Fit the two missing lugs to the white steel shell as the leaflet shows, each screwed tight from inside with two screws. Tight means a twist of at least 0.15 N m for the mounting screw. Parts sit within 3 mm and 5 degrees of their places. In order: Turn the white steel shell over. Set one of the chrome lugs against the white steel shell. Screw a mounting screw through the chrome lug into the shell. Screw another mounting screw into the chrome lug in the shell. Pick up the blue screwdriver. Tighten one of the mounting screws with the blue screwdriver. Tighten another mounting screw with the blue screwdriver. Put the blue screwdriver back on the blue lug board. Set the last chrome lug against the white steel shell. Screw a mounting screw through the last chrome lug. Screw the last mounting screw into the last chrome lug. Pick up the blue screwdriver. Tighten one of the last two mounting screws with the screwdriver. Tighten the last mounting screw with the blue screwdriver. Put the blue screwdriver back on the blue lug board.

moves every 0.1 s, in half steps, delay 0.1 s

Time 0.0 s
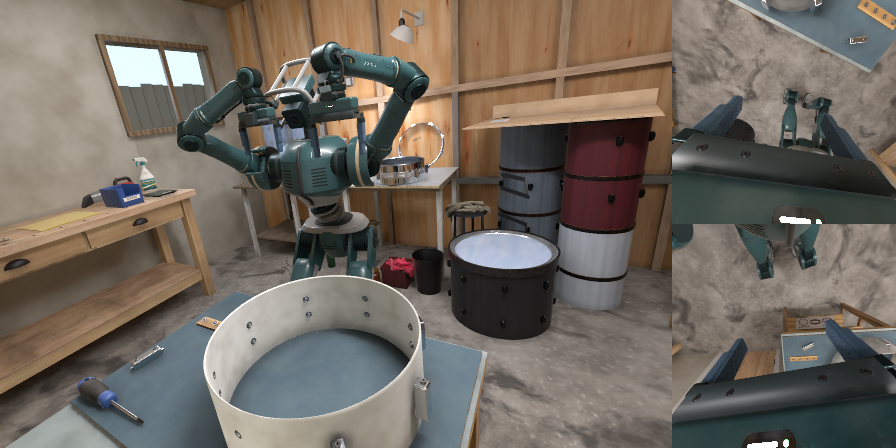C519 R440522513500600500593500464110e376502533 L499525454500600500407500536110e556485502

hold
R500496500 L500496500
R500486500e500486500 L500486500e500486500
R500472500e500472500 L500472500e500472500
R500460500e500460500 L500460500e500460500
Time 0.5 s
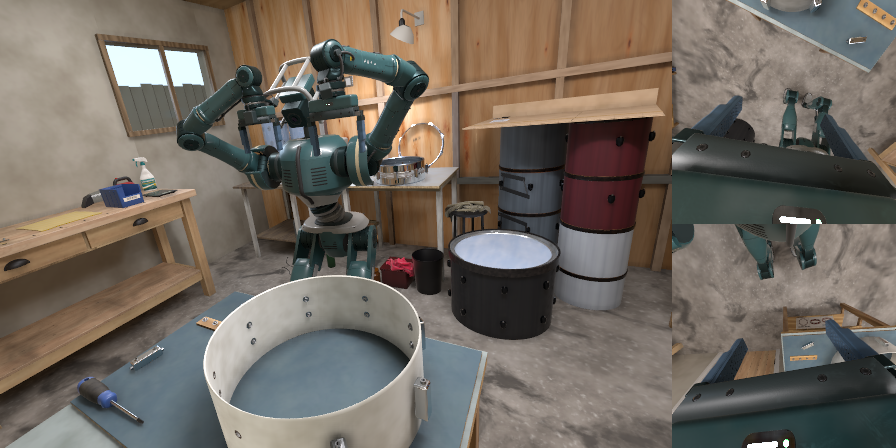C519 R440519513500600500593500464110e376499533 L499521454500600500407500536110e555483502

R500452500e502454501 L500452500e497456501
R500448500e504452500 L500448500e497454501
R500454500e503456499 L500452500e500456500
R500456500e500456500 L500454500e500456500
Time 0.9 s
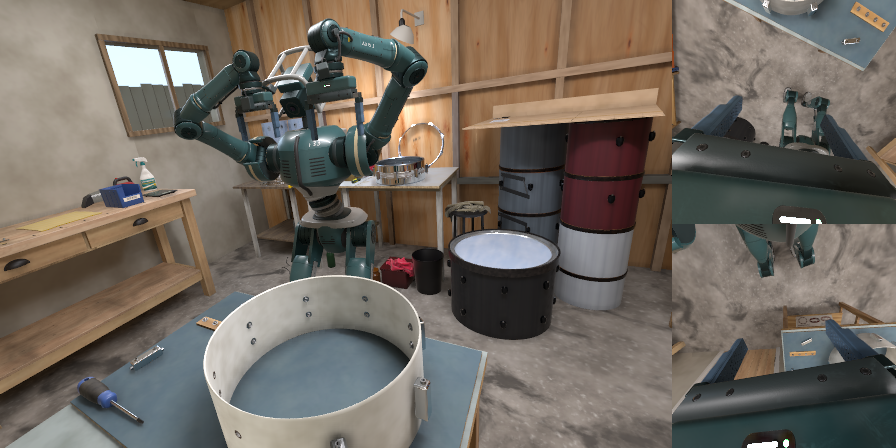C519 R440507513500600500593500464110e377489533 L499510454500600500407500536110e555473502

R500456500e500456500 L500458500e500456500
R500456500e500456500 L500458500e500456500
R500458500e500458500 L500458500e500458500
R500460500e500458500 L500458500e500458500
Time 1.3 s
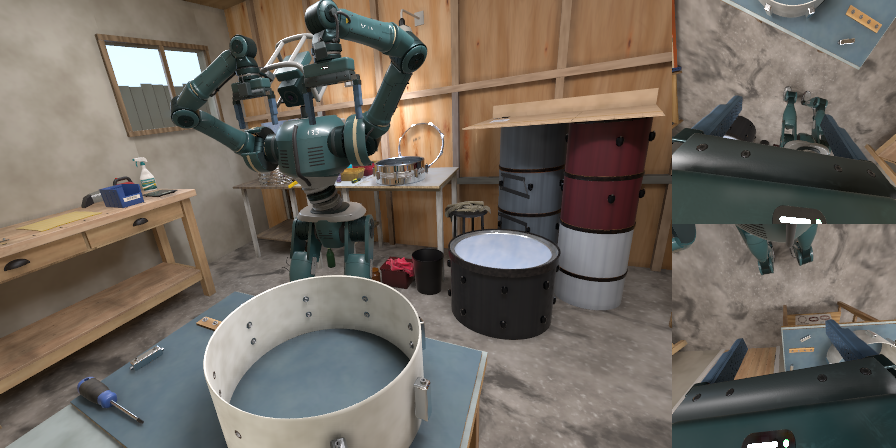C519 R440498513500600500593500464110e377480533 L499501454500600500407500536110e555464502

R500458500e500458500 L500458500e500458500
R500458500e500458500 L500460500e500458500
R500458500e500458500 L500460500e500458500
R500460500e500458500 L500460500e500458500
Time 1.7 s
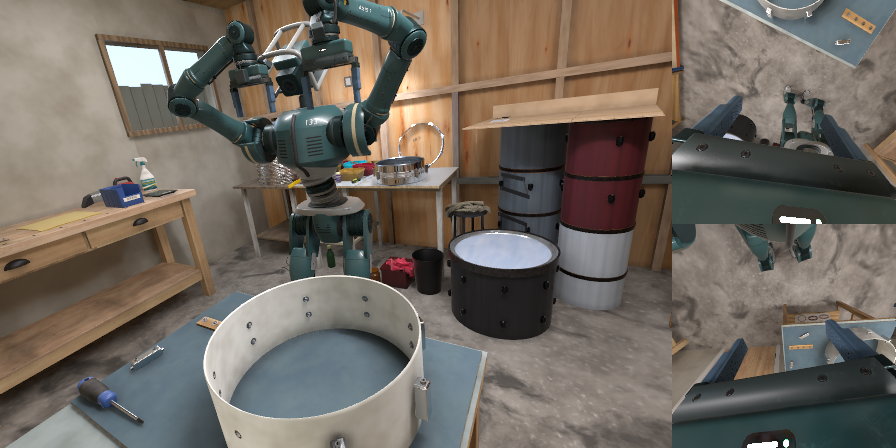C519 R440490513500600500593500464110e377471533 L499493454500600500407500536110e555455502

R500466500e498460499 L500464500e503460499
R500476500e496468498 L500476500e505466498
L500490500
R500498500
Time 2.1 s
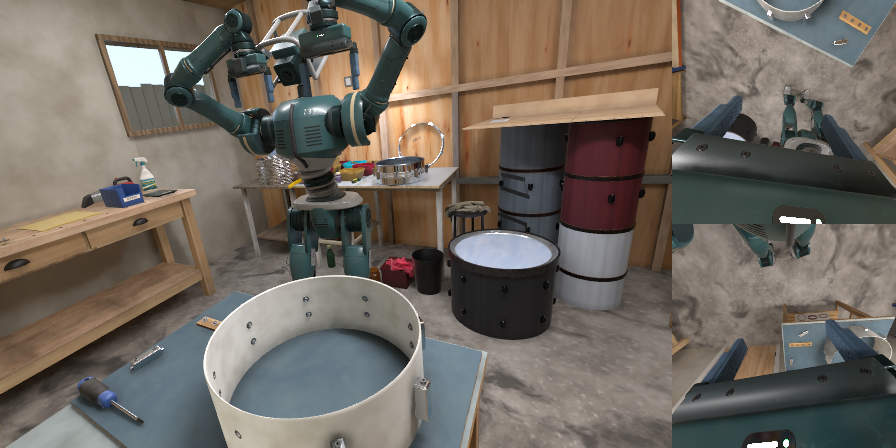C519 R440485513500600500593500464110e376465533 L499488454500600500407500536110e556448502

hold
hold
hold
L500498500
B501502501
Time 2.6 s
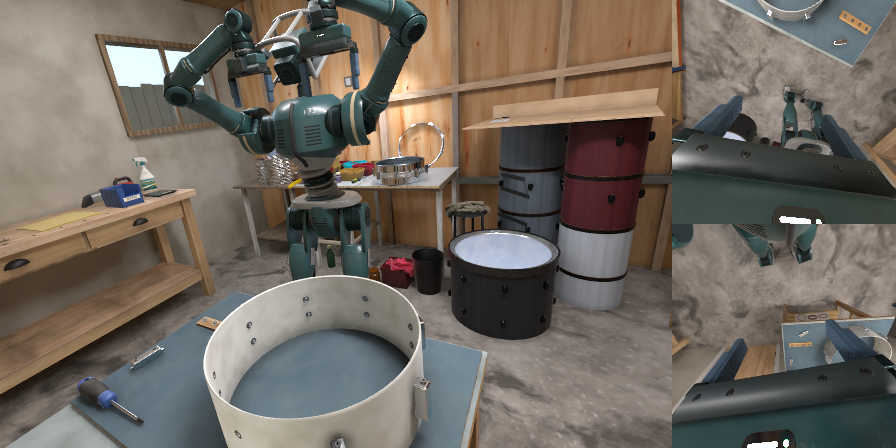C519 R440485513500600500593500464110e376465533 L499488454500600500407500536110e556449502

B503506503
B506512504
B509517506
B512521508
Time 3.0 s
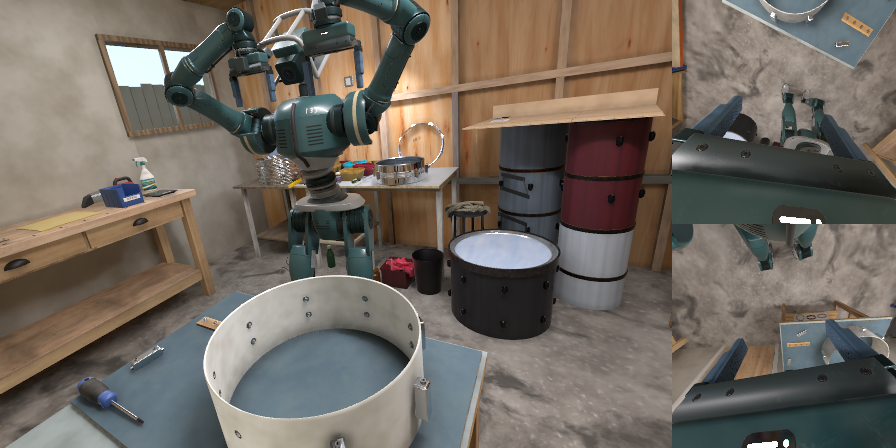C519 R444485509500600500594500465110e380465528 L504488451500600500406500535110e560449499

B513525510
B515528511
B516531512
B518534513
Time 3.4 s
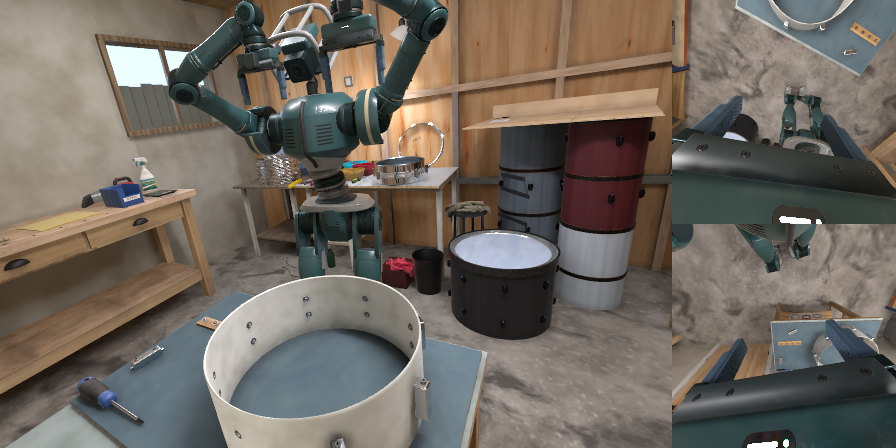C519 R454485498500600500595500468110e390465515 L516488442500600500405500532110e570449492

B519537514
B520538515
B520539516
B520539515
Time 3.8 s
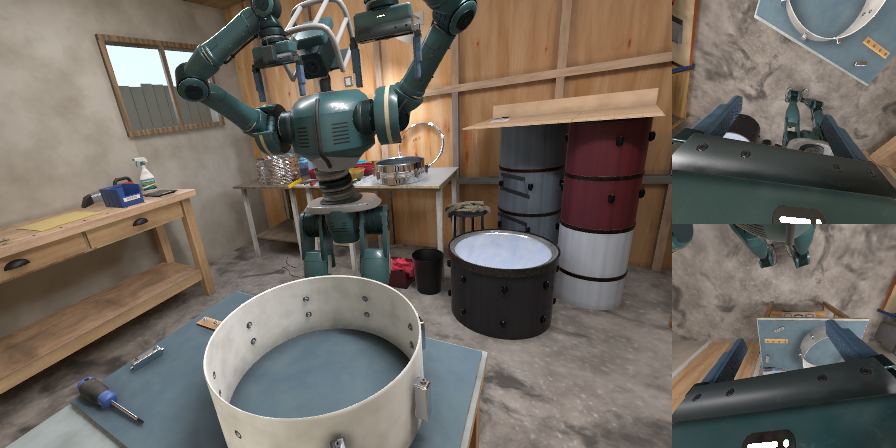C519 R472485482500600500596500473110e405465498 L536488429500600500404500527110e586449483

B520539515
B520538515
B519536514
B518533513
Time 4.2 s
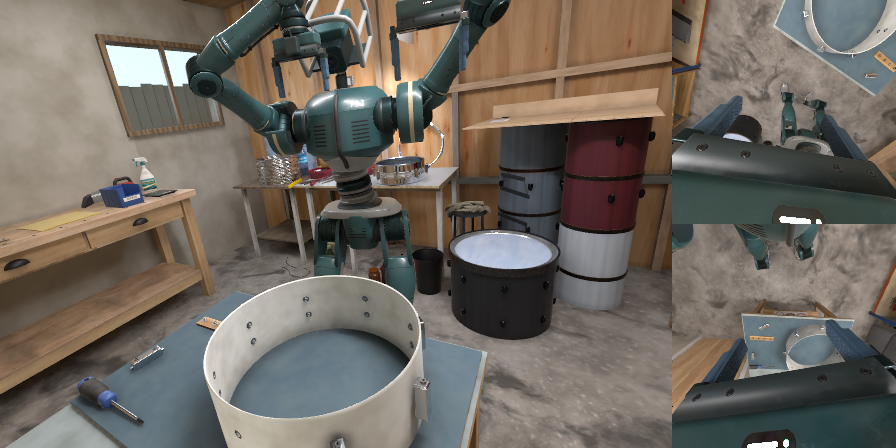C519 R486485470500600500597500476110e420465482 L553488420500600500403500524110e602449475

B517531512
B515528511
B513525510
B510521508
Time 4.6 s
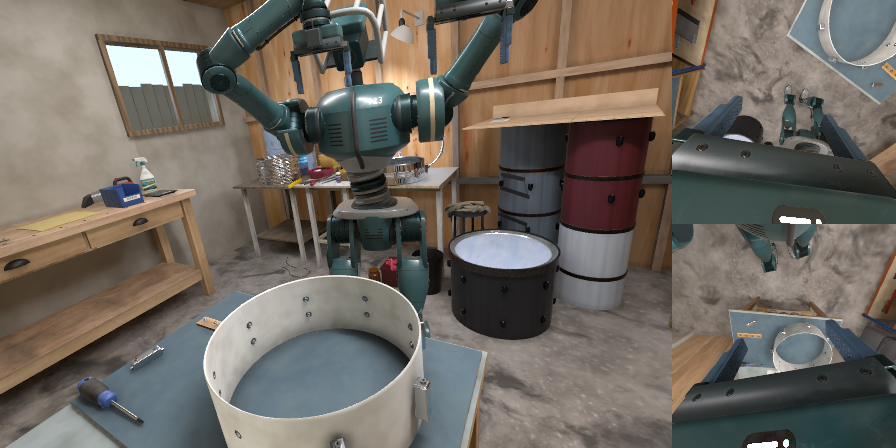C519 R498485460500600500598500479110e432465470 L567488412500600500402500520110e614449469

B508516506
B506511504
B504506503
B503503502
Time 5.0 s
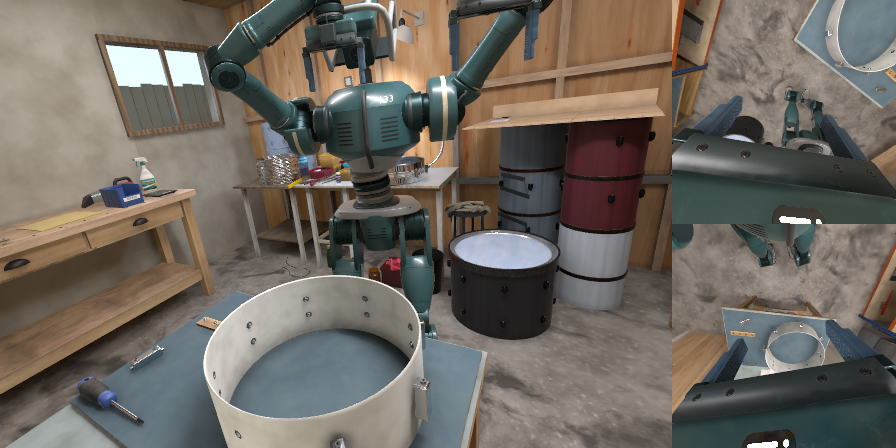C519 R504485456500600500598500481110e438465465 L573488409500600500402500519110e619449466

B507505503
B515510505
B525517508
B535524511
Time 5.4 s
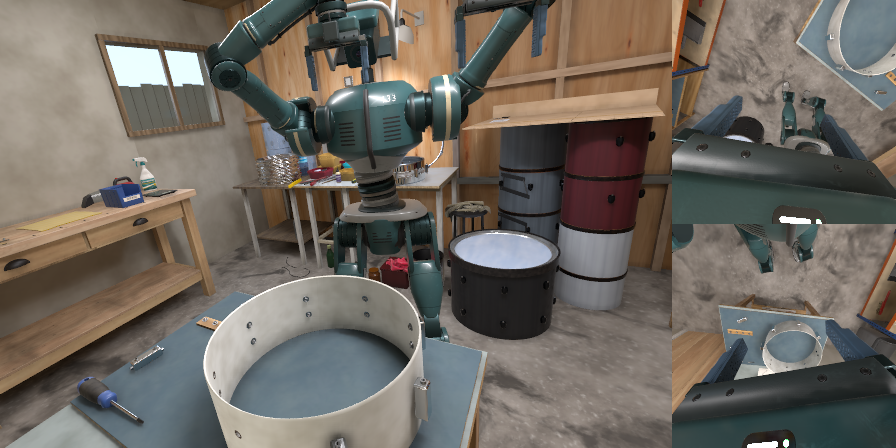C519 R508485448500600500598500483110e441465457 L578488402500600500401500517110e623449461

B542529514
B547533516
B551535517
B554537518
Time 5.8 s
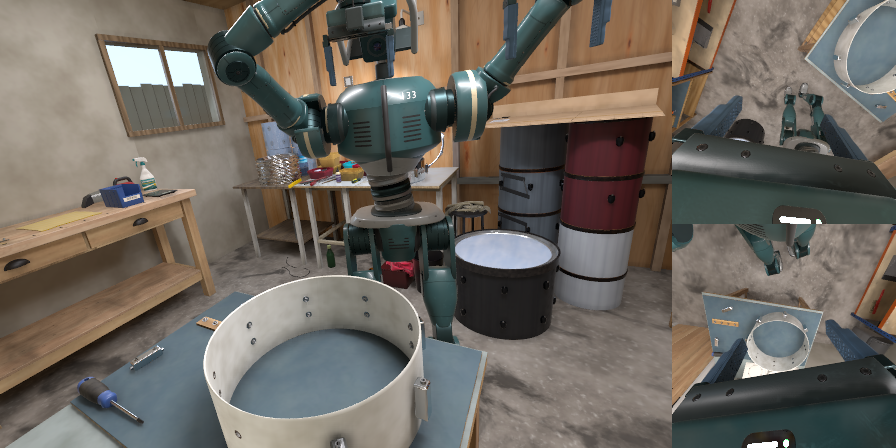C519 R520485428500600500599500487110e454465432 L592488385500600500401500513110e635449444

B554537518
B553536518
B550534517
B545531516
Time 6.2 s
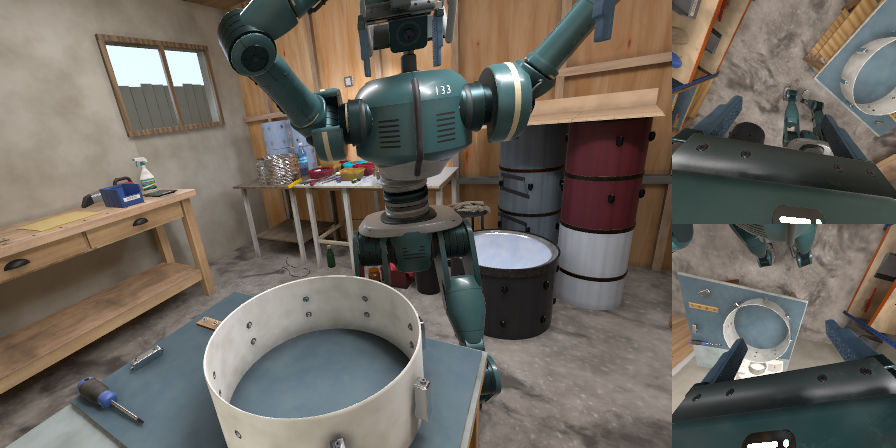C519 R536485402500600500600500492110e469465404 L610488363500600500400500508110e650449425

B539527513
B532522511
B523516508
B514509505
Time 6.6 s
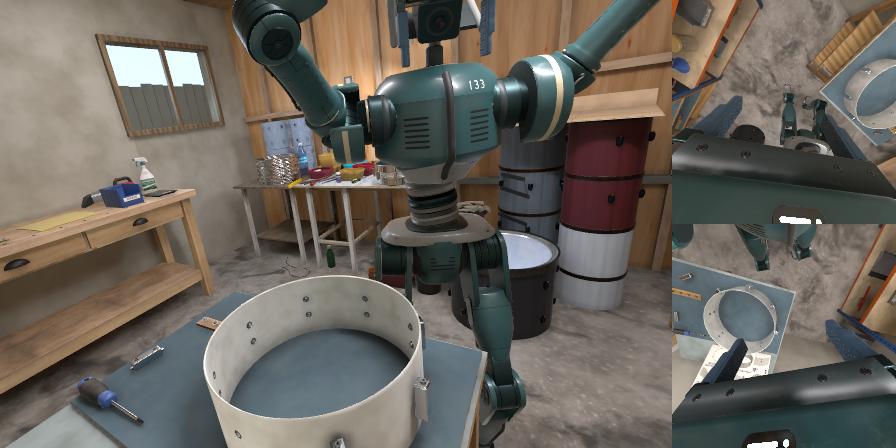C519 R547485387500600501600500495110e480465386 L622488350500600500400500505110e660449414

hold
hold
hold
hold
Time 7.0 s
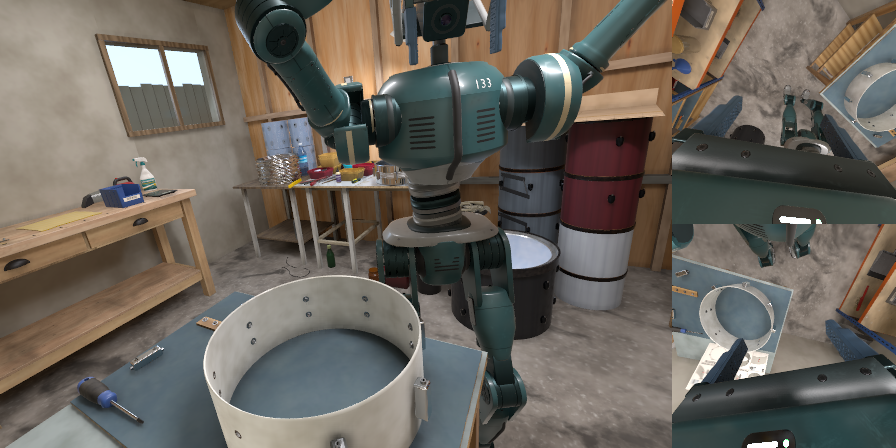C519 R548485386500600500600500495110e481465385 L623488350500600500400500504110e661449413

hold
hold
hold
R488528505504504484460e455522504
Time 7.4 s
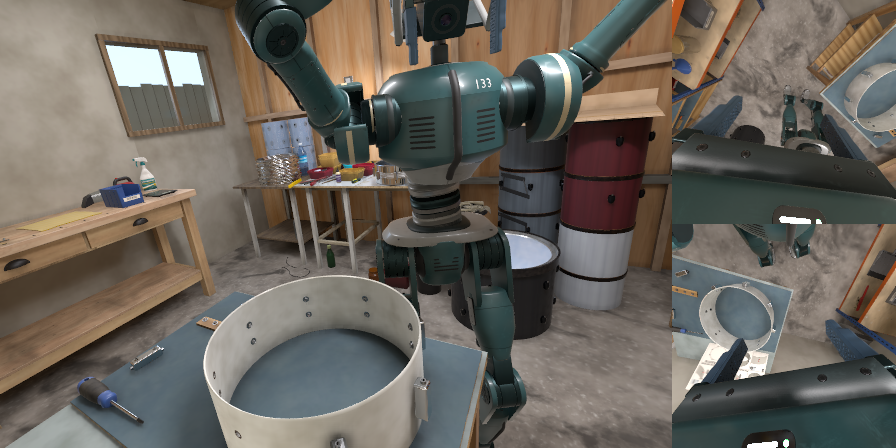C519 R548485386500600500600500495110e481465385 L623488350500600500400500504110e661449413

R477560506509506469460e411556506
R458586507514510456460e377594515
R446596508516514452460
R430596509517520455460
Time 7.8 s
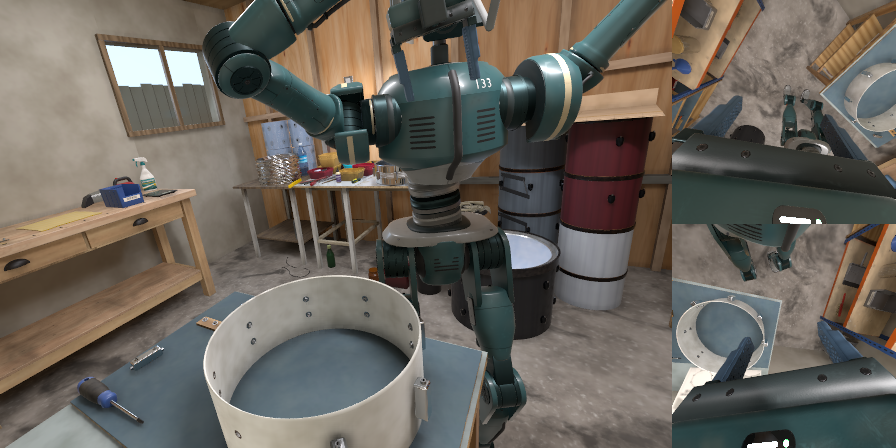C519 R539504388532594509594469485076e458483388 L623488349500600500400500504110e661449413

R419590508517524464460
R406582503513528475468
R398574501512530486500
R389570501509532496500
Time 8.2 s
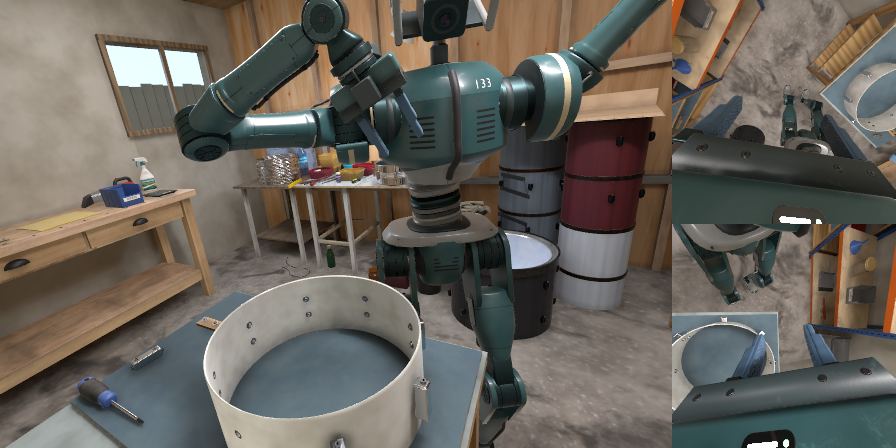C519 R522519388549587509583456466045e434503413 L623488350500600500400500504110e661449413

R383566500507534504500
R380564501507534513500
R381568503507536517500
R384572510506536523500
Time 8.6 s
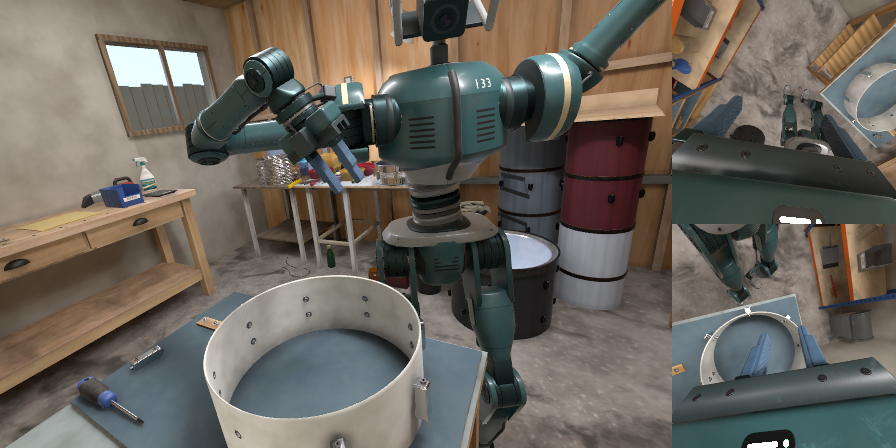C519 R497533389545589501574463444040e426505443 L623488350500600500400500504110e661449413

R386578515507536526500
R391586522505534530500e510488589
R399594529507532531500e513490574
R413598533507528531500
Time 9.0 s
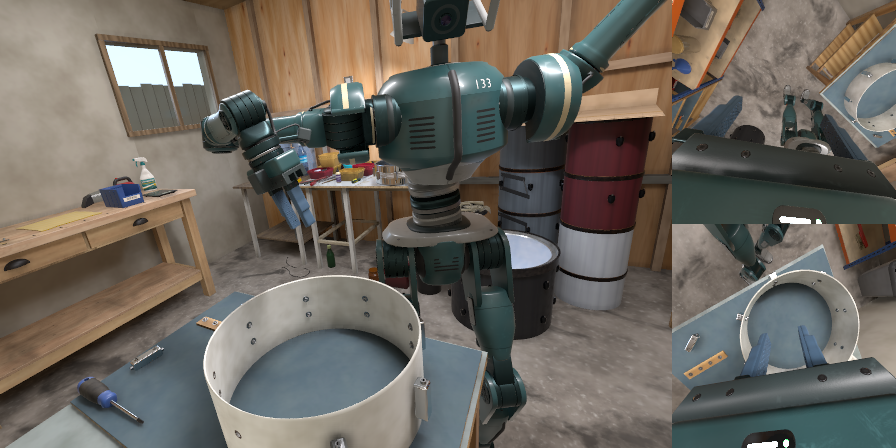C519 R474551393527596496564480426040e428502463 L623488350500600500400500504110e661449413

R424600537508526531500
R440594537508520529500
R455582531505516525500
R465564524503512520500
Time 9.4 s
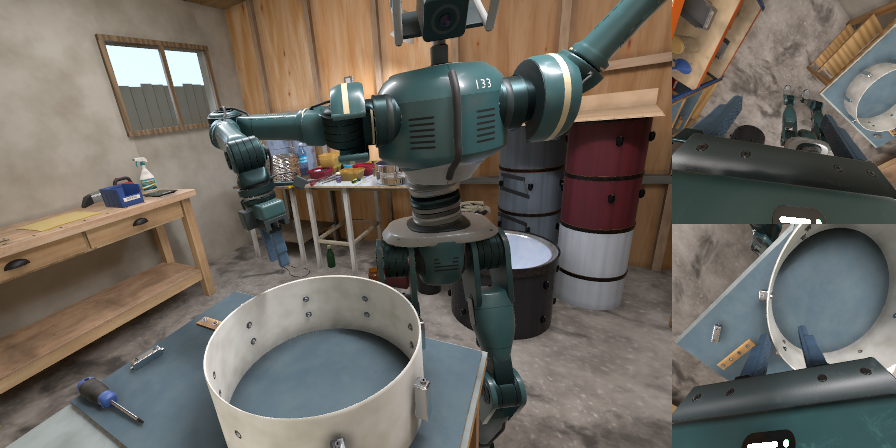C519 R461571400507600499554496416040e430498468 L623488350500600500400500504110e661449413

R476546519502508513500
R487524511501504507500
hold
hold
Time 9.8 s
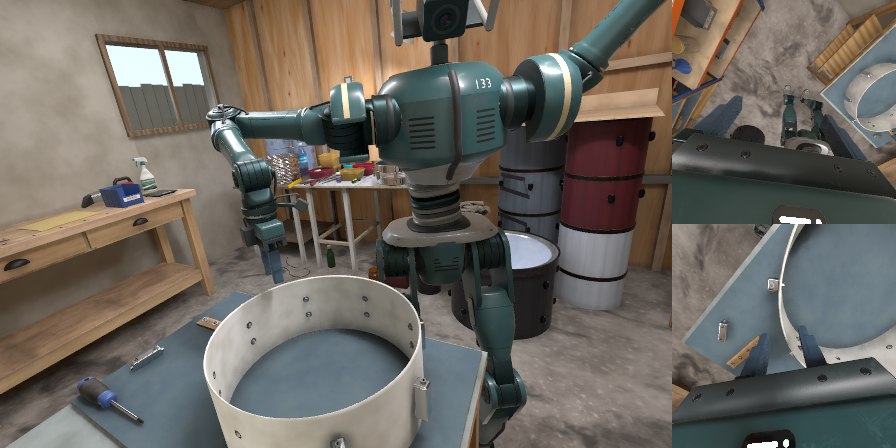C519 R458577403500600500551500414040e430497468 L623488350500600500400500504110e661449413

hold
L503500499
L510498498499498502500
L527496496496492503500
L547496495495486506500
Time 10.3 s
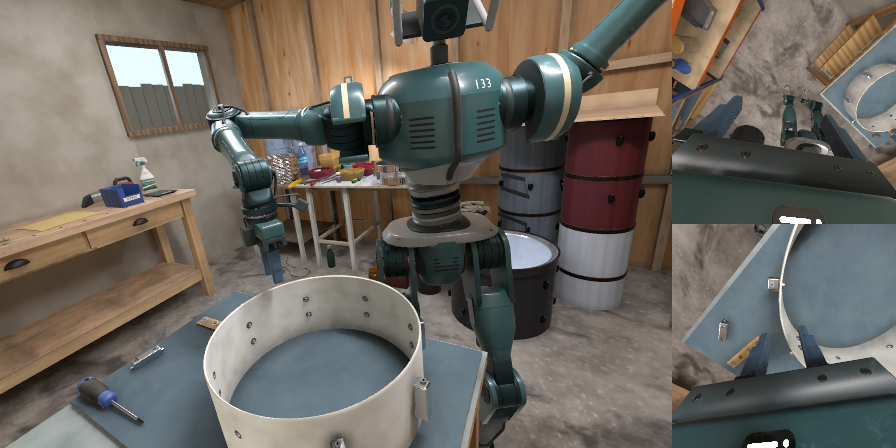C519 R458577403500600500551500414040e430497468 L627487349499600498400499501110e662449414

L565496496494482508500
L583498496493478510500
L600502498492472511500e548530538
L614510501492468516500e554538544
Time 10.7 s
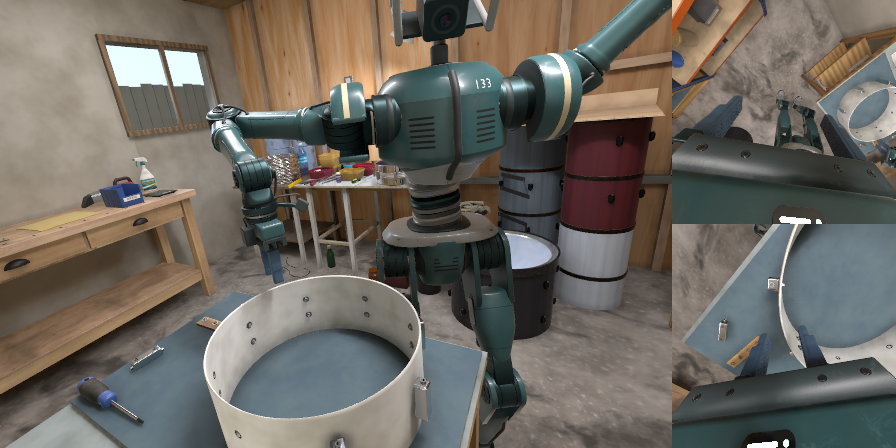C519 R458577403500600500551500414040e430498468 L642487348492599493401491486110e671455420

R500500500 L623522506493466519500e560552545
L628540510494466520500e561564543
L628558515496466521500e559576542
L621576518499466524500e557588539
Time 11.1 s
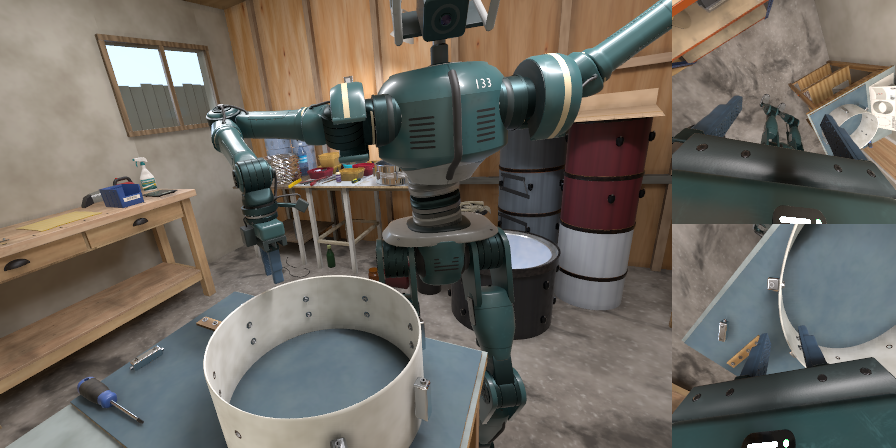C519 R458577403500600500551500414040e430497468 L669495350480597485410476463110e684468429

L608596518502468526500e551598531
L591614516505470525500e543606520
L570628512507474526500e534608513
L545638505508480527500
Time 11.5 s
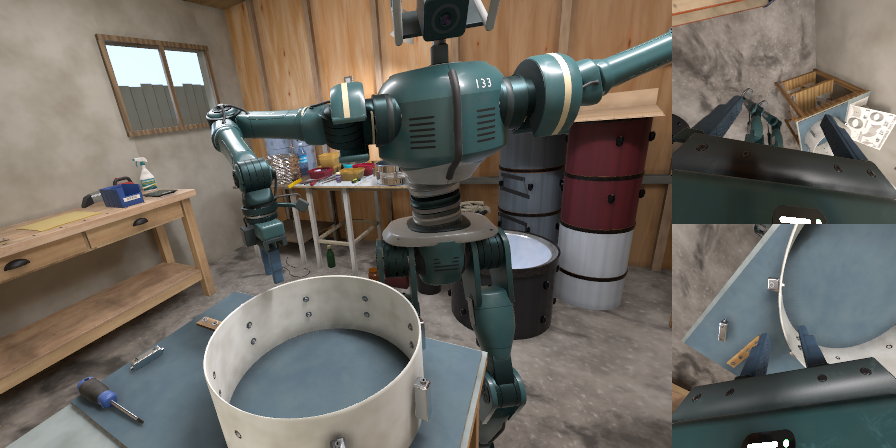C519 R458577403500600500551500414040e430498468 L689521354463591481429459443110e694490434

L521644499511486526500
L495644493512490524500e505612482
L473636486513494523500
L454626480512498520500
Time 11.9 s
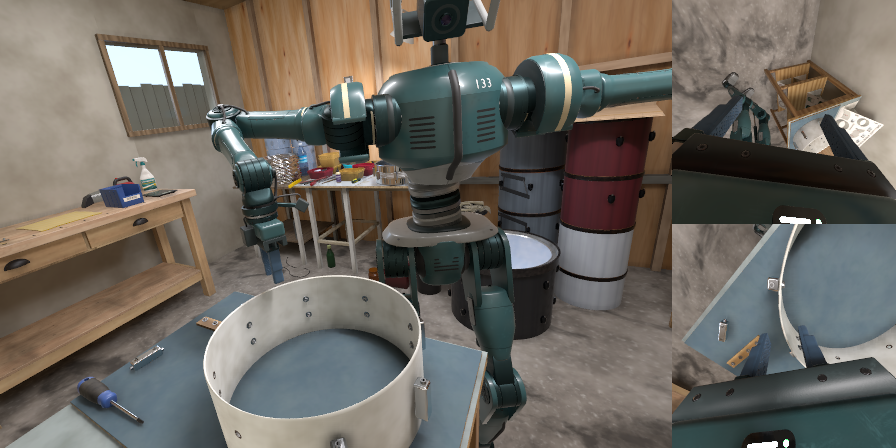C519 R458577403500600500551500414040e430497468 L687551352448584487440453435110e695513431

L442612477511502517500
L436600476510506516500
L433584476509508514500
L434568479508508511500
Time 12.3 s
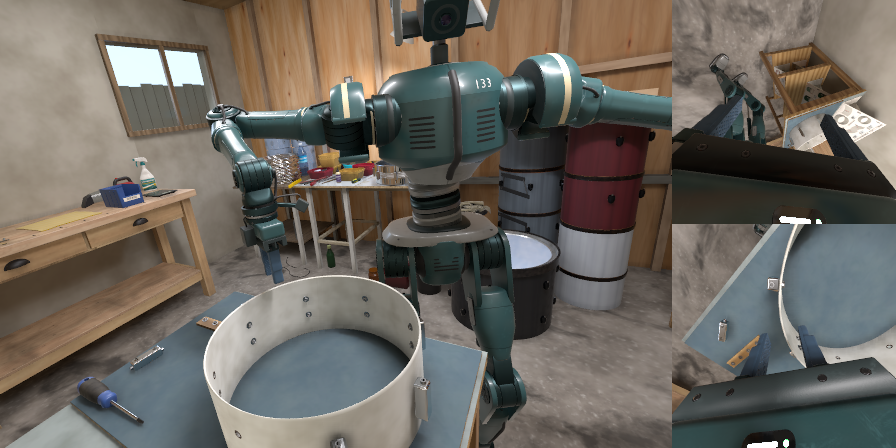C519 R458577403500600500551500414040e430497468 L675569347439579494443451434110e690530423

L439552482505506507500
L451540486504506505500
L465526489503506504500
L479516493e494506490
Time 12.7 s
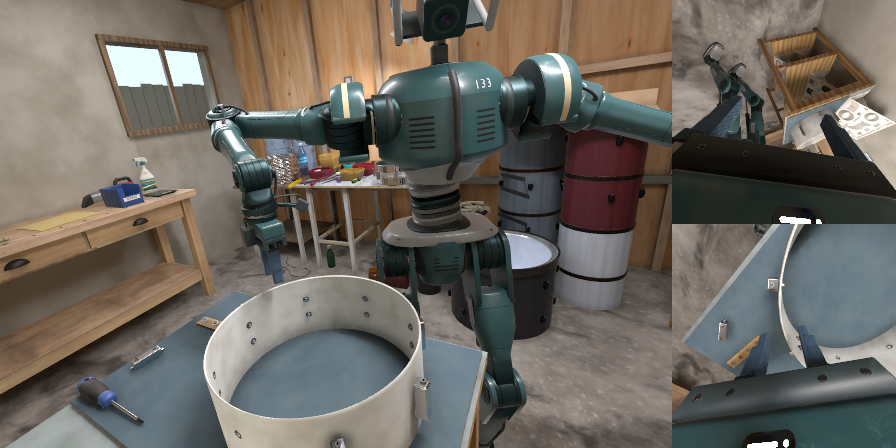C519 R458577403500600500551500414040e430497468 L665578344436577500442451435110e685537418

hold
hold
hold
hold
L498500499
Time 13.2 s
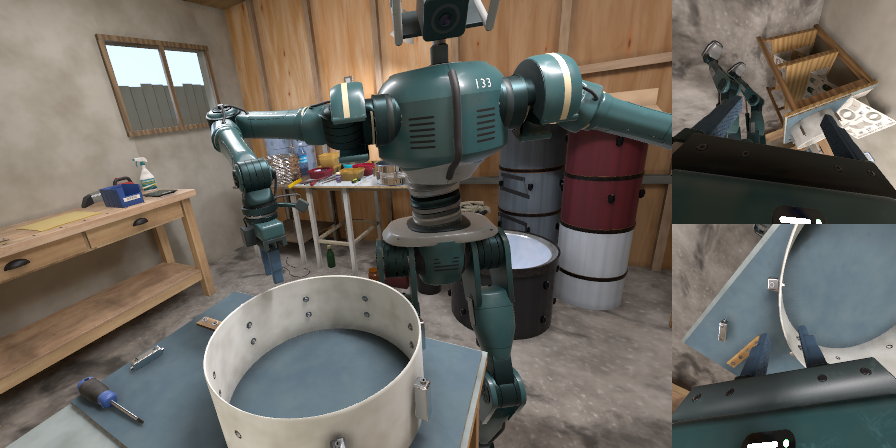C519 R458577403500600500551500414040e430497468 L664579344436576500442451435110e685537418

L493504496
L480510490501502503500
L464516483500504504500
L447522477500506504500
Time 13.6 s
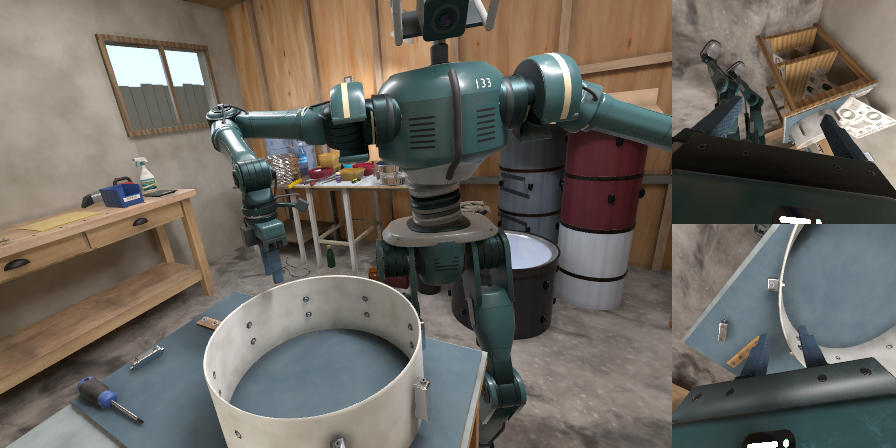C519 R458577403500600500551500414040e430497468 L660581342434575501442450436110e684539416

L428526469497508505500
L411528463496512507500
L392528457496514507500
L372526456496518507500
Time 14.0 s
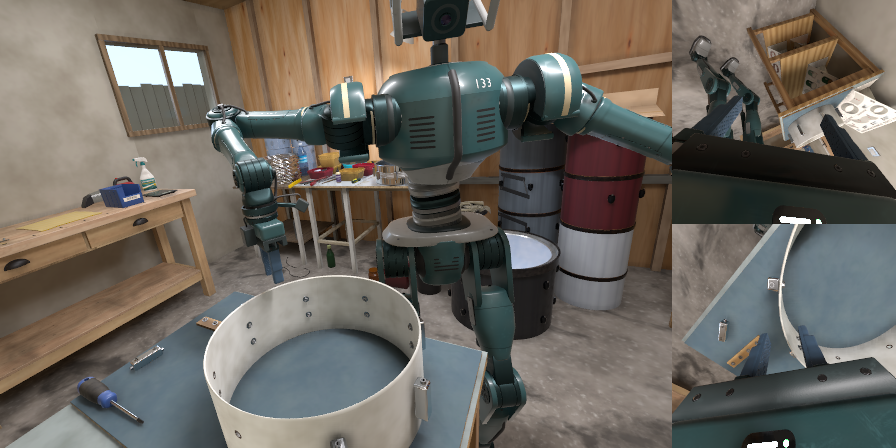C519 R458577403500600500551500414040e430497468 L642586335431572505439446442110e675546407

L351524461495522504500e434528436
L338520469497528501500e425520432
L326514479497532496500e412514427
L319508489497536494500e400506428
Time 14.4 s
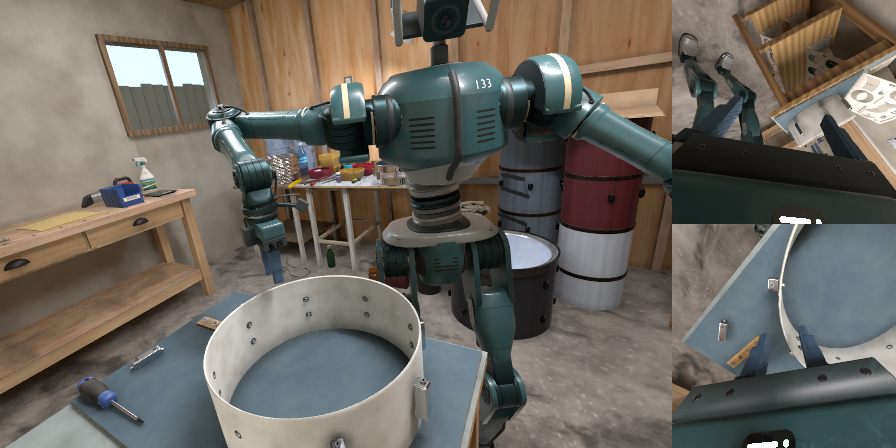C519 R458577403500600500551500414040e430498468 L603591328434572520428445458110e659551392

L313502499494540490500e393494428
L316494512490542484500e388484433
L325486519486544479500e385474440
L338480526482544479500e386464447
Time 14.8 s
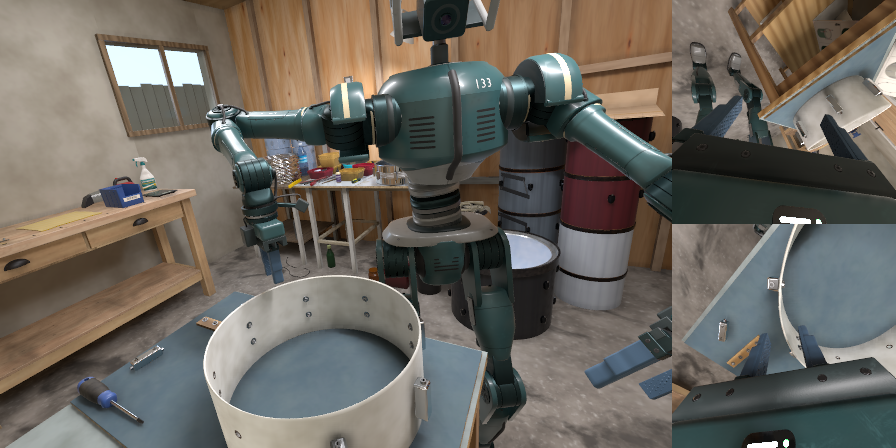C519 R458577403500600500551500414040e430497468 L570590330449580531414452483110e635548378

L349476530478542477500e387458457
L365474533474540475500e391452468
L381474533473538474500e396450479
L397474529470534475500e401450487
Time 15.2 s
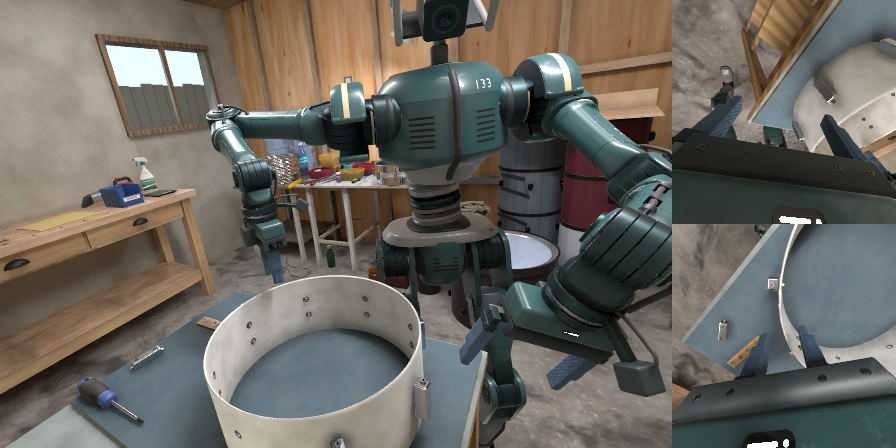C519 R458577403500600500551500414040e430497468 L541585336474592528407468518110e612538371

L412474526469530477500e415452494
L427474523470526480500e426456500
L440476520473522483500e437460503
L450480517478518486500
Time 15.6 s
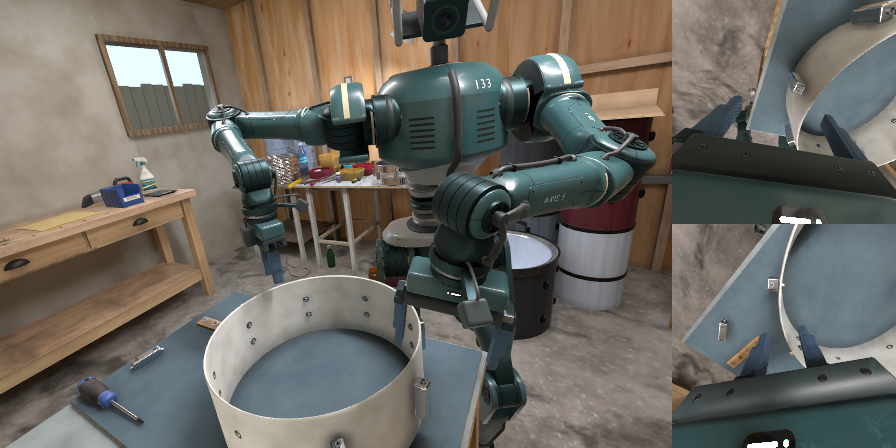C519 R458577403500600500551500414040e430497468 L523579342494599509410491542110e595529371

L462484512481514488500
L476488508487510491500
L486492506491508495500
hold
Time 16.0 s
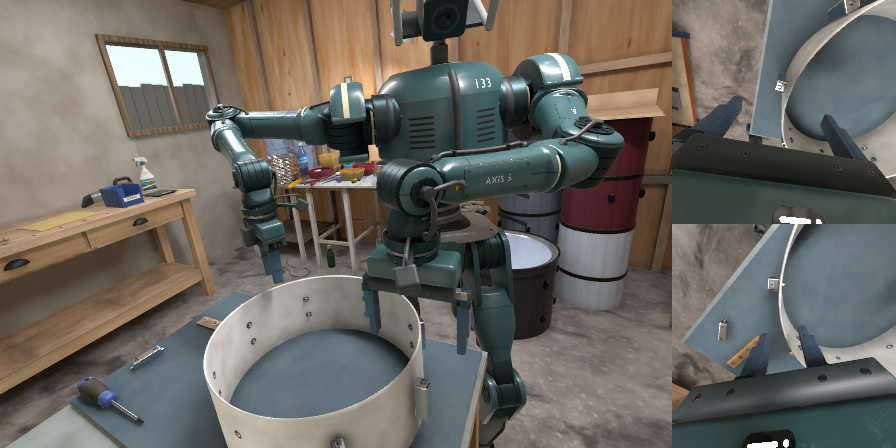C519 R458577403500600500551500414040e430497468 L518577344500600500413500549110e588525372

hold
hold
R500526500 L499526502500498500460
R500550500 L498552504500498500460
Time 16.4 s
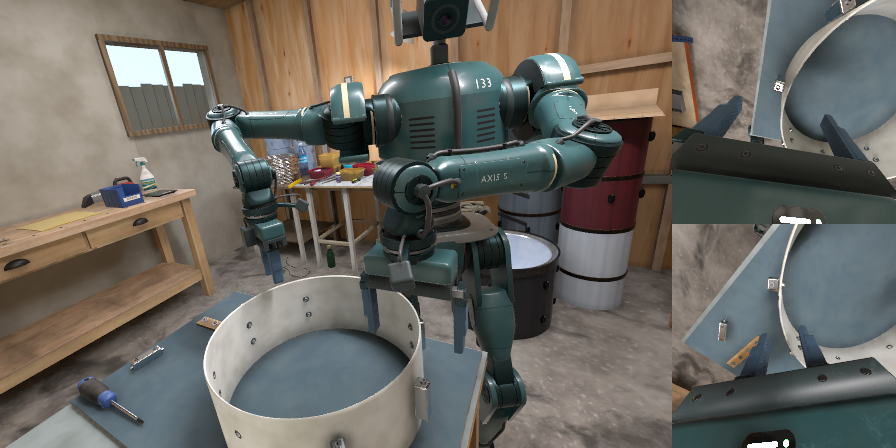C519 R458579403500600500551500414040e429498468 L518578344500600500413500549109e588526372

R500556500 L499558502500500500460
R500544500 L500544500500500500460
R501524503 L500526500500500500460
L500510500500500500460
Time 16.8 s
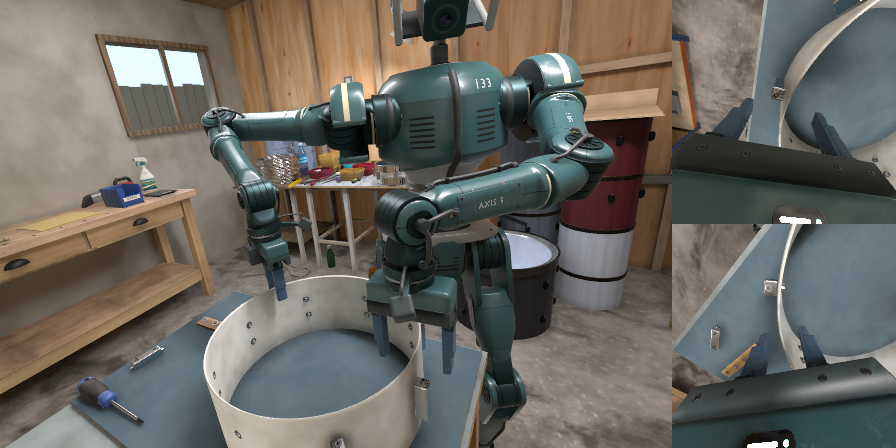C519 R458588403500600500551500414040e428499463 L518588344500600500413500549073e587530374

L500500500500500500466
R500500500502500501461 L500498500500500500460
L500500500500500500460
L500500500500500500460
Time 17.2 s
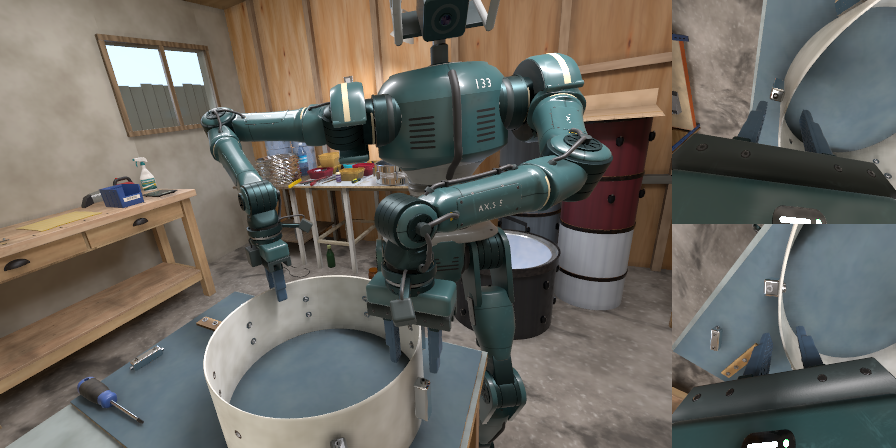C519 R458588403500600501551500414021e428499463 L518588344500600500413500549033e587530374

L500500500500500500463
hold
hold
L500500500
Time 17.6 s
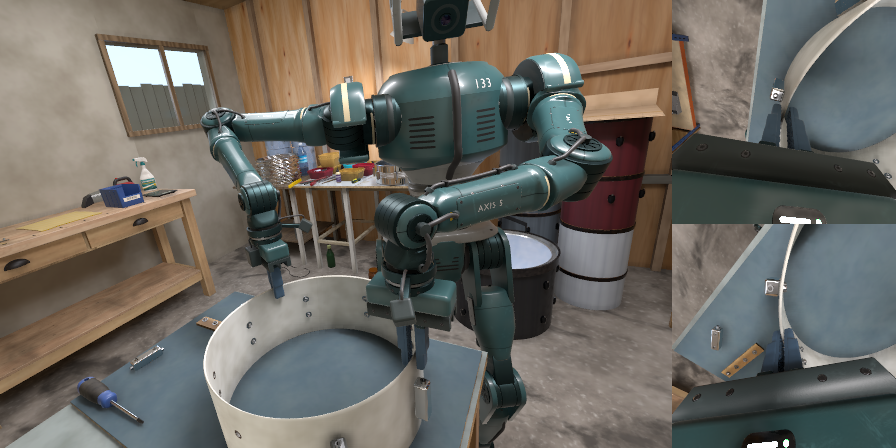C519 R458588403500600500552500414004e428499463 L519588344500600500413500549004e587530374

hold
hold
R501500498500504500500
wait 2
R501492498 L496492503
R499486497e502506510 L496486503
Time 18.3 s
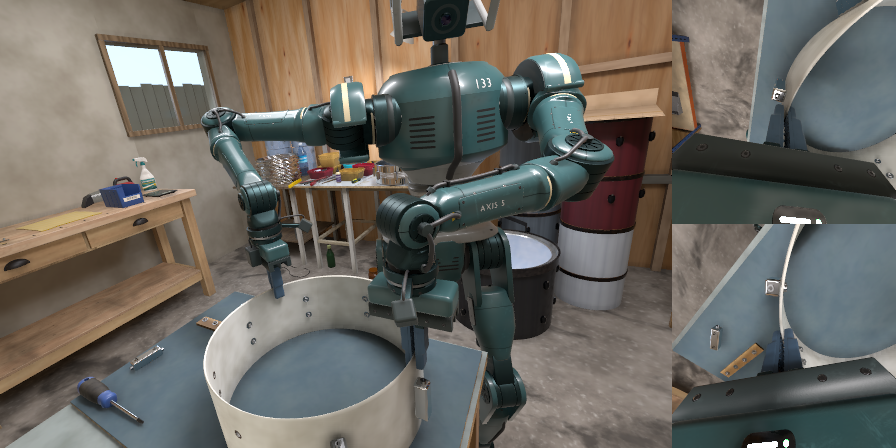C519 R458588403500600500552500414004e428499463 L519588344500600500413500549004e588530374

R498480495500500500500e502504510 L499480506500494500500e505486494
R493476492500496500500 L502474513500490500500
R485476485500490500500 L509474523499484502500
R477480479497482501500 L511478531497478501500
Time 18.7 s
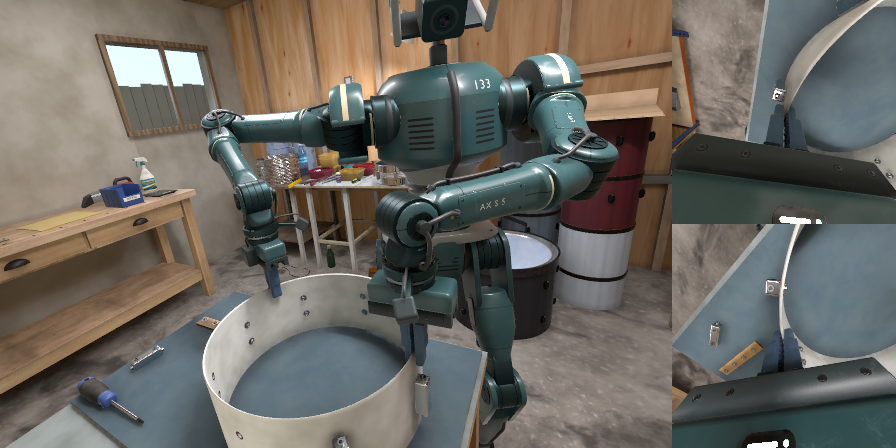C519 R456587402501600502556501417004e428500464 L519587346501600501411500545004e590530373

R472484472496478503500 L514482539496472503500
R470486466495474502500 L514484543496468503500
R470476462496472503500 L512474547499466502500
R471476460496472503500 L511474548499466502500
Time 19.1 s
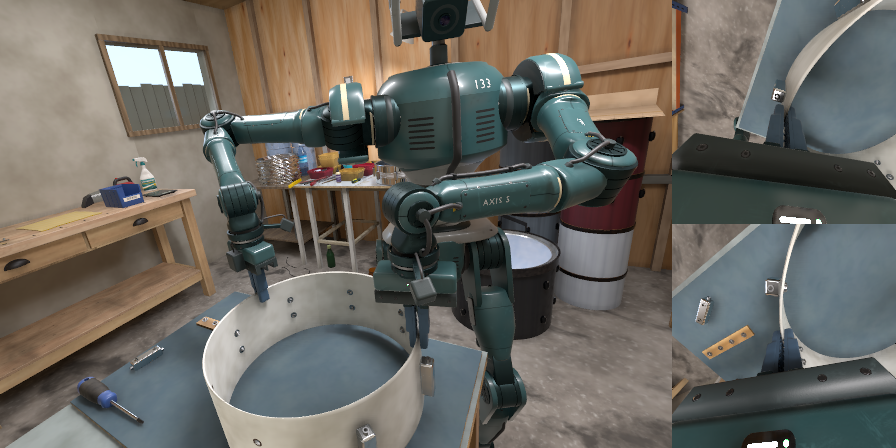C519 R449586397502600503572501430004e428501462 L523586354501600501403501526004e595533372

R472480458494472503500 L506478548498466504500
R473484457494472503500 L504484549498466504500
R477484454495472502500 L502484548498468504500
R479484453495472502500 L500486547498468504500
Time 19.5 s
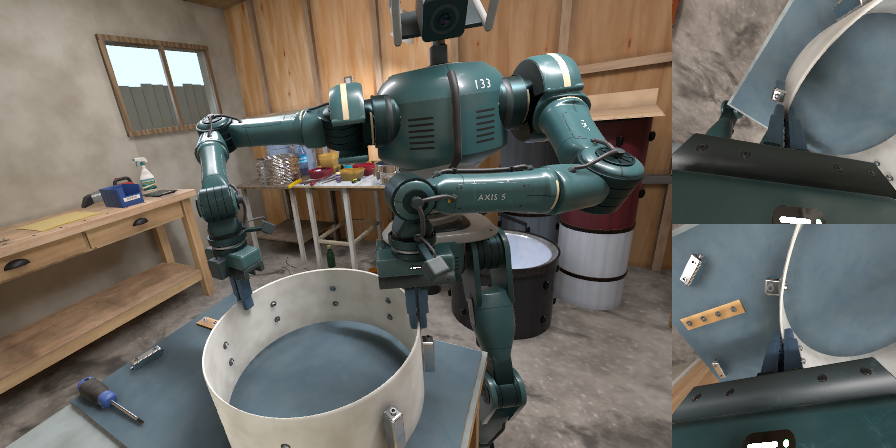C519 R443585389501600503585501448004e427503456 L524585364501600500400501503004e598537373

R482486452495472502500 L497486548498468504500
R485484451495472502500 L495486549500468504500e498514508
R487484451495472502500 L492486550501468503500e495514509
R490484450493472501500 L490486549501468503500e491512509
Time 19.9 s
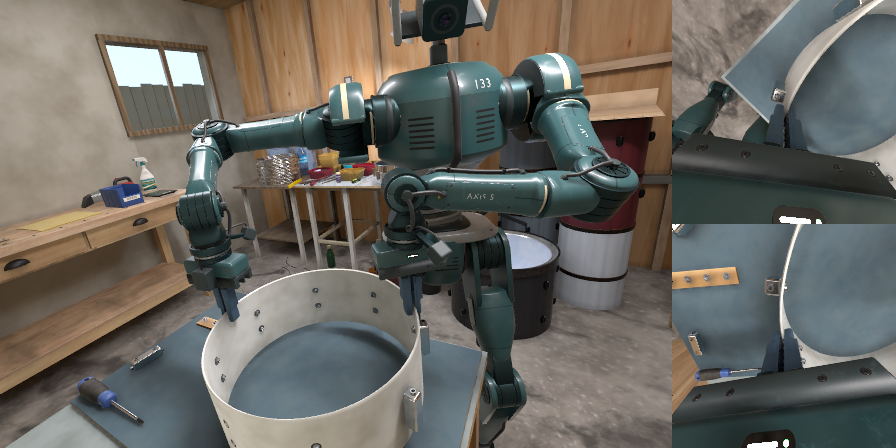C519 R438586379500600503596501471004e426506449 L523585375501600500402501478004e597540375

R495484450494472499500 L488486548500468504500e491502504
R497484449496472500500 L485486546500468504500e488492501
R500484453494474499500 L485486542500470504500e486494502
R502486458494478499500 L483488536500474504500e486502506
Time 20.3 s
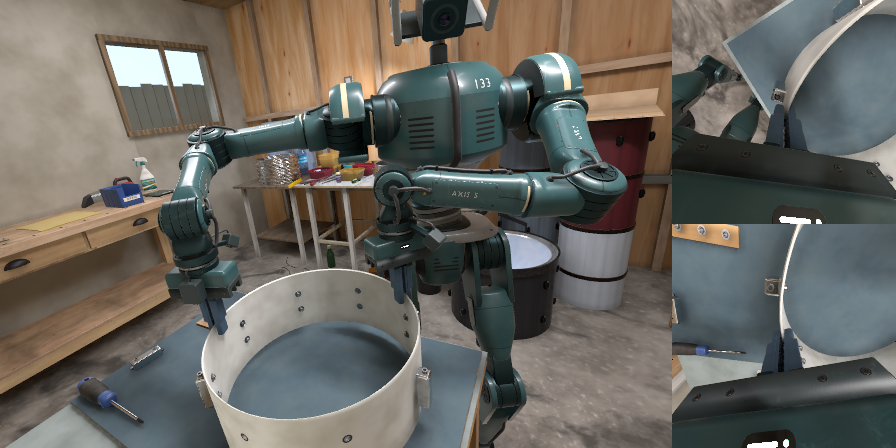C519 R436586370500600503600500491004e426510441 L520585383501600500409501458004e594541376

R505488469496486500500 L487490525500482504500e489506508
R507492479496492500500 L491496518500488504500e495508506
R507498490496498500500 L497502510e503508504
R508512493496500498524 L499516506503496504524e504506502
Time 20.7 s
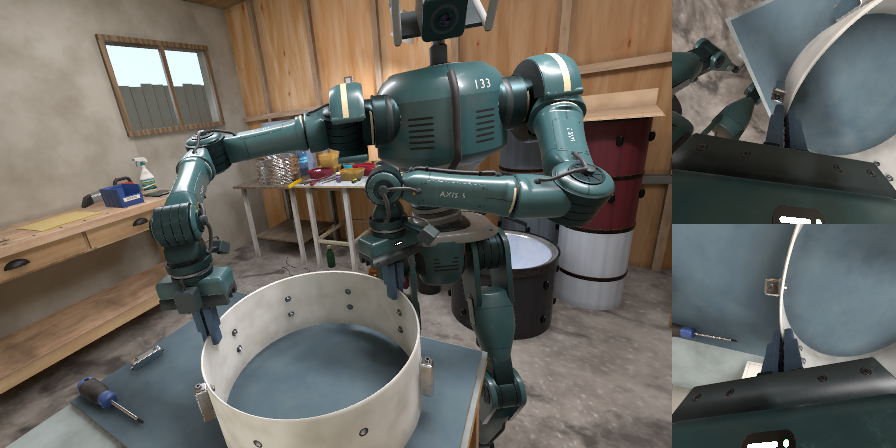C519 R435587367500600500600500498006e427511438 L518587387501600499412500453005e592542378

R509508496 L502512501
R504506500502502501500
L501504498
R499500502500502500505 L501502498500500500506
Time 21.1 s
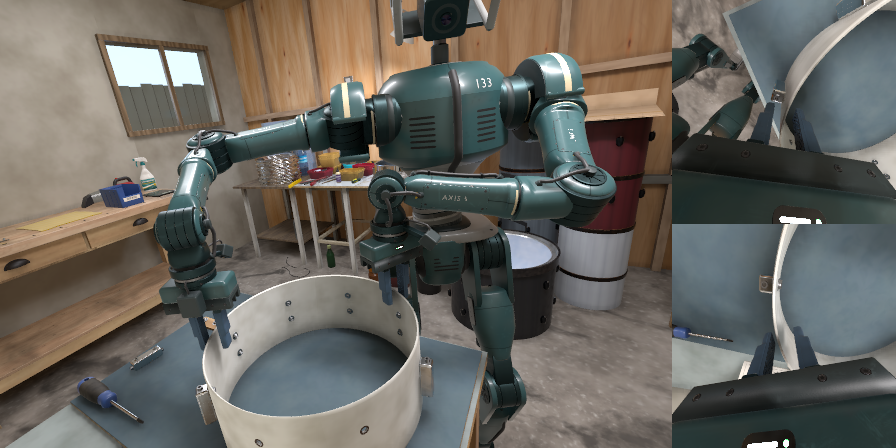C519 R437588366500600501600500497028e427512437 L518588386500600500412500452028e592542377

R500498509500506500500 L505500494500506500500
R501498519500512500500 L511500483500512500500
R504500536500524500500 L516500465500524500500
R508500554500536500500 L521500448500536500500
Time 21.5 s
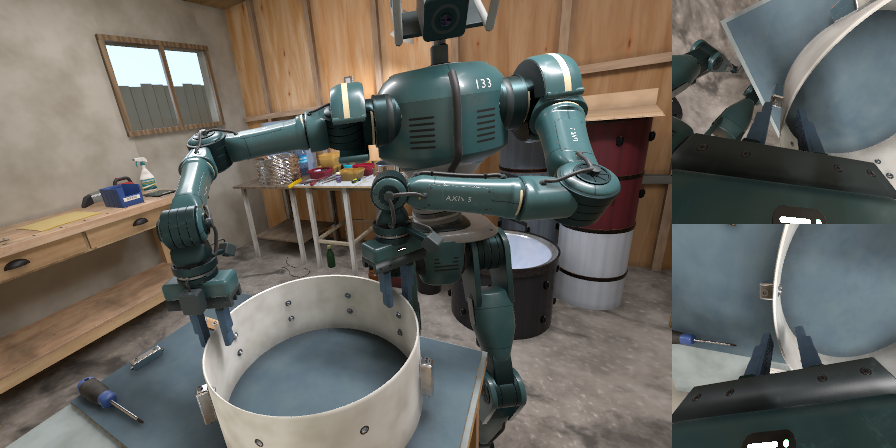C519 R437588370500600501599500488033e426510441 L520588383500600500408500460033e595542376

R516498569500546500500 L522500432500546500500
R525498576500552500500 L518498422500552500500
R534498577500556500500 L512500416500556500500
R541500573501556498500 L503498416500556500500
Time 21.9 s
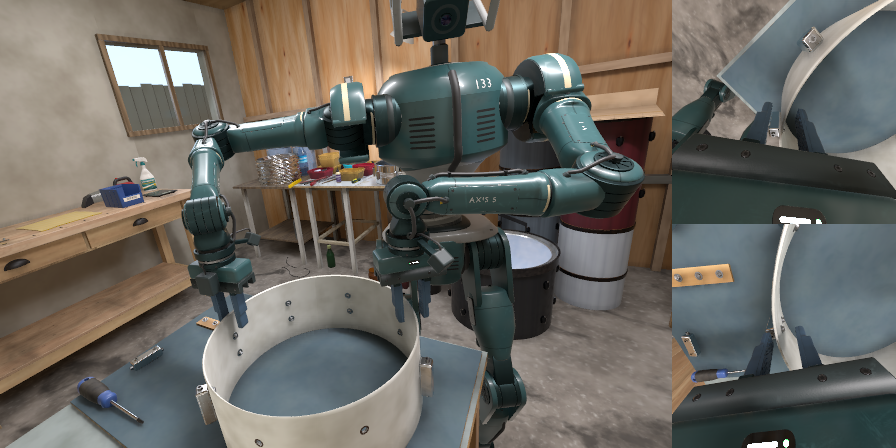C519 R442588386499600500588501453033e426504453 L524588367500600501400500495033e599537372

R547500570501556498500e506480548 L494498416498556499500
R553498564500554500500 L484498419498556499500
R554498553500550500500 L479500428500550500500
R549500544501544498500 L478500439499544502500
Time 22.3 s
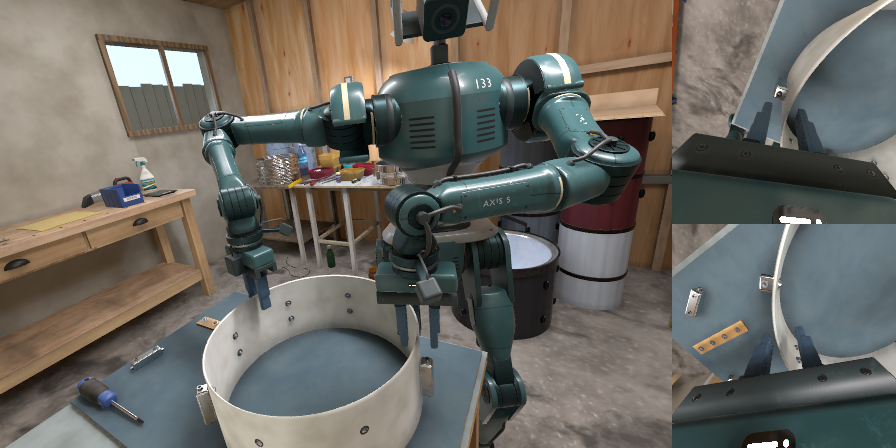C519 R454588400500600500561500421033e428500462 L521588349500600501407500537033e593531372

R537500528501532498500 L482500457499532502500
R523500517500520500467 L487500473498520499467
R510500507
R504500502
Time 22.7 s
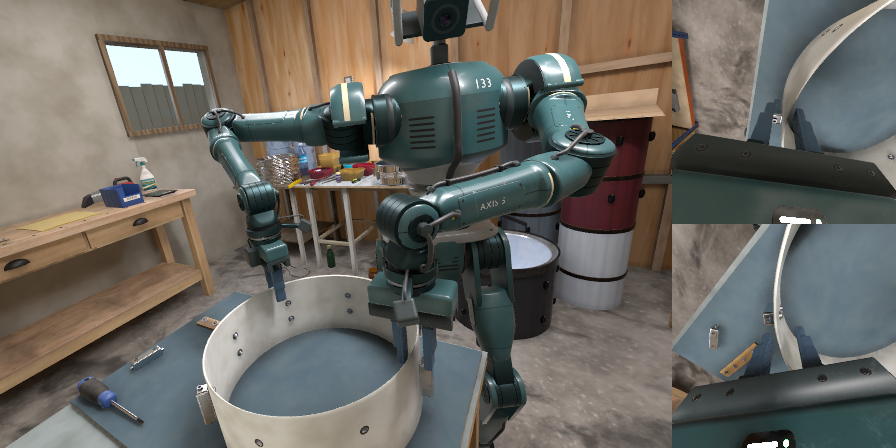C519 R458588403500600500551500414019e428499463 L518588344500600500412500548014e587528374

L500500500499500502500
hold
L504500497500500500500
hold
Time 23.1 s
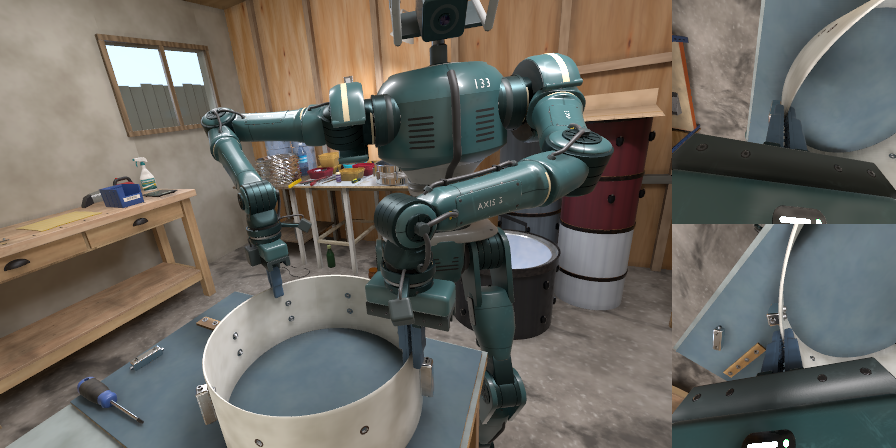C519 R457588404500600500550500414004e428499464 L518588344500600500413500550003e587528373

hold
R505492491 L504492497
R505486491 L504486497
R502480488500496500500 L506480501500490500500
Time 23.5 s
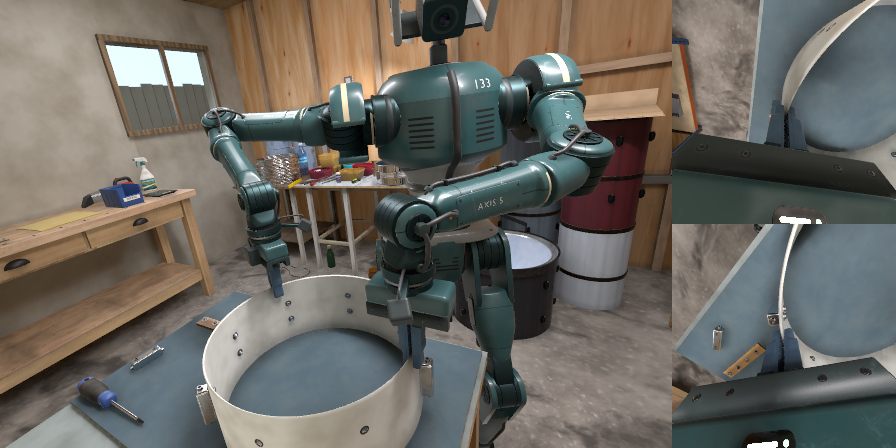C519 R457588404500600500550500414004e428499464 L518588344500600500414500551003e588528373

R497476485500492500500 L507474508500486500500
R487476482498486499500 L509476521500480500500
R476482481497480501500 L511480531497474501500e526496489
R469484473496474503500 L514484539496468503500
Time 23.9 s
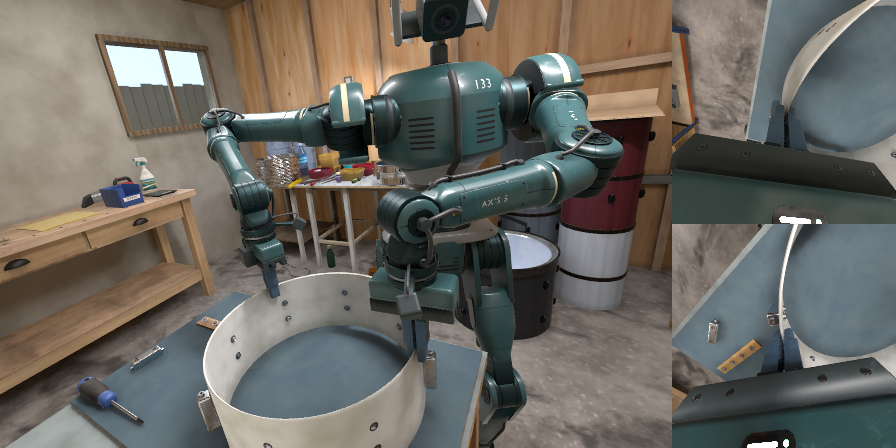C519 R453587401502600502561501420004e428499463 L521586349501600501408501540003e591529372

R468484465496470503500 L514474541496466503500
R469474464495470504500 L513474545498464504500
R470476462495470504500 L509478548498464504500
R471480460495468504500 L506484548498464504500
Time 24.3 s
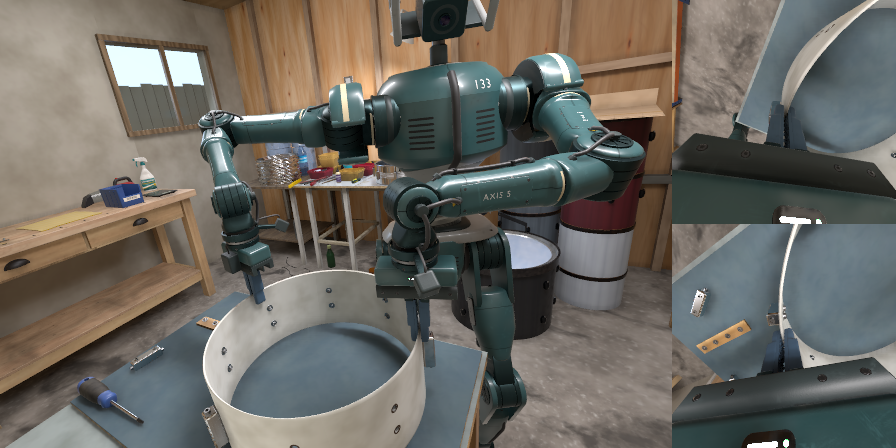C519 R447585395501600503574501433004e427501460 L523585357501600501402501522003e597531371

R473484457495468502500 L505484547496464503500
R478484455495468502500 L502484548498462504500
R479484453495468502500 L499486549498462504500
R482484452495468502500 L497486548498464504500
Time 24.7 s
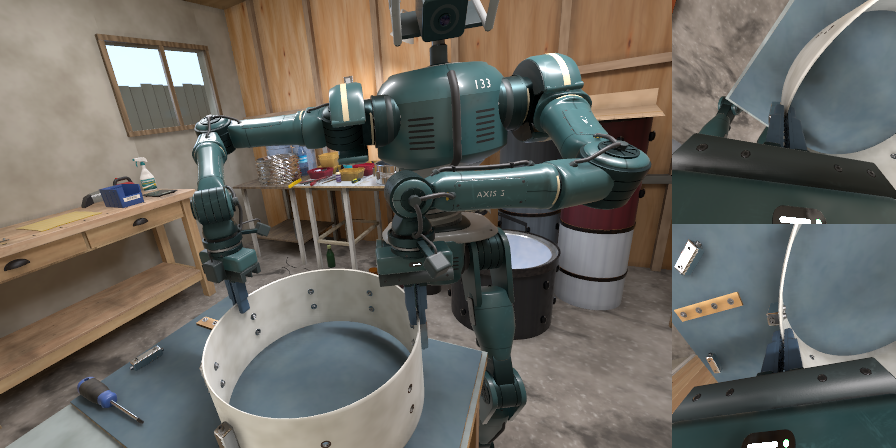C519 R441586387501600503588501452004e426504454 L524585366501600500400501499003e599535372

R484484453495470502500 L495484549498464504500
R487484452496470500500 L491484547499464502500e492510507
R489482452496468500500 L488486548498464504500e489510508
R495484450496468500500 L488488545498464504500e488512510
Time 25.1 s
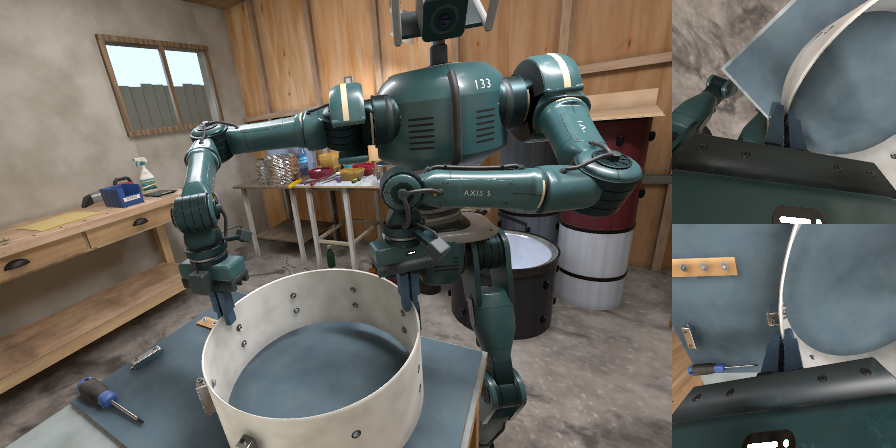C519 R437586378500600503596500473004e426507447 L522585376501600500403501477003e597538373

R497484449496468500500 L486488544498464504500e485514512
R499484454496472500500 L483486541498466504500e483510511
R502484461496476500500 L484486535501470503500e484508510
R504488471496482500500 L489492526498478504500e489508508
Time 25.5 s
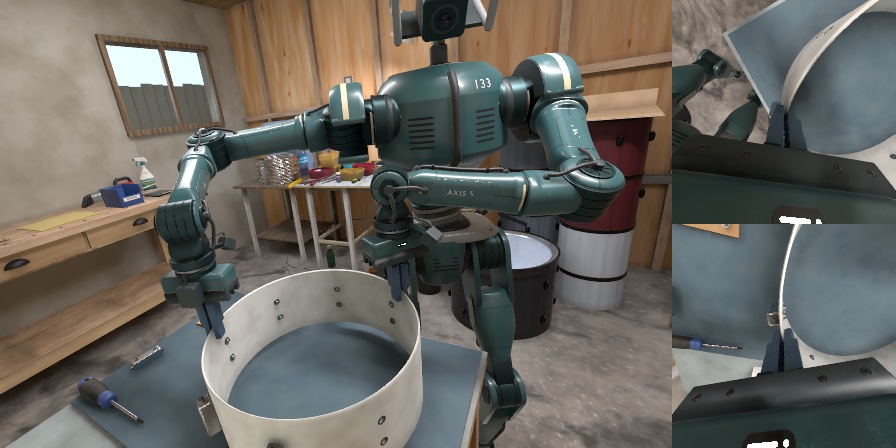C519 R436586368500600503600500494004e426511440 L519585385501600500410501456003e593540376

R506494480496488500500 L493496517500484504500e495508506
R507498490 L495502509e500506504
R506512497498498499524 L498516504501494503524e504506502
hold
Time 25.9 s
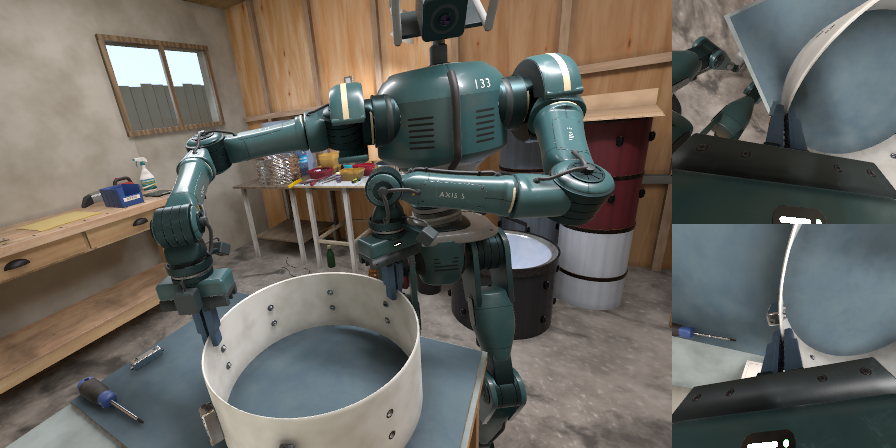C519 R436588367500600500600500498012e427512438 L518588387500600499412499453008e592542377

R506504497 L503502495
hold
hold
hold
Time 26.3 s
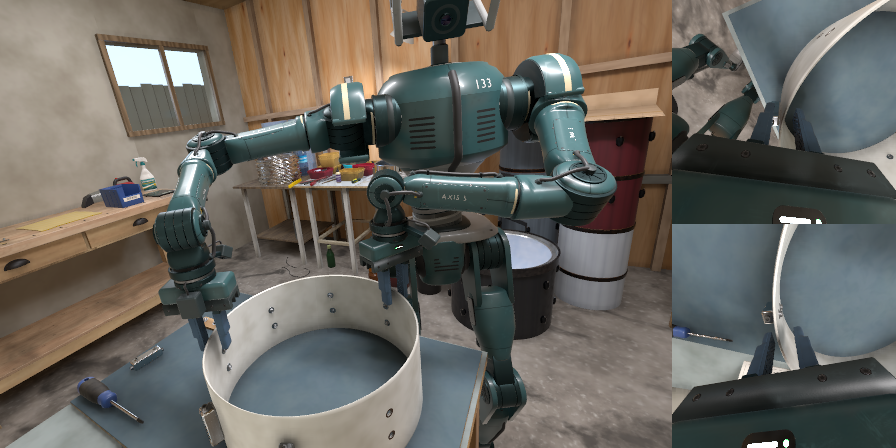C519 R436588366500600500600500498028e427512437 L518588386500600500413500451027e592542377

R500498500500500500505 L503502499500500500506
R501498507500506500500 L504502493500504500500
R501498521500512500500 L508500484500512500500
R504500540500524500500 L516498465500526500500
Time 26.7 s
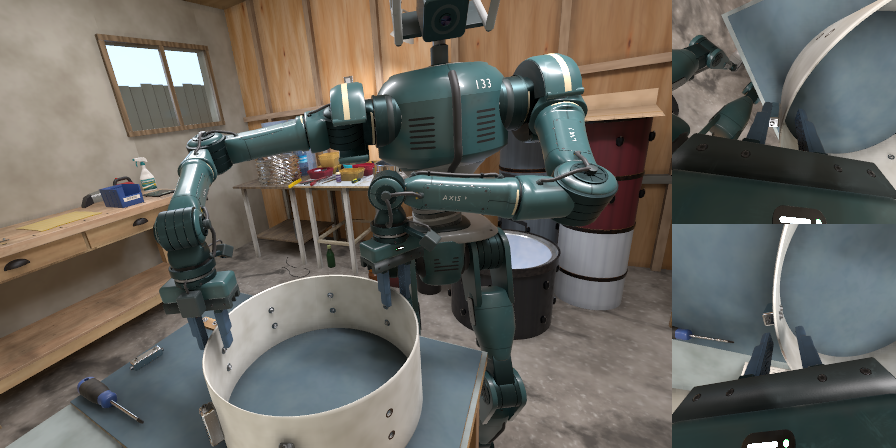C519 R437588368500600500600500494033e426511439 L519588385500600500411500455033e593542376

R507500556500536500500 L521500448500538500500
R516498569500548500500 L523500431500546500500
R524498576500554500500 L517498423500552500500
R534500577500556500500 L510498417500554500500
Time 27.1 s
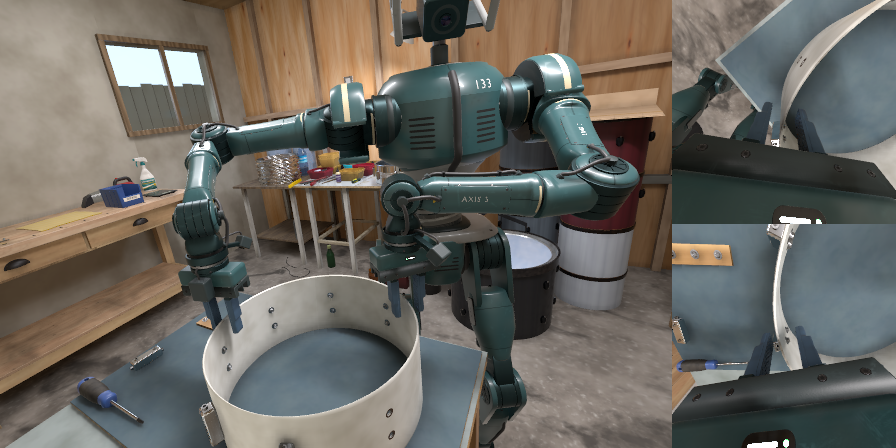C519 R440588382500600500593500462033e426506450 L523588372500600500401500485033e598537373

R543500574500556500500 L501498417500556500500
R548498568501556498500e506480548 L494498416500556500500
R553498564501554498500 L486498418500556500500
R554498553500550500500 L480500426500552500500
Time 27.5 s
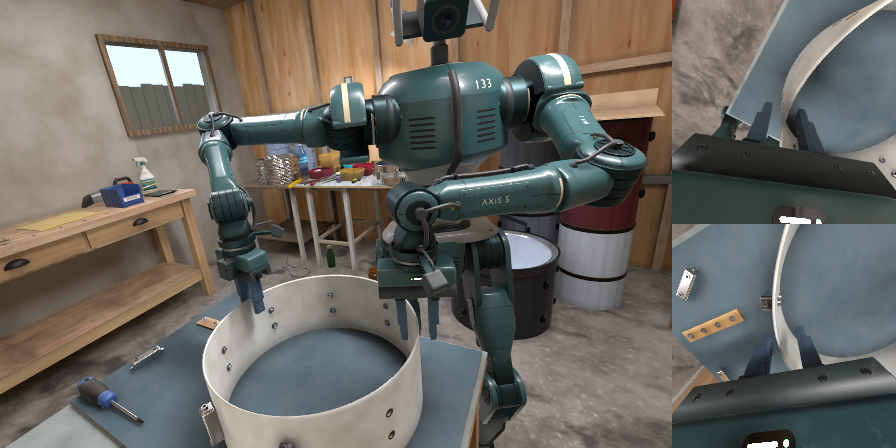C519 R450588396500600500571500429033e427501460 L522588354500600501403500525033e595532371

R548500543500544500500 L479498437497544501500
R535500527501532498500 L482498457497532501500
R525500517501520498467 L487498473500520500467
R511500508 L493500487500510500500
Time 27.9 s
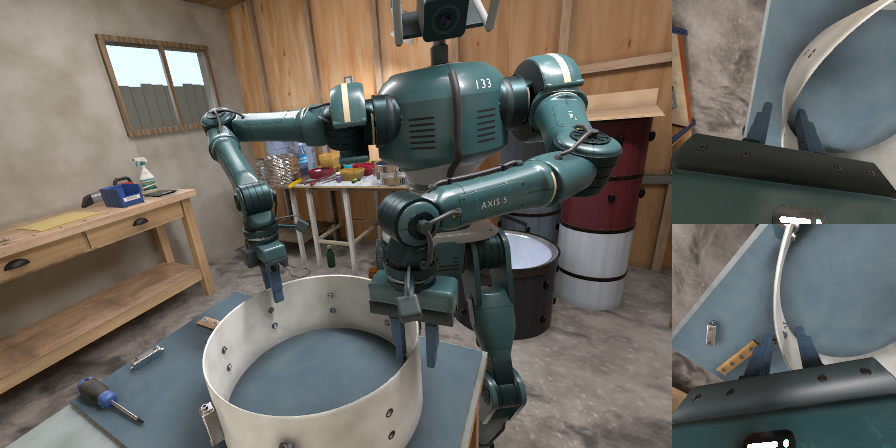C519 R458588403500600500551500414025e428499463 L518588344500600501412500548024e588528373

hold
hold
R501500498500500500500
hold
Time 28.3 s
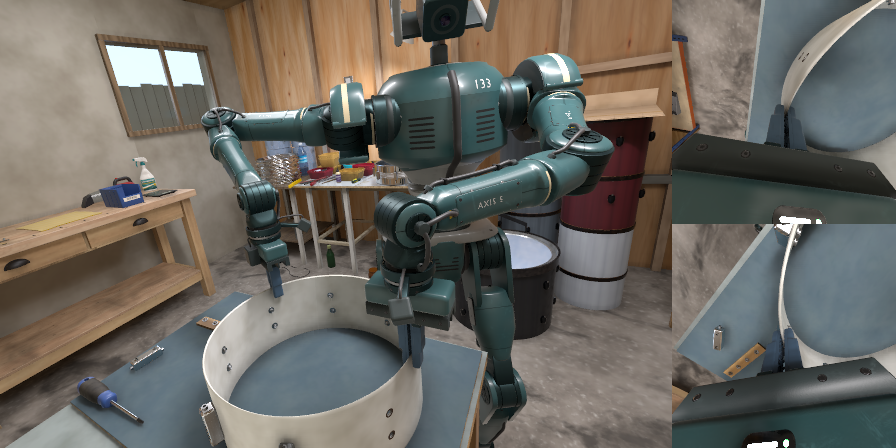C519 R457588404500600501550500413004e428499464 L518588344500600500413500550003e587528373

hold
hold
R505494491 L503494499
R505486491 L504488500
R501480489500492500500 L505482503500494500500
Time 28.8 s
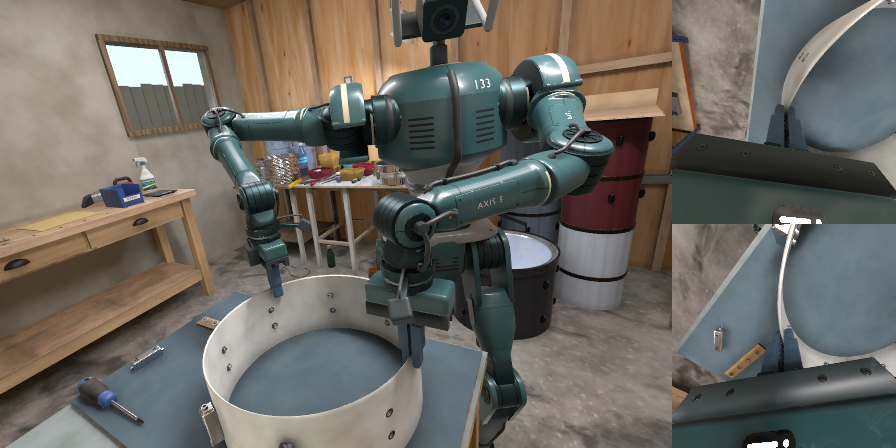C519 R457588404500600501549500413004e428499464 L518588344500600500413500550003e588528373

R496476487500488500500 L509478509500490500500
R487478482497482501500 L512478520500484500500e519490490
R479482480496476503500 L514480530497478501500
R472484472496470503500 L514484539496472503500
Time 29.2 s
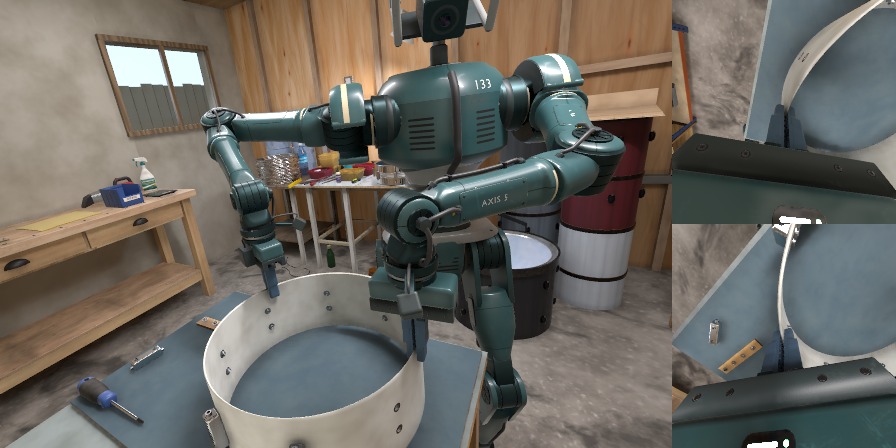C519 R454587401502600502557501418004e428499463 L520586348501600501409500541003e591528372

R468474465496468503500 L514476543496468503500
R469474464496466503500 L513476545496468503500
R471480460495466502500 L510480546496468503500
R472486458495464502500 L507486547498466504500
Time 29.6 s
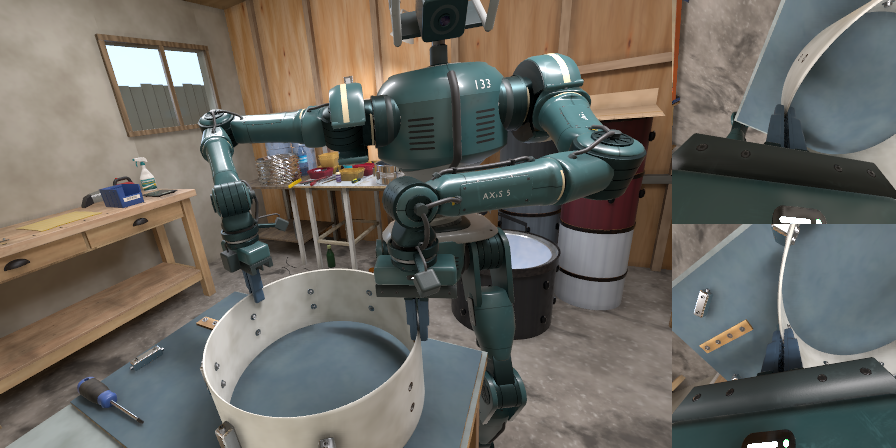C519 R447585395501600503574501432004e427500460 L523585357501600501402501520003e597531371

R475486458495464502500 L505486547498466504500
R478484455495466502500 L504486549498468504500
R481484454495466502500 L501486550498468504500
R482484452495466502500 L496486550501468503500
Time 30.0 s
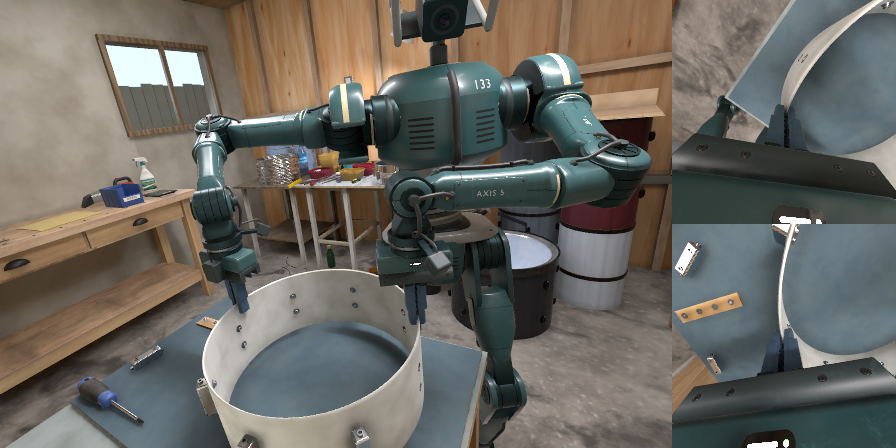C519 R441586387501600503587501451004e426504454 L524585367501600500400501497003e599534371

R485484451495466502500 L495486549500468504500e497512505
R487484451495464502500 L492488550500468504500e495510506
R492484451496464500500 L490488549499468502500e489510508
R495484450496466500500 L487488547499468502500e486512510
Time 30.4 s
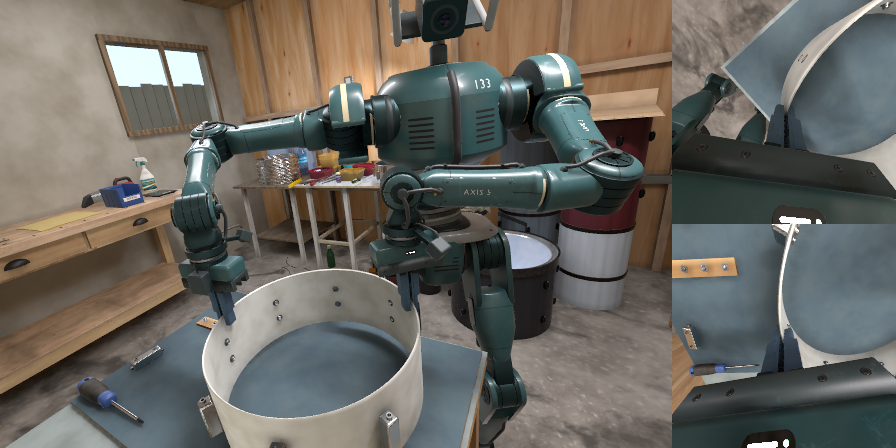C519 R437586377500600503596501472004e426507447 L522585377501600500403501475003e597537373

R496484451494466499500 L486488544499468502500e485512512
R499484454496468500500 L483488541500470504500e483510511
R501484460496472500500 L484488535500474504500e484508510
R504488471496480500500 L489492526500482504500e489508508
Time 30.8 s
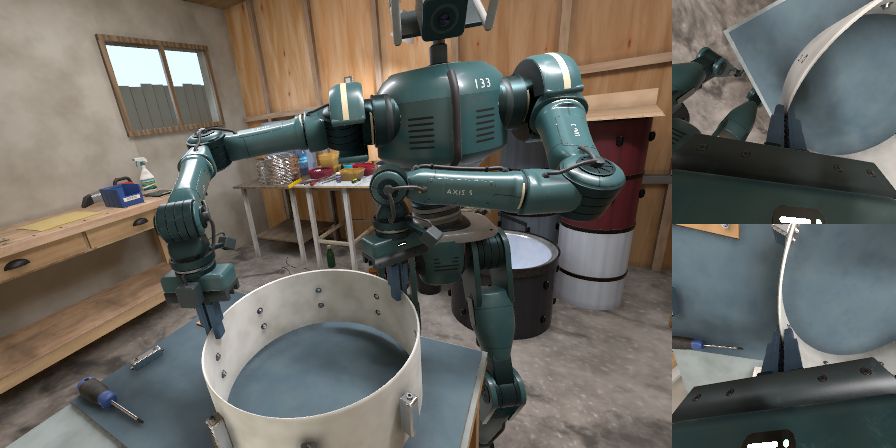C519 R436586369500600503600500491004e426511440 L519585385501600500410501456003e593539376

R506492480496486500500 L493496517501488503500e495508506
R508498489 L497502510e503508504
R508512493498494499524 L500516504501496503525e504506502
R509510496 L502514501
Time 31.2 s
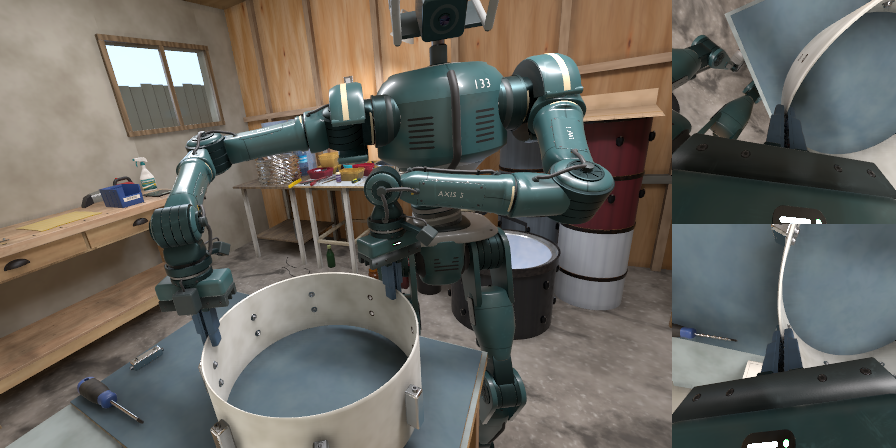C519 R435588367500600500600500496007e427512438 L518587387500600499413500452006e592541377

hold
hold
hold
hold
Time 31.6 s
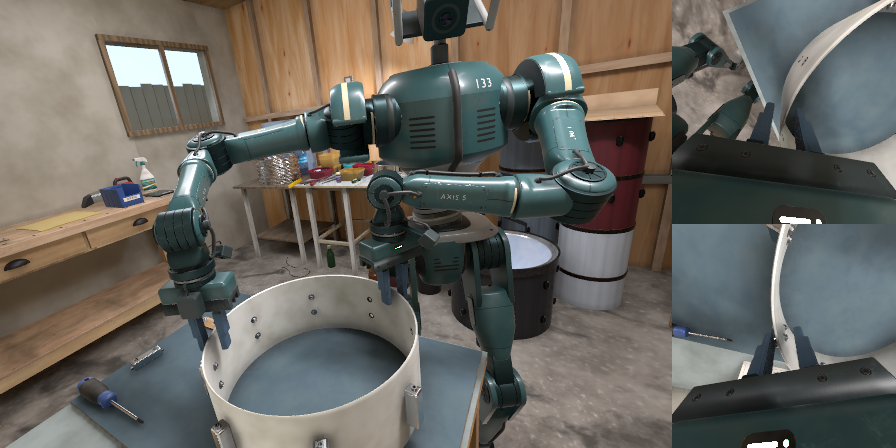C519 R436588366500600501600500498028e427512437 L518588387500600500413500451028e592541377

hold
hold
hold
R498466499500500500512 L500474500500500500512
R499432502500504500540 L503446499500500500518e498466483
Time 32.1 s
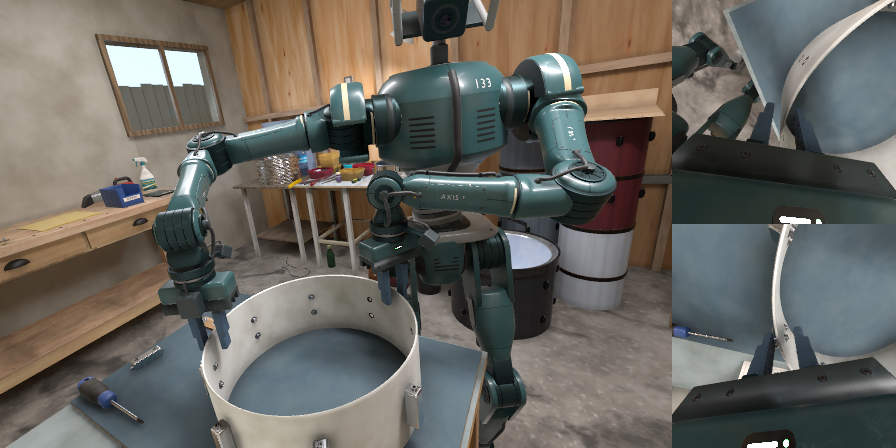C519 R436586366500600501600500498031e427512438 L518587387500600500413500451030e592541377

R504412518500522496540 L511428506e503442472
R512416533502540492540 L519424512e510426467
R514428541503552490540 L527434517e518432471
R515442544503558490538 L534448518e522440475
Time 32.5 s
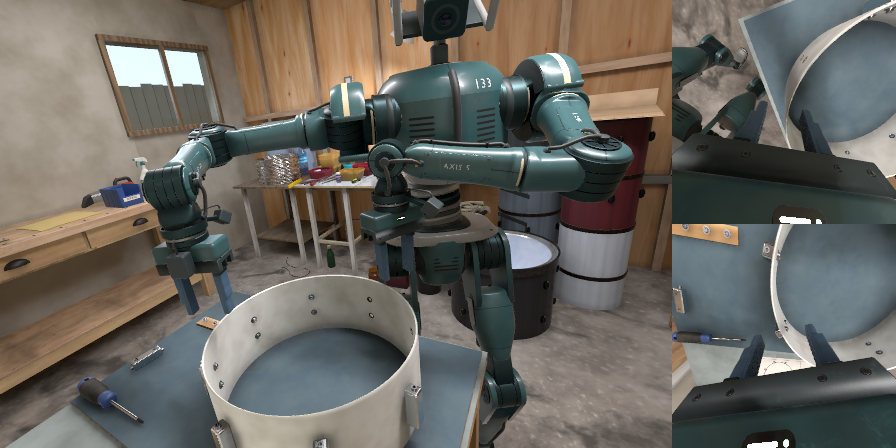C519 R438569372505600501596496474067e426507445 L522572389500600499413499451046e594527371

R515452549503560490500 L532462517e524452481
R516460551503558490500 L525470513e518466487
R512470556501558494500 L514484507e509490496
R510480559499560497500e512484572 L505494503e503498499
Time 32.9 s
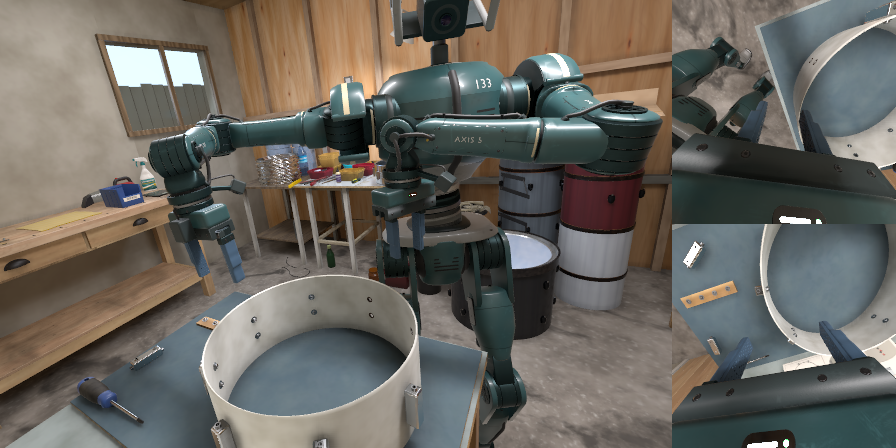C519 R441560382510599498576491436096e427502458 L527565391500600499413499451046e598520368

R507498565496560500500
R505514568493558501500
R498534573491558504500
R491548577486558506500
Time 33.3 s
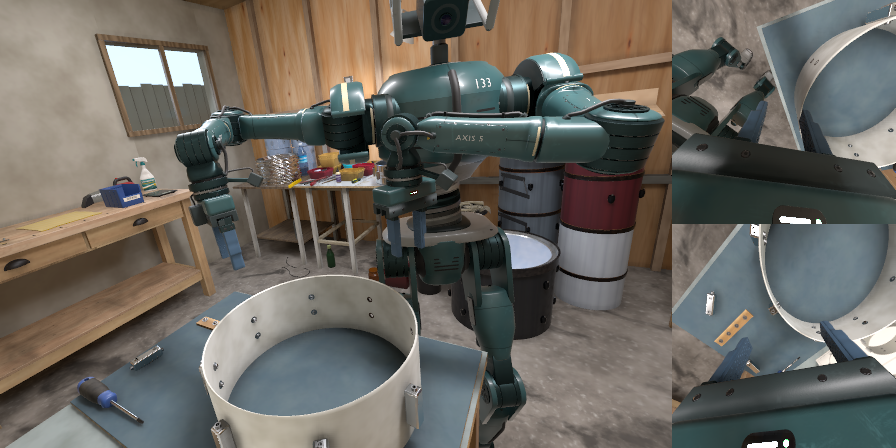C519 R442564398505599488538487408096e432497476 L527565392500600500413500451046e598520368

R486564578483556507500e554476596
R484576578481556506500e555484585
R483582572479556505500e551494567
R482580569479556501500e547502561
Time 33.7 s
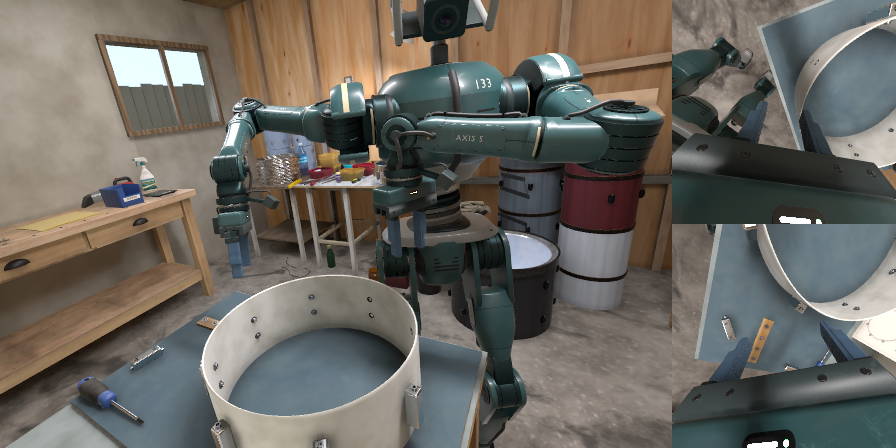C519 R439578412495597476504476403096e444493494 L527565392500600500413500451046e598521368

R481574562484556496500e538518552
R482566556488558494500e526518532
R483556550492558489500e511502510
R484544544496558487500e497484494
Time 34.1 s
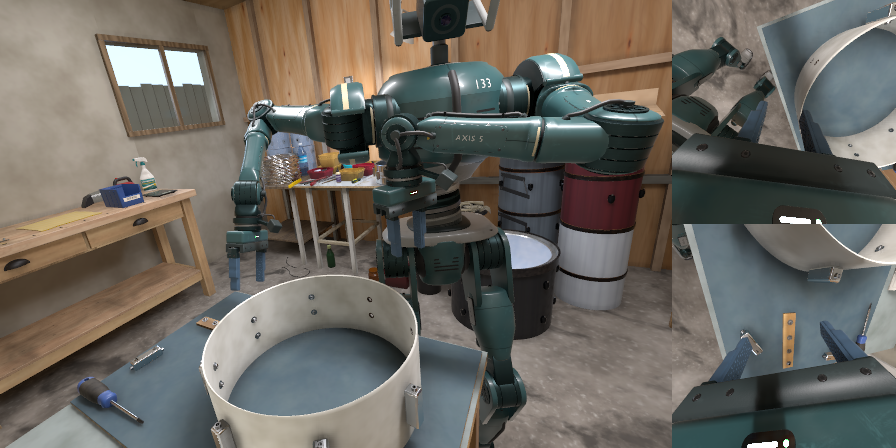C519 R435593425487595470459468415096e449496501 L527565392500600500413500451046e598520368

R483534536499558484500e490486488
R483526532504558484500e494502495
R485518528507556483500e490498488
R487510525507556481500e490496488
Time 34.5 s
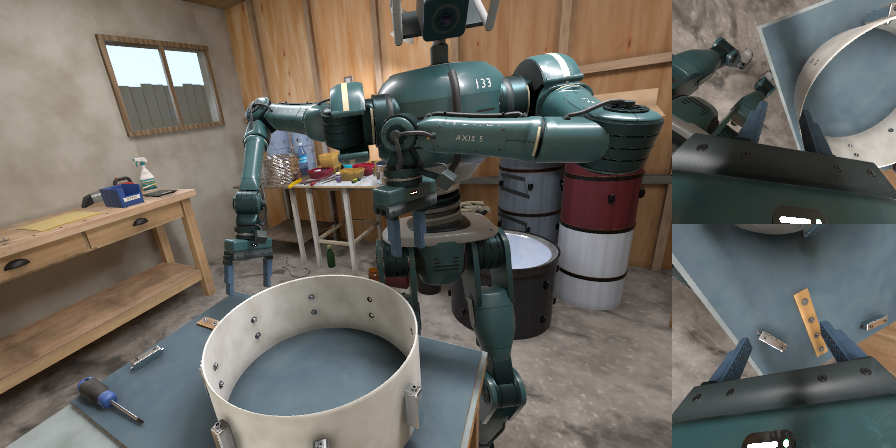C519 R432599432488597478424477439096e448495499 L527565392500600500413500451046e598520368

R489506521509556482500
R491502518511556483500
R491500518513554484500
R492498516515552485500
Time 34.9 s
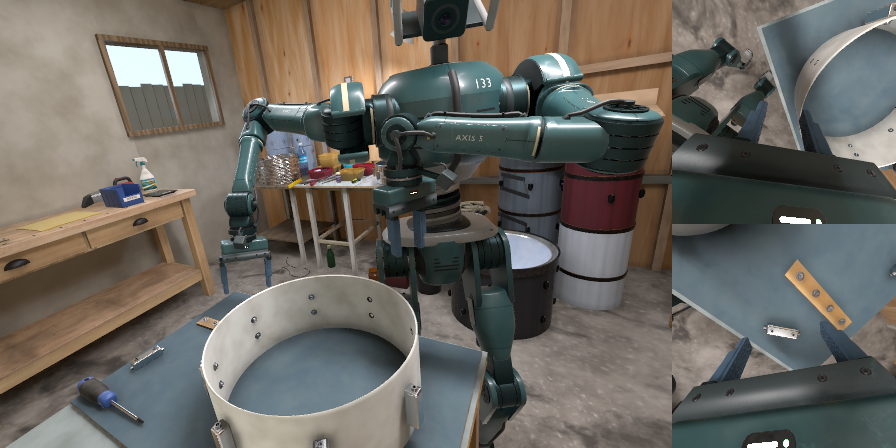C519 R430599436493599488406489469096e446495497 L527565392500600500413500451046e598520368

R494496512514546487500
R494496511512540490500e494508495
R495496509508530493500
R496498507505522494500
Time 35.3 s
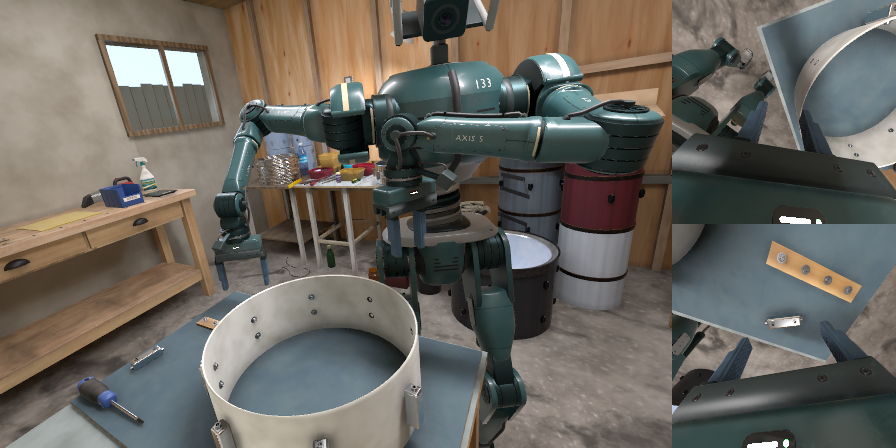C519 R428598438499600498400499499096e444496496 L527565392500600500413500451046e598521368

R498498504505512496500
hold
hold
hold
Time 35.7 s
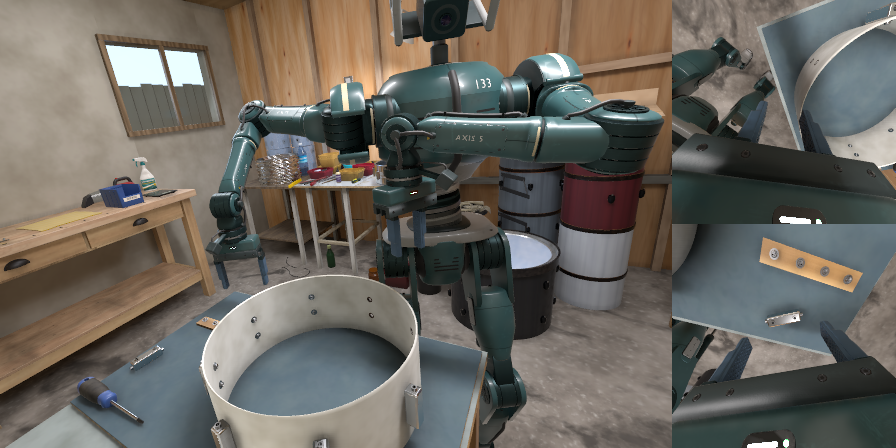C519 R428598438501600500400501503096e444496495 L527565392500600500413500451046e598520368

R500530500
R500560500
R499574497e473530470
R499568497e475534469
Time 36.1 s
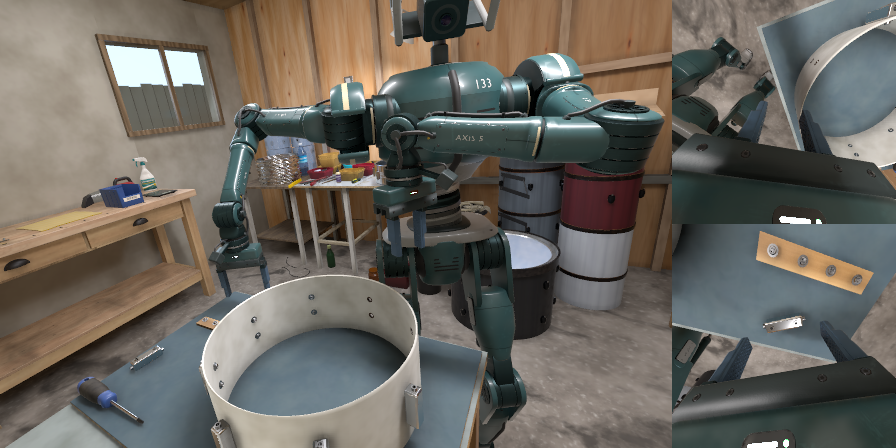C519 R428610438501600500400501503096e440500490 L527565392500600500413500451046e598520368

R500554500
R500538500
R500520500
R500506500499500502500
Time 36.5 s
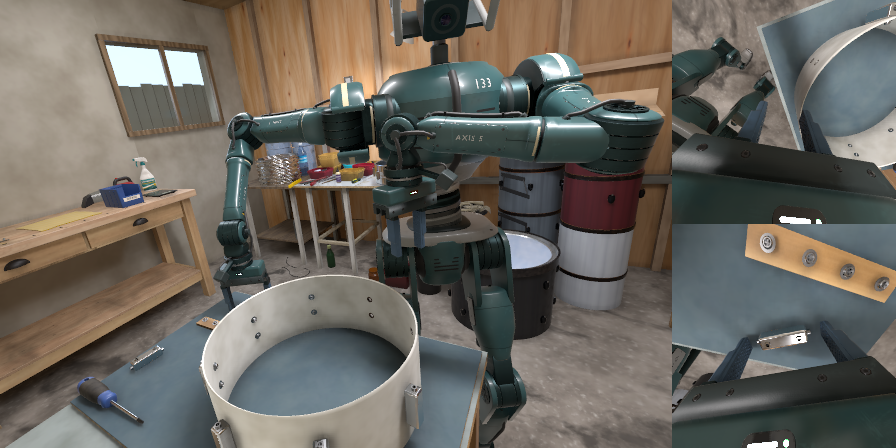C519 R428617438500600500400500503096e437504485 L527565392500600500413500451046e598520368

hold
R502500501500500500460
R500500500500500500460
R500500500500498500460
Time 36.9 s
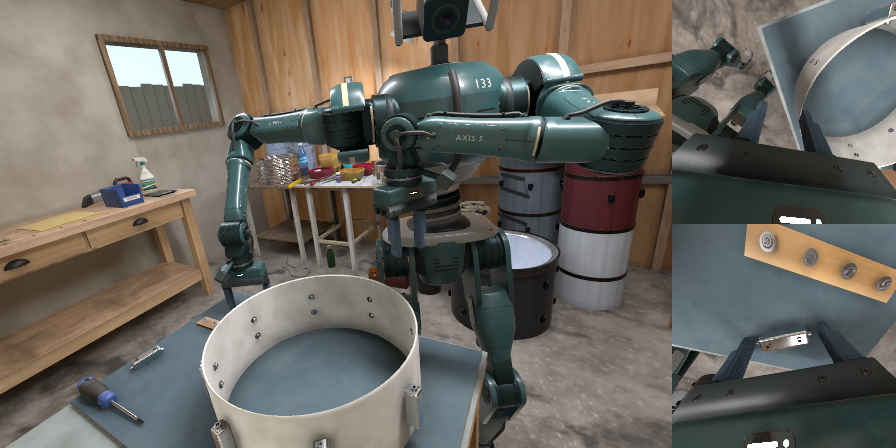C519 R428617438500600500400500503081e437504486 L527565392500600500413500451046e598520368

R500500500500500500460
R500500500500500500460
R500500500500500500490
R500500500500500500490
R500500500500500500490
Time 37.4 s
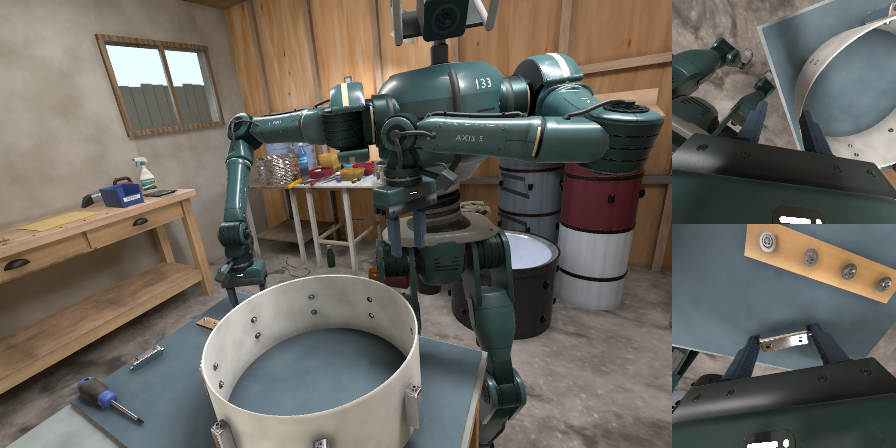C519 R428617438500600499400500502072e437504486 L527565392500600500413500451046e598520368

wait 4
R500468500
R505436496501500498500e522476532 L498500499500502500500
R524416476505502491500e518478525 L494500499492514503500
R544412451508504484500e502484501 L485500499482526504500
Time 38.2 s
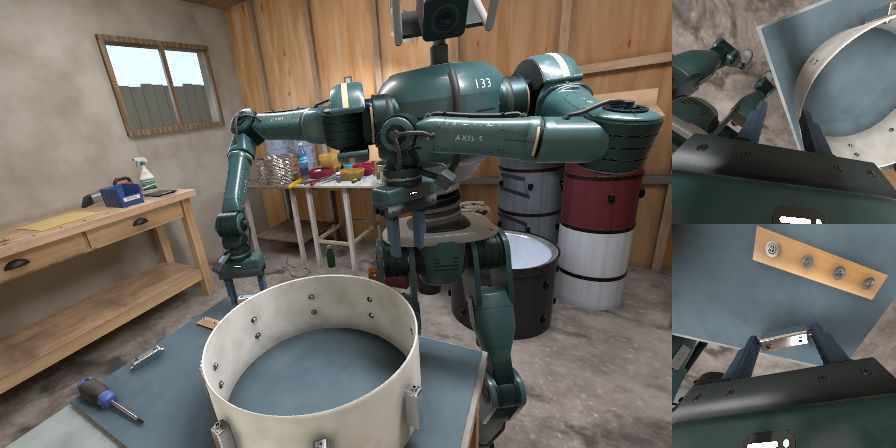C519 R431604435504600501400504503072e440500490 L526565392499600496410497457046e597520368

R561414430510502476500e486496479 L477498497472538506500
R570422422509500469500e477510463 L471498494467544507500
R572422418505498464500e475520458 L471496491463548510500
R573420421501496460500 L472496490463548510500
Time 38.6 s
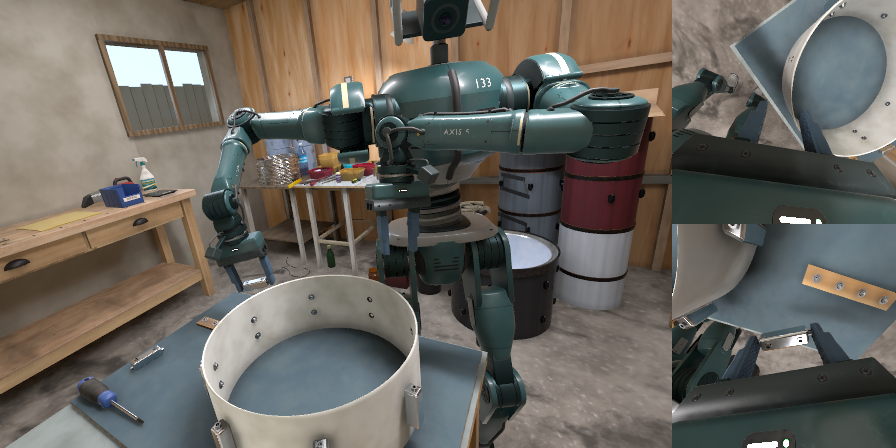C519 R443589421522597506402522504072e436501484 L521565390490597477402486485046e593515368

R572416423496490455500 L471492487464548513500
R576416424495484454500 L472492485466550514500
R581422423494480456500 L472490481466550514500e514470494
R585432423495478457500e472518420 L472490481466550514500e518472496
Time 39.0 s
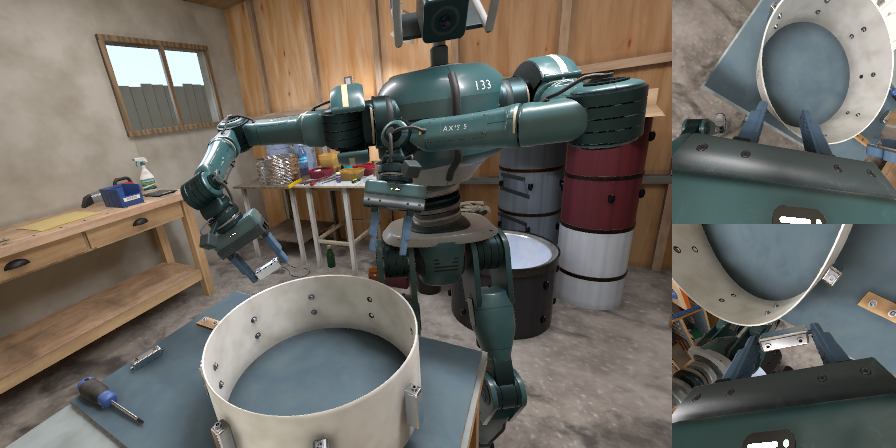C519 R462570403554584508416554491072e431505473 L514563387467585459407478530046e594510368

R588446426498476461500e473518405 L471488482466548514500e517474493
R588460431501476467500 L469488486466548514500
R582470439504478475500 L465484489467548516500
R570478448506482480500 L463484494466548518500
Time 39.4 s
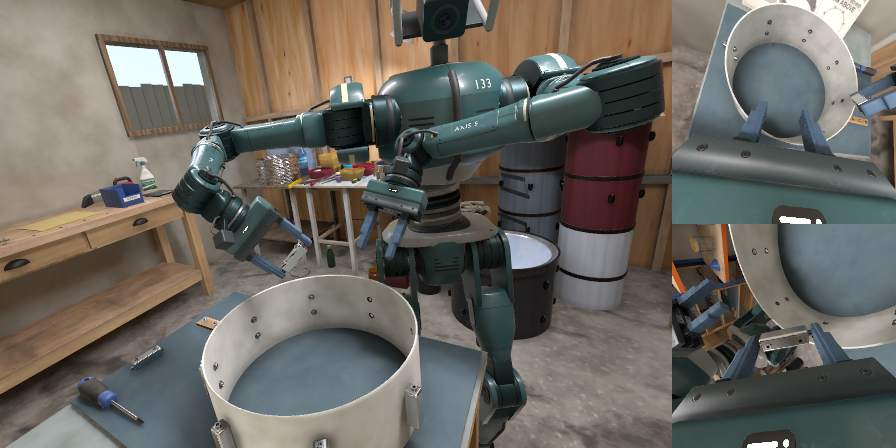C519 R479562389568570520433571480072e426507452 L507560384443569455426481565046e598505367

R556486462506486485500 L459484501463546519500e511490497
R542490472504490488500 L456484506463546519500
R522496484501494494500 L452486509464546517500
R508498493 L449492507469542516500
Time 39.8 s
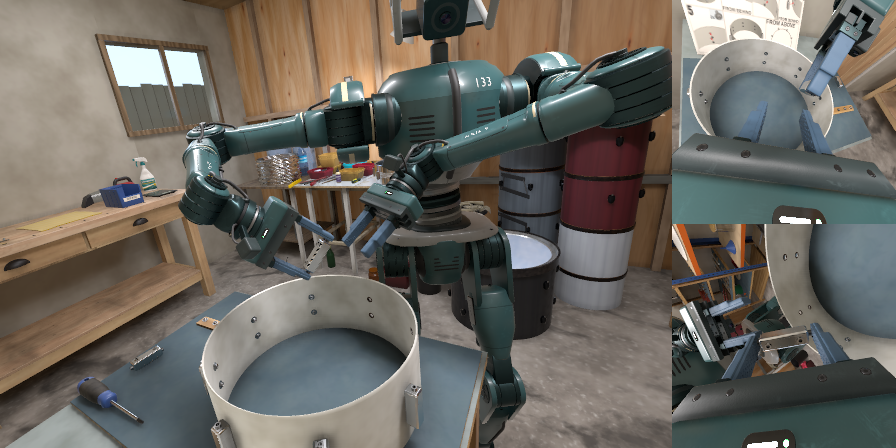C519 R486560384571565526439576477072e426508440 L499557385423551461450492586046e599505366

L441502501478530511500e482516504
Re501504503 L438514493486518509500e470518509
R497500501 L447518488494508503500e468520510
L461516489497502501460e476514508
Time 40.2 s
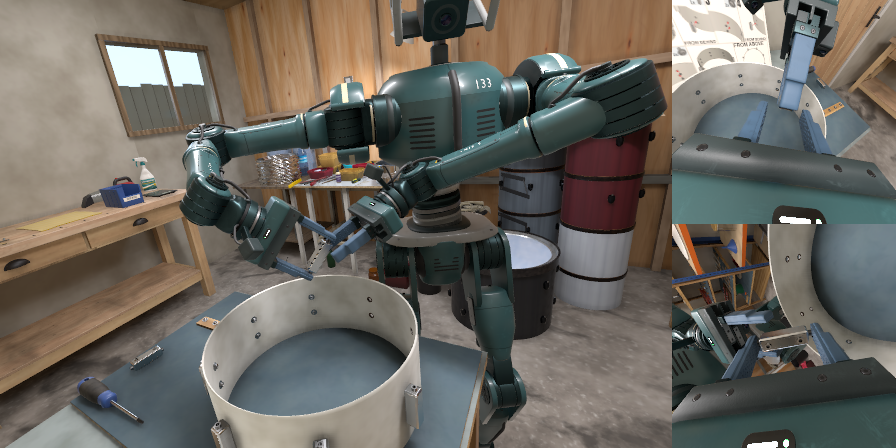C519 R486560384571565526439576477072e426508440 L487559384415542468465500594046e594508367

L480508494500500500460
L494504499502500501460
L501500498502500501466
hold
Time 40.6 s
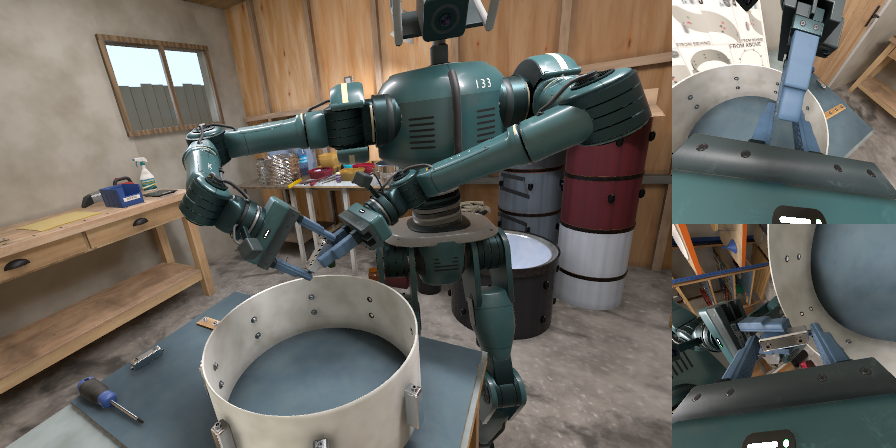C519 R486560384571565526439576477072e426508440 L484561383415542469465499594020e593509368

hold
hold
hold
R500502500500500500524
hold
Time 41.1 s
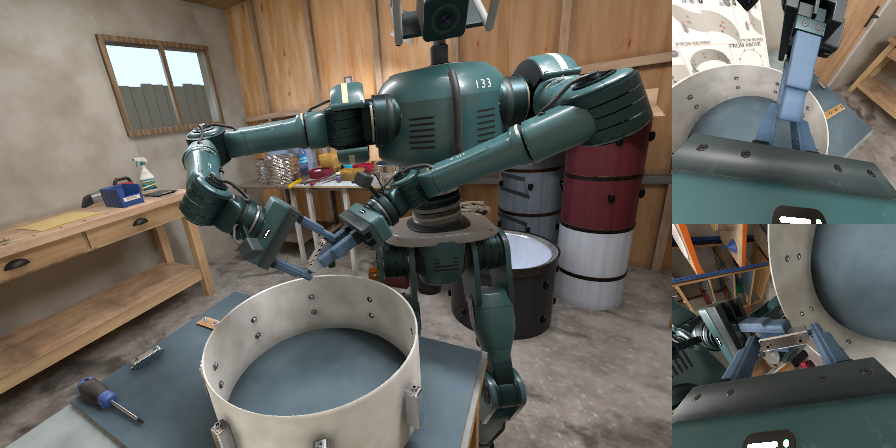C519 R486560384571565526439576477078e426508440 L484561383415542469465499594020e593509368

R500500500
hold
hold
hold
R495494497
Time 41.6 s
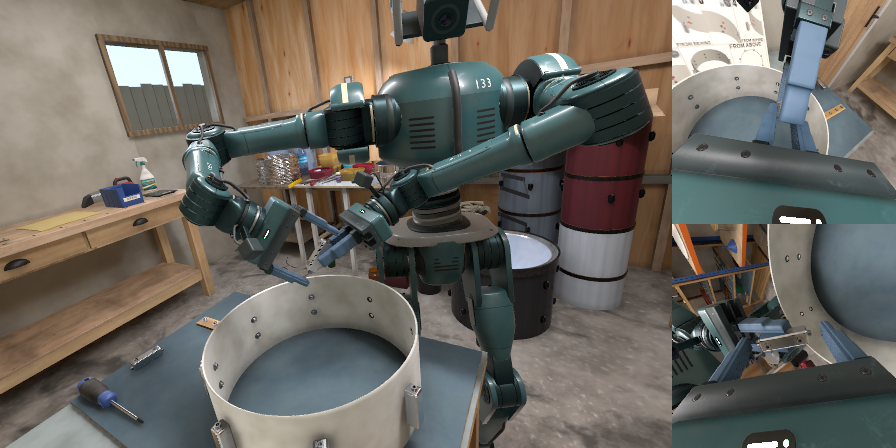C519 R486560384571565526439576477096e426508440 L484561383415542469465499594020e593509368

R481484493
R461476493499496502460
R439472495495490504460
R425488510486480509460 L514506490506498497500
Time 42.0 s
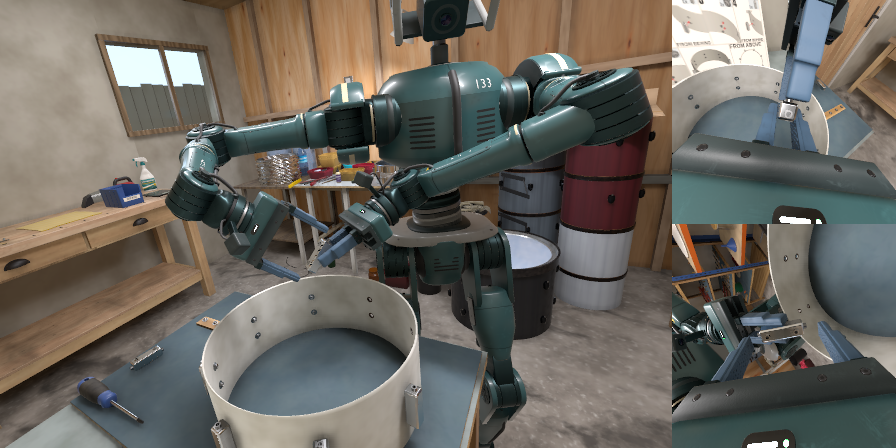C519 R479556383570566528439575474082e426508440 L484561383415542469465499594020e593509368

R417520533479466514460 L542514472519498490500
R415542550473458517461 L571518454531498484500e567454483
R417550556473454517500e500500547 L595522444538498479500e580428485
R417550556472454519500e502494553 L608520444537498472500
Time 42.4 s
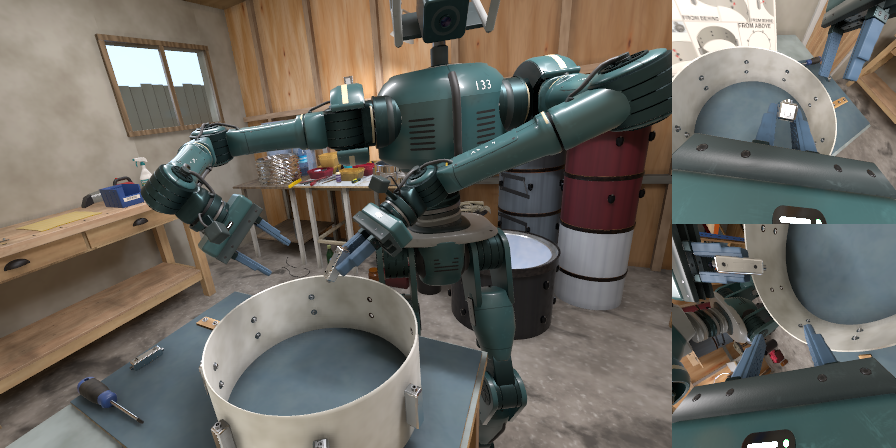C519 R459563393551580532444559442041e426508448 L500565373422558478462483591020e605501365

R415550555470454518500e505492555 L619512449532498465500
R414554557471454516500e506500562 L621510466518502457500
R415554555471452516500e510500564 L618508490498512452500
R417554551469452516500e513500566 L602524508487524452500
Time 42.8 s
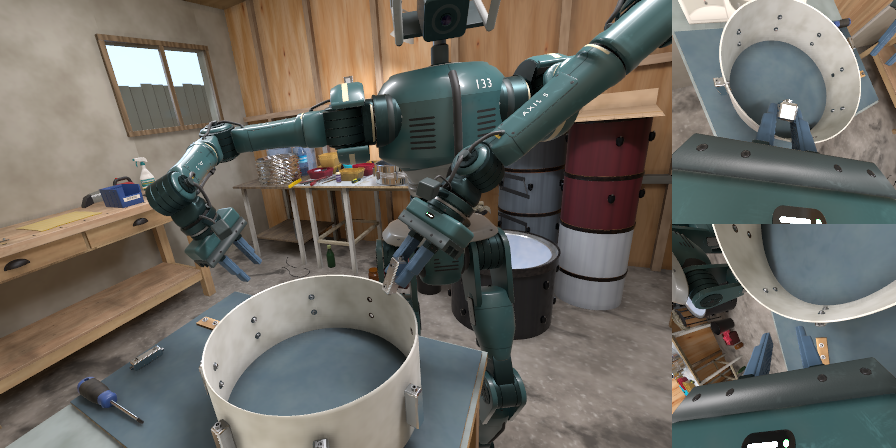C519 R444573403533590528460541418034e427507461 L522567368439578487461485591020e609471373

R421554547469454516500 L577550522485538456500
R425554544470456518500 L548580525491540466500
R429554542472454519500 L520604517496534478500
R435556538472456519500 L499612511499522488500
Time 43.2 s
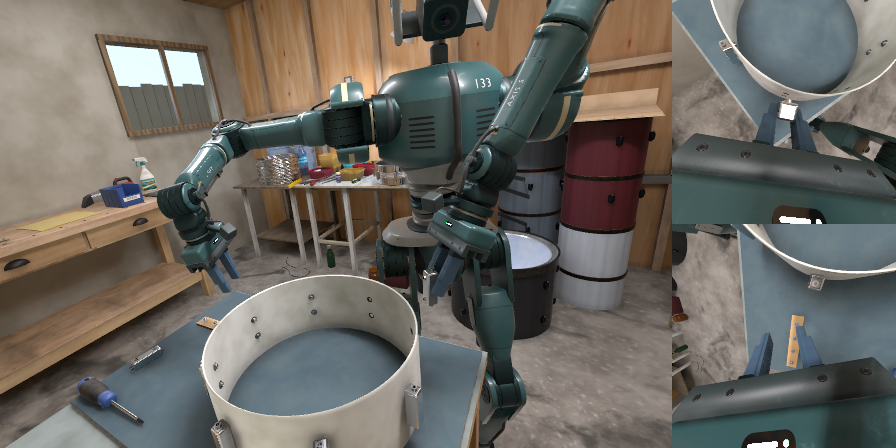C519 R426586414512598514490515402034e431506474 L533585373458590495485499599020e593467380

R441560535472458519500e521502554 L487600502
R453564530476466515500 L485580499498502499500
R467568519484476510500 L485562499
R484564510493488505500 L488540498e502548483
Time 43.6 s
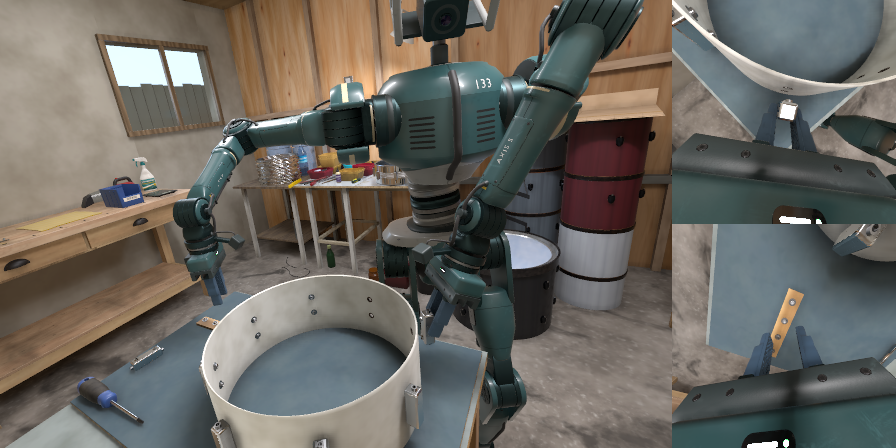C519 R417600419501600500511500401034e434506481 L530601373458591495488500599020e589484373

R495556502 Le505524491
R501536498
R500516500499500502500
hold
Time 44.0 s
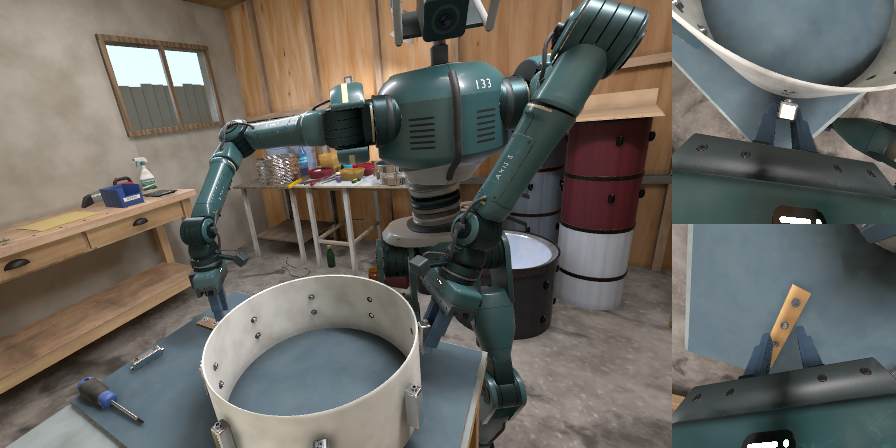C519 R417606419500600500512500401034e433507478 L529602373458591495488500599020e590487372

hold
L500500500
R500510500500500500479
R501530498
R501540498
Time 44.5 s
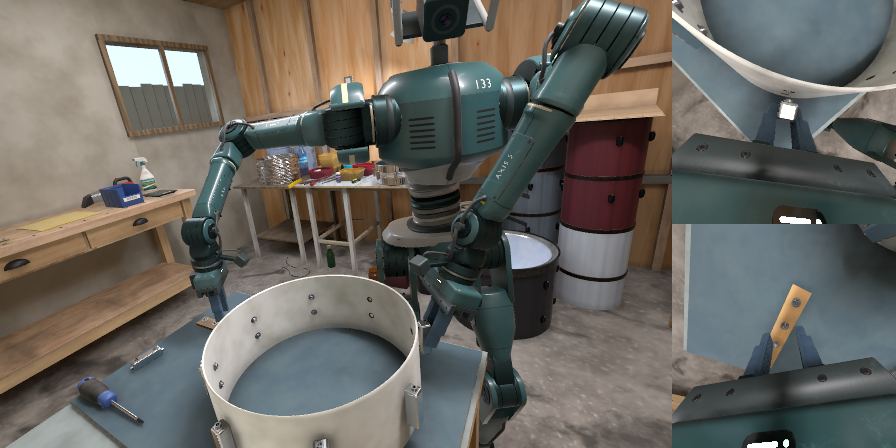C519 R417608419500600500512500401025e432508476 L529602373458591495488500599020e590487372

R501538498
R500526500e488496471
R500512500
hold
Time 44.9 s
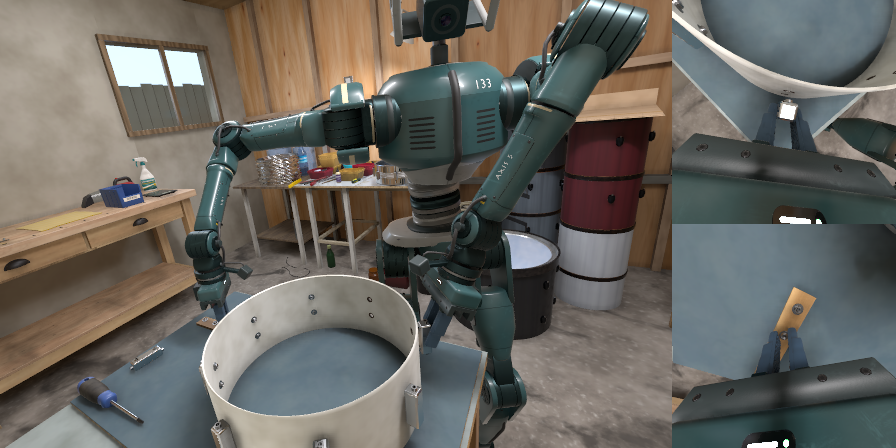C519 R417614419500600500512500401013e430507471 L529602373458591495488500599020e590487372

hold
R500504500500500500488
hold
hold
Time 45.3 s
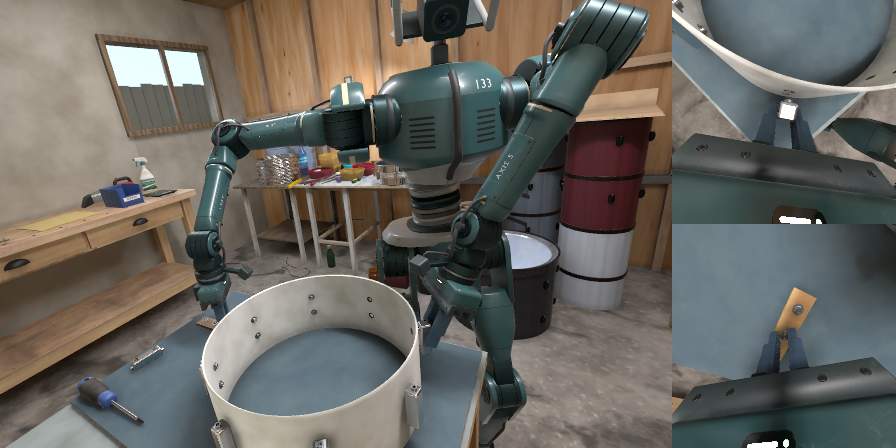C519 R417614419500600500512500401009e430507471 L529602373458591495488500599020e590487372

hold
hold
hold
R505472498500500496500 L497500501
R515438497503500490500 L496500500
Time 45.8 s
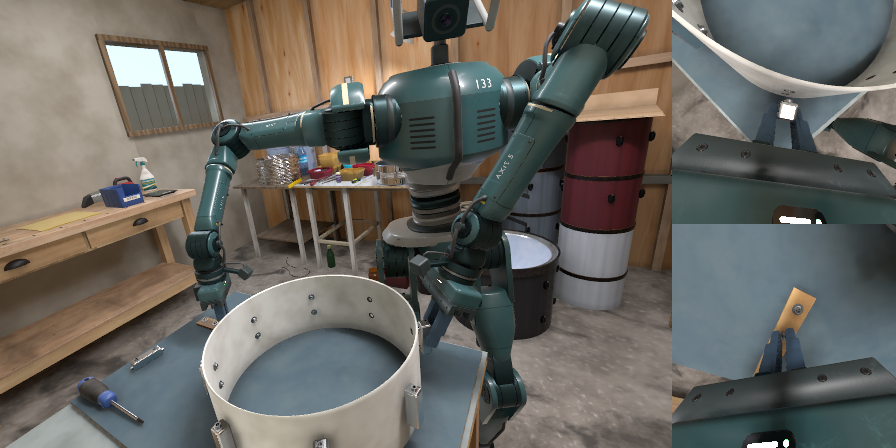C519 R417613419500600500512500401008e430507472 L529602373458591495488500599020e590487372

R549414492504502475500 L494500499
R581410488507502461500e512500529 L496500498e504504497
R600410485511502449500e506506514 L496500498e507508495
R607408481512502443500e499510502 L496500498
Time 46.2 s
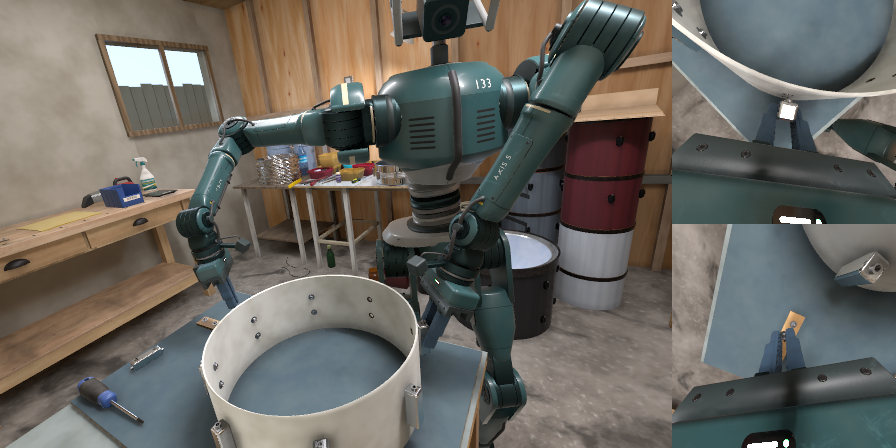C519 R434592416529595505511502401008e433506479 L528602372458591495488500599020e590488372

R609408478510502442500
R610408474510500442500
R612410466510496442500 L500500500
R610416458508494441500
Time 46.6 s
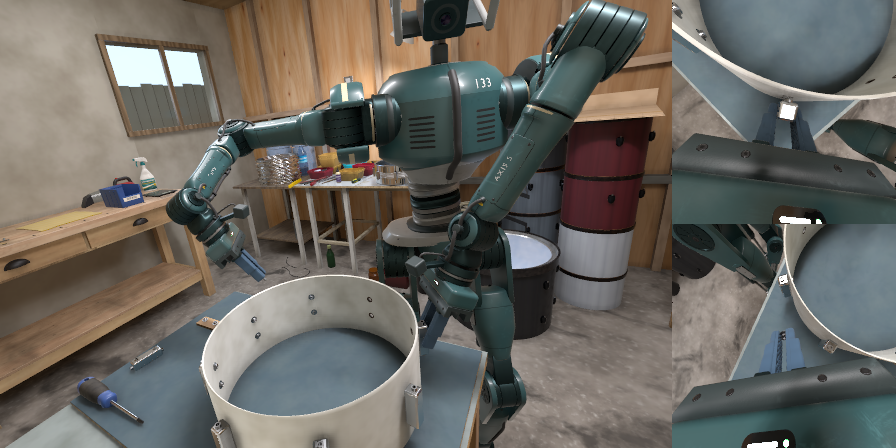C519 R457574410564576512513505401008e431507475 L528602372458591495488500599020e590488371

R610426449506492440500
R608438439506492442500
R605456429504490448500 L500500500
R599474419502490454500
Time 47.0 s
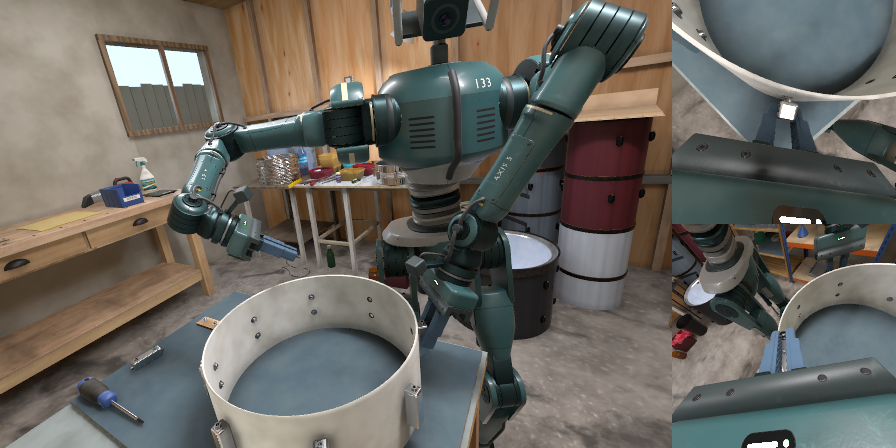C519 R479563397587546520521502402008e427508458 L528602372458591495488500599020e590488371

R595496412502494461500
R592514410503500468500
R593528413503508472500
R594540420503514477500e525526391
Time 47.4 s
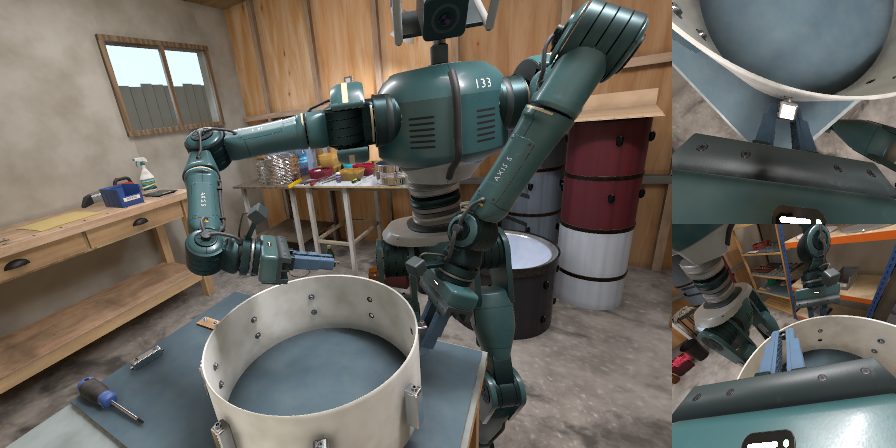C519 R498566379595524520520499402008e428511431 L528602372458591495488500599020e590488371

R583562435505516482500e531532401
R568588452504514488500
R547608475503510495500
R529616492
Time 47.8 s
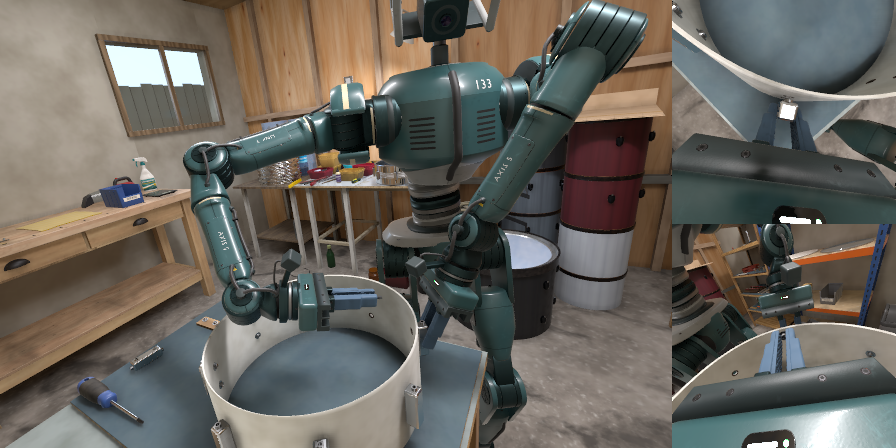C519 R510582370598516513513500401008e435521413 L528602372458591495488500599020e590488372

R518608500
R516592504
R514572503e532544478
R511554501e526534484
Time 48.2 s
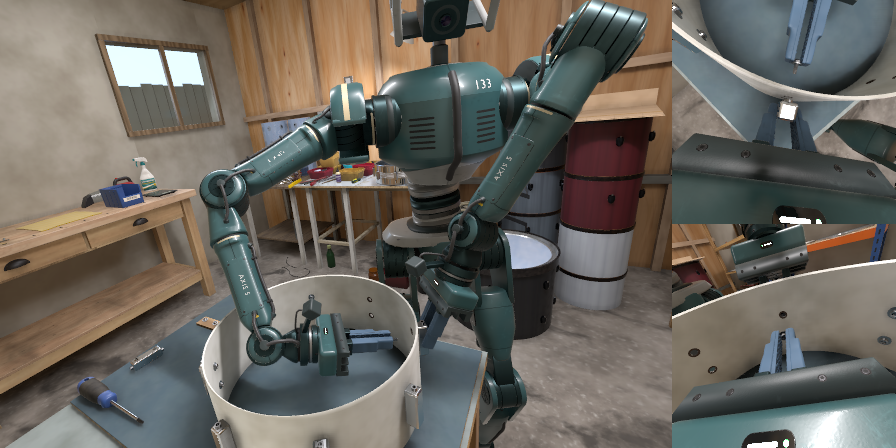C519 R514601371598516512512500401008e442533407 L528602372458591495488500599020e590488372

R506530501e514518490
Re505506496
hold
hold
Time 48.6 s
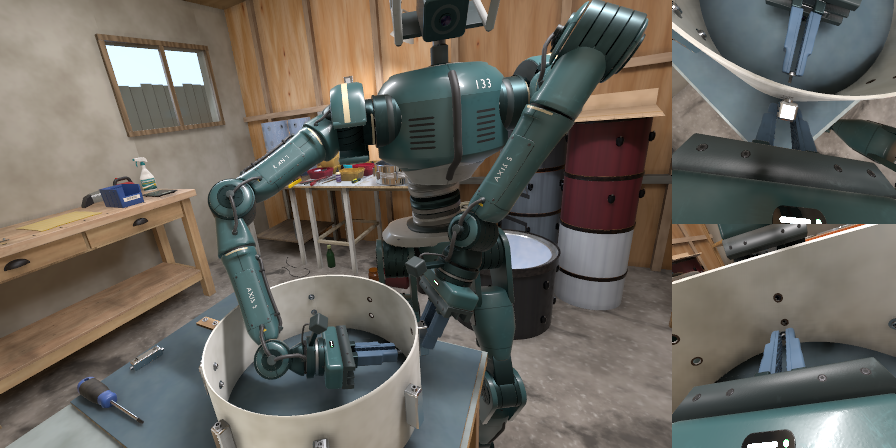C519 R514605371598516512512500401008e444535405 L528602372458591495488500599020e590488372

hold
R500500500
L498498499
L497498496
L496496495
L496498498e506504497
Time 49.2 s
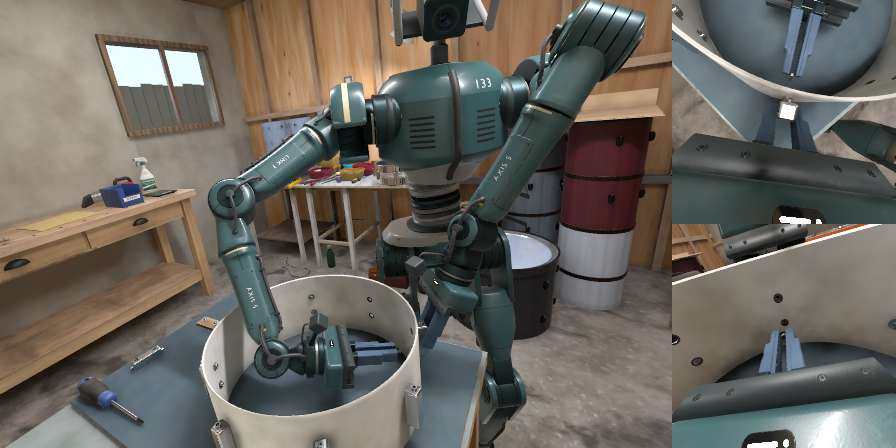C519 R515605371598516512512500401008e444535405 L527602372458591495488500599020e589487372

L497498501
hold
L498498499
L499500497e510508494
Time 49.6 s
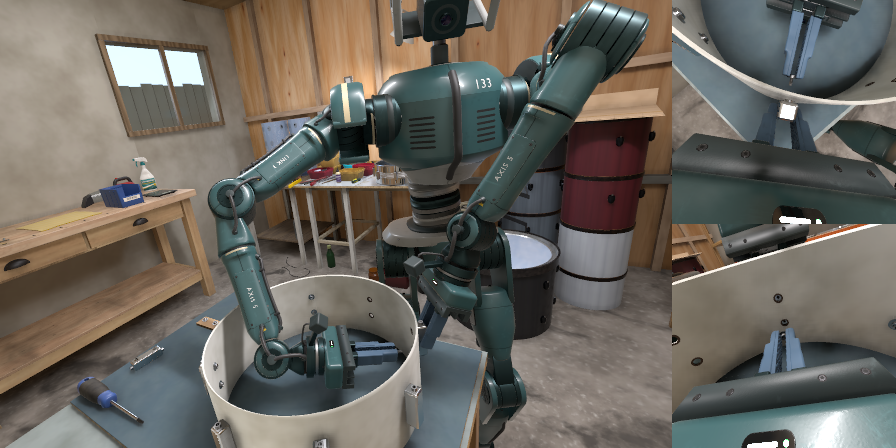C519 R515605371598516512512500401008e444535405 L527602372459591495488500599020e590488372

L499500497
L500502500
L499502502e513512493
L498500504e515512492
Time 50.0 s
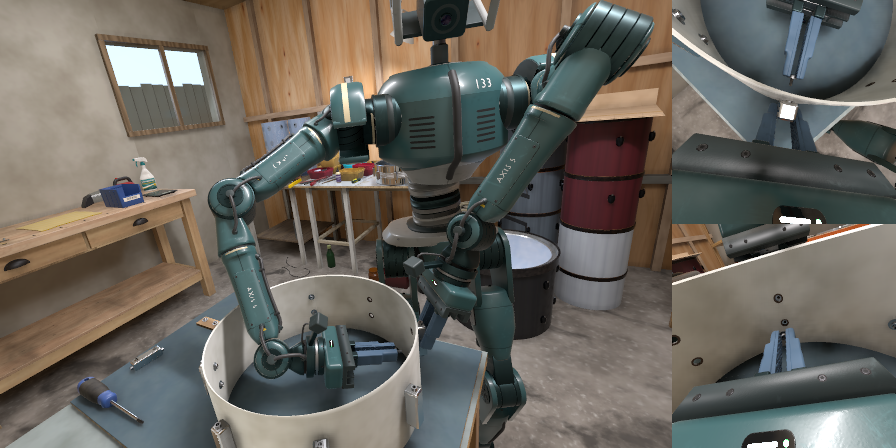C519 R514605371598516512512500401008e444535405 L527602372458591495488500599020e592490370

Le513510493
L499496502
L497496501
L498498499e509506496
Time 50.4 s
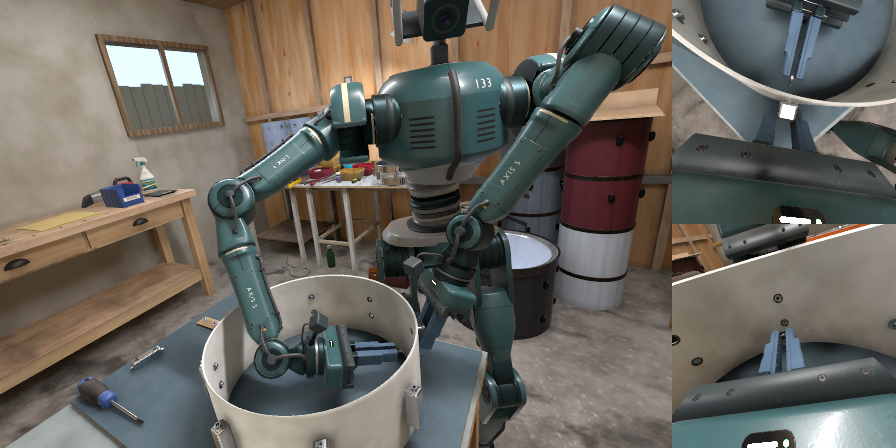C519 R514605371598516512512500401008e444535405 L527602372459591495487500599020e593491370

L499498497e514508494
L499500497e515514492
L498502499e513514493
Le513516493
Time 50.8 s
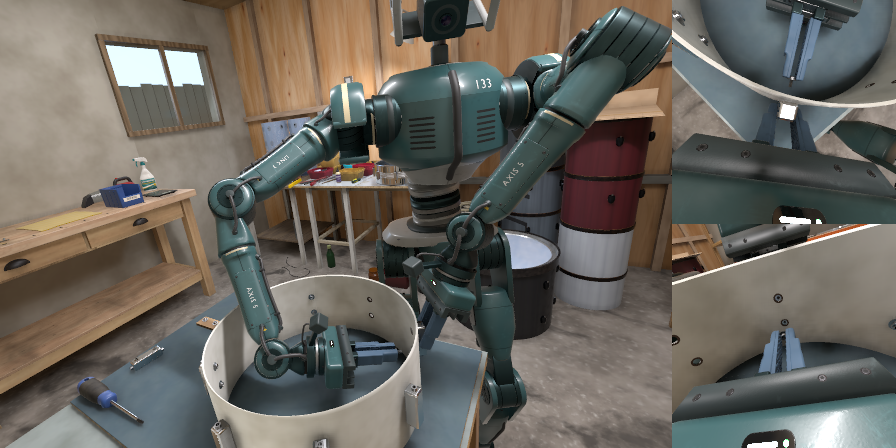C519 R514605371598516512512500401008e444535405 L527602372458591495488500599020e596493368

L498502504
L497498505e512512495
L496496507
L497496505
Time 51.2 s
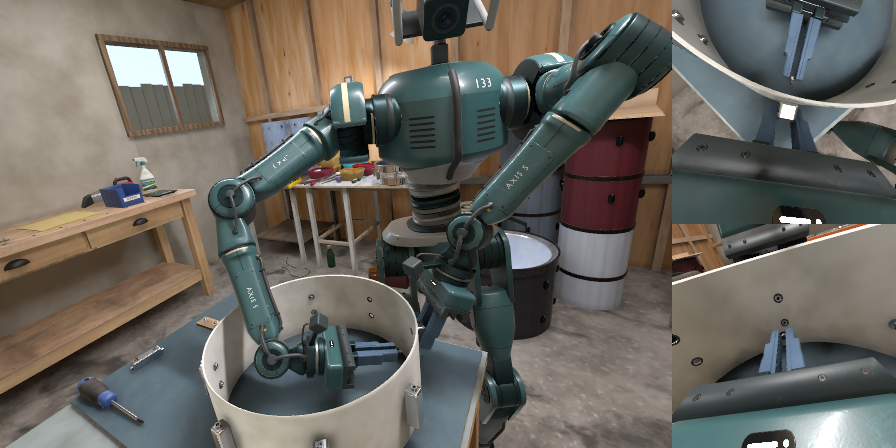C519 R515605371598516512512501401008e444535405 L527602372459591495487500599020e598495367

hold
hold
L492496503e503504499
R502500501 L489496499e503504499
R510496498 L488496498
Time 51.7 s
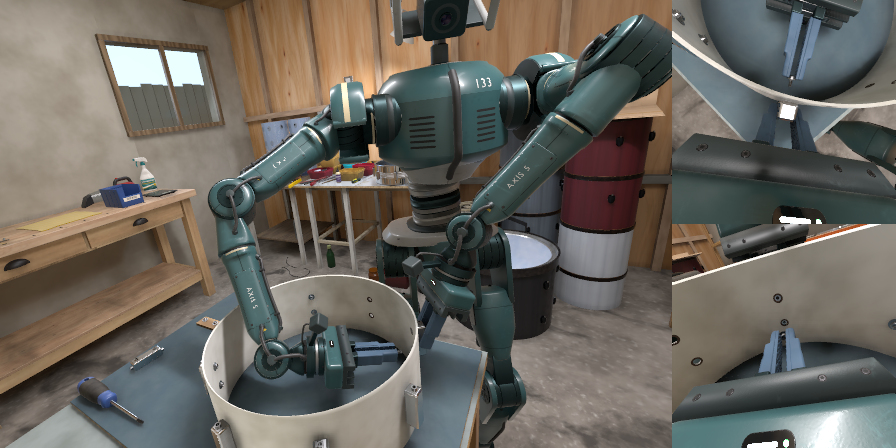C519 R515605371598516512512500401008e444535405 L527602372459591495487500599020e599496367

R519492499
R521494499
R515498501
R507502499
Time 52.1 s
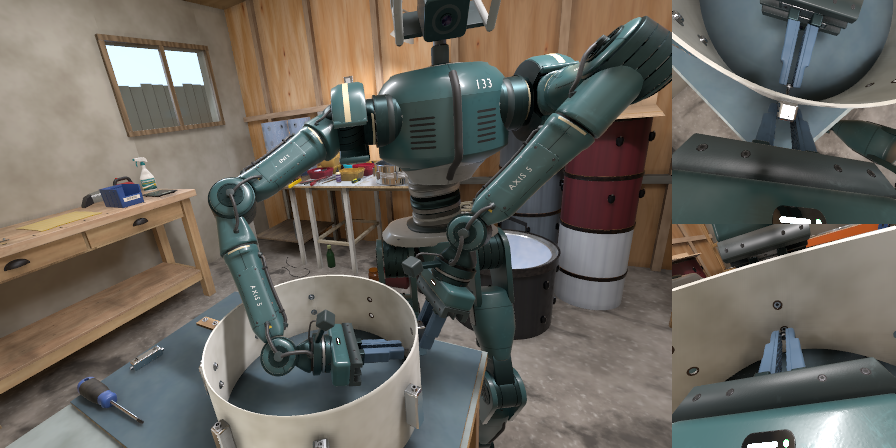C519 R519604371598516512512500401008e445535405 L527602372459591495488500599020e599496367

R502502501
hold
hold
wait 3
R497502501
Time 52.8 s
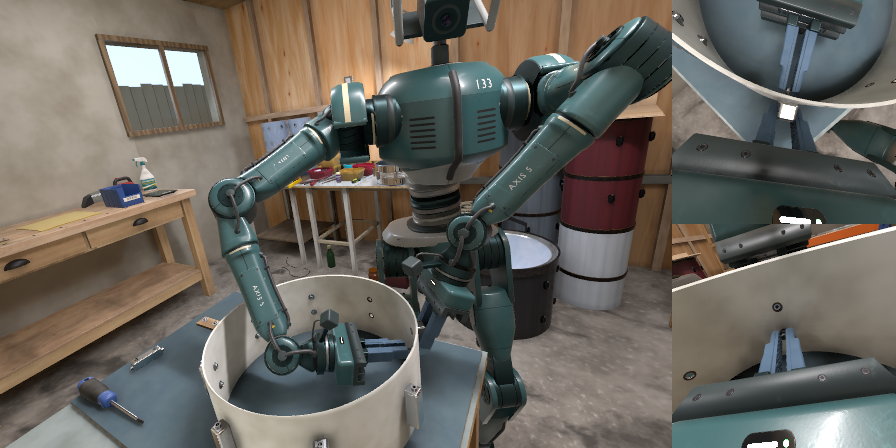C519 R519604371598516512512500401008e445535405 L526602372459591495488500599020e599496367

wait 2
R498500499
hold
R498500499498500499509
R501500498
R504500497
R505500498
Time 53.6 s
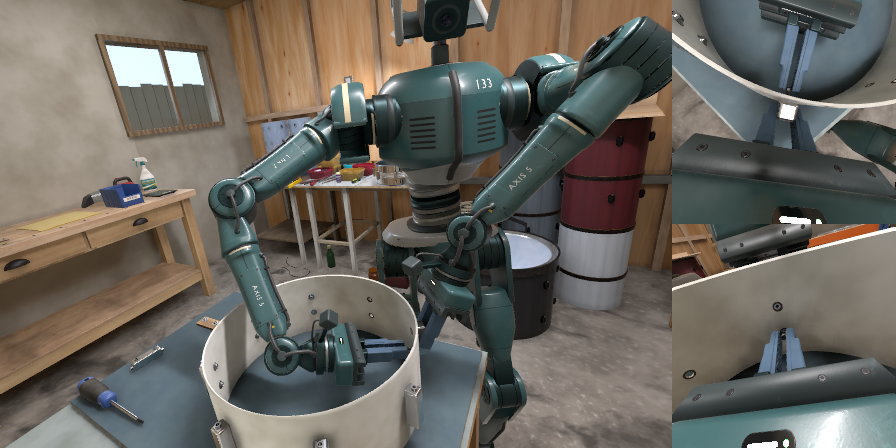C519 R519604371598516512512500401008e445535405 L526602372459591495488500599020e599496367

R504500500
R504500500
R509502500
R511504501
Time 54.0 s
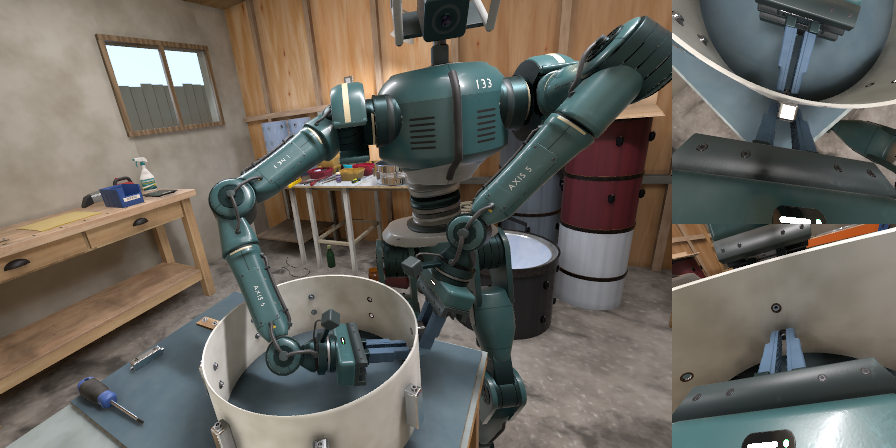C519 R520604370598516512512500401009e445536405 L527602372460591495488500599020e599496367

R512504502
L487496500
hold
hold
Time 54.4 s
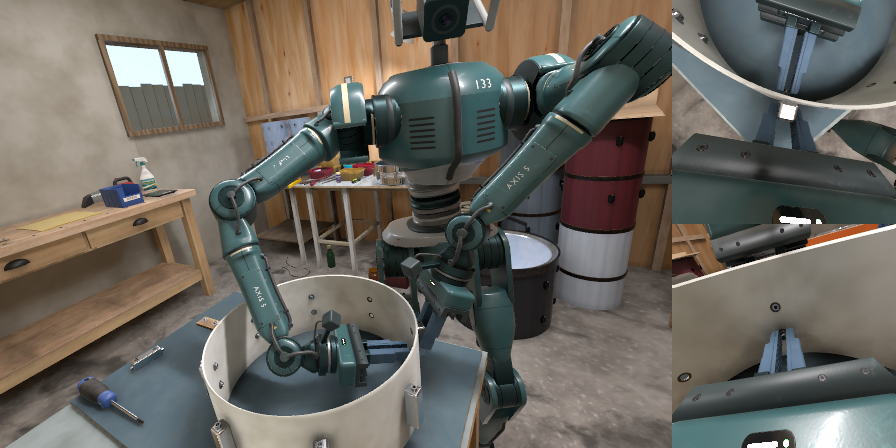C519 R520604370598516512512500401009e445536405 L527602372461592495487500599020e598495367

R505498503
R503496504
R502496505
hold
R503502504501500498500
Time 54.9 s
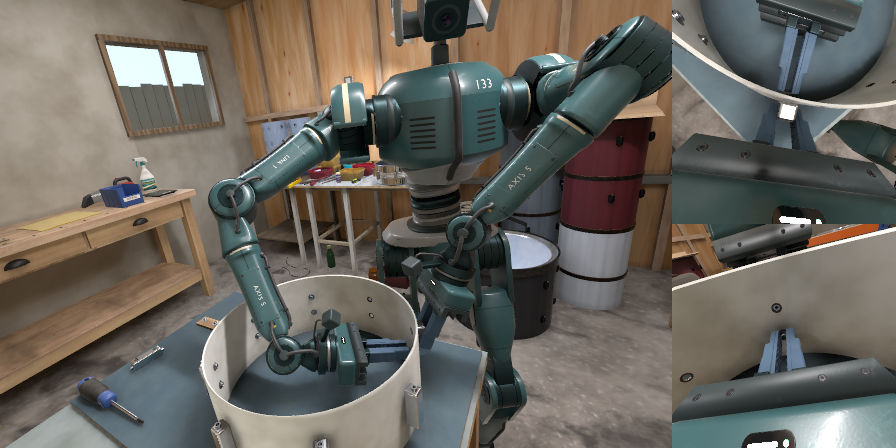C519 R520604371598517512512500401009e445535405 L527602372459591495488500599020e599496367

hold
R502504501
R501502498
R499500497
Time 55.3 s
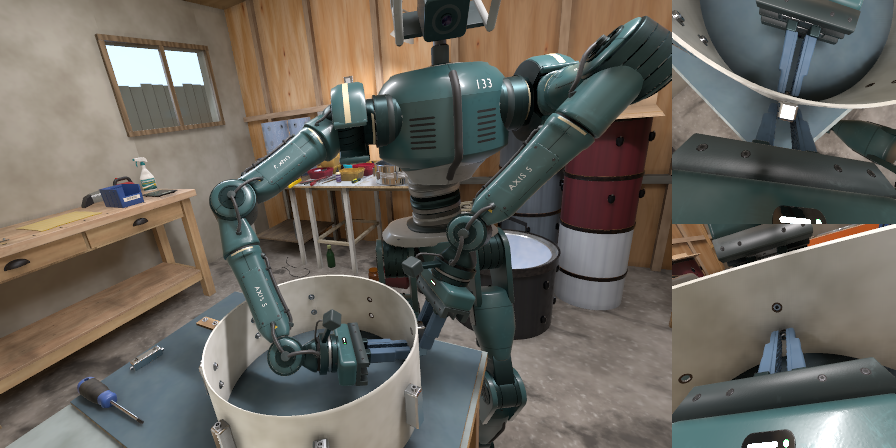C519 R520604371598516512512500401009e445536405 L526602372459591495488500599020e599496367

R499498497
R498496499
hold
R499498502
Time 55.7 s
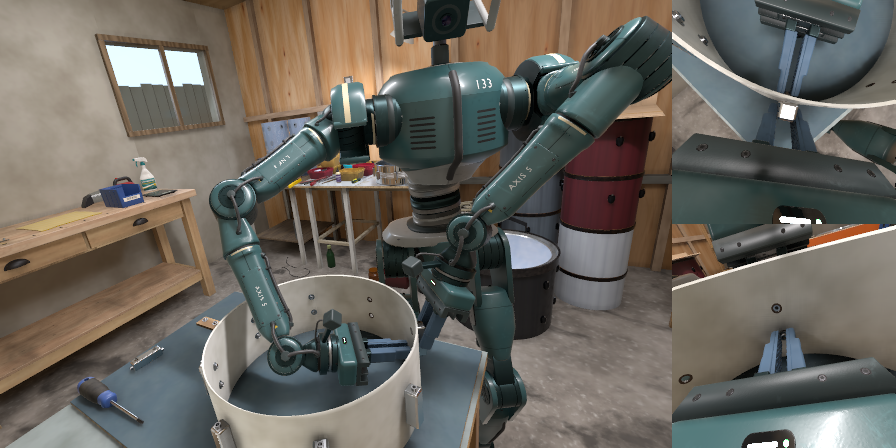C519 R520604371598516512512500401009e445536405 L526602372459591495488500599020e599496367

hold
R499500502
R499502502
R500504500
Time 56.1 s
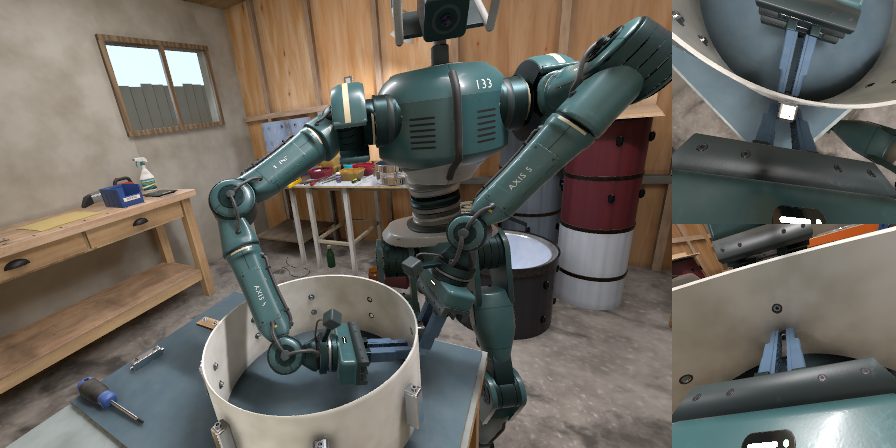C519 R520604371598516512512500401009e445536405 L526602372459591495488500599020e599496367

hold
R499502497
R499500497
R501500498
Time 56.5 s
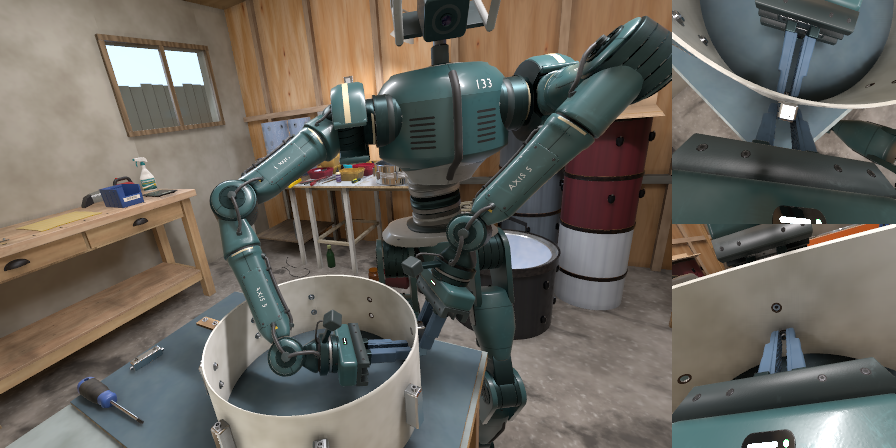C519 R521604371598516512512500401009e445536405 L526602372459591495488500599020e599496367

R502500501
R504502502
R504502502
hold
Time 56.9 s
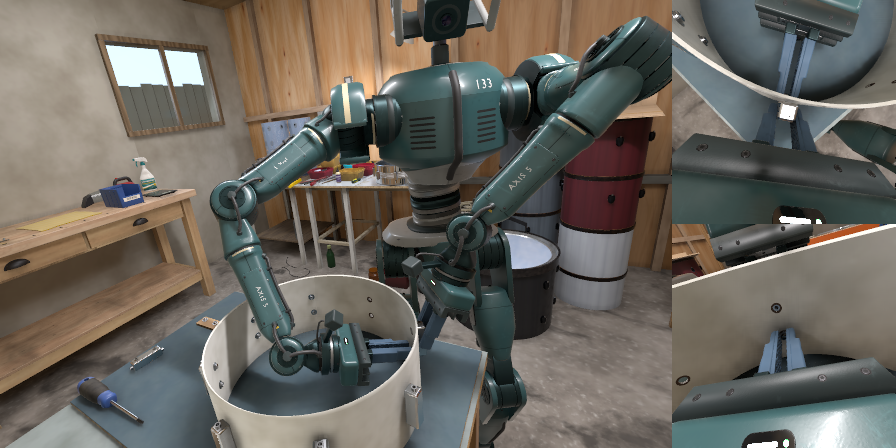C519 R521604371598516512512500401009e445536405 L526602372459591495488500599020e599496367

hold
R503502499500500500505
R504502500508500502500e505496491
R504502500543506504500e508490484
R504502500582514511500
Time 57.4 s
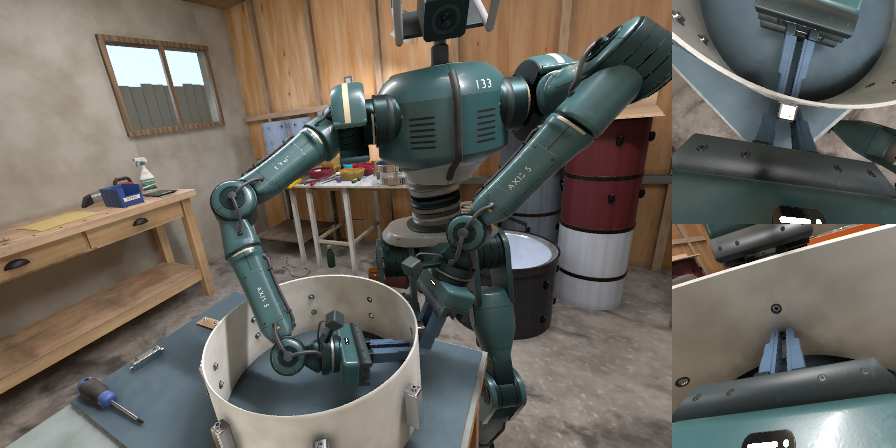C519 R521604371598516512512505401008e446535403 L527602372459591495488500599020e599496367

R504500500604518513500
R504502500608518514500
R504502500608518514500e505496491
R504502500608518514500
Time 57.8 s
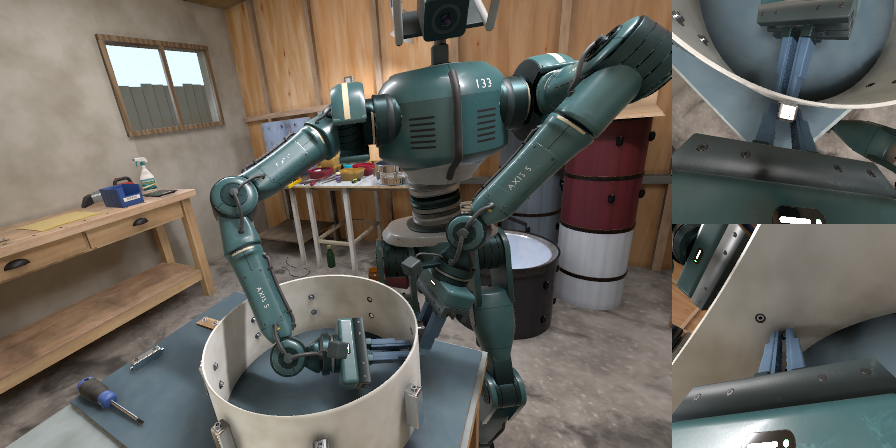C519 R522605370598516512495577436008e447534401 L527602372459591495488500599020e599496367

R504500500608518514500e499502502
R504500500602518513500
R504500502565512509500
hold
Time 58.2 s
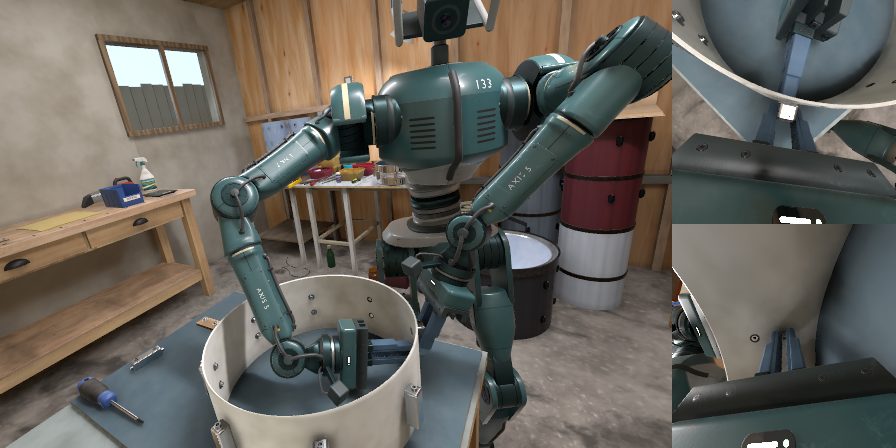C519 R521605370598517511484599497008e447533400 L526602372459591495488500599020e599496367

R505500503504500500500
hold
R504500502494498499515
R502500501455492495506
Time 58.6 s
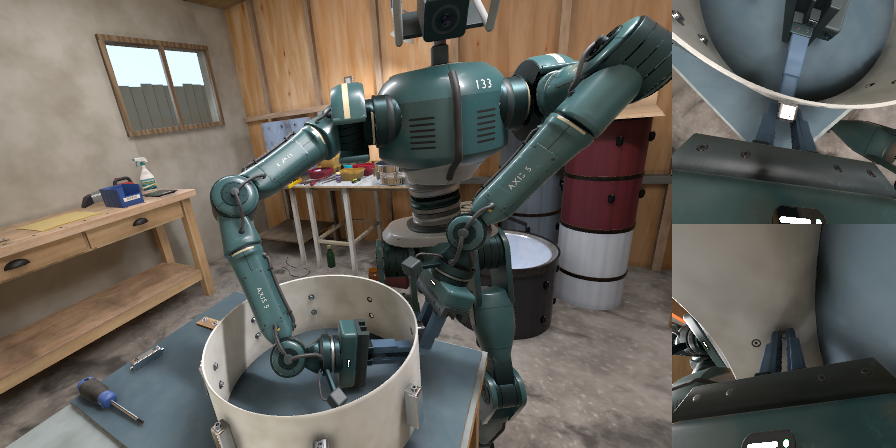C519 R521605370598517512484598493013e447533400 L526602372459591495488500599020e599496367

R499500502413486489500
R499500502392482486500e492514520
R499500502388480486500
R499500502388480486500
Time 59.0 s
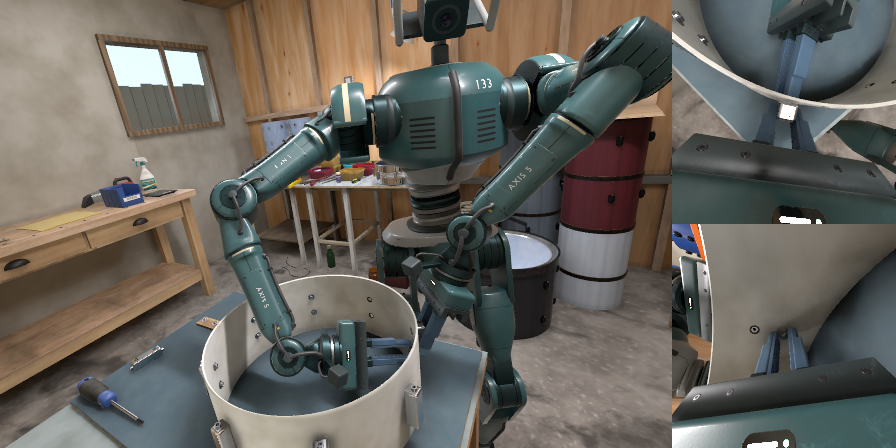C519 R521604370598516512496574432014e445536404 L526602372459591495488500599020e599496367

R499502502388480485500e497518519
R500500500388482485500
R502500501388482486500
R502502501388482486500e497514514
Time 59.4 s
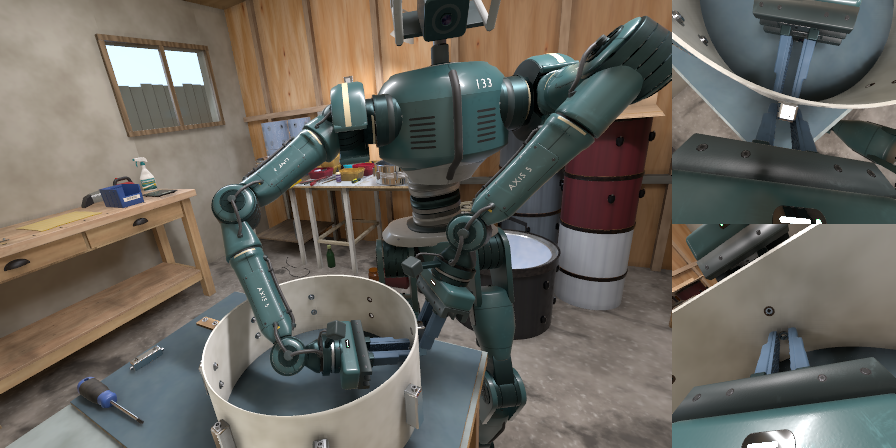C519 R522604371598516512512502401014e444540409 L526602372459591495488500599020e599496367

R502502501403484488493
R503500499479496496500
R500498500560510506500
R500498500604516513500e503484481
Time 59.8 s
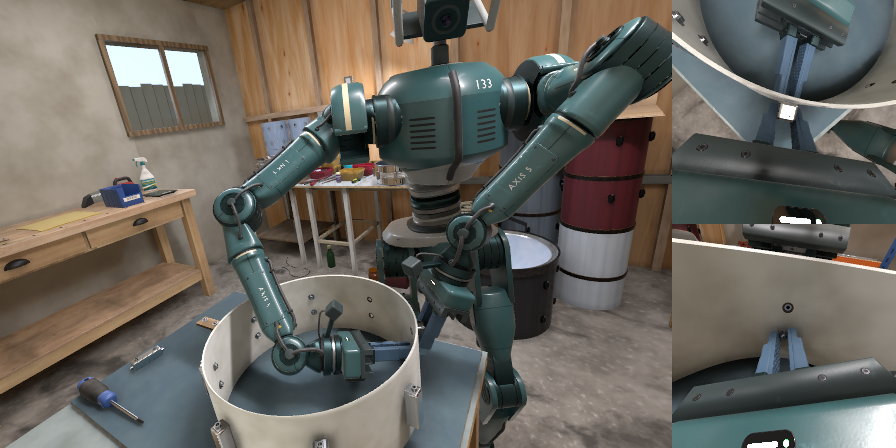C519 R522605371598516512514492401013e444541409 L526602372459591495488500599020e599496367

R500500500612518514500
R498500499612520514500e505480478
R498500499612520514500
R500500500612518514500
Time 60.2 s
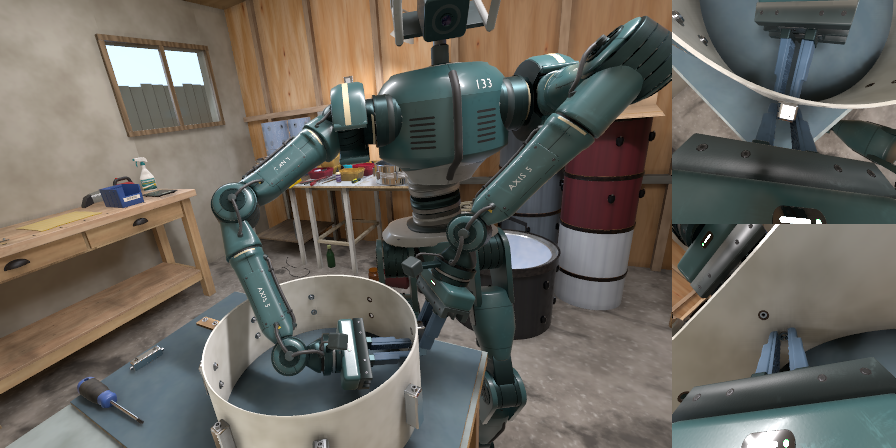C519 R521605371598516512498568426008e445537405 L526602372459591495488500599020e599496367

R501500498612518514500
R504500502612518515500e508480477
R504500502597516512506
R502500501521504502500
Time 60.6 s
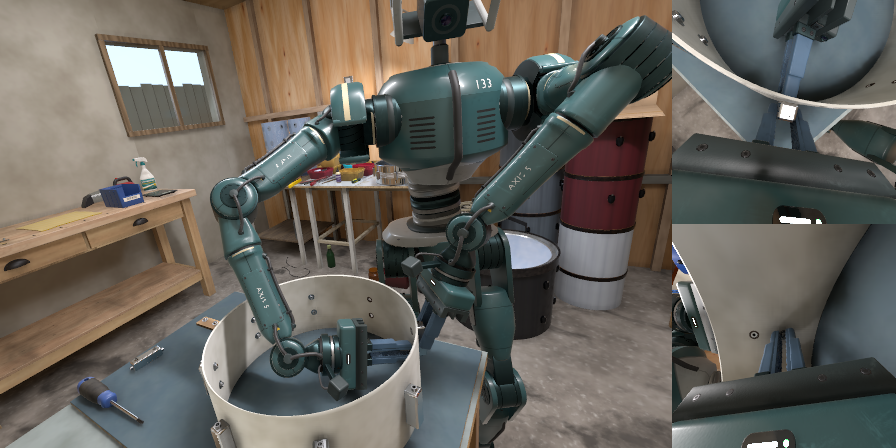C519 R521605371598516512485598485012e447534401 L526602372459591495488500599020e599496367

R498500499441490492500
R498500499396482487500e493510519
R497500501386482485500
R497500501386482485500
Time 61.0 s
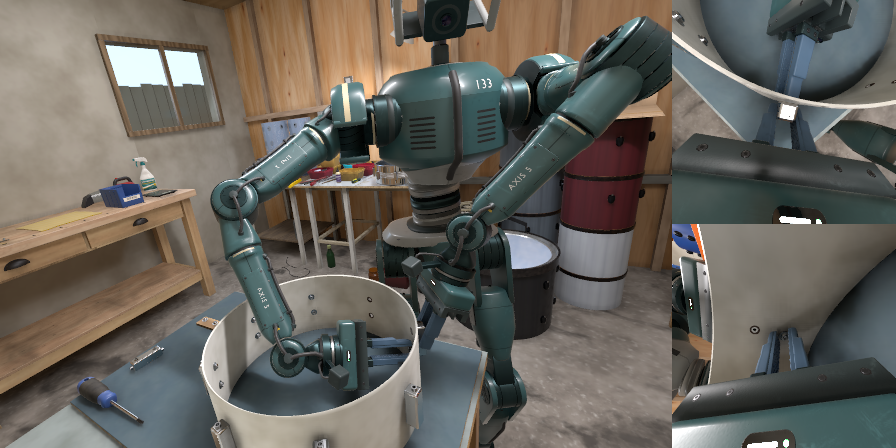C519 R521605371598516512498567426014e446536404 L526602372459591495488500599020e599496367

R497502501388482486500e494514520
R498500499388482486500
R500500500388482486500
R502502501388482486500e498516517
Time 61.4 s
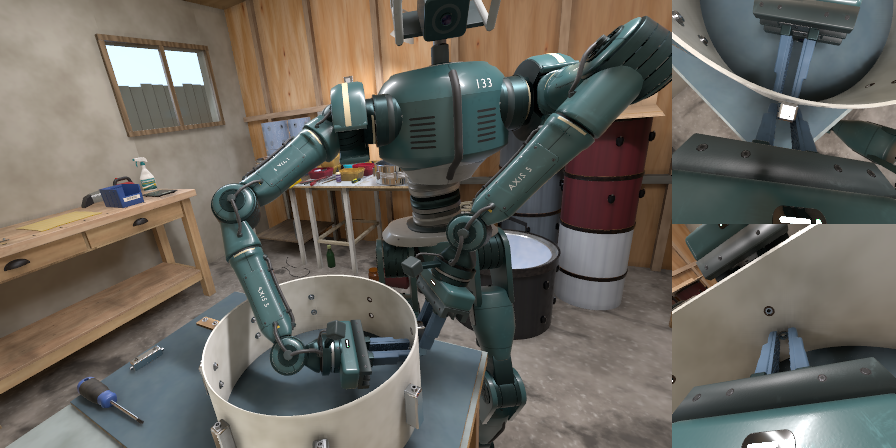C519 R521604371598516512512501401014e444540409 L526602372459591495488500599020e599496367

R502502501403484488493
R502500501479496496500
R502500501560510506500
R503500499604516512500e504484479
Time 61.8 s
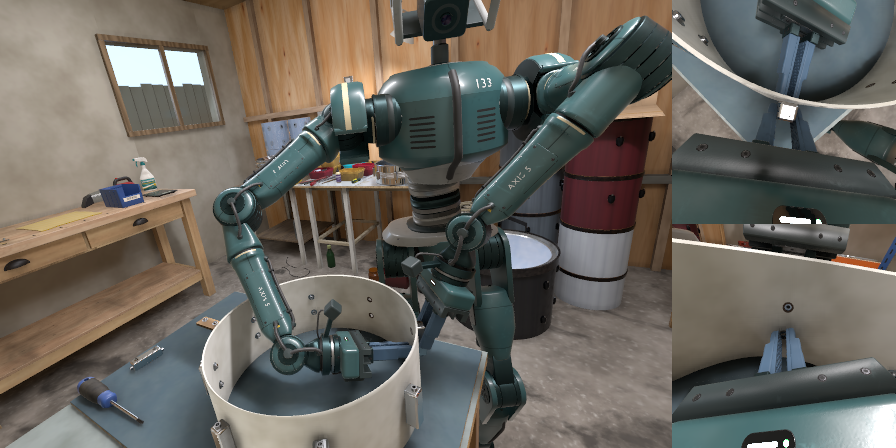C519 R521605371598516512513491401008e444541410 L526602372459591495488500599020e599496367

R503500499614518515500
R503500499616518515500
R504500500616520515500e507484479
R504500500615520513500
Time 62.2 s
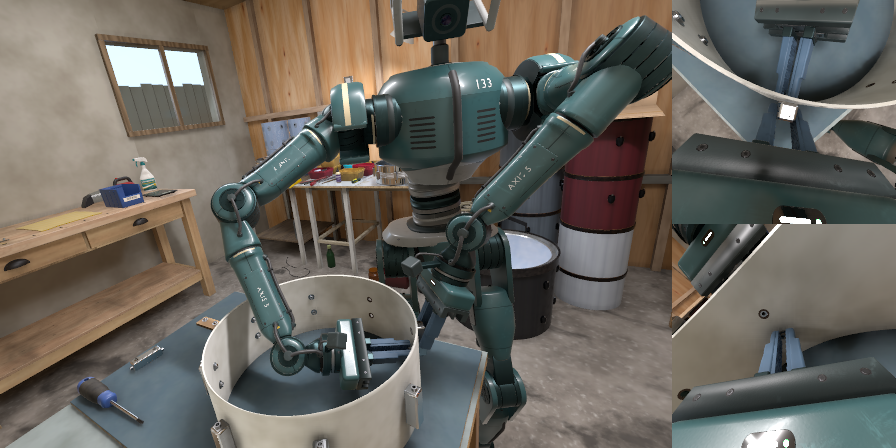C519 R521605371598516512500559419008e445537406 L526602372459591495488500599020e599496367

R504500500615520513500
R504500502614520515500e508482475
R504500502601516514506
R502500501526504502500
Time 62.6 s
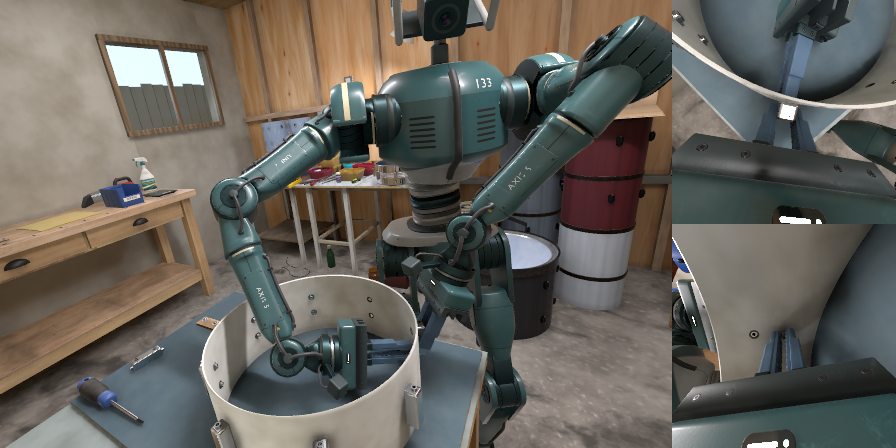C519 R521605371598517512485598488014e447534401 L526602372459591495488500599020e599496367

R498500499443490493500
R497500501398482487500e493512517
R498500499388482486500
R498500499388482485500
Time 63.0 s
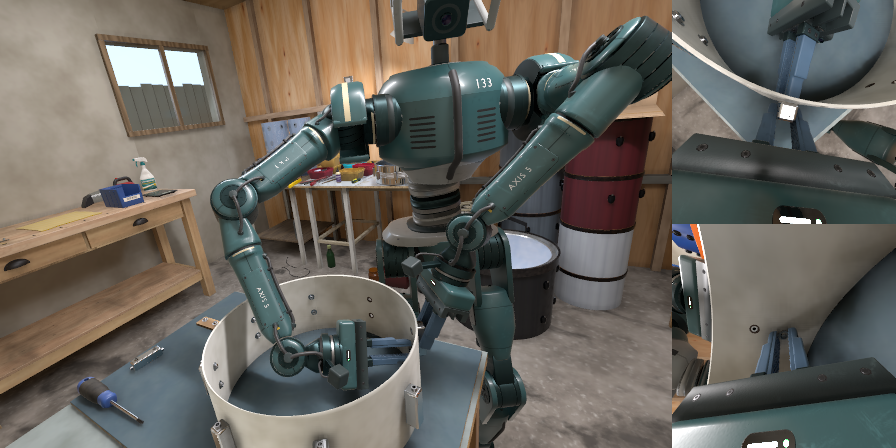C519 R521605371598516512498566425014e446536404 L526602372459591495488500599020e599496367

R497502501388482485500e495516518
R500500500388480486500
R503500499388482486500
R503500499388482486500
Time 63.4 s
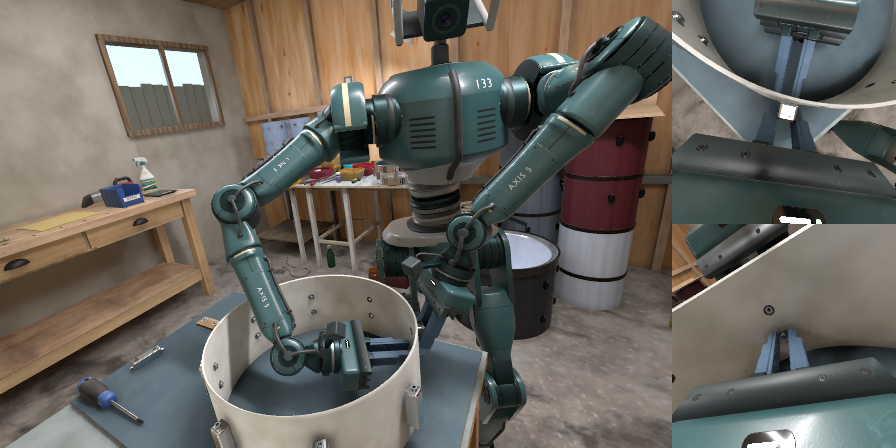C519 R522604371598516512512501401014e445540409 L526602372459591495488500599020e599496367

R504502502403484488493e500514513
R502500501479496498500
R502500501562510507500
R503500499604516512500e506488480
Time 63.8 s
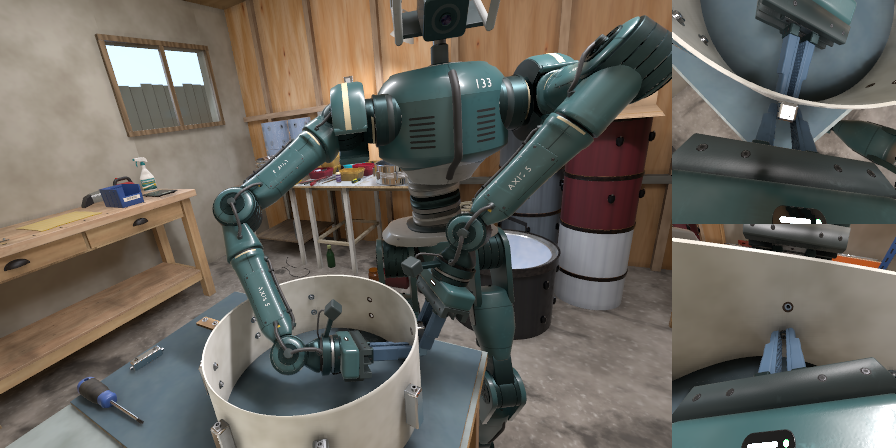C519 R521605371598517512515482403008e444540410 L526602371459591495488500599020e599496367

R503500499613518512500
R503500499615520513500e506482476
R504500500616520515500
R504500500616520515500
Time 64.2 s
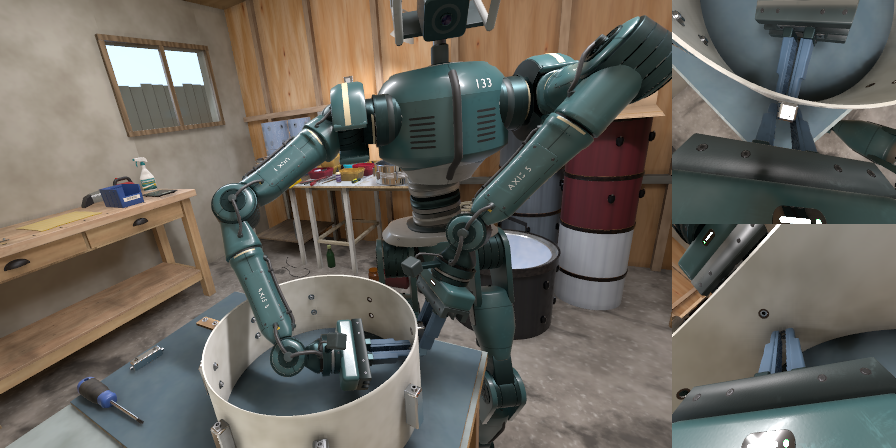C519 R521605371598516512500559419008e445537405 L526602371459591495488500599020e599496367

R504500500616520515500
R504500500617520514500e510482476
R504500500608518514500
R504500500570512509500
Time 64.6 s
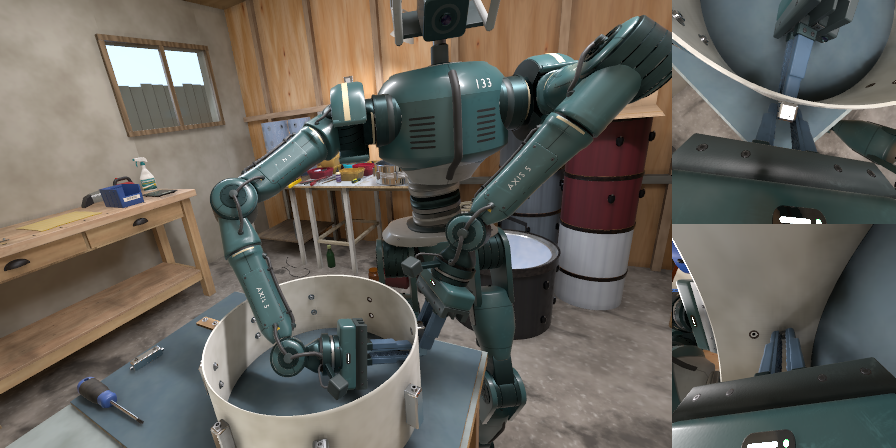C519 R521605371598516512485598486008e447534401 L526602371459591495488500599020e599496367

R504500500529504504500
hold
hold
R500500500456492493507
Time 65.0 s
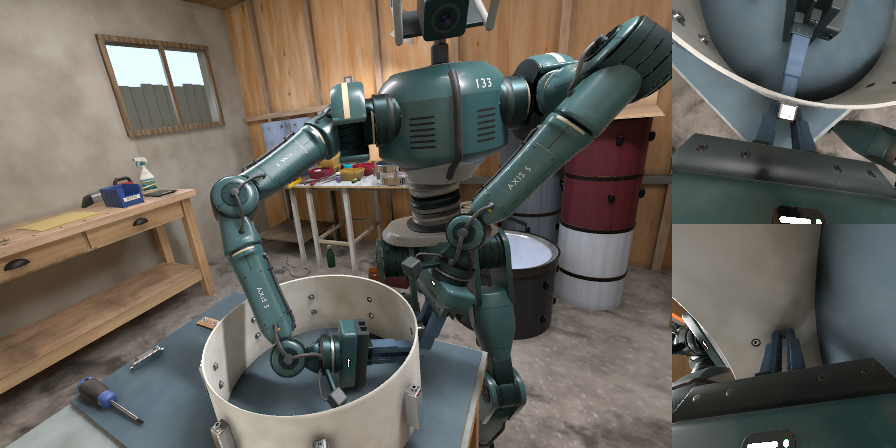C519 R521605371598517512484599495008e447533401 L526602371459591495488500599020e599496367

R496498500412486488500e493510514
R496500500390482486500
R497500501388482486500
R497500501388482486500
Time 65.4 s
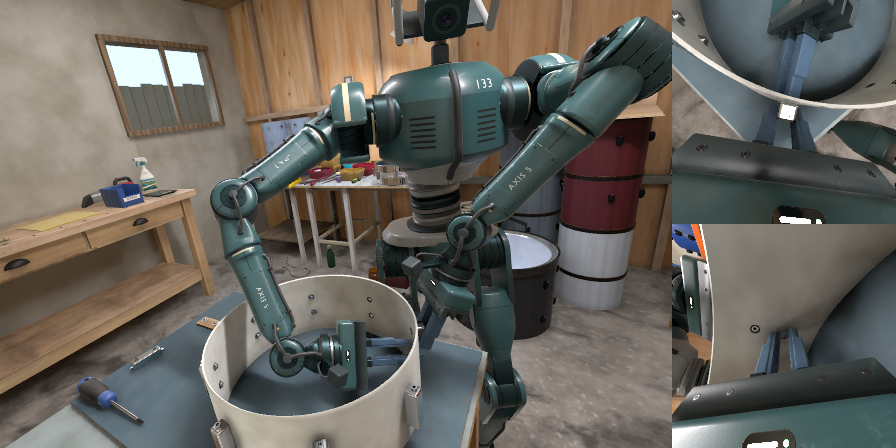C519 R521605371598516512496574433015e445536405 L526602371459591495488500599020e599496367

R498500499388482486500e494514520
R500500500388480485500
R502500501390480486500e498514512
R502500501388482486500
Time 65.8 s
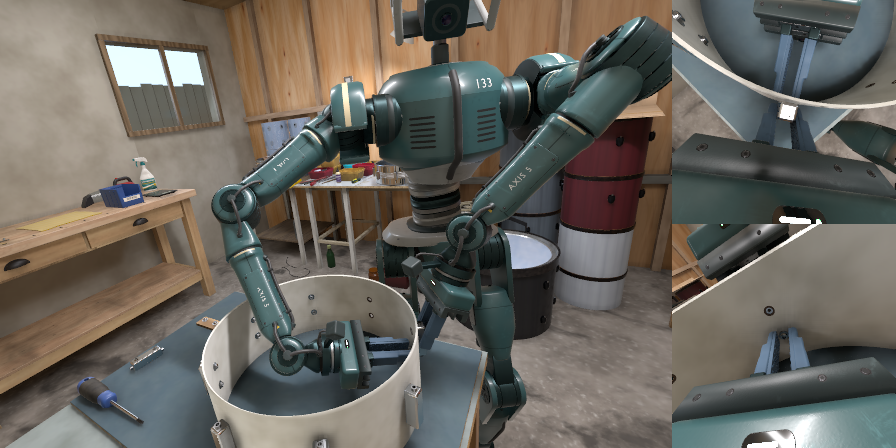C519 R521604371598516512514492401015e445540408 L526602371459591495488500599020e599496367

R502500501403484488492
R500500500479496498500
R500500500560510506500e503488486
R502500501604518512500
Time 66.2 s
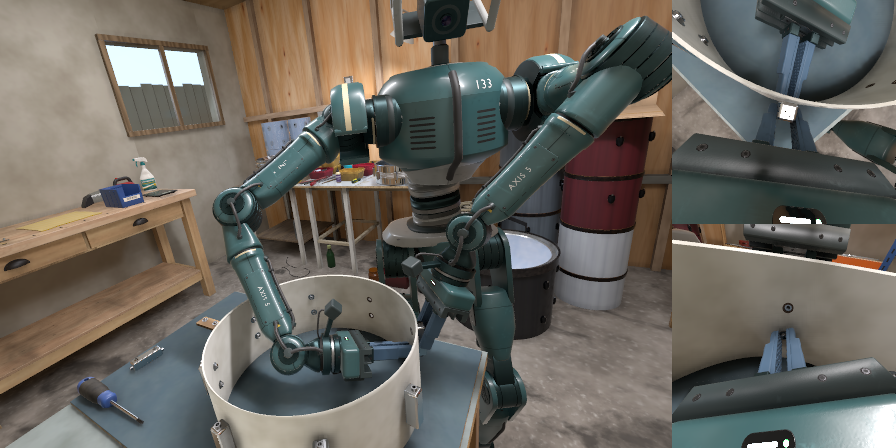C519 R521604371598516512514491401008e444540409 L526602371459591495488500599020e599496367

R500500500612520514500
R502502501614518515500e506484480
R502500501612518514500
R502500501612518514500
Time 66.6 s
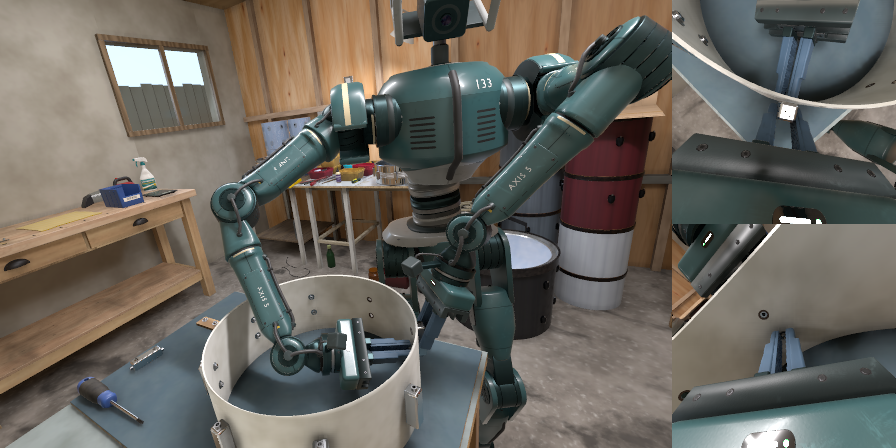C519 R521605371598516512498567426008e445537405 L526602371459591495488500599020e599496367

R502500501612520514500e508482477
R502500501614520515500
R502500501597516512506
R499500502521504502500
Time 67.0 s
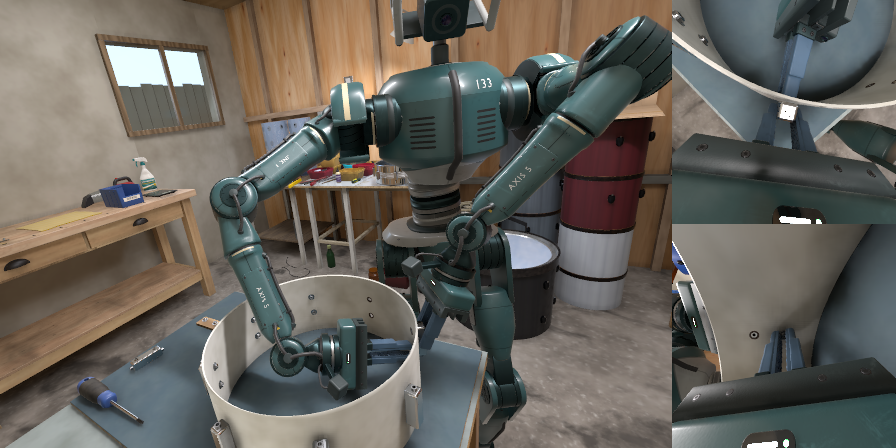C519 R521605370598517511485598485012e447534401 L526602371459591495488500599020e599496367

R496500500441490492500
R496500500396482487500e494512515
R496500498388480486500
R498500499388482486500
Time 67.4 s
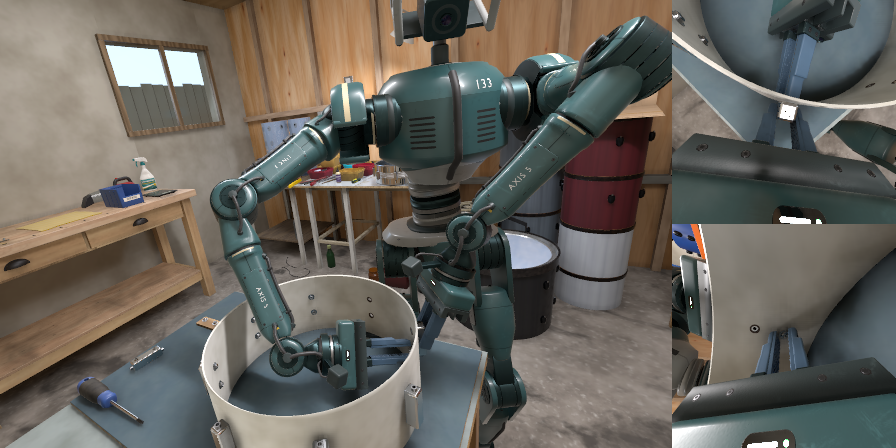C519 R521604370598516512496574433014e446536404 L526602371459591495488500599020e599496367

R497502501388482485500e494516520
R499500502388480485500
R502500501388480486500
R502500501388482486500e498514517
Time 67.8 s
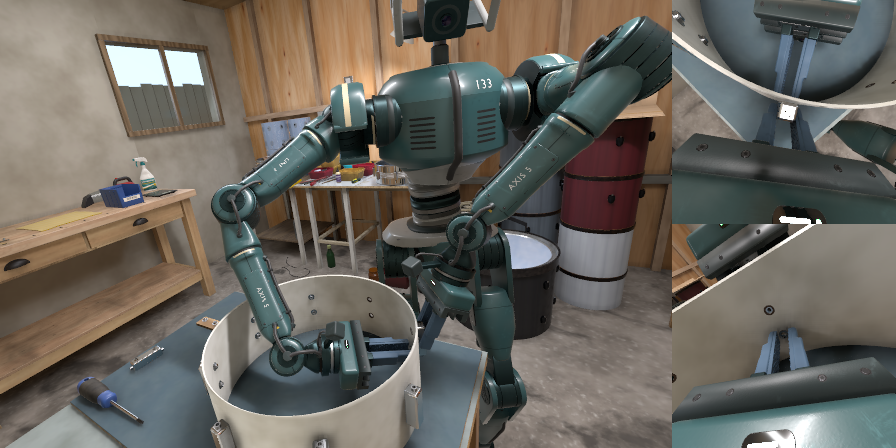C519 R521605371598516512512502401014e444540408 L526602371459591495488500599020e599496367

R502500501403484488493
R503500499479496498500
R500502500560510506500
R500502500604518512500e503486481
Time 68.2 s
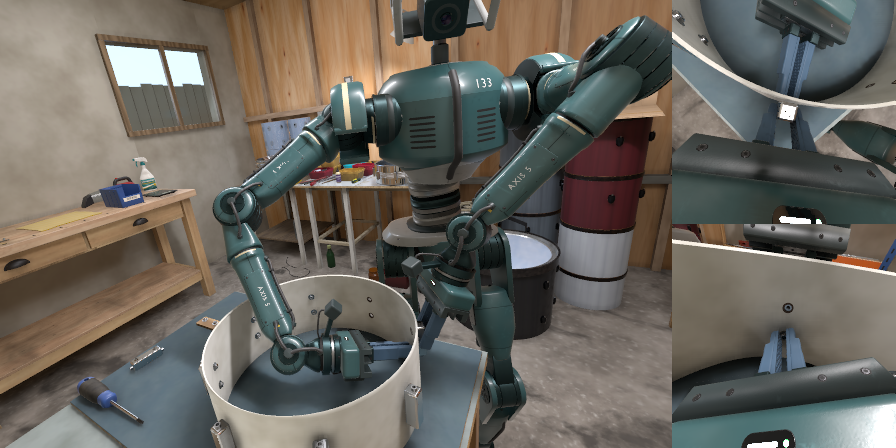C519 R521605371598516512514492401008e444540410 L526602371459591495488500599020e599496367

R500502500612520514500
R502502501614518515500
R502502501612518514500e507484479
R502500501612518514500
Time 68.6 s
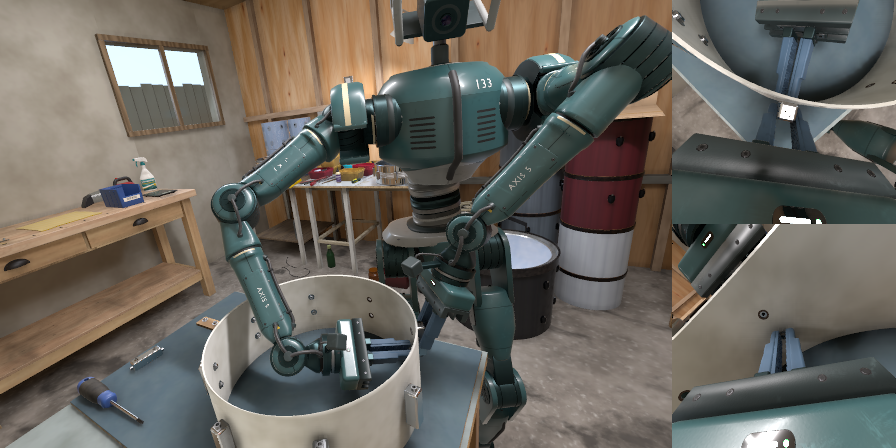C519 R521605371598516512500560420008e445537405 L526602371459591495488500599020e599496367

R502500501612518515500
R502500501612518515500e507482479
R502500501597516512507
R499500502521504502500
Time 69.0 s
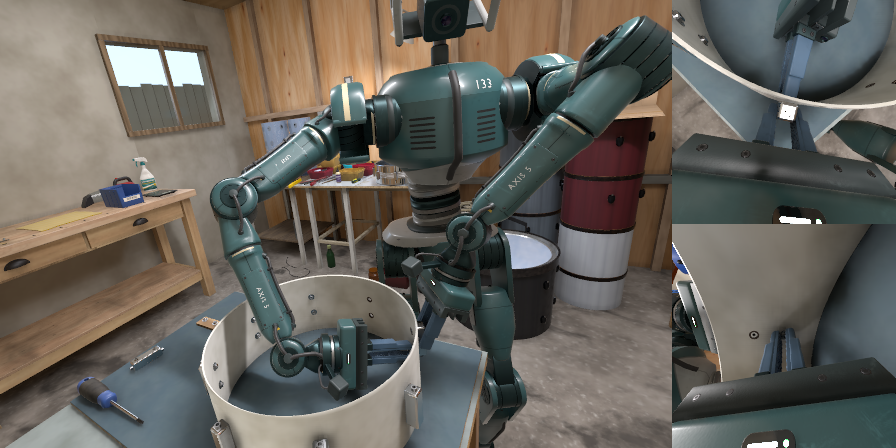C519 R521605371598516512485598485008e447534401 L526602371459591495488500599020e599496367

R497500501441490492500e497506510
R496500500396482487500
R496500498388482486500
R497502501388482486500e493514519
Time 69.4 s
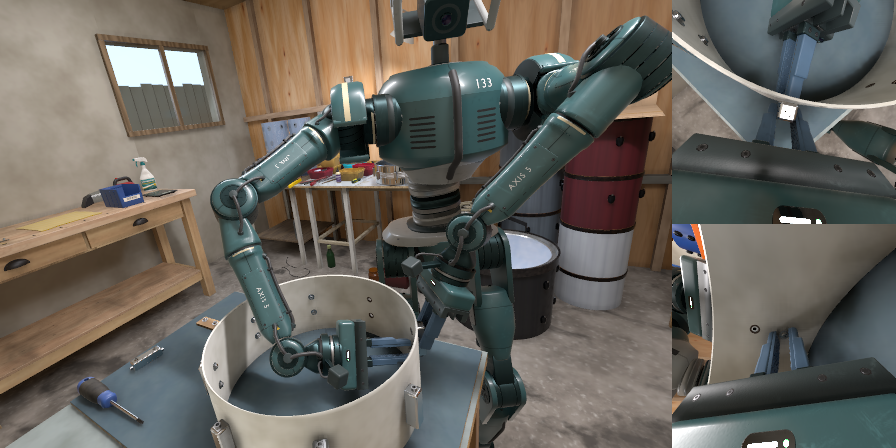C519 R521605371598516512498567426015e446536405 L526602371459591495488500599020e599496367

R497500501388482486500
R501500498388480486500
R503500499388480486500
R502500501388480485500e499516515
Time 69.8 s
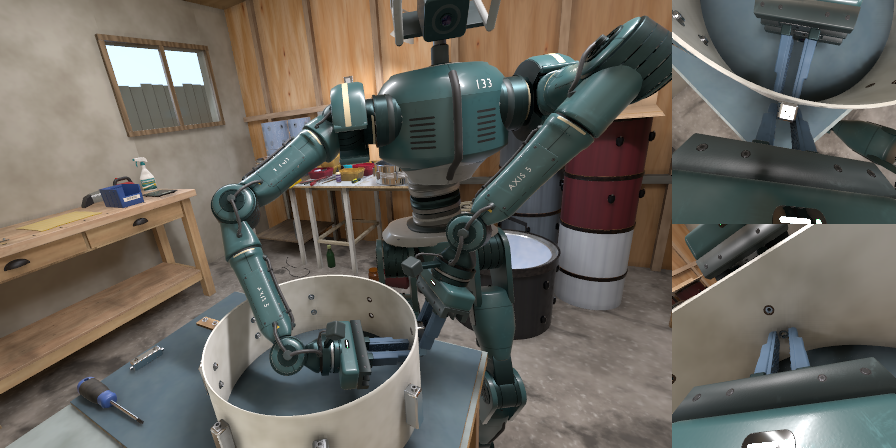C519 R521605371598517512512501401015e444540409 L526602371459591495488500599020e599496367

R502500501404484486492
R500500500477498497500
R499500502560510506500e501490489
R502500501604516512500
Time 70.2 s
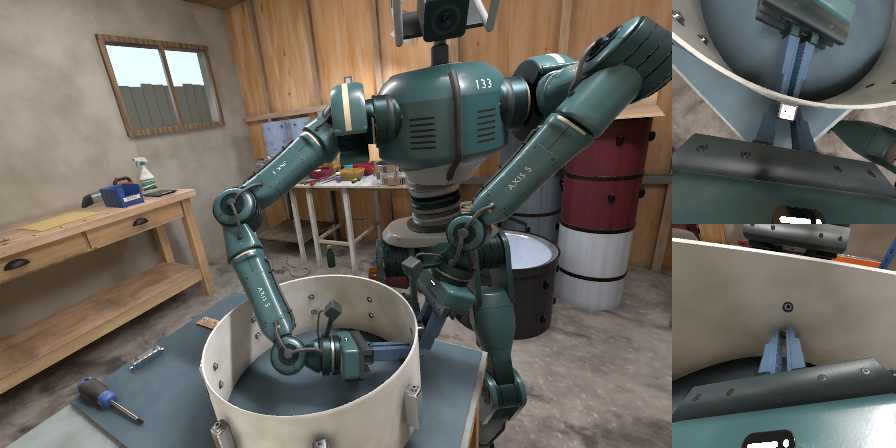C519 R521605371598516512515482403008e444540409 L526602371459591495488500599020e599496367

R502500501612518514500
R502500501612518514500e506482480
R502500501612518514500
R502500501612518514500
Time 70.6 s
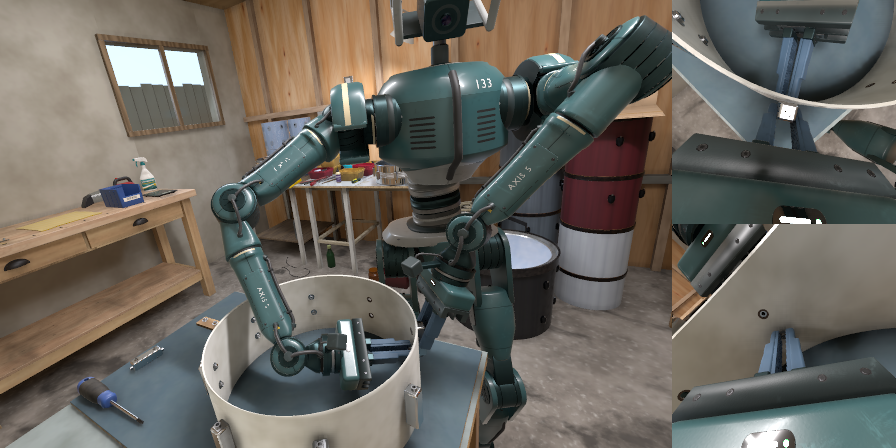C519 R521605371598516512500559419008e445537405 L526602371459591495488500599020e599496367

R502500501614520515500e507482479
R502500501614520515500
R502500501604518513500
R502500501568510508500
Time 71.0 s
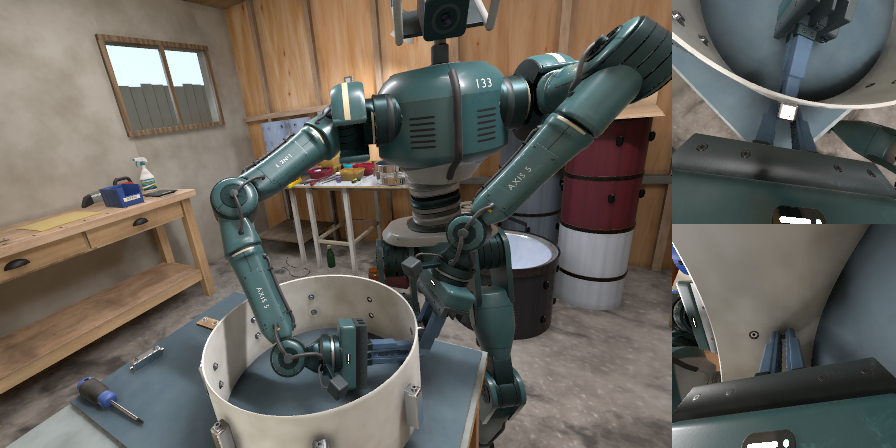C519 R521605371598516511485598487008e447534401 L526602371459591495488500599020e599496367

hold
R502500501504500500500
hold
R500500500492498498507
R498500499454492494500
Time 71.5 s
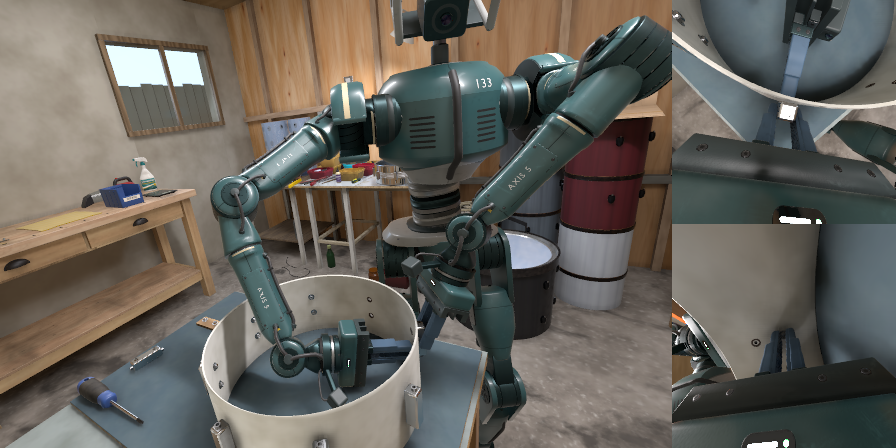C519 R521605371598516512484599498011e447534401 L526602371459591495488500599020e599496367

R496500500413486490500e493508514
R495500502392482486500
R497500501388482485500
R498502499386482485500e493514517
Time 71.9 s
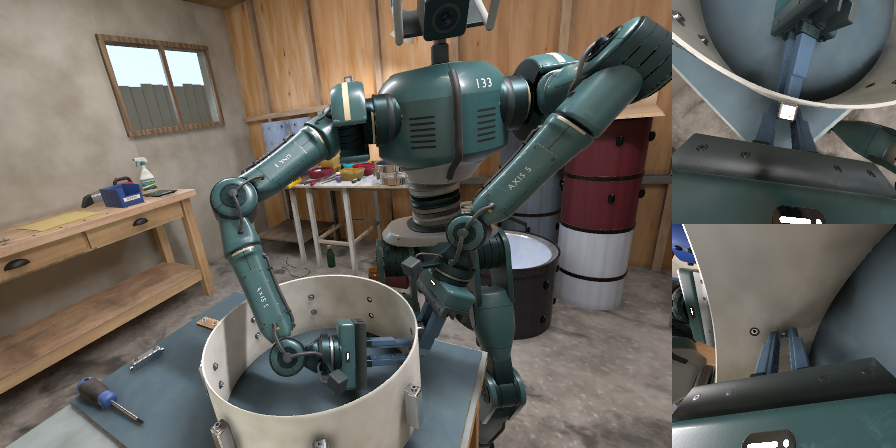C519 R521605371598516512496574433015e446536405 L526602371459591495488500599020e599496367

R498500499388482486500
R500498500388480486500
R501500503388480486500
R502502501388482485500e499514515
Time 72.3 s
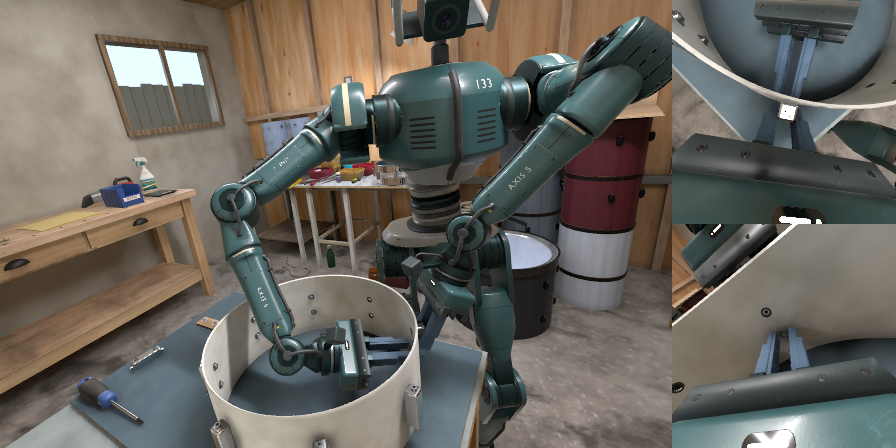C519 R521604371598516512510512401015e444540409 L526602371459591495488500599020e599496367

R503502499403484488492
R503500499477496497500
R499500502560510506500
R502500501604518512500
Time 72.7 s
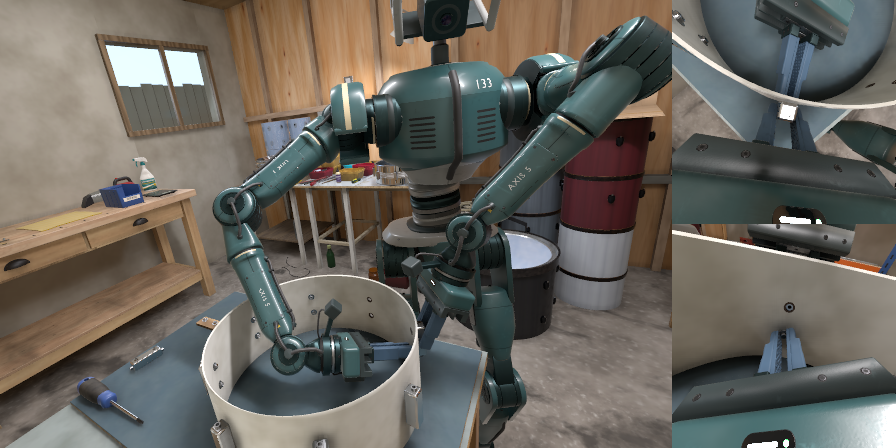C519 R522605371598516512516473405008e444540409 L526602371459591495488500599020e599496367

R502500501612518514500e504482479
R502500501612518514500
R500500500612518514500
R502500501612520514500e507482479
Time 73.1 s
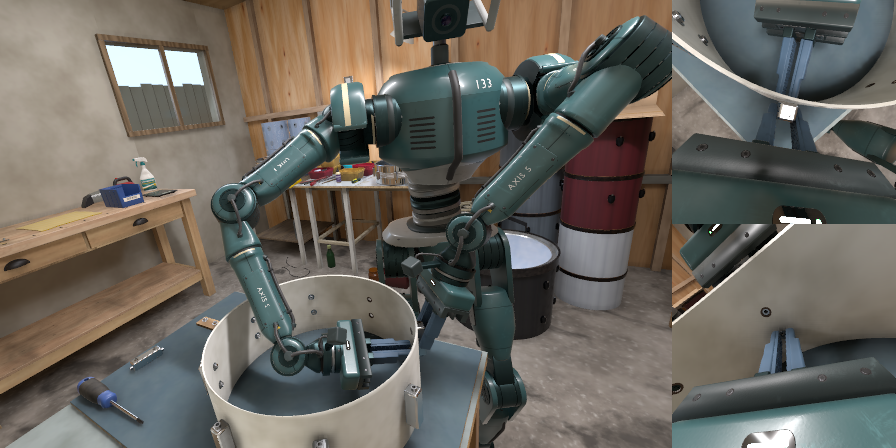C519 R521605371598516512502551414008e445537405 L526602371459591495488500599020e599496367

R502500501612520514500
R502500501612518514500
R500500500597516512506
R498500499523504503500
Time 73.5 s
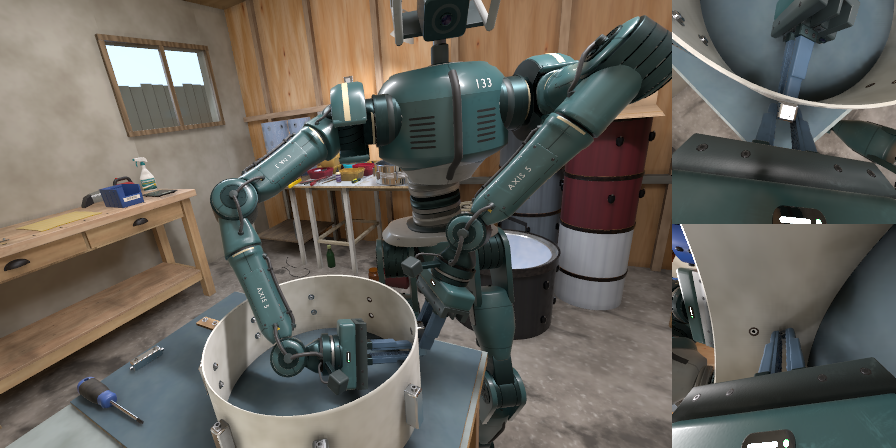C519 R521605371598516512487597478008e447534402 L526602371459591495488500599020e599496367

R496500498440490494500e496504507
R496500500396482487500
R496500500388482486500
R497502501388482486500e493514519
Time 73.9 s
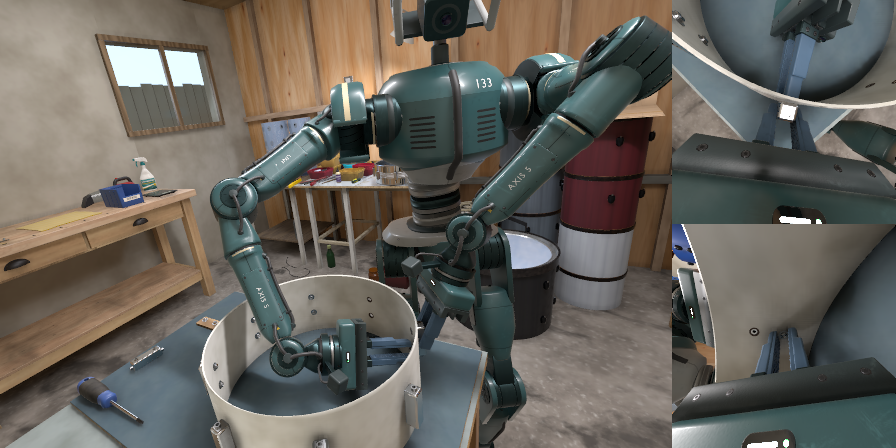C519 R521605371598516512494580441014e445536405 L526602371459591495488500599020e599496367

R498500499388482486500
R502500501388480485500
R502500501388480485500
R502500501388482486500e499514515
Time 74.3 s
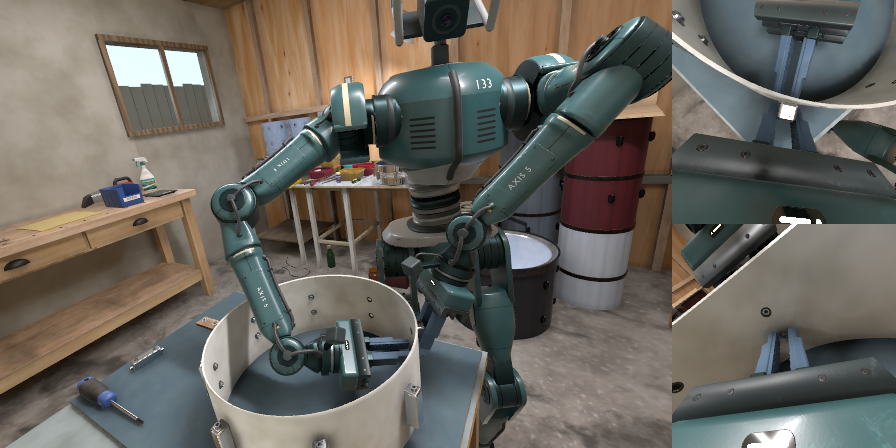C519 R521605371598516512512502401014e445540409 L526602371459591495488500599020e599496367

R500500500403484488493
R500502500479496498500
R500502500560510506500
R500502500604518513500e501482480
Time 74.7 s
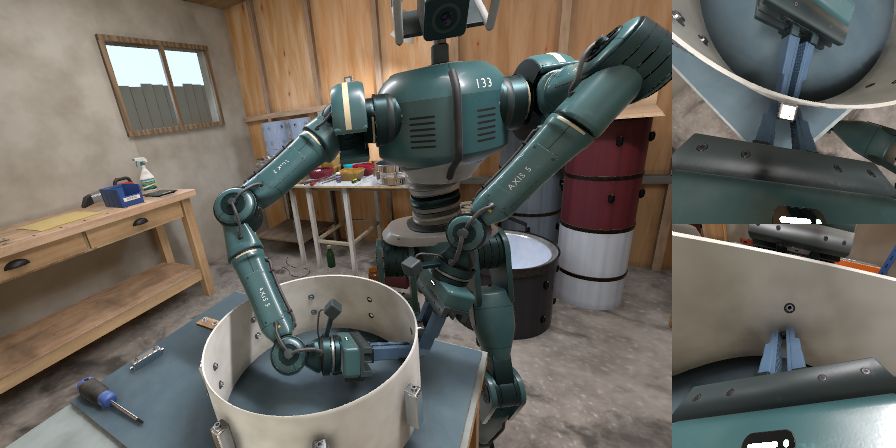C519 R522605371598516512515482403008e445541410 L526602371459591495488500599020e599496367

R500502500614520515500
R500500500614518515500
R500500500612518514500
R500500500612518514500e507482479
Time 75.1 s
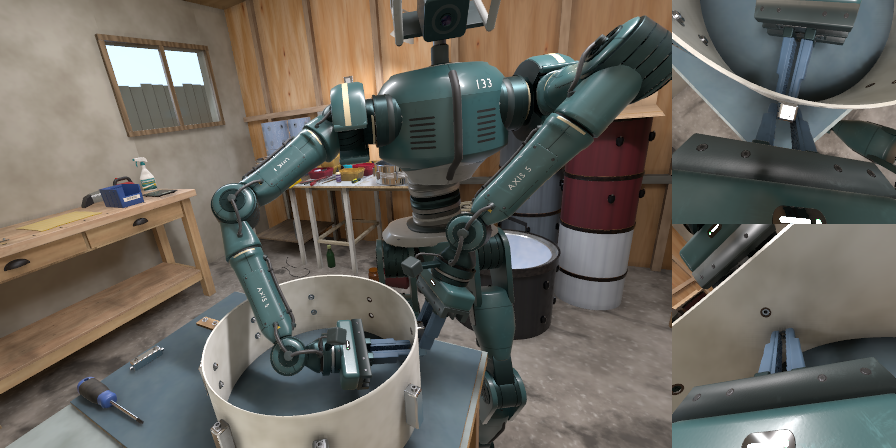C519 R522605371598516512500560420008e445537406 L526602371459591495488500599020e599496367

R500500500612520514500
R500500500610518514500
R500500500597516512506e508484480
R498500499521504502500
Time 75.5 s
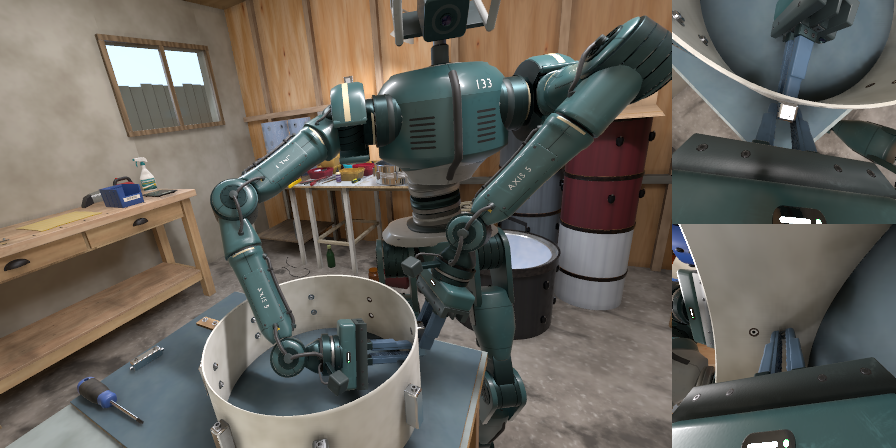C519 R522605371598516512486598485014e447534401 L526602371459591495488500599020e599496367

R496500500440490494500
R493502501396482488500
R496500500388482486500e493514519
R498500499388482485500
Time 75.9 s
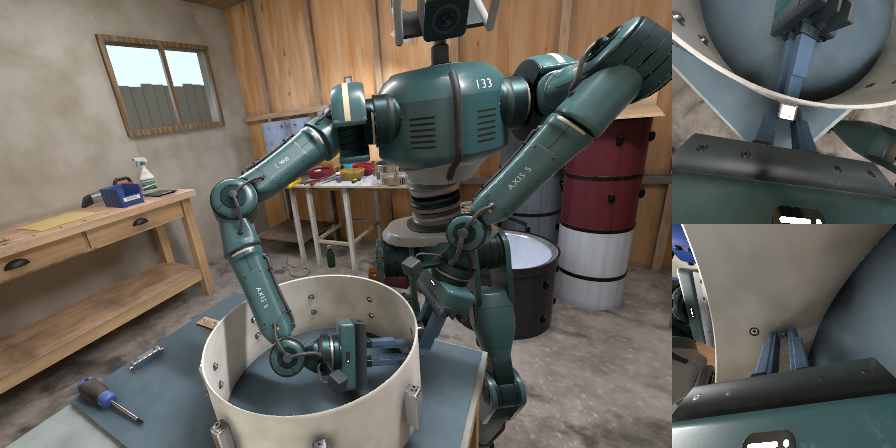C519 R521605371598516512494580441014e445536405 L526602371459591495488500599020e599496367

R500500500386482485500
R500502500386482485500e496514516
R502500501388480486500
R502500501389480487500
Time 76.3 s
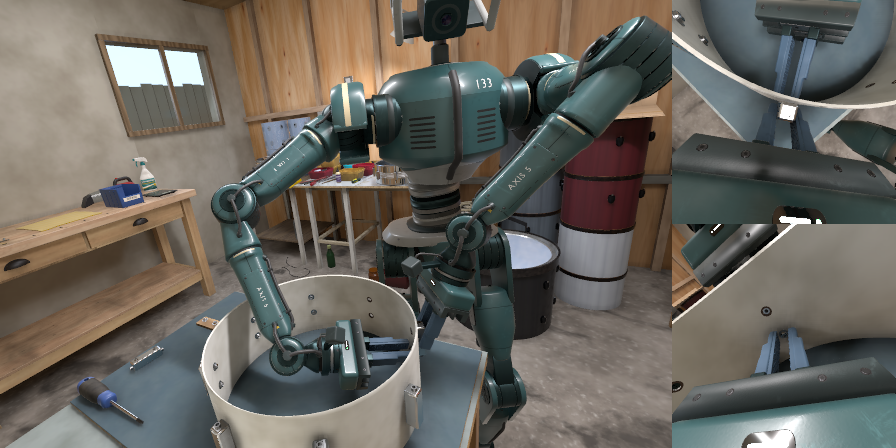C519 R521605371598516512510512401014e445539408 L526602371459591495488500599020e599496367

R502500501403484488493
R500502500478496495500
R500500500560510506500e502490488
R500500500604518513500
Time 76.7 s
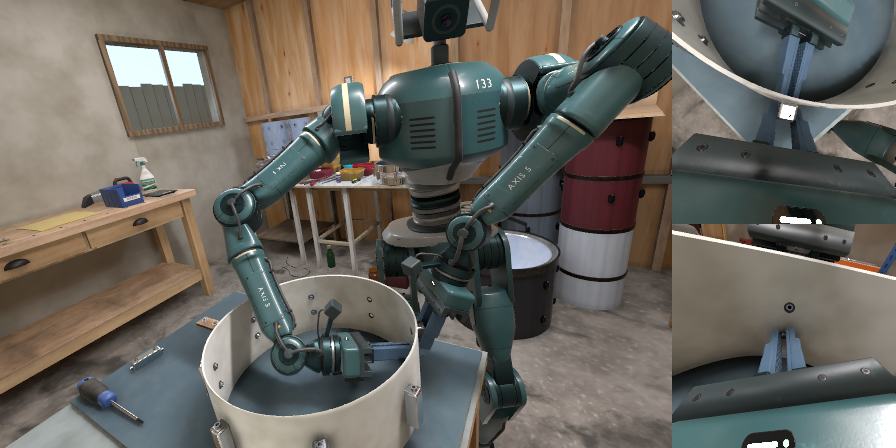C519 R522605371598516512515482403008e444541409 L526602371459591495488500599020e599496367

R500500500612518514500
R500500500612518514500e507484479
R500500500614518515500
R500500500614520515500
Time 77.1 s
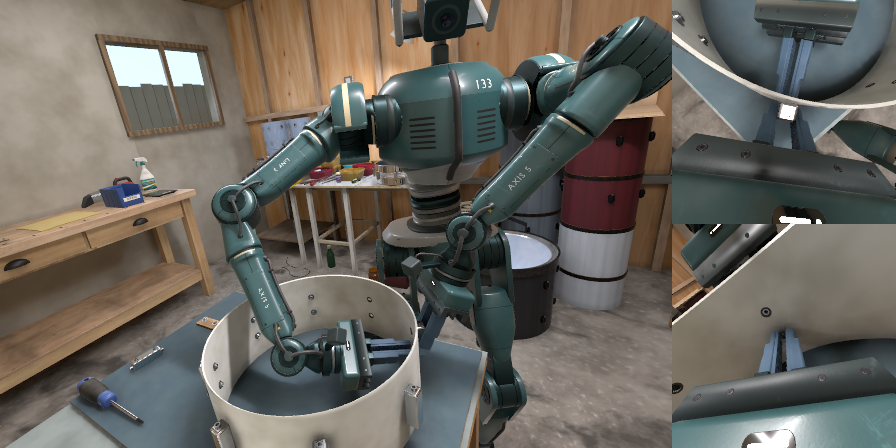C519 R522605371598516512502551414008e445537405 L526602371459591495488500599020e599496367

R500500500612520514500e507482479
R500500500610518514500
R500500500604516513500
R500500500568512508500
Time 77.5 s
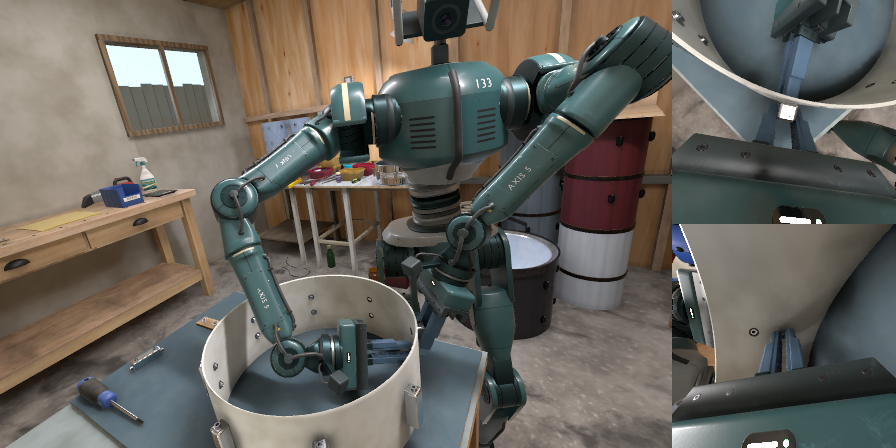C519 R521605371598516512485598487008e447534401 L526602371459591495488500599020e599496367

hold
hold
R500500500500500500500
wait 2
R497500501455492495507
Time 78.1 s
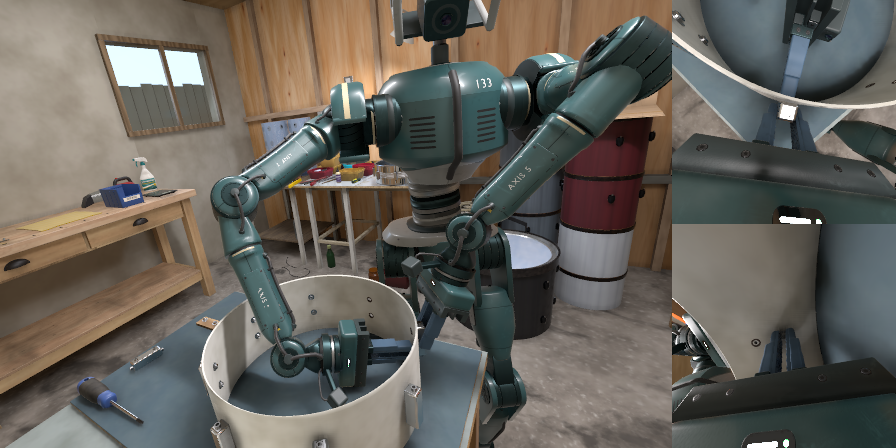C519 R522605371598516511484599499008e447534401 L526602371459591495488500599020e599496367

R496500500409484489500e493508514
R496500500388482486500
R498500499388482486500
R497502501388482486500e494514520
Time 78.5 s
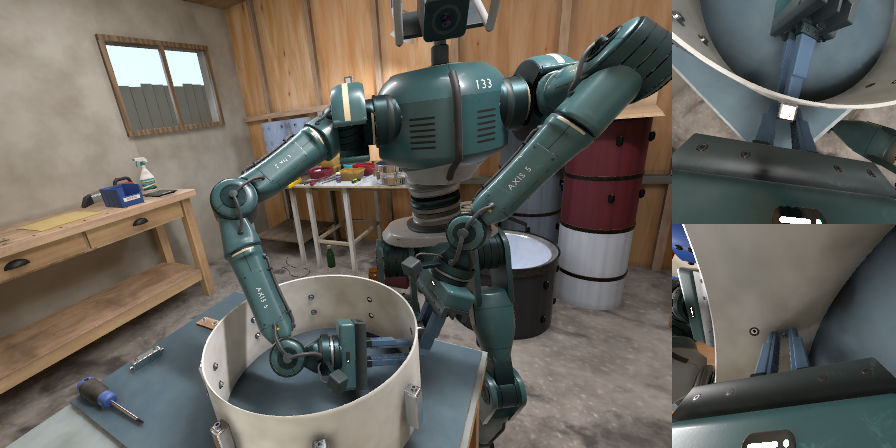C519 R521605371598516512496574433015e445536405 L526602371459591495488500599020e599496367

R499502502388480485500
R500500500388480485500
R502500501388482486500
R502500501388482486500e496512516
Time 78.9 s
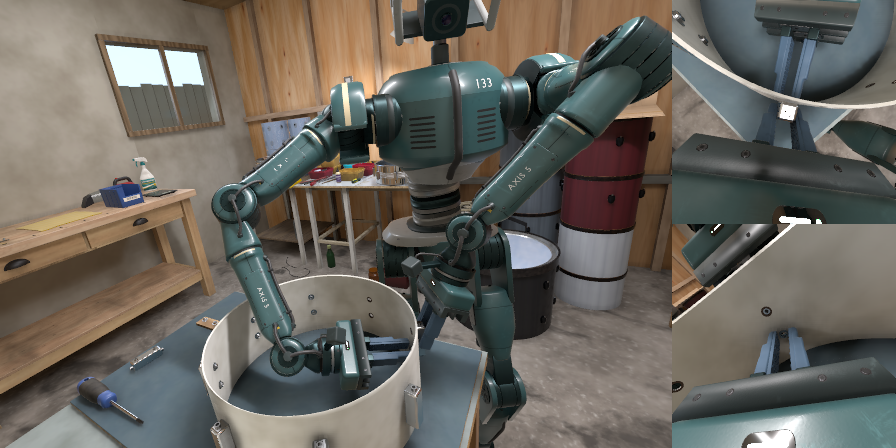C519 R521605371598516512512501401015e444540409 L526602371459591495488500599020e599496367

R502502501403484488492
R501500498479496496500
R500500500562510507500
R500500500604518513500e503484481
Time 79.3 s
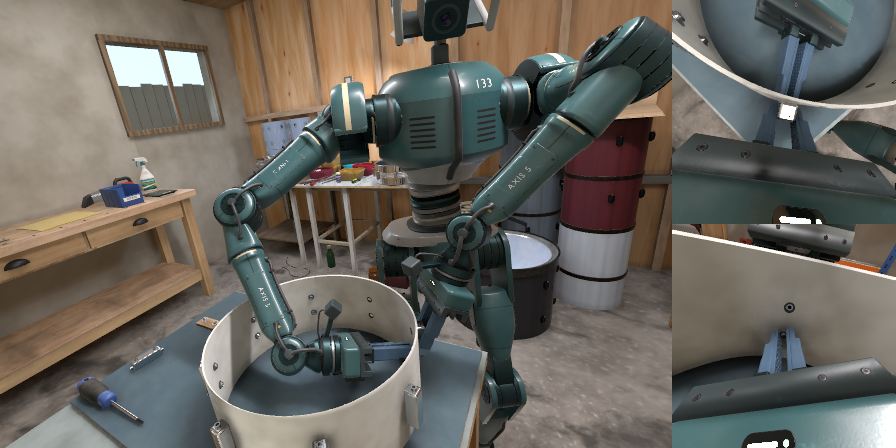C519 R522605371598516512516473405008e445541409 L526602372459591495488500599020e599496367

R500500500612520514500
R500500500612520514500
R500500500612518514500e505484478
R500500500612518514500
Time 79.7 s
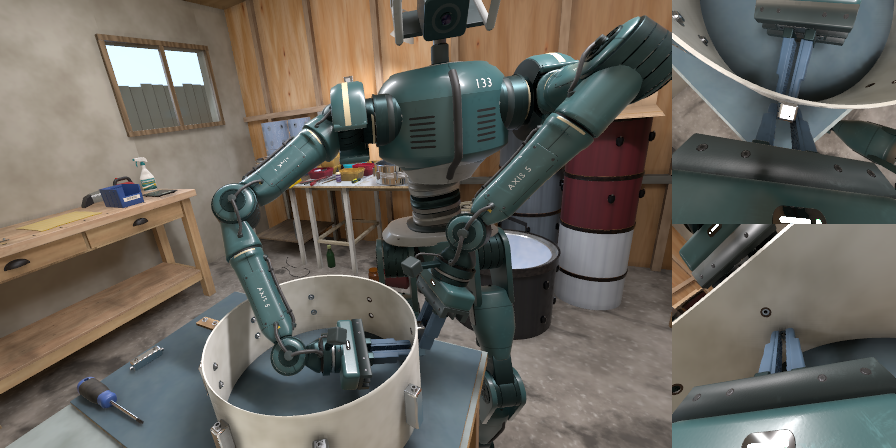C519 R522605371598516512500559420008e445537405 L526602372459591495488500599020e599496367

R500500500612518514500
R500500500612520514500e508482480
R500500500597518512507
R498500499523504503500
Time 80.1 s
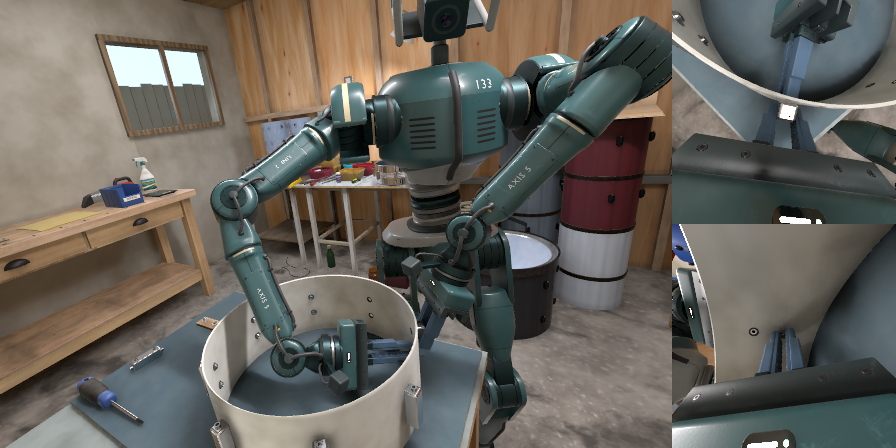C519 R521605371598516512487597478008e447534401 L526602372459591495488500599020e599496367

R496502500440490494500
R495502502396482487500e493514519
R497500501388482486500
R498500499388482486500
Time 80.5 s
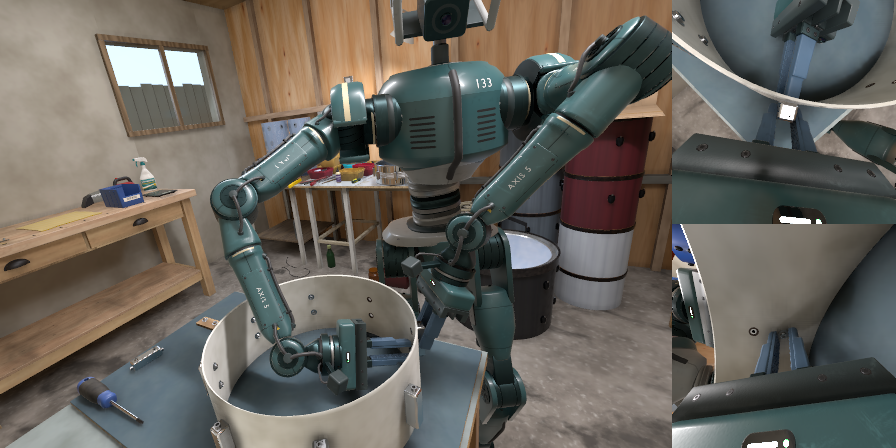C519 R521605371598516512496574433015e446536404 L526602372459591495488500599020e599496367

R497500501388482486500e494516520
R500500500388480486500
R502500501388480486500
R502502501388482485500e499514515
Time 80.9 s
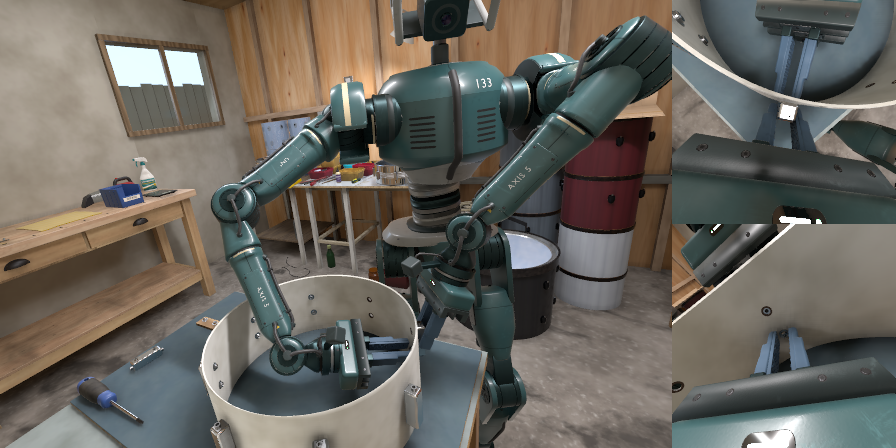C519 R521605371598516512510512401015e444540409 L526602372459591495488500599020e599496367

R502502501403484488492
R500500500477496497500
R500500500560510506500
R500500500604516512500e503486481
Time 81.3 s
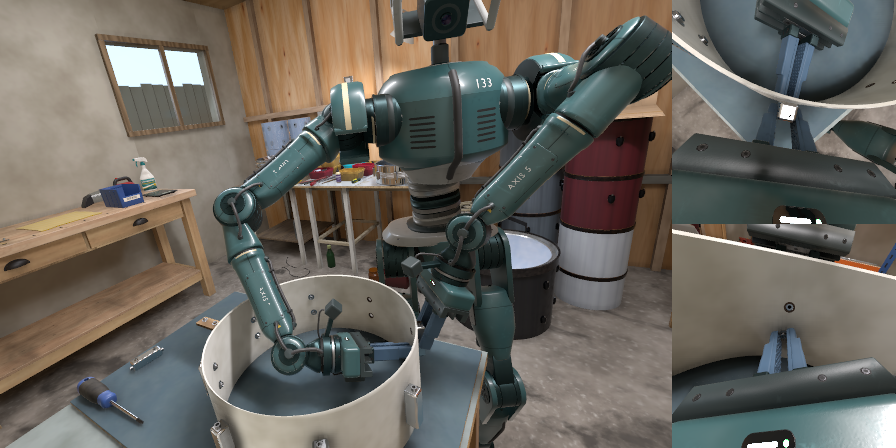C519 R522605371598516512516473405008e444541410 L526602372459591495488500599020e599496367

R500500500612518514500
R500500500614518515500
R500500500612520514500e507482479
R500500500612520514500
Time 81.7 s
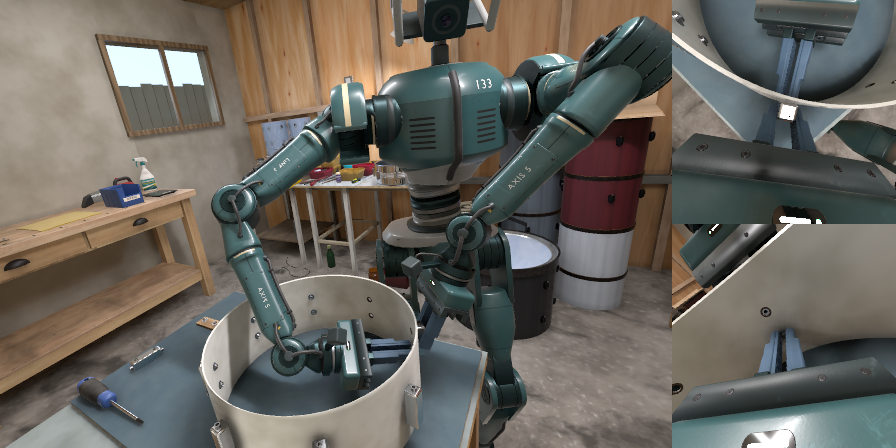C519 R522605371598516512500560420008e445537405 L526602372459591495488500599020e599496367

R500500500612518514500
R500502500612518515500
R500502500597516512506e508486480
R498502499521504502500
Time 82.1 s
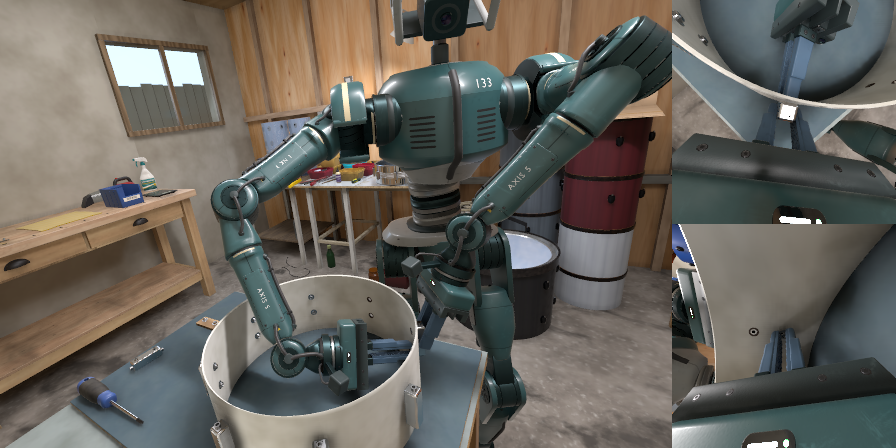C519 R522605371598516512487597478008e447534401 L526602372459591495488500599020e599496367

R496500498440490494500
R494500499396484488500e490510520
R496500500388482486500
R497500501388480486500
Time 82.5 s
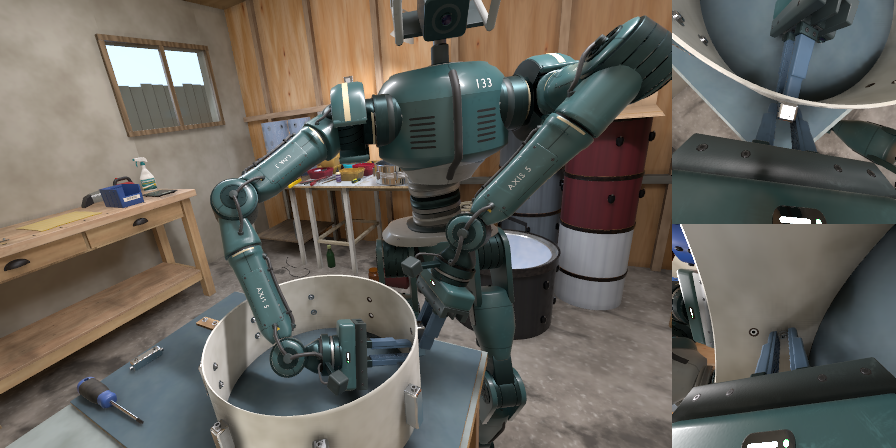C519 R521605371598516512494580441014e446536404 L526602372459591495488500599020e599496367

R499502502388480486500
R502500501388482485500e496514516
R502500501388482485500
R503500499388482486500
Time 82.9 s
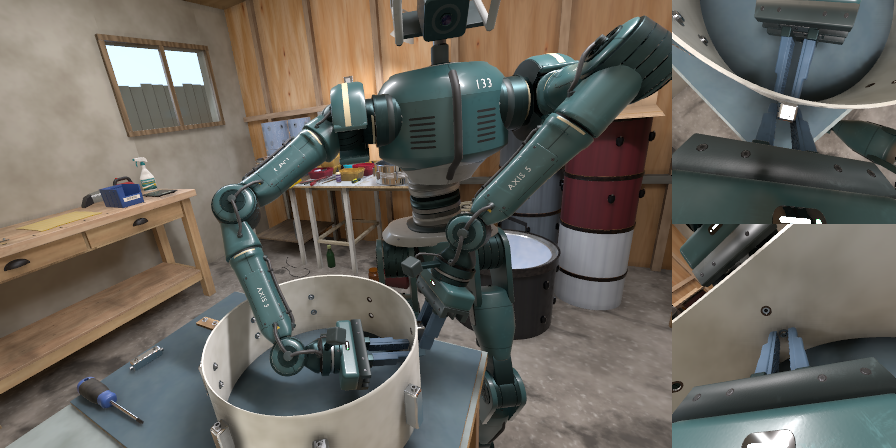C519 R521605371598516512510512401014e445540408 L526602372459591495488500599020e599496367

R502502501403484488493
R500500500477496497500e502502501
R499500502560510506500
R500500500604516513500
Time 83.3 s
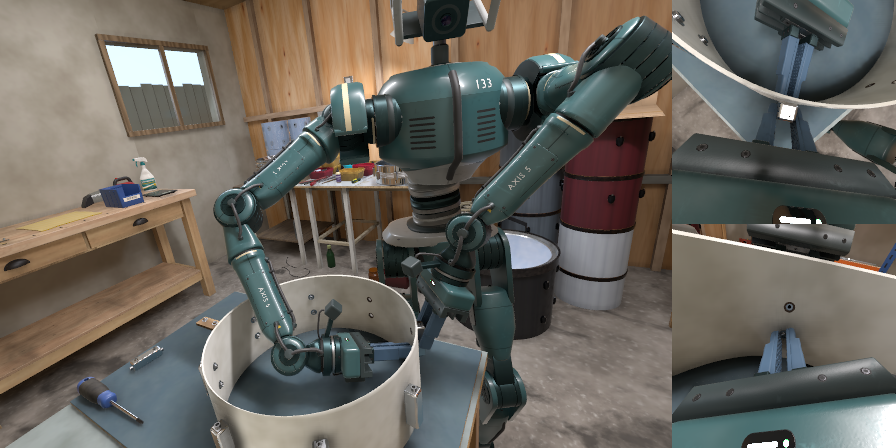C519 R522605371598516512516473405008e445540409 L526602372459591495488500599020e599496367

R500500500612518514500e505484478
R500500500612518514500
R500500500612520514500
R500500500612520514500e504480479
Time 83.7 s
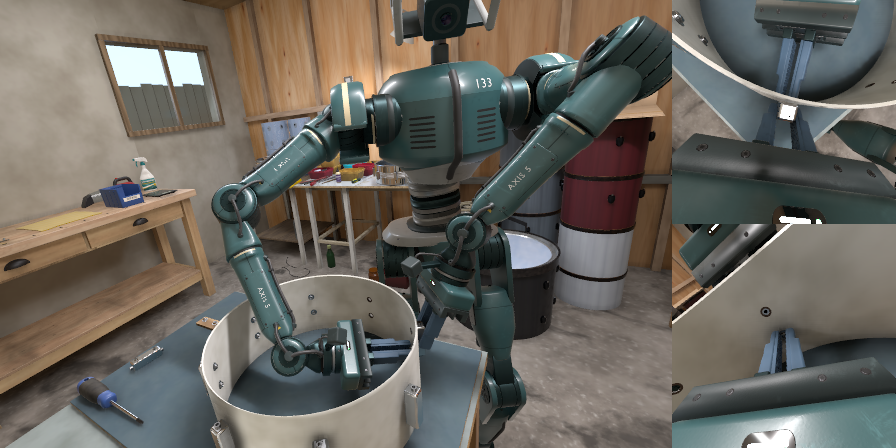C519 R522605371598516512503551414008e445537406 L526602372459591495488500599020e599496367

R500500500612520514500
R500500500612518514500
R501500498605516514500
R501500498567510510500
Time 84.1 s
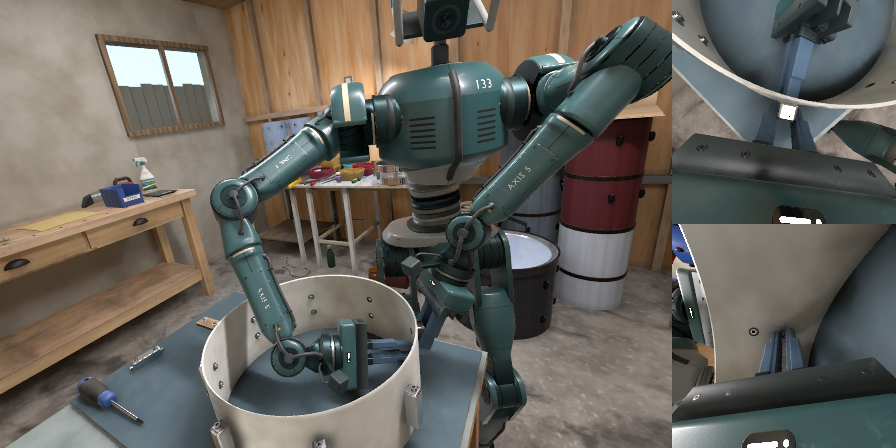C519 R522605371598516512487597479008e447534401 L526602372459591495488500599020e599496367

hold
R500502500504502500500
hold
hold
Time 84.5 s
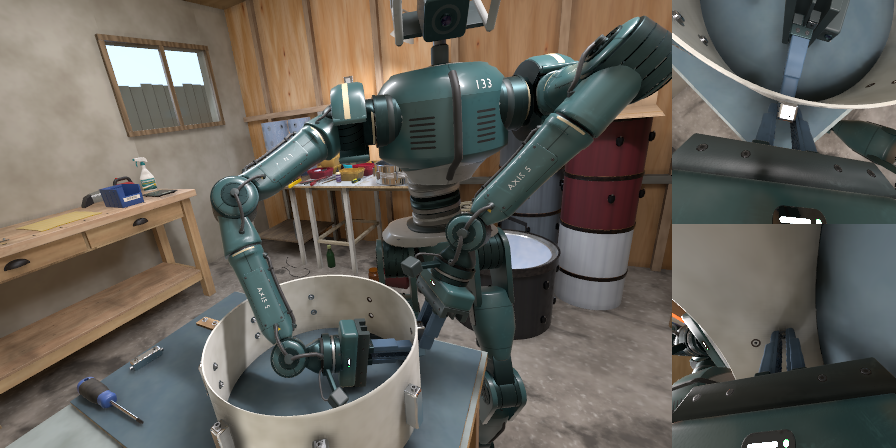C519 R522605371598516512484599499008e447534401 L526602372459591495488500599020e599496367

R497500501454492494507e498502504
R496500500409484489500
R496500500388482486500
R496500500388482486500e492514520
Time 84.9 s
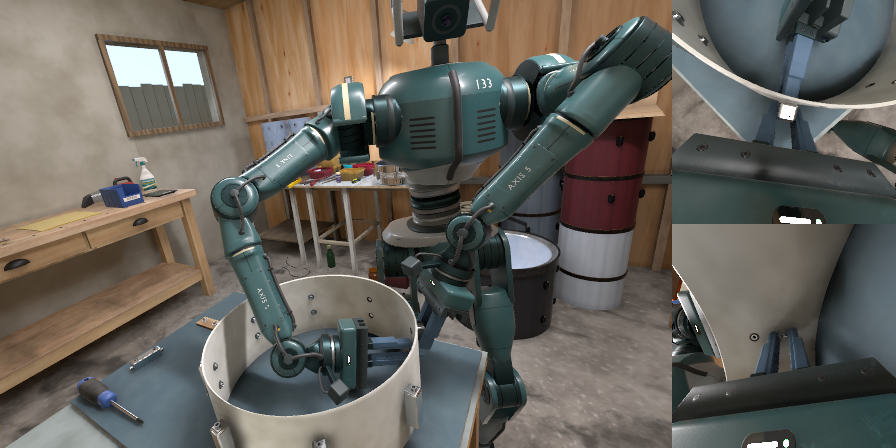C519 R521605371598516512490591459015e446536403 L526602372459591495488500599020e599496367

R497500501388482486500
R500500500388482486500
R502502501388482485500e498516517
R502500501388480485500
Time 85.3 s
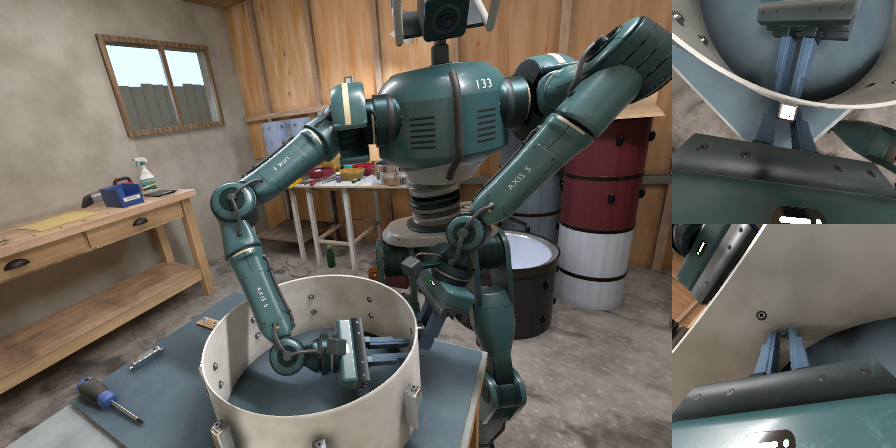C519 R521605371598516512508522403015e445539408 L526602372459591495488500599020e599496367

R502500501388480486500
R500500500403484488492
R500500500479498498500e499502502
R500500500562510507500
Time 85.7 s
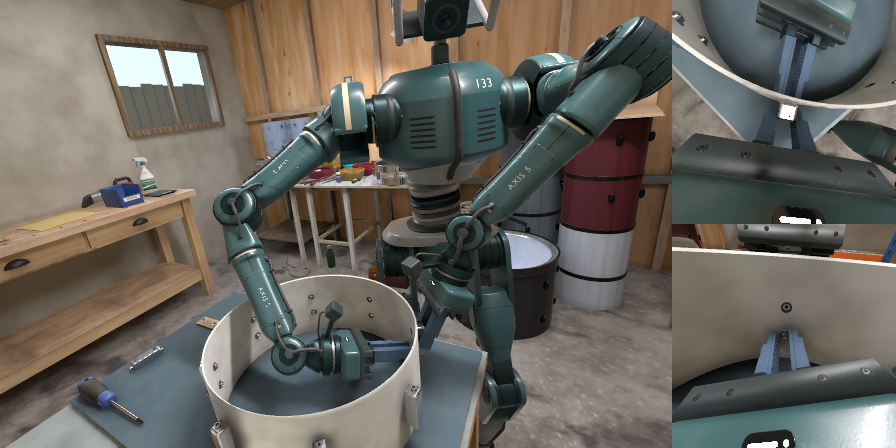C519 R522605371598516512518462409015e444541410 L526602372459591495488500599020e599496367

R500500500604518513500
R500500500612518514500e504484479
R498500499611518513500
R498500499611518513500
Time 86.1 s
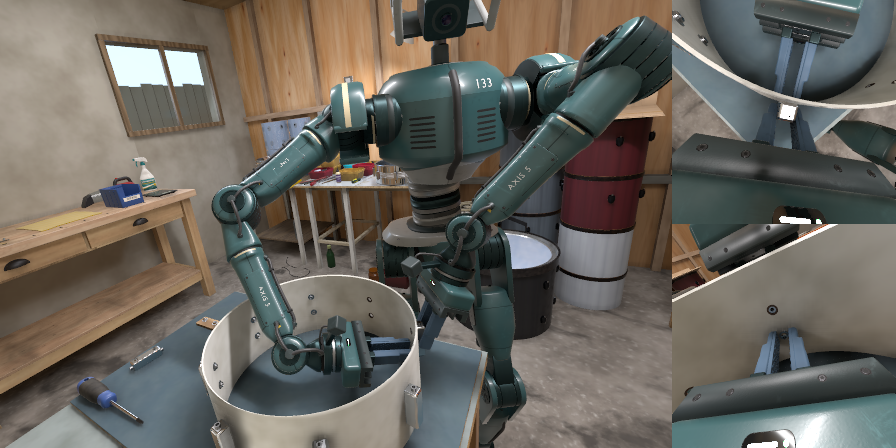C519 R522605371598516512504542410008e445538406 L526602372459591495488500599020e599496367

R500502500612518515500e507482479
R500502500612518515500
R500500500612520514500e508482477
R500500500597518512506
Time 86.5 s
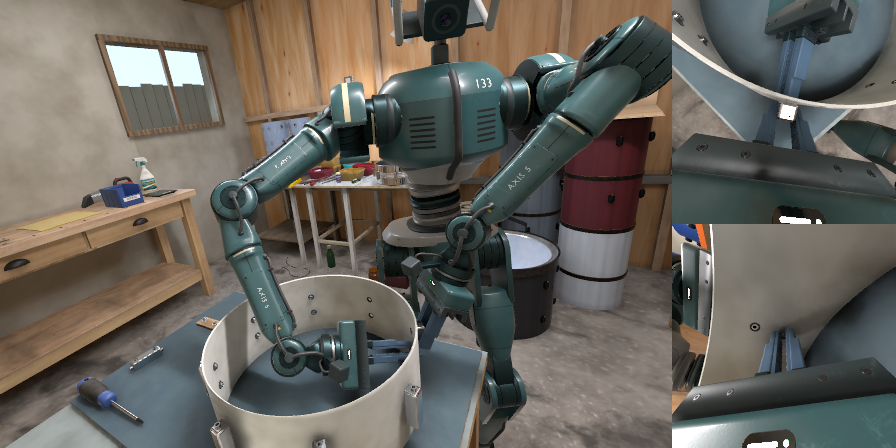C519 R522605371598516512490591459008e446535402 L526602372459591495488500599020e598496367

R497500501523504503500
R496500500440488494500
R495502502396482488500e493512517
R496500500388482486500
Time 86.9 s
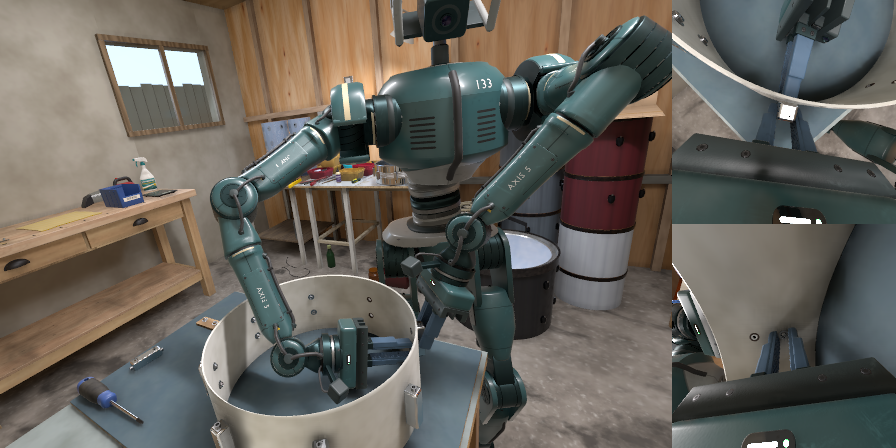C519 R521605371598516512490591459014e446535403 L526602372459591495488500599020e599496367

R498500499388482486500
R498502499388482486500
R502500501388480485500e498518517
R502500501388480485500
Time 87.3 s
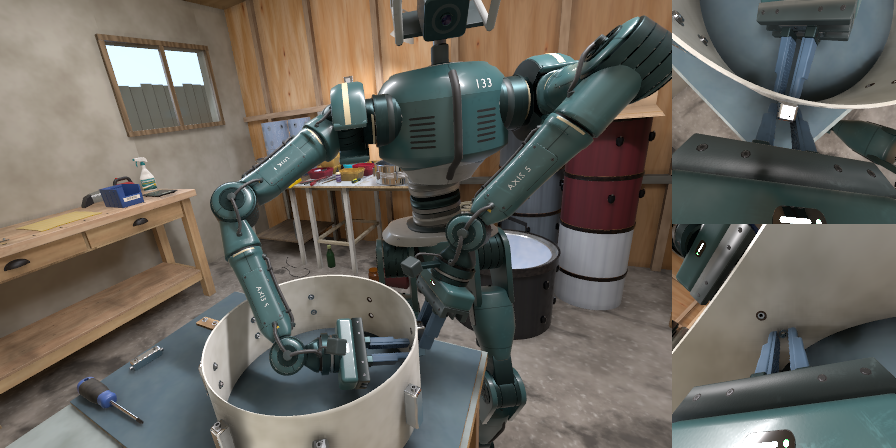C519 R521605371598516512508522403014e445539408 L526602372459591495488500599020e599496367

R502500501388480486500e498512512
R500500500403484488493
R500500500477496497500
R500500500560510506500
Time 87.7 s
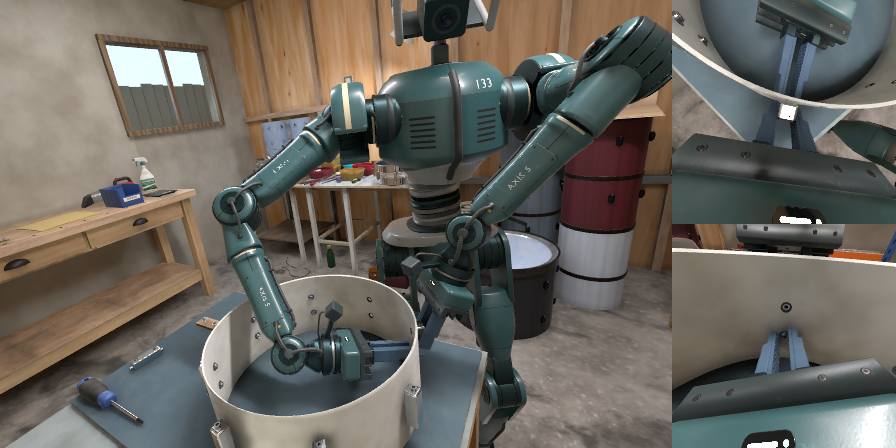C519 R522605371598516512517466408008e444541410 L526602372459591495488500599020e599496367

R500500500604518513500e503484481
R500500500612520514500
R500500500612518514500
R500500500612518514500e507486479
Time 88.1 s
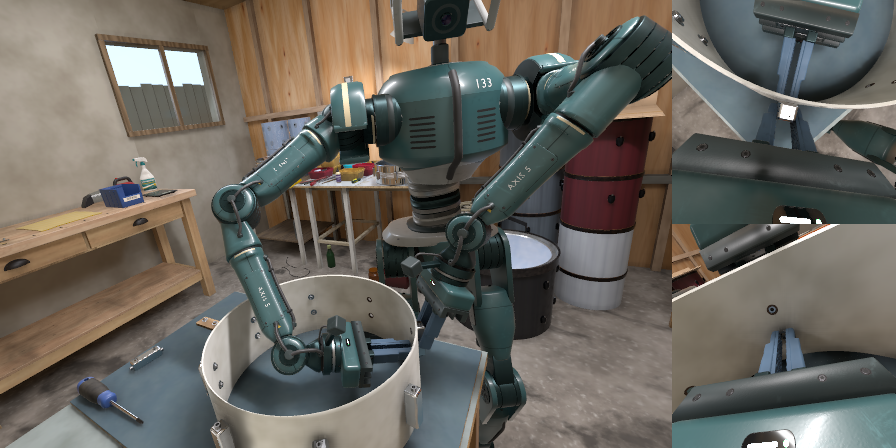C519 R522605371598516512506532406008e445538407 L526602372459591495488500599020e598496367

R500500500612518514500
R500500500612520514500e507482479
R499500502612520514500
R499502502597516512506
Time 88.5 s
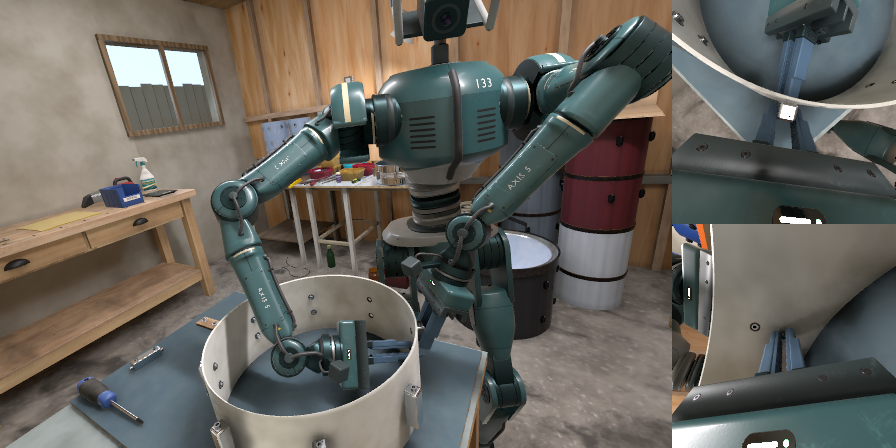C519 R522605371598516511488594469008e446535402 L526602372459591495488500599020e598496367

R499502502523502503500
R496500498440490494500e496504507
R496500500396482488500
R496500500388482486500
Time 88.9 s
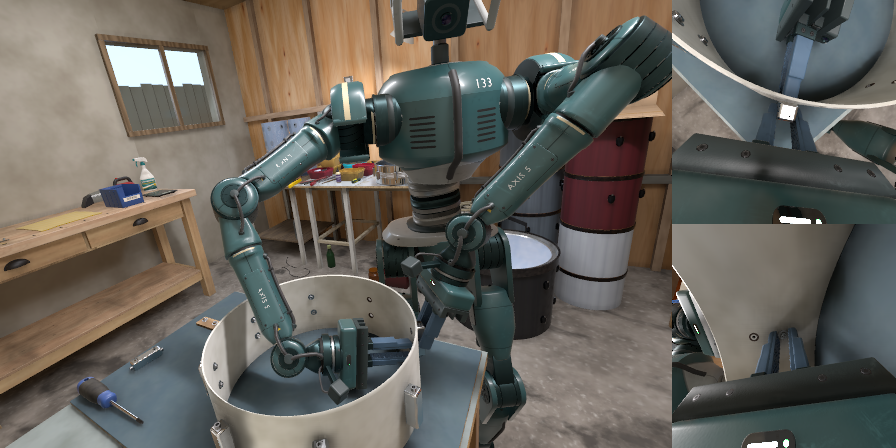C519 R521605371598516512492586450014e446535403 L526602372459591495488500599020e599496367

R497500501386482485500e493514519
R497500501388482486500
R502500501388480486500
R502502501388480486500
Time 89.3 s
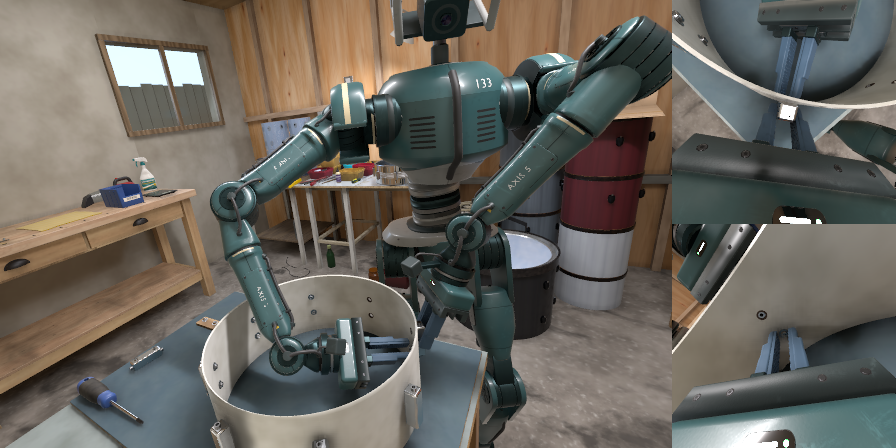C519 R521605371598516512506532405014e444538408 L526602372459591495488500599020e598496367

R503502499388480485500e501518516
R503500499403484488493
R502500501477496497500
R499500502562510507500e502490488
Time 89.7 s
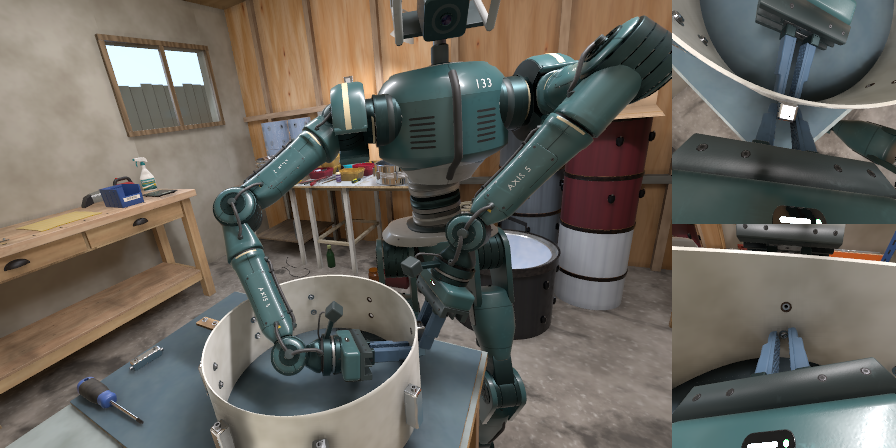C519 R522605371598516512517466408008e444541410 L526602372459591495488500599020e599496367

R500500500604518512500
R500500500612518514500
R500500500612518514500e505484478
R500500500612518514500
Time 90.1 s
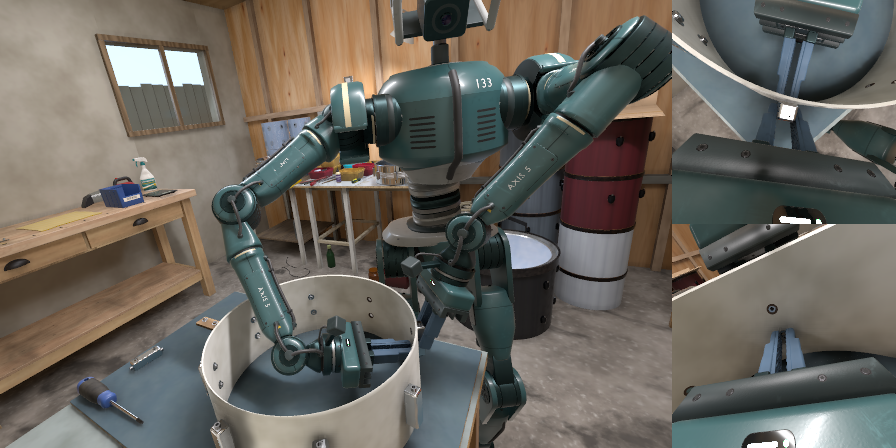C519 R522605371598516512506533406008e445538406 L526602372459591495488500599020e598496367

R500500500612520514500
R500500500612520515500e507482479
R500500500612518515500
R501500498604518512500
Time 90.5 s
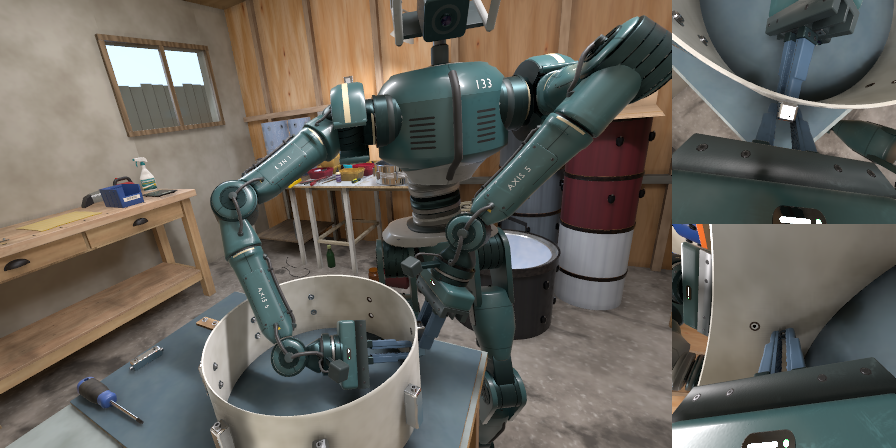C519 R522605371598517512488594469008e446534402 L526602372459591495488500599020e598496367

R501500498568512508500
hold
hold
hold
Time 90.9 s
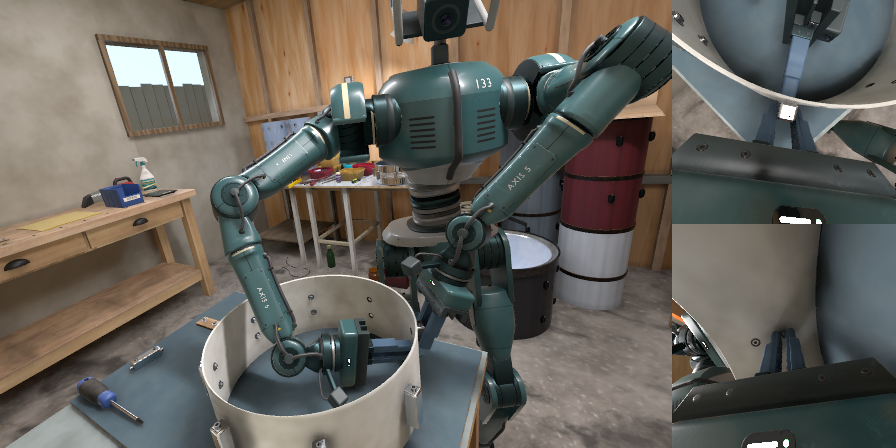C519 R522605371598516512484599499008e447534401 L526602372459591495488500599020e598496367

R498500499
R496502500
R494502499
R494502499500500500500
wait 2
R492502498500500500514 L491496500501500503515e511506497
R488500498496500500525 L494496499501500503527e516510495
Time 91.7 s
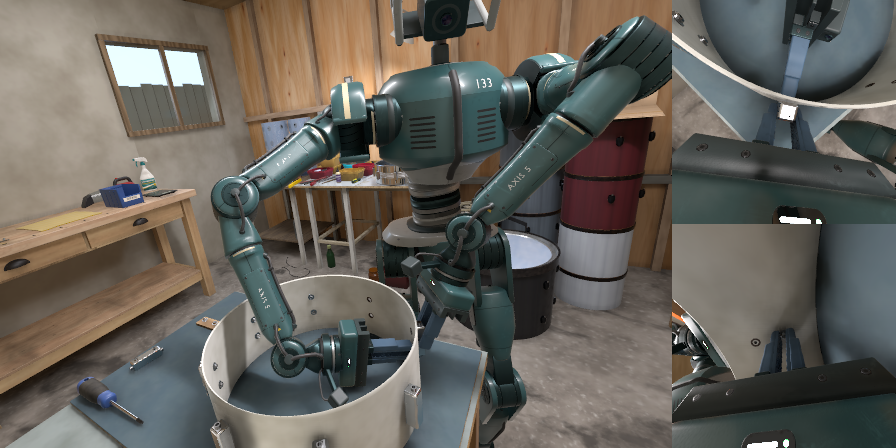C519 R521605371598516512484599499016e447534401 L525601372458591496488499599029e599496367

R479496496480500499500 L507496499e522512493
R475490496465498498500 L516486504e533502493
R477476497455496495500 L529464506e547490493
R482464500449492494500 L539446511e556462497
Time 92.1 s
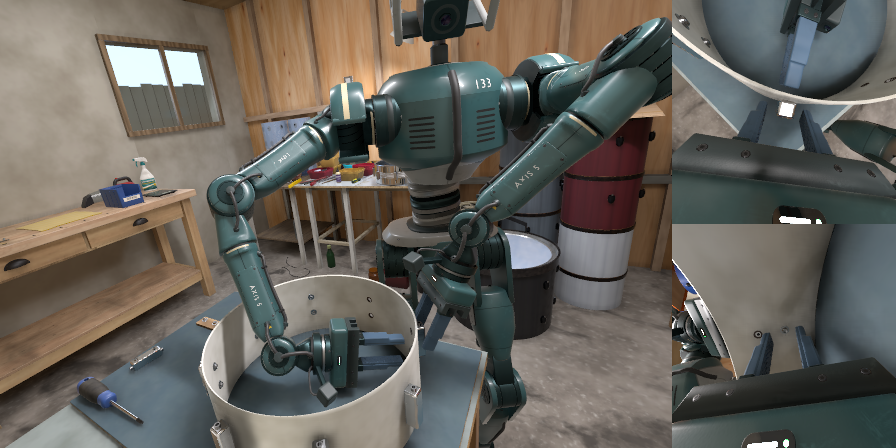C519 R516603370598517510486597478033e444532404 L529598372458591496488499599047e606496365

R486452497445490494500 L550432530
R485448499440490494500 L555430551
R487440500438490493500 L551436558
R488438501438490493500 L544446554
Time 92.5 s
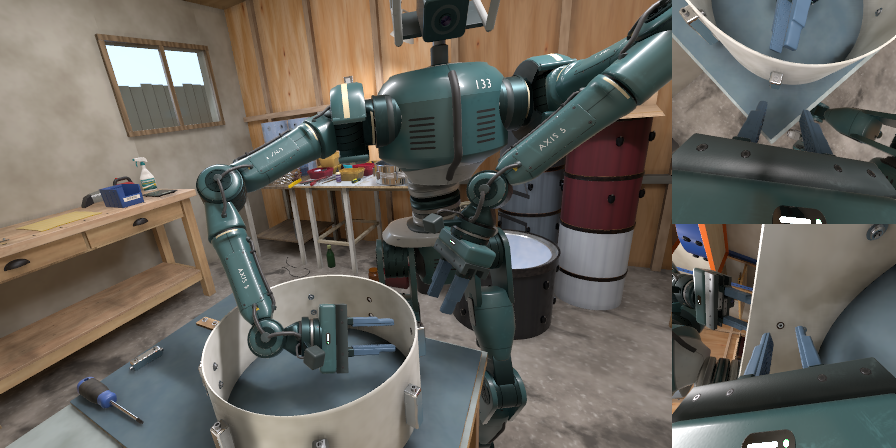C519 R513590370598516510494575435033e438527410 L540582382458591495488500599047e618486367

R487434500440488494500 L534460543
R487432500440488494500 L526470532
R484430501439490495500e478466534 L513484518
R474434507442490499500
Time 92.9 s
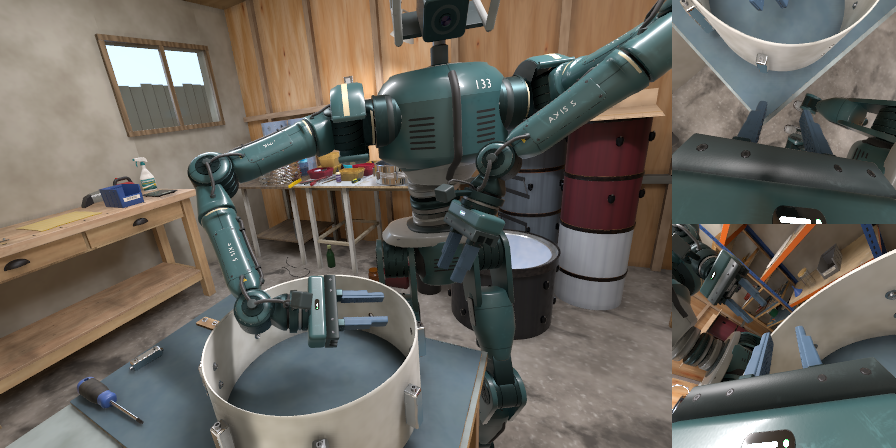C519 R510576370598518510502540408033e433520418 L545577388458591495488500599047e624482368

R440450528459492517500 L500500500
R406470550479494536500
R388486563492496545500
R383496565496494547500
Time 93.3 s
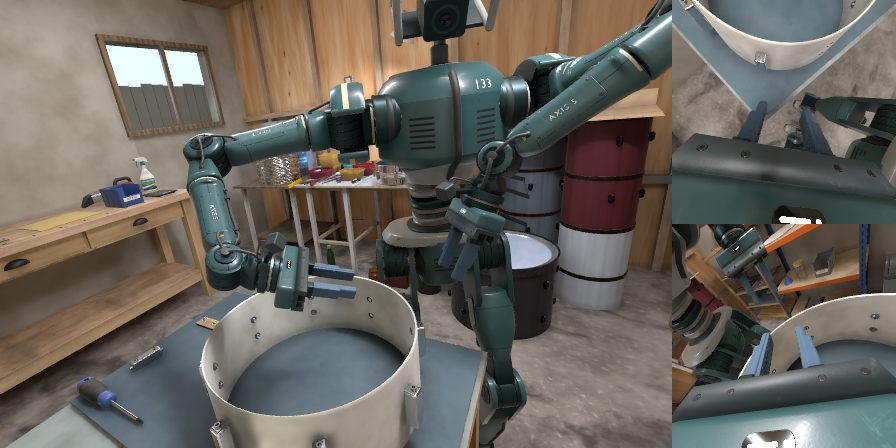C519 R494570379591539509499525403033e427511437 L545577388458591495488499599047e624482368

R375498561496490547500
R372498559491488547500
R370500559489484546500
R371506557487482547500
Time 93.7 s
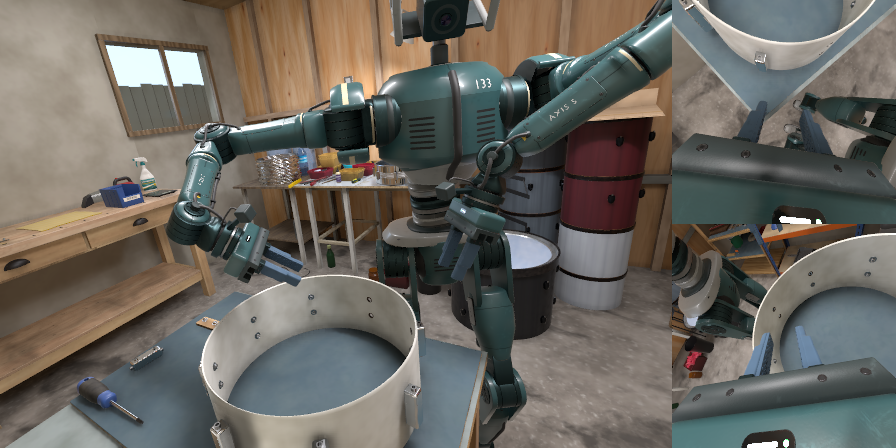C519 R464569393569571512500517401033e427507456 L545577388458591496488499599047e624482368

R369516556483482550500e510498571
R371528557481484553500e515498571
R380546557482486556500e518498570
R392564556483488559500
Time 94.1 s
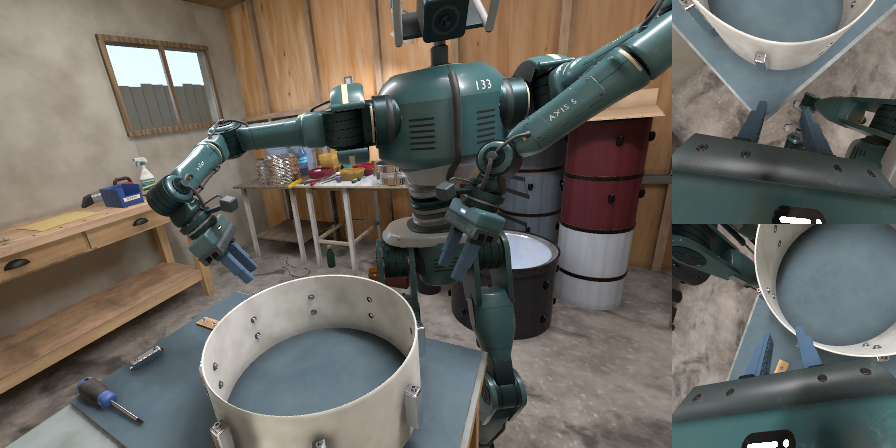C519 R442575403541591508506505400033e430506471 L545577388458591495488499599047e624482368

R411586553486490558500 L500502500
R432598548490494553500
R456600536493498539500e503496506
R475592523496498525500e495502493
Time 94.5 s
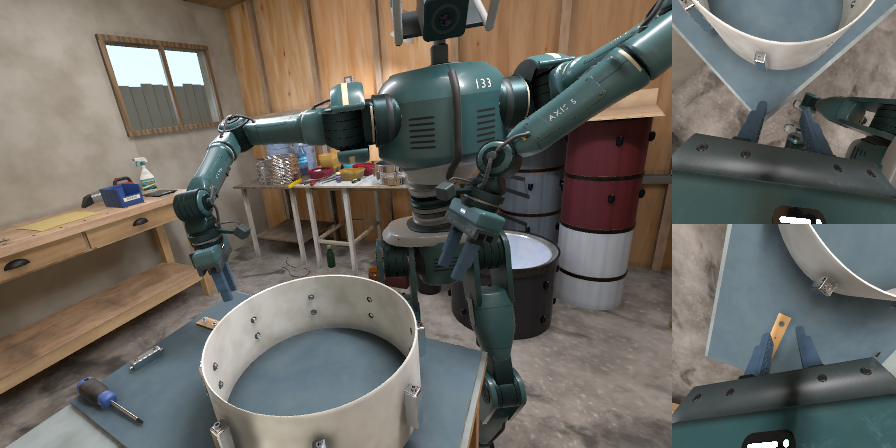C519 R426596413504600500510500401033e433504478 L545577388458591495488499599047e624482368

R487576511498500512500e490508477
R495558504
R499532502
R500510500
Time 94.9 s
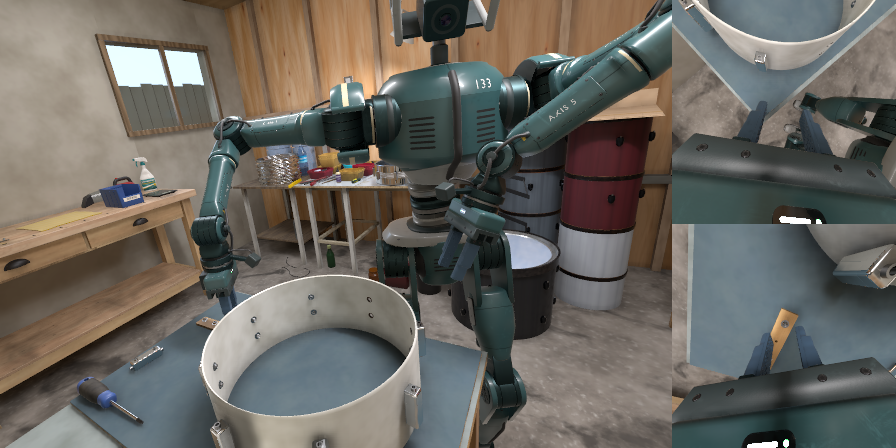C519 R425606414500600500510500401033e431505473 L545577388458591495488499599047e624482368

hold
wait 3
R503500499
hold
hold
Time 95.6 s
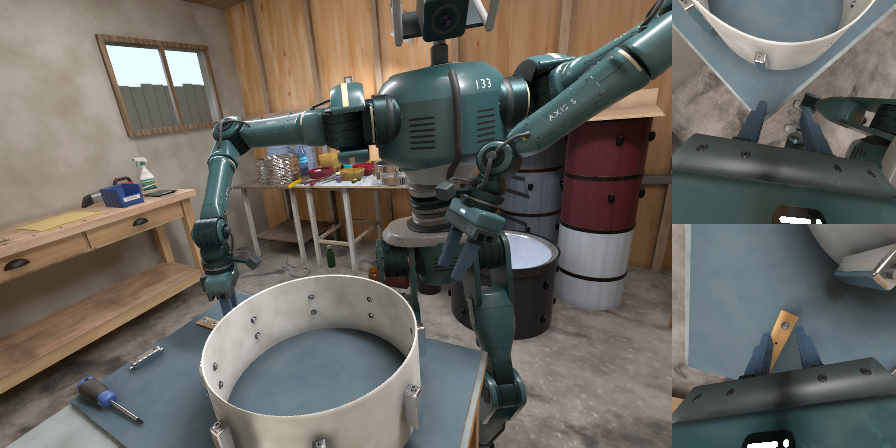C519 R426606414500600500510500401033e431505473 L545577388458591495488499599047e624482368

hold
R501518498500500500480
R501538498
R499542497
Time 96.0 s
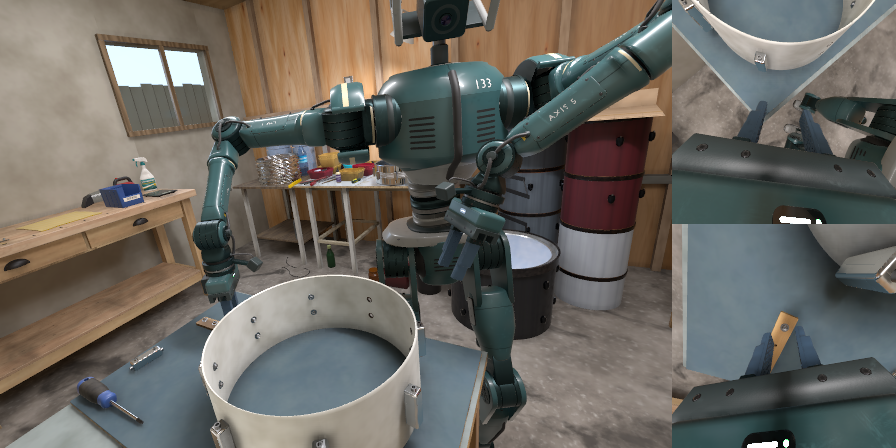C519 R426610414500600500510500401022e430506470 L545577388458591495488499599047e624482368

R498532499
R500518500
R500506500
R500502500500500500487
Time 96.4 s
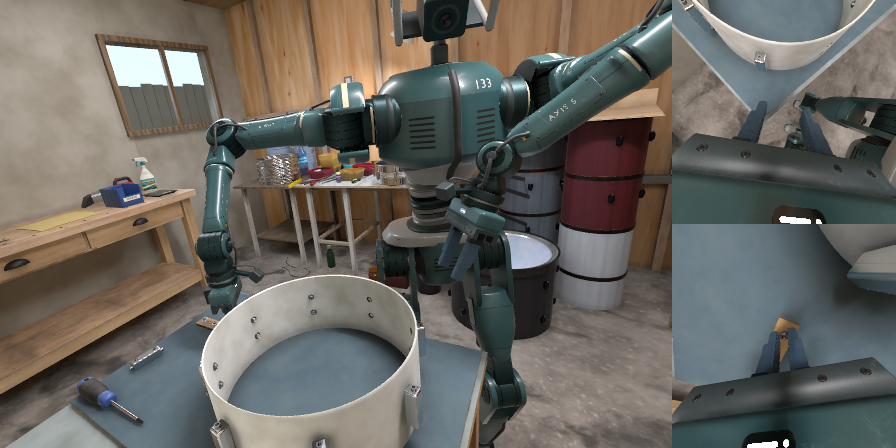C519 R426614414500600500510500401013e429506467 L545577388458591495488499599047e624482368

hold
hold
hold
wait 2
R504468505499500497500
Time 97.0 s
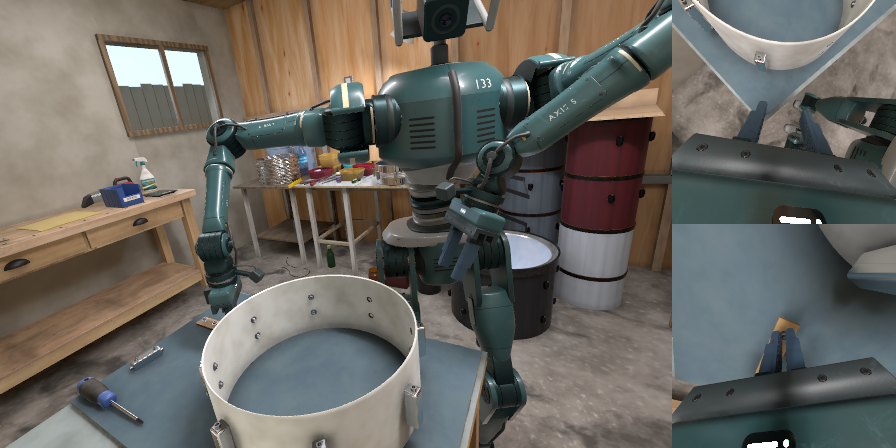C519 R426614414500600500510500401008e429506467 L545577388458591495488499599047e624482368

R511432508500504491500e519492562
R534406522502510474500e530490577
R558398532504516457500e534492574
R576394531505520444500e533492567
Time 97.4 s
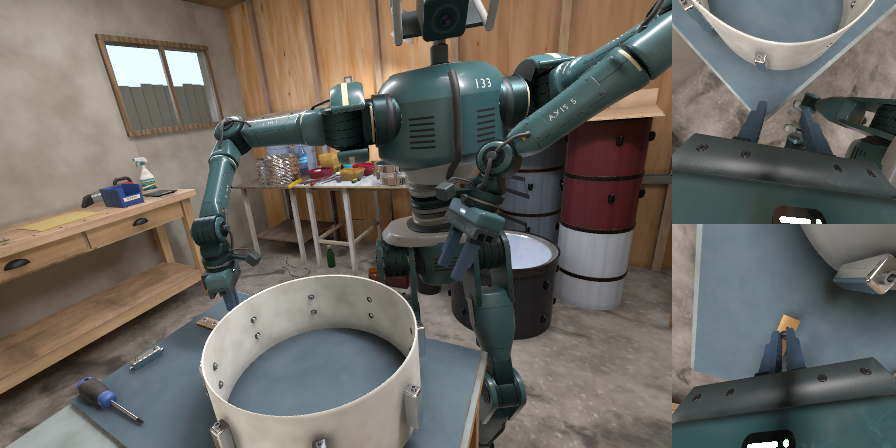C519 R430600417512599500505500400008e434504481 L545577388458591495488499599047e624482368

R590396518503520438500e530502552
R598402497498516438500e519508533
R607410477495510436500e509514514
R611420452491506439500e492518489
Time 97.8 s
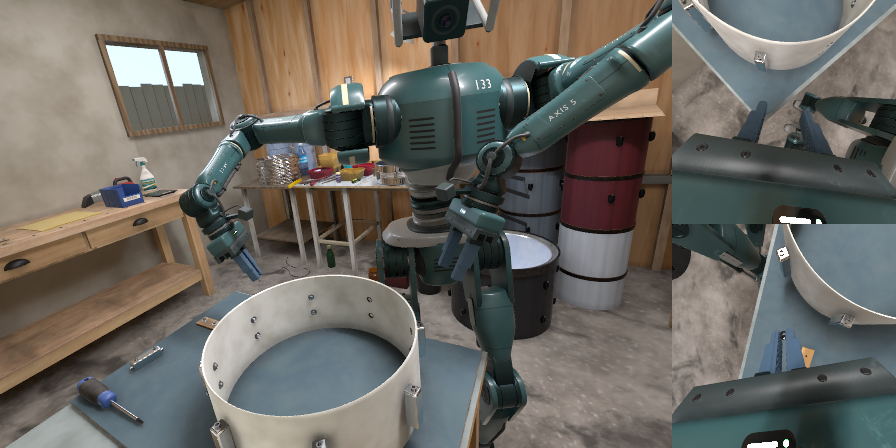C519 R449579419551586497492500400008e438505489 L545577388458591496488499599047e624482368

R613436435488502442500e483528468
R611450421487498448500
R606462413487494452500
R602474409488490458500
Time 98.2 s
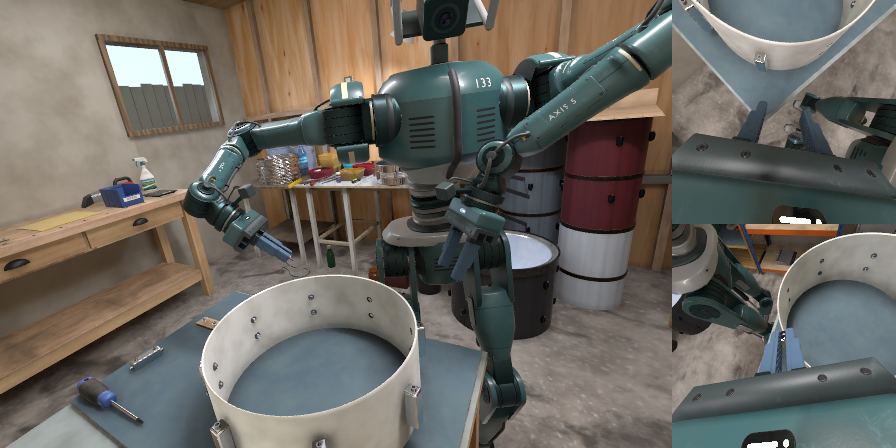C519 R474566403582556491492495400008e433510478 L545577388458591495488499599047e624482368

R597484404489490460500
R593494404493488465500
R588506404499486468500
R590522409505482469500e503502312 Le499500502
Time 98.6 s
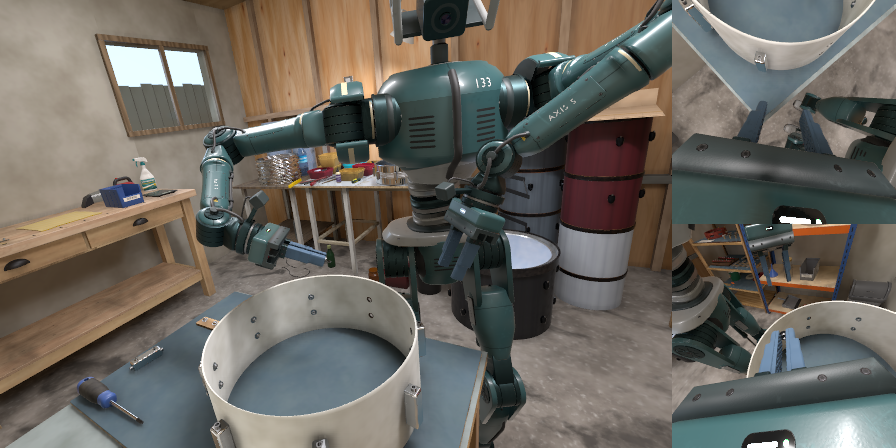C519 R494564383595532498500492400008e426509447 L545577388458591495488500599047e624482368

R587542419510482472500
R577570443513486480500
R561590464510492489500
R544600485507496495500
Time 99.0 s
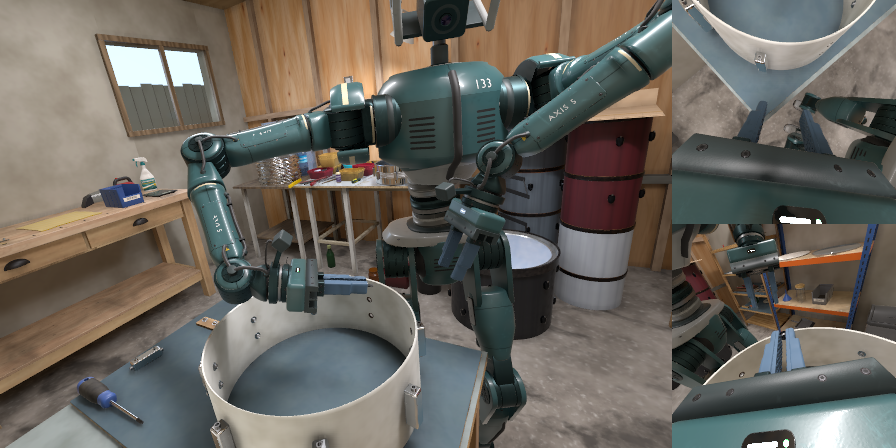C519 R509578370598517510511499401008e433517415 L545577388458591495488499599047e624482368

R529592497e537550447
R519574503
R514556503
R508532502
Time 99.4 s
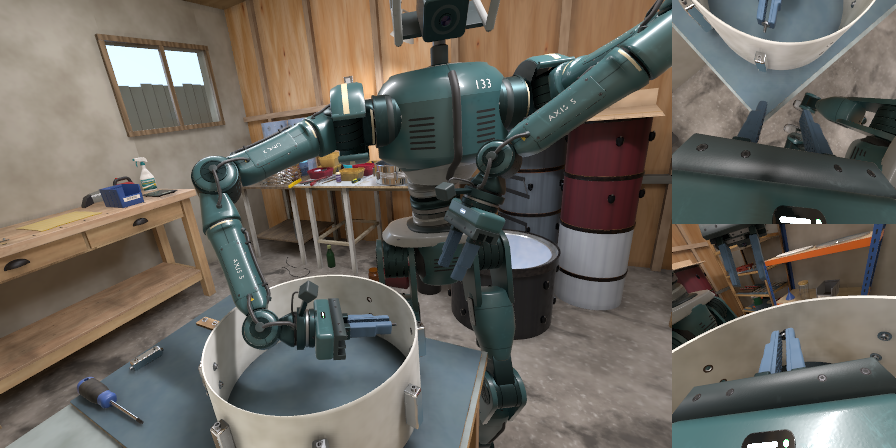C519 R514593370598516511511500401008e440527407 L545577388458591495488499599047e624482368

hold
hold
hold
R512496499
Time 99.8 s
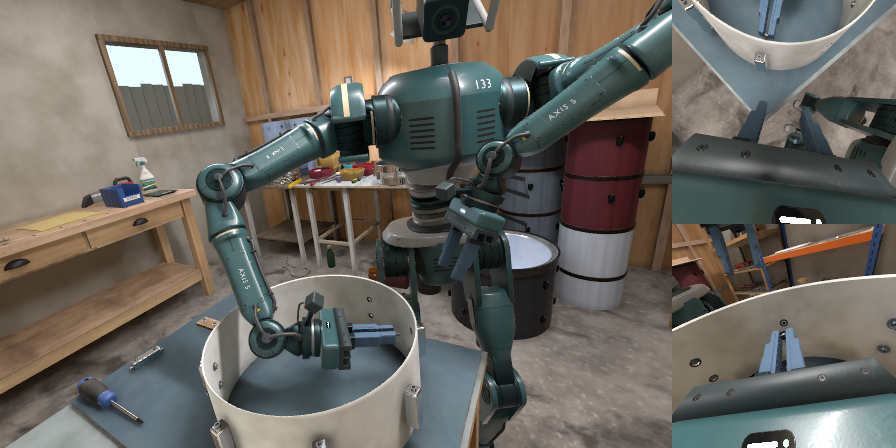C519 R515595370598516511511500401008e440528407 L545577388458591495488499599047e624482368

R521494499
R521494499
R516498499
hold
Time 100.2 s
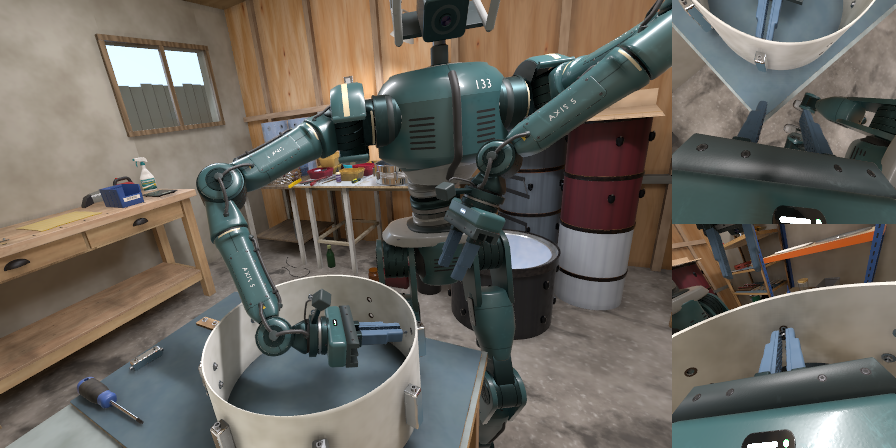C519 R519594370598516511511500401008e441528406 L545577388458591495488499599047e624482368

hold
hold
R502500501500500500509
hold
R504500500
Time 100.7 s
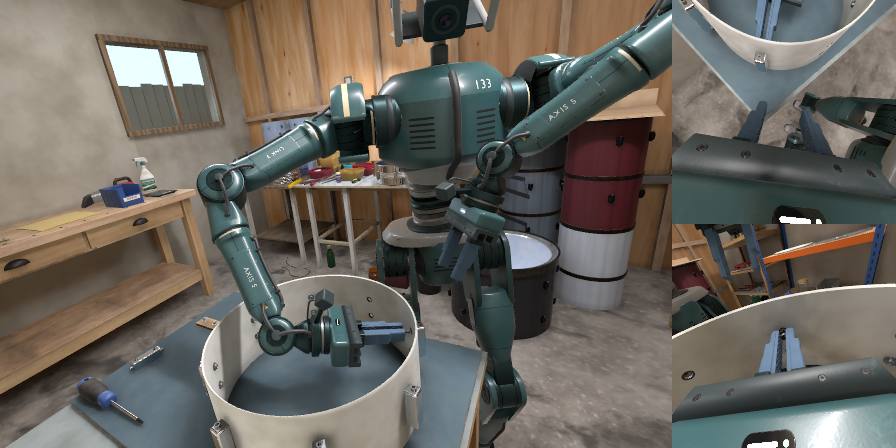C519 R519594370598516511511500401008e441528406 L545577388458591495488499599047e624482368

R506500501
R506500501
R506502501
R509502500
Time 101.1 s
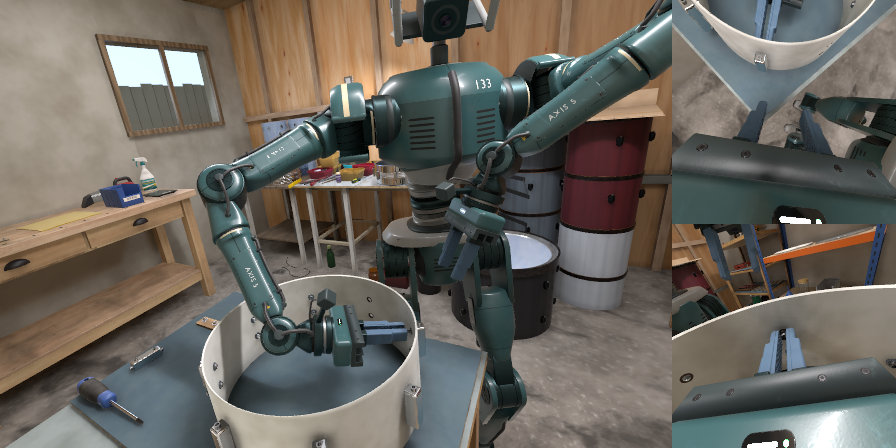C519 R520594371598516511511500401009e441528406 L545577388458591495488499599047e624482368

R509502500
hold
R503500499500502500509
R501500498500502500509
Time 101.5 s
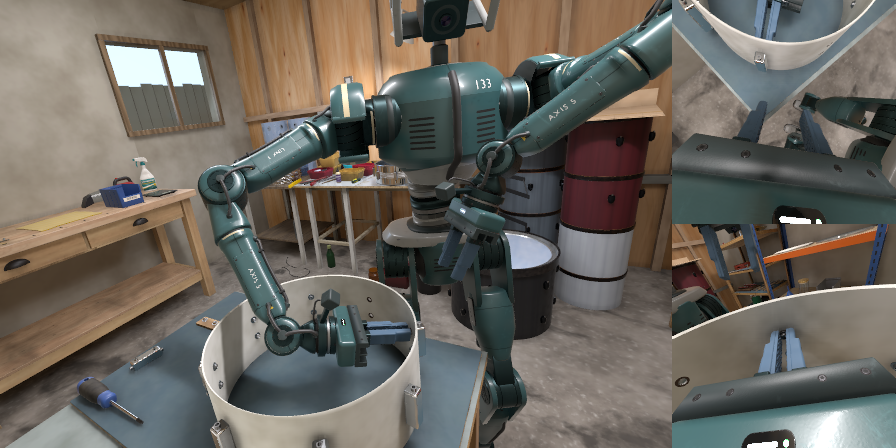C519 R521595371598516511511500401008e441528406 L545577388458591495488499599047e624482368

hold
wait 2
R503500499500500500505
R506500501506502501500
R506500501542508506500
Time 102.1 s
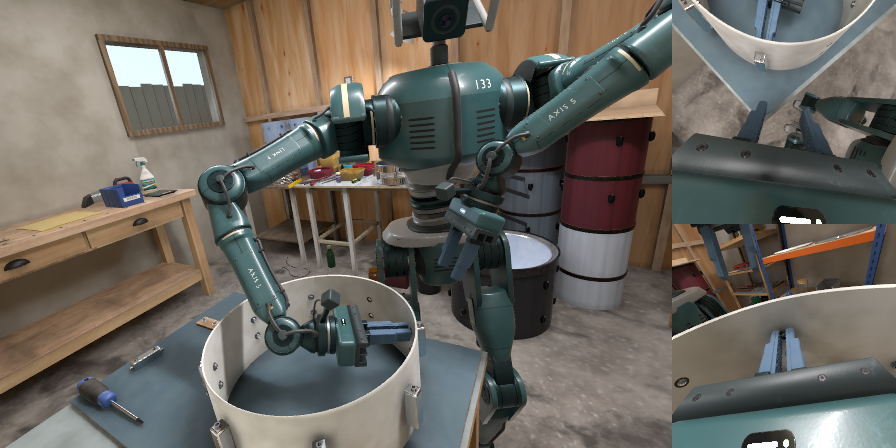C519 R521595371598516510509505401008e441528406 L545577388458591495488499599047e624482368

R506500501581514509500
R506502501603516511500
R504500500607518511500e505496491
R504500500609518512500e503504499
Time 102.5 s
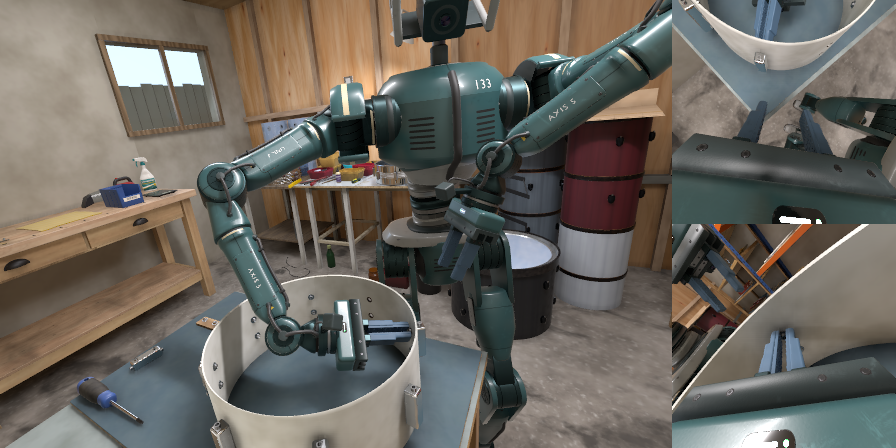C519 R521595370598516510496570428008e442527404 L545577388458591495488499599047e624482368

R506500501609518512500
R506500501609518512500e502500496
R506500501609518512500e500502500
R506500501609518512500
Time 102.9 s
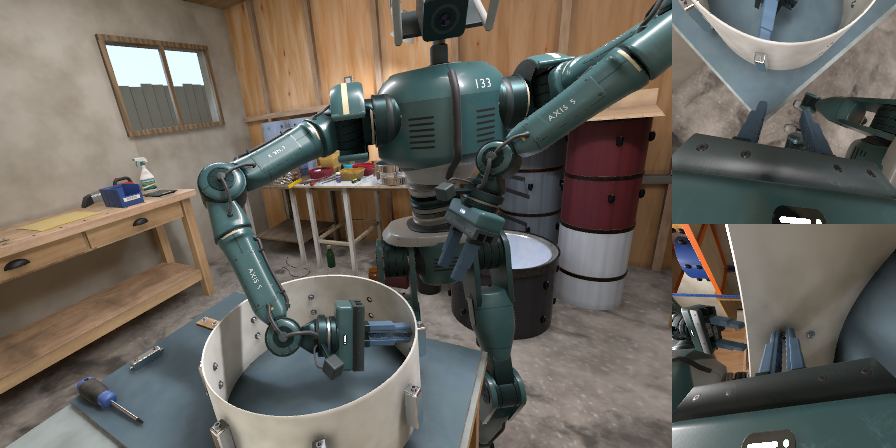C519 R521595370598516510485598489008e442527404 L545577388458591496488499599047e624482368

R506500501609518512500e501498498
R506498501609518512500e499504502
R506498501603516511500
R506498501564510507500
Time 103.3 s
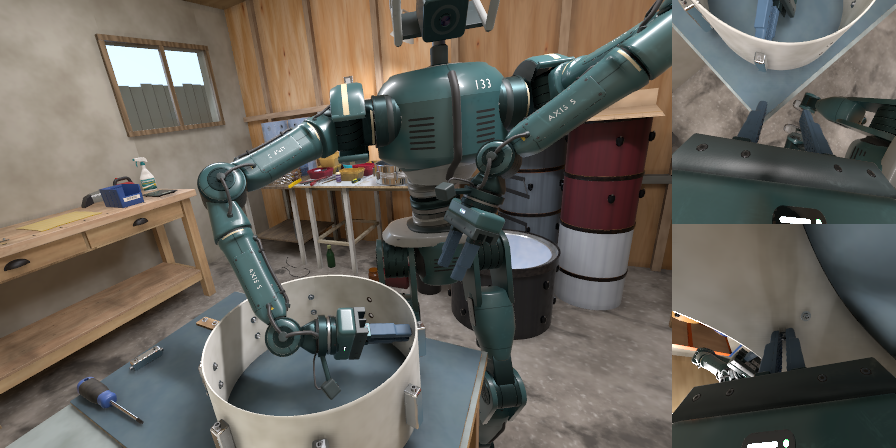C519 R521595370598517510480572567008e442527403 L545577388458591496488499599047e624482368

R506498501526504502500
hold
hold
R502498501455492495514
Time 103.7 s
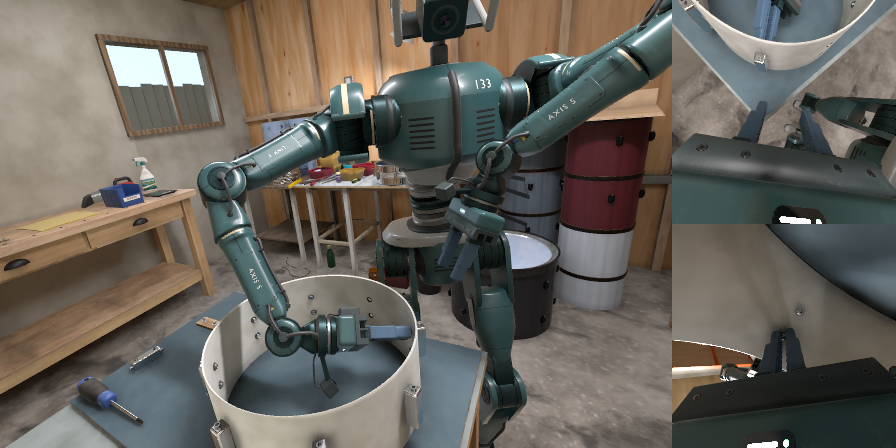C519 R521595370598517510481571568008e442526403 L545577388458591495488499599047e624482368

R499496502411484489507
R499498502389482487500
R497500501388482486500
R498502499388482486500
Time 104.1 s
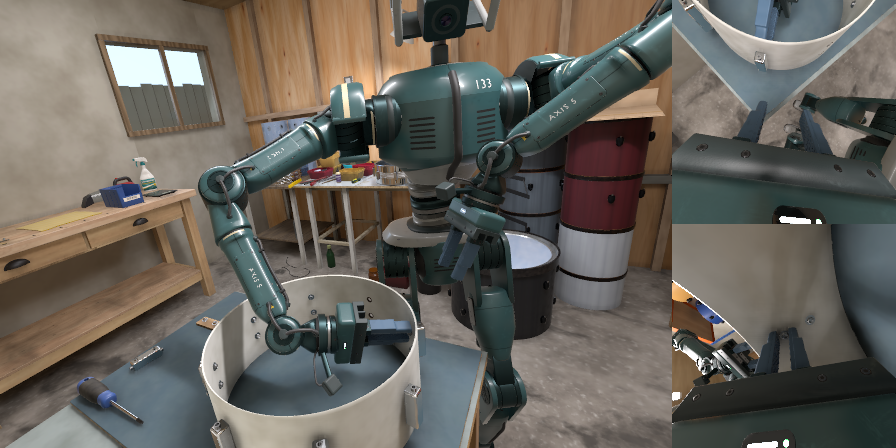C519 R521595371598516510483598505015e441530408 L545577388458591495488499599047e624482368

R500500500388482489500e496514516
R500500500388482489500
R500500500387480488500
R498502499387480488500
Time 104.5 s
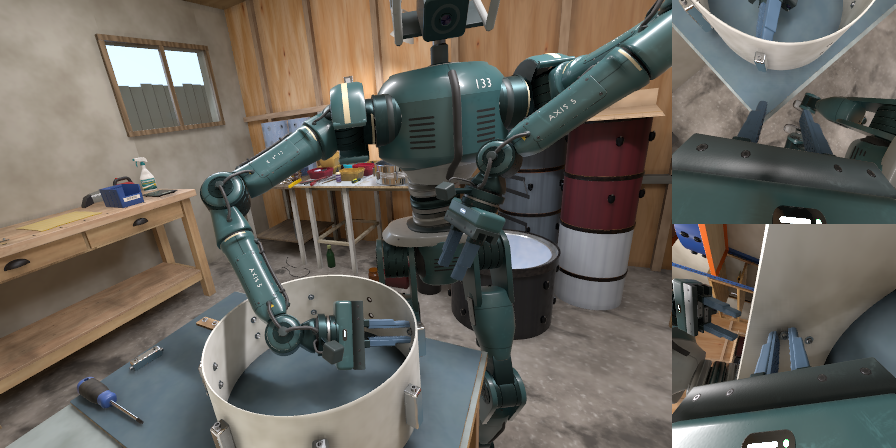C519 R521595370598517510498564423015e440534412 L545577388458591495488499599047e624482368

R500500500388482486500e500516513
R502500501389482487500
R504500502389480487500
R504500502387480488500
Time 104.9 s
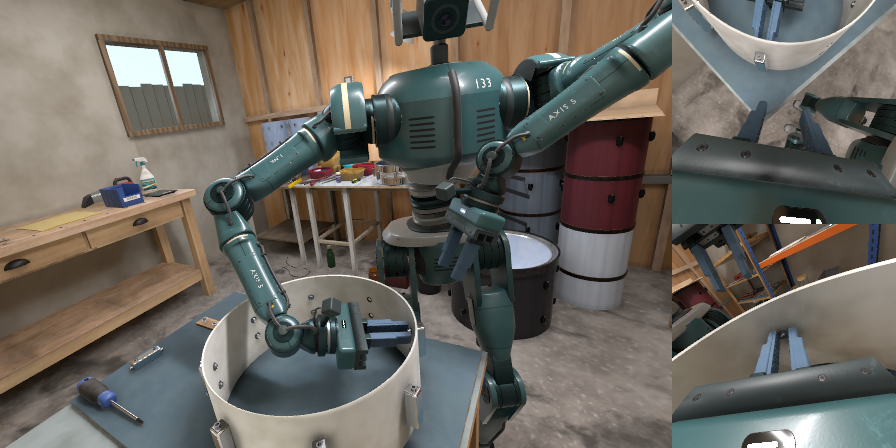C519 R521595371598516511511498401015e440537415 L545577388458591495488499599047e624482368

R503500499402484489492e501510507
R503500499479496498500
R501500498560510506500
R501498498603518511500
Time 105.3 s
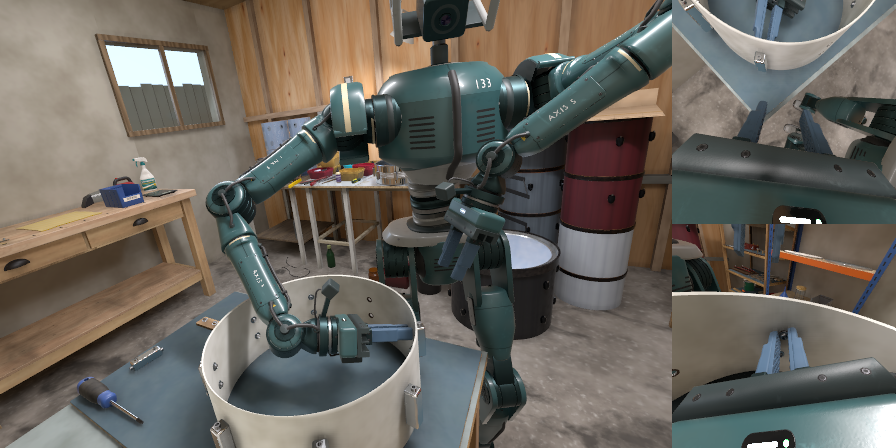C519 R522595371598516511514479403013e440538415 L545577388458591495488499599047e624482368

R500498500611520513500
R500498500613520512500e500482482
R500500500613520512500
R500500500612518511500
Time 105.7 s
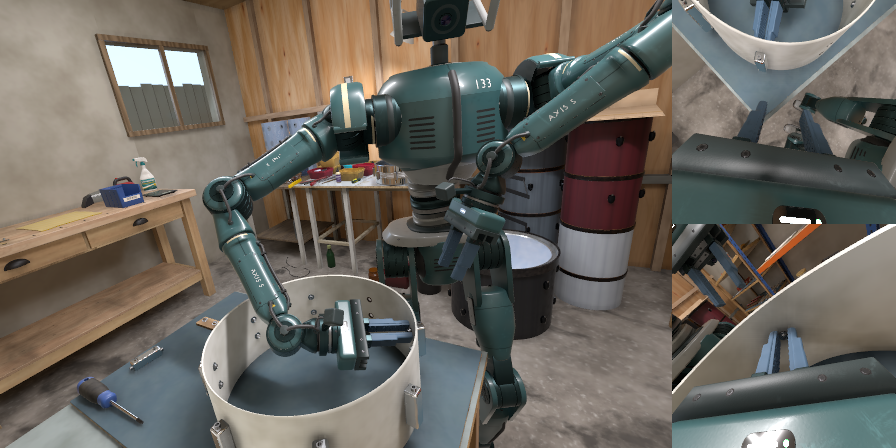C519 R522595371598516511500557418011e440534412 L545577388458591495488499599047e624482368

R501502498612520514500
R501502498612520514500e503480481
R500502500612520514500
R500502500612518514500
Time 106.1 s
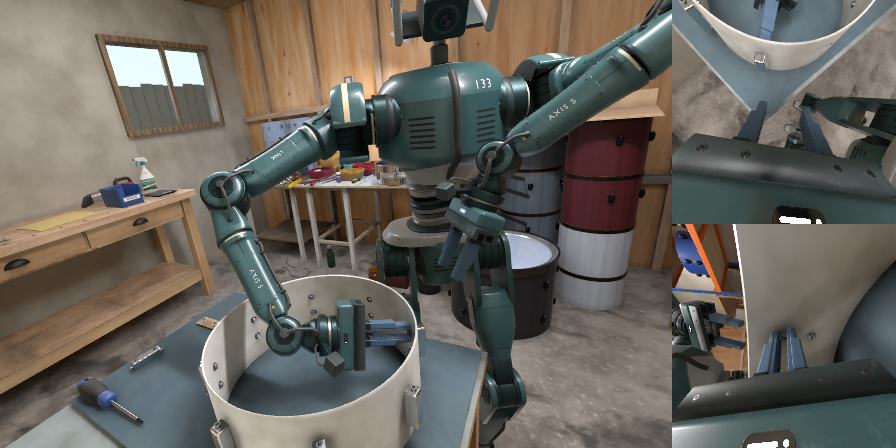C519 R522595370598516510484599496011e441531408 L545577388458591495488499599047e624482368

R500502500612518514500
R500500500612518514500e508478477
R499500502597516512514
R497500501521502502504
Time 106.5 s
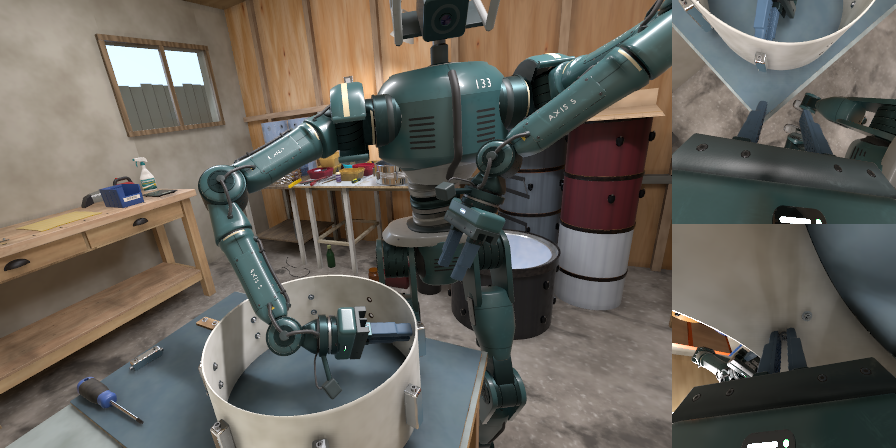C519 R522595370598517510481578560014e442527404 L545577388458591495488499599047e624482368

R496500500440490494500
R496500500396482488500e493514519
R497500501387482488500
R500500500387482488500
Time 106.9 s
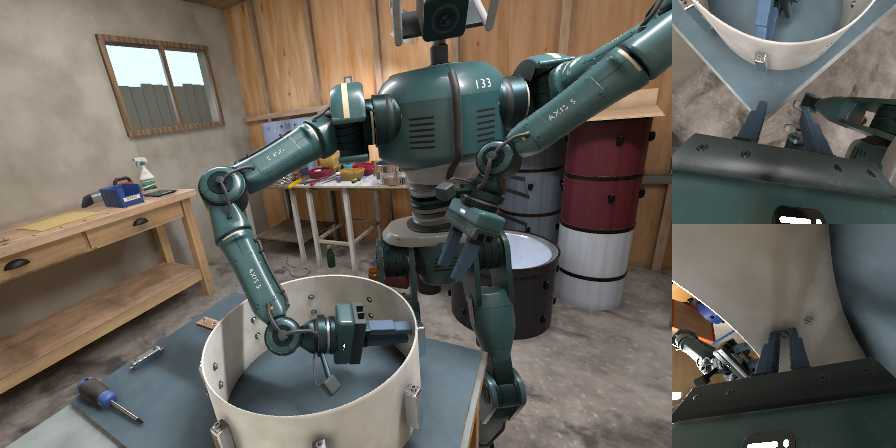C519 R521595370598516510483598505015e441530408 L545577388458591496488499599047e624482368

R500500500387482488500e495514518
R500500500387480488500
R500500500388480489500
R500500500389482487500
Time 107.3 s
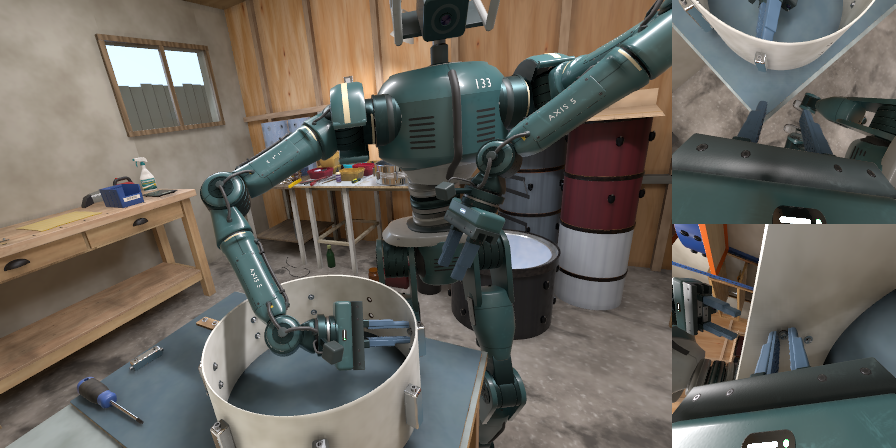C519 R521595371598517510497564423015e440533411 L545577388458591495488499599047e624482368

R500500500389482487500e498516517
R500500500388480486500
R503500499388480486500
R504500500388482486500e501514512
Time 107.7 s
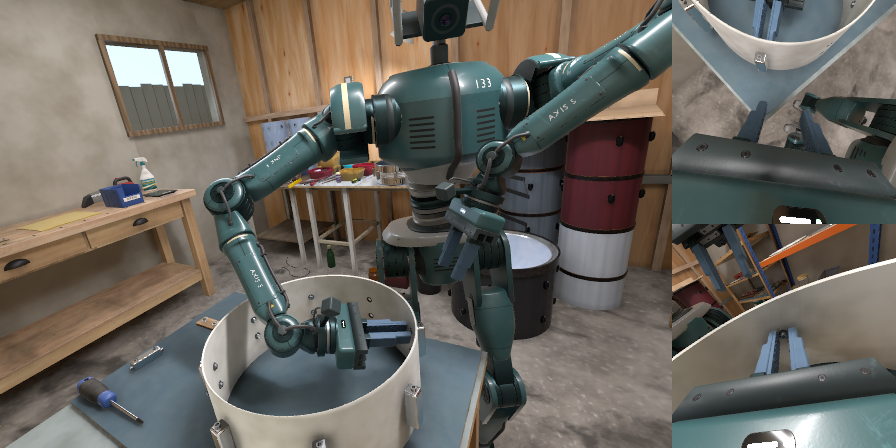C519 R521595371598516511513488402015e440537415 L545577388458591496488499599047e624482368

R504500500404484490493
R503500499479496498500
R502500501560510506500
R503498499604518512500
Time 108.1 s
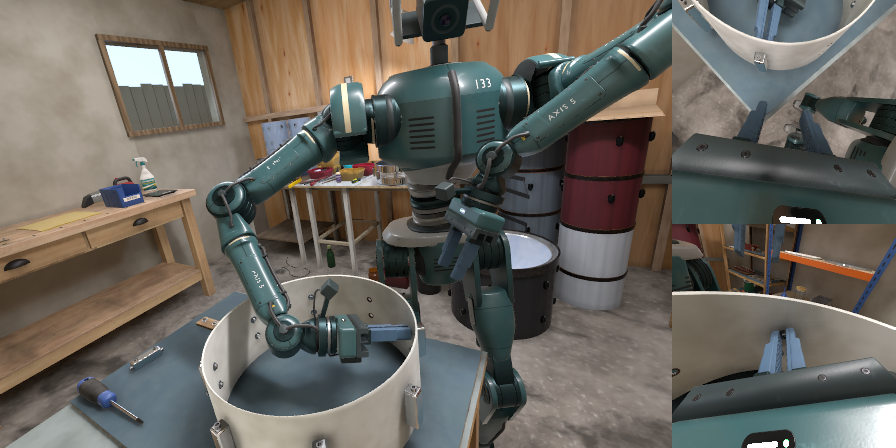C519 R521595371598516511514478403008e440538416 L545577388458591495488499599047e624482368

R503498499613520512500e500480482
R503498499613520512497
R503500499613518512500
R503500499613518512500
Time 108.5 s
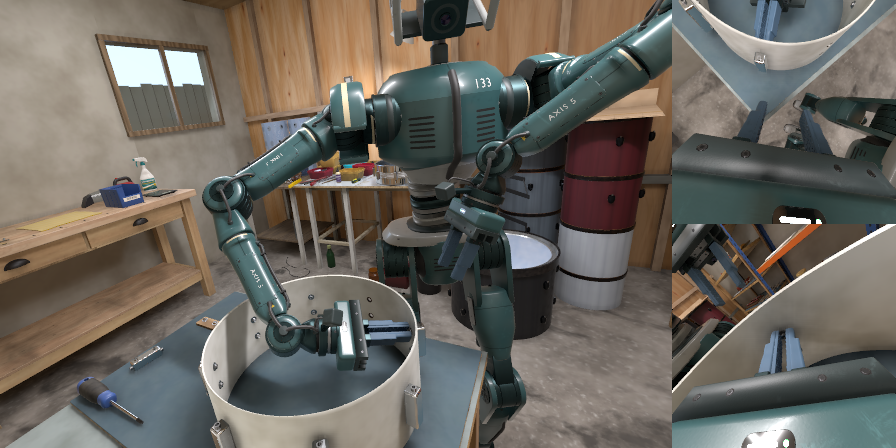C519 R521595371598516511498565424008e440534412 L545577388458591495488499599047e624482368

R502500501612520514500e501480480
R502500501612520514500
R502498501612520514500
R502498501613518512500
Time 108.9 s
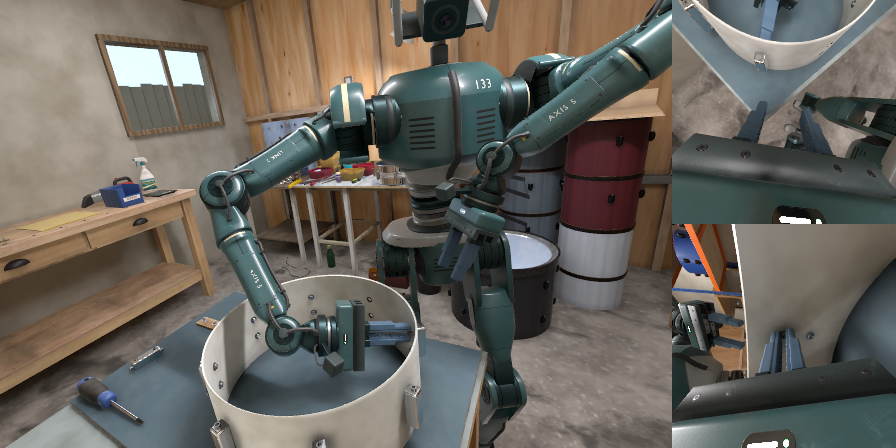C519 R521595370598517510483599496008e440531409 L545577388458591496488499599047e624482368

R502498501612518511500e508480477
R503498499612518511500
R503498499604518512500
R503498499568512508500
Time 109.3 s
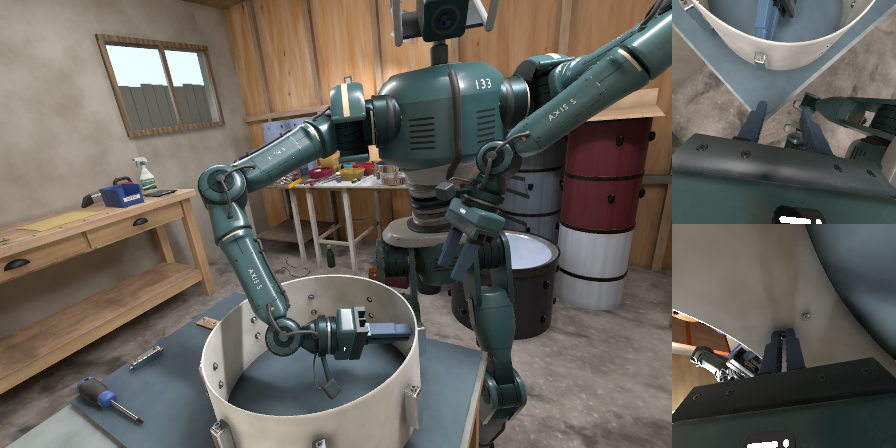C519 R521595371598517510481577561008e442527404 L545577388458591495488499599047e624482368

R503498499526504502500
R503498499504500500500
hold
hold
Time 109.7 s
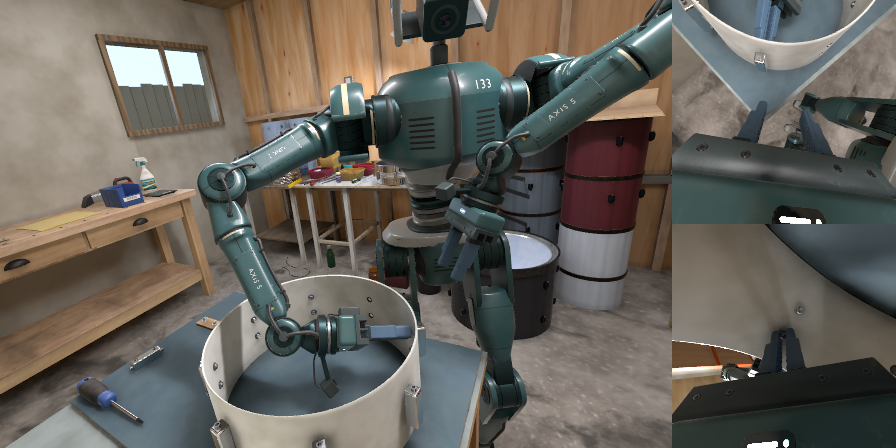C519 R521595371598517510481568571008e442527404 L545577388458591495488499599047e624482368

R500498500454492494507
R497498501406484489500e493512517
R497502501387482488500
R498502499388482486500
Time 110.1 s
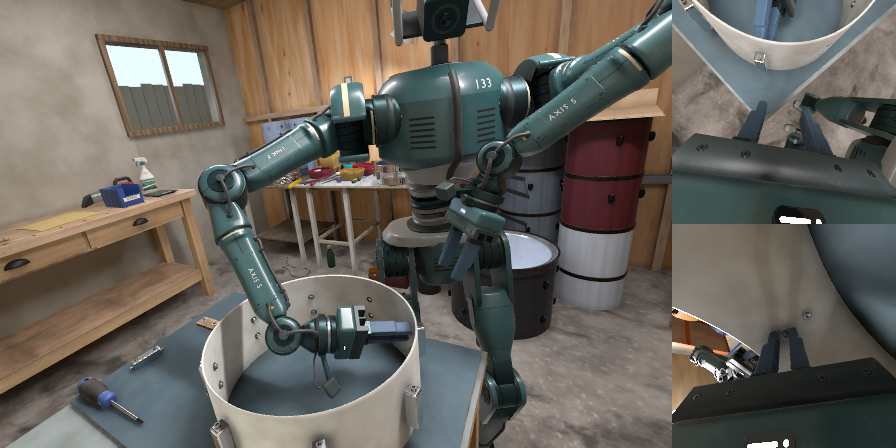C519 R521595370598517510482597515015e441529406 L545577388458591495488499599047e624482368

R498502499388482486500
R497500501387482488500e493512517
R499500502388482489500
R500500500388480489500
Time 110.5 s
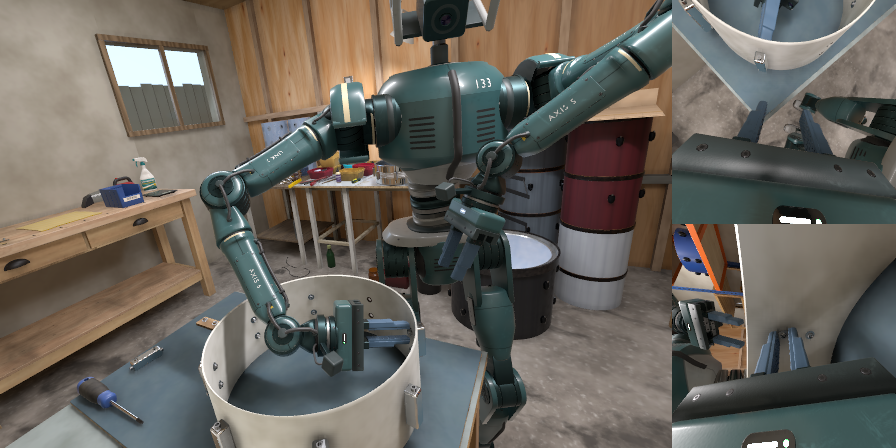C519 R521595371598516510493578438015e440532410 L545577388458591495488499599047e624482368

R500500500387480488500
R500500500388482486500
R502500501389482487500e500514513
R503500499389480487500
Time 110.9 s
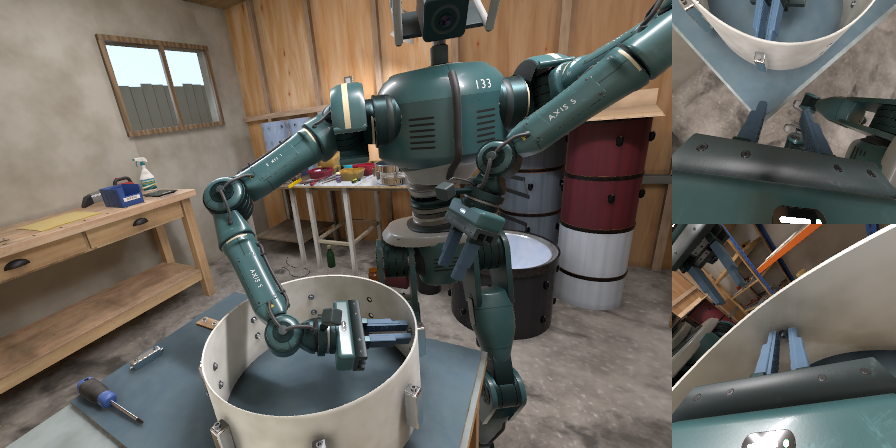C519 R521595371598516510507519402015e439536414 L545577388458591496488499599047e624482368

R504498500387480488500
R504500502402484489493
R502500501477496497500e500502500
R500500500560510506500
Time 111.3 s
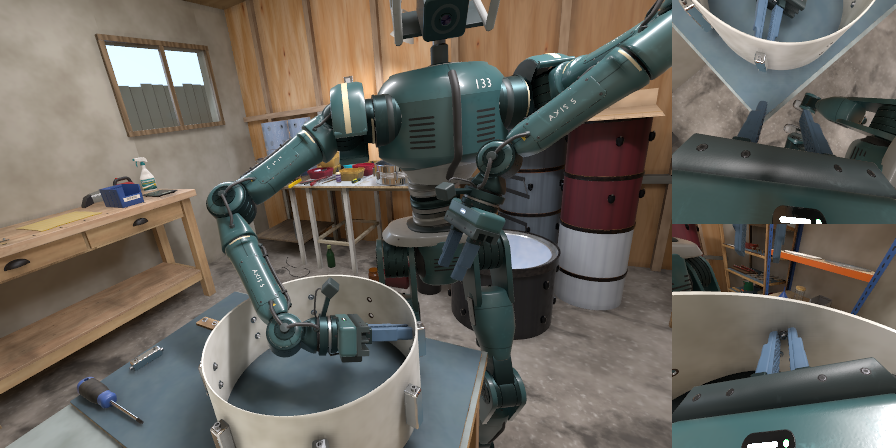C519 R521595371598516510516462409009e440539416 L545577388458591495488499599047e624482368

R503500499604518512500
R503500499613520512500e501480480
R503500499613518512497
R503500499613518512505
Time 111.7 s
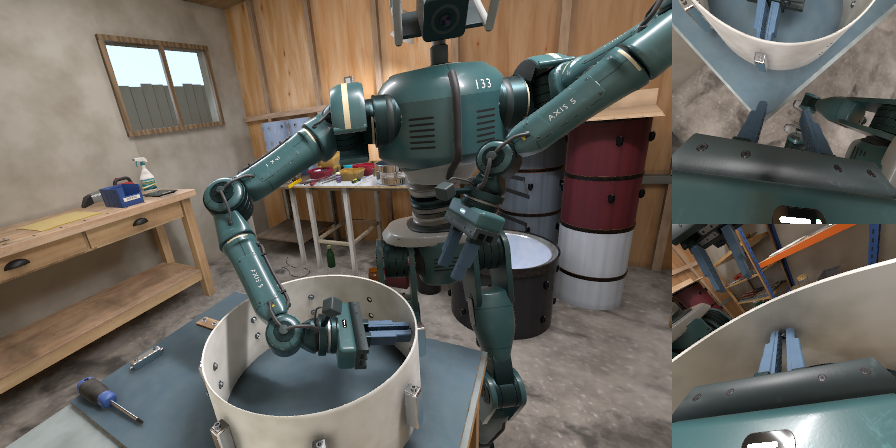C519 R521595371598516511502548412008e440535413 L545577388458591495488499599047e624482368

R502500501613520512500
R502500501612520514500
R504500502612518514500e504480479
R504500502612518514500
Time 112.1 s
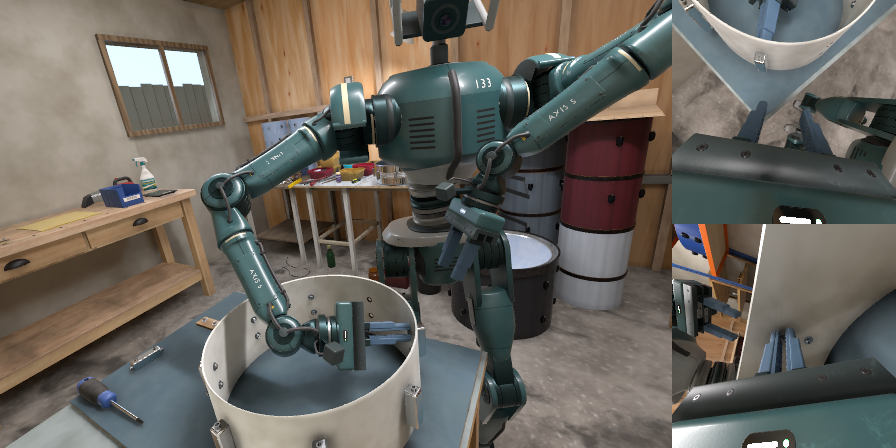C519 R521595370598516510486596475008e440532409 L545577388458591495488499599047e624482368

R504500502613520512500
R504498502613520512500
R504498502612518511500e508480475
R503498499596514510514
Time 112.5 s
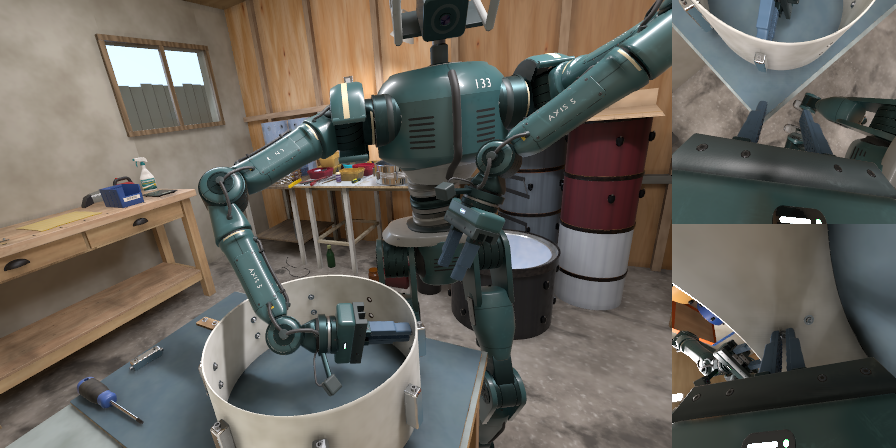C519 R521595371598516510481587546008e441528406 L545577388458591495488499599047e624482368

R501500498523502503507
R498500499440490494500
R496500500396484488500
R498500499387482488500e493512519
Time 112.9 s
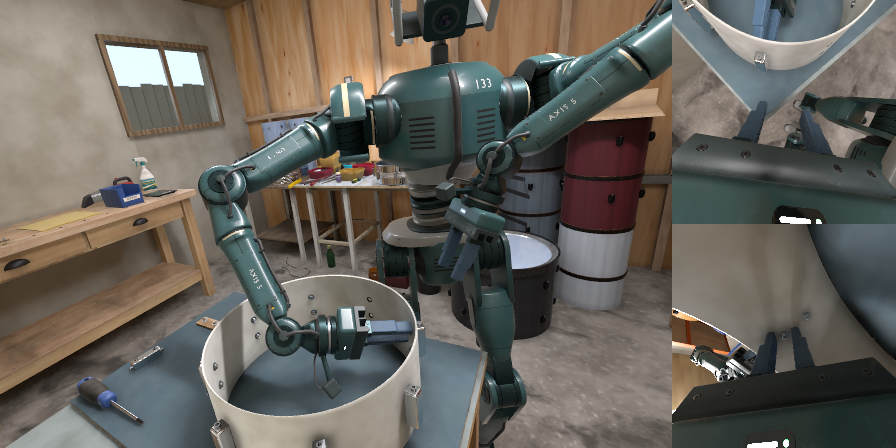C519 R521595371598516510482595526022e441530407 L545577388458591496488499599047e624482368

R498500499387482488500
R500500500388480489500
R499500502388482489500
R500500500388482486500e499516515
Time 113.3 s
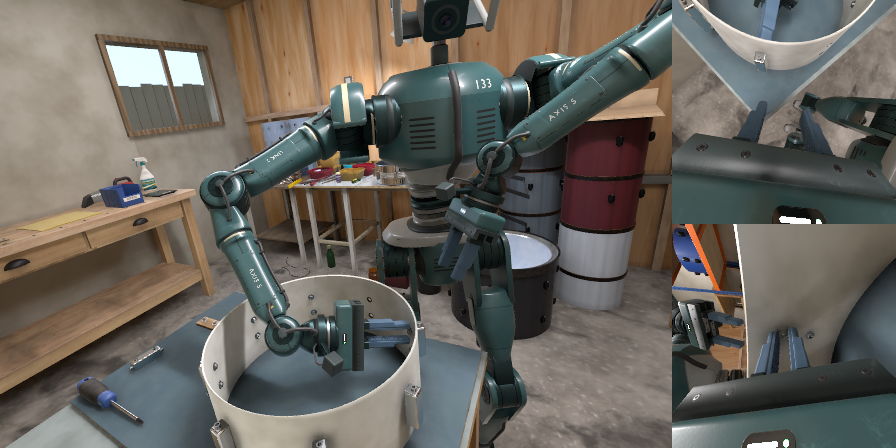C519 R521595371598516510493578438015e440533411 L545577388458591496488499599047e624482368

R500500500388480486500
R501500498388480489500
R500500500388482489500
R502500501388482486500e500516513
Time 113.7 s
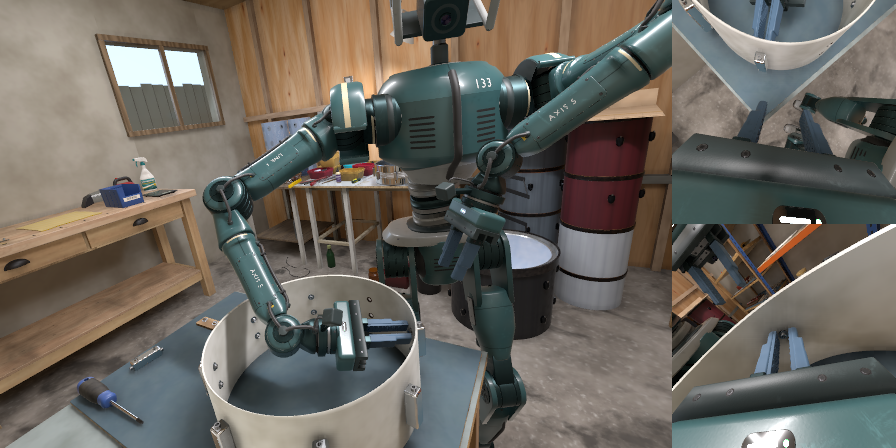C519 R521595371598517510507519402015e440536414 L545577388458591495488499599047e624482368

R504500502388480486500
R504500500402484489492
R502500501479496498500
R500500500560510506500
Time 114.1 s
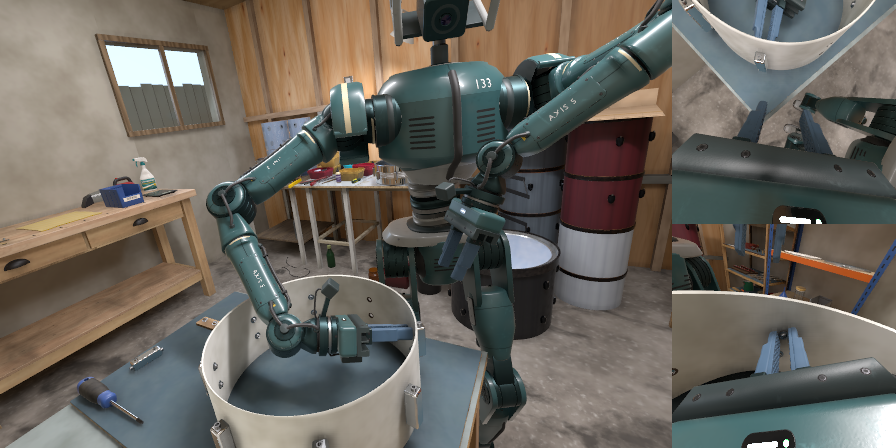C519 R521595371598516510516463409009e440539417 L545577388458591496488499599047e624482368

R503500499604516512500e501482480
R503500499613520512500
R502500501613520512500
R502500501613520512500e501480480
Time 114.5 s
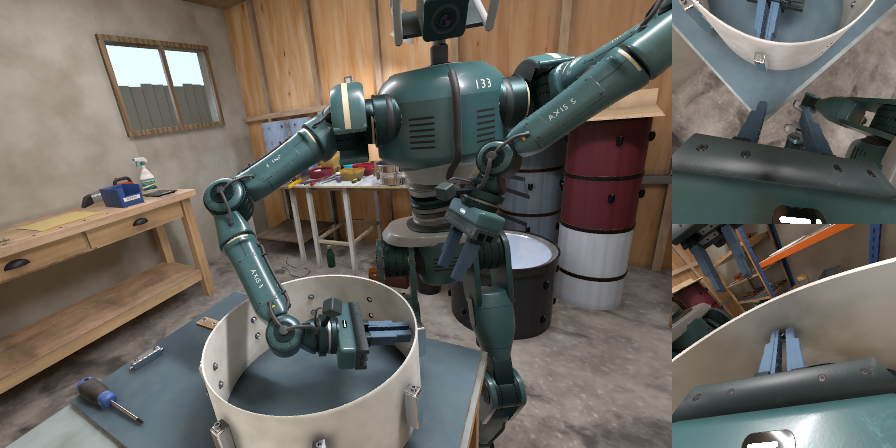C519 R521595371598516510501548412008e440536413 L545577388458591495488499599047e624482368

R502500501613518512500
R503500499613518512500
R502500501612518514500
R502500501612520514500
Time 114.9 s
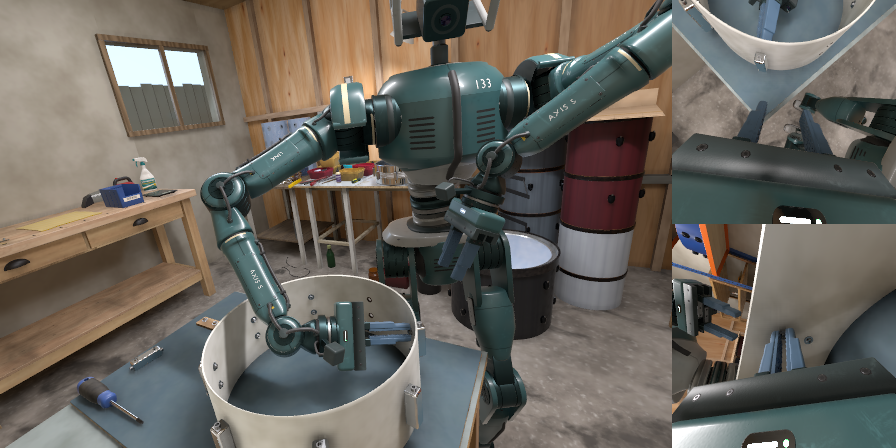C519 R521595371598516510487596475008e440532409 L545577388458591495488499599047e624482368

R502500501612520514500e504478479
R503500499612518511500
R503500499612518511500
R503500499604518512500
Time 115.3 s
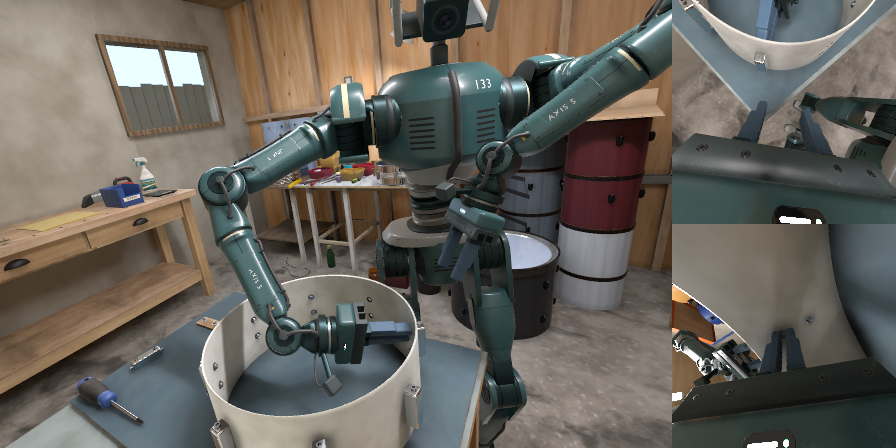C519 R521595371598516510481582554008e441528405 L545577388458591495488499599047e624482368

R503500499568512508500
hold
R502500501504500500500
hold
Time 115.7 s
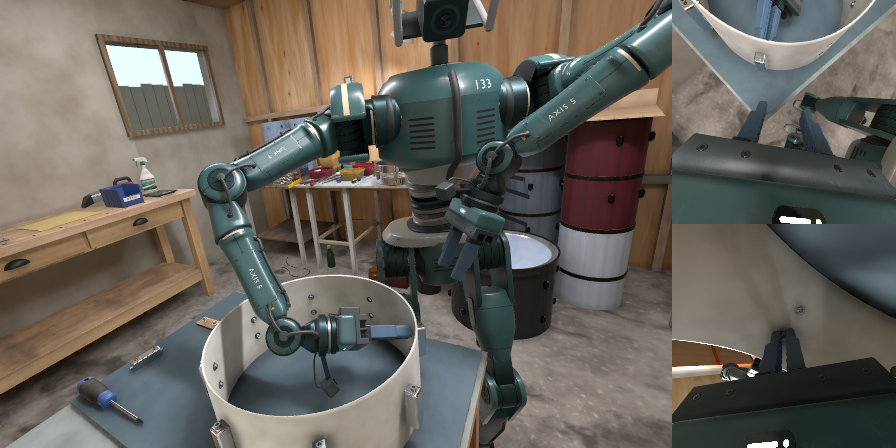C519 R521595371598516510481568570008e442527404 L545577388458591495488499599047e624482368

hold
R500500500453492496507e498500504
R497500501408484490500
R497500501388482489500
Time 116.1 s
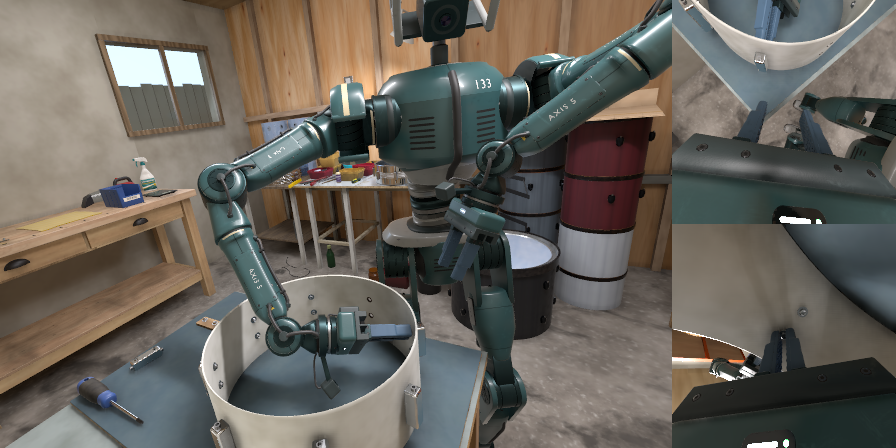C519 R521595371598516510481592535015e441528405 L545577388458591495488499599047e624482368

R497500501388482489500
R498500499389482487500
R499500497388480486500e498512512
R498500499387480488500
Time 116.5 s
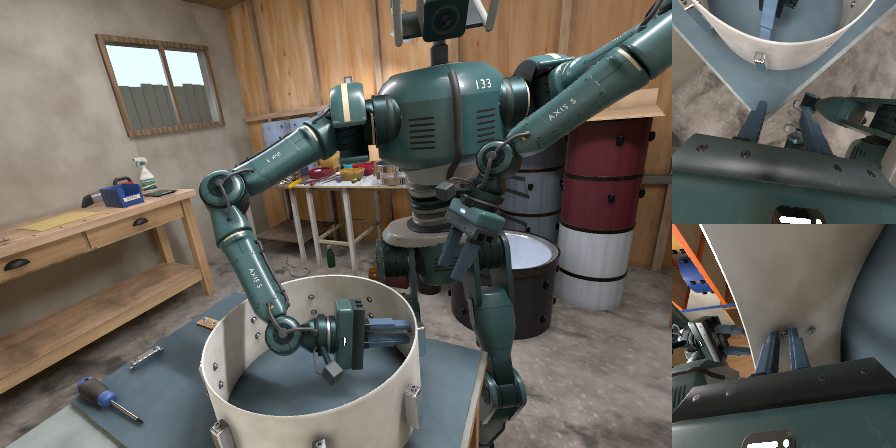C519 R521595371598516510488593465015e440532409 L545577388458591495488499599047e624482368

R500498500387482488500
R500500500389482487500
R500500500388482486500
R503500499387480488500e500514513
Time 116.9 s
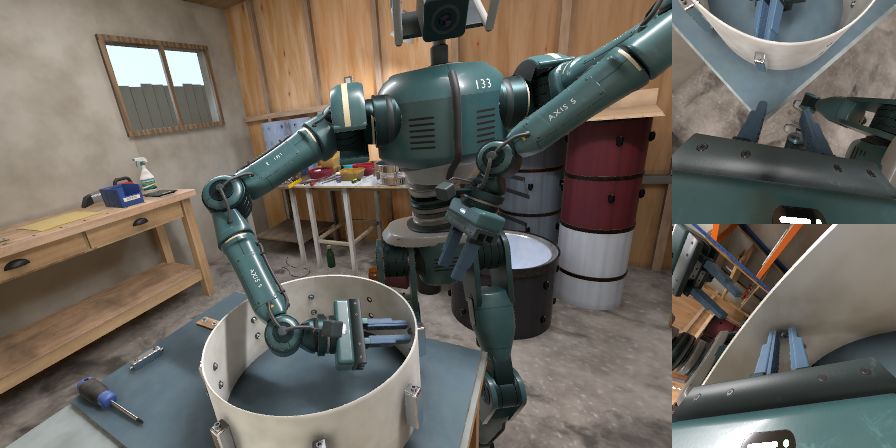C519 R521595371598516510504538408015e440536413 L545577388458591495488499599047e624482368

R504500502387480488500
R504500500388482486500
R504502502404484488492e501514512
R502500501479496498500
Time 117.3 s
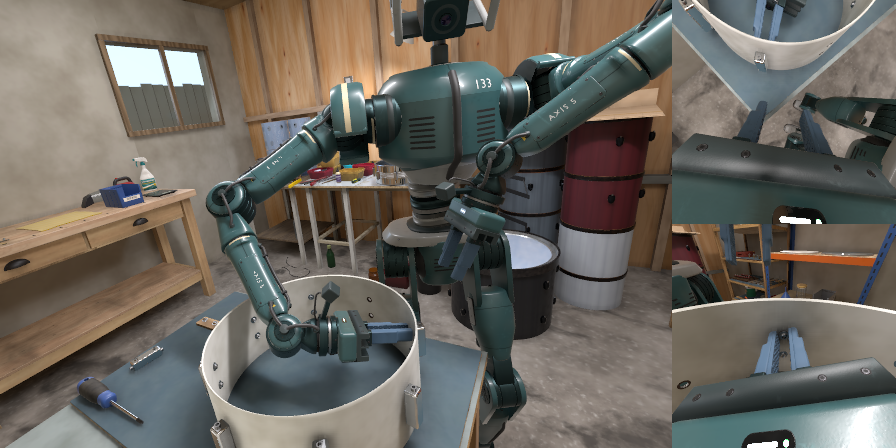C519 R522595371598516511516462409014e440539416 L545577388458591495488499599047e624482368

R501498498560510506500
R503498499604518512500
R503498499613518512500e501480480
R502498501613520512500
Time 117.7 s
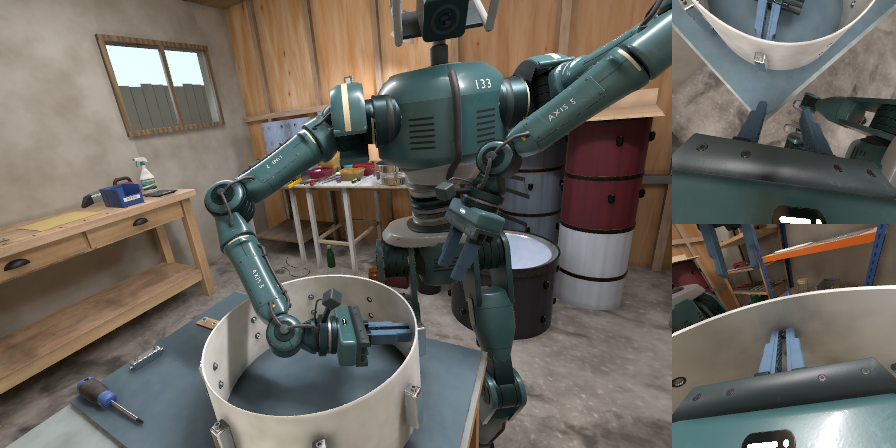C519 R522595371598516511507519402008e440536414 L545577388458591495488499599047e624482368

R502498501612520511500
R502498501613520512500
R503498499613518512500e504482479
R503498499613518512500
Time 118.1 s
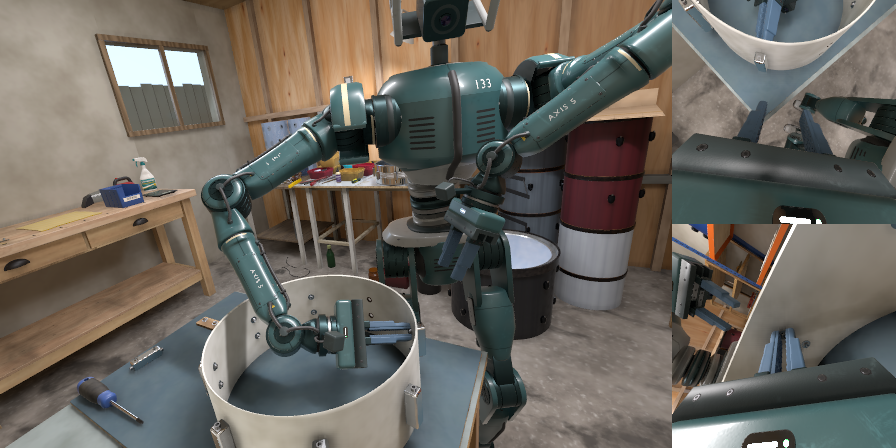C519 R522595371598516510492585447008e440533410 L545577388458591495488499599047e624482368

R502498501611518513500
R502500501611520513500e506482480
R503500499613520512500
R503500499613518512500
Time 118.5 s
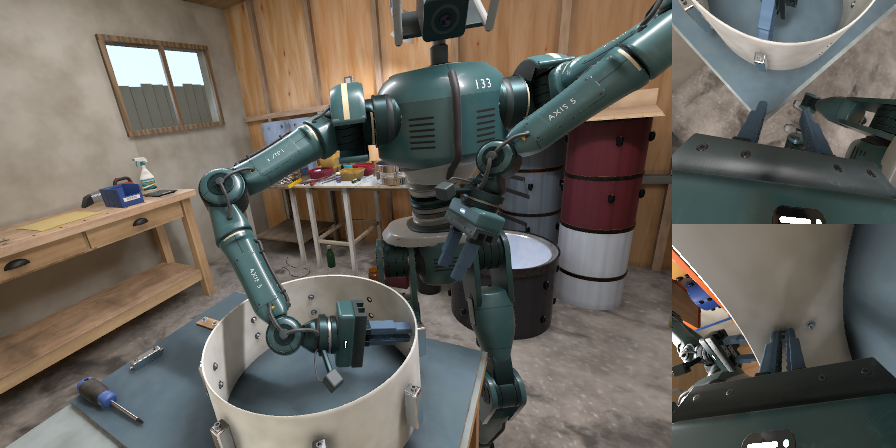C519 R522595371598516510482595527008e441529406 L545577388458591495488499599047e624481368

R501500498598516511507e508486480
R498500499521504502500
R497500501439490495500
R495500502396482491500e491510518
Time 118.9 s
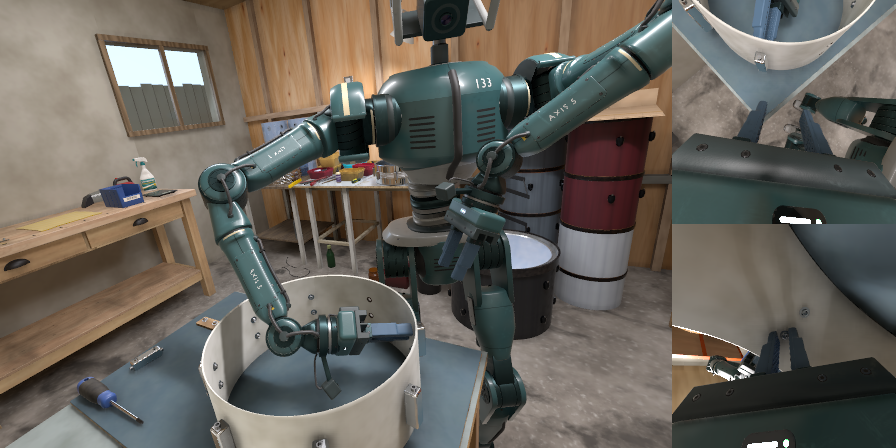C519 R521595371598517510481587545015e441528406 L545577388458591495488499599047e624482368

R497500501387482488500
R498500499388482486500
R500502500389482487500
R500500500387480488500e497512514
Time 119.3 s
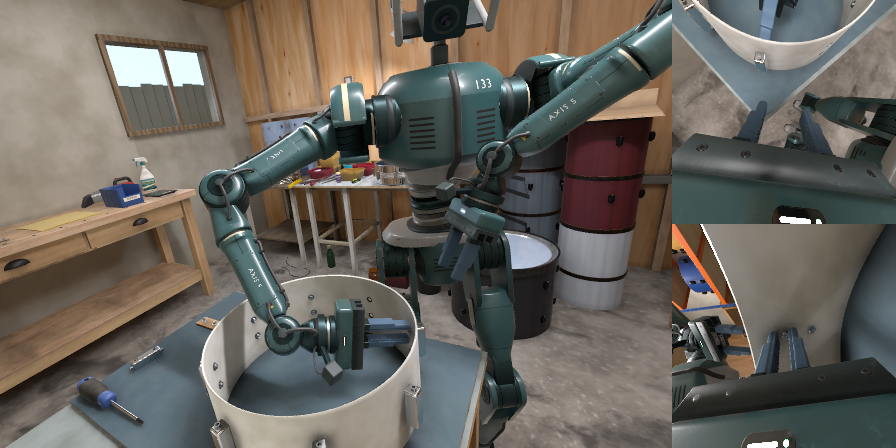C519 R521595371598516510490589455015e440532410 L545577388458591495488499599047e624482368

R500500500387480488500
R501500498388482486500
R500502500389482487500
R500500500387482488500e499514515
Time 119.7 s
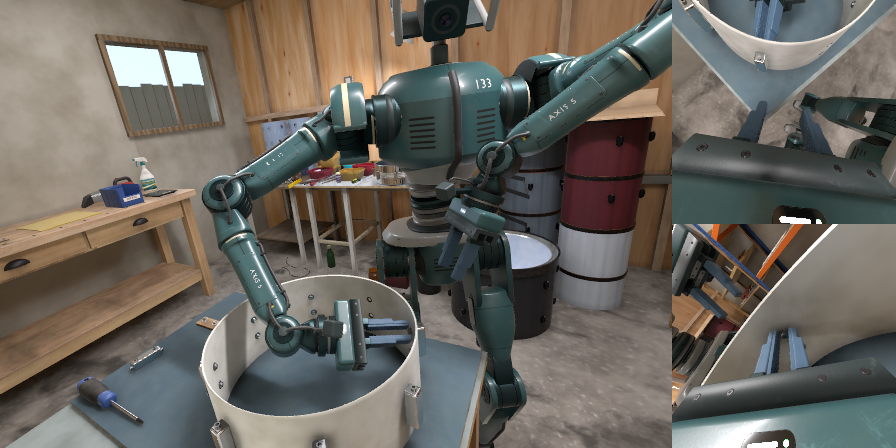C519 R521595371598516510503538408015e440536413 L545577388458591495488499599047e624482368

R502500501387480488500
R504500500389480487500
R504500500404484488492
R502500501479496498500
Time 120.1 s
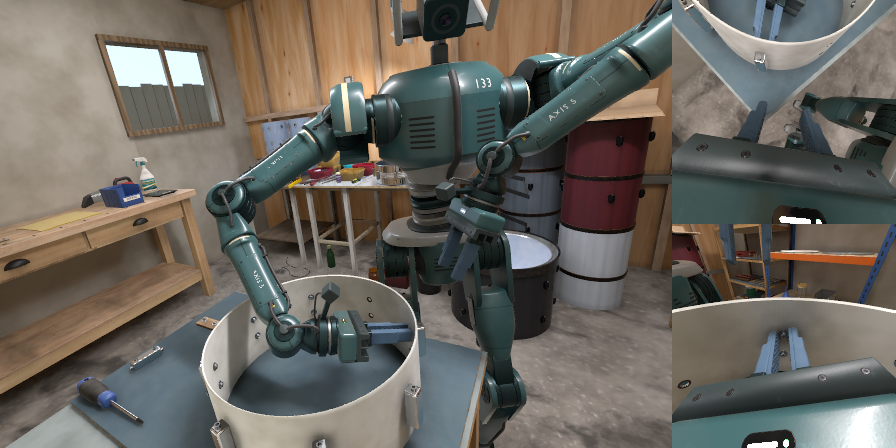C519 R522595371598516511516459410009e440539416 L545577388458591495488499599047e624482368

R500500500560510506500e499486488
R502500501603518511500
R502500501613520512500
R502500501613518512500
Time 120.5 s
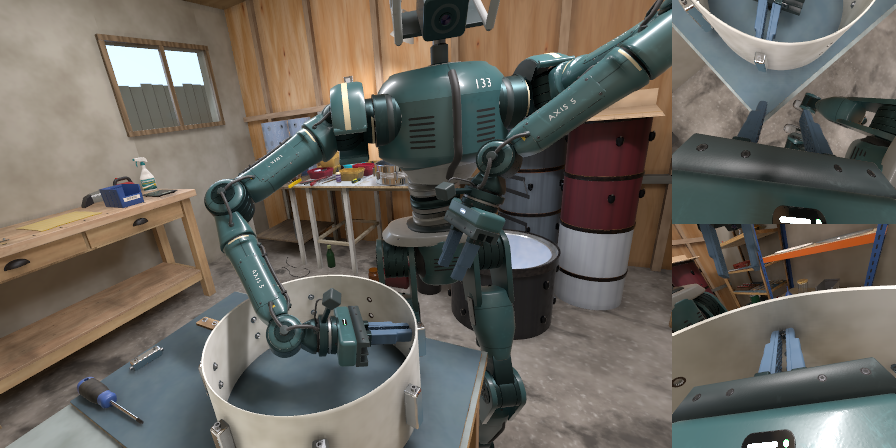C519 R522595371598516510505529405008e440536414 L545577388458591495488499599047e624482368

R502498501613518512500e501482480
R502500501612518514500
R503500499612520514500
R501500498612520514500e504480479
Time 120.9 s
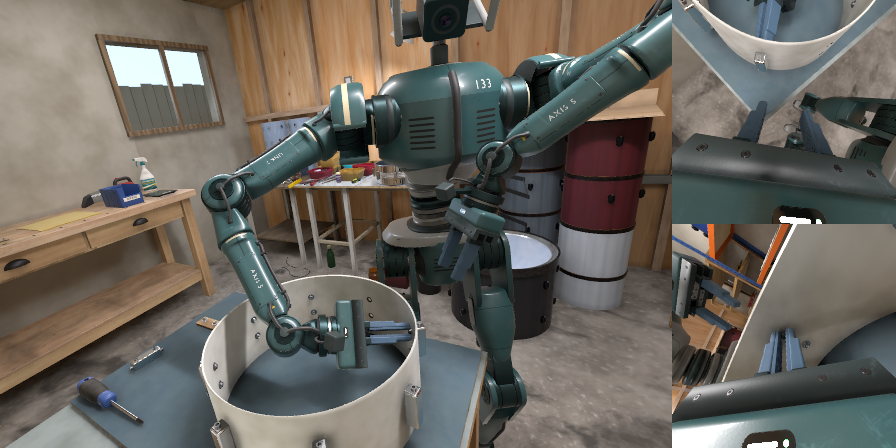C519 R522595371598516510490589456008e440533410 L545577388458591495488499599047e624482368

R503500499613520512500
R503500499612518511500
R502500501611518513500
R502500501612518514500e507480479
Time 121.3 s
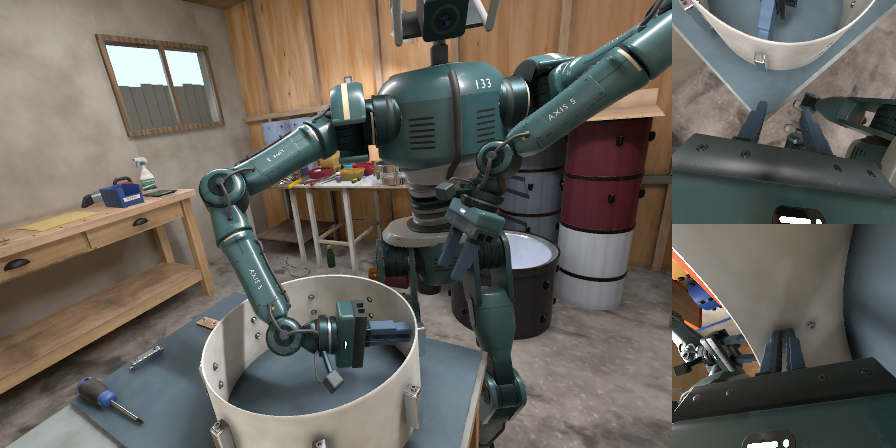C519 R522595371598516510481591536008e441530406 L545577388458591495488499599047e624482368

R503500499606518513500
R501500498568512508500
hold
hold
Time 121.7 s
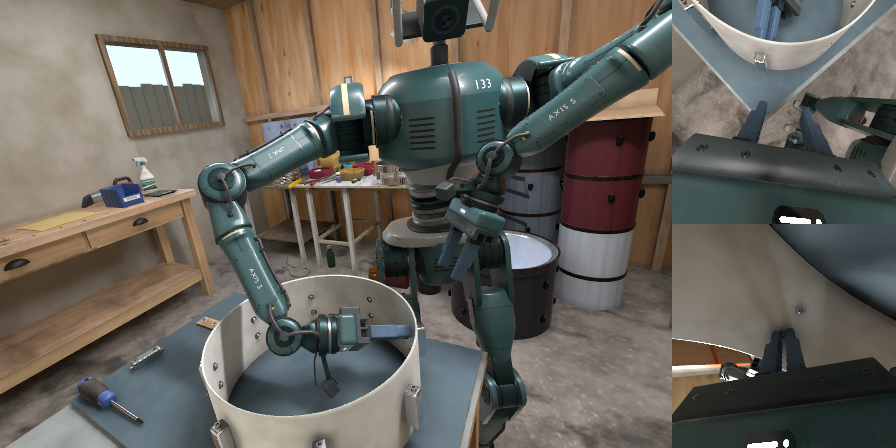C519 R522595371598517510481568570008e442527404 L545577388458591495488499599047e624482368

hold
R498500499455492495507
R496500500408484490500e494512515
R496500500389482487500
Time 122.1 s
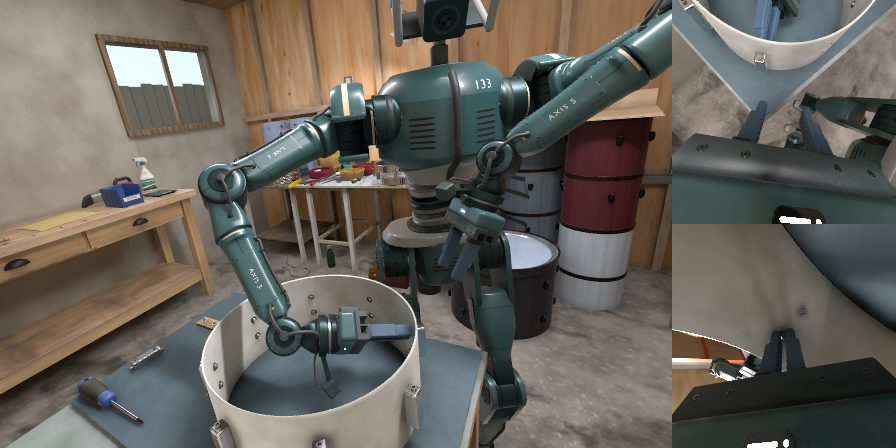C519 R521595371598517511480587545015e441528405 L545577388458591496488499599047e624481368

R500500500388482486500
R500500500388482486500
R500500500387482488500e495514518
R499500502388482489500
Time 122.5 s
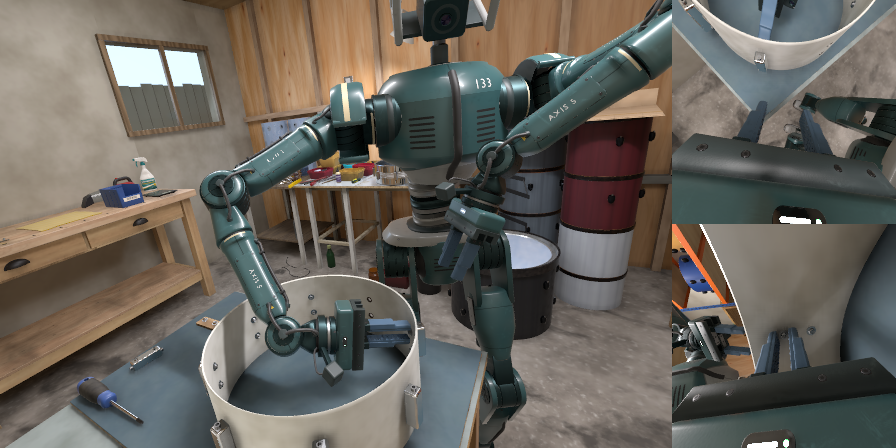C519 R521595371598516510488593464015e440532410 L545577388458591495488499599047e624482368

R500500500388482489500
R500500500388482486500e498514512
R500500500388480486500
R503500499387480488500
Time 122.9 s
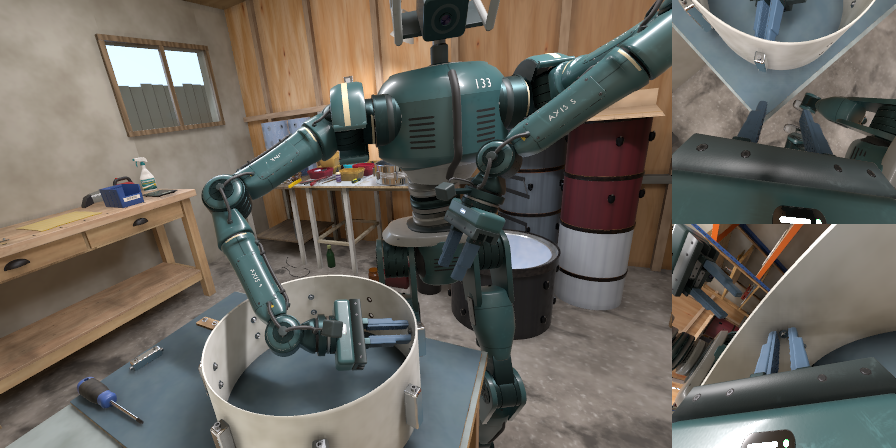C519 R521595371598516511506528404015e440535413 L545577388458591496488499599047e624482368

R502500501388482489500
R504500502389482487500
R504500502404484490492
R503500499479496498500e501500498
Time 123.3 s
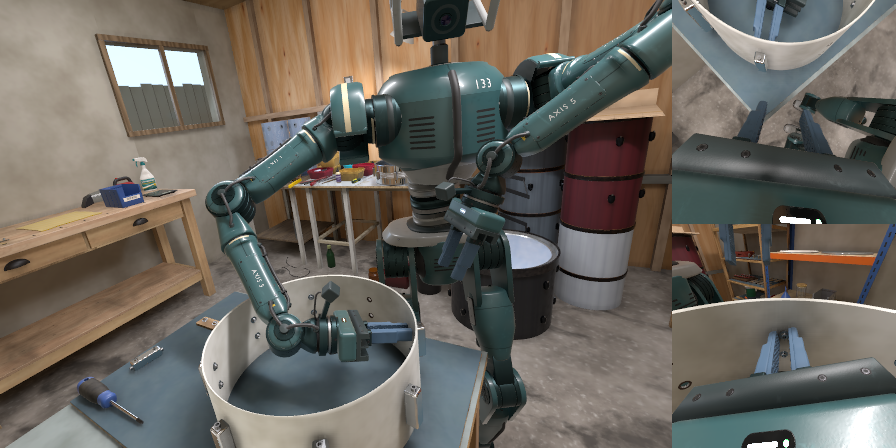C519 R522595371598516510516462409011e440539417 L545577388458591496488499599047e624482368

R500500500560510506500
R503500499603516511500
R502500501613518512500
R502500501613520512500e501482480
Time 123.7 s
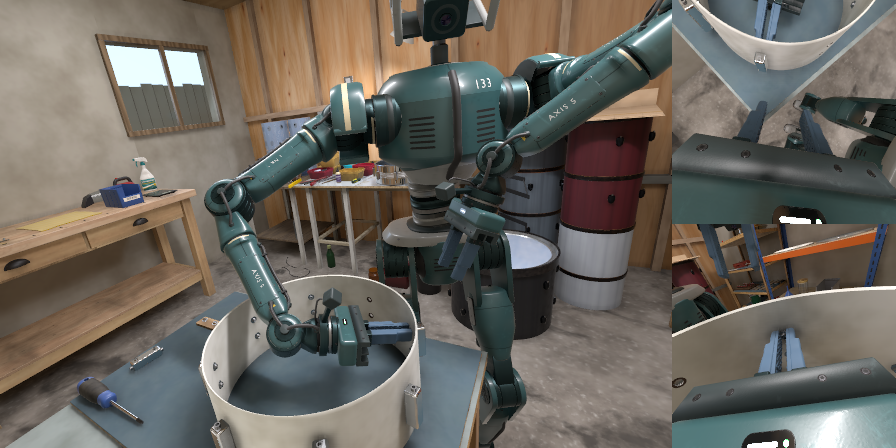C519 R522595371598516511506529405008e440536414 L545577388458591495488499599047e624482368

R502500501613520512500
R502500501612518514500
R502500501612518514500
R502500501611520513500e503482481
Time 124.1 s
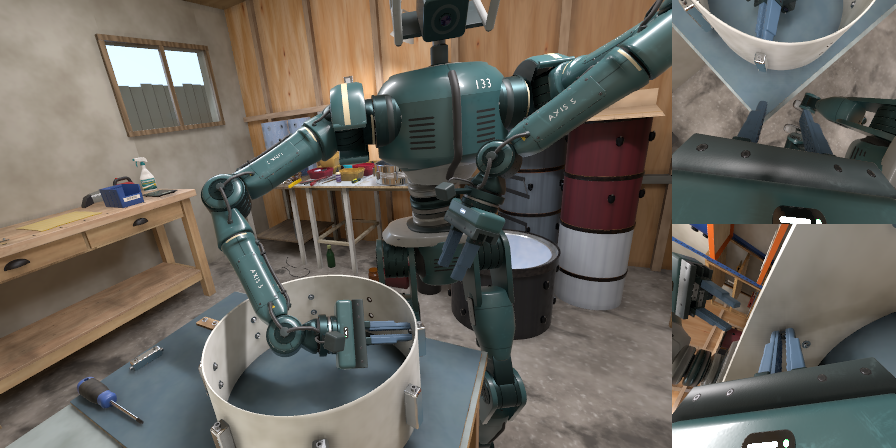C519 R522595371598516511492585447008e440533410 L545577388458591496488499599047e624482368

R502500501612520511500
R503500499613520512500
R503500499612518514500e507480479
R503500499612518514500
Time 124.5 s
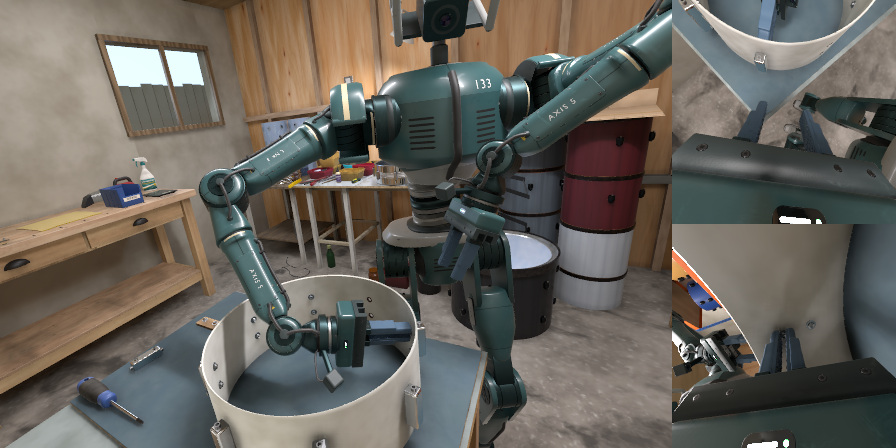C519 R522595371598517510481591536008e441529406 L545577388458591495488499599047e624481368

R501500498598516511507
R498500499521504502500
R496500498437490494500e495504509
R497500501395482490500
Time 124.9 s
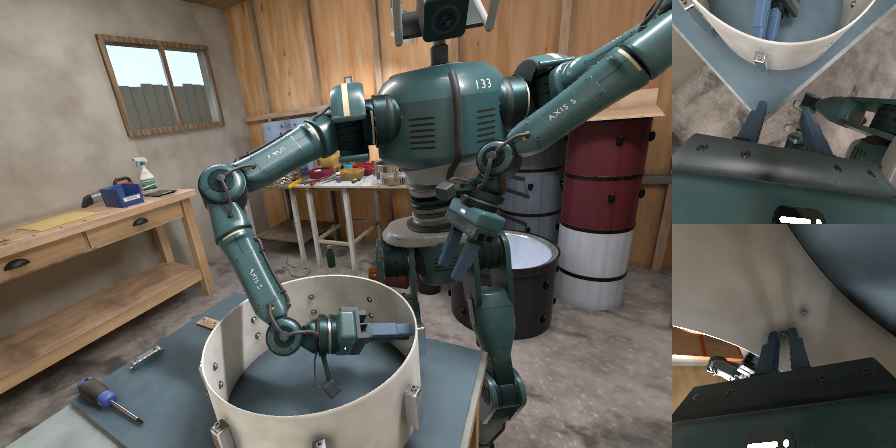C519 R521595371598517510481587545015e441528405 L545577388458591495488499599047e624482368

R498500499387480488500
R497502501389482487500
R498500499389482487500e496514516
R500500500388482486500
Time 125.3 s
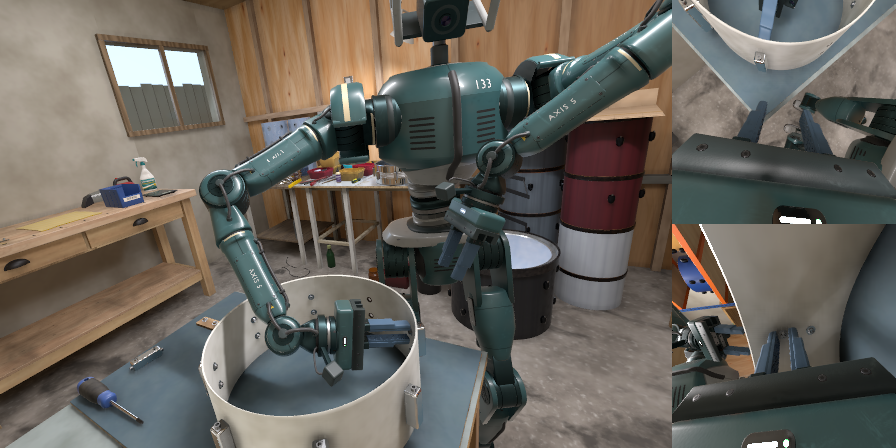C519 R521595371598516510488593465015e440532409 L545577388458591495488499599047e624481368

R500500500387482488500
R499502502388482489500
R500500500388480489500e500514513
R503500499388480486500
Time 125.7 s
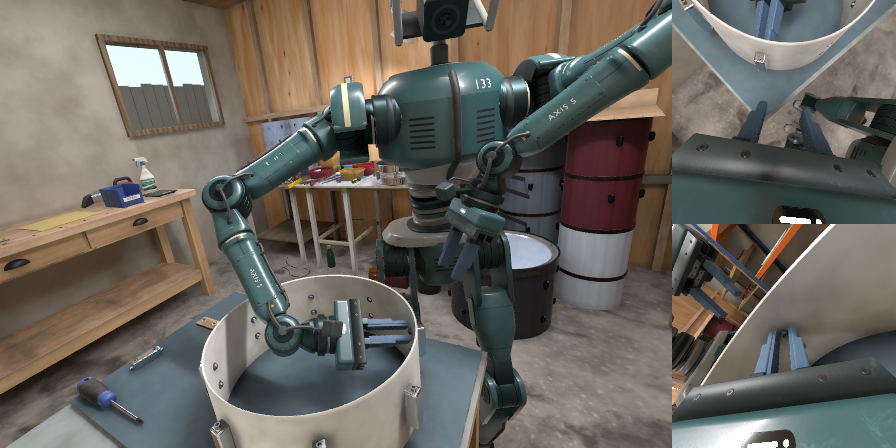C519 R521595371598517511505528404015e440535413 L545577388458591495488499599047e624481368

R504500500388480486500
R504500502389482487500e500514513
R502498501404484490492
R503500499477496497500
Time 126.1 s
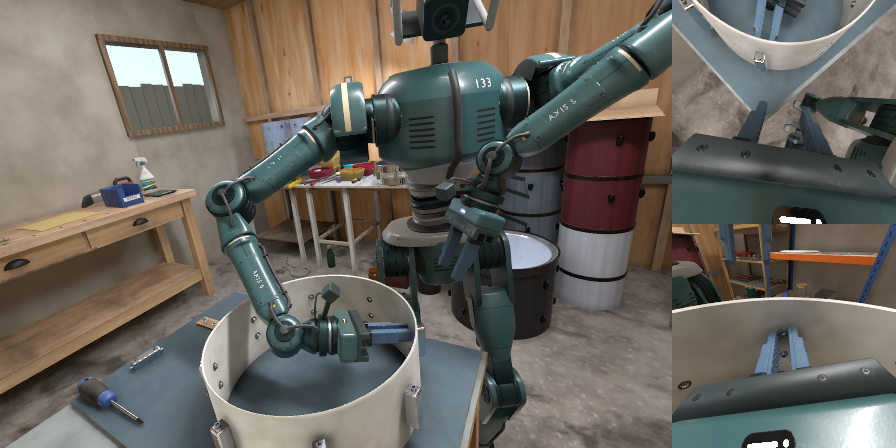C519 R522595371598516511517459410009e440538416 L545577388458591496488499599047e624482368

R502500501560510506500
R500500500604518512500
R500500500613518512500e500482482
R502500501613520512500
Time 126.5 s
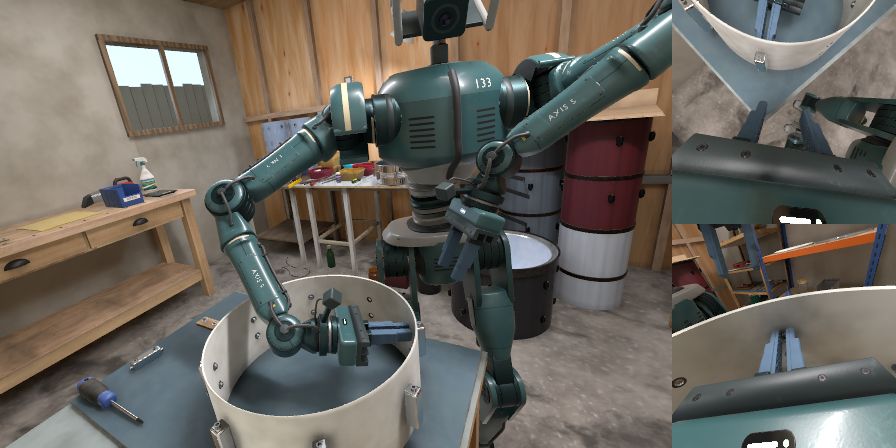C519 R522595371598516511506529404008e440536414 L545577388458591495488499599047e624482368

R502500501613520512500
R500500500613518512500e503482481
R500500500613518512500
R500500500612518514500
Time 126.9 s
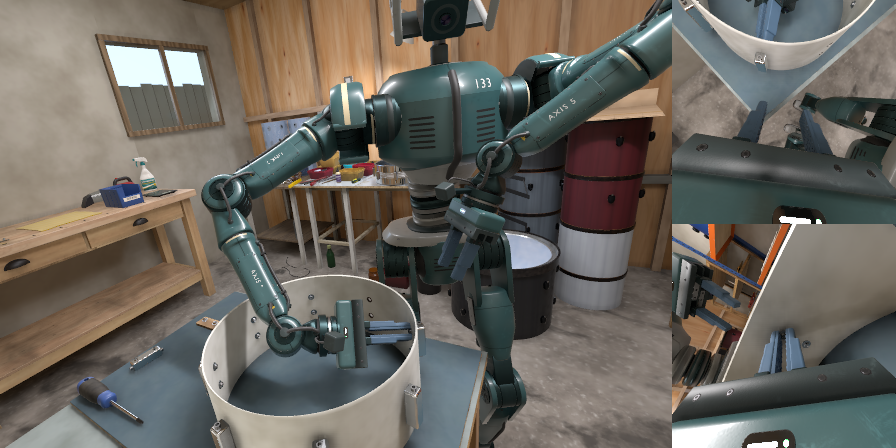C519 R522595371598516510490590457008e440533410 L545577388458591495488499599047e624481368

R502500501612518514500e503480481
R503500499611518513500
R501500498611520513500
R501500498612520514500e506480480
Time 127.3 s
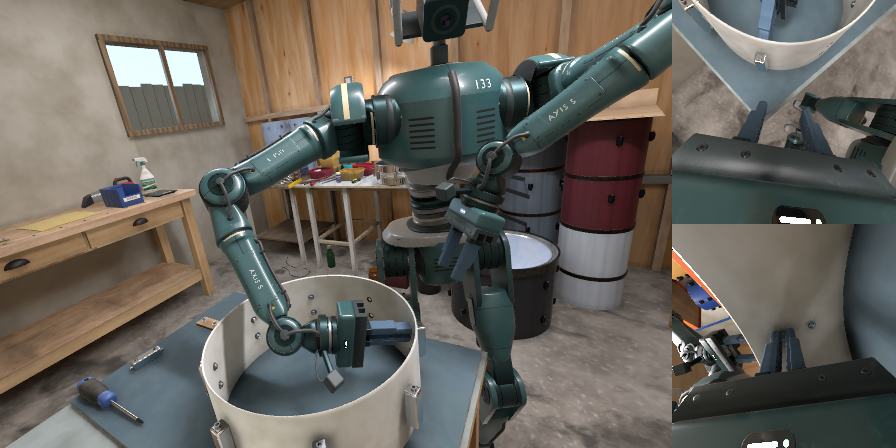C519 R522595371598516510481591536008e441529406 L545577388458591495488499599047e624481368

R502500501604518512500
R502500501566510507500
R500500500526504502500
hold
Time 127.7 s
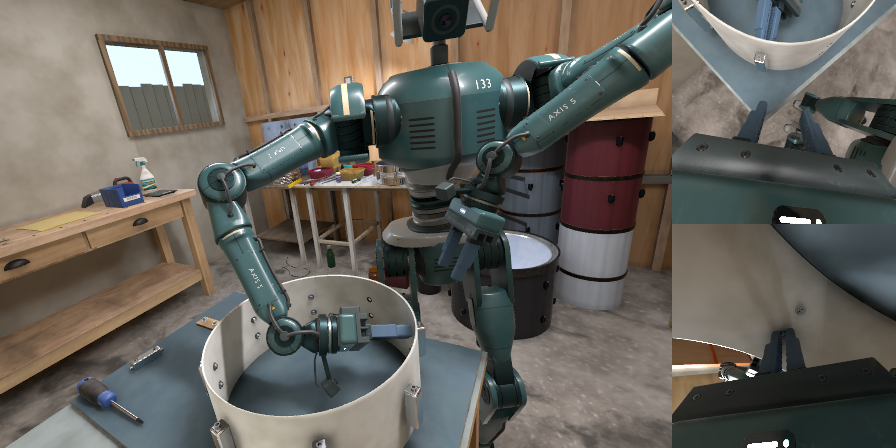C519 R522595371598516510481569570008e442527404 L545577388458591495488499599047e624481368

hold
R498500499454492497507
R496500500410484491500e494510515
R497500501388482489500
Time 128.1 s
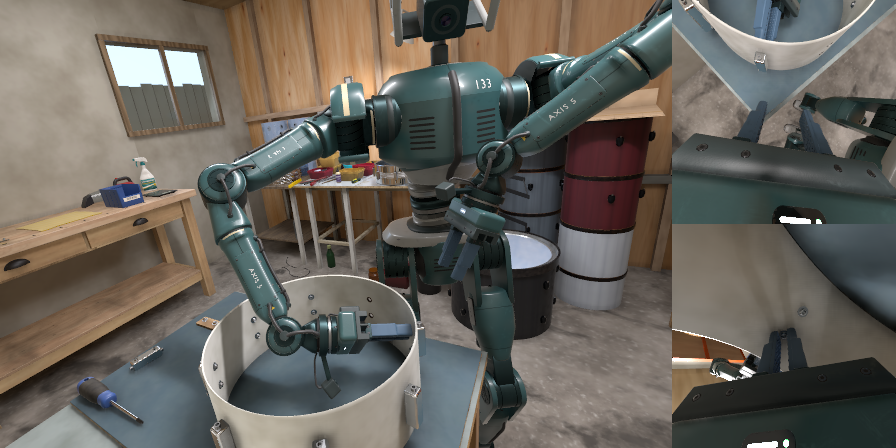C519 R521595371598517510480587545015e441528405 L545577388458591496488499599047e624481368

R500500500388482486500
R500500500388480486500
R498500499388480489500e495516518
R500500500388482489500
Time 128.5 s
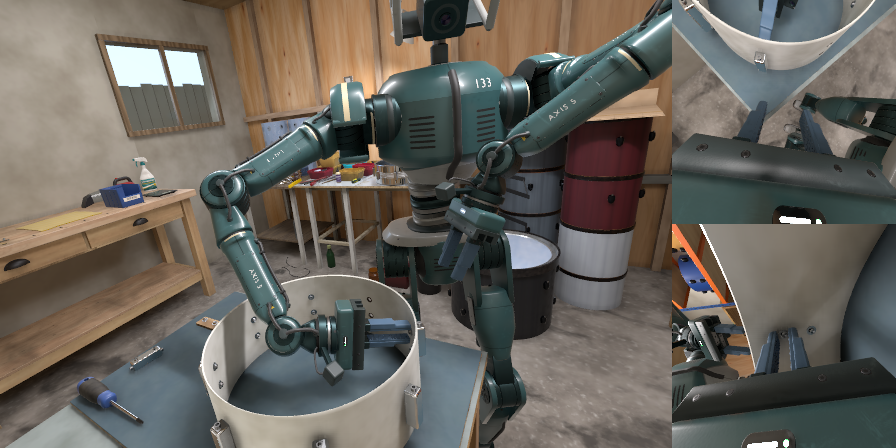C519 R521595371598517511488593465015e440532410 L545577388458591495488499599047e624482368

R500500500388482486500e497512514
R500500500388482486500
R500500500389482487500
R502500501388482489500
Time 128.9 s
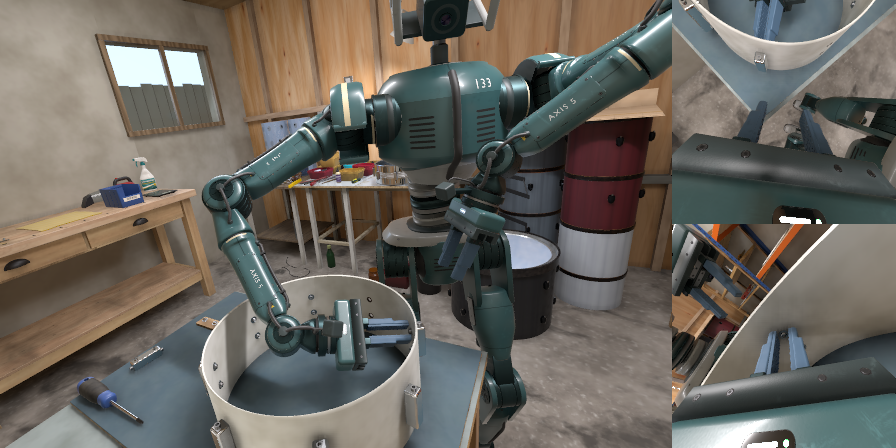C519 R521595371598516510505529404015e440535413 L545577388458591496488499599047e624481368

R502500501387480488500e500514513
R504500500387480488500
R504500500402484489492
R502500501479496496500
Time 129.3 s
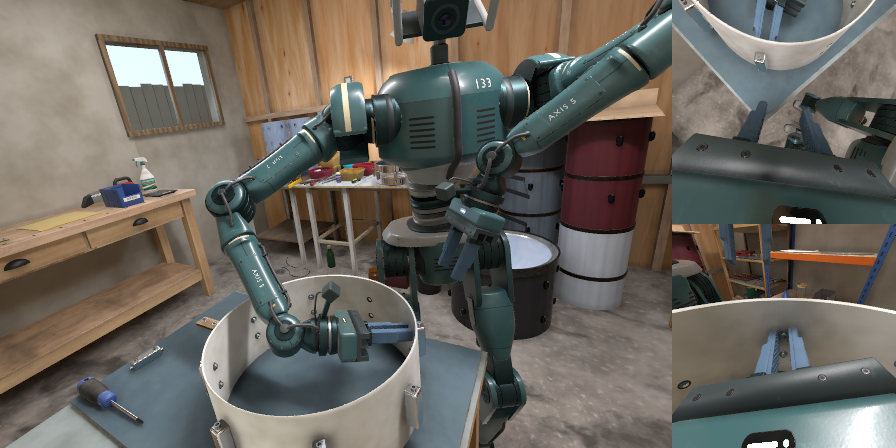C519 R522595371598517510516461409015e440539416 L545577388458591496488499599047e624481368

R502500501561510505500e500490487
R502500501604516512500
R500500500612518514500
R500500500612518514500
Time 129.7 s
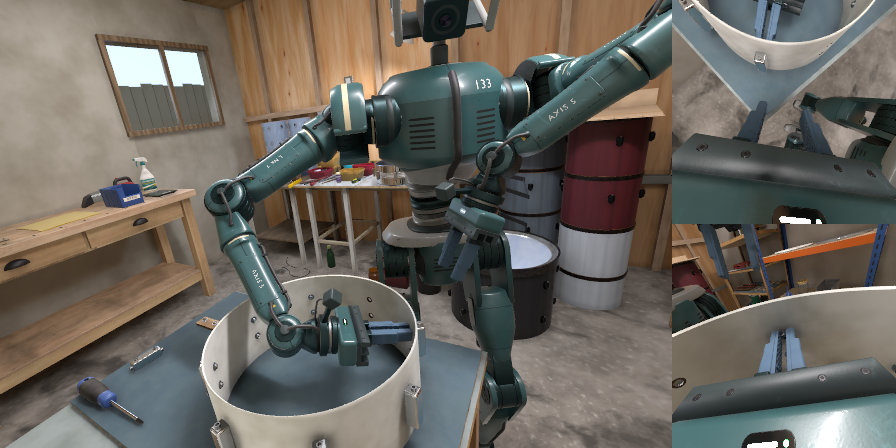C519 R522595371598516511506529404008e440536414 L545577388458591496488499599047e624481368

R500500500613520512500e503482481
R502500501613520512500
R502500501612520514500
R503500499612518514500
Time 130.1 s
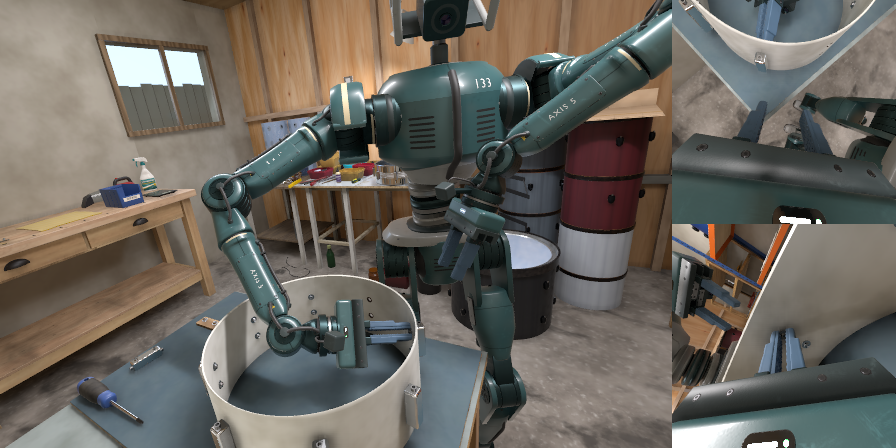C519 R522595371598516510492584447008e440533410 L545577388458591495488499599047e624481368

R503500499613518512500e505478478
R503500499613520512500
R503500499612520514500
R502500501612518514500
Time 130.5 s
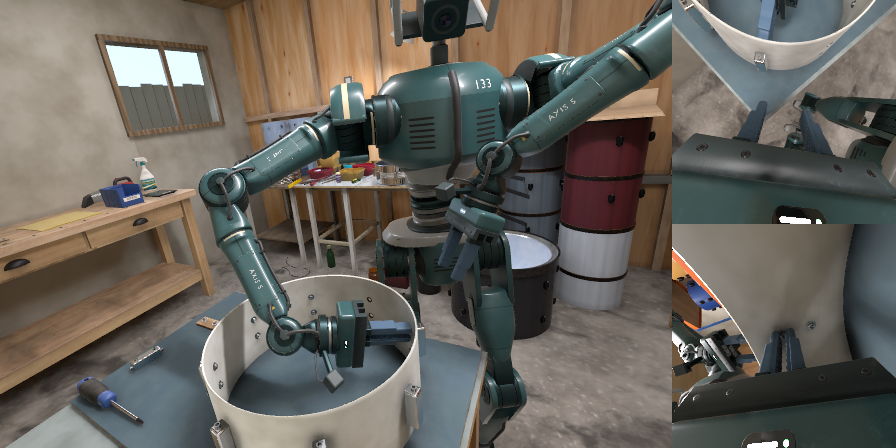C519 R522595371598516510481591536008e441529406 L545577388458591495488499599047e624481368

R502500501598516511507
R499500497521504502500e504494493
R497498496437490494500
R498500499395482490500
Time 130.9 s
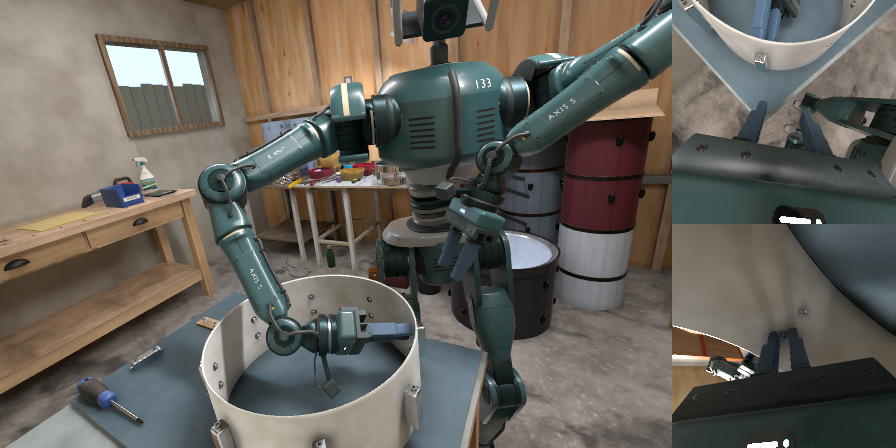C519 R521595370598517510481592535015e442528405 L545577388458591496488499599047e624481368

R497502501388480489500
R497500501388482486500e494518520
R498500499388482486500
R500500500388482489500
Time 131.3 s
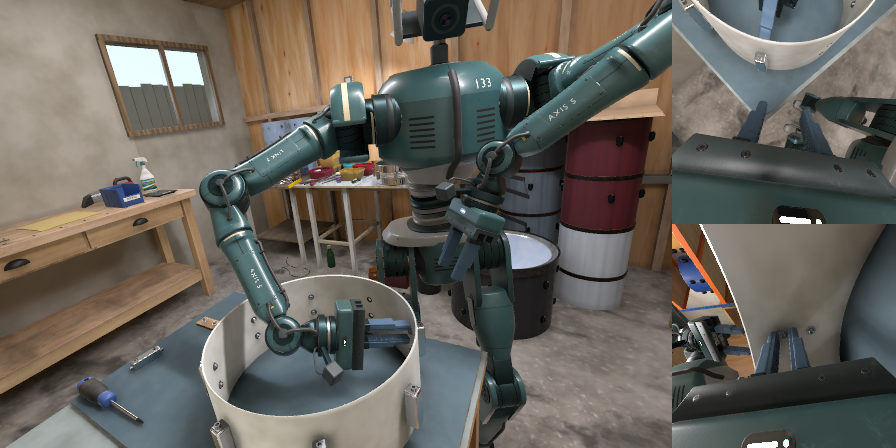C519 R521595371598516510489593464015e440532410 L545577388458591496488499599047e624482368

R500500500388482489500e497514514
R500500500388480486500
R500500500388480486500
R502500501387482488500
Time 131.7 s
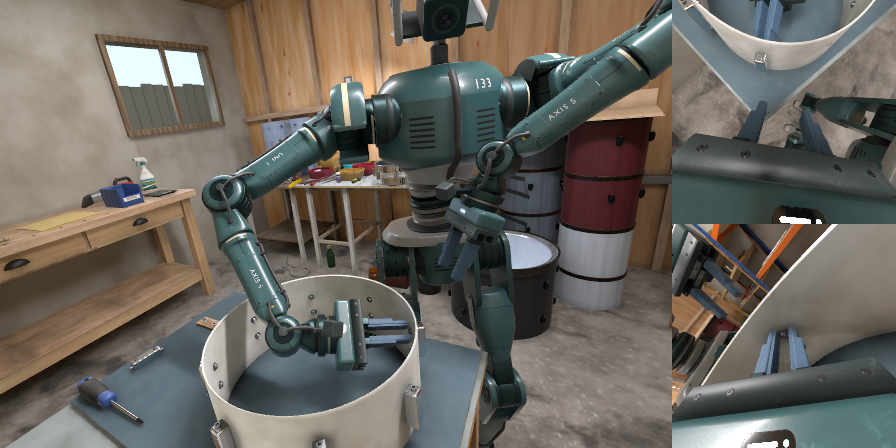C519 R521595371598516511504538407015e440535413 L545577388458591496488499599047e624481368

R502500501388482489500e498514517
R504500502389480487500
R504500500403482488492
R503500499477496497500e501500498
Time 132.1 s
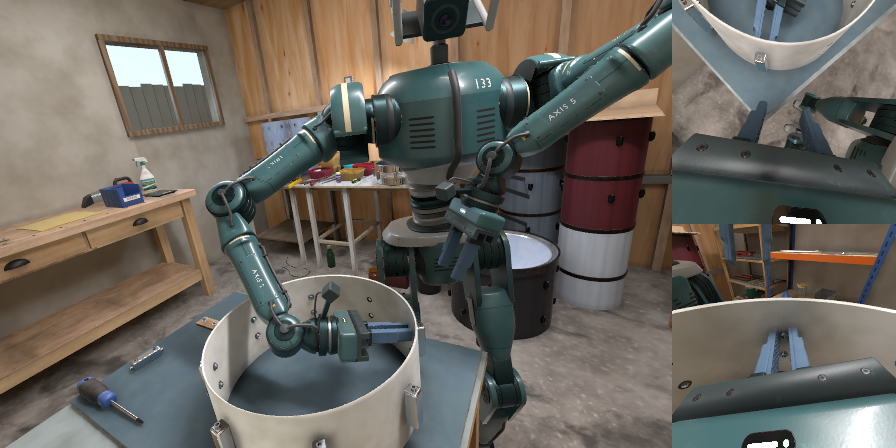C519 R522595371598516511516462409012e440539416 L545577388458591496488499599047e624481368

R502500501560510506500
R502500501604518512500
R502500501613520512500
R502500501613520512500e501482480
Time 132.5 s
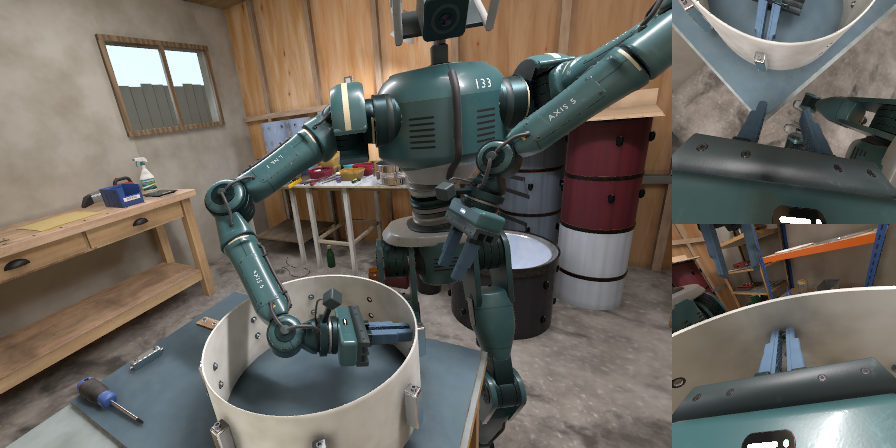C519 R522595371598516510507519402008e440536414 L545577388458591495488499599047e624481368

R502500501613518512500
R502500501612518514500
R502500501612518514500
R503500499613520512500e504482479
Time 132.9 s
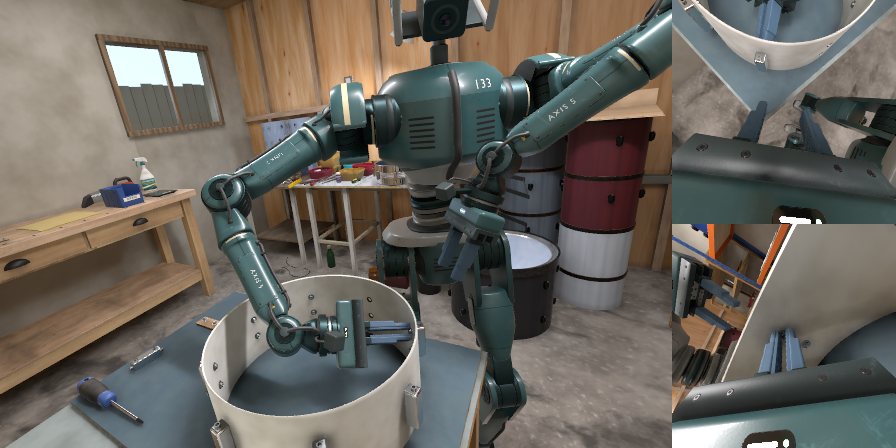C519 R522595371598516510492584447008e440533411 L545577388458591495488499599047e624481368

R503500499613518512500
R503500499612518514500
R503500499612518514500
R503500499612520514500e507478479
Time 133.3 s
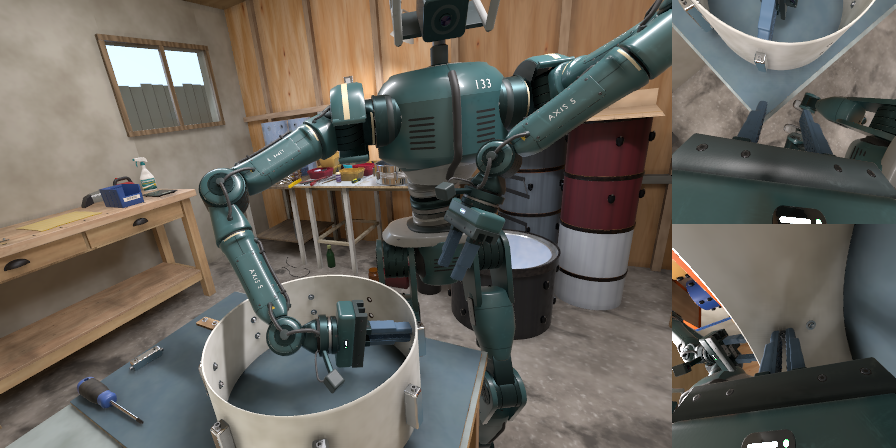C519 R522595371598516511481591536008e441529407 L545577388458591495488499599047e624481368

R501500498604518512500
R502502496568512508500
R502502496
hold
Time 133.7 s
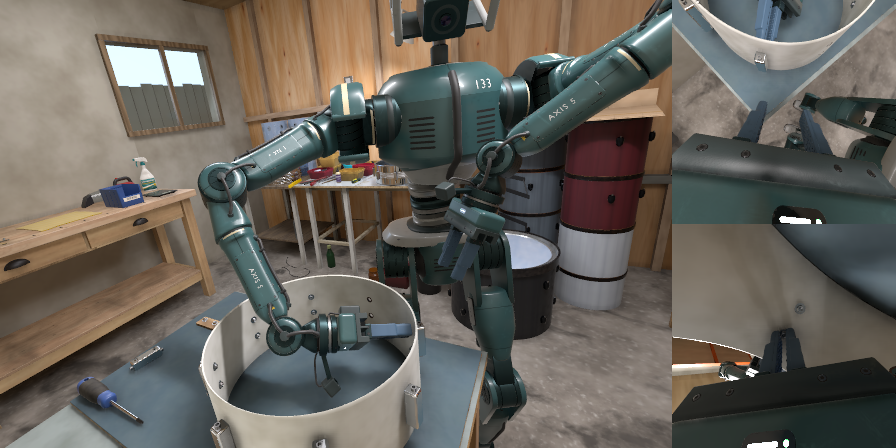C519 R522595371598516511481568570008e442527404 L545577388458591495488499599047e624481368

hold
R499502497499500502514
R496502495495500502539
R485498494474496498500
R474492498451492495500
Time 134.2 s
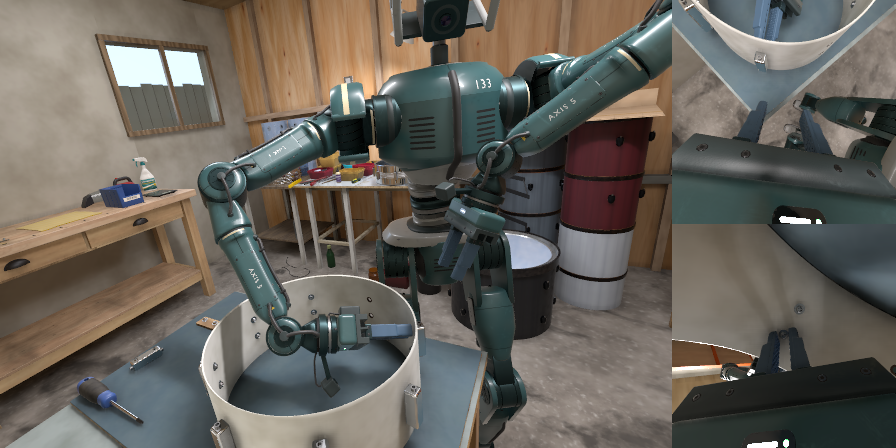C519 R521595371598517510481570568024e442527404 L545577388458591496488499599047e624481368

R478484500442490494500
R487476500445490494500
R491468500443490493500e485486519
R489466499440490494500e484484521
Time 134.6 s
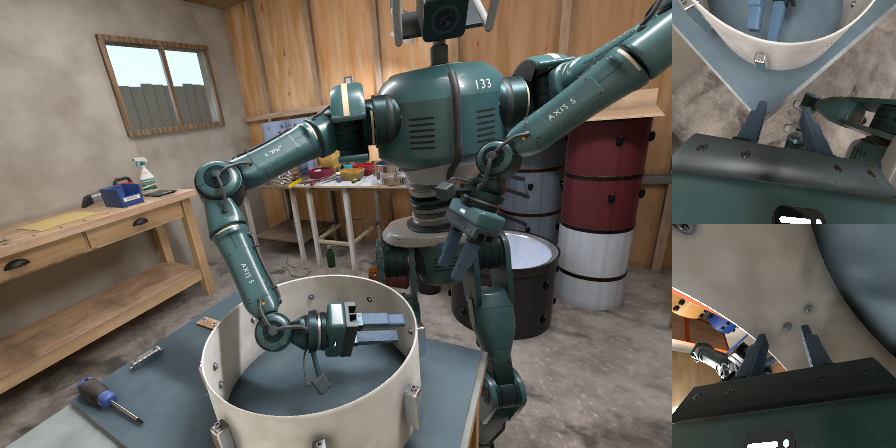C519 R517591370598516511481592534047e438525409 L545577388458591495488499599047e624481368

R488464498440490494500e484484521
R489466499440490494500e485486519
R491468500438490493500
R492470498438490493500
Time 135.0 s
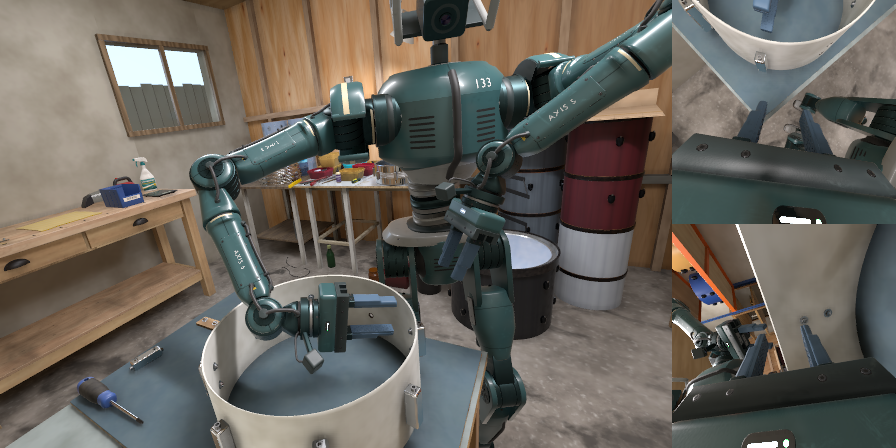C519 R515584370598517510484598489047e435522413 L545577388458591495488499599047e624482368

R491472500438490493500
R492474498438490493500
R493476501440488494500
R494476499440488494500
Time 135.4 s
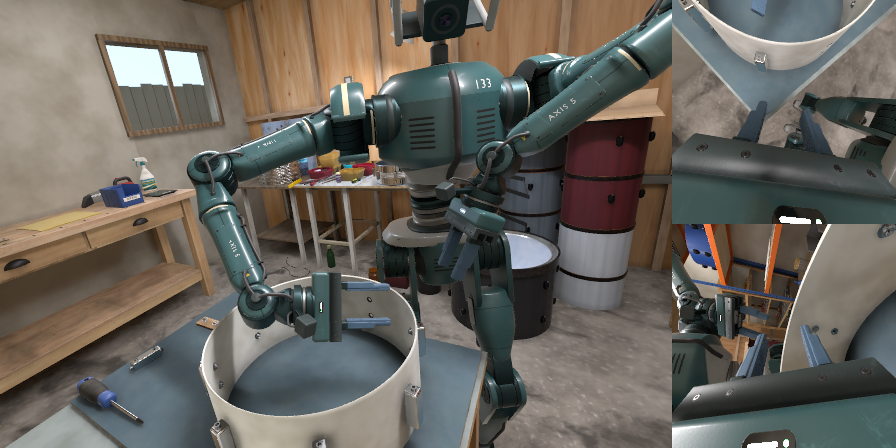C519 R513578370598517510491584446047e433522417 L545577388458591495488499599047e624481368

R494474499438490493500
R489474499440490494500
R471478503442494499500e486484531
R449480507445502505500e479470548
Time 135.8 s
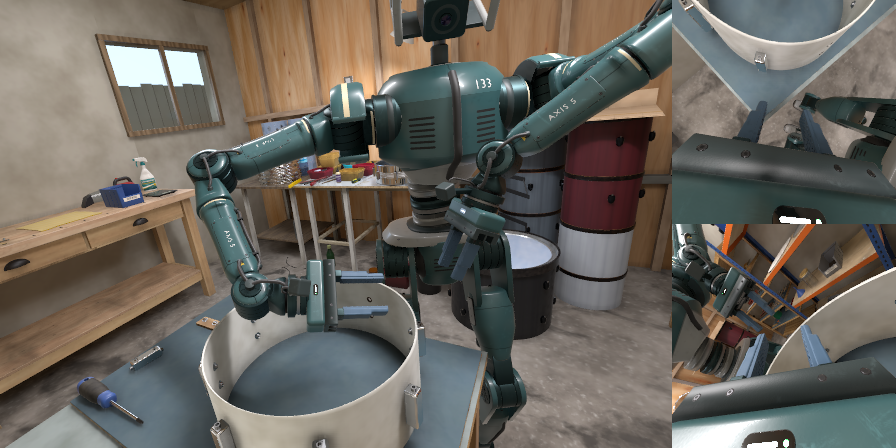C519 R511572370598517510499553415047e431520422 L545577388458591495488499599047e624481368

R414490514462516516500
R384500519481528524500
R369504522492534528500
R369506522496534529500
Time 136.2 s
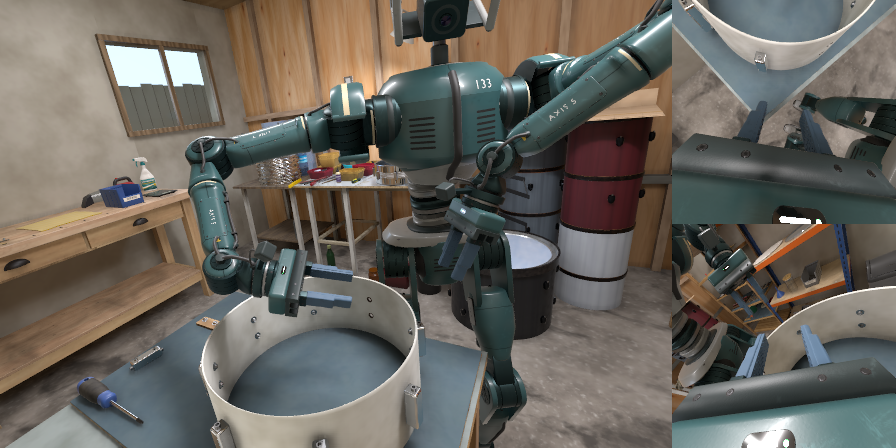C519 R488571374594533488478529407047e426511442 L545577388458591496488499599047e624481368

R368508524496534529500
R368506524496532529500
R367506525496532529500
R365504524495530531500
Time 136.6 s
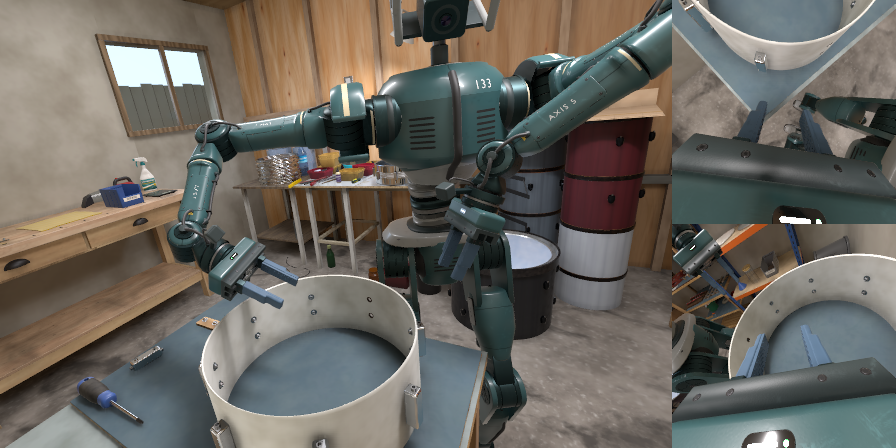C519 R464572378581549469454520414047e427504460 L545577388458591496488499599047e624481368

R365506522492526532500e512484551
R362512518491522529500e509492534
R366530514495516527500e502502505
R375548511499510524500e493514478
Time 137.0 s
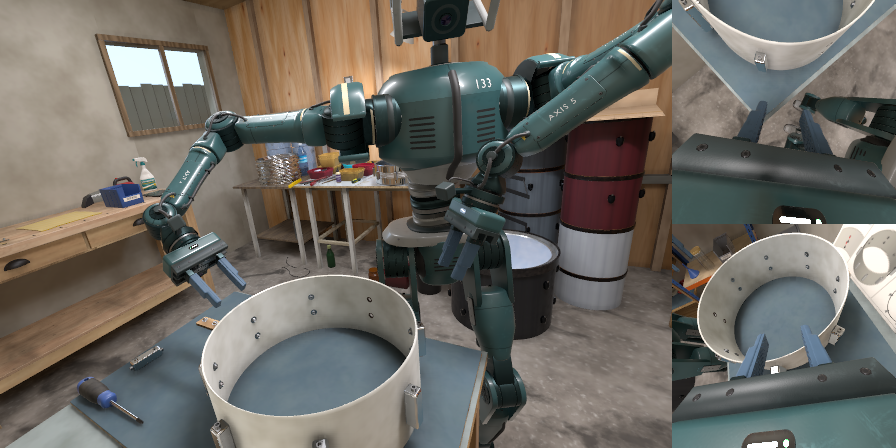C519 R435574383561563452436504423047e429502467 L545577388458591495488499599047e624482368

R384562510505508521500
R392570512511512517500
R403566513515514515500
R418558511516512513500
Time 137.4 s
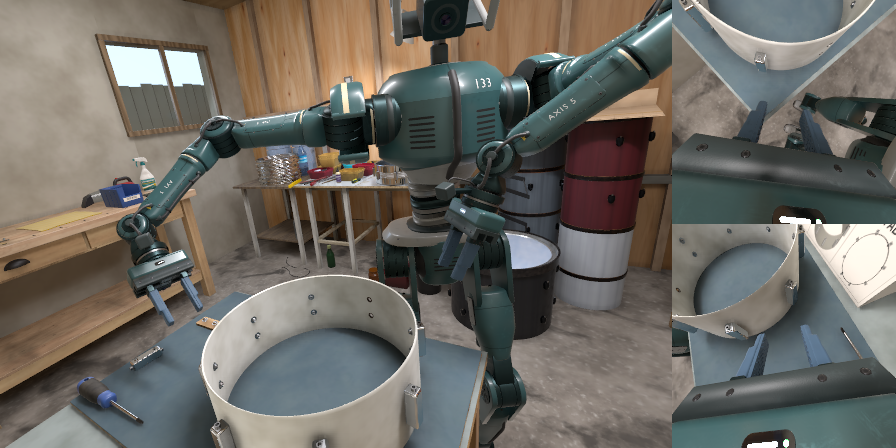C519 R411587385548573451430498428047e427506457 L545577388458591495488499599047e624481368

R435546507513510509500
R453536505511508508500
R474520502
hold
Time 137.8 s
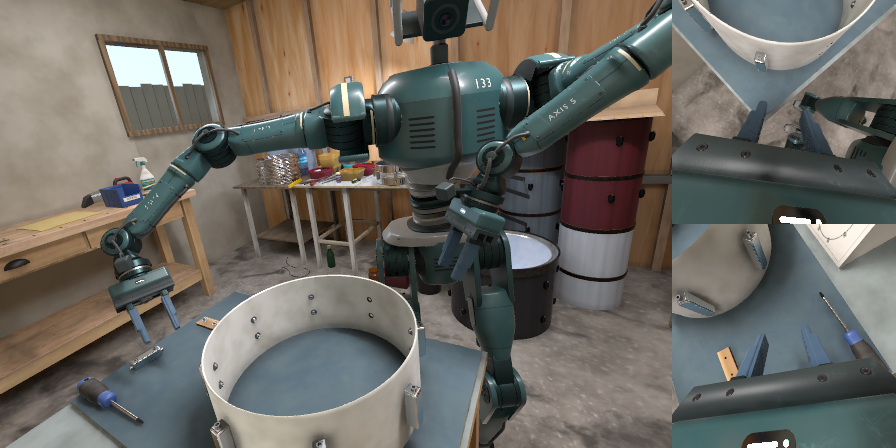C519 R398596387540580455426500433047e426509448 L545577388458591495488499599047e624481368

R500500500500502500500
hold
hold
B498497503
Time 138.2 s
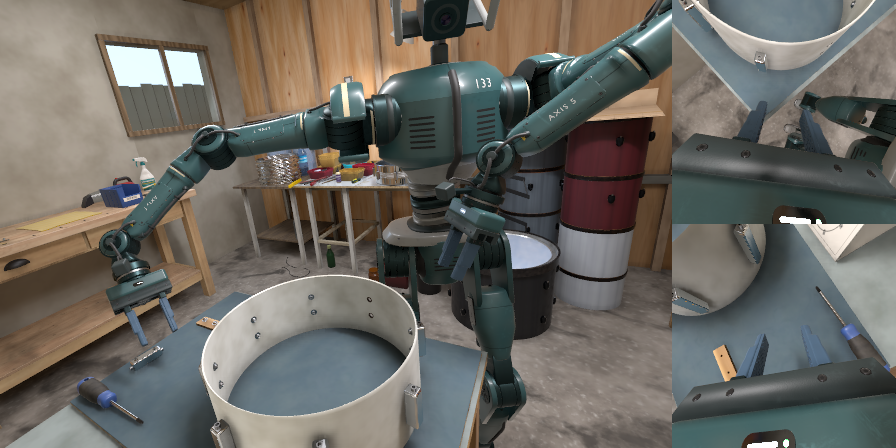C519 R398596387540580455425500433047e426509448 L545577388458591495488499599047e624481368

B494492507
B489486513
B485481518
B482476522
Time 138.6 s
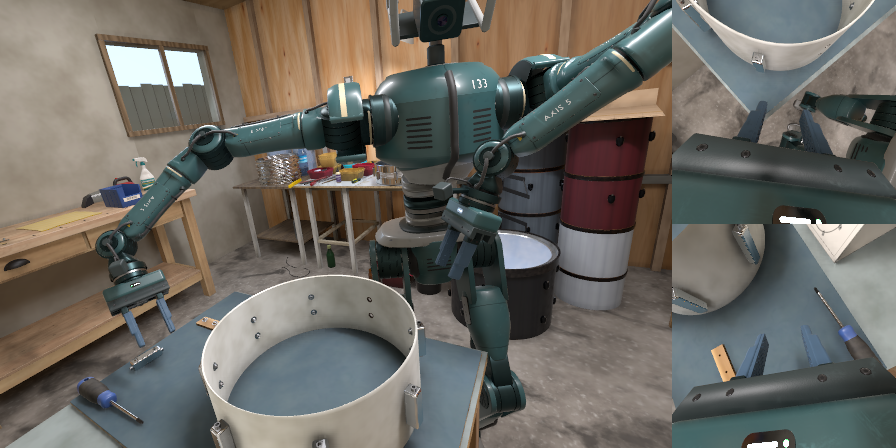C519 R396595386541580456427500432047e421509448 L543577391458591494485499599047e622481374

B479472526
B477468530
B475465533
B473463535
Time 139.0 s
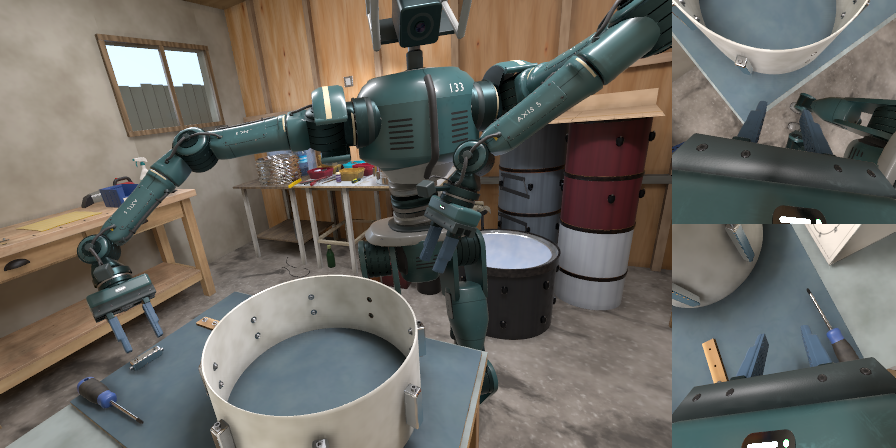C519 R390595382544580460433500426047e410509446 L536577399459591491478499597047e616481390

B472461536
B472461536
B472462535
B474464534
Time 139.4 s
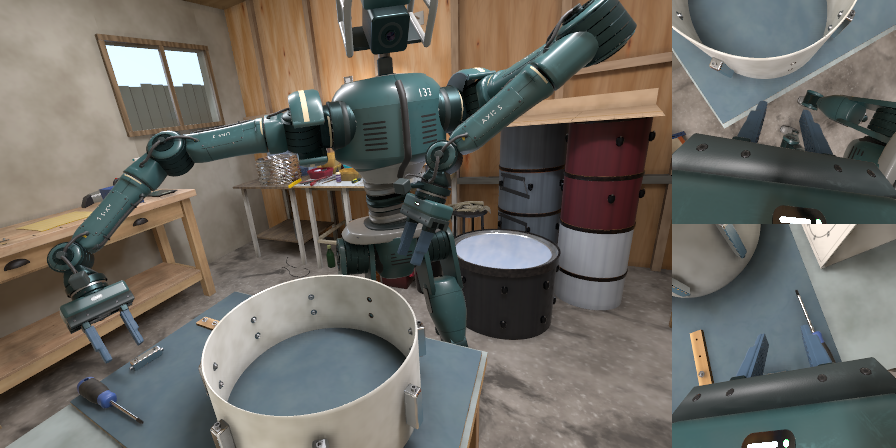C519 R383596377548580464441500419047e396509443 L526577409460591487468499595047e606481408

B475466532
B478469529
B480473525
B484478520
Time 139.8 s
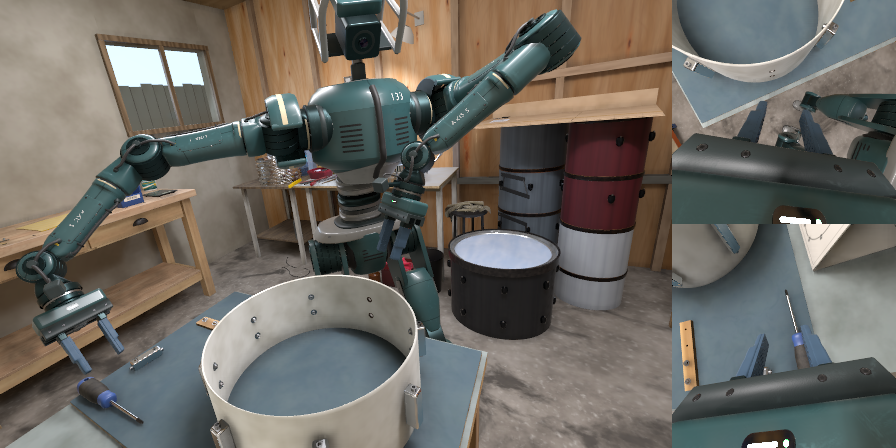C519 R377596372551580469449500414047e385509438 L517577416461591483459500591047e597481422

B487483516
B491489511
B495494506
hold
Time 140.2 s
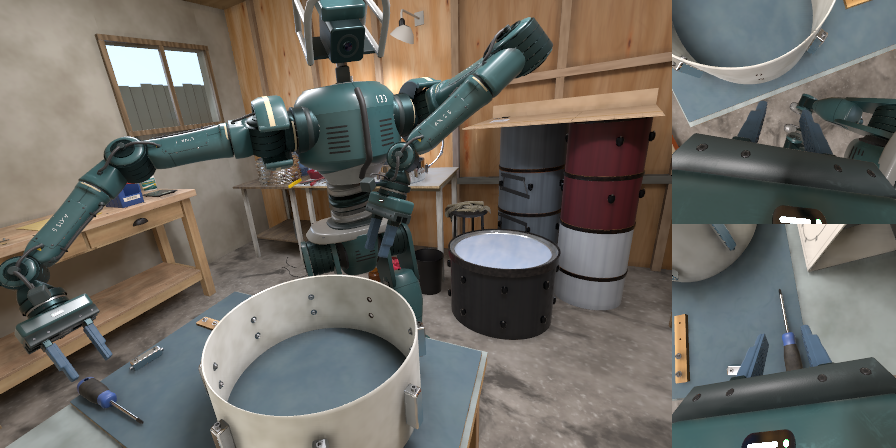C519 R374596369553580471452500412047e380509436 L512577419462591482455500589047e593481428

hold
hold
hold
R500506500
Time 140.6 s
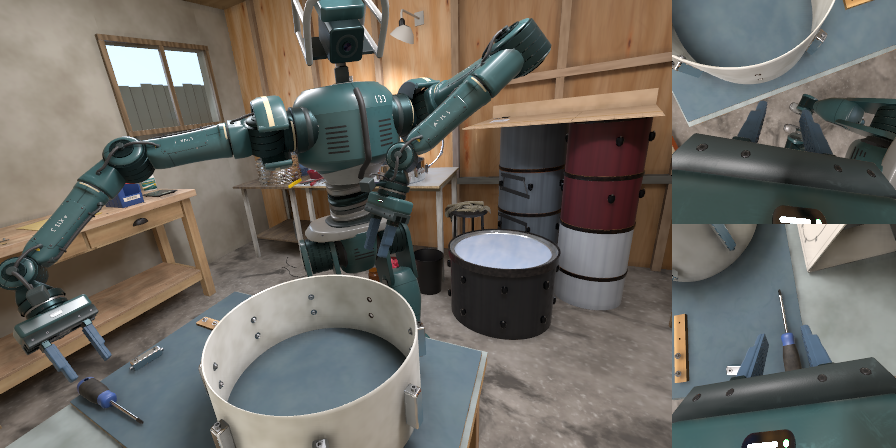C519 R375596369553580471452500412047e380509436 L513577419462591482455499589047e593481427

R503532499
R505562498
R504576497502502501500
R503576499
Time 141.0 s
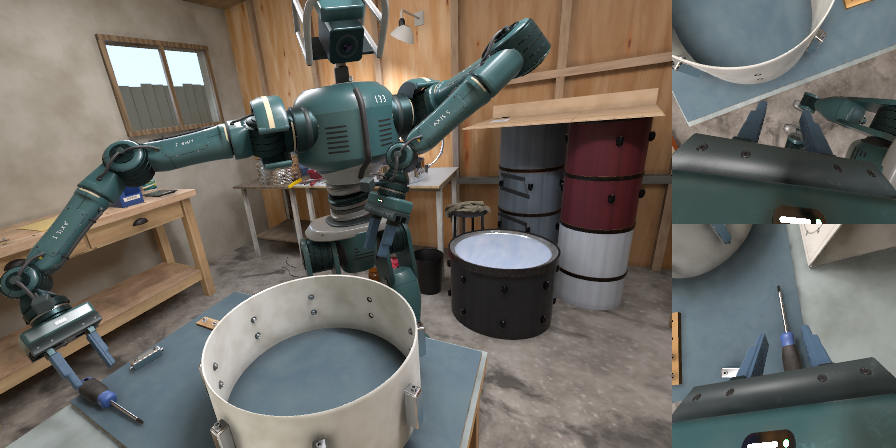C519 R375606369553580471452500412047e383515430 L513577419462591482455499589047e593481427

R502560501
R500544500
R498522499
R500508500
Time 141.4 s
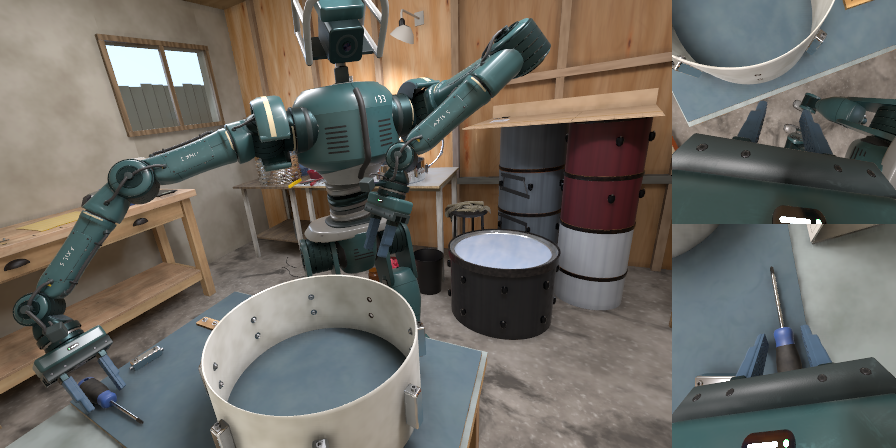C519 R375616369552580471452500413047e387523424 L513577419462591482455499589047e593481428

hold
R500500500500500500460
R500500500500500500460
R500500500500500500460
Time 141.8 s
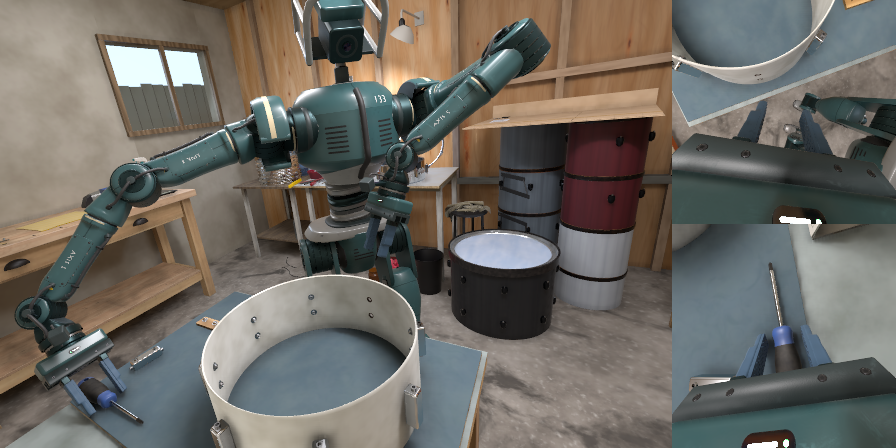C519 R375616369552580471451500413038e387523424 L513577419462591482455499589047e593481428

R500500500500500500462
hold
hold
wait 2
R500466500
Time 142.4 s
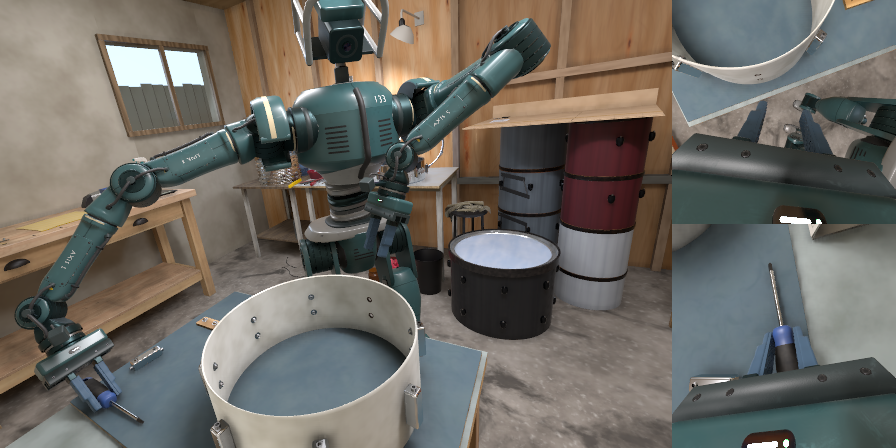C519 R375616369552580471452500413027e387523424 L513577420462591482455499589047e593481427

R505430498498500499500
R530404495494496495500
R564400490490490486500
R591408486485484481500
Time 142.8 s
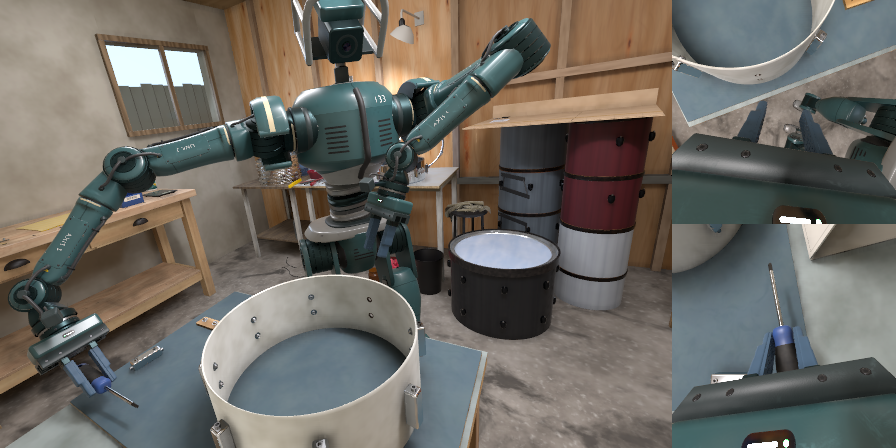C519 R379601368554578470453499412027e381510435 L513577420462591482455499589047e593481427

R608420484483480477500
R617428484480480478500
R619430483480480478500
R620434486482480484500
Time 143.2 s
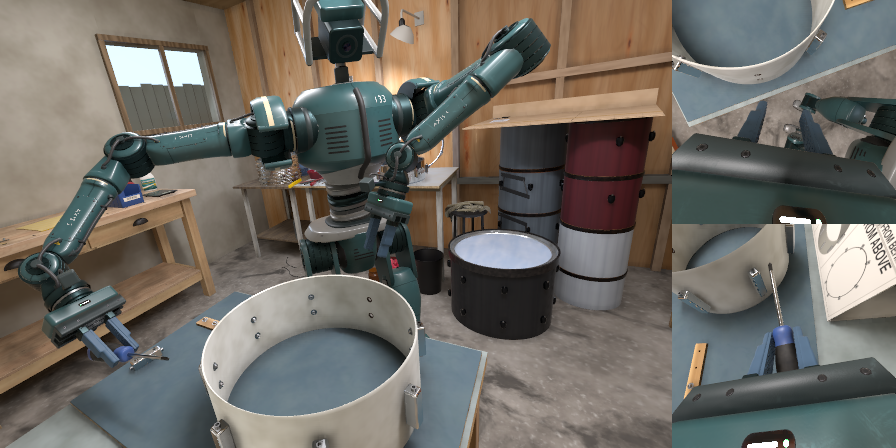C519 R405583364571563469466492406027e379506442 L513577419462591482455499589047e593481427

R621438489482480486500
R623446494484478492500e496502503
R625456498486478497500e499506493
R625466502489478503500e504508484
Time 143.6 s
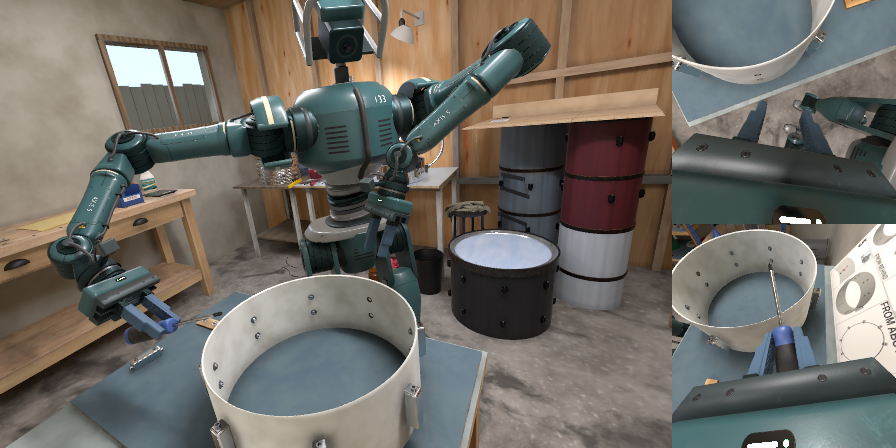C519 R431572363579556474480482404027e378506443 L513577419462591482455499589047e593481428

R624478508492478511500
R625494511496478521500
R624508513497480528500
R622520512499482533500
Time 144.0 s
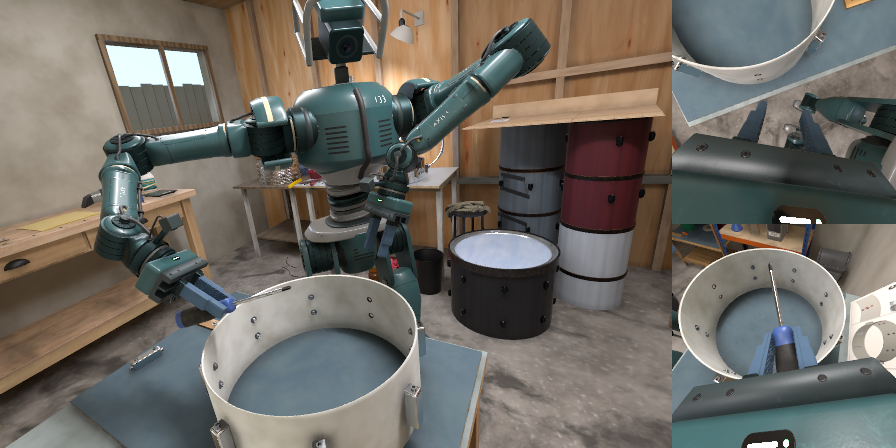C519 R454569364575563483496478403027e381508435 L512577420462591482455499589047e593481428

R621528509498484535500
R615540504492486532500e553520403
R604556500483488527500e559518409
R574572496468490515500e546518438
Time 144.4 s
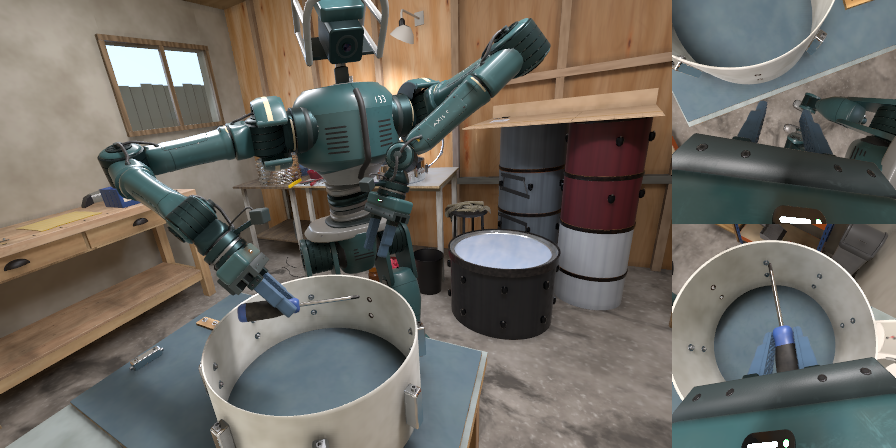C519 R479577366560579488513475404027e391513415 L513577419462591482455499589047e593481427

R546582495456488502500e526530471
R527582496454488494500
R522576498456490493500
R516566499465492493500e507566513
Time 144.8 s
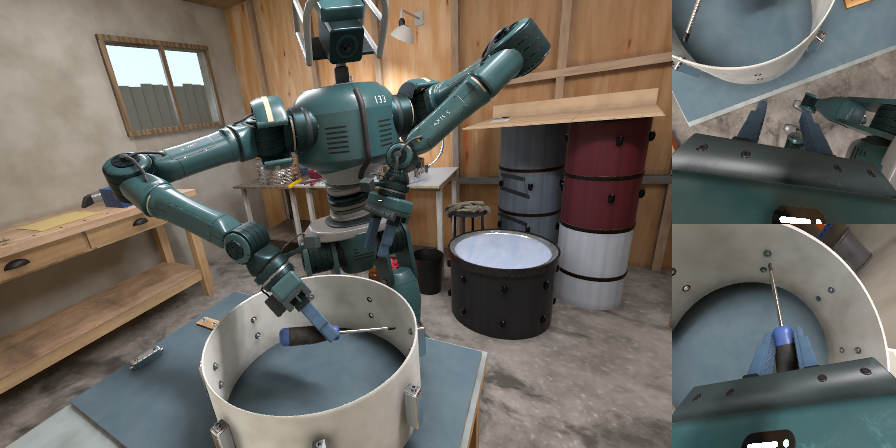C519 R490595365561572467522445419027e396521411 L512577420462591482455499589047e593481428

R512554499476494494500e507564517
R503534499486496497500
R500514500
hold
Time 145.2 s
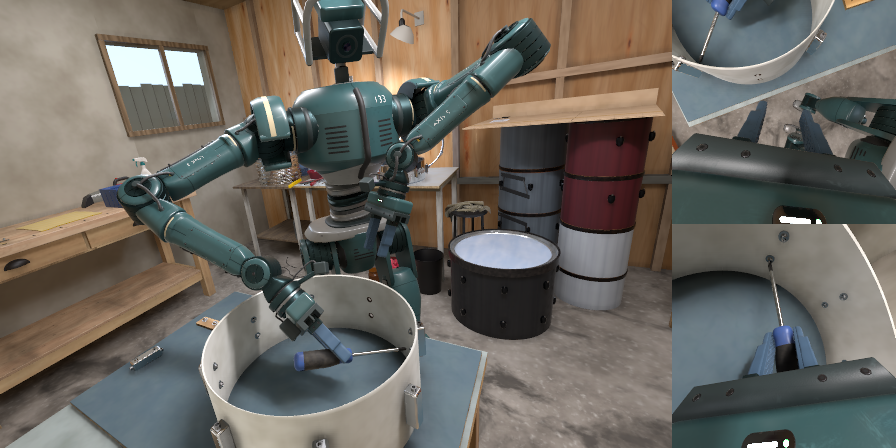C519 R492602365565566461523435427027e397530414 L512577419462591482455499589047e593481427

hold
R501498498500502500500
R504498497501504498500
R509498500
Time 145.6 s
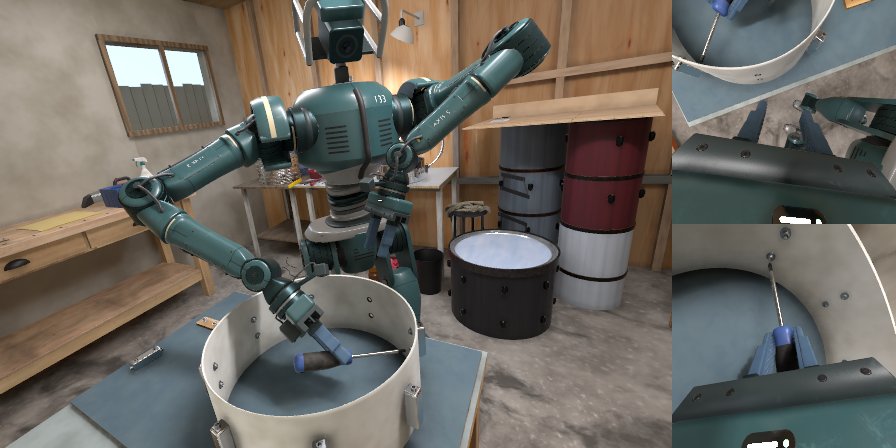C519 R493602365564566461521435427027e397530414 L513577419462591482455499589047e593481427

R511498501
R512500502
R511500501
R510498498
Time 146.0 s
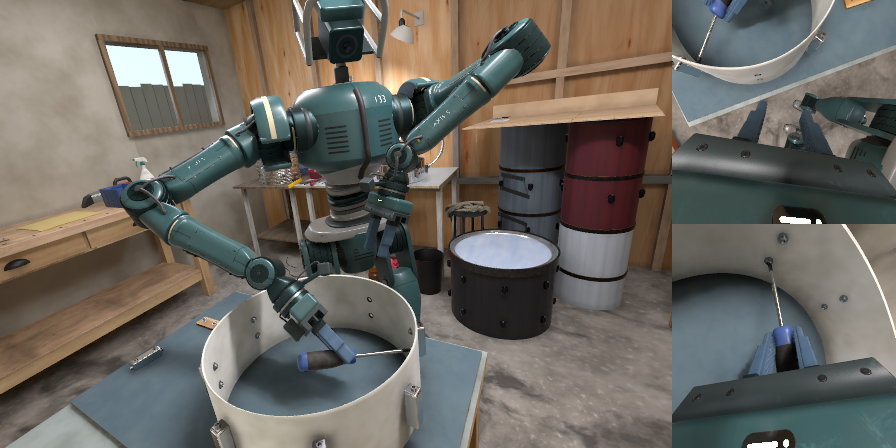C519 R494602365564566461521435427027e398531413 L512577419462591482455499589047e593481427

R510498498503502499500
R510498503519506503500
R509498505537510508500
R509498505545512508500
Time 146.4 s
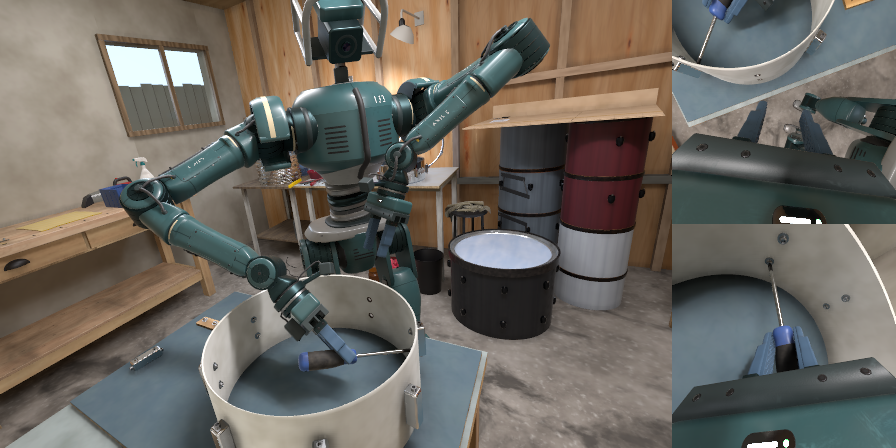C519 R494602365560573468521447418027e400528409 L512577419462591482455499589047e593481427

R508500506548514507500
R508498506548514507500
R508498506546514506500
R508498506546514506500
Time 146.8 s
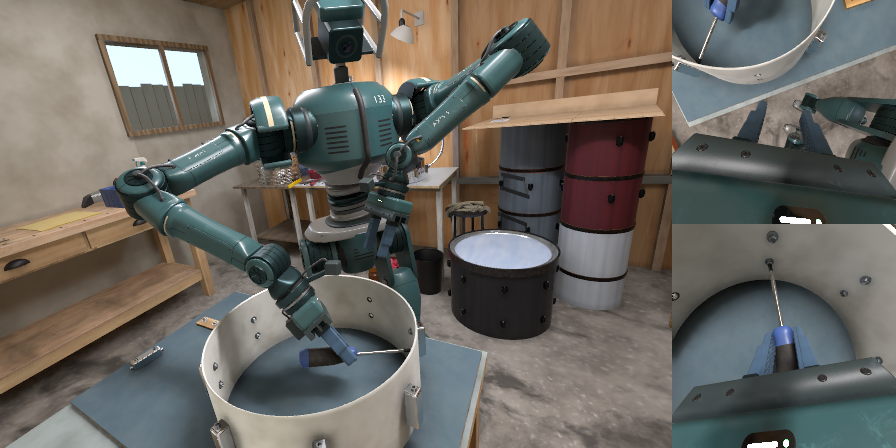C519 R494602367554583488517475405027e405523403 L512577419462591482455499589047e593481427

R508498506547516504500
R507498508547516504500
R508498506548516503500
R508500506548516503500e533508479
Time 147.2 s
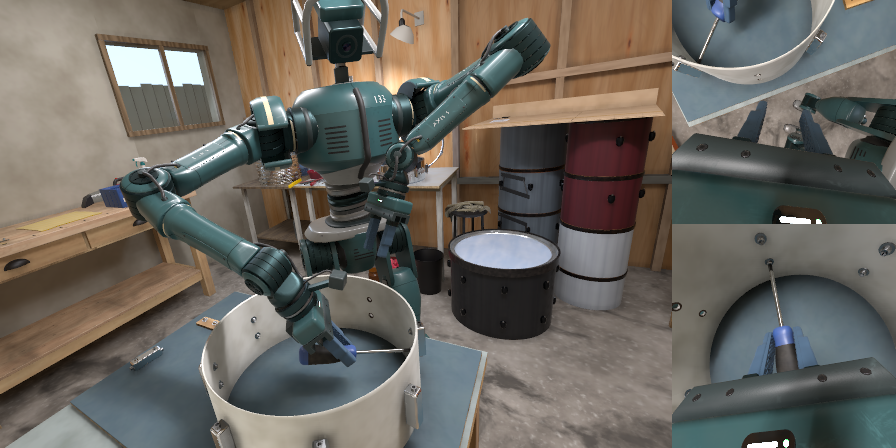C519 R494602368550585515506514401027e410525399 L512577419462591482455499589047e593481427

R508498506549516501500
R510498507547516500500
R510498507547516500500
R510498507547516500500
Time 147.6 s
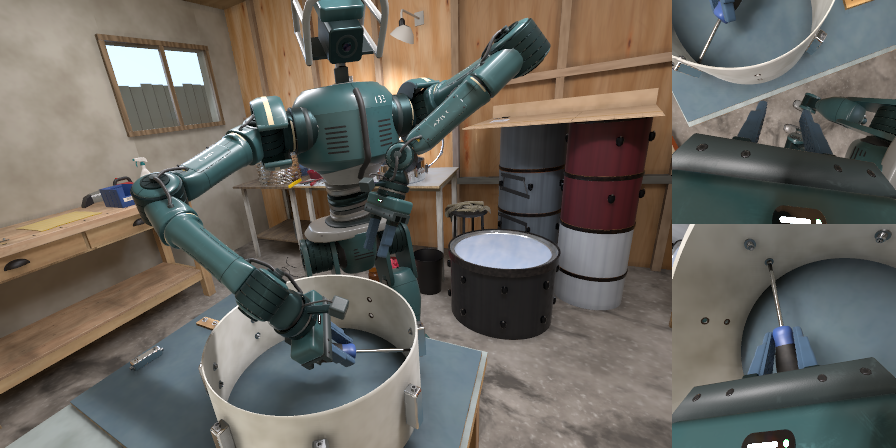C519 R494602370551576539497547412027e417528396 L512577419462591482455499589047e593481428

R510498507548514498500
R510498507548514498500
R511498506547514497500
R510496503530510498500
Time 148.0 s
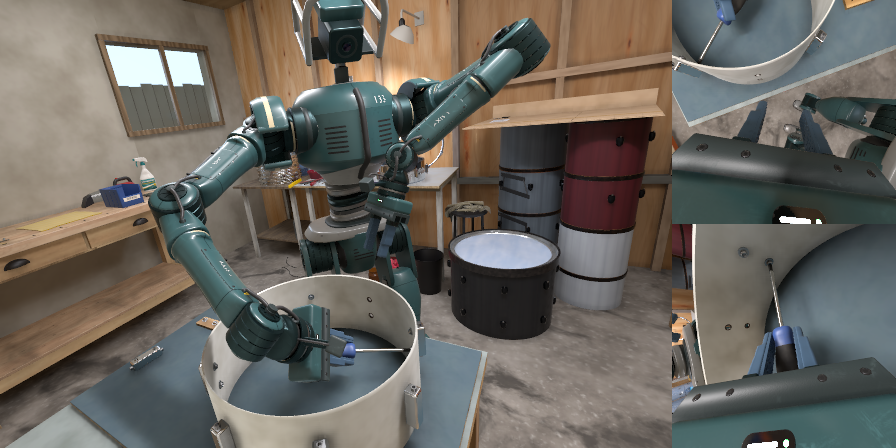C519 R494602371555562556491571430027e426534394 L512577419462591482455499589047e593481428

hold
hold
hold
R496498498
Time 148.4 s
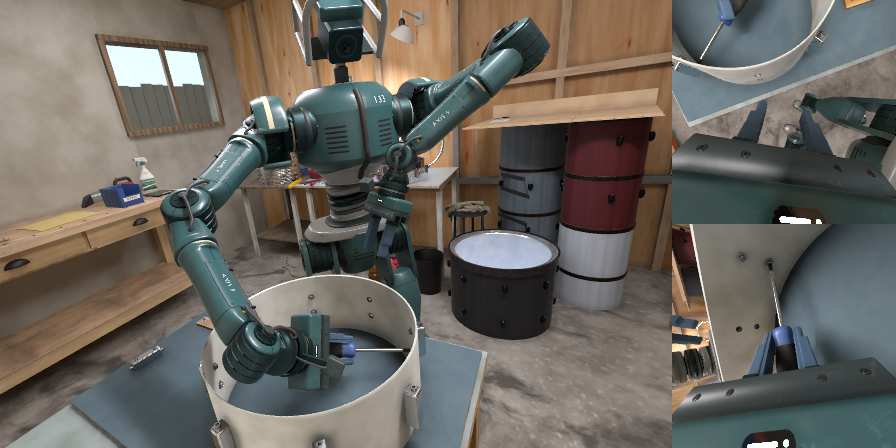C519 R494602371556557560489577437027e427535394 L512577420462591482455499589047e593481428

R485496499496500498500
R476496494476496499500
R476498490451490499500
R486500488435484500500
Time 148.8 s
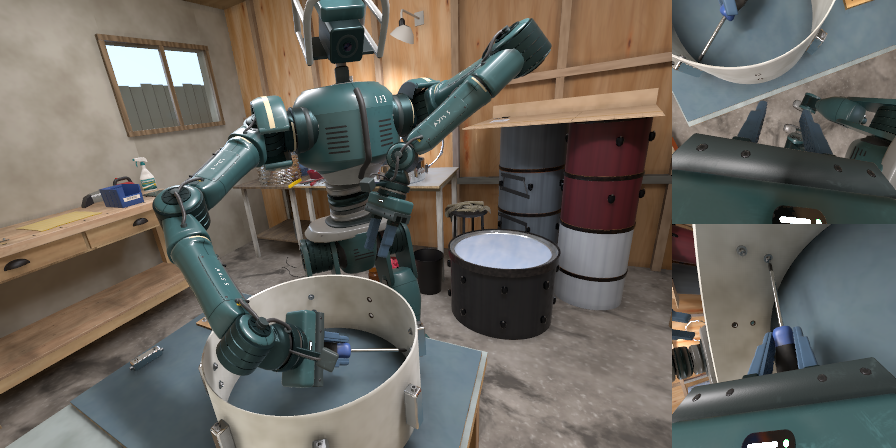C519 R490602370553570548493560421027e420532396 L512577419462591482455499589047e593481428

R495500488428482499500
R499498488425482497500
R499498488426480495500e448466527
R499500488426480495500
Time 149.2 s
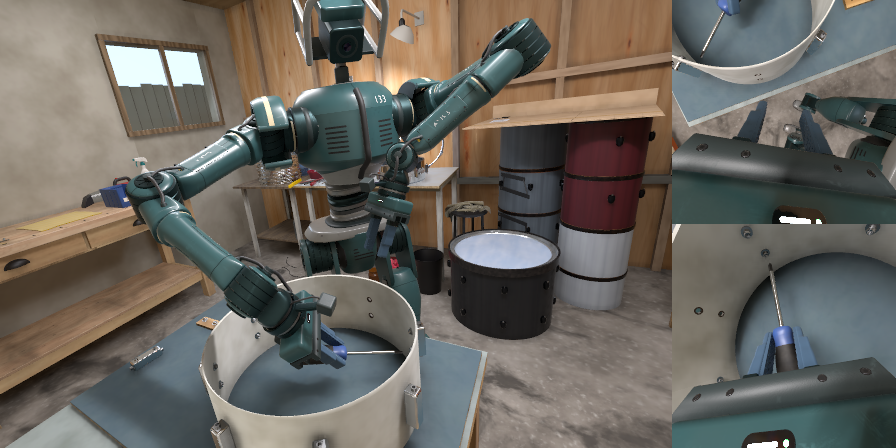C519 R490602368551585513507511401027e408524401 L512577420462591482455499589047e593481428

R502500488425480492500
R504500488429482490500
R501498489434482488500
R505500491440484489500
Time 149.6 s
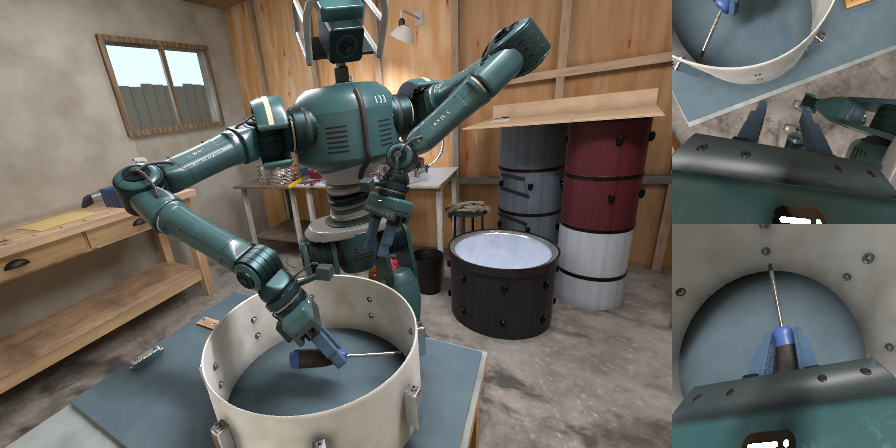C519 R490602366556581481517466407027e400523407 L513577419462591482455499589047e593481428

R505500494447486488500
R507500495458488489500
R505500496467492494500
R502498496481496497500
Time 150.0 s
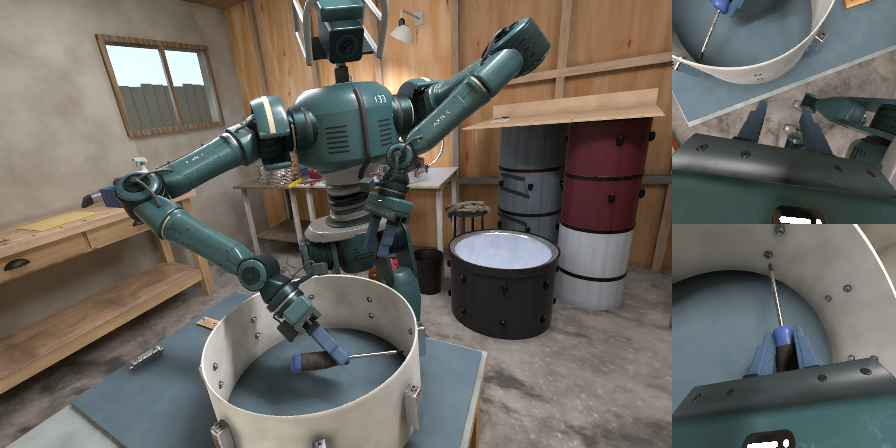C519 R492602365564567461521437426027e397529413 L513577419462591482455499589047e593481428

hold
hold
hold
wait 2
R503502499
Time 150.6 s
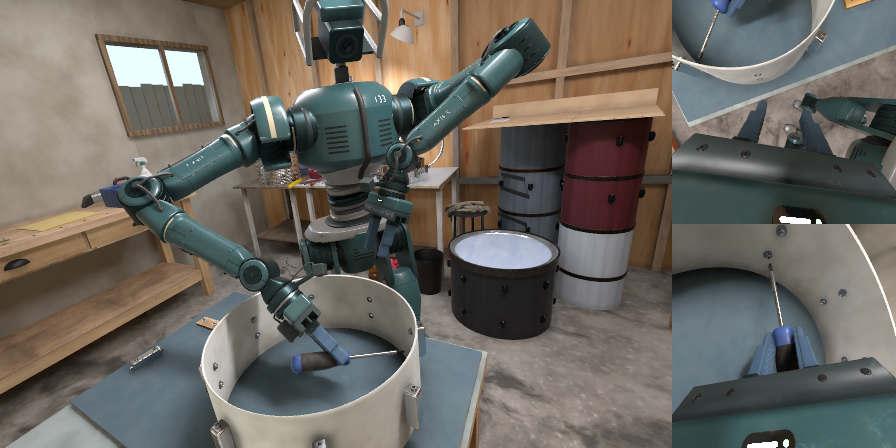C519 R491602364564566461521436426027e396529414 L513577419462591482455499589047e593481427

hold
hold
hold
R505498503
R511498506498500499500
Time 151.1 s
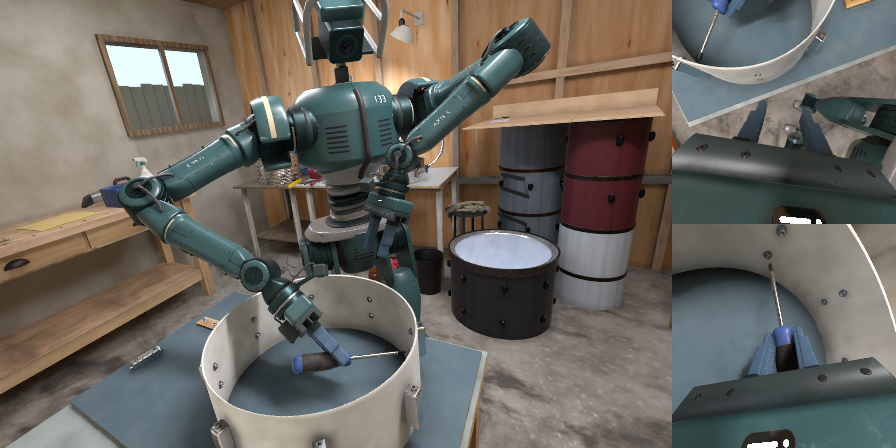C519 R492602364564566461521436426027e397530414 L513577419462591482455499589047e593481427

R513498505
R512500504
R512500502
R512500502
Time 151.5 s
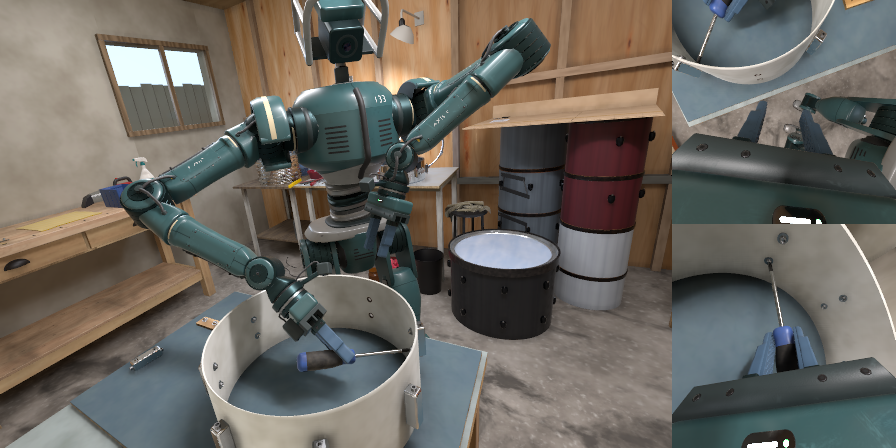C519 R494602365564566460521435427027e398532414 L513577419462591482455499589047e593481427

R511498501
R511498501
R511498501503500499500
R511498501509500500500
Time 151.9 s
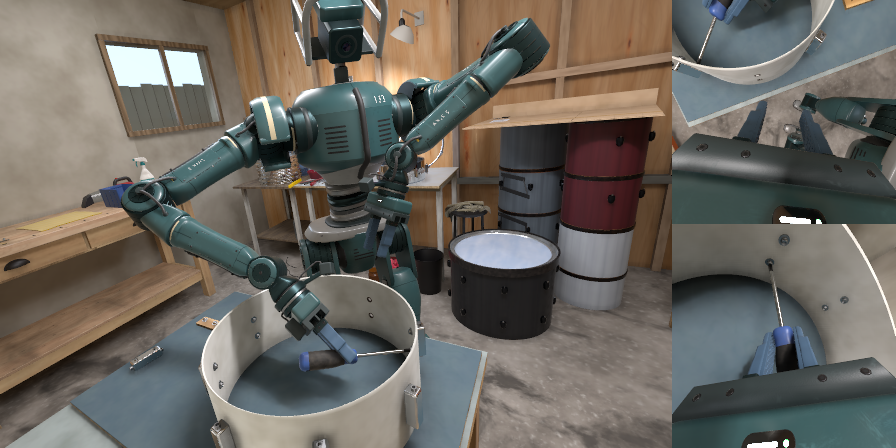C519 R495602365563567461521436426027e398532413 L512577419462591482455499589047e593481427

R512498504519504503500
R511498506528506503500e519472467
R510498507536510505500
R511496508541512508500
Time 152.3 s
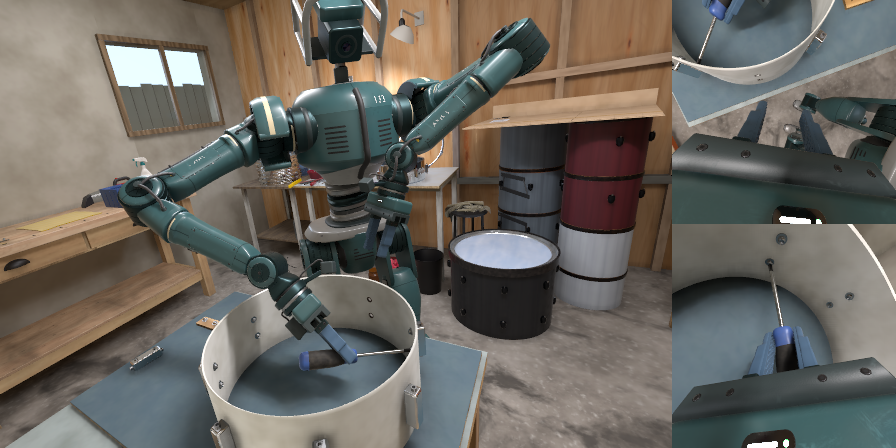C519 R494602366561573469521448417027e401526408 L512577419462591482455499589047e593481427

R511496508542512506500
R511498508543512504500
R511498508543512504500
R511498508543512504500
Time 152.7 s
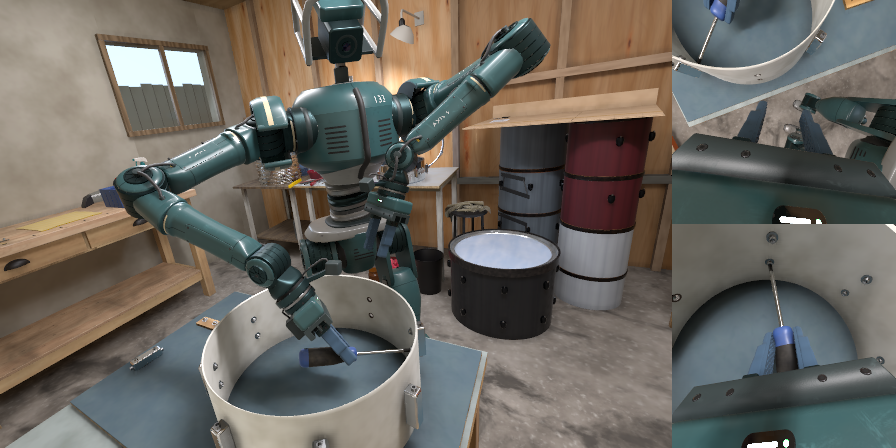C519 R494602367554583488516476404027e405523403 L512577419462591482455499589047e593481427

R511498510544514503500
R510500512544516503500
R511498513544516503500
R511498513545516501500
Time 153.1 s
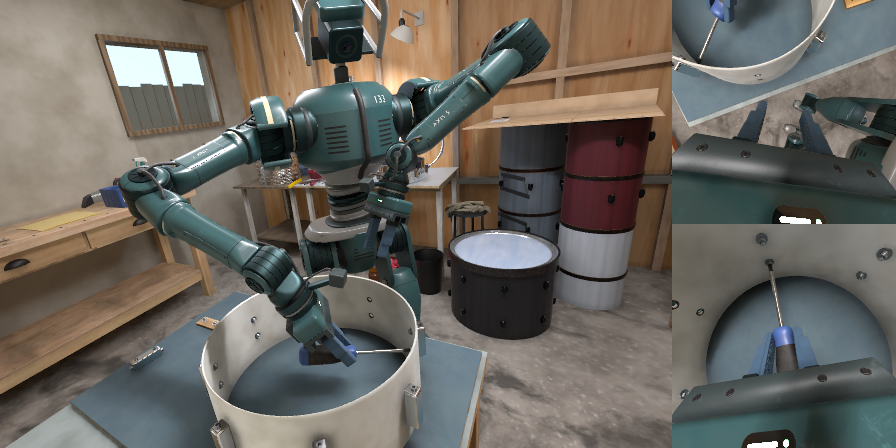C519 R494602368550586509509505401027e410524400 L512577419462591482455499589047e593481427

R512498511545516501500
R512498511543514500500
R513498509530510500500
hold
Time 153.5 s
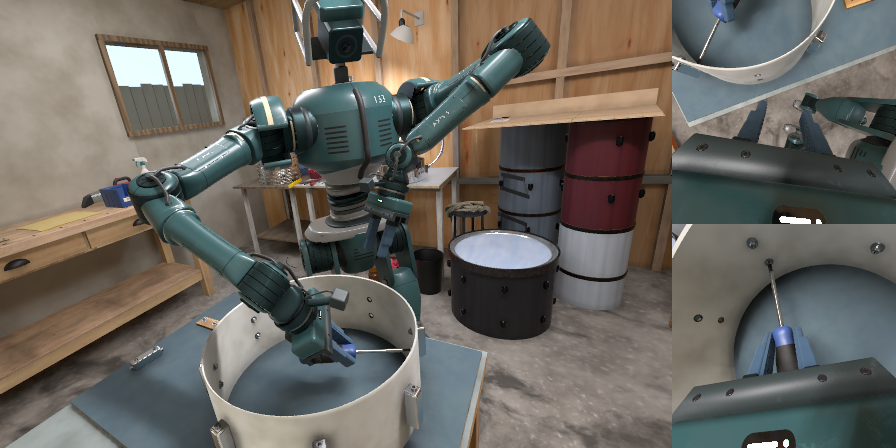C519 R494602369550582529502533405027e415527397 L512577419462591482455499589047e593481427

hold
R499496506
R487494504499504497500
R479488498478496495500
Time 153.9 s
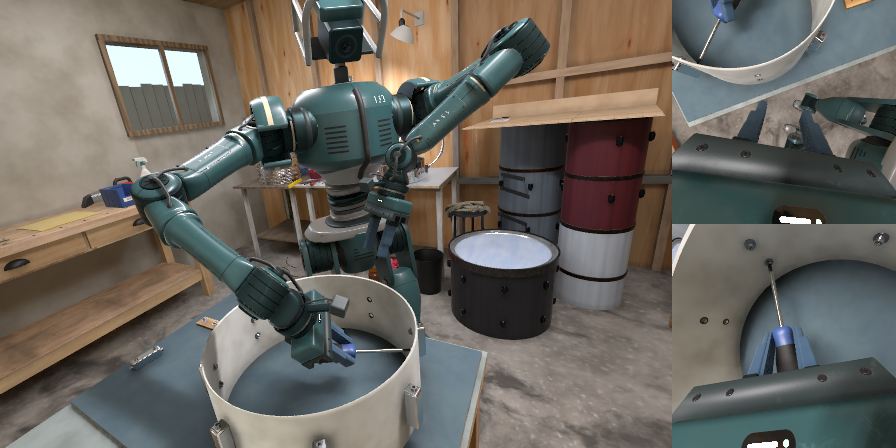C519 R494602369550582529500534406027e413526398 L513577419462591482455499589047e593481428

R473482491454488494500
R487480486436482493500
R498478487427480493500
R502476488426480491500
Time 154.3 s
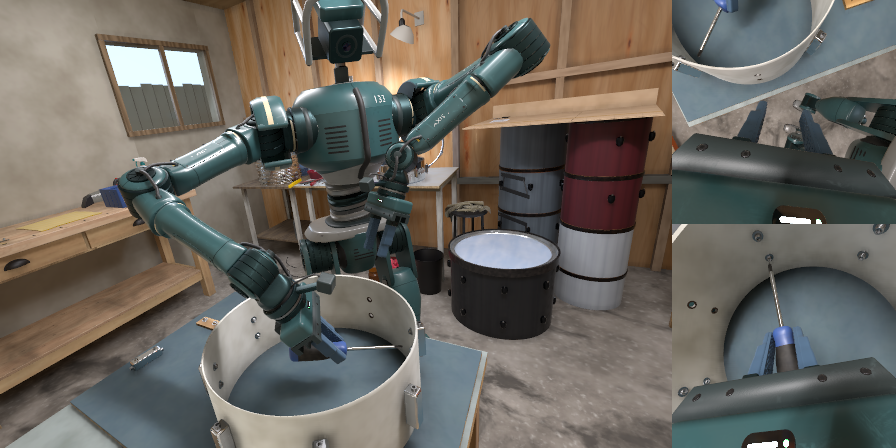C519 R490598367552585505510499400027e403522404 L512577419462591482455499589047e593481428

R502476488430482488500
R503480490438484488500
R505482494447486490500
R505486494457488491500
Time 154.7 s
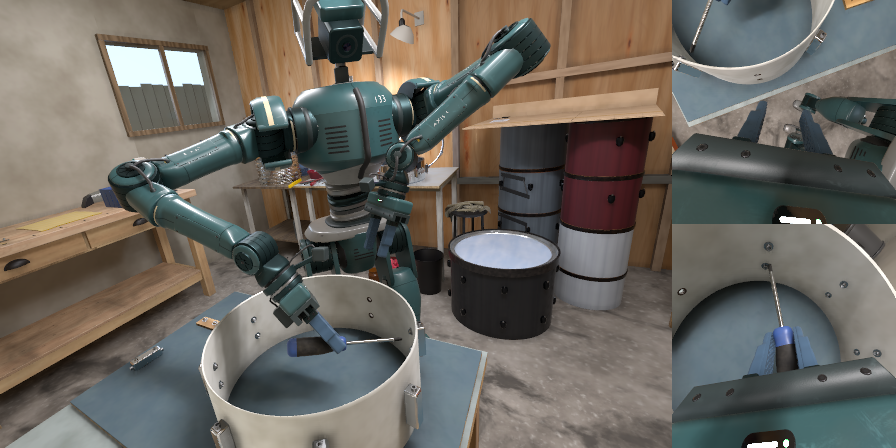C519 R491593365560573469520448417027e396522411 L513577419462591482455499589047e593481427

R505490496468492492500
R504494497482496495500
hold
hold
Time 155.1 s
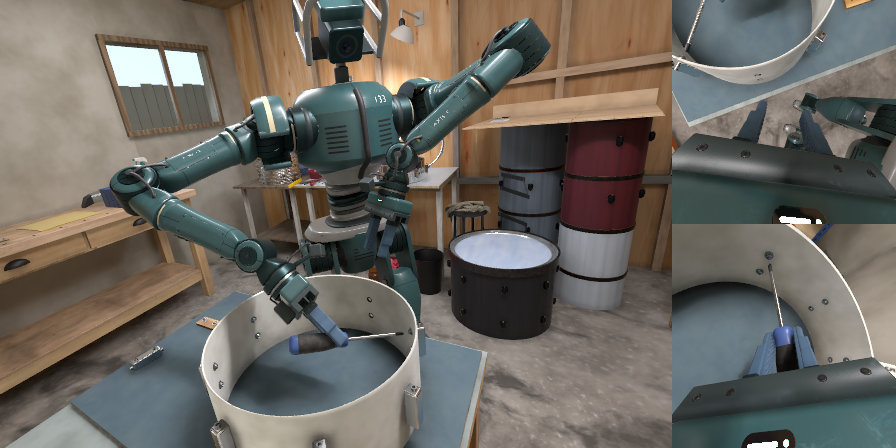C519 R492592365564566461521436426027e394524414 L512577419462591482455499589047e593481427

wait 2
R504500502
R510500503
R514500503501500498500
R512500502
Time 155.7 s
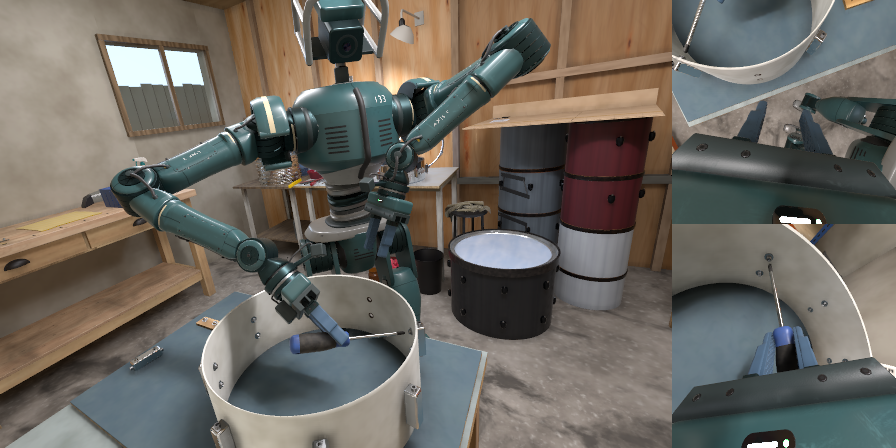C519 R493592365564566461521436426027e395525414 L513577419462591482455499589047e593481427

R511500501e506500492
R511500501
R511498501
R512500502503500499500
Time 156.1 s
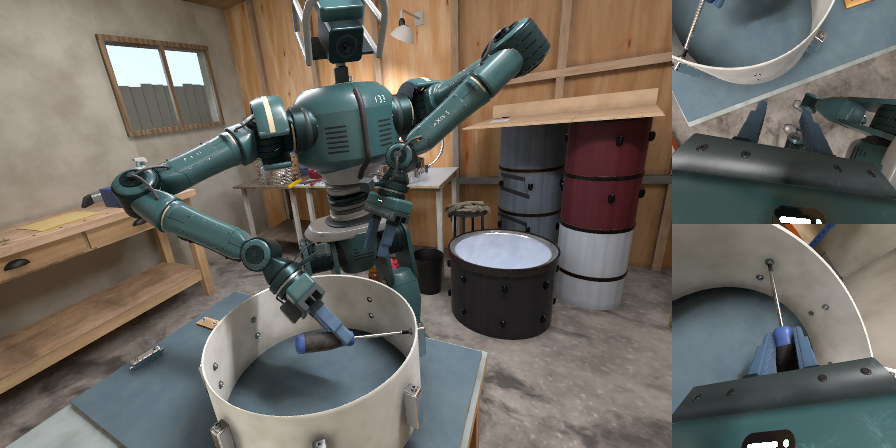C519 R494592365564566461521436426027e396525413 L512577419462591482455499589047e593481427

R512500504519504503500
R511500506537510508500
R510498507545512510500
R511500508547514509500
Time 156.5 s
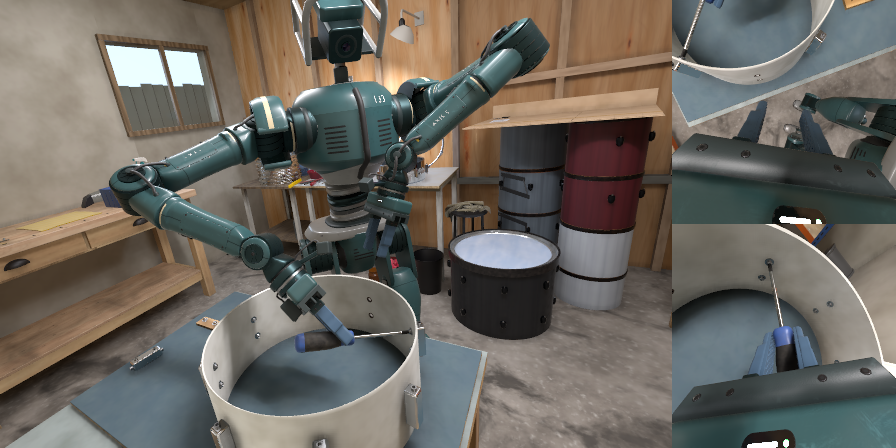C519 R494592366560575471520451415027e399521408 L512577419462591482455499589047e593481427

R511500510548514507500
R511500510546514506500
R511500510547514504500
R509500509547514504500
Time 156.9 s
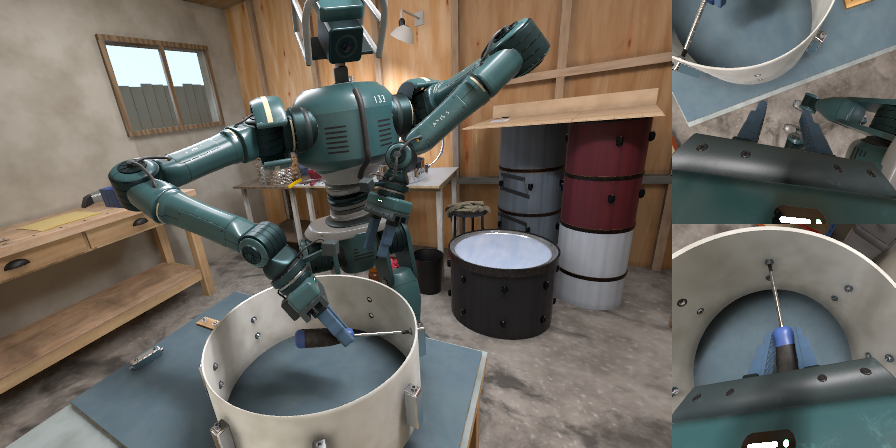C519 R494592367553584493514483402027e403520403 L512577419462591482455499589047e593481427

R510500507548514503500e531504475
R511500510550514504500e534504475
R511498510550514504500
R511498510548514503500
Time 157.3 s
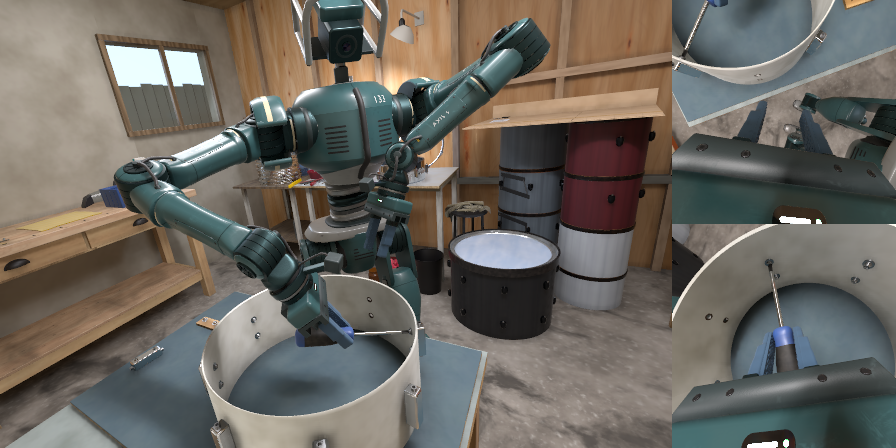C519 R494592369551584518505518402027e409521399 L512577419462591482455499589047e593481427

R511498510549514501500
R511500510549516501500
R511500510549516501500
R511500510550514499500
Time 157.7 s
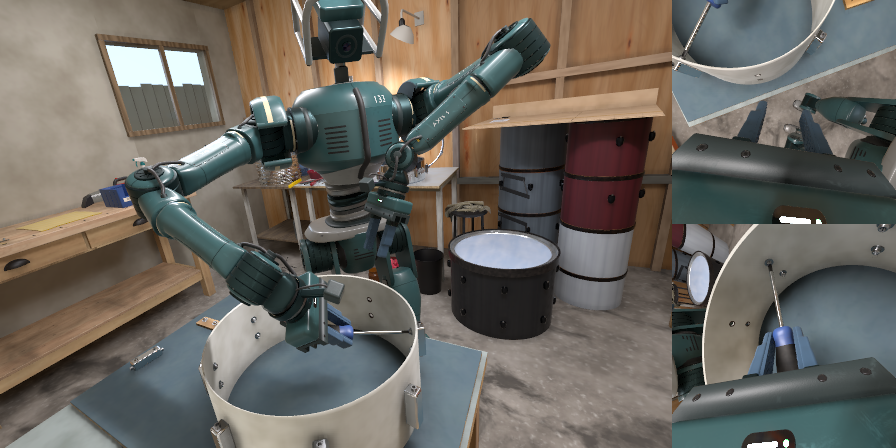C519 R494592370552575541496551414027e416525396 L512577419462591482455499589047e593481427

R511500508550514499500
R511498508546512499500
R511498506530508500500
R512498504
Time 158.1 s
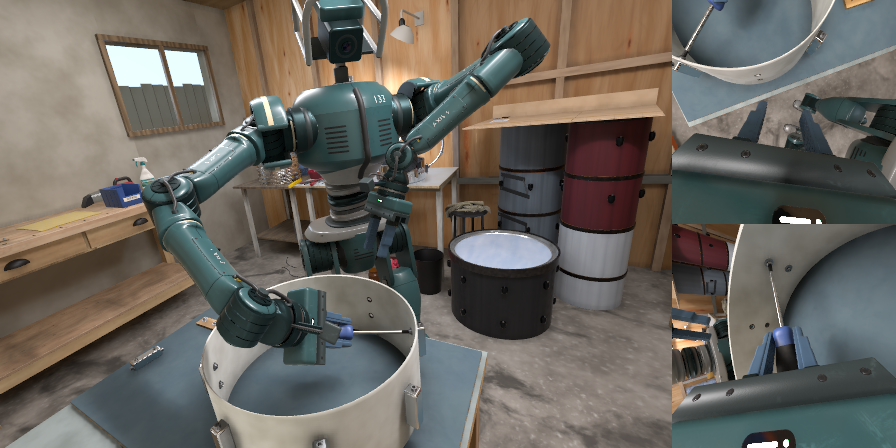C519 R494592371556557560490576436027e423530394 L512577419462591482455499589047e593481427

R512500504504504497500
hold
hold
R511498501
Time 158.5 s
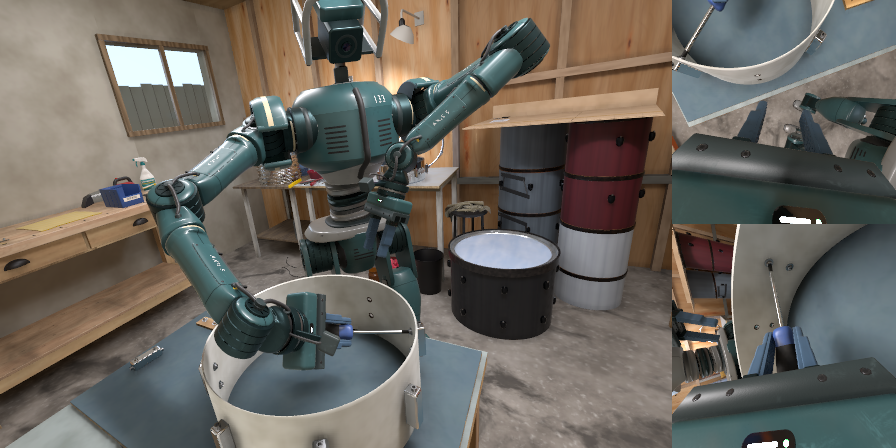C519 R494592371557556560489577437027e422530394 L512577419462591482455499589047e593481427

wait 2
R497496501
R487496500496500498500
R478496495476494499500
R476498490453488500500
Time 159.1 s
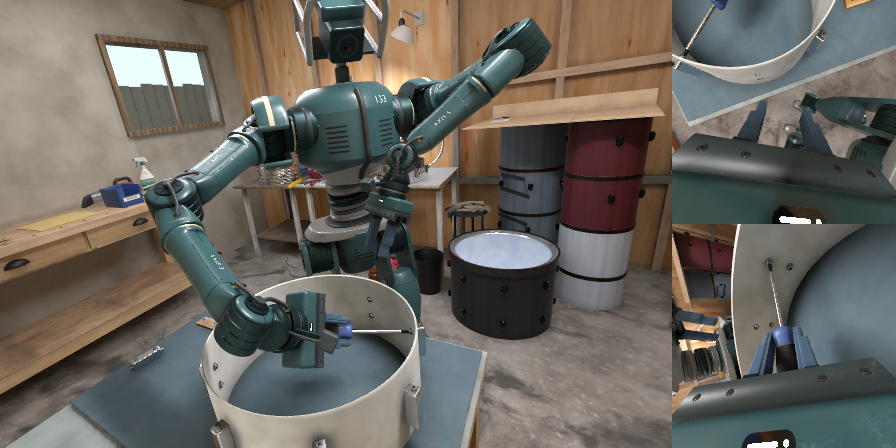C519 R491592371556563554491569429027e419529395 L513577419462591482455499589047e593481428

R488500489435486500500
R495500488428482499500e444460525
R499498488425480497500e451464524
R500498487426480495500
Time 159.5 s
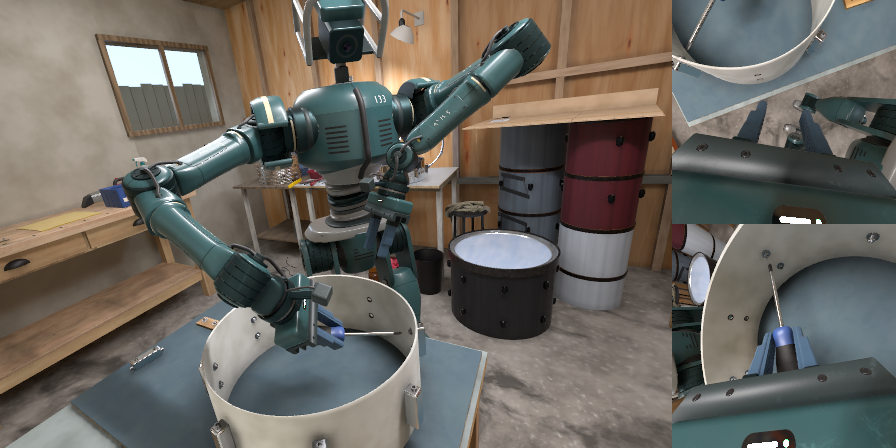C519 R490592369551582527501531405027e408521400 L513577419462591482455499589047e593481428

R499500488427482493500
R499500488425482492500
R501500489428482492500
R503500490431482489500
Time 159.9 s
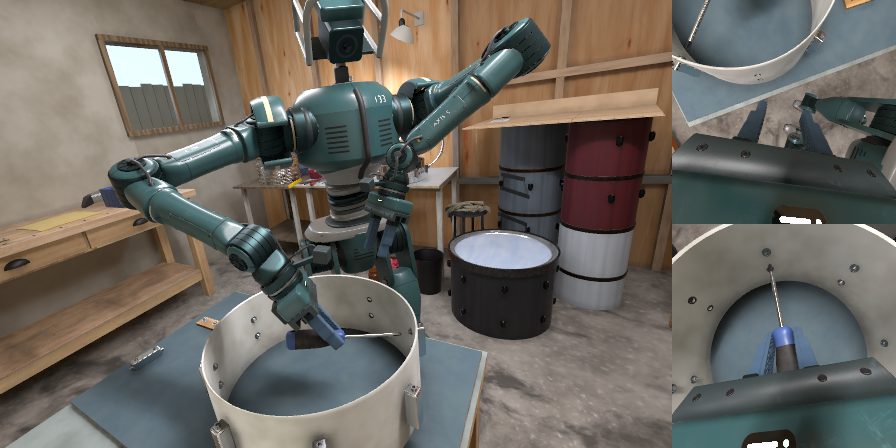C519 R490592366555582484516471405027e399519407 L513577420462591482455499589047e593481427

R505500491438484488500
R506500492447486488500
R505500494460488490500
R505500496470492493500
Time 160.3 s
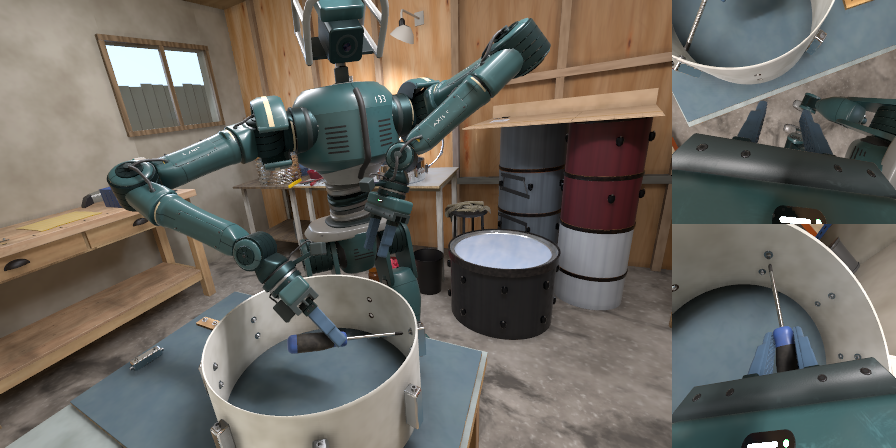C519 R492592365564568464521440423027e395522413 L513577419462591482455499589047e593481428

R501498498483496498500
hold
hold
hold
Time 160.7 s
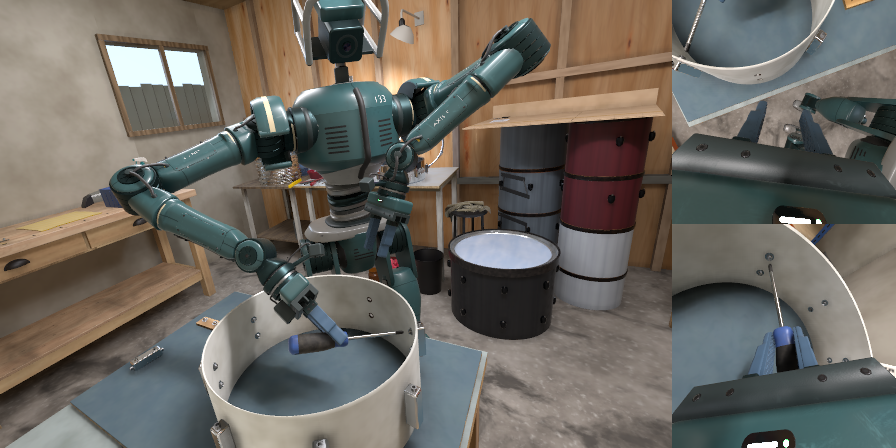C519 R492592365565566461521436426027e394523414 L513577419462591482455499589047e593481427

R505500498498500499500
R512500499
R515500501
R512498502
R512498502
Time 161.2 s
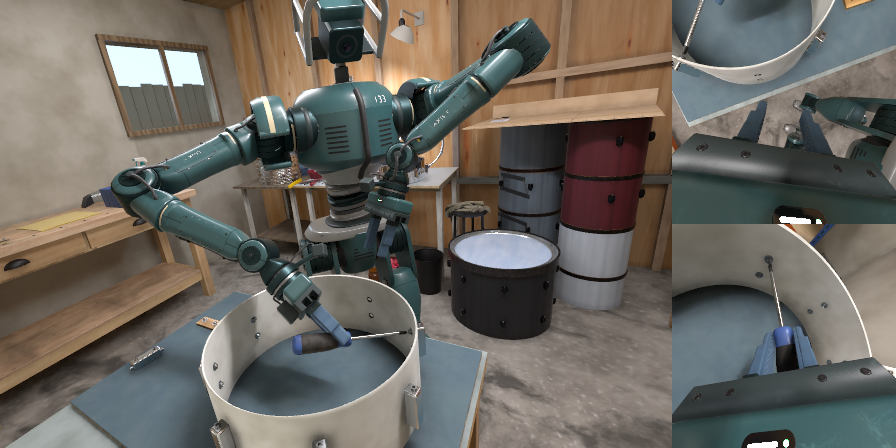C519 R494592365565565461521435427027e396525413 L513577419462591482455499589047e593481427

R512498502
R512498499
R513498500501500498500
R513498500503500499500
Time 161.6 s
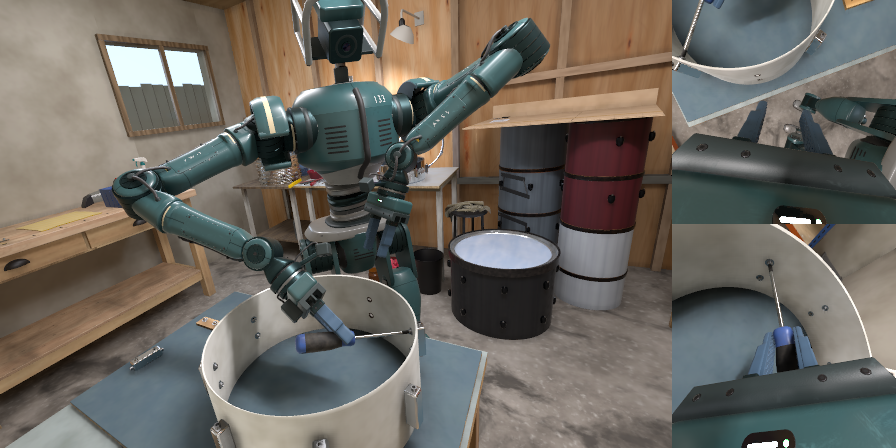C519 R495592365564566461521436427027e396525413 L512577420462591482455499589047e593481427

R512498502507502499500
R512498504517504502500
R513498505528508503500e518480473
R512498506536510505500
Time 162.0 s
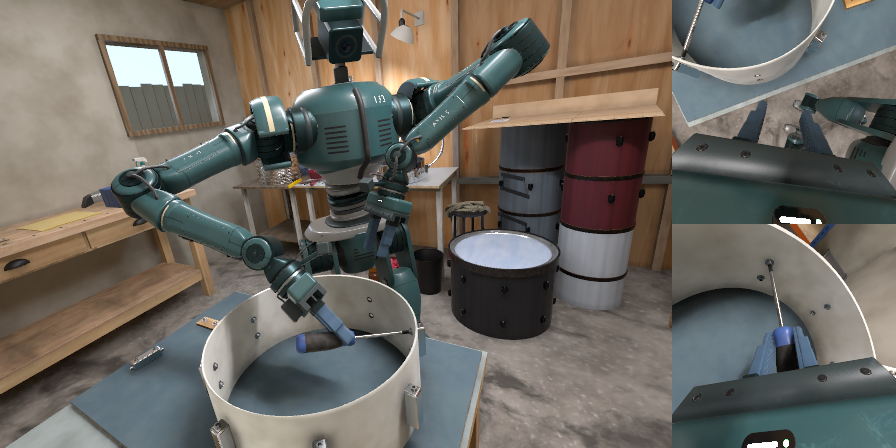C519 R495592365562570466522442421027e398523410 L512577419462591482455499589047e593481427

R511496508540512505500
R511494508543512504500
R511496508543512504500
R511496508543512504500
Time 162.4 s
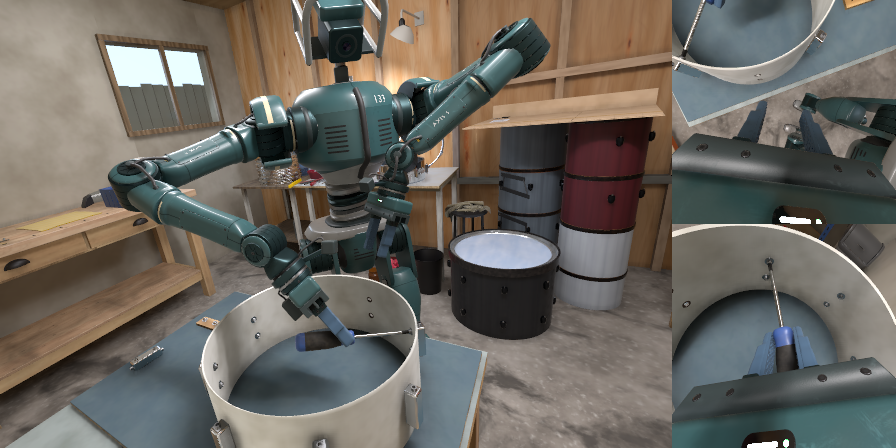C519 R494592366555582483518468407027e402519405 L512577419462591482455499589047e593481427

R513496509539512502500
R512496506525510500500
hold
hold
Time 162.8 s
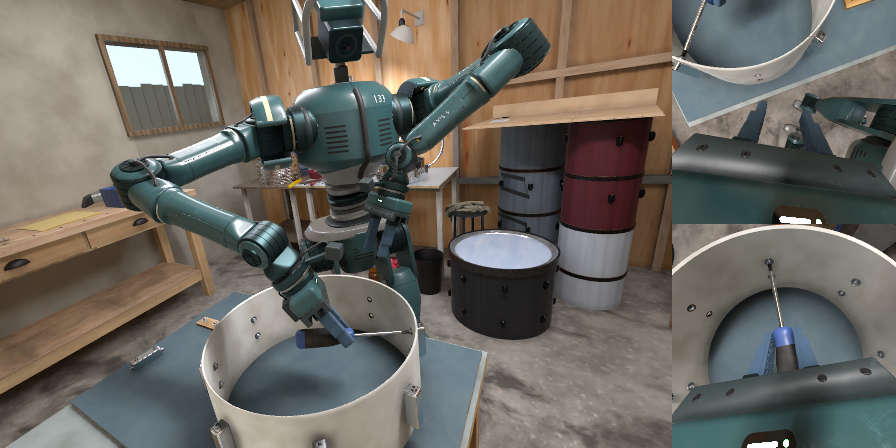C519 R494592367551586497514489402027e404519403 L512577419462591482455499589047e593481427

R498498504505504496500
R483488502
R468454501513506498500
R446420504518506500500
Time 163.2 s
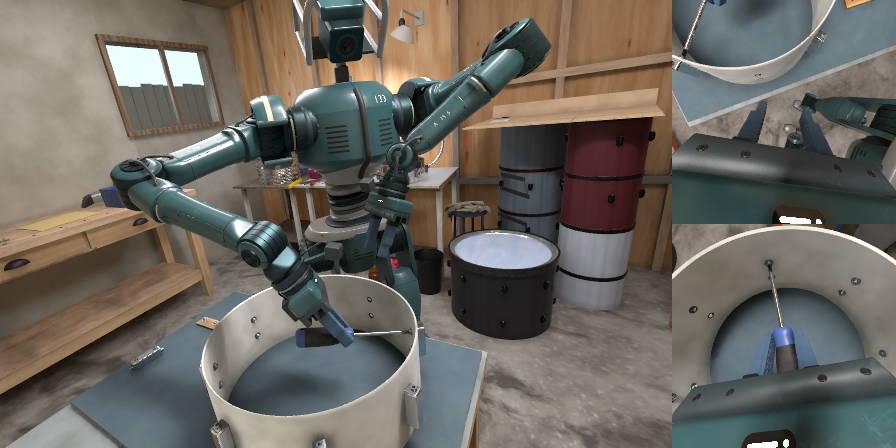C519 R493589367551586499511492401027e402518404 L513577419462591482455499589047e594481428

R419414512517508498500
R401442521511510501500
R387464522506514497500
R379478520502518492500
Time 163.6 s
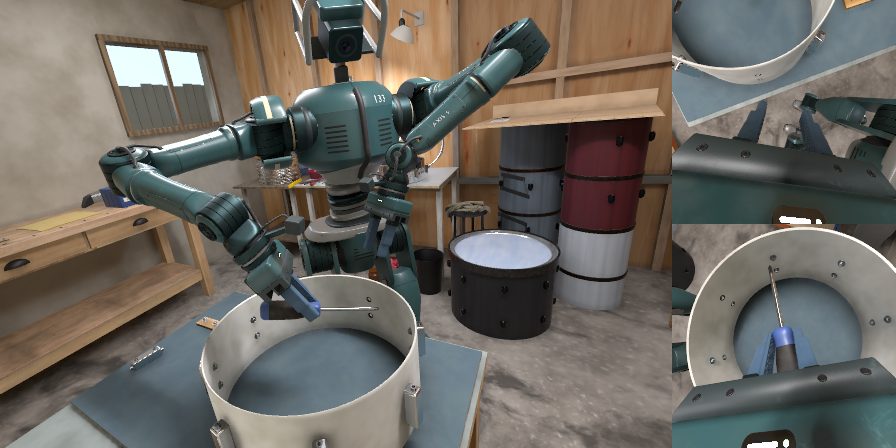C519 R476576370552585502505500400027e389511418 L513577419462591482455499589047e593481427

R374488516499520484500
R375490509494522477500
R377496501492526471500e464476603
R377500497492526469500e477486587 Le497500501
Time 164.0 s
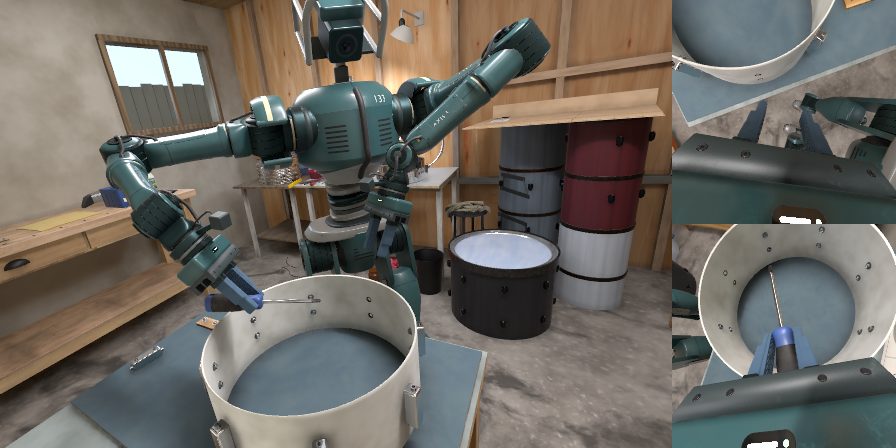C519 R450573373563577492490498401027e379506441 L513577419462591482455499589047e593481428

R376508492492526469500e485498564
R376516487492526471500
R378530488497524480500
R379538489499522488500
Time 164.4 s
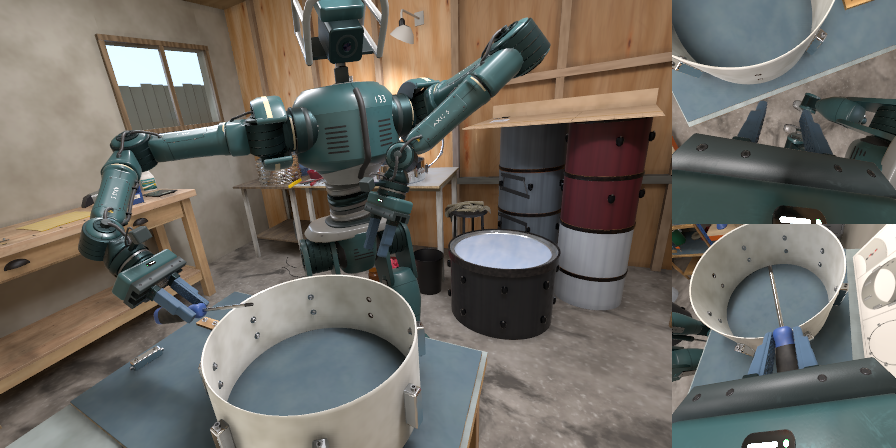C519 R424575371575562475470497405027e377506451 L512577420462591482455499589047e593481428

R380550492505520498500
R382558493509518509500
R385568496512516520500
R390576499516514526500
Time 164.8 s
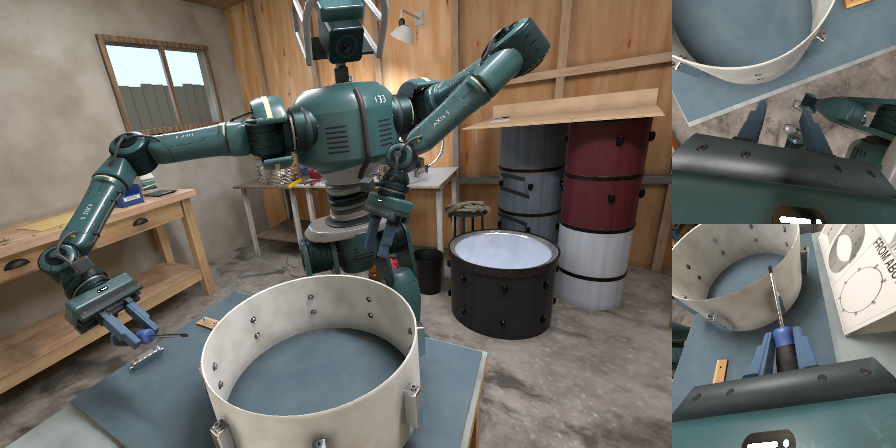C519 R399586369570563467457500410027e378507445 L512577419462591482455499589047e593481428

R402582501516510529500
R420588501515508528500
R452586502509504518500
R481580501504502509500
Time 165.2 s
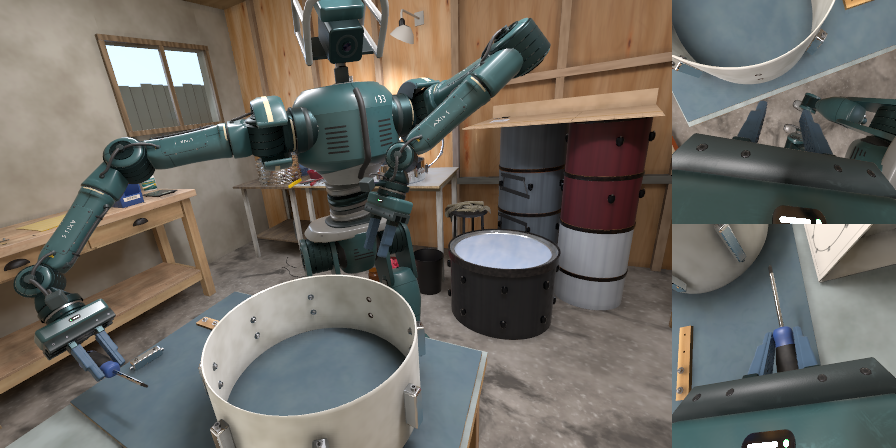C519 R380603370555578470451501413027e382512432 L513577419462591482455499589047e593481428

R497564501
R502546501502500501520
R500524500500500500500
hold
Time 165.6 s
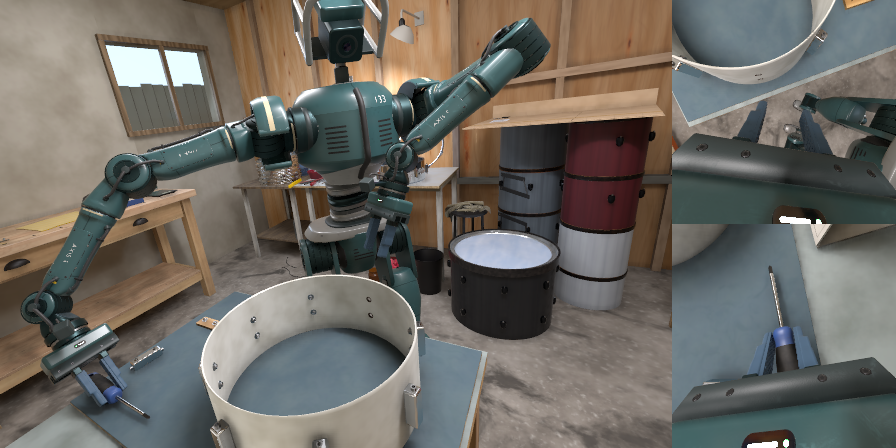C519 R378615370553579471451501413041e386519425 L513577419462591482455499589047e593481428

hold
hold
hold
R500466500
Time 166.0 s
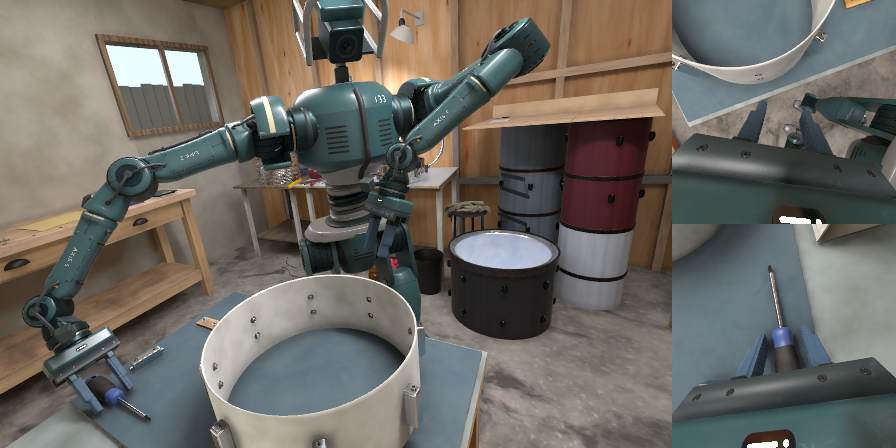C519 R378615370553580471450501413047e386519425 L513577419462591482455499589047e593481428

R496434503503502504540
R490428515511504513540
R486444527520504522540
R486458540526506532537e477462569 Le500500500
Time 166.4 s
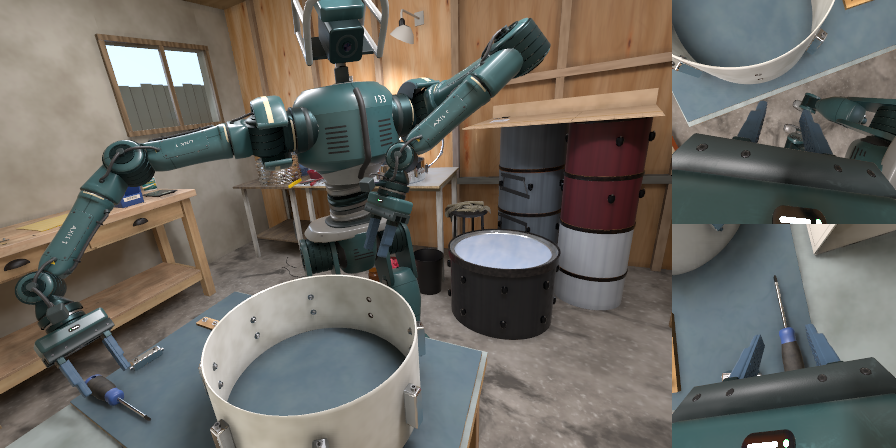C519 R377603372546586476448503414068e380509438 L513577420462591482455499589047e593481428

R496476568531506541500e484454569
R507488590531506545500
R512492590525508542500
R510494580519510537500
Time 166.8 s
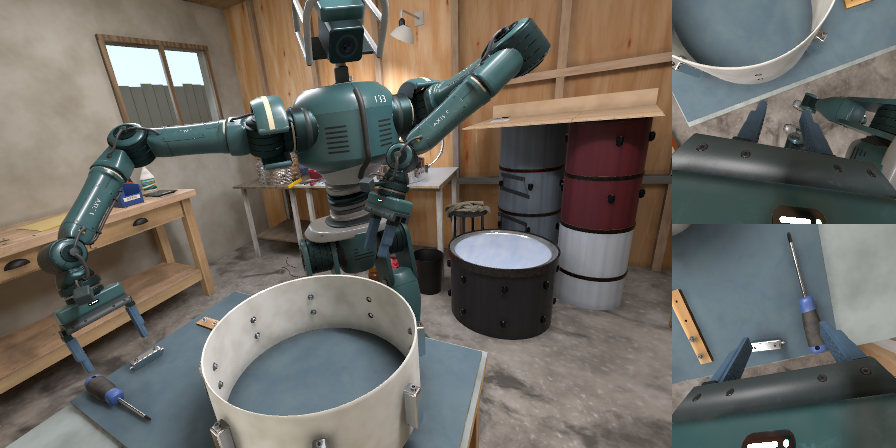C519 R378599388517598493443504418096e377499451 L513577420462591482455499589047e593481427

R505496564514510530500
R502498544509508521500
R500500522506506510500
R501500507503502504500
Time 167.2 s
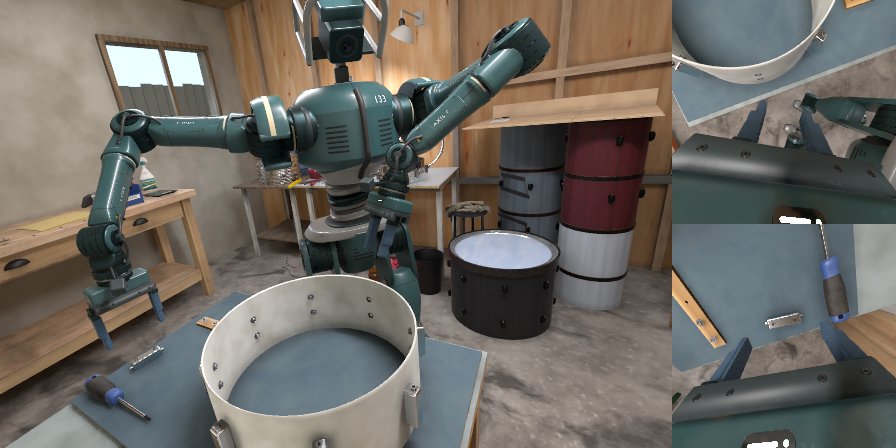C519 R378598398500600499438500422096e378494455 L513577420462591482455499589047e593481427

hold
hold
R498530499500498500500
R499560497501496498500
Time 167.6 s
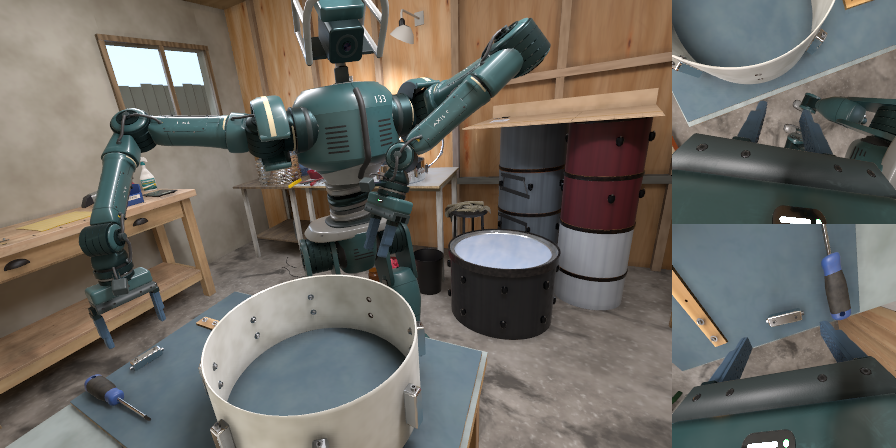C519 R378602398500600499439500421096e378494454 L513577420462591482455499589047e593481427

R500572496
R500566496500498500500
R500554500
R500540500
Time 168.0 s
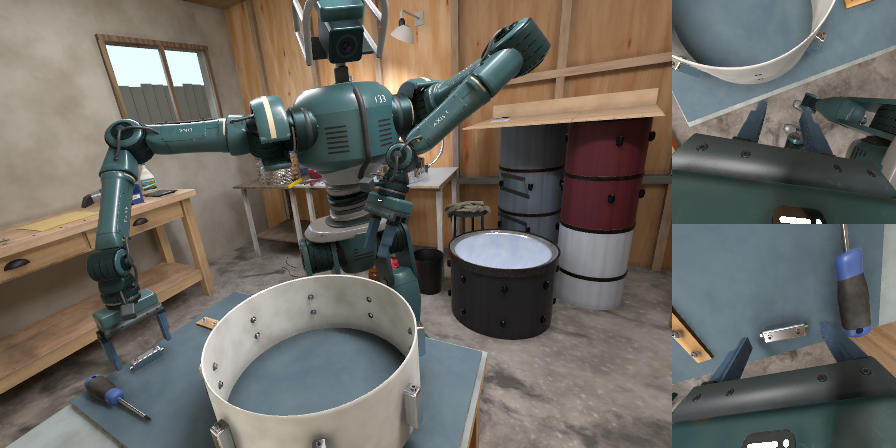C519 R378615398501600500440500420096e378501445 L513577419462591482455499589047e593481427

R500520500
hold
R500500500
R500500500500500500460
R500500500500500500460
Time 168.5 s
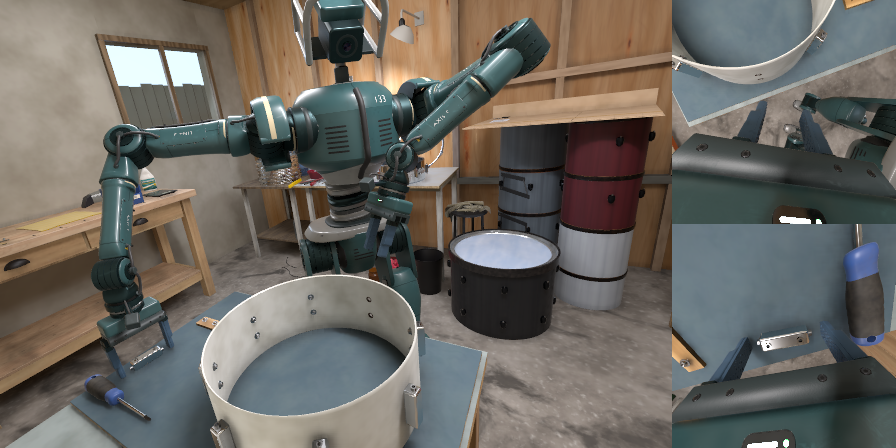C519 R378617398501600500440500420096e378502444 L513577420462591482455499589047e593481427

R500500500500500500460
R500500500500500500460
R500500500500500500460
R500500500500500500490
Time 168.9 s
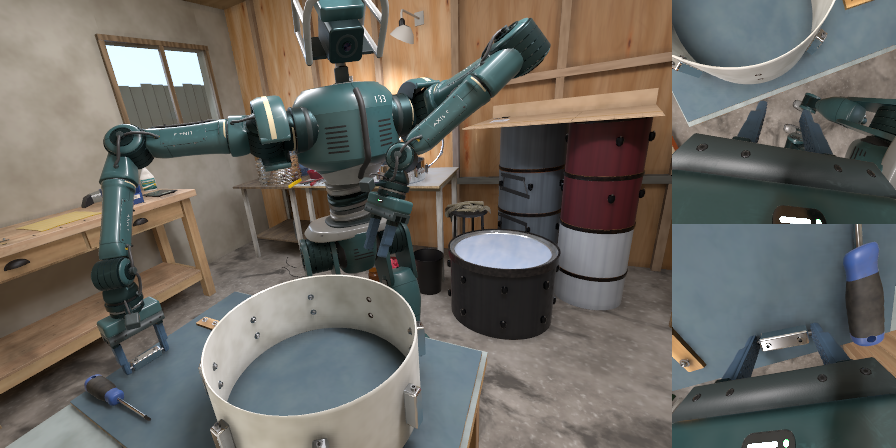C519 R378617398501600500440500420072e378502444 L513577419462591482455499589047e593481427

R500500500500500500490
R500500500500500500490
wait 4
R503466499
R511434497504502497500
R542416488514508487500
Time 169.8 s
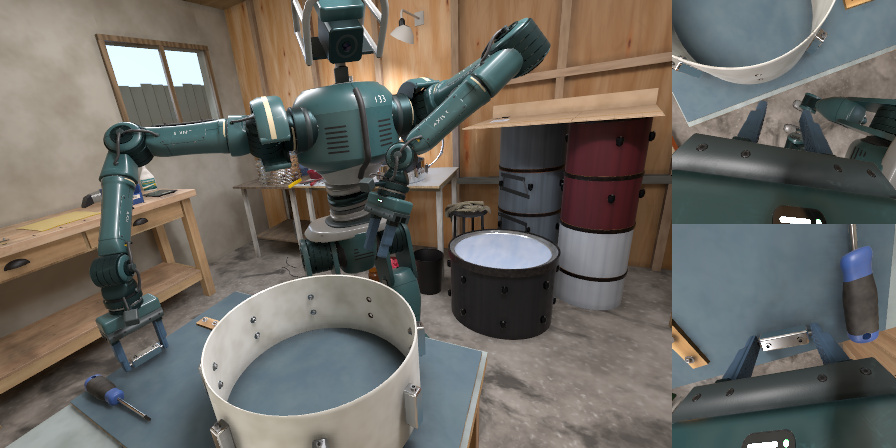C519 R380608397502600502438502421072e378499447 L512577420462591482455499589047e593481427

R578420480524514476500
R605428476529516470500
R617436480532516469500
R620434486531514475500
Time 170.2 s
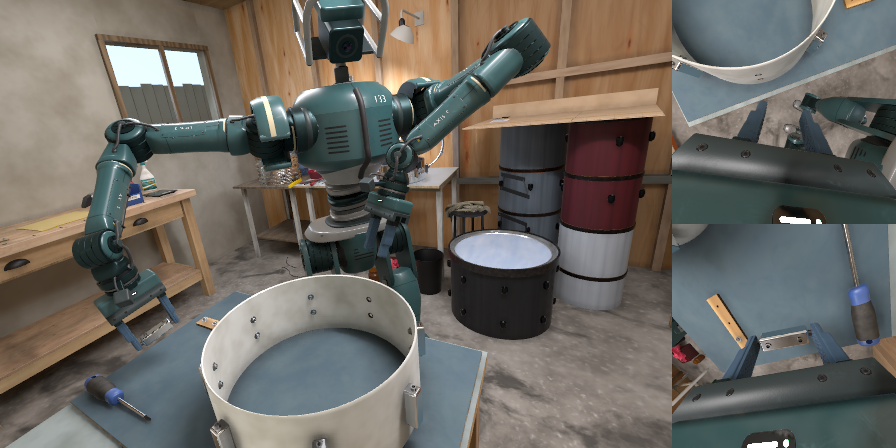C519 R399595393521596518434527430072e378500445 L513577419462591482455499589047e593481427

R615428495528512481500 L494498499499500502500
R613422505523508487500 L467492494493498514500
R608422514518506491500 L435484486485494528500
R600422521513506496500 L406474478479492541500
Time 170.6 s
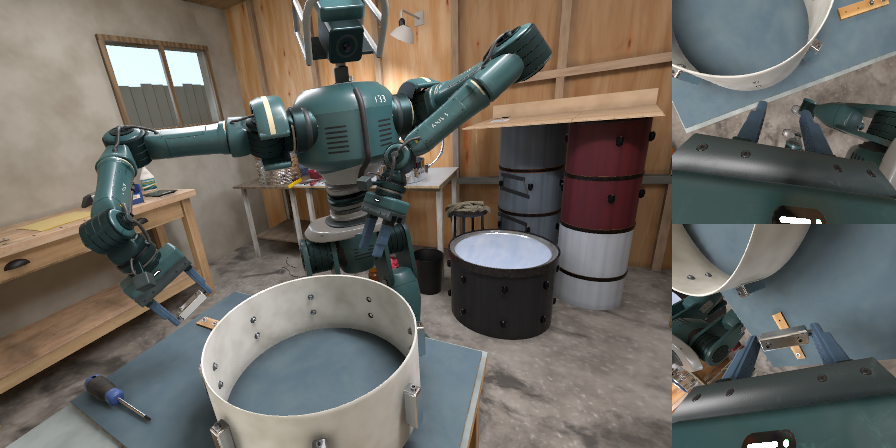C519 R425577394532589533433545442072e379503441 L503574418451583475453499588047e595488426

R594422524511506497500 L386466472472490549500
R581430522505506496500 L378462470468488553500e482652486
R569440518501506494500 L375458471467486555500e460654495
R553450514498508490500e495500509 L374458473465488554500
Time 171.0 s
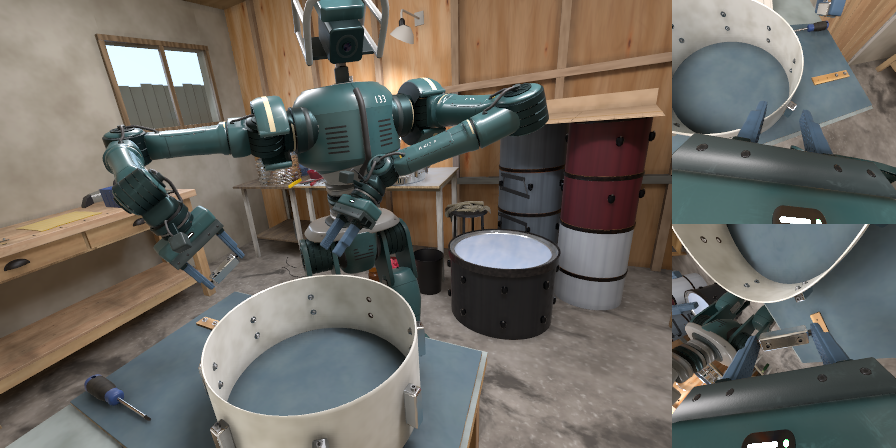C519 R439564398535587534431548446072e379503441 L481568412431557457447500585047e591517423

R542462511497508489500e495500513 L378458475464488551500
R524480506497506492500e496500512 L383462473466488548500
R508494502e498500504 L390468469469490542500
L406480464478494529500
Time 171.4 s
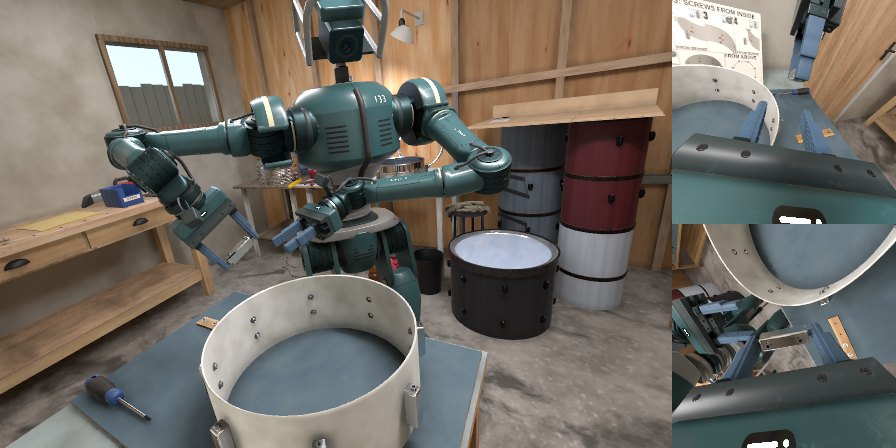C519 R445559400541586531432551448072e379503443 L454559405421517441440500580047e574544428

L423490462486496518500
L443498466
L461502475499500502460
L481502485500502500460e482492495
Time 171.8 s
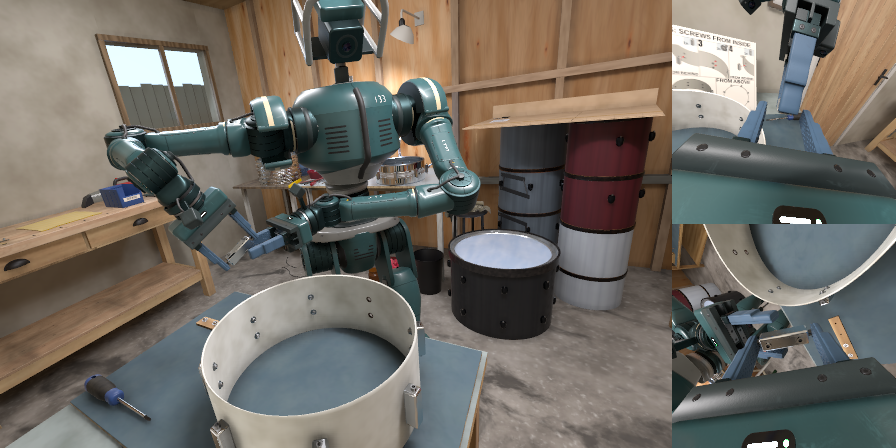C519 R445559399541586531432551448072e379503443 L444559399421510439439499579039e562550430

L493502496498502499460
L500502500498500499465
hold
hold
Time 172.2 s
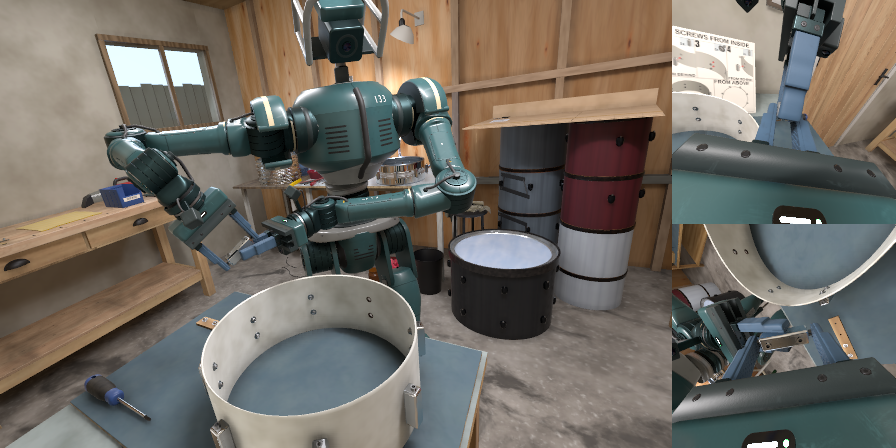C519 R445559400540586531432551447072e379503443 L443559398421510439439500579020e562549430

hold
hold
R500500500500502500524
hold
hold
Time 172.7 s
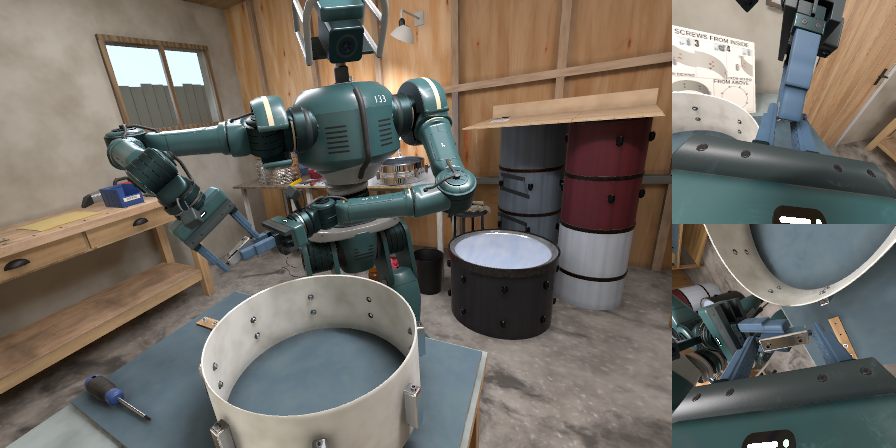C519 R445559399541586531432551448090e379503443 L443559399421510439439500579020e562549430

hold
hold
hold
R496492498
R490476493
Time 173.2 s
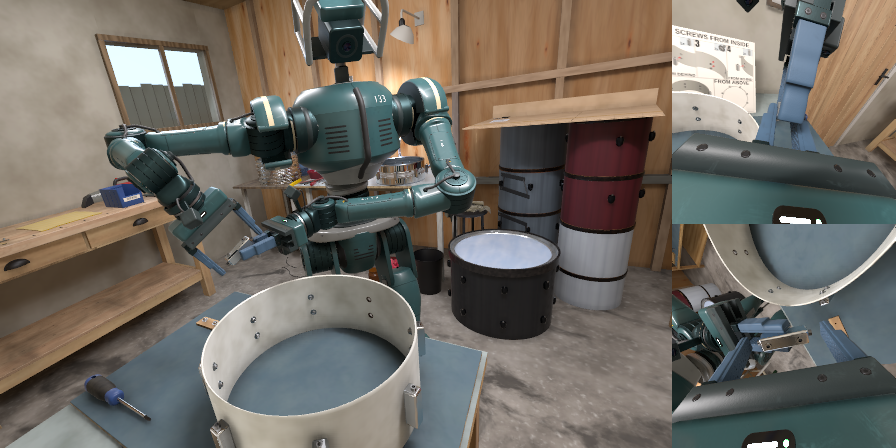C519 R445559399541586531432551448096e379503443 L443559399421510439439500579020e562549430

R477466492498494499460
R462466500496486500460
R450488519488472501460 L515500501505500494500
R446524542484458501460 L545500505514500482500
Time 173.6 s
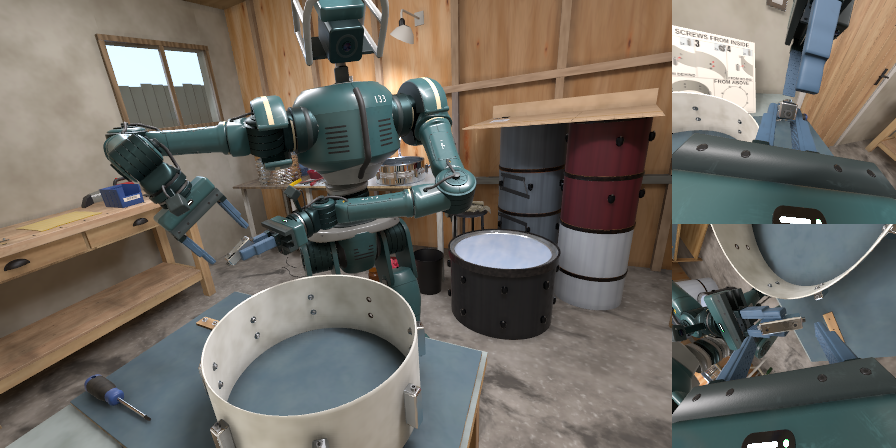C519 R437553400538587531438549439074e378501447 L444559399421512439439500579020e563548429

R448550556480448499460 L579502509521500473500e563422461
R452554554478446500500 L604506512527500465500e578396459
R454548544478446500500 L620508513533498459500e585382468
R458544537477444501500 L628508515534496457500e582378482
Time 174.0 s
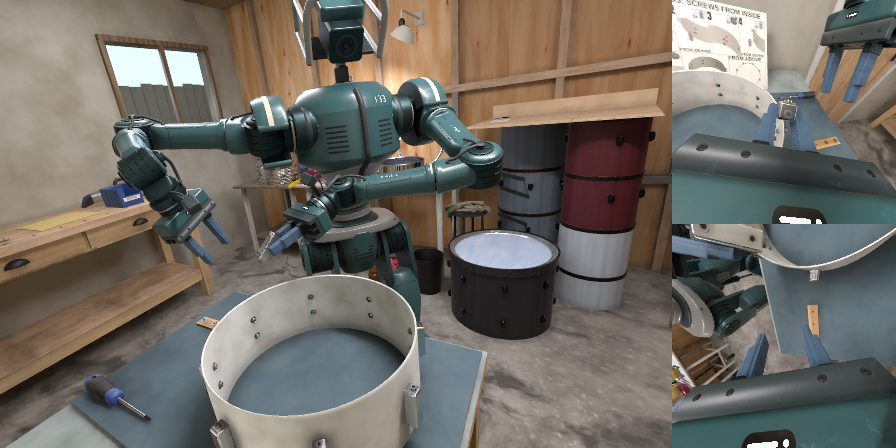C519 R427563411526592530466537414038e377496458 L464560401428541444438500579020e578529422

R461542532477444501500 L628510515533494459500e574384496
R463540528478446502500 L629516516532490460500e572398508
R465540524478446502500e504492536 L629524516533488463500e565410518
R468540522478444502500e504494536 L629534517535486464500e558424523
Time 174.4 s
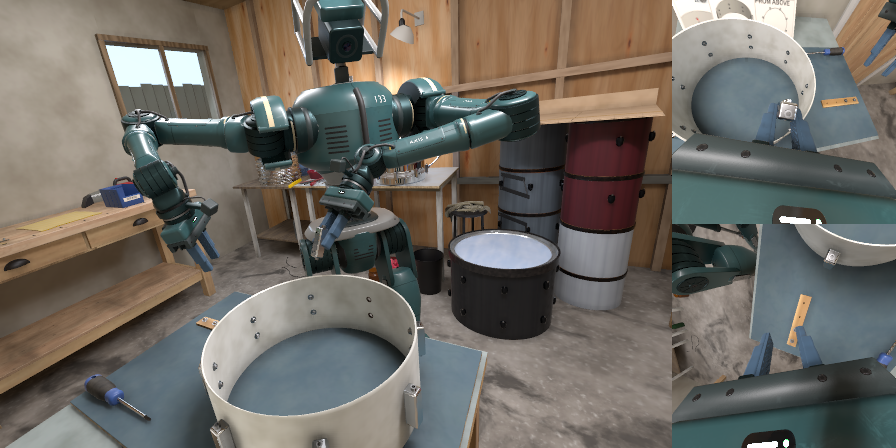C519 R418573417513597521508520402034e378494467 L494564405450574455433500574020e593508423

R470542518478444502500 L618550521534482466500e545452521
R471542516480444503500 L602572526532478469500e527490514
R473546517480444503500 L573592520526480475500e505524503
R476548517481444501500 L537606508517486484500
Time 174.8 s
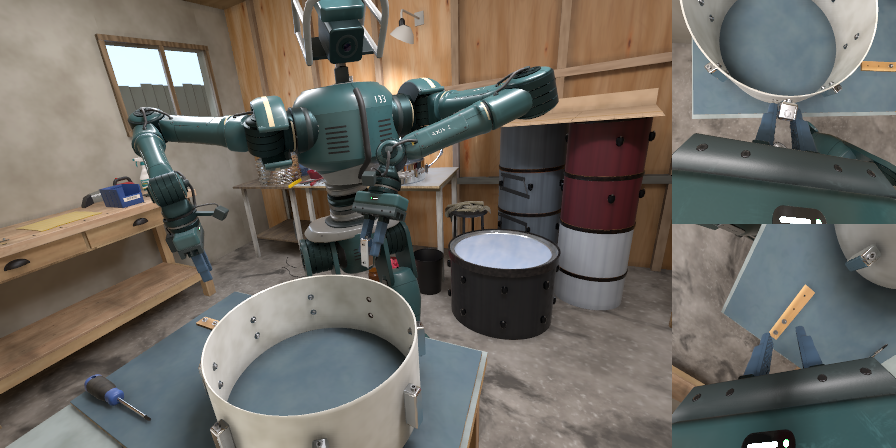C519 R413583421505599510547507412034e379492473 L513580409471590467424499564020e600504426

R478552516483446502500 L508604497506492492500
R479558514485446503500 L494592490e477560492
R483564511488454505500 L491572486e479546496
R488570510492468503500 L490556486e481536497
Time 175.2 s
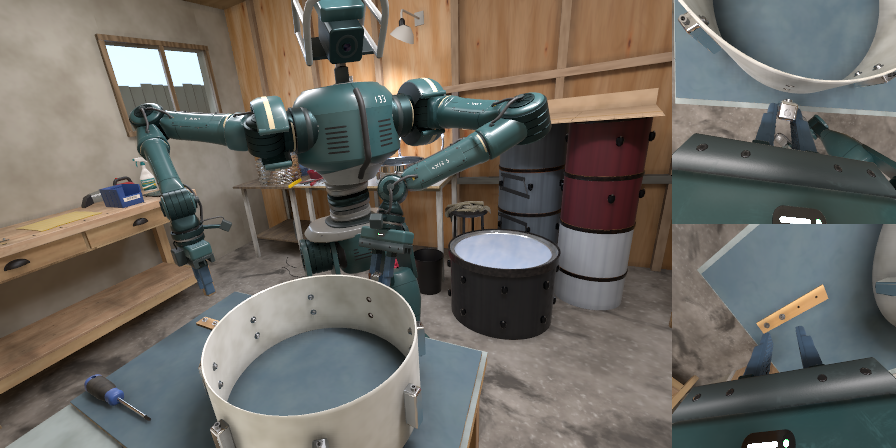C519 R409594424501600502573501431034e379491472 L512597407474591467422500563020e595517424

R495568504496484500500 L491536491
R497558501497494501500 L496516495
R500538500
R500516500
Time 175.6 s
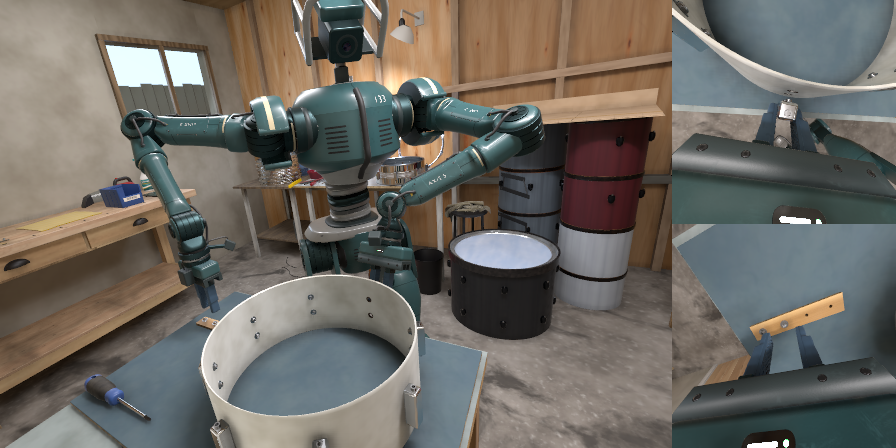C519 R408606424500600500578500437034e377495464 L511602406474591467422500563020e593520424

hold
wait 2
R500500500
R500510500500500500479
R501530498
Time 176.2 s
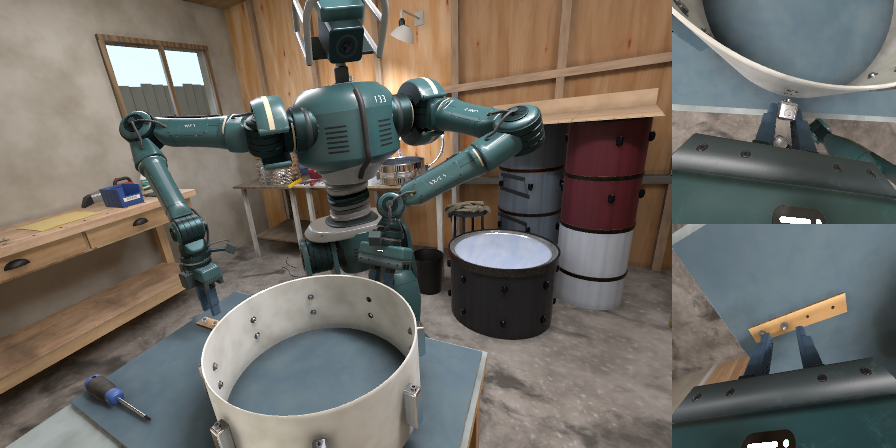C519 R408607424500600500578500437034e377495463 L511602406474591467422500563020e593520424

R501540498
R501538498
R500526500
hold
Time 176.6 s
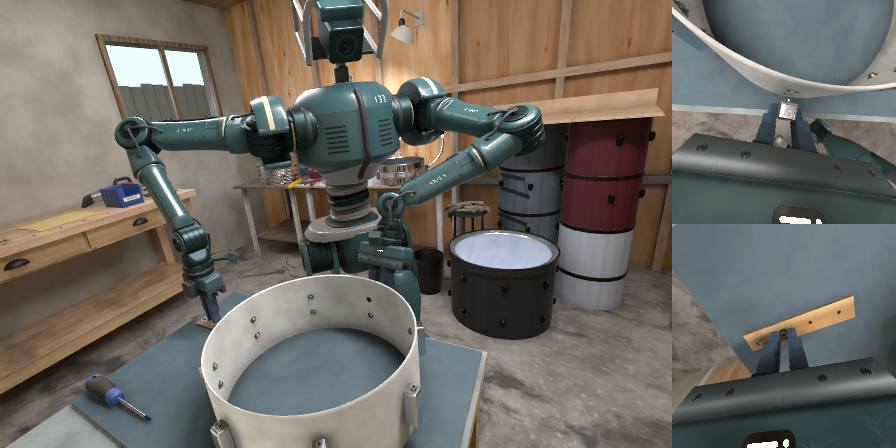C519 R409614424500600500578500437013e377499457 L511602406474591467422500563020e593520424

hold
R500500500500500500488
hold
hold
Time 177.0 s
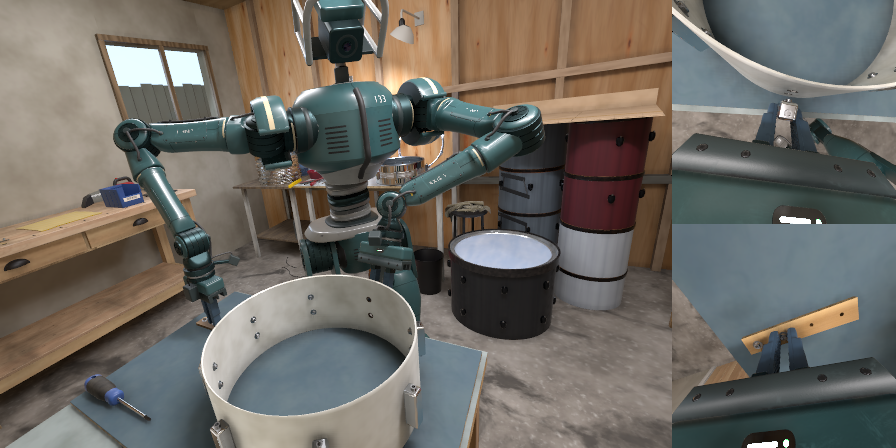C519 R408614424500600500578500437008e377499457 L511602406474591467422500563020e593520424

hold
hold
hold
R504468500504502497500e500490530 L498500499
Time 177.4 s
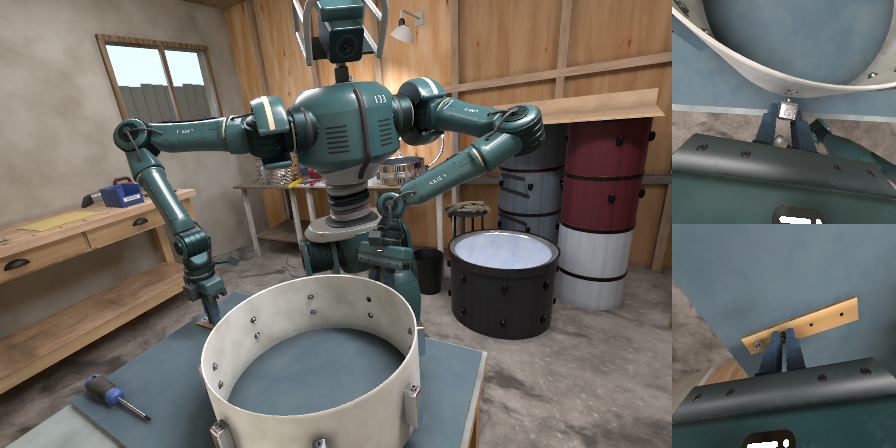C519 R409614424500600500578500437008e377499457 L511602406474591467422500563020e593520424

R515436497505504494500 L496500498
R545416492514512482500 L496500498
R576414488525520470500 L497500496
R601414479531524458500 L498502495
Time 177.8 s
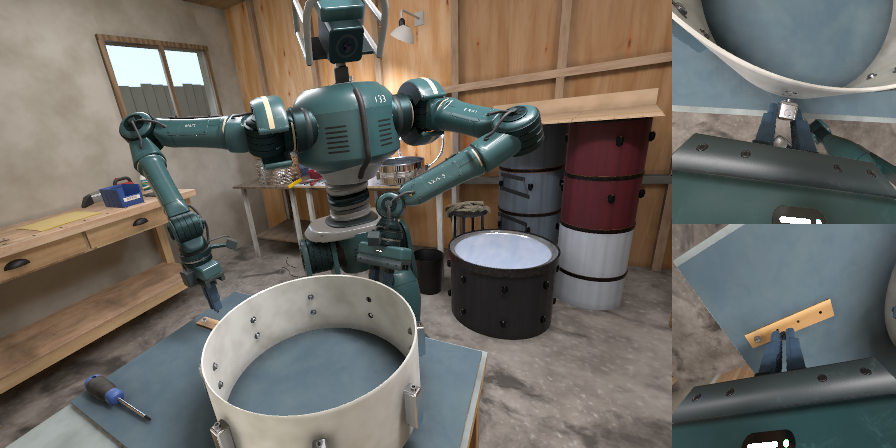C519 R417599423512599509572497431008e377495464 L510602405474591467422500563020e593520424

R613416473534522452500e495524479 L497502496
R619420472531516449500e497534462 L498500499
R625426468530508446500e497538444
R624436466527498444500
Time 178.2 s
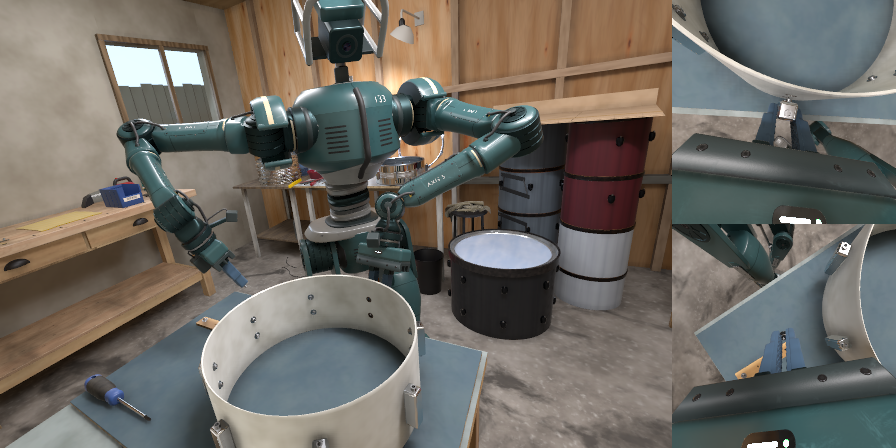C519 R444581416551581529561490421008e377501456 L510602405474591467422500563020e592520424

R621444464525490443500
R619454463524482445500
R616466459524476449500
R615476452527470458500 L501500498502500501500
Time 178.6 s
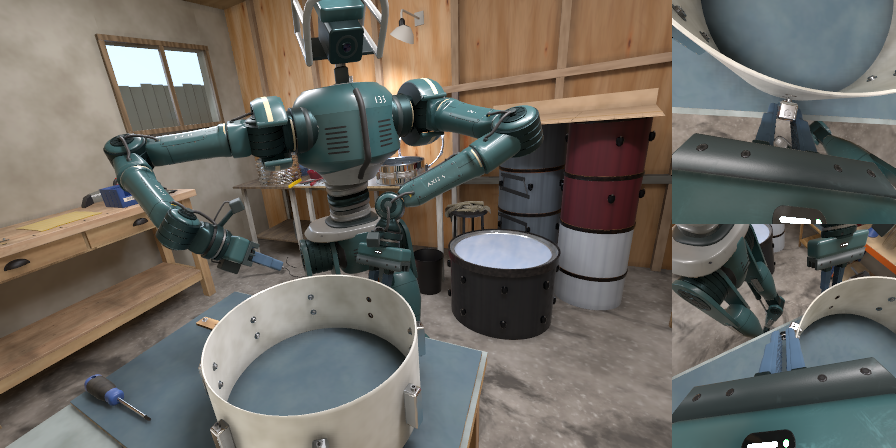C519 R468572408570551550566480428008e382510433 L510602405474591467422500563020e592520424

R612484446529466466500
R608490439536470478500e616554355
R602498438541478490500e626550379
R590526443542488502500e631556404 L499500502
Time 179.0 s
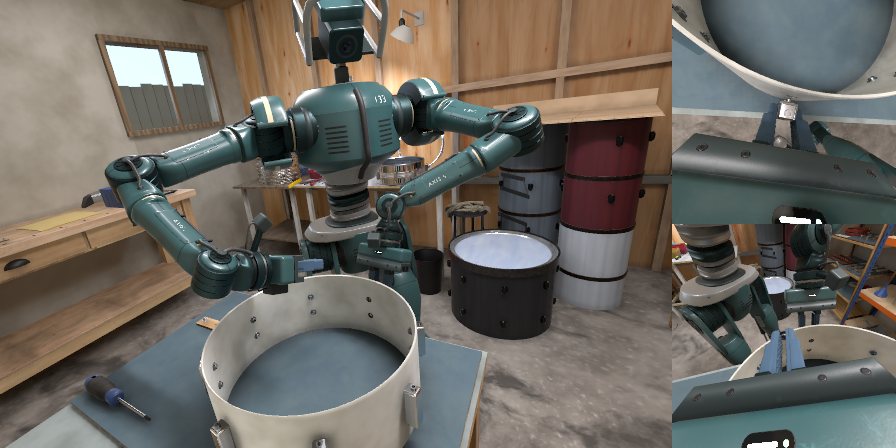C519 R490570395563524574577488438007e404521403 L510602405474591468422500563020e593520424

R575560456537496508500
R549594480523500508500
R527614505
R512612515
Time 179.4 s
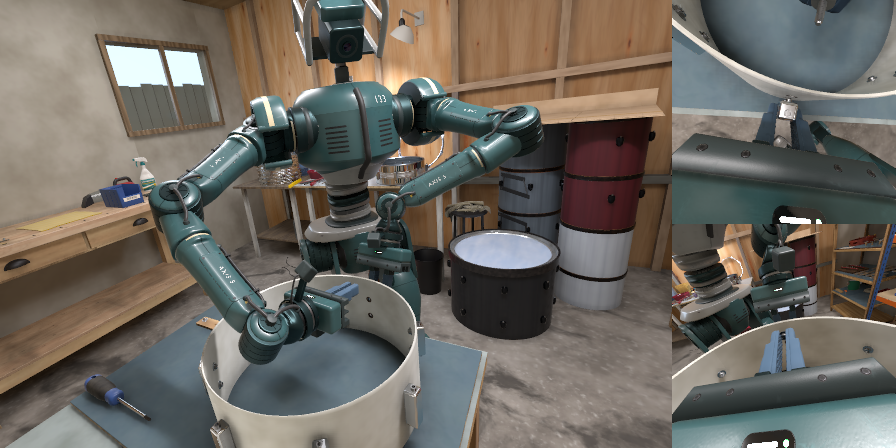C519 R500587391562515577578500438007e425535395 L510602405474591468422500563020e593520424

R508594515
R507574513e540538505
R506556510
R503530506
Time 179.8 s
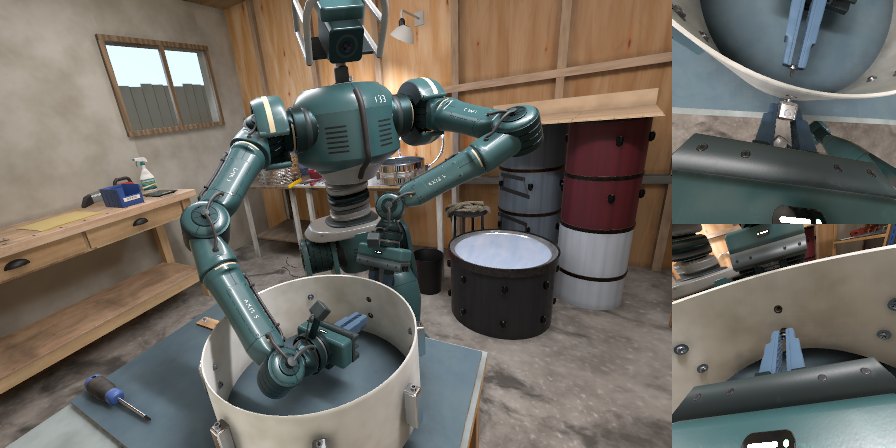C519 R501603394562515577578500437007e434544396 L510602405474591468422500563020e593520424

hold
hold
hold
L498498499
L495498497
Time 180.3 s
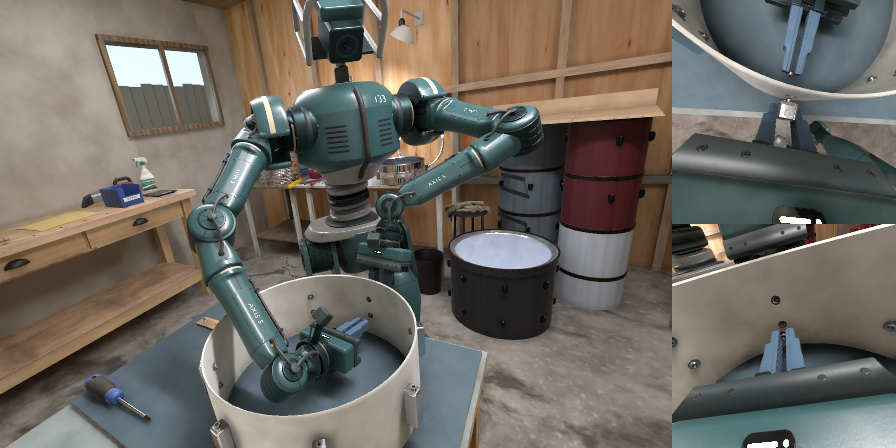C519 R501604394562516577578500437007e434545396 L510602405474591468422500563020e592520424

L495498497
hold
L498498499
L499498497
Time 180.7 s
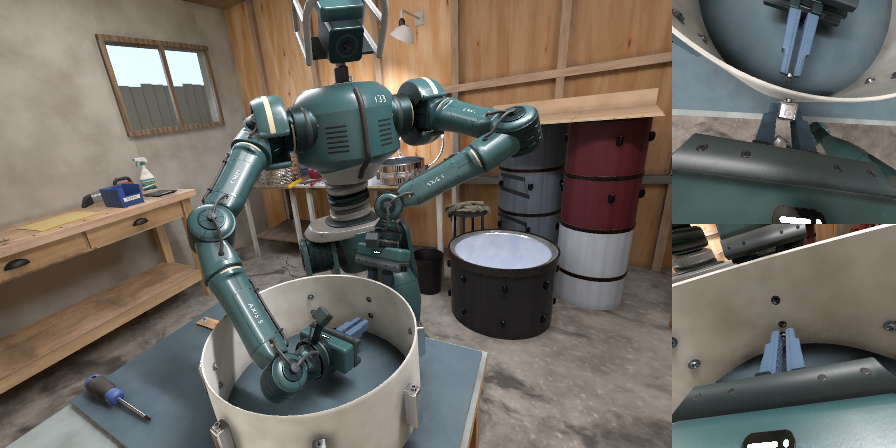C519 R501604394562516577578500437007e434545396 L509602404474591468422500563020e592520424

hold
R500502500 L501502498
hold
R500500500 L500502500
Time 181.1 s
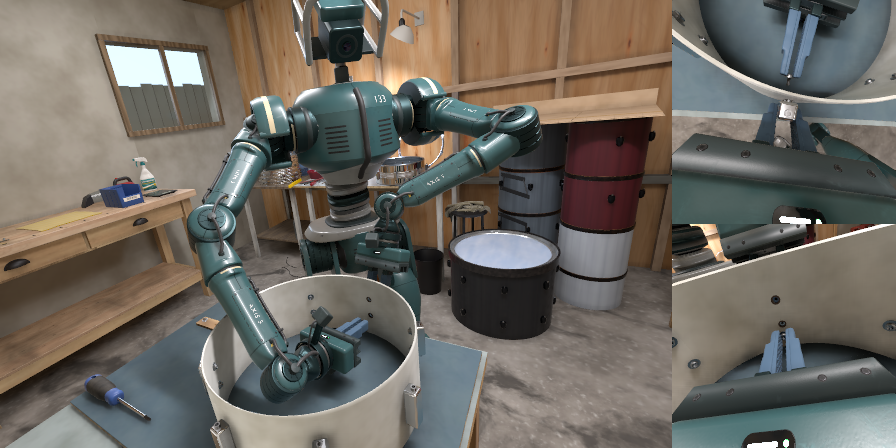C519 R501605394562516577578500437007e435545396 L509602404473591468422500563020e592520424

L498500499
L497500501
L497498501
L497498501
L499496497
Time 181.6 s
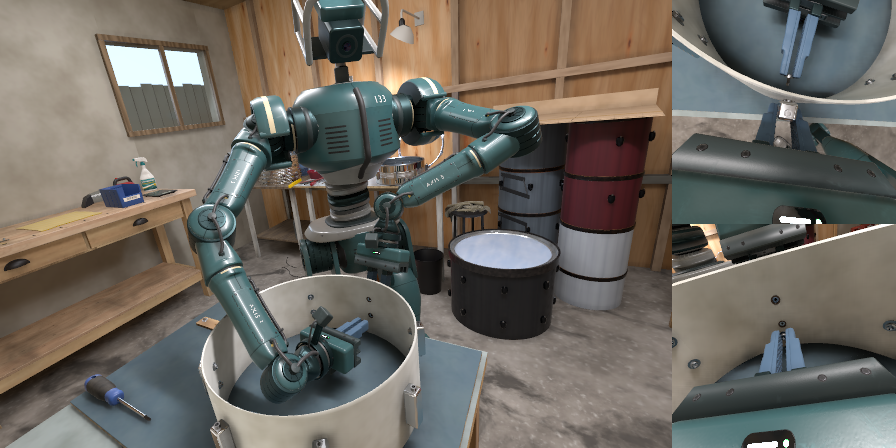C519 R501605394562516577578500437007e434545396 L509602404474591468422500562020e591520423

L500498496
L502500496
L501502498
hold
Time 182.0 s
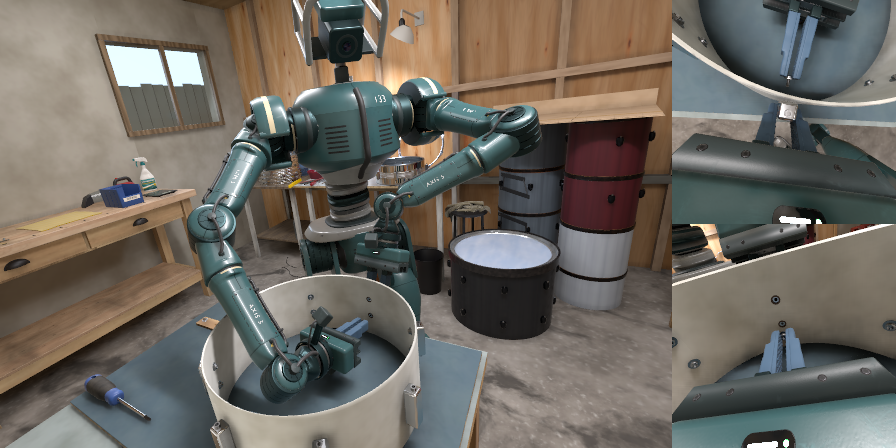C519 R501605394562516577578500437007e434545396 L509602404473591468422499563020e592520423

L498502499
L497500501
L496496503
hold
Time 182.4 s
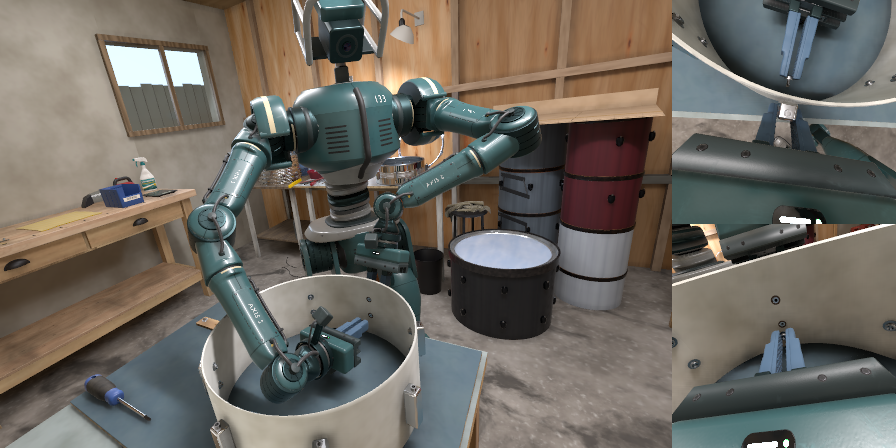C519 R501605394562516577578500437007e434545396 L508602404474591468422500562020e591520423

L496496503
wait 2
L493500496
R501500503 L491500491
R504500509
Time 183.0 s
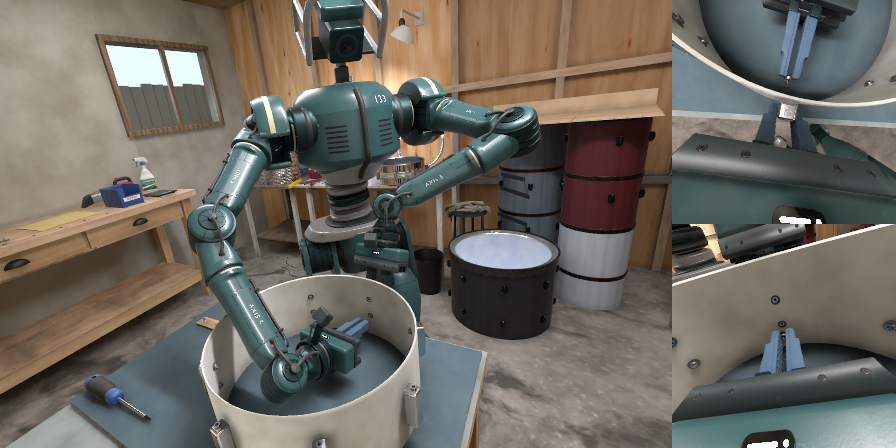C519 R502604394562516577578500437007e434545396 L508602404474591468422500562020e591520423

R510498516
R510498516
R508500511
R504502505 L491500491
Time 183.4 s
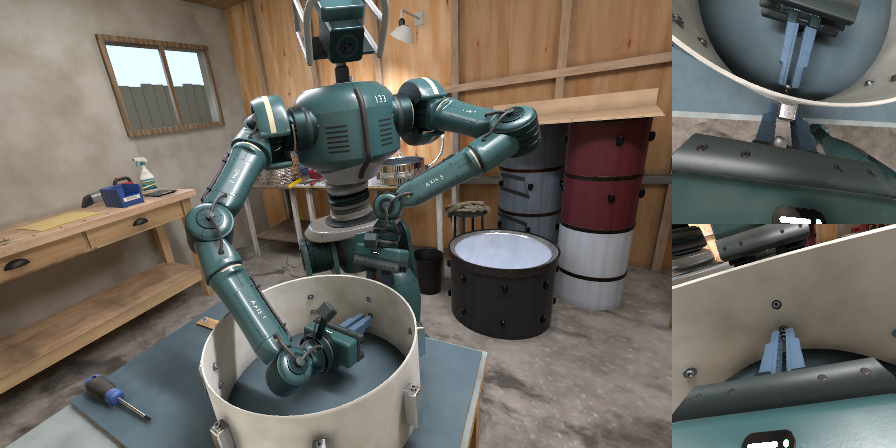C519 R503604397562516577578500437007e433545397 L508602404474591468422500563020e591520423

hold
hold
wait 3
R496500498
hold
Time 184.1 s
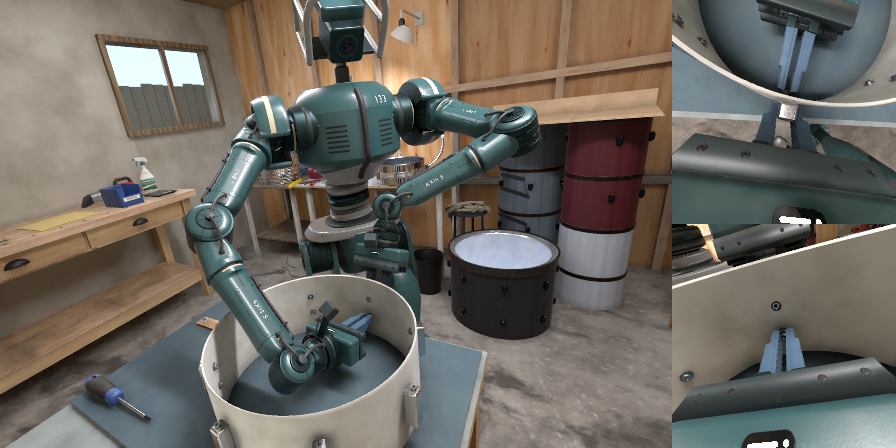C519 R504604398562516577578500437007e433545397 L508602404474591468422500563020e591520423

hold
hold
R500502500500500500509
hold
R501502503
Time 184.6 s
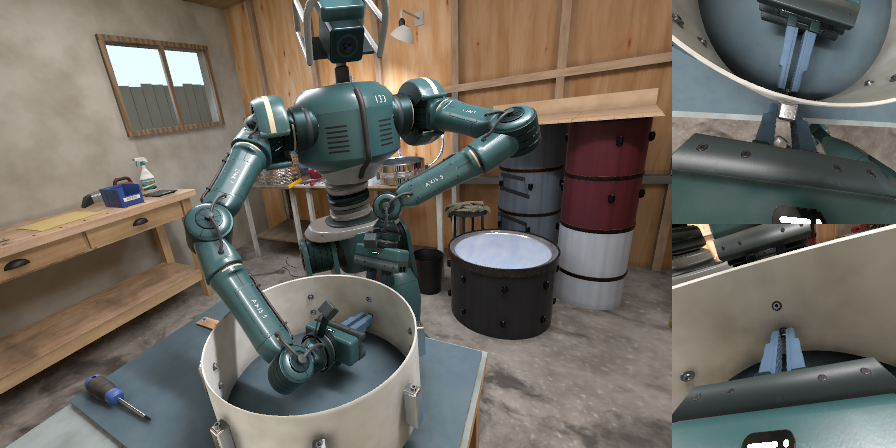C519 R504604398562516577578500437008e433545397 L508602404474591468422500563020e591520423

R503500504
R503502504
R504502505
R507502508
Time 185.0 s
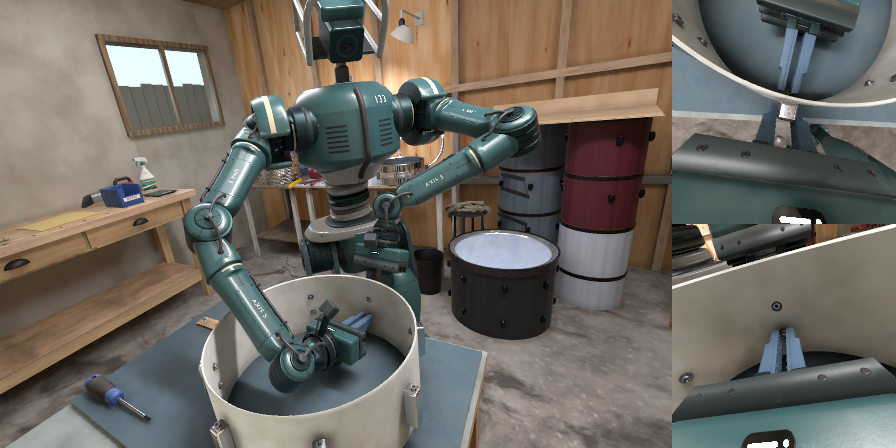C519 R504604398562516577578500437008e433545397 L508602404474591468422500562020e591520423

R506502510
R505504507
R500502500500500500509
hold
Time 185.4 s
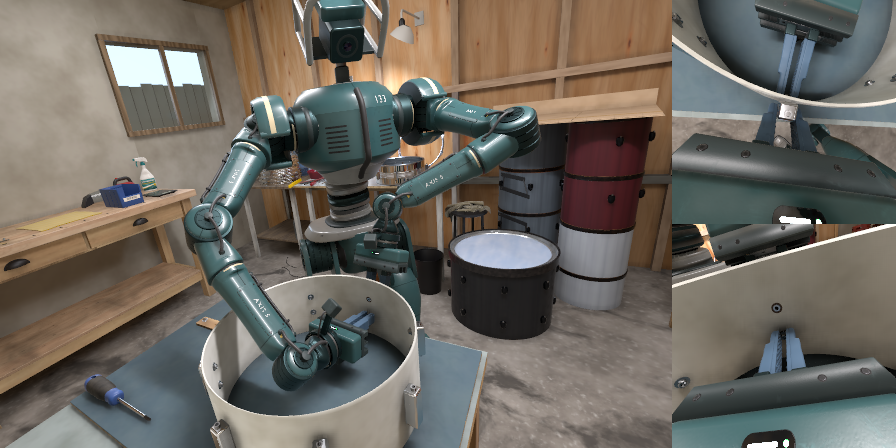C519 R505605399562516577578500437008e433545397 L508602404474591468422500562020e591520423

hold
hold
hold
R500502500500500500505
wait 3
R500502500514504516500
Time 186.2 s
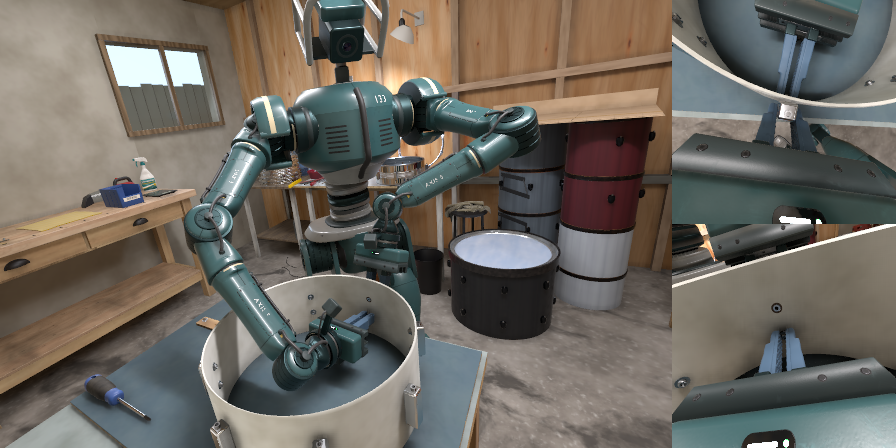C519 R505605399562516577578500437008e433545397 L508602404474591468422500562020e591520423

R502502501536510544500
R502502501552514565500
R500502500559516573500e509484487
R500502500560516574500
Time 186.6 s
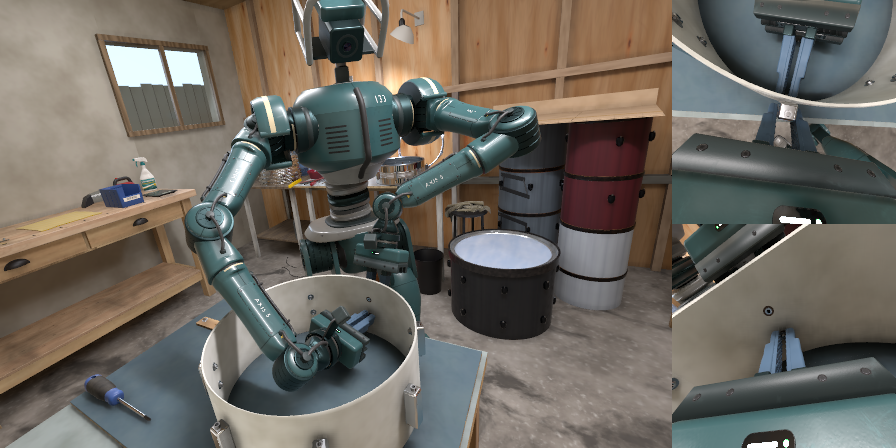C519 R505605399562516577563549439008e434543395 L508602404474591468422500563020e591520423

R499502502560516574500
R499500502560516574500
R499500502560516574500e513482489
R501500503546512558500
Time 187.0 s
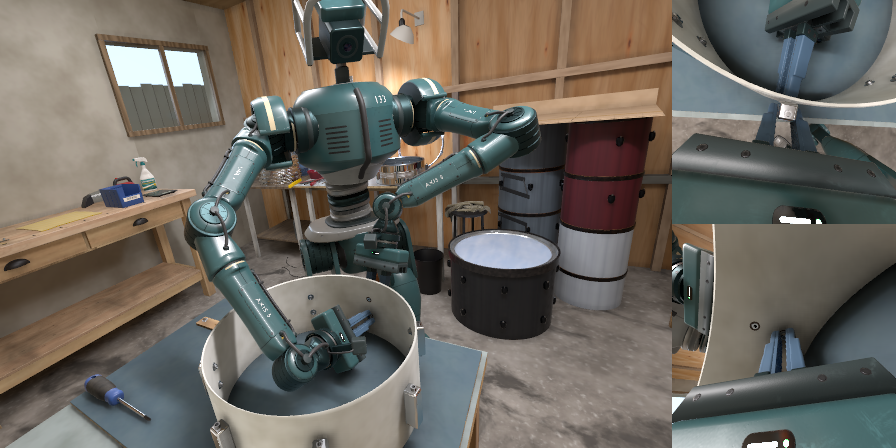C519 R505605399562516576524589462008e436540393 L508602404474591468422500563020e591520423

R501500503523504530500
R502500501509500509500
hold
hold
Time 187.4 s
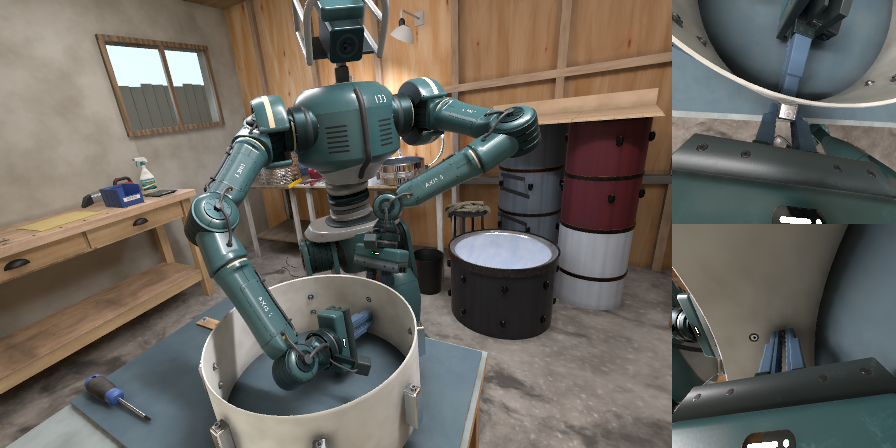C519 R505605399562516577504597476008e437539393 L508602404474591468422500562020e591520423

hold
R498498499471494465514
R496500498443486427507
R495500497431482412500
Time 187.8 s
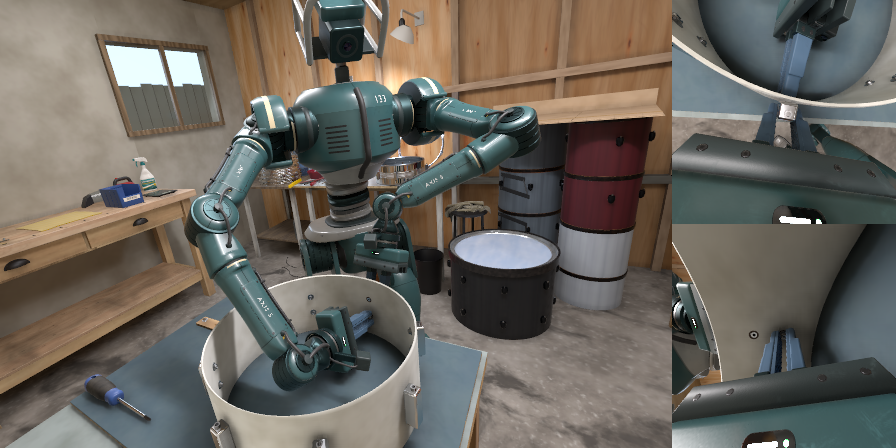C519 R505605399562516577528586459015e436541394 L508602404474591468422500563020e591520423

R497500496431482412500
R499500497429482411500e491512509
R498502499429480411500
R498500499429480411500
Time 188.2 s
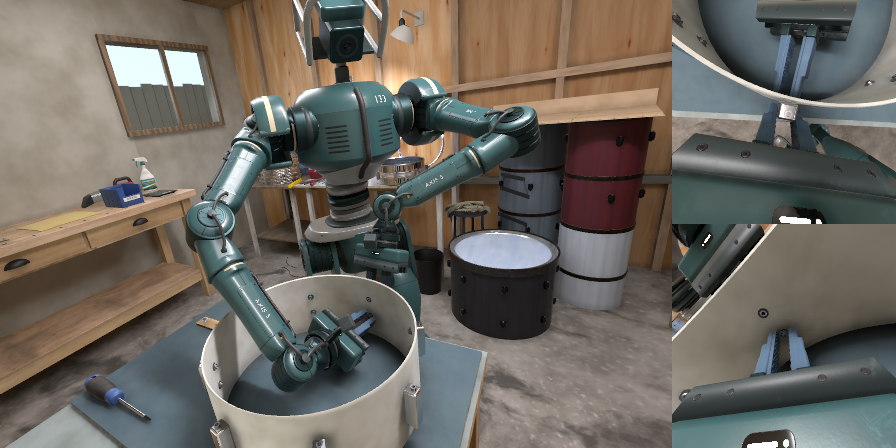C519 R505605399562516577576514437015e434544396 L508602404474591468422500563020e591520423

R499502502431482412500
R501500503429482411500
R502500501439484423492e494510508
R500500500487496482500
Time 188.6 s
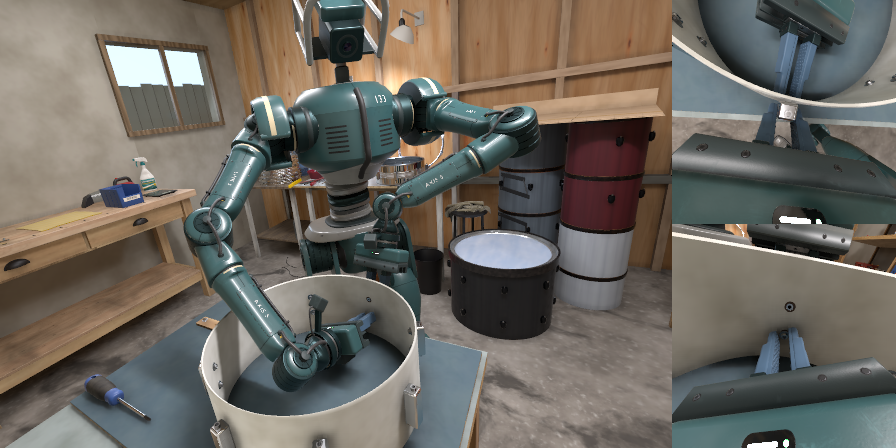C519 R505605400562516577572448453011e431547399 L508602404474591468422500563020e591520423

R498502499539510547500
R500502500566518582500
R500502500571518589500e512482486
R500502500571518589500
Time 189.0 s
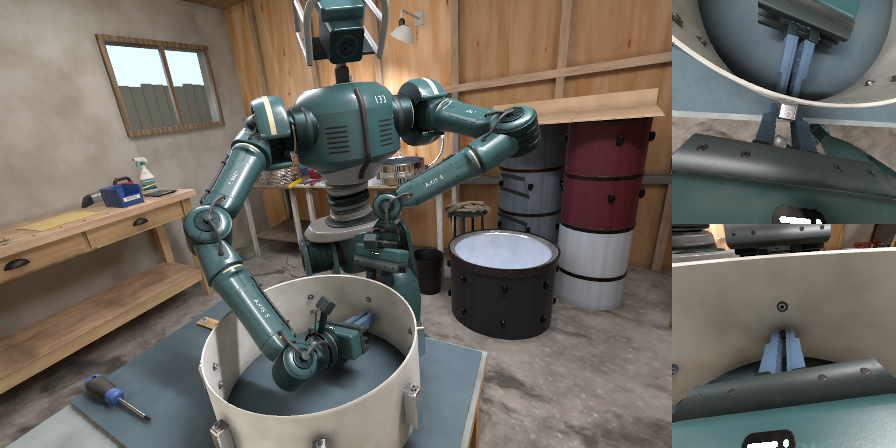C519 R505605399562516577577505437008e433545397 L508602404474591468422500563020e591520423

R500500500571518589500
R500500500571520589500
R500502500571520589500e512482486
R499502502571518589500
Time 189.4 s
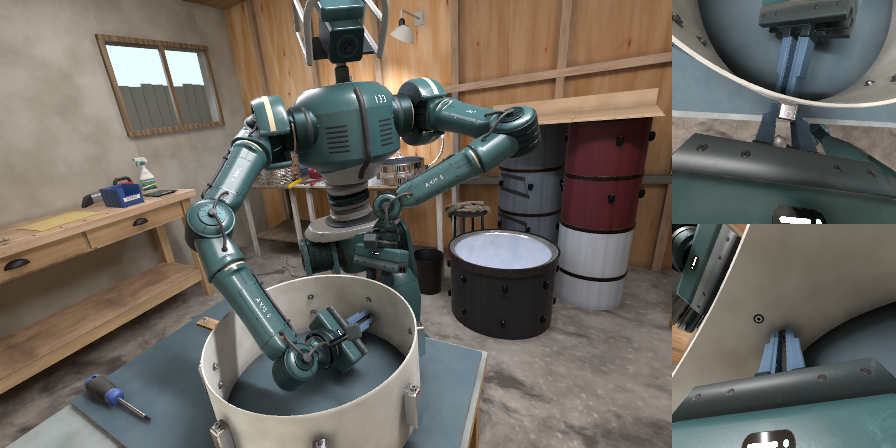C519 R505605399562516577542576450008e435542394 L508602404474591468422500563020e591520423

R499500502562516575507
R498500499514504516500
R497500496461490453500
R496502495434482418500e491512509
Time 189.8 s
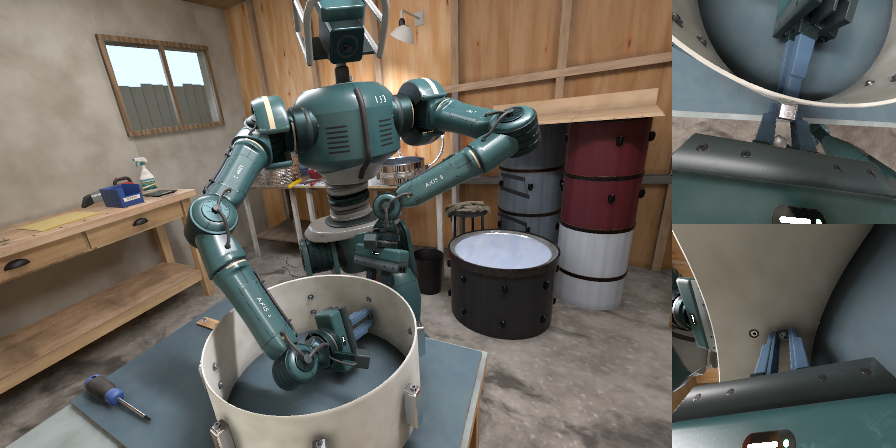C519 R505605399562517577535581454015e435541394 L508602404474591468422500563020e591520423

R497502496429480411500
R499500497429482411500
R498500499429482411500
R499500502431480412500e494512511
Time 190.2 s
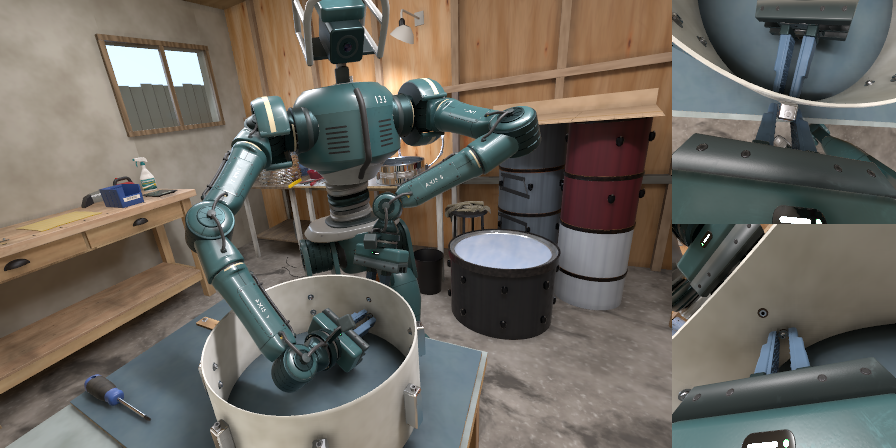C519 R505605399562516577573523436015e433544396 L508602404474591468422500563020e591520423

R502500501431480412500
R502500501429482411500
R501502503439484423492
R499502502487496482500
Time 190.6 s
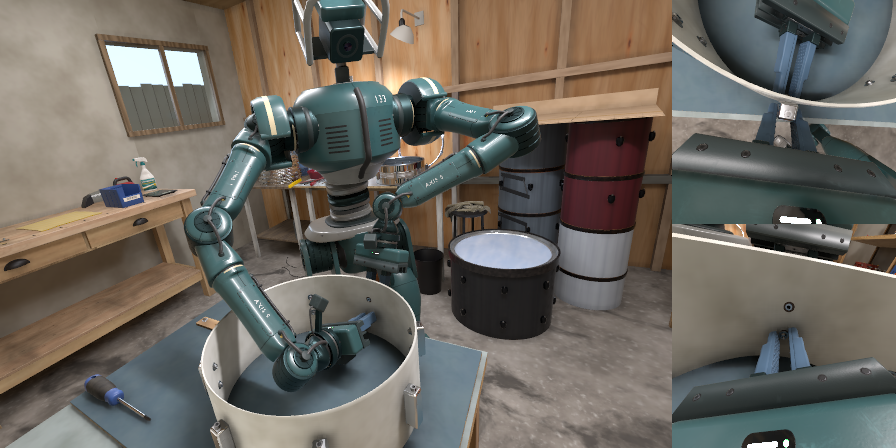C519 R505605400562516577571445455010e431547399 L508602404474591468422500562020e591520423

R498502499539510547500e507488490
R500500500566516582500
R500500500571518589500
R500500500571518589500
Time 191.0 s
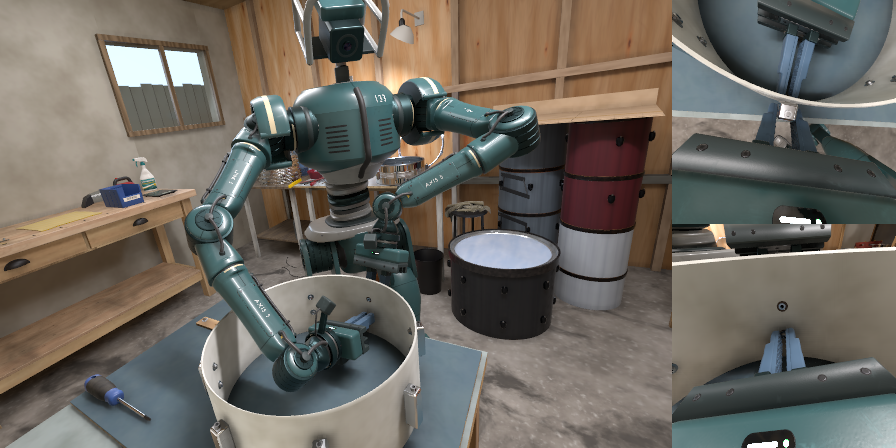C519 R505605399562516577576514436008e433545397 L508602404474591468422500563020e591520423

R500500500571520589500
R500500500571520589500e510480485
R500500500572520587500
R500500500572518587500
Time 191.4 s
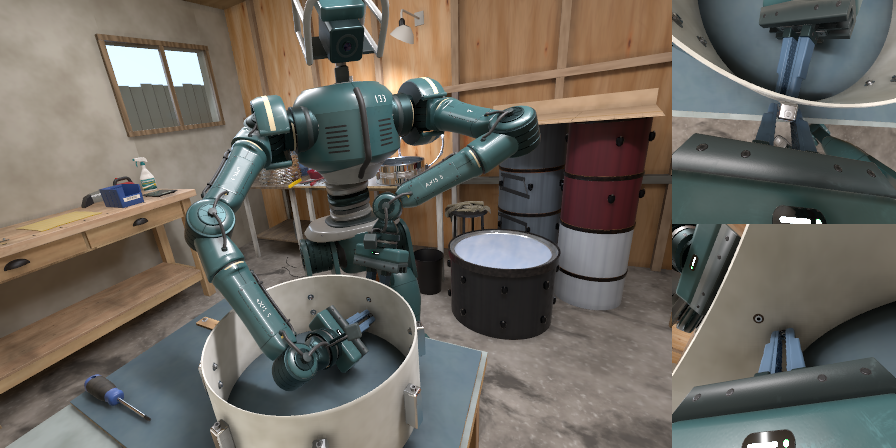C519 R505605399562516576535582454008e435541394 L508602404474591468422500563020e591520423

R500500500561516577507
R498500499513504518500
R496500498461490453500e495504502
R494502495434482418500
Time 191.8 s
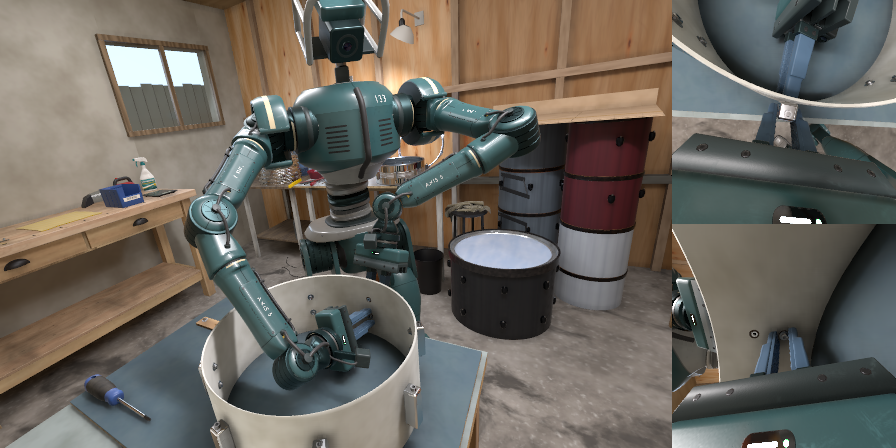C519 R505605399562517577528587459015e435541394 L508602404474591468422500562020e591520423

R498500495429480411500
R498502499429480411500
R498500499431482412500
R498500499431482412500e493514510
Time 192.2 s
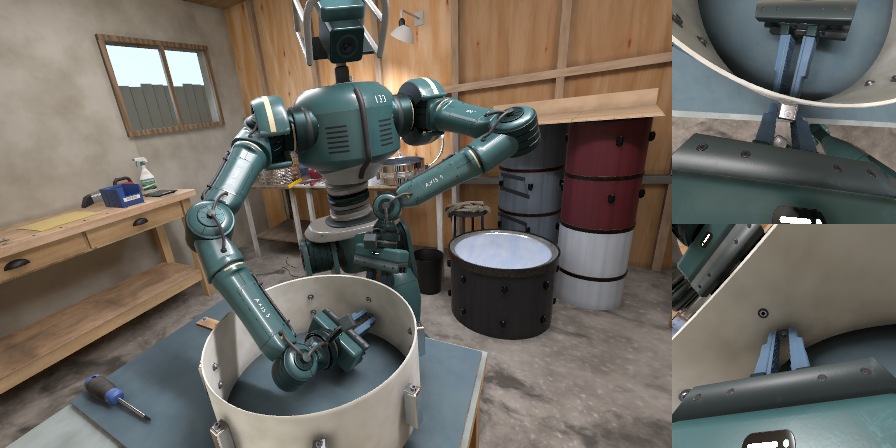C519 R505605399562516577576514436015e433544396 L508602404474591468422500562020e591520423

R500502500429480411500
R502502501429480411500
R501502503439484423492
R499500502487496482500
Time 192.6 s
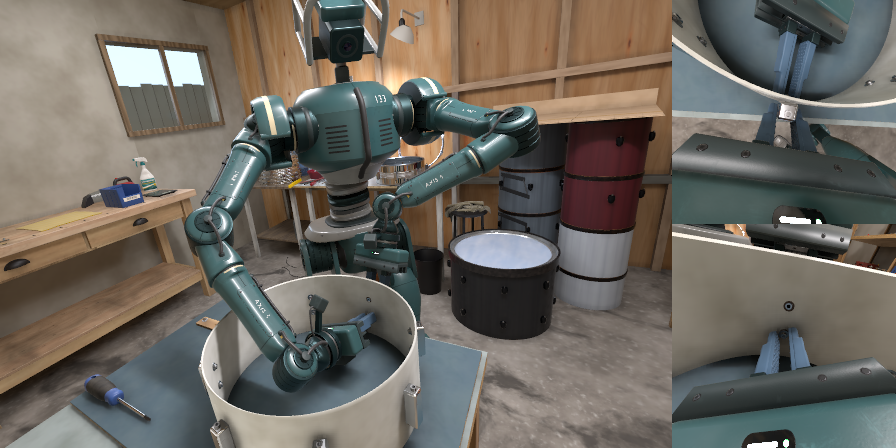C519 R505605399562516577572448453012e432547399 L508602404474591468422500562020e591520423

R500500500539510547500e506488489
R500500500566516582500
R500500500571518589500
R500500500571520589500
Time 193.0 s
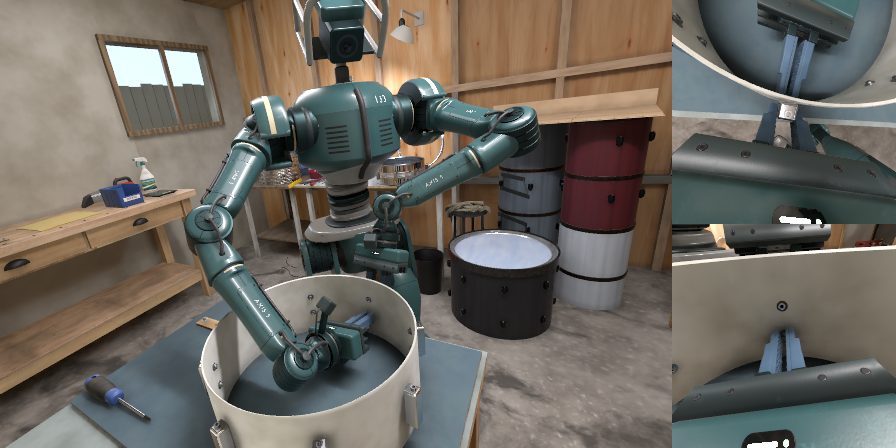C519 R505605400561516577576515436008e433545397 L508602404474591468422500563020e591520423

R500500500572520587500e509482487
R500500500572520587500
R500500500571518589500
R500500500571518589500
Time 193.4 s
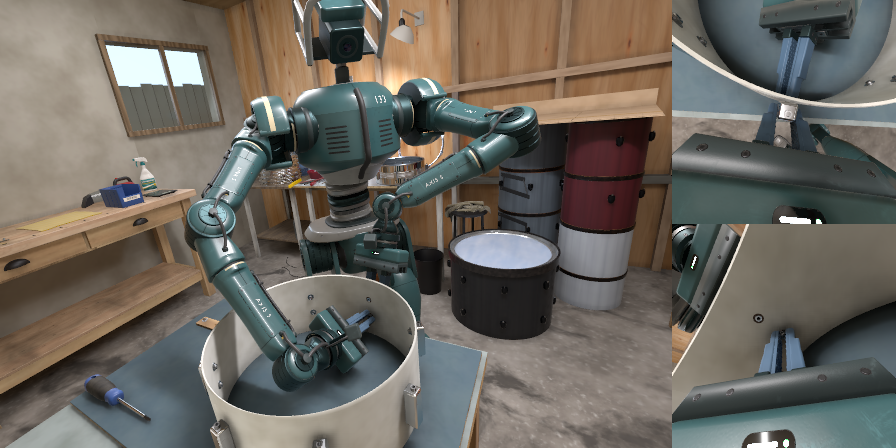C519 R505605399562516577542576450008e435542394 L508602404474591468422500563020e591520423

R500500500566518582500
R500500500543512552500
R500500500517504520500e507492495
hold
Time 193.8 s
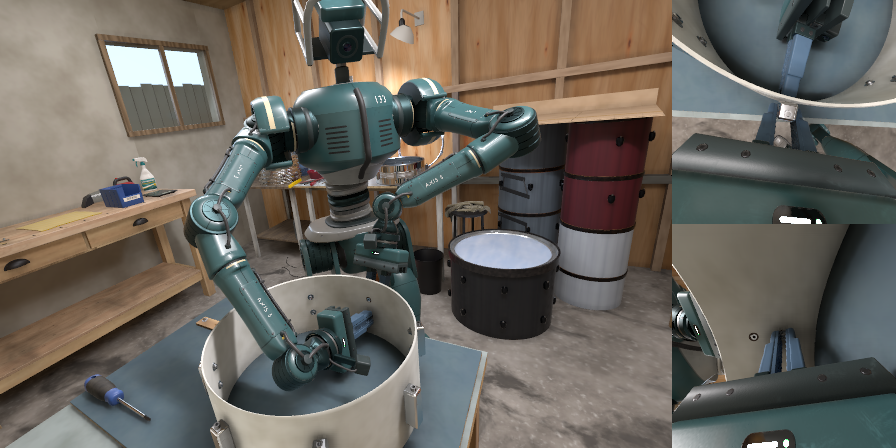C519 R505605399562516577504597476008e437540393 L508602404474591468422500562020e591520423

hold
R499500497472492463507
R497500496443484427500
R497500496431482412500
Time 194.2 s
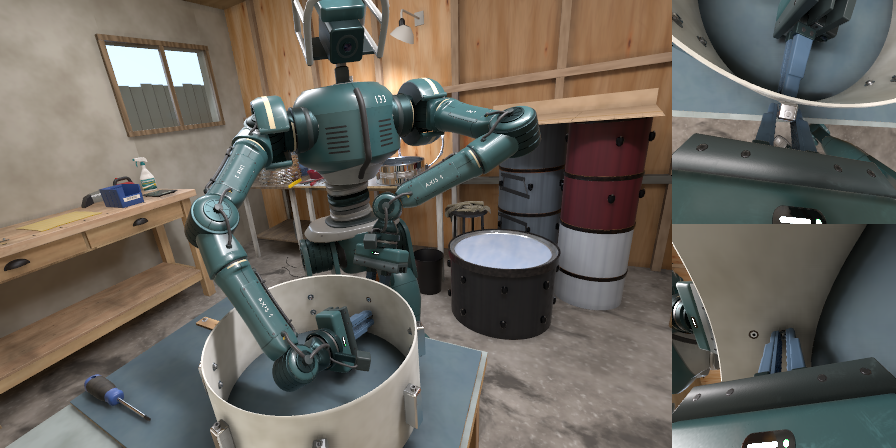C519 R505605399562516577536581454015e436541394 L508602404474591468422500562020e591520423

R496500498429482411500e487512511
R496502498429482411500
R498502499429482411500
R500502500431482412500
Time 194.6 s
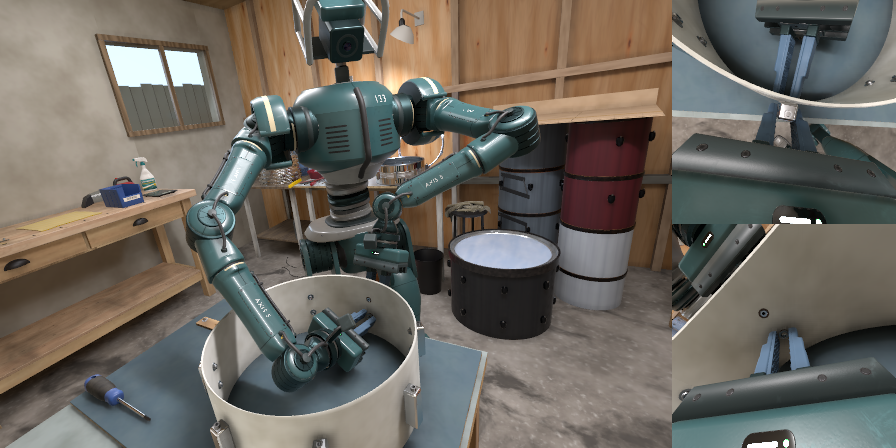C519 R505605399562516577573523436015e433544396 L508602404474591468422500562020e591520423

R500500500431482412500e493512510
R501502503429482411500
R502500501439484423492
R500502500486496484500
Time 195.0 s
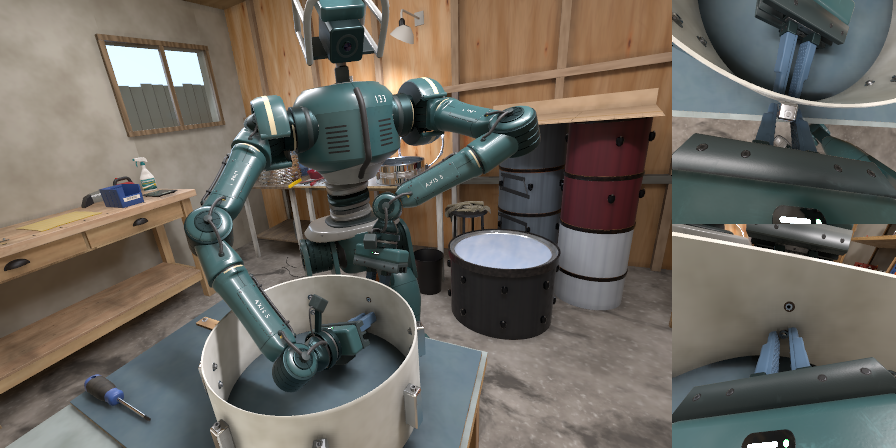C519 R505605400562516577570445455011e432547399 L508602404474591468422500562020e591520423

R500500500539510547500
R500500500566516582500e507482486
R500500500571518589500
R500500500571518589500
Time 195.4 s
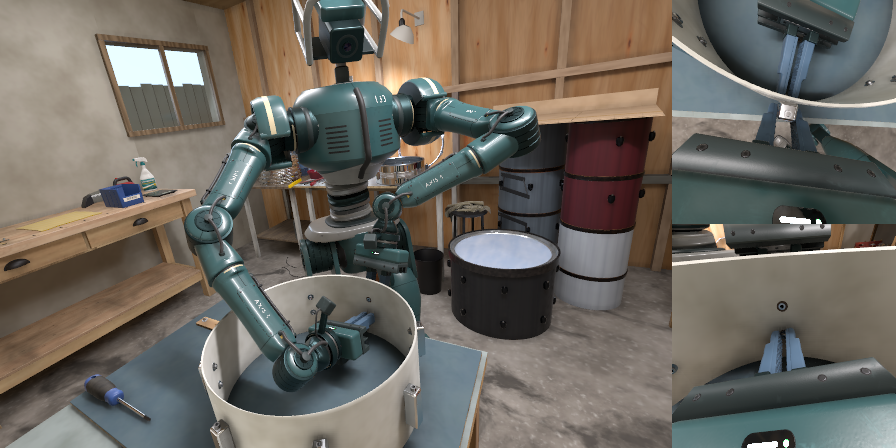C519 R505605400562516577578504437008e433545397 L508602404474591468422500563020e591520423

R500500500571520589500
R500500500572520587500e514482487
R500502500571520589500
R500502500571518589500
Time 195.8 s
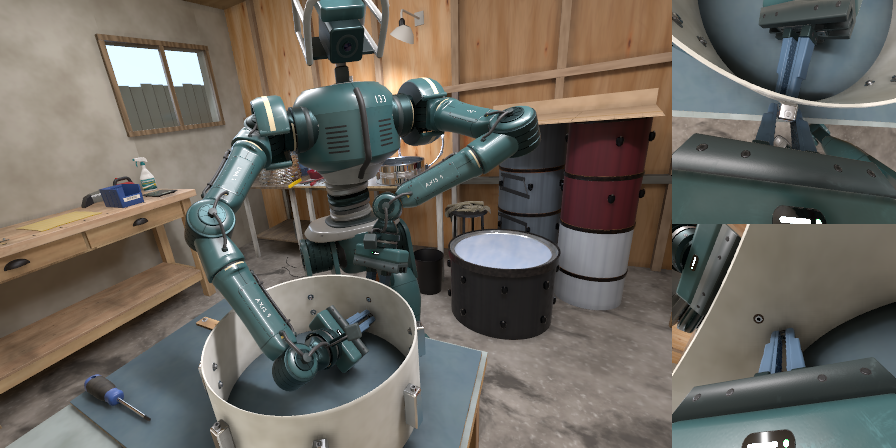C519 R505605399562516577535582454008e435541394 L508602404474591468422500562020e591520423

R500500500561516577507
R498500499514504516500
R497500496462490451500
R494502495434482418500e492512507
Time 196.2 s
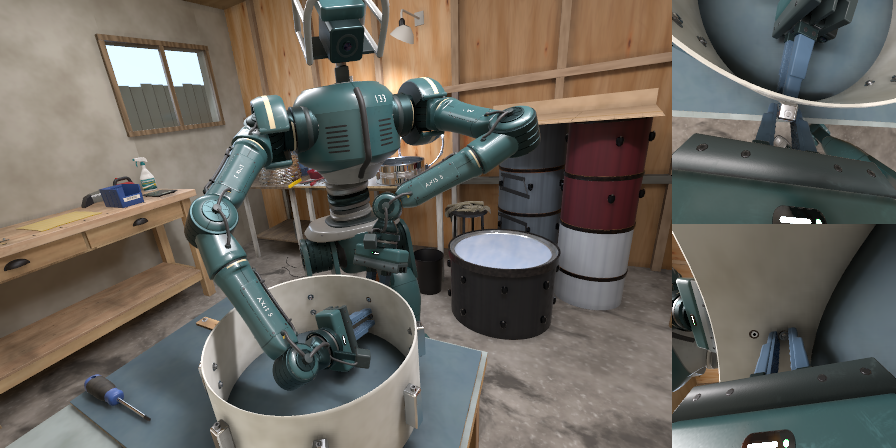C519 R505605399562516577529586459015e435541394 L508602404474591468422500562020e591520423

R497502496430480414500e492510507
R499500497429482411500
R498502499429482411500
R497502501429482411500
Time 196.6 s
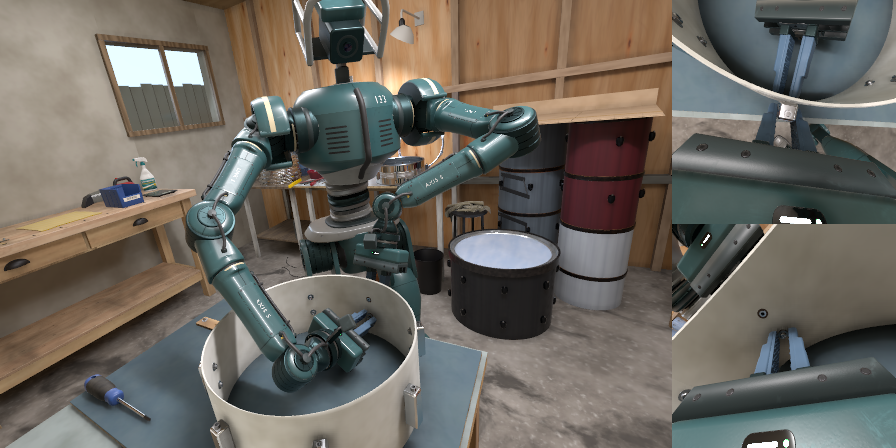C519 R505605399562516577573523436015e433544396 L508602404474591468422500562020e591520423

R501500503431480412500e494512511
R501500503431480412500
R504500502439484423492
R500502500487496482500
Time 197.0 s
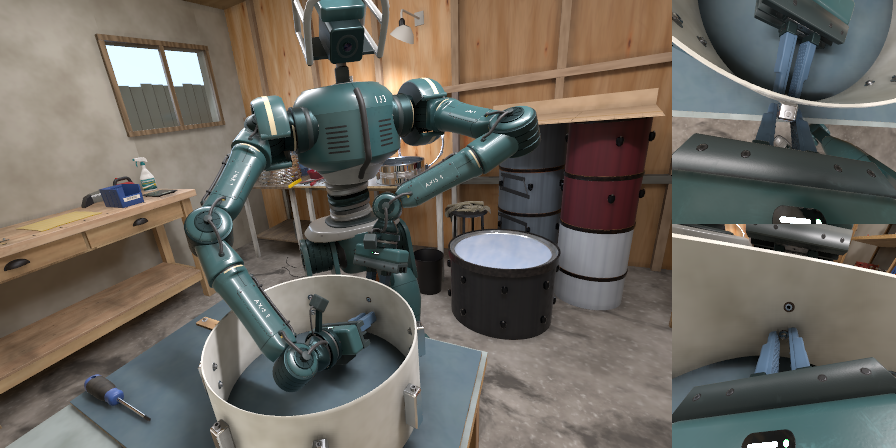C519 R505605400562516577572448453013e432547399 L508602404474591468422500562020e591520423

R500500500539510547500
R500500500566518582500e508480484
R500500500569518588500
R500500500571518589500
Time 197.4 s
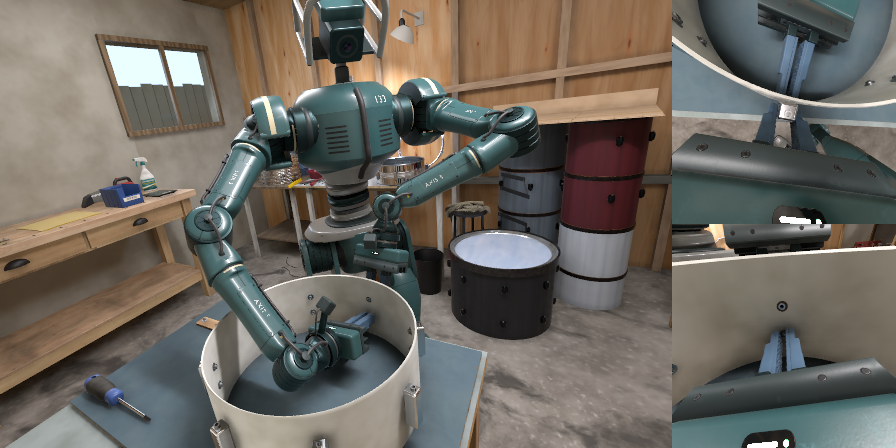C519 R505605400562516577578504437008e433545396 L508602404474591468422500562020e591520423

R500500500572520587500
R501500498572520587500
R501500498571518589500e515482485
R501500498571518589500
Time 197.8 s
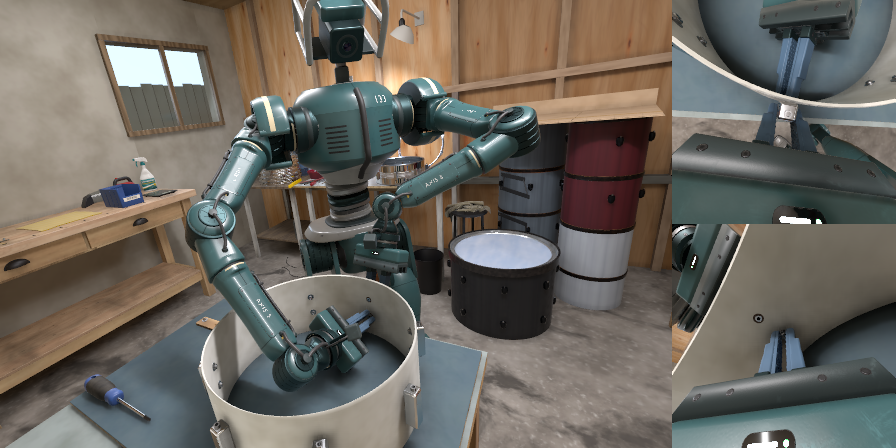C519 R505605399562516577535582455008e435542394 L508602404474591468422500562020e591520423

R501500498561516577507
R499500497514504516500
R497500496461492453500e493504505
R495502497434484418500
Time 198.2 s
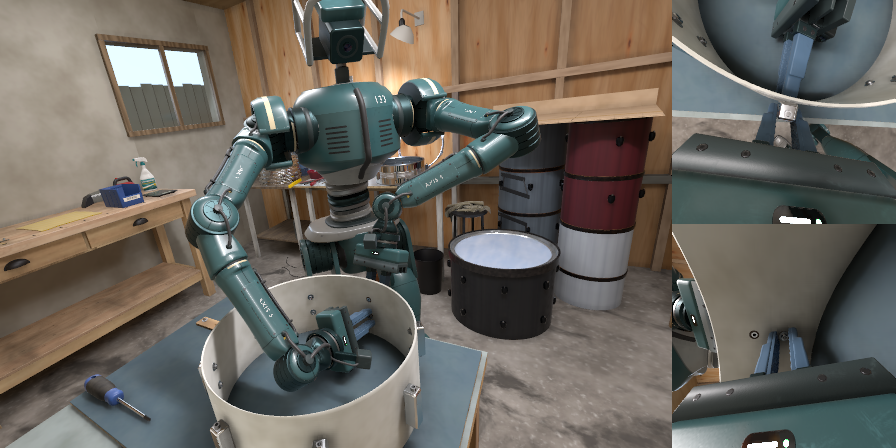C519 R505605399562516577528587459015e436541394 L508602404474591468422500562020e591520423

R496502498429482411500
R498502499429480411500
R498500499429482411500
R498500499429482411500e491512509
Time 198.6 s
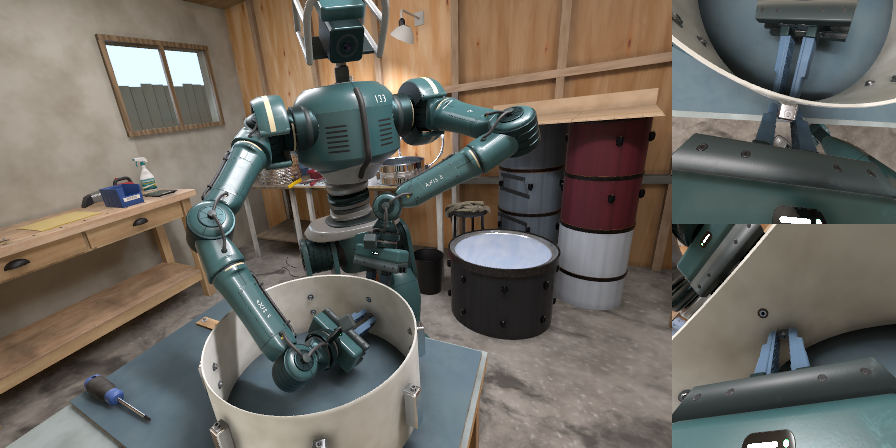C519 R505605399562516577573523436015e433544396 L508602404474591468422500562020e591520423

R500502500431482412500
R502502501429480411500
R501502503439482423492
R500500500486496484500
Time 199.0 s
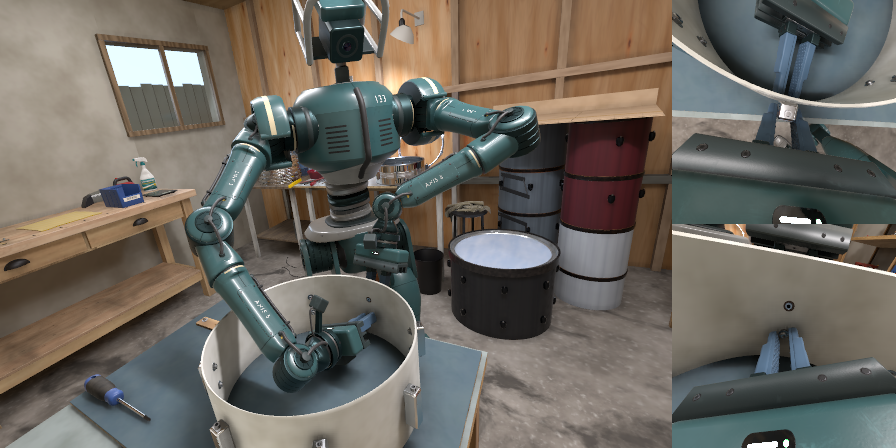C519 R505605400561516577572448454009e432548399 L508602404474591468422500562020e591520423

R500500500539510547500
R500500500566518582500e506478485
R500500500571520589500
R500500500571518589500
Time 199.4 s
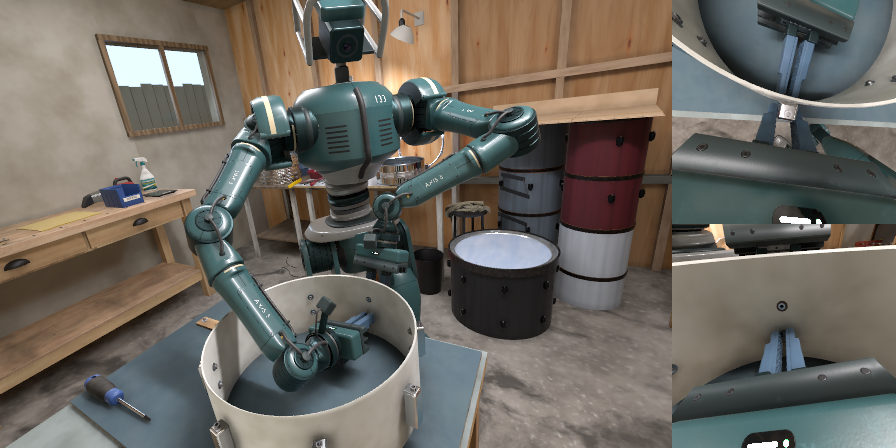C519 R505605400562516577575515436008e433545397 L508602404474591468422500562020e591520423

R500500500572518587500
R500500500572520587500
R501500498571520589500e512480486
R501500498571518589500
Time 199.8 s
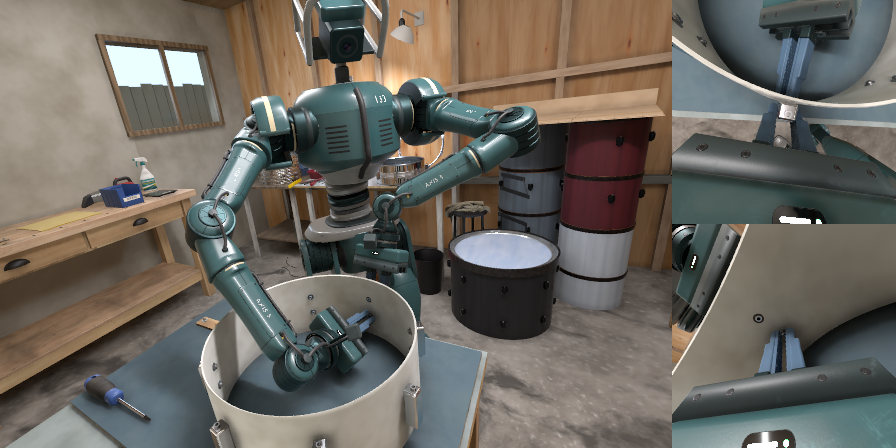C519 R505605399562516577542576450008e435542394 L508602404474591468422500562020e591520423

R501500498566518582500
R500500500542512554500
hold
hold
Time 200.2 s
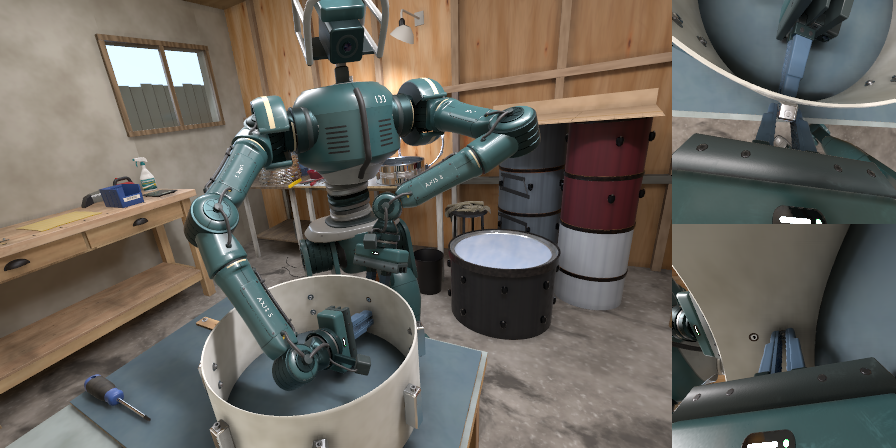C519 R505605399562517577504597476008e437540393 L508602404474591468422500562020e591520423

hold
R499500497472492463507
R497500496443486427500
R497500496429482411500e488514510
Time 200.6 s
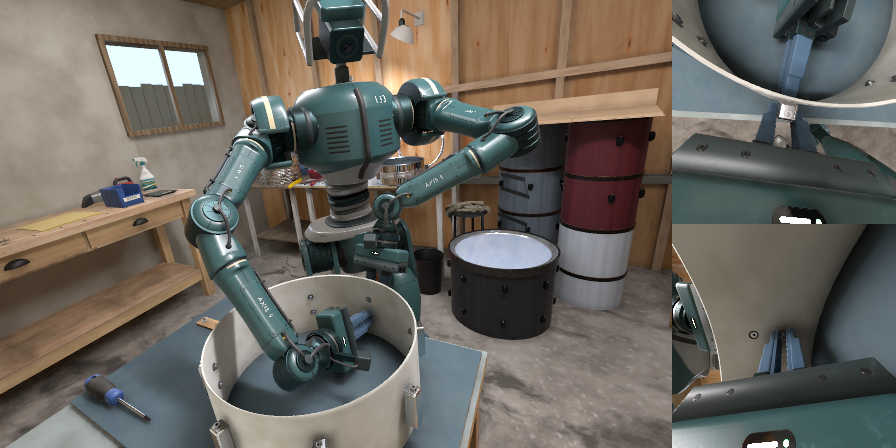C519 R505605399562516577528587459015e435541394 L508602404474591468422500562020e591520423

R496502498429482411500
R498502499431480412500
R496502498431482412500
R499500497429482411500e493512510
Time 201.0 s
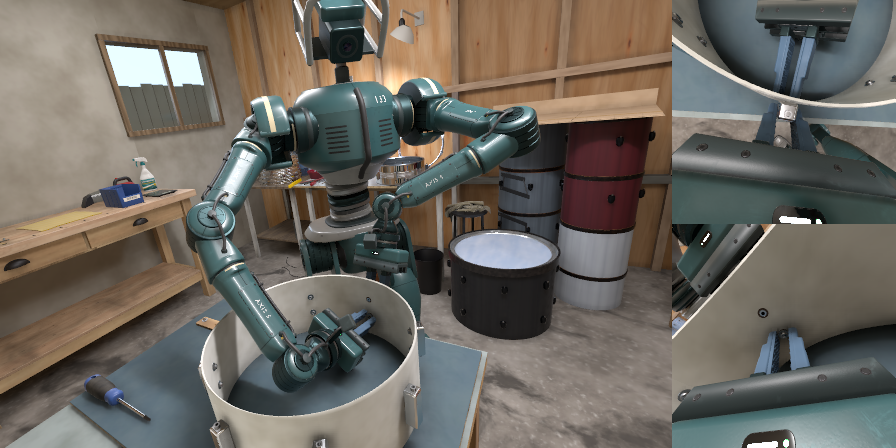C519 R505605399562516577573524436015e433545396 L508602404474591468422500562020e591520423

R500502500429482411500
R503500504429480411500
R501502503439484423492
R500500500486496484500
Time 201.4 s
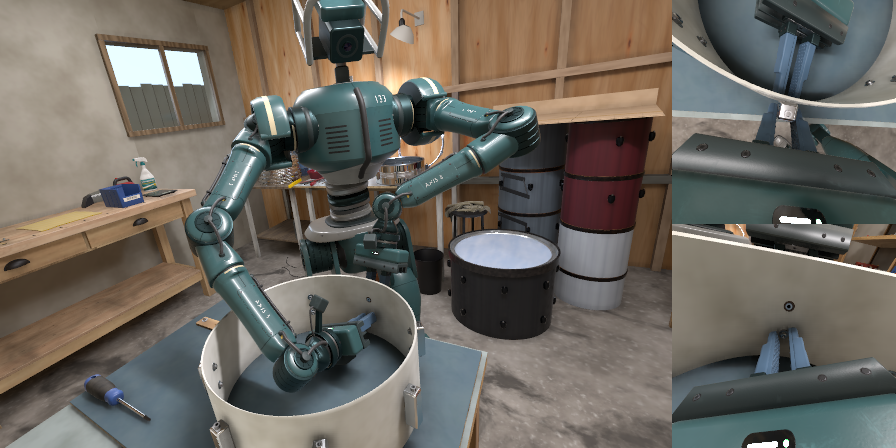C519 R505605400562516577570445455009e432548399 L508602404474591468422500562020e591520423

R500502500539510547500e506488489
R500500500566518582500
R500500500571518589500
R500500500571518589500
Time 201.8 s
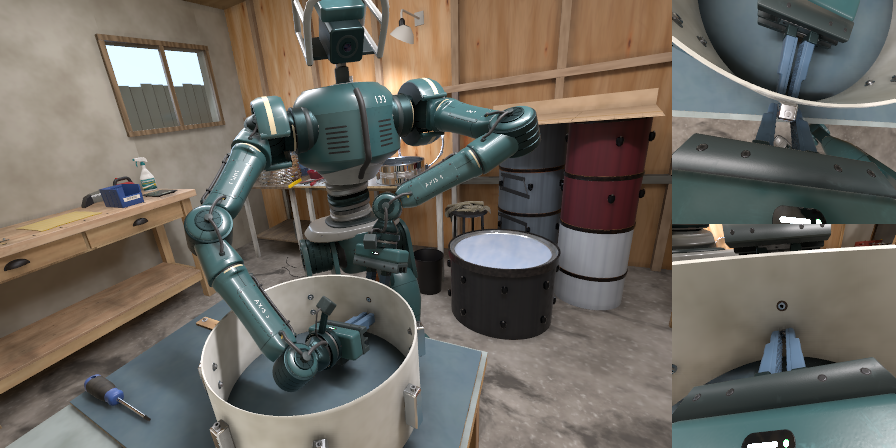C519 R505605400562516577578504437008e433545397 L508602404474591468422500562020e591520423

R500500500572520587500
R501500498571520589500e512480486
R500502500571520589500
R500500500569518588500
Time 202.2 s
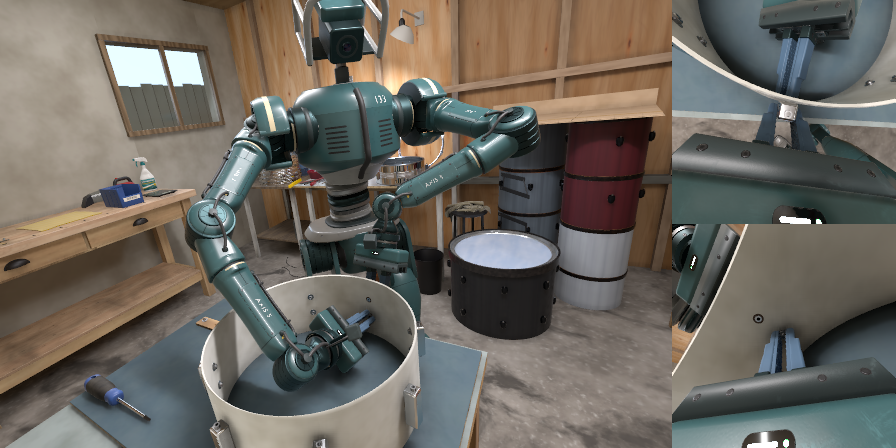C519 R505605400562516577535582455008e435541394 L508602404474591468422500562020e591520423

R500500500560516574507
R499500497514504516500
R496502495463490454500e497506505
R494502495434484418500
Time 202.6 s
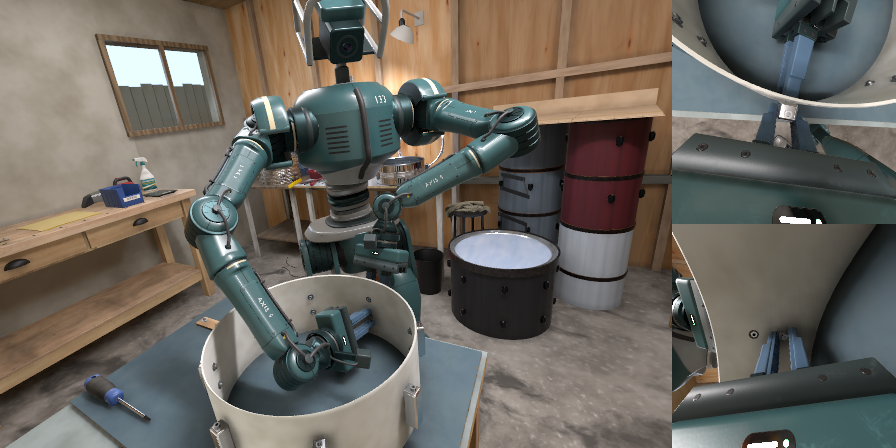C519 R505605399562516577535581454015e436541394 L508602404474591468422500562020e591520423

R496502498429482411500
R498502499429480411500
R498500499429480411500e493512510
R500500500431482412500
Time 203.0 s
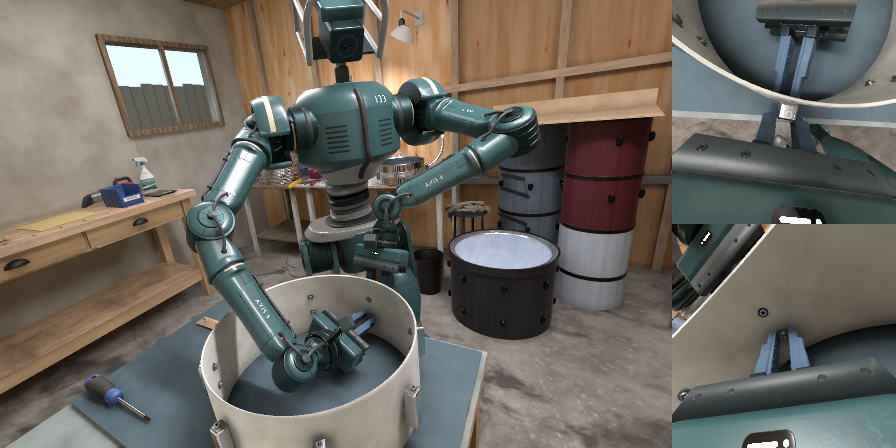C519 R505605399562516577576513436015e434544396 L508602404474591468422500562020e591520423

R502500501431482412500
R502502501429482411500
R502500501439484423492
R501500503486496484500e499498497
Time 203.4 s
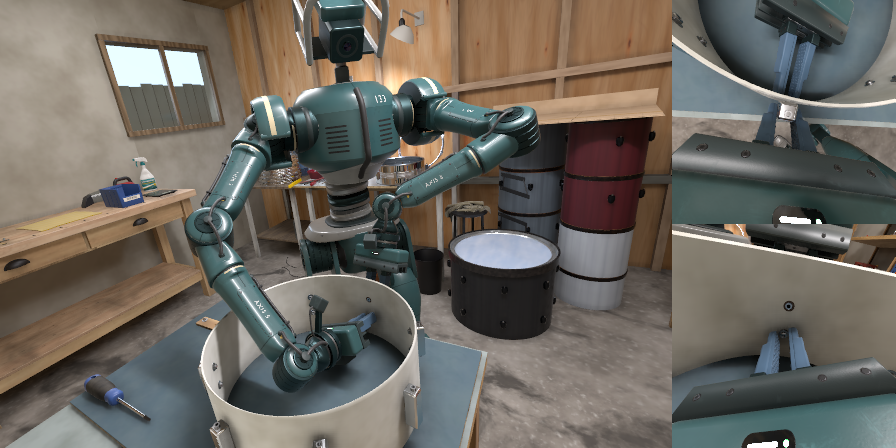C519 R505605399562516577572448453011e432548399 L508602404474591468422500562020e591520423

R500500500539510547500
R500500500566516582500
R500500500571518589500
R500500500571520589500
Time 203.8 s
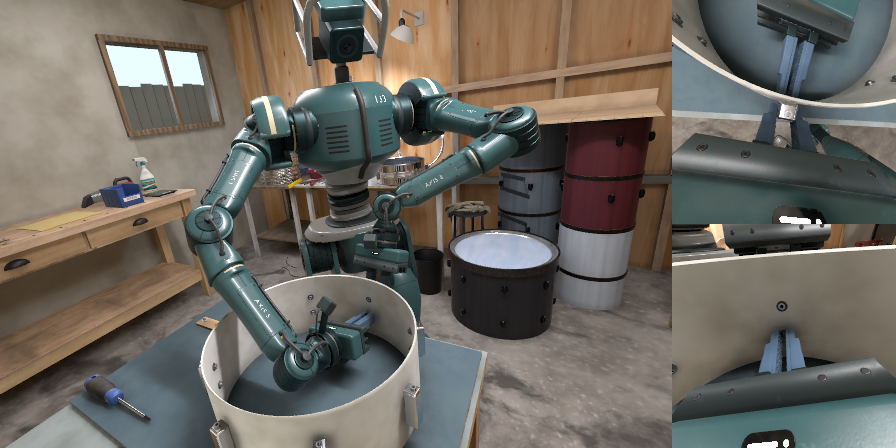C519 R505605400561516577578505437008e433545397 L508602404474591468422500562020e591520423

R501500498572520587500e512482486
R501500498572520587500
R500500500571518589500
R500500500571518589500
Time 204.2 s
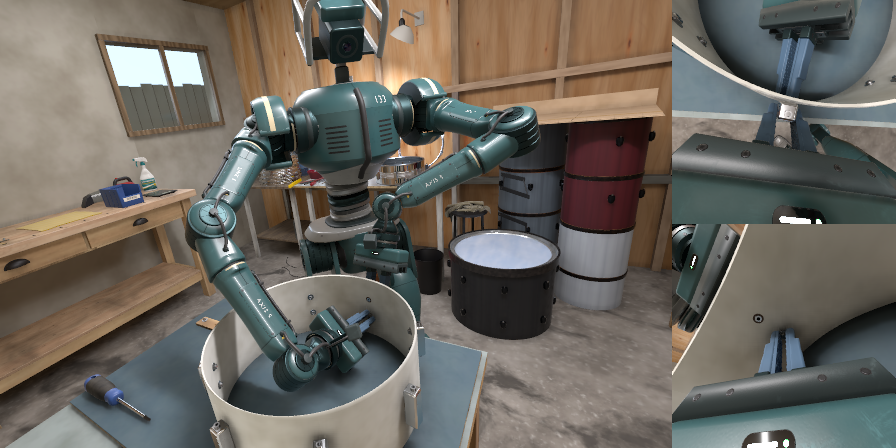C519 R505605400562516577535582455008e435542394 L508602404474591468422500562020e591520423

R500500500561516577506
R499500497513504518500e505492496
R496502495461490453500
R496502495434484418500
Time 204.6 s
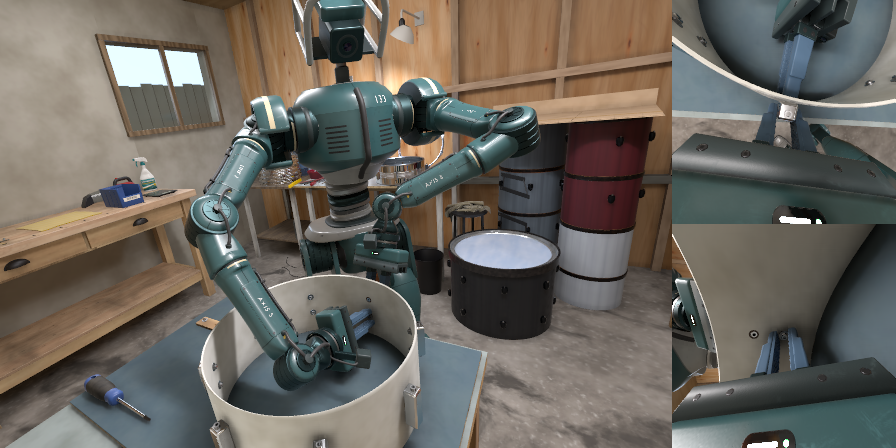C519 R505605399562516577536581454014e436541393 L508602404474591468422500562020e590520423

R496502498429482411500
R498500499429482411500e491514509
R498502499429480411500
R498502499431480412500
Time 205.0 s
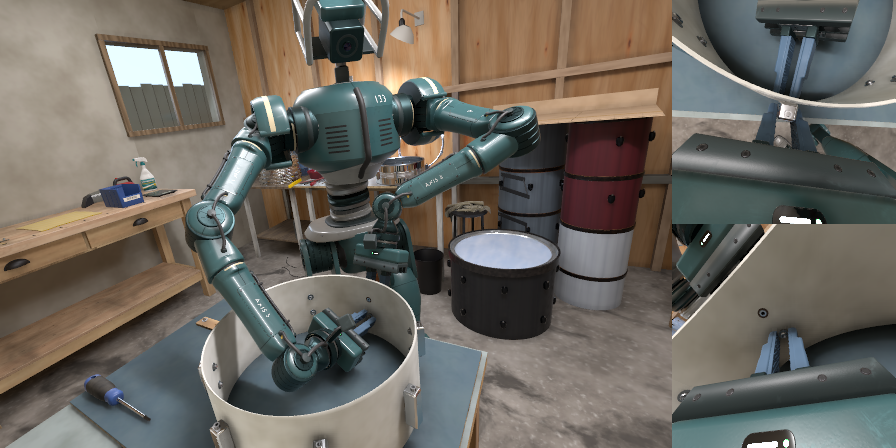C519 R505605399562516577573523436014e434544396 L508602404474591468422500562020e590520423

R500502500431482412500
R502500501429482411500
R501500503439484423493e494510508
R501500503487496482500
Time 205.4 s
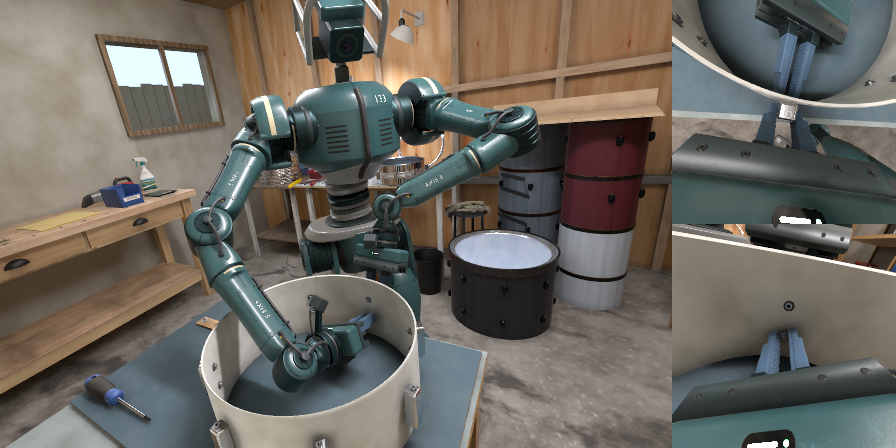C519 R505605400562516577572448453011e432547399 L508602404474591468422500562020e591520423

R500500500539510547500
R500500500566516582500
R500500500571518589500
R500500500571518589500e510482485
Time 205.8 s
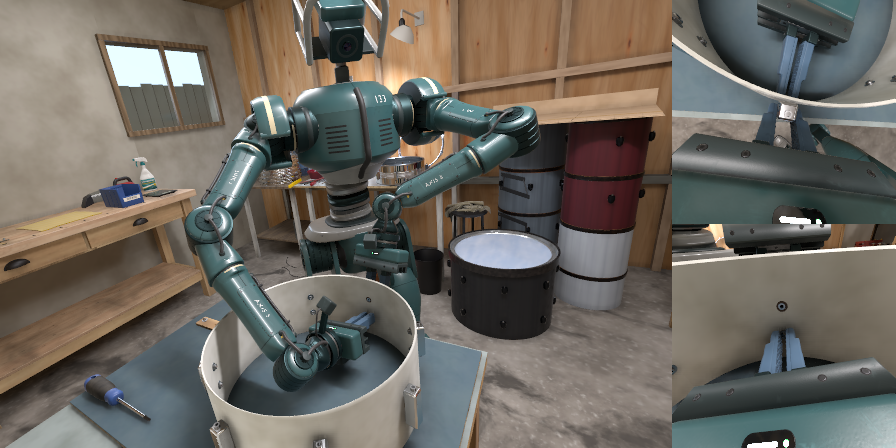C519 R505605400562516577576515436008e433545397 L508602404474591468422500562020e591520423

R500500500571520589500
R501500498571520589500
R500500500570520586500e514482487
R500500500570520586500
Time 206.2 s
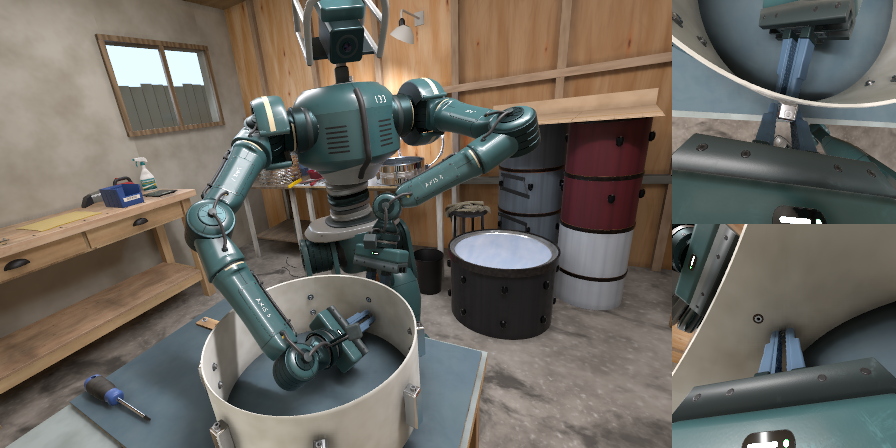C519 R505605400562516577542576450008e435542394 L508602404474591468422500562020e591520423

R501500498566518582500
R501500498542510554500
R501500498517504520500
hold
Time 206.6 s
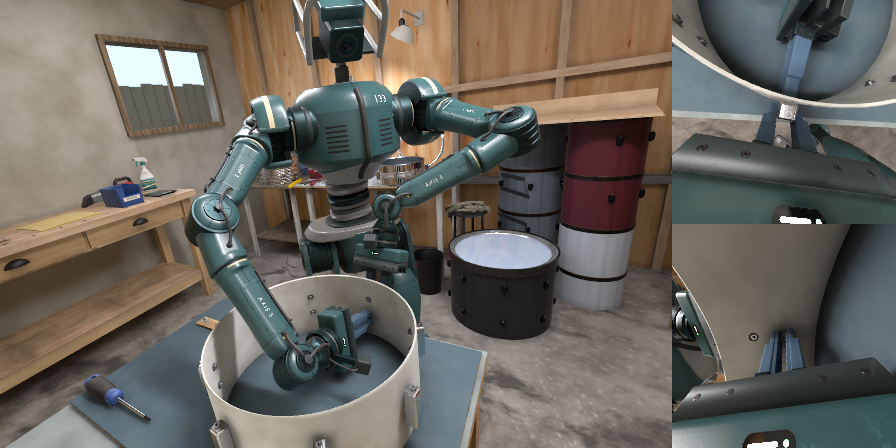C519 R505605400562516577504597476008e437540393 L508602404474591468422500562020e591520423

hold
R499500497471494465507
R497500496442486429500
R496500498429482411500e486512509
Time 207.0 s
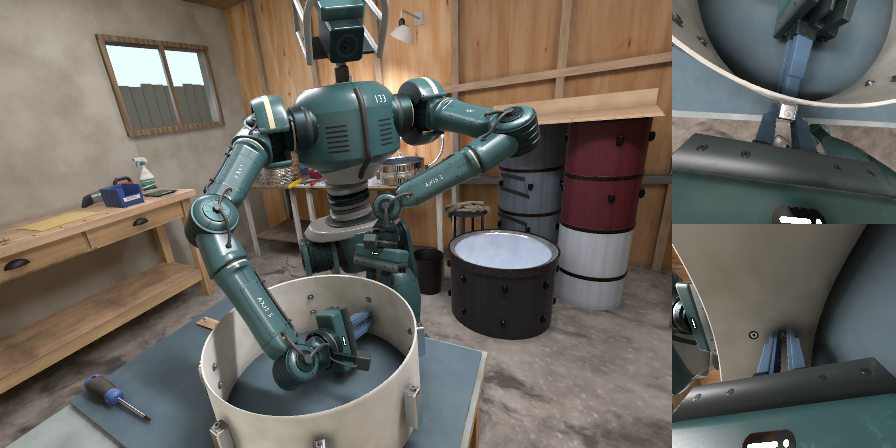C519 R505605399562517577528587459015e435541394 L508602404474591468422500562020e590520423

R496502498429480411500
R499502497429480411500
R499502497429482411500
R498500499429482411500
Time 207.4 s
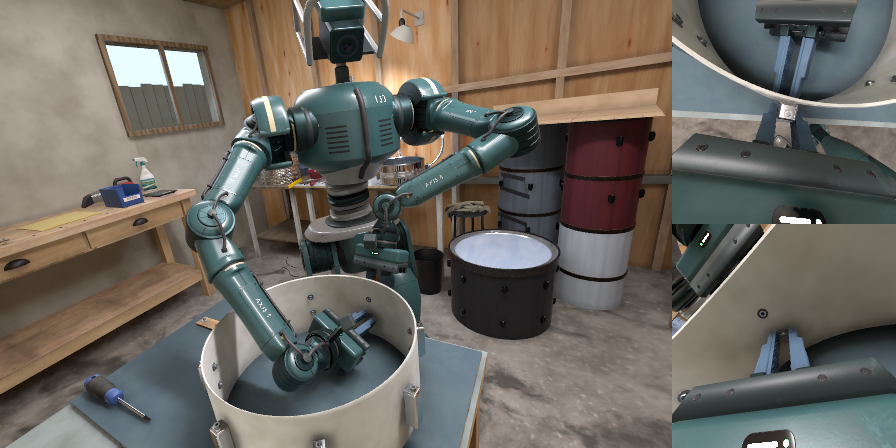C519 R505605399562516577576514436015e433544396 L508602404474591468422500562020e591520423

R499500502431480412500e494516511
R501502503429480411500
R504502502439484423492
R500500500487496482500
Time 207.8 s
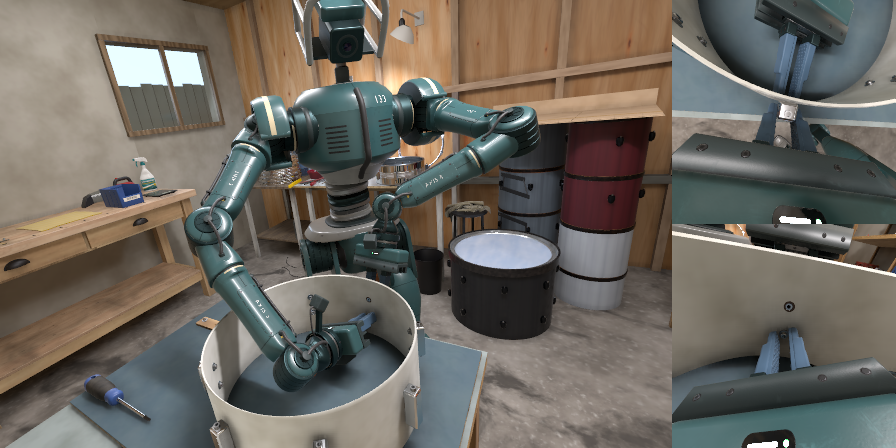C519 R505605400562516577571445455009e432548399 L508602404474591468422500562020e591520423

R498500499539510547500e506488489
R500500500566518582500
R500500500571518589500
R500500500572518587500
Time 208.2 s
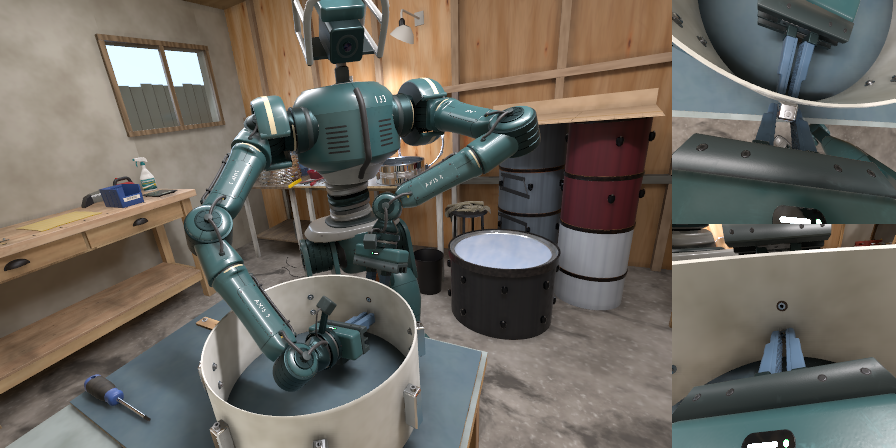C519 R505605400561516577576515437008e433545397 L508602404474591468422500562020e591520423

R500500500572520587500e512482486
R500500500571520589500
R500502500571518589500
R500500500571518589500
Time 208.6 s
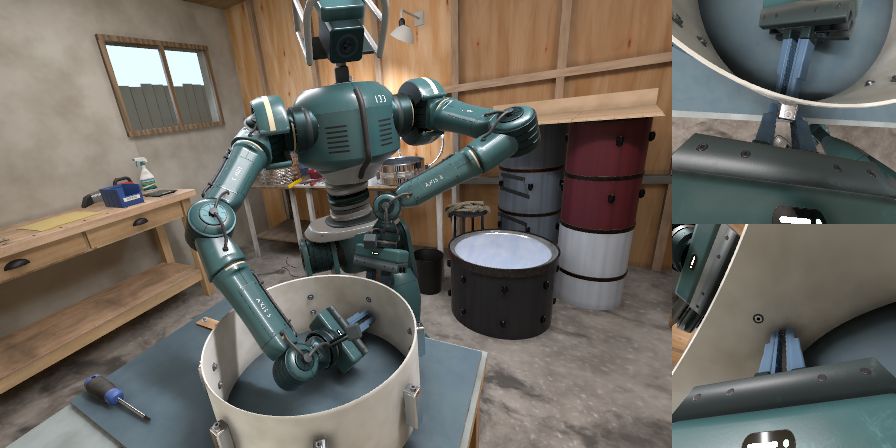C519 R505605400562516577535582455008e435542394 L508602404474591468422500562020e591520423

R500500500561516577507
R499500497514504516500
R497500496461490453500e494506503
R496502495434484418500
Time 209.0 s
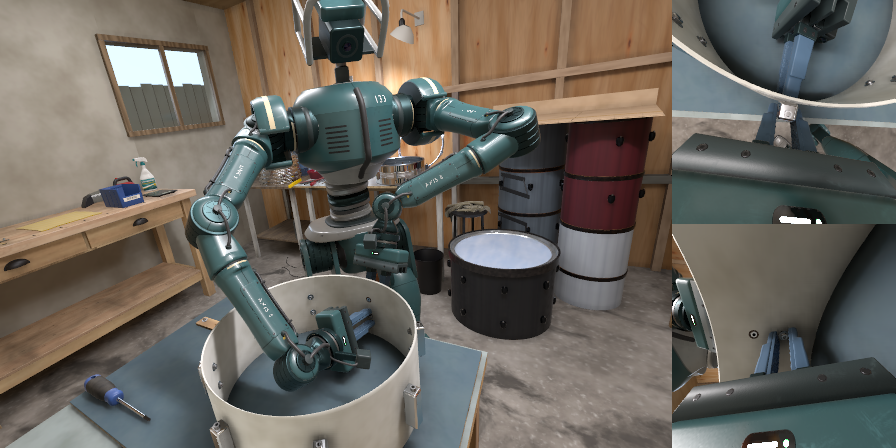C519 R505605399562516577528587459015e436541394 L508602404474591468422500562020e590520423

R496502498429482411500
R498502499429482411500e490514511
R498500499429480411500
R500500500429480411500
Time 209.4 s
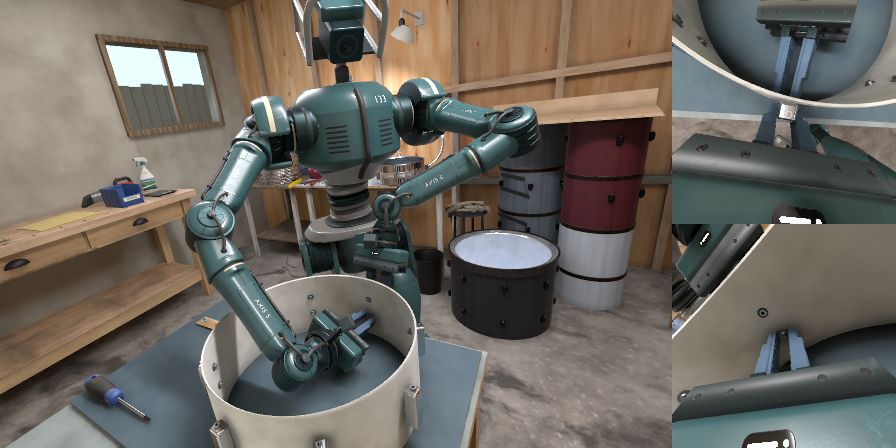C519 R505605399562516577576513436015e434544396 L508602404474591468422500562020e591520423

R499502502431482412500
R502500501429482411500
R502500501439484423492e495510509
R500500500487496482500
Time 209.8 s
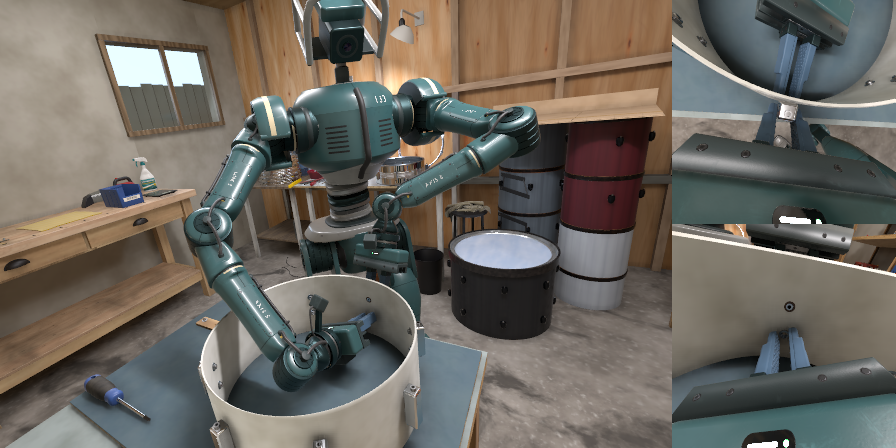C519 R505605400562516577570445455009e432547399 L508602404474591468422500562020e591520423

R498502499539510547500
R500502500566516582500
R500502500571518589500e510482485
R500500500571520589500
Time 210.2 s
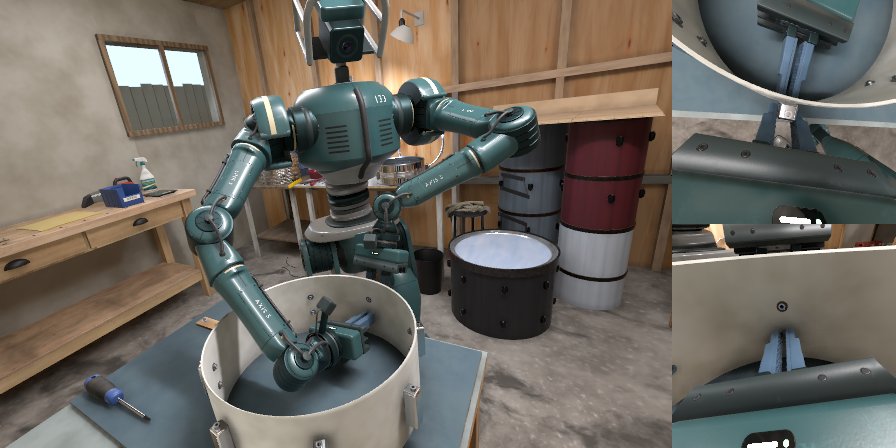C519 R505605400562516577578504437008e433545397 L508602404474591468422500562020e591520423

R500500500571520589500
R500500500571518589500
R500500500571518589500e515482485
R500500500569518588500
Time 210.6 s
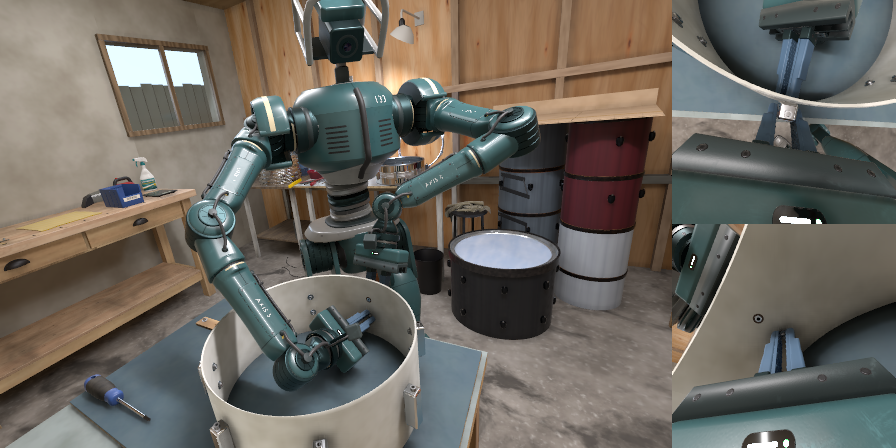C519 R505605400562516577542576450008e435542394 L508602404474591468422500562020e591520423

R500500500561518577506
R499500497514504516500
R498502495462490451500
R496502495434482418500e493512510
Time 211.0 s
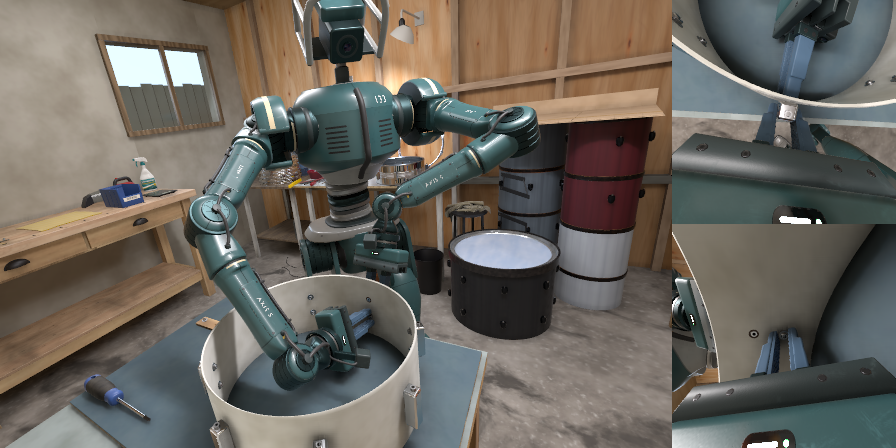C519 R505605399562516577536581454014e436541394 L508602404474591468422500562020e591520423

R496500498431482412500
R498500499429482411500
R498502499429482411500
R501500498429482411500e491512509
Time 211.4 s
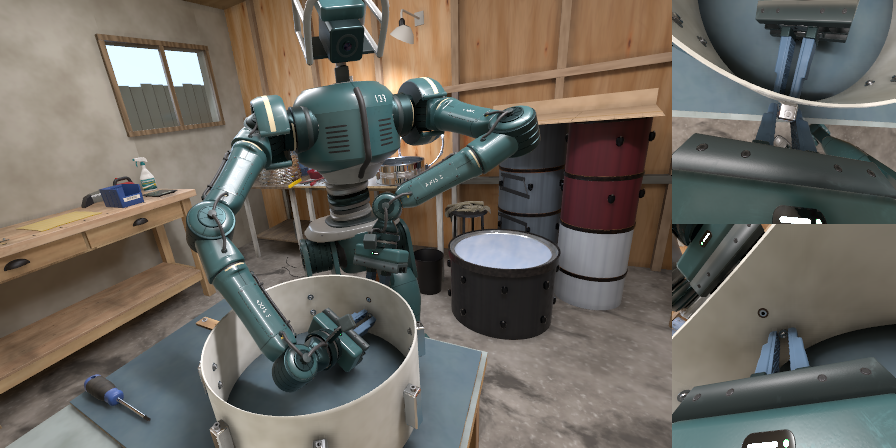C519 R505605399562516577573523436014e433544397 L508602404474591468422500562020e590520423

R502500501431480412500
R501502503430480414500
R499502502441484424493
R500500500487496482500
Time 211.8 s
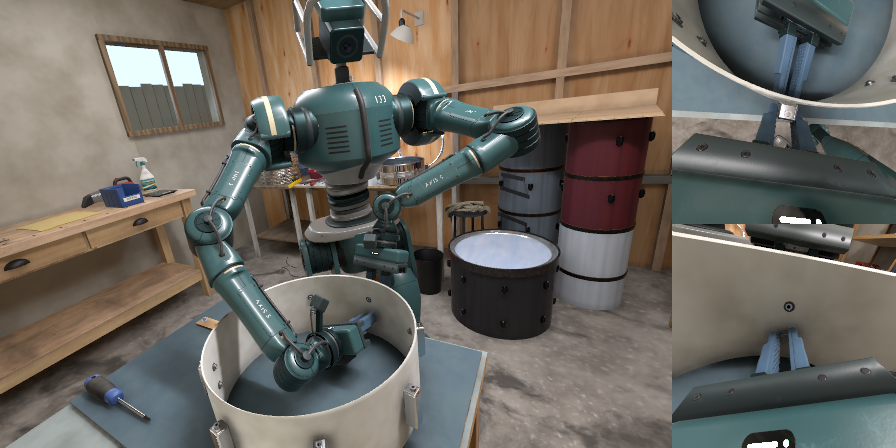C519 R505605400562516577571446455008e432548399 L508602404474591468422500562020e591520423

R500500500537510546500
R500502500564518581500e507480486
R500502500571520589500
R500502500573518590500
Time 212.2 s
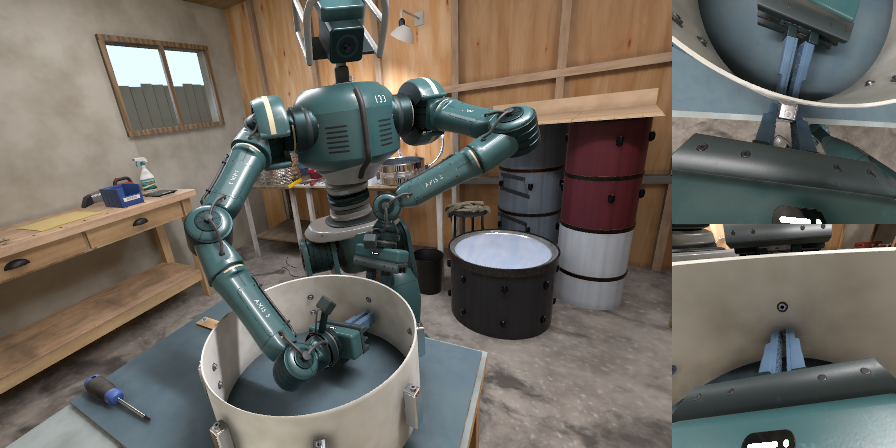C519 R505605400562516577577504437008e433545397 L508602404474591468422500562020e590520423

R500502500571518589500
R498502499571518589500
R498502499571520589500e510480485
R500502500569520588500
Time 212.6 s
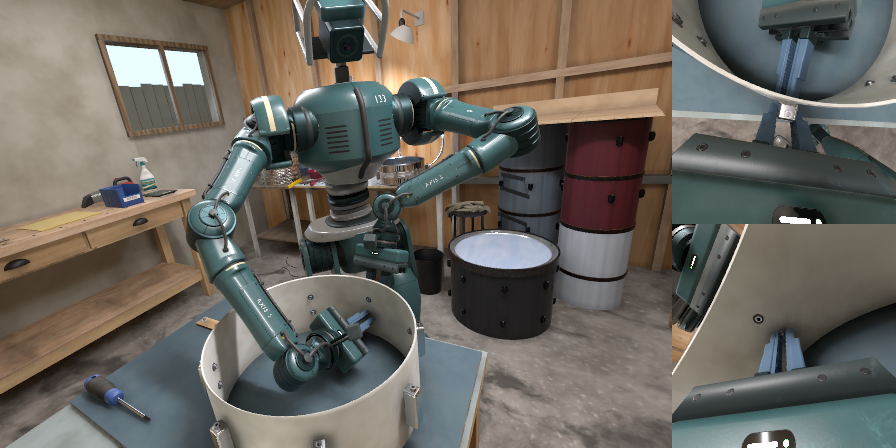C519 R505605400562516577542576450008e435542394 L508602404474591468422500562020e590520423

R500502500565518583500
R500502500542510554500
R500502500517504520500
hold
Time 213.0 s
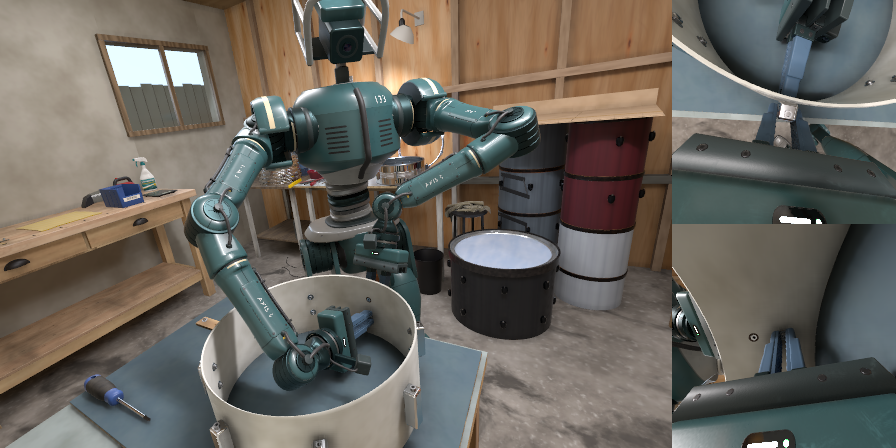C519 R505605400562516577504597477008e437540393 L508602404474591468422500562020e591520423

hold
R499500497469492464507
R497500496442484429500
R496500495430482414500e488512510
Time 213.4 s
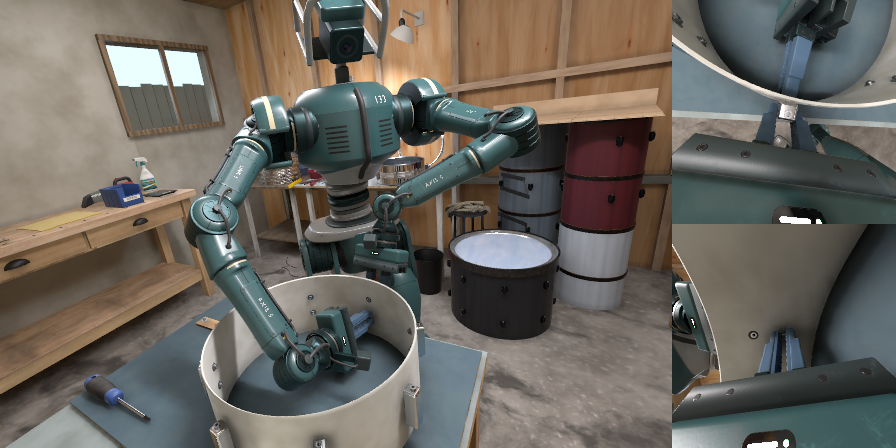C519 R505605399562516577529587459015e435541394 L508602404474591468422500562020e591520423

R496500498431482412500
R498500499429482411500
R500502500429482411500
R501500498429482411500e493512510
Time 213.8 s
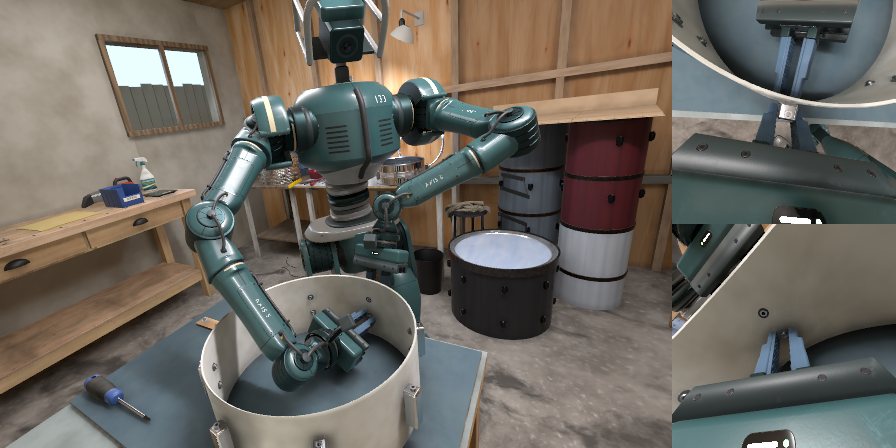C519 R505605399562516577576514436015e433545397 L508602404474591468422500562020e590520423

R500500500429480411500
R502500501429480411500
R501502503441484424492
R499502502487496482500
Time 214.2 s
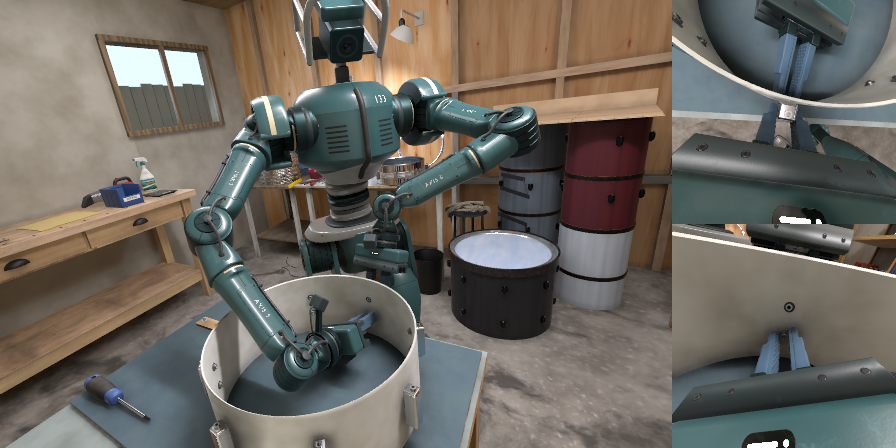C519 R505605400562516577570445455009e432548399 L508602404474591468422500562020e590520423

R500500500539510547500e505488491
R500500500566516582500
R500500500571518589500
R500500500571520589500
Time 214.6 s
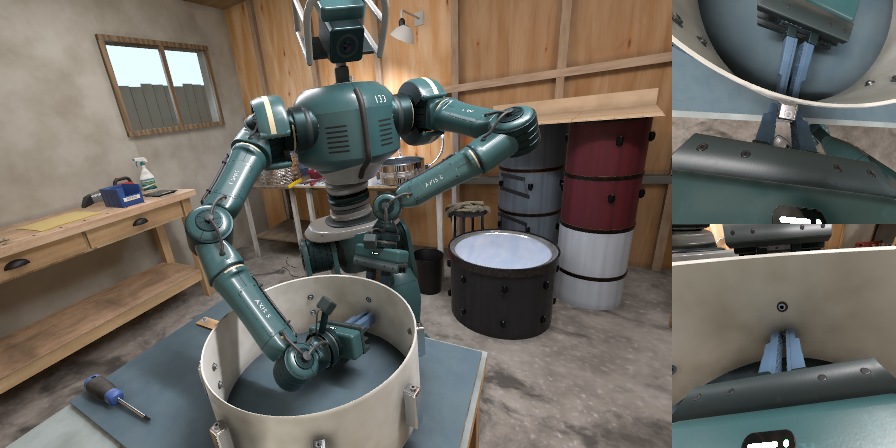C519 R505605400562516577578504437008e433545397 L508602404474591468422500562020e590520423

R500500500571520589500e510480485
R500500500571518589500
R500502500571518589500
R500502500571520589500
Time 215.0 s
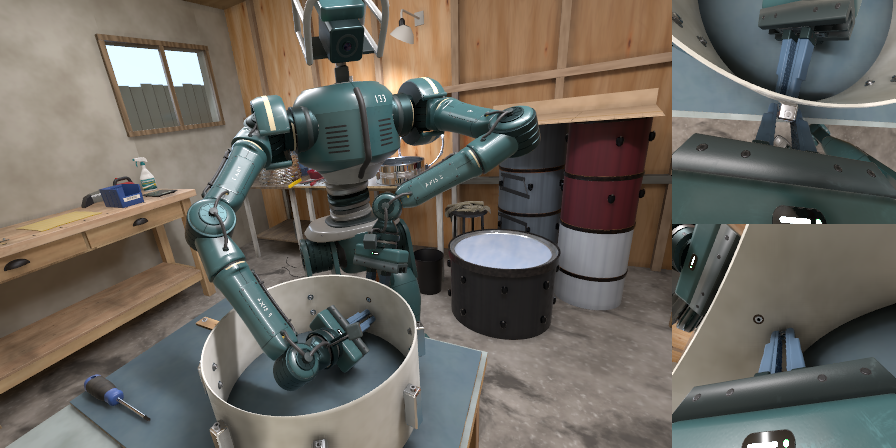C519 R505605400562516577542576450008e435542394 L508602404474591468422500562020e590520423

R500500500561518577507
R499500497514504516500e505494496
R497500496462490451500
R496502495434482418500
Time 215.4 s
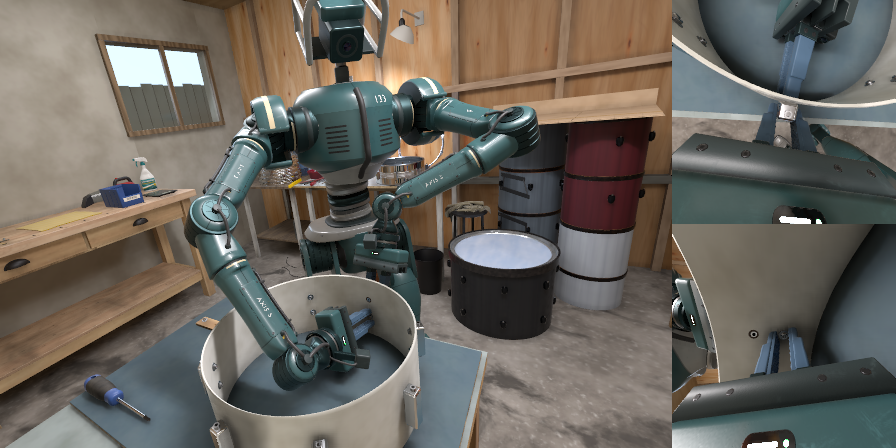C519 R506605399562516577529587459015e436541394 L508602404474591468422500562020e590520423

R495502497428482413500
R498500499429482411500e490514511
R498500499429480411500
R501500498429480411500
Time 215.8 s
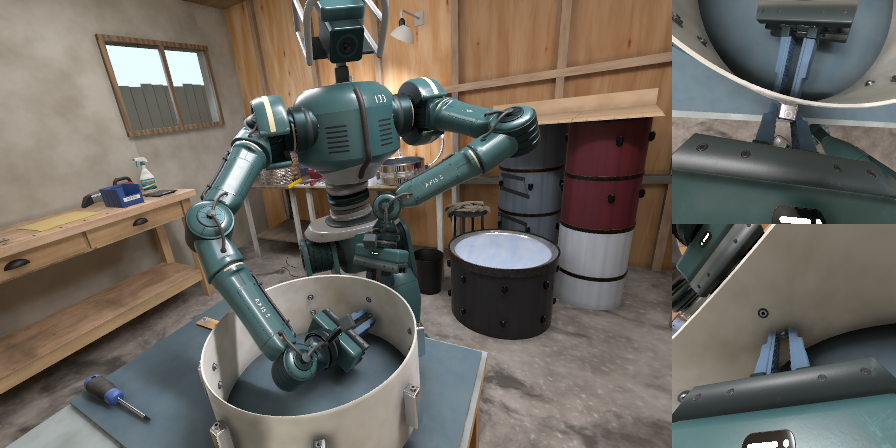C519 R505605399562516577576513436015e433544396 L508602404474591468422500562020e590520423

R502502501431482412500
R501502503429482411500e493514510
R501500503439484423492
R500500500487496482500
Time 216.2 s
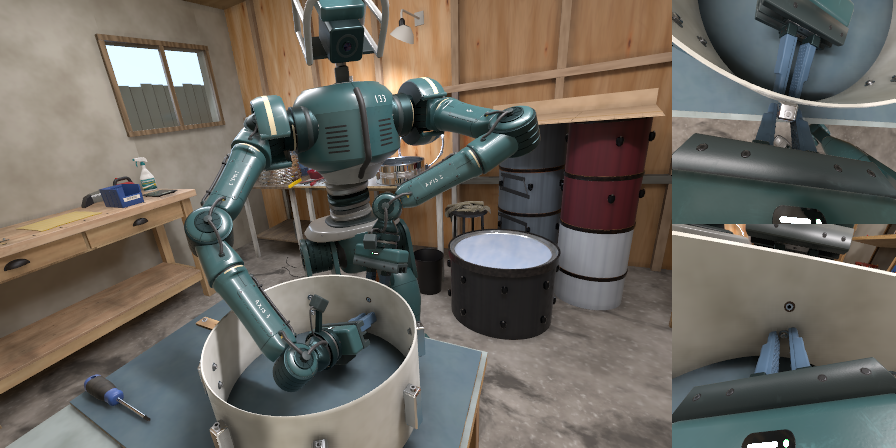C519 R505605400562516577572448453015e432547398 L508602404474591468422500562020e590520423

R500502500539510547500
R500500500566516582500
R500500500571518589500
R500502500571518589500e510480485
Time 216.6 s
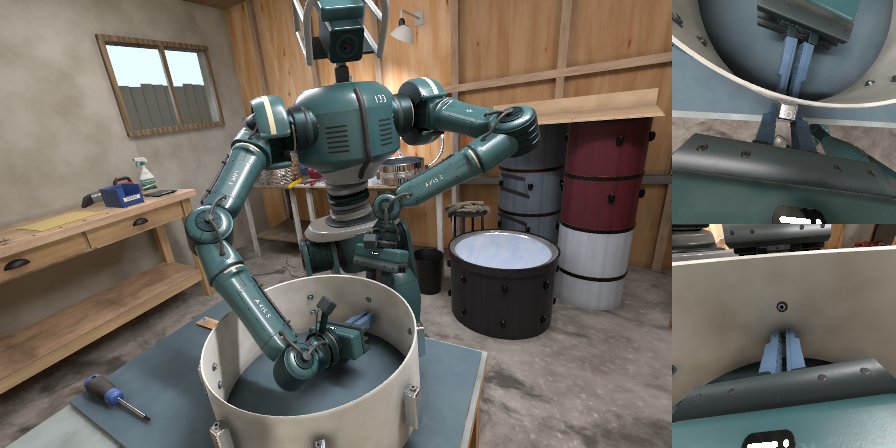C519 R505605400562516577578504437008e433545397 L508602404474591468422500562020e590520423

R501502498571520589500
R500502500571520589500
R500502500571520589500
R500502500571518589500e514482487
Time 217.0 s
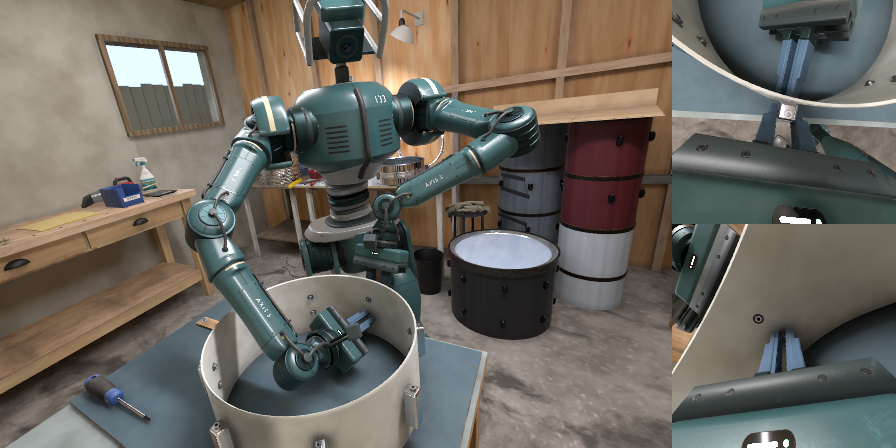C519 R505605400562516577535582455008e435542394 L508602404474591468422500562020e591520423

R501500498559516576506
R499500497513504518500
R497500496463490454500
R495502497434482418500e490514511
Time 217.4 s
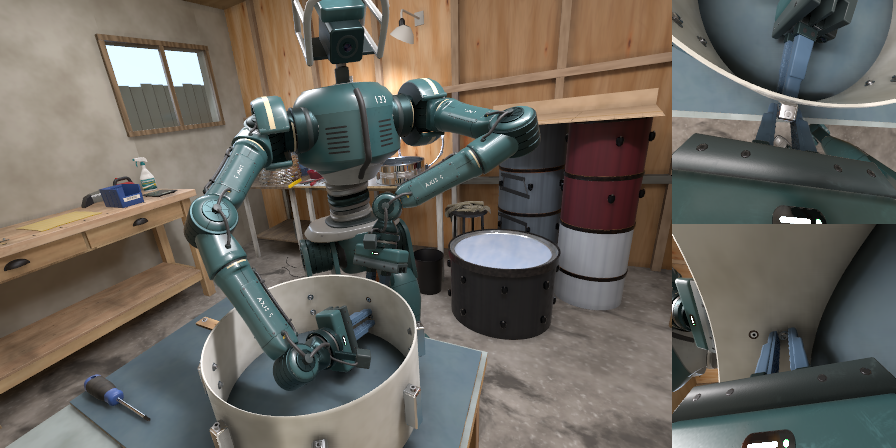C519 R505605399562516577535582454014e436541394 L508602404474591468422500562020e591520423

R497502496429482411500
R499500497429482411500
R498502499431482412500
R500500500429480411500e493514510
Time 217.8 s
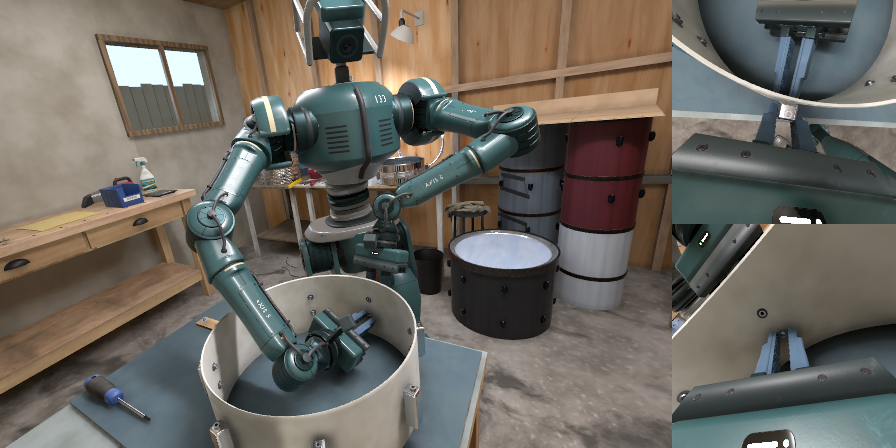C519 R505605399562516577576514436014e433545396 L508602404474591468422500562020e590520423

R501502503429480411500
R502500501429482411500
R501500503439484423493
R500500500487496482500e503500499
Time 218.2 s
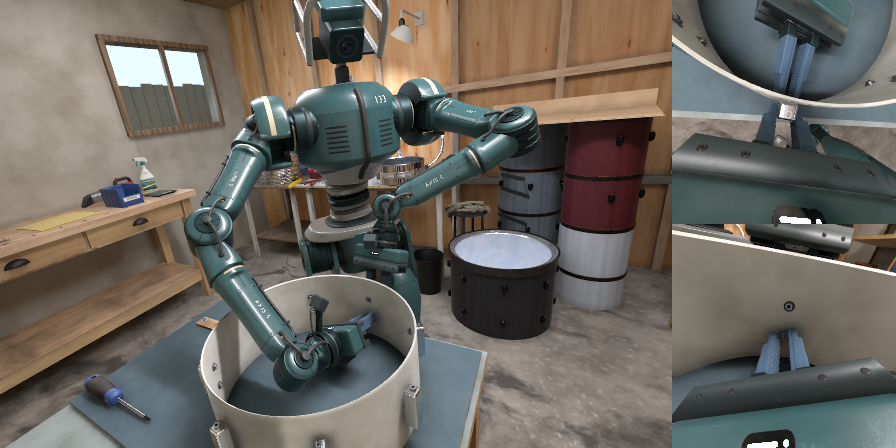C519 R505605400562516577570445455010e431548399 L508602404474591468422500562020e591520423

R500502500539510547500
R500502500566518582500
R500502500571518589500
R500502500571518589500e512482486
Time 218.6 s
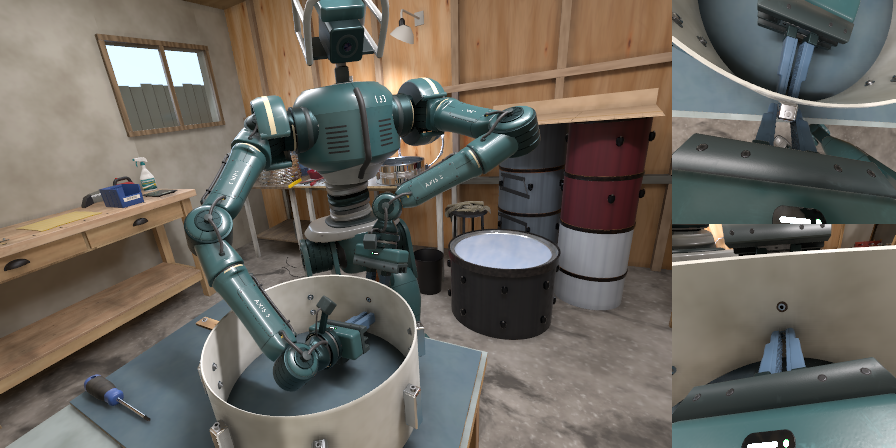C519 R505605400562516577577504437008e433545397 L508602404474591468422500562020e590520423

R501502498571518589500
R499500497569520588500
R498500499571520589500
R500500500571520589500e512480486
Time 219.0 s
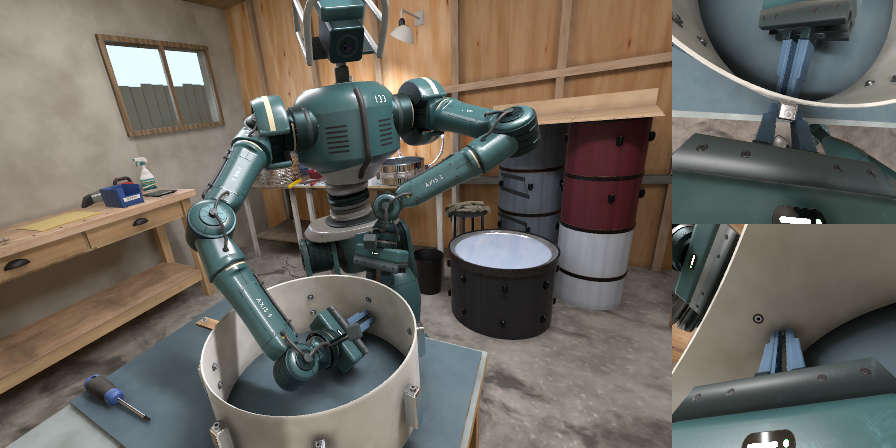C519 R505605400562516577535582455008e435542394 L508602404474591468422500562020e590520423

R501500498566518582500
R501500498542510554500
R501500498517504520500
hold
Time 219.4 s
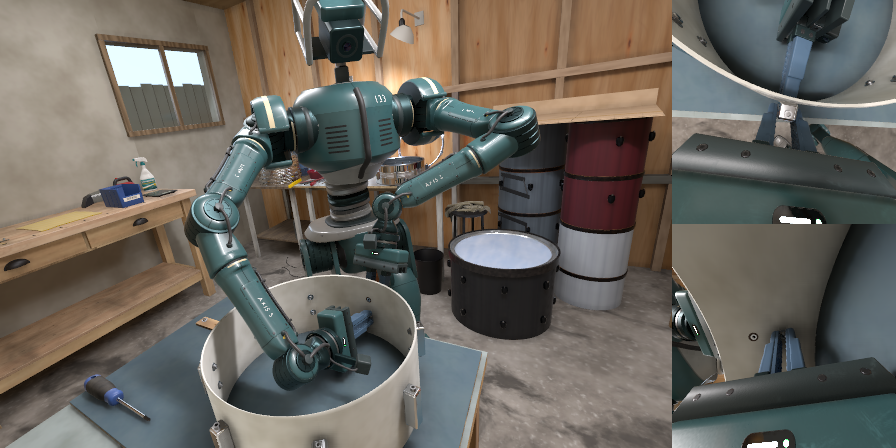C519 R505605400562516577504597476008e437540393 L508602404474591468422500562020e590520423

hold
R500500496498502499514 L495500493497500501514
R497500492497500496525 L497500494497500501527
R490496484489498487500 L498494499
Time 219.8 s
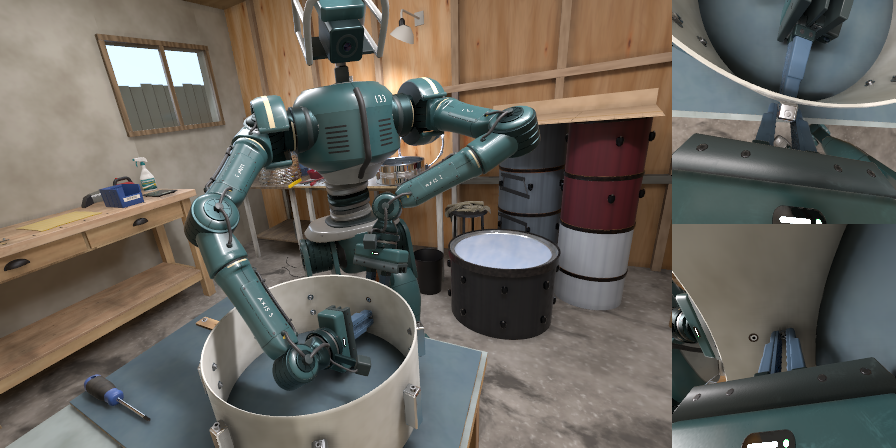C519 R505605399562516577504597476018e437539393 L508602404474591468422500562020e590520423

R482490482481494476500 L506486505
R482474482473492466500 L518462518
R488458485468490461500 L535442527499500502500e544452512
R491444486466490457500 L561428521
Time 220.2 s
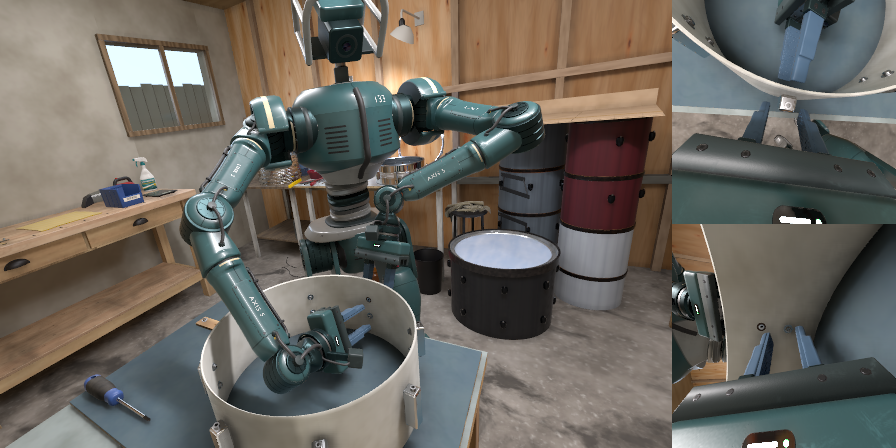C519 R502600396561517577527588460033e433537393 L512594407474591467422500563047e595515424

R491438486463490454500 L583428510
R490432488462490451500e462464500 L587436502
R490426488462490451500e462462500 L577448500
R490424488462490451500 L562460498
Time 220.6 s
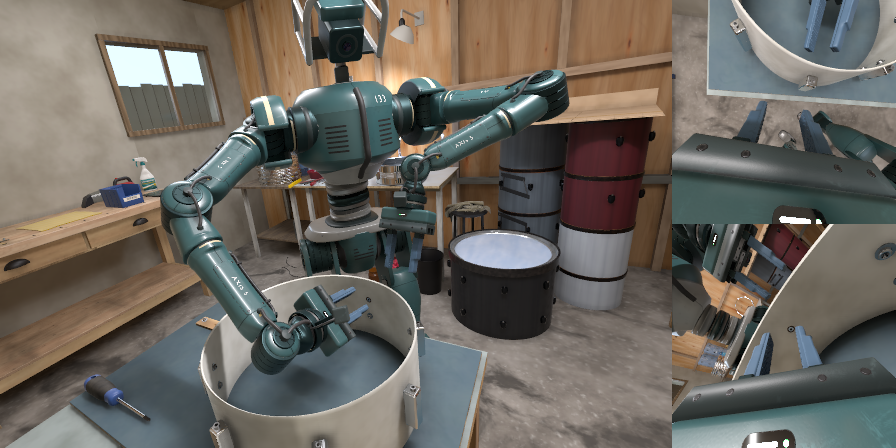C519 R500586393562517577556560442033e425530393 L528581408473590467422500563047e612502434

R485424490461490455500 L546470499
R458430494458492472500 L525482500
R426444500456498493500
R394466508459504519500
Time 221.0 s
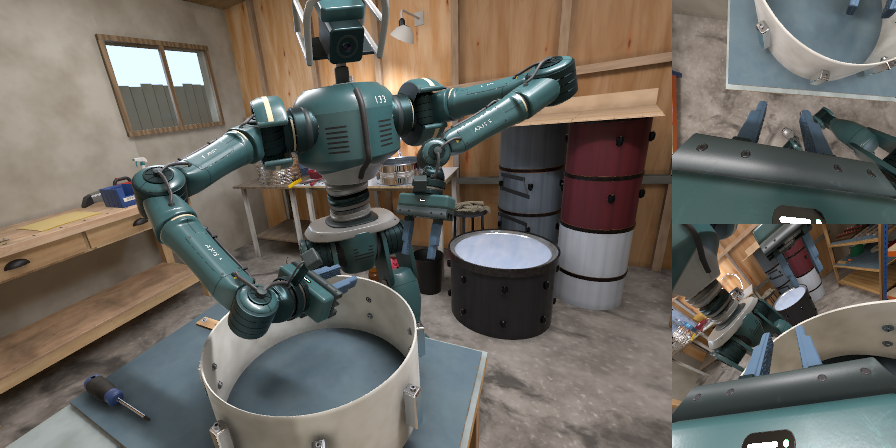C519 R489570392562531572568525431033e411520398 L535577408473591467422499563047e618498440

R375488514464510538500e392430581
R368498519466510543500e401442595
R365502524464508542500
R367506530461504536500
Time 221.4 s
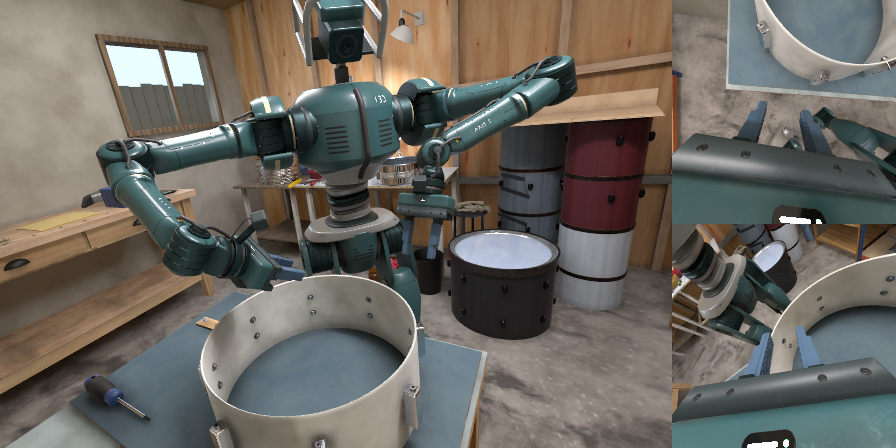C519 R461570396552566555555523420033e390508417 L535577408473591467422500563047e618498440

R367514534457498530500
R372524542454492523500
R377532549454486519500
R384542559457482518500
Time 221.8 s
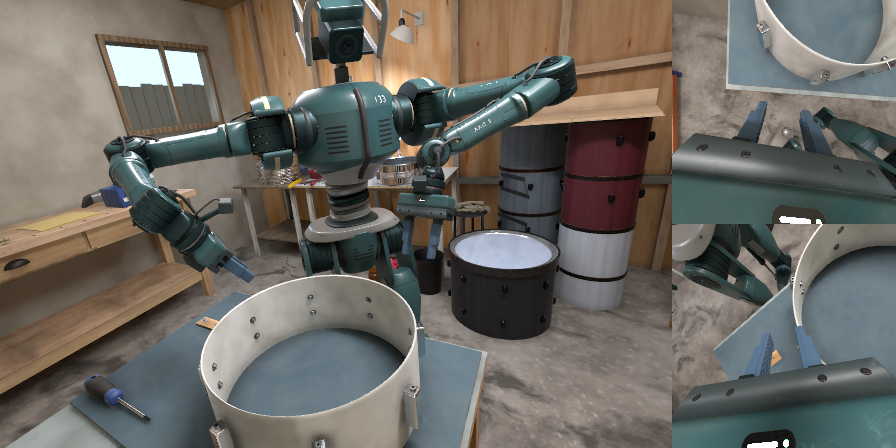C519 R439574404540585534557506418033e378509447 L535577408473591467422500563047e618498440

R387548565459480519500e492504654
R389554566463478523500e505500645
R393556566466478530500e518490629
R396560565472478533500e521480610
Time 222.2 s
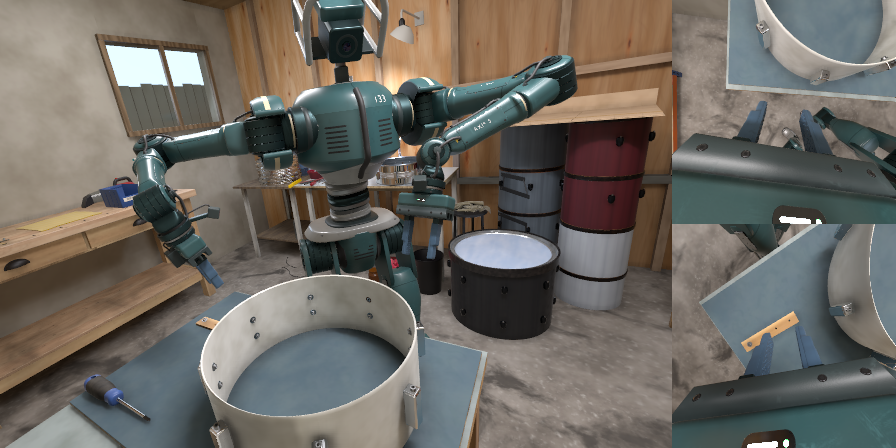C519 R415585418521597513569495428033e378508477 L535577408473591467422500563047e617498439

R405562561476478533500e526480588
R428570548483482527500e517490554
R455574531488488519500e505504521
R477566513e497514494
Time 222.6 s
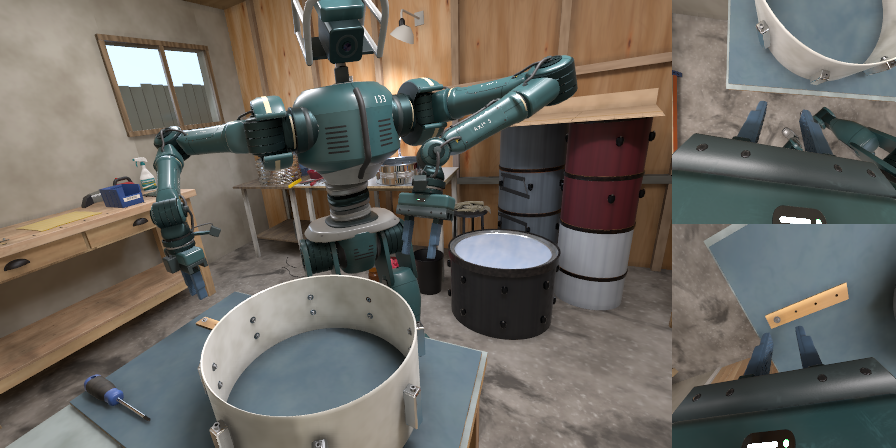C519 R400599428502600501578499438033e382506490 L535577408473591467422500563047e617498440

R493552505498500504500e493518483 Le502502501
R500530500
hold
hold
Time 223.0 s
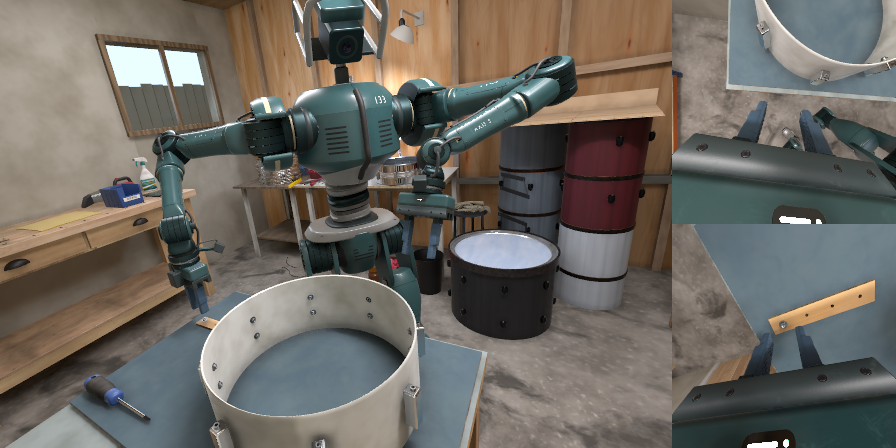C519 R399607428500600500578500438033e381509487 L535577408473591467422500563047e618498440

hold
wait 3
R501500503
hold
hold
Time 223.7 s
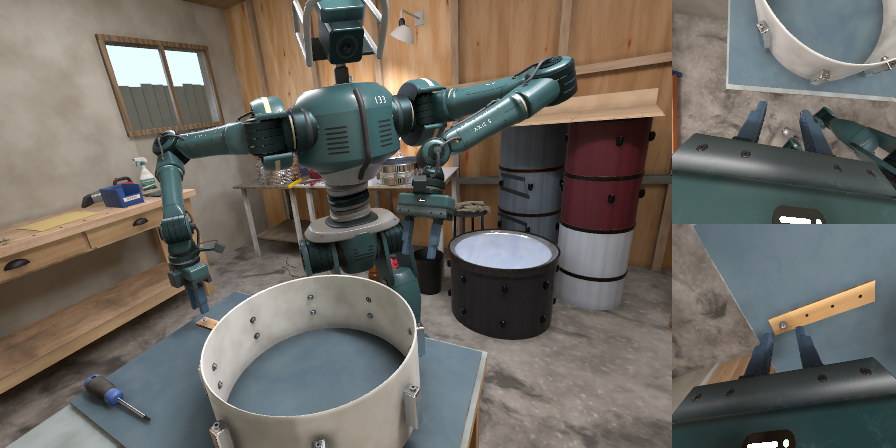C519 R399606429500600500578500438033e381509488 L535577408473591467422500563047e618498440

hold
R502518501500500500480
R502536501
R500540500e496522478
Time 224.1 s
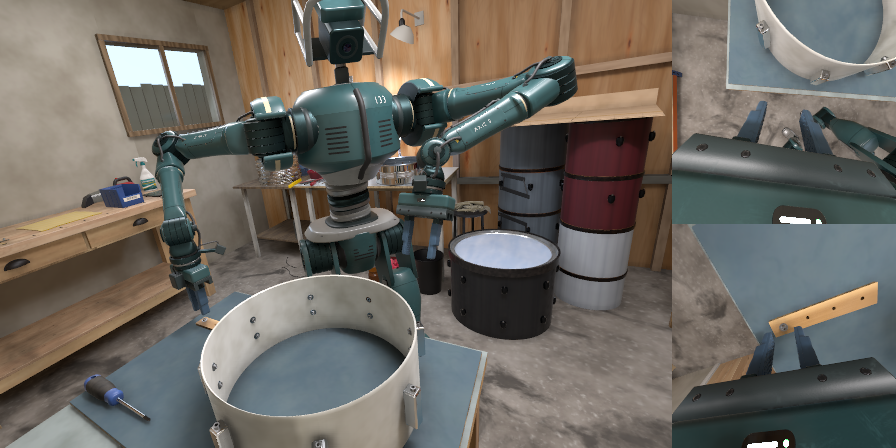C519 R400610429500600500578500438020e380510485 L535577408473591467422500563047e618498440

R500532500
R500518500
hold
hold
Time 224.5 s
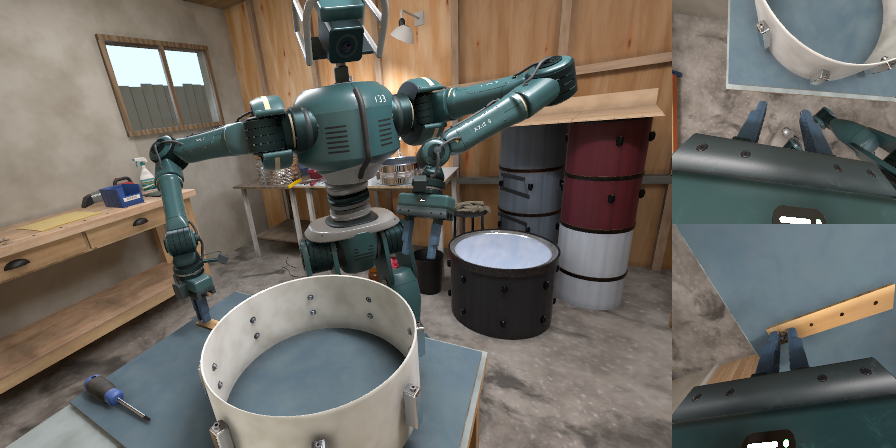C519 R400614429500600500578500438013e380512484 L535577408473591467422500563047e617498439

R500502500500500500487
hold
hold
hold
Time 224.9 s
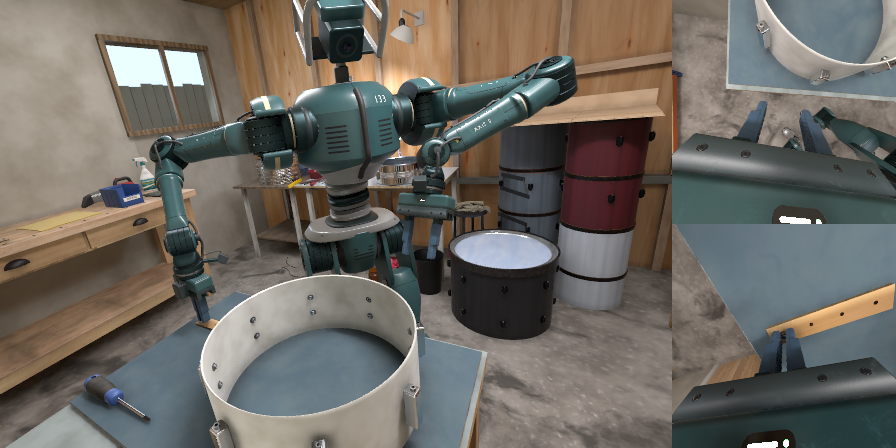C519 R400614429500600500578500438008e380512483 L535577408473591467422500563047e617498439

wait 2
R505470498503500499500
R516440495506500497500e503480508
R550428483518500491500e492488476
R583434471530502486500e481504429
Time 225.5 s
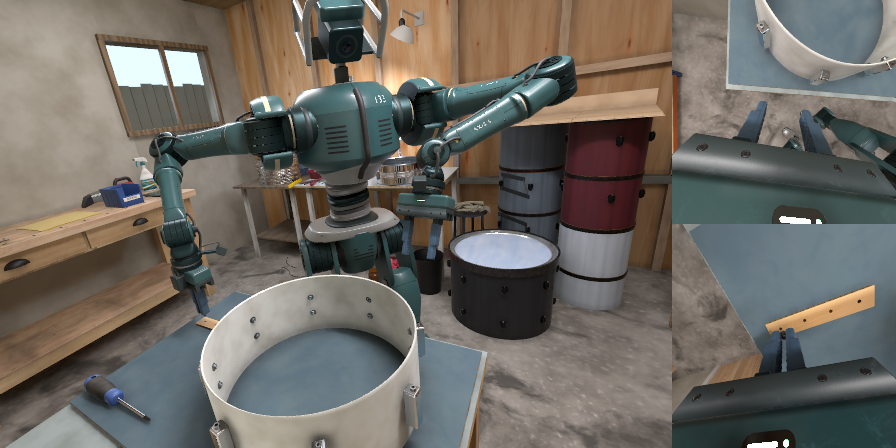C519 R404605428503600506578501437008e380509483 L535577408473591467422500563047e617498439

R603438459536502483500e478512387
R608440457539502482500e485514368
R607436459541500483500
R606434461541498483500
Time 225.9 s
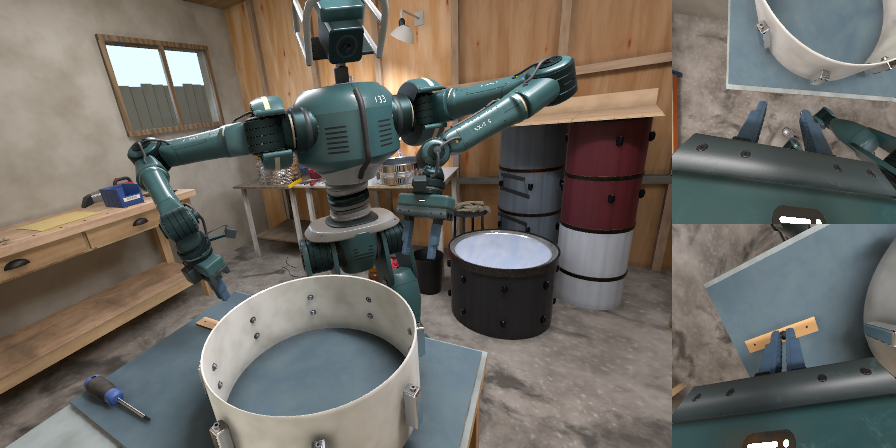C519 R428590418516592535578510439008e377511457 L535577408473591467422500563047e617498439

R605432463540498485500
R605432463540498485500
R606436461540500480500
R610444458542500477500
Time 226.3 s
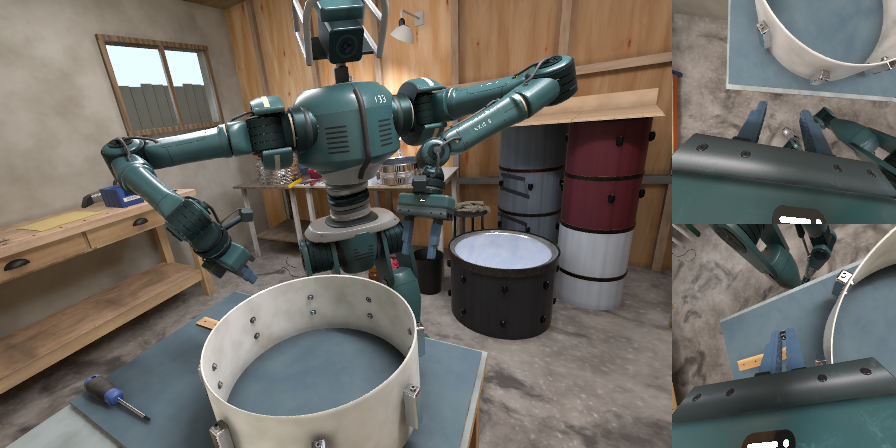C519 R448578411524578557580517443008e384508428 L535577408473591467422500563047e617498439

R614458455540504471500e570490383
R618470451538508466500e577500396
R621482450534512461500e579520413
R622490448534512457500e583540424
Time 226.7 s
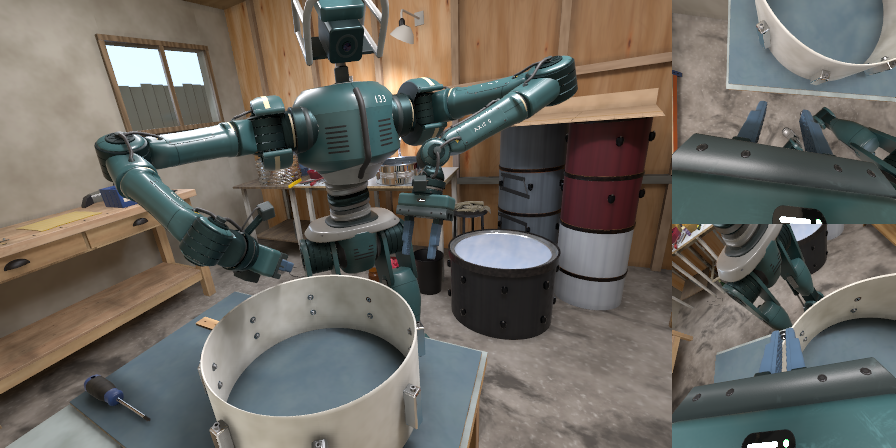C519 R472570401541552575582514445008e400508405 L535577408473591467422500563047e617498439

R620502448533514454500e590556432
R613518448529516457500
R590550466520512465500
R562580489512508477500
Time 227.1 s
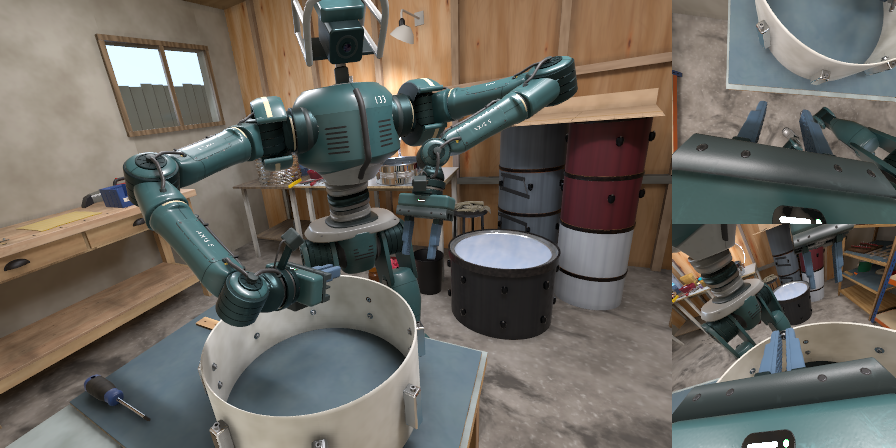C519 R495574391559521578580502440008e419522393 L535577408473591467422500563047e617498440

R537594508506506489500
R518588514
R507572513e530536502
R503554511
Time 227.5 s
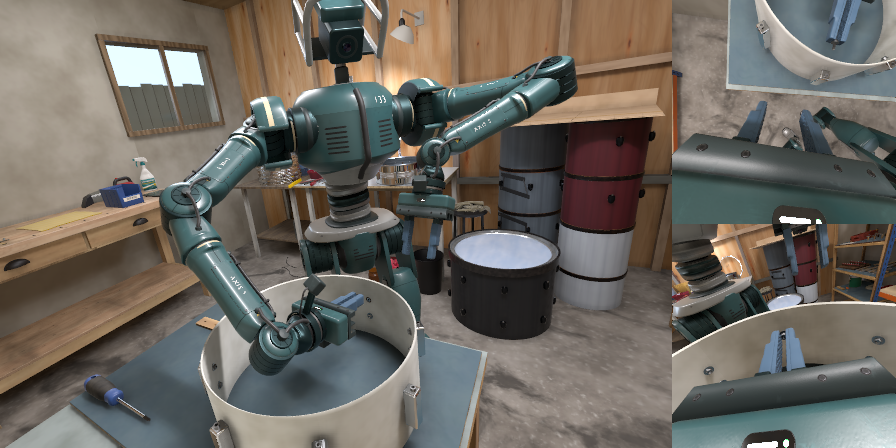C519 R501591393561515577578500438008e428534393 L535577408473591467422500563047e617498440

R501530507
hold
hold
hold
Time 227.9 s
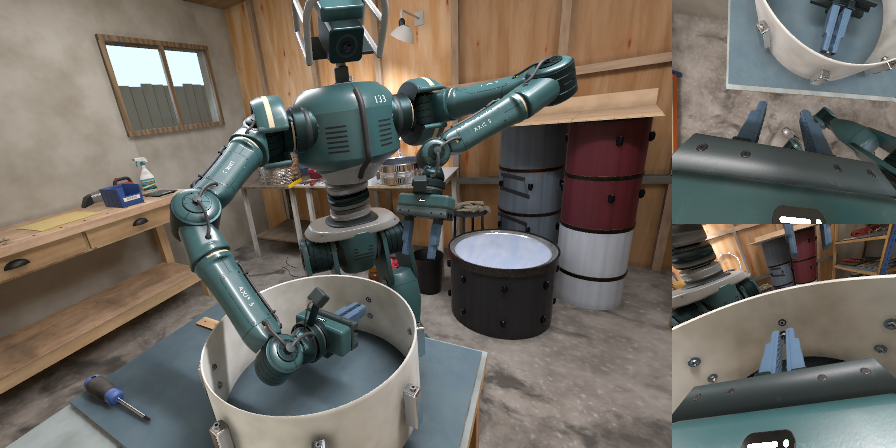C519 R501595394561516577578500438008e430536393 L535577408473591467422500563047e617498439

R507498508
R513496518
R512496520
R509500514
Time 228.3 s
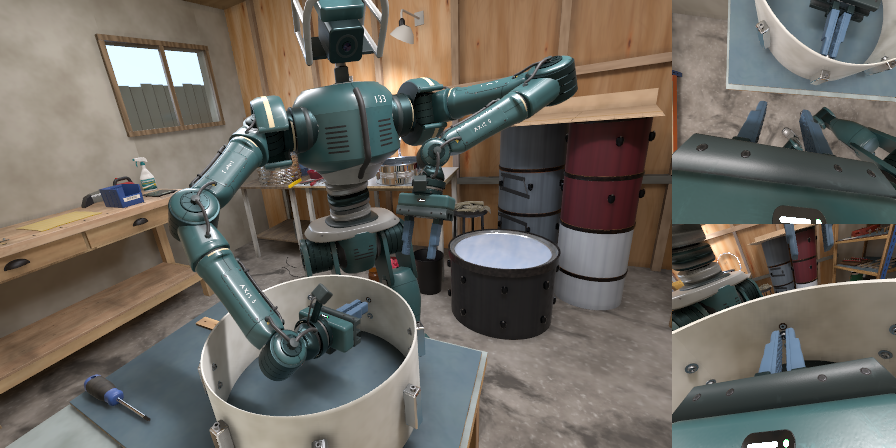C519 R503594396561516577578500438008e429535393 L535577408473591467422500563047e617498439

R505500507
hold
R500500500
hold
R500500500500500500509
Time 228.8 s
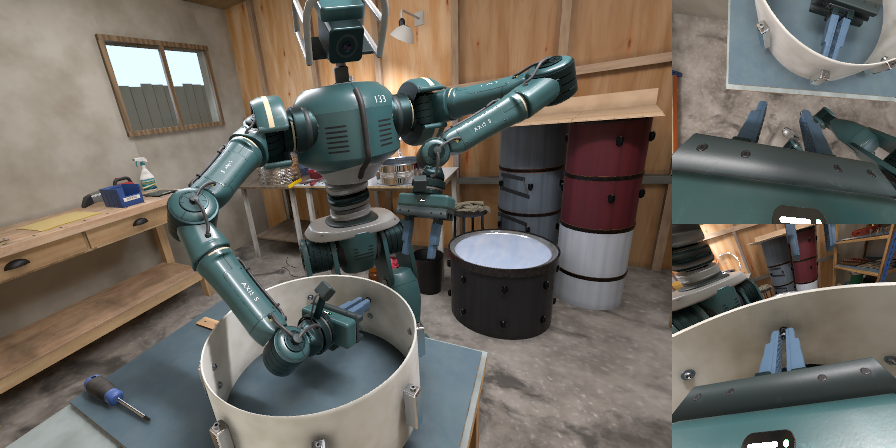C519 R503594397561516577578500438008e429536393 L535577408473591467422500563047e617498439

R502500501
R503500504
R504500505
R504500505
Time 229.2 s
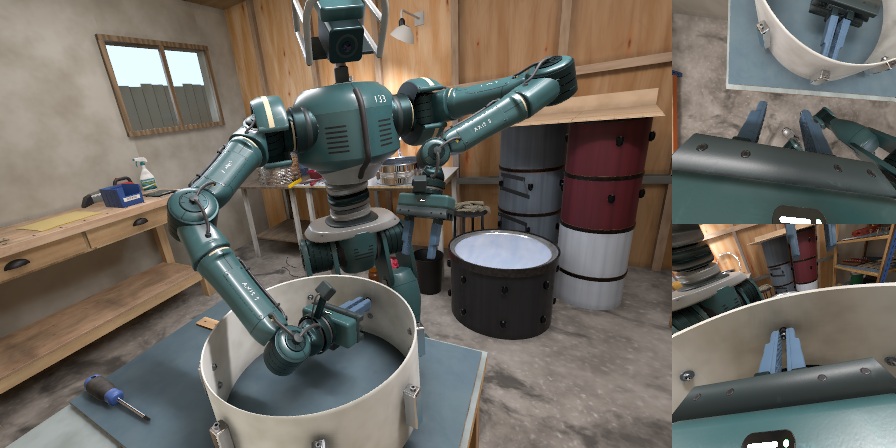C519 R504594398562516577578500438008e429536393 L535577408473591467422500563047e617498439

R504500505
R503502506
R503502506
R503502506
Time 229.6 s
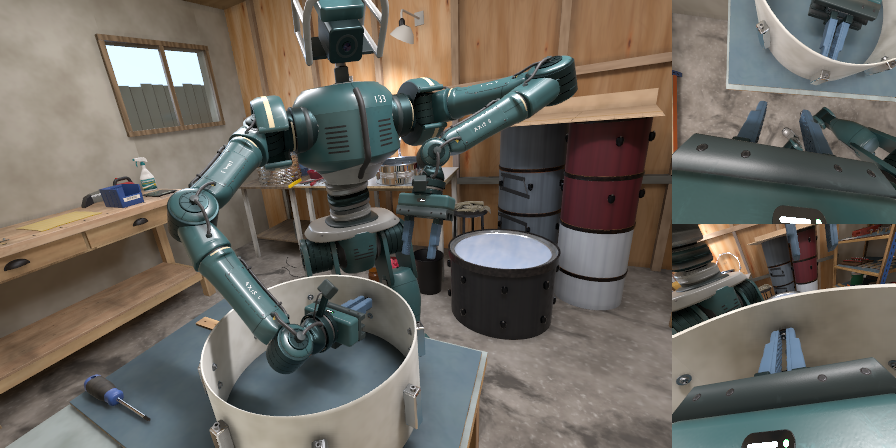C519 R505595399561516577578500438008e429536394 L535577408473591467422500563047e617498439

R503502504
hold
hold
R502502501500500500505
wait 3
R501500503513504518500
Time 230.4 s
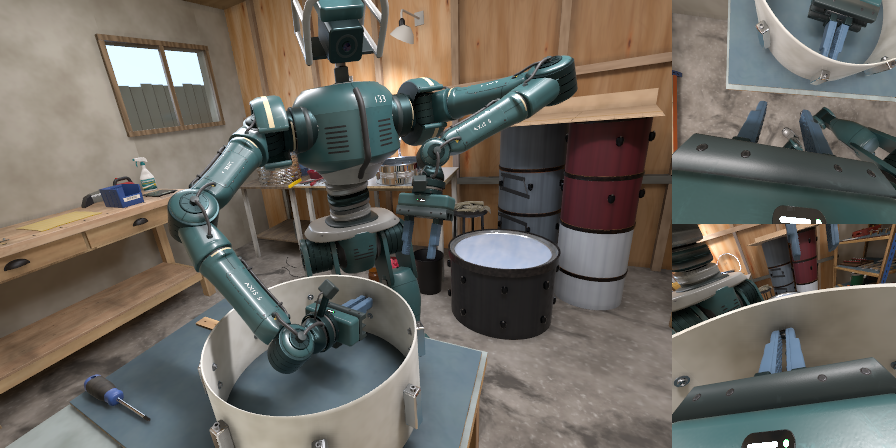C519 R505595399561516577578500438008e429536394 L535577408473591467422500563047e617498439

R502500501536510548500
R502500501554514569500e514482487
R501500503561516577500
R501500503562516580500
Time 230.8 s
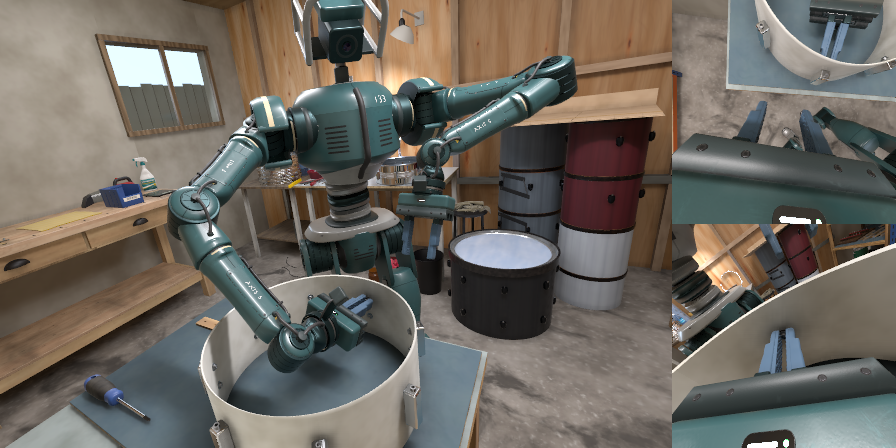C519 R505595399561516577561552440008e431533392 L535577408473591467422500563047e617498440

R501500503562516580500
R501500503562518580500
R501500503561518577500e504494497
R501500503561516577500 L500500500
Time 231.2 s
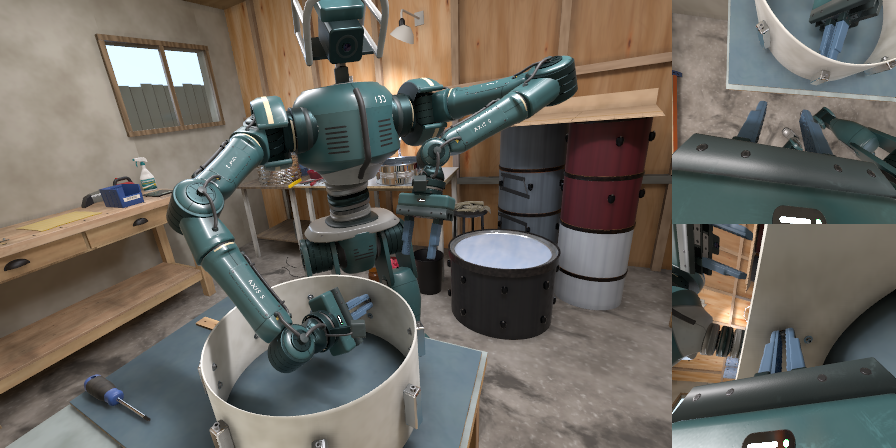C519 R505595399562517577519592465008e433531390 L535577408473591467422500563047e618498439

R501498503563516578500e500502500
R501498503562516580500e495504502
R501498503563516578500
R504498502549514562500e504498497
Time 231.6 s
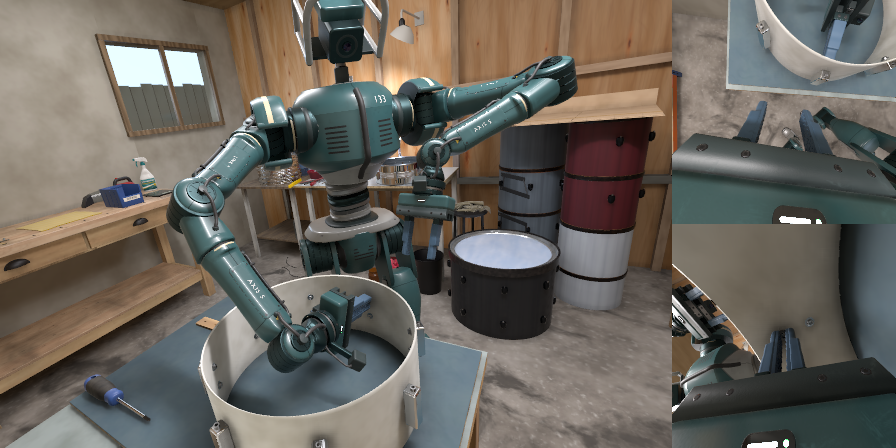C519 R505595399561516577457589515008e433531390 L534577408473591467422500563047e617498439

R504500502525508531500
R504500502506502510500
hold
hold
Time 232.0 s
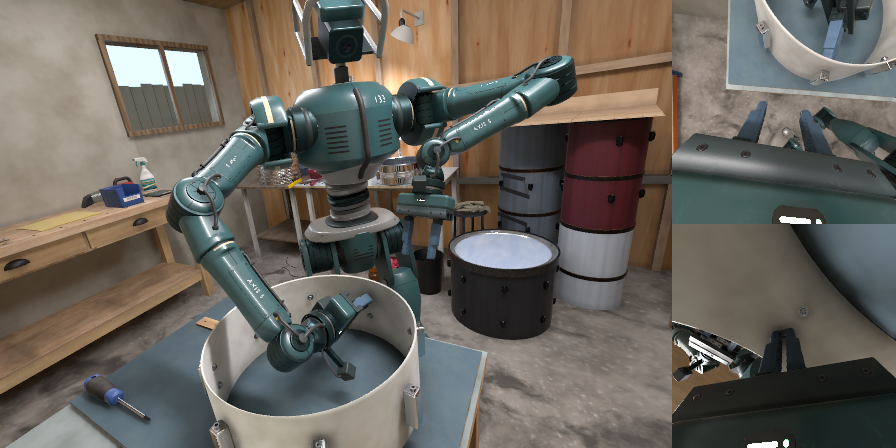C519 R505595399561517577445580526008e433530390 L534577408473591467422500563047e617498439

R501500498472492463514
R499500497443484427507
R497500496429482411500
R497500496429482411500
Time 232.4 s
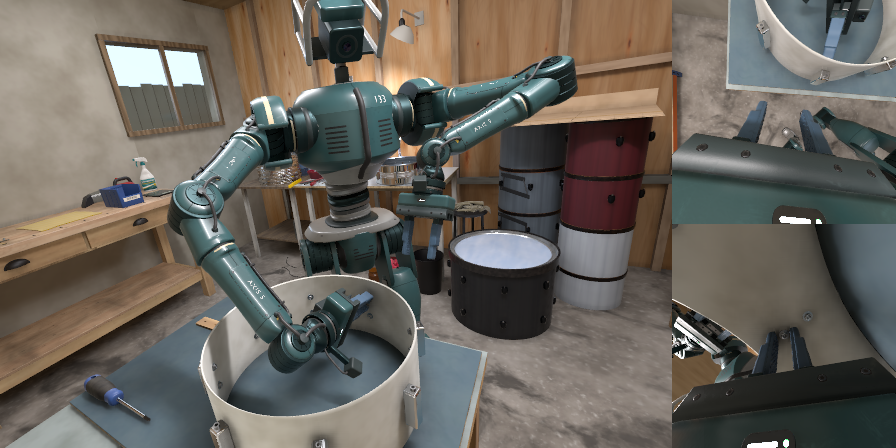C519 R505595399561516577482598493015e431534392 L535577408473591467422500563047e618498440

R498500499429482411500e487516511
R500500500431482412500
R502500501431482412500
R500502500431482412500
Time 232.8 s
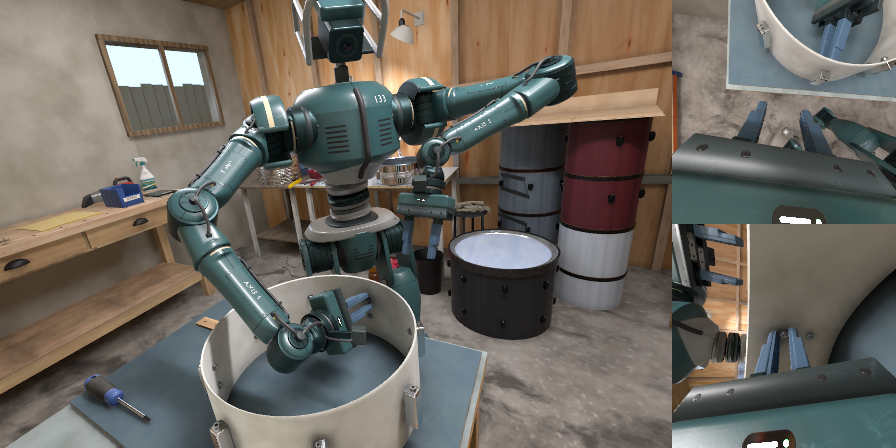C519 R505595399562516577544574449015e428538395 L535577408473591467422500563047e617498439

R498500499429480411500
R500500500429480411500e495518509
R502500501431480412500
R503500504431482412500
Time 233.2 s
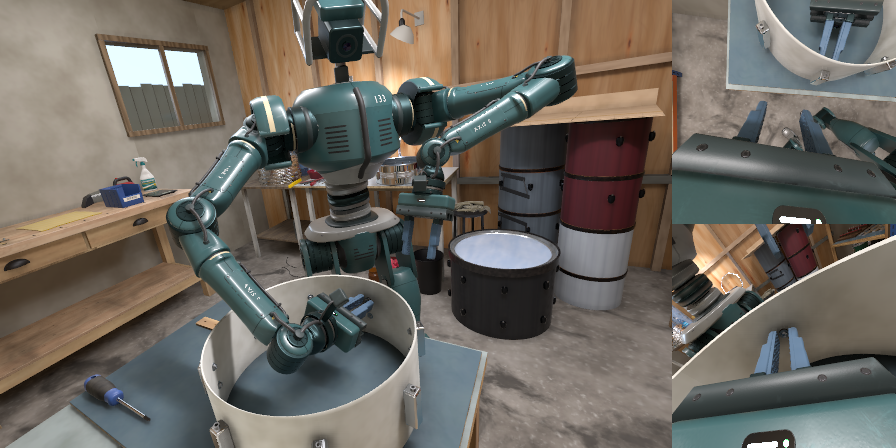C519 R505595399561517577577511437015e426542397 L535577408473591467422500563047e617498439

R503500504430482409500
R501500503440484421492e497514510
R502500501486496484500
R502500501538508549500
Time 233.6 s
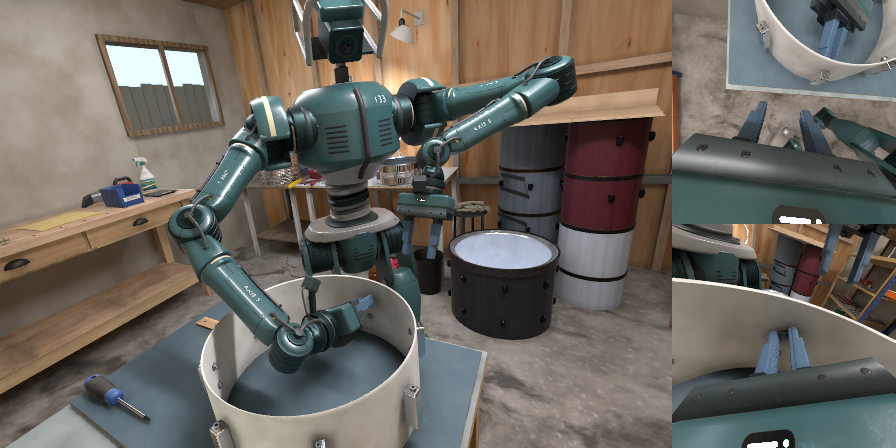C519 R505595399561516577571447454009e425544399 L535577408473591467422500563047e617498439

R502500501566516582500
R502500501571520589500
R501500503571520589500e506478485
R501500503571518589500
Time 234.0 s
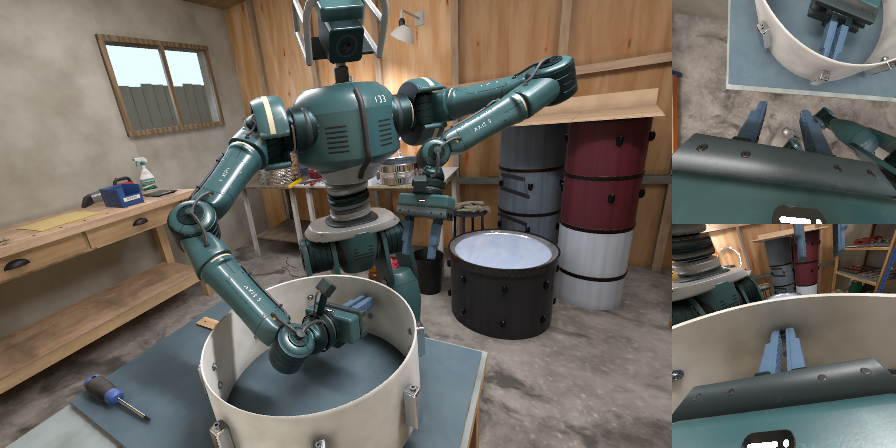C519 R505595399562516577576512437008e426541397 L535577408473591467422500563047e617498439

R501500503569518588500
R501500503570518591500
R501500503570518591500
R501500503569518588500e512476486
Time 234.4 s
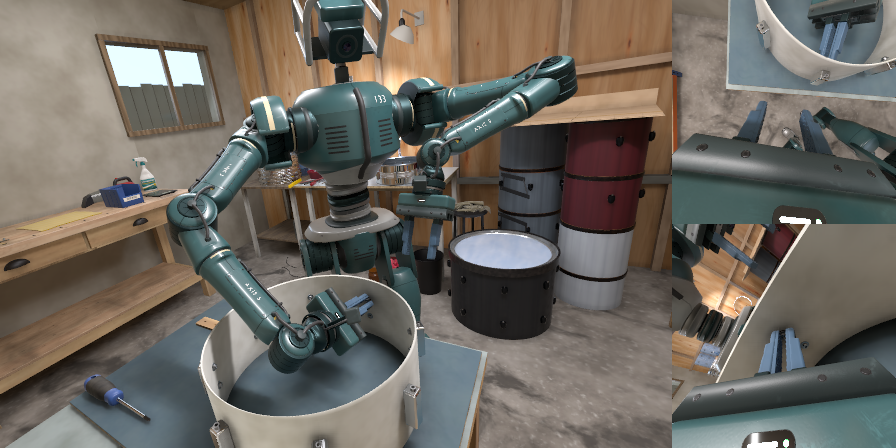C519 R505595399561516577529586459008e428537394 L535577408473591467422500563047e617498439

R501500503569520588500
R502500501571520589500
R502500501571518589500e518478487
R502500501561516577507
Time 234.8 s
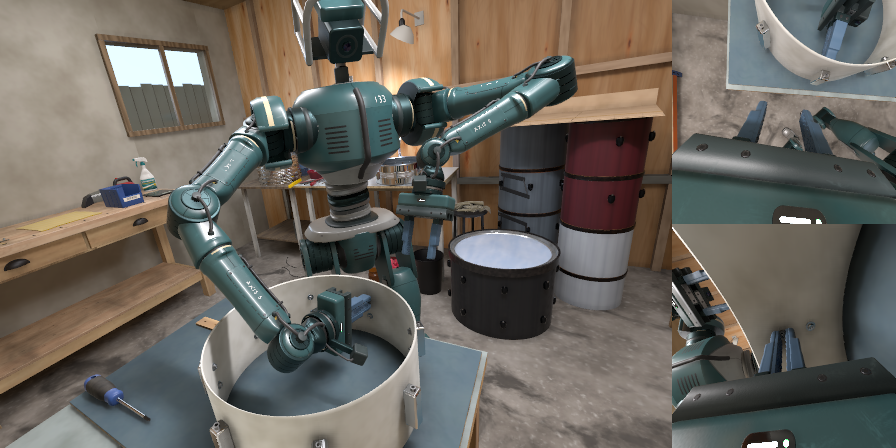C519 R505595399562516577473596501008e431533391 L535577408473591467422500563047e617498439

R500500500513504518500
R497498496461490453500
R496500495434482418500e486516510
R498500499429480411500
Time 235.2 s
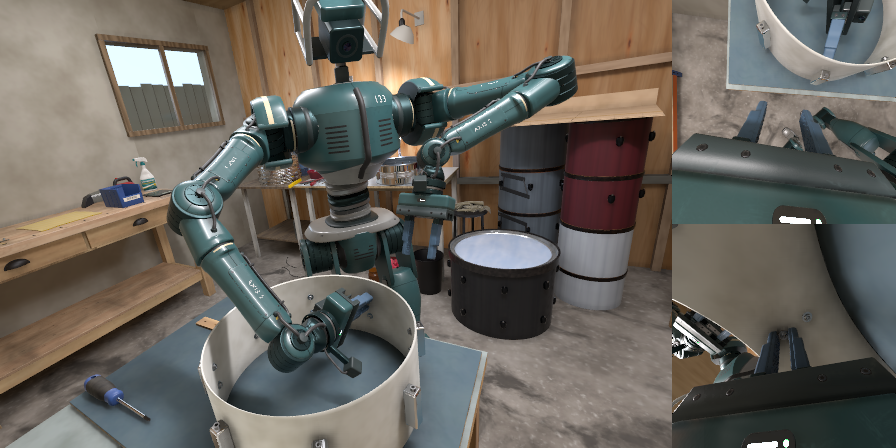C519 R505595399562517577482598494015e430533392 L535577408473591467422500563047e617498439

R500500500429480411500
R500500500429482411500
R500500500432482410500e492518511
R500500500431480412500
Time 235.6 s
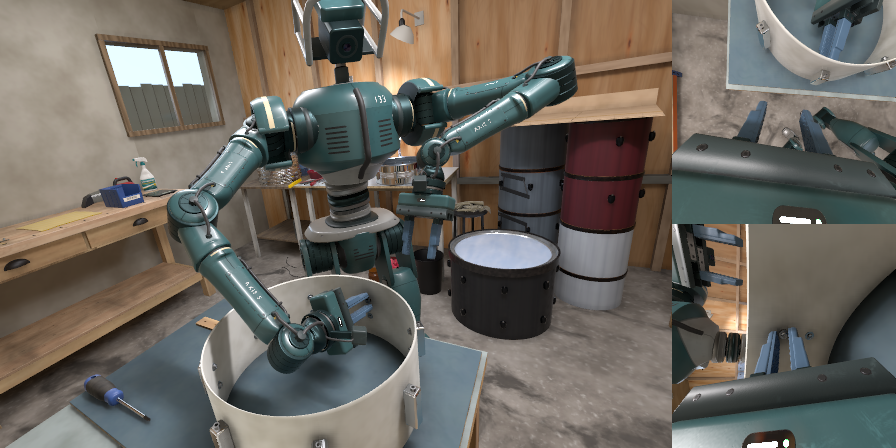C519 R505595399562516577544574449015e428538395 L535577408473591467422500563047e617498440

R500500500429480411500
R500500500429482411500
R500500500432482410500
R502500501431480412500e496516512
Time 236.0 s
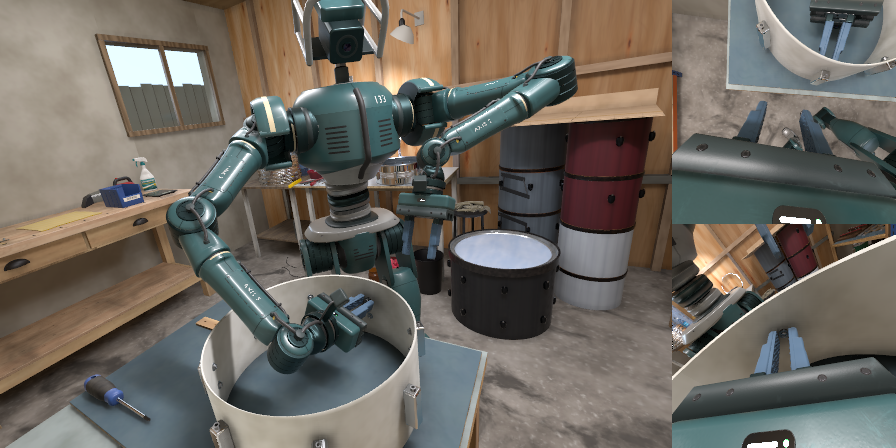C519 R505595399561516577578501438015e426542398 L535577408473591467422500563047e617498440

R503500504431480412500
R503500504439484423492
R501500503487496482500
R502500501537510546500
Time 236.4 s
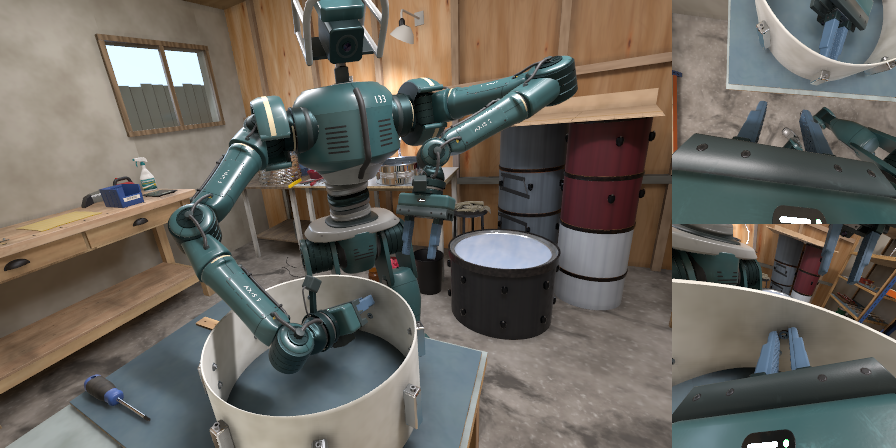C519 R505595399561516577570444456009e425545400 L535577408473591467422500563047e617498439

R502500501566518582500e507478483
R502500501571518589500
R502500501571518589500
R500500500570518591500
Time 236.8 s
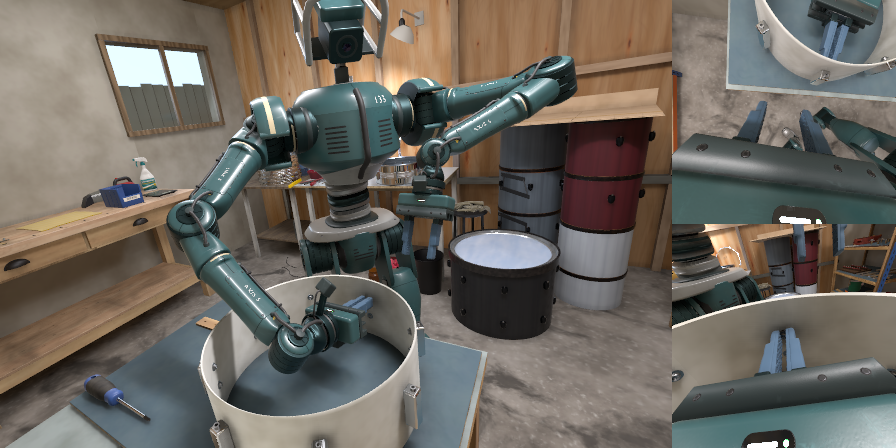C519 R505595399561516578574523437008e427541397 L535577408473591467422500563047e617498439

R500500500568520590500
R502500501569520588500e510476485
R501500503571520589500
R501498503571518589500
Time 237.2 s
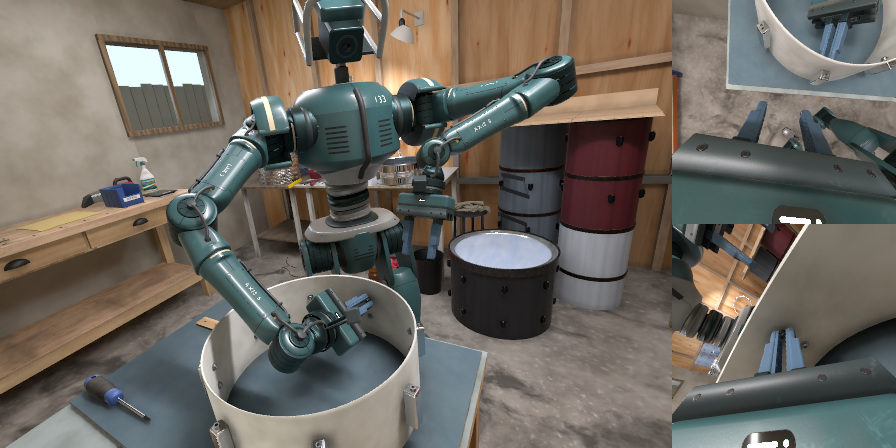C519 R505595399562516577537581454008e429536394 L535577408473591467422500563047e617498439

R501498503569518588500
R502498501569518588500e514476487
R502498501571518589500
R502498501566518584500
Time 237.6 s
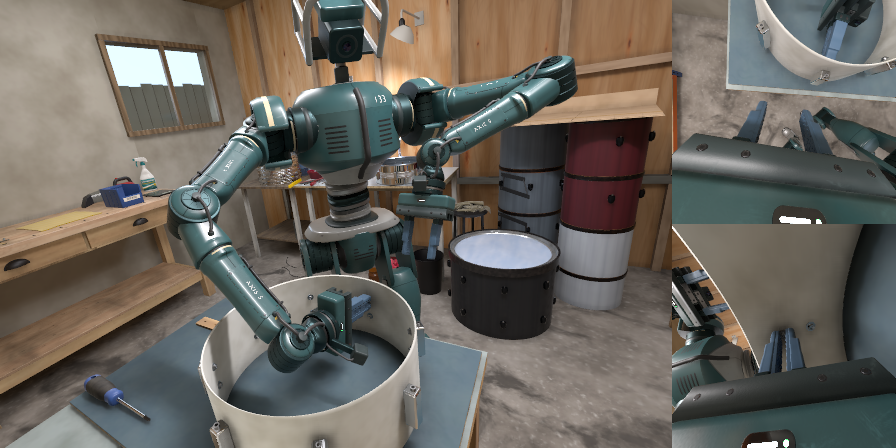C519 R505595399561517577466594507008e431532391 L535577408473591467422500563047e617498439

R502498501542512554500
hold
hold
hold
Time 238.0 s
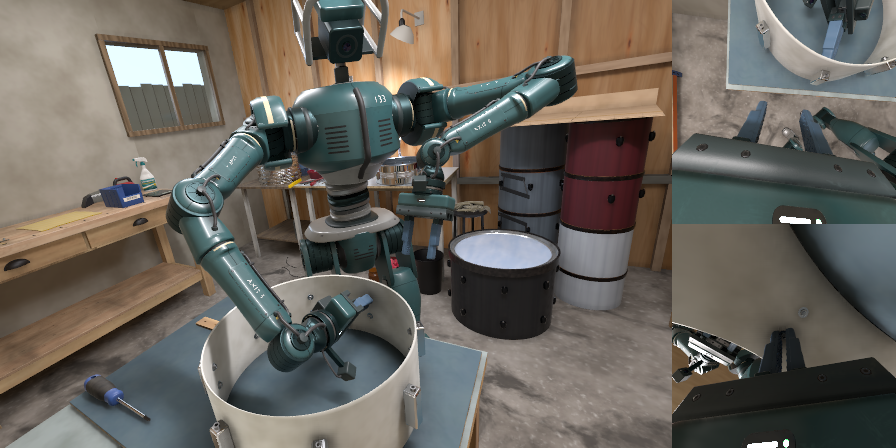C519 R505595399562517577446580526008e432531390 L535577408473591467422500563047e617498439

R498500499472492463507e499506502
R497500496445484428500
R497500496431482412500
R498500499431482412500
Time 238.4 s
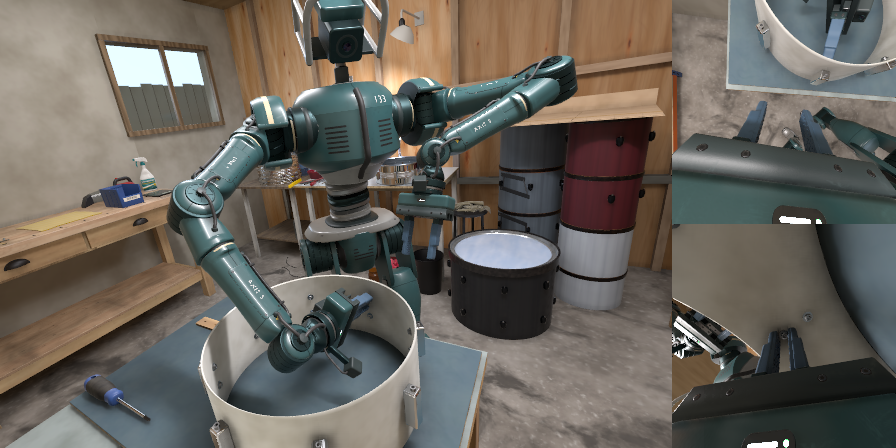C519 R505595399562516577482598494015e431533392 L535577408473591467422500563047e617498439

R499500502429482411500
R500502500429482411500e489518512
R500502500431482412500
R500500500431480412500
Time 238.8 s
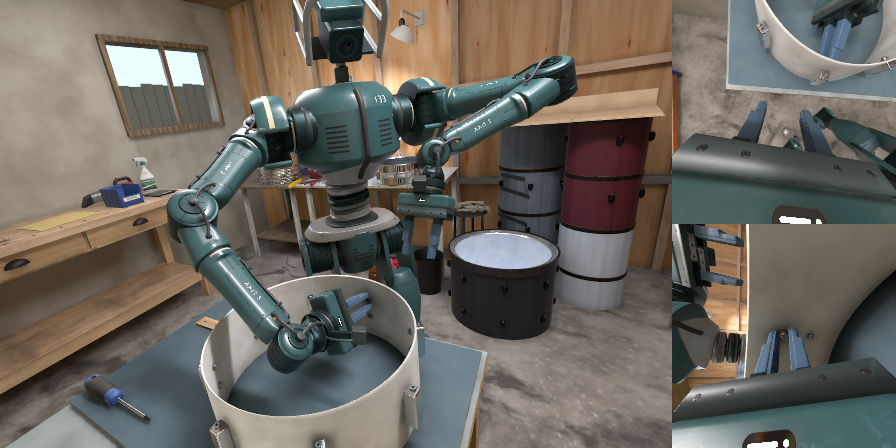C519 R505595399562516577544574449015e428538395 L535577408473591467422500563047e617498439

R498500499429480411500
R500500500429482411500e492516511
R502500501431482412500
R503500504431482412500
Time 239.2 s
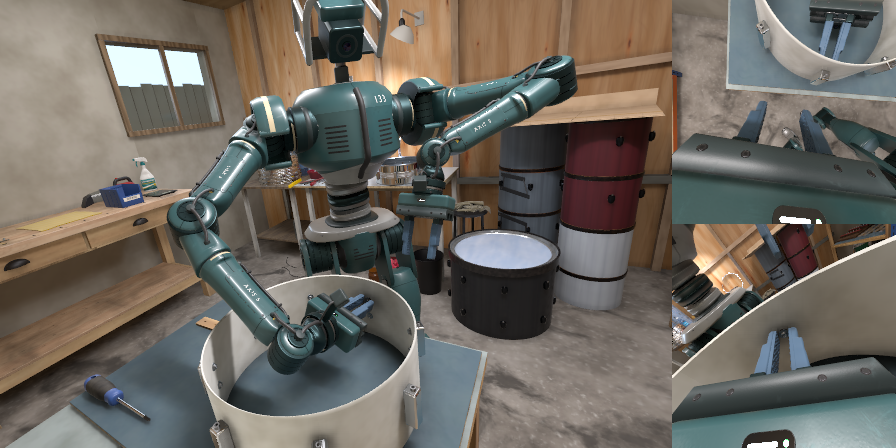C519 R505595399561516577578501438015e426542397 L535577408473591467422500563047e617498439

R501500503431480412500
R501500503439484423492
R502500501487496482500e500500500
R502500501539510547500
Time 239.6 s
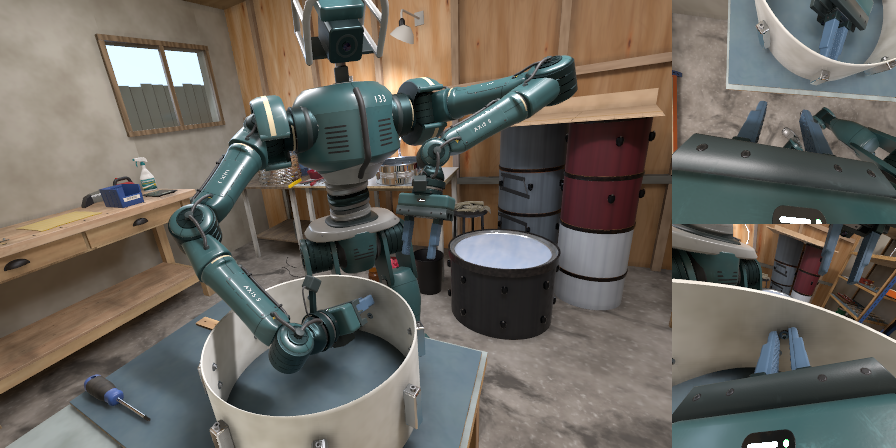C519 R505595400562516577570444456009e425545400 L535577408473591467422500563047e617498439

R502500501565516583500
R502500501569518588500
R502500501571520589500e507478486
R502500501571520589500
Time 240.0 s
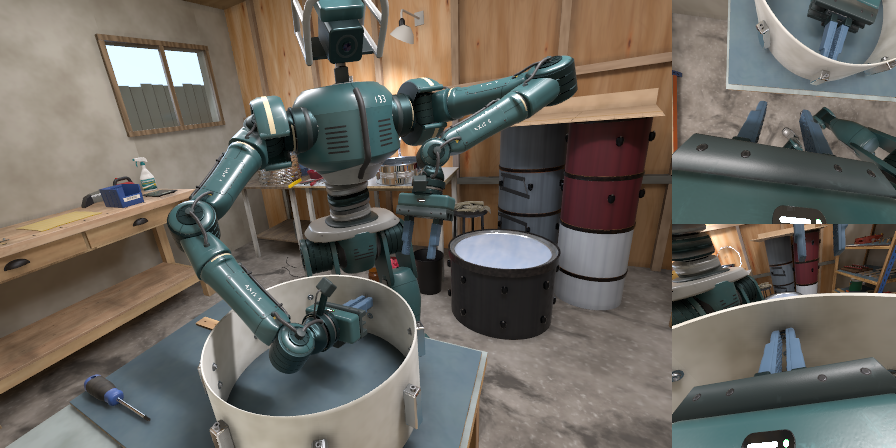C519 R505595399561516577574522437008e427541397 L535577408473591467422500563047e617498439

R502500501568518590500
R502500501571518589500
R499500502571520589500e510478485
R499500502571520589500
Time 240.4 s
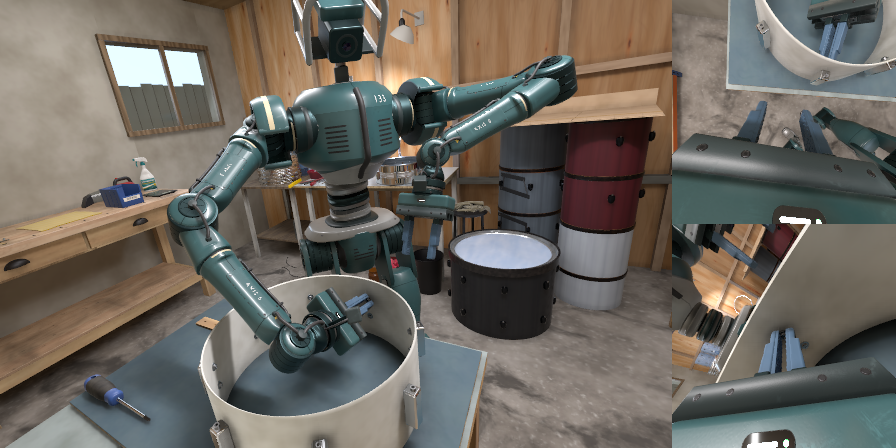C519 R505595399562516577537581454008e429537394 L535577408473591467422500563047e617498439

R501500503568518590500
R501500503569518588500
R502500501569518588500e516478486
R502500501561516577507
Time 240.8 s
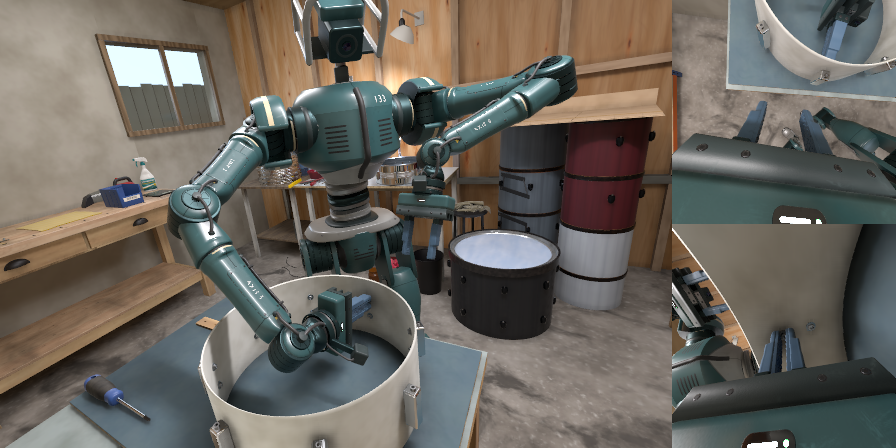C519 R505595399562516577474596501008e431533391 L535577408473591467422500563047e617498439

R500500500515504519500
R499498497461490453500
R495500497434482418500e486514510
R496500498429480411500
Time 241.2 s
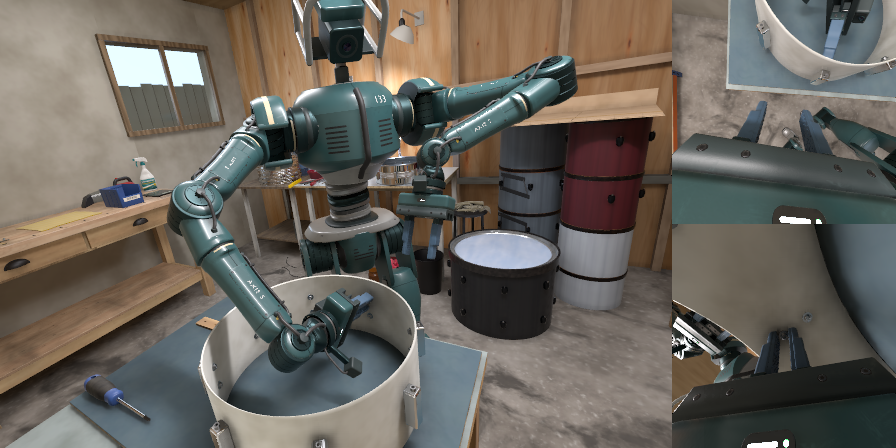C519 R505595399562517577482598493015e430533392 L535577408473591467422500563047e617498439

R501500498429480411500
R501500498431482412500
R500500500432482410500
R497500501430482409500e492518511
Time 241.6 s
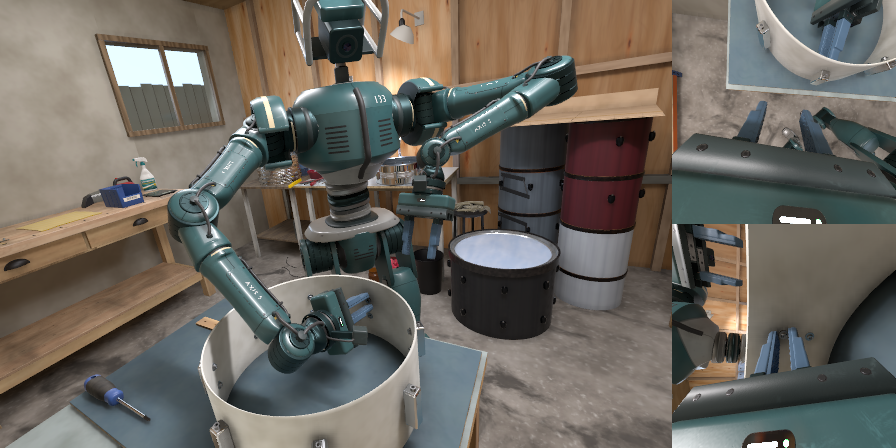C519 R505595399562516577544574449015e428538395 L535577408473591467422500563047e617498439

R500500500429480411500
R501500498429482411500
R502502501431482412500
R501500503431482412500
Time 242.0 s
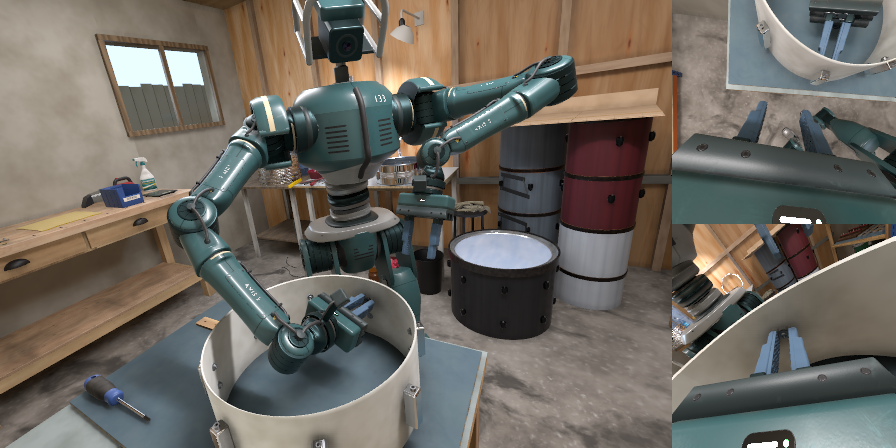C519 R505595399562516577577511437015e426542398 L535577408473591467422500563047e617498439

R503498504431480412500e494516511
R503500504439482423492
R502500501485496481500
R500500500537510546500
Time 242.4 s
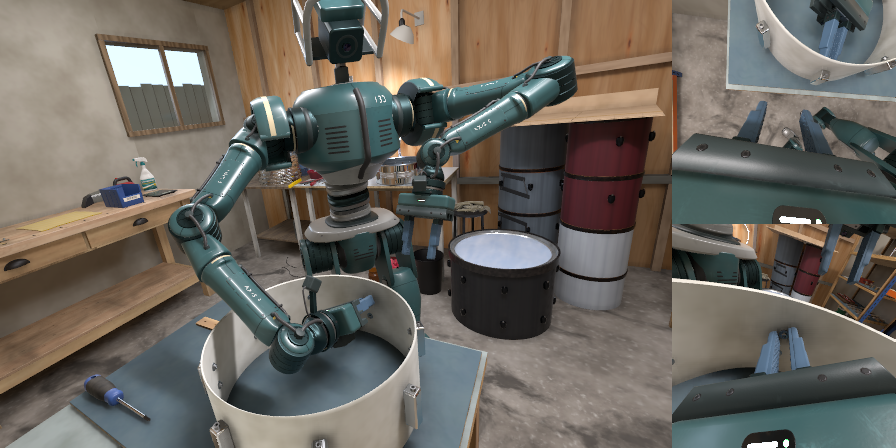C519 R505595399561516577572447455008e425545400 L535577408473591467422500563047e617498439

R500500500565518583500
R500500500571518589500e508476484
R502500501571520589500
R502500501571518589500
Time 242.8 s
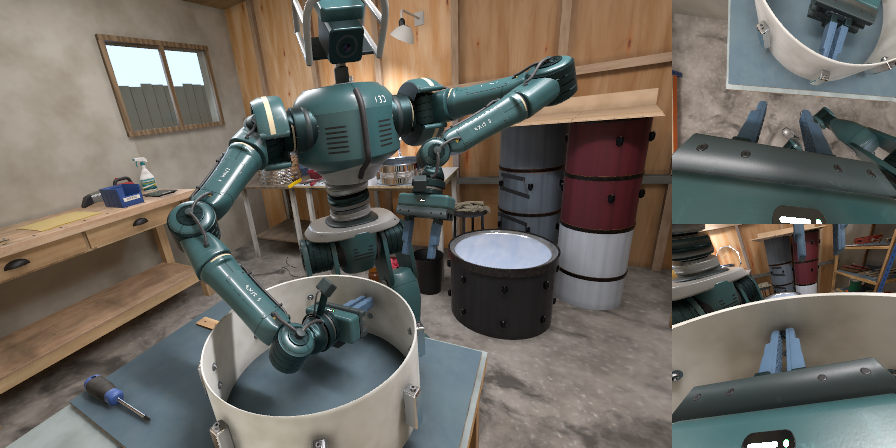C519 R505595399561516577577512437008e427541397 L535577408473591467422500563047e617498439

R501500503571518589500
R499500502569518588500e510476485
R499500502568520590500
R501500503568518590500
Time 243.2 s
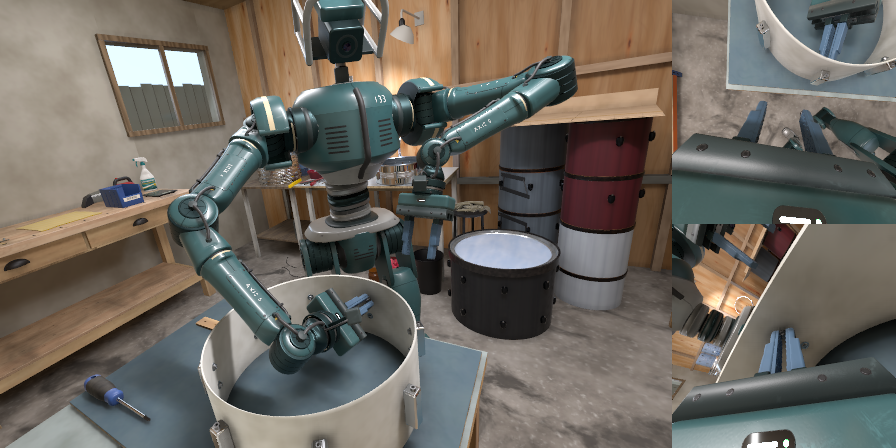C519 R505595399562516577530586458008e429536394 L535577408473591467422500563047e617498439

R501500503571518589500
R502500501571518589500
R502500501571518589500e519476485
R502500501565518583500
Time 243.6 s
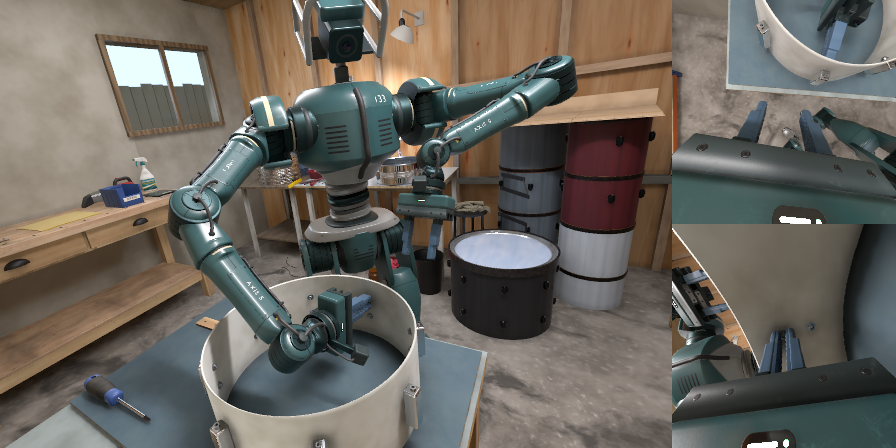C519 R505595399561516577466594508008e432533391 L535577408473591467422500563047e617498439

R502500501540512553500
R500500500516504522500
hold
hold
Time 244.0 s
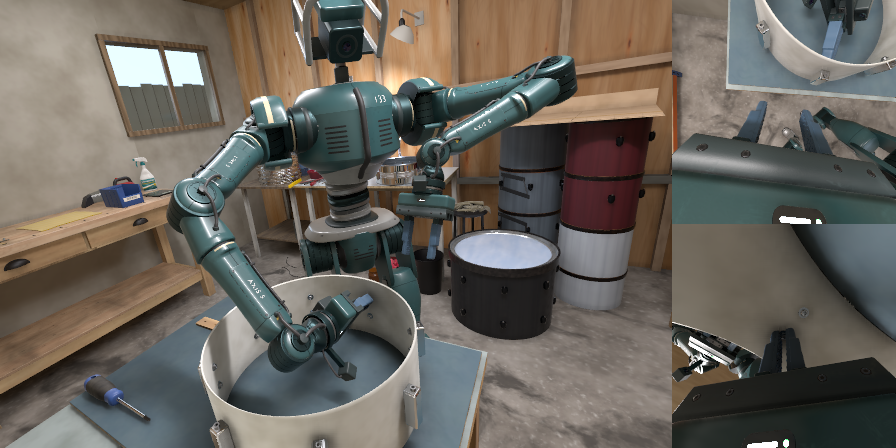C519 R505595399561516577445579527008e433531390 L535577408473591467422500563047e617498439

R498500499469492464507
R498500499443484427500
R498500499431482412500
R499500497431482412500e487518511
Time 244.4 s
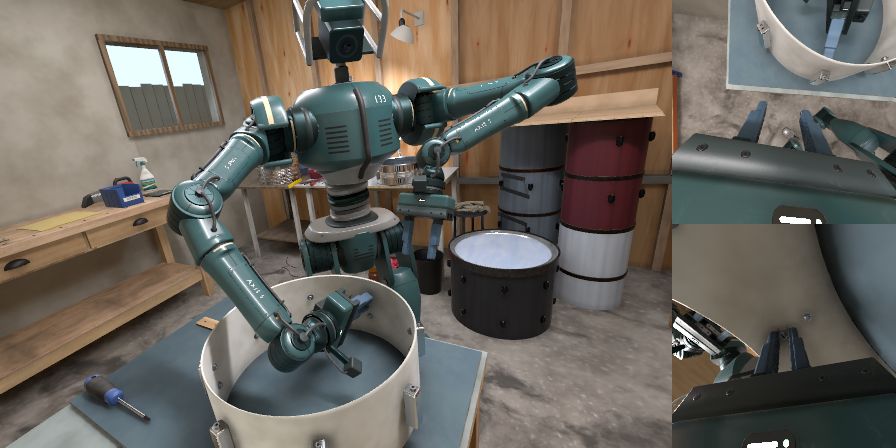C519 R505595399561516577482598494015e430534392 L535577408473591467422500563047e617498439

R499500497429482411500
R500500500429482411500
R499500502429480411500
R500500500431480412500e492518511
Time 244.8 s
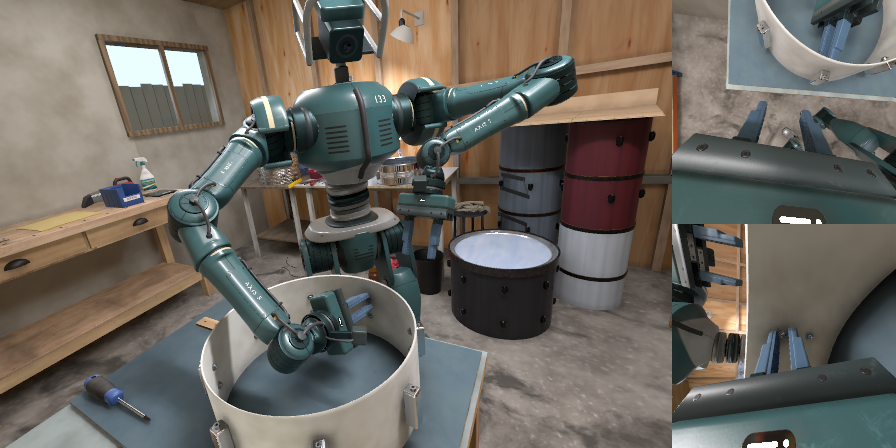C519 R505595399561517577545573449015e427538395 L535577408473591467422500563047e617498439

R500500500431482412500
R500500500431482412500
R502500501430480409500e495518513
R504500502429480411500
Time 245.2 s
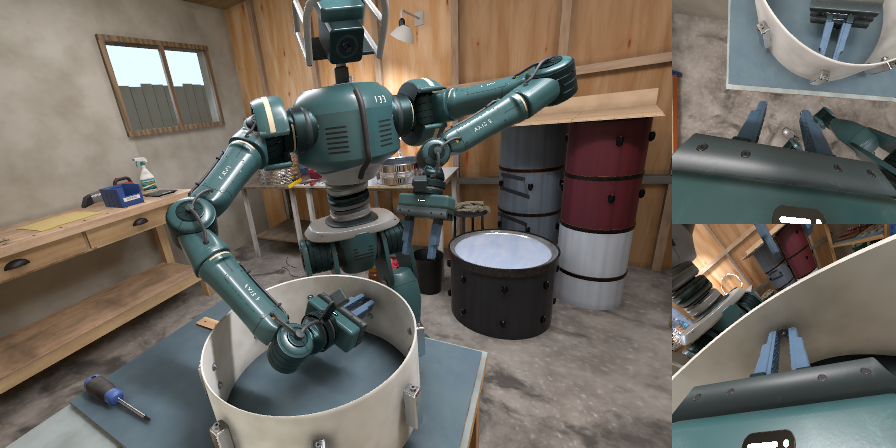C519 R505595399562516577576512437015e426542398 L535577408473591467422500563047e617498440

R504500502429480411500
R501500503441484424492
R501500503487496482500
R501500503539510547500e503486490
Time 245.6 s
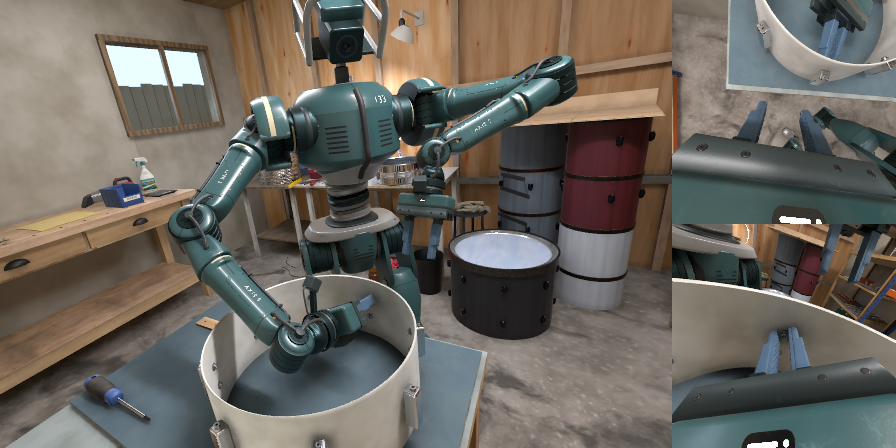C519 R505595400561516577572447454009e425545400 L535577408473591467422500563047e617498440

R501500503566518582500
R499500502571518589500
R499500502571518589500
R501500503570518591500e511476483
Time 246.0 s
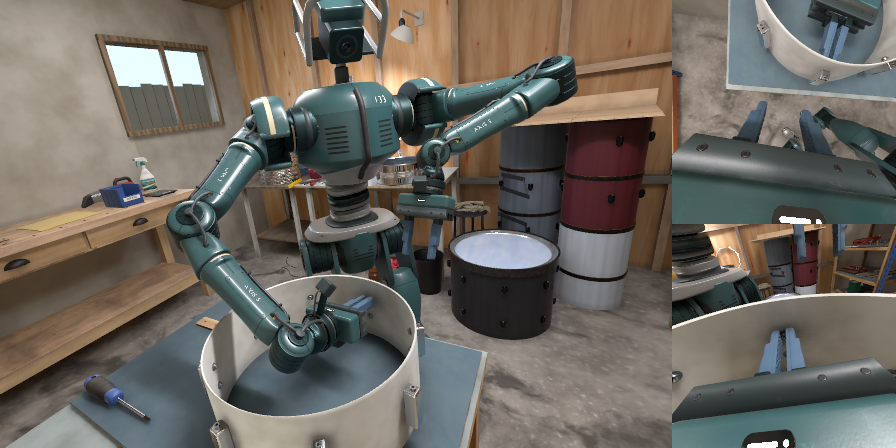C519 R505595399562516577574523436008e426541397 L535577408473591467422500563047e617498440

R501500503569518588500
R501500503569518588500
R501500503571518589500
R501500503571518589500e512476486
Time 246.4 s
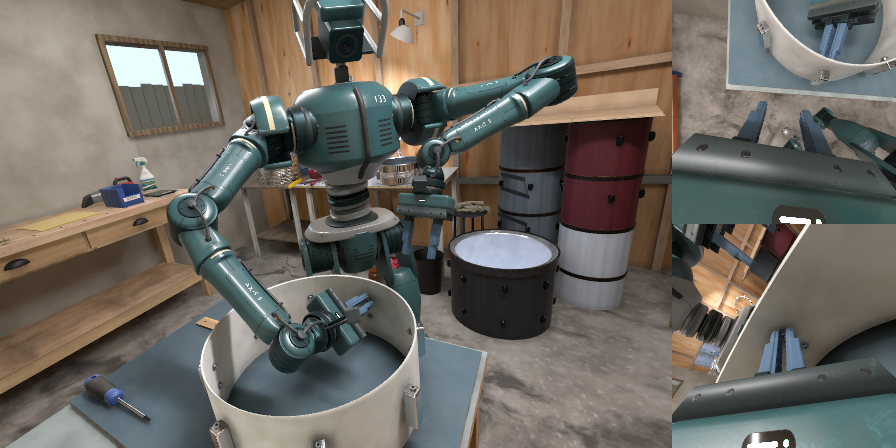C519 R505595399562516577530586458008e428537394 L535577408473591467422500563047e617498439

R501500503571518589500
R501500503570518591500
R501500503570518591500
R501500503559516576507e515478488
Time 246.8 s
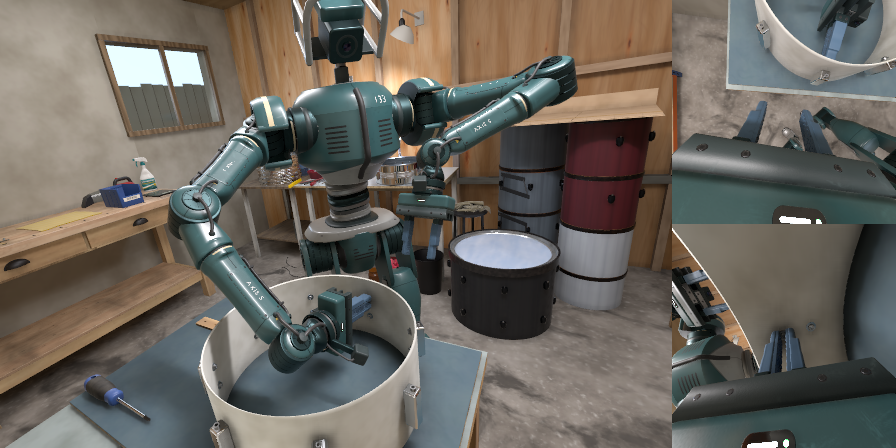C519 R505595399562516577465594508008e431533391 L535577408473591467422500563047e617498439

R498500499513504518500
R499498497463490454500
R497500496434482418500
R499500497429480411500
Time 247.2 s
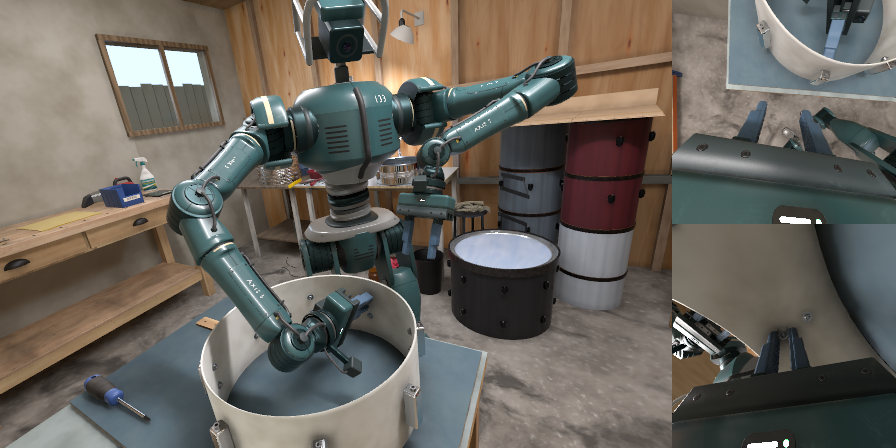C519 R505595399561516577482598494015e430534392 L535577408473591467422500563047e617498439

R498500499429482411500e488518510
R500500500431482412500
R500500500429482411500
R500500500429480411500
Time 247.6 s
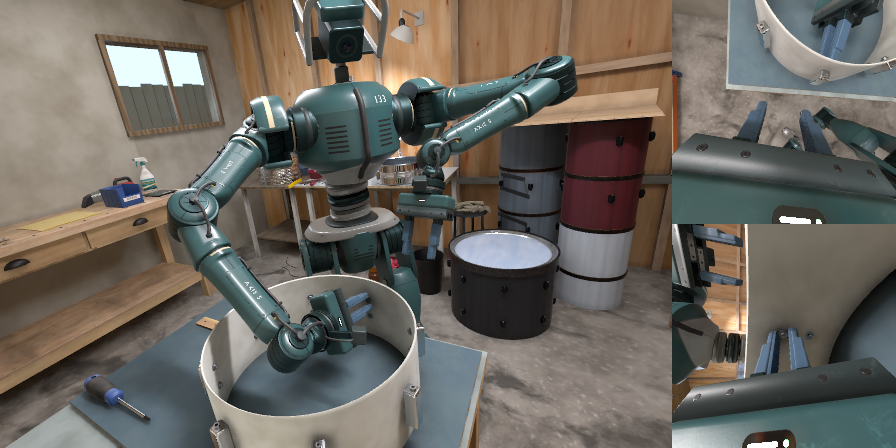C519 R505595399562516577537580453015e428538395 L535577408473591467422500563047e617498439

R500500500431480412500
R500500500431480412500e494518512
R500502500432482410500
R502500501430482409500
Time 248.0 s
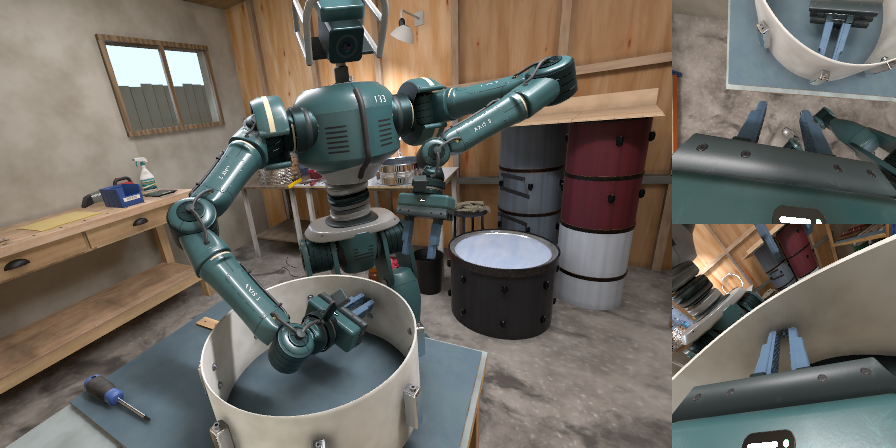C519 R505595399561517577577511437015e426542398 L535577408473591467422500563047e617498439

R503500504431482412500e496516512
R503500504439484423492
R504500502486496484500
R502500501538510549500
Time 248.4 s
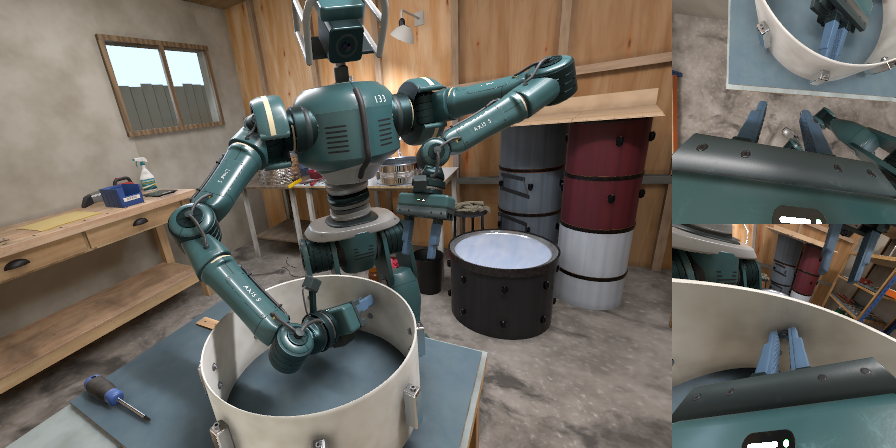C519 R505595400561516577572447454008e425545400 L535577408473591467422500563047e617498439

R502500501566516582500
R502500501569518588500
R502500501569518588500e507476483
R502500501570520591500
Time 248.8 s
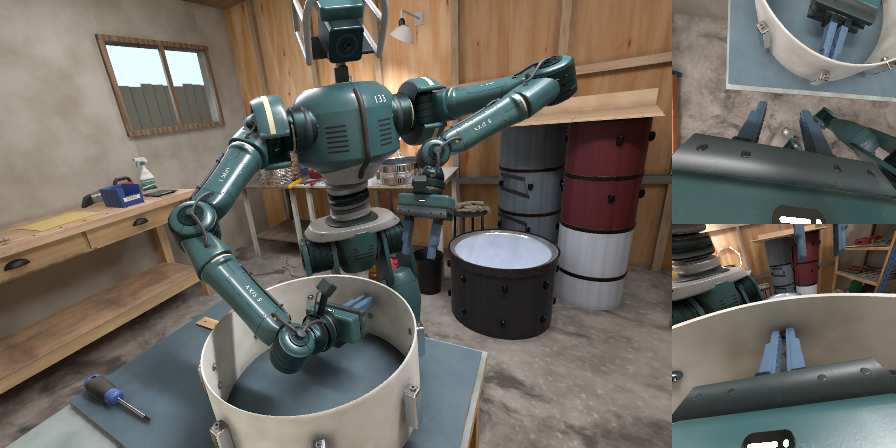C519 R505595400561516577574522437008e427541397 L535577408473591467422500563047e617498439

R499500502571520589500
R499502502569520588500
R499502502569518588500e512478486
R499500502571518589500
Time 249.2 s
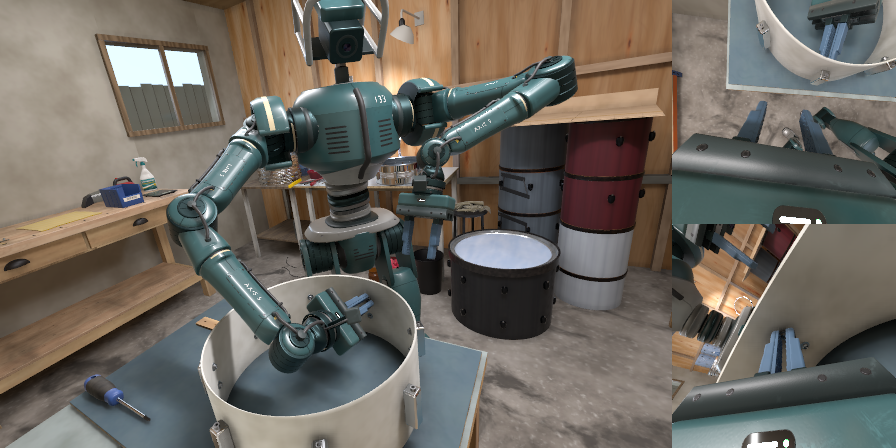C519 R505595399562516577530586458008e428537394 L535577408473591467422500563047e617498439

R502500501570518591500
R502500501570518591500
R502500501569518588500e519476485
R502500501566518582500
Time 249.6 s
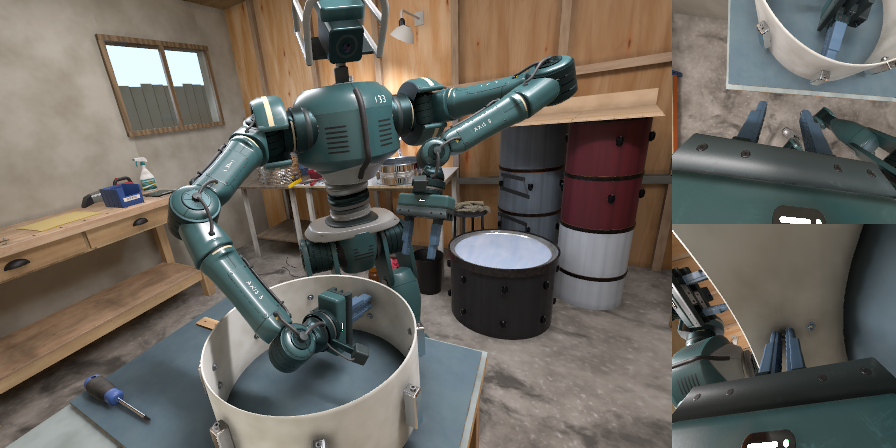C519 R505595399561516577473596501008e431533391 L535577408473591467422500563047e617498439

R500500500542512554500
hold
hold
hold
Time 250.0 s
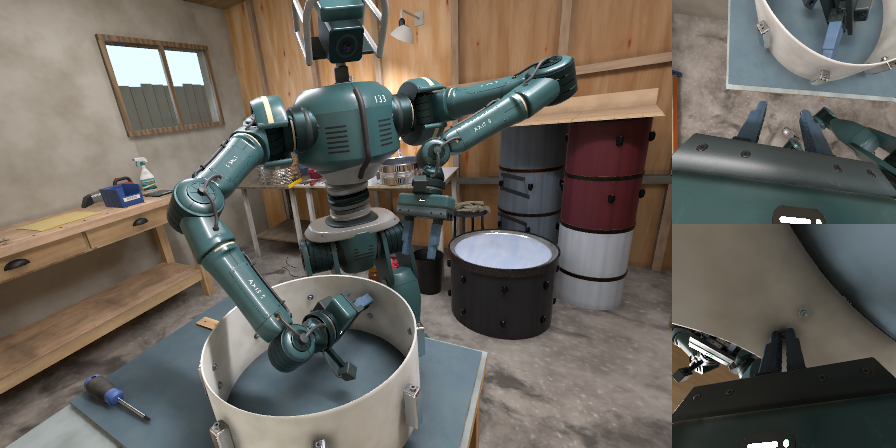C519 R505595399562516577446580526008e433531390 L535577408473591467422500563047e617498439

R500500500471492465507
R499500497442484429500
R497500496431480412500e487516511
R496500498431482412500
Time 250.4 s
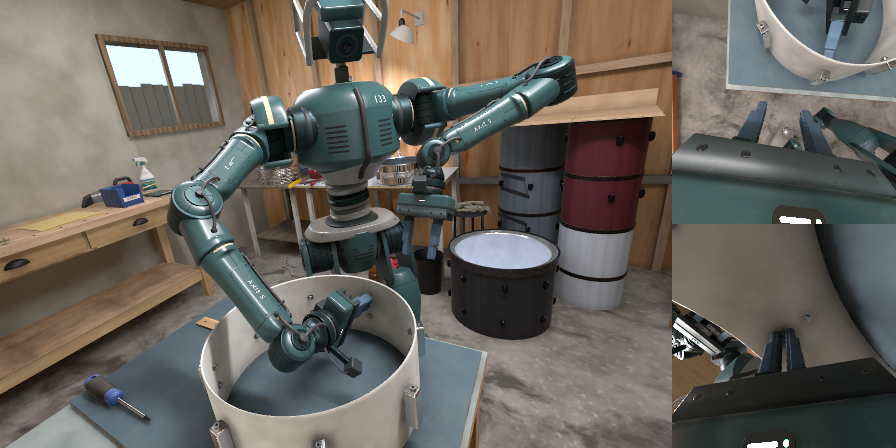C519 R505595399561517577482598493008e431534392 L535577408473591467422500563047e617498439

R500500500429482411500
R500500500429482411500
R500500500429480411500
R500500500431480412500e492518511
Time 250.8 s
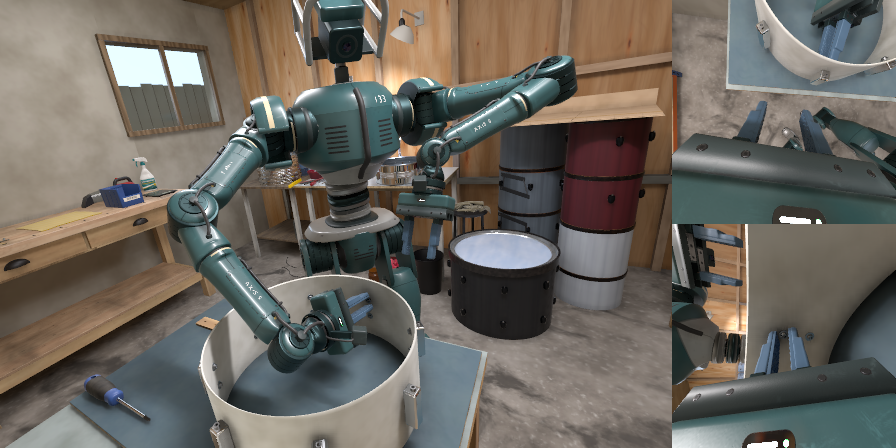C519 R505595399562517577544574449015e428538395 L535577408473591467422500563047e617498439

R500500500431480412500
R500500500431482412500
R501500503430482409500e493518514
R503500504430480409500
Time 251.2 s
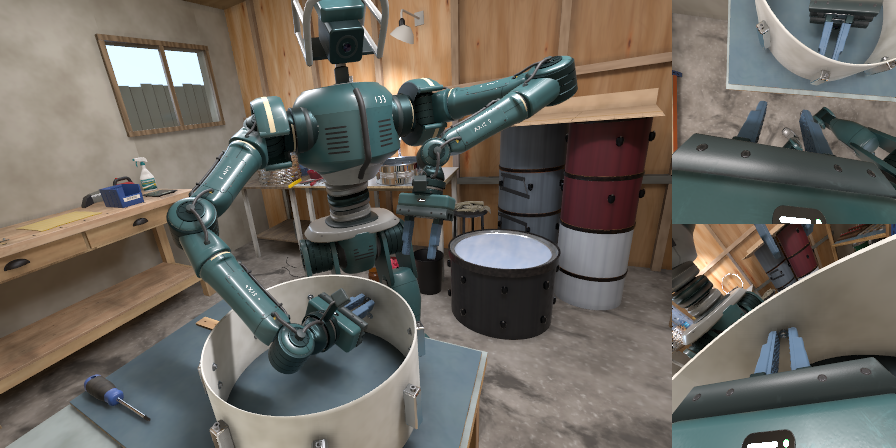C519 R505595399561516577578501438015e426542398 L535577408473591467422500563047e617498440

R504500502429480411500
R504500502441484424492
R501500503487496482500
R501500503537510546500e503486490
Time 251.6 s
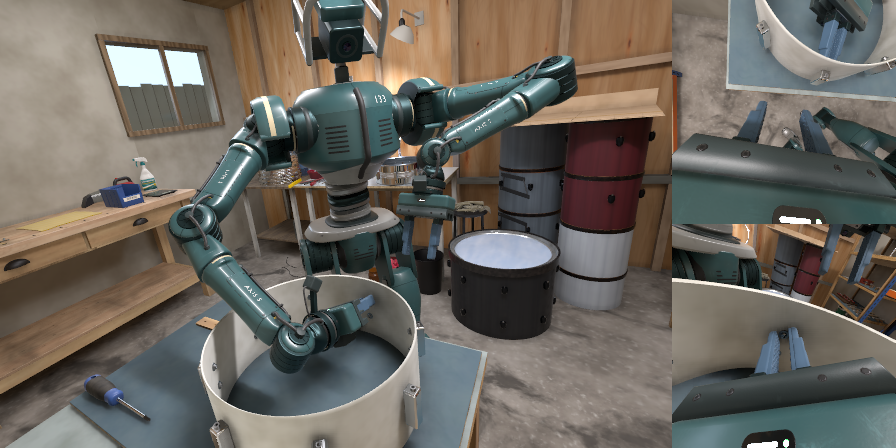C519 R505595400561516577570444456011e425545400 L535577408473591467422500563047e617498439

R502500501565518583500
R502500501570518591500
R502500501571518589500
R502500501571520589500e508478484
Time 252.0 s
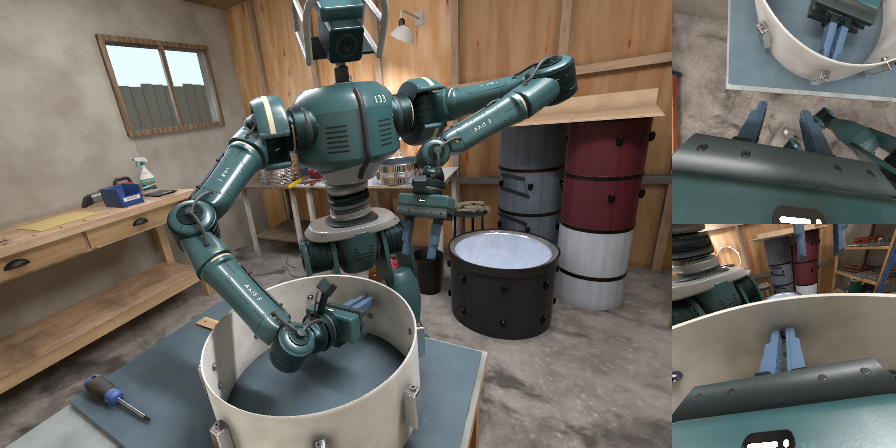C519 R505595400561516578577512437008e427541397 L535577408473591467422500563047e617498439

R502500501571520589500
R502500501569518588500
R501500503569518588500
R501500503570520591500e510476485
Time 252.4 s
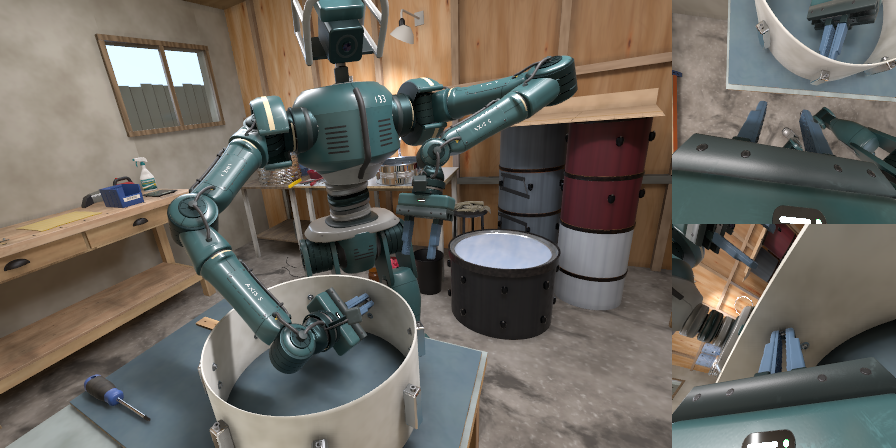C519 R506595400561516577538580454008e429537394 L535577408473591467422500563047e617498439

R502500501570518591500
R502500501569518588500
R502500501569518588500
R500500500560516579506
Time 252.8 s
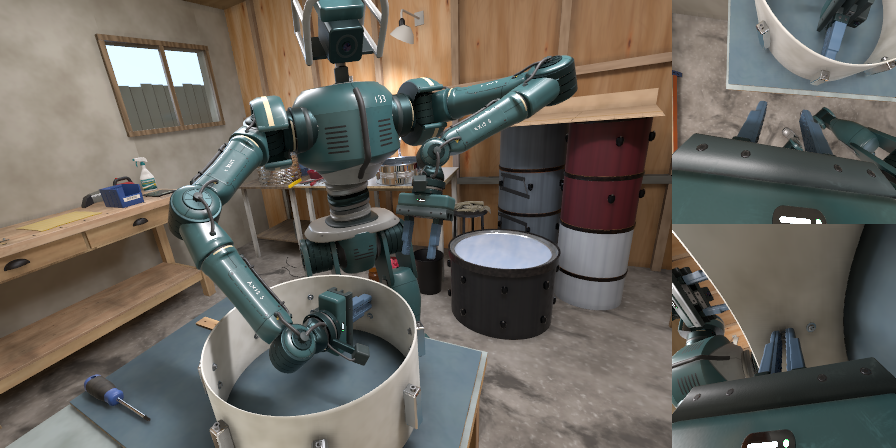C519 R506595399562516577466594507008e431533391 L535577408473591467422500563047e617498439

R498500499513504518500e505490494
R497500496461490453500
R497500496434482418500
R498500499429482411500
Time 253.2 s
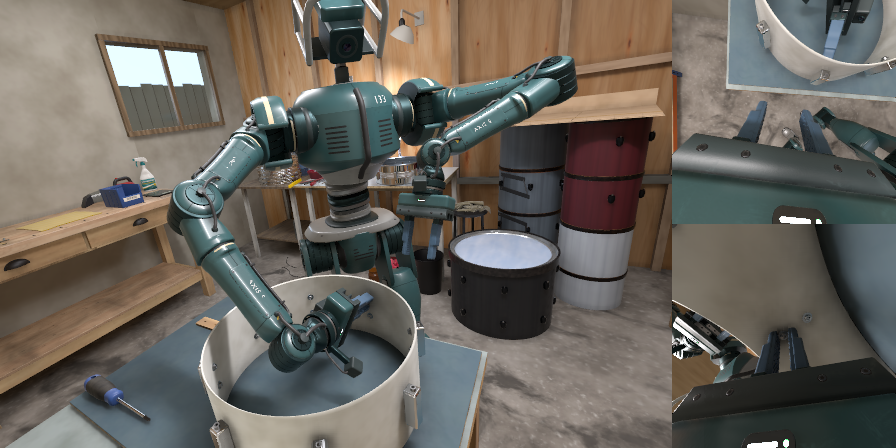C519 R505595399561517577474596500014e431533392 L535577408473591467422500563047e617498440

R500500500429482411500
R500500500431480412500e488518514
R500500500431480412500
R500500500431480412500
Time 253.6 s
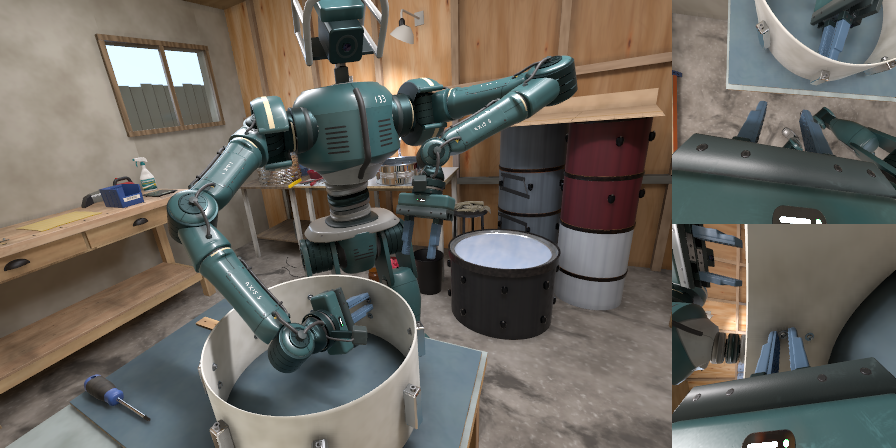C519 R505595399561517577538580453014e428538395 L535577408473591467422500563047e617498440

R498500499431482412500e492518511
R500500500430482409500
R501500503430480409500
R501500503431480412500
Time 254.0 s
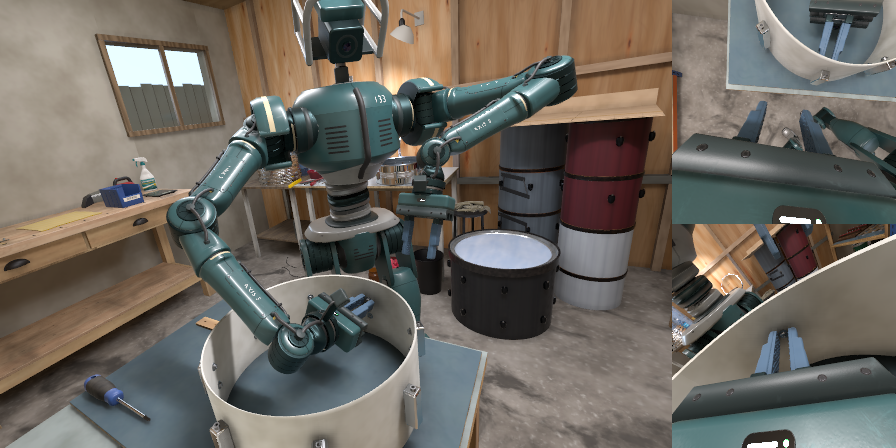C519 R505595399562516577577511437014e426542398 L535577408473591467422500563047e617498439

R501500503431482412500e494516511
R503500504439484423493
R504500502487496482500
R502500501539510547500
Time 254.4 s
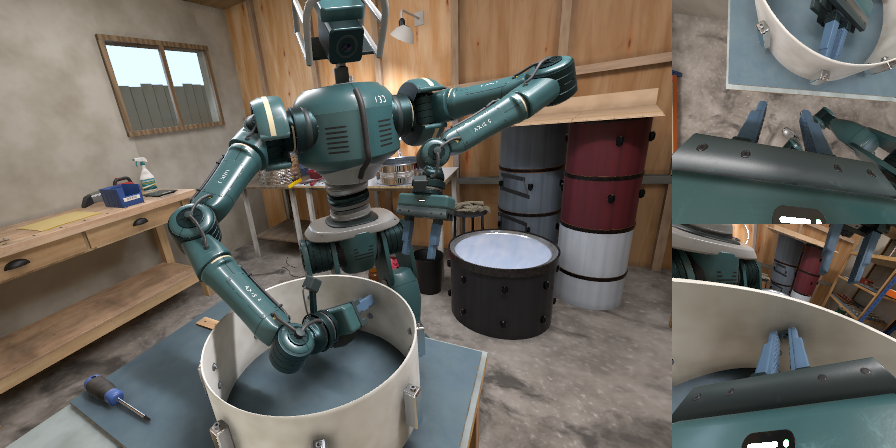C519 R505595400561516577570443457009e425545400 L535577408473591467422500563047e617498439

R500500500565518583500
R502500501570518591500
R502500501569518588500e508476484
R502500501569520588500
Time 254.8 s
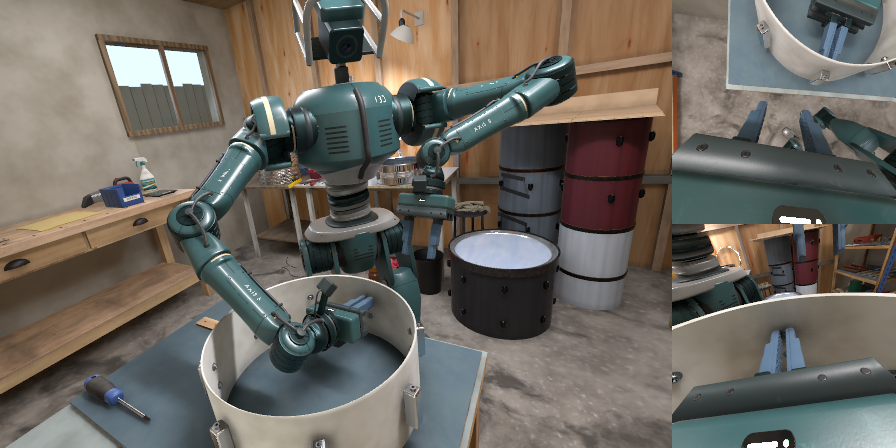C519 R505595400561516578577513437008e427541397 L535577408473591467422500563047e617498439

R500500500571520589500
R500500500571518589500
R500500500571518589500e513476484
R500500500568518590500
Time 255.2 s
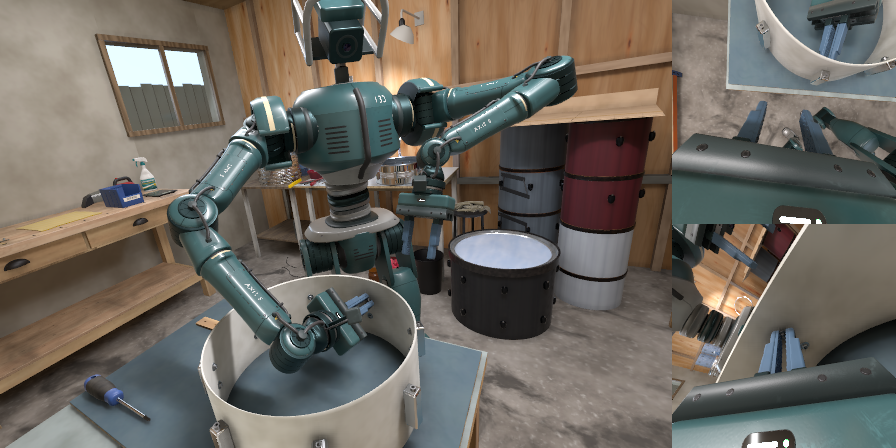C519 R506595400561516577537581454008e429537394 L535577408473591467422500563047e617498439

R502500501568520590500
R502500501569520588500
R502500501571518589500e518478487
R500500500565516583500
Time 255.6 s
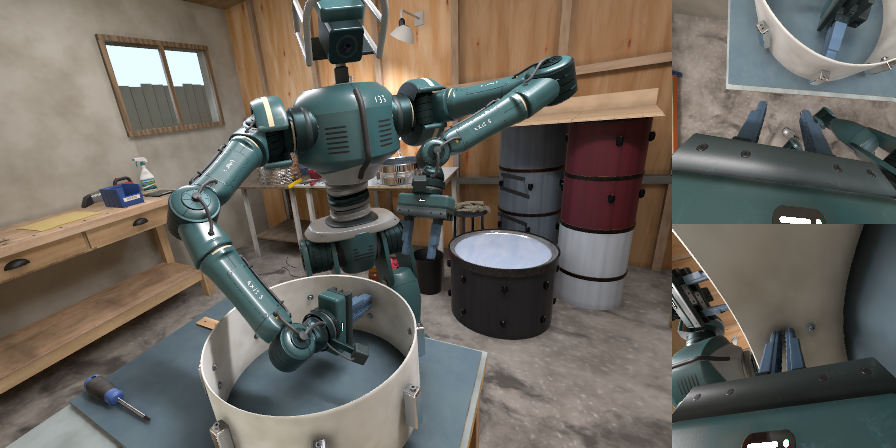C519 R506595400562516577466594508008e431533391 L534577408473591467422500563047e617498439

R500500500542512554500
hold
R500500500503500504500
hold
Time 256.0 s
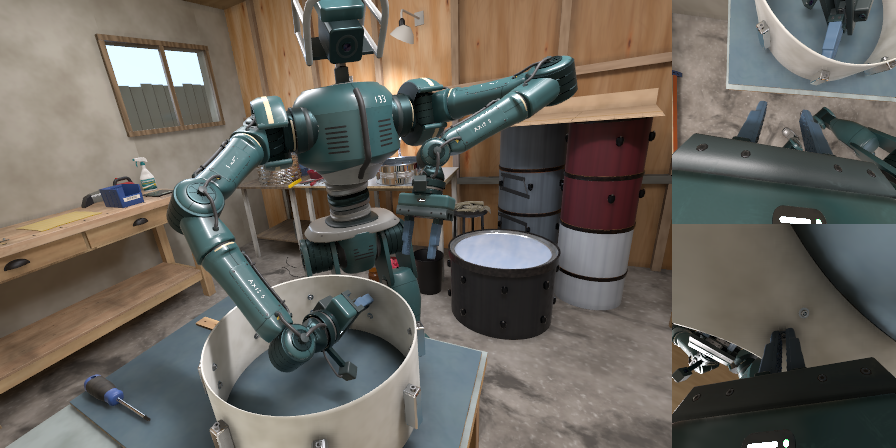C519 R506595400562516577446580526008e433531390 L535577408473591467422500563047e617498439

hold
R498500499471492465507
R499500497443486427500
R497500496431482412500e485518512
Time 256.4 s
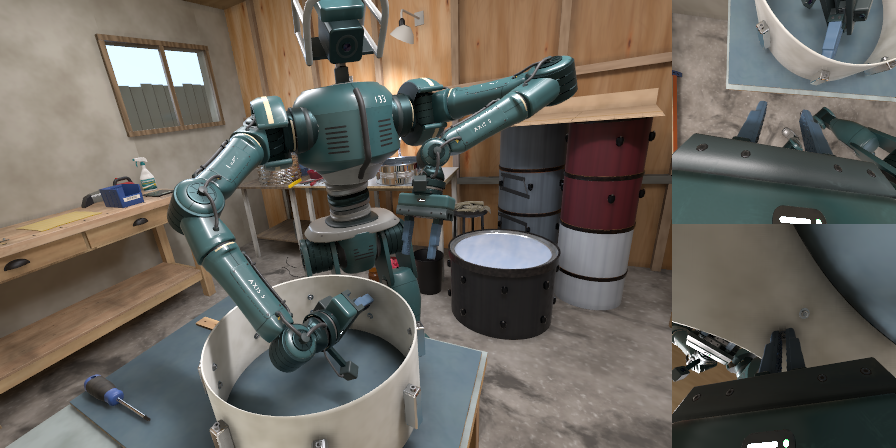C519 R505595399561516577467594507015e431533391 L535577408473591467422500563047e617498439

R498500499431482412500
R500500500429482411500
R499500502429482411500
R500500500429480411500e492516511
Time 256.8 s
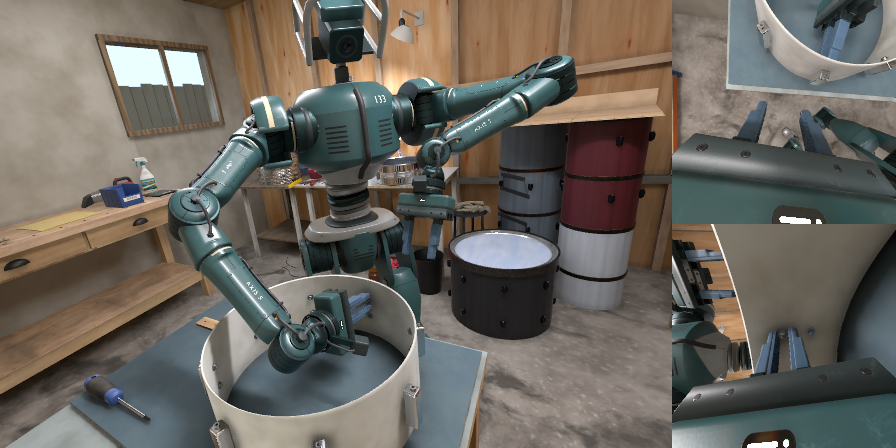C519 R505595399562516577530585458015e428537394 L535577408473591467422500563047e617498439

R500500500431480412500
R500500500431480412500
R500500500431482412500
R500500500431482412500e494518512
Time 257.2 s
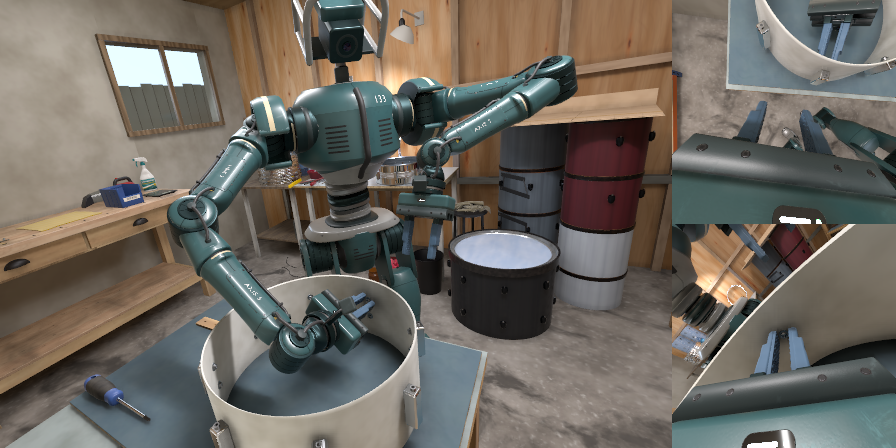C519 R505595399561516577574522437015e426541397 L535577408473591467422500563047e617498439

R501502503429482411500
R503502504429480411500
R503500504441482424492
R502498501487496482500e501500498
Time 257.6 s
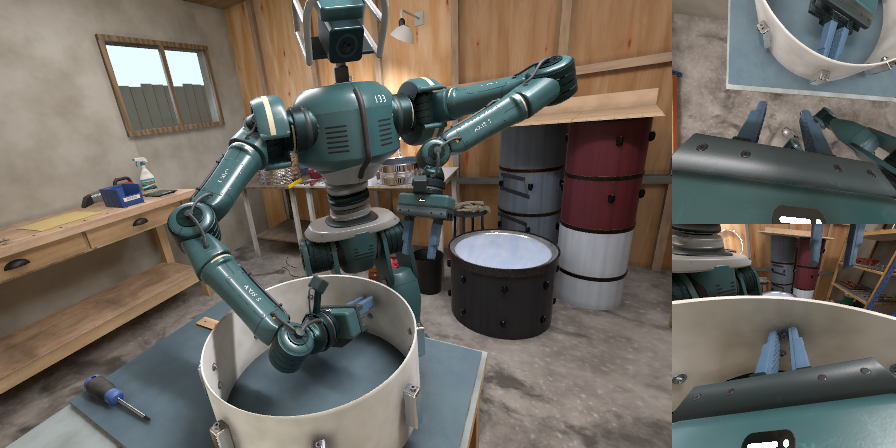C519 R505595400561516578572447455015e425545400 L535577408473591467422500563047e617498439

R502500501537510546500
R500500500566518582500
R500500500571520589500
R500500500571518589500
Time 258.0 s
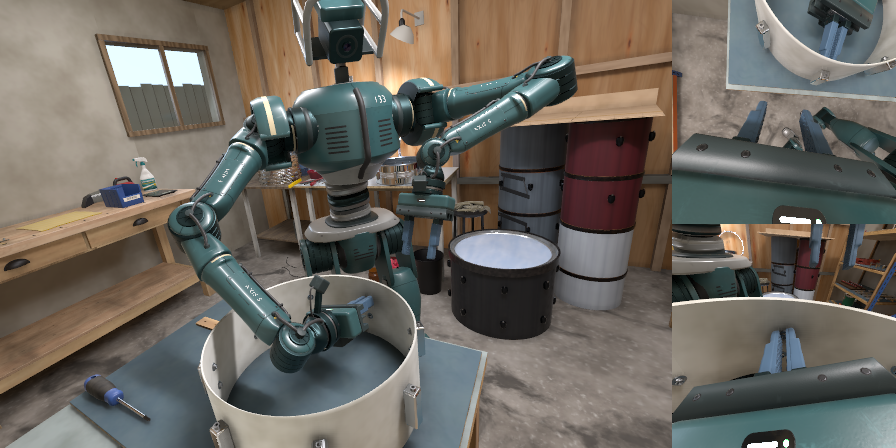C519 R505595400562516577579492439008e426542398 L535577408473591467422500563047e617498439

R500500500570518591500e511476483
R499500502570518591500
R499500502571520589500
R499500502569520588500
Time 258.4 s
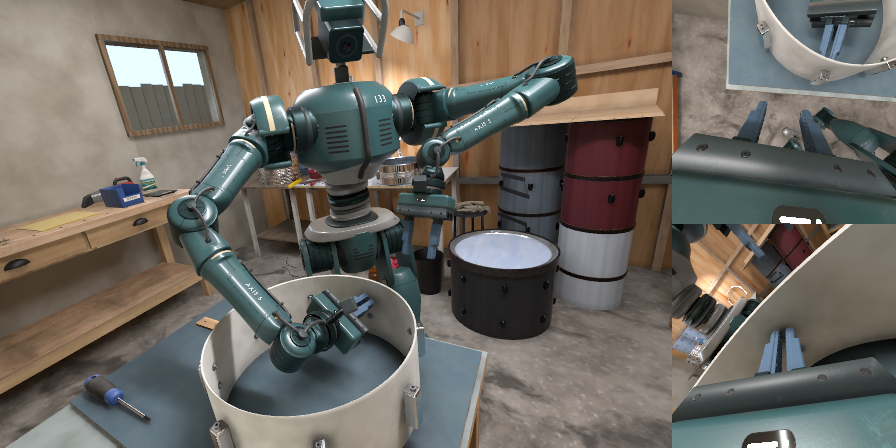C519 R506595400562516577544574450008e428538395 L535577408473591467422500563047e617498439

R501500503569518588500e513476484
R502500501569518588500
R502500501571518589500
R502500501571518589500
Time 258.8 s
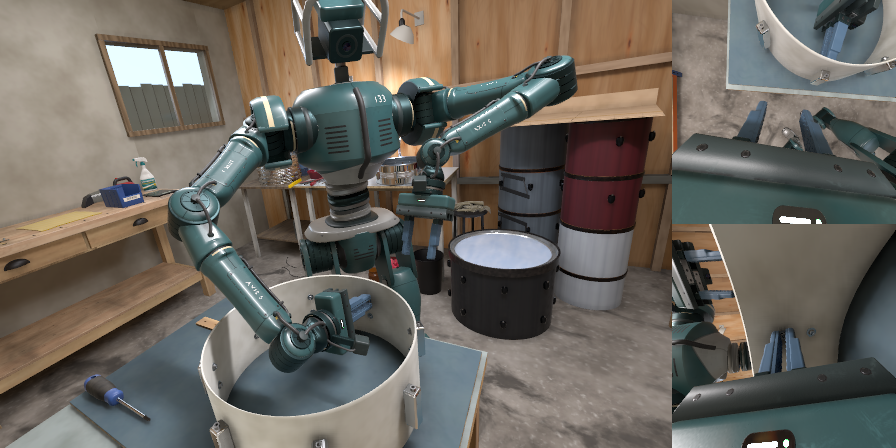C519 R506595400562516577489599488008e430534392 L535577408473591467422500563047e617498439

R500500500561516577507e516478486
R498500499513504518500
R499500497461490453500
R496500498434482418500
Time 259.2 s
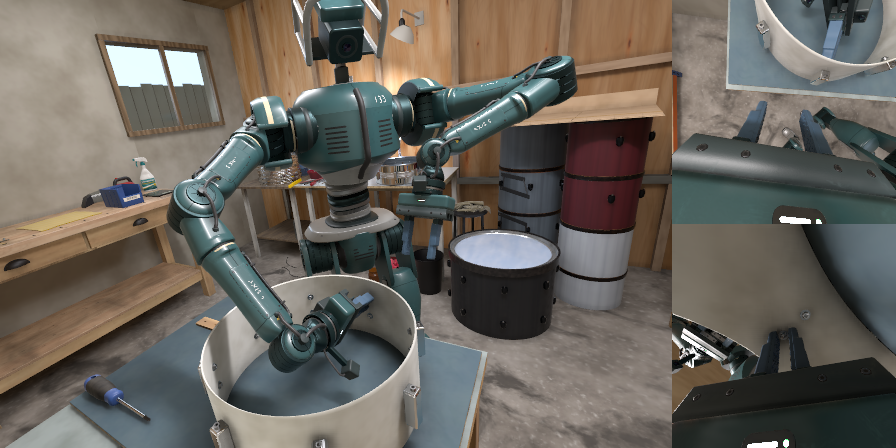C519 R505595399562516577466594507015e431533391 L535577408473591467422500563047e617498440

R499500497429480411500
R499500497429482411500e489518512
R500500500429482411500
R500500500431482412500
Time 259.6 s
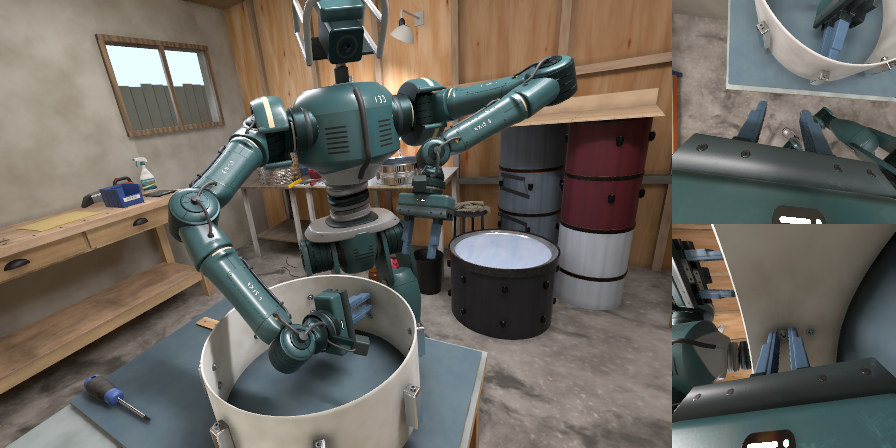C519 R505595399562517577530585458015e428537394 L535577408473591467422500563047e617498439

R499500502431480412500
R500500500429480411500
R500500500429482411500e493518510
R502500501432482410500
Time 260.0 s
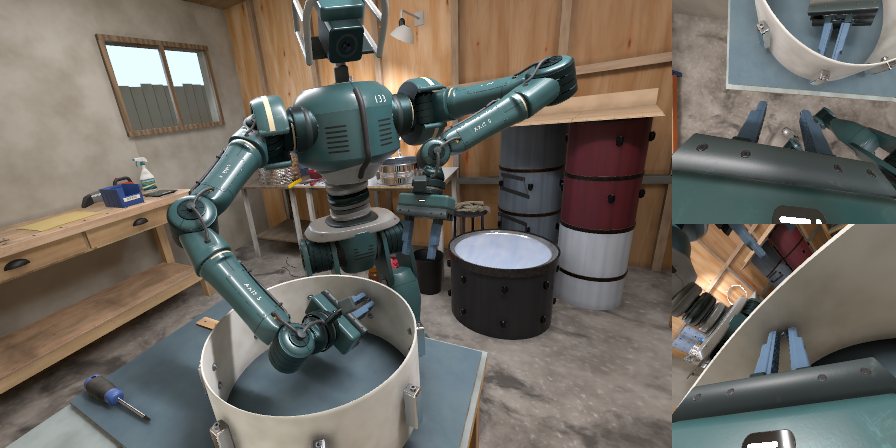C519 R505595399561517577571531437015e426541397 L535577408473591467422500563047e617498439

R504500502431480412500
R503500504429480411500
R503500504439484423492
R501500503487496482500e500500500
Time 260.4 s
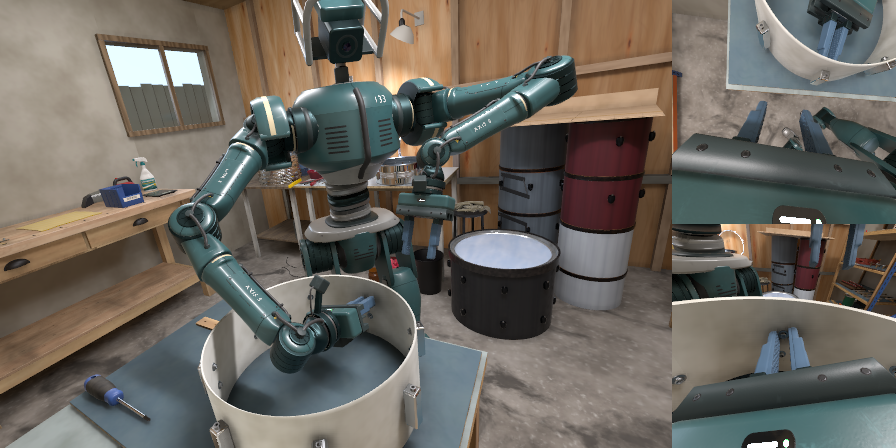C519 R505595400561517577574453452015e425545400 L535577408473591467422500563047e617498439

R501500503539510547500
R502500501566518582500
R502500501571520589500
R502500501570518591500e508478484
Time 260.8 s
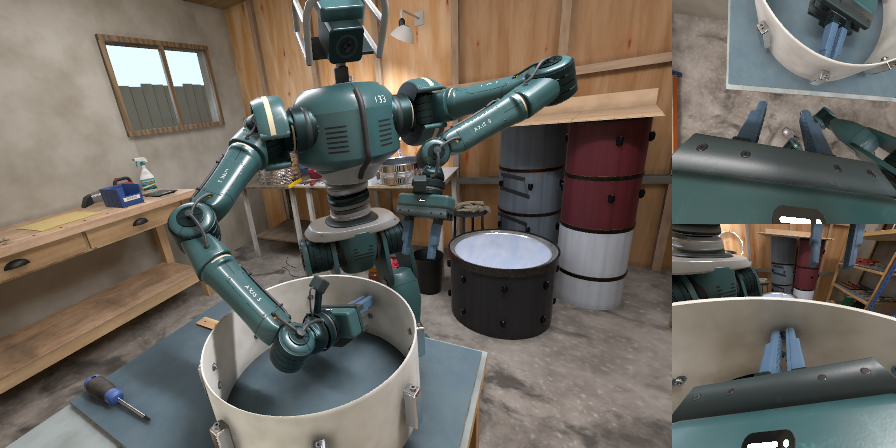C519 R505595400562516577579492439008e426543398 L535577408473591467422500563047e617498439

R502500501570518591500
R500500500571518589500
R500500500571520589500e510478485
R502500501571520589500
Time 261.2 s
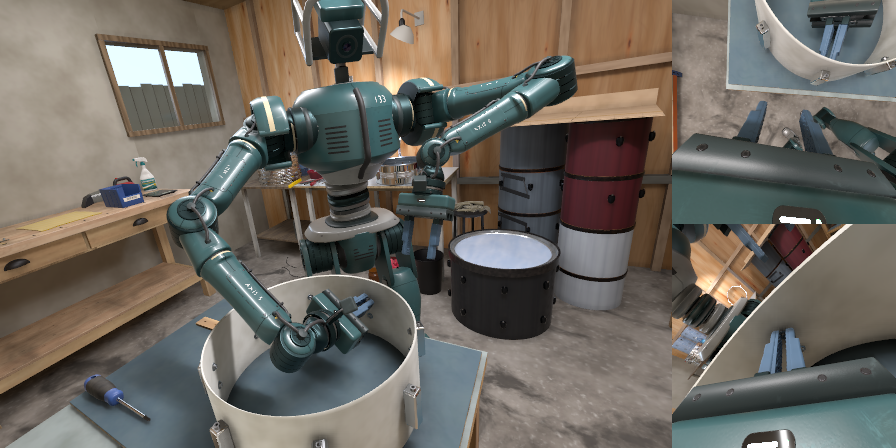C519 R505595400561516577544575450008e428538395 L535577408473591467422500563047e617498439

R502500501568520590500
R502500501568518590500
R502500501569518588500e517476484
R502500501569520588500
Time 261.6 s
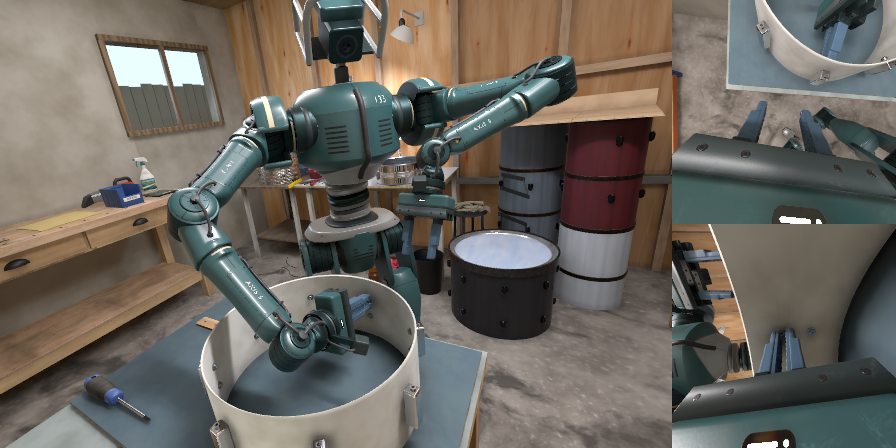C519 R505595400561516577481598494008e430534392 L534577408473591467422500563047e617498439

R503500499565518583500
R503500499542512554500
R503502499516504522500
hold
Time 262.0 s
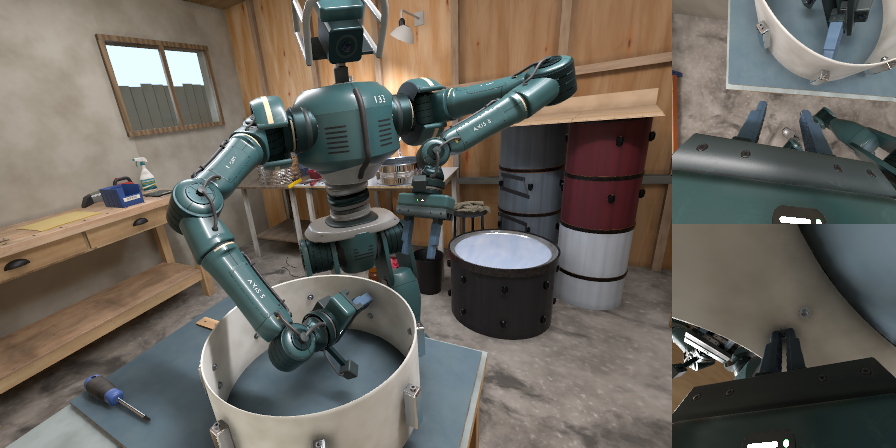C519 R505595400561516577446580526008e432531390 L535577408473591467422500563047e617498439

hold
R501502498498502499514
R498500495497500496538
R492498485483496480500
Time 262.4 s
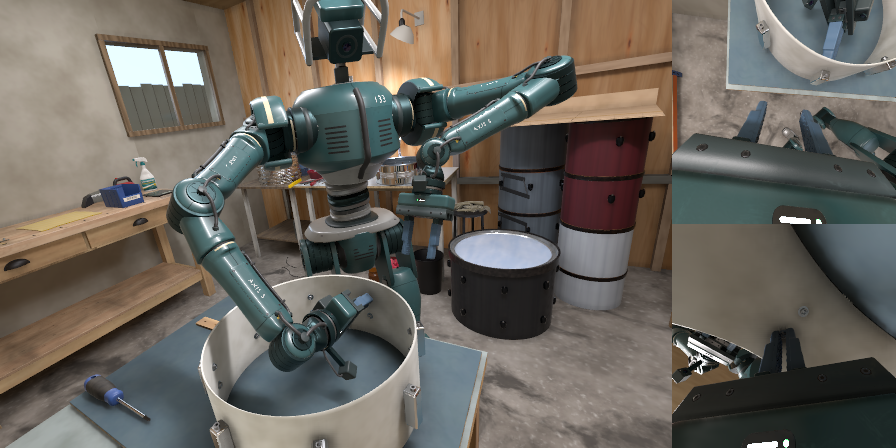C519 R505595400562516577446580526013e432531390 L535577408473591467422500563047e617498439

R486492479471492465500
R484484483466492457500
R489474490468492458500
R493468492466492457500e482484500
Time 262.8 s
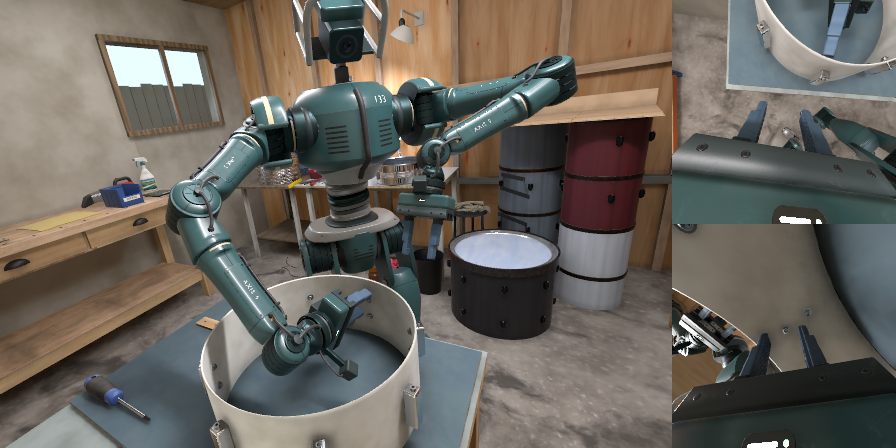C519 R503592396562516577470595504046e429531391 L535577408473591467422500563047e617498439

R494464490464490456500e481482501
R494464490463490454500e480488503
R495466493463490454500
R495468493465490455500
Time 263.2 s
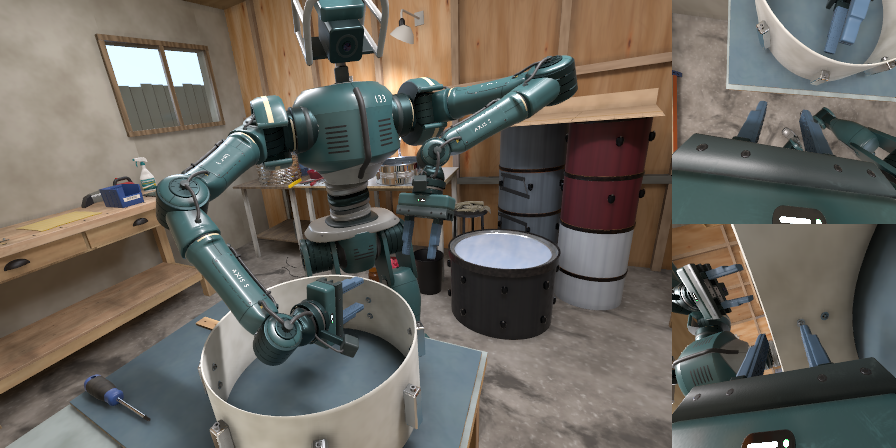C519 R502585394562517577498598480046e425528392 L535577408473591467422500563047e617498439

R495468493465490455500
R494472495463490454500
R495474493463490454500
R495474493464490452500
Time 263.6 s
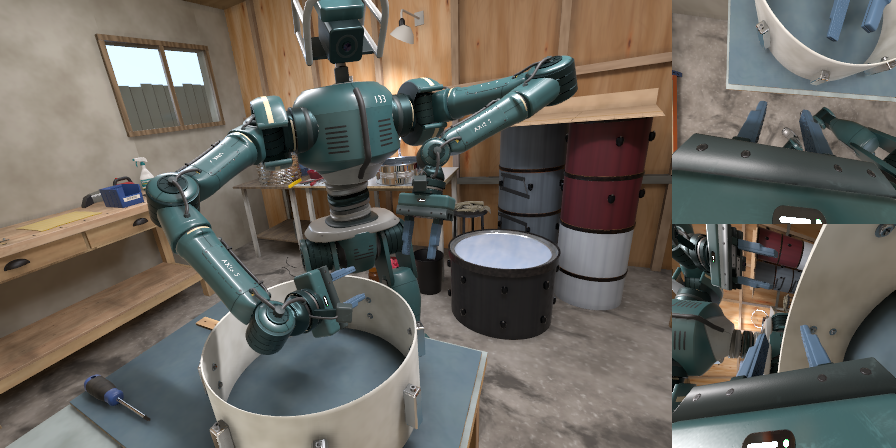C519 R500578393562517577536581454046e421527394 L535577408473591467422500563047e617498439

R495474493465490455500
R495474493465490455500e489494503
R490474493462490455500
R470478489458488464500
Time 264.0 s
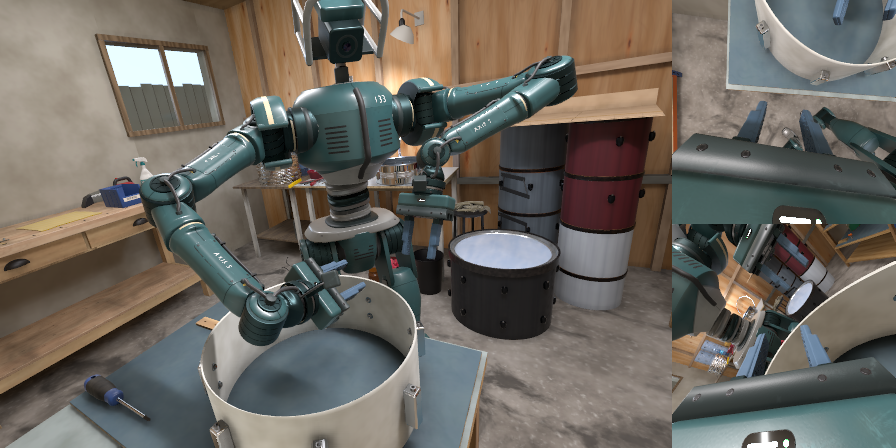C519 R499573392562516577559555441046e418527395 L535577408473591467422500563047e617498439

R440484480453490478500
R412490470453498496500
R392496461458508512500
R384498459467518524500e425448553
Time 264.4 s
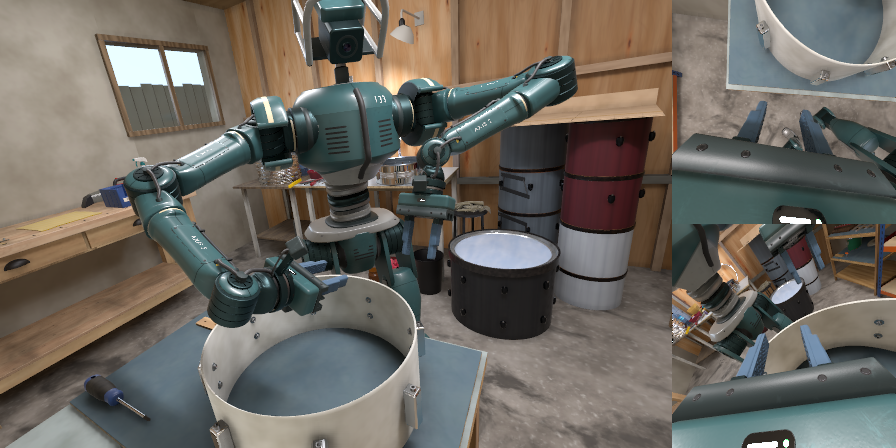C519 R482570386561538569565525428046e405519402 L535577408473591467422500563047e617498440

R381496460474528527500
R380496462482536527500
R378498466484542526500
R377504467486544527500
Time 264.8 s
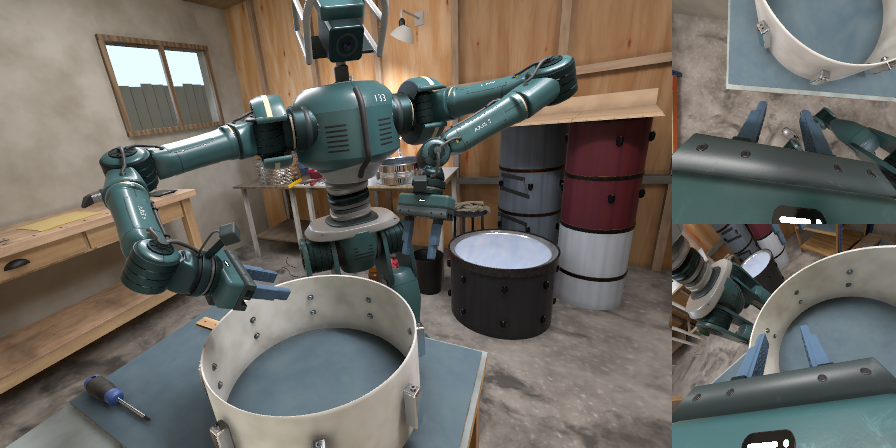C519 R460570379565557549545523414046e390511417 L535577408473591467422500563047e617498439

R375510471489546526500
R376520474490546524500
R376528478489544521500
R376534483491542518500
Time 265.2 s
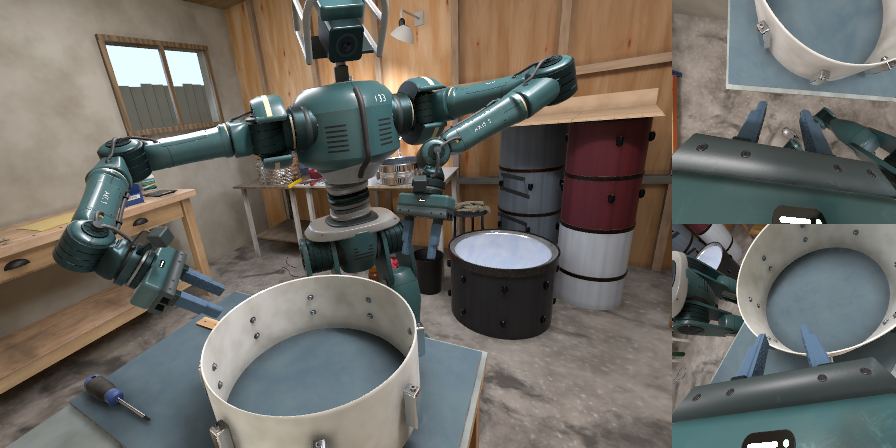C519 R430573372565574518506519402046e382508432 L535577408473591467422500563047e617498439

R378538484490540515500
R379544486489538512500e489498539
R382548488486536509500e491502531
R387552491486534509500e494502520
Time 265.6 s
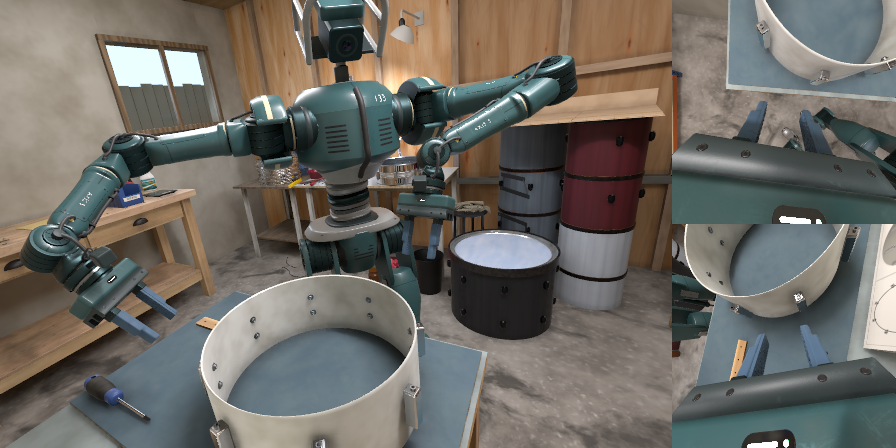C519 R408581370561579497480512403046e379507440 L535577408473591467422500563047e618498440

R393552494487532507500e498502508
R405548496491528504500
R418542498492524503500
R436534498494518503500
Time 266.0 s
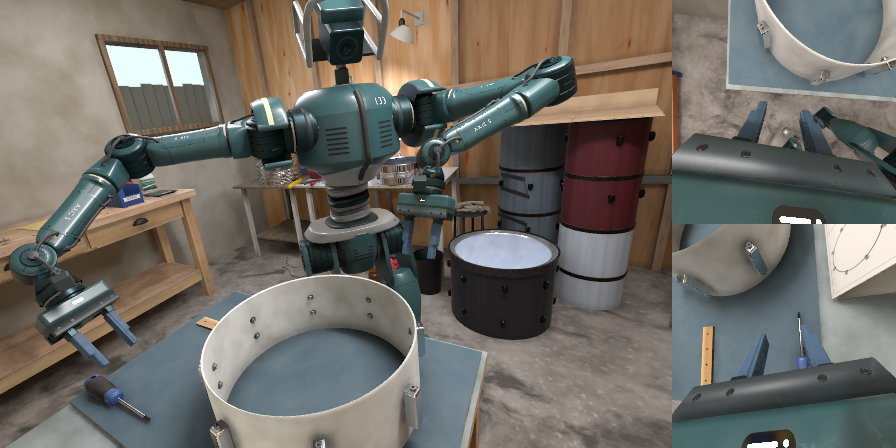C519 R387591368555580478459504409046e379508440 L535577408473591467422500563047e618498440

R452524497495512502500
R474514498497506501500
R491504500499502502500
R500500500
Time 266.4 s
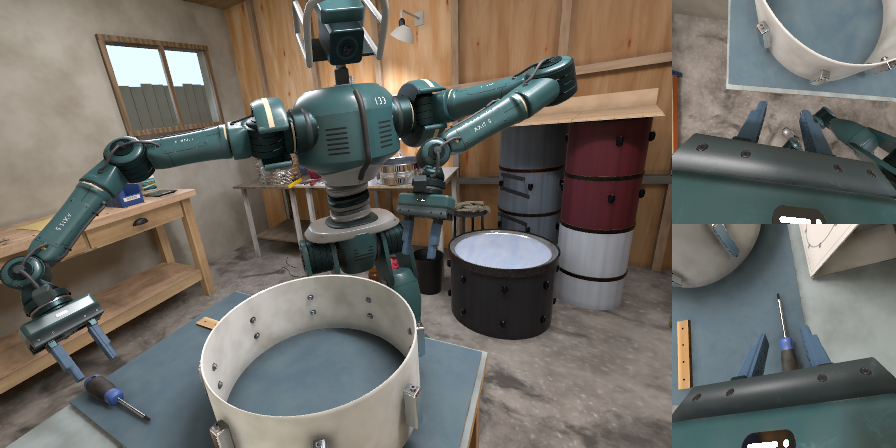C519 R378596368552580472452500412046e380509438 L535577408473591467422500563047e618498440

hold
R502506501
R502532505500502500500
R499560511
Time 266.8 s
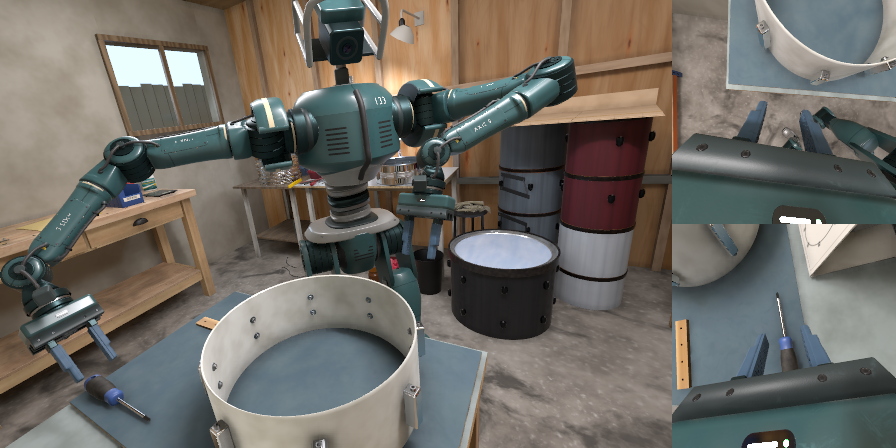C519 R378598368552580471451500413046e380510437 L535577408473591467422500563047e618498440

R499576511500502500500
R499574506
R500560504
R501544503
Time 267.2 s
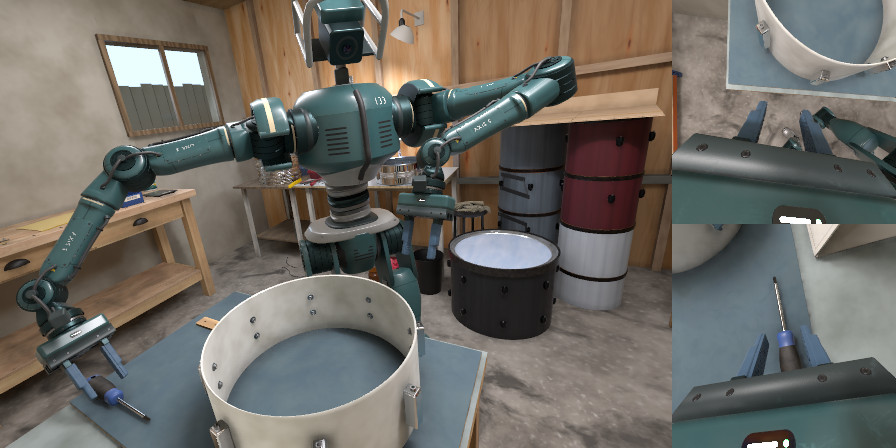C519 R378611370552580471451500413046e384517429 L535577408473591467422500563047e618498440

R500524500
hold
R500500500
R500500500500500500460
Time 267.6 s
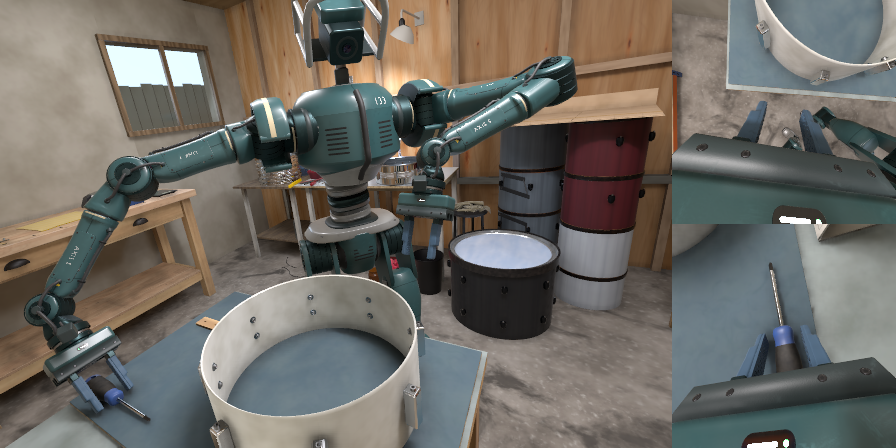C519 R378616370552580471451500413046e385519427 L535577408473591467422500563047e618498440

R500500500500500500460
R500500500500500500460
R500500500500500500466
hold
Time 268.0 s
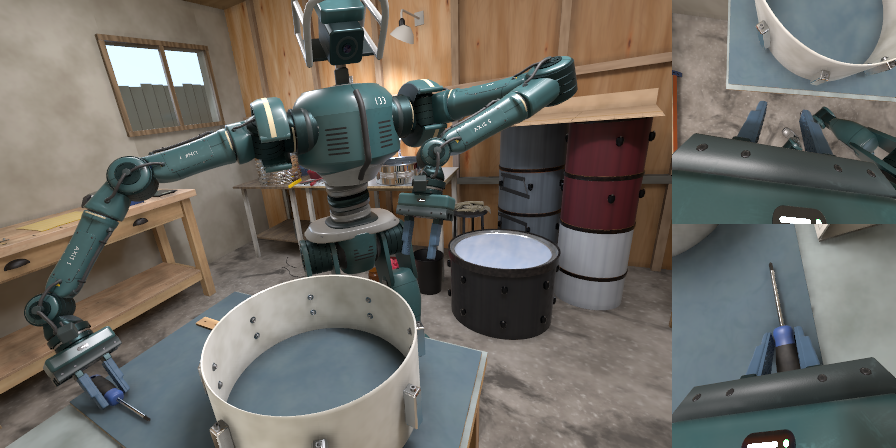C519 R378616370552580471451500413027e385519427 L535577408473591467422500563047e618498440

hold
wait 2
R500466500
R505430498499498497500
R527402492494490490500
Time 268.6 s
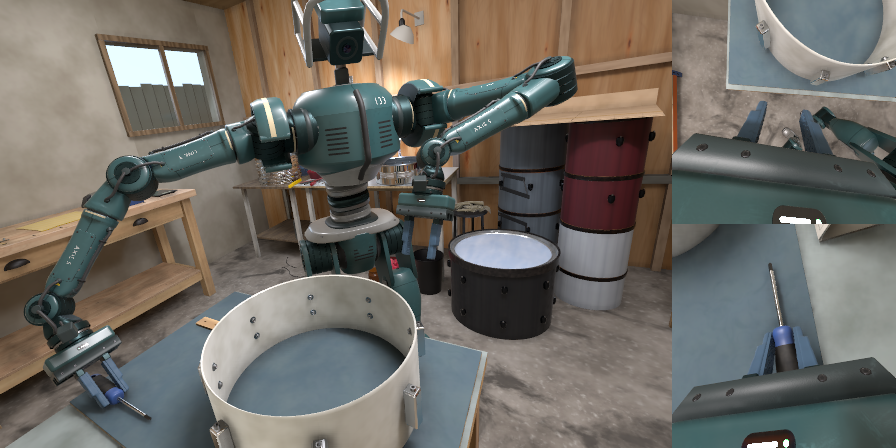C519 R378609370552580471451500413027e383514431 L535577408473591467422500563047e618498440

R556398484489478483500
R585404476481468476500
R602416472475460471500
R615424474469454473500
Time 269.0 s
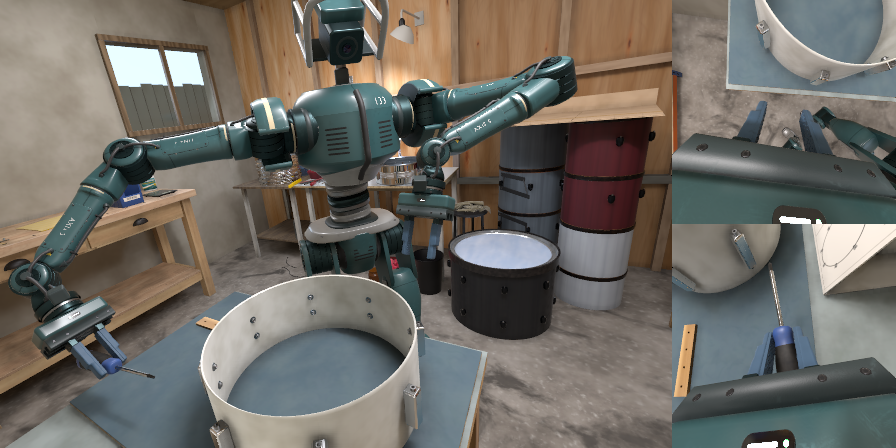C519 R394589366569567474470494405027e380510437 L535577408473591467422500563047e618498440

R618430478466454478500
R618438485465454489500
R619446492463454497500
R621458502463456506500
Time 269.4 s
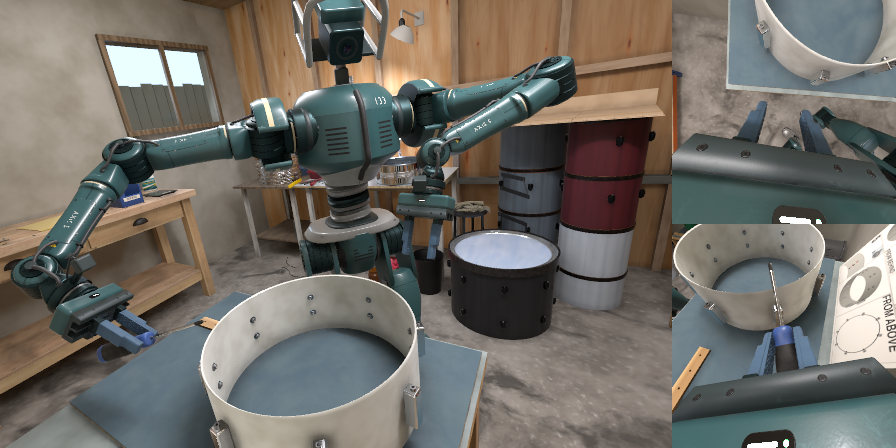C519 R419576362582555485502471404027e381509436 L535577408473591467422500563047e618498440

R622470508465456515500
R622484512469456525500
R621494514474456529500
R620504516481458533500
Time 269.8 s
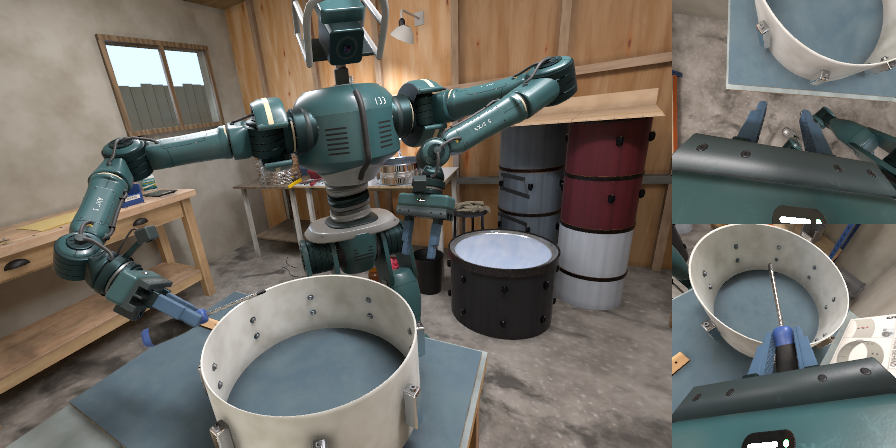C519 R445572365575566497537454419027e382509433 L535577408473591467422500563047e617498440

R621510518489458535500e533506427 Le502500501
R621514518501458532500e554504402
R620520516508460527500
R612538515507462513500
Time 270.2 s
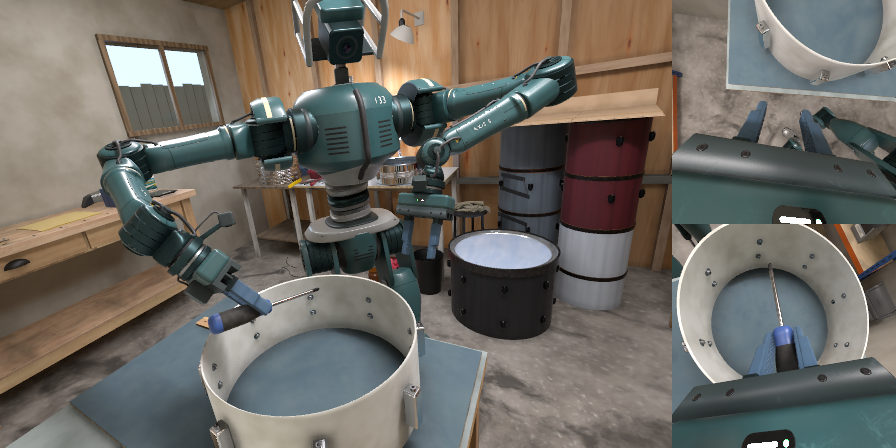C519 R467574368558580514566463435027e392511414 L535577408473591467422500563047e618499440

R600554516500464496500
R568568517488472476500
R537576515476480460500
R517576511472488458500
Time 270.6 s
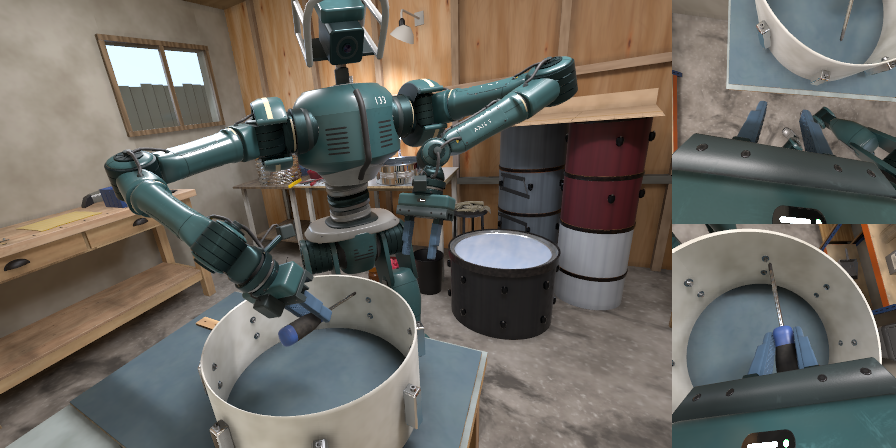C519 R486589371562575524575451456027e401519406 L535577408473591467422500563047e618499440

R512568511476492465500
R511558510481494472500
R509546509487496477500
R504526505493498487500
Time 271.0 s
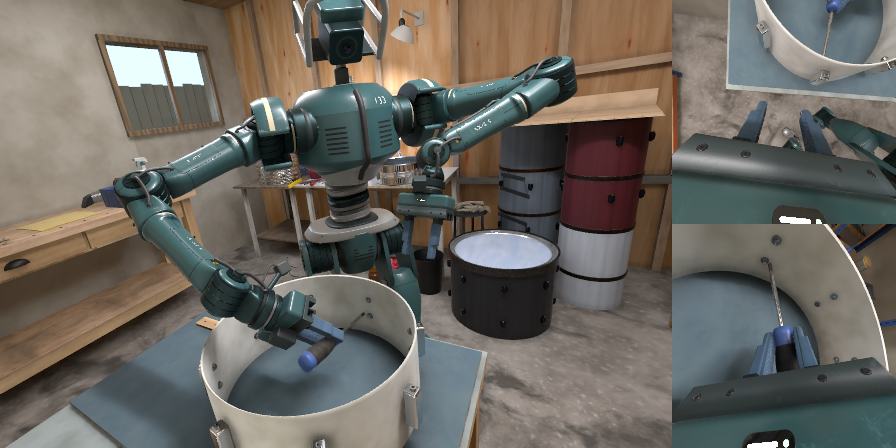C519 R489601374576563518565431468027e400529409 L535577408473591467422500563047e618499440

hold
R500500500
hold
hold
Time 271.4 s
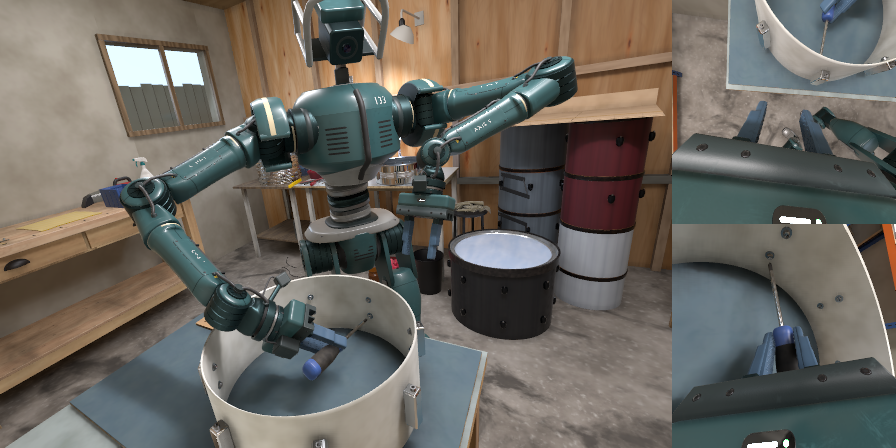C519 R489602374577561517563429469027e400530409 L535577408473591467422500563047e618499440

R500498504
R504498509502502501500
R506498510e499492497
R506498510
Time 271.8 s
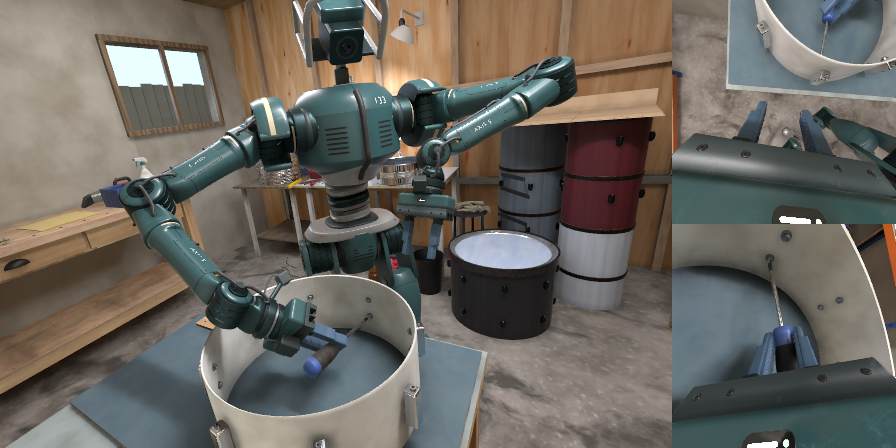C519 R490602376577562517563430468027e400529409 L535577408473591467422500563047e618499440

R507498508
R506500510
R508498511
R507498513504500500500
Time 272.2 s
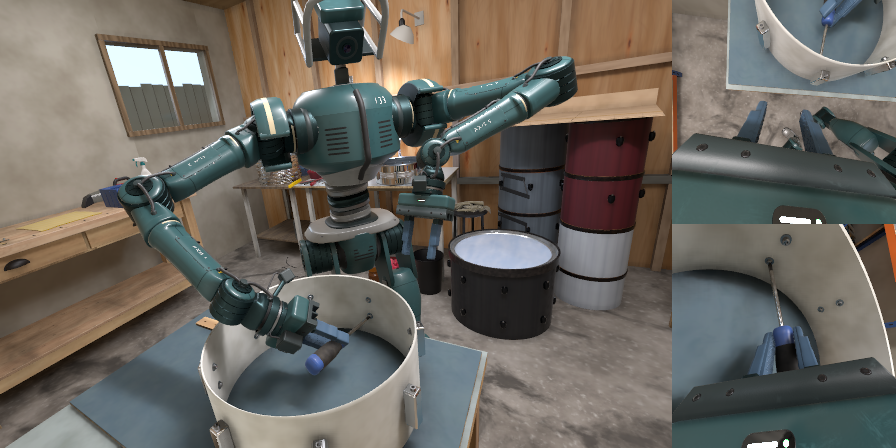C519 R490602376577562515564430468027e400528410 L534577408473591467422500563047e618499440

R507498513513502514500
R506498514522506527500
R503498515526508536500
R502498514528510537500
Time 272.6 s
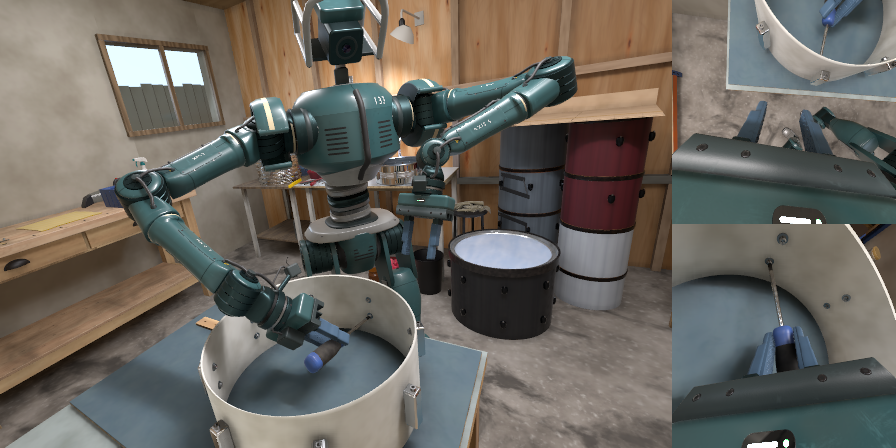C519 R490602377566573519573446458027e402524406 L534577408473591467422500563047e618499440

R502500514530512538500
R502500514531512536500
R502500514531512536500e545482462
R502498514531512536500e550480461
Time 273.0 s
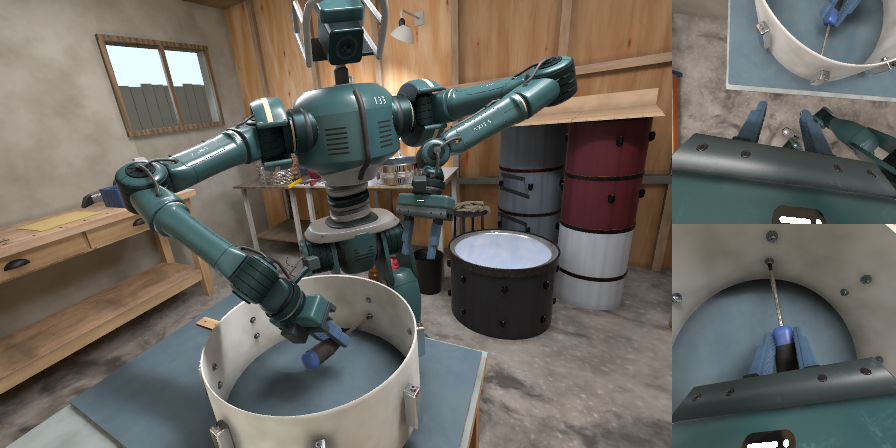C519 R489602377546584529579476444027e409519399 L534577408473591467422500563047e618499440

R501498516531512536500e550488465
R501500516533514535500e550494470
R500500518533514535500
R500500518533514535500
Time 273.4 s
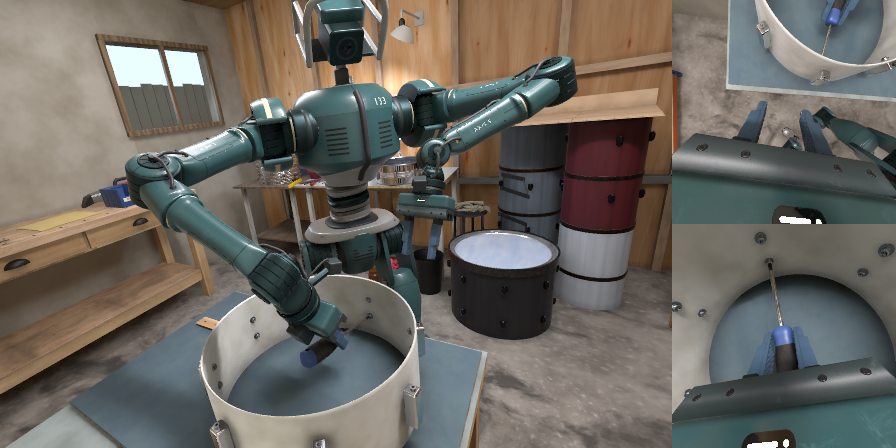C519 R488602378527586543576508436027e419517392 L534577408473591467422500563047e618499440

R500500518536514535500
R500500518536514535500
R501498516536514535500
R501498516536514535500
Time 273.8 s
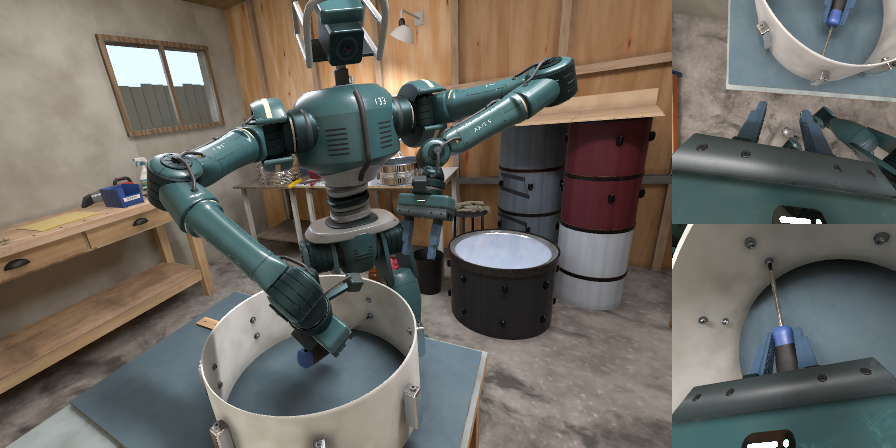C519 R487602379511580560564541434027e431519387 L534577407473591467422500563047e618499440

R501498516537512533500
R502498517537512533500
R501498516537512533500
R502498517536512530500
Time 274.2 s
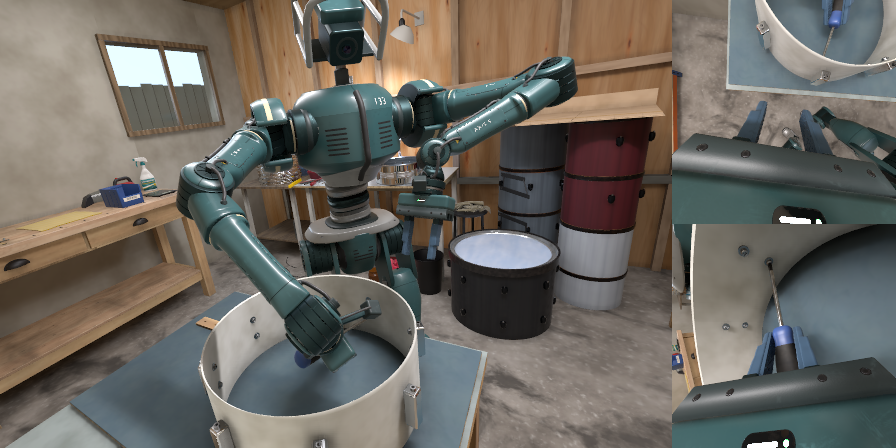C519 R486602380499565576545568442027e444525386 L534577407473591467422500563047e618499440

R503498515524506519500
hold
R507500513506500501500
hold
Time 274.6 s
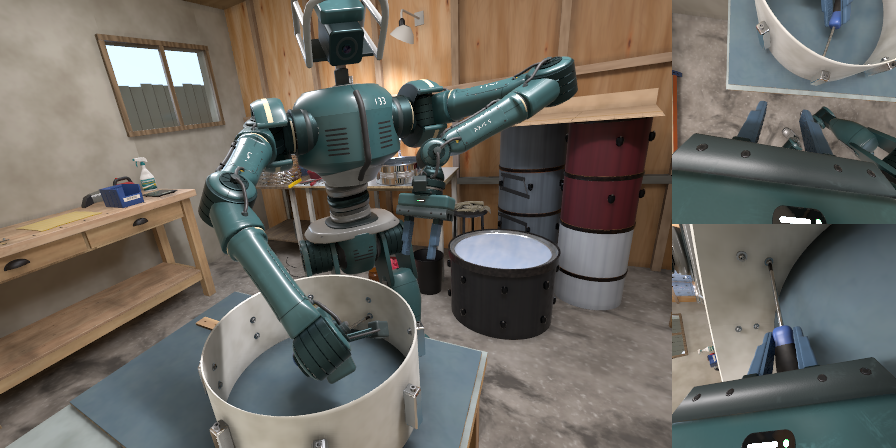C519 R485602380497558582537577447027e450529386 L534577408473591467422500563047e618499440

hold
R497498501
R489496492502498496500
R486492484484494483500
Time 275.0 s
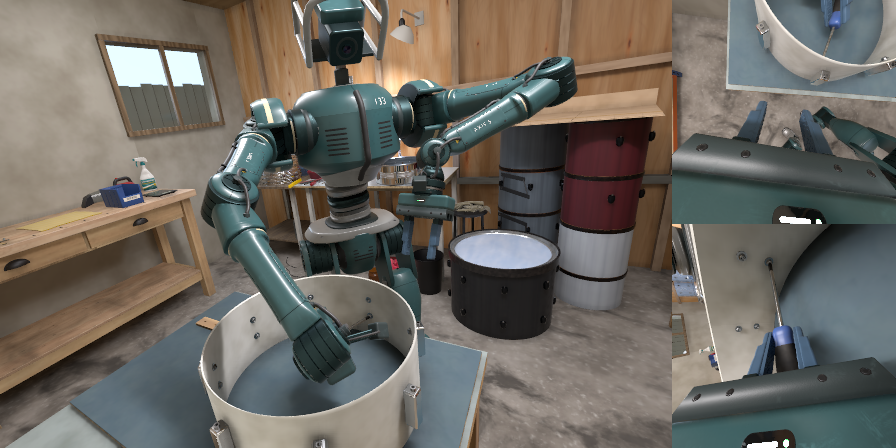C519 R484602380497558581539576448027e450530386 L535577408473591467422500562047e618499440

R487486477465488464500
R500484482452484450500e396432504
R506482488447482445500
R510482489448480444500
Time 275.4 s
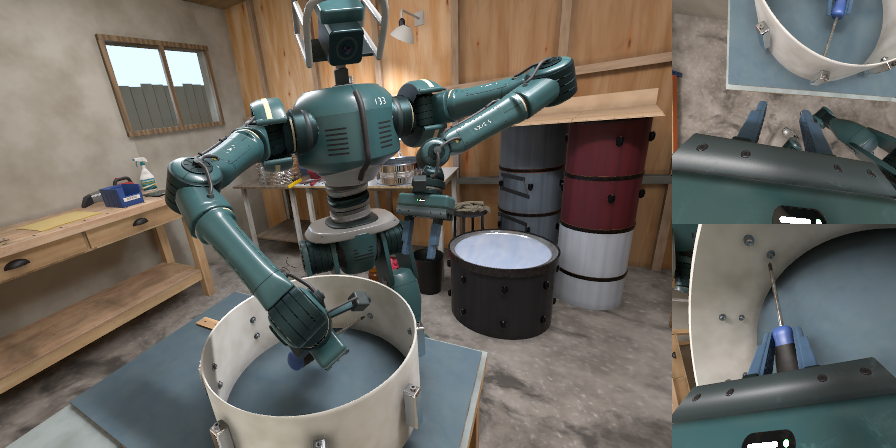C519 R484599376514581557566535434027e431518387 L535577408473591467422500563047e618499440

R509482491450480440500
R509484491451480438500
R511484492454480437500
R511484492455480438500
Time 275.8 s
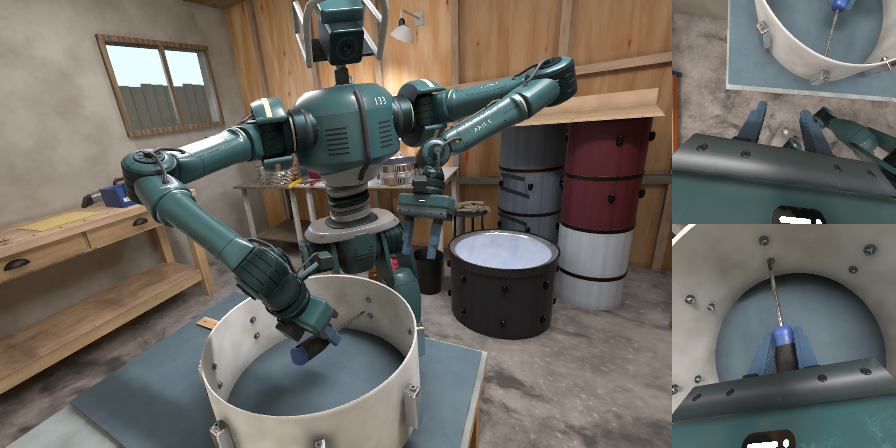C519 R486595374545584532579479443027e410516397 L535577408473591467422500563047e618499440

R510486494457482439500
R509488496464484443500
R509490500470486450500
R507490499477488463500
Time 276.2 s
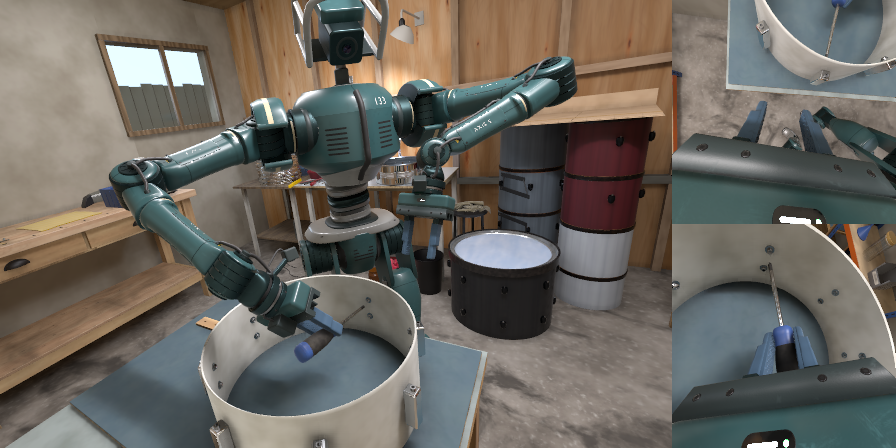C519 R488593374571567518568438462027e399522407 L535577408473591467422500563047e618499440

R504492500483492473500
R503496499490496484500
hold
hold
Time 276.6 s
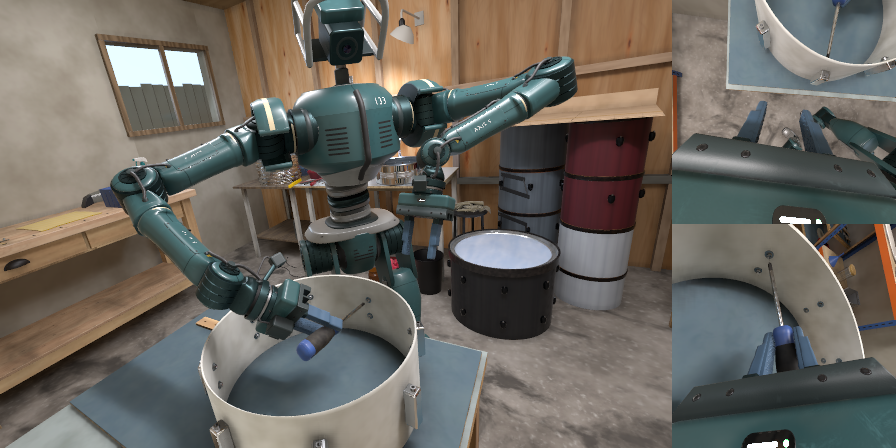C519 R489592374577561516563429468027e397524410 L535577408473591467422500563047e618499440

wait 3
R502500501
hold
R501500503
hold
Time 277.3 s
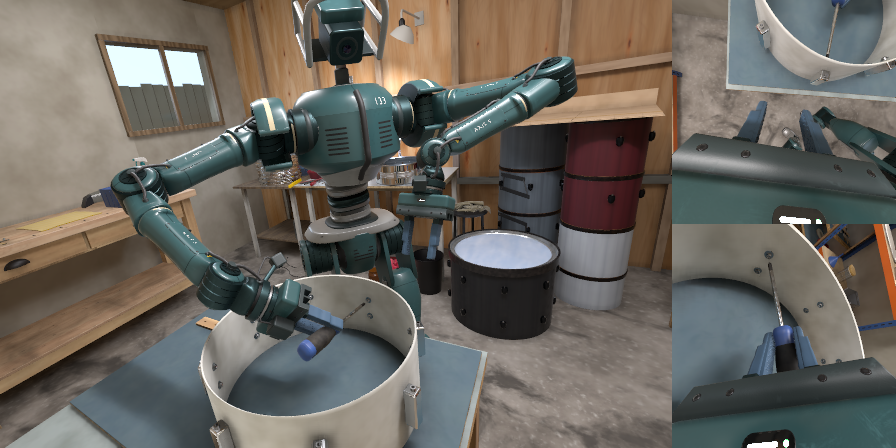C519 R489592374577561517563429468027e398524410 L535577408473591467422500563047e618499440

hold
R503498504
R507498508
R508498511498500499500
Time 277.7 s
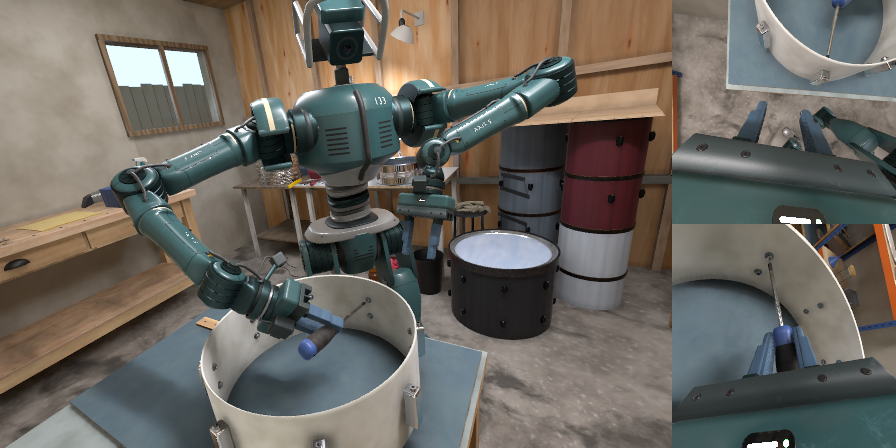C519 R490592375577561517563430467027e397524410 L535577408473591467422500563047e618499440

R508500511
R506500510e502494496
R507500508
R509498509
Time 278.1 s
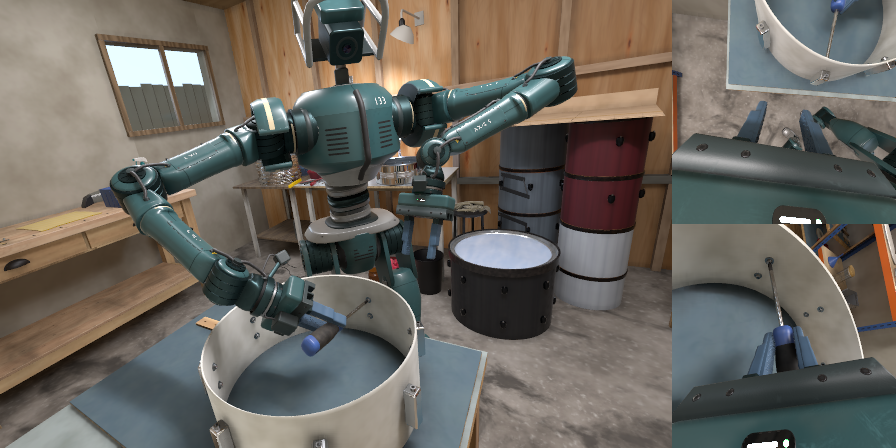C519 R490592376577562515563429468027e397523410 L534577408473591467422500563047e618499440

R510500512504500502500
R507500513512502515500
R506500514521506529500
R505500516525510538500
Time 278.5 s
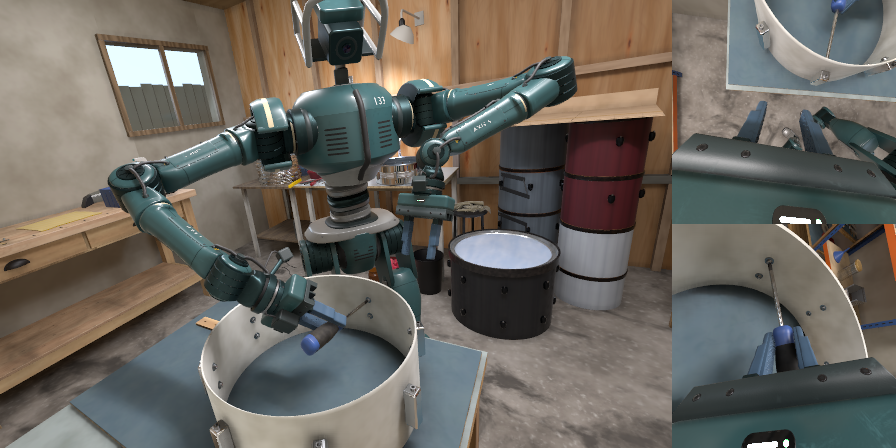C519 R490592376570569518569439462027e399520408 L534577408473591467422500563047e618499440

R502500517527512539500
R502500517528512537500
R505502516530510538500
R505502516531510536500
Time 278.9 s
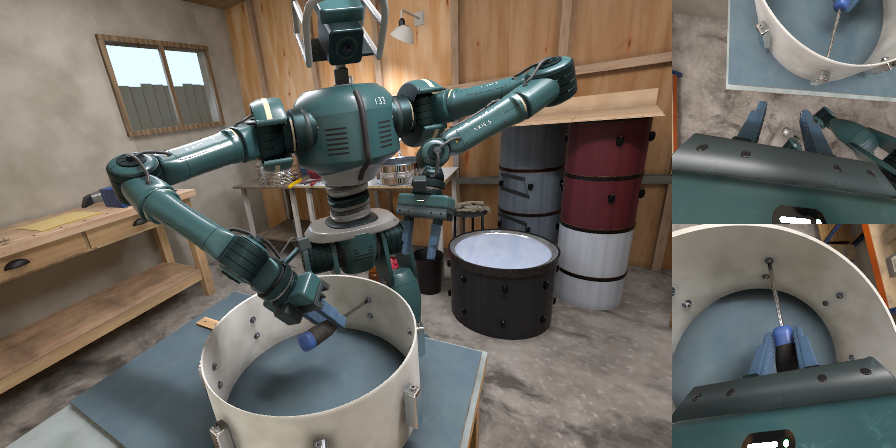C519 R489592377551582526578468447027e405516402 L534577408473591467422500563047e618499440

R502500517531512536500
R502500517531512536500
R502500517531512536500e555486463
R502500517533514535500
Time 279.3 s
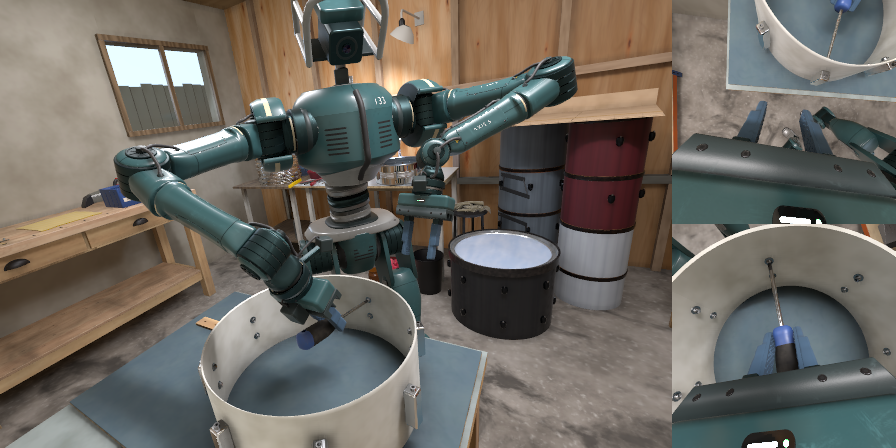C519 R488592378529586541577504436027e414513394 L534577407473591467422500563047e618499440

R501500519533514535500
R501500519533514535500
R502500517533512535500
R502500517534512534500
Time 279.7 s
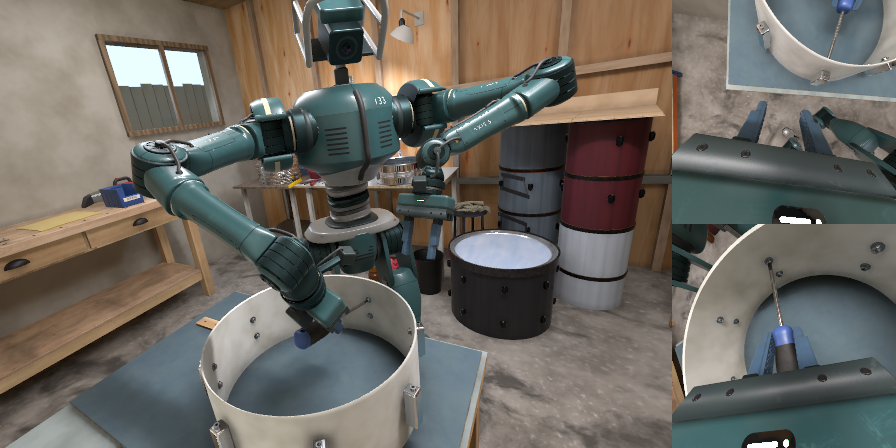C519 R487592379514582555567533434027e426513389 L534577407473591467422500563047e618499440

R502500517534514534500
R501500519534514534500
R502500517537512533500
R502500517537512533500
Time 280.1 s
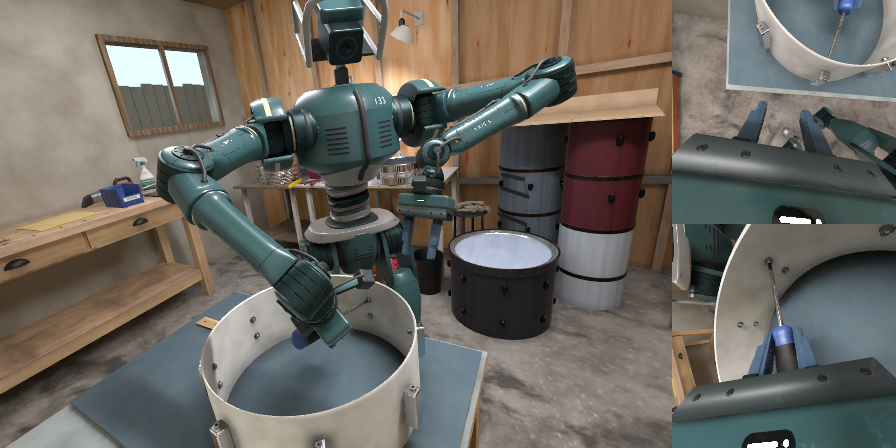C519 R486592380502569573550562440027e438517386 L534577408473591467422500563047e618499440

R505498516533510531500
R506498514522506518500
hold
hold
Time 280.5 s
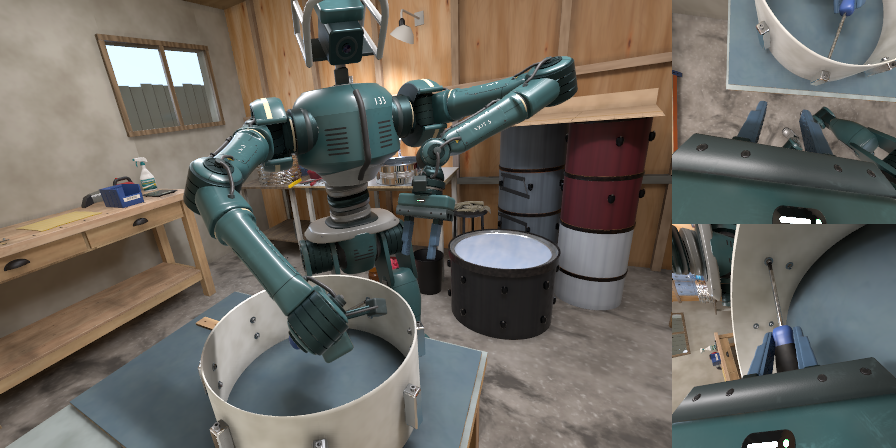C519 R485592380496558582537577448027e445522385 L534577407473591467422500563047e618499440

R499498502504500500500
R490496493502498496500
R488496485484494483500
R489496478465488464500e433458503
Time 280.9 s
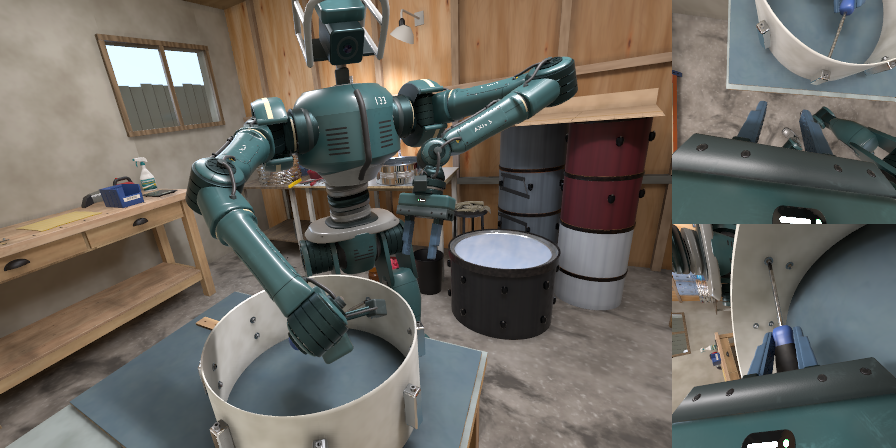C519 R484592379498561579542573446027e443521385 L535577408473591467422500562047e618499440

R500500482452484450500e413452511
R506500488447482445500e402456523
R510498489447480441500
R509498491448480439500
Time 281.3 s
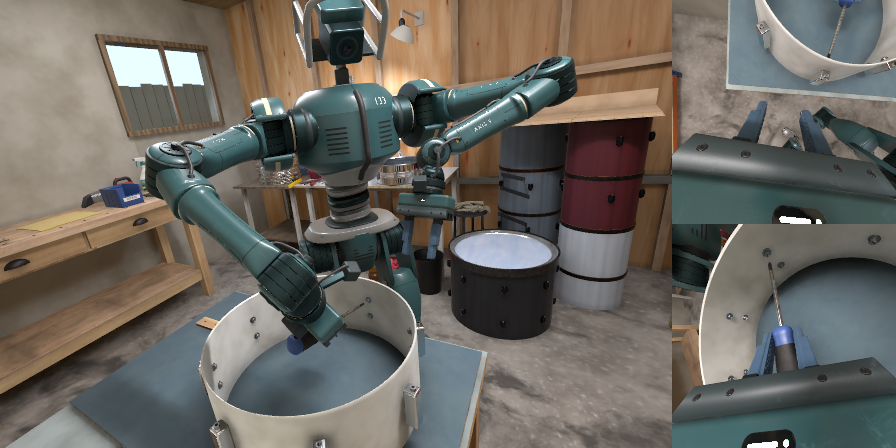C519 R485592376517583553570528434027e424513390 L535577408473591467422500563047e618498440

R509498491453480439500
R509498491453480439500
R509500491455480438500
R510500494458482438500
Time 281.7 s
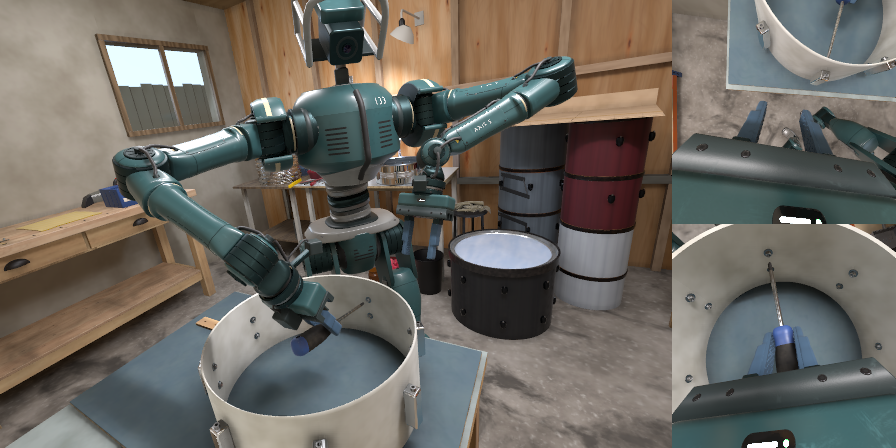C519 R487592374549582529579472446027e406515400 L535577408473591467422500563047e618499440

R508502497463484445500
R507502499469486452500
R507500499477490463500
R505500498484492471500
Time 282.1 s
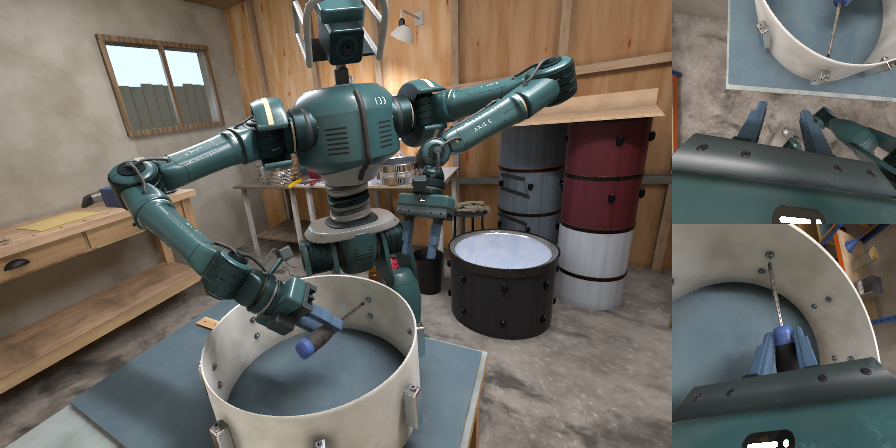C519 R488592374573566518567436464027e398522409 L535577408473591467422500563047e618499440

R503500499490496484500
R502500501
hold
hold
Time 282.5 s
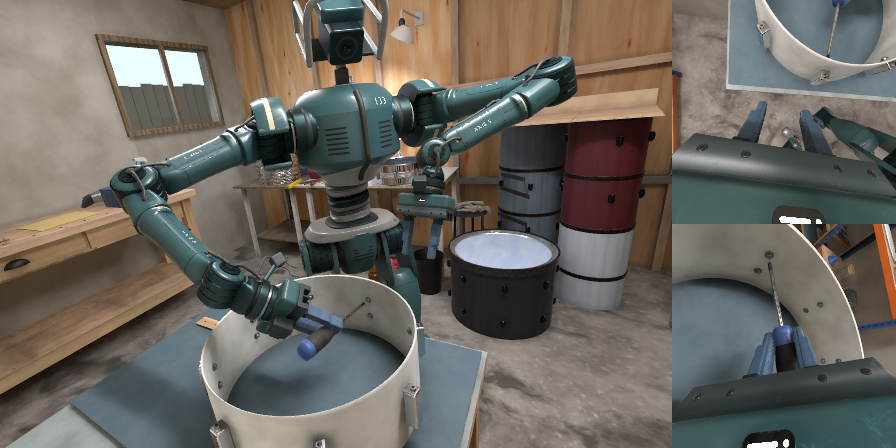C519 R489592374577561516563429468027e397523410 L535577408473591467422500563047e618499440

R504500505
R508500511
R510500512
R508500511
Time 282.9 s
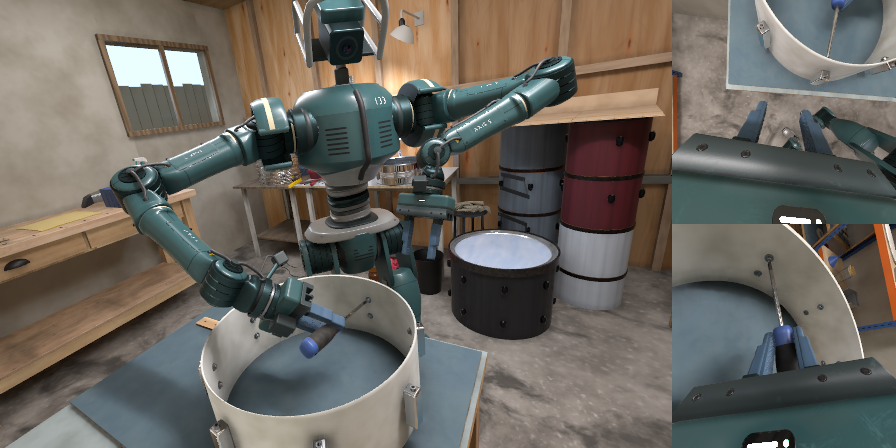C519 R490592376577561516563429467027e397523410 L535577408473591467422500563047e618499440

R507500508
R508498511
R508498511
R510500512
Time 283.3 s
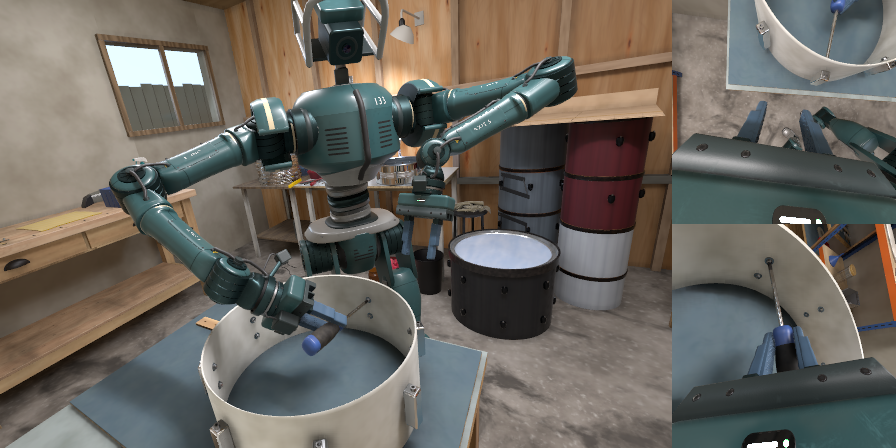C519 R491592376577562515563430468027e397523410 L534577407473591467422500563047e618499440

R510500512502500501500
R508500511506500505500
R507500513512504515500e511482483
R506500514518506525500
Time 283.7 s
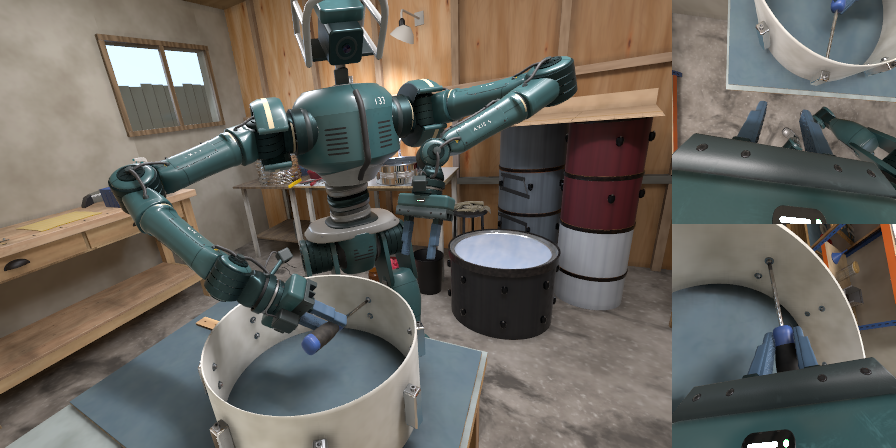C519 R490592376572568516568437463027e398521409 L534577408473591467422500563047e618499440

R504500513522508532500
R503500515526510536500
R502500517529512540500
R502500517529514540500
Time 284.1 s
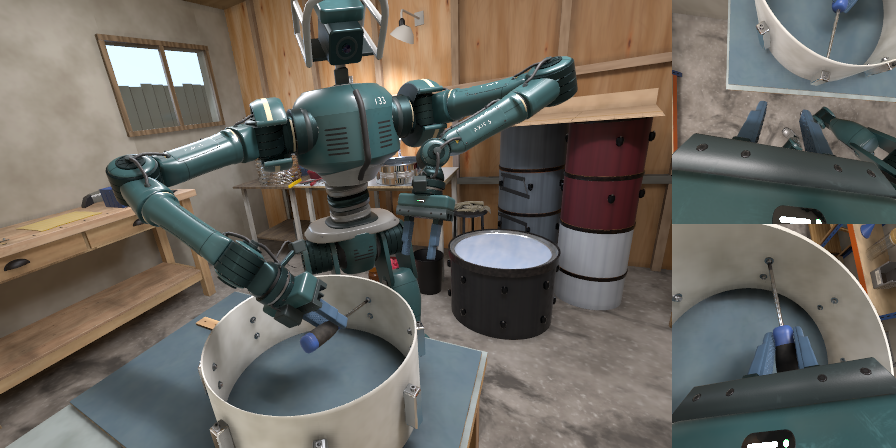C519 R489592377554581524578463449027e403516403 L534577408474591467422500563047e618499440

R502500517530512538500
R502500517531512536500
R502500517531512536500
R502502517533514535500
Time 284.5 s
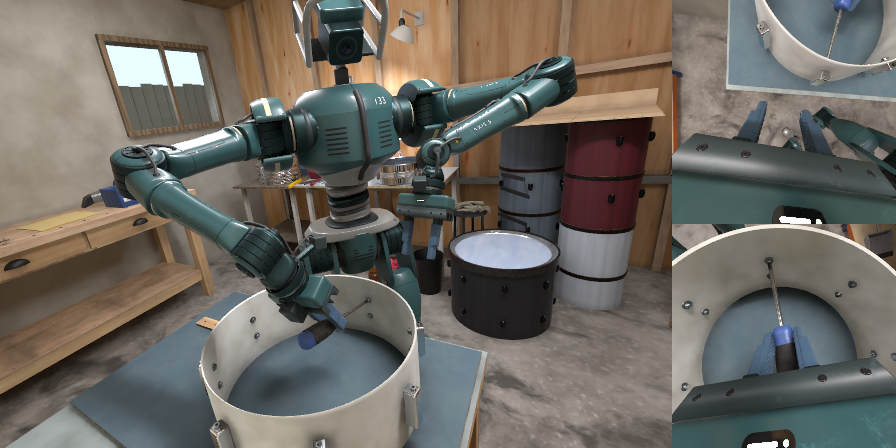C519 R489591377537587534579490440027e411513396 L534577407473591467422500563047e618499440

R501502519533514535500
R501500519532514535500e557492469
R502500517520510522500
hold
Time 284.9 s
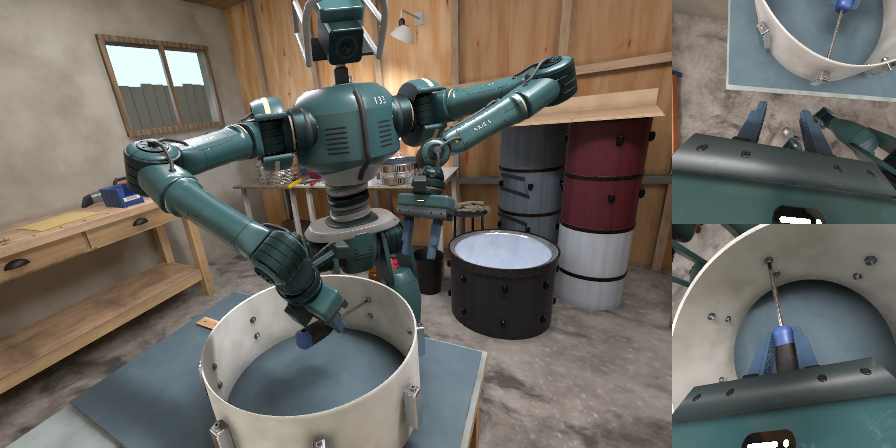C519 R488591378521586546574517435027e420511391 L535577407473591467422500563047e618498440

R506502514508504502500
hold
R506500514
R504500513
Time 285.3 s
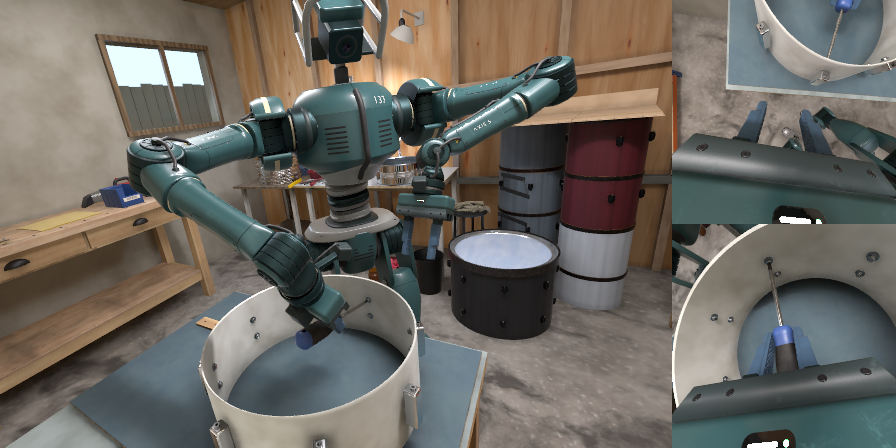C519 R488592378521586547574518435027e421511391 L534577407473591467422500563047e617498440

R498498504
R489490492504502500500
R481456481496500491500
R467418472489498483500
R437412483491510482500
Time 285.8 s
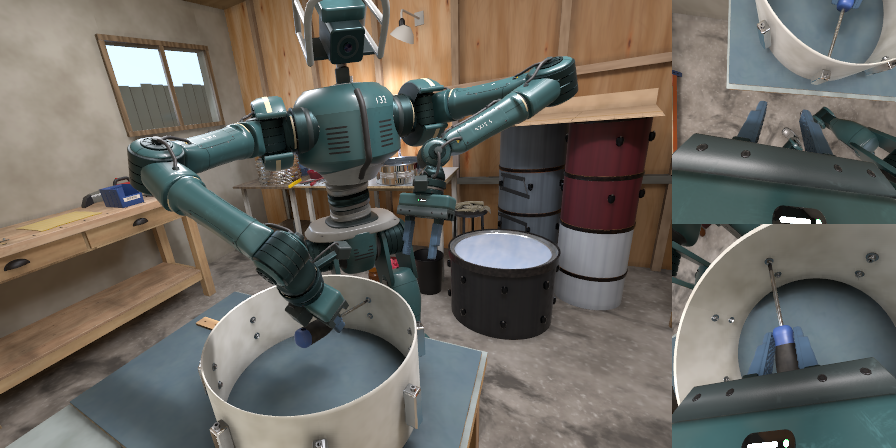C519 R484583375526586544575511434027e415508394 L535577408473591467422500563047e618498440

R410438505496526491500
R391462515499538493500
R383478516501544489500
R381490512500548482500
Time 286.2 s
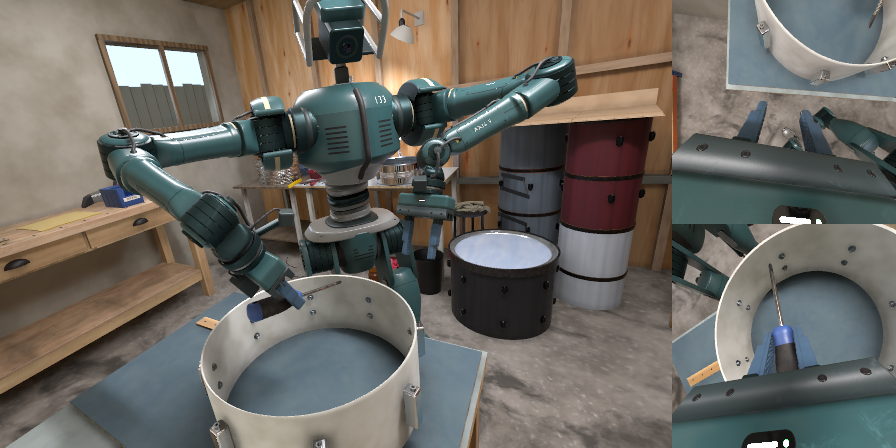C519 R466574377539585535560505420027e393506413 L535577408473591467422500563047e618498440

R383494504497550476500
R385498496494550472500
R386502490493550469500e460514610
R384508485496550469500e475516591
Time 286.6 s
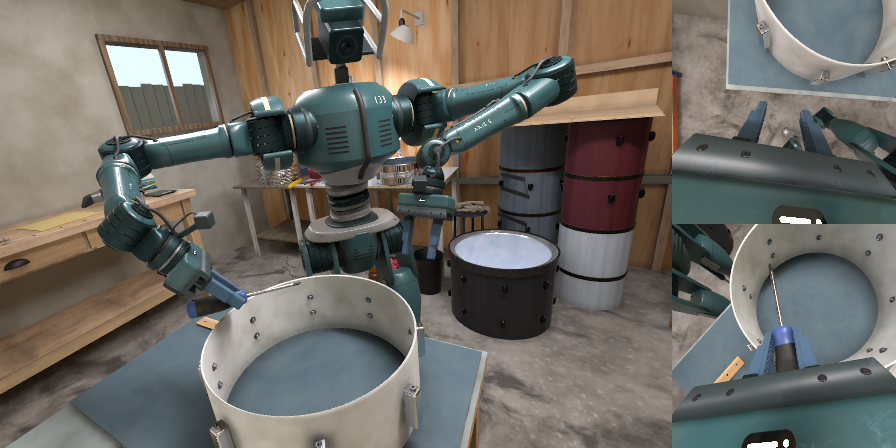C519 R442573377563576514528494404027e380509439 L535577408473591467422500563047e618499440

R382516484500550470500e485514567
R381528481502548479500e493508539
R380540483505546487500e497506514
R381550485509542496500e501502498
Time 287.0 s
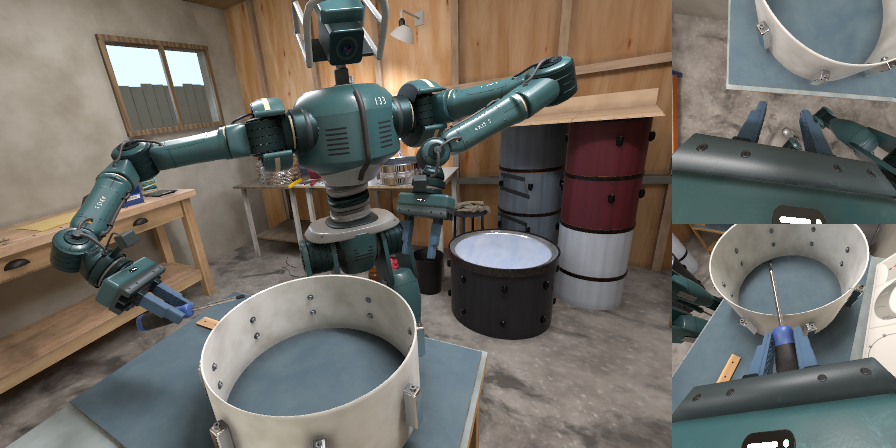C519 R417578374577563488491492401027e378511448 L535577408473591467422500563047e618498440

R381558490512540506500e502496488
R385568492518538518500e504492471
R390576494518536525500e507490461
R403582495517530527500
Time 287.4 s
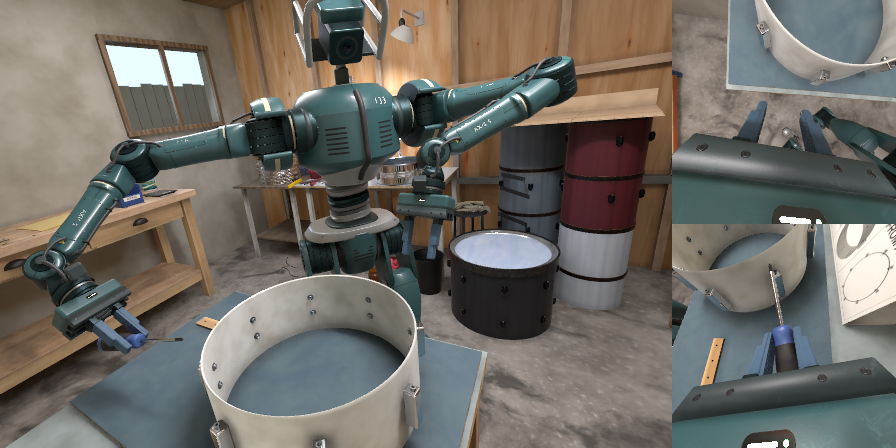C519 R392590371567569473463500407027e379510443 L535577408473591467422500563047e618498440

R420588497516522526500
R452586497510514519500e522520441
R480578499
R497562501e518538466 Le501500498
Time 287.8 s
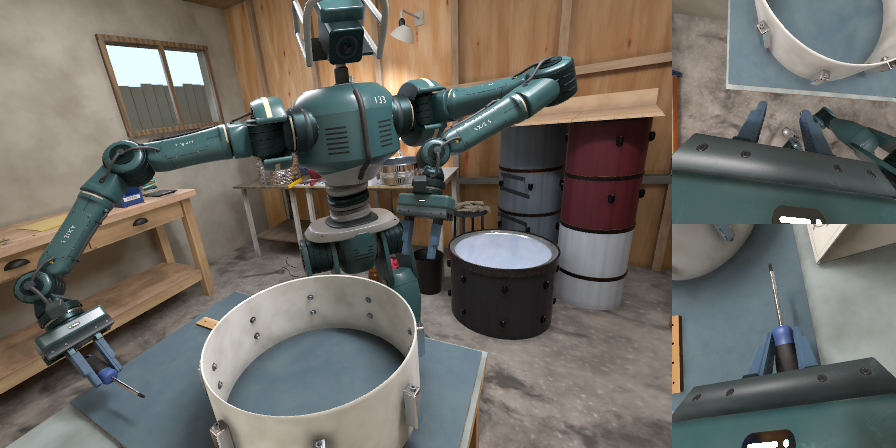C519 R378608371552581471450501414027e383514430 L535577408473591467422500563047e618499440

R503544499499500502520
R501526503
hold
hold
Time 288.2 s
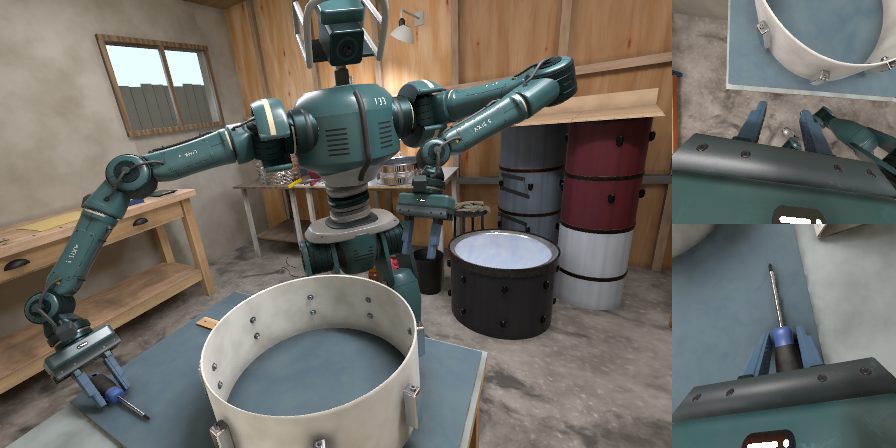C519 R378615371551581471450501414044e385518428 L535577408473591467422500563047e618499440

hold
hold
R500472500
R500442500
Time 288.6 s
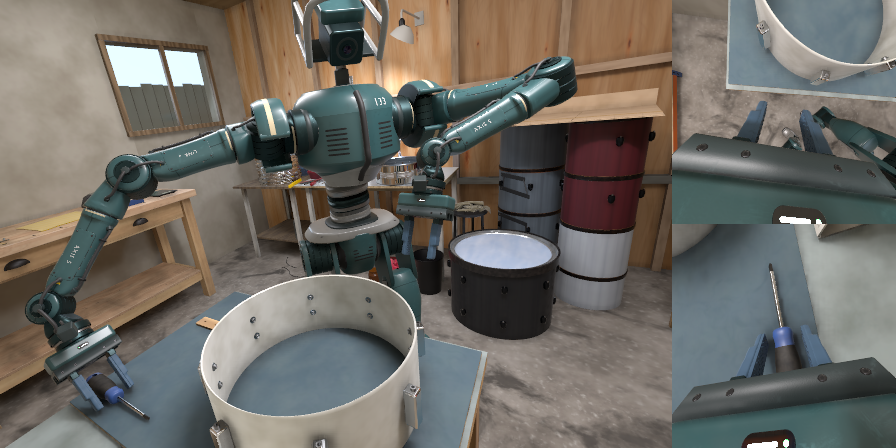C519 R378614371551581471450501414047e384517429 L535577408473591467422500563047e618499440

R502416501
R502408501
R501412498
R501424498
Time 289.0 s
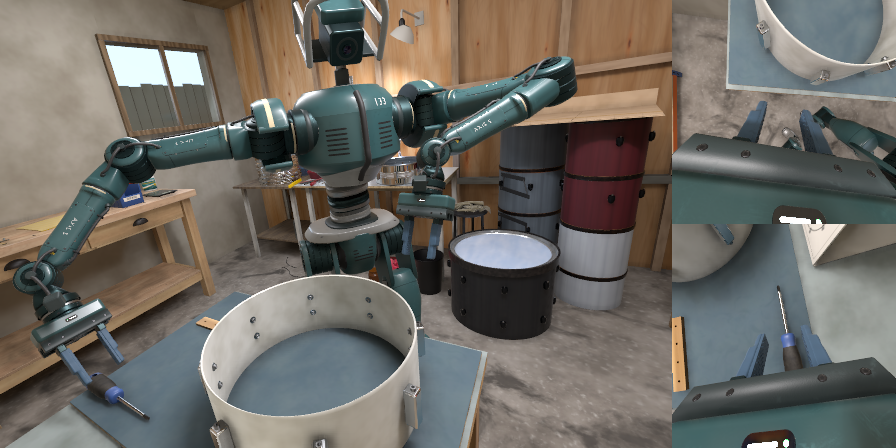C519 R378596371551581470449500414047e379508442 L535577408473591467422500563047e618499440

R503438499
R500454500
R500474500
hold
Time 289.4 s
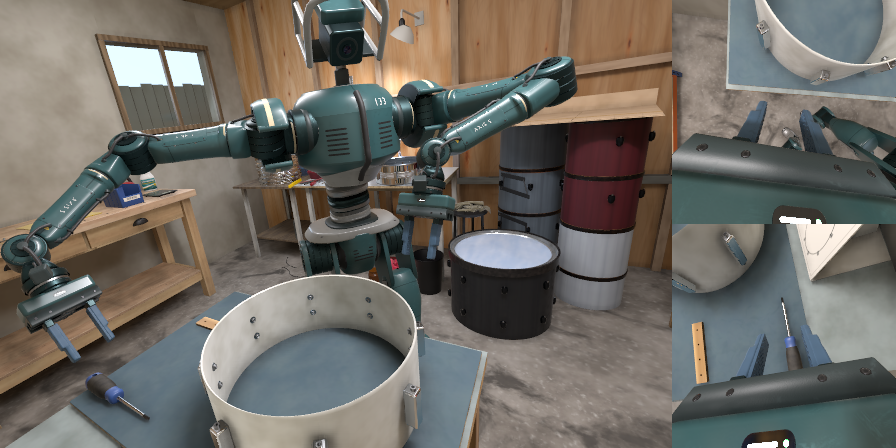C519 R378586371551581471449500414047e378506447 L535577408473591467422500563047e618499440

hold
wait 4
R501500498
hold
hold
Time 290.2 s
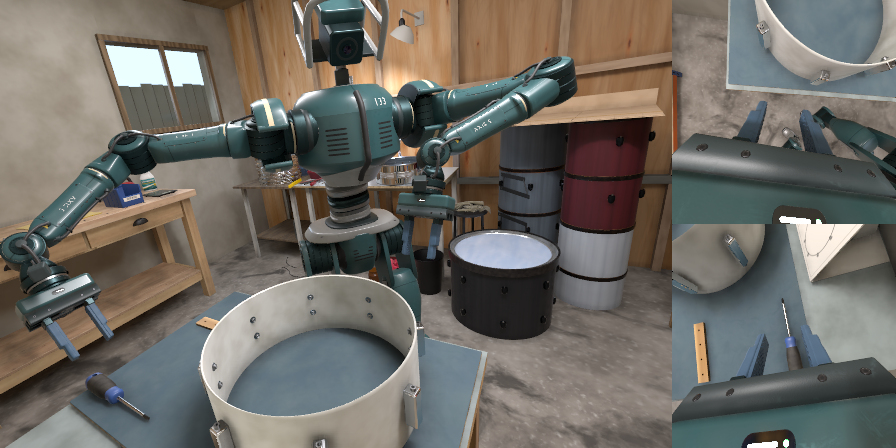C519 R378586371551581471450501414047e378506447 L535577408473591467422500563047e618499440

hold
hold
hold
hold
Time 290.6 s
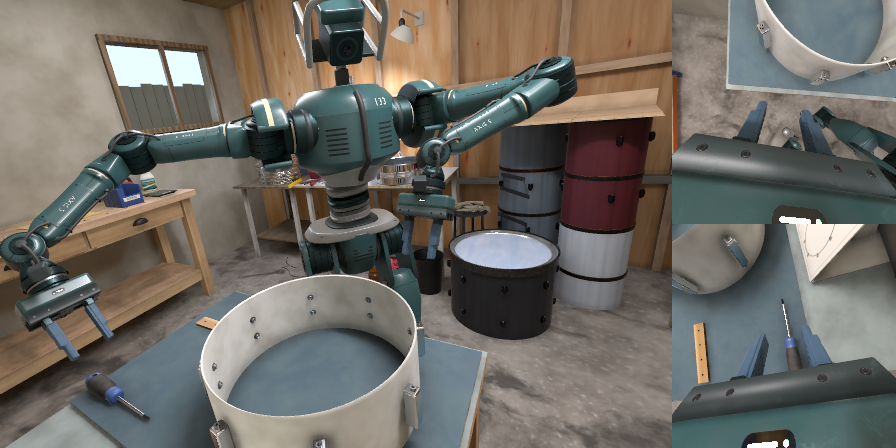C519 R378586371551581471449501414047e378506447 L535577408473591467422500563047e618499440

hold
hold
hold
hold
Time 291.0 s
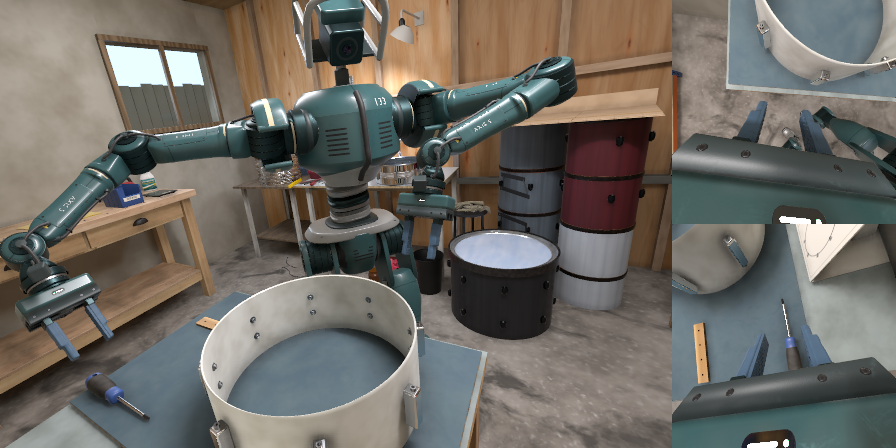C519 R378586371551581471449501414047e378506447 L535577408473591467422500563047e618499440

done
